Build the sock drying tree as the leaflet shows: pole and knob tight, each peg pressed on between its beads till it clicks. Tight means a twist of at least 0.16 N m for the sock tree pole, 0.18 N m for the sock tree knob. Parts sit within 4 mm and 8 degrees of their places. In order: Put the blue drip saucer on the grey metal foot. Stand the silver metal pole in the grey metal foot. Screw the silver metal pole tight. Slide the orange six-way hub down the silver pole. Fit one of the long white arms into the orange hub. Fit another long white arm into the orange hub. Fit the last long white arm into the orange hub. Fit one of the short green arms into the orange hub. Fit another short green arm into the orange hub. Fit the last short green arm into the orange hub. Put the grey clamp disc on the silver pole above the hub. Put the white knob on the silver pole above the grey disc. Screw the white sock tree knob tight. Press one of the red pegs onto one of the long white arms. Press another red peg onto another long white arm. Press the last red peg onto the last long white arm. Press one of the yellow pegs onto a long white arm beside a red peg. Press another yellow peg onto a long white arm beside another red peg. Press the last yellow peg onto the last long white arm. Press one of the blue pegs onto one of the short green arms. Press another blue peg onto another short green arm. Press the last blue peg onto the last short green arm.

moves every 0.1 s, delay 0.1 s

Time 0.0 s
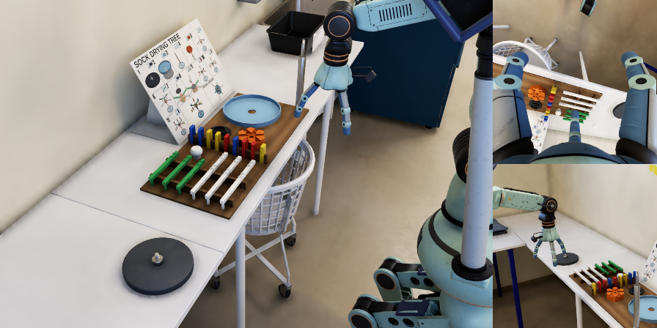C536 R556664526500600500442500419142t500418647i571541647m429541647e639583506

hold
R500498500
R500494500e500494500
R500487500e500487499
R500482500e500482499
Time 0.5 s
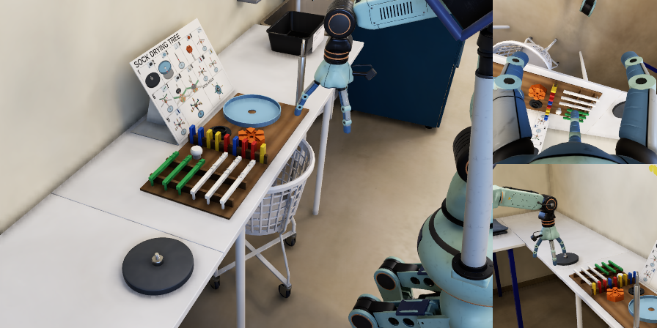C536 R556661526500600500442500419142t500418647i571541647m429541647e639582506

R500478500e501481499
R500475500e501481499
R499476500e500481499
R499479500e500481499
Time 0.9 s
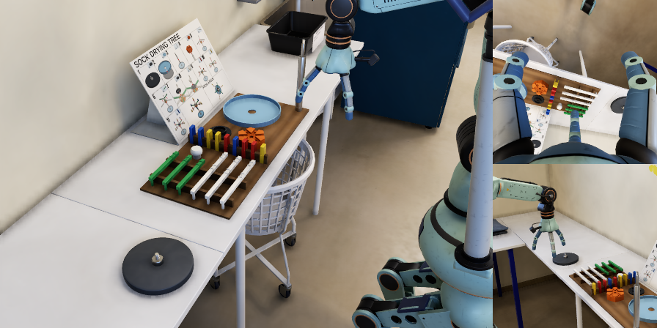C536 R556651526500600500442500419142t500418647i571541647m429541647e639574505

R500482500e500481500
R500481501e500481499
R500481501e500480500
R500480500e500479500
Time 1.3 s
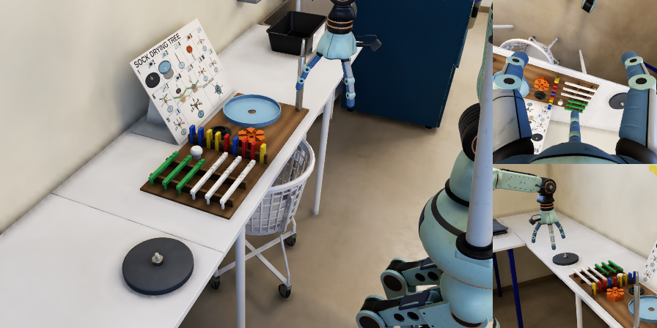C536 R556642526500600500442500419142t500418647i571541647m429541647e639565505

R499479500e500478499
R499478500e500478499
R499479500e501477499
R500480500500500501500e500477499
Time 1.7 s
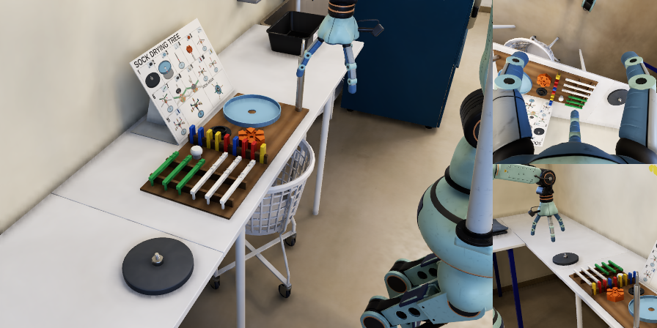C536 R556633526500600500442500419142t500418647i571541647m429541647e639556505

R500480501e500477499
R500480501e499477499
R500484500e498478500
R500489499500500499500e497479500
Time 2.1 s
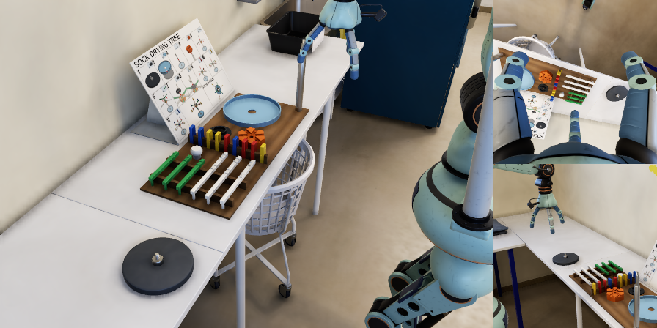C536 R556624526499600500442500419142t500418647i571541647m429541647e639546504

R501494499e497486500
R501500500
hold
hold
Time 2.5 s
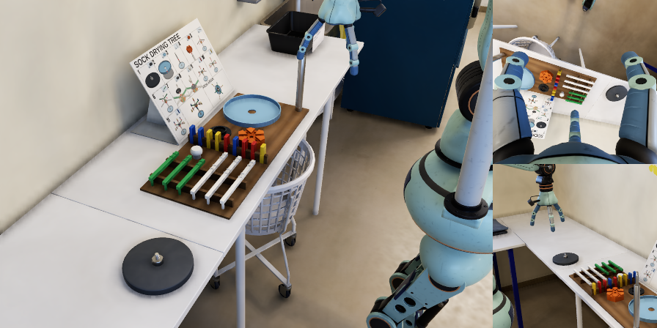C536 R555623526500600500442500419142t500418647i571541647m429541647e638540504

hold
hold
Rt500499499i501501499m499501499
Rt500492496i507504496m493504496
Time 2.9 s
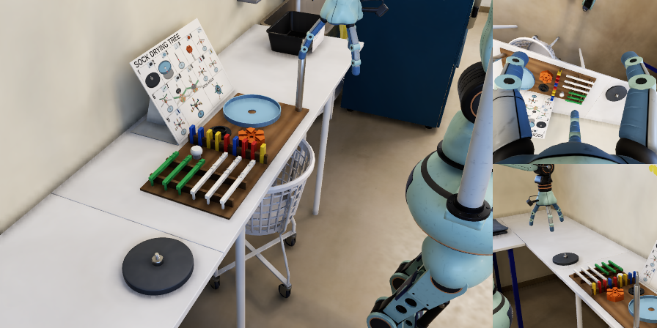C536 R556623526500600500442500419142t500418647i571541647m429541647e638540504

Rt500482489i516509490m484509490
Rt500476484i521512485m479512485
Rt500479484i519511485m481511485
Rt500489490
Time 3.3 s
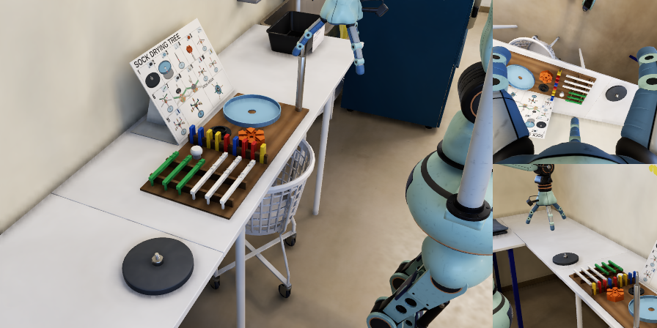C536 R556622526500600500442500419142t500398634i587550636m413550636e638540504

hold
Rt500500499
hold
B501501500
B505505500
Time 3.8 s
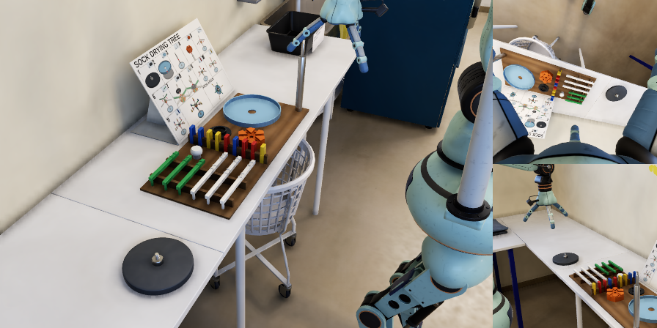C536 R556622526500600500442500419142t500391627i596555629m404555629e638540504

B511510500
B518516500
B524521500
B529526499
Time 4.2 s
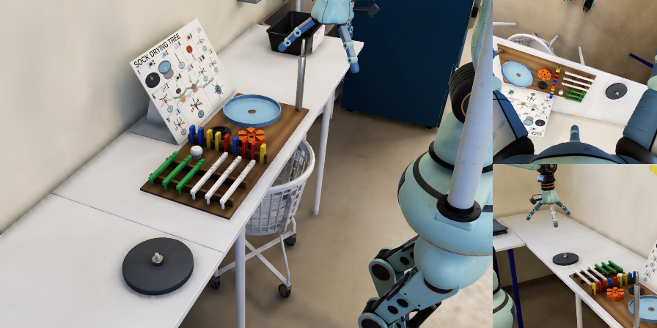C536 R549622525499600500442500419142t500391627i596555629m404555629e632540504

B533530499
B535532499
B538534500
B539536500
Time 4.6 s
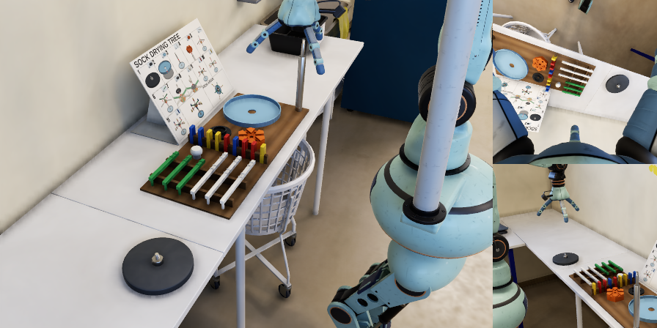C536 R529622523500600500442500419142t500391627i596555629m404555629e614540502

B539536500
B539535499
B537533499
B534530499
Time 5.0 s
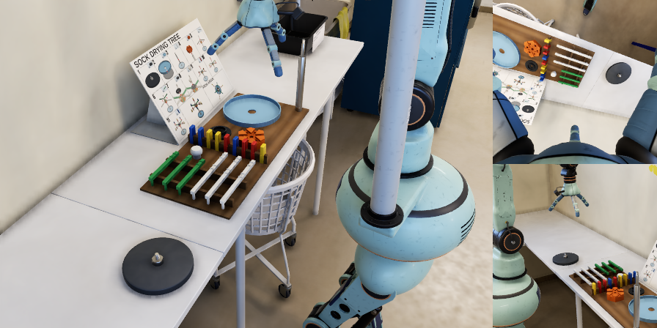C536 R506622520500600500442500419142t500391627i596555629m404555629e591540499

B530527500
B524522500
B519518500
B514513500
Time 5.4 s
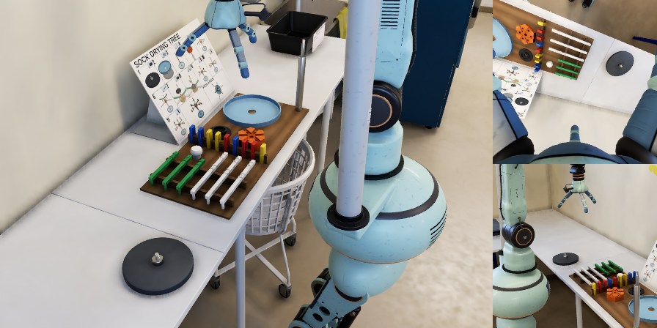C536 R489623519500600500442500419142t500391627i596555629m404555629e573540497

B508507500
hold
hold
hold
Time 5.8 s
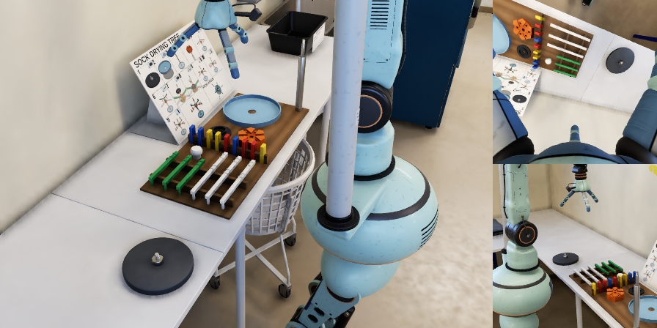C536 R485622518500600500442500419142t500391627i596555629m404555629e567540496

hold
hold
R499500500
hold
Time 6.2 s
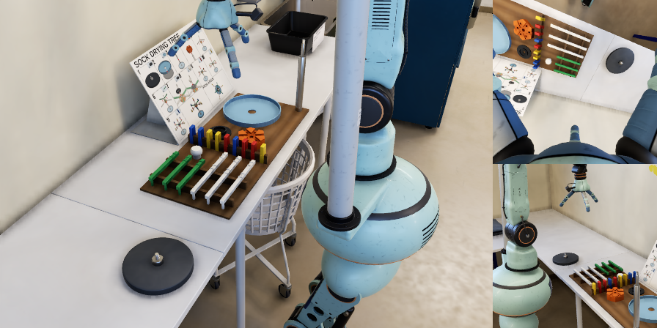C536 R485622518500600500442500419142t500391627i596555629m404555629e568540496

hold
R502505507500502500500t500511509i489494508m511494508
R504511517500503500500t500512510i488493509m512493509
R507519528500505500500t500511509
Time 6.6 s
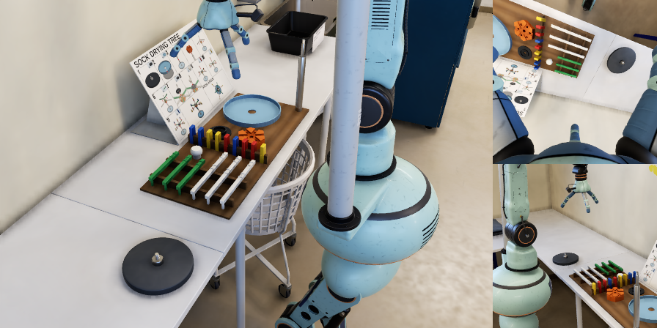C536 R486624520500600500440500420142t500396632i591552632m409552632e567540496

R509525538500508500500t500512509i492495506m508495506
R510530546500510500500t500505504i494496505m506496505
R510534551501510500500t500505503i494497504m506497504
R509534551501510500500t500500499i498499501m502499501
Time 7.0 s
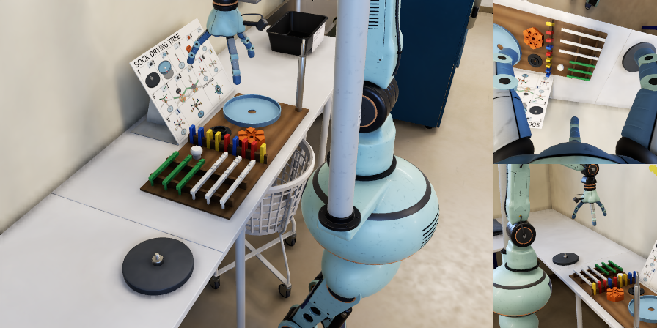C536 R490636538500600499431499428142t500408641i581546640m419546640e562541498

R510533551501510500500t500507503i491495504m509495504
R511534552501510500500t500502502i498499502m502499502
R511534552502510500500t500505502i491495504m509495504
R509535552502511500500t500514505i479488508m521488508
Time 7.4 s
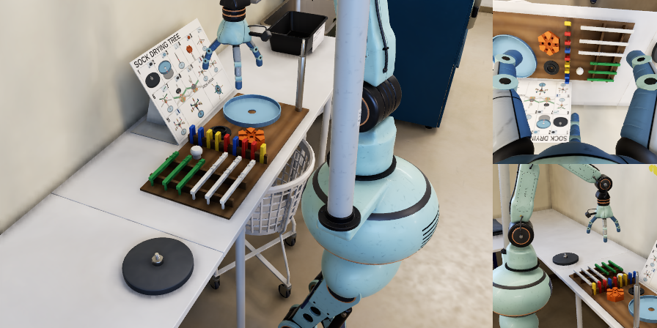C536 R494650560499600499421499439142t500412643i576544643m424544643e551543509

R509536553501511500500t500499499i502501499m498501499
R510536553501510500500
R511536552501510500500t500491497
R509536550501510500500
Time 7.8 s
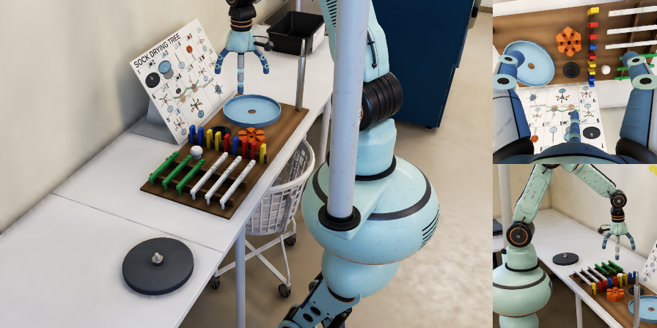C536 R499666583499600499412499452142t500413643i574542644m426542644e542550526

R508537551502511500500
R508538552502511499500
R508538552501511500500
R508538551501510500500
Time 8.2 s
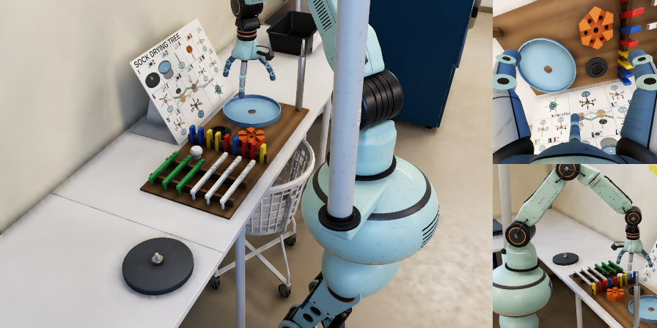C536 R502682605500600499406500467142t500411643i577544643m423544643e536563544

R509538550501510500500
R508538545501509500500
R507537537501507500500
R504530522502505500500
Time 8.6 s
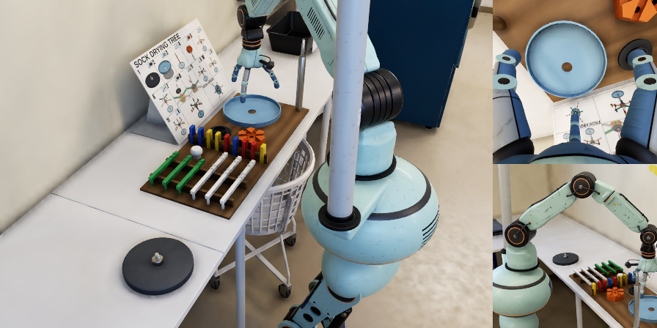C536 R506698625500600499402500480142t500411643i577544643m423544643e534580562

R501523510
R499511503
R500504500
hold
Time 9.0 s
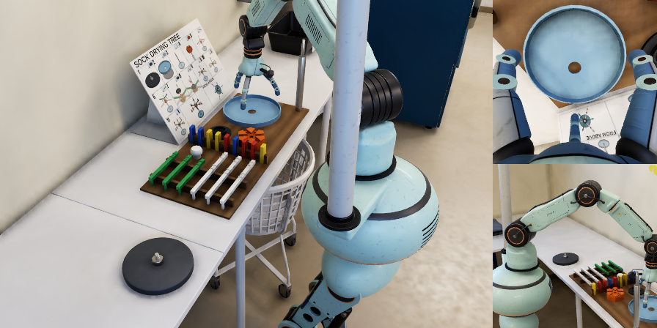C536 R507706630500600500401500484142t500411643i577544643m423544643e534589567

R500500500
R499501500
R499507500
R500515500
R500524501
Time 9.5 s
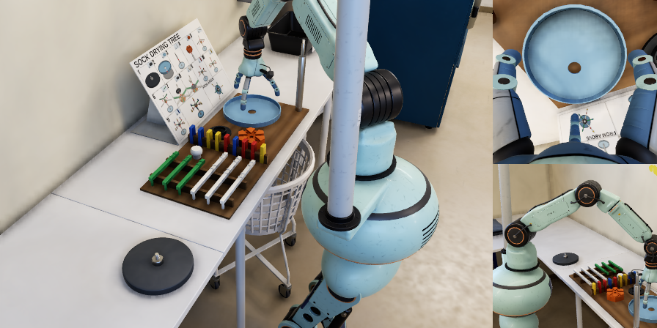C536 R507707630500600501401500484142t500411643i577544643m423544643e533590568

R499529502
R499525501
R500518500500500501500
R501510499
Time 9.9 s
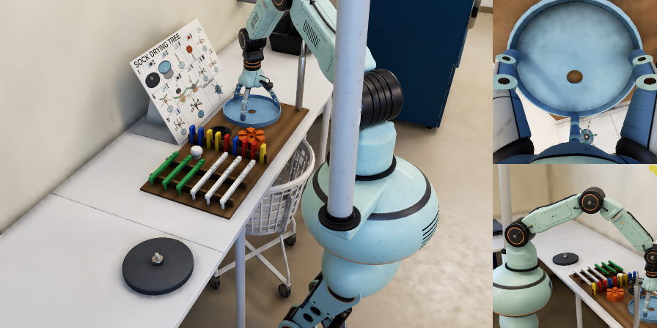C536 R507718630500600500401500484142t500411643i577544643m423544643e532597571

hold
hold
hold
R499502500t500492494i507504494m493504494
R499503501
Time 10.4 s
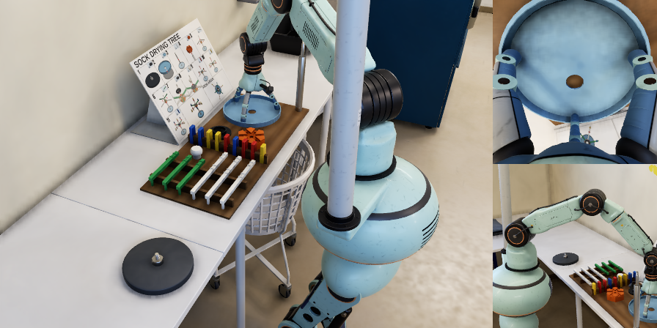C536 R507721630499600500401499484142t500411643i577544643m423544643e532598572

R500503501t500492494
R500502500t500494495i506503496m495503496
R500502500t500493495i507504496m493504496
Rt500492496i508505496
Rt500492496i508505495m491505495
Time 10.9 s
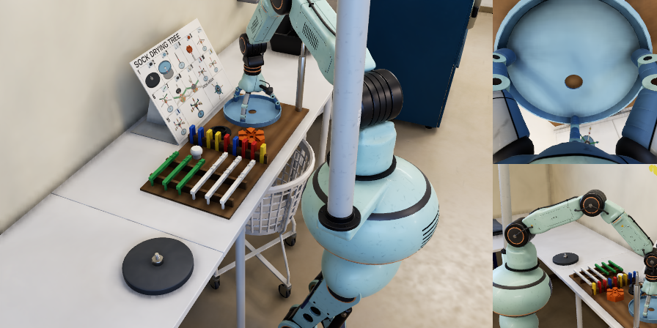C536 R507722630499600500401499484142t500407638i579545640m421546640e532599572

R501502500t500491495i509506494
Ri510507492m490506493
Rt500490494i511507492m489507492
R500501500t500489494i512508491m488507492
R500496500i513508491m487508491
R500490499t500488493i514509490m486508490
R499478496500499500500t500487492i515509489m485509489
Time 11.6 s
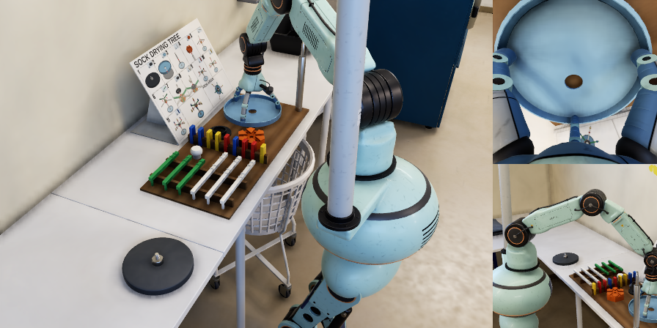C536 R507720630499600500401499484142t500407639i579546640m421546641e532599572

R497469491500498500500t500487491i516510488m484509488
R493469477500495500500t500486491i517510487m484510487
R489474463499491499500t500486490i518511486m483510486
R485477454499489499500i518511484m482511485
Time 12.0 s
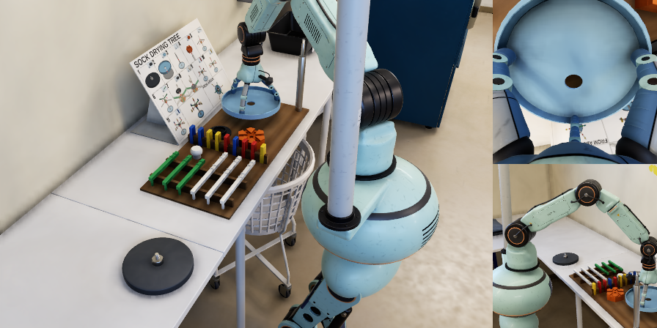C536 R505709623499600500402499478142t500406639i579545641m421546641e532589566

R483480449500488500500i519512483m481511484
R483482447500487500500i520512483m480512484
R483483447499487500500t500485491i521513483m479512483
R483489447499487500500i522513482m479512482
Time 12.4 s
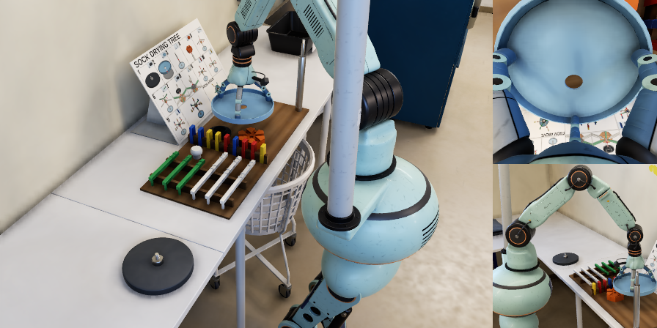C536 R497700601499600501408500460142t500407638i579546640m421546640e529574553

R482496446499487500500i522513481m478512481
R481500445499487499500i523513480m477512480
R481500445499487499500i524513478m476512479
R482499445499487500500t500484489i525514477m476513478
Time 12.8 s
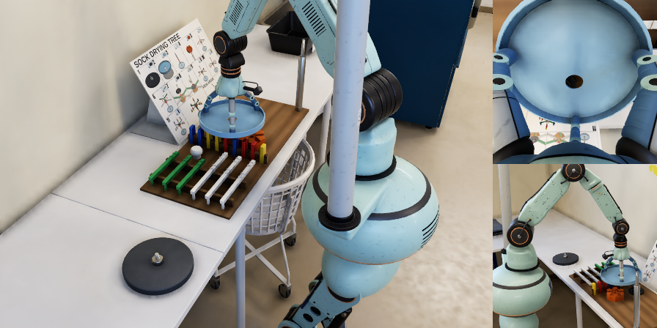C536 R489699577500600501418501443142t500407639i579547640m421547640e525566540

R483499444499487501500i526514476m475513477
R484500444499487500500i527514473m474513474
R484501445499487500500t500482488i528513471m473512472
R483502446499487500500t500481488i527513471m473512471
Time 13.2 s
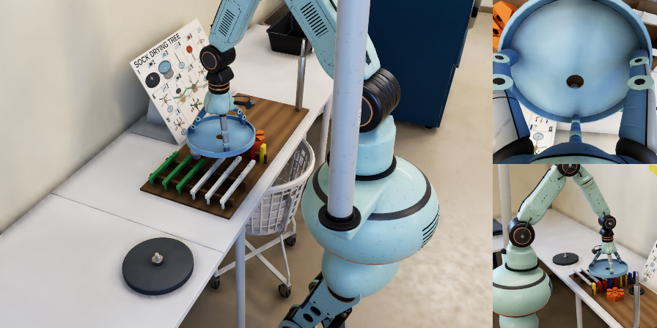C536 R482699552500600501431501428142t500409640i578548643m422548643e521562528

R484503444499486500500i525511473m475510473
R483503444499487500500t500480487i523510474m477509474
R482504444499487500500i521508476m479507476
R482503445499487501500i519507477m482506477
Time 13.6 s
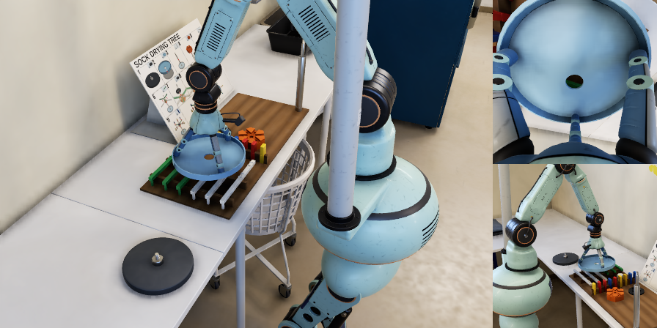C536 R475700528500600501447501415142t500408639i578546644m421546644e515561516

R482502443499487501500i517507478m483506478
R483501445499487500500i517508478m483508478
R482501447499487500500t500484489i517509477m483509477
R481501445499487500500t500485490i518510477m483510477
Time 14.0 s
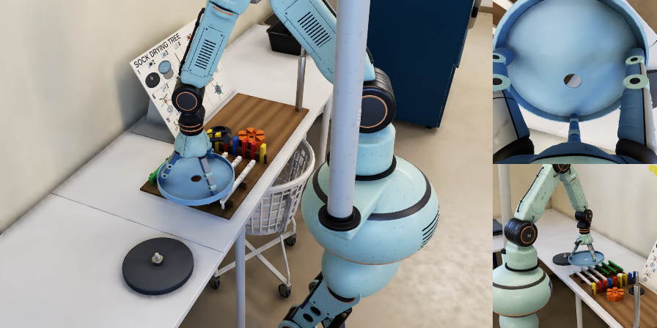C536 R467701504500600501465501406142t500405638i578543645m421543645e510562504

R482502445499487500500i518510477m483510477
R483503444500487500500t500486491i518510477m483510477
R483503444500487501500i517511477m483510477
R483502444499487501500t500487491i517511477m483511477
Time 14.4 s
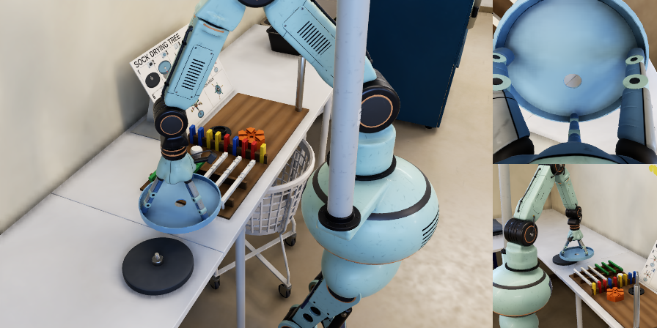C536 R460702480500600501484501401142t500405638i578543645m422543645e506565490

R483502445499487500500i517511477m483511477
R483506448499487500500i518511477m483511477
R484512455499489500500i518510477m483510477
R490517470499493500500i518510477m483510477
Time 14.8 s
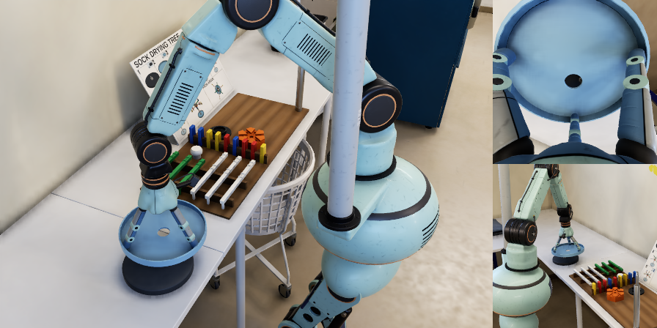C536 R452704456500600501503501400142t500406639i578545645m422545644e502571477

R495518486499497500500i518510477m483510477
R498511496499499501500t500486491i516510478m483510477
Ri516510478m483510477
Ri516510478m482509477
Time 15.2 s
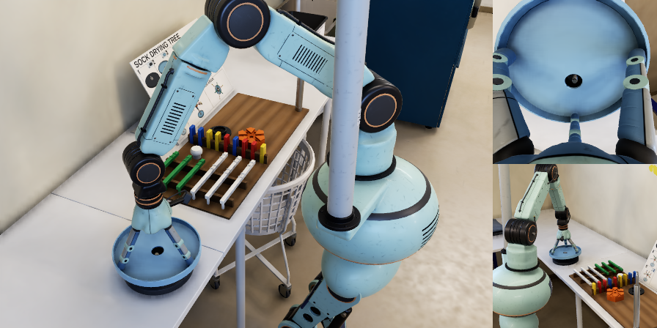C536 R450710450500600500508500400142t500406639i578545645m422545644e498578471

Ri516509478m482509477
Rt500486491i516509477m482510477
Ri517509477m483510477
Ri517509477m483510477
Ri517509477m482510477
Rt500487491i516509477m482509477
Ri516509477m482509477
R500500500i516509477m482509477
R499502499i517509477m482509477
R498505497499500500500i517509478m482509477
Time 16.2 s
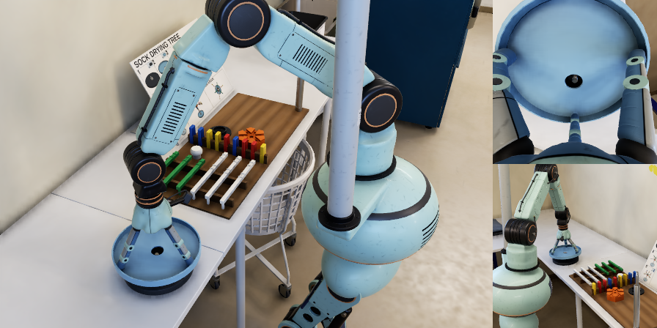C536 R450710450499600500508500400142t500407638i578545645m422545644e498578471

R498508498t500487492i517509477m482509477
R499510500i517509477m482509477
R500507500i517509477m482509477
Rt500488493i517509478m482509477
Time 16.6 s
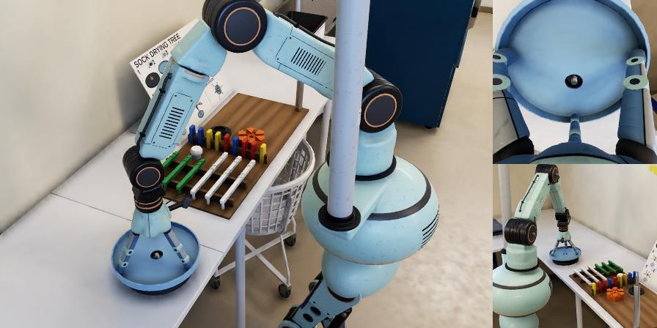C536 R449713450500600499508499400142t500407638i577545644m422545644e496580471

Ri517509477m482509477
Ri517508477m482509477
Ri517508477m482509477
Rt500488493i517508477m482509477
Ri517508477m482509477
Ri517508477m482509477
Ri517508477m482509477
Rt500489493i517508477m482509477
R501500500i517508477m482508477
R501500500499500500500i517507478m482508477
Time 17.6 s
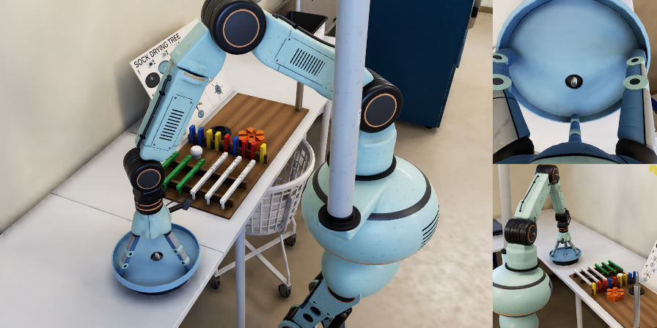C536 R449714450499600499508499400142t500407639i578546644m422546644e496581471

R501501500i517507478m482508477
R500503500t500489494i517507478m482508477
R500504500500500499500i517507478m482508477
R500505500i517507478m481508477
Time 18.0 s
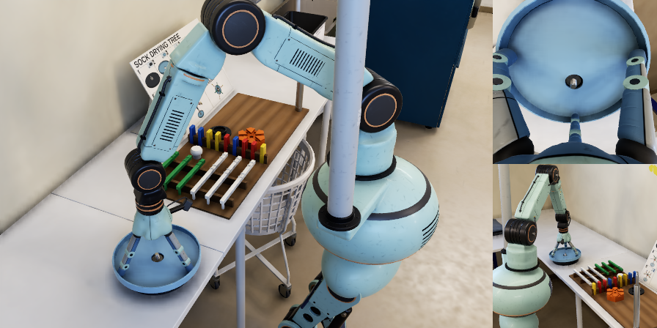C536 R450715449500600498508498400142t500407639i578546644m422546644e496581471

R500505500i517507478m481508477
R500505500i518507478m481508477
R500504500i518507478m481508477
R501504500i518507478m481508477
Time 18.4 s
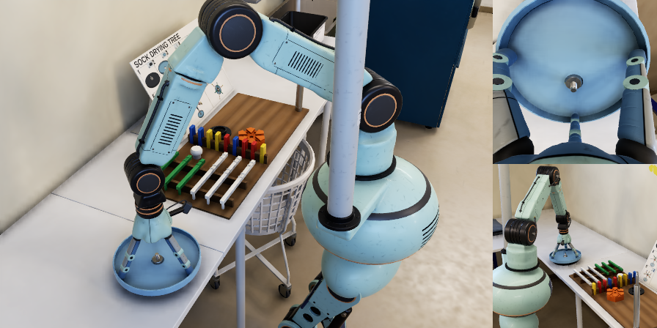C536 R450717449500600498508498400142t500407639i578545644m422546644e494583470

Ri518507478m481508477
R501501500i518507478m481508477
Ri518507478m481508477
Ri518507478m481508477
Ri518507478m481508477
Rt500500502i503499495m498499495
Rt500501501i491494502m510493503
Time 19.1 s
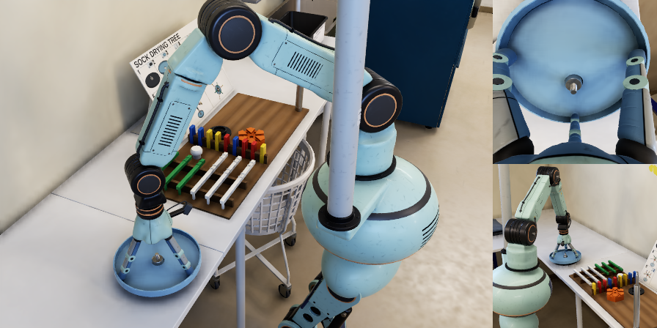C536 R450718449500600498508498400142t500407639i577545644m422546644e494583470

Rt500515507i473484508m528484509
Rt500528509i457476509m543476510
R500501500t500531508i453473506m548473506
R500504501t500519505i467482504m533482504
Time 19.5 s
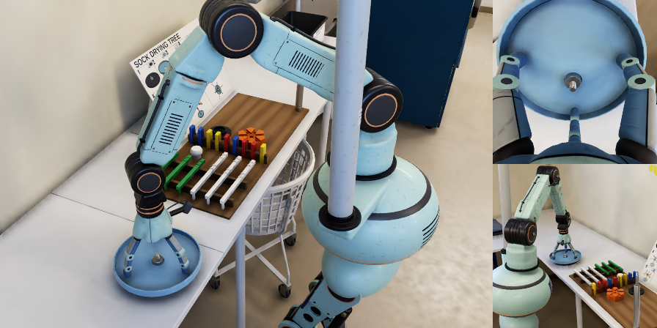C536 R450716449500600497508497400127t500423647i561534650m440534650e495583471

R500505502t500504502i486494502m513493502
R500501502t500493500i503505500m494504500
R500494502t500492500i511510499m486508499
R499486501t500483495i531519491m465519490
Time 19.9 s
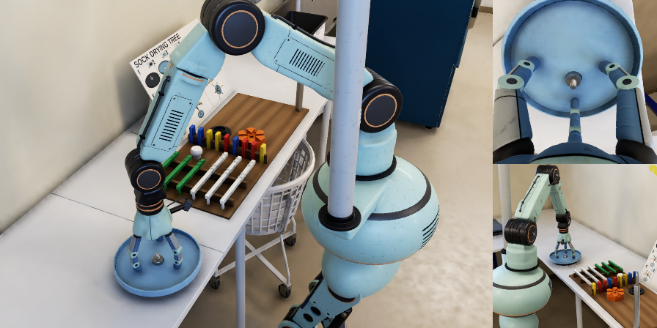C536 R450715450500600497509497400100t500432650i546526653m455526653e495581471

R500500500500500500500t500486496i525514493m474515492
Rt500489496i516509494m484509494
R500505500
hold
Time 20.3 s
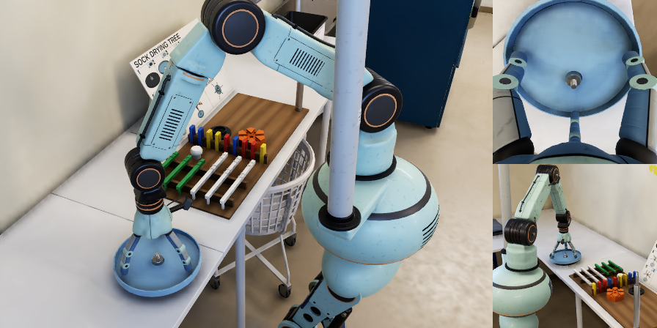C536 R450715450500600498509498400142t500416646i572541646m427542646e496581471

hold
R501490501t500503501i499500501m502499501
R501481502t500516502i491495501m510494501
R505477510500502500500
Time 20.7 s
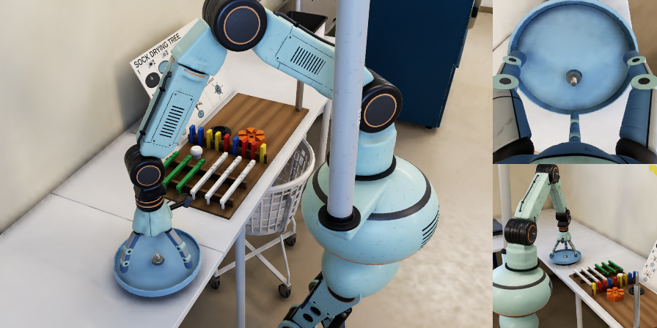C536 R450712450500600498508498400142t500417646i572542646m428541646e497580472

R511478520500504500500t500512500i489493500m511494500
R518480533500506500500t500506500i490494500m510495500
R524482545500509500500t500504500i490494500m510494500
R528482551500510499500t500504500i489494500m510494500
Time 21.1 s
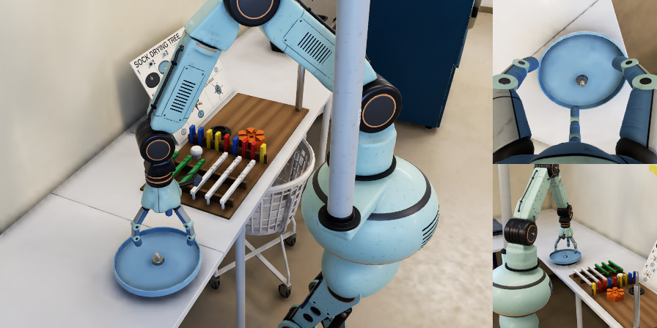C536 R456702461499600497501497400118t500433647i558533647m442533647e503570478

R529481553501510499500t500505500i490494500m510494500
R530481555501510499500t500506500i490494500m510494500
R530482555501511499500t500508500i490494500m510494500
R529481554501511499500t500508500i490494500m510494500
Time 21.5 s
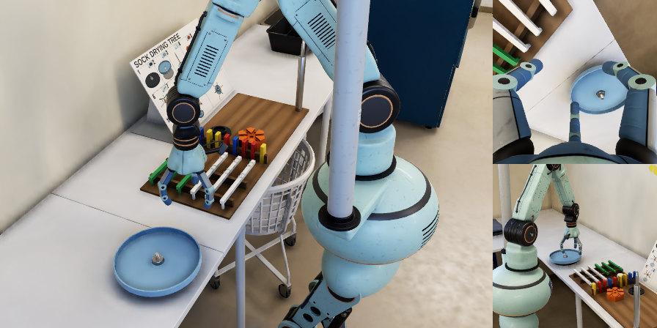C536 R469694485499600497485497401095t500440647i546526647m454526647e514559491

R528480553501510499500t500509500i490494500m510494500
R528481554501510499500t500509500i490494500m511494500
R528481556501511499500t500509500i489494500m511494500
R529481555501511499500t500511500i489494500m510494500
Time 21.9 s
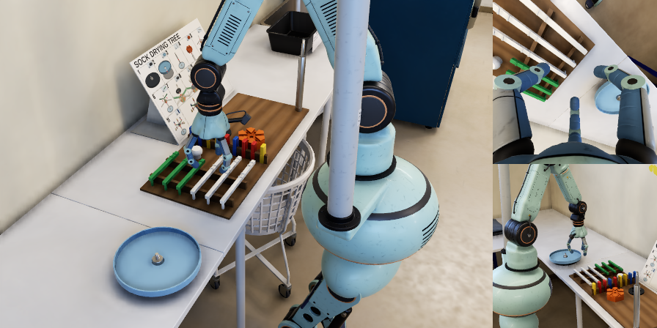C536 R481686508499600497470497405069t500451647i534520647m466519647e527551502

R531481556501511499500t500512500i495498500m505497500
R531481556501510499500t500512500i496498500m504498500
R529482556502510499500t500509500i499500500m501500500
R529483555502510499500t500507498i488493496m511494496
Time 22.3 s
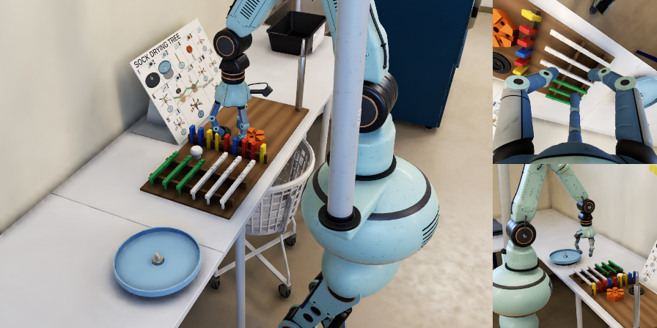C536 R495677532499600497455497411048t500465647i527516647m474515647e541546509

R530482556501511499500t500505500i499499500m501499500
R530481556501511499500t500508498i492495497m509495497
R531481557501510499500t500501501i504502502m496502502
R532480559501510499500
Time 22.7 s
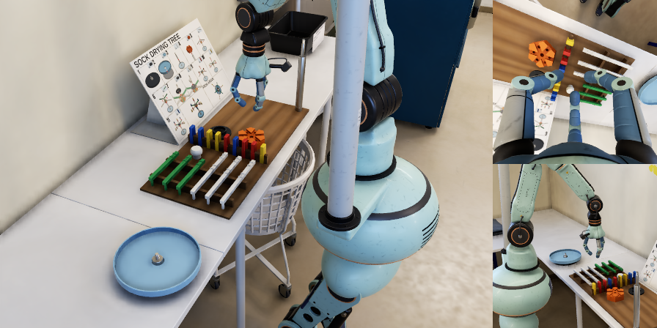C536 R508669556498600498441497419033t500473646i520512645m480512645e549545512

R532480559501511499500t500498501i505503502
R531480558501511498500
R529481558501511498500
R527481557502510499500
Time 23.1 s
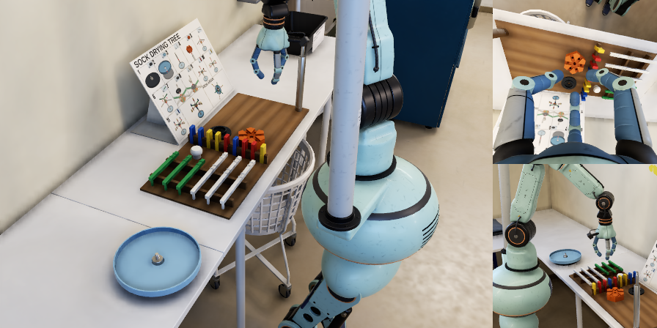C536 R522661581499600498429498430041t500471647i525514647m476514647e553545519

R528481557501510499500
R529482556501511499500
R530484556501511499500
R531484557501510499500
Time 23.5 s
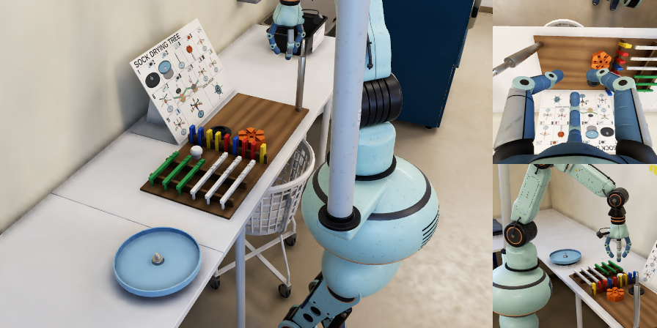C536 R534652606499600499418499443041t500471647i525514647m475514647e554549530

R530485557501510499500
R527489552501510499500
R522496543501508500500
R515506528501505500500
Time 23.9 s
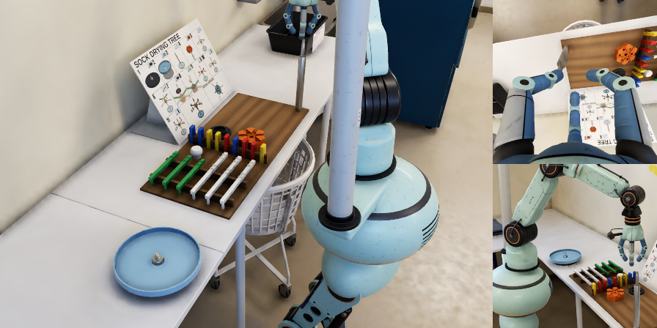C536 R547647629500600499411499455041t500471647i525514647m475514647e557557545

R508514514501503499500
R502511505
hold
hold
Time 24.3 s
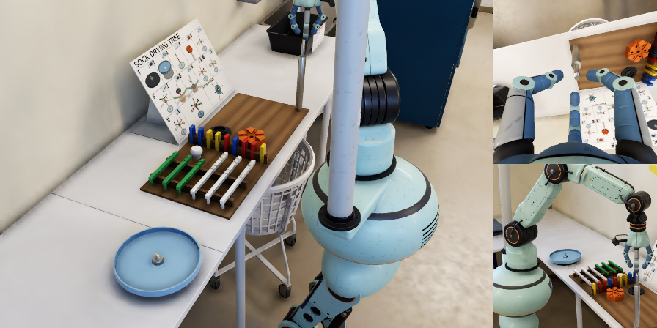C536 R550651635500600500409500459041t500471647i525514647m475514647e559562552

hold
R499507499
R498516499
R498527500500500501500
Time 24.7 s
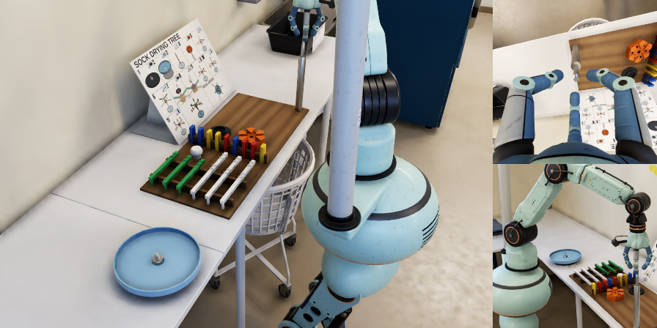C536 R550653634500600500409500459041t500471647i525514647m475514647e558562552

R498536500
R499538500
R500538499
R500529500
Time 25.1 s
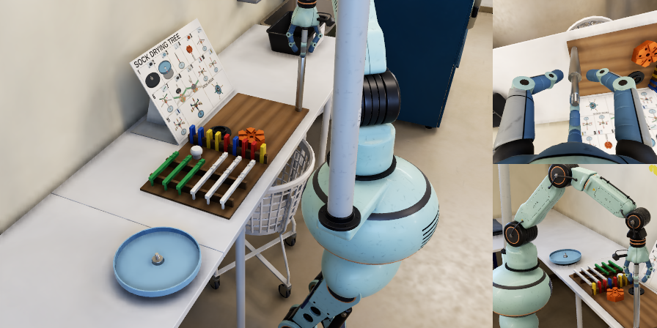C536 R549668634499600500409499459041t500471647i525514647m475514647e558566557

R500520500
R501510500
hold
hold
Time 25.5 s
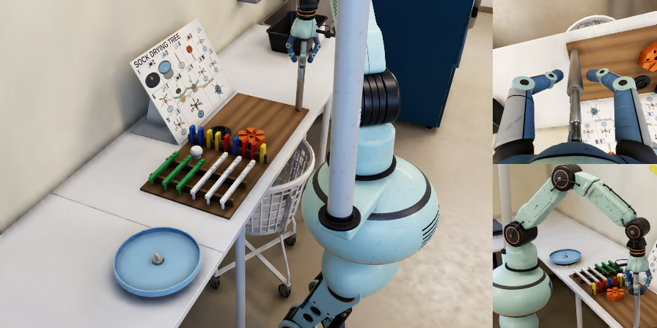C536 R549676634499600500409500459041t500471647i525514647m475514647e557569560

hold
Rt500512500i489494500m511494500
hold
Rt500512500i489494500
Rt500508497i490494495m511494495
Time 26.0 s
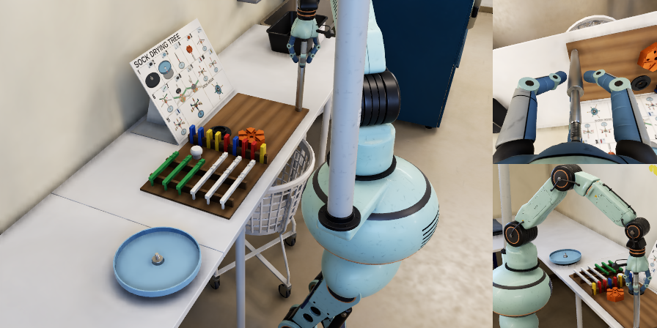C536 R549676634499600500409500459026t500480647i519511647m482510647e557569560

Rt500515492i480489487m520488487
Rt500518489i476486483m525486483
R500495500t500516491i479488486m521488486
R499487500t500517491i479487486m522488486
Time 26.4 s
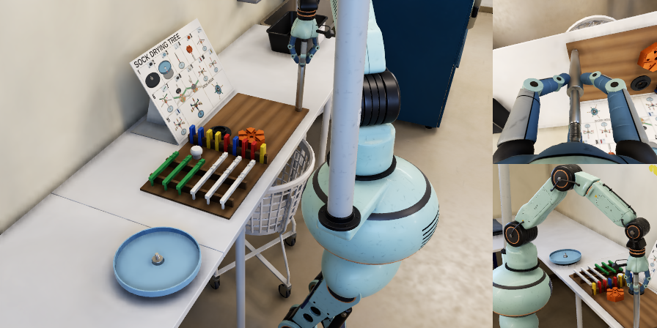C536 R549676634499600500409500459019t500483646i515509646m485508646e557569560

R498477497500498500500t500518490i477486484m524487484
R496469493500496500500t500519489i475485483m525486482
R490469481500492500500
R480477465500485500500m526486482
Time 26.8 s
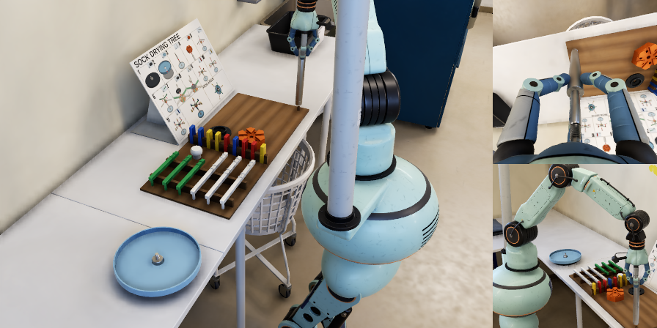C536 R548667633499600500410500456019t500483646i515509646m485508646e557565556

R474485455499480500500t500520489i474485482
R472490451499478500500t500521488i473484481m527485481
R472492450500476500500i473484480
R473493449500476500500
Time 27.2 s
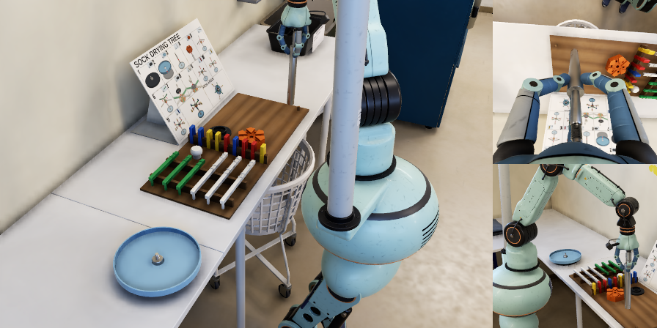C536 R538660615500600500425500433018t500483646i515509646m485508646e554555541

R473493447499476500500
R473492447499477500500
R471492446499476500500
R471493445499476500500
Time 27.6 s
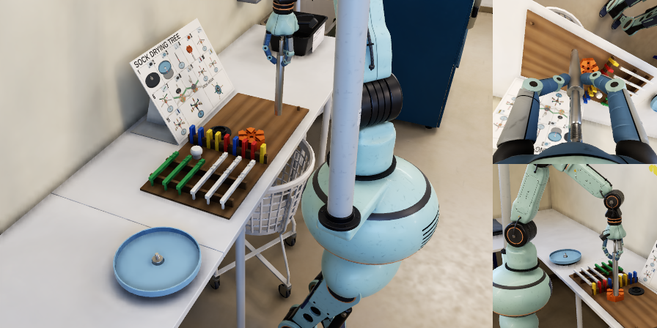C536 R526657593500600501453501412018t500483646i515509646m485508646e553547524

R472494447499477500500
R472495448499477500500
R472495449499477500500
R471495447499476501500
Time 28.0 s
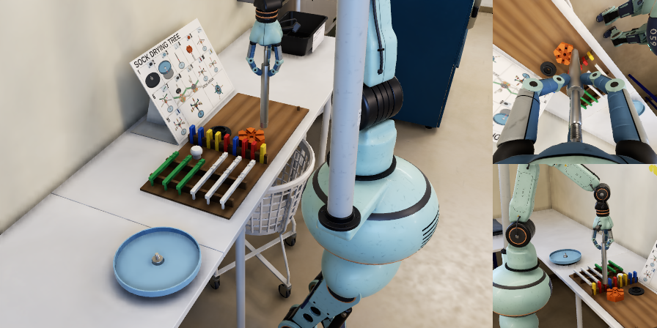C536 R514654569500600501487501401018t500483646i515509646m485508646e555543510

R471495447499476501500
R471495446499476500500
R471494445498476500500
R471494446498477501500
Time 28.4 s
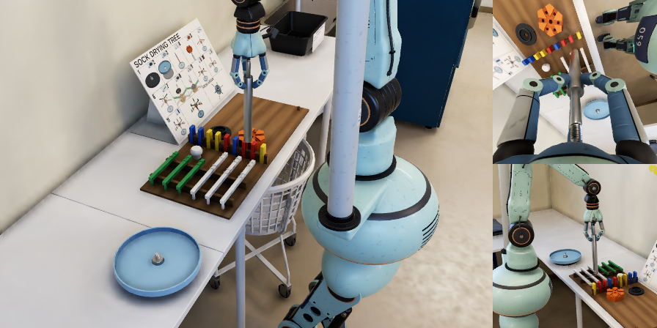C536 R502652546500600501523501403018t500483646i515509646m485508646e559541501

R471495447499477501500
R471496446499476500500
R471496446499477500500
R471496446498477501500
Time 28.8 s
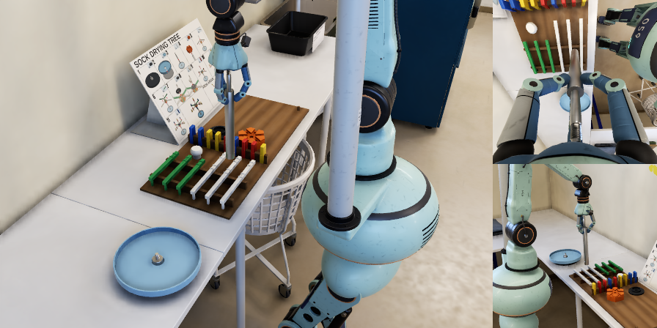C536 R489650523501600501556501417018t500483646i515509646m485509646e559541499

R472495447498476501500
R472495449499476500500
R470494448499476500500
R471494449499477500500
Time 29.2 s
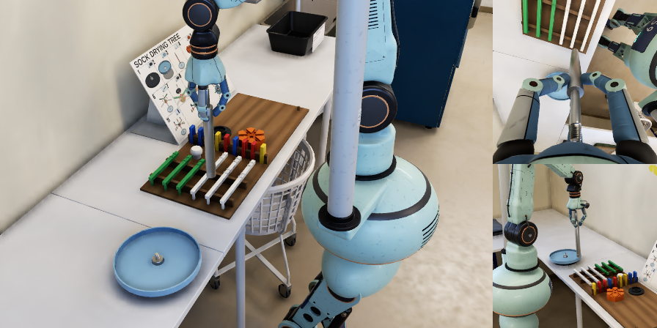C536 R477648500500600501581500442018t500483646i515509646m485509646e552542498

R471494448499477501500
R471495448498477500500
R470496448498476500500
R468496447499476500500
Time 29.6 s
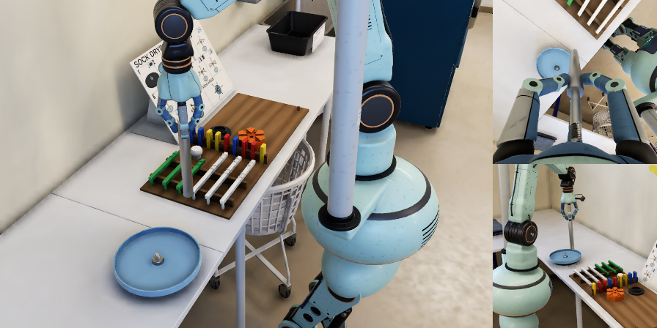C536 R465646477500600501596500473018t500483646i515509646m485509646e541545493

R469499448499477501500
R471504451499479501500
R478510463499484500500
R488515479499491500500
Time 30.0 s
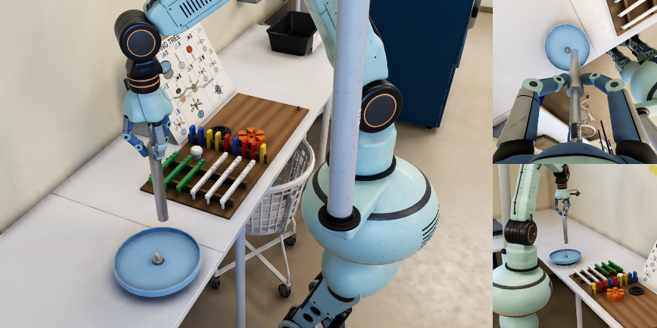C536 R453646455500600501600500507018t500483646i515509646m485509646e528551484

R495514492499496501500
R499507498
hold
hold
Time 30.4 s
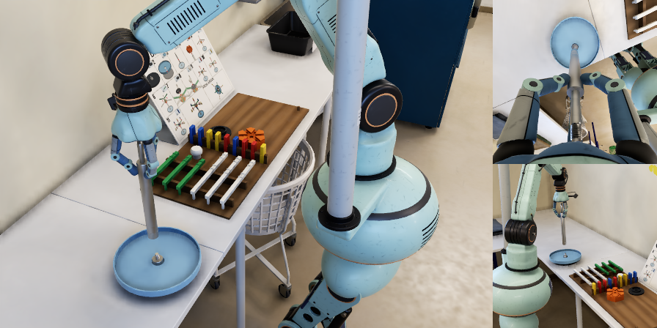C536 R449651450500600500599500516018t500483646i515509646m485509646e523554480

R499499500
R499503500
R500511500
R500519500
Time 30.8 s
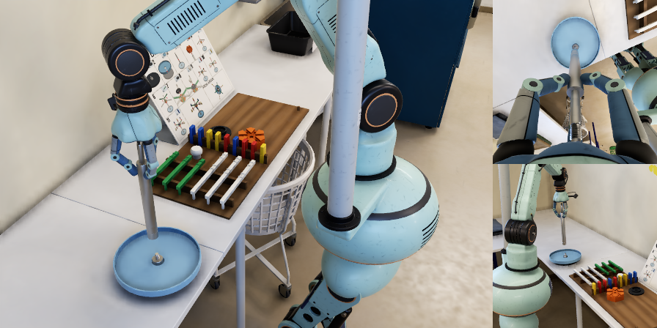C536 R449651450500600500599500516018t500483646i515509646m485509646e523554480

R500526500
R500526500
R500520500
R501513500
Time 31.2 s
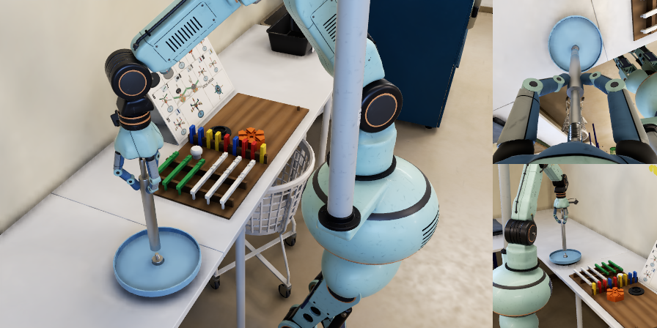C536 R449661450500600500599500516018t500483646i515509646m485509646e519556479

hold
hold
hold
hold
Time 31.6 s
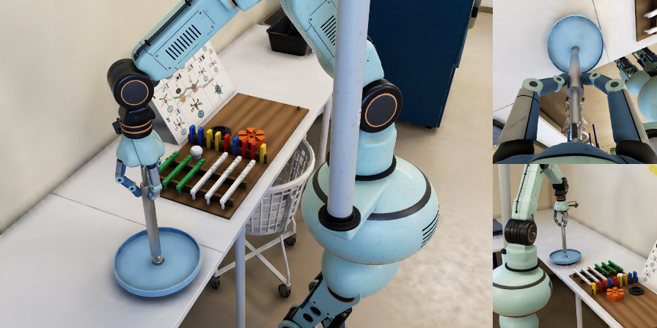C536 R449665449500600500599500516018t500483646i515509646m485509646e518557478

R500499501
R500499502i474482480m526484481
R501500502
R501502501
R500503500
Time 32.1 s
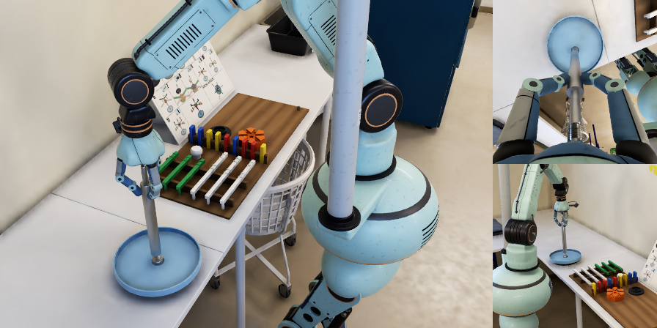C536 R450665450500600500599500516018t500483646i515509646m485508646e518557479

R500504500
R500505500
R500505500
R500504500
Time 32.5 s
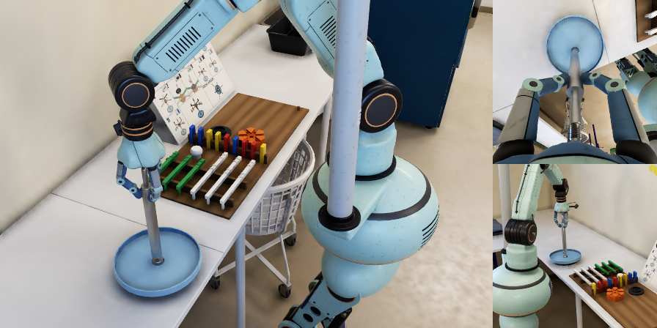C536 R450667450500600500599500516018t500483646i515509646m485508646e517558478

R500503500
R500503500
hold
R500499500t500522487i473483480m527484481
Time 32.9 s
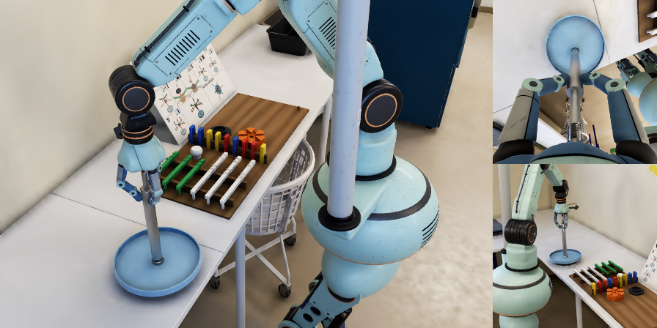C536 R449668450500600500599500516018t500483646i515509646m485508646e517558478

hold
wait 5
R501500501500514500500
R501501500500535500500
R501501500500548500500
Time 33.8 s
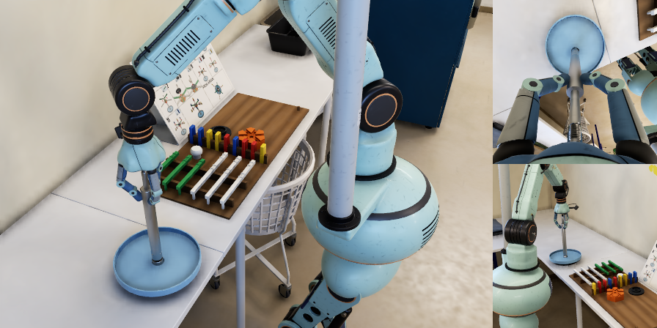C536 R449668450500600500600500508018t500483646i515509646m485508646e517558478

R501502500500551500500t500523486i473482479
R501501500500552499500
R501501500500552499500
R501501499500552500500t500525486i472482478m528484479
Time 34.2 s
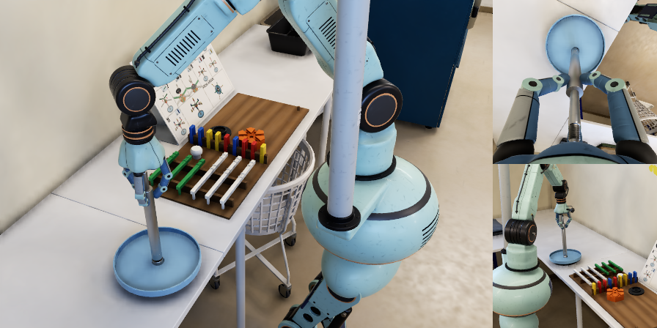C536 R450669450500600500578500437018t500483646i515508646m485508646e517558478

R501501499500552500500m529483479
R501501499500553500500
R501501499500552500500i471482478
R501501499500553500500
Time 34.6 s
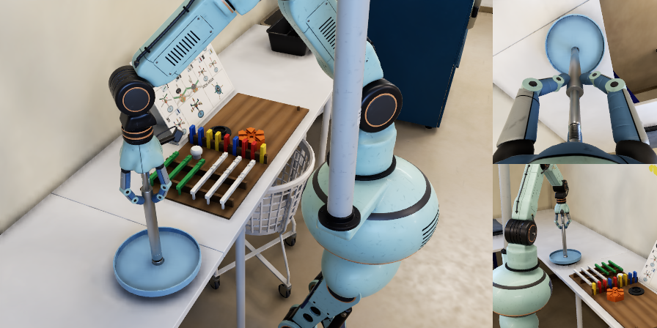C536 R449669450500600500511500401018t500483646i515508646m486508646e517558478

R501501499500553499500
R501501499500552499500
R501501499500552500500
R501501499500553501500t500524486i472482479m528484480
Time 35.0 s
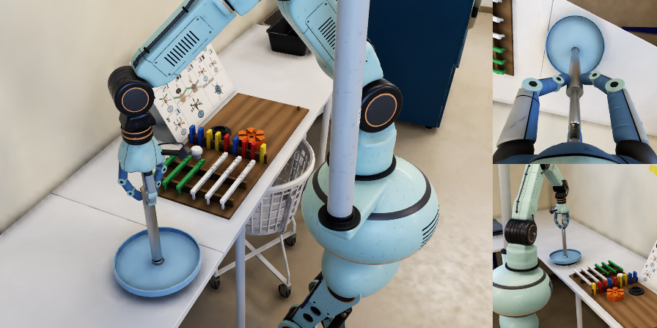C536 R449669450500600500437501423018t500483646i515509646m485508646e516558478

R501501499500552500500
R501501499499553500500
R501501499499552500500
R501501498500552500500
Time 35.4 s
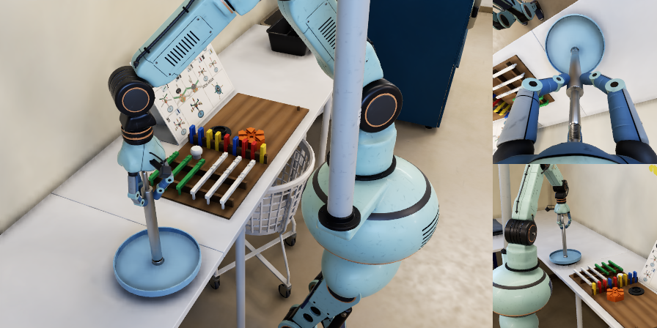C536 R449669450500600500400500491018t500483645i515509646m485508646e517558478

R501501498500552500500
R501501499500553500500i472481478m528483479
R501501499500553500500
R501501498500553500500
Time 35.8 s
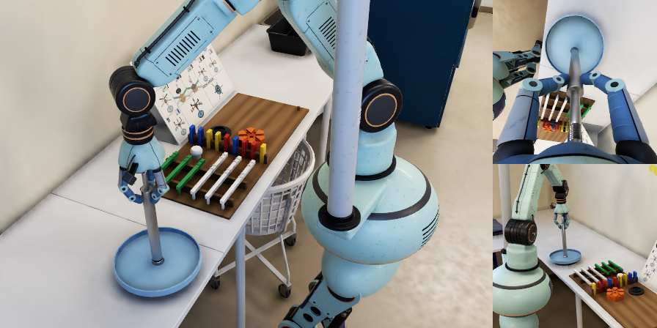C536 R450669450500600500423500564018t500483645i515509646m486508646e517558478

R501501499500552500500
R501501499500552500500
R500501499500553500500
R500501499500551500500
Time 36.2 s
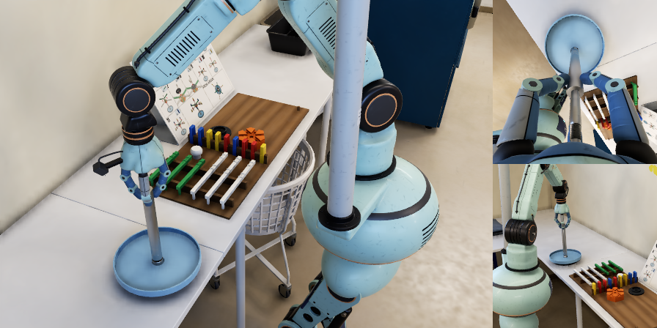C536 R450669450500600500493500600018t500483645i515509646m486508646e517558478

R501501499500552500500
R501501499500553500500
R500501499500547500500
R500501499500526500500
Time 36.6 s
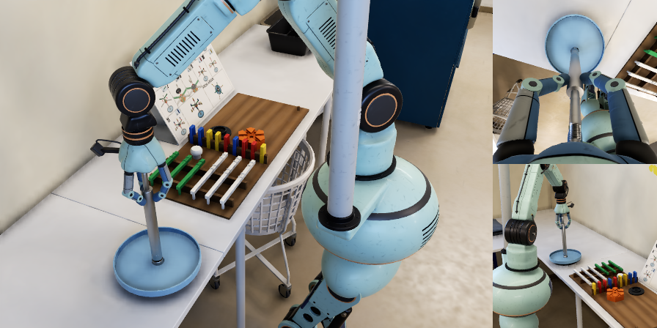C536 R450669450500600500566500576018t500483645i516508646m486508646e517558478

hold
hold
R500500500500500500500
Rt500525485i471482477m527482479
hold
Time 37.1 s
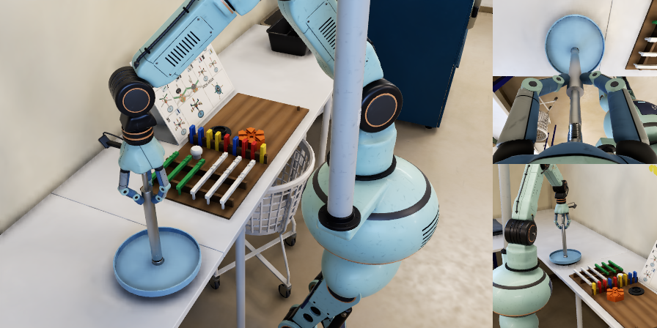C536 R450669450500600500581500558018t500483645i516508646m486508646e516558478

hold
hold
R500499500
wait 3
R500501500500499500500t500516492i481488488m517488489
R501501499500497500500t500503499i496498499m503498499
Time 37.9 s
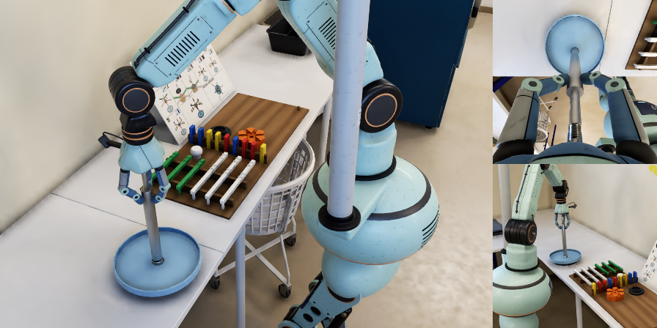C536 R450669450500600500581500558018t500483645i515508646m486508646e517558478

R501501499500495500500t500498500i501501500m499501500
R500502499500489500500t500496500i503501500m497502500
R500502499500472500500i503501500m497502500
R500501499500455500500
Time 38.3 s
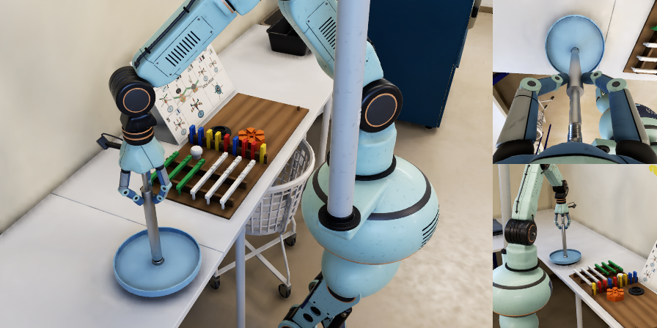C536 R450669450500600500575500566023t500480646i517510646m484509646e516558478

R500500500500447500500
R500500501500446500500
R500500501500445500500m498501500
R500500500500446500500t500499500i501501500
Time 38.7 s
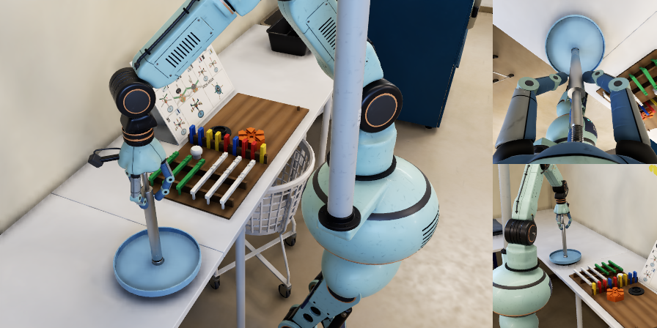C536 R450669450500600500511500599027t500478646i519511646m482510646e516558478

R500500500500446499500t500498501m498501500
R500501500500445499500t500498501
R500501500500446500500i501501500
R500500500500446500500t500499500m499501500
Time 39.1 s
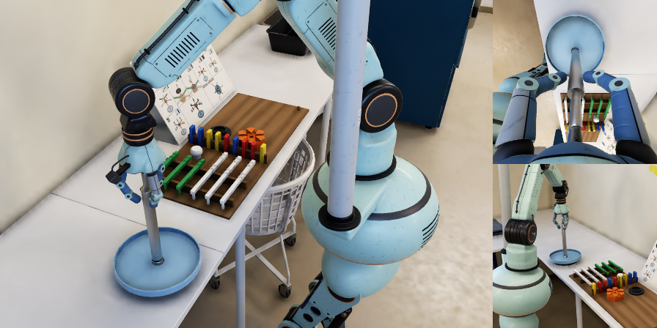C536 R450669450500600500434500576031t500477646i520511646m480511646e516559478

R500500500500446500500
R500500500500446500500
R500500500500446500500
R500500500500445500500
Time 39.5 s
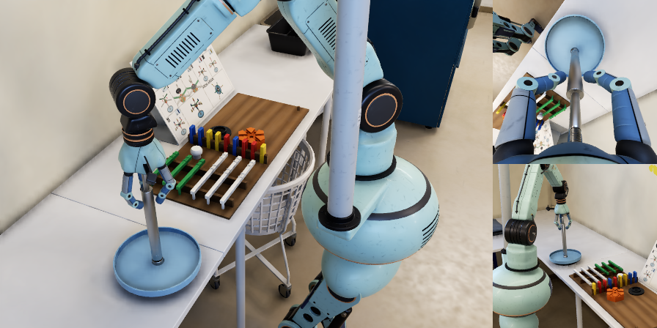C536 R450669450500600500400500504032t500476646i521512647m479512646e516559478

R500500500500446500500
R500500500500446500500
R500500500500445500500
R500500500500446500500
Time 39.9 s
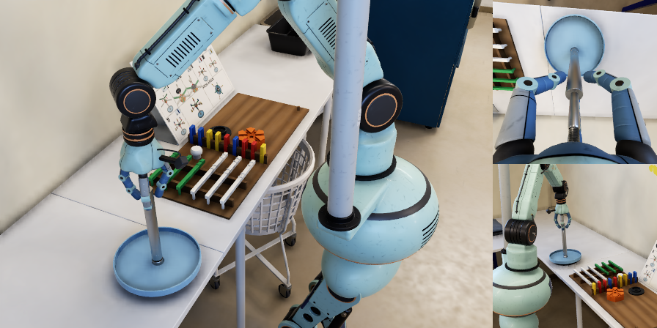C536 R450669450500600500429500429033t500476646i521512647m479512646e516558478

R500500500500445500500
R500500500501445500500
R500500500501446500500
R500500500500446500500
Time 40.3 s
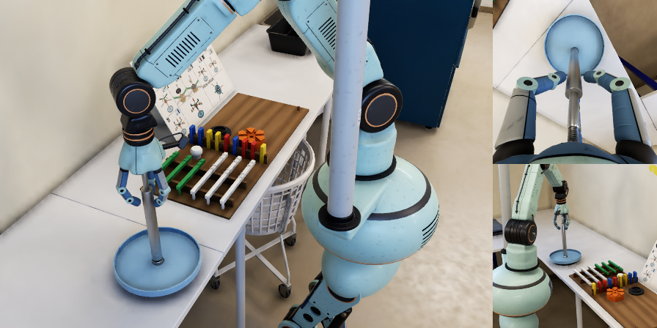C536 R450669450500600500504500400033t500476646i521512647m479512646e516558478

R500500500500446500500
R500500500500445500500
R500500500500446500500
R500500500500447500500
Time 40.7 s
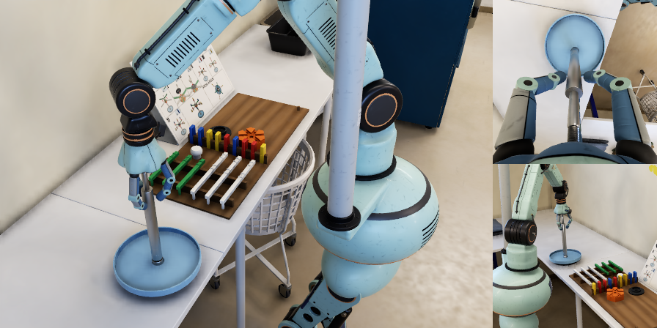C536 R450669450500600500576500436033t500476646i521512647m479512646e516559478

R500500500500446500500
R500500500500449500500
R500500500500469500500
R500500500500489500500
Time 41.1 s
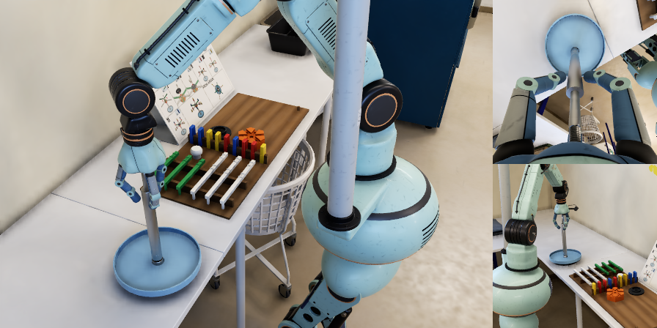C536 R450669450500600500600500510033t500476646i521512647m479512646e516559478

hold
hold
R500500500500502500500t500505500i496498500m504497500
R500500500500503500500m508495500
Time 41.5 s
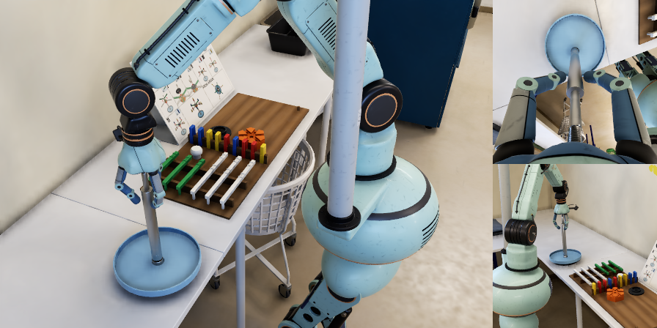C536 R450669450500600500598500519033t500476646i521512647m479512646e516559478

R500500500500506500500t500505500i496498500m504498500
R500500500500513500500t500505500i496497500m504498500
R500500500500529500500t500499500i498499500m503498500
R500500500500545500500t500510495i486493493m513492493
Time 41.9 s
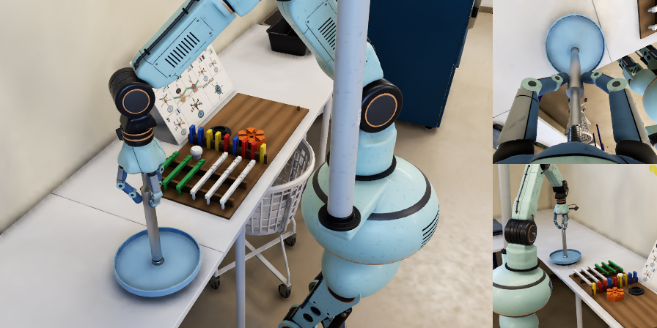C536 R450669450500600500600500508023t500481647i518510647m484509646e516559478

R501500500500553500500t500520489i474487483m525486483
R500500500500554500500t500526485i470484477m529483477
R501500500500554500500t500525486i471484479m527484479
R501499500500554500500i471484479m527483479
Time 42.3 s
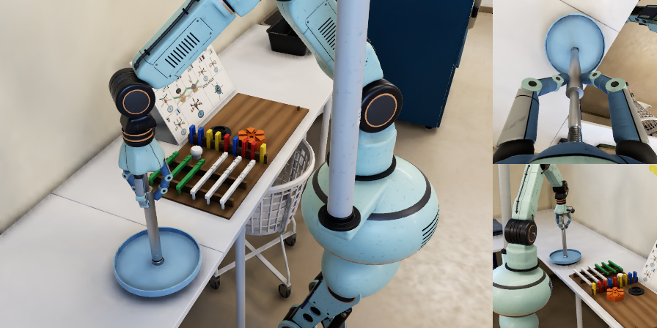C536 R449670449500600500579500439018t500482646i515509646m487508645e516559478

R501499500500555500500t500525485i471483478m528483478
R501499500500555500500
R502499500500555500500
R502499500500554499500
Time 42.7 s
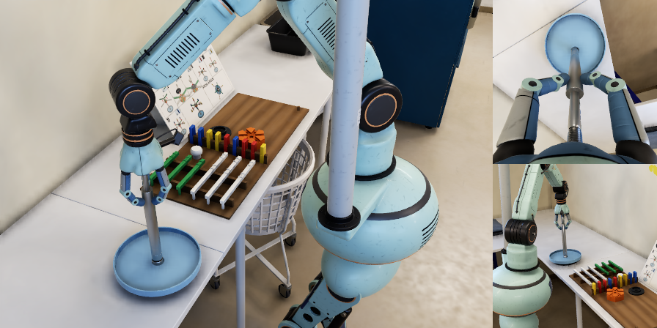C536 R449670450499600500509500400018t500482646i515509646m487508645e516559478

R502499500500554499500m529482477
R502499499500554500500
R502499499500554500500
R501499499500554500500
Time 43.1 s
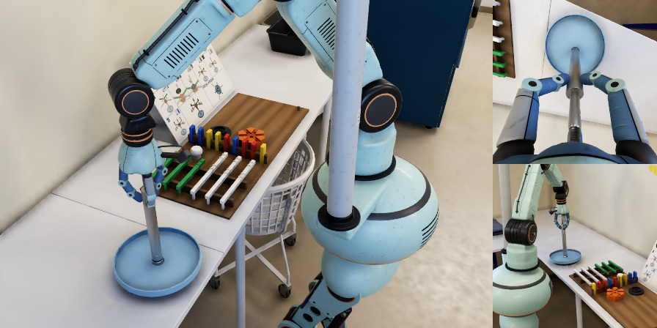C536 R449670450500600501433500425018t500482646i515509645m486508645e516559478

R501499499500554500500
R502499498500554500500
R501499498499554500500t500525485i471482477
R501499498499554500500
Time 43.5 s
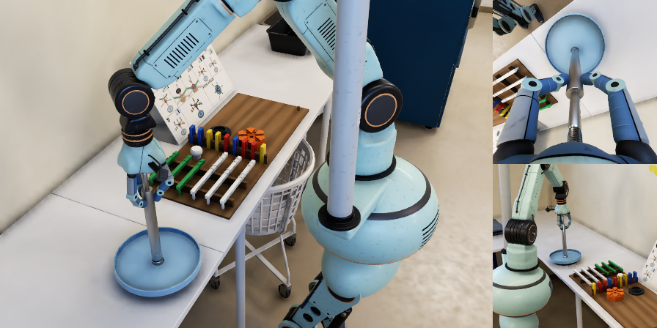C536 R449670450500600501400500498018t500483645i515509646m486508645e516559478

R501499498500554500500
R501499498500554500500
R501499498500554500500
R500499498500554500500
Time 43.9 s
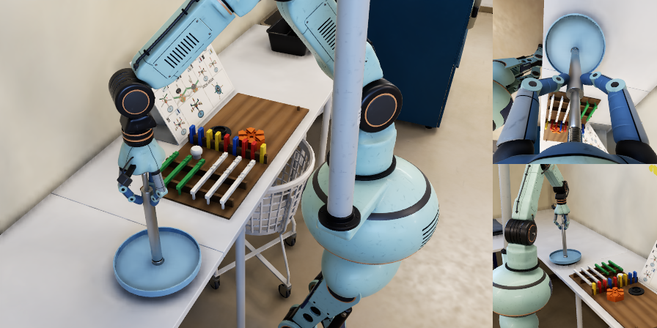C536 R450670450501600500430500572018t500483645i515509646m487508645e516559478

R500499498500554500500
R500499498500554501500i470481476m529481476
R500499498500555501500
R500499499500555500500
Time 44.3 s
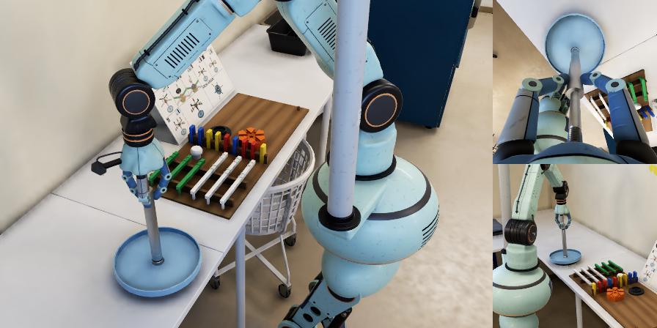C536 R450670450500600500504500600018t500483645i515509646m487508645e516559478

R500499499500554500500
R499499499500551500500
R500499499500532500500
R500499499500511500500
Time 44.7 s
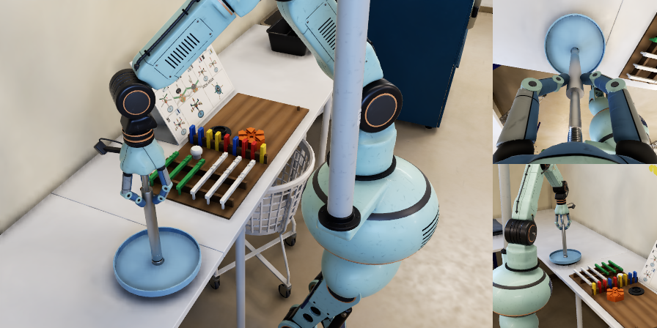C536 R450670450500600500575500566018t500483645i515509646m487508645e516559478

Rt500523487i473482479m527482479
Rt500519490i477485484m522485484
Rt500516492i481487488m518487488
R500499499500499500500t500506498i493495497m507495497
R500499499500498500500t500499500i501500500m499500500
R500499500500495500500t500497500i502501500m497501500
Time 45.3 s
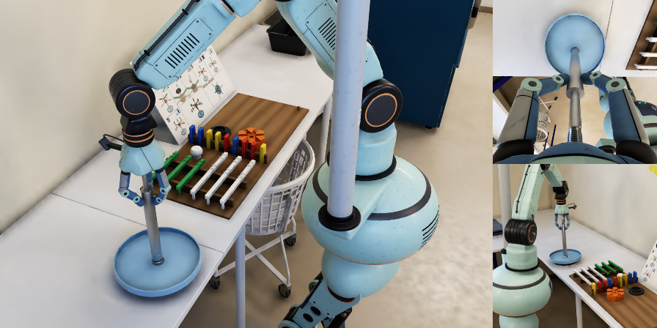C536 R450670450500600500581500559019t500482646i516509646m487508646e516559478

R499500500500489500500t500496499i503502499m497502499
R499500500500472500500i502501499
R500500500500454500500t500499500m499501500
R500500500500447500500
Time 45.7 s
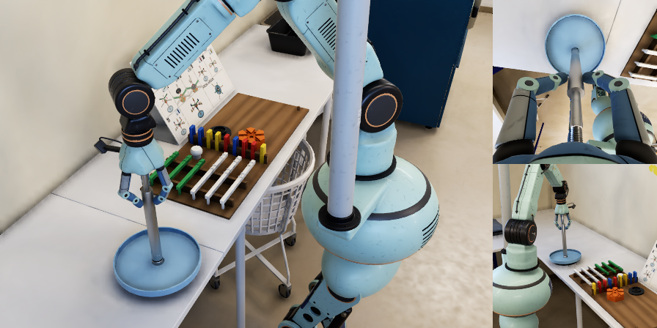C536 R449670449500600500566500576026t500478645i519511646m483510645e516559478

R500500500500446500500m498501500
R500500500500446500500t500499500m497501500
R500500500500446500500m498501500
R500500500500446500500t500498501i501500501m498501501
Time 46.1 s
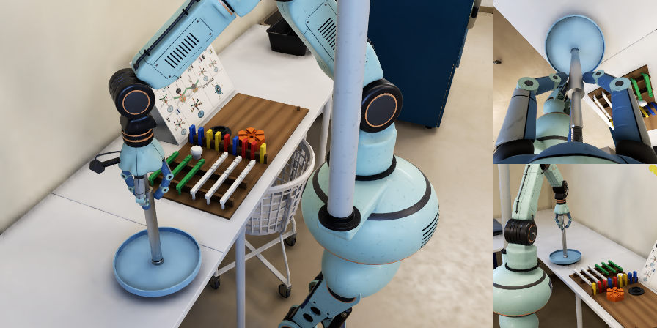C536 R449670449500600500491500600028t500478646i519512646m482511646e516559478

R500500500500446500500
R500500500500445500500i501501501
R500500500500446499500m499500500
R500500500500445499500
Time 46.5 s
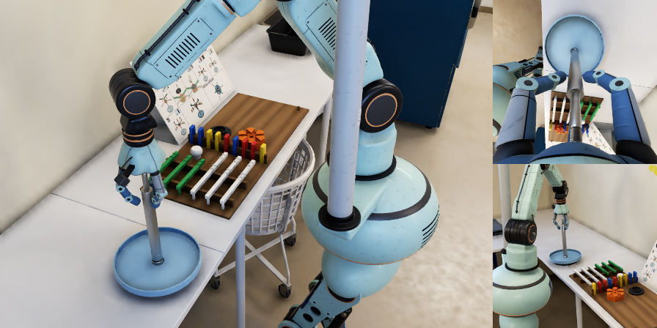C536 R450670449500600500421500561032t500476647i521512646m480512646e516559478

R500501500500446500500
R500501501500446500500i501500500
R500500501500446500500
R500500500500446500500
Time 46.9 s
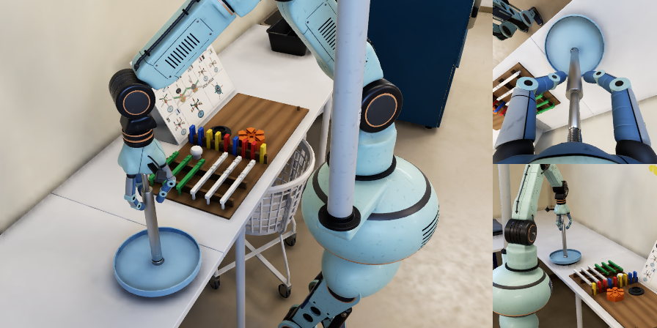C536 R450670450500600500401500483032t500476647i521512647m479512646e516559478

R500500499500446500500
R500500500500446500500
R500500500500446500500
R500500500500446500500
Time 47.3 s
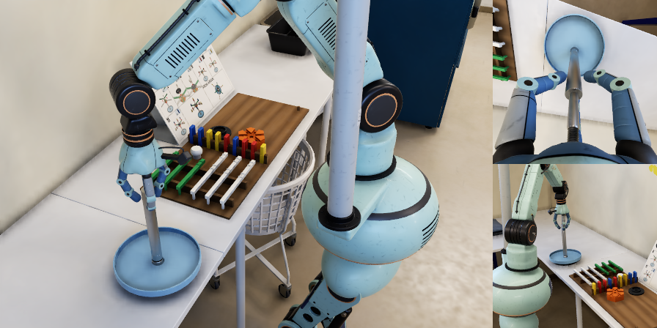C536 R450670450500600500445500416033t500476647i521512647m479512646e516559478

R500500500500446500500
R500500500500445500500
R500500500500445500500
R500500500501446500500
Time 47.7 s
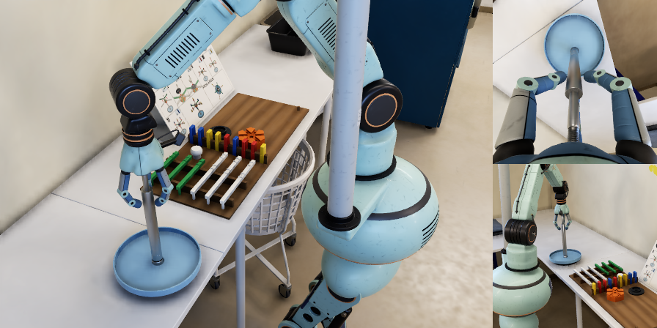C536 R450670450500600500525500403033t500476647i521512647m479512646e516559478

R500500500501445500500
R500500500500445500500
R500500500500446500500
R500500500500445500500
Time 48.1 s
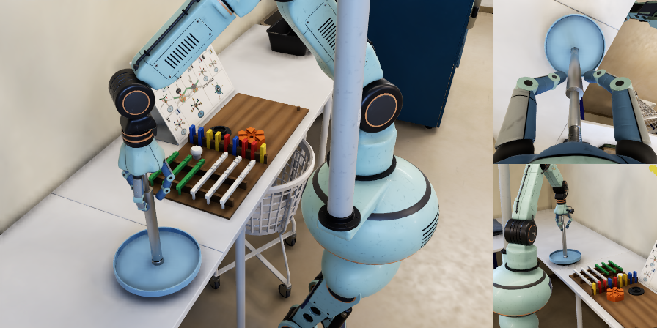C536 R449670450500600500588500452033t500476647i521512647m479512646e516559478

R500500500500450500500
R500500500500468500500
hold
hold
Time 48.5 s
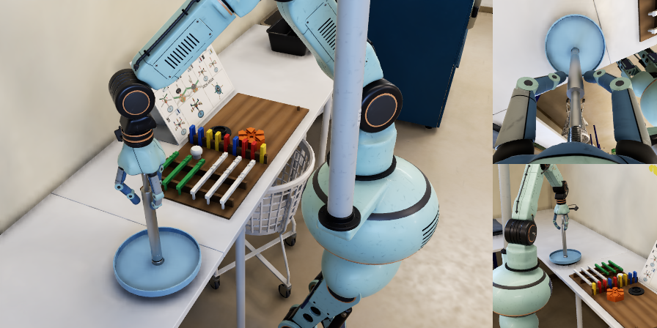C536 R449670450500600500598500518033t500476647i521512647m479512646e516559478

hold
Rt500505500i496498500m504498500
R500500500500502500500
R500500500500506500500t500505500i496497500
R501499500500513500500t500505500i495497500m504498500
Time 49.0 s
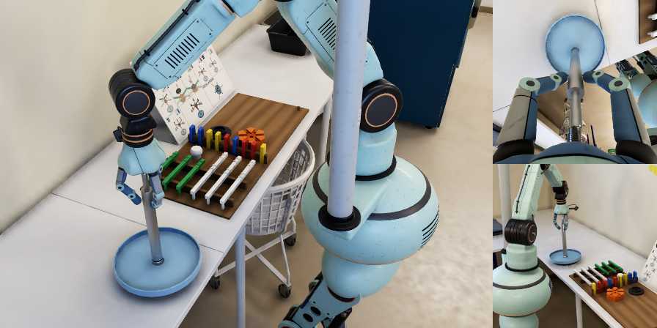C536 R449670450500600500598500518027t500479647i519511647m481511646e516559478

R501500501500530500500t500501500m504498500
R500500501500545500500i500500499m504498500
R500500500500553500500t500508497i491496496m506496497
R500500500500553500500t500518491i480490488m517489489
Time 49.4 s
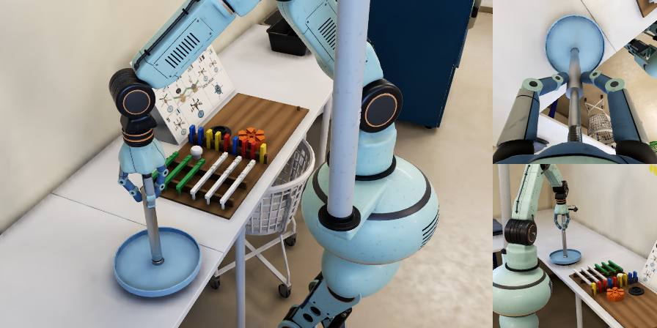C536 R450670450500600500597500475022t500480647i517509647m485510647e516559478

R500500500500554500500t500526486i471485481m526483480
R500500500500555500500t500524487i474486483m524483482
R500500500500555500500t500522488i476486484m523484483
R500500500500554500500t500521489i477486485m522484484
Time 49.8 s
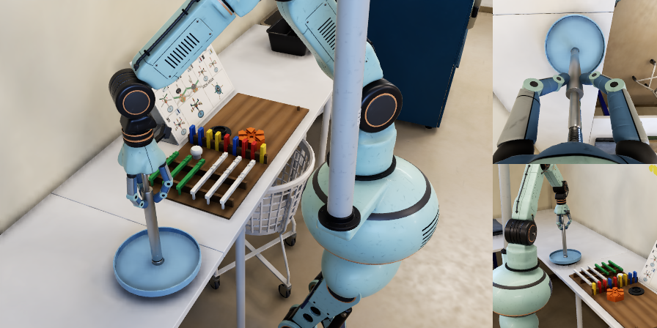C536 R450670450500600500548500412018t500483647i515508646m486510646e516559478

R500500500500554500500i477487485m521484484
R501500500500554500500t500520489
R501500500500554500500i478487486m520484485
R501500499500555500500
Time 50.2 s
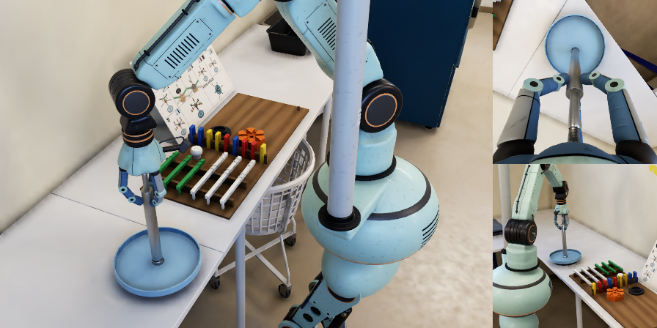C536 R450670450500600500470500405018t500482647i515508646m486510646e516559478

R500499499500554500500
R500499500500555500500m521483484
R501500500500554500500
R501500500500553500500
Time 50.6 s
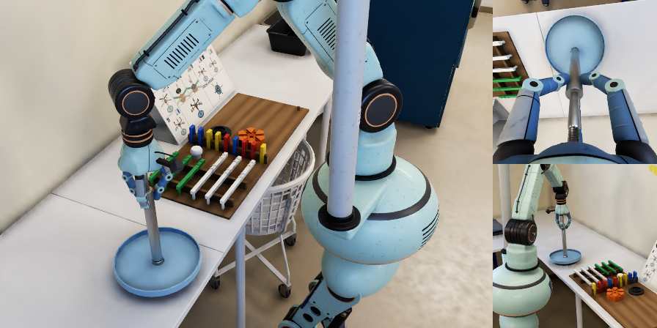C536 R449670450500600501409501458018t500482646i514509646m486509646e516559478

R501499500500554500500
R501499500500555501500
R501499500500554501500
R501499499500554500500
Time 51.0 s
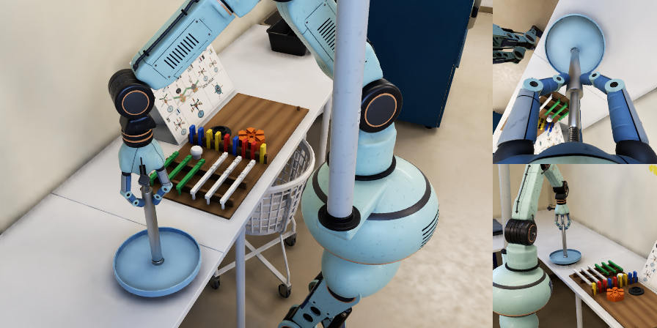C536 R449670450500600500407500537018t500483646i514509646m485509646e516559478

R501499499500554500500
R501499499500555500500i479486486m521482484
R501499499500555500500
R501500499500555500500
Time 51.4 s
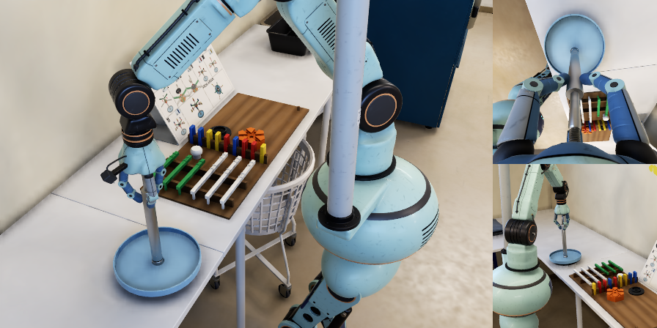C536 R449670450500600500464500593018t500483646i515509646m486510646e516559478

R501500499500554500500
R501500499500555500500
R501500499500555500500
R501500498500549500500m520481483
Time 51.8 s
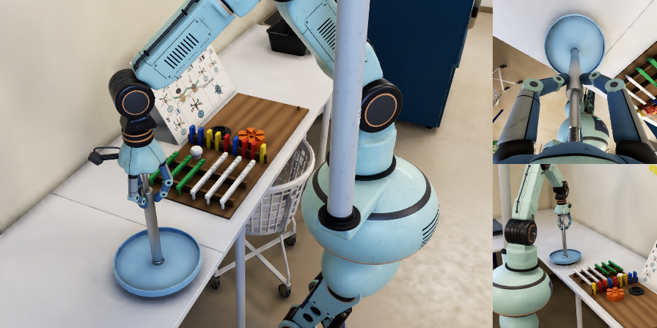C536 R449670450500600500544500590018t500483646i515508646m486509646e516559478

R500500498500530500500
R500500499500511500500
Rt500521488m521481483
hold
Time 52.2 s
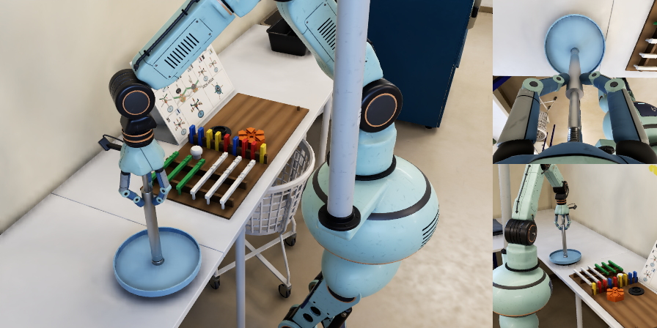C536 R450670450500600500581500559018t500482646i515508646m486509646e516559478

Rt500517492i483489490m517487488
R500500499500498500500t500506498i494496497m506494497
R500500499500497500500t500499500i501500500m499500500
R500500499500494500500t500497500i503501500m497501500
R500500499500489500500t500495500i504502500m496502500
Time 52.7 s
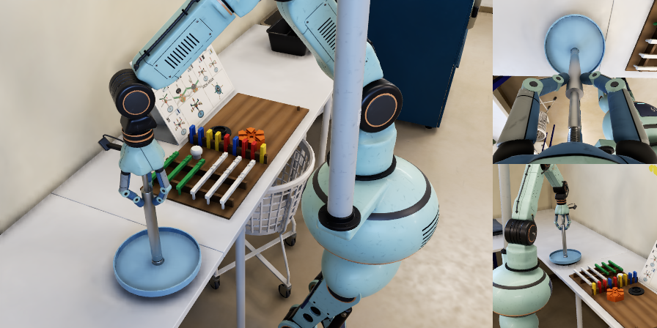C536 R450670450500600500580500560021t500481647i516509646m485510646e516559478

R500500499500472500500t500495500i504503500m495502500
R499500499500454500500i504503500
R499500500500446500500i502501500
R500500501500445500500
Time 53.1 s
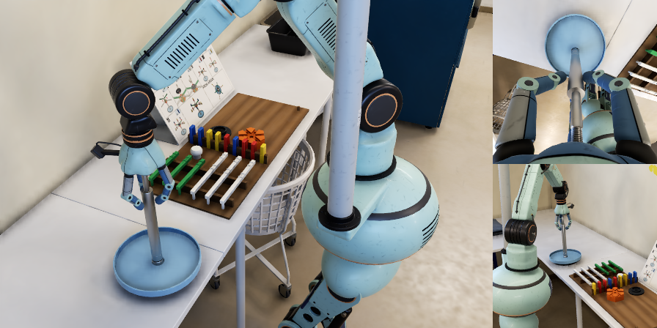C536 R449670449500600500549500587031t500476647i520512646m480512646e516559478

R500499501500447500500
R500499500500446500500
R500500500500446500500
R500500500500446500500
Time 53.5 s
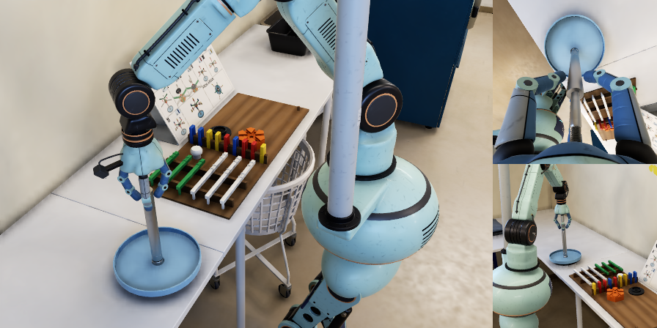C536 R449670450500600500470500595033t500475647i521512646m479512646e516559478

R500500500500446500500
R500500500500445500500
R500500500500446499500
R500500500500446499500
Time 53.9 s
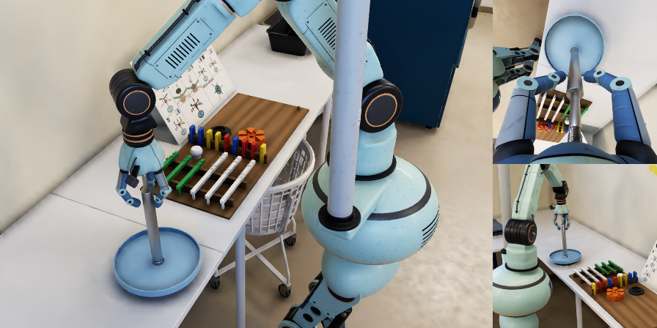C536 R449670450500600500409500543033t500475647i521512646m479512646e516559478

R500500500500445500500
R500500500500446500500
R500500500500445500500
R500500500500446500500
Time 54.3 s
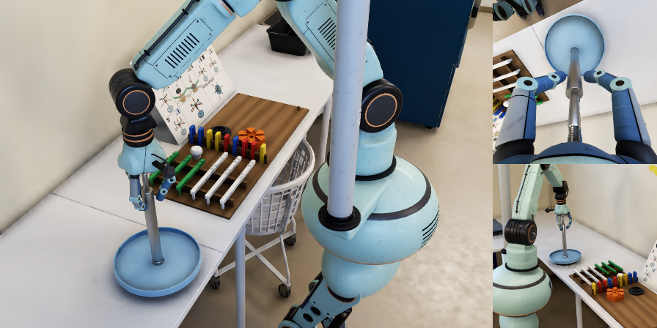C536 R449670450500600500407500463033t500475647i521512646m479512646e516559478

R500500500500446500500
R500500500500446500500
R500500500500446500500
R500500500500446500500
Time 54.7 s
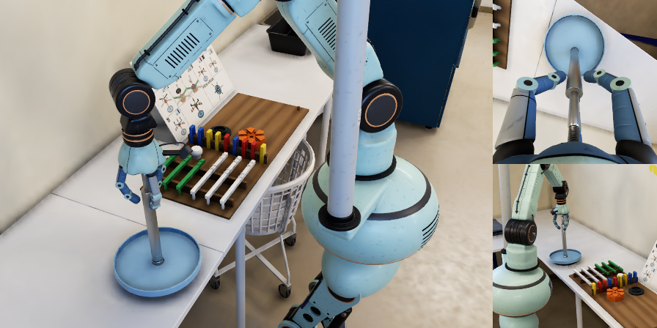C536 R449670450500600500465500406033t500475647i521512646m479512646e516559478

R500500500500446500500
R500500500500445500500
R500500500500445500500
R500500500500446500500
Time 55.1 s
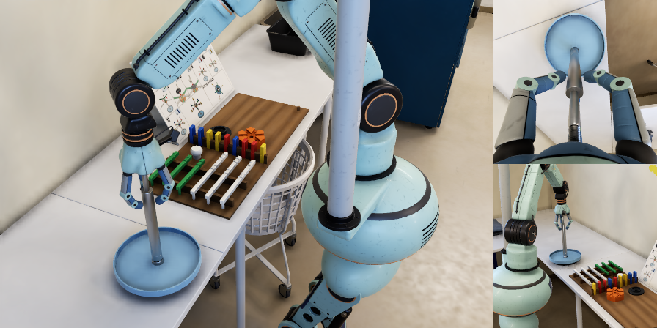C536 R449670450500600500544500410033t500475647i521512646m479512646e516559478

R501500500500446500500
R501500500500446500500
R500500500500446501500
R500500500500449501500
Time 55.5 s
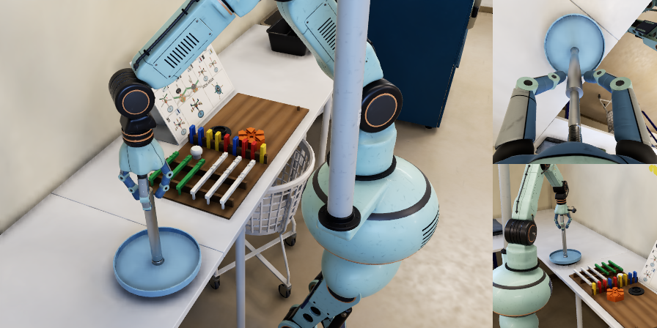C536 R450670450500600500596500471033t500475647i521512646m479512646e516559478

R500500500500468500500
R500500500500488500500
hold
hold
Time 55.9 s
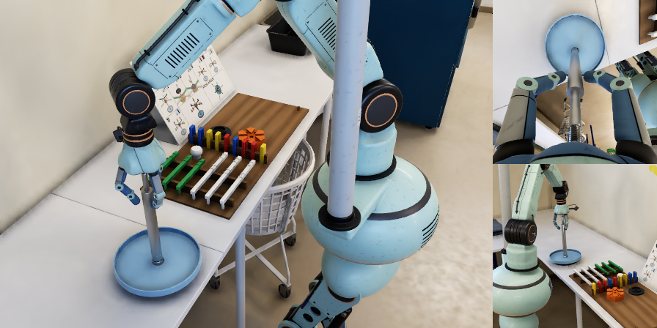C536 R450670450500600500598500520033t500475647i521512646m479512646e516559478

R500500500500502500500t500506499i495498500m504497500
R500500500500503500500i492496500m508495500
R500500500500506500500t500505500i496498500m504498500
R500500500500513500500t500504500i496498500m504498500
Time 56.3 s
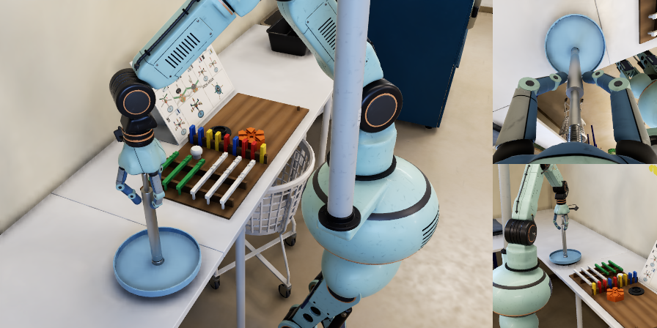C536 R450670450500600500598500518025t500479646i518510646m482510646e516559478

R500500500500529500500t500505498i493496497m506497497
R500501500500545500500t500515492i479488488m519488488
R500501500500553500500t500523486i470483478m528483479
R499500500500554500500t500524486i469483477m529483478
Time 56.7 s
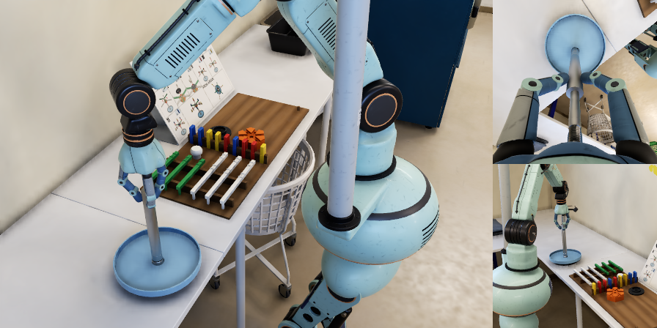C536 R450670450500600500597500475020t500481646i516509646m486509646e516559478

R499500500500554500500t500524486i470483477
R500500500500554500500t500524486i469482476m529483478
R500499500500555500500
R501499500500554500500
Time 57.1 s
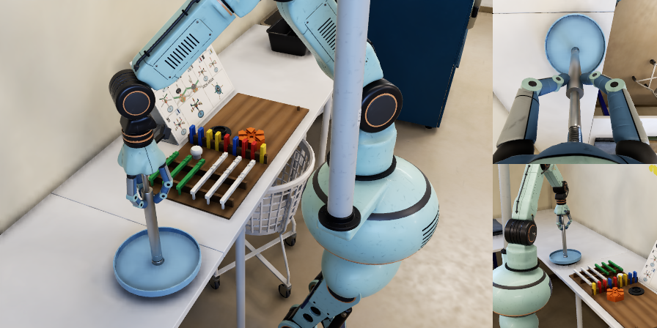C536 R449670450500600500549500413018t500482645i515509646m486508645e516559478

R501500500500554500500
R501500500500554500500
R501499499500555500500
R501499499500554500500
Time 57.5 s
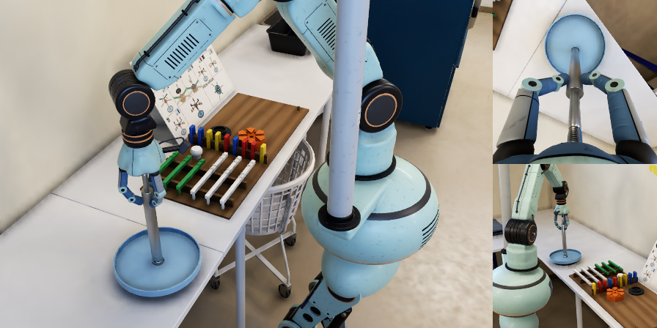C536 R449670450500600500469500405018t500482645i515509646m486508645e516559478

R501500500499555500500
R501500500499555500500
R501500499500554500500
R501500499500555500500
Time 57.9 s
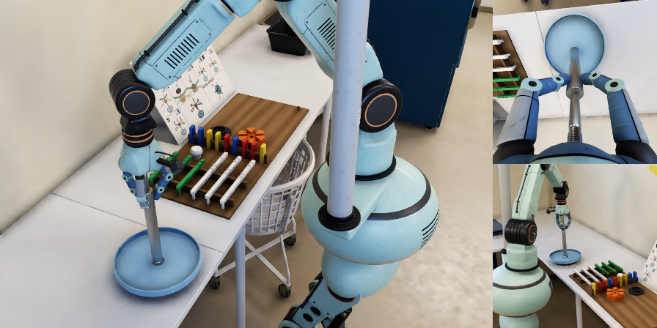C536 R449670450500600500410500457018t500482645i515509646m486508645e516559478

R501500499500554500500
R501500499500554500500
R501500499500555500500
R501500499500555500500
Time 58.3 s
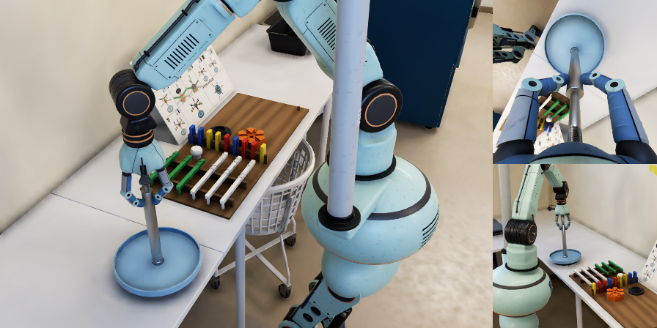C536 R449670450500600500407500537018t500483645i515509646m486508645e516559478

R500500499500554500500m528482478
R500500499500555500500
R500500499500553500500
R500500499500554500500
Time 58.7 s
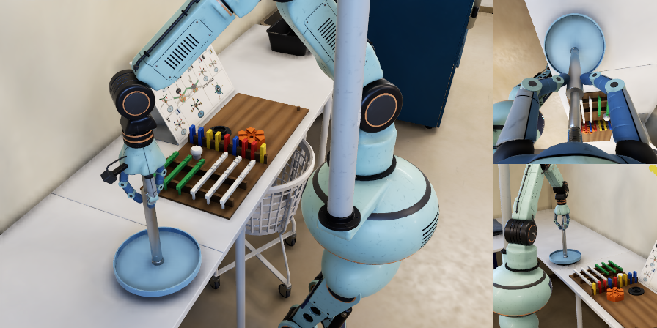C536 R450671450500600500464500593018t500483645i515509646m486508645e516559478

R500499499500555500500
R500499499500554501500
R500499499500555501500
R499499499500551500500
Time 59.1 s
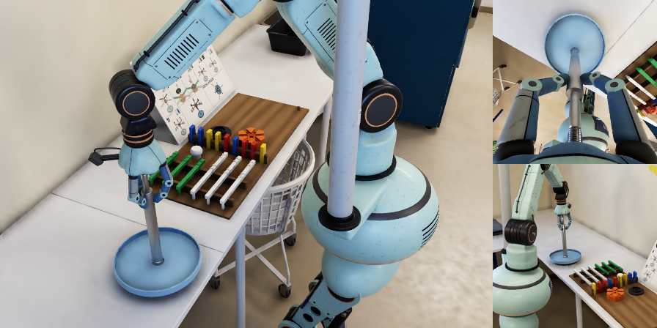C536 R450671450500600500544500590018t500483645i515509646m486508645e516559478

R499499499500531500500
hold
hold
hold
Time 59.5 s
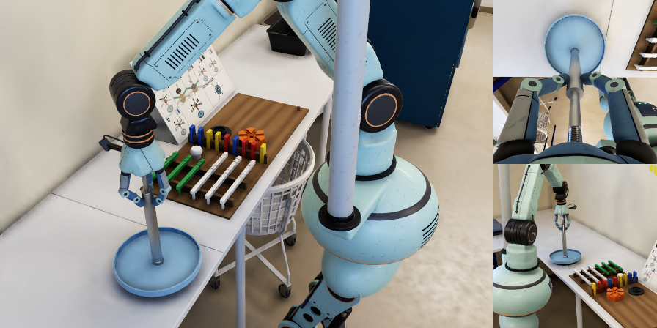C536 R450671450500600500581500559018t500483645i515509646m486508645e516559478

Rt500513494i483490490m516490491
R500499500500497500500t500499500i499500500m501500500
R500499500500494500500t500498500i502501500m498501500
R500500500500489500500t500496500i503502500m497502500
R499500500500471500500
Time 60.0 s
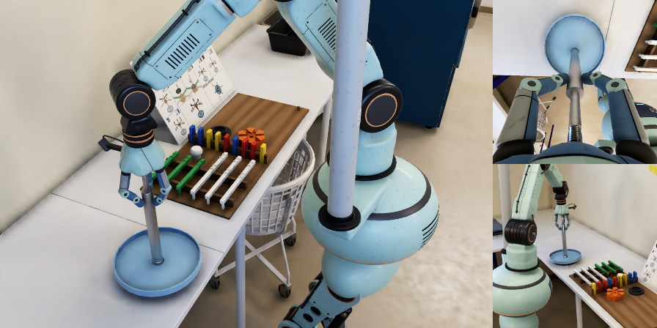C536 R450670450500600500579500562022t500480646i516510647m485509646e516559478

R499500500500455500500
R500500500500448500500t500500499i501500500
R500500500500445500500t500501500
R500500501500445500500
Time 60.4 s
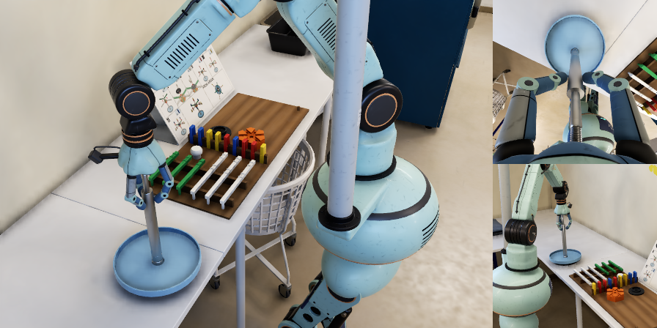C536 R449670450500600500531500595027t500478646i518512646m482510646e516559478

R500500501500445500500
R500500500500446500500
R500500500500446499500t500498500i502501500m498501500
R500500500500446499500m497501500
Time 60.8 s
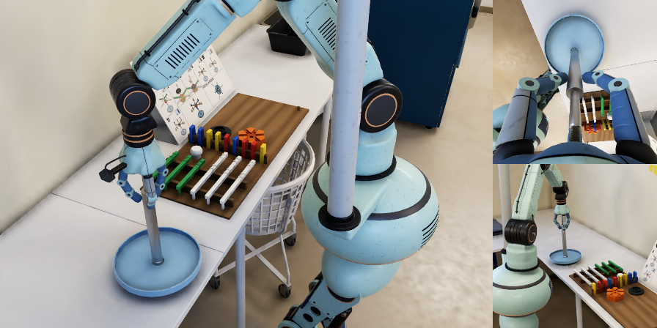C536 R449670450500600500451500587026t500479646i519511646m482510646e516559478

R500500500500445500500t500497501m497502501
R500500500500446500500
R500500500500446500500i501500500
R500500500500446500500
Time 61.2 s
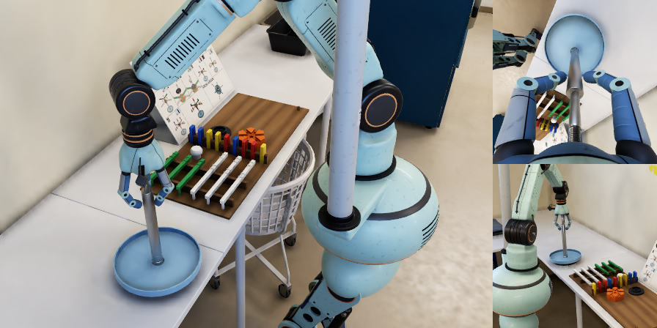C536 R449670450500600500403500524032t500476646i520512646m480512647e516559478

R500500500500446500500
R500500500500445500500
R500500500500446500500
R500500500500446500500
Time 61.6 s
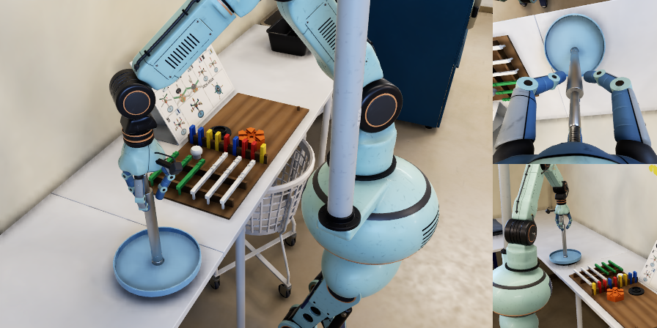C536 R449670450500600500417500445033t500476647i521512646m479512647e516559478

R500500500500445500500
R500500500500446500500
R500500500500445500500
R500500500501446500500
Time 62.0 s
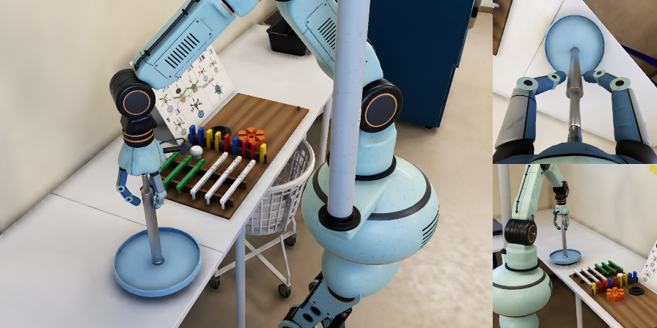C536 R450670450500600500484500401033t500476647i521512646m479512647e516559478

R500500500501446500500
R500500500500445500500
R500500500500446500500
R500500500500446500500
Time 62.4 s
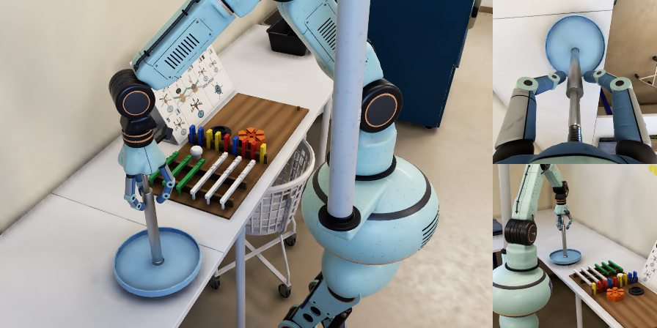C536 R449670450500600500562500421033t500476647i521512646m479512647e516559478

R500500499500445500500
R500500500500446500500
R500500500500449500500
R500500500500469500500
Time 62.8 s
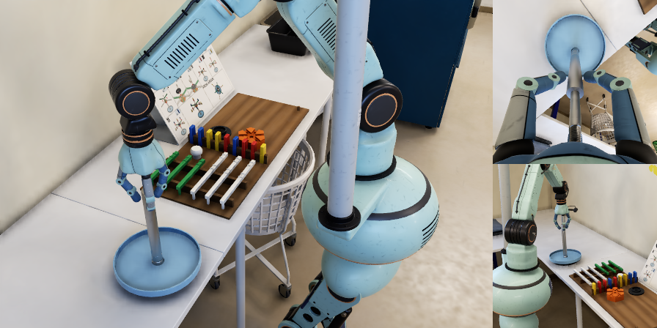C536 R449670450500600500600500492033t500476647i521512646m479512647e516559478

R500500500500489500500
hold
hold
R500500500500502500500t500505500i496498500m505497500
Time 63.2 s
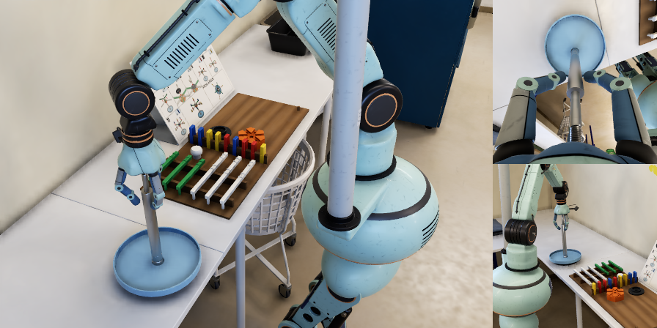C536 R449670450500600500598500520033t500476647i521512646m479512647e516559478

R500500500500503500500
R500500500500506500500t500505500i496498500m505497500
R500500500500513500500t500505500i496497500m505497500
R500500500500529500500t500505500i496497500
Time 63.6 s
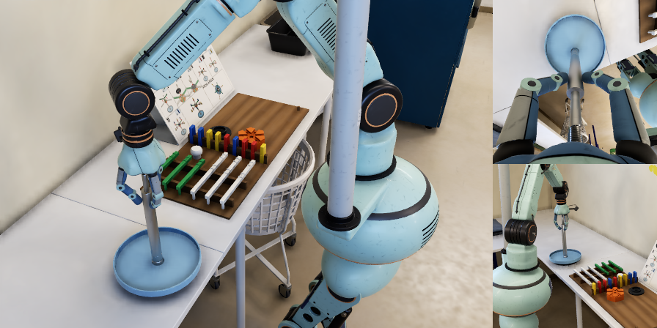C536 R449670450500600500599500515024t500480647i518510647m484510647e516559478

R500500500500545500500t500502499i499499499m502498498
R500500501500553500500t500511494i486493492m514490491
R501500501500554500500t500519489i476488484m524485483
R501500500500555500500t500520489i475488484m524484483
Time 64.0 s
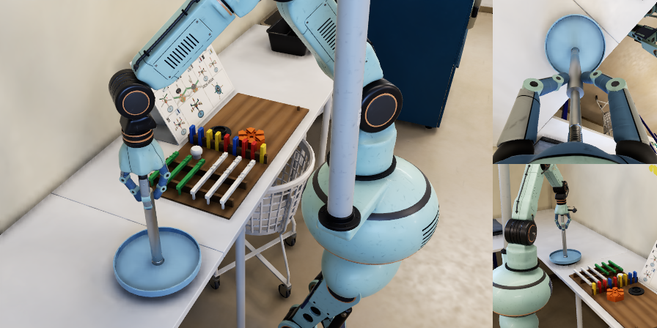C536 R449670450500600500590500457021t500482647i517509646m485510647e516559478

R500499500500554500500t500520489i475488484m525484482
R500499500500554500500t500521488i474487483m526483481
R501499500500555500500m527483481
R501499500500554500500t500521488i473487483
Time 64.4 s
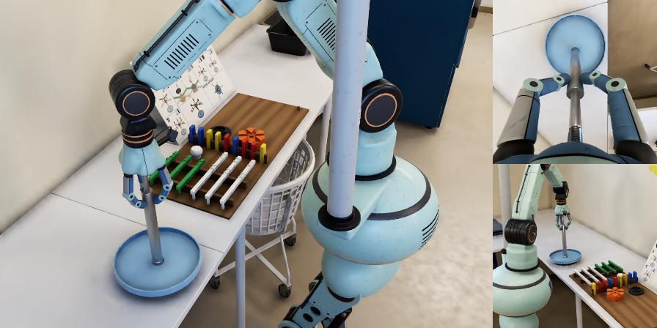C536 R449671450500600500529500404019t500483646i516508645m486509646e516559478

R500499500500555500500
R500499500500554500500
R500499500500554500500
R500499500500553500500
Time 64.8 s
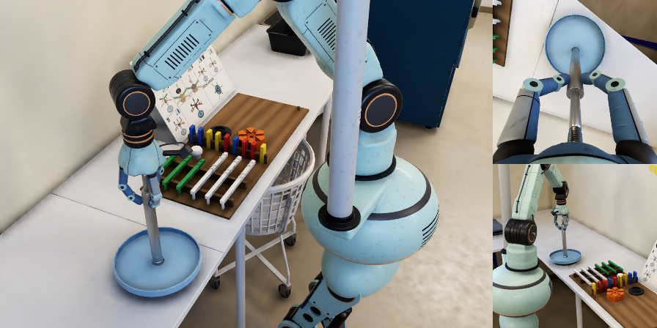C536 R449671450500600500450500413018t500483646i516508646m486509646e516559478

R500499500500553500500
R500499500500555500500
R500500499499556500500i471490482m524481481
R500499498499555500500i469493482m521479482
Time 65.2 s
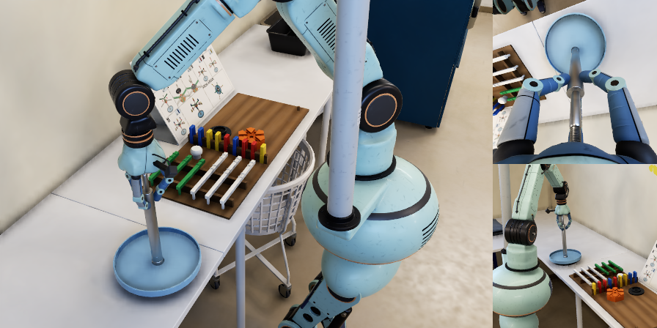C536 R449671450500600501403500476018t500483646i519505646m489511646e516559478

R500500499500491500500i468496483m518478484
R499500500501468500500i468497483m517475483
hold
Ri472494484m523478481
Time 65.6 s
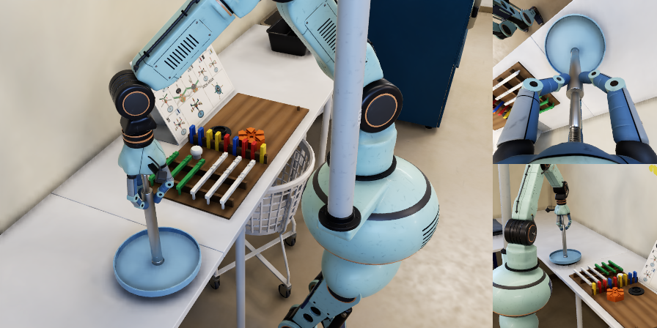C536 R450671450500600501401500490018t500483646i516506645m486511646e516559478

hold
R500500502500501500500
R500500502500507500500t500520489i472495484m523477481
R499500502500513500500
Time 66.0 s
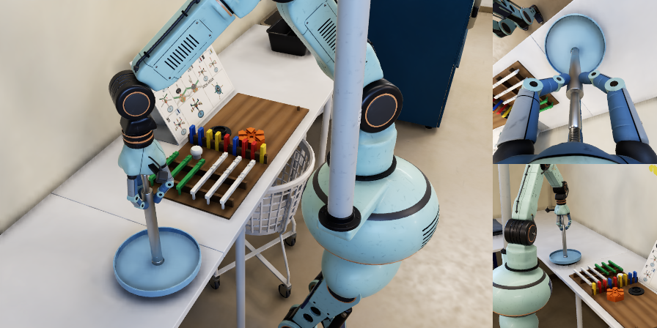C536 R450671450500600501400500491018t500483646i516506645m486511646e516559478

R499500502500516500500
R499500502500517500500i471497484m521475481
R500500502500517500500
R500500501500516500500i469500484m519473481
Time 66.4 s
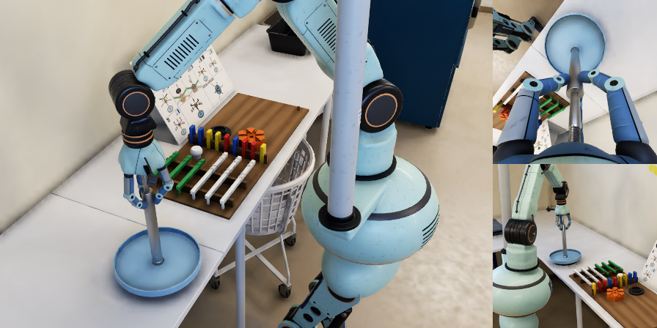C536 R449671450500600501401500514018t500483646i517504645m489512646e515559478

R500500500500499500500t501520489i469501484m517472482
hold
Rt501520489i469503484m516470481
hold
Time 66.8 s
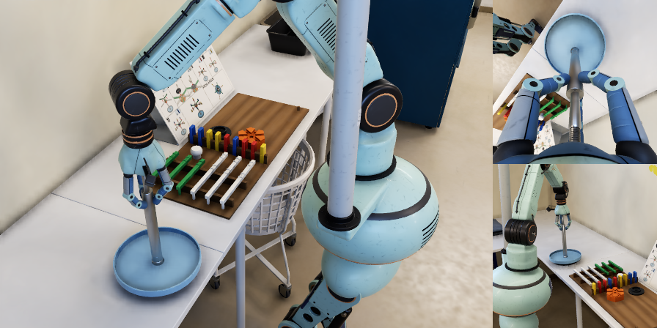C536 R449671450500600501401500516018t500483646i516506645m488512646e516559478

hold
Rt501517491i474497486m519475483
Rt500507497i489500496m508491495
Rt500499500i501500500m499500500
Rt500497500i502501500m497501500
Rt500496500i503503500m496501500
Rt500486500i511509500m485505500
Rt500475500i524518500m475510500
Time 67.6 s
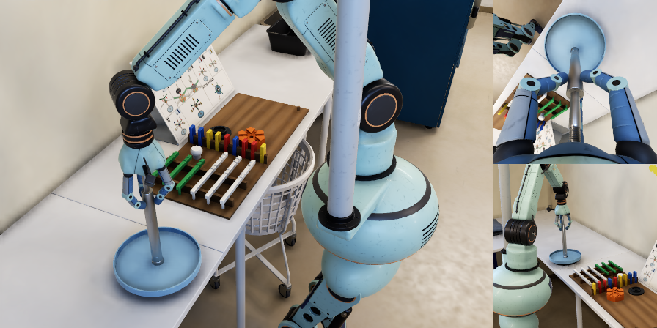C536 R450671450500600501401500516026t500479646i520508646m485514646e516559478

Rt500467500i530520500m468514500
Rt500472500i524516500m473513500
Rm483508500
hold
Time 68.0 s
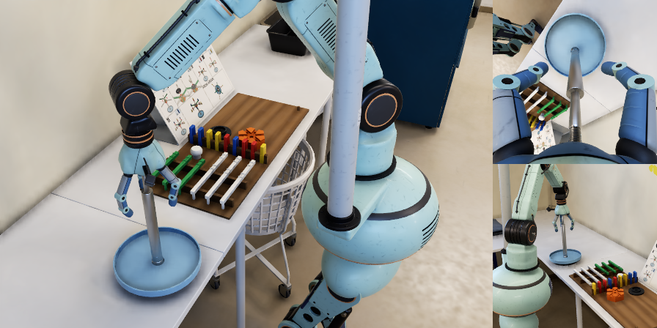C536 R450671450500600501401500516095t500444647i548528647m453528647e516559478

hold
hold
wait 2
R500493500
R500483500
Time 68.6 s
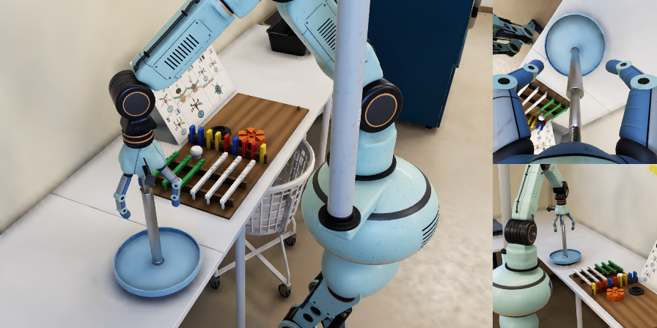C536 R450670450500600501401500516103t500440647i551530646m449530647e516559478

R500467501
R500454501
R501448501
R501448502
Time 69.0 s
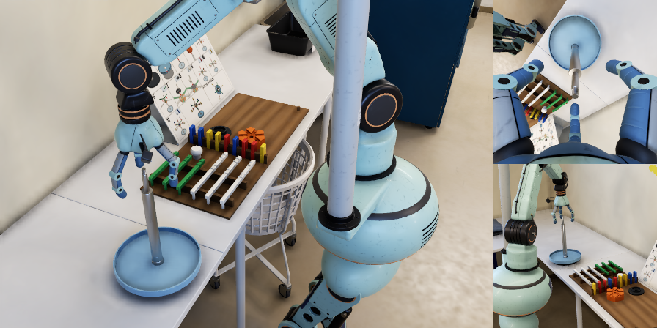C536 R450654450500600500401500517103t500440647i552530646m449530647e521555480

R505460510500502499500
R509478521500504499500
R515497534500506500500
R520511544500508500500
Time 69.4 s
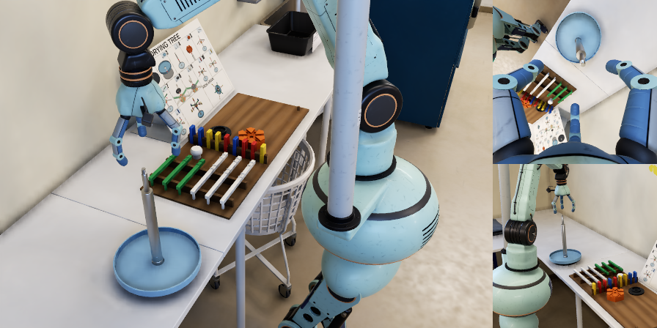C536 R452640457500600500402500520103t500440647i552530646m449530647e529550484

R523520550500509500500
R523525552501510499500
R523527552501510499500
R523528553501509500500
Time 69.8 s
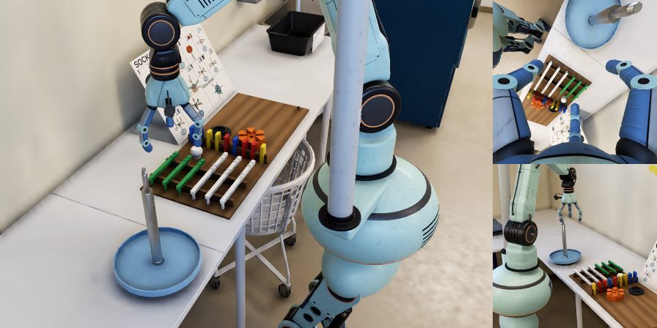C536 R462649479501600500406500534104t500440647i552530646m449530647e537546492

R524527554501509500500
R524526553501510500500
R523526552501510500500
R521525552501509500500
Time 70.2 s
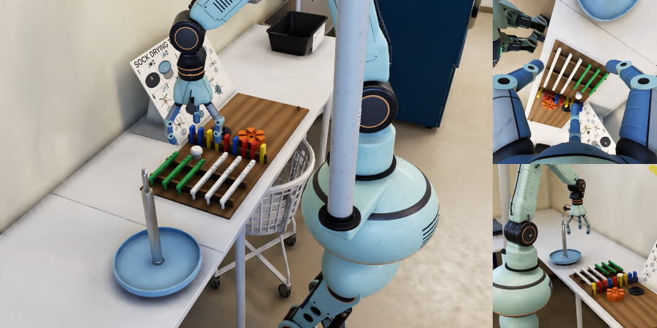C536 R473661502500600500412500547104t500440647i552530646m449530647e541545498

R521526553501509500500
R522526553501510500500
R523526553501510500500
R524526553501509500500
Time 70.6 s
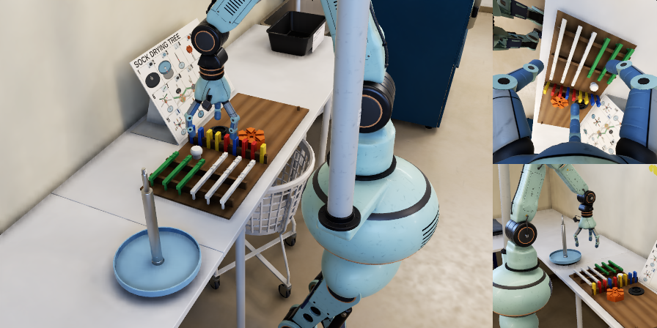C536 R482673525500600499420500560104t500440647i552530646m449530647e539546505

R523526552501509499500
R522526553501510499500
R521527552501510500500
R522529551502509500500
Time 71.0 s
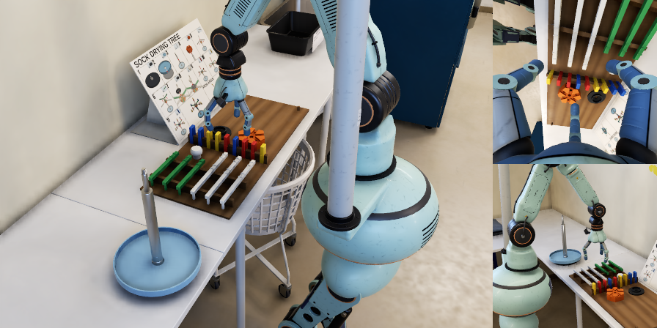C536 R492684548500600499429501571104t500440647i552530646m449530647e535550517

R522529552502509500500
R520528552501509500500
R519529548501509500500
R517530541501508500500
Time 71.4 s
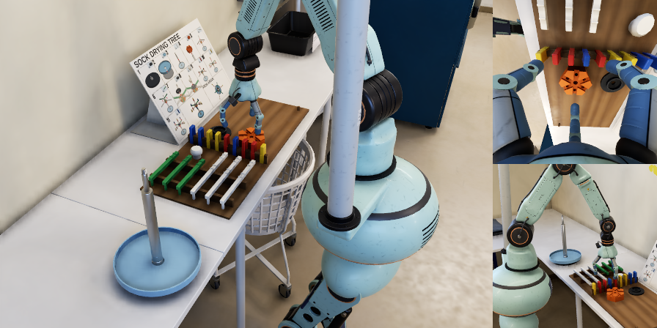C536 R502697570500600499440501580104t500440647i552530646m449530647e531558533

R512527526501505500500
R506523514
R501514505
R499505501
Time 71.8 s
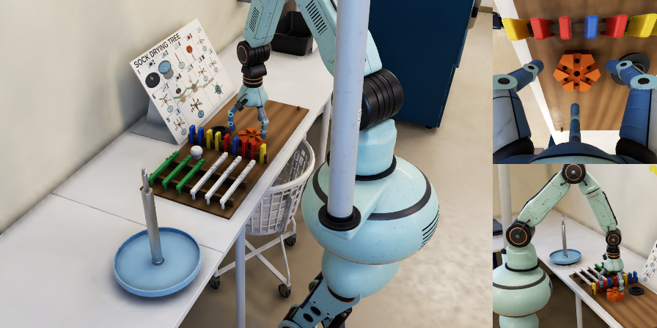C536 R507707580500600499445500583104t500440647i552530646m449530647e530567546

hold
R500500500
hold
R500504501
R499510502
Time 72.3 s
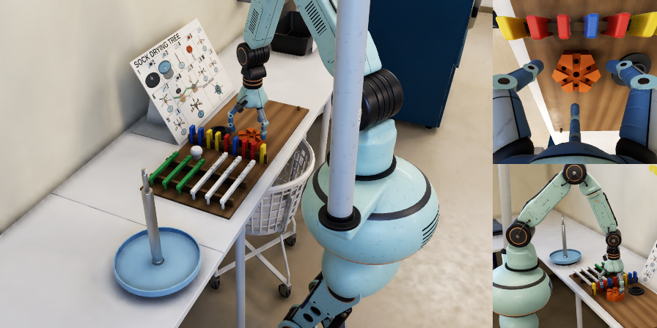C536 R506708580500600500445500583104t500440647i552530646m449530647e529568546

R499517503500500499500
R500523503
R500522502
R501516500
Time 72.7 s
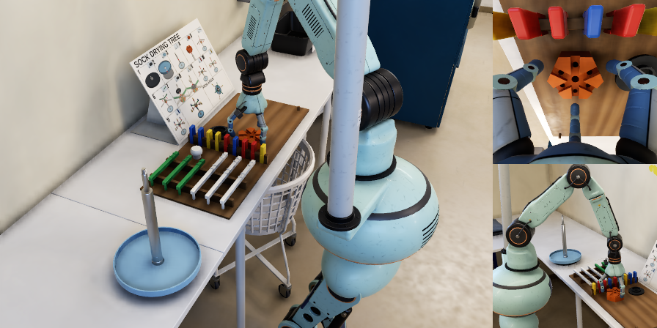C536 R506715581501600500445501583104t500440647i552530646m449530647e526573550

R501509500
R500503500
hold
hold
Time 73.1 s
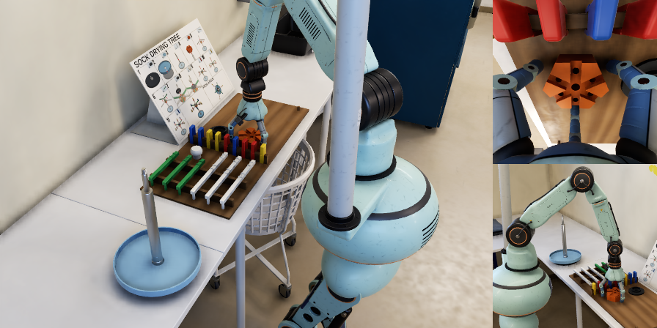C536 R506719581501600500445500583104t500440647i552530646m449530647e525577553

Rt500506500i496498500m502498500
Rt500514500i489494500m510494500
Ri489494500
Ri490494500m510494500
Ri496497500m504498500
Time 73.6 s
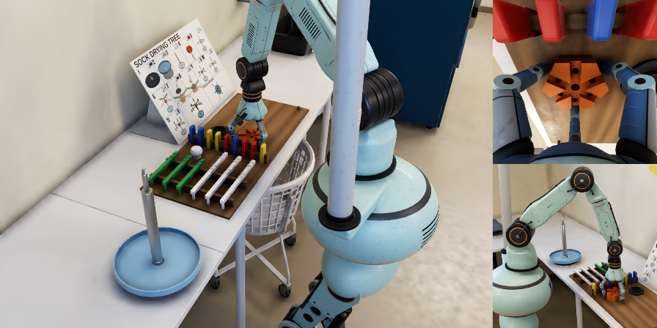C536 R506719581501600500445500583085t500451647i544525646m455526647e525577552

Rt500490500i501500500m504498500
Rt500509499i488492499m511493498
Rt500523495i473484492m526485492
Rt500536490i460478484m538479484
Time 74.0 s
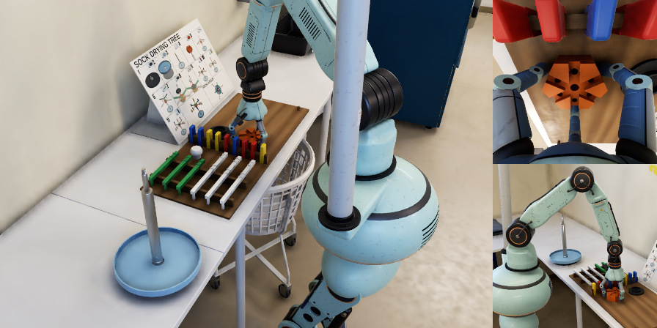C536 R506719581501600500445500583080t500449647i542524646m460522647e525577552

Rt500530492i464479486m535481486
R500499500t500525494i469481489m530483489
R500491500t500521496i474484492m525485492
R500481500t500518497i477486494m522487494
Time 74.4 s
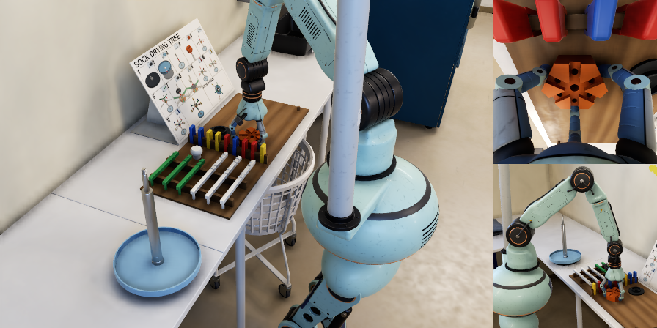C536 R506719581501600500445500583076t500453646i540523646m462522646e525577552

R501467499t500516498i479487495m520489495
R500456497t500516497i480488495m519490495
R496456491500498500500t500516497
R492465483500495500500m520490495
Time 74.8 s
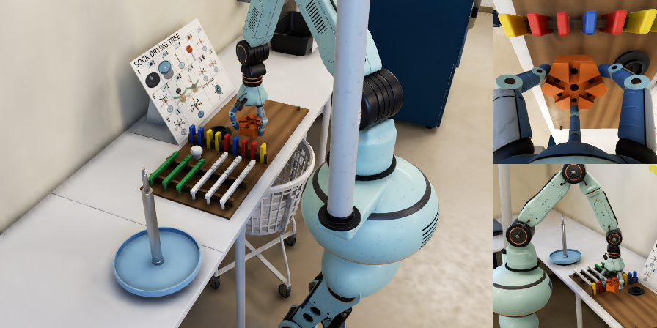C536 R506704580500600501444500583076t500453646i540523646m461522646e530567546

R486472470500491500500
R480474458500487500500
R477475451499485500500
R476473447499484500500
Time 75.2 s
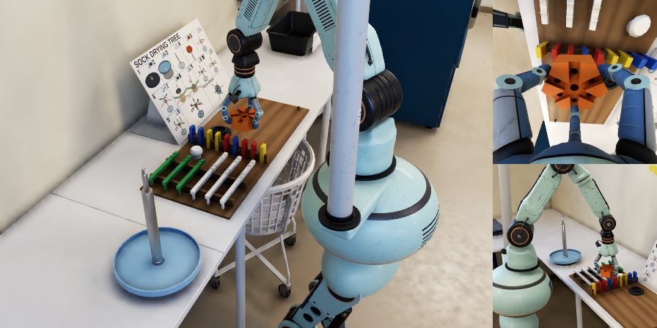C536 R499691566500600501432499573076t500453646i540523646m461522646e532557532

R476472446499484500500
R477473447499484500500
R477473447499484500500
R477474446499483500500
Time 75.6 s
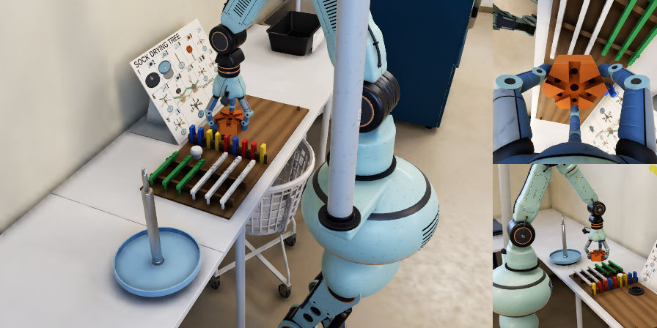C536 R489679542500600501416499555076t500453646i540523646m461522646e536550516

R477474447499484500500
R475472446499484500500
R476472446498484500500
R476472445498483500500
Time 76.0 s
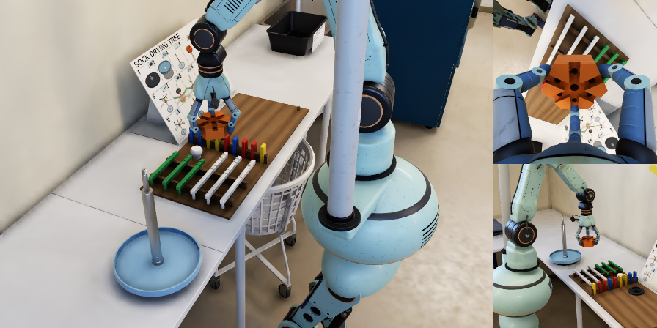C536 R479667519500600502406500533076t500453646i540523646m461522646e540546504

R477473446499484500500
R476473445499484500500i479490495m520490495
R475473446499484500500
R474472446499484500500
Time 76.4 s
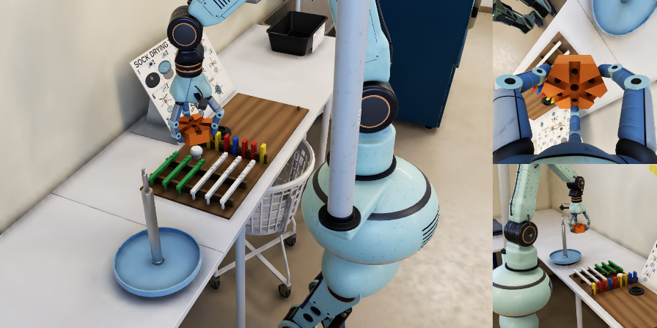C536 R469655495500600502400500509076t500453646i540524646m461522646e542545498

R475472445498484500500
R476474444498483500500t500515498i480489496m519491496
R475478444499483500500
R475481443499484500500m520491495
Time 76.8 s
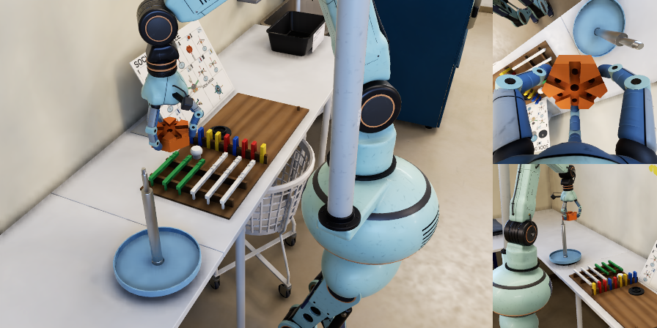C536 R459644471500600501401500484076t500453646i540524646m461523646e537546491

R478489451499486500500t500514498i479489495
R483496460499488500500
R490507476499493500500i480490496
R496515489499497500500
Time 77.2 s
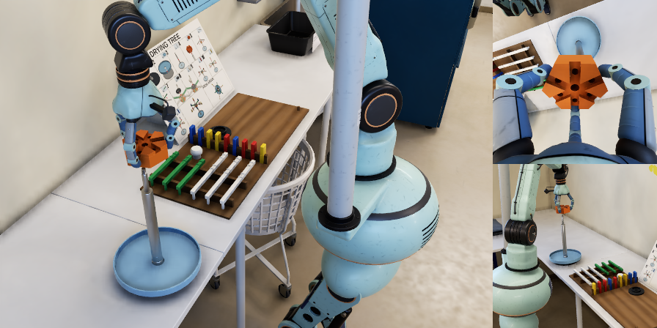C536 R450640452501600501406501466076t500453646i540524646m461523646e528551483

R499512497
R500505499
hold
R500499500500499501500
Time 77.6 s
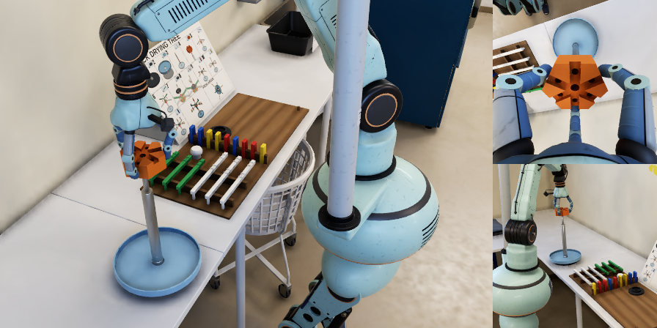C536 R450644450501600500407501464076t500453646i540524647m461523646e525552481

hold
R500500500500500500500
R499501501
R497502501
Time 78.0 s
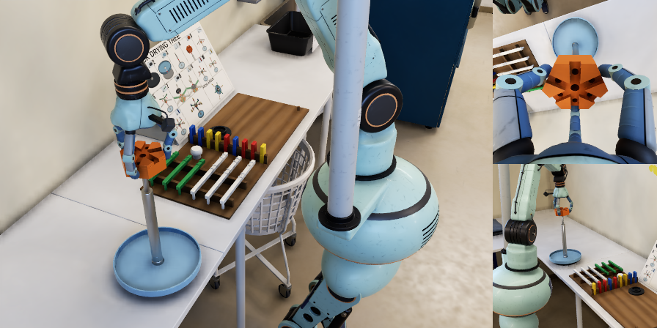C536 R450644450500600500407500464076t500453646i540524647m461523646e525552481

R497503500
R499504500
R500505500
R500505500t500513498i479490495m519491495
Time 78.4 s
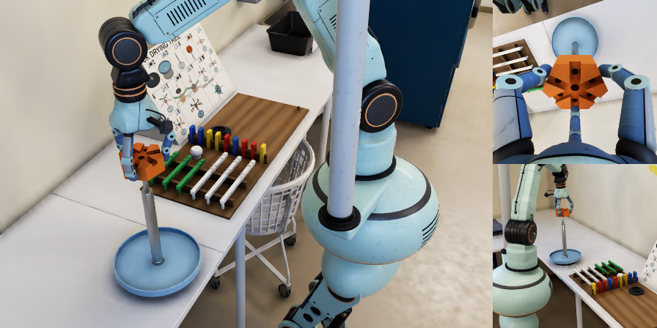C536 R449646450500600500407500464076t500453646i540524647m461523646e524553481

R499504500
R500504500500499500500
R500504500
R500505500
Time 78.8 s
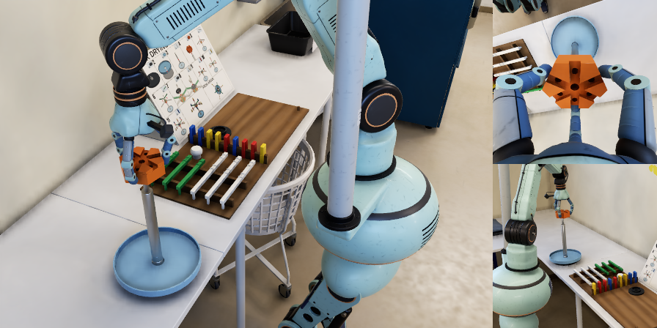C536 R449648450500600500407500463076t500453646i539525646m462524646e524553481

R500505500
R500505500
R500505500
R500504500t500515497i479489495m520489495
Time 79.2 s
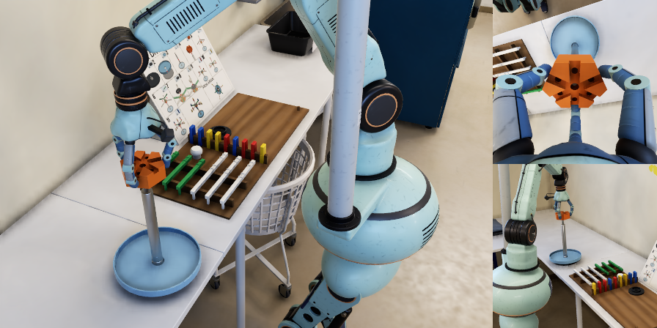C536 R449650450500600500407500463076t500453646i539525646m462524646e523554480

R500502500
hold
hold
R500506500
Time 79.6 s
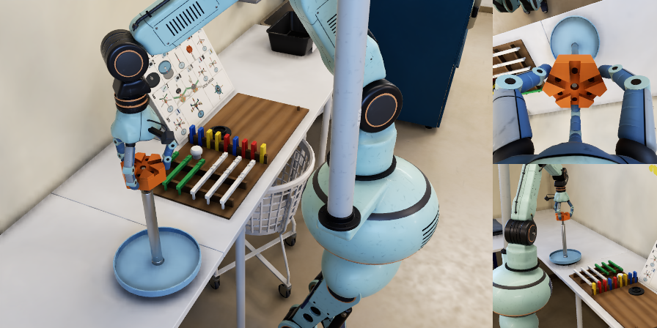C536 R449651450500600500407500463076t500453646i539525646m462524646e523554480

R499513500
R499518500
R500519500
R500516500
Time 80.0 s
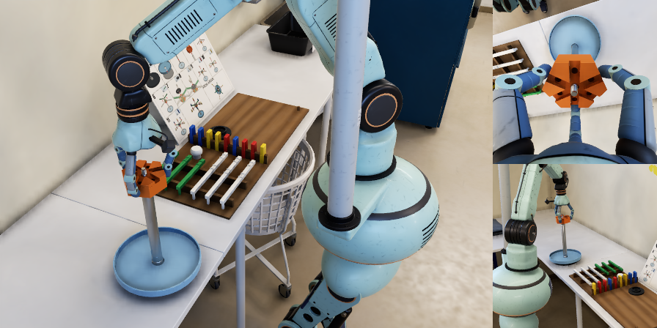C536 R449657450500600500407500463076t500453646i539525646m462524646e521555480

R499509500
R499504500
hold
hold
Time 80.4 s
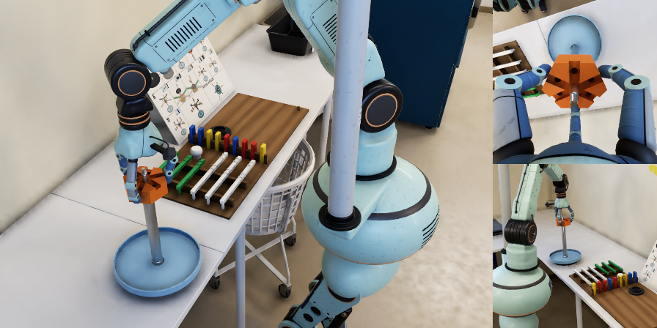C536 R449660450500600500407500463076t500453646i539524646m462523646e519556479

R499500500i479488495m520489495
hold
hold
hold
R500500500
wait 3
Rt500511499i485492497m514492497
Rt500503500i496497500m504498500
Rt500499500i501501500m499501500
Rt500497500i503502500m497502500
Rt500495500i505503500m495503500
Rt500490500i509505500m489506500
Rt500493500i507503500m491504500
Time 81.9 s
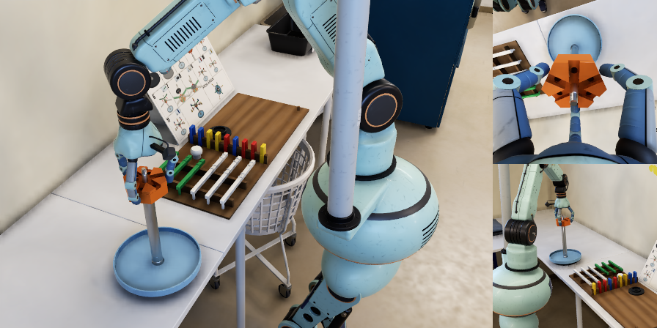C536 R449660450500600500407500463086t500448646i543526647m458526646e519556479

Rt500497500m495502500
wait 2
R500499500
R500493500
R500484501
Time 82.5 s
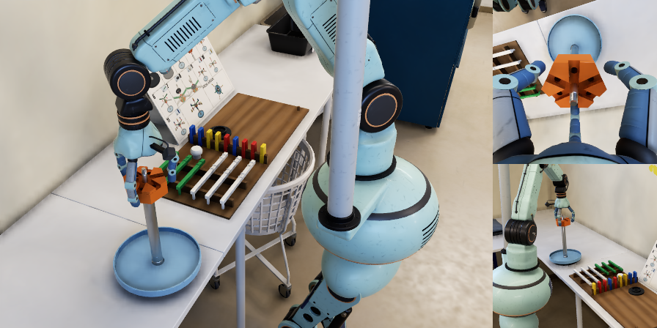C536 R449660450500600500407500463098t500443647i549529646m451529647e519556479

R500473501
R501467500
R501471500
R500479500
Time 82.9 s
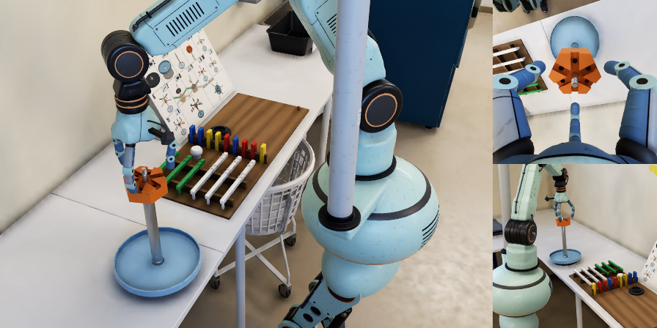C536 R449650450500600500407500463098t500443647i549529646m451529647e523554481

R499490500
hold
R500500500
hold
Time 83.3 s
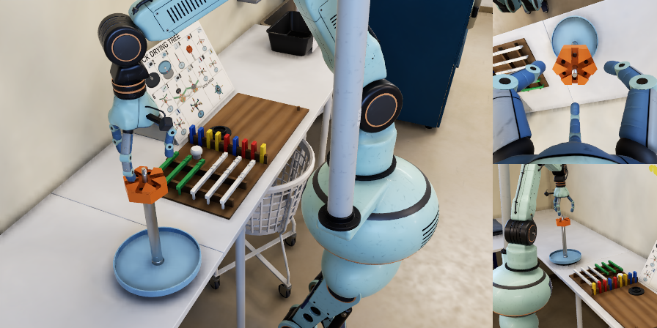C536 R449644450500600500407500463098t500443647i549529646m451529647e525553481

R501499502500501500500t500508500i494496500m506496500
R506495508500503500500t500513500i490494500m510494500
R512492517500507500500t500512500i490494500m510494500
R522494531500512500500t500511500i490494500m510494500
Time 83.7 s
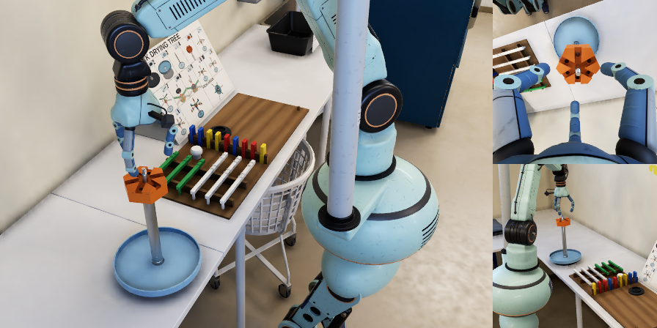C536 R450643453500600500406500466082t500452647i543525646m457525647e526552482

R529501542500515500500t500511500i490494500m510494500
R532514547500517500500t500511500i490494500m510494500
R532527547500517500500t500505499i494496499m506496499
R530538544500516499500t500515496i481489494m519489494
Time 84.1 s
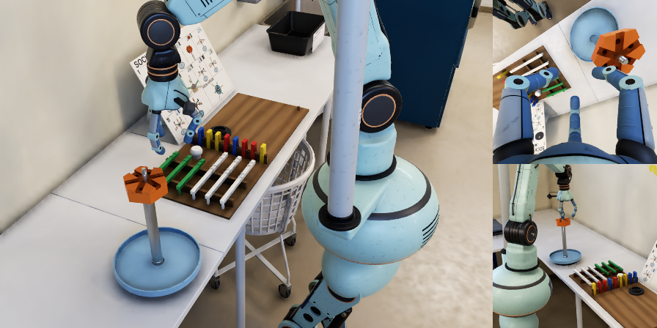C536 R463646471499600500401499489056t500465647i532518647m469518647e538546490

R529544541501515499500t500505499i494497499m506497499
R527547539501514500500t500512497i486492495m514492495
R527547538501513500500t500494502i507504503m493504503
R527547537501514500500m492504503
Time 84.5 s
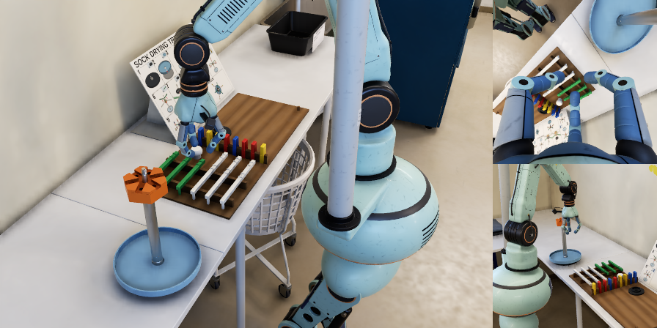C536 R475666489500600500401500511030t500475644i519511643m481511643e540545495

R526546537501514500500
R526548537501513500500
R526549536500513500500
R522549531500512500500
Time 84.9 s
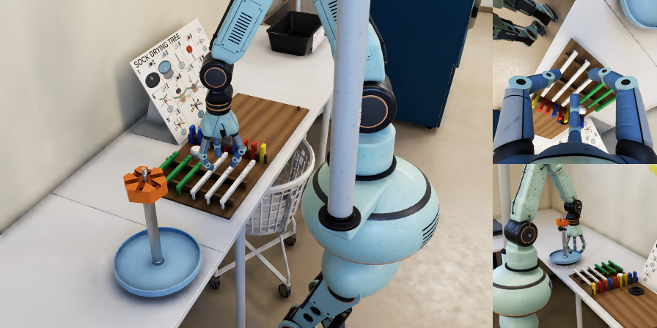C536 R487687505500600500405500531049t500468646i528516646m472516647e532548501

R518546525501510500500
R510538516501506500500
R503525507
R500513502
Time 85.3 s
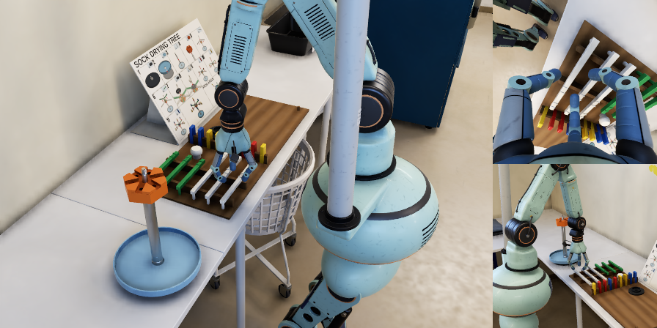C536 R493705514501600499410501543049t500467646i528516646m471516647e518558510

hold
hold
R500501501
R499507500
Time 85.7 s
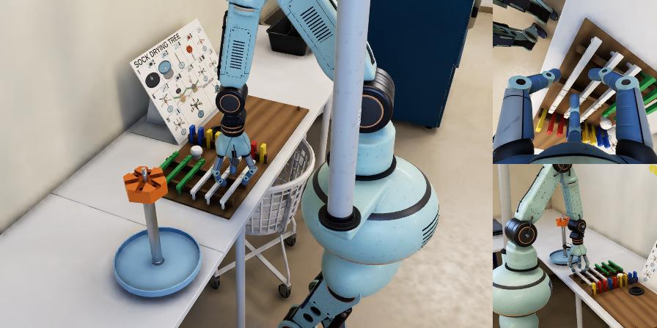C536 R493707514500600500410500543049t500467646i528516646m471516647e515560511

R497513500
R497516500501500501500
R499516500
R500510499500500500500
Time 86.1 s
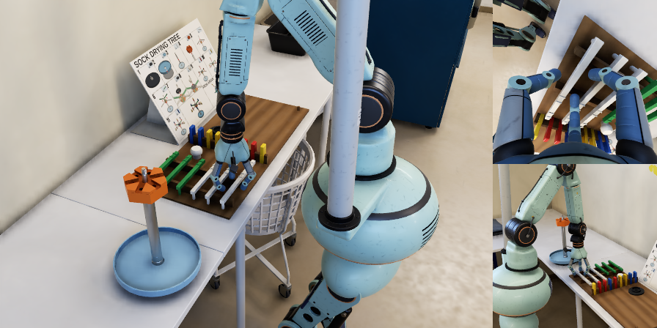C536 R493713514500600501410500543049t500467646i528516646m471516647e510564512

hold
hold
hold
Rt500509500i492495500m509495500
Rt500511502
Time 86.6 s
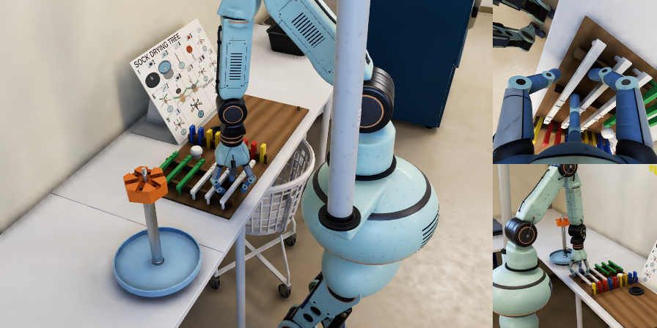C536 R493714514500600501410500543049t500468646i528516646m472516647e508566512

Rt500512502
Rt500514500
hold
hold
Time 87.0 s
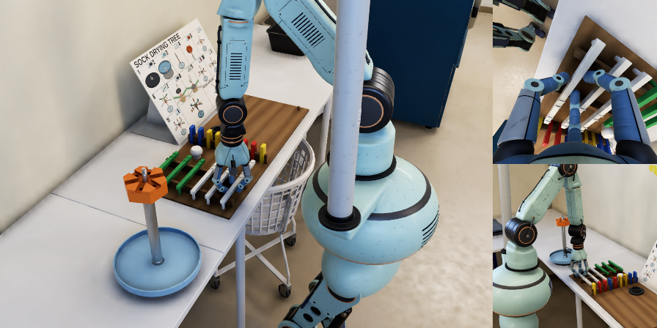C536 R493714514500600501410500543026t500484648i520512646m480511647e508566512

Rt500505498
Rt500506497i499499500
Rt500508497m500499499
Rt500508496i498497500
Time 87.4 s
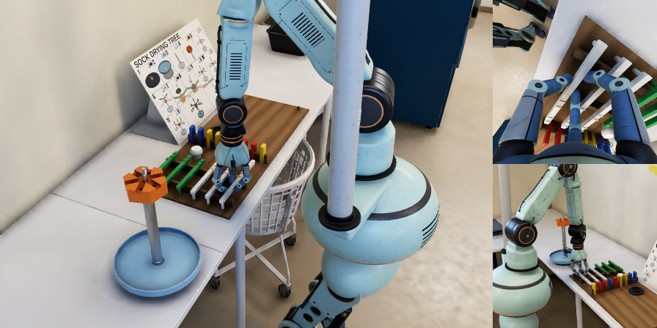C536 R493714514500600501410500543024t500488647i520513647m480512647e508566512

Rt500508497i498496500m501497498
Rt500507497i498494499m501495498
R500498500
R500491500
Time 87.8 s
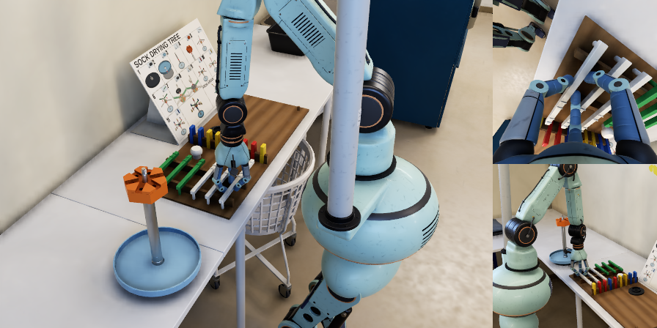C536 R493714514500600500410500543023t500489647i520513647m480513646e508566512

R499481500500499500500
R498468497500496500500
R495459492500492500500
R490456482500481500500
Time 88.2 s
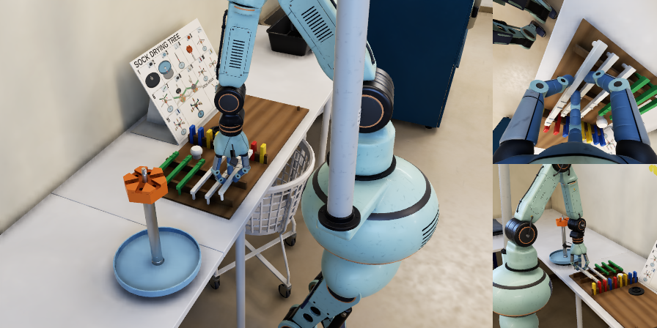C536 R492703513500600501408499539023t500489647i520513647m480513646e515559510

R485458473500470499500
R483462468500465499500
R483466467500462500500
R483467466499461500500
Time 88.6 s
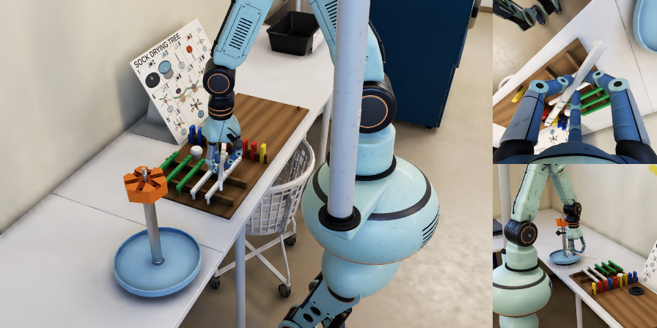C536 R486686502499600501400499496023t500489647i520513647m480513646e530549501

R481466466499461499500
R481466466500461499500
R482467466500462500500
R482466466499462500500
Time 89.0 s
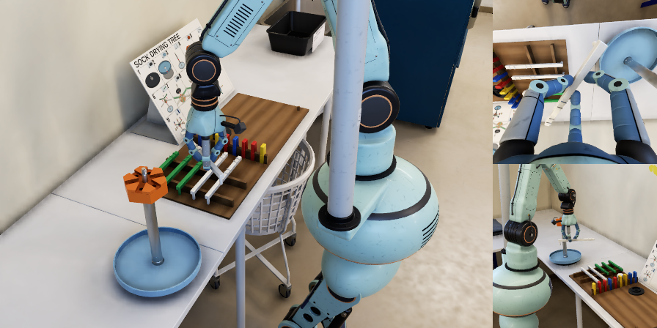C536 R478671487500600501420500441023t500489647i520513647m480513646e538546495

R481466467499462499500
R481468467500462499500
R482468466500461500500
R482467466499461500500
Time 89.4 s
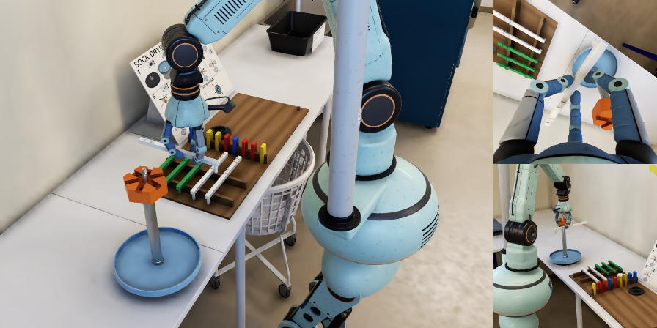C536 R470656472500600501465501406023t500489647i520513647m480513646e540545492

R483467467499462500500
R483472469500463500500
R483477469500463500500
R482486468500461500500
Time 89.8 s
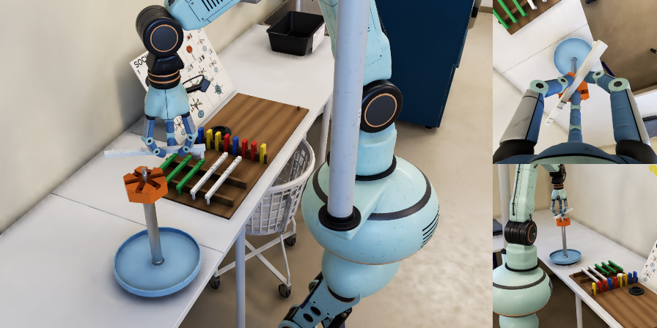C536 R462643458500600501523501403023t500489647i520513647m480513646e538546487

R480491464499458500500
R478494461499456500500
R479495461500456500500
R480495464500458500500
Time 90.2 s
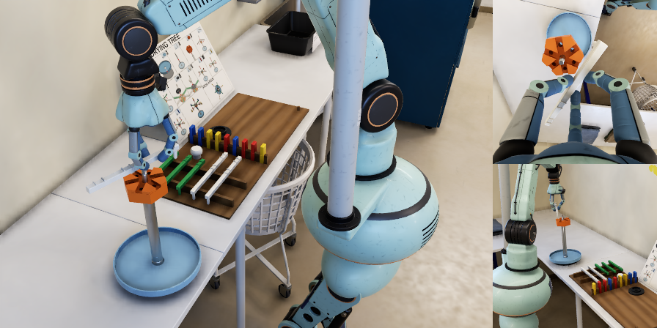C536 R454638442500600500577500436023t500489647i520513647m480513646e529551480

R482497468499462500500
R487507476499472500500
R492517485499482501500
R496522493499491501500
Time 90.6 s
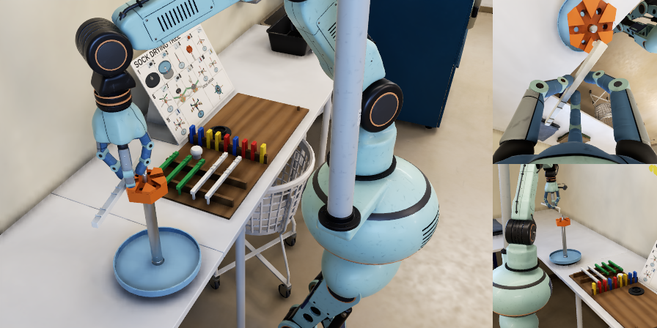C536 R447640429501600500598500480023t500489647i520513647m480513646e521557472

R498521498
R499514500
R500505500500500500500
hold
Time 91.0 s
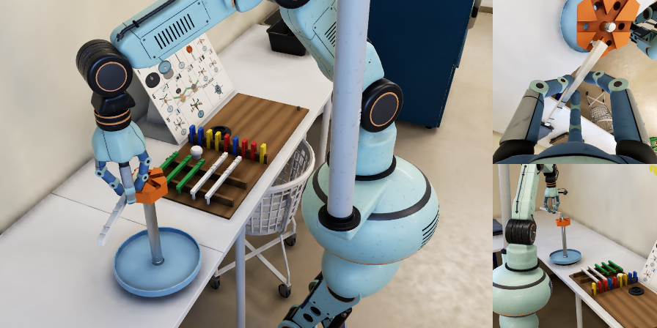C536 R446647428500600500599500485023t500489647i520513647m480513646e518559470

hold
R500503499501500497500
R499506498501500494500
R498508498501500495500
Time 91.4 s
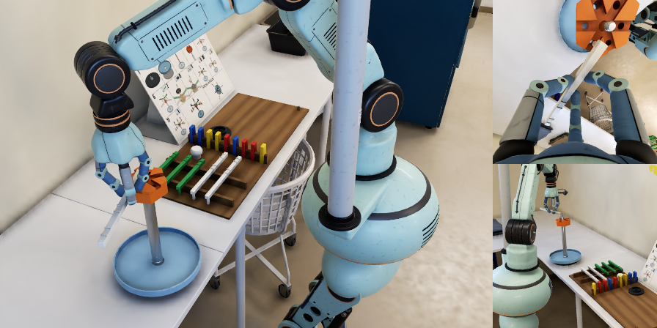C536 R446648428503600501599497485023t500489647i520513647m480513646e517560469

R498508499
R500508500
R500508500
R500505500
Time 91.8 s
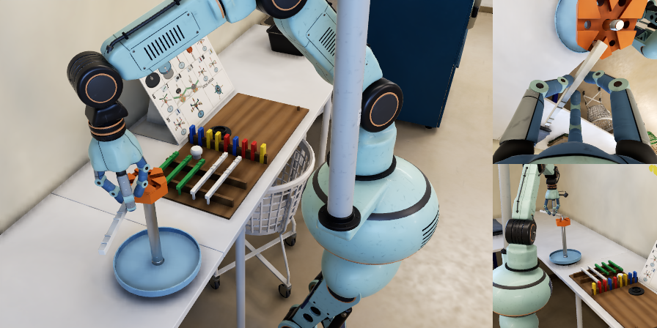C536 R446651427506600501599494485023t500489647i520513647m480513646e514563468

hold
hold
R500504500
R500508499
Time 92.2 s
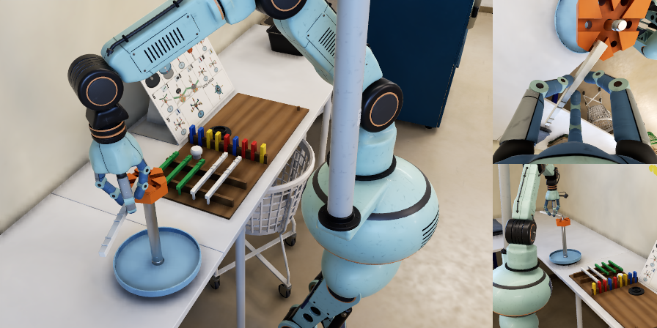C536 R446652427506600501599494485023t500489647i520513647m480513646e514563468

R500509499
R501508500
hold
R500501500
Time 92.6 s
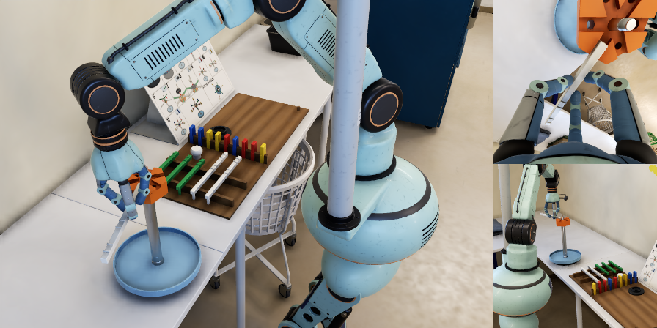C536 R446656427506600502599494485023t500489647i519512647m480513646e513564467

hold
hold
Rt500499500i500499500m500499501
Rt500499500m500499500
Ri501500500m499500500
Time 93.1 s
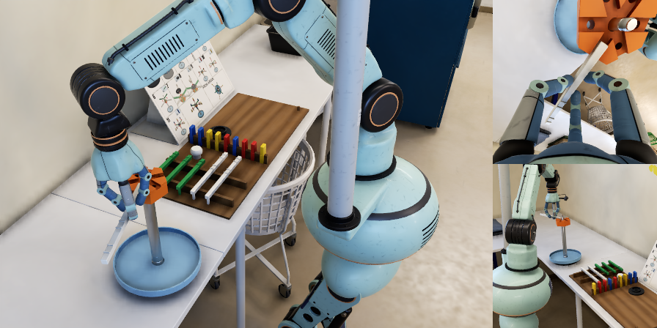C536 R446656427506600502599494485023t500488647i519513647m480513646e513564467

Rt500498500i503502500m497502500
Rt500496500i505503500m495503500
R500498500t500479499i514507499m486508500
R500490500t500481499i510505499m489505500
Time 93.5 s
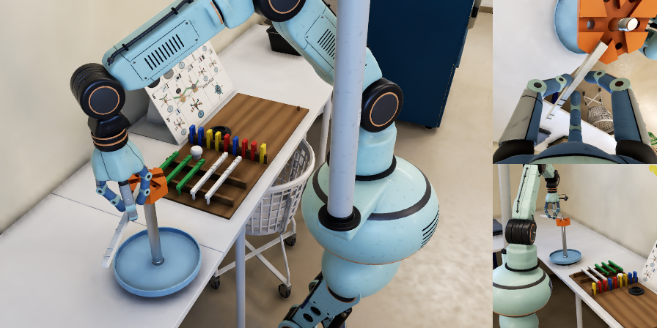C536 R446656427506600501599494485029t500485647i522514647m478514646e513564467

R501480501500502500500i504501499m495502500
R503472506500507500500t500496500i499499500m502498500
R506469513500514500500
R510476525500526500500i499499500
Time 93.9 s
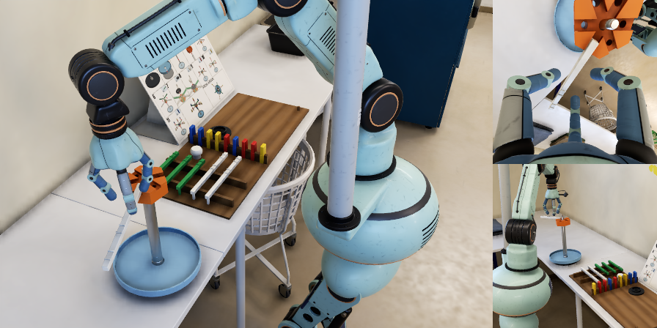C536 R446648428506600501598494481053t500467646i530518646m469518646e515562469

R514487535500538500500
R515494539500543500500
R515497540501544500500
R516500541501545500500
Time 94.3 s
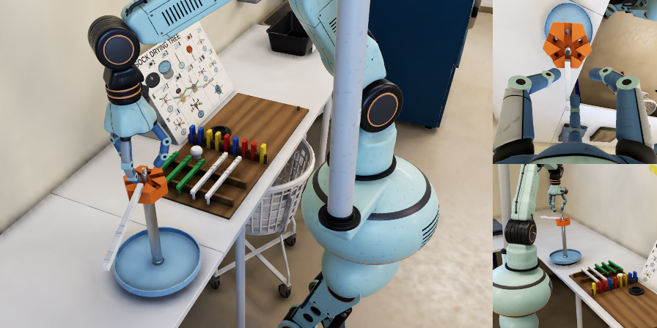C536 R452641442505600498576495435051t500467647i529517646m471517646e524554478

R518504542501545501500
R518513541501543500500
R516521538501541500500
R514528536502540500500
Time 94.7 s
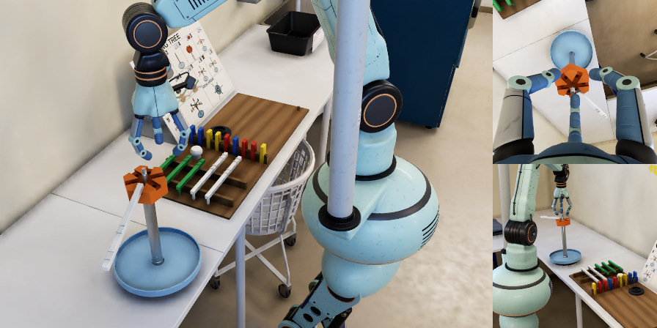C536 R459644460502600496519496402051t500467647i529517646m471517646e534548488

R514533536502539500500
R513535536501538500500
R513535535501538500500
R514535535501538500500
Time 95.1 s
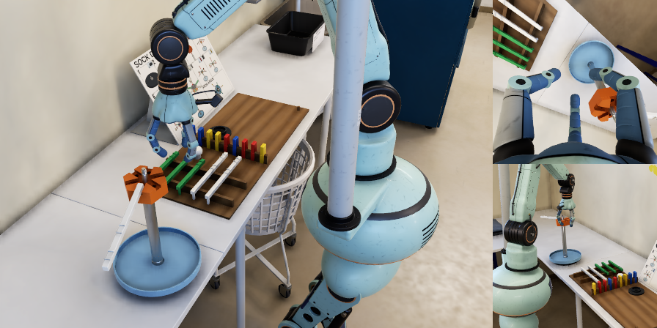C536 R465658476500600497461497408051t500467647i529517646m471517646e536547492

R514534535501538500500
R514534536501538499500
R514535536501538499500
R514535535501538500500
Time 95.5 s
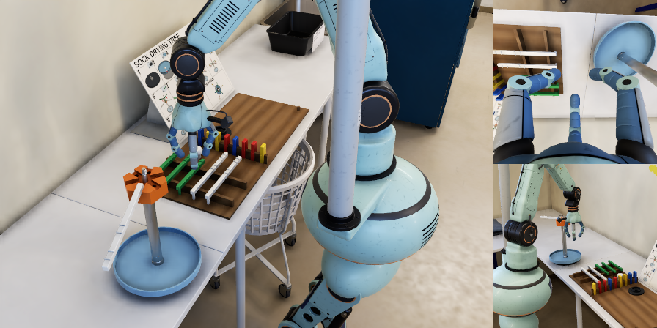C536 R471673491499600498416498445051t500467647i529517646m471517646e532548496

R515534536501538500500
R514533536501538499500
R514534536501538499500
R513536532501534499500
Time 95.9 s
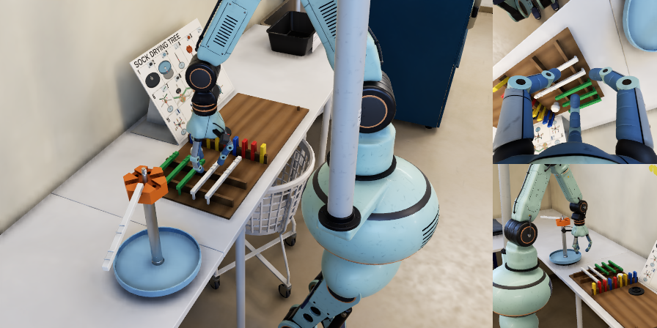C536 R477688507499600499400499500051t500467647i529517646m471517646e525552503

R511537526501528500500
R507532516501517500500
R504525507501509500500
R502513502
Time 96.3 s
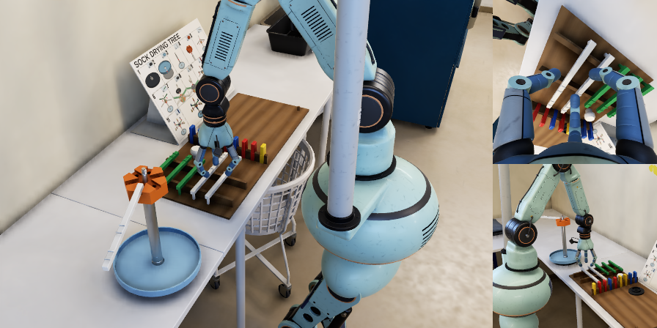C536 R482703518500600500409500540051t500467647i529517646m471517646e515560511

R501504500
hold
hold
R499507501
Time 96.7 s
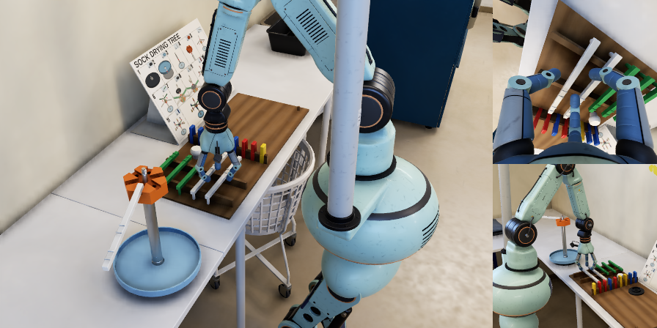C536 R483707519500600500410500543051t500467647i529517646m471517646e512563512

R498515502
R499518501
R500516500
R500509500
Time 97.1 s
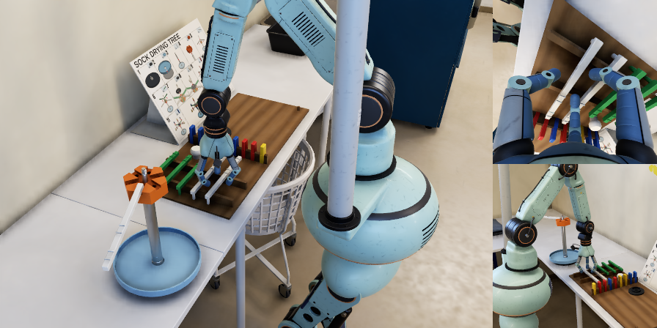C536 R482712519500600500410500543051t500467647i529517646m471517646e508567514

hold
hold
Rt500509500i491495500m509495500
Rt500512502
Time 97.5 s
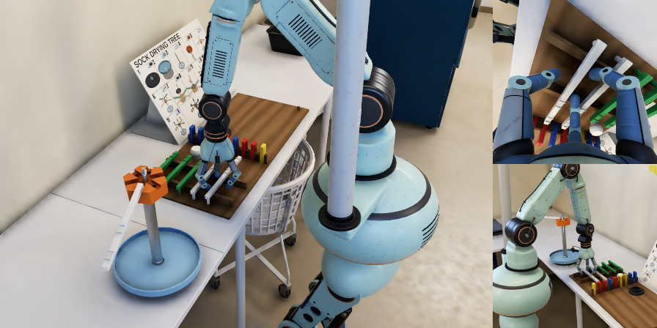C536 R482714519500600500410500543050t500467647i529517646m472517646e506568514

Rt500513502
Rt500515499
Rm501499500
hold
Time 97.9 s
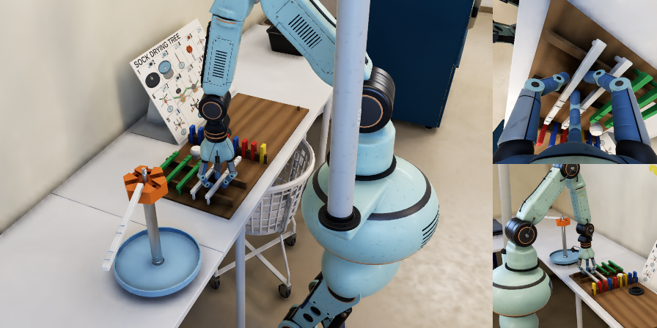C536 R482714519500600500410500543026t500484648i520512646m480512646e506568514

Rt500504499
Rt500505499i499498500m501498500
Rt500506498i499497500
Rt500507498i499496500m502497500
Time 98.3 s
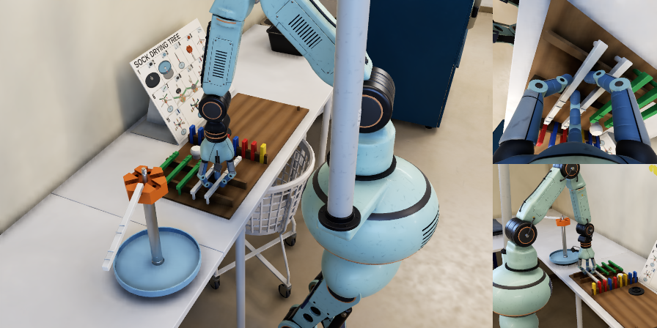C536 R482714519500600500410500543024t500487647i520513647m480512647e506568514

Rt500507497i499495500m502496500
Rt500507496i499494499m502495499
R500499500t500507495i498493498m502494498
R500492500
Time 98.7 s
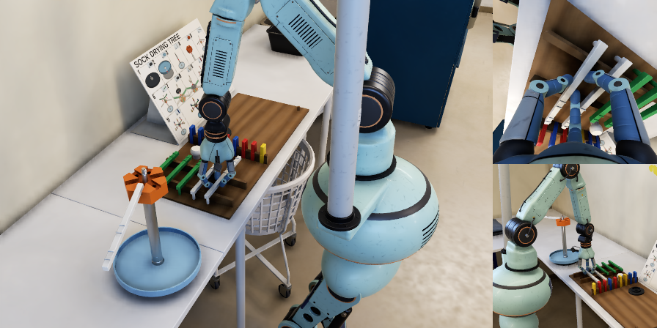C536 R482714519500600500410500543023t500488647i520512647m480512647e506568514

R500482500
R499469498
R498459493500502500500
R496453482500507499500
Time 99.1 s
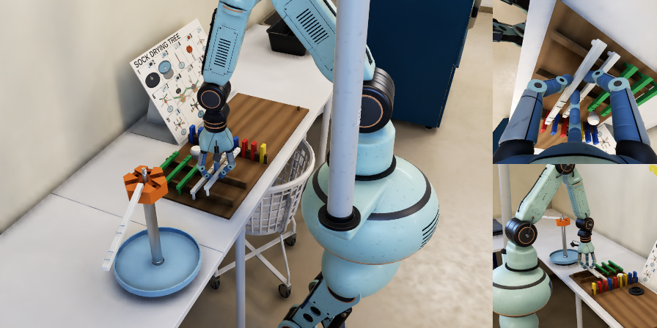C536 R482704519500600500410499543023t500487646i520511647m481511647e512562512

R493452471500511499500
R491453463500513500500
R491453458499514500500
R491454457499514499500
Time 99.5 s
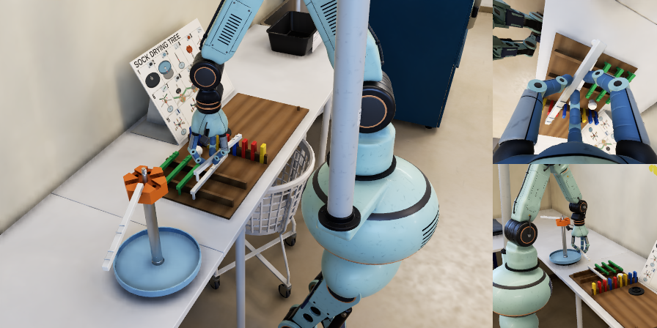C536 R479683505499600501418499557022t500487646i520511647m481511647e528551502

R491453457499515499500
R491454457499515500500
R491454457499515500500
R492454459499515499500
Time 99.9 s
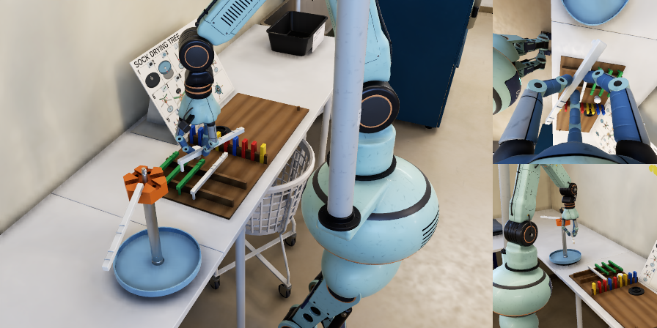C536 R475663487499600501432499574022t500487646i520511647m481511647e541545495

R491455459499515499500
R491462459500515500500
R492470460500515500500
R495483474499510499500
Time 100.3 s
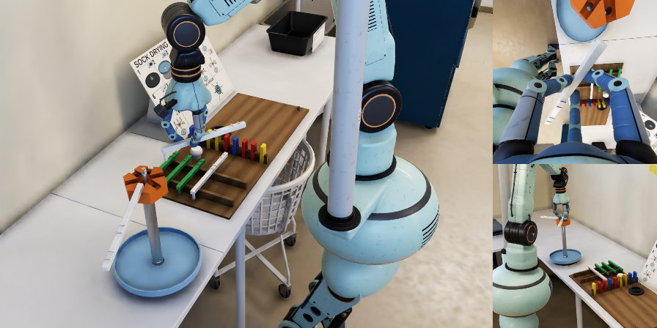C536 R472645469499600501451499587022t500487646i520511647m481511647e546543492

R498495490
hold
R500500500
hold
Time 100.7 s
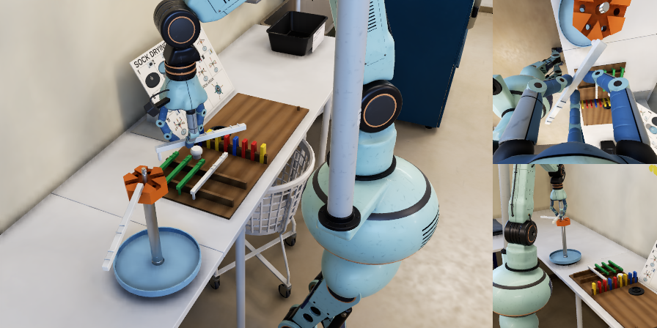C536 R471642465500600500456500590022t500487646i520511647m481511647e545544491

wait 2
R500500501
R500500502500501500500 B500500502
R499500503 B500500504
R499500503500501500500 B500500505
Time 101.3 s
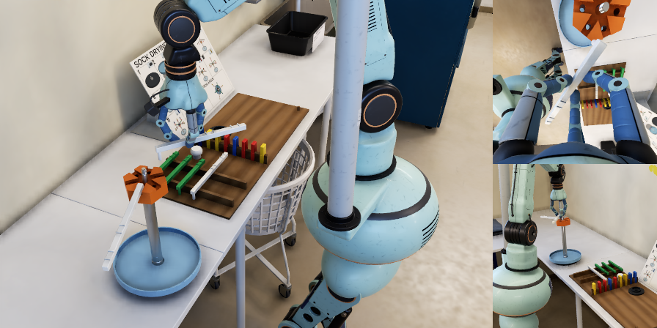C536 R471642465500600500456500590022t500487646i520511647m481511647e546543491

R499500504500501500500 B500500506
R498500505500502500500 B500500508
R498500507500502500500 B500500510
R498500508500502500500 B500500511
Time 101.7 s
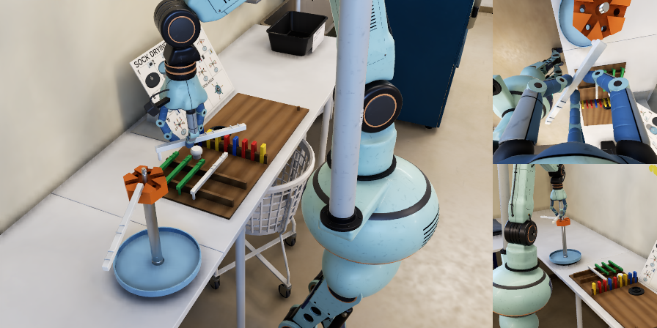C536 R471642464500600500456500590022t500487646i520511647m481511647e545543491

R498500508500502500500 B500500512
R498500508501503500500 B500500513
R497500510501503500500 B500500514
R497500511500503500500 B500500516
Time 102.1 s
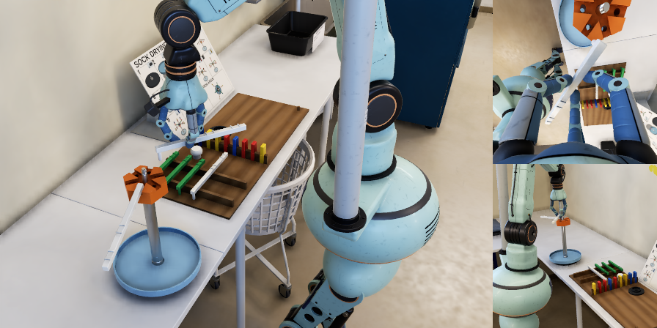C536 R471642464500600500456500590022t500487646i520511647m481511647e546543491

R497500511500503500500 B500500517
R496500512500504500500 B500500518
R496500512500504500500 B500500519
R496500513500504500500 B500500520
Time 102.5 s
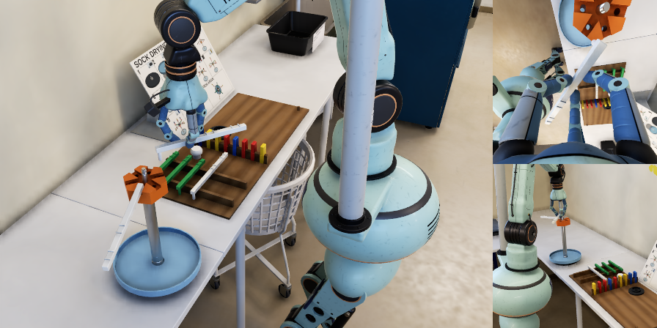C536 R471642464501600500456500590022t500487646i520511647m481511647e546544491

R496500514500504501500 B500500520
R496500515500504501500 B500500521
R496500515501504500500 B500500522
R496500515501504500500 B500500523
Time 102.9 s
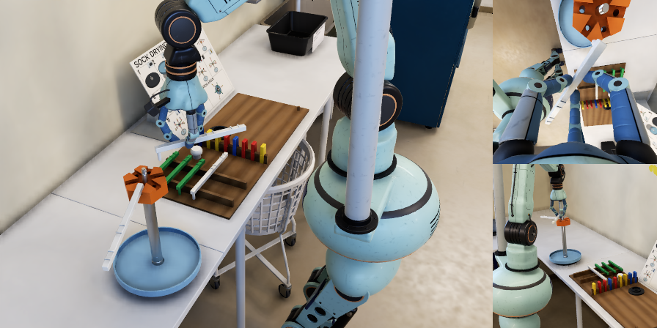C536 R471642464500600500456500590022t500487646i520511647m481511647e546543491

R496500515500504500500 B500500523
R496500516500505500500 B500500524
R495500516500505500500 B500500524
R495499516500505500500 B500500524
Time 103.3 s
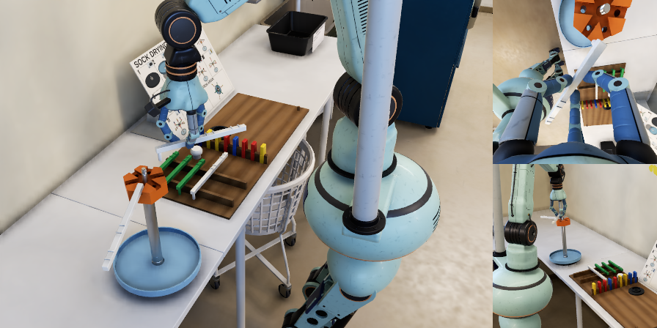C536 R471642464500600500456500590022t500487646i520511647m481511647e546543490

R495500516501505500500 B500500524
R495500517501505500500 B500500525
R496500516500504500500 B500500525
R496500516500504500500 B500500524
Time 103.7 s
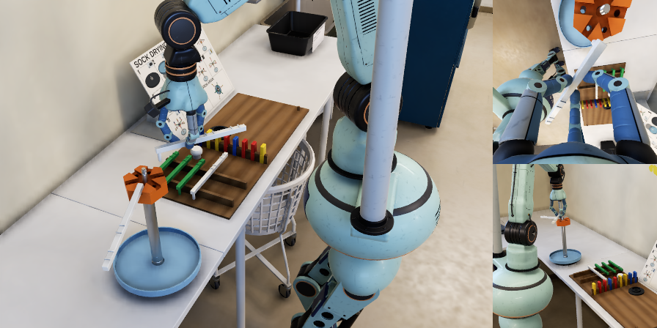C536 R471642464500600500456500590022t500487646i520511647m481511647e546544490

R495500516500505500500 B500500524
R495500516500505500500 B500500524
R495500516501505500500 B500500524
R496499516501505500500 B500500524
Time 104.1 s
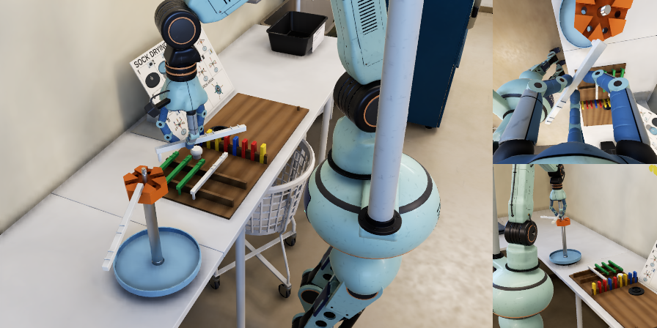C536 R471642464500600500456500590022t500487646i520511647m481511647e546543490

R496499515500504500500 B500500523
R496500514500504500500 B500500522
R495500514500504500500 B500500522
R495500514500504500500 B500500521
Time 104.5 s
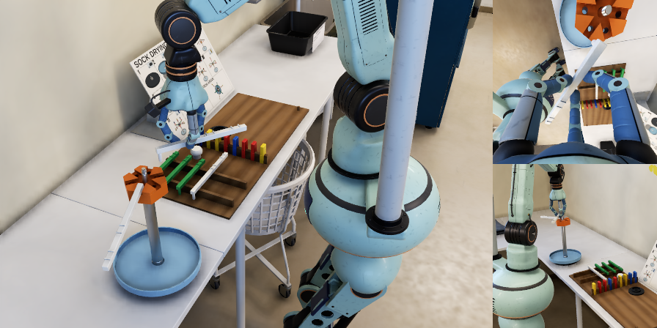C536 R471642463500600500455500590022t500487646i520511647m481511647e546543489

R496500514500504500500 B500500520
R497500513501504500500 B500500519
R497500511501503500500 B500500518
R496500511500503500500 B500500517
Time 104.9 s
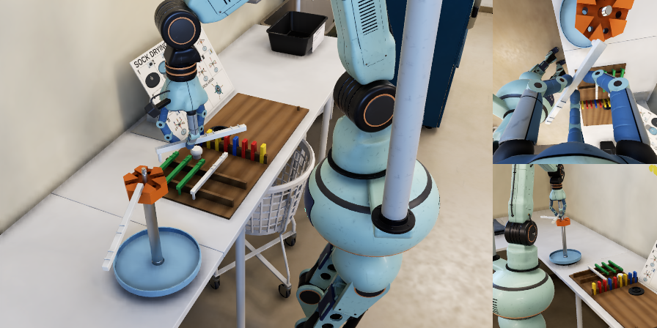C536 R471642463500600500455500589022t500487646i520511647m481511647e546544489

R496500511500503500500 B500500516
R497500510500503500500 B500500515
R498500508500503500500 B500500513
R498500507500503500500 B500500512
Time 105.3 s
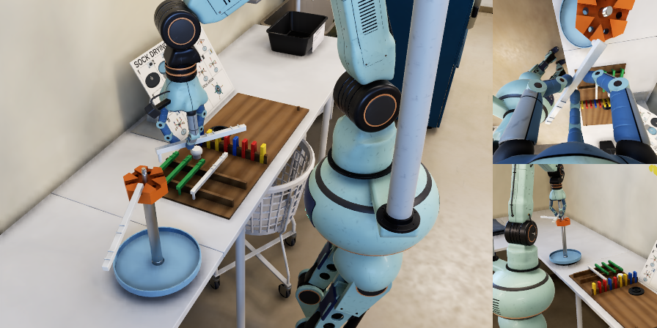C536 R471642463500600500455500589022t500487646i520511647m481511647e546544489

R498500507 B500500511
R498500507500502500500 B500500509
R498500505 B500500508
R498500504 B500500507
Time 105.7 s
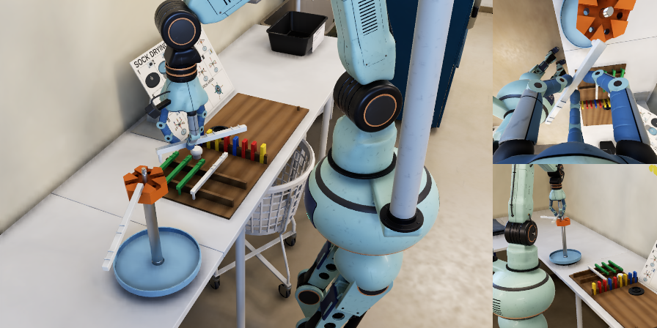C536 R471642463501600500455500589022t500487646i520511647m481511647e546544489

R499500503500501500500 B500500506
R500499503 B500500504
R500499502
hold
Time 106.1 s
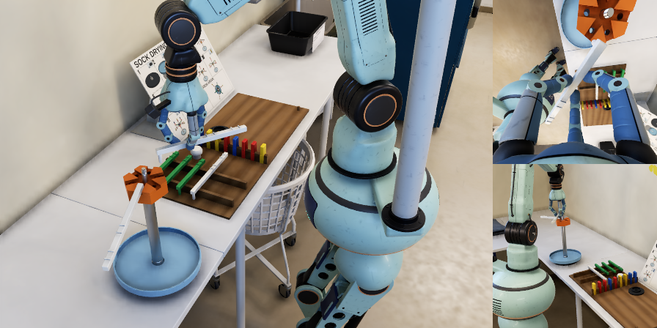C536 R472642463500600500455500589022t500487646i520511647m481511647e546544489

hold
R497501493500504500500
R495503487500508500500
R496510489500507500500
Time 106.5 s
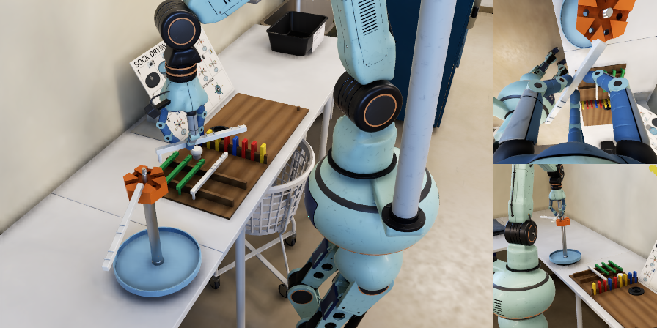C536 R471642462500600500457500590022t500487646i520511647m481511647e546544488

R498517494500504500500
R500513497
hold
hold
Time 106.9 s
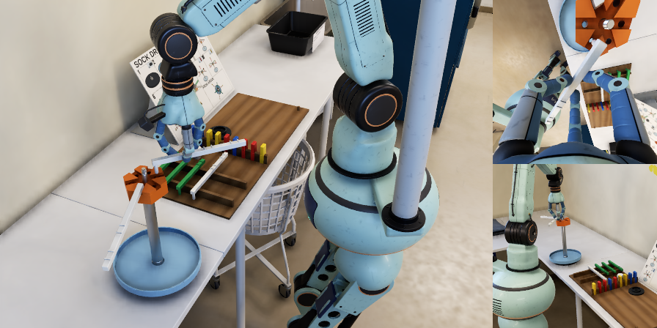C536 R470647459501600500463500593022t500487646i520511647m481511647e542545486

hold
R501502499505501502500
R502504498509501504500
R502506497507501503500
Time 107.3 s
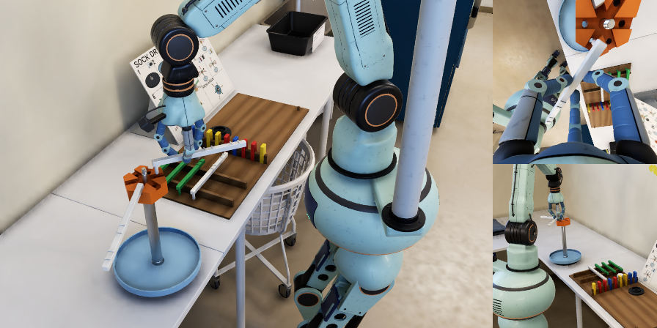C536 R470648459499600503464497593022t500487646i520511647m481511647e542545486

R502508499
R501509501
R500508501
hold
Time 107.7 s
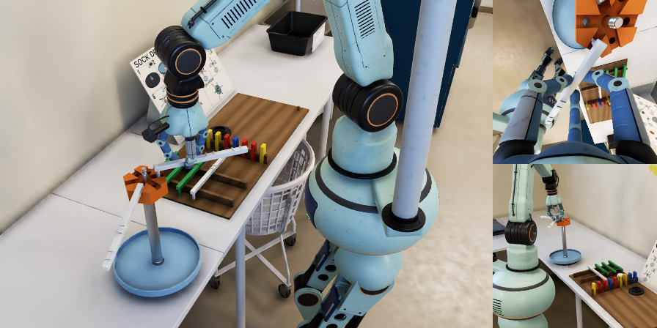C536 R471651458497600509465490593022t500487646i520511647m481511647e541545484

hold
R500500500
hold
hold
R500502499501500499500
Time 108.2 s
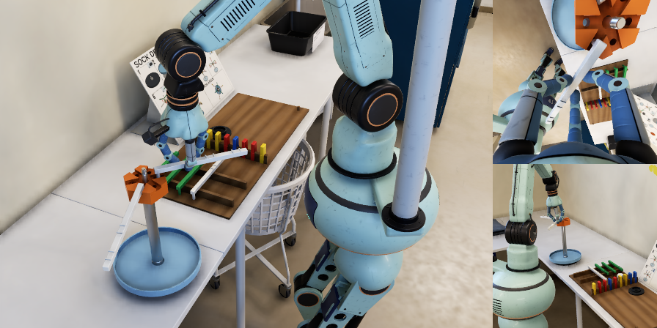C536 R471652458497600509465491593022t500487646i520511647m481511647e541546484

R500504499
R500506498502500500500
R500507499
R500507499
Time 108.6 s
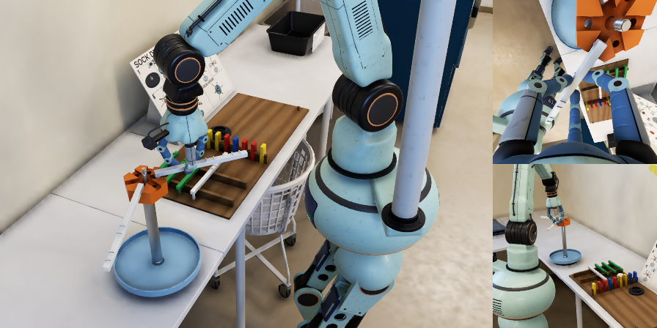C536 R471654458497599511465489593022t500487646i520511647m481511647e539546483

R500506500
R500504500
hold
hold
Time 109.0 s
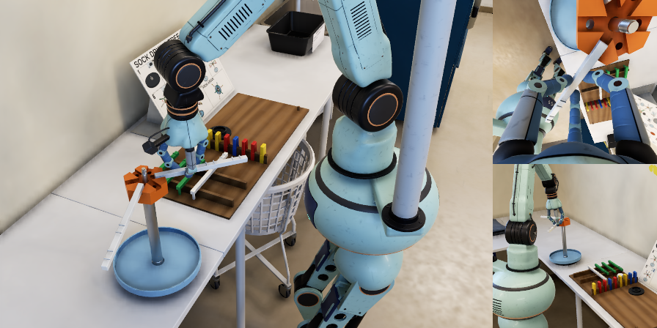C536 R471656458497599511465489593022t500488646i519511647m481511647e538547482

hold
hold
Rt500501500i500501500m499500500
Rt500501500i500501500m499500500
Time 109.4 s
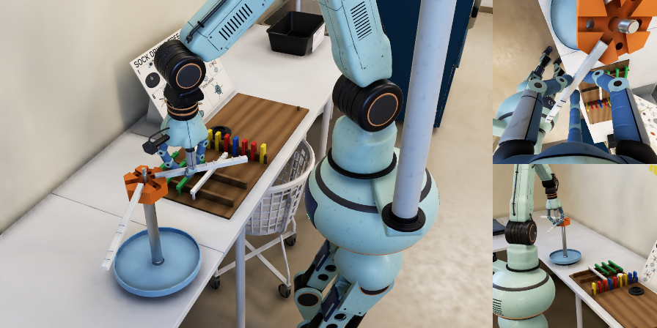C536 R471656458497599511465489593022t500487646i519511647m481511647e538547482

Rt500499500i501500500m499500500
Rt500497500i503500500m498501500
Rt500495500i505501500m496502500
R500499500t500479499i514507500m488507500
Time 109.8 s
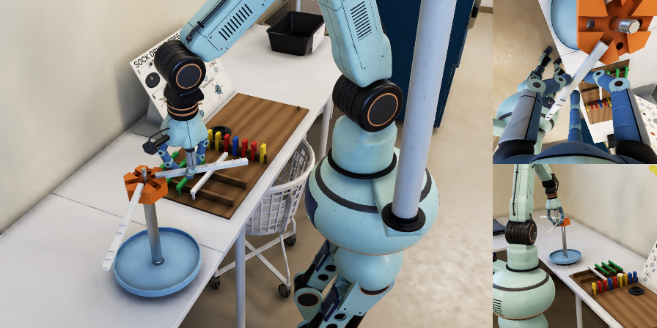C536 R471656458497599511465489593027t500485647i521512647m479513647e538547482

R500491500t500482500i511506500m492504500
R499481501t500488500i505503500m496502500
R500473505500499500500i499500500
R500472511500497500500
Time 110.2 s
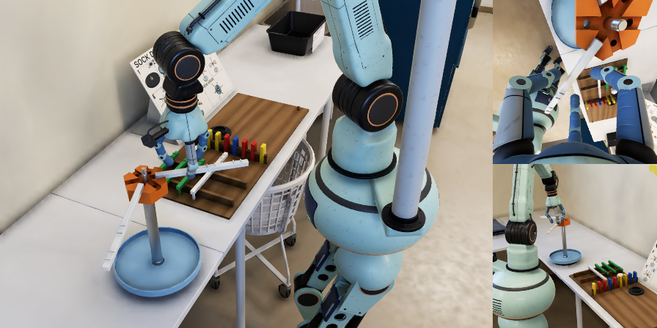C536 R470651458497599511465489593052t500467647i531517647m471517647e540546483

R501486523499492499500
R501503535498488499500
R502519541498487499500
R503528544499486499500
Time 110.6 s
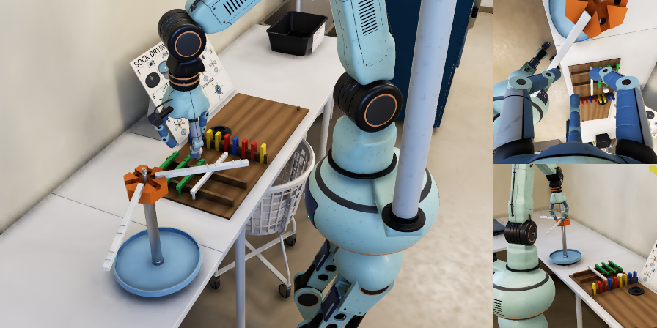C536 R471648470497600508453491588050t500467647i529517647m472517647e545544488

R502536543499485499500
R500542543498485499500
R500544545499485499500
R501543545499486499500
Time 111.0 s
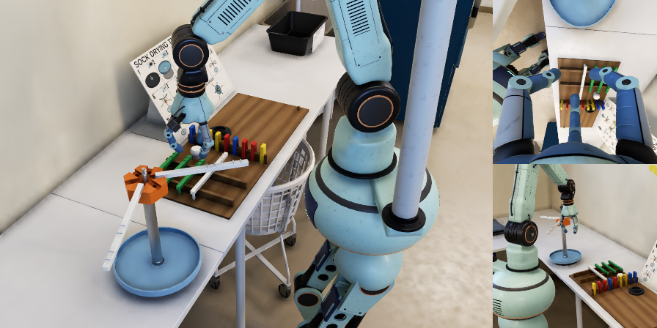C536 R472664489497600504434495575050t500467647i529517647m472517647e541545492

R501544545499485499500
R501544544499485499500
R500545544499486499500
R499546543499486499500
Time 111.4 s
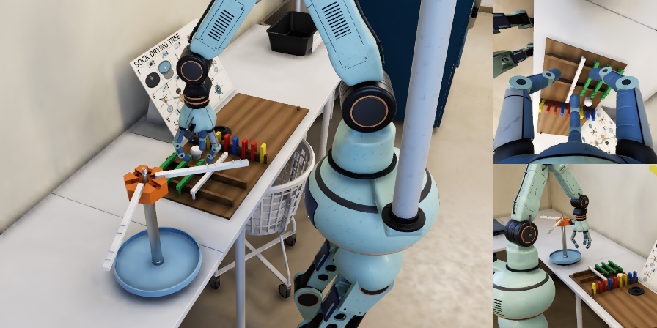C536 R472683508499600501419498559050t500467647i529517647m472517647e527551498

R499545538500487499500
R501543531500489500500
R502535519500494500500
R501525508501497500500
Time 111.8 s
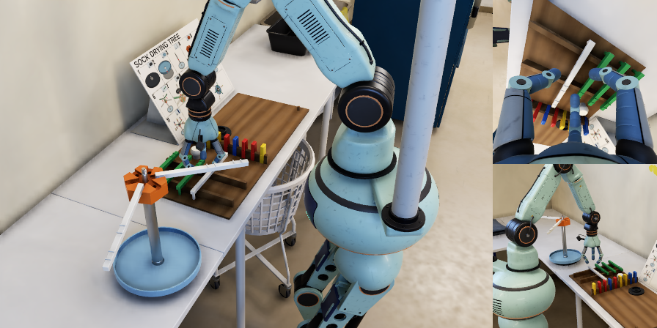C536 R473702523500600499410501544050t500467647i529517647m472517647e513561509

R500512501
hold
hold
R500500500
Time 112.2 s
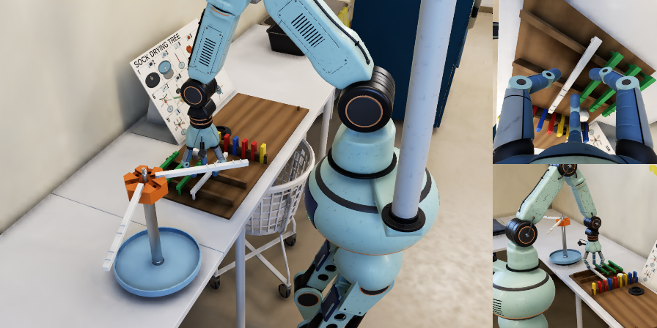C536 R473707524500600500409500542050t500467647i529517647m472517647e508566512

R500502500
R498507500
R496513500499500500500
R497517500
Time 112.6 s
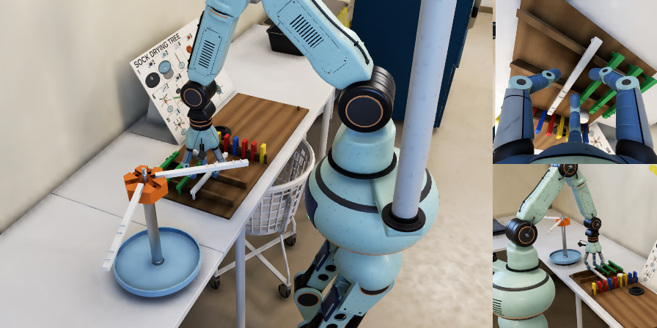C536 R472709524500600500409500542050t500467647i529517647m472517647e507567512

R499517500
R500510500
hold
R500500500
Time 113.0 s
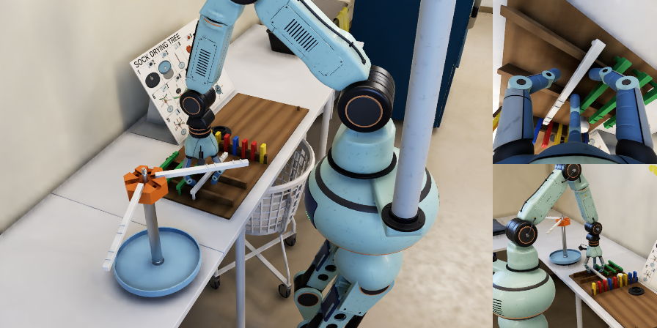C536 R471715524500600500409500542050t500467647i529517647m472517647e503572513

hold
Rt500511500i491495500m509495500
Rt500513502
Rt500513501
Rt500513499
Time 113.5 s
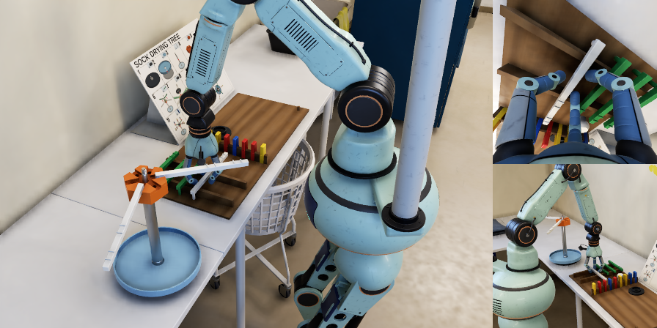C536 R471715524500600500409500543033t500477648i522513647m478513647e503572513

hold
hold
Rt500504499
Rt500506499i499498500m500498499
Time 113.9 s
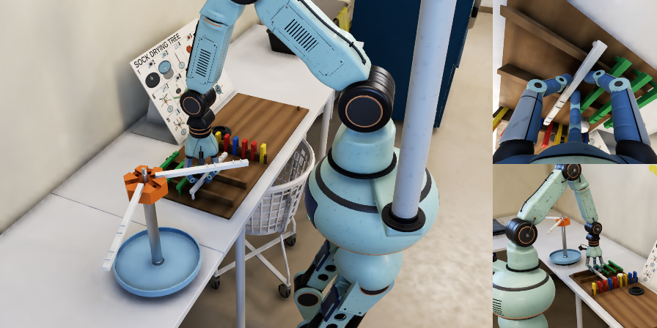C536 R471715524500600500409500543024t500486647i520512647m480512647e503572513

Rt500507498i499497499
Rt500507497i499496499m500497498
Rt500507496i499495498m500495498
Ri499494498m500494498
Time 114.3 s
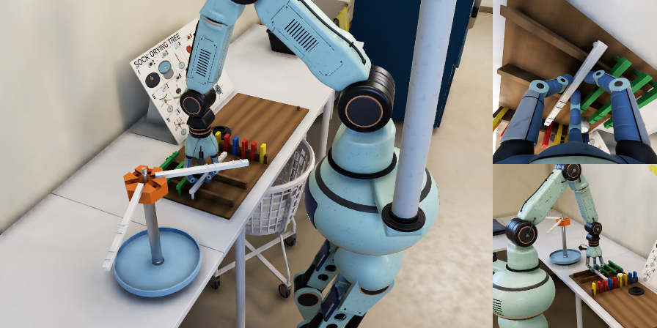C536 R471715524500600500409500543023t500489647i520512647m480513646e503572513

hold
R500498500
R500491500
R499481499
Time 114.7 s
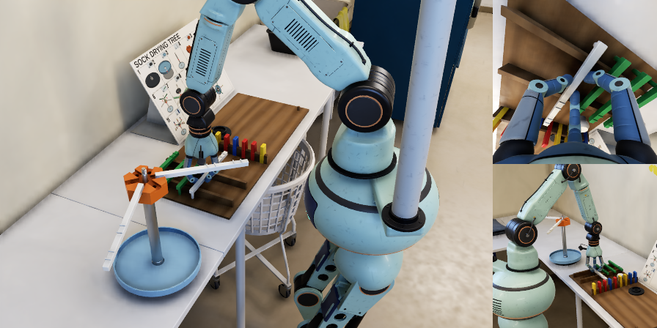C536 R471714524500600500409500543023t500488647i520512646m480512646e503571513

R497467496500498500500
R494456490500495500500
R487451479500488500500
R481450469500481500500
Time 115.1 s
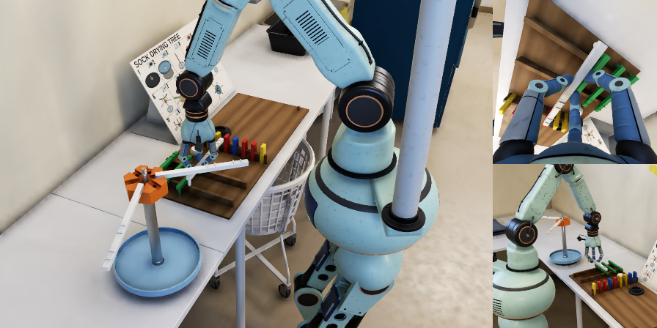C536 R469698521500600500407500537023t500488647i520512646m480511646e511563509

R476451465500478499500
R474452465500476499500
R474455465500475500500
R473455463500475500500
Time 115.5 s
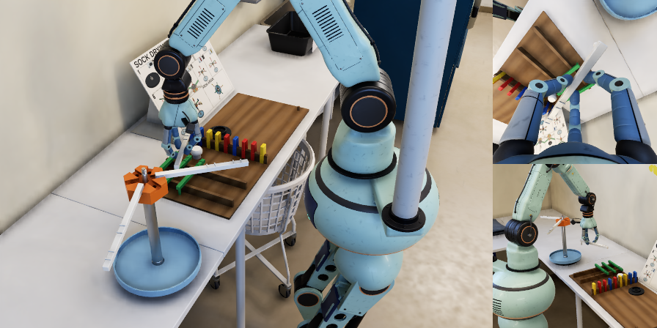C536 R459677506500600500400500504023t500488647i520512646m480511646e521554500

R474454461499476500500
R475455462499476499500
R475455461500476500500
R475458459500475500500
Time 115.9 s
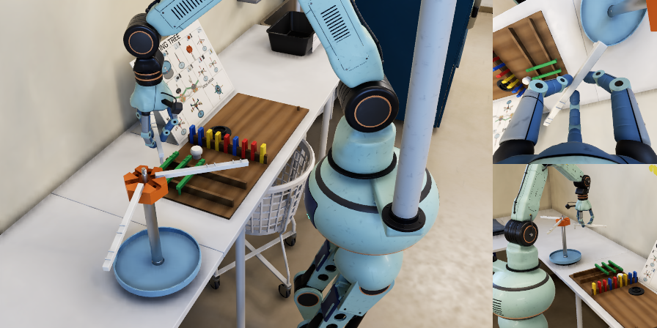C536 R448656489500600500406500467023t500488647i520512646m480511646e524552493

R475465460499475500500
R473473461499475500500
R474487465500476500500
R478500468500479500500
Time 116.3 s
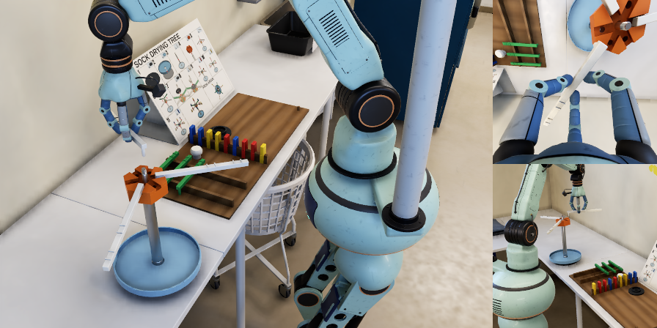C536 R437642472500600500424500434023t500488647i520512646m480511646e520555487

R486512479499486500500
R493517491499494500500
R498512497
hold
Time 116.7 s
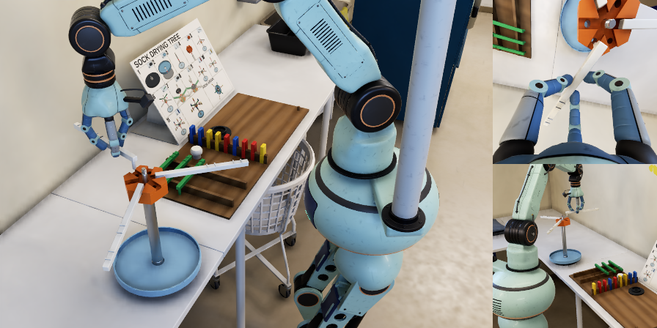C536 R432647464501600500437500422023t500488647i520512646m480511646e513560483

R500500500500500501500
hold
hold
R501502499503500499500
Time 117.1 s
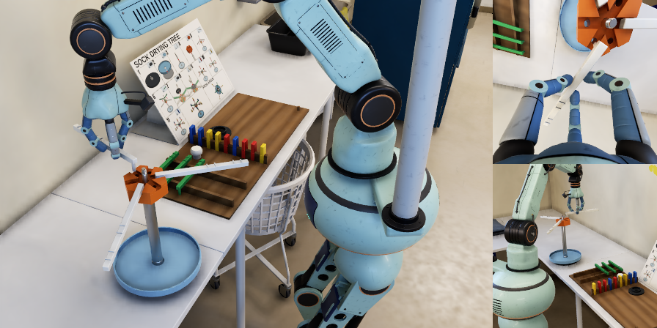C536 R431647464500600500437500422023t500488647i520512646m480511646e513561483

R502503499505500497500
R501505499504500498500
R500507500
R501509499
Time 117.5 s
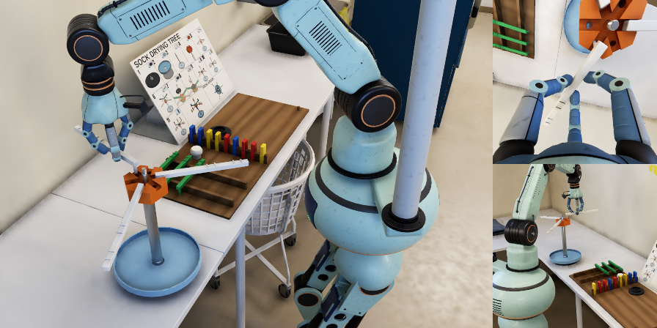C536 R432649464502600505437505422023t500488647i520512646m480511646e512562481

R500508499
R500505499
hold
hold
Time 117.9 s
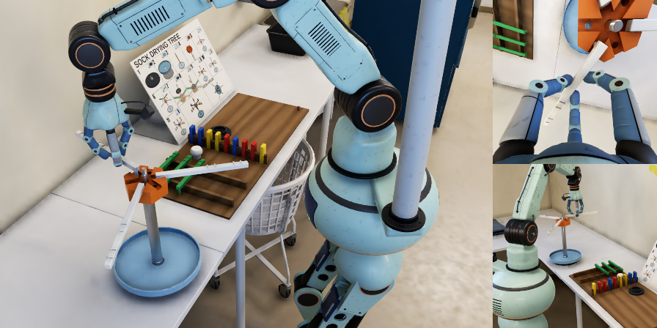C536 R432652464502600505437505422023t500488647i520512646m480511646e511563481

hold
R500501500499500500500
R500503500498499500500
R500505501
R500507501
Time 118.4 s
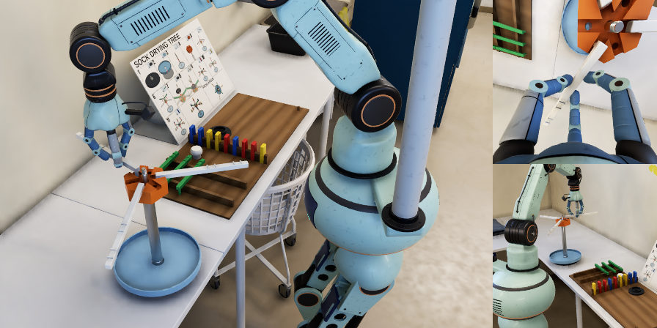C536 R432653464502600504438504422023t500488647i520512646m480511646e511562481

R500507500
R500506500
R500504500
hold
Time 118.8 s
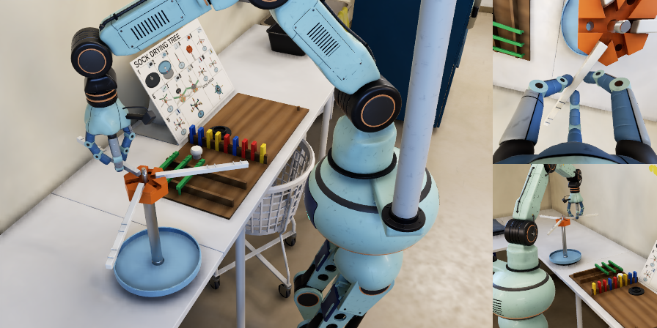C536 R432655464502600503438504422023t500488647i520512646m480511646e510563481

hold
hold
Rt500501500i500500501m500500501
Rt500501500i500500501m500500501
Rt500498500i502501500m498501500
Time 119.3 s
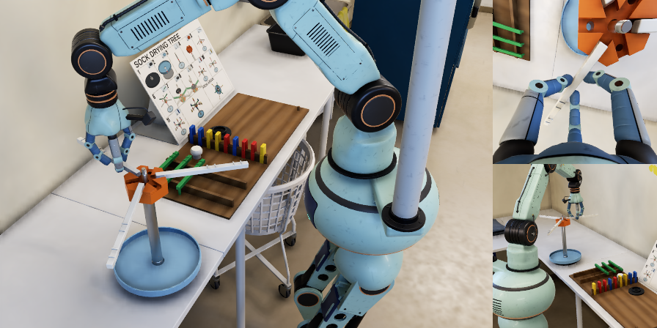C536 R432656464502600503438504422023t500488647i520512646m480512646e510563481

Rt500496499i504501499m496501499
Rt500486499i509504499m491504499
R500499500t500479499i513507500m488507500
R499491500t500484500i509505501m492505501
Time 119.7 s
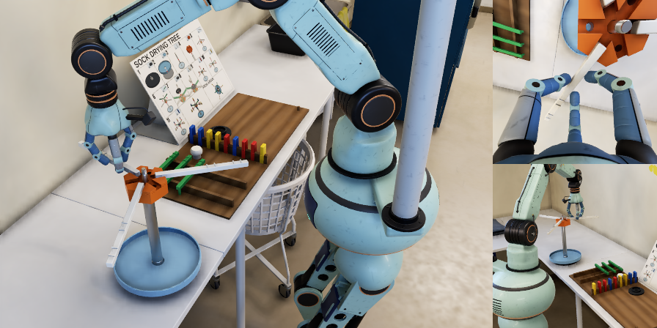C536 R432656464502600503438504422032t500482647i523514646m476513646e510563481

R500482501t500493500i502501501m499501501
R502474505499502500500
R505474510499506500500
R510489520500512500500
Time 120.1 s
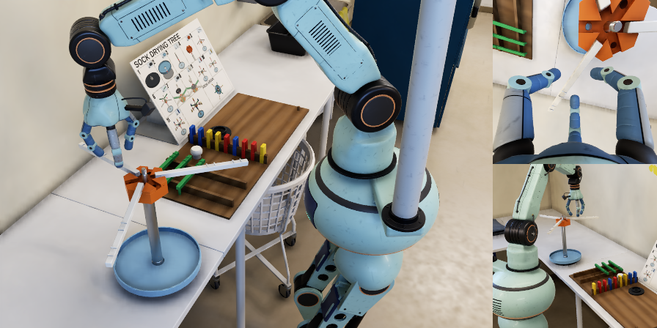C536 R432649464502600503437503422053t500467647i530518647m470517647e512561482

R513508529500518500500
R516525537500522500500
R519535541500525500500
R521538542500526501500
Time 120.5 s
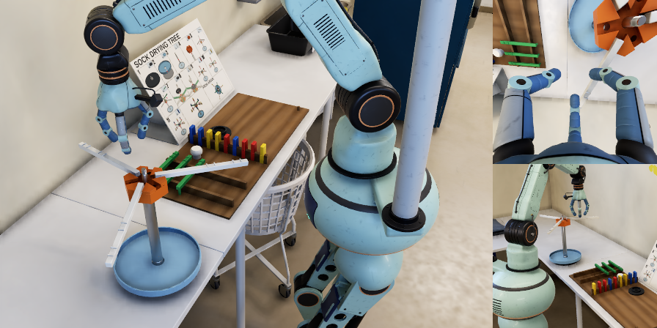C536 R438651476502600502420503440051t500467647i529517647m471517647e517557487

R522539542500526501500
R521541543500526501500
R519542544500526501500
R518541543500525500500
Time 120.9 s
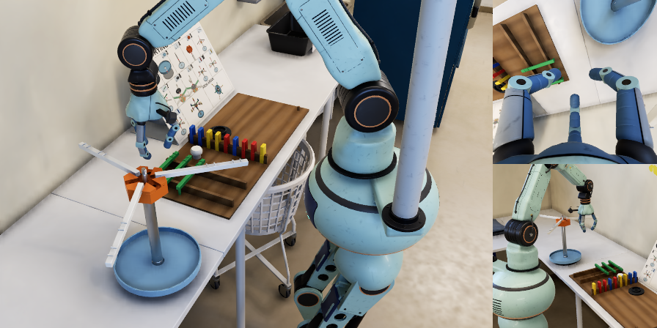C536 R447668495501600500403502476051t500467647i529517647m471517647e518556495

R519542544500526500500
R519541544501525501500
R520541543501525501500
R517541538501522501500
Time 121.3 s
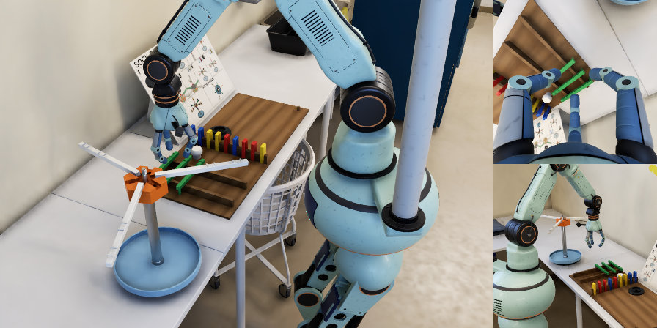C536 R455687514501600500401501515051t500467647i529517647m471517647e513560504

R513541531501518501500
R508534519500511500500
R504525510500505500500
R501513504501502500500
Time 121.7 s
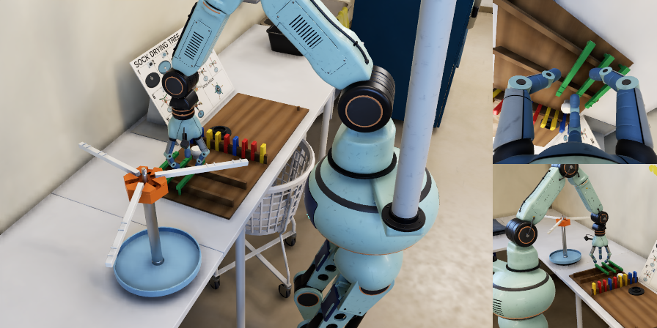C536 R461704528500600499409501541051t500467647i529517647m471517647e506568513

hold
R500500499
hold
R500501500
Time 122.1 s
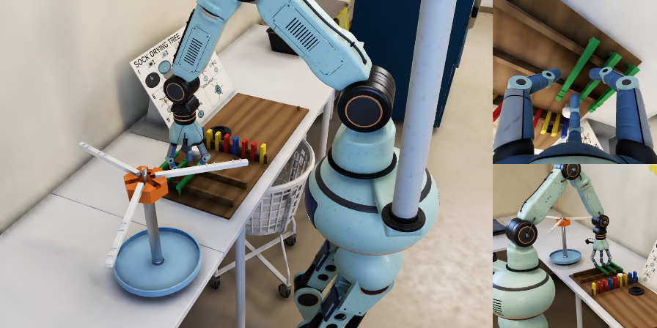C536 R461707529500600500410500543051t500467647i529517647m471517647e504570514

R500507501
R500513501500499501500
R499516500
R500516499
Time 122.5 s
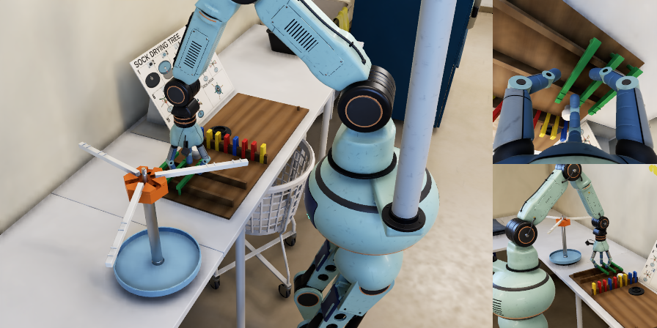C536 R461710529500600500409500542051t500467647i529517647m471517647e502572514

R500509499
hold
R500500500
hold
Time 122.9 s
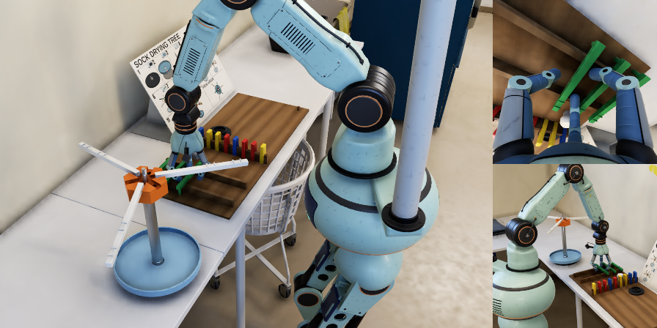C536 R461714529499600500409499542051t500467647i529517647m471517647e500575515

Rt500511500i491495500m509495500
Rt500512502i490494500
Rt500513502
Rt500513499
Ri499499500
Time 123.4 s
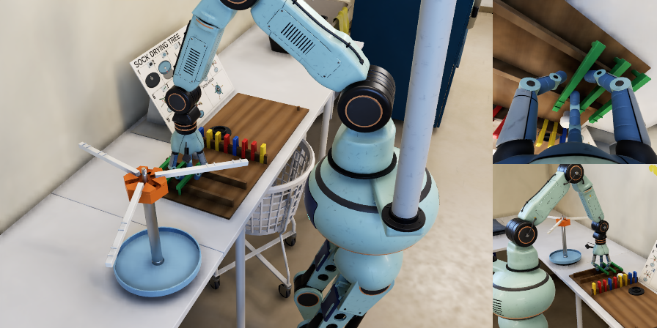C536 R461714529499600500409499542031t500478648i521512647m479512647e500575515

hold
Rt500505499
Rt500506498i501500499m501498500
Rt500508498
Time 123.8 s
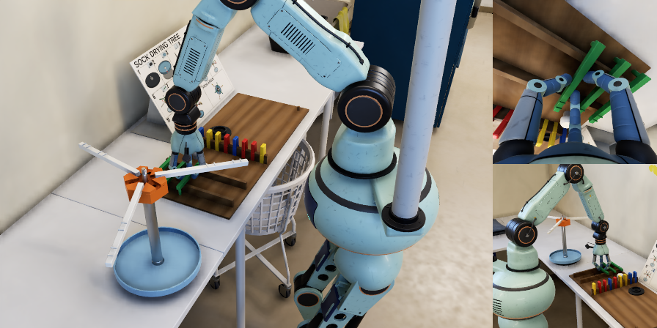C536 R461714529499600500409499542024t500486647i519512647m480512647e500575515

Rt500508497i501499498m502496499
Rt500508497i501497499m502495499
Rt500507496i501494499m502494498
hold
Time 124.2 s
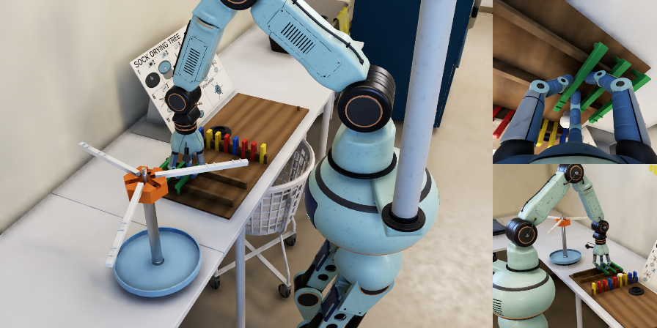C536 R461714529500600500409499542023t500489647i520514646m480513647e500575515

R500499500
R500491500
R500482500
R501470498500502500500
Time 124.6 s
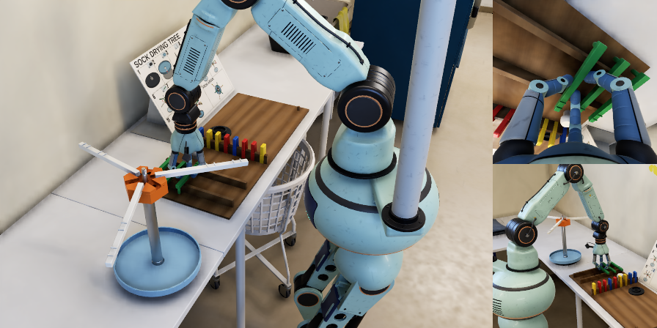C536 R461713529500600500409499542023t500489647i520512646m481512647e501574515

R501460492500505499500
R501454478500512499500
R502453464500519500500
R502455456500524500500
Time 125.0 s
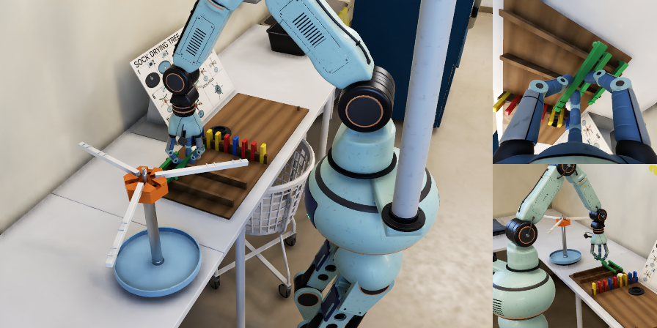C536 R461697524500600500414500551023t500489647i520512646m481512647e510563509

R502456453499527499500
R502460453499527499500
R502461452499527500500
R503461451499527500500
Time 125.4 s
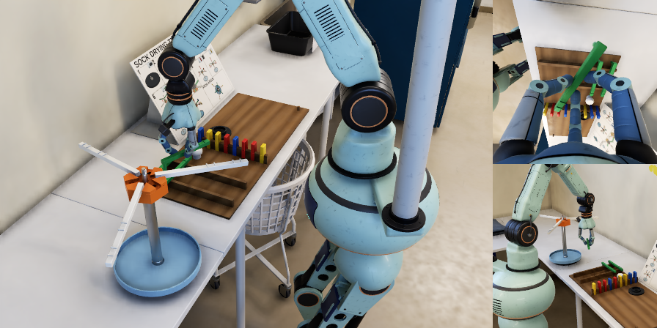C536 R462677505500600501439499579023t500489647i520512646m481512647e523553498

R503460452499526499500
R502460452499526499500
R501460452499527500500
R502460452499528500500
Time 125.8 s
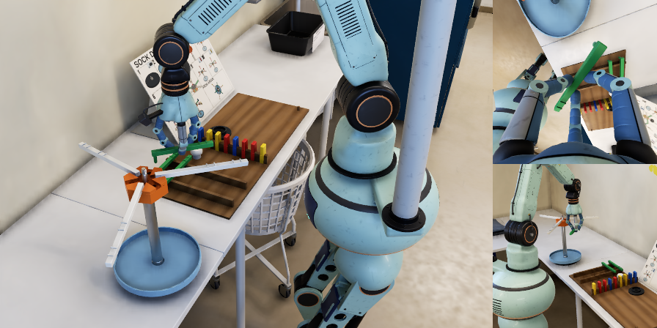C536 R464660484500600501474499597023t500489647i520512646m481512647e535547491

R503462452499528499500
R503467449499529499500
R502472445499530499500
R503479445499531500500
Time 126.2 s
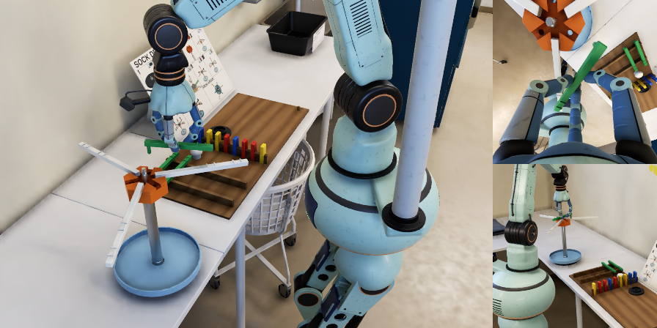C536 R465643462500600500517500599023t500489647i521512646m481512647e541545487

R503489448499529500500
R502504459499523499500
R501516470499516499500
R500523484500509500500
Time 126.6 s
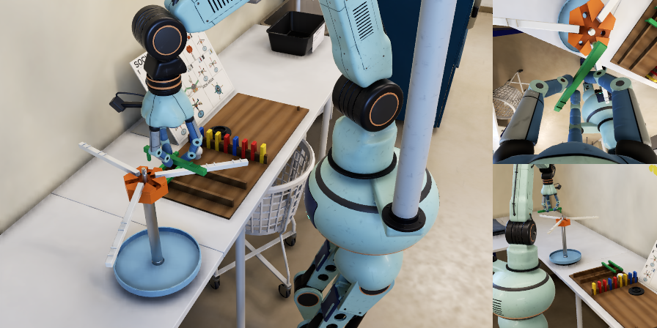C536 R466639440500600500555500583023t500489647i521512646m481512646e538547480

R500522494
R500513499
R500504500499500500500
hold
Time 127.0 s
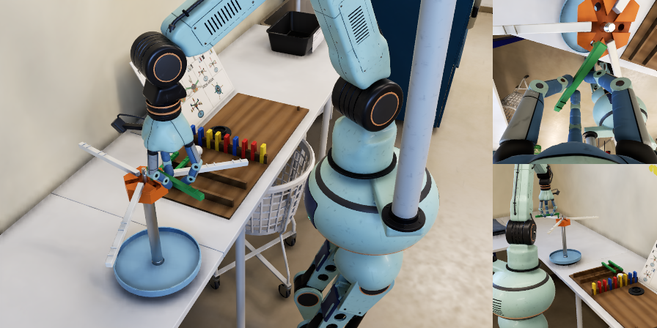C536 R466647436500600500562499578023t500489647i521512646m481512646e534549477

hold
R502505500501500501500
R503509499503500502500
R502509499
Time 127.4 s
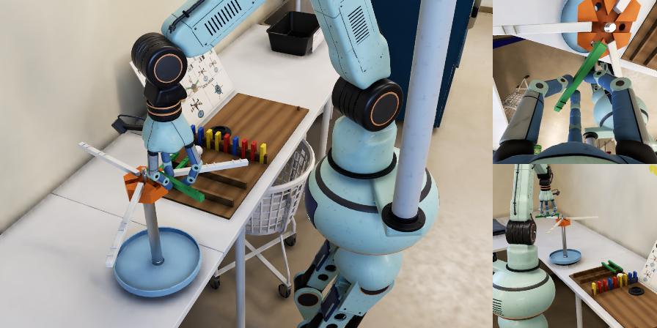C536 R467648436500600500562500578023t500489647i521512646m481512646e535549477

R501508499
R500509500
R500508500
R500505500
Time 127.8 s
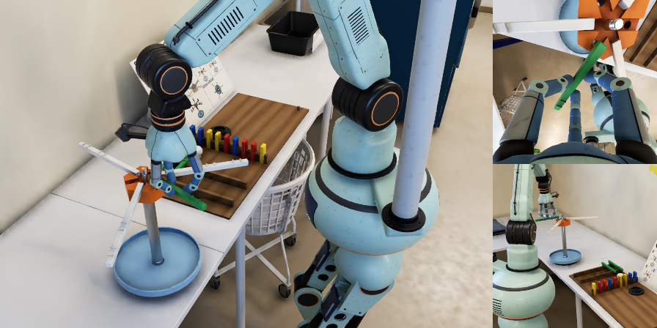C536 R467652436498600502562499578023t500489647i521512646m481512646e534550476

hold
hold
hold
R500501500499501500500
R500502501498501500500
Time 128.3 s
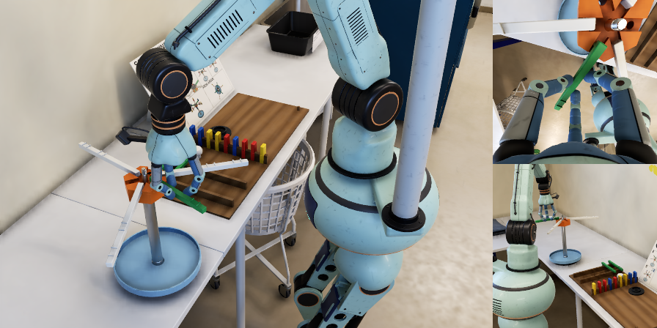C536 R467653436498600502562499578023t500489647i521512646m481512646e533550475

R500502501497501499500
R500503501497501499500
R500506500
R500507499
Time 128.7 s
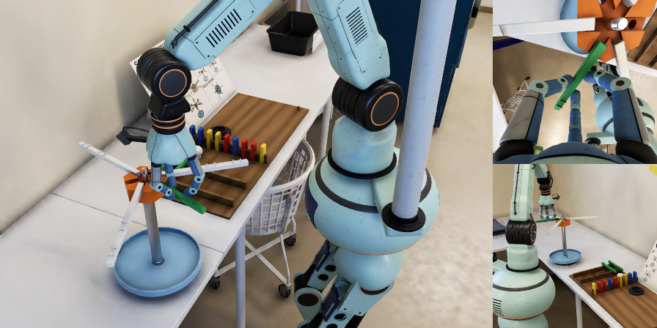C536 R467654436499600499563501577023t500489647i521512646m481512646e533550476

hold
R500501500
hold
hold
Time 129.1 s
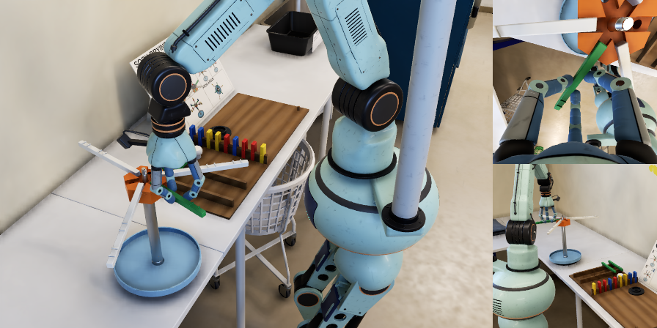C536 R467656436499600499563502577023t500489647i521512646m481512646e532550476

Rt500499500i499499501m499499500
Rt500499500i499500500
Rt500501500i501500500m499500500
Rt500499500i503501500m498501500
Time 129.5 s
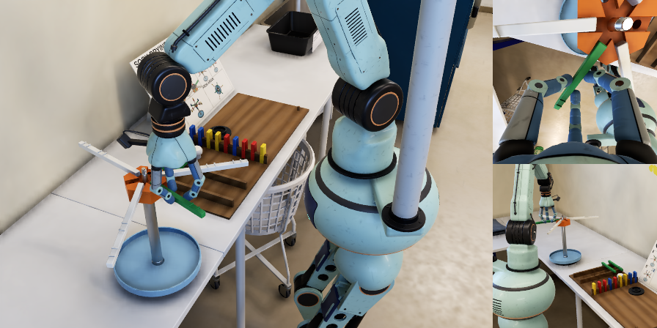C536 R467656436499600499563502577024t500487647i521512647m481512646e532550476

Rt500497500i505502500m496502500
Rt500482499i511506500m489506500
R500499500t500480499i512507500m488506500
R500490500t500485499i507504500m494503500
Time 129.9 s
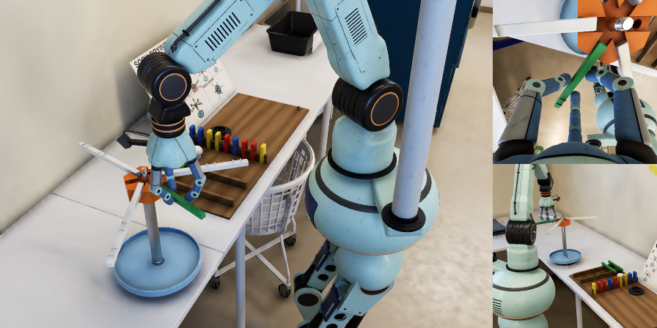C536 R467656436499600499563502577035t500481647i525515646m476515647e532550476

R500480502500499500500i499500500m500499500
R499474509500495500500t500499500i496498500m502498500
R497473520500489500500
R494484539500480500500
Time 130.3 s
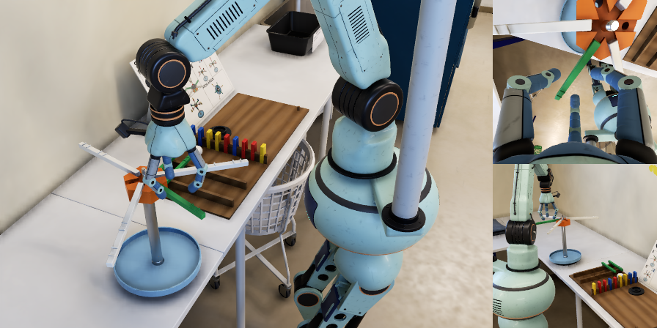C536 R467649437499600498561502579052t500467646i530518646m471517647e535549478

R491498554500472499500
R489507561501467499500
R489513560501467500500
R490524558501469501500
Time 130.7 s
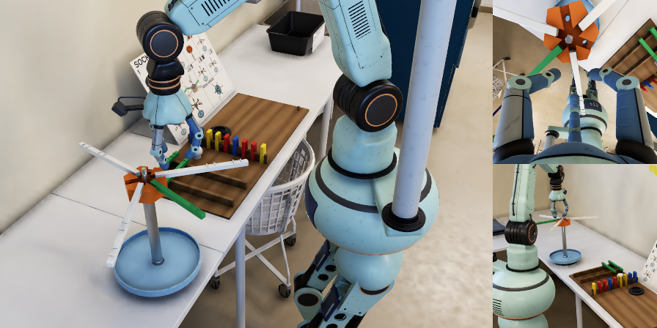C536 R463646458501600498527502596050t500467647i529517646m471516647e538547485

R491534554501472501500
R490540552501472500500
R490542552501472500500
R491541551501472501500
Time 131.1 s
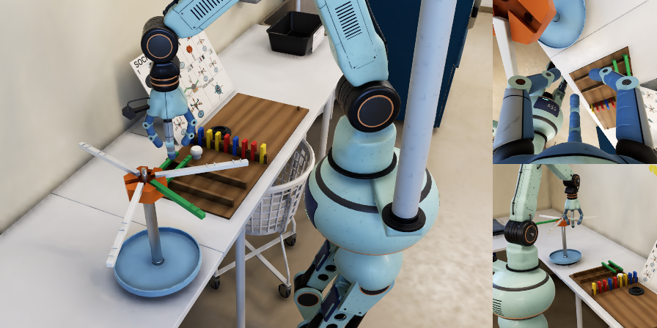C536 R459659482501600498482502598050t500467647i529517646m471516647e531549491

R491540551501472501500
R492539550501473501500
R491541551501472501500
R491542552501472501500
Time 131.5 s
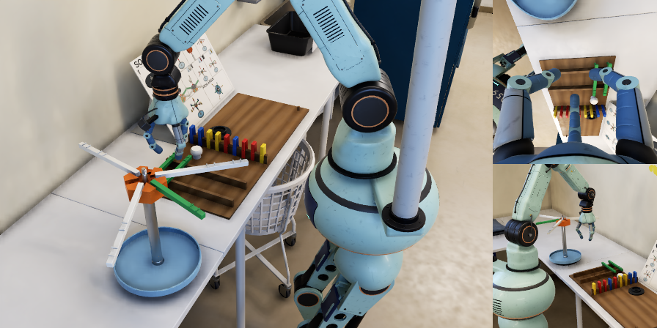C536 R455676505501600499444502583050t500467647i529517646m471516647e519556499

R491543550501473501500
R493544546501475501500
R496543540501479501500
R498537526501486501500
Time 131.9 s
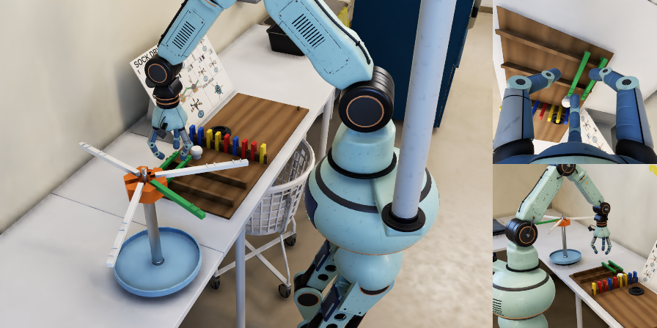C536 R452695526501600499416501554050t500467647i529517646m471516647e507567511

R498527512501493501500
R499515503
hold
hold
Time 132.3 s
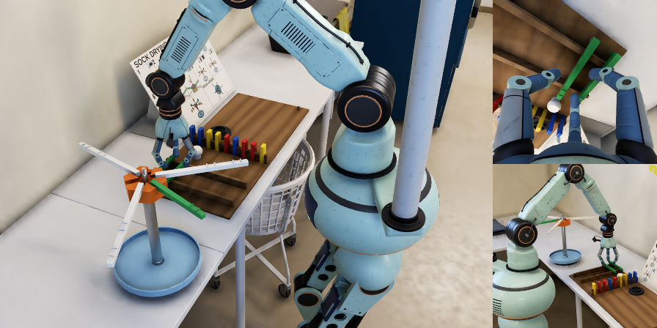C536 R451707534500600499409501542050t500467647i529517646m471516647e501575516

hold
R499507500
R499515499501500500500
R500518500
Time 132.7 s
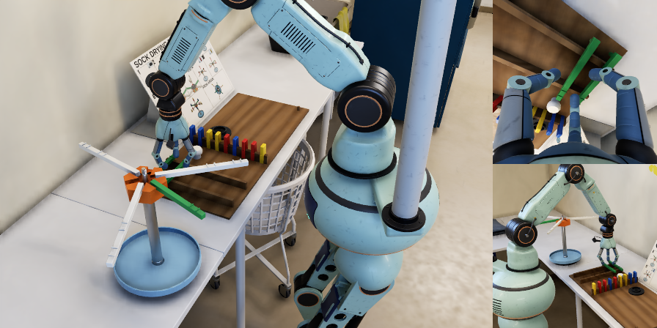C536 R451708534500600500409500543050t500467647i529517646m471516647e500576516

R500517501
R500510501
hold
hold
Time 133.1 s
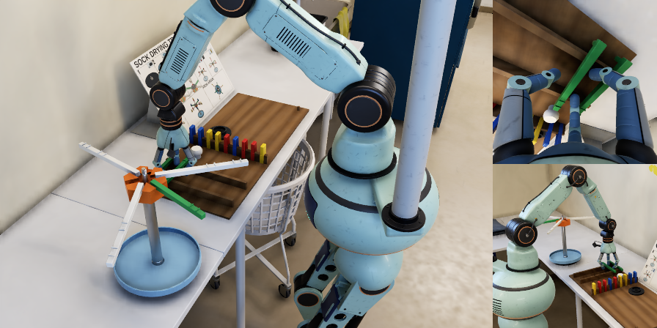C536 R451715534500600501409500542050t500467647i529517646m471516647e497580517

R500500500t500509500i491495500m509495500
Rt500512502
Rt500512502
Rt500514500
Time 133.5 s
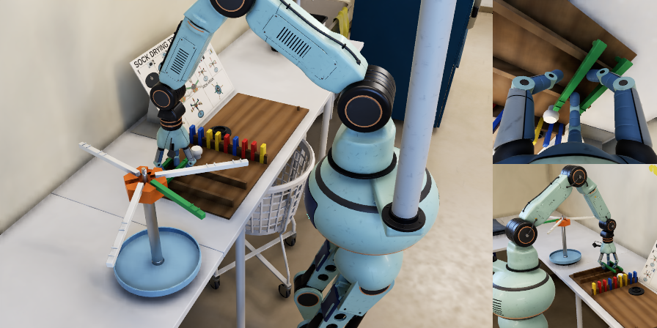C536 R451715534500600501409500543037t500474647i523514647m477513647e497580517

Rt500511498i499499500
hold
Rt500504499
Rt500505498
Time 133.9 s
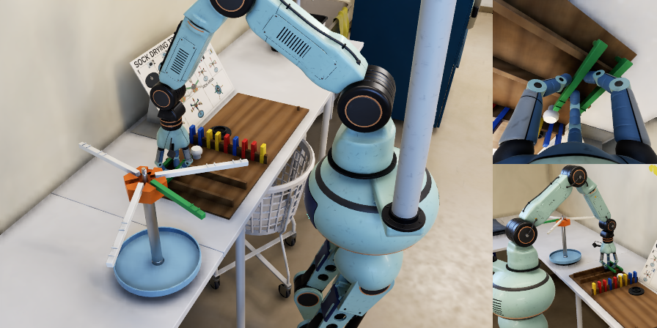C536 R451715534500600501409500543024t500486647i520512647m480512647e497580517

Rt500507498i499498500m500498500
Rt500508497i499497500
Rt500508497i499496499m501496499
Ri499494499m501495499
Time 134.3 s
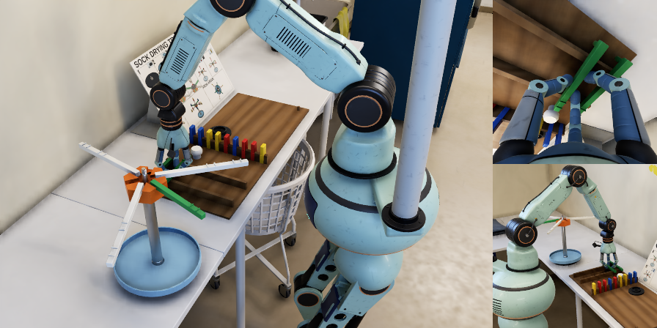C536 R451715534500600501409500543023t500488647i520513647m480513647e497580517

R500499500i499493499m501494499
R500492500
R500483499
R500470498
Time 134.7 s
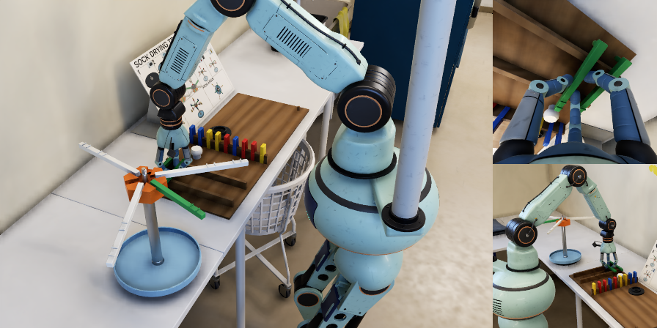C536 R451713534500600501409500543023t500488647i520512647m480512647e498579517

R500460494500499500500
R501453482500497500500
R502450469500496500500
R501451461499495499500
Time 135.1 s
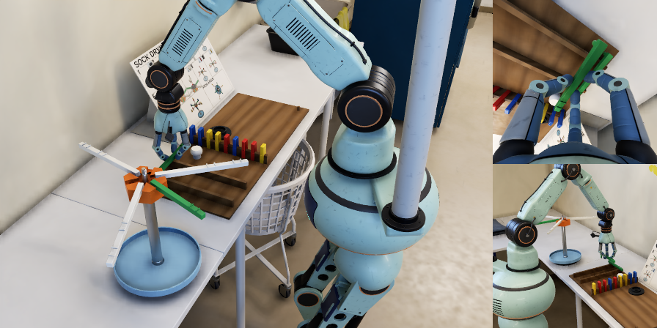C536 R451697530499600501409499541023t500488647i520512647m480512647e505568512

R501453458499494499500
R500454457500494499500
R499454457500494499500
R499455456499494499500
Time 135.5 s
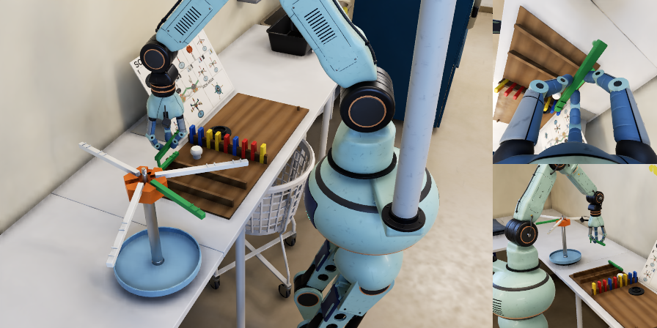C536 R452676513499600501406499533023t500488647i520511647m480512647e517557502

R500455456499494500500
R501455456499494500500
R502457457499494499500
R501460458499494499500
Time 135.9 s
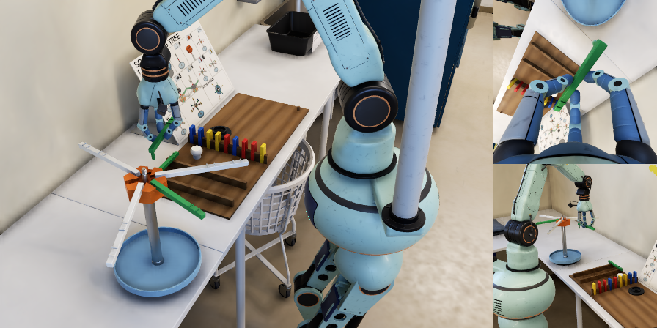C536 R452656494499600501403499524023t500488647i520511647m480512647e528550494

R500465460500495499500
R500480466500495500500
R501495474499496500500
R501509485
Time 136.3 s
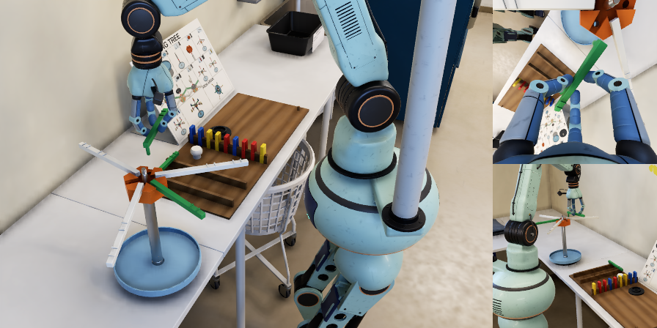C536 R452642477500600501401499516023t500488647i520511647m480512647e533548489

R499515494
R499511498
hold
R500501500
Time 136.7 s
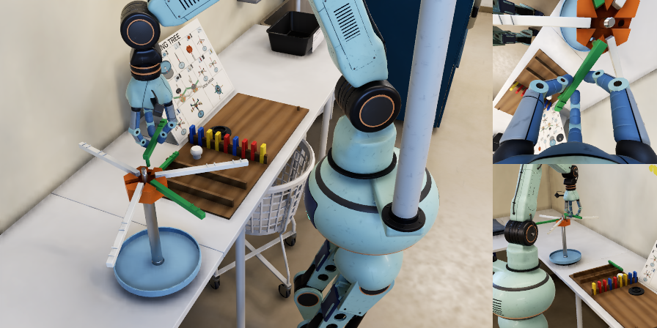C536 R452646473500600500401500515023t500488647i520511647m480512647e531549488

hold
hold
hold
R502504500500500502500
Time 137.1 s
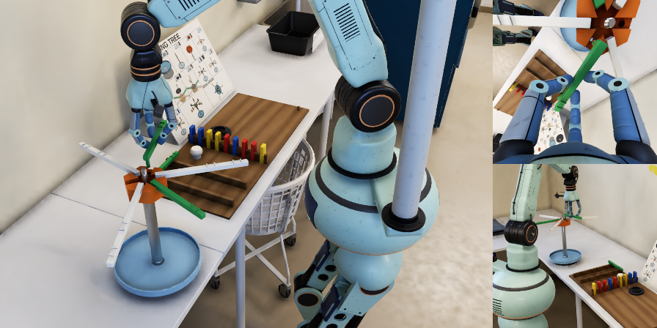C536 R452647473500600500401500515023t500488647i520511647m480512647e531549488

R503509500500501503500
R503510500500501502500
R501509500
R500508500
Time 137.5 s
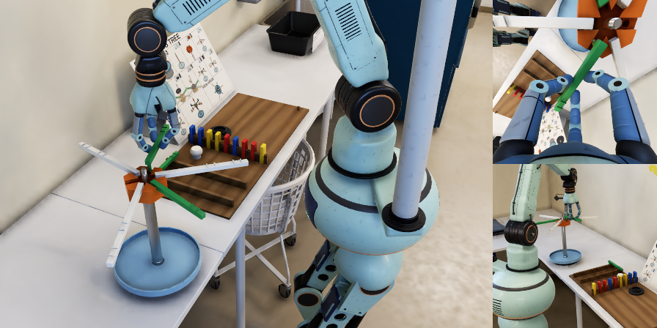C536 R453650473497600500401497516023t500488647i520511647m480512647e531549488

R500507501
R500505501
hold
hold
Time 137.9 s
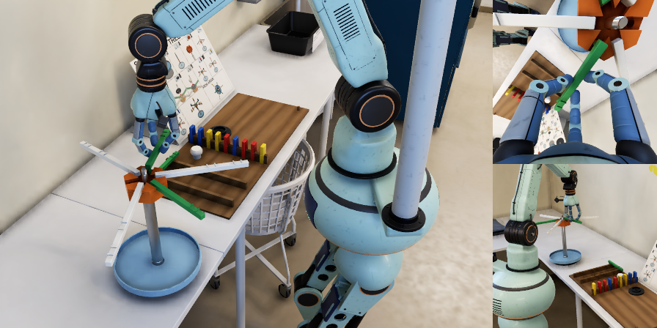C536 R453653473497600500401497516023t500488647i520511647m480512647e530549488

hold
R501504500
R501508499501501500500
R500509499
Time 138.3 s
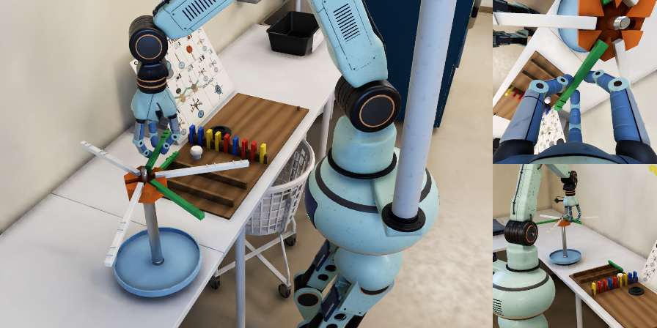C536 R453654473497600500401497516023t500488647i520512647m480512647e530549488

R500507500
hold
hold
hold
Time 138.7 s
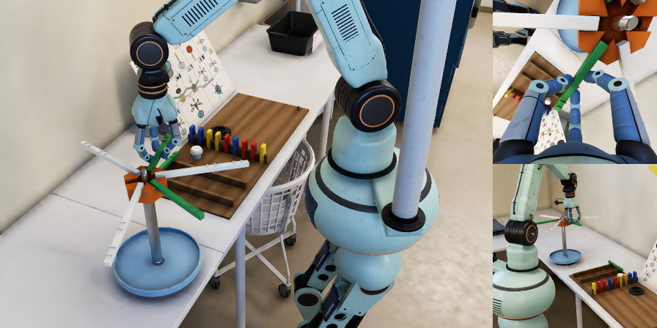C536 R453656473497600501401497517023t500488647i520512647m480512647e529550487

R500501500t500500499i500500499m500499500
Rt500499500i500499500m501500500
Rt500498500i502501500m498501500
Rt500497500i504502500m496502500
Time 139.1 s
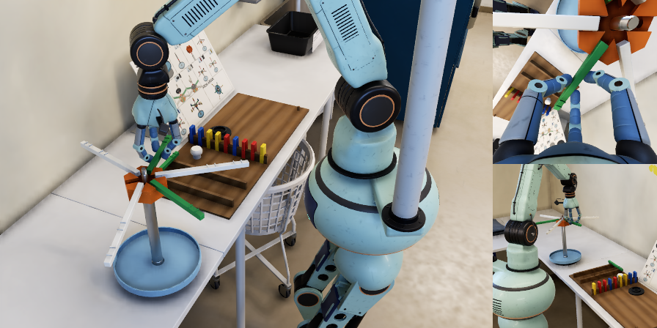C536 R453656473497600501401497517024t500486647i520512647m480512647e529550487

Rt500485499i510505500m490505500
R500498500t500480499i514508500m488506500
R500490500t500484499i508504499m493503499
R500482500t500493500i501500500m499500500
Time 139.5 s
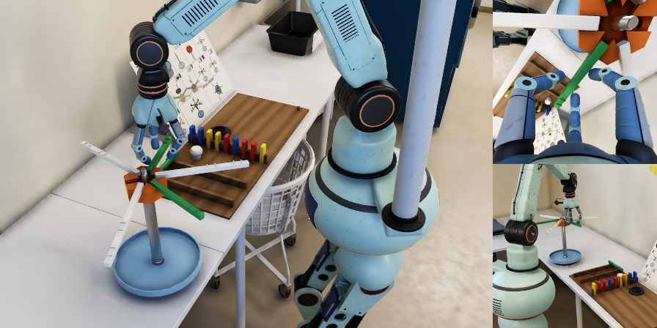C536 R453656473497600501401497517050t500470647i530518647m471517647e529550487

R498475506500501500500t500499500i497498500m502499500
R496475515500502500500
R493487532500504499500
R491502546500505499500
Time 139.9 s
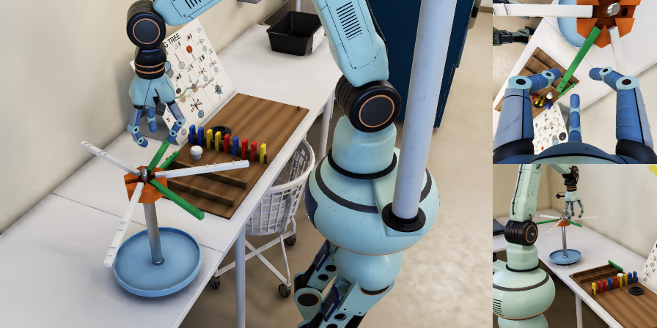C536 R452646477497600501402497519051t500467647i529517647m471517647e533548489

R489511550500506499500
R490517547500506500500
R493528542500505500500
R494539539501504499500
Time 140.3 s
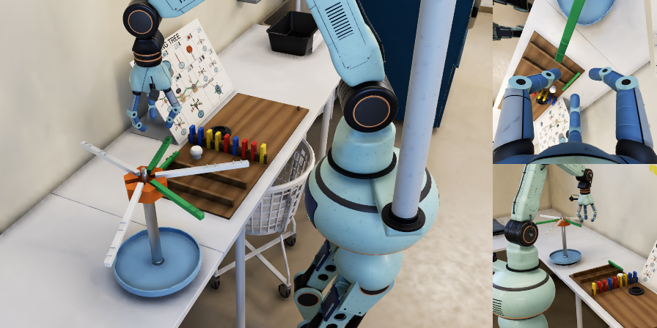C536 R448652498498600500404498527050t500467647i529516647m471517647e528550495

R493546537501504499500
R492549536500505500500
R492549538500505500500
R492549541501505500500
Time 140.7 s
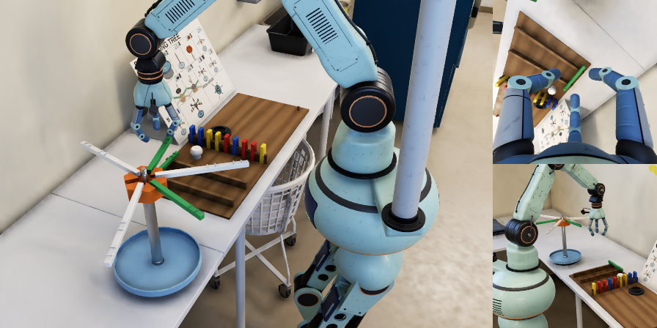C536 R445672515500600500406500534050t500467647i529516647m471517647e517557501

R492547540501505500500
R492548539500505501500
R493547533500504501500
R495544527501503500500
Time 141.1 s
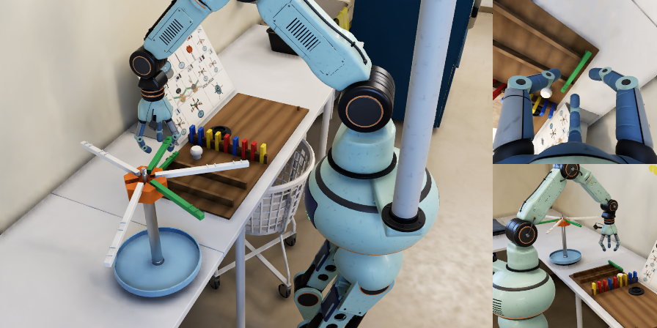C536 R442693532500600499409501541050t500467647i529516647m471517647e504570512

R497535517
R499525508
R500513502
hold
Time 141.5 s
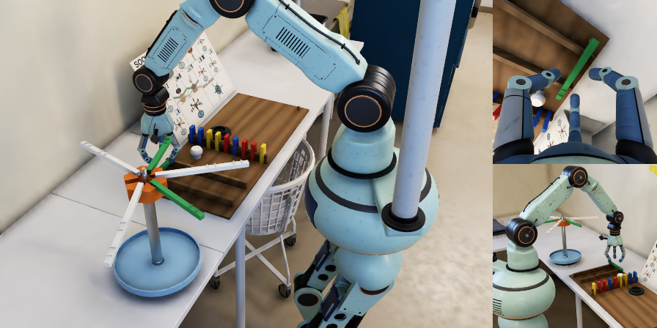C536 R441707538501600500409501542050t500467647i529516647m471517647e497581518

hold
hold
R500507501
R501514502
R501517502500501501500
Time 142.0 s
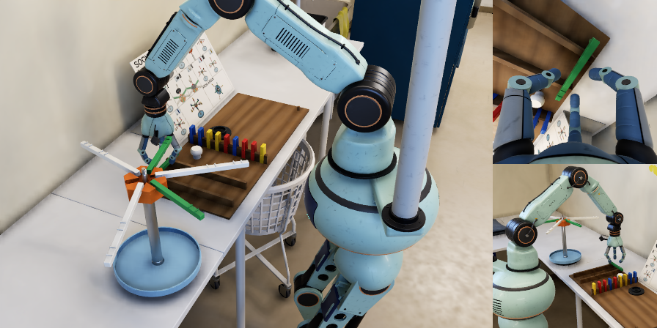C536 R441708539500600500409500542050t500467647i529516647m471517647e496582518

R500515501
R500510500500500500500
hold
hold
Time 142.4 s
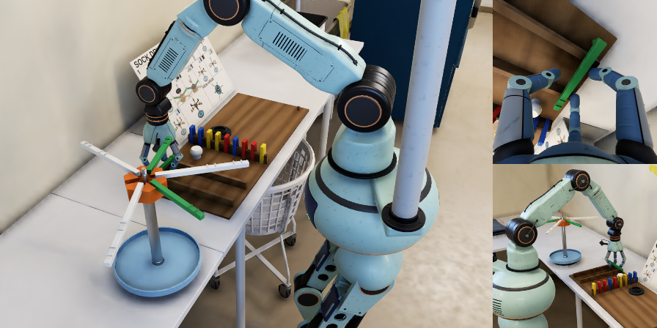C536 R441714539500600500410500543050t500467647i529516647m471517647e494585519

hold
Rt500512502i491495500m509495500
hold
Rt500514501
Rt500513498
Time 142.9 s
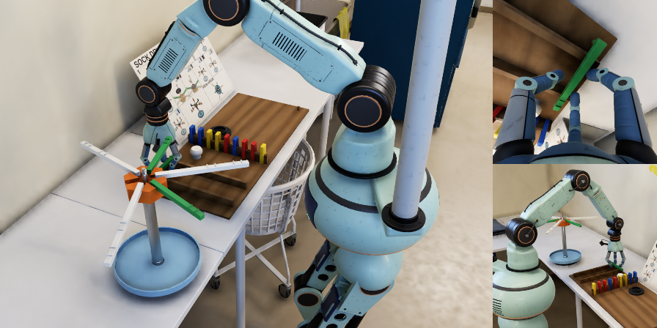C536 R441714539500600500410500543036t500475648i523513647m477513647e494586519

hold
hold
Rt500504499
Rt500506498i499499499m500498499
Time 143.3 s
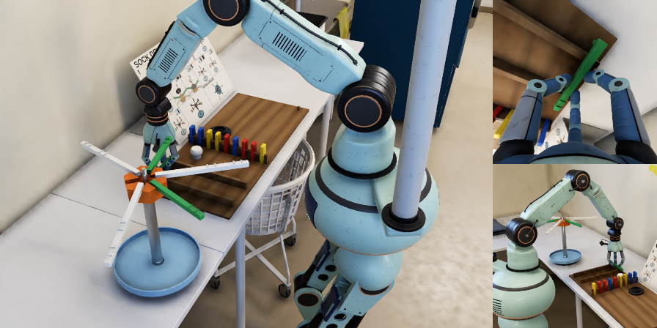C536 R441714539500600500410500543024t500486647i520512647m480512647e494586519

Rt500507498i499498499
Rt500508497i499497498m500496498
Ri499495499
Rt500507496i499494499m501494498
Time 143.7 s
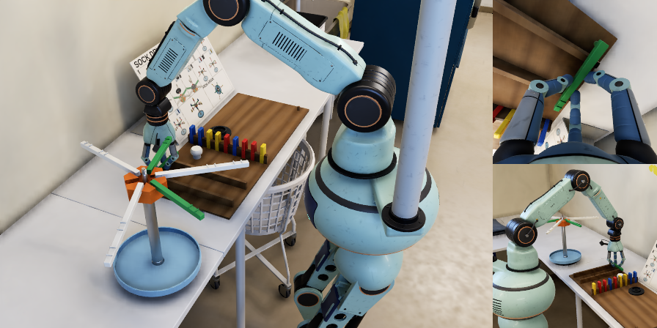C536 R441714539500600500410500543023t500489647i520513647m480513647e494586519

R500499500
R500492500
R500483500
R500469498500498500500
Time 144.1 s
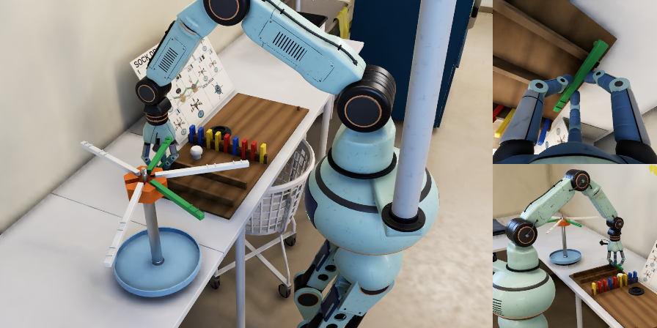C536 R441713539500600500410500543023t500488647i520512647m480512646e494585519

R499459493500494500500
R498453481500486500500
R497452469500479499500
R495453461500474499500
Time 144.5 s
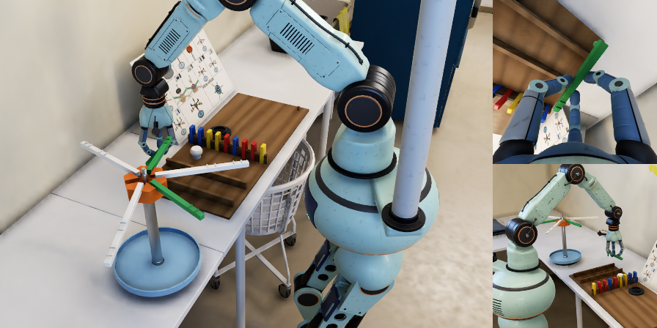C536 R440697535499600500406499533023t500488647i520512647m480512646e501574515

R495455458499471500500
R495454457499469500500
R495454457500470499500
R494455457500471499500
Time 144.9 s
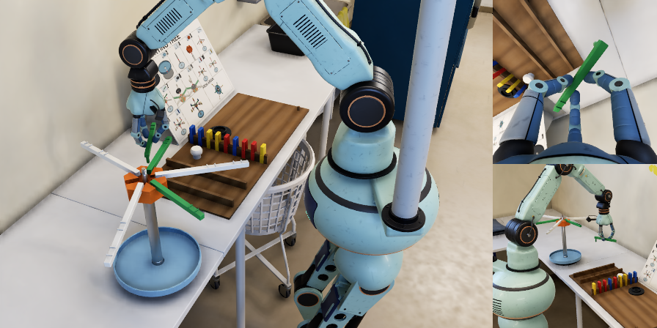C536 R438676517499600500400499491023t500488647i520512647m480512646e509564504

R492456458500470500500
R493458459499470500500
R494459458499470499500
R495465457500470499500
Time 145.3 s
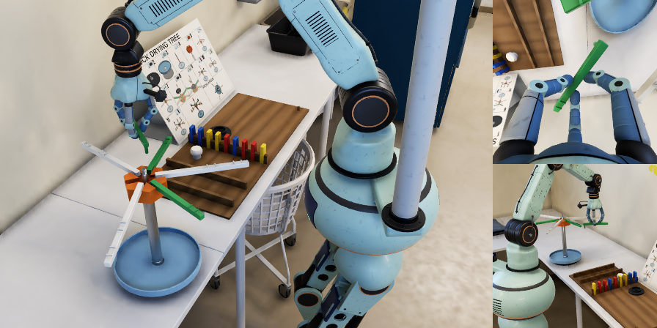C536 R435657499499600500415499448023t500488647i520512647m480512646e515558496

R495472456500470500500
R493479450500465500500
R491485444500460500500
R492489442499459499500
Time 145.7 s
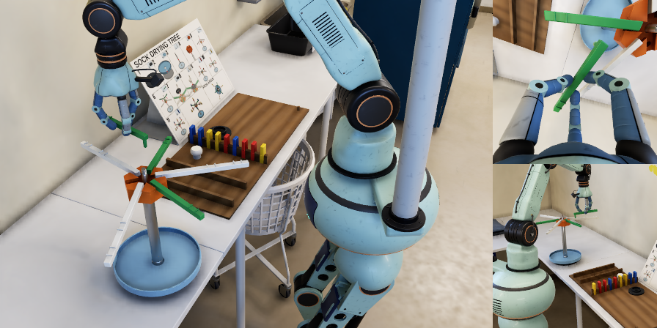C536 R433643479500600501450500414023t500488647i520512647m480512646e516557488

R494489441499459499500
R494490444499461500500
R494494451499466501500
R494506464500475500500
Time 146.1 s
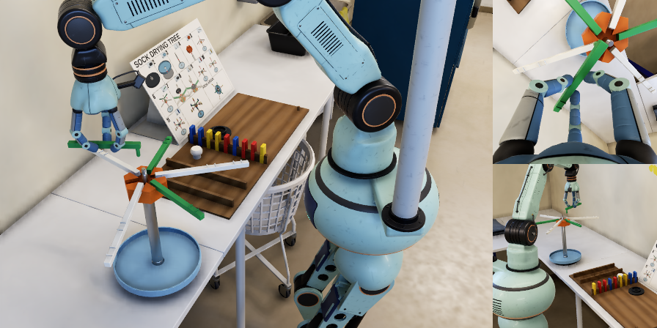C536 R430638454500600500508500400023t500488647i520512647m480512646e512562478

R496518478500485500500
R498523489499493500500
R499520496
R500512499
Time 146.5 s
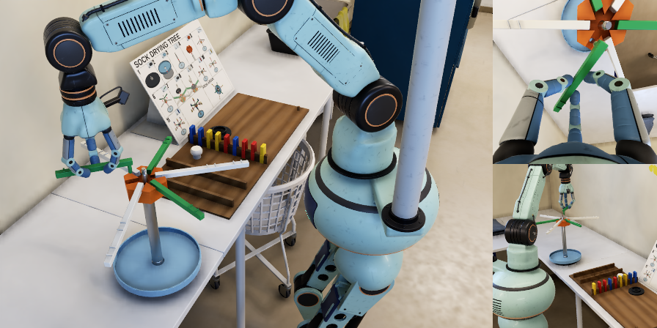C536 R428644442500600500535500406023t500488647i520512647m480512646e508567473

R500504500
R500500501500500501500
R500500501
hold
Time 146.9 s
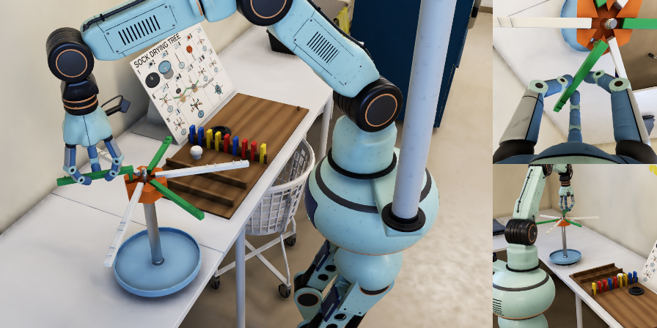C536 R428647442500600500535500406023t500488647i520512647m480512646e508567472

hold
R499503500500499498500
R499506501501498497500
R498508501501499498500
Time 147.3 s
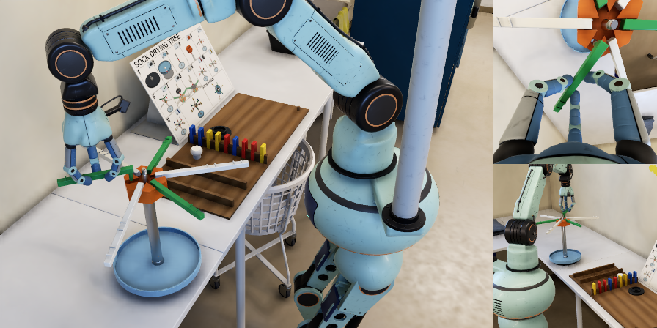C536 R428648442501600500536500407023t500488647i520512647m480512646e507568472

R499508500
R500508500
R501508500
R500505500
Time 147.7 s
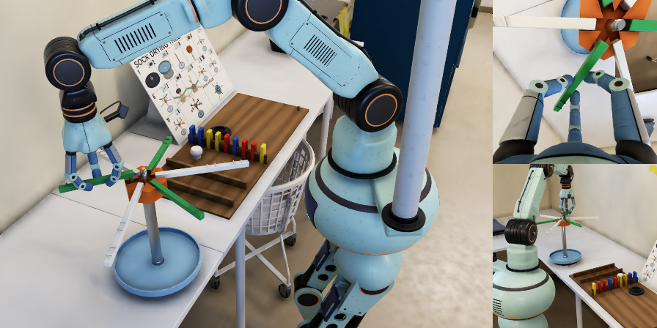C536 R428652442502600501536500407023t500488647i520512647m480512646e505570472

hold
hold
R500503500
R501507500501500501500
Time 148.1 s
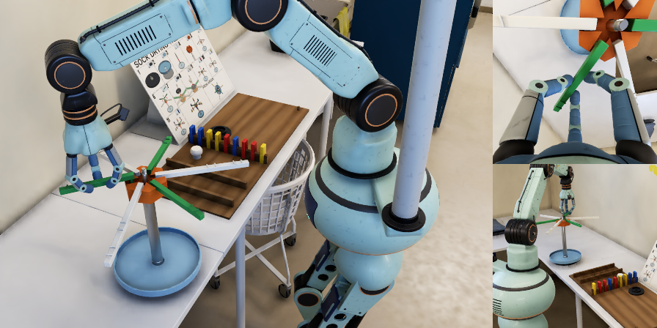C536 R428653442502600501536500407023t500488647i520512647m480512646e505570472

R501509500
R500508500
hold
R500501500
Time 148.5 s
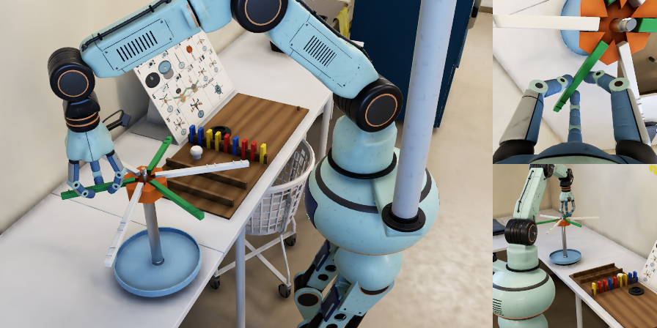C536 R428656442502600502536501407023t500488647i520512646m480512646e505570471

hold
hold
Rt500501500i500499500m500500501
Rt500501500i499500500m500499500
Rt500498500i502501500m498501500
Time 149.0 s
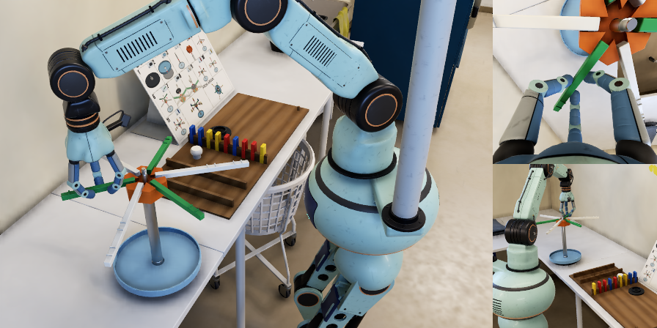C536 R428656442502600502536501407023t500488647i520512646m480512646e505570471

Rt500496499i504502500m496502499
Rt500483499i510505500m490505500
Rt500474499i518509500m483509500
Rt500480500i512506500m488506501
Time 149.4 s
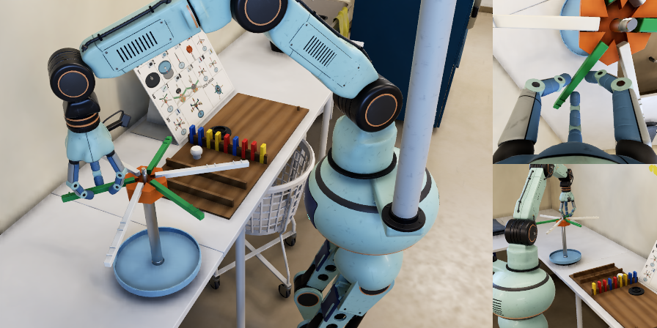C536 R428656442502600502536501407033t500482647i523515647m476514646e505570471

Ri505502500m496502500
Rt500498500
Rm502499500
R500495500
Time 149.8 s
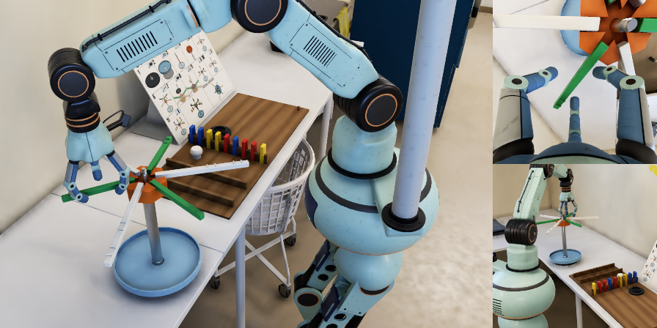C536 R428656442502600502536501407061t500462647i534520647m466519646e505570471

R500485500
R502476505500501500500
R505471514500503500500
R510475529500506500500
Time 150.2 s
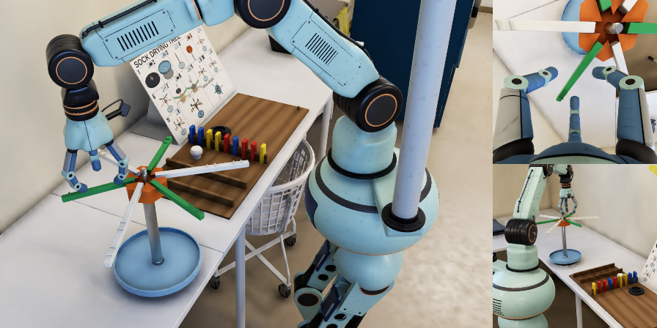C536 R429649444501600502535501406061t500462646i533519647m467519646e507569472

R515489545500510499500
R518499557500513499500
R519505561500514500500
R521507562500514500500
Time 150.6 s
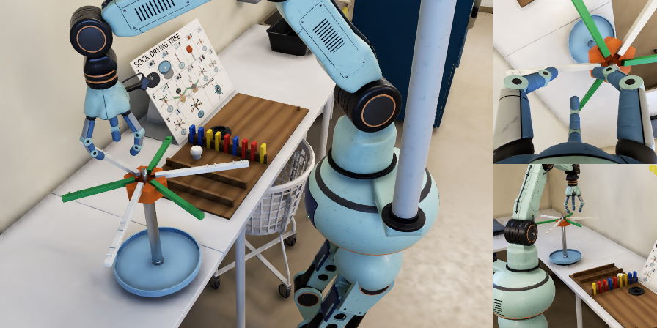C536 R435645464502600501519501402061t500462646i533519647m467519646e514560481

R522507560500514500500
R521508561501514500500
R521509561501513500500
R519514557501513500500
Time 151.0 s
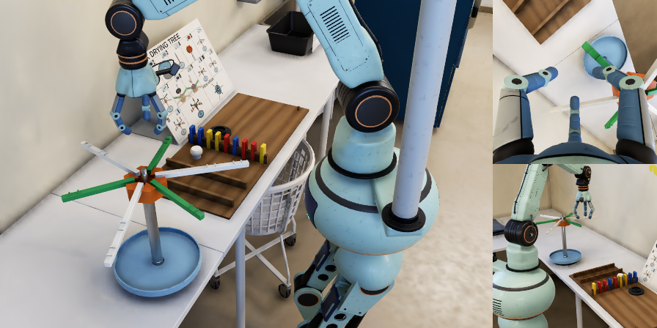C536 R445648491501600500498500400061t500462646i533519647m467519646e523553492

R518523555501513500500
R517528554501512500500
R517529554501512500500
R517530555501512500500
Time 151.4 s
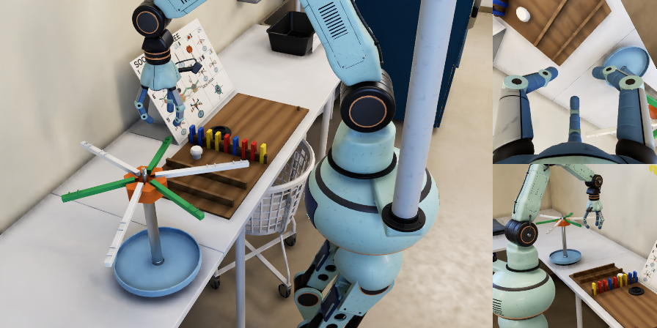C536 R453658516501600500479500402061t500462646i533519647m467519646e526552500

R518531554500512500500
R519532554501513500500
R519532554501513500500
R519531554501512500500
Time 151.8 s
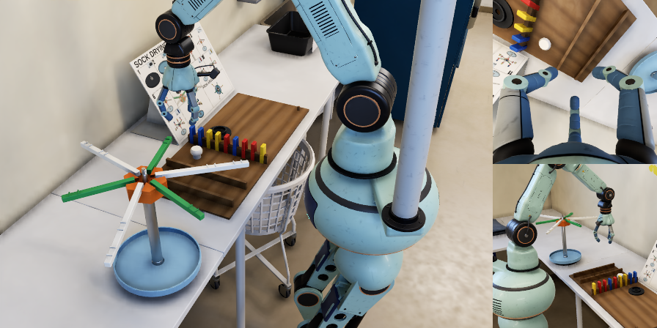C536 R461672539501600499461500408061t500462646i533519647m467519646e523555511

R519531557501512500500
R518530556501512501500
R518531556501513501500
R518531555501513500500
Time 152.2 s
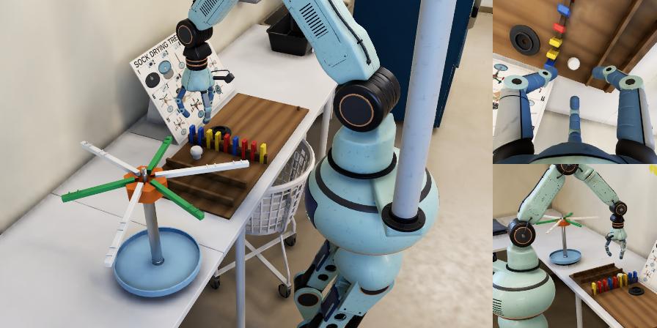C536 R469686564500600499445499417061t500462646i533519647m467519646e519561525

R517531556501512500500
R516534554501512500500
R515535547501510500500
R512533534502508500500
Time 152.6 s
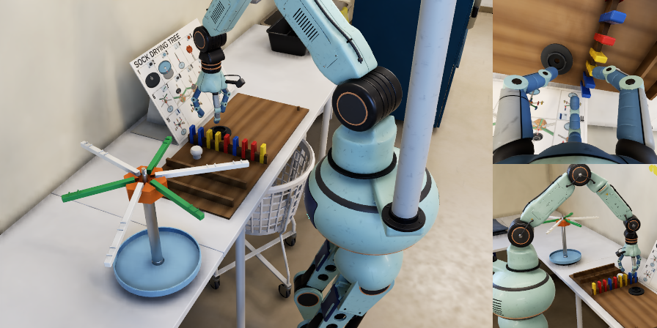C536 R477700587500600499430499428061t500462646i533519647m467519646e517573541

R506528519
R502519507501502500500
hold
hold
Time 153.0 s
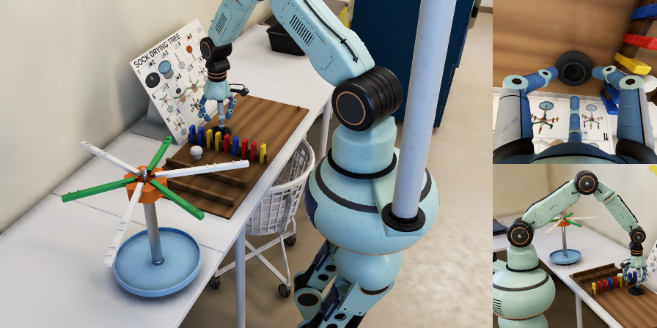C536 R479710595500600500426500433061t500462646i533519647m467519646e515582550

hold
hold
R499509501500499501500
R499518502
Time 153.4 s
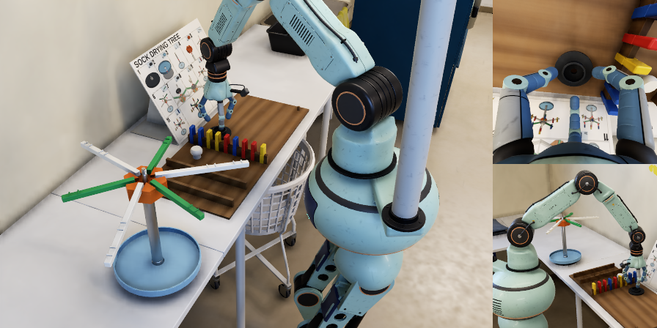C536 R479710595500600500426500433061t500462646i533519647m467519646e515582550

R499521503
R500519502
R500511500
R500504500
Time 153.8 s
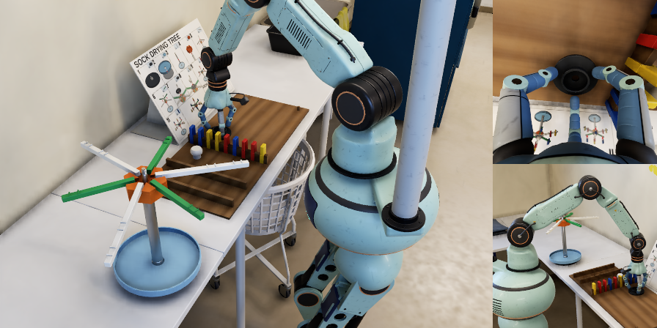C536 R479719595500600500427500432061t500462646i533519647m467519646e513588553

hold
hold
Rt500510500i491495500m509495500
Rt500507499i490495498m509495498
Rt500518494i477487491m522487491
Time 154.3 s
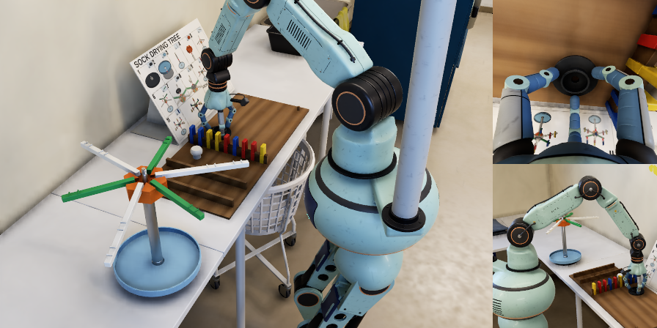C536 R479719595499600500427499432053t500467647i531518647m470517647e513588553

Rt500527488i466480481m533481481
R500495500t500528487i468481480m532482480
R500485500t500526488i469482482m531483482
R499472498t500525489i471482483m530484483
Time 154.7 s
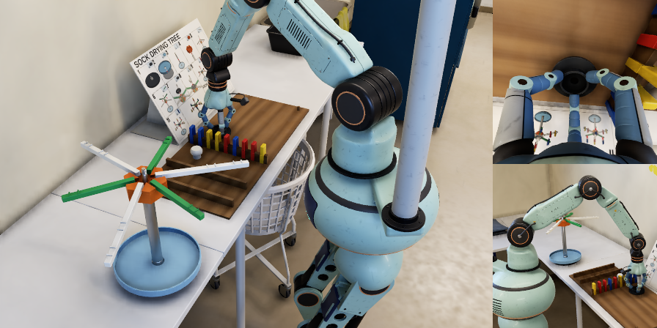C536 R479717596499600500427500432039t500472645i523514644m476513644e513588553

R498459494500498500500t500524489i472483484m529485484
R497455486500495500500t500523490i473483485m529485485
R495460475500492500500t500522490i474483485m528485485
R493467463500488499500t500522491i474483486m527486486
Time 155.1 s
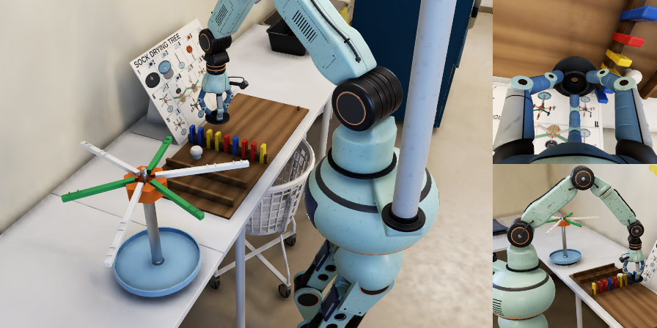C536 R478700591499600501430500429039t500472645i524514645m476513645e517577546

R491468453500484499500t500521491i475484486m526486486
R489468447499482500500i475484487m525486487
R489467446499482500500t500520492i475485487
R488467445499481499500i476485487
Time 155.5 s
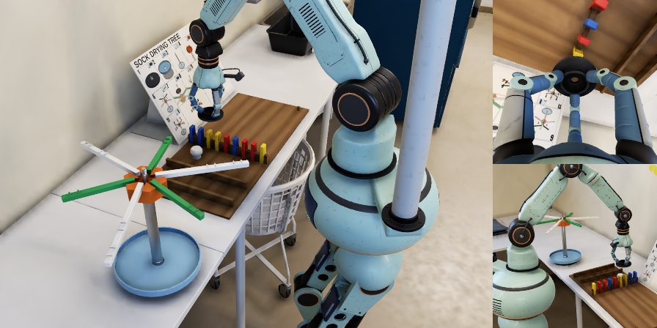C536 R474686570499600501449500414040t500472645i524514645m476514645e520564532

R489468445499481499500t500519492m524487488
R489469445499482500500
R488468445499482500500
R487468445499481500500i477486488m523487488
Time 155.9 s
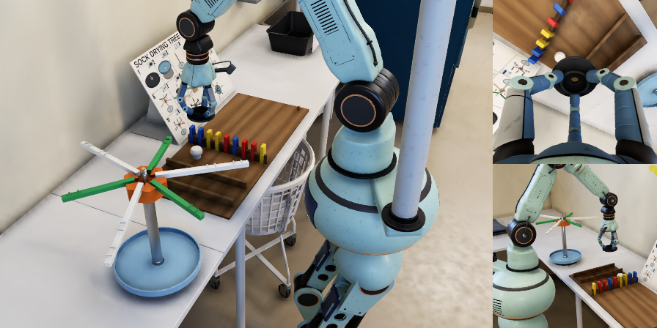C536 R469672546499600501475501403040t500472645i524514645m476514645e526554515

R487468445499481500500
R489468445499482499500
R491468444499482499500
R491470445499481500500
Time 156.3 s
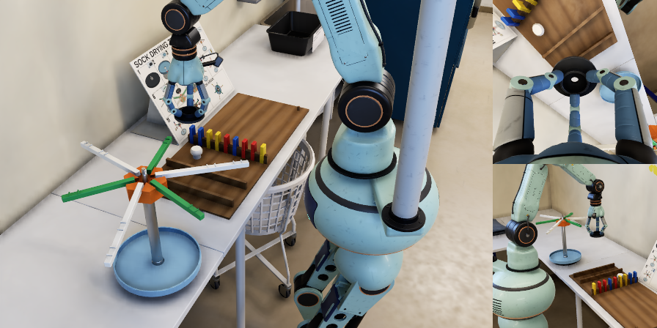C536 R464658522500600501502501400040t500472645i524514645m476514645e533548503

R490471445499481500500
R488475443499481500500
R485482442499481500500
R484487440499480500500
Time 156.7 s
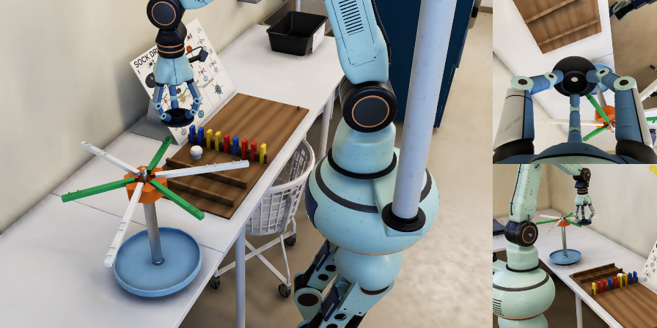C536 R460646498499600501530501405040t500472645i524514645m476514645e539546496

R485487437499479499500
R487486437499479500500
R487487438499479500500
R488492442499480500500
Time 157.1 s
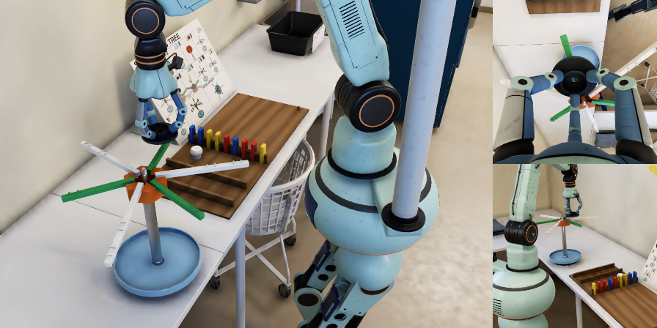C536 R454641471500600501558501419040t500472645i524514645m476514645e535547489

R488499447499482500500
R491506459499487500500
R495514476499492500500
R498514490
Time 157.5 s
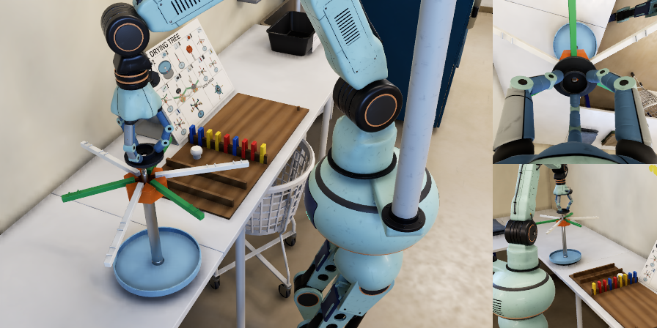C536 R450641451500600501576501435040t500472645i524514645m476514645e528551481

R499507498499499500500
R500501500
hold
hold
R500501500
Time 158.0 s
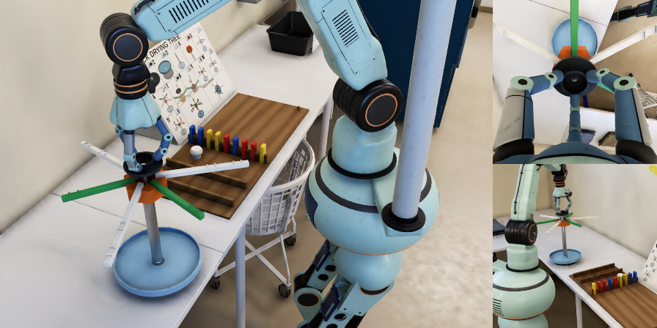C536 R450644450500600500577500436040t500472645i524514645m476514645e526553480

R499503501
R499504501
R499505501
R500505500501500500500
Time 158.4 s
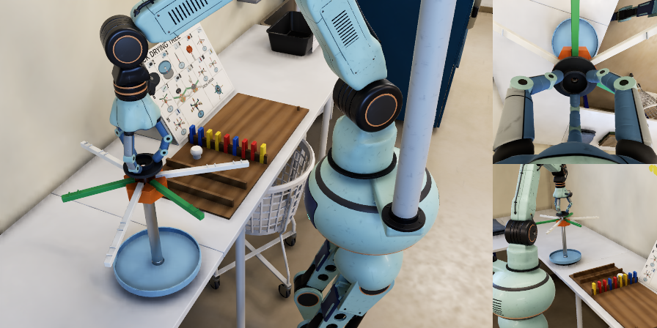C536 R449645450500600500577500436040t500472645i524514645m476514645e526553480

R501506500
R501506500
R500506500
R499505500
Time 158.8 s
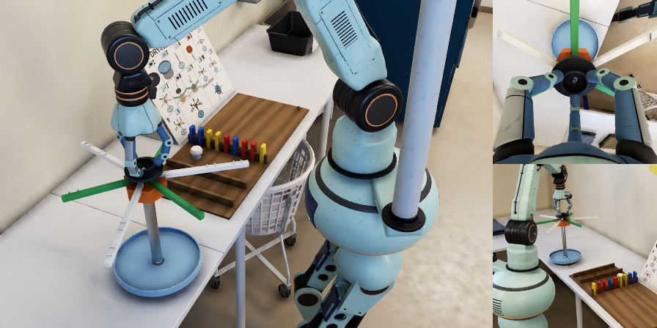C536 R450648450500600501577501436040t500472645i524514645m476514645e525553479

R499505500
R500506500
R500506500
R500505501
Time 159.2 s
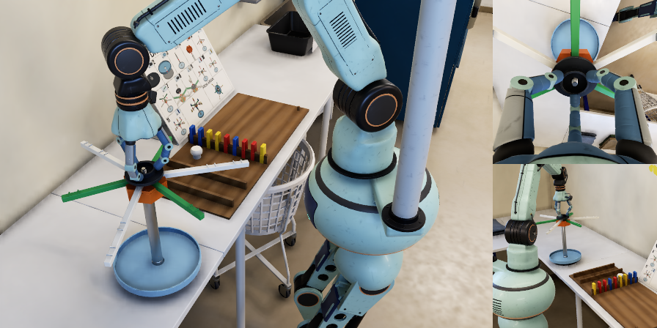C536 R449650450500600501577501436040t500472645i524514645m476514645e524554479

Rt500519493m522486489
R500500500
hold
hold
hold
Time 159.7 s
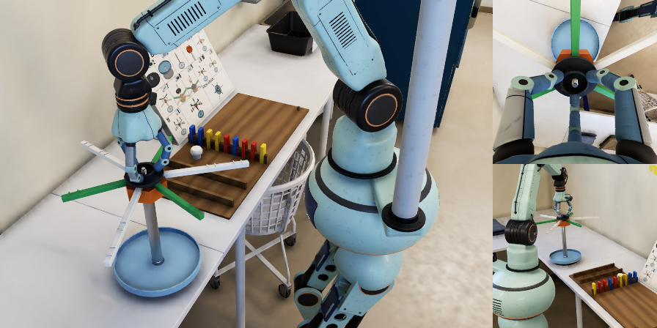C536 R449651450500600501577501436040t500472646i524514645m476514645e524554479

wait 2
Rt500513495i483490493m516490493
Rt500504499i495497499m505497499
Rt500499500i501501500m499501500
Rt500497500i503501500m497502500
Rt500495500i505502500m496503500
Rt500494500i506503500m494503500
Rt500493501i507503501m493504501
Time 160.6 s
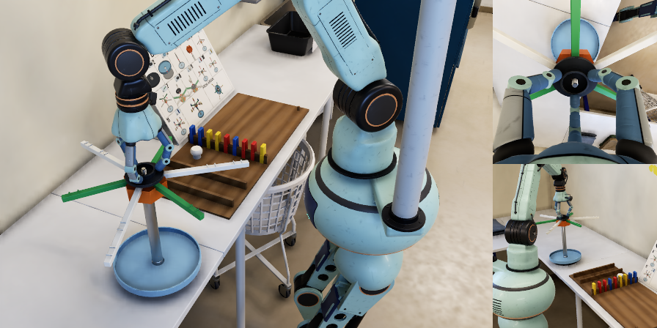C536 R449651450500600501577501436048t500467646i527516645m473516645e524554479

R500501500t500494501i506503501m493504502
R500499500t500495501i505502501m494503502
R500490500t500499500i504502501
R500480502t500502500i502501501m497502501
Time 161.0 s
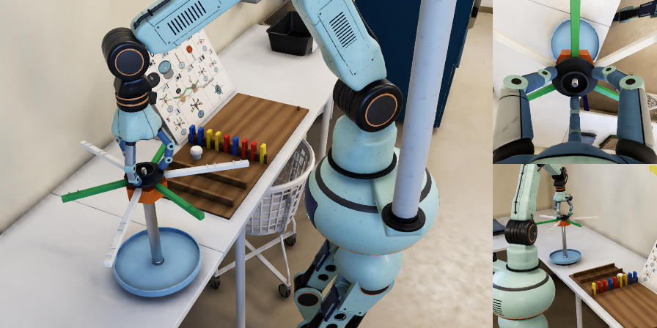C536 R450650450500600501577501436062t500460647i533519646m466519647e524554479

R501473508500501500500i499499500m501500500
R502475519500502500500i498499500m503499500
R505488538500503500500
R507504554500504500500i498499500
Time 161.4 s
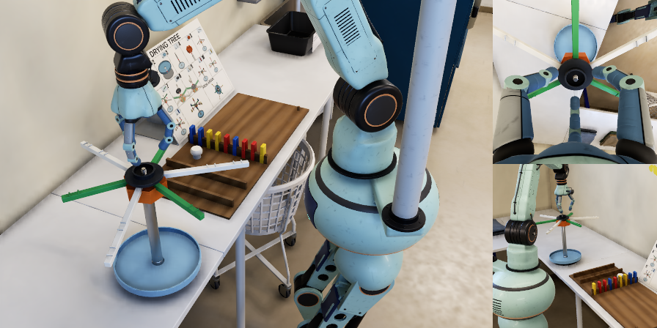C536 R450640456500600501576501435060t500463647i533519647m466520647e528551482

R508513562500505500500
R509515565500505499500
R508515566500505499500
R508516566501505500500
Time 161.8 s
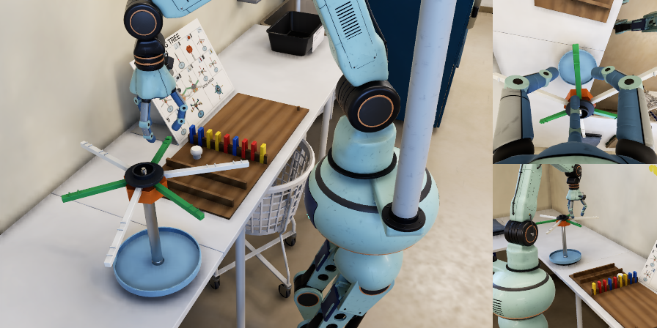C536 R454645483500600500571499429058t500463647i532518647m468519647e533548490

R508520563501505500500
R509526559501505500500
R507535554501505500500
R506541550501504500500
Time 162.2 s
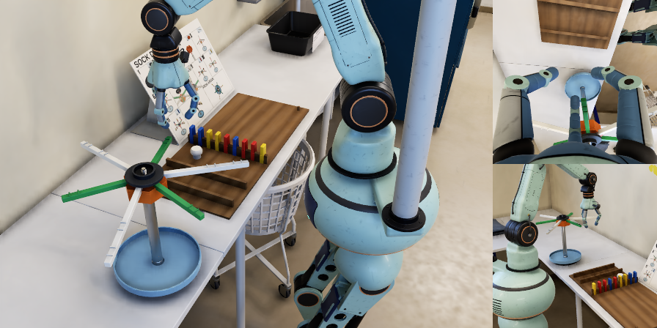C536 R458655510500600499565499424058t500463647i532518647m468519647e532548498

R506545549501504500500
R506546548501504500500
R506547549501504500500
R505547550501504501500
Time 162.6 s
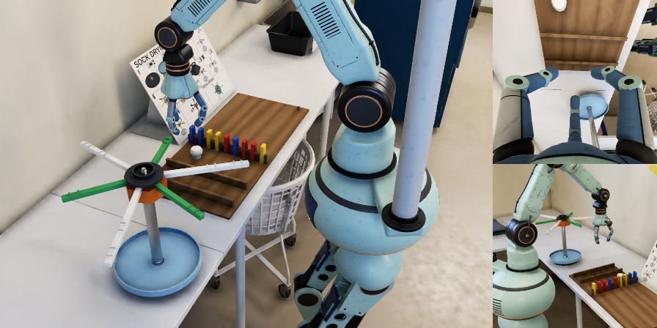C536 R460674531501600499560499420058t500463647i532518647m468519647e523554508

R504547551501504501500
R504545550501504500500
R504544544501503500500
R504543536501503501500
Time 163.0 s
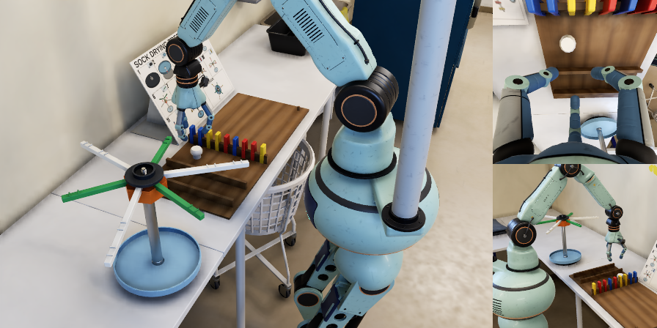C536 R462694553501600499555499417058t500463647i532518647m468519647e513565522

R502536522
R501527510
R500514502
R500504500501500500500
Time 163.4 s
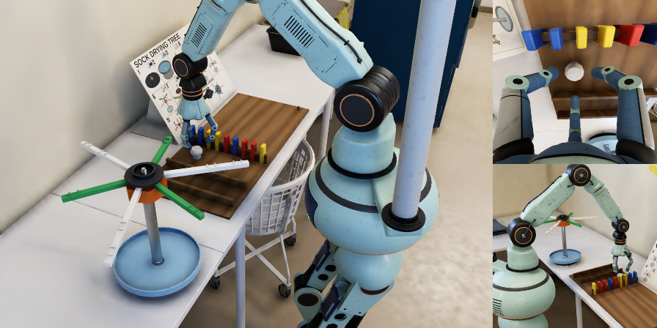C536 R463708561500600499554499416058t500463647i532518647m468519647e507576531

hold
hold
R499508500
R498516500
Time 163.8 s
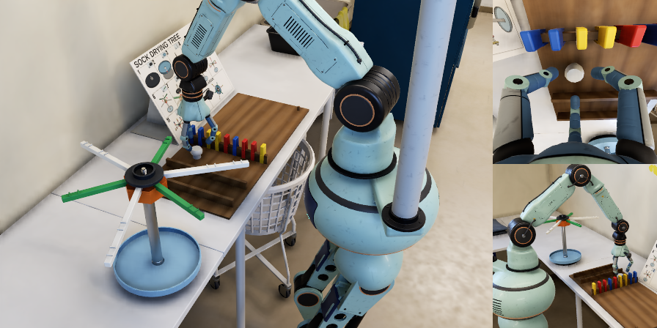C536 R463708561500600500554500416058t500463647i532518647m468519647e506576531

R499520500
R500519501
R500512501
hold
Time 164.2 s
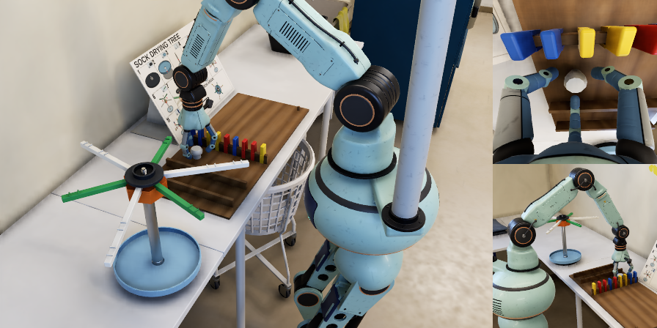C536 R463717562500600500554500416058t500463647i532518647m468519647e503581534

hold
hold
Rt500512500i489494500m511493500
hold
Rt500513500i489494500m511493500
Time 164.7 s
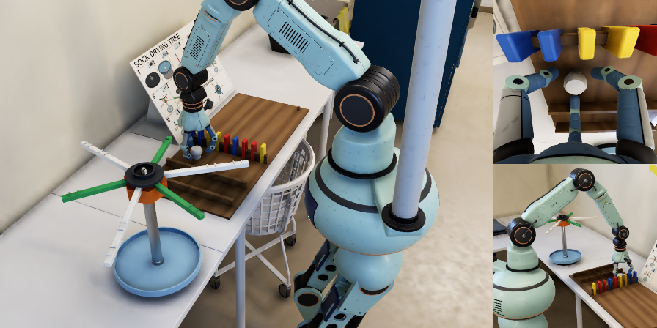C536 R463717562500600500554500416054t500465647i530517647m469518647e503582534

Rt500505499i494497498m507496498
Rt500512495i484491493m517491492
Rt500519491i475486486m525486485
R500494500i477487488m523487487
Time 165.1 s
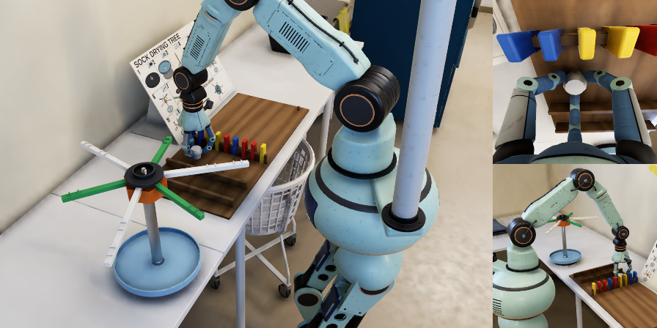C536 R463717562500600500554500416033t500476647i522512646m479512647e503582534

R501484499t500517492
R501471493500498500500i479488488m522488488
R500459482500495500500
R497452470500491500500
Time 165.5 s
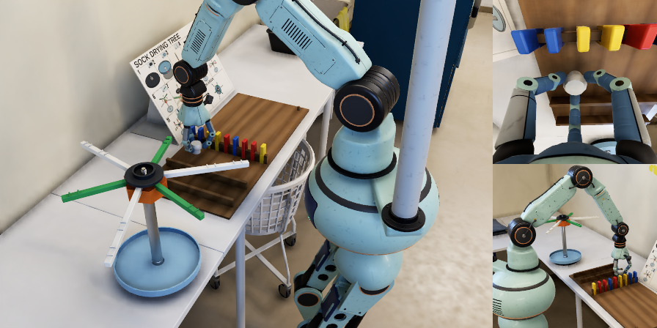C536 R463710560500600500555500416032t500477646i521512646m479512646e506577531

R494452459500488500500i478487488
R493453454499487499500
R495453454499487499500
R495454454499487500500
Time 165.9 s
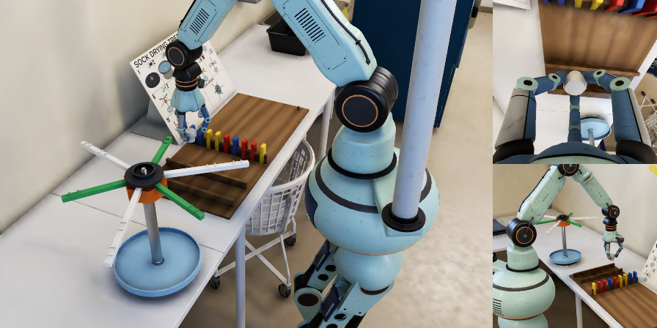C536 R461689544499600501567501426032t500477646i521512646m479512646e514562518

R494455453499486500500
R493456454499486499500
R493456453499486499500
R493455452499486499500
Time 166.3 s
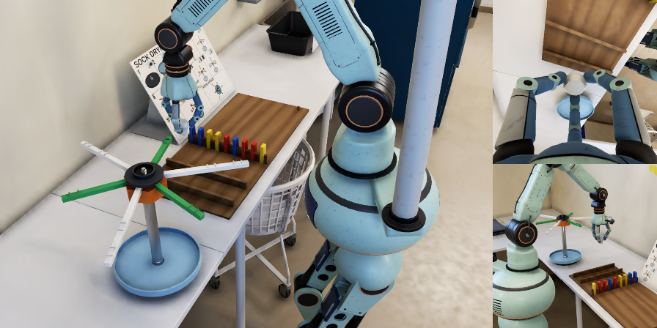C536 R459669524499600501581501441032t500477646i521512646m479512646e525553505

R493454452500486499500
R493458448500485500500
R493468443499484500500
R492476439499482499500
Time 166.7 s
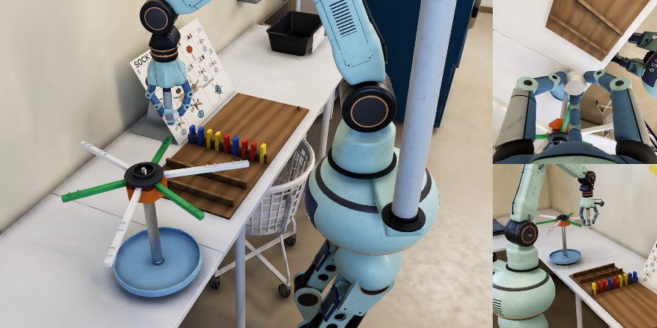C536 R456650503499600501592501460032t500477646i521512646m479512646e534548496

R492481436499482499500
R492484435499482500500
R492485434499481500500
R492489437499482499500
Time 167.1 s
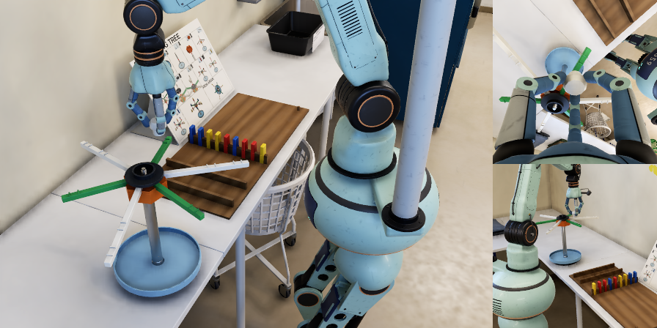C536 R453640476500600501599501486032t500477646i521512646m479512646e534548489

R493495441499483499500
R494504457499487500500
R496514475499492500500
R498515491
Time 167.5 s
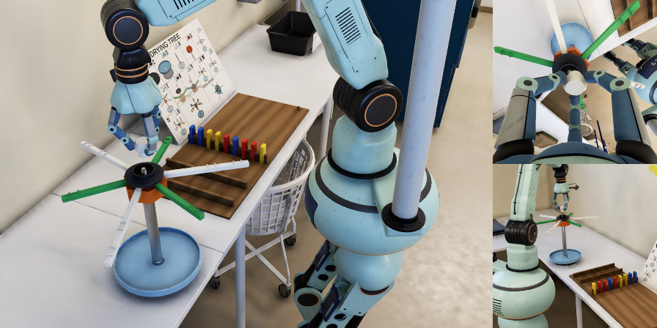C536 R450638452500600501599500511032t500477646i521512646m479512646e528551481

hold
R500501500
R501500500499500500500
hold
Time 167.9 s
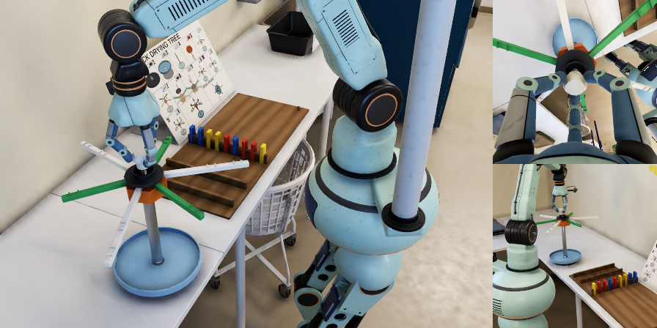C536 R450642449500600501599500513032t500477646i521512646m479512646e526552479

hold
R499501501
R499503502500500501500
R499505503
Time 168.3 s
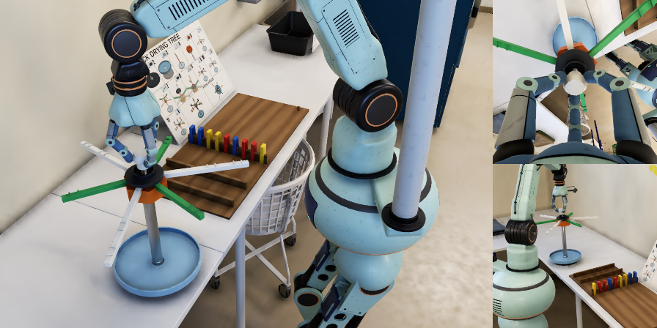C536 R450642449500600500599500513032t500477646i521512646m479512646e526552480

R500505502
R500506501
R500505501
R500505501
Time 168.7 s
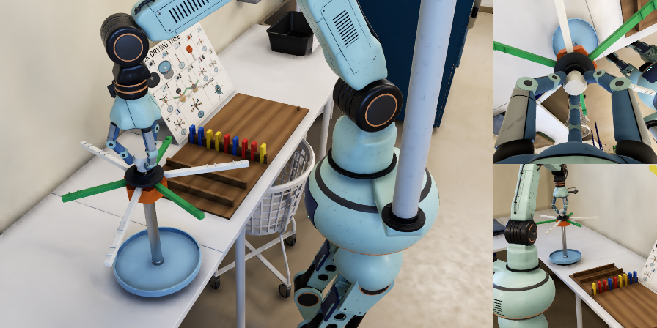C536 R449645450499600500599501513032t500477646i521512646m479512646e526553480

R500505501
R500504501
R500499501
hold
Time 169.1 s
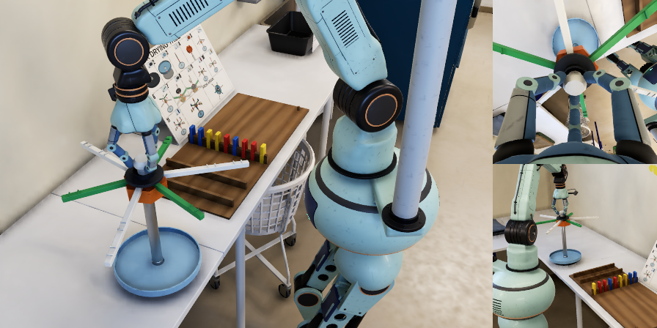C536 R449646450499600500599501513032t500476646i520512646m479512646e526553480

hold
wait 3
R500500501500503500500
R500501501500522500500
R500501501500542500500
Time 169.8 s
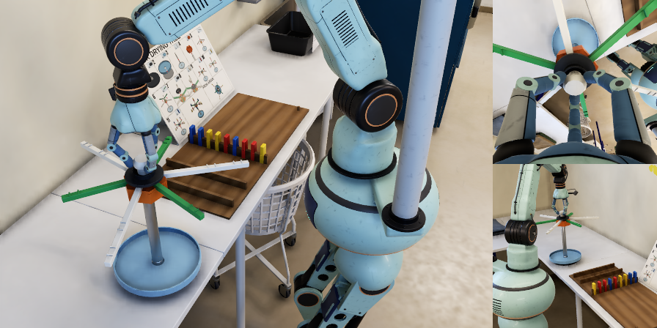C536 R449646450499600500600501507032t500476646i520512646m479512646e526553480

R500502501500550500500t500518492i478487487m523487488
R500502501499553500500
R500502500499554500500
R500502500500554499500
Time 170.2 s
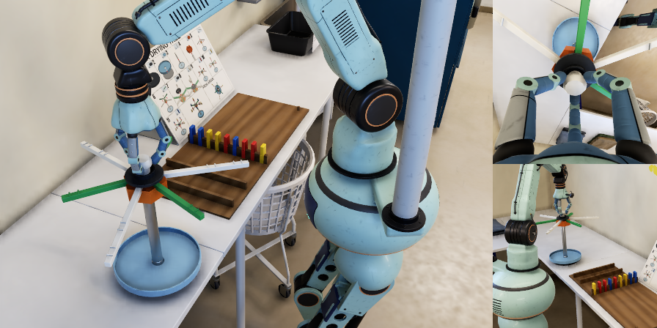C536 R449646450499600499578500438031t500477646i520512646m479512646e526553480

R500501500500553499500
R500501500500553500500
R500502500500553500500
R500502500500553500500
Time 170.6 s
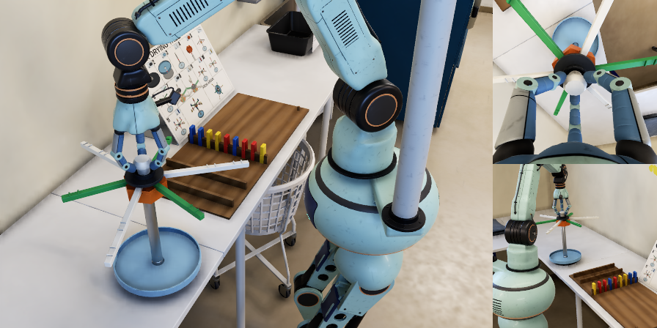C536 R450646450499600500509500400031t500477646i521512646m479512646e526553480

R500501500499552500500
R500501500499553500500
R499502500500553499500
R499502500500552499500
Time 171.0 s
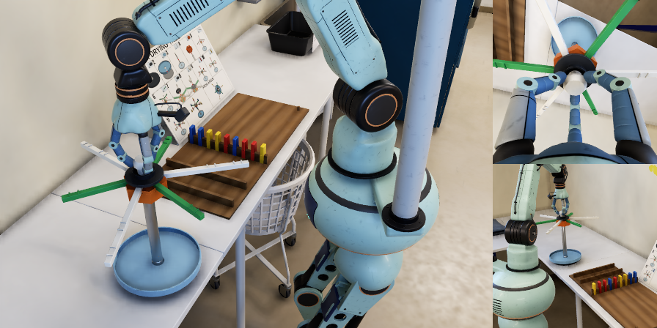C536 R450646450499600500436499423031t500477646i521512646m479512646e526553480

R500501500500553500500
R500501500500553500500
R500502500499554500500
R500502500499553500500
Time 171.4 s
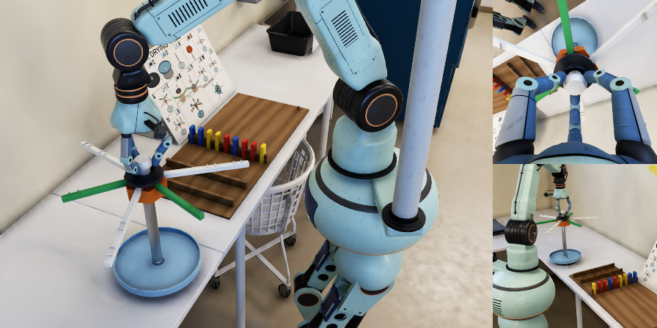C536 R450646450500600500400500492031t500477646i521512646m479512646e525553479

R500502500500552500500
R500501500500552500500
R500501500500552500500
R500502501500553500500
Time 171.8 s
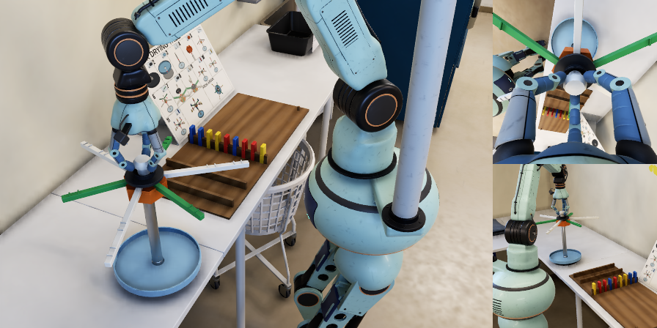C536 R450646450500600500425500566031t500477646i521512646m479512646e525553480

R500502500500552500500
R500501500500552500500
R500501500500552500500i476488487m521486488
R500502500500552500500
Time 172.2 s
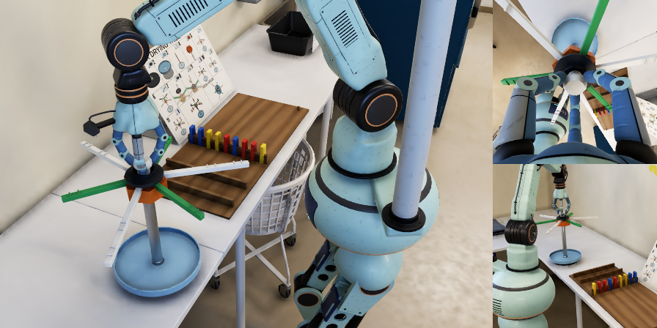C536 R449646450500600500493500600031t500477646i521511646m480512646e525553480

R500502500500553500500
R500501500500553500500
R500501500500552500500
R500501500500539500500
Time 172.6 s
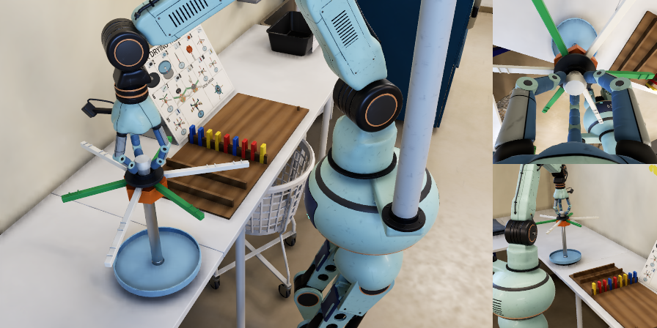C536 R449646450499600500566501575031t500477646i521512646m479511646e525553480

R500501500500517500500
R500501500500504500500
hold
Rt500517492i478488488m521488489
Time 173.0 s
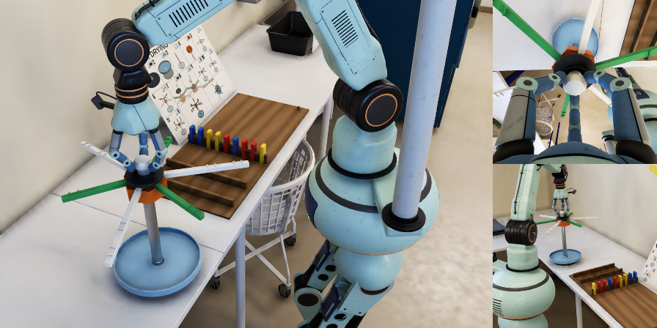C536 R449646450499600500583501555031t500477646i520512646m479511646e525553480

Rt500508497i489494496m511494496
R500502500500498500500t500499500i500500501m500500501
R500502500500495500500t500498500i502501500m498501500
R500502500500492500500t500496500i504502500m497502500
R500501500500478500500t500495500i505503499m496503499
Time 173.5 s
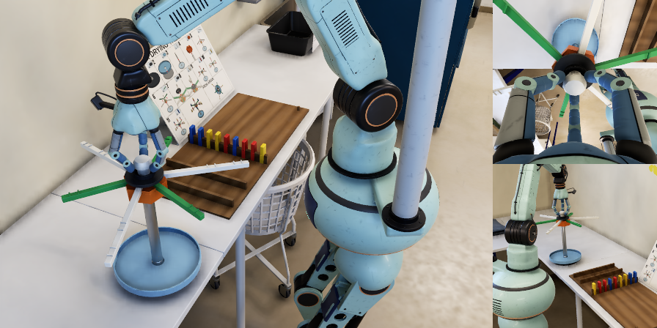C536 R449647450499600500581501559036t500474646i522513646m477512647e526553480

R500500500500460500500t500495500i504503500m496503500
R500499500500449500500t500497500i503502500
R500499500501446500500m499501500
R500499500501446500500
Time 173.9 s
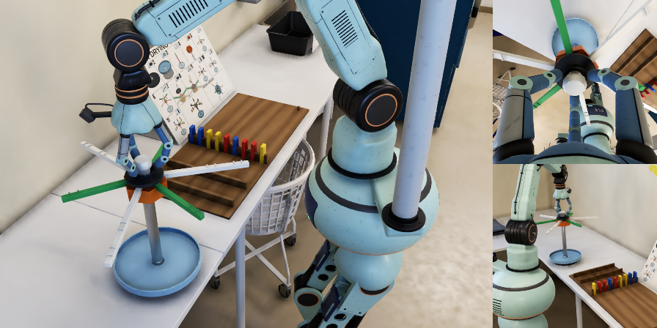C536 R449647450500600500532501595046t500469646i526516646m473515647e525553480

R500499500500446500500
R500500501500446500500
R500500501500446500500
R500500500500445500500
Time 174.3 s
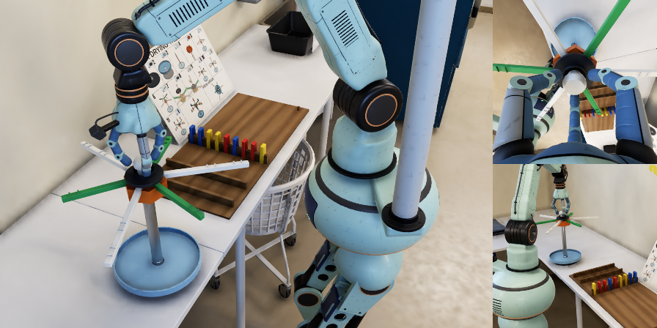C536 R449646450499600500452500588046t500469646i527516646m473515646e526553480

R500500499500446500500
R500500500500447500500
R500500500500446500500
R500500500501446500500
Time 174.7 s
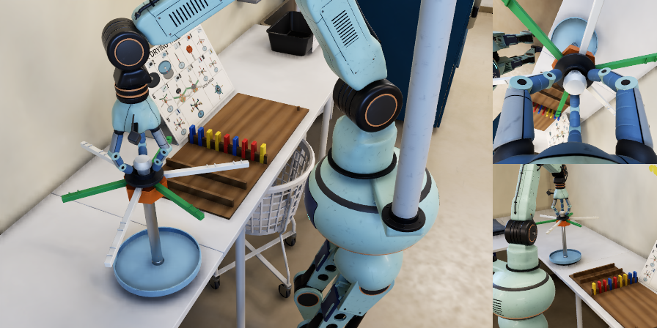C536 R449646450499600500403500525046t500469646i527516646m473515646e526553480

R500500500501446500500
R500500500500446500500
R500500500500446500500
R500499500500446500500
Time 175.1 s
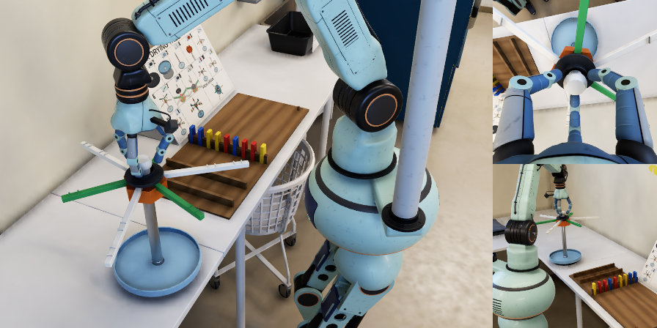C536 R449646450499600500415499447046t500469646i527516646m473515646e526553480

R500499500501445500500
R499500500501446500500
R500500499500446500500
R500501499500446500500
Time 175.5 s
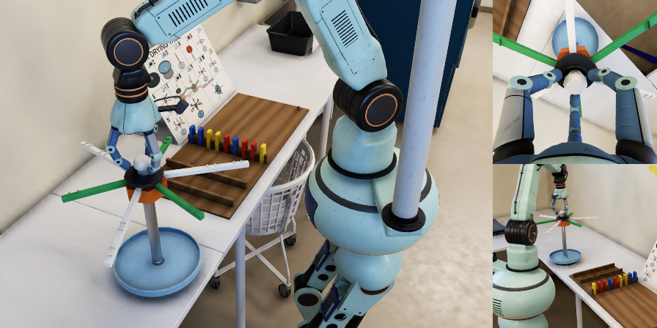C536 R449646450500600500482500402046t500469646i527516646m473515646e525553480

R500501500500445500500
R500500500500446500500
R500500500500446500500
R500500500501445501500
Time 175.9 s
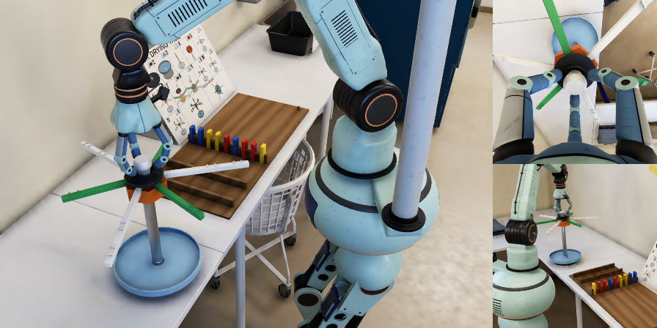C536 R449646450500600499560500420046t500469646i527516646m473515646e525553480

R500500500501446501500
R500500500500446500500
R500500500500446500500
R500500500500459500500
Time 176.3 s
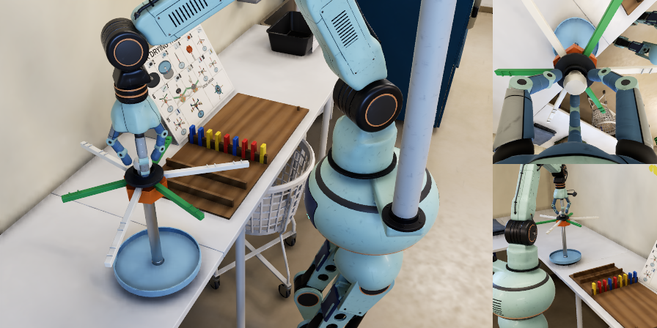C536 R449646450500600500599500490046t500469646i527516646m473515646e525553480

R500500500500482500500
hold
hold
R500500500500501500500t500506500i495497500m504498500
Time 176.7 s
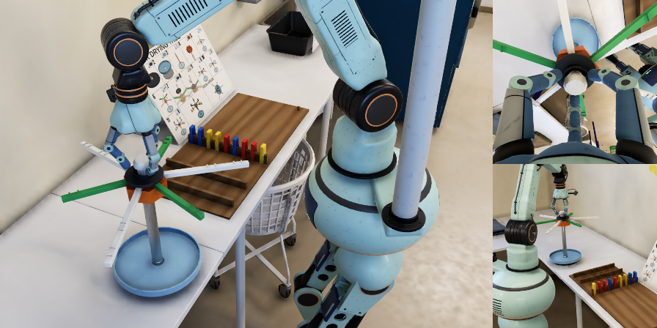C536 R449646450500600500599501516046t500469646i527516646m473515646e525553480

R500500500500503500500t500509500i492495500
R500500500500507500500t500504500m504498500
R500500500500513500500t500504500i496498500m504498500
R501500500500529500500t500499500i501501500m504498500
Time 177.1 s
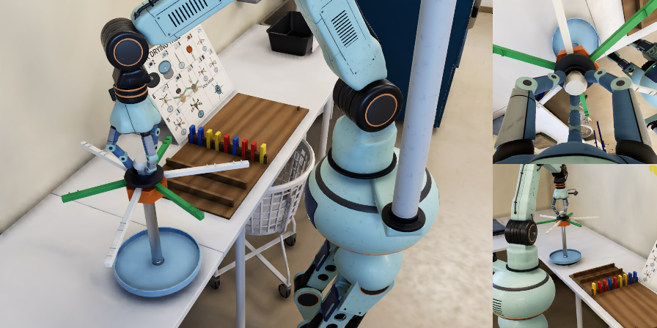C536 R449646450499600500600501508036t500475646i522513647m477514647e525553480

R501500500500545500500t500506498i492496497m507496497
R500500500500553500500t500516493i479489489m519488490
R500500500500555500500t500526487i468482480m528482481
R500500500499555500500i469483480m528481481
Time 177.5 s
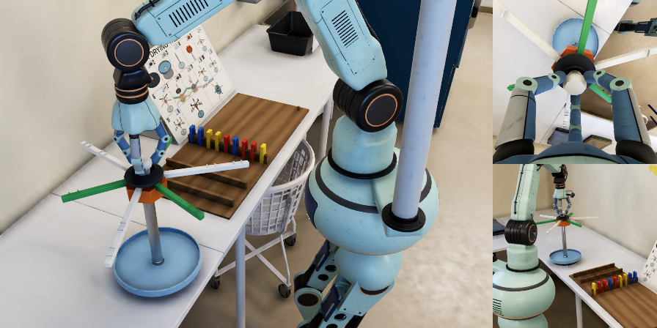C536 R449646450499600500583501444032t500476646i520512646m480513646e526553480

R500499500499554500500i471483481m527482482
R499499500500555500500t500523488i472484482
R499499499500555500500m526482483
R500499500499554500500t500522489i473484483
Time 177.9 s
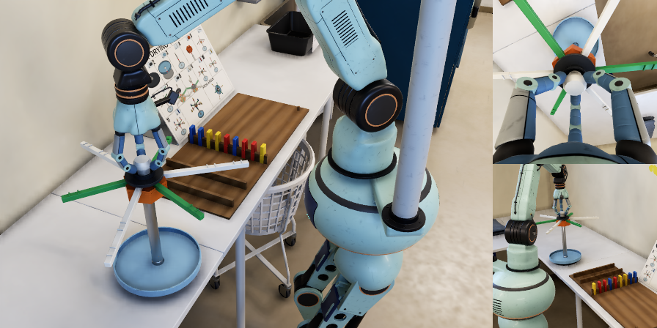C536 R449646450499600500515500401031t500477646i520512646m480513646e526553480

R500499500499553500500
R500499500500555500500m525482483
R499499500500554500500
R500499501499555500500
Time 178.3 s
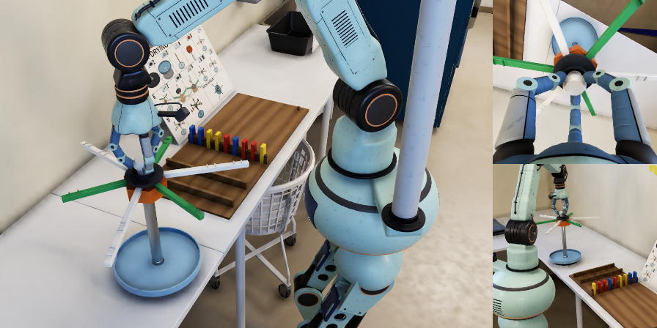C536 R450647450499600500439500421031t500477646i520511646m480513646e526553479

R500499501499555500500
R500499501500554500500
R500499501500554500500
R500499501499554500500
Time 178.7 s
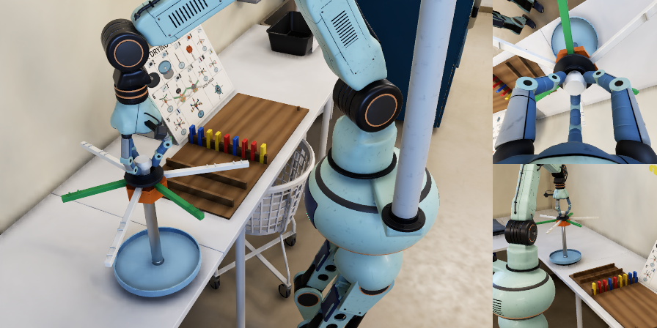C536 R449647450500600500400500491031t500477646i520511646m480513646e525553479

R500499501499555500500
R501499501500555500500
R501499500500554500500
R501499501500554500500i473484483m524481484
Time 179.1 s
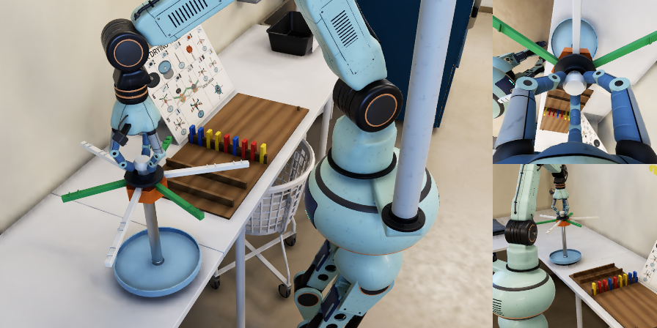C536 R449647450500600500425500567031t500477646i520511646m480513646e525553480

R501499501500554500500
R501500501500554500500
R501500501500554500500
R501500501500555500500
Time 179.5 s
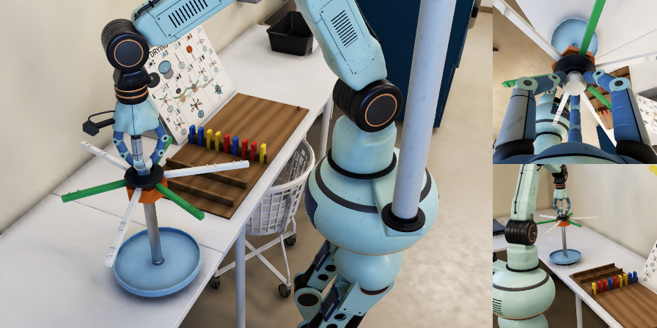C536 R449647450500600500498500600031t500476646i520511646m480512646e525553480

R501500500500554500500
R501500500500555500500
R500500500500550500500
R500499500500532500500
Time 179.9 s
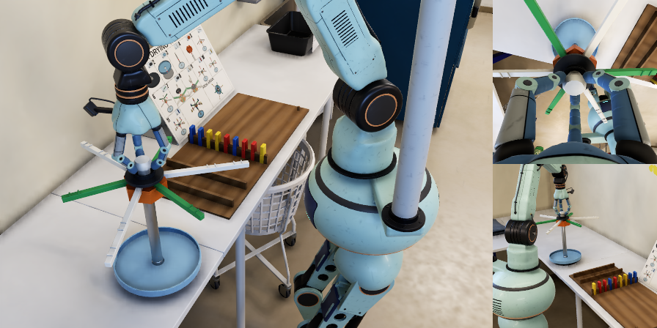C536 R449647450500600500571501570031t500476646i520511646m479512646e526553480

Rt500523488i474483483m525481483
Rt500521490i477485486m522482486
R500500500500500500500t500516493i482488490m516485490
Rt500513495i486491493m513489493
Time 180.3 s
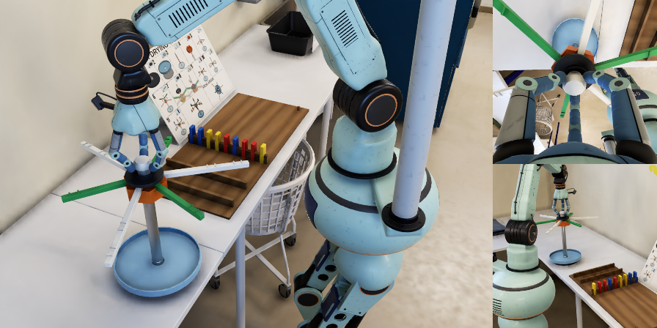C536 R449647450499600500583501556031t500476646i520511646m479512646e525553480

R500499500500499500500t500505498i495497498m505496498
R500500500500497500500t500499500i501500500m500501500
R500500500500495500500t500497500i503501500m498502500
R500500500500489500500t500496500i504502500m497502500
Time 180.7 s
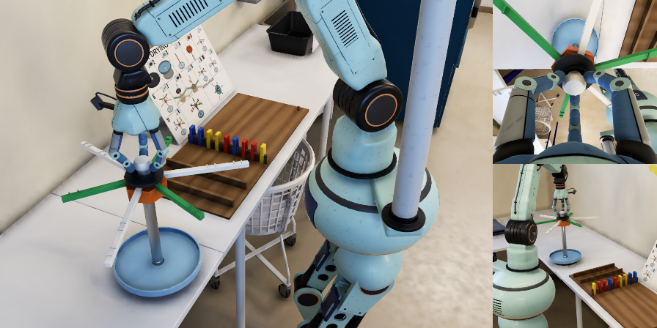C536 R449647450499600500581501558035t500474646i521512646m478513646e525553480

R500500499500472500500
R500500499500455500500i503502500m498501500
R500500500500447500500t500499500i503502500m498501500
R500499501500445500500t500499500
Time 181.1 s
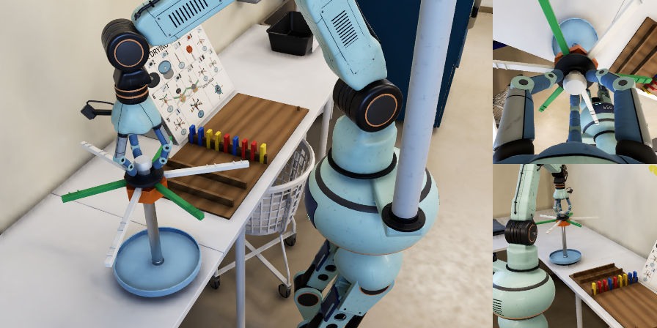C536 R449647450500600499543501590042t500471646i525514646m475515646e525553480

R500499500500446500500t500499500
R500499500501446500500t500499500
R500500500501446500500
R500500500500446500500
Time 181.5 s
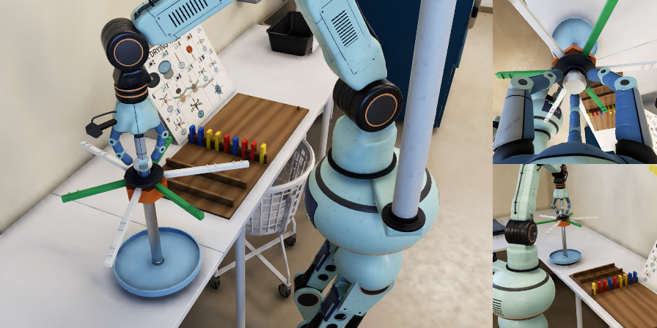C536 R449646450500600500464500593045t500470646i526515646m474515646e525553480

R500500500500445500500m499500500
R500500500500445500500
R500500500500445500500
R500500500500446500500
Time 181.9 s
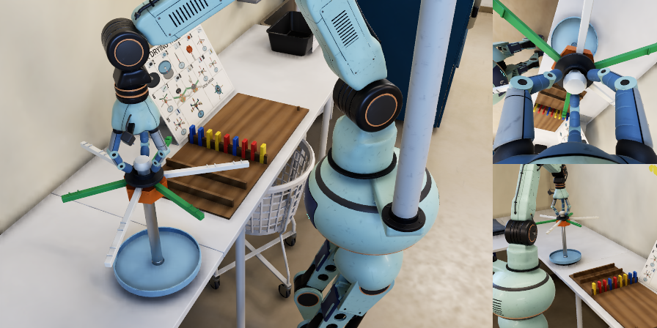C536 R449646450500600500407500537045t500469646i526515646m473515646e526553480

R500500500500445500500
R500500500500446500500
R500500500500446500500
R500500500501445500500
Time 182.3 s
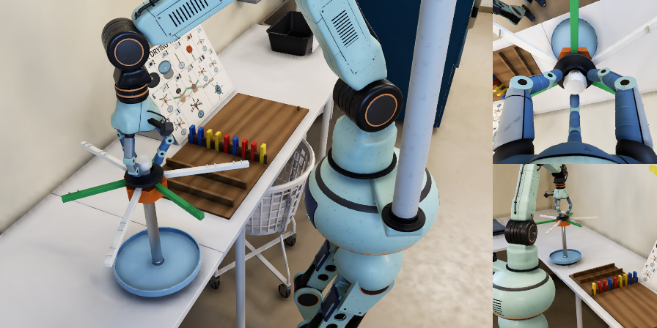C536 R450646450499600500410499457045t500469646i526515646m473515646e526553480

R500500500501445500500
R500500499500445500500
R500500500500446500500
R500500500500446500500
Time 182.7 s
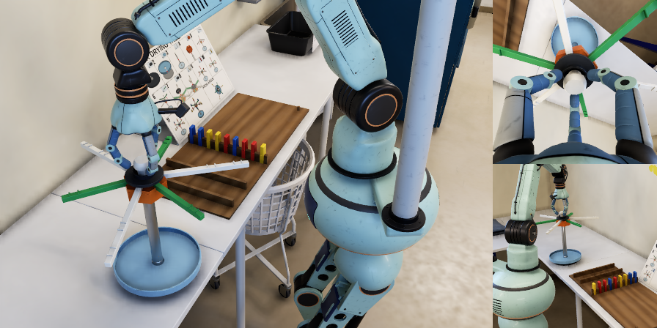C536 R450646450500600500470500405045t500469646i526515646m473515646e526553480

R499500500500446500500
R499500500500446500500
R500500500501446500500
R500500500501446501500
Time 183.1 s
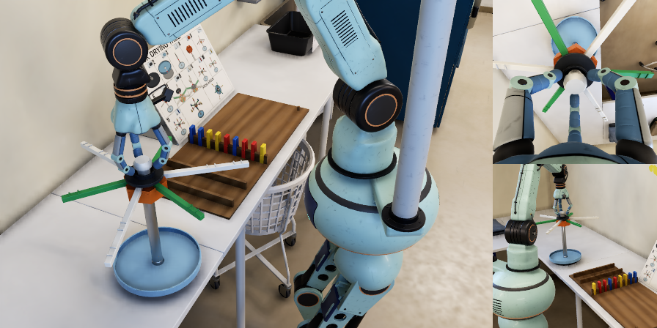C536 R449646450500600500550500413045t500469646i526515646m473515646e525553480

R500500500500446501500
R500500500500445500500
R500500500500445500500
R500500499500450500500
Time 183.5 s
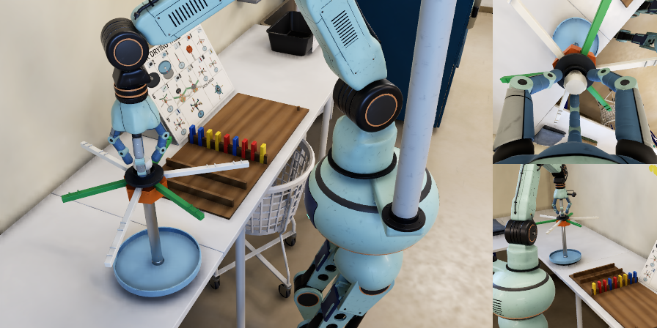C536 R449646450500600500597500477045t500469646i526515646m473515646e525553480

R500500500500469500500
R500500500500489500500
hold
hold
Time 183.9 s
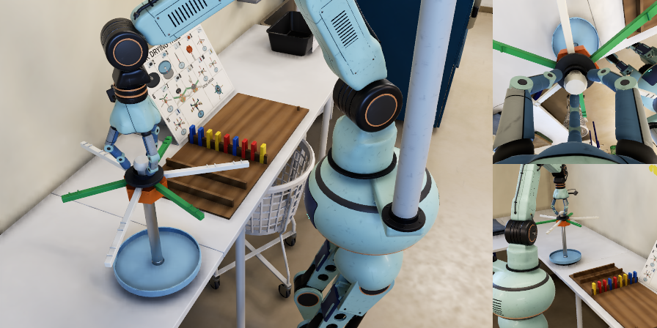C536 R449646450500600500599500516045t500469646i526515646m473515646e525553480

R500500500500501500500t500504500i496498500m505498500
R500500500500503500500m508496500
R501500500500506500500t500504500m504498500
R501500500500512500500t500504500i496498500m504498500
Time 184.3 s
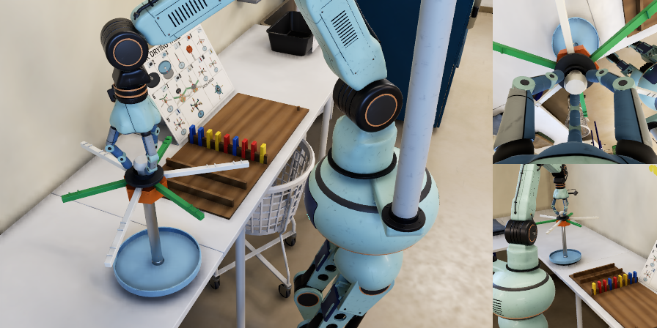C536 R449646450500600500599500512038t500473646i524514646m477513646e525553480

R500500500500529500500t500504500i496498500m499500500
R500500501500546500500t500499500i499500500m501499500
R500500500500553500500t500510496i486492494m514491494
R500500500500555500500t500520490i474485485m527484484
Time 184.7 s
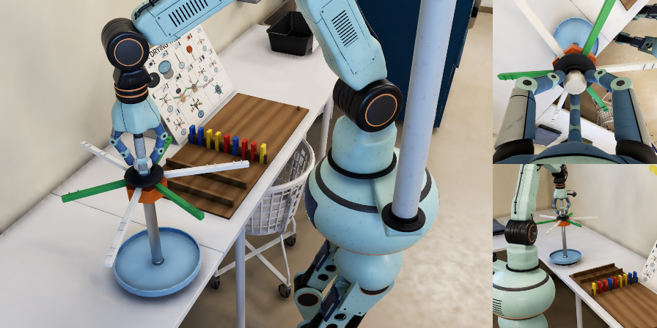C536 R449646450499600500593500463036t500474647i522513647m478513647e526553480

R500500500500554500500t500527486i469482479m532480477
R500500500500555500500t500525487i470484480m530481479
R500499500499554500500t500524488i471485481m529481480
R500499500499554500500
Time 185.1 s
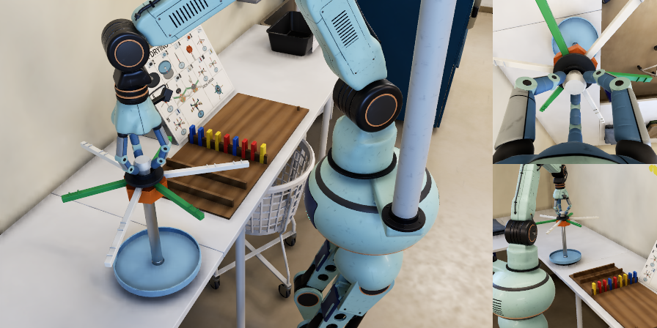C536 R449647450499600500536500407031t500476646i520511646m480513646e526553479

R500499500500555500500
R500499500500554500500
R500499500499555500500
R500499501499555500500
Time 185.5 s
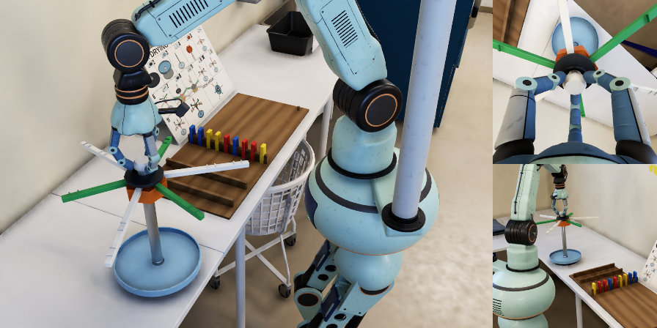C536 R449647450499600500457500410031t500476646i520511646m480513646e526553479

R500499501500555500500
R500499500500553500500m528480480
R500499500499554500500
R500499500499555500500
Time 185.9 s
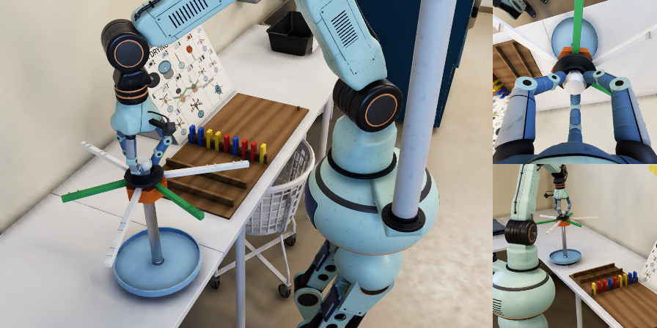C536 R449647450499600500404500471031t500476646i520511646m480512646e525553479

R500499500499554500500
R500500500500554500500
R500500500500555500500
R500499500500555500500
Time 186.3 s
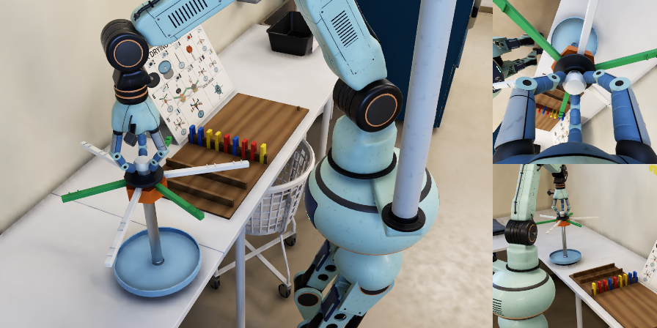C536 R449647450500600500413500550031t500476646i520511646m480512646e525553479

R500500500499555500500
R500500500499554500500i471486482m528479480
R500499500500554500500
R500500500500553500500
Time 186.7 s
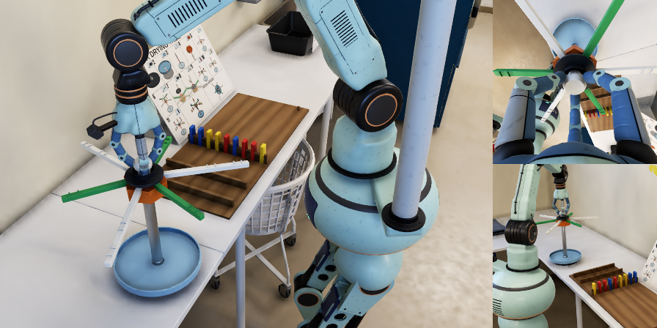C536 R449647450500600499477501597031t500476646i520512645m480512646e525553480

R500500500500555500500
R500499500500555500500
R500499500500554500500
R500499500500551500500
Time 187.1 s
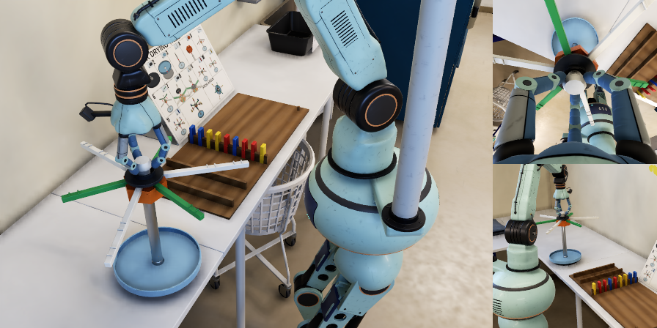C536 R449647450500600499556500583031t500476646i520512645m480512646e525553480

R500499500500532500500
hold
hold
hold
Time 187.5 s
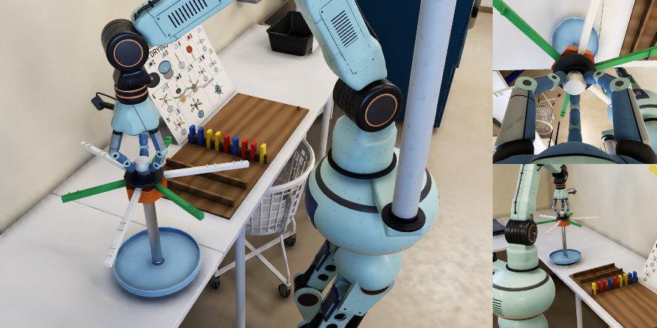C536 R449647450500600499583500556031t500476646i520512645m480512646e525553480

hold
hold
R500498499
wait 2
Rt500518492i478488488m522484486
R500498499500498500500t500506498i492496497m508494497
R500498499500495500500t500499500i501500500m499500500
R500498499500489500500t500497500i503501500m498501500
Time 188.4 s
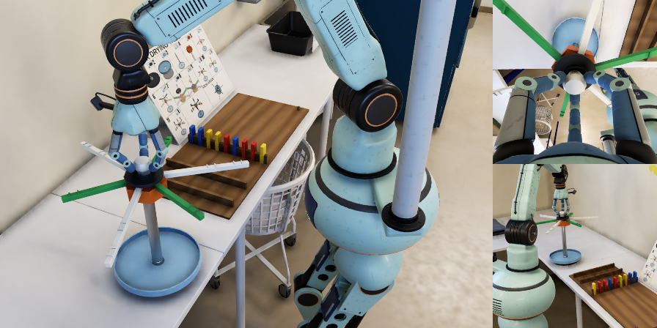C536 R449647450500600499582500558033t500475646i520513646m479512646e525553480

R500498499500472501500t500496500i504502500m497502500
R500499500500455501500
R500500501501446500500t500499500
R500501501501445500500t500499500i502500500m498501500
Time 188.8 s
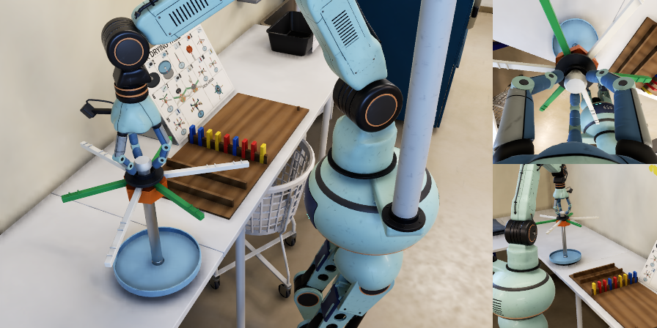C536 R449646450499600500544501590041t500471646i524515646m476514647e526553480

R500501500500446500500t500499500i502500500m498501500
R500500500500445500500t500498500i502501500m498501500
R500500501500446500500
R500500501500446500500
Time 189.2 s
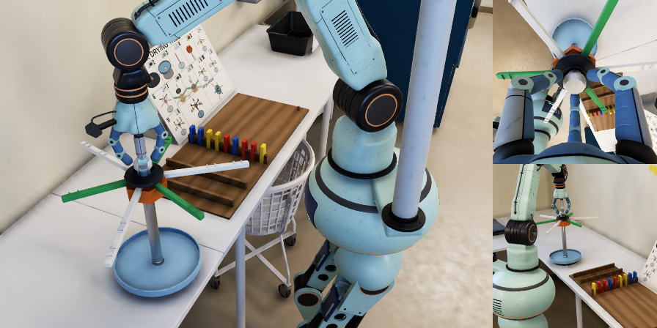C536 R449646450499600500464500593044t500470646i526515646m474515647e526553480

R500500500500445500500t500499501
R500500500501446500500
R500500500501446500500
R500500500500445500500
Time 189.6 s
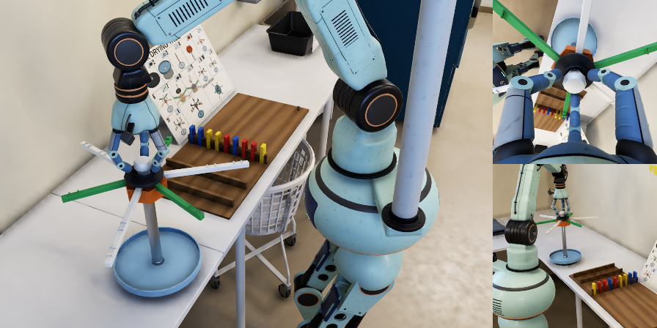C536 R449646450499600500407499537046t500469647i526516646m473515647e526553480

R500500500500446500500
R500500500500446500500
R500500500500445500500
R499500500501446500500
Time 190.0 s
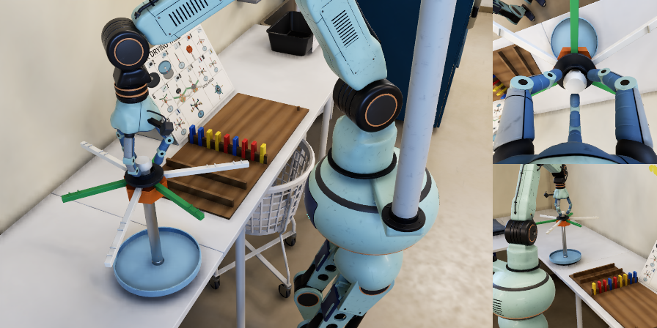C536 R449646450499600500409499458046t500469647i526516646m473515647e526553480

R500500500501445500500
R500500500500446500500
R501500500500446500500
R500500500500446500500
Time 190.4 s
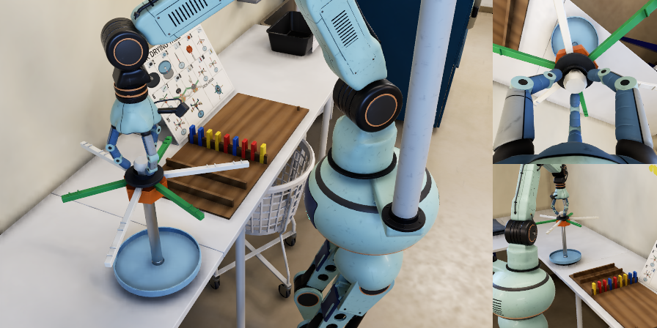C536 R449646450499600500470499405046t500469647i526516646m473515647e525553480

R500500500500446500500
R500500500501445500500
R500500500501445501500
R500500500500446500500
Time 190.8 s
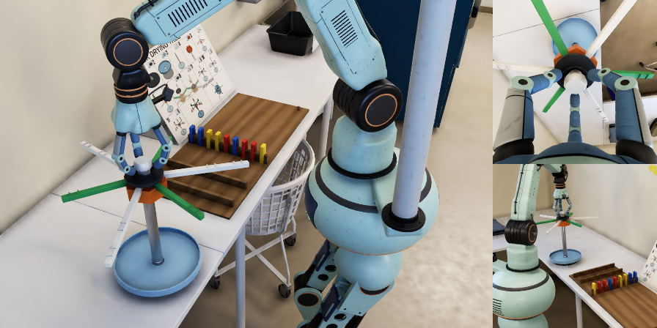C536 R449646450500600500549500413046t500469647i526516646m473515647e525553480

R501500500500446500500
R500500500500447500500
R500500500500445500500
R500500500500449500500
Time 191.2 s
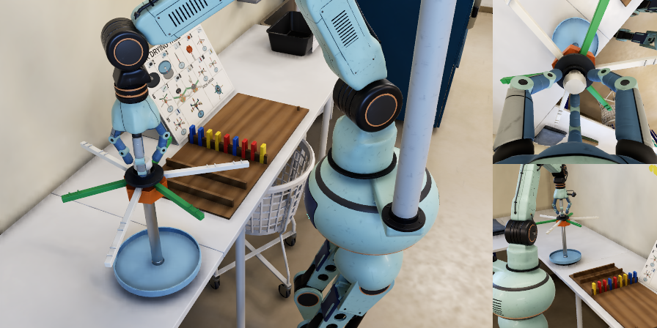C536 R449646450500600500597500476046t500469647i526516646m473515647e525553480

R500500500500468501500
R500500500500489501500
R500500500500498500500
hold
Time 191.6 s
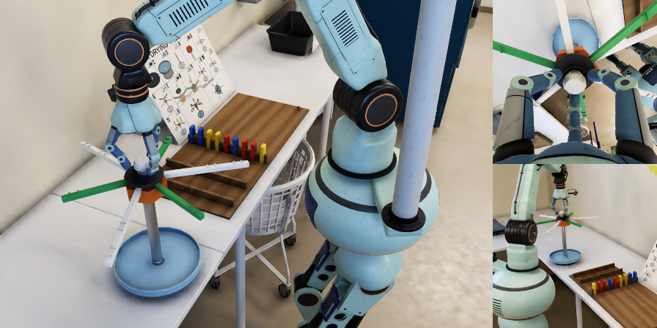C536 R449646450499600500599501515046t500469647i526516646m473515647e526553480

Rt500506500i497498501m505497500
R500500500500502500500
R500500500500503500500t500506500i496497500
R500500500500506500500t500505500i495497500m505497500
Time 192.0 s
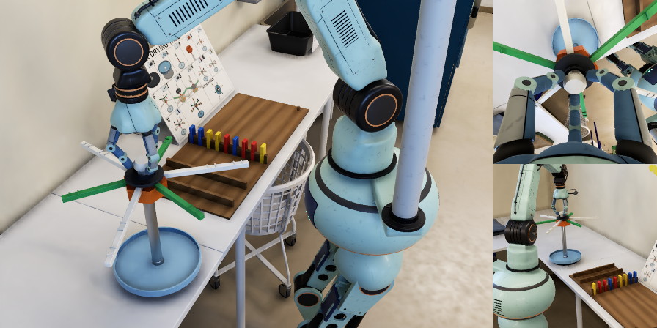C536 R449646450499600500599501514038t500474647i524514647m477513647e526553480

R500500500500513500500t500502499i498499499m502499499
R500500500500529500500t500509496i490494495m511493495
R501501500500545500500t500514493i482490491m518489490
R501500500500552500500t500516493i481489490m519487490
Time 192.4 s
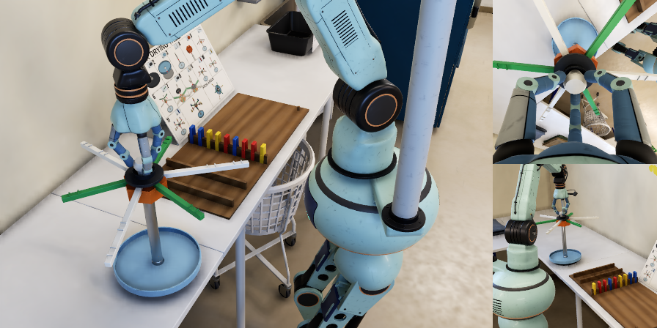C536 R449646450499600500598501481033t500476646i522512646m479513646e526553480

R501500500500554500500t500518492i478488489m522486488
R500499500499554500500t500521490i475486486m525484485
R500499500499555500500t500522489i474486484m526484483
R500499500500555499500m526484484
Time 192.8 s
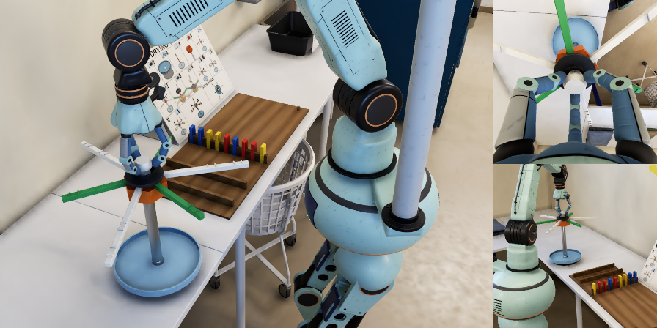C536 R449647450499600500554500416031t500477646i521511646m479512646e526553480

R500499500500555499500i474487485
R500499500500554500500
R500499500500554500500
R500499501499554500500
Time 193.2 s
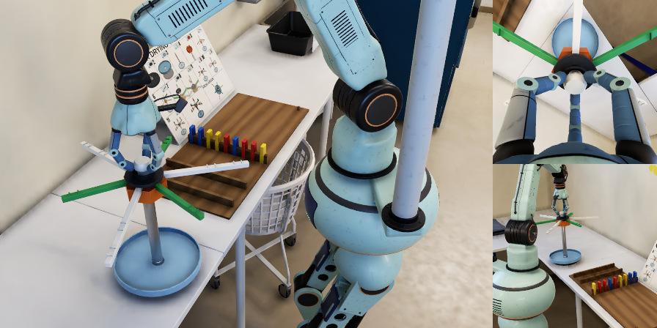C536 R449647450500600500475500403031t500477646i521512646m479512646e525553479

R500499501499555500500
R500499501500554500500
R500499500500555500500
R500499500500555500500
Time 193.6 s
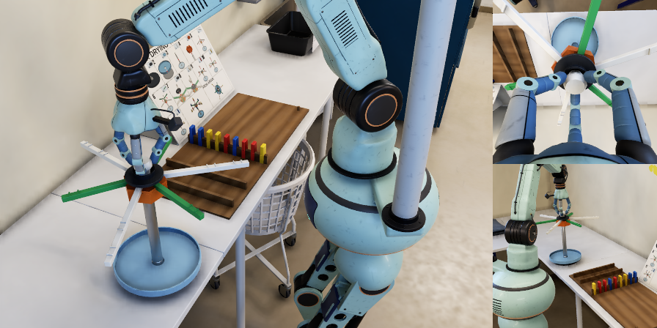C536 R450647450500600500412500452031t500477646i521512646m480513646e525553480

R500499501500554500500
R500499500500555500500
R500499500499554500500
R500499501499555500500
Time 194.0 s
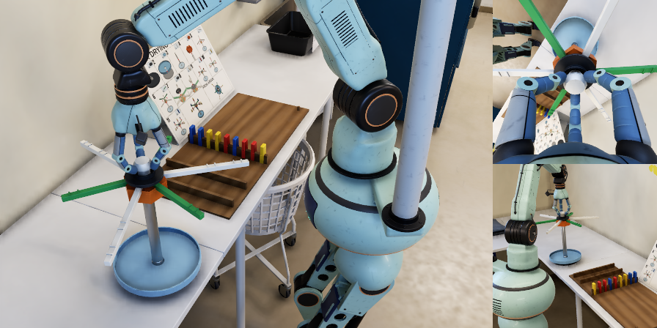C536 R450647450500600500405500531031t500477646i521511646m480512646e525553479

R500499501500555500500
R500499501500554500500
R500499501500554500500
R500499501500555500500i473488485m525483484
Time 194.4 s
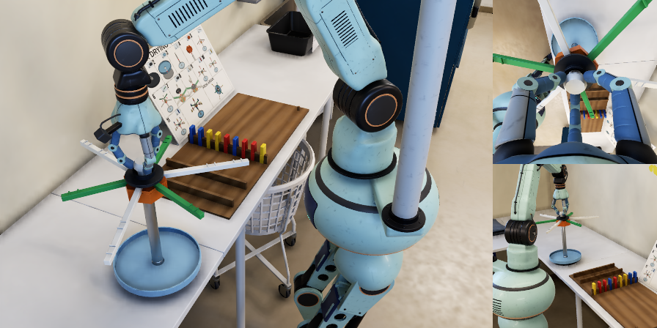C536 R450647450500600500458500591031t500477646i521511646m480512646e525553480

R500499501500555500500
R500499501500554500500
R500499501500554500500
R500499501500554500500
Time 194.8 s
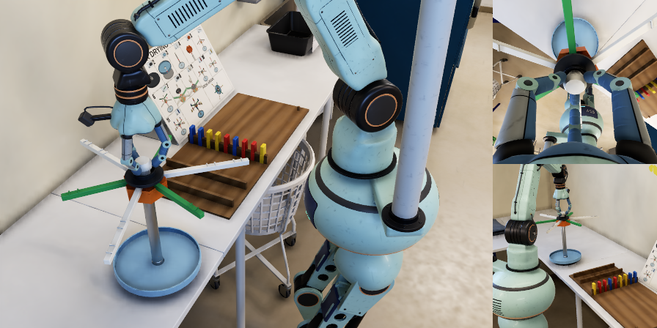C536 R449647450500600500538500593031t500477646i521512646m479512646e525553480

R500499501500551500500
R500499501500532500500
R500499501500512500500
hold
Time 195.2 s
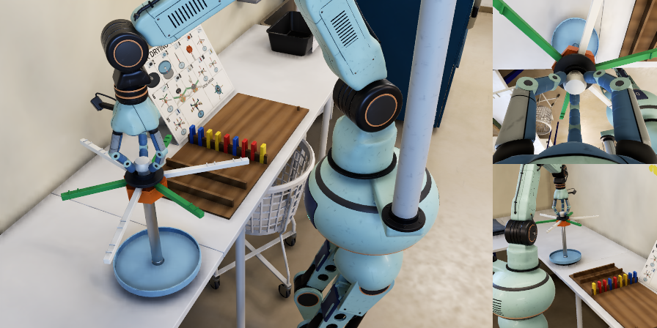C536 R449647450500600500583500556031t500477646i520512646m479512646e525553480

hold
R500499501500498500500t500516493i480490490m521487489
R501499500500497500500t500506498i493496497m507495497
R501499500500494500500t500499500i501500500m499501500
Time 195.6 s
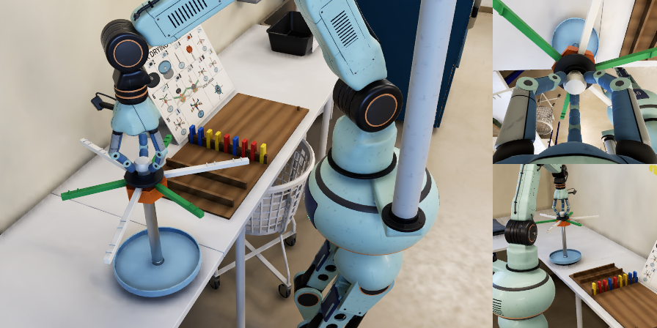C536 R449647450500600499583500556032t500477646i520512646m479512646e525553480

R501499501500489500500t500497500i503501500m498502500
R501499500500472500500t500496500i504502500m497503500
R501500500500455500500
R500500500500446501500t500498499
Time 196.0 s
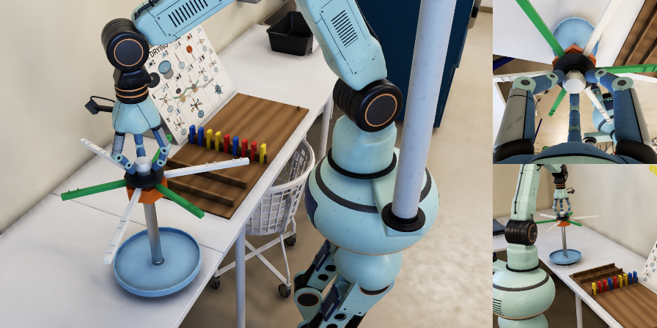C536 R450646450500600499561500579039t500472646i523513646m476514646e525553480

R500500500500446501500t500498500i502501500m498501500
R500500500501446500500
R500500500501446500500m499501500
R500500499500446500500t500499500i501501500
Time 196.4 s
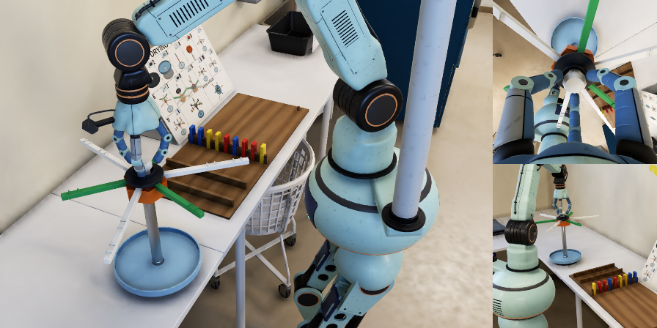C536 R450647450500600500484500599044t500470646i526515646m474515647e526553480

R500500500500446500500
R500500500500446500500
R500500500500445500500
R499500500500446500500
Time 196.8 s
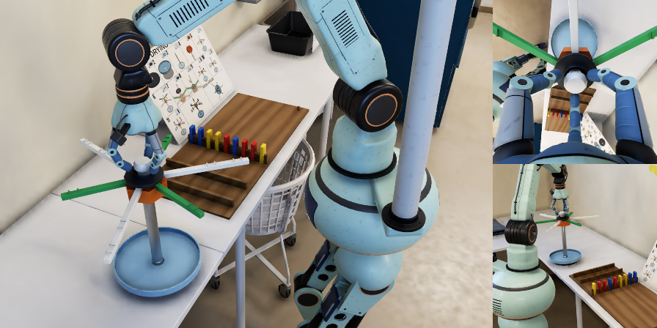C536 R450647450499600500417500555045t500469646i526515646m473515647e526553480

R499500500500446500500
R500500499501446500500
R500500499501445500500
R500500500500446500500
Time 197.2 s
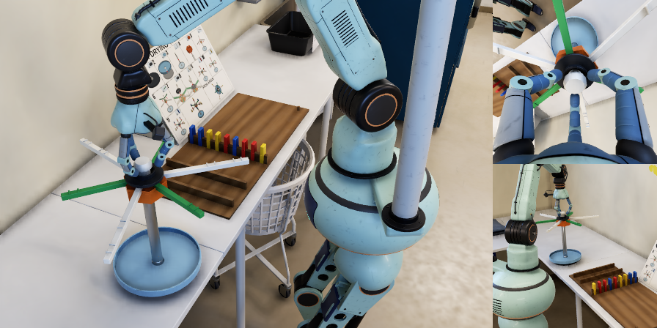C536 R450647450499600500403499476045t500469646i526515646m473515647e526553480

R500500500500447500500
R500500500500446500500
R500500500501445500500
R500500501501445500500
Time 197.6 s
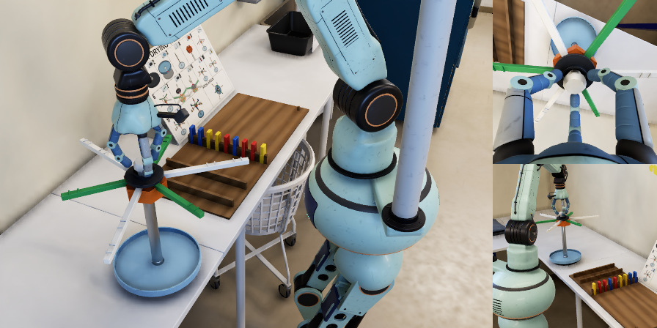C536 R450647450499600500451499413045t500469646i526515646m473515647e526553480

R500500501500446500500
R500500500500446500500
R500500500500446500500
R500500500500446500500
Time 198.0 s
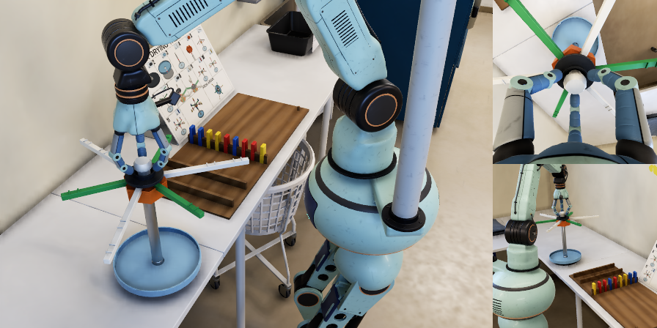C536 R450647450500600500531500405045t500469646i526515646m473515647e525553480

R500500500500446500500
R500500500501446501500
R500500500501446501500
R500500500500446500500
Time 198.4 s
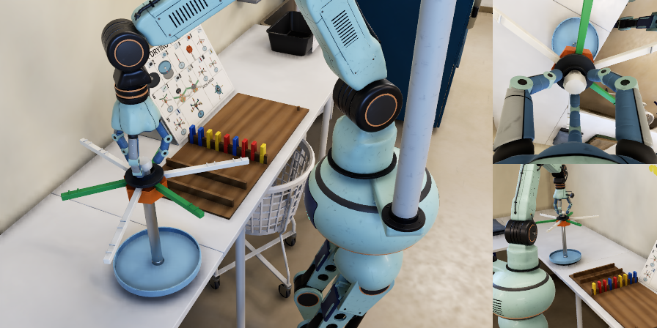C536 R449647450499600500591501458045t500469646i526515646m473515647e525553480

R500500500500450500500
R500500501500469500500
hold
hold
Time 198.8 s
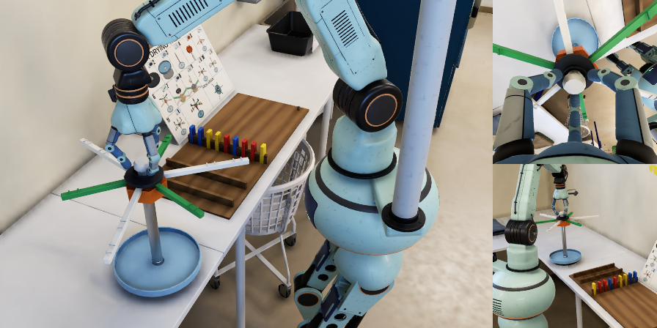C536 R449647450500600500599500515045t500469646i526515646m473515647e525553480

R500500500500500500500
hold
Rt500504500i496497500m504498500
R500500500500501500500i492495500
R500500500500503500500t500504500i497498500m504498500
R500500500500506500500t500504500i497498500m504497500
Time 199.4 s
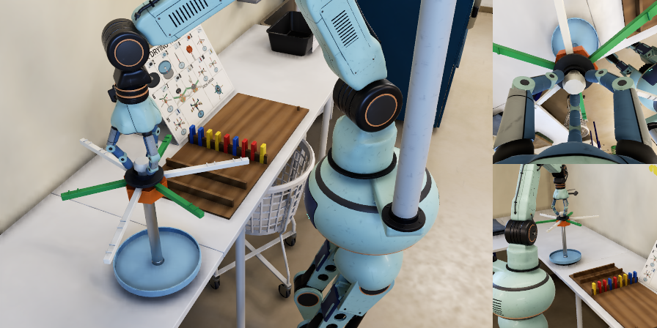C536 R450647450500600500599500514037t500473646i522513646m476514647e525553480

R500500499500513500500t500504500i501500500m504497500
R500500499500529500500t500504499i494497498m506496498
R500501500500545500500t500513494i481490491m517490491
R500501500500553500500t500520490i473486484m525485484
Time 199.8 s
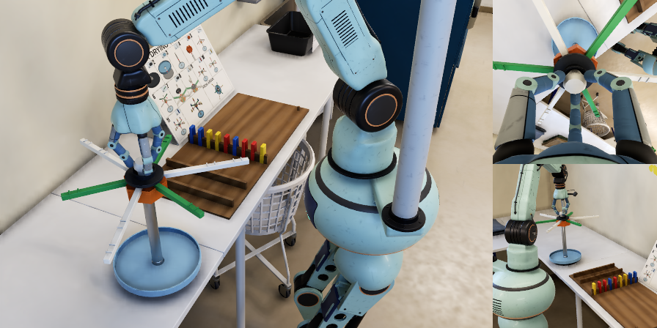C536 R449647450499600500598500482034t500475647i522512646m479513647e525553480

R499500500500554500500t500521490i473485484m525484484
R500499500500554500500t500522489i471485482m527482482
R500499500499555500500t500523488i469484480m528481480
R500499500499554500500
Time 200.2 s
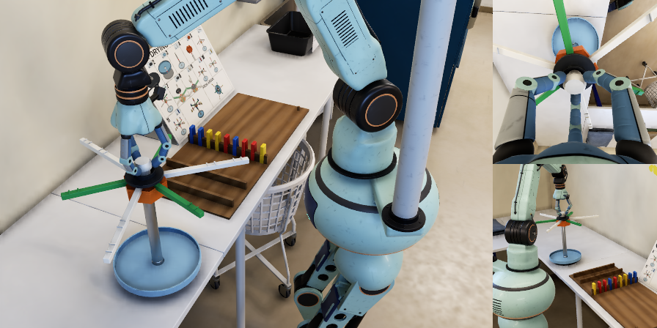C536 R450647450499600500554500416031t500476646i520511645m480513646e525553479

R500499500500554500500m528481481
R500499500500554500500m528481480
R500499500500555500500
R500499501499554500500
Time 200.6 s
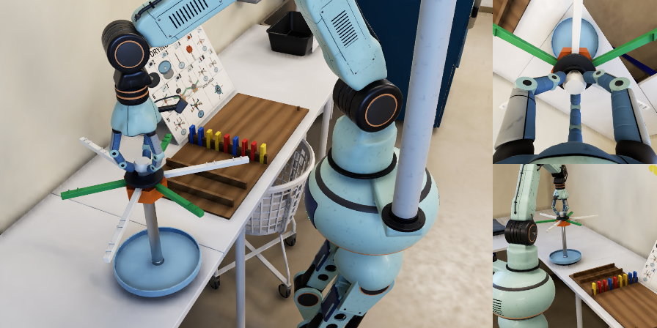C536 R450647450499600500475500403031t500476645i520511645m480513646e525553479

R500499500499554500500
R500499500500555500500
R500499500500555500500
R500499500500553500500t500521490i472486483m526482483
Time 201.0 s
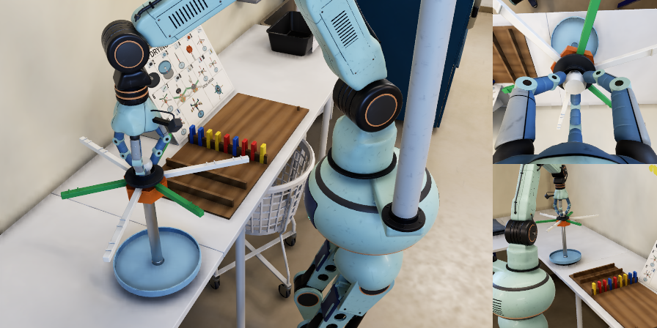C536 R449647450500600500412500452031t500476645i520511645m480513646e525553479

R500499501499555500500t500516493i477490488m519484488
R500499500499555500500t500517492i475489487m520483487
R500499500500552500500t500520490i471488483m523481484
R500500500500493500500t500522489i468488481m524478482
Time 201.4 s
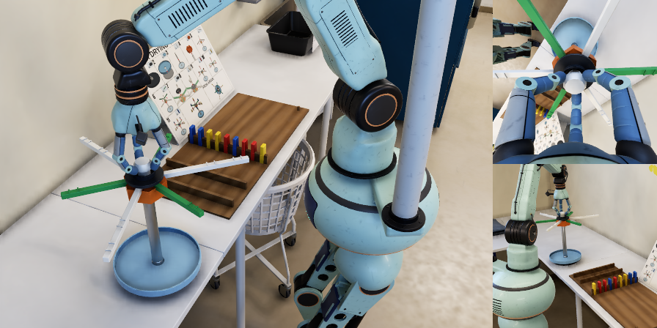C536 R449647450500600500405500531031t500476645i522508646m482515646e525553480

Ri466490480m522476482
Ri468488481
Ri473486482m529481481
hold
R501500502500501500500t500523488i472485481m531481479
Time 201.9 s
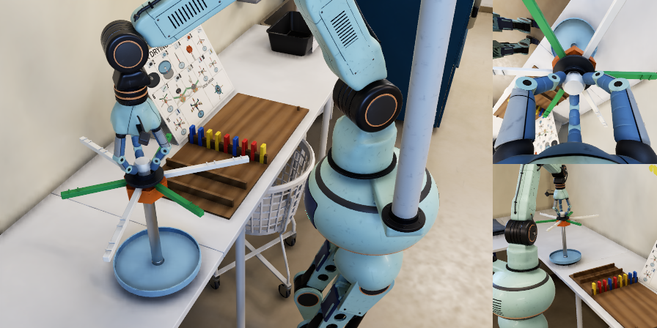C536 R449647449500600500401500515031t500476645i518512645m478512646e525553479

R501500502500507500500
R501500501500513500500
R501500501500516500500
R501500502500517500500m528478480
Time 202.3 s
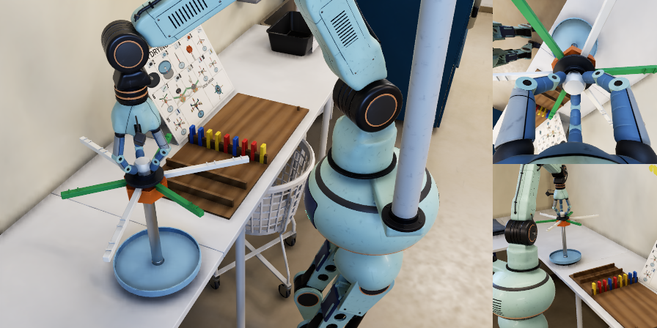C536 R449647450500600500404500527031t500476645i520510645m480514646e525553479

R500500501500518500500t500523488i468487480m527476480
R500500500500517500500i466489480m524475481
R500499500500513500500i464491479m522474481
R500500500500495500500
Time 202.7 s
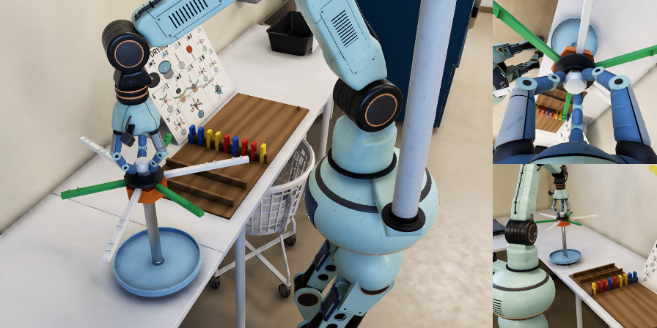C536 R449647450500600500413500549031t500476645i523507646m484516645e525553480

Ri463493479m521472481
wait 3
Rt500514494i479493490m514484491
Rt500501500i498499500m502498500
Rt500498500i501501500m498501500
Rt500496500i503502500m497502500
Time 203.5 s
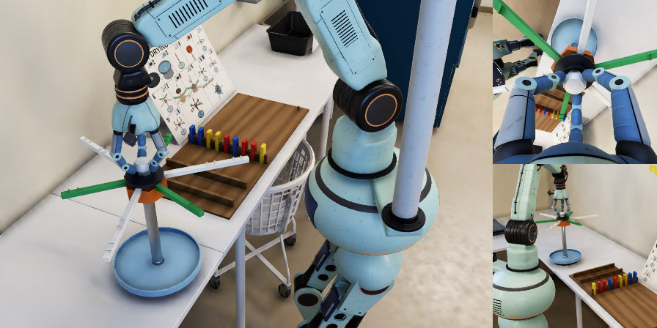C536 R449647450500600499410500543033t500475646i523509646m482516646e525553480

Rt500492500i506506500m492503500
R500500500500500500500t500491500i507508500m490502500
R500500500t500495500i505507500m492501500
Ri502503500m496499500
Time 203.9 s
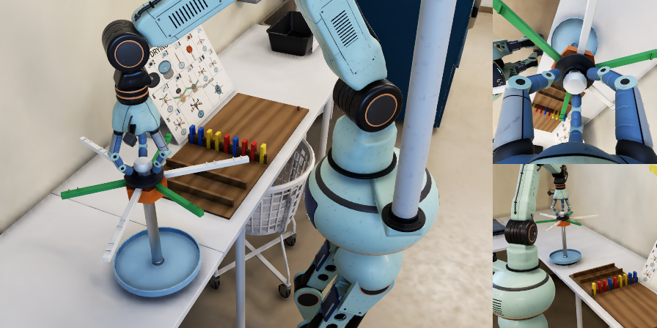C536 R450647450500600500410500543050t500466646i529515646m473518646e525553480

R500497500t500500501
R500490500m499499501
R500481500
R500473500
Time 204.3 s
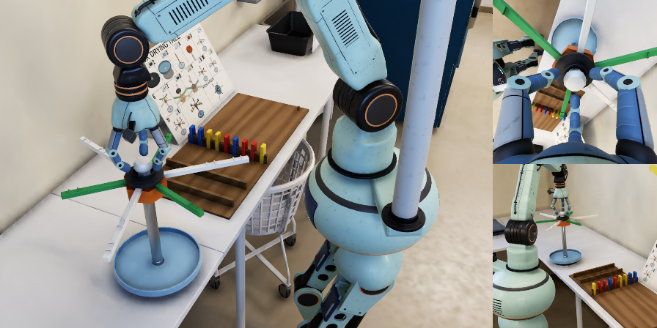C536 R449644450500600500410500543052t500466647i530517646m471517646e526553480

R500471500
R500476500
R499485501
R499494501
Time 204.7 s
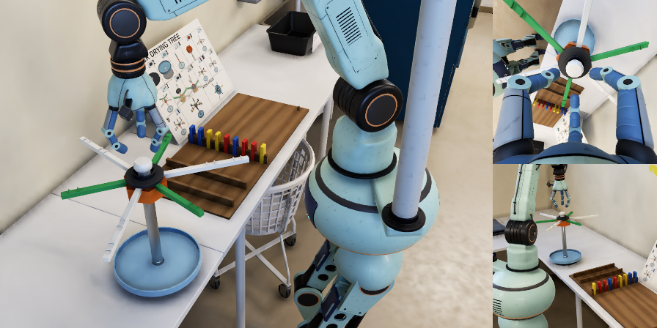C536 R449633450499600499410500543053t500466647i530517646m470517647e529551481

hold
R500500500
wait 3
R500501500
hold
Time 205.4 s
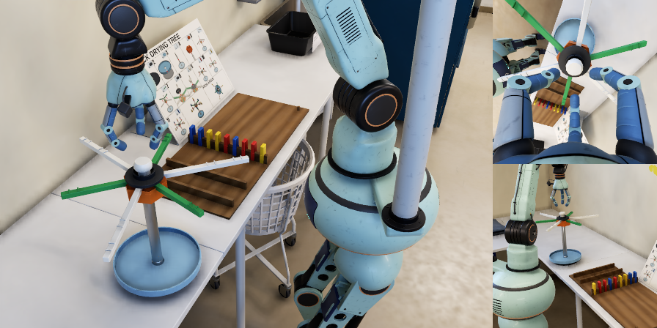C536 R449632450500600499410500543053t500466647i530517646m470517647e529551481

hold
hold
R505503508500503500500
R511508518500507500500
R518512531500512500500
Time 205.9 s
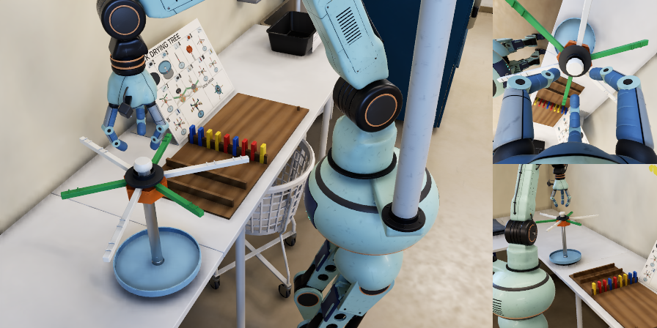C536 R450633452500600500411500545052t500466647i530517646m470517647e530550482

R523515542500517500500
R527518551500520500500
R528520553501521500500
R528520552501522499500
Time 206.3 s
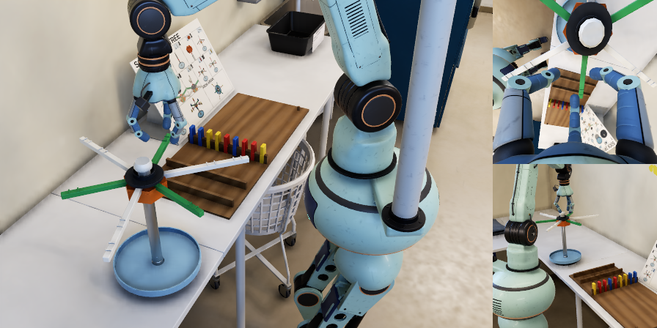C536 R459640469499600499423500564052t500466647i530517646m470517647e539546488

R528520551501522499500
R529523551501521500500
R529526551501520500500
R529529550501520499500
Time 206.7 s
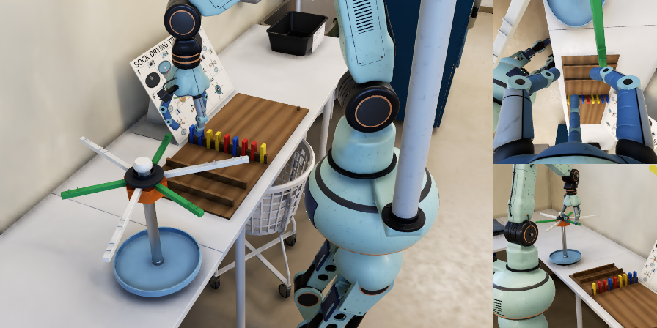C536 R472649492499600499448500586052t500466647i530517646m470517647e548543494

R528531550501521500500
R527532549501520500500
R525532548501519499500
R525532549501519499500
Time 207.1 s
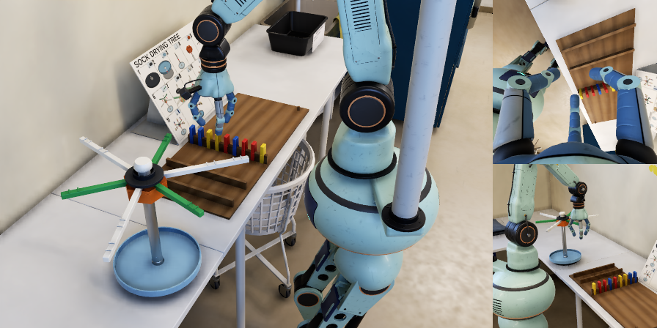C536 R484663513499600499477501597052t500466647i530517646m470517647e548543498

R525532549501520500500
R525532549501520500500
R525532550501519500500
R525533551501519500500
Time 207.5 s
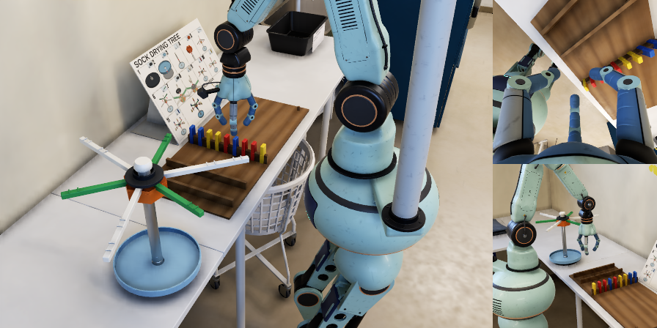C536 R496677534500600499507501600052t500466647i530517646m470517647e541546507

R525534549501519499500
R523536545502518499500
R520537539502515500500
R512531524501509500500
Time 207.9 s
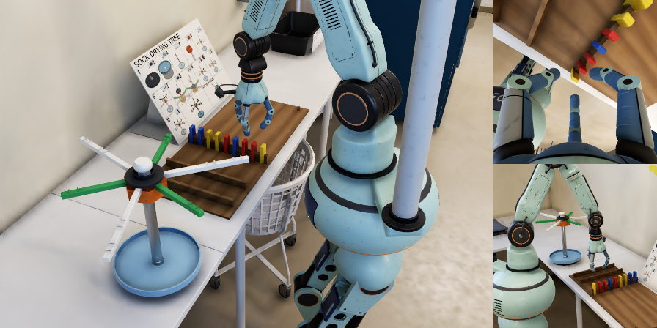C536 R507691555500600499535501594052t500466647i530517646m470517647e534553524

R506523510501504499500
R501513503
hold
R500501500
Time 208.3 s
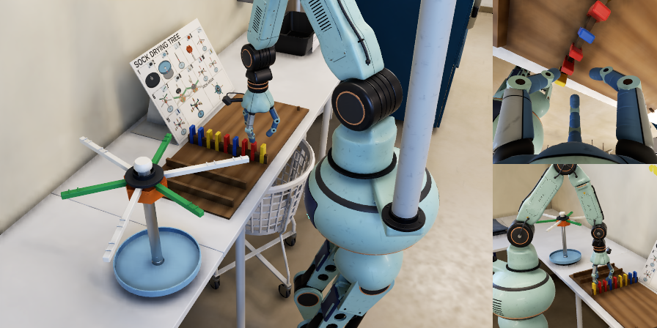C536 R510702562501600500543500590052t500466647i530517646m470517647e530559534

hold
Rt500491500i491496501m508495500
Ri492496502m508496502
Ri492496502m508496502
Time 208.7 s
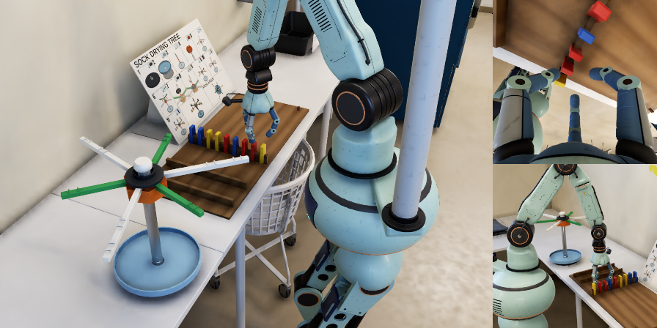C536 R510702562501600500543500590052t500464647i529516646m471516647e529559534

Ri492496502m508496502
Ri491495501m510494500
Ri489494499m511493498
Ri490494497m510494497
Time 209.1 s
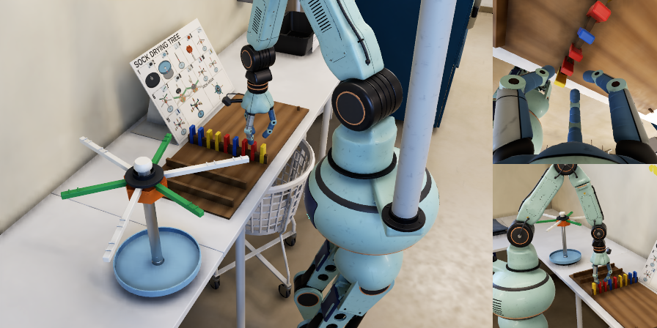C536 R510702562501600500543500590041t500457647i519511649m482511649e529559534

hold
hold
hold
R499507501500501501500
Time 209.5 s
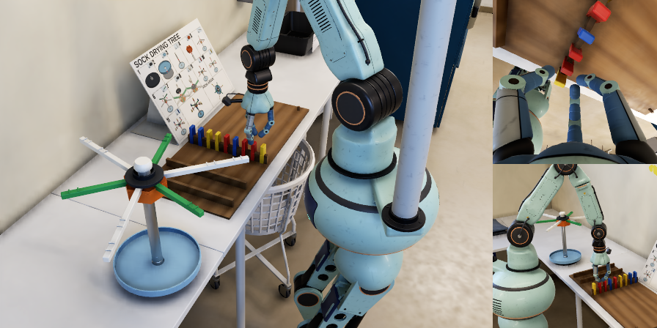C536 R510702562501600500543500590027t500457647i509505647m491505647e529559534

R499513501
R500516500500501500500
R500515499
R500509500
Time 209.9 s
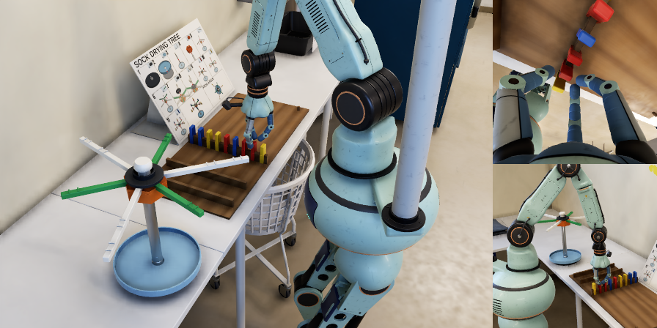C536 R510706562500600500544500590026t500457647i509505646m491505647e527562537

R500503500
hold
hold
Rt500505500i496498500m504498500
hold
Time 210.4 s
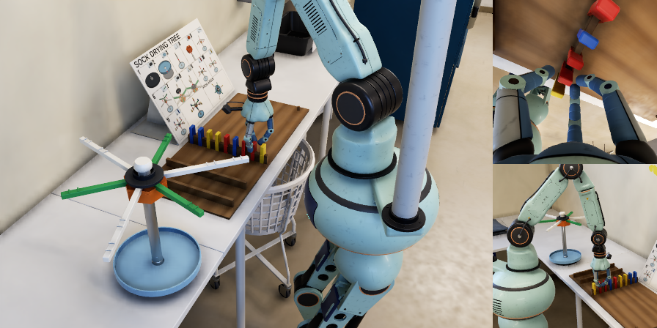C536 R510709562500600500544500590026t500457647i509505646m491505647e526564538

Rt500505500i496498500m504498500
Rt500505500i496498500m504498500
Rt500506499
Rt500506500
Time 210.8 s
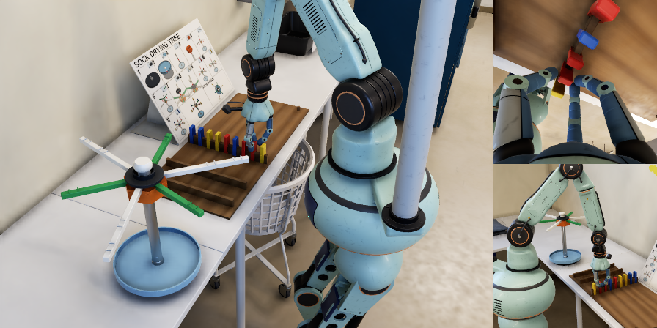C536 R510709562500600500544500590019t500463647i507504648m493503648e526564538

Rt500505500
Rt500501500i495498498m505498498
Rt500505498i489494493m512494493
Rt500511496i482490488m518490488
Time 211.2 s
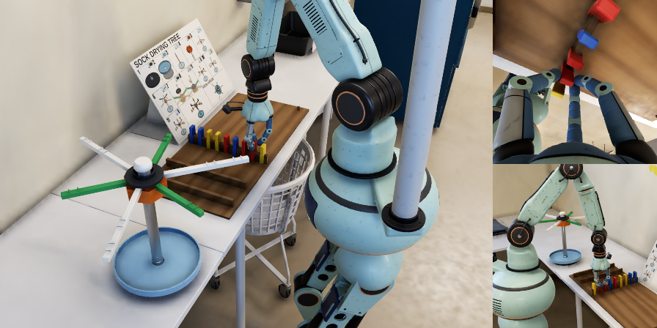C536 R510709562500600500544500590015t500467647i507503648m494503649e526564538

R500499500t500514495i479489485m521489485
R500490500
R500479499t500514495m521489485
R499466496500499500500i479490486
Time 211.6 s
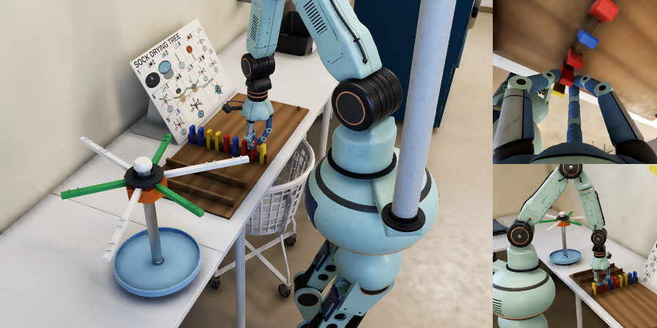C536 R510707562500600500544500590013t500468646i505501647m495501648e527563537

R496455491500497500500
R490453478500492500500
R483457465500487500500
R478464455499483500500
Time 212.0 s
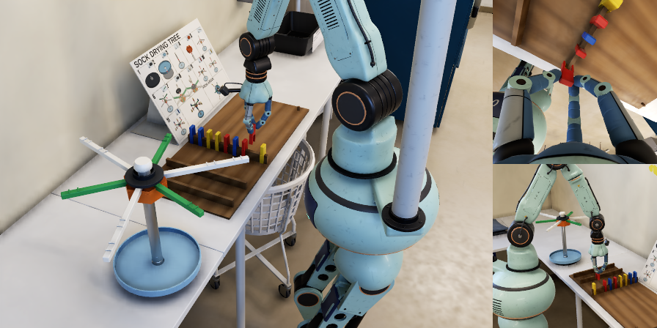C536 R508689557499600501539500592012t500468646i505501647m495501648e536551523

R475468450499481499500
R474471449499481499500
R474471449499481500500
R474470447499481500500
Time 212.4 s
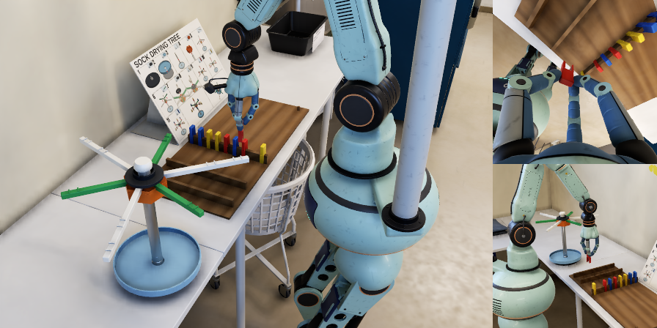C536 R498675537500600501513499599012t500468646i505501647m495501648e544545506

R475471446499481500500
R474472445498481500500
R474472446498481500500
R474472447498481500500
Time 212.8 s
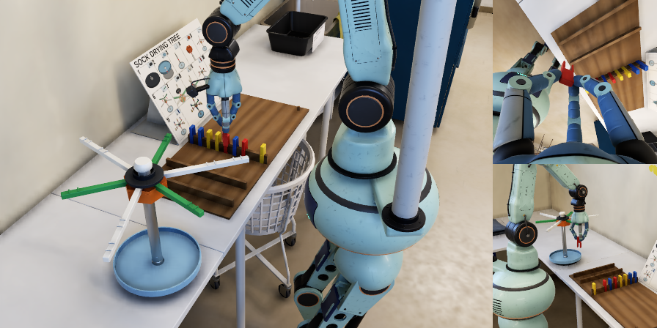C536 R487662514500600501485499599012t500468646i505501647m495501648e551542497

R475472447499481500500
R476472448499481500500
R475471447498481500500
R473471447498481500500
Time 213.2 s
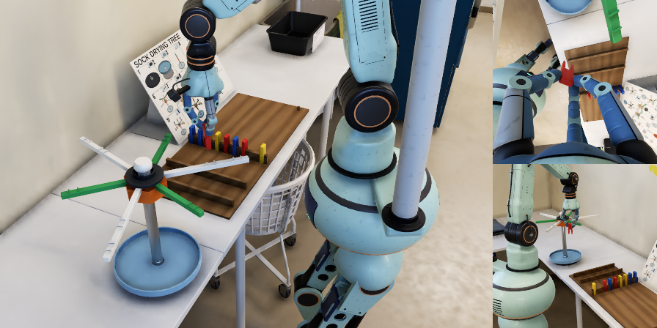C536 R476649491500600502458498591012t500468646i505501647m495501648e551542494

R472471447499481500500
R473471447499481500500
R475472447499481500500
R476474449499482500500
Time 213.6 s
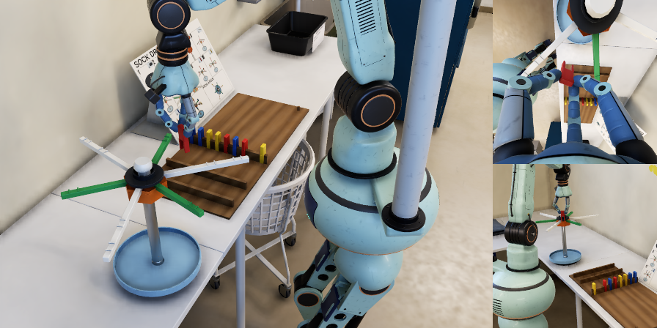C536 R465636469500600501434499575012t500468646i505501647m495501648e544544489

R476477451499482500500
R475487451499482500500
R474497449499481500500
R473504445499480500500
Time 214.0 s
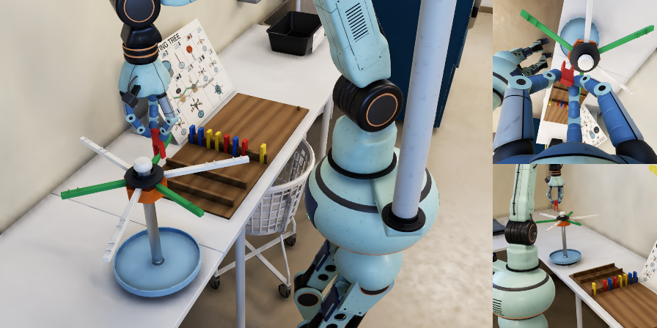C536 R455626447500600501416499555012t500468646i505501647m495501648e533549481

R473507444499480500500
R475511447500481500500
R478515455500483500500
R486518471499489500500
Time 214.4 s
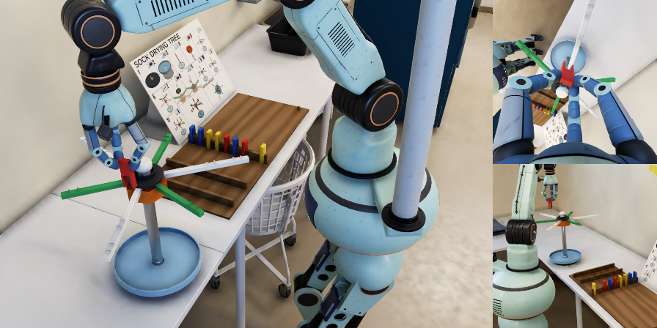C536 R443629424500600501404500528012t500468646i505501647m495501648e518561467

R493519486499495501500
R498512496499498501500
hold
hold
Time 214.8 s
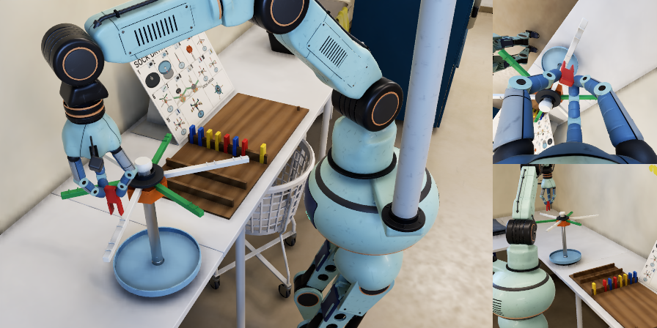C536 R439636416500600501402500517012t500468646i505501647m495501648e513567461

hold
R503507499499499502500
R506513499498497502500
R505515499
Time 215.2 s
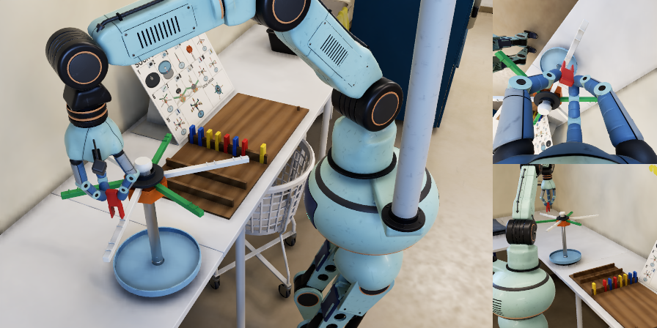C536 R440638415498600499401499516012t500468646i505501647m495501648e514566462

R501516500
R499517501500500501500
R500515501
R501509501
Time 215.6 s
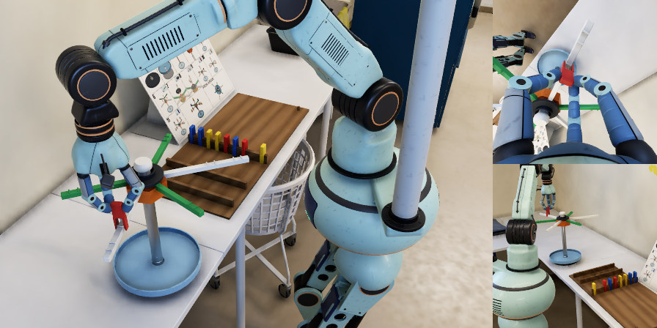C536 R441645415498600499401498515012t500468646i505501647m495501648e514566462

hold
R500500500
hold
hold
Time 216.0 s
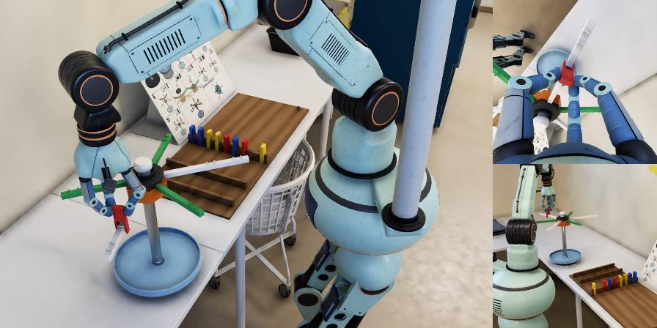C536 R441647416497600499401497515012t500468646i505501647m495501648e514566462

R500501500
R500503500
R500506501
R500508501
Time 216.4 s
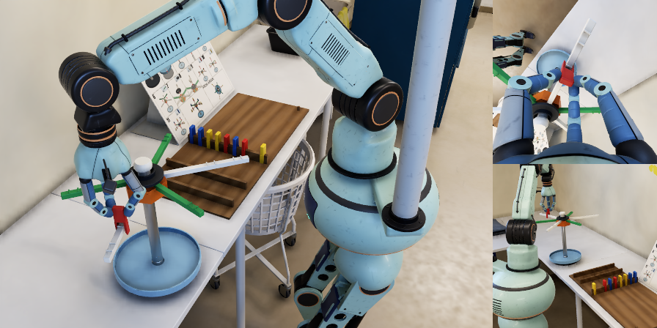C536 R441647416497600499401498515012t500468646i505501647m495501648e514566462

R500507500
R500506500
hold
R500504500
hold
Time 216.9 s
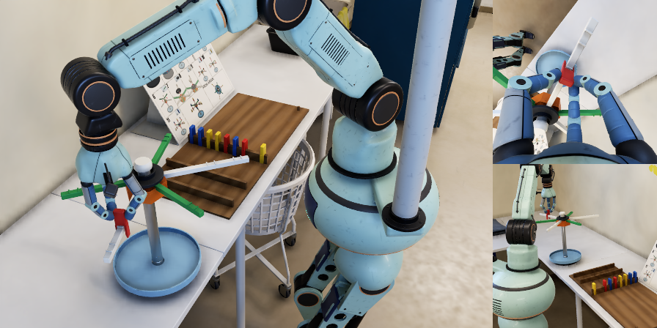C536 R441649416497600498401497515012t500469646i505501647m495501647e514566462

hold
Rt500493500i497500498m504500497
Rt500490500i503503500m497504500
Rt500490500i503504500
R500501500t500489500i503504500m498503500
Rt500496500i501502499m499501499
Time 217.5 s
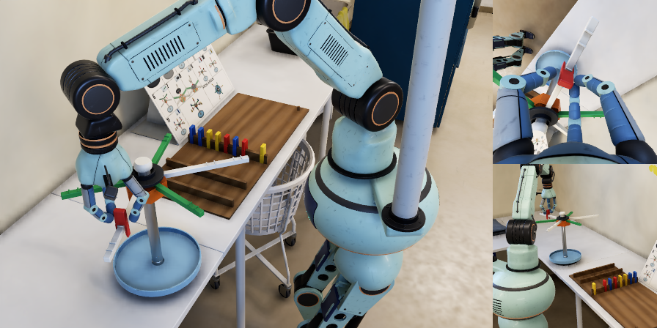C536 R441650416497600499401498515023t500459646i508504647m492504647e514566462

hold
Rt500502501
hold
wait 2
R500490500
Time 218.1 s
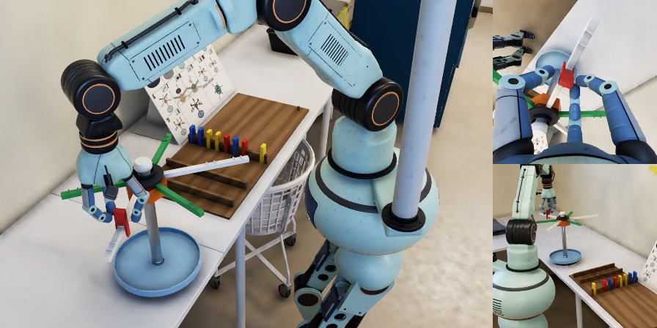C536 R441650416497600499401498515026t500457647i508505646m491505646e514566462

R500479501
R504471508500503500500
R508469519500508499500
R515478537500514499500
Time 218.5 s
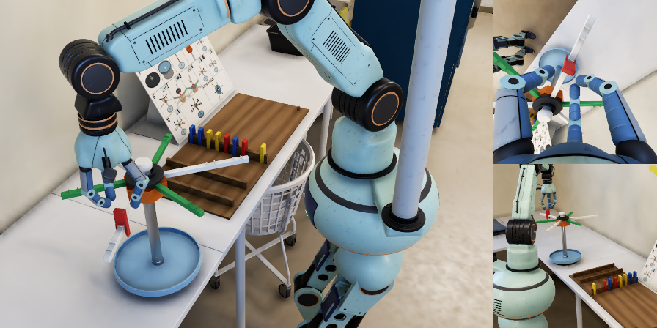C536 R442641418497600499402497518026t500457647i508505646m491505646e516564464

R521489553500519499500
R525496559501520500500
R525499559501521500500
R524504557500521499500
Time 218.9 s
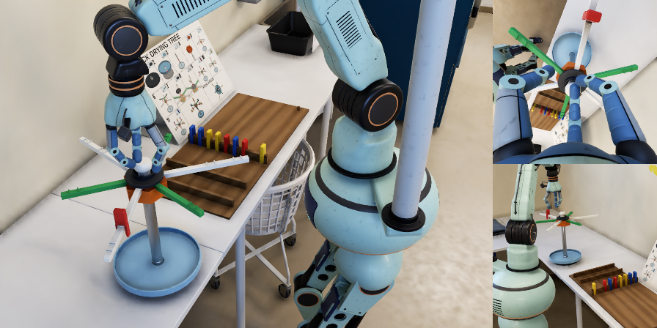C536 R451636441497600499410498544026t500457647i508505646m491505646e527553476

R523510556500520499500
R523519555501520499500
R523526554501520499500
R523529554501519499500
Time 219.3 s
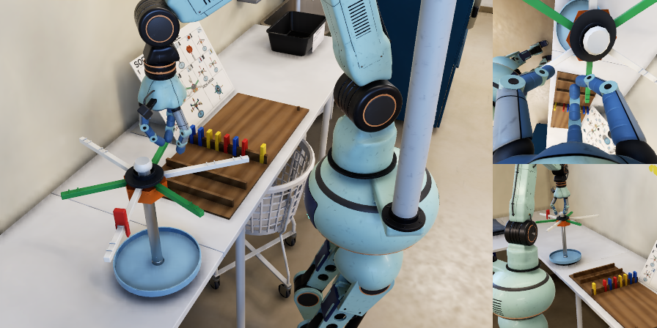C536 R462642465498600499428499570026t500457647i508505646m491505646e539546487

R524528555501519499500
R524527555501520499500
R523527555501520500500
R522527555501519500500
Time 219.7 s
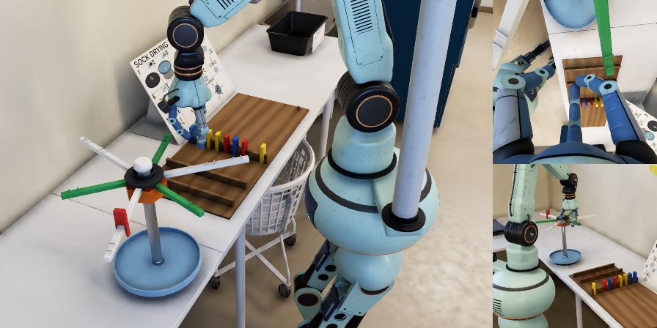C536 R472655490499600500452500588026t500457647i508505646m491505646e545544493

R521527554501519499500
R521528554501519499500
R522530555501520500500
R522530555501520500500
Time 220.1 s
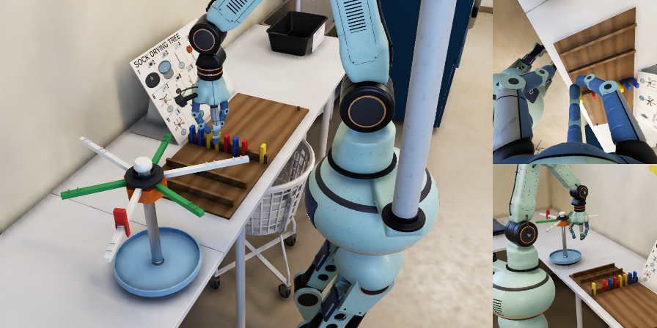C536 R482667513499600500480500598026t500457647i508505646m491505646e544544498

R522529555501519500500
R522529556501519500500
R522529555501520499500
R522530556501520499500
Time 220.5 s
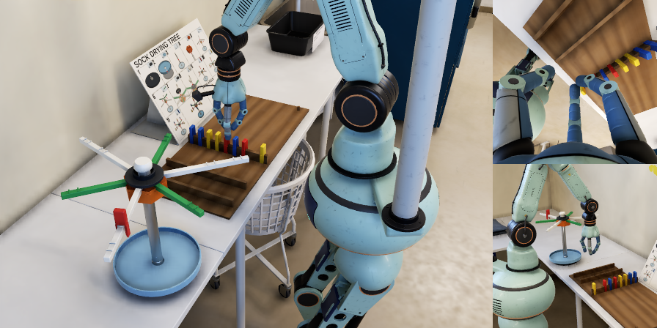C536 R492680537499600499510501599026t500457647i508505646m491505646e538547508

R522530555501519500500
R521532551501517500500
R517534544501515499500
R510531528501509499500
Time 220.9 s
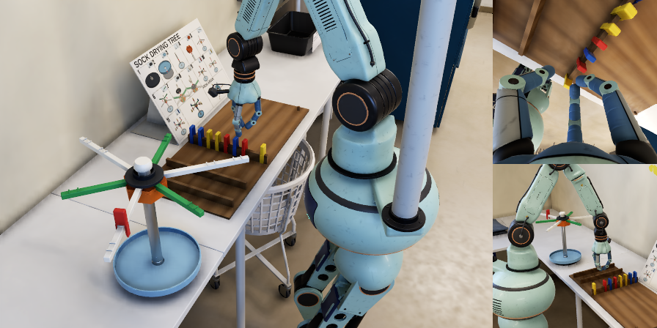C536 R501693560500600499537501593026t500457647i508505646m491505646e531554525

R503524514501504500500
R499514505
hold
hold
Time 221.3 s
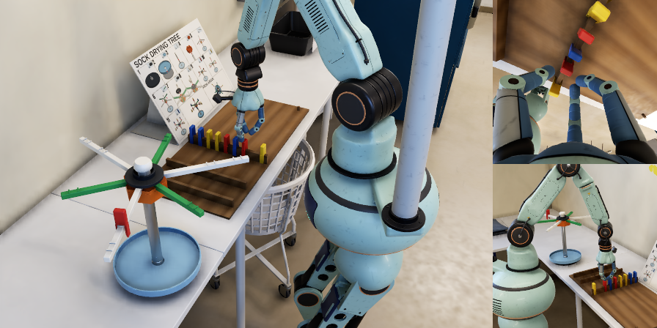C536 R503702565500600499543501590026t500457647i508505646m491505646e527561535

hold
R500506500501500500500
R500513500
R500516500
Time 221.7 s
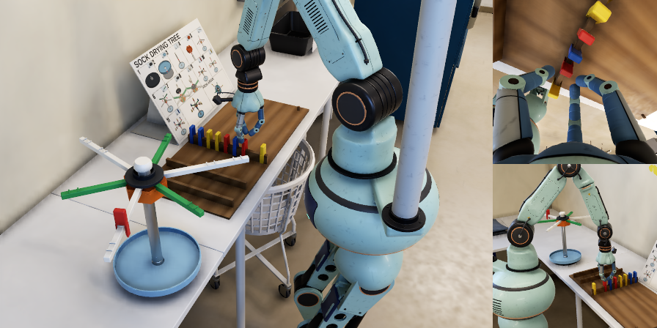C536 R503704565500600500543500590026t500457647i508505646m491505646e526562535

R499515500
R500509500
hold
hold
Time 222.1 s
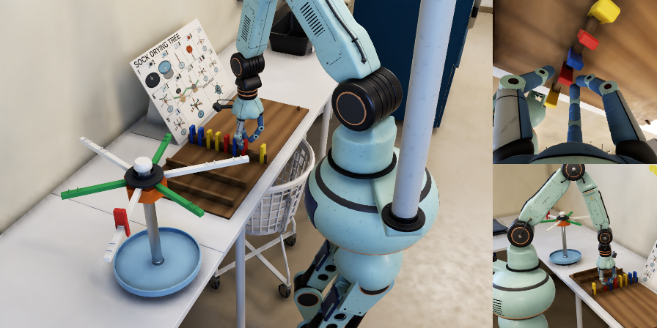C536 R503709565500600500543500590026t500457647i508505646m491505646e523566538

R500500500
Rt500505500i497498500m504498500
hold
Rt500505500i496497500m504498500
Rt500505500i496498500m503498500
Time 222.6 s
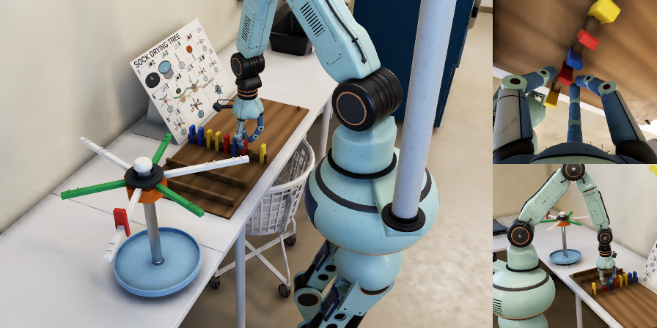C536 R503709565500600500543500590021t500460647i507504647m493504647e523566538

Rt500505500
Rt500505500m503499499
R500499500t500505500
R500491500t500501499m504499498
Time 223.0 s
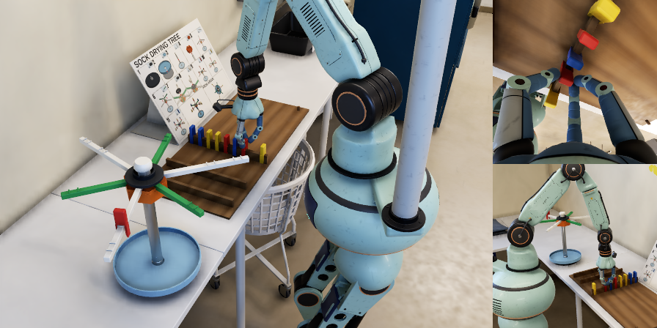C536 R503709565500600500543500590016t500466647i506503648m493502648e523566538

R500480499t500506498i490495494m511495494
R499466496500499500500t500511496i483491489m517491489
R498456491500498500500t500515495i479489485m521489485
R495454479500495500500m520490486
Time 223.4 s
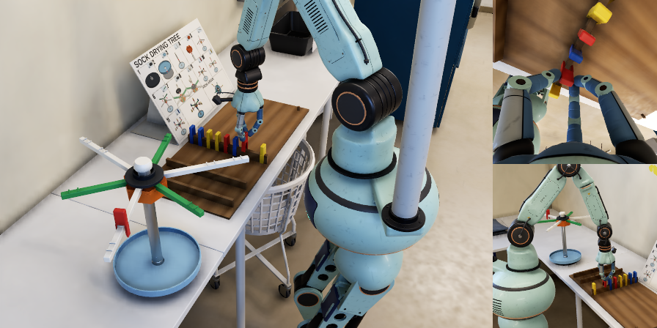C536 R503700565500600500542500591014t500468646i506502647m494502647e527560533

R491456466500493500500i480490486
R489462456500491499500
R489468449499489499500
R489470447499488500500
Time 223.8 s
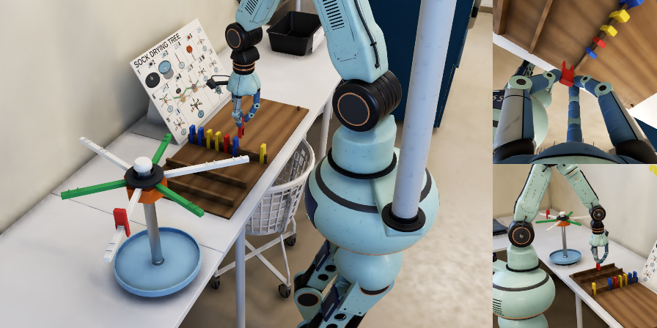C536 R499681551500600502533499594012t500469646i505502647m494502647e538549515

R488469448499489500500
R488468447499489500500
R488468447498488500500
R489467447498488500500
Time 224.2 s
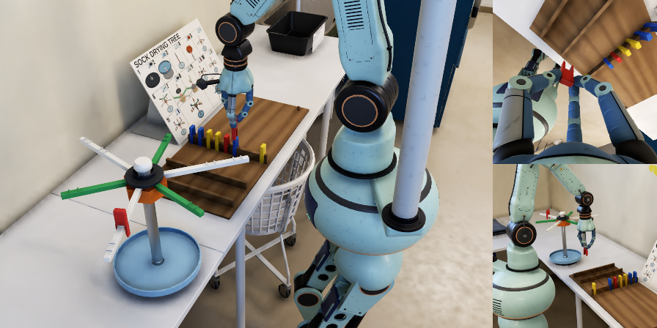C536 R495667529500600502517498599012t500469646i505502647m494502647e549543501

R490467448499488499500
R491469448499489499500
R489469446498489500500
R488469446498488500500
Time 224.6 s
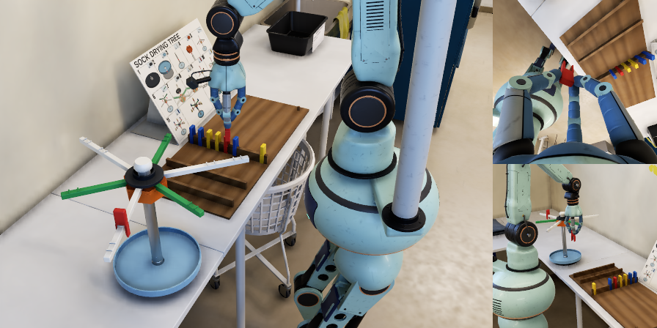C536 R490653506500600502499498600012t500469646i505502647m494502647e561541495

R488469446498488500500
R488469446498489499500
R488471447499489499500
R489478452499490500500
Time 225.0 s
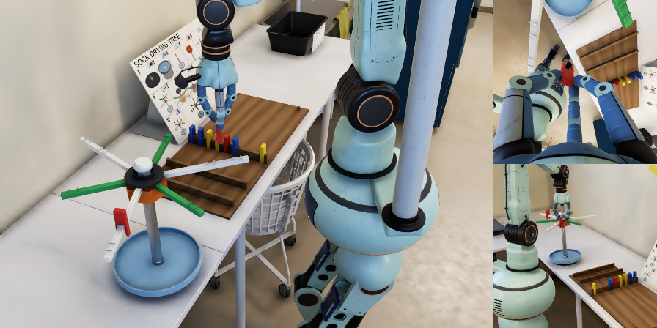C536 R486639483500600501482499598012t500469646i505502647m494502647e564540494

R492487460498491500500
R495500473498494499500
R497510486499497499500
R498509495
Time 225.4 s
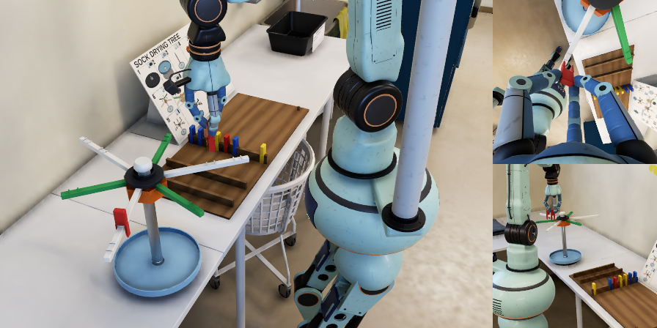C536 R482634466500600501469499595012t500469646i505502647m494502647e559541493

hold
hold
R500500500
R500501500500500501500
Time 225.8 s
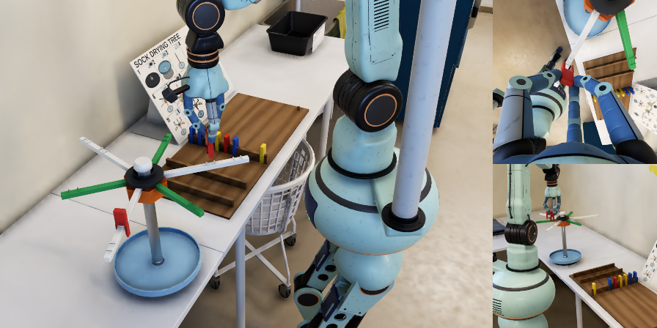C536 R482636465500600500469500595012t500469646i505502647m494502647e558541492

R500506500501500501500
R501512501502499502500
R501516501
R500516501
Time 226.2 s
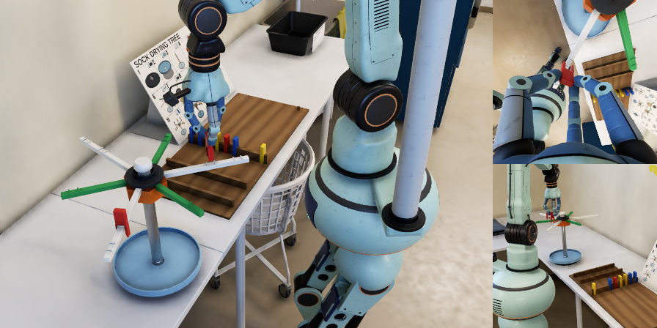C536 R482639465499600502468498595012t500469646i505502647m494502647e557541492

R499516500
R499515500
R500509500
hold
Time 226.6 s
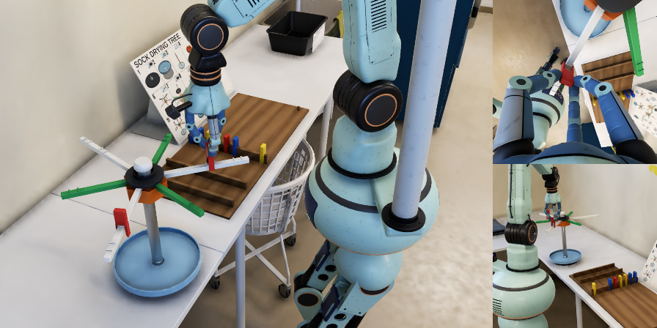C536 R482645465498600502468497595012t500469646i505502647m494502647e555542491

hold
R500501500
hold
R500503500
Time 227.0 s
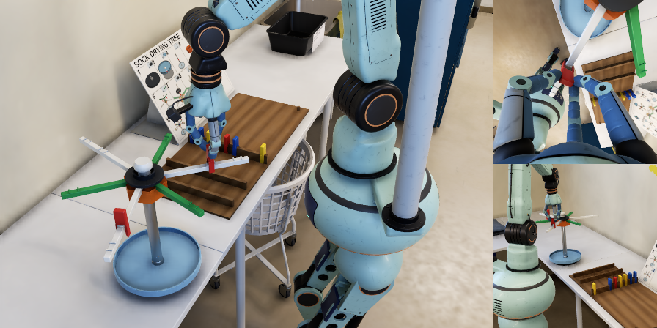C536 R482646465498600502468498595012t500469646i505502647m494501647e554542491

R501506500
R501508500
R500509500
R499509500
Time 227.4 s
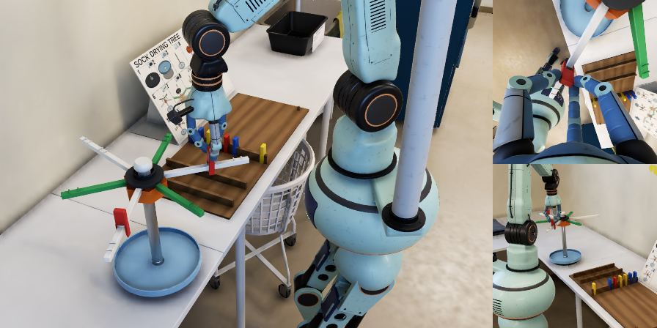C536 R482648465498600502468498595012t500469646i505502647m495501647e554542491

R500507500
R500505500
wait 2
Rt500490500i503503500m497503500
hold
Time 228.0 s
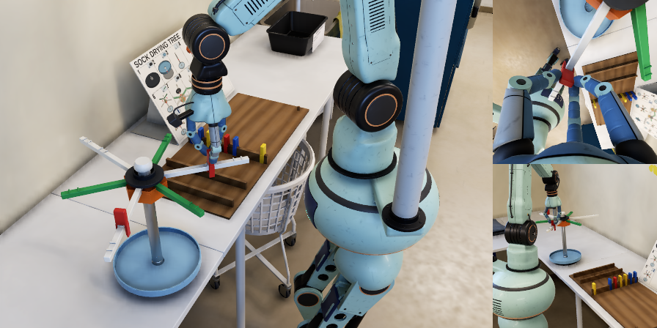C536 R482649465498600502468498595012t500469646i505502647m495501647e553542490

Rt500490500i503503500m497504500
Rt500491501m499502500
Rt500497501i501501500
hold
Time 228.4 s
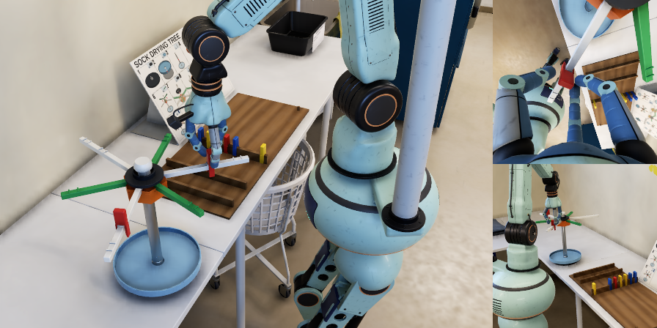C536 R482650465498600502468498595025t500458646i508504647m492505647e552542490

hold
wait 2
R501490500
R501480501
R501473505500501500500
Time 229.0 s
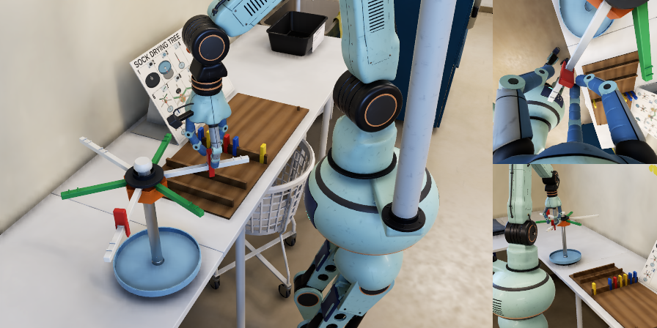C536 R482649465498600502468497595026t500457647i509505647m492505647e554542491

R501472512500503500500
R502484526500506499500
R502499540500508499500
R501516550500510500500
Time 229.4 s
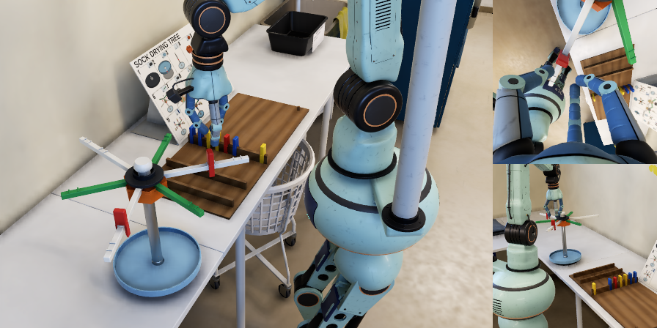C536 R483639471498600502473498596026t500457647i509505647m492505647e560541493

R500527553501511500500
R502532554501511499500
R503532553500511500500
R504533555501512500500
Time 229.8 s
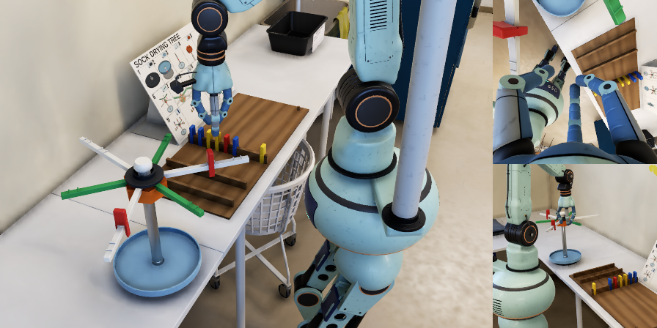C536 R484648493500600501488499599026t500457647i509505647m492505647e558541494

R505532555501511500500
R505534557501511500500
R504533556501511500500
R503534555501511500500
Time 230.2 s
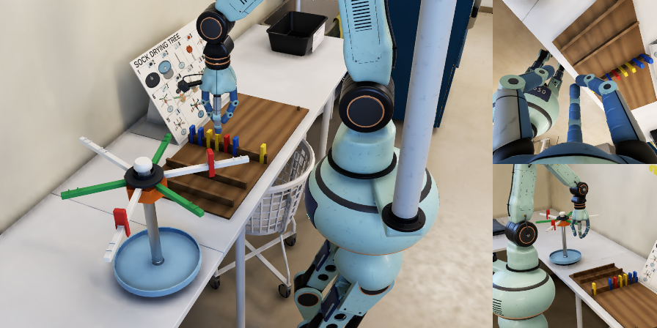C536 R485662518500600500505500600026t500457647i509505647m492505647e548543499

R502534555501512500500
R503534556501512500500
R505533556501511501500
R505533555501511501500
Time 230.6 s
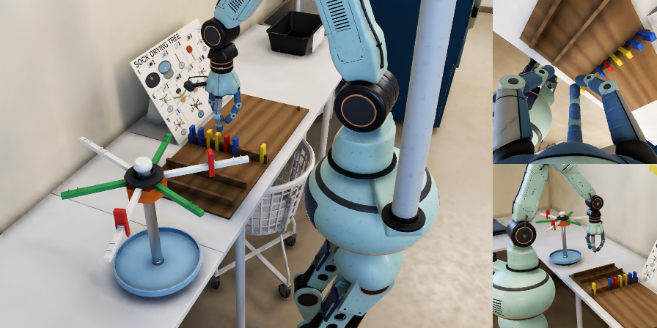C536 R487677542501600499523500597026t500457647i509505647m492505647e535549511

R505534555501511500500
R503536549501510500500
R502535540501508500500
R501530525501505500500
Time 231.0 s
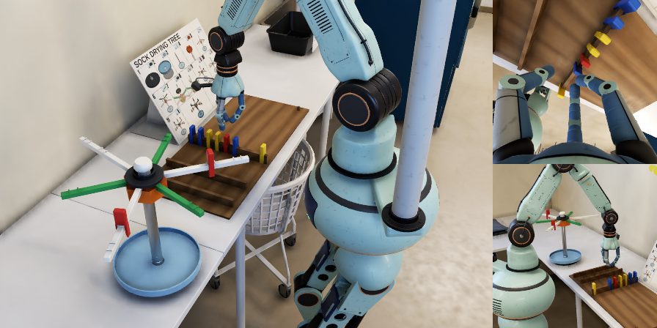C536 R489691564500600499538501593026t500457647i509505647m492505647e526559528

R500524512501503500500
R499514504
hold
hold
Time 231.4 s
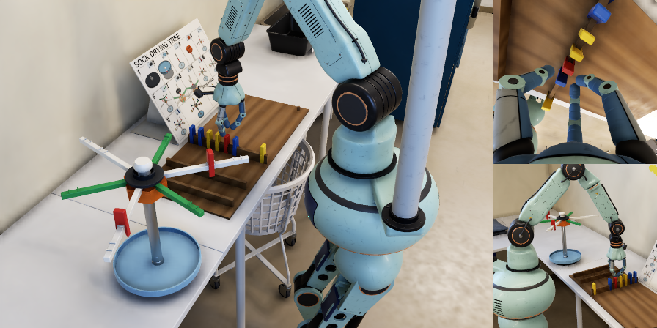C536 R489701572500600499543501590026t500457647i509505647m492505647e521566536

hold
R500507501
R500514502501500500500
R500518501
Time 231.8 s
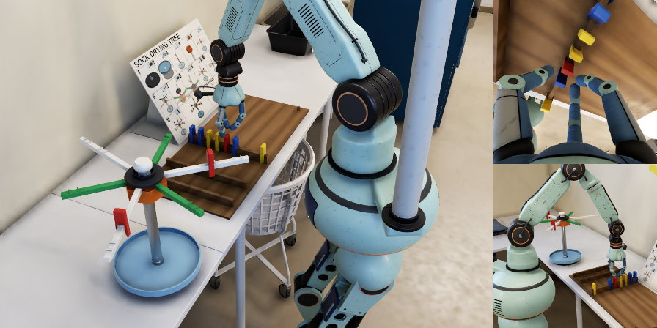C536 R489702572500600500543500590026t500457647i509505647m492505647e520567537

R500517500
R501510500
hold
hold
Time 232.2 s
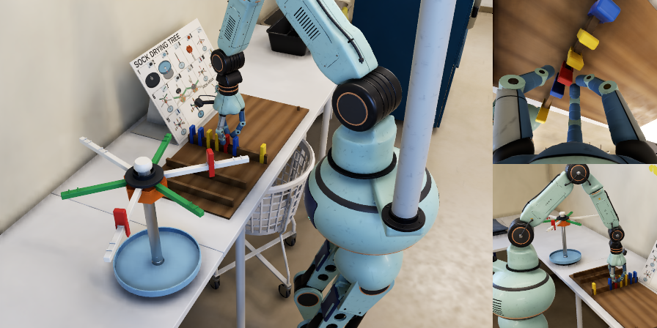C536 R489709572500600501543499590026t500457647i509505647m492505647e518571540

R500500500
Rt500505500i495497500m505497500
hold
Rt500505500
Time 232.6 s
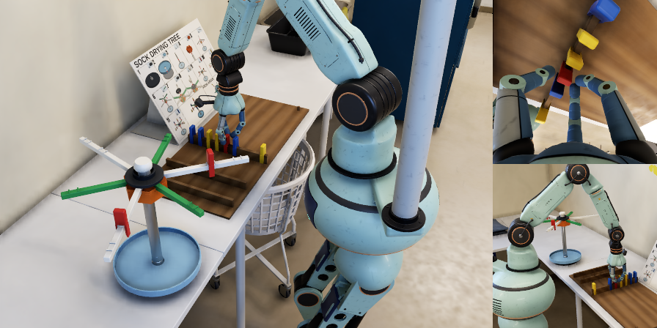C536 R489709572500600501543499590022t500459647i507504647m493504647e518571540

Rt500505500
Rt500505500
Rt500505500
R500498500t500505500
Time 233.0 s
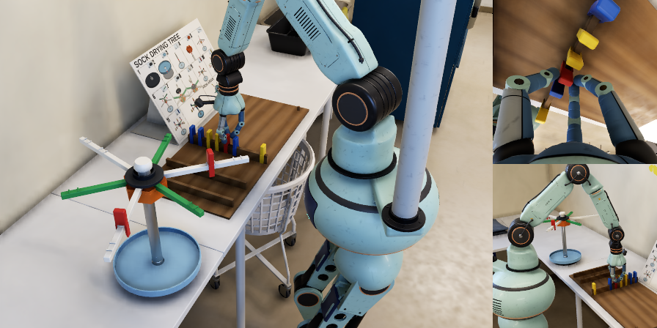C536 R489709572500600501543499590017t500465647i507503648m493502648e518571540

R500490500t500501499i496499498m504499498
R500479499t500506498i490495494m511495494
R497465495t500511496i483491489m517491489
R493455488500501500500t500515495i479489485m521489485
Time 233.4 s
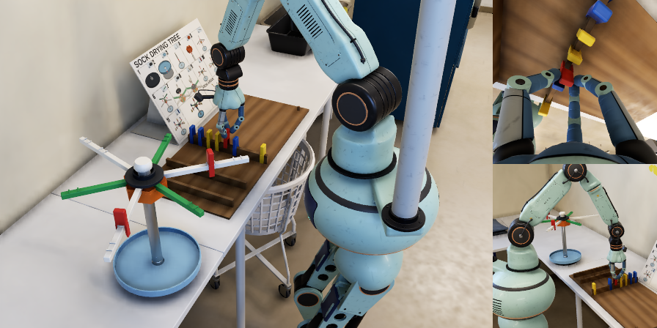C536 R489702572500600501543499590014t500467646i506502648m494502648e520568537

R484453476500502500500
R476458465499503500500
R470463457499503500500i480490486
R468466454499504500500
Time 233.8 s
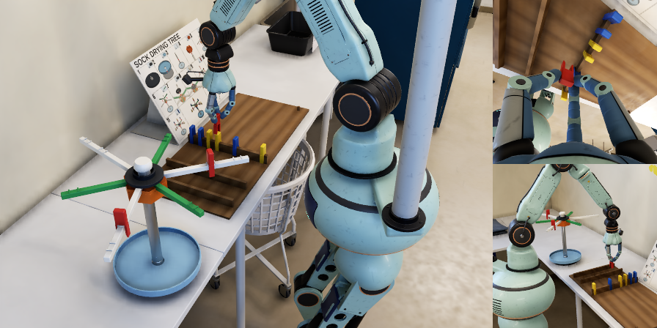C536 R481683560500600501546500589012t500468646i505501647m495501647e526557524

R468468452499504500500
R467468450499504500500
R466468450499504500500
R467470451499504500500
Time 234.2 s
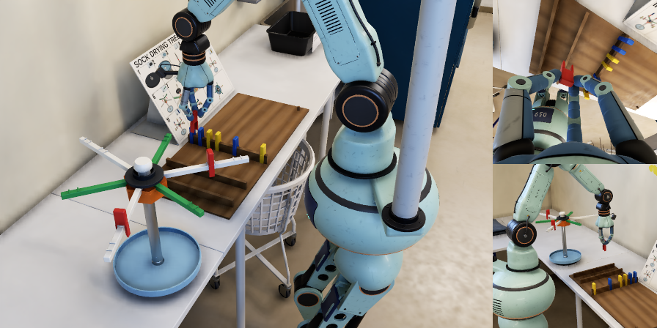C536 R467669539500600501551499586013t500468646i505501647m495501647e528552511

R467470450499504500500
R468470451499504500500
R468469451499504500500
R467469452499504500500
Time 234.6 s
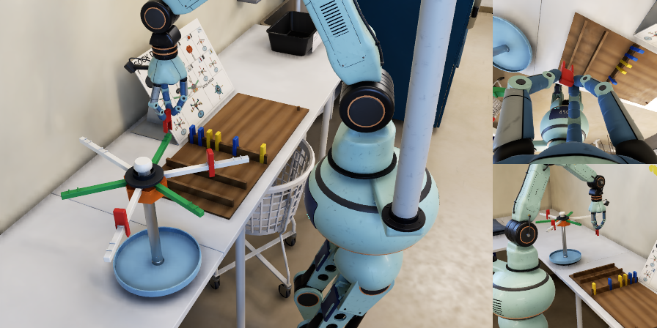C536 R453655517500600501556499583012t500468646i505501647m495501647e528551502

R467468451499504500500
R468469452499504500500
R467470452499504500500
R466472452499504500500
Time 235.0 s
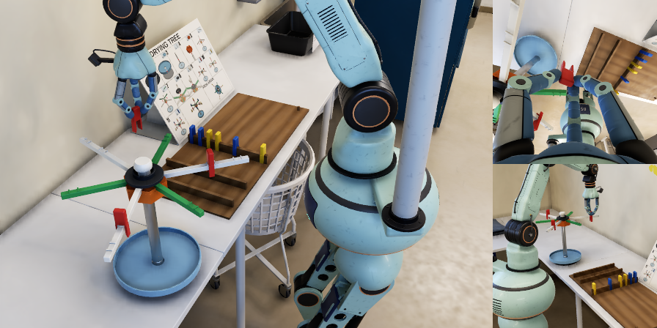C536 R439641496500600501561499579012t500468646i505501647m495501647e523553496

R470478457499503500500
R476486465499503501500
R484499477
R491510487500501500500
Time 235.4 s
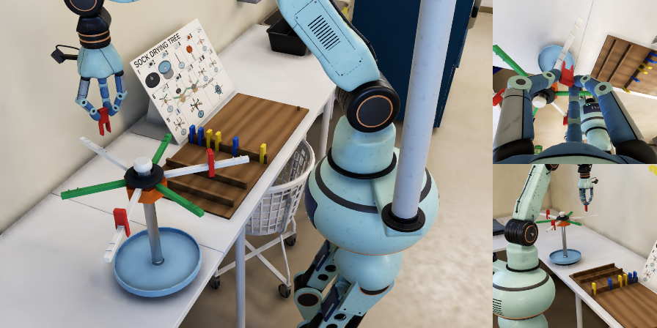C536 R427633478500600500565500576012t500468646i505501647m495501647e513559489

R497510496
hold
hold
R500500500
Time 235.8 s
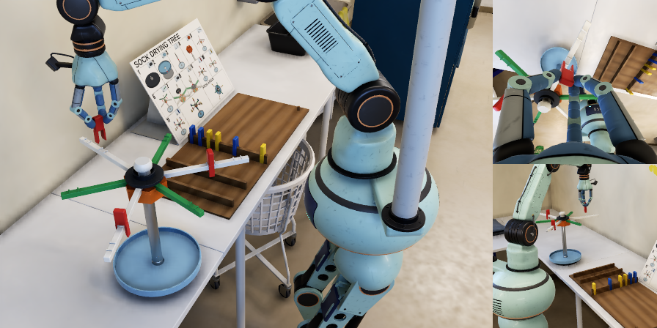C536 R425636477500600500565500576012t500468646i505501647m495501647e511562487

R499501500
R499507499501500499500
R499513498502499498500
R499516498502499498500
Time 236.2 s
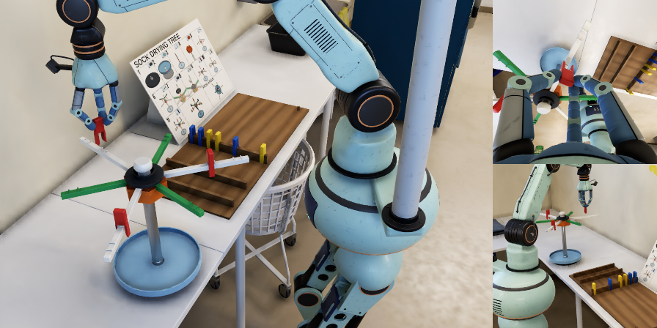C536 R425638476501600501565498576012t500468646i505501647m495501647e510562487

R499516499
R500517500
R500515500
R499508500
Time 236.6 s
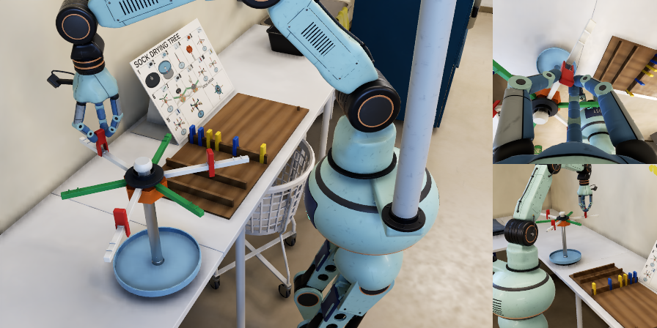C536 R425645476503600503564496576012t500468646i505501647m495501647e508564486

R500504500
hold
hold
R500504500
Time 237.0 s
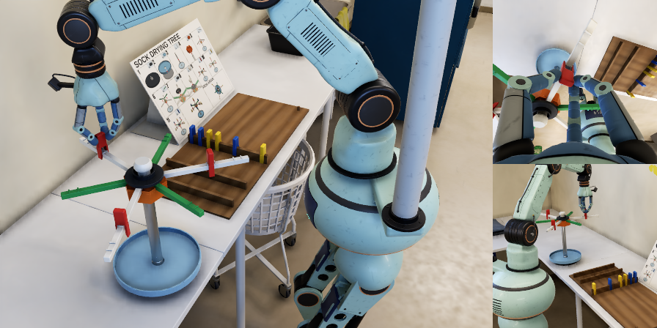C536 R425646476503600502564496576012t500468646i506501647m495501647e507565486

R500507499
R500508499
R500509500
R500510500
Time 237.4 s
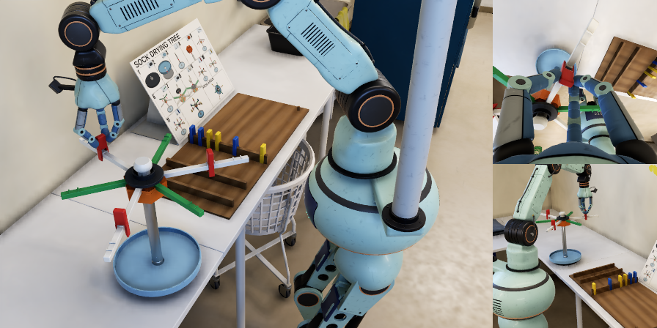C536 R425648476502600502564497576012t500468646i505501647m495501647e507565486

R500509500
hold
hold
Rt500493500i497500498m502500498
Rt500490500i503504500m497504500
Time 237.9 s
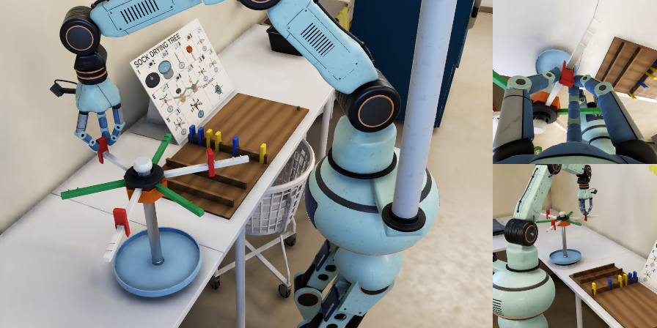C536 R425650476502600502564497576012t500468646i505501647m495501647e507565486

Rt500490500
Rt500489500m498503500
Rt500496501
Rt500500501
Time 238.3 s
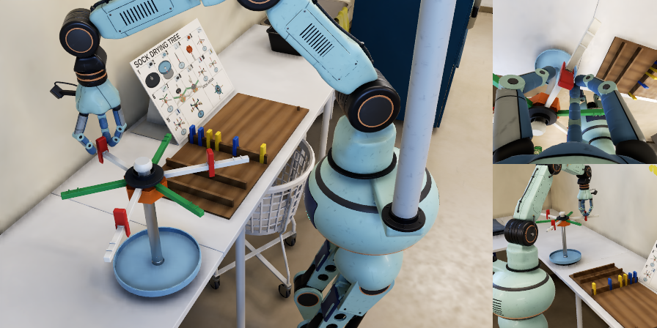C536 R425651476503600502564496576025t500457646i508504647m492504647e507565486

hold
hold
hold
R500490499
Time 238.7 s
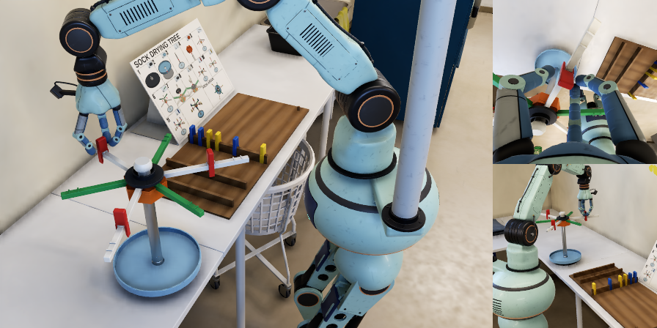C536 R425651476503600503564496576026t500457647i508505647m492505647e507565486

R501479500
R504471503
R509469509
R519482518500499500500
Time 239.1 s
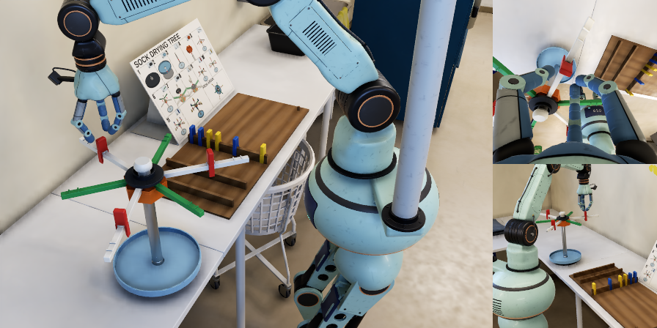C536 R426641477502600502564497576026t500457647i508505647m492505647e509563486

R529499527500498500500
R537510535500497500500
R541515539500496500500
R544519541500496500500
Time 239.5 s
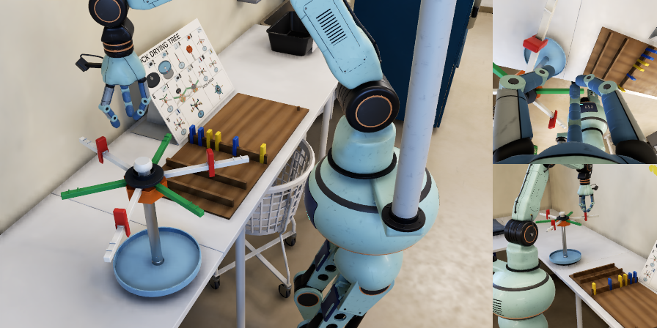C536 R440641490502600502562497579026t500457647i508505647m492505647e520555491

R546521540500496500500
R546523539500496500500
R546525539500496500500
R544528538500497500500
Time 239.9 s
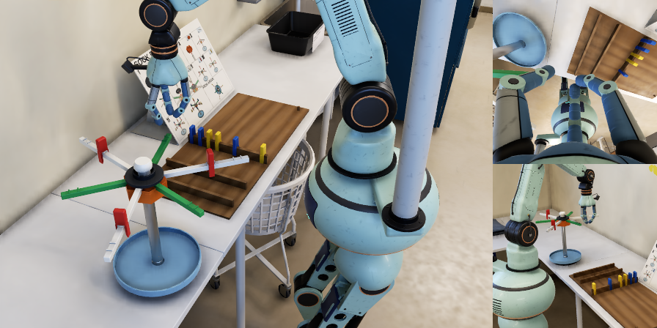C536 R460651507501600501557498582026t500457647i508505647m492505647e534548497

R543531537500497499500
R541531537500496499500
R540531537500496500500
R541532537501497500500
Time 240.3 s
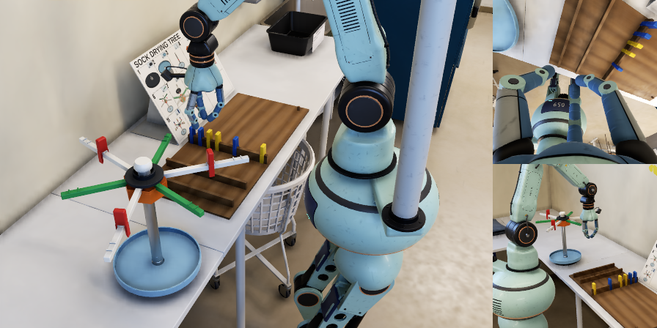C536 R478664523501600500552499585026t500457647i508505647m492505647e540545501

R542533537501497500500
R541533537500497500500
R541533538500496500500
R540532538501496500500
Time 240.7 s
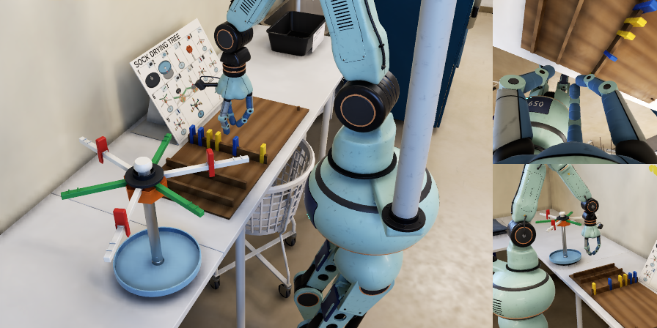C536 R496679539500600499548501588026t500457647i508505647m491505647e540546508

R540532538501497500500
R537534535501497499500
R531535529501497499500
R520530519
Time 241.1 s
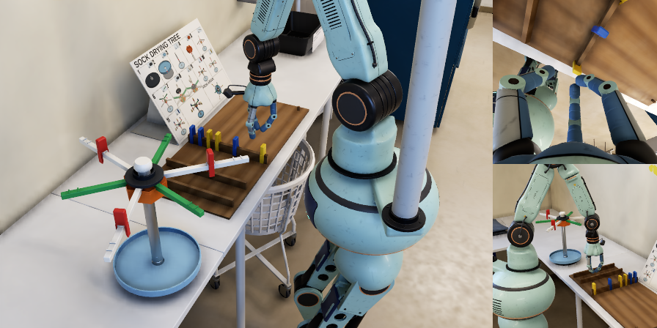C536 R513693555500600499544501590026t500457647i508505647m491505647e537551523

R510524510
R503513503
hold
hold
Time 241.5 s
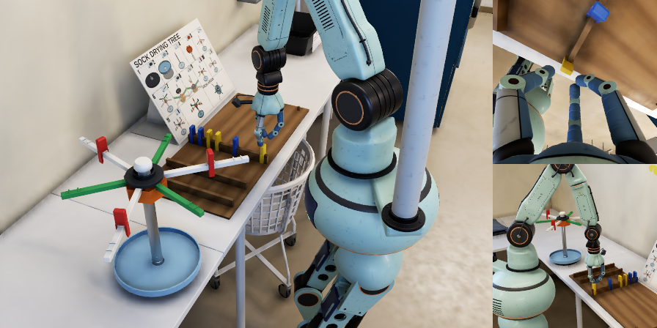C536 R517701559500600500543500590026t500457647i508505647m491505647e533557533

hold
R499507500500501500500
R499515500
R499518500499501501500
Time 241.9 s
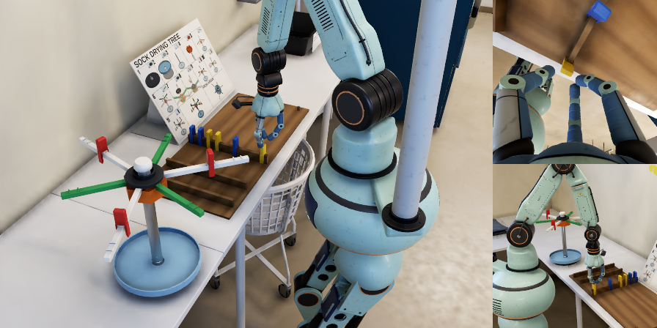C536 R517703559500600500544500590026t500457647i508505647m491505647e532558533

R500516500
R500510500
R500503500
hold
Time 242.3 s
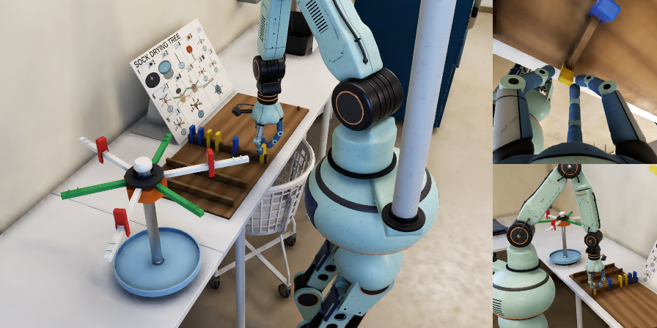C536 R517709559500600499544501590026t500457647i508505647m491505647e528562538

hold
Rt500505500i495497500m505497500
hold
Rt500505500
Rt500505500
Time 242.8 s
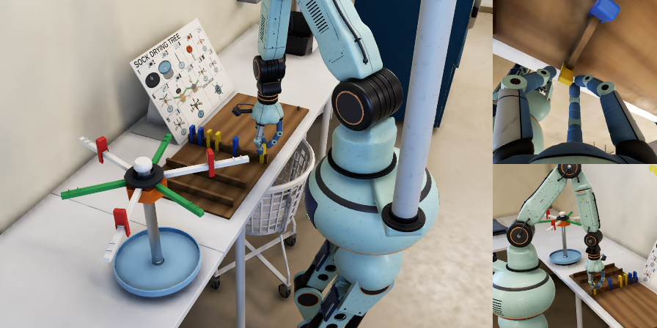C536 R517709559499600499544501590020t500461647i507503648m493503648e528562538

Rt500505500
R500499500t500505500
R500491499t500505500
R499480498t500501500i495498498m505499498
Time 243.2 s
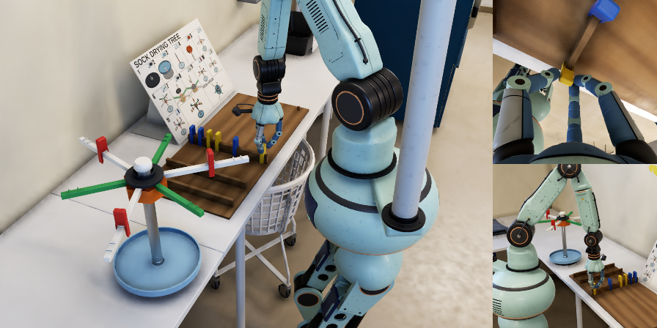C536 R517709559499600499544501590016t500466647i507503648m493502648e529562538

R497466494500498500500t500506498i489495494m511495494
R495456489500496499500t500511496i483491489m517492489
R489453475500492499500t500514495i480490486m520490486
R482457462500487500500i479489485m521490485
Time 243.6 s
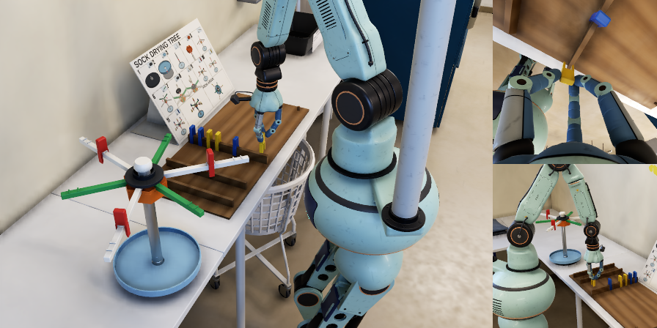C536 R516695556500600500541500591013t500468646i506502648m494502648e536553527

R477460453500484500500t500514496m521490486
R476462450499483500500
R475463449499483500500
R475464450499483500500
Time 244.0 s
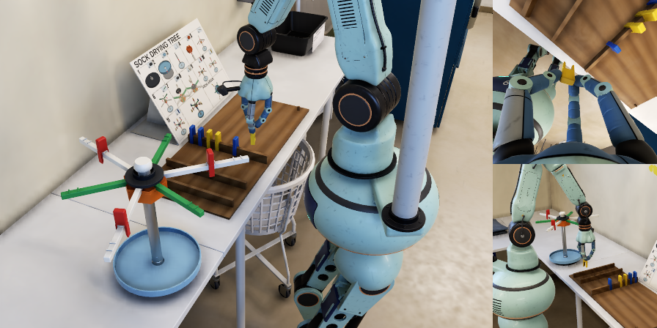C536 R507677537500600501520499598012t500469646i506501647m495501647e547544505

R475464452498483500500t500513495
R474464452498482500500
R475464452498482500500
R475463451499483500500
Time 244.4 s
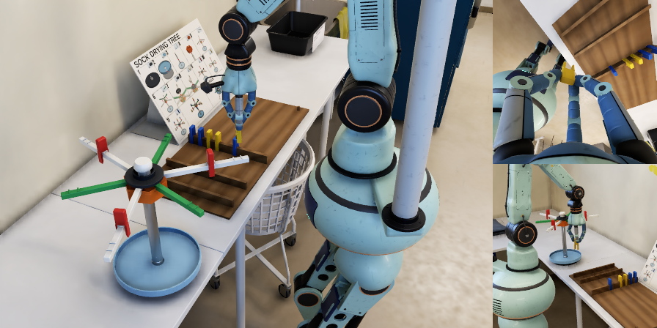C536 R496661516500600501494499600012t500469646i506501648m495501647e559541496

R474463450499483500500
R474464449498483499500
R475465449498483499500
R476464448498482500500
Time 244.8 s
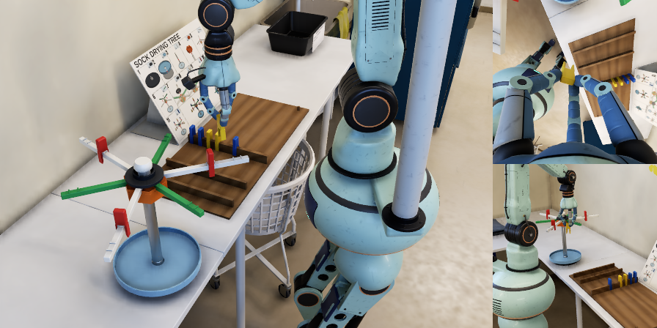C536 R485645495500600501469499595012t500469646i506502648m495501647e562541494

R476466449499483500500
R476470452499484500500
R475481451498483500500
R473491448499482500500
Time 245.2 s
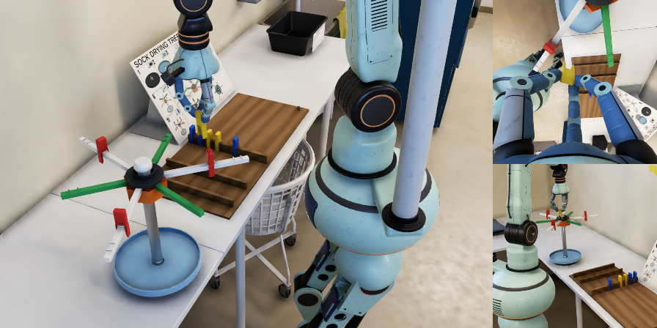C536 R475630474500600501447499585012t500469646i506502648m495501647e556541493

R470496444499481499500
R469498441499480500500
R470500441499479500500
R472501441499479500500
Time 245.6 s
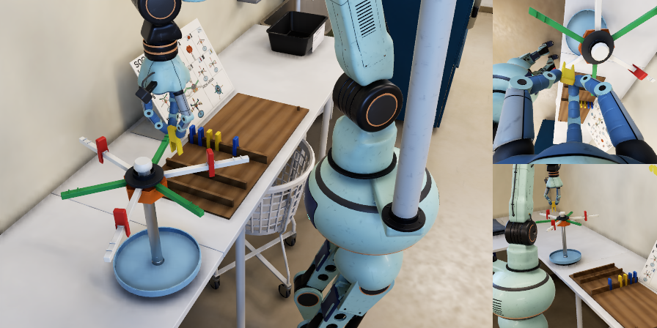C536 R463627450500600501425499566012t500469646i506502648m495501647e541546484

R473502442499479500500
R472502440499479500500
R472502440499479501500
R473504443499480501500
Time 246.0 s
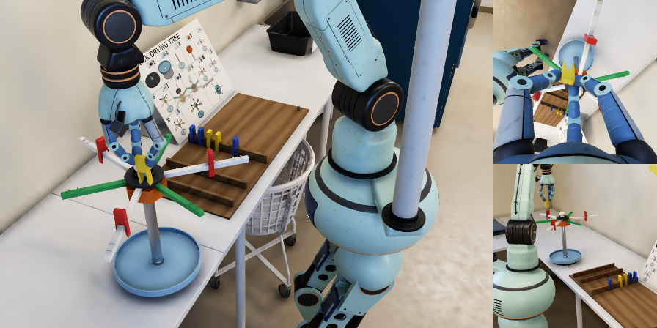C536 R451627424501600501408500540012t500469646i506502648m495501647e524556469

R476509450499483500500
R480516460499486500500
R488521476499491501500
R494522490
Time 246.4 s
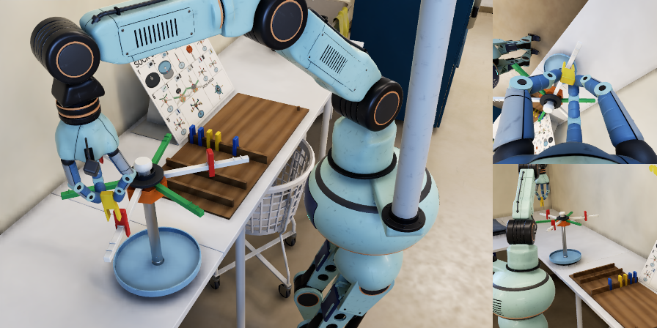C536 R441630403501600501401500515012t500469646i506502648m495501647e511574454

R498513498499499500500
hold
hold
hold
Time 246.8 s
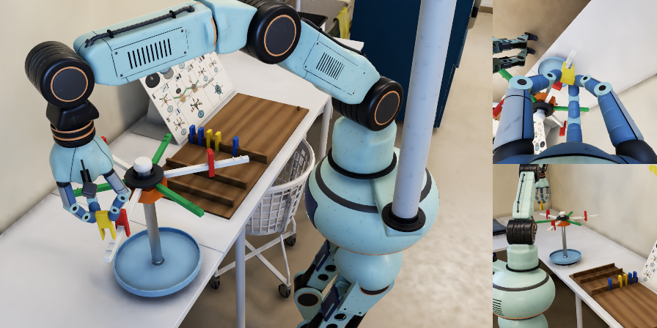C536 R439636400500600500401500511012t500469646i506502648m495501647e509577452

R501507502500508502500
R501514504500514504500
R501516503500511503500
R500515500
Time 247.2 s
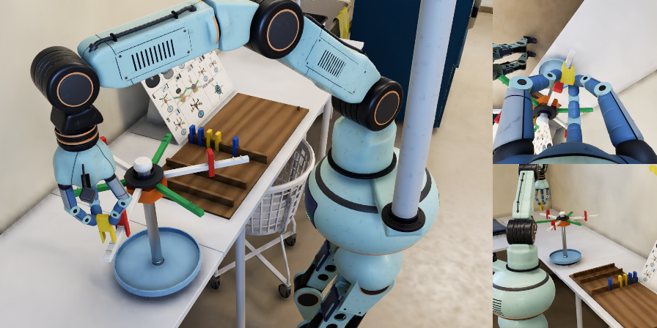C536 R439639401498600500402497522012t500469646i506502648m495501647e511574453

R496513499
R493510500
R493508501
R495508501
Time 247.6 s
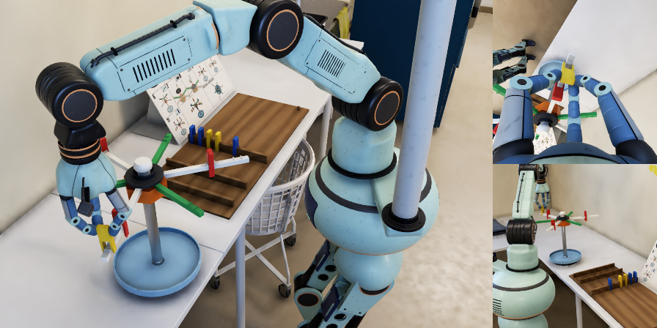C536 R438644401497600500403497525012t500469646i506502648m495501647e510575453

hold
R499504500
hold
hold
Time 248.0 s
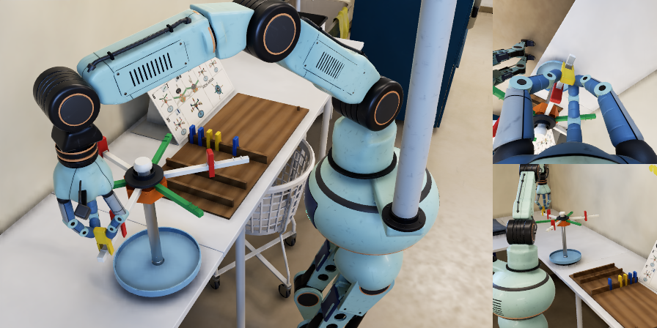C536 R437646401497600500403497526012t500469646i506501647m495500647e509577453

R500504500
R500507500
R499509500
R499510500
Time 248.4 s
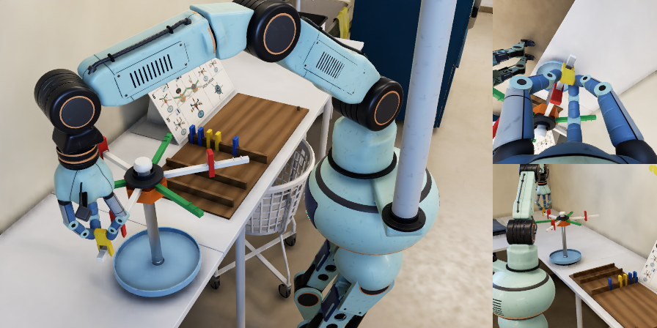C536 R437647402497600500403497525012t500469646i506501647m495500647e509576453

R499509500
R499507500
hold
hold
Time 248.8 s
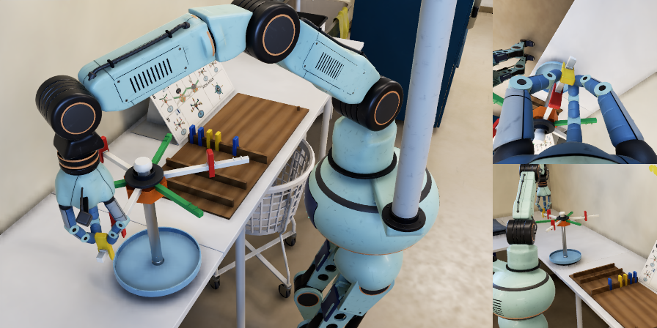C536 R437649402497600500403497525012t500469646i506501647m495500647e508577452

Rt500493500i496500497m503501498
Rt500490500i503504500m497504500
Rt500490500
Rt500489500i502503500m497504500
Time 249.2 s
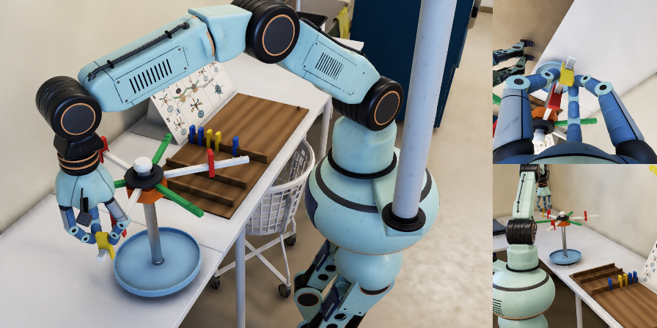C536 R437650402497600500403497525017t500464646i507502647m494501647e508577452

Rt500495501m499502500
Rt500499501
hold
hold
hold
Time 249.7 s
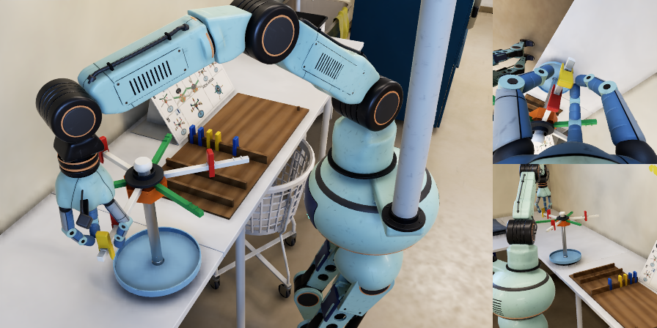C536 R437651402497600500403497525026t500457647i508505647m492505647e508577452

R500490500
R500479501
R503470509500503500500
R506468520500506500500
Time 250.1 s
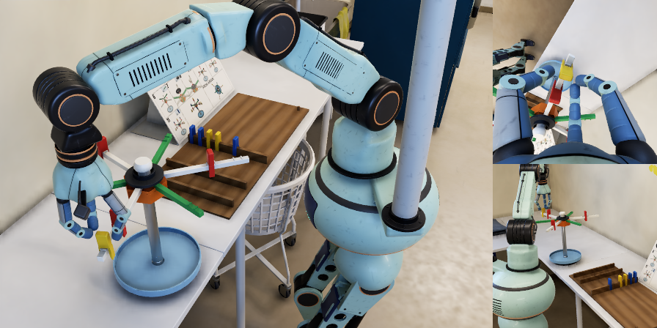C536 R437645402497600500403497526026t500457647i508505647m492505647e509576453

R511476538500511500500
R515487554500516499500
R517495563500518499500
R518500564500518499500
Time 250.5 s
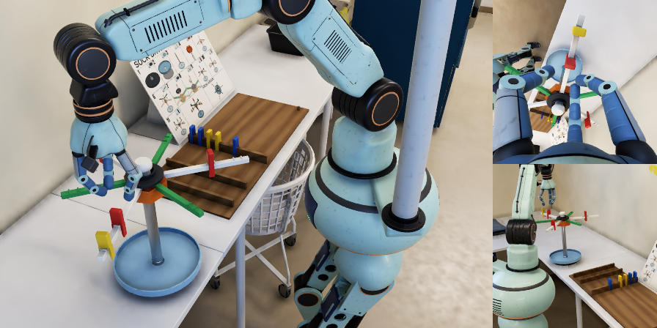C536 R442636421497600500410497544026t500457647i509505647m492505647e516564463

R518501564501519499500
R517501564501519499500
R516504564500519499500
R515507563500518499500
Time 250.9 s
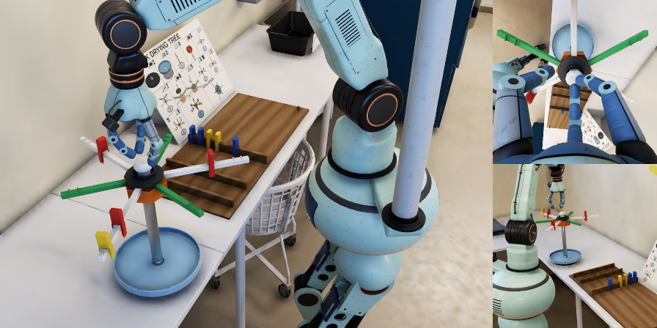C536 R450637449498600501426498568026t500457647i508505647m492505647e528552479

R516511562501518499500
R516515563501518500500
R515516562501518500500
R515518563501519499500
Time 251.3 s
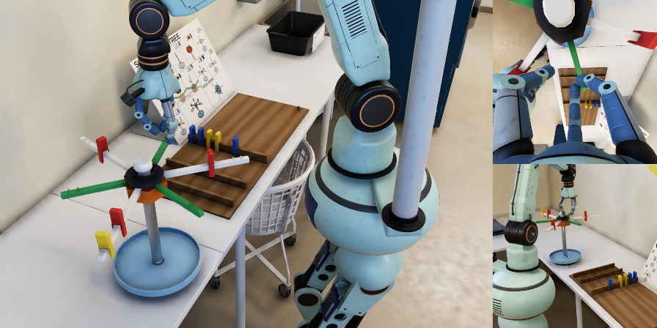C536 R457642477498600501447498585026t500457647i508505647m492505647e536547489

R514523561501518499500
R513529559501517500500
R514532558501516500500
R514533557500516500500
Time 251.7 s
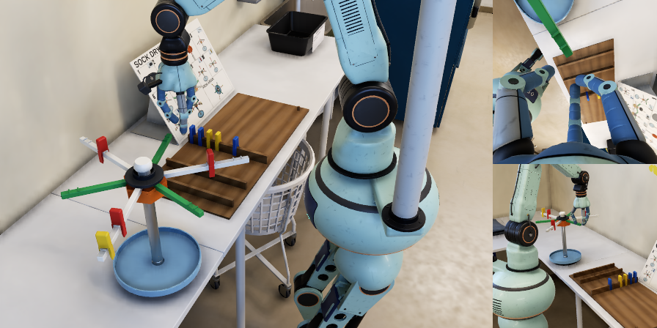C536 R463653503499600501472499596026t500457647i508505647m492505647e539546496

R514534557500516500500
R514533557501516500500
R514532557501516500500
R514532556501516500500
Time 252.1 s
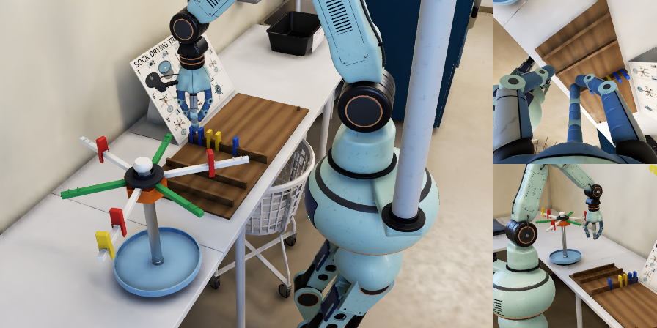C536 R470667528500600500497500600026t500457647i508505647m492505647e534548504

R514533557501516499500
R515534557501516499500
R514535557501516500500
R513535557501516501500
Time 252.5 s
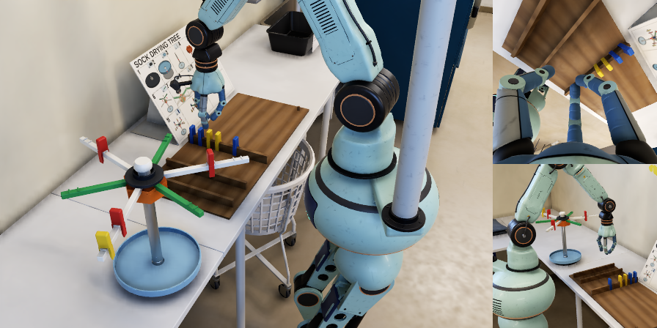C536 R477682553500600500522500598026t500457647i508505647m492505647e526554517

R512535551501514500500
R511536544501513500500
R506532528501508500500
R502526514501503500500
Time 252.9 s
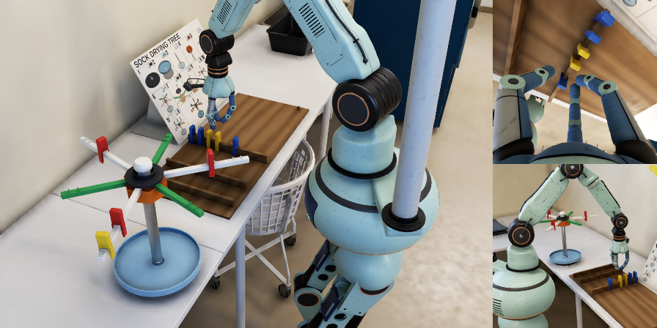C536 R482697573500600499541501591026t500457647i508505647m492505647e521565533

R500515505501501500500
hold
hold
hold
R499507500
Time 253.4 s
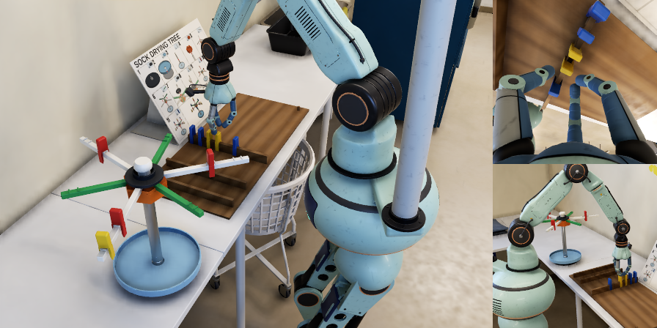C536 R482702575500600500543500590026t500457647i508505647m492505647e518569538

R498514500
R498517500
R499516500
R500510500
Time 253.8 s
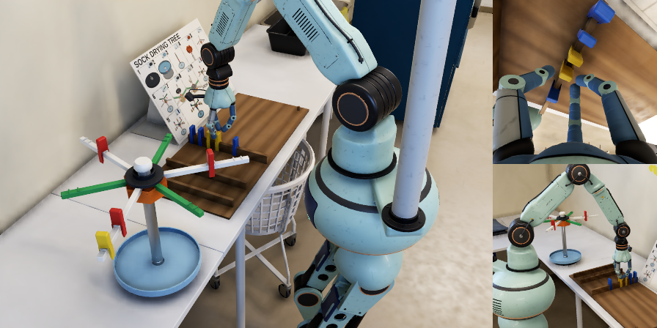C536 R482707575500600500543500590026t500457647i508505647m492505647e516572540

hold
hold
hold
Rt500505500i495497500m505497500
hold
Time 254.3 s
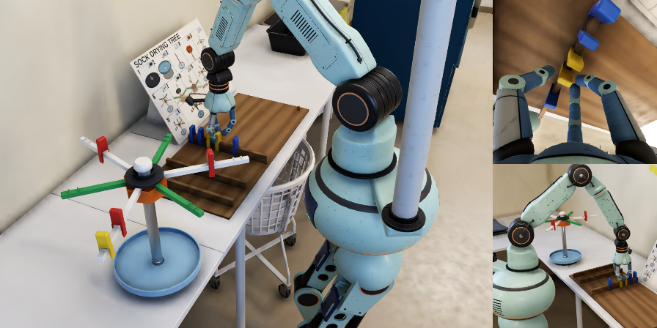C536 R482709575500600500543500590026t500457647i508505647m492505647e515574540

Rt500505500
Rt500505500
Rt500505500
R500498499t500505500
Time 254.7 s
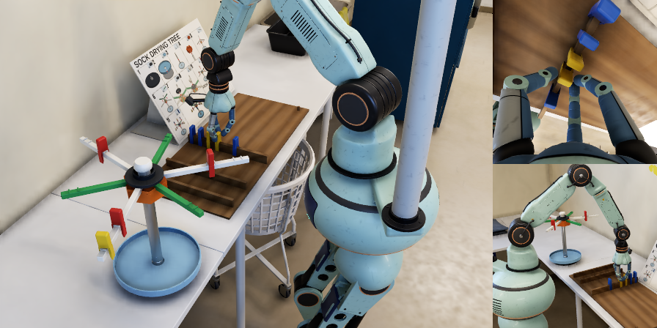C536 R482709575500600500543500590018t500463647i507502648m494503648e515574540

R500491499t500505500
R500481499t500501500i495499498m505498498
R501467497500499500500t500506498i489495494m511495494
R501455492500498500500t500511496i482491488m518491488
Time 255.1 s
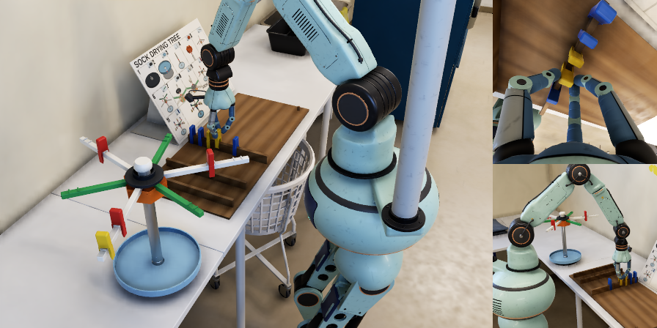C536 R481705575500600500543500590016t500467647i507503648m494503648e516571539

R503452477500495500500t500515495i479489485m521489485
R506456460499492500500
R507461450499490500500i479489485m521489485
R508466446500489499500
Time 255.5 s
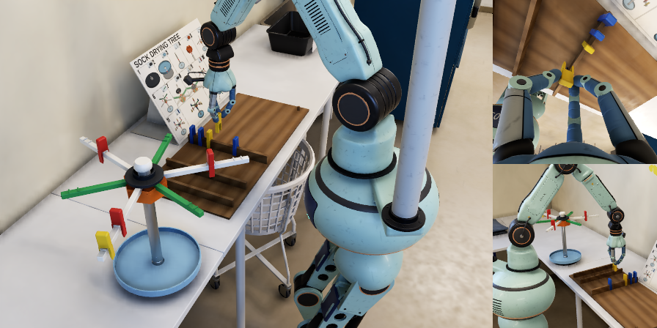C536 R483685565499600500536500593012t500468646i505501647m495502647e526557526

R508468445500489499500t500514495
R507469445499489499500
R506470445499489499500
R506469444499488500500i479490486
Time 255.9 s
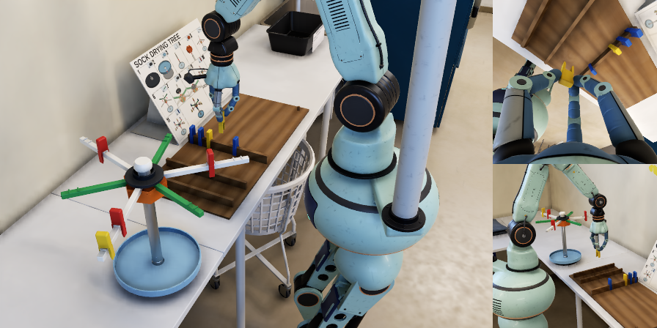C536 R486671542500600501520499598012t500468646i505501647m495501647e539547509

R507469445498488500500
R508469446498489499500
R507468446499489499500
R506467445499488499500
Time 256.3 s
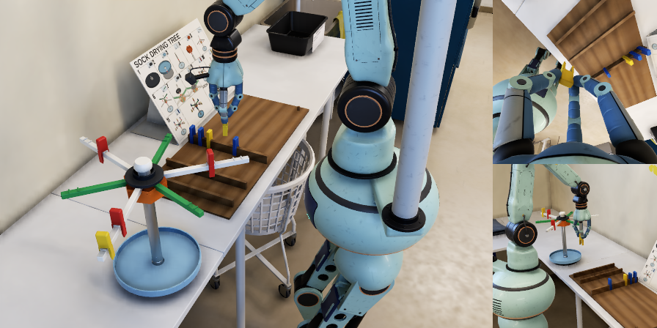C536 R489657518499600501503499600012t500469646i505501647m495501647e555541497

R507468444499489499500
R508469443498489500500
R508469445498488500500
R507471448499489499500
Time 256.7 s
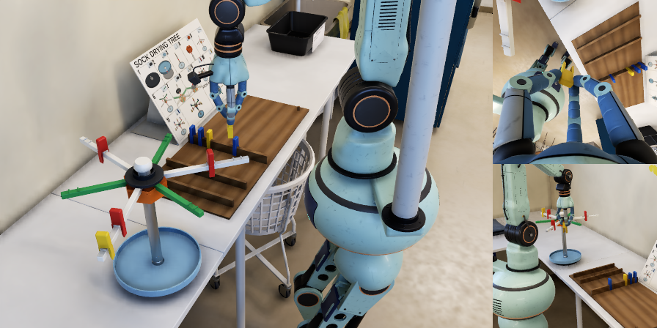C536 R493643493499600501486499599012t500469646i505501647m495501647e570540494

R505477453499490499500
R504486459498492499500
R503500473498495499500
R501510487499497499500
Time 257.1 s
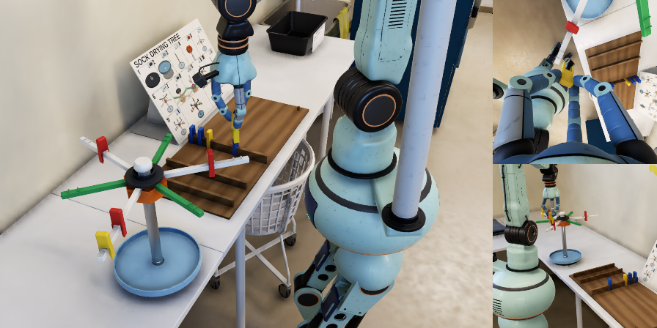C536 R496633473499600501471499596012t500469646i505501647m495501647e574540497

R500509495
hold
hold
R500500500
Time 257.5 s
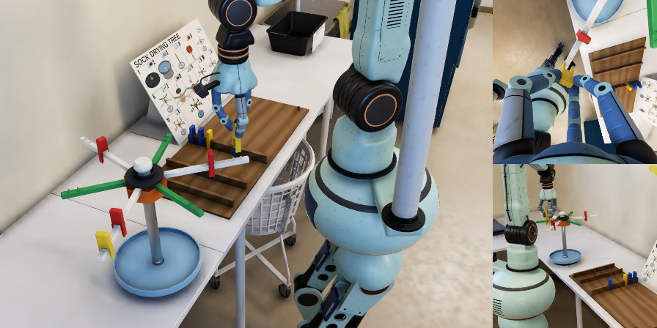C536 R496636470500600501468500595012t500469646i505501647m495501647e571540497

R500502500
R500508499501499500500
R501514498502498500500
R501517499
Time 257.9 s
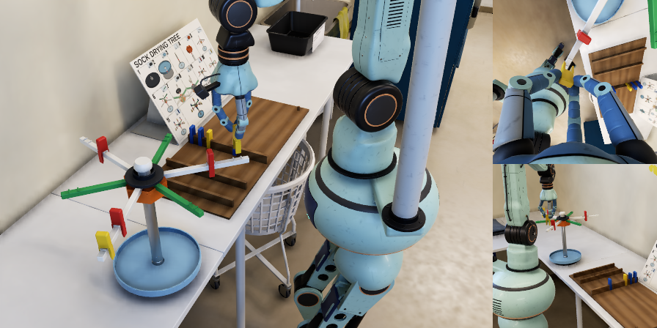C536 R496637470500600501468499595012t500469646i505501647m495501647e571540497

R500516500
R499513502
R499510504
R499508503
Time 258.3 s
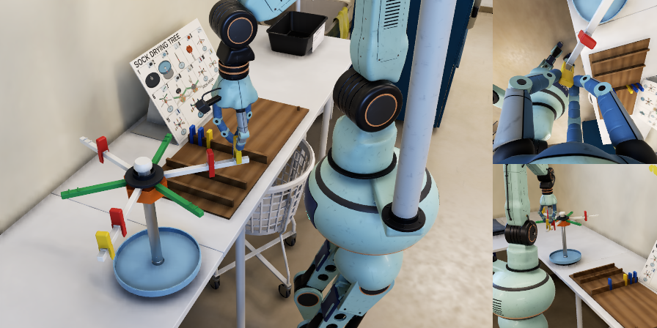C536 R496644470500600502467498594012t500469646i505501647m495501647e567540496

R500508502
hold
hold
hold
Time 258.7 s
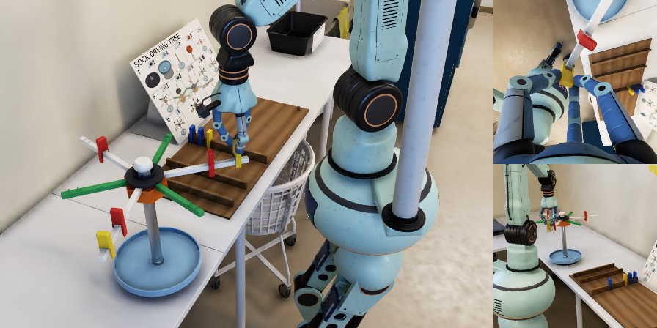C536 R496647471500600502467498594012t500469646i505501647m495501647e566540495

R499504502
R499507503
R499508502
R500508501
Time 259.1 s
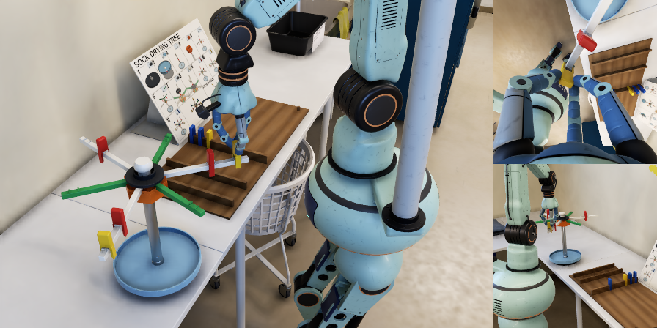C536 R496648471500600502467499594012t500469646i505501647m495501647e566540495

R500508500
R500506500
R500505500
hold
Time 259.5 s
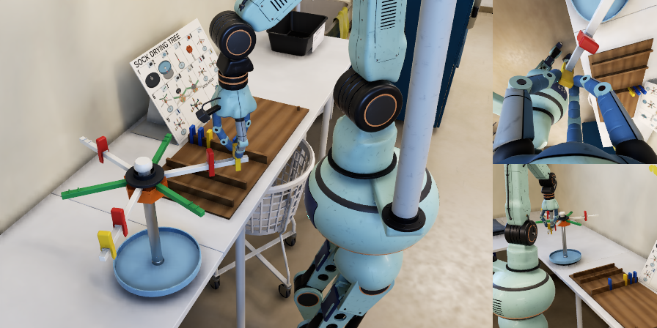C536 R496650471500600502467499594012t500469646i505501647m495501647e564540495

hold
Rt500493500i497500497m503500497
Rt500490500i503503500m497503500
Rt500490500m497504500
Rt500489500i502503500m498503500
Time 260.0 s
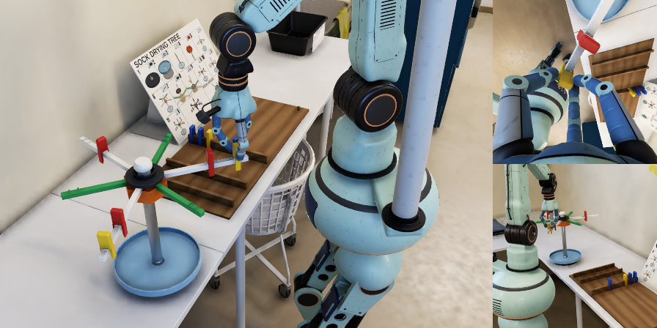C536 R496651471500600502467498594020t500462646i507503647m493503647e564540494

Rt500496500
Rt500499501
Rt500502501
hold
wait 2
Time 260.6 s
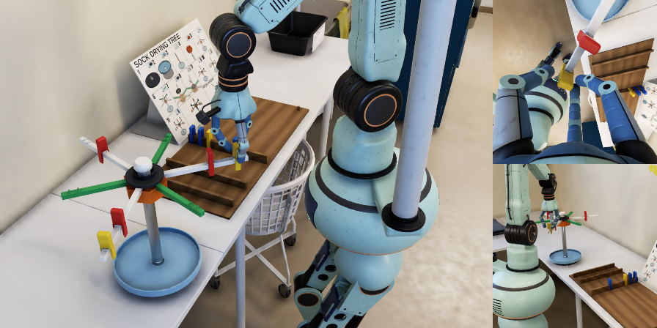C536 R496651471500600502467498594026t500457647i508505647m492505647e564540494

R500490500
R500479501
R500471506500501500500
R499469513500503500500
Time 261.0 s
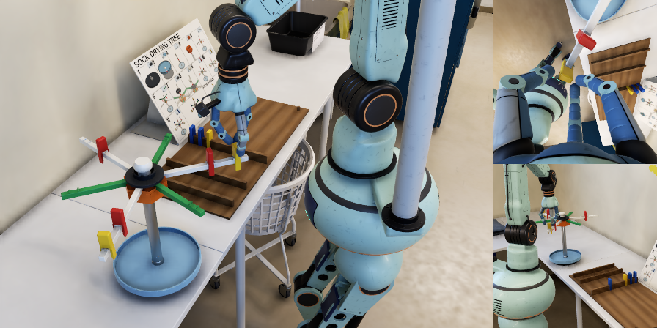C536 R496645472500600502467498594026t500457647i508505647m492505647e567540495

R495481526500505500500
R492499538500508500500
R490516547500510500500
R489528552501511500500
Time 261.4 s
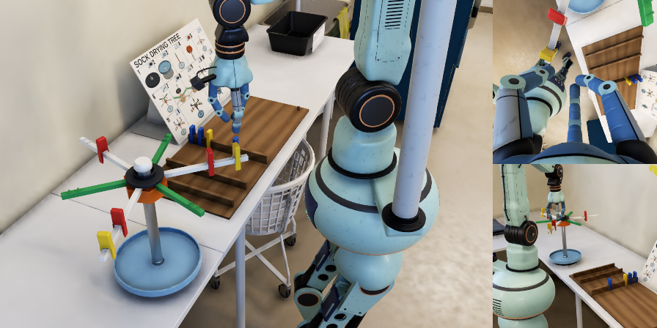C536 R493640485500600501476499597026t500457647i508505647m492505647e572540496

R489533555501512500500
R489533555501512500500
R489533554501511500500
R488534554501511500500
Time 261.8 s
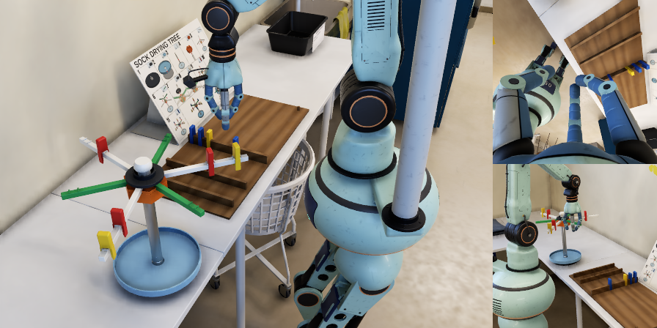C536 R488653508501600500493500600026t500457647i508505647m492505647e560541495

R488534555501512501500
R489535558501512501500
R490534558501511501500
R490535557501511501500
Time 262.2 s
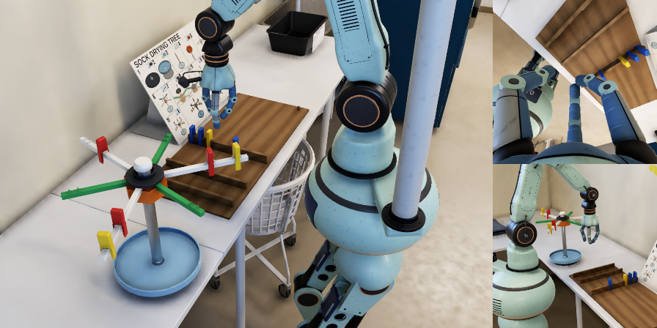C536 R483668532501600499511500599026t500457647i508505647m492505647e542545503

R491534555501512500500
R491534554501512500500
R490533555501512501500
R490533557501512501500
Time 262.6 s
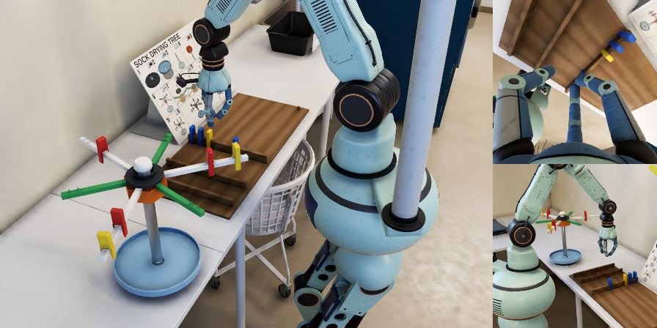C536 R479682556501600499528501596026t500457647i508505647m492505647e528554519

R490534552501510500500
R491536543501508500500
R494533528502506501500
R497526513
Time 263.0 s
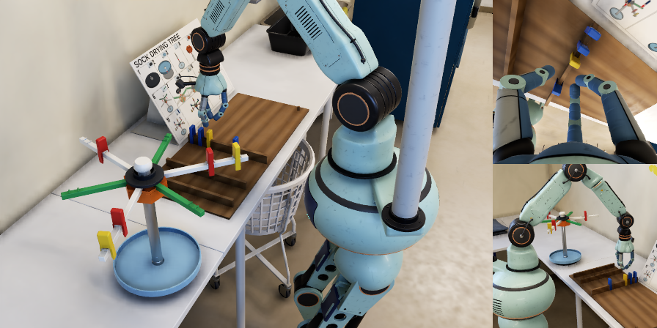C536 R475697577501600499541501591026t500457647i508505647m492505647e518568535

R499515504
hold
R500501499500500500500
R500500499
hold
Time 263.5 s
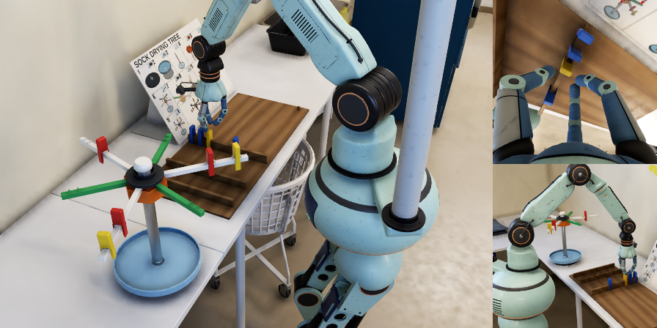C536 R475702579500600500543500590026t500457647i508505647m492505647e515573539

R500501500
R500506499500501500500
R500512499500502500500
R499516499
R499516500
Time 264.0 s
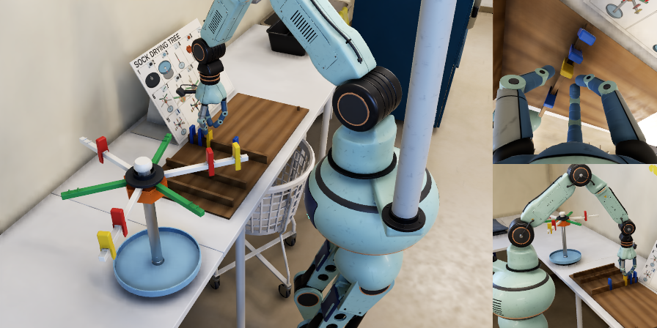C536 R475705578500600500544500590026t500457647i508505647m492505647e514574540

R500510500
hold
hold
Rt500505500i495497500m505497500
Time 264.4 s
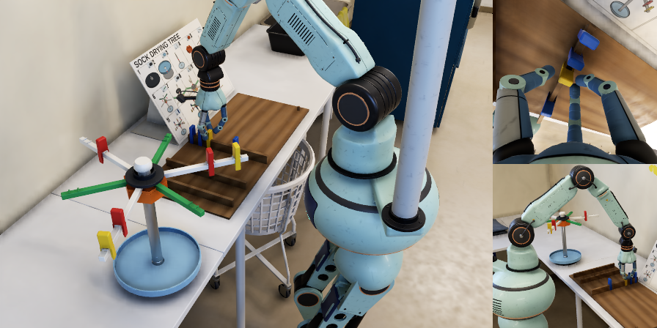C536 R475709578500600500544500590026t500457647i508505647m492505647e512577541

hold
Rt500505500
Rt500506500
Rt500506500
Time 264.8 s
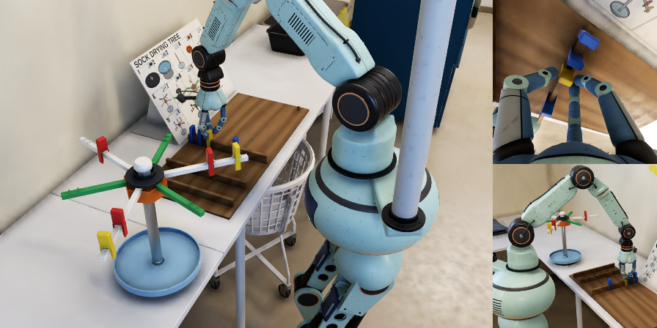C536 R475709578500600500544500590019t500462647i507503648m493503648e512577541

R500498500t500506500
R500490500t500506499
R499480499t500505498i490496494m510496494
R498466496500501500500t500510496i484491489m516491489
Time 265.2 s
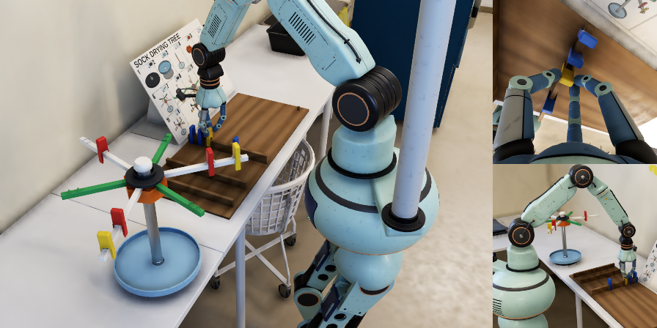C536 R475706578500600500544500590015t500468647i506503648m493503648e513576541

R495455491t500514495i478488485m521488485
R487453478500502499500
R478457466500502499500
R471462457500503500500i480490486
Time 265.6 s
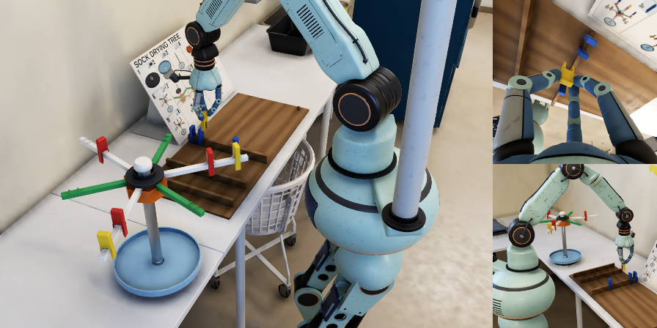C536 R471687571500600501546499589013t500468646i505501647m494501647e518566532

R468465453499504500500
R469468451499504500500
R469470452499503500500
R468470452499503500500
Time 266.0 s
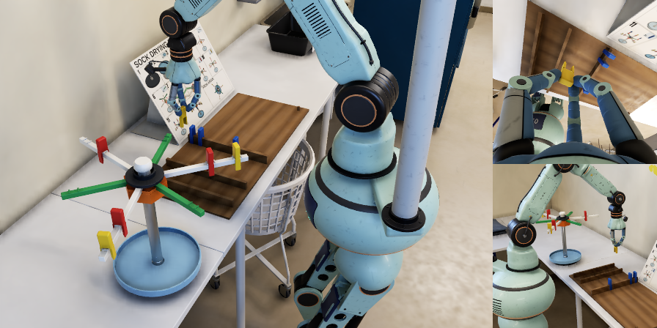C536 R457672551500600501551499586013t500468646i505501647m494501647e519559519

R467470453499504500500
R467470454499504500500
R468469454499503500500
R469469453500503500500
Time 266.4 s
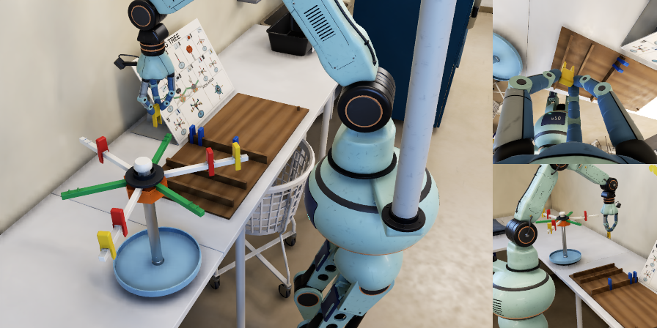C536 R443659530500600500555500583013t500468646i505501647m494501647e518557509

R469471453500503500500
R468471452499503500500
R466469451499504501500
R467469453499504501500
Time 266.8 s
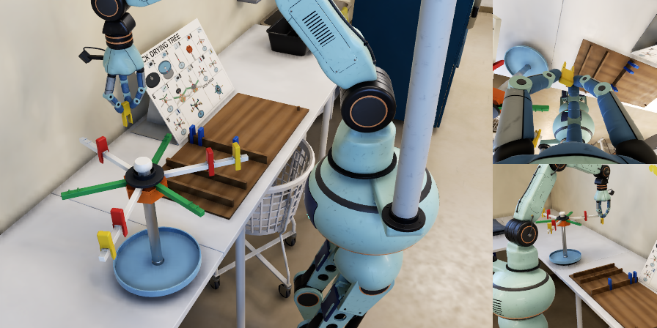C536 R429645509500600501559499581013t500468646i505501647m494501647e513560501

R469471455499503500500
R471477459499503500500
R476486465500503500500
R485500477
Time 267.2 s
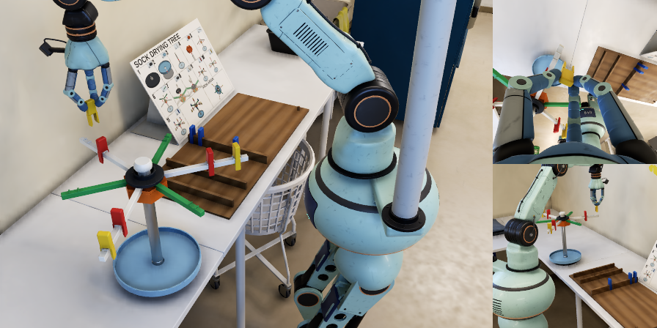C536 R416634490500600500563500577012t500468646i505501647m494501647e504567493

R492511488
R497510496
hold
hold
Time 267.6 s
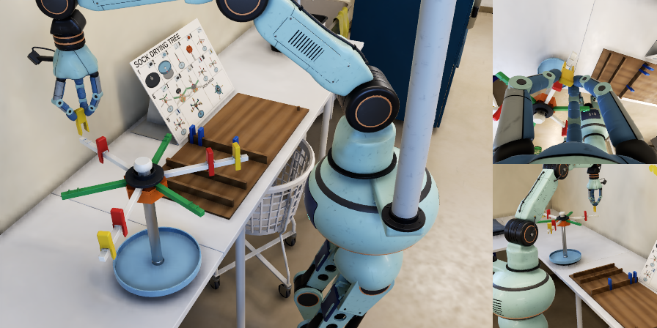C536 R413636485500600500564500577012t500468646i505501647m494501647e500572490

hold
R501506501500502501500
R503512501
R502515500
R501515500
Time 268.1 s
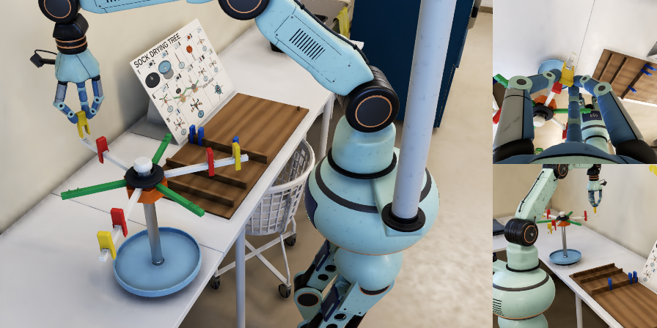C536 R413639486499600500565500576012t500468646i505501647m494501647e501571490

R501515500
R501514501
R500509501
R500504500
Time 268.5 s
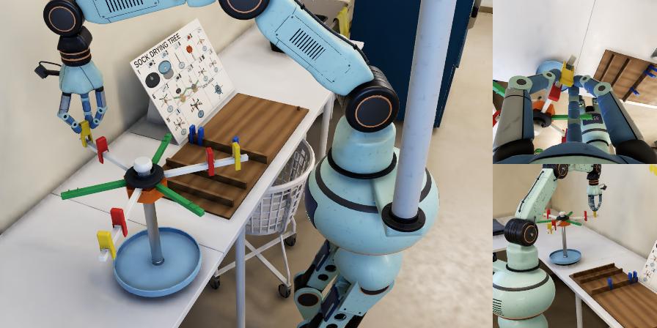C536 R414645486499600500565500576012t500468646i505501647m494501647e501571490

R500501500500501500500
hold
R500501500500500500500
hold
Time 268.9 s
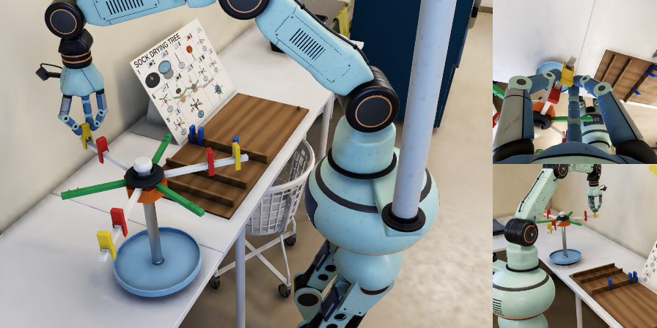C536 R414646486499600500566501575012t500468646i505501647m494501647e500571491

R500503500
R499506500
R499509499
R499511499
R500512500
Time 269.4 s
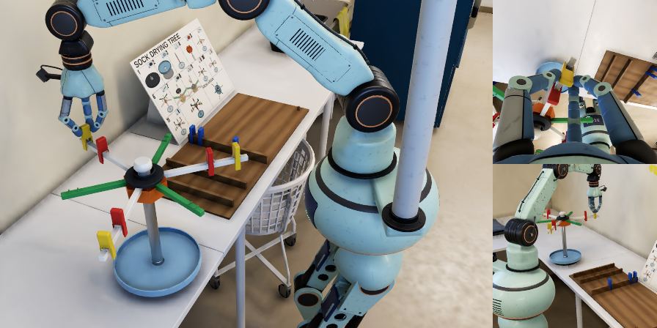C536 R414647486499600500566501575012t500468646i505501647m494501647e500571491

R500511500
hold
R500505500
hold
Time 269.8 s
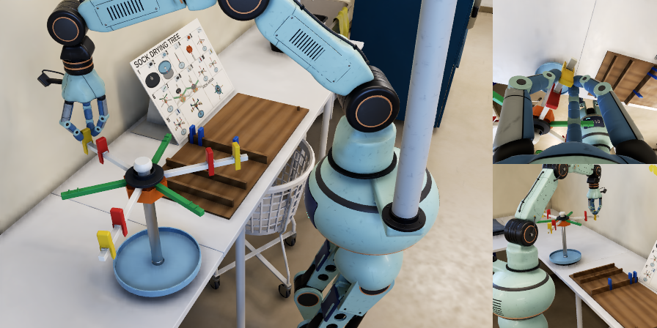C536 R414650486498600500566501575012t500468646i505501647m494501647e500572490

hold
Rt500493500i498501498m503500498
Rt500490500i503504500m497504500
Rt500490500
Rt500489500i502503500
Rt500496501
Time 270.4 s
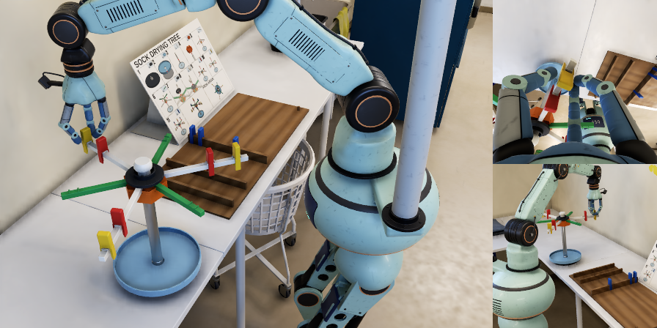C536 R414651486499600500566501575022t500460646i507504647m492504647e500572490

Rt500500501
hold
Rt500502500
hold
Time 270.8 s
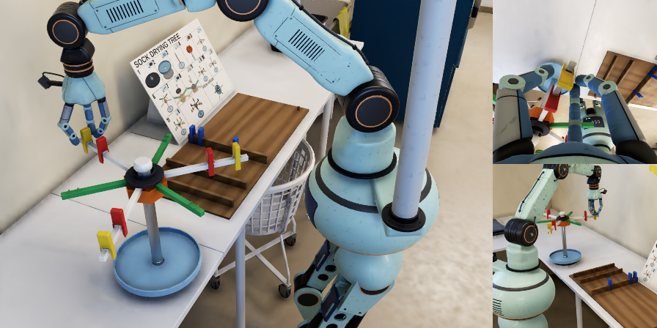C536 R414651486499600500566501575026t500457647i508505647m491505647e500572490

hold
R500491500
R500481501
R502472503
R507469507500499500500
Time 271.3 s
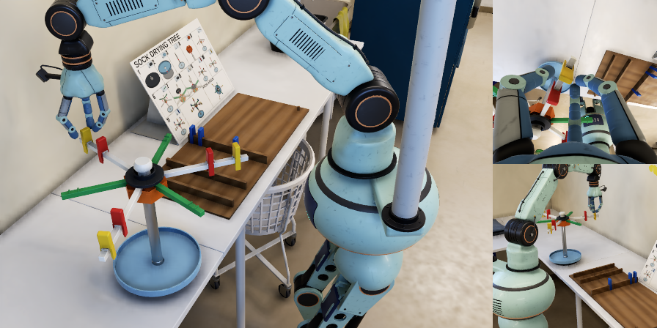C536 R414646486499600500566501575025t500457647i508505647m491505647e500571491

R516479516500498500500
R526496524500498499500
R533511532500497499500
R537522536500496500500
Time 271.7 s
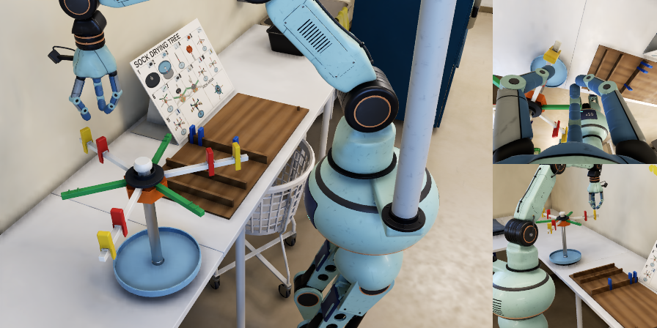C536 R422640494499600500564501577025t500457647i508505647m491505647e507564493

R540528538500496500500
R540529538500497499500
R539529539500497499500
R537529540501496500500
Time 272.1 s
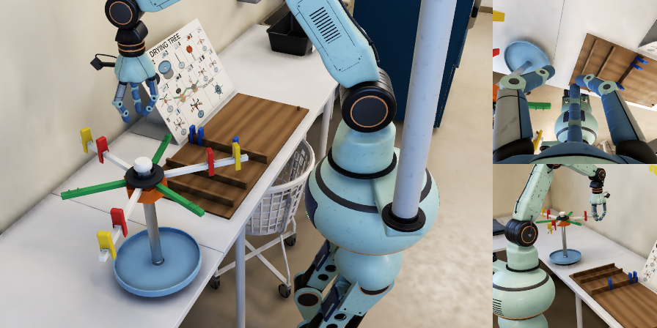C536 R440652511499600499559501581025t500457647i508505647m491505647e518556499

R538530540501496500500
R540531539500496499500
R540530539500496499500
R537527538501497500500
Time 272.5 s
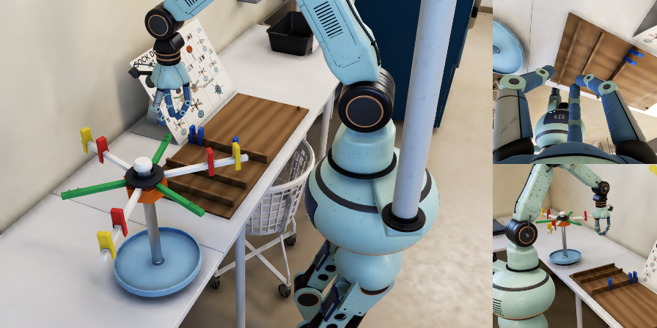C536 R457665528499600499554501584025t500457647i508505647m491505647e524553506

R538526539501497500500
R539526539501496499500
R539527539501496499500
R538528539501496500500
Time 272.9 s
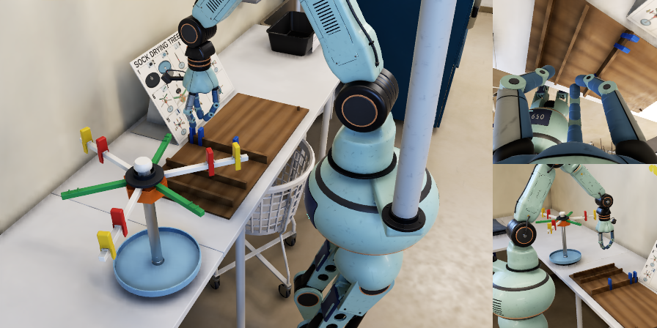C536 R473677545499600500549501587025t500457647i508505647m491505647e527553513

R537529539500496500500
R537530538500497499500
R534532534501497499500
R529534527501497500500
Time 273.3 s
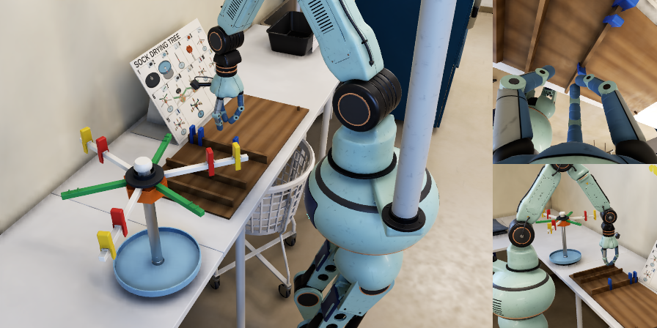C536 R490690562500600499545501589025t500457647i508505647m491505647e527557525

R517530516501498500500
R506523507
R501512502
R500504500
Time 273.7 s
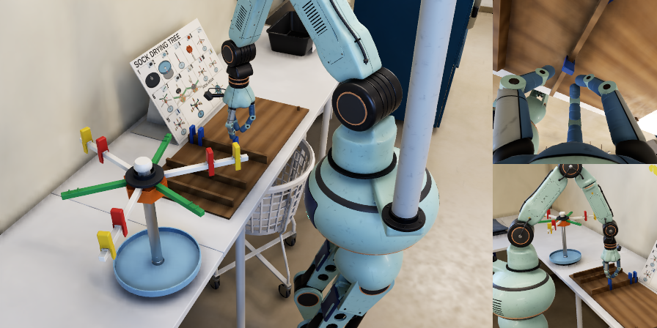C536 R496702568500600499543501590025t500457647i508505647m491505647e524563535

R500500500
hold
R499501500
R499506501500501500500
R498511502500502499500
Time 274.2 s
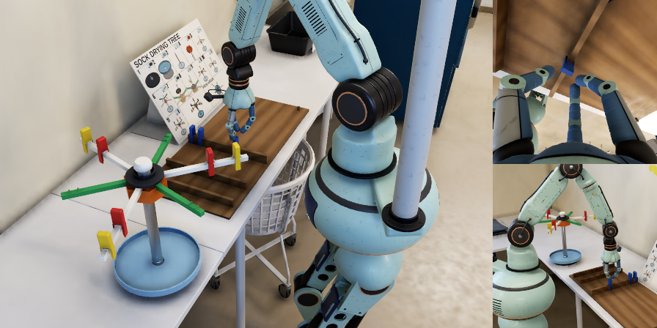C536 R496702568500600500543500590025t500457647i508505647m491505647e524564536

R499514501
R500515500
R500510500
hold
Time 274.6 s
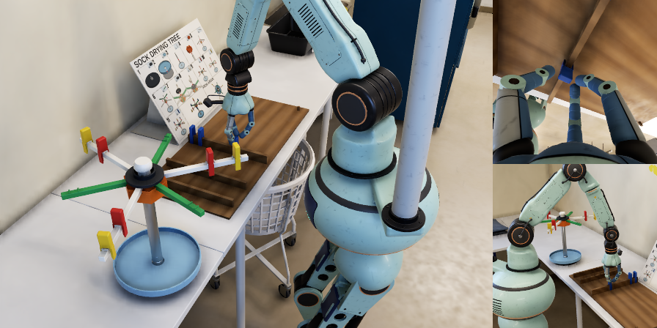C536 R496708569501600500544500590025t500457647i508505647m491505647e521568538

hold
Rt500505500i495497500m505497500
hold
Rt500506500
Rt500506500
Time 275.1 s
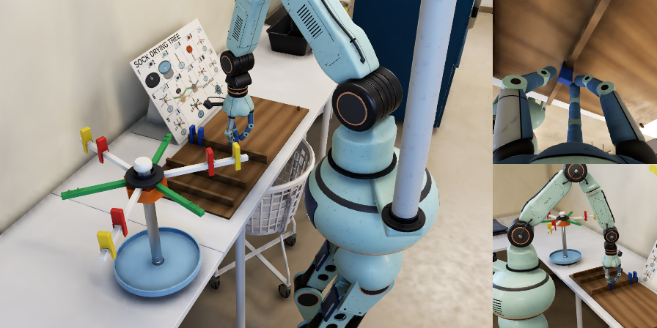C536 R496709569501600500544500590020t500461647i507503648m493503648e520568539

Rt500506499
R500498500t500506499
R500491500t500501500i496499498m504499498
R500481500t500506499i489495494m511495494
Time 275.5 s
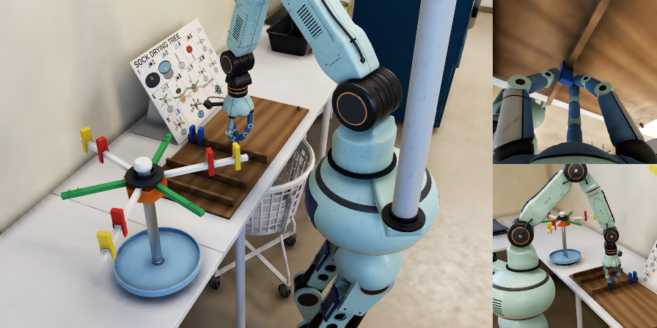C536 R496708569501600500544500590016t500467647i506503648m493503648e520568539

R499467496500498500500t500511497i483491489m517491489
R498456489500494500500t500515495i479489485m522489485
R495454473500485500500m521489485
R493457458500476500500t500515495i479489485m521489485
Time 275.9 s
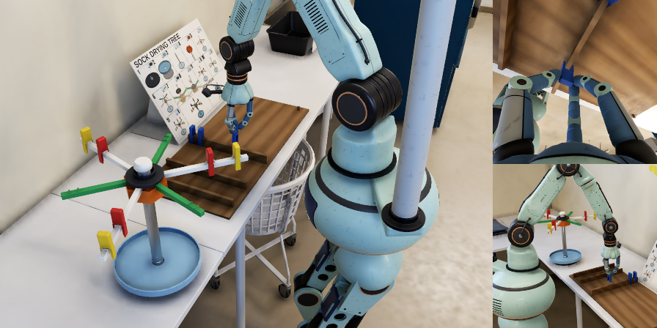C536 R495695567500600500541500591013t500468646i505501647m494502648e527559531

R492461450500471500500
R491464448499470499500
R492467448499470499500
R492467447499469500500
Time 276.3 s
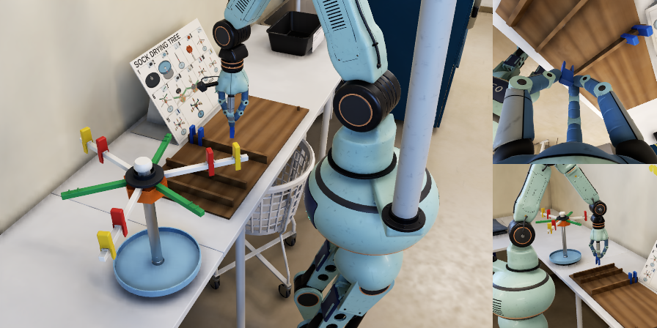C536 R492677547500600501502499600012t500468646i505501647m495501647e537548513

R492465446499468500500
R491465446499469499500
R491465446499469499500
R491466447498469500500
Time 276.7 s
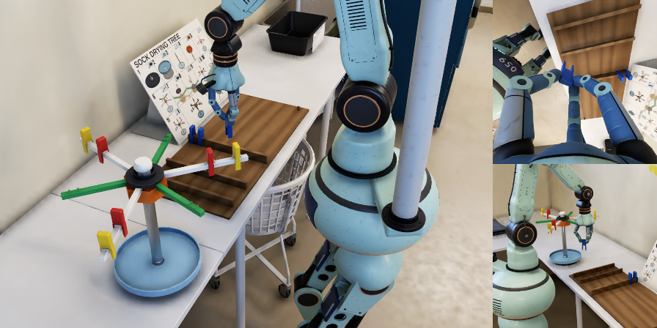C536 R489662523500600502456498590012t500468646i505501647m495501647e550543499

R492467446498469500500
R491466444499469500500
R490467445499469499500
R488466445499469499500
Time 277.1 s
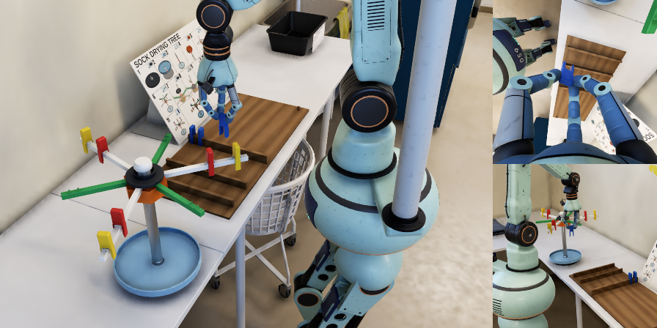C536 R485647500499600502421498561012t500468646i505501647m495501647e560541494

R489467447498469499500
R490467446498469499500
R492473448499471499500
R492480448499471500500
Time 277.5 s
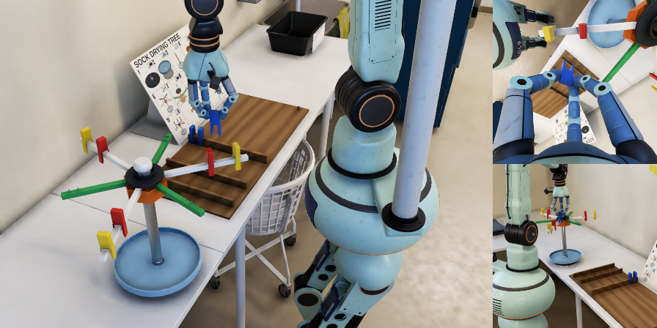C536 R481633477500600501402499519012t500468646i505501647m495501647e561541494

R491490444499469500500
R490498440499467499500
R490503436499465499500
R491505435499464500500
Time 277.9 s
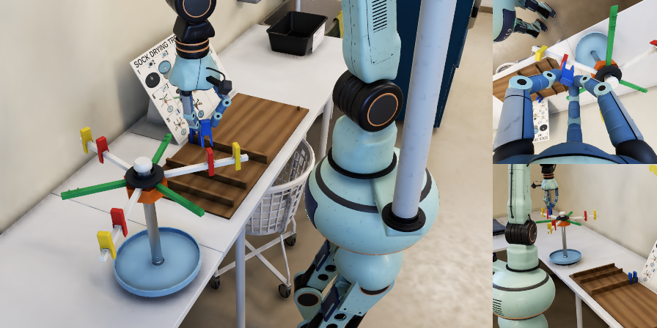C536 R477627453500600501404500473012t500468646i505501647m495501647e553542489

R492509441499466500500
R493515448499470500500
R495519466499480500500
R498518484498491500500
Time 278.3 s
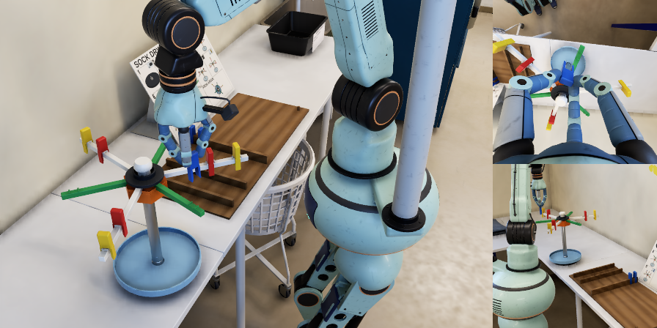C536 R474631428500600502429501430012t500468646i505501647m495501647e541546478

R499512495498497500500
hold
hold
hold
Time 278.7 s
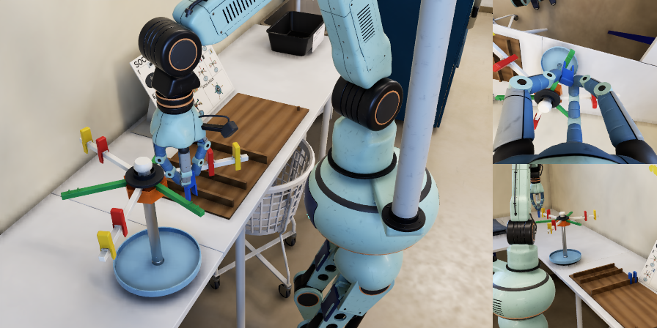C536 R473636424500600500435500424012t500468646i505501647m495501647e539548475

R502506502499500500500
R503513503498501500500
R502516503
R500517501499500500500
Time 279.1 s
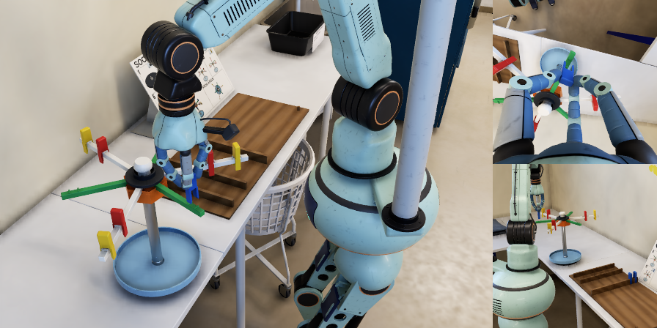C536 R474639424500600499434499425012t500468646i505501647m495501647e539548476

R500516500
R500514500
R500509501
hold
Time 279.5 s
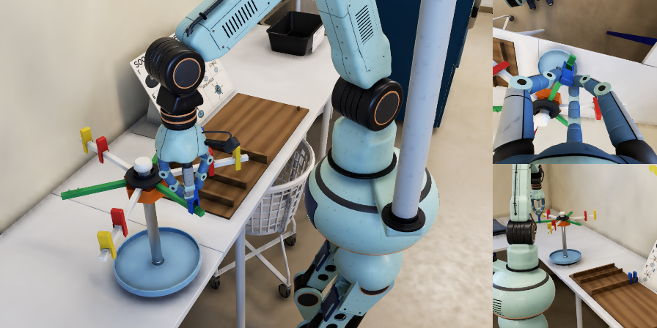C536 R474645424500600498434498425012t500468646i505501647m495501647e538548475

hold
R500505500
R500508500
R500509501t500514495
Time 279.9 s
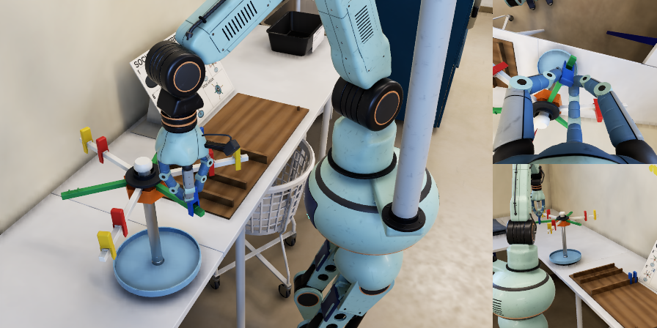C536 R474646425500600498434498425012t500469646i505501647m495501647e537548474

R500510501
R500509500
R500507500
R500505500i479490486
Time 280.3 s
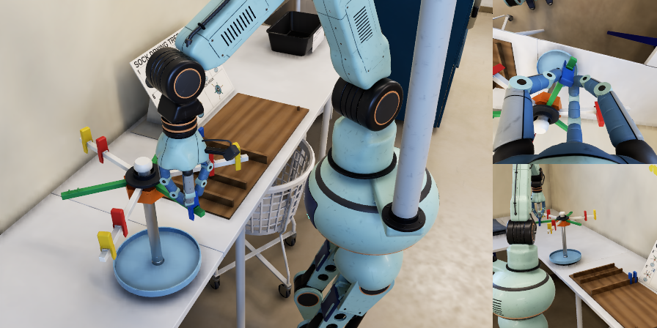C536 R474649425500600498434498425012t500469646i505501647m495501647e536549474

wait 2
Rt500490500i503504500m497503500
hold
Rt500489500m497504500
Rt500491500m499502499
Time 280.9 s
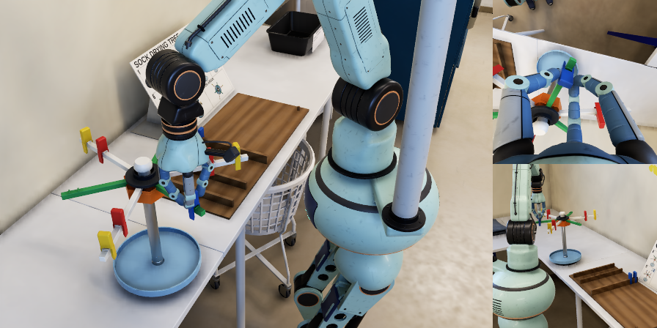C536 R474650425500600498434498425019t500463646i507503647m493503647e536549474

Rt500497500
Rt500500501
hold
hold
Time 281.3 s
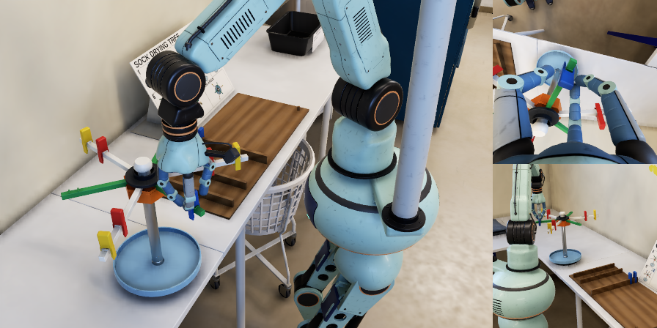C536 R474651425500600498434498425026t500456646i508505647m492505646e536549474

hold
R500490500
R500479501500501500500
R500471507500504500500
R500470517500509500500
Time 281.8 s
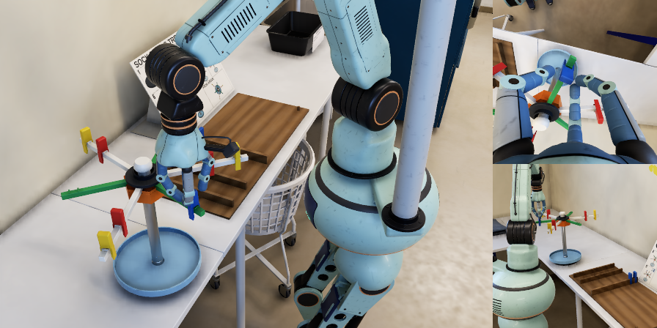C536 R474646425499600498434498425025t500457647i508505647m492505646e537548475

R500479535500518500500
R499490552501527500500
R498498562501531500500
R497502566501534500500
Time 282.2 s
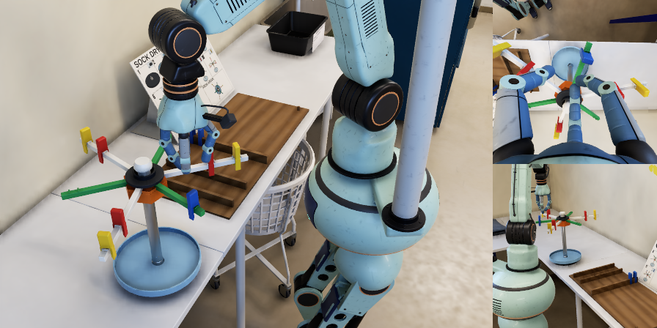C536 R474637439499600498417498444025t500457647i508505647m492505646e544545483

R498506562501533499500
R498511560501532499500
R498518559501531500500
R497524558501530500500
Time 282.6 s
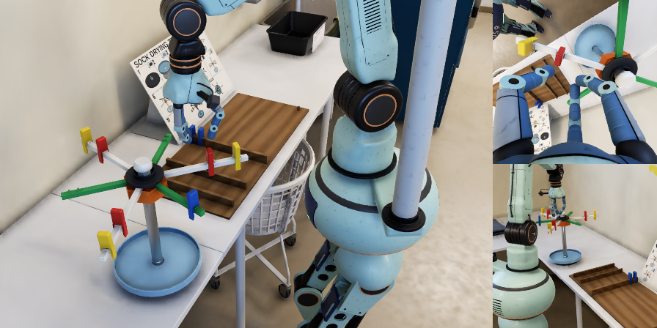C536 R473639466499600498400499491025t500457647i508505647m492505646e550542490

R497528558501531500500
R497529556501531500500
R498529558501531500500
R498529560501531499500
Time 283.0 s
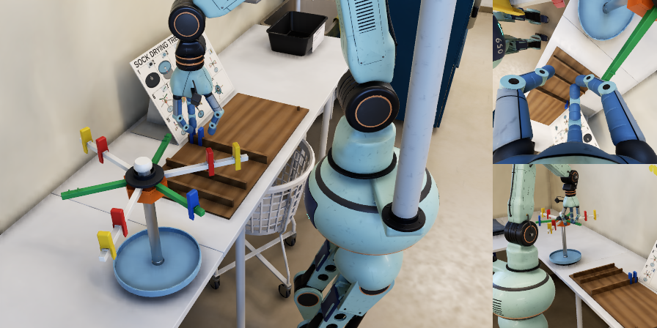C536 R472650491499600499407499536025t500457647i508505647m492505646e547543494

R498529560501531499500
R498530560502531500500
R498529559502531500500
R497528558501530500500
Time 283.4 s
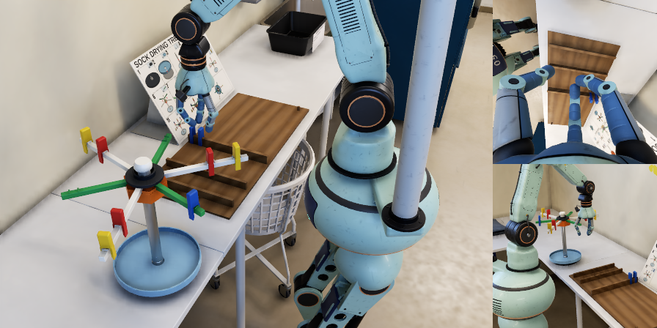C536 R471663517500600499433500574025t500457647i508505647m492505646e538546501

R497528558501530500500
R498529560501531500500
R497529559501531500500
R496531559501531500500
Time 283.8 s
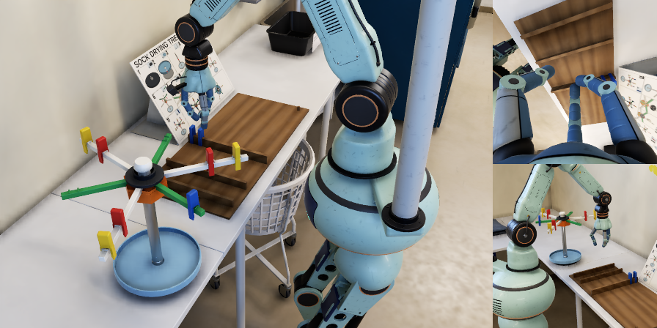C536 R470675542500600499473501596025t500457647i508505647m492505646e527553513

R496532559501530500500
R497532559501529500500
R498534555501528500500
R498534545501523500500
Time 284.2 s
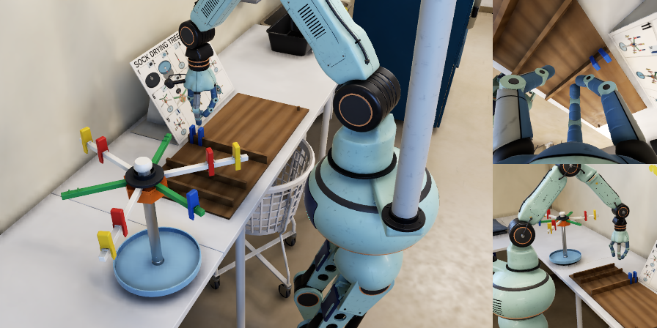C536 R469688568500600499519501598025t500457647i508505647m492505646e517565530

R498530528502515501500
R498524513502507501500
R499514504
hold
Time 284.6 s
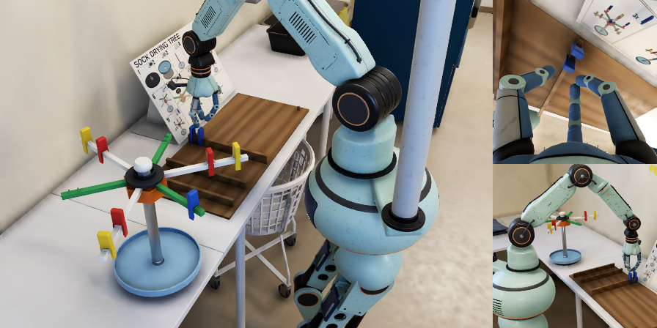C536 R468701581500600499543500591025t500457647i508505647m492505646e513576540

hold
R500500500500500500500
hold
R499501500
R499506500500499500500
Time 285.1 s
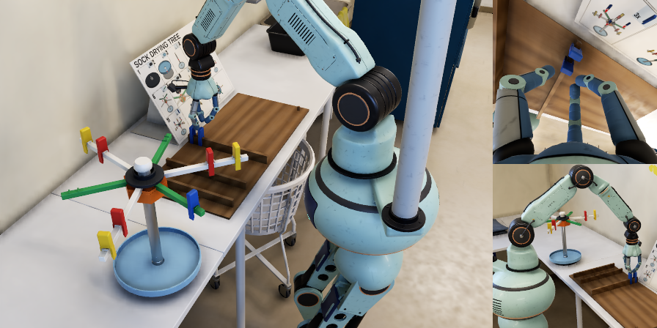C536 R468702582500600500543500590025t500457647i508505647m492505646e512576540

R498512500
R498516500
R499516500
R500510500
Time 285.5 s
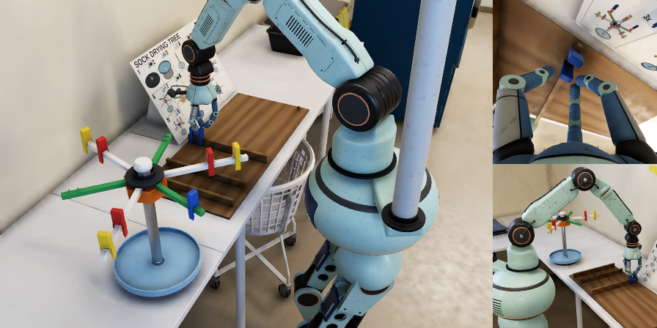C536 R467707582500600500542500591025t500457647i508505647m492505646e510579542

hold
hold
hold
Rt500505499i496497499m504498500
hold
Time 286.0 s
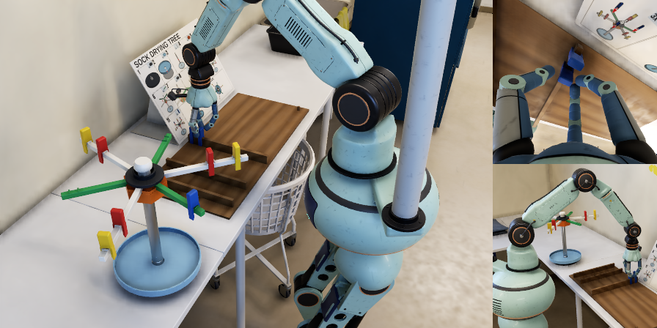C536 R467709582500600500542500591025t500457647i508505647m492505646e510581542

Rt500505500m504498500
Rt500504500
Rt500504500i497499499
R500499500t500505500m503499499
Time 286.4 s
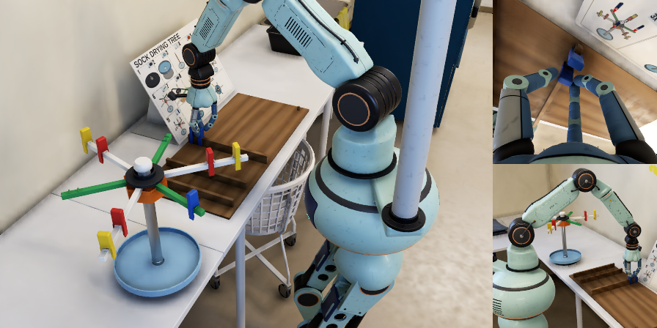C536 R467709582500600500542500591018t500463646i507503647m494503647e510581542

R500492500t500504500
R500482500500499500500t500504500
R501467498500498499500t500502500i494498497m506498497
R500456493500496499500t500507498i487494493m512494493
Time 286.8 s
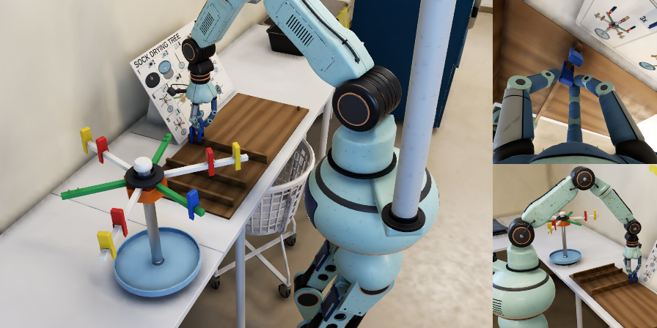C536 R467703582500600500541500591016t500467647i507503648m494503648e511578541

R497452480500489500500t500512495i481490487m518490487
R494454466500481500500t500514495i480490486m519490486
R492460456499476499500i480490486m520490486
R491465451499473499500
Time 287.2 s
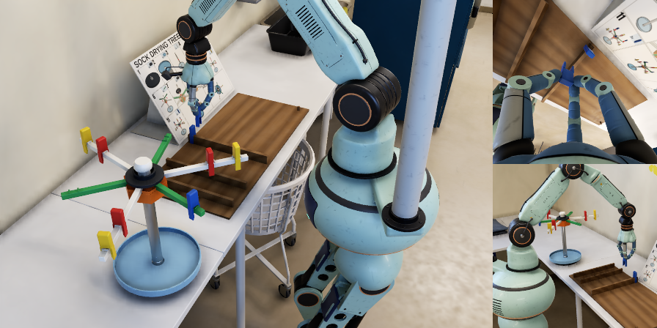C536 R466683571500600501521499598012t500469646i505502647m495502646e517566531

R492468449500473500500
R492469448499472500500
R491468447499471500500m519490487
R490469449499472499500
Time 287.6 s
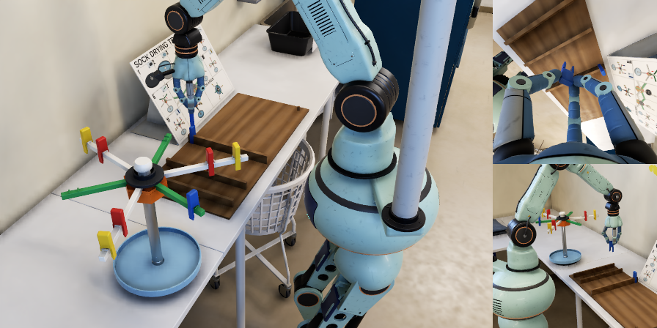C536 R462669549500600501479499598012t500469646i506502647m495502646e523556516

R490467449499472499500
R491467448499472500500
R491467447499472500500
R491468447499472500500
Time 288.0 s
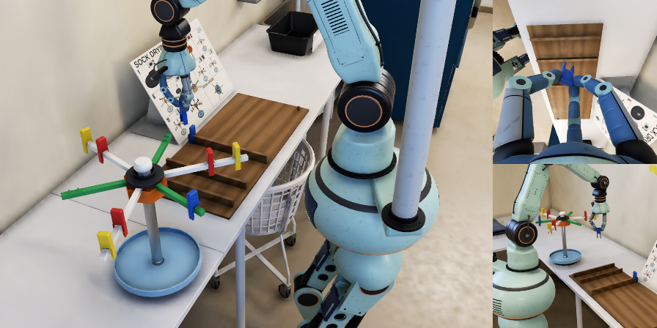C536 R458654526500600501441499581012t500468646i505502647m495501647e531550505

R490469448499472500500
R490468448499471499500
R491468449499472499500
R491472452499474500500
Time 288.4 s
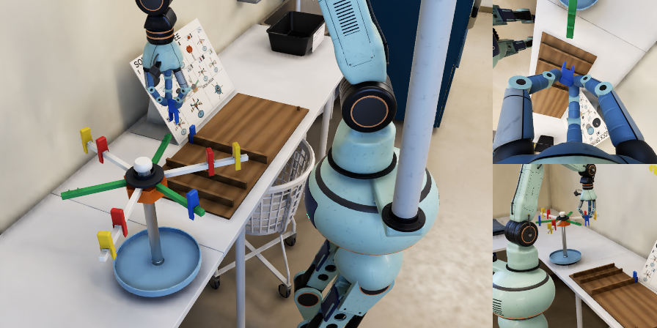C536 R455640503500600501412500548012t500468646i505502647m495501647e536547497

R492480460499478500500
R494490469499484500500
R496503481499490500500
R498513492499495500500
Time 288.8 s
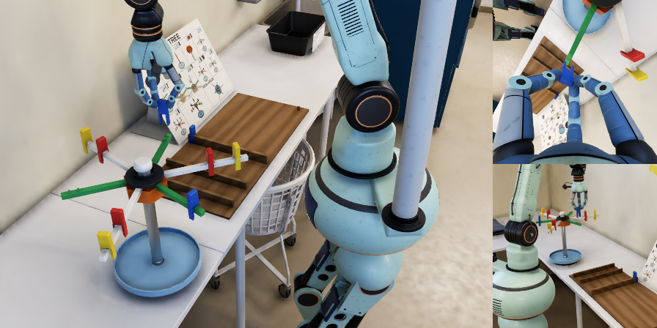C536 R452633487499600501402499521012t500468646i505502647m495501647e536547493

R499511497
hold
R500500500500500500500
hold
R500501501
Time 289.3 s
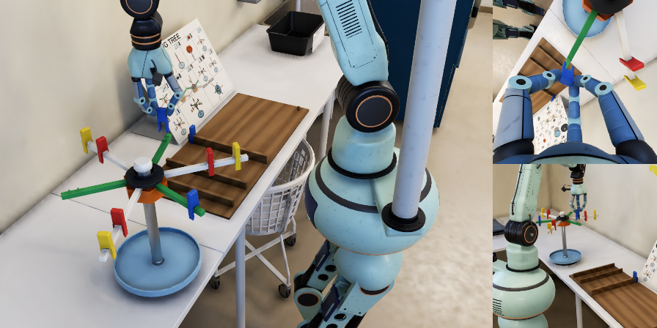C536 R451636486500600500402500518012t500468646i505502647m495501647e534547492

R501506501500499499500
R501512501
R501515501500499500500
R501515500
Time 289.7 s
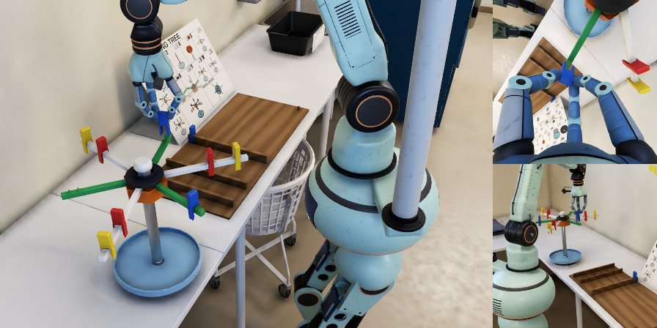C536 R452640486501600500401501517012t500468646i505502647m495501647e533548492

R501515500
R501514500
R500508501
hold
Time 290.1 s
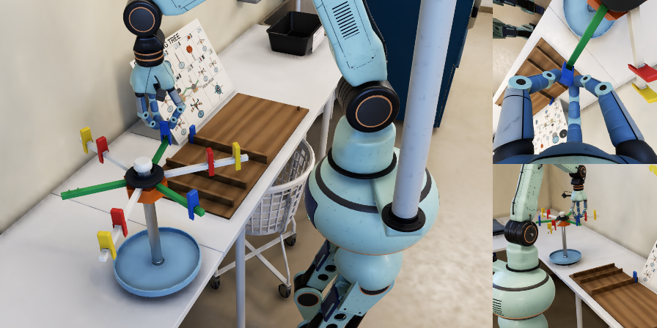C536 R452646486500600500401500516012t500468646i505501647m495501647e532549492

R500500500
hold
R500501499
R500503498
R499505497
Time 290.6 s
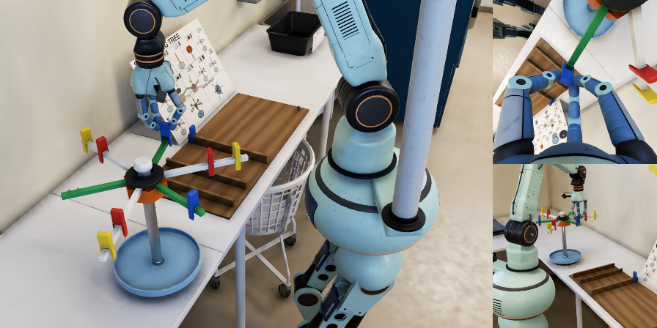C536 R452646486500600500401500516012t500468646i505501647m495501647e531549492

R499507498
R500508500
R500509500
R500508500
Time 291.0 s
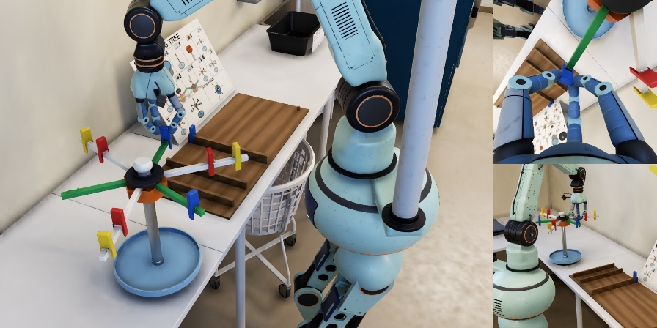C536 R452649486500600500401500516012t500468646i505501647m495501646e530549492

R500506500
hold
hold
Rt500490500i503503500m497503500
hold
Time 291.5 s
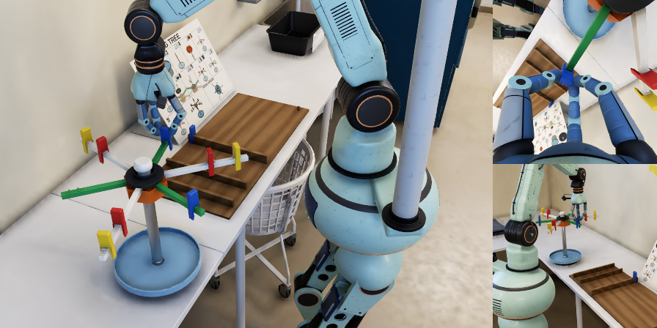C536 R452649486500600500401500516012t500469646i505501647m495501646e530549492

Rt500489500m497504500
Rt500491500i501502500
Rt500497501
Rt500500501
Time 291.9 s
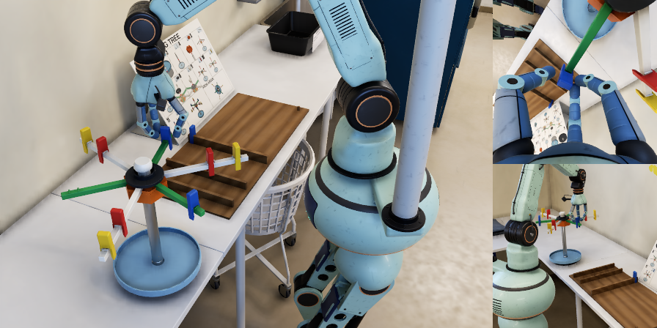C536 R452651485500600500401500516025t500457646i508504647m492505646e529550492

hold
hold
hold
R499490500
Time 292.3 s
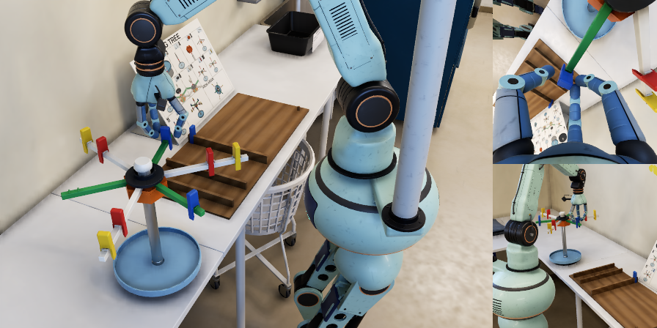C536 R452650486500600500401500516026t500457647i508505647m492505646e530549492

R499480501
R500472503500502500500
R501471506500504500500
R501485515500508500500
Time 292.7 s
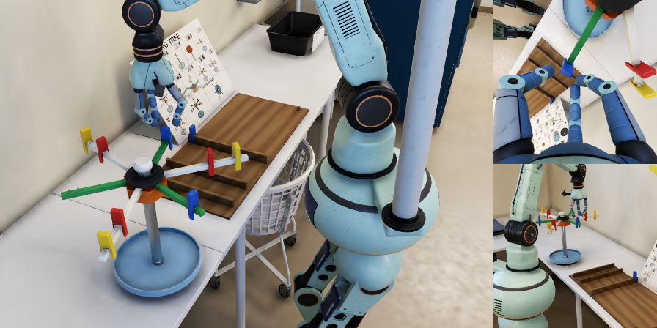C536 R452641486500600500402500518026t500457647i508505647m492505646e532548492

R502505525500513499500
R503520538500520500500
R505527548500525500500
R506530553500528500500
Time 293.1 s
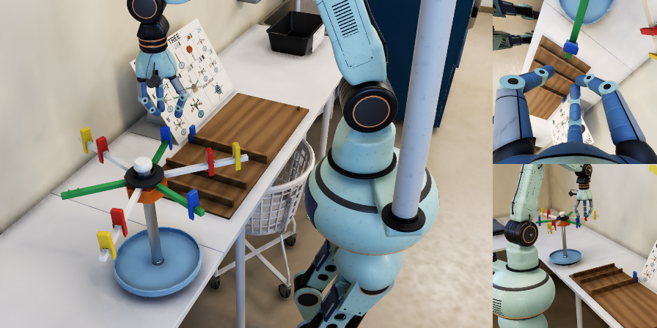C536 R453644499500600500409500541026t500457647i508505647m492505646e533548495

R505532556501529500500
R505531555501529500500
R505531553501529500500
R505532554501529500500
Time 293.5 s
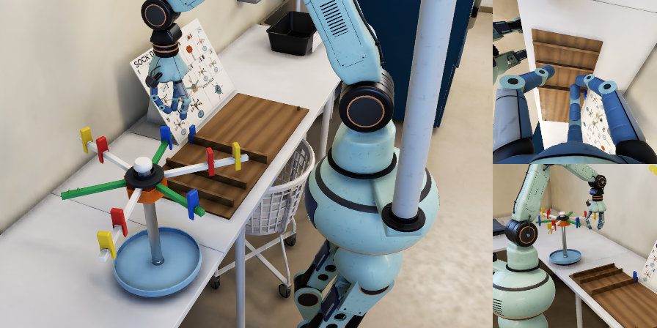C536 R455658523501600499435501576026t500457647i508505647m492505646e528551503

R503532553501528501500
R503532553501528501500
R504533553501529500500
R505533554501529500500
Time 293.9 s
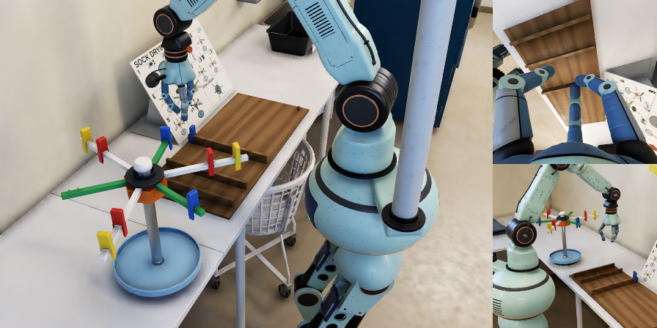C536 R457672547500600499473501596026t500457647i508505647m492505646e521557514

R505533555501529500500
R505533554501529500500
R505534552501528500500
R504535547501525500500
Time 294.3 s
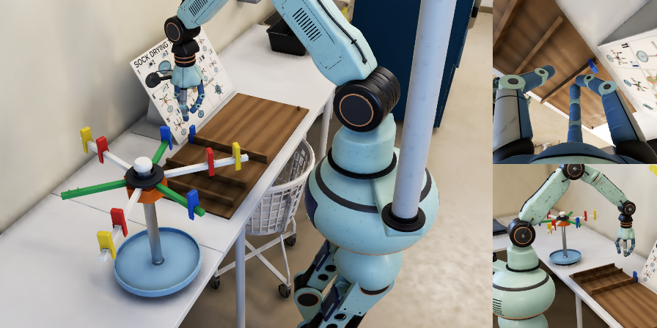C536 R459686570500600499517501599026t500457647i508505647m492505646e514567529

R503535540502520500500
R501530525502513501500
R500522510501506501500
R499511502
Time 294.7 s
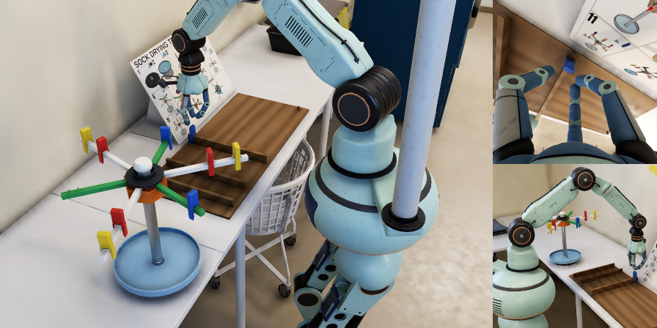C536 R461700585500600499542500591026t500457647i508505647m492505646e510579541

R499504500
hold
R500500500
R500501500
R500506501
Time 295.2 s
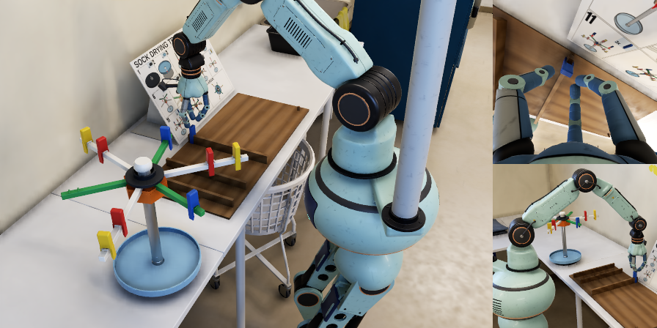C536 R460702585500600500543500591026t500457647i508505647m492505646e509581542

R500512501
R500514500
R500514500
R500509500
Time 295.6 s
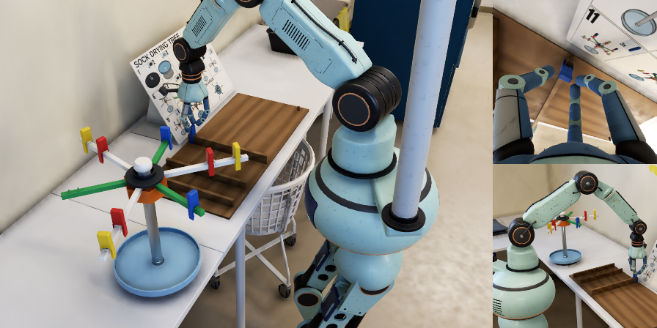C536 R461707585500600500542500591026t500457647i508505647m492505646e508584543

hold
hold
hold
Rt500505500i496498500m504497500
hold
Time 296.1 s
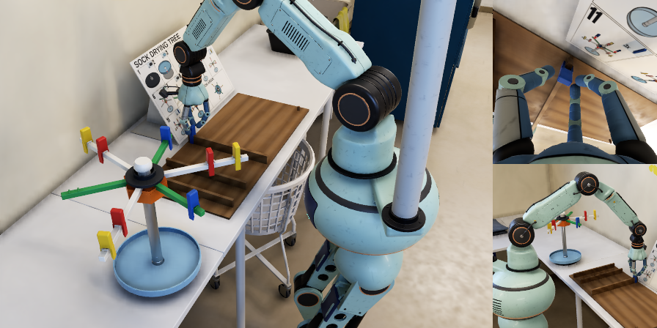C536 R461709585500600500542500591026t500457647i508505647m492505646e507585544

Rt500505500i496497500m504497500
Rt500505500
Rt500505500i497499499
R500498500t500505500
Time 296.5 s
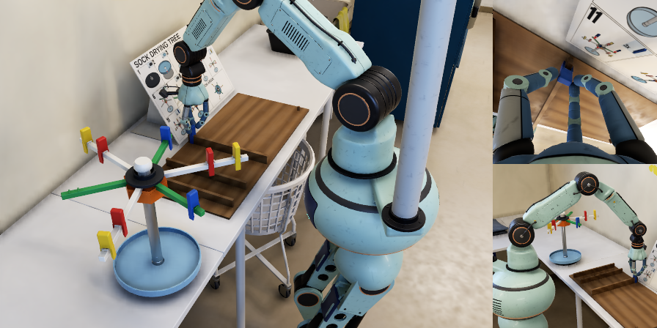C536 R461709585500600500542500591018t500464647i507502648m493503648e507585544

R500490500t500505500
R500480500t500501500i496499499
R499466497t500505498i490495494m510495494
R497456490500499500500t500511496i483491489m516491489
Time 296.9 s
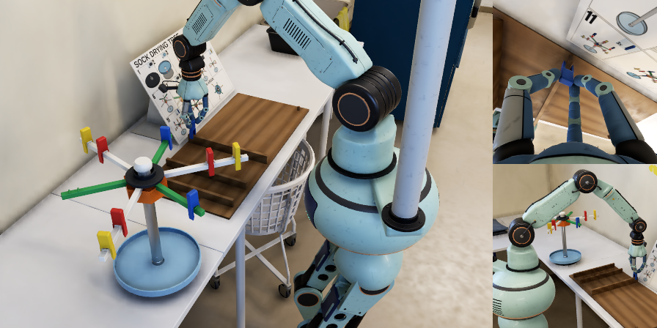C536 R460702585500600500542500591016t500467647i506503648m493503648e508582542

R492453474500496500500t500515495i480489485m520489486
R489458460500494499500
R486462452500492499500
R484465448499491500500m520491487
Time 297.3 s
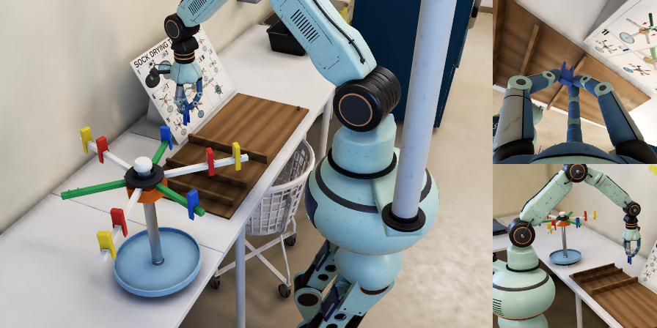C536 R457683572500600501536499593013t500468646i505501647m494501647e513570532

R483466447499492500500
R484468447499492499500
R482468446499492499500
R481468446499492500500
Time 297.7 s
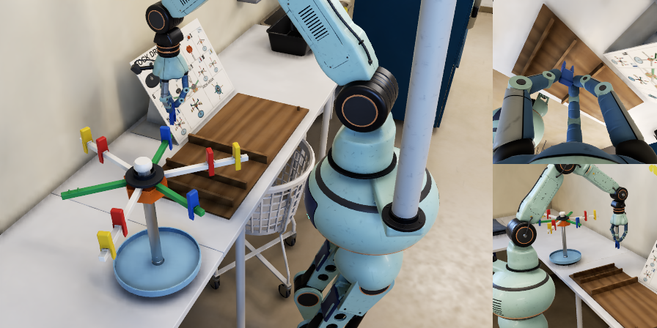C536 R450668549500600501524499597013t500468646i505501647m495501647e516561518

R482468447499492500500
R483468448499492500500
R483468448500492500500
R482467448500491500500
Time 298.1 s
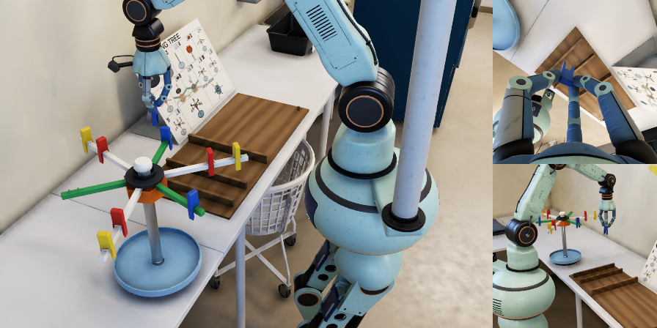C536 R442654526500600501512499599013t500468646i505501647m495501647e519556507

R482467448499491500500
R482467448499492500500
R482467447499492500500
R484470448499492500500
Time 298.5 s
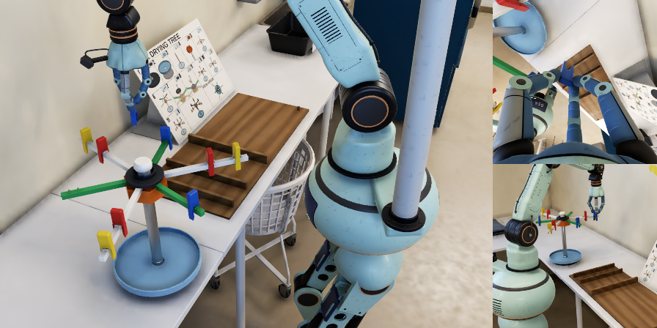C536 R434639503500600501499499600013t500468646i505501647m495501647e519555498

R483472448499492500500
R482476448499492500500
R482485445499491500500
R482494442500491500500
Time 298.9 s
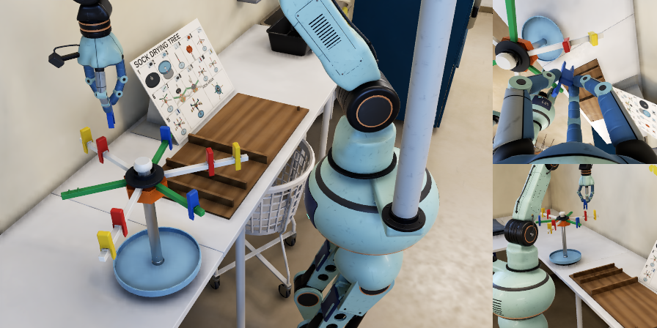C536 R427628480500600500486500599012t500468646i505501647m495501647e514559490

R482500439500491500500
R482504440499491500500
R481509444499491500500
R482514453500492500500
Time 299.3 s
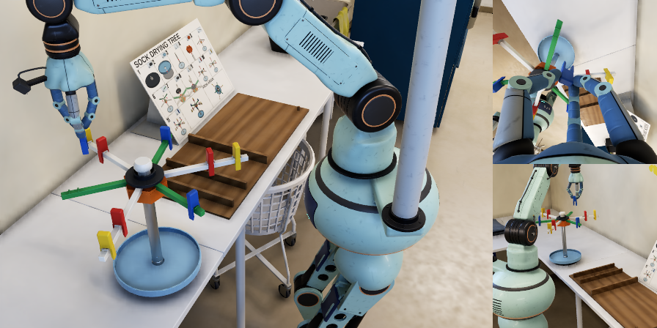C536 R419628453500600500473500596012t500468646i505501647m495501647e504569478

R487518469500495500500
R493519485499497500500
R498511496
R500504500
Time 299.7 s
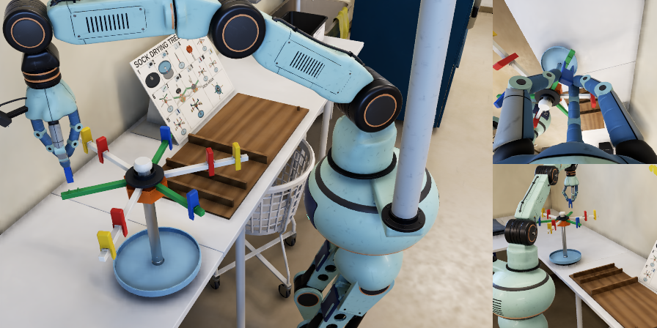C536 R414635442501600500466500594012t500468646i505501647m495501647e496582470

hold
hold
R500508500500499500500
R501515500500498500500
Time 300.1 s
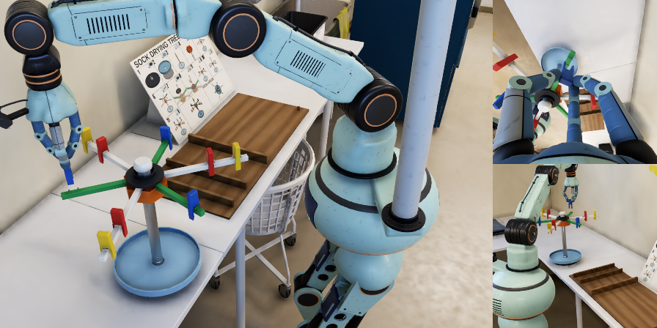C536 R414636442500600500466500594012t500468646i505501647m495501647e496582470

R500517499
R500516499
R500516500
R500515502
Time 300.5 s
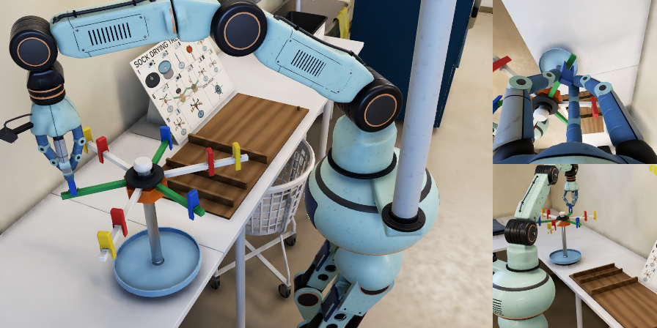C536 R415643442500600500464500593012t500468646i505501647m495501647e496581470

R500510502
hold
hold
R501505500
R502507501
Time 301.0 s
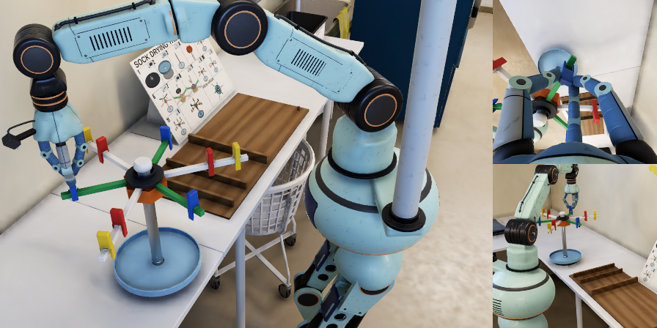C536 R415646442500600500464500593012t500468646i505501647m495501647e497581470

R502509501
R501509500
R500508500
R499507500
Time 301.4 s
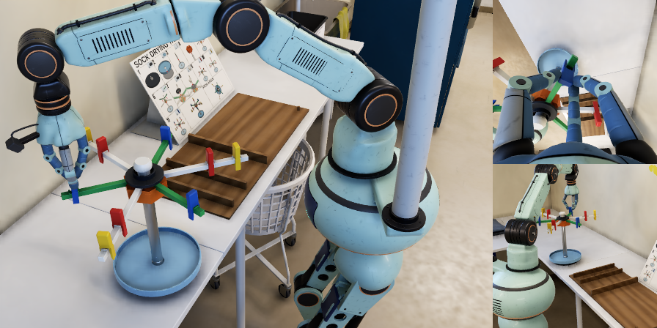C536 R416648442500600500464500593012t500468646i505501646m495501647e497580471

hold
Ri481491487
R499506500501499500500
hold
hold
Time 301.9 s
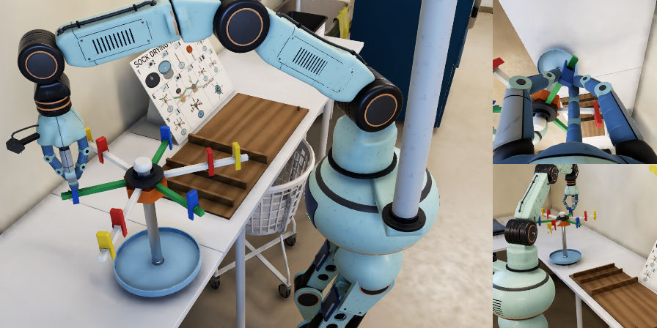C536 R415649442500600499464501593012t500468646i505501646m495501647e497580471

R499499500
R499491500
R499484500
R500478500
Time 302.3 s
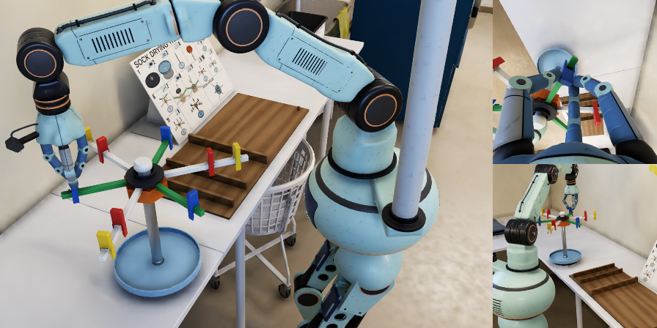C536 R415647442500600500463500593012t500468646i505501647m495501647e497580471

R501475499
R501480499
R500491499
R500498500
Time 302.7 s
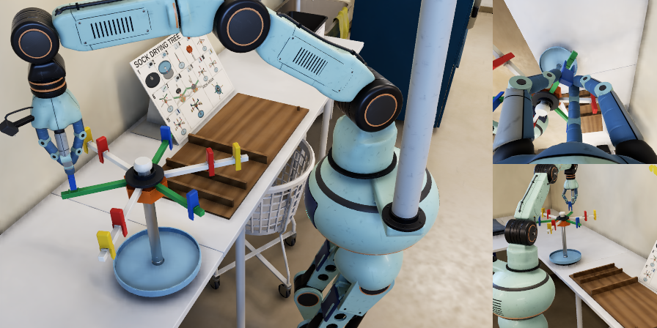C536 R415638442500600500463500593012t500468646i505501647m495501647e497580470

hold
hold
R498503500500500497500
R496507500501500494500
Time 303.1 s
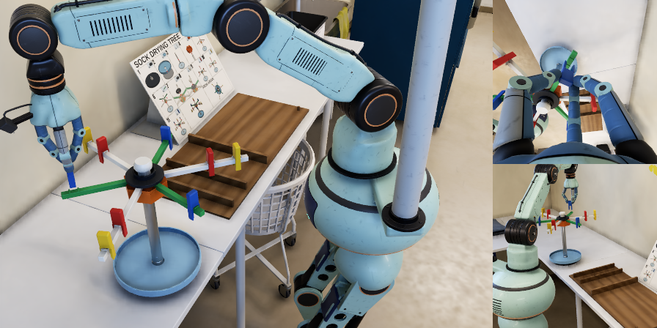C536 R415637442500600500463500593012t500468646i505501647m495501647e497580470

R497513500
R499516500
R501516501
R501515501
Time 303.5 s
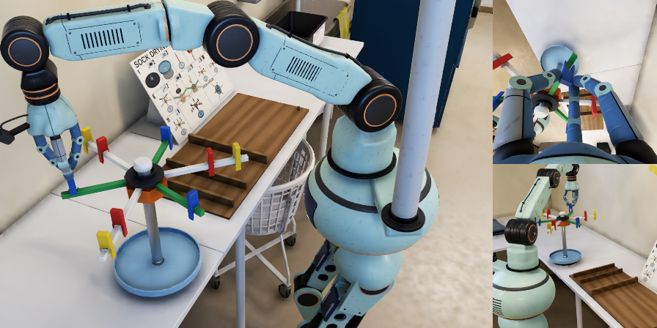C536 R414643442505600501463501593012t500468646i505501647m495501647e493586469

R500509500
hold
hold
hold
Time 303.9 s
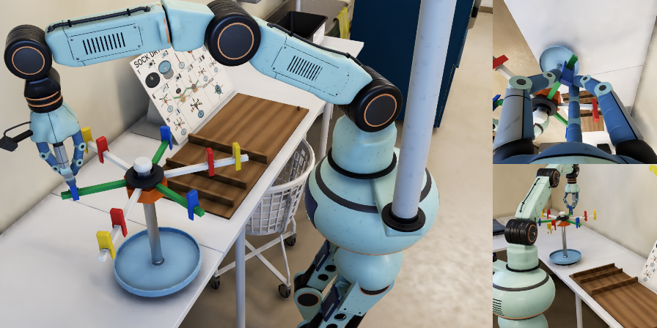C536 R415646442505600501463501593012t500468646i505501647m495501647e494586469

R500504500
R499507500
R499509499
R499511499
R499511500
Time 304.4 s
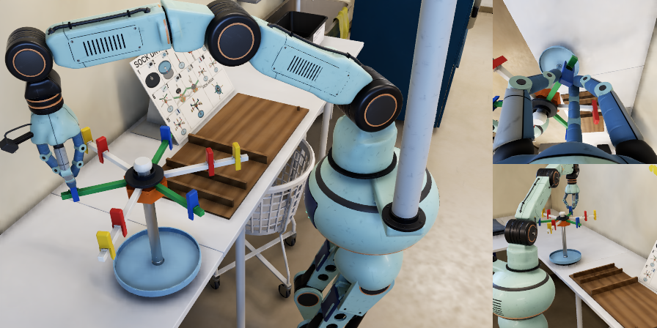C536 R414647442505600501463501593012t500468646i505501647m495501647e493586469

R500509501
hold
R500505500
hold
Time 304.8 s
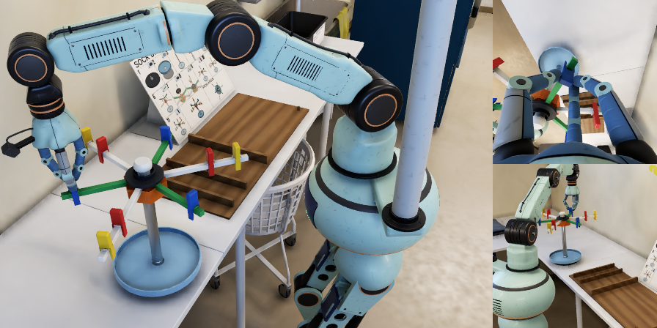C536 R415649442505600501463501593012t500468646i505501647m495501647e494586469

hold
Rt500492500i498500498m502501498
Rt500490500i503503500m497503500
Rt500490500i503504500
Rt500490500m498503500
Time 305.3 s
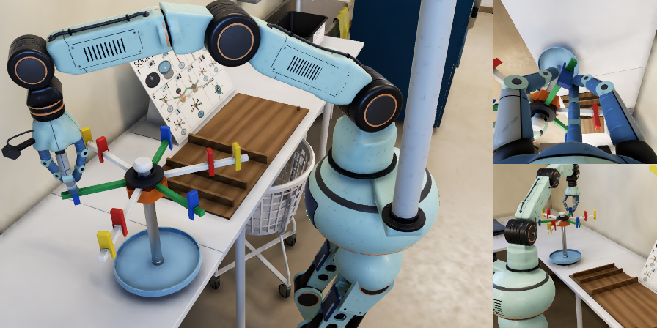C536 R414651442505600501463501593020t500461646i507503647m493503647e493586469

Rt500496500
Rt500499501
Rt500502501
hold
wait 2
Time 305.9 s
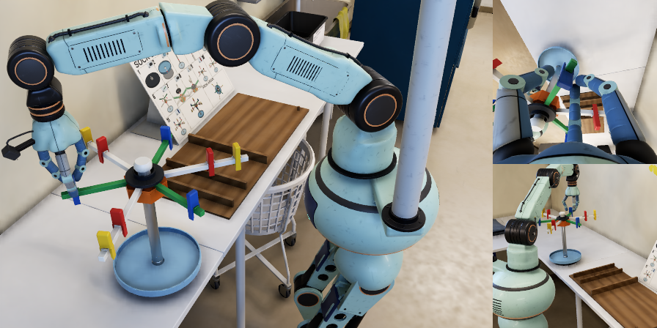C536 R414651442505600501463501593026t500457647i508505647m491505647e493586469

R500490500t500511500i513507501m487507501
R501478500t500503500i526515500m474515500
R506465501
R513457503
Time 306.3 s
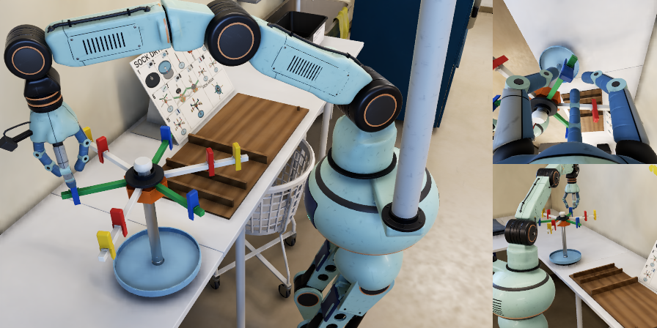C536 R415644442505600501463501593045t500463647i523513647m477513647e494586469

R526458507
R537467511
R533476511
R523484508
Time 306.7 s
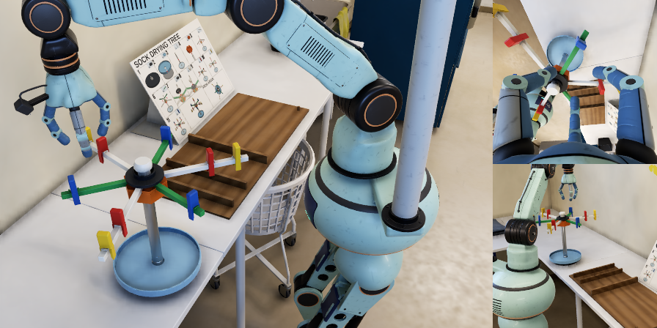C536 R427628445505600501463501593063t500460647i534520647m466520647e504571473

R510493504
hold
hold
hold
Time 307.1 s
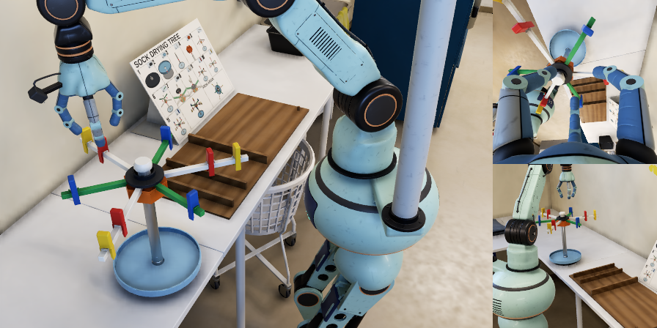C536 R431625447505600501463501593063t500460647i534520647m466520647e510565475

hold
hold
hold
hold
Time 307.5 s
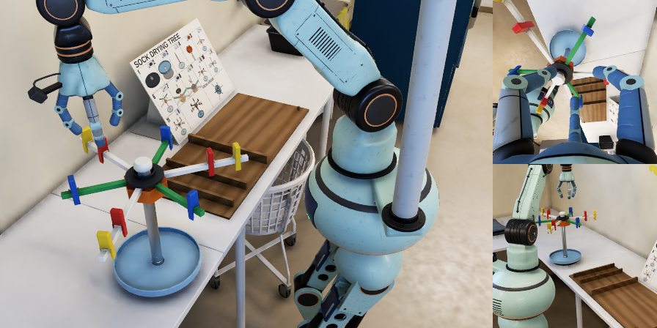C536 R431625447505600501463501593063t500460647i534520647m466520647e510565475

hold
hold
hold
hold
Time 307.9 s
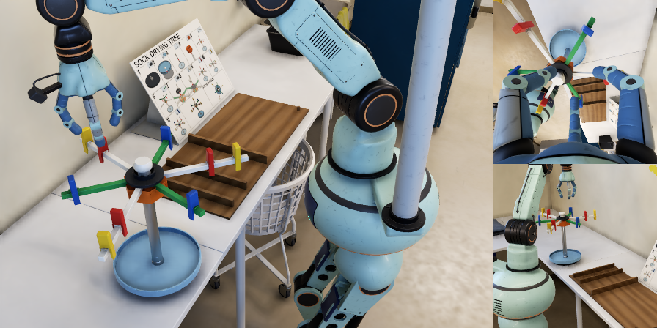C536 R431625447505600501463501593063t500460647i534520647m466520647e510565475

done
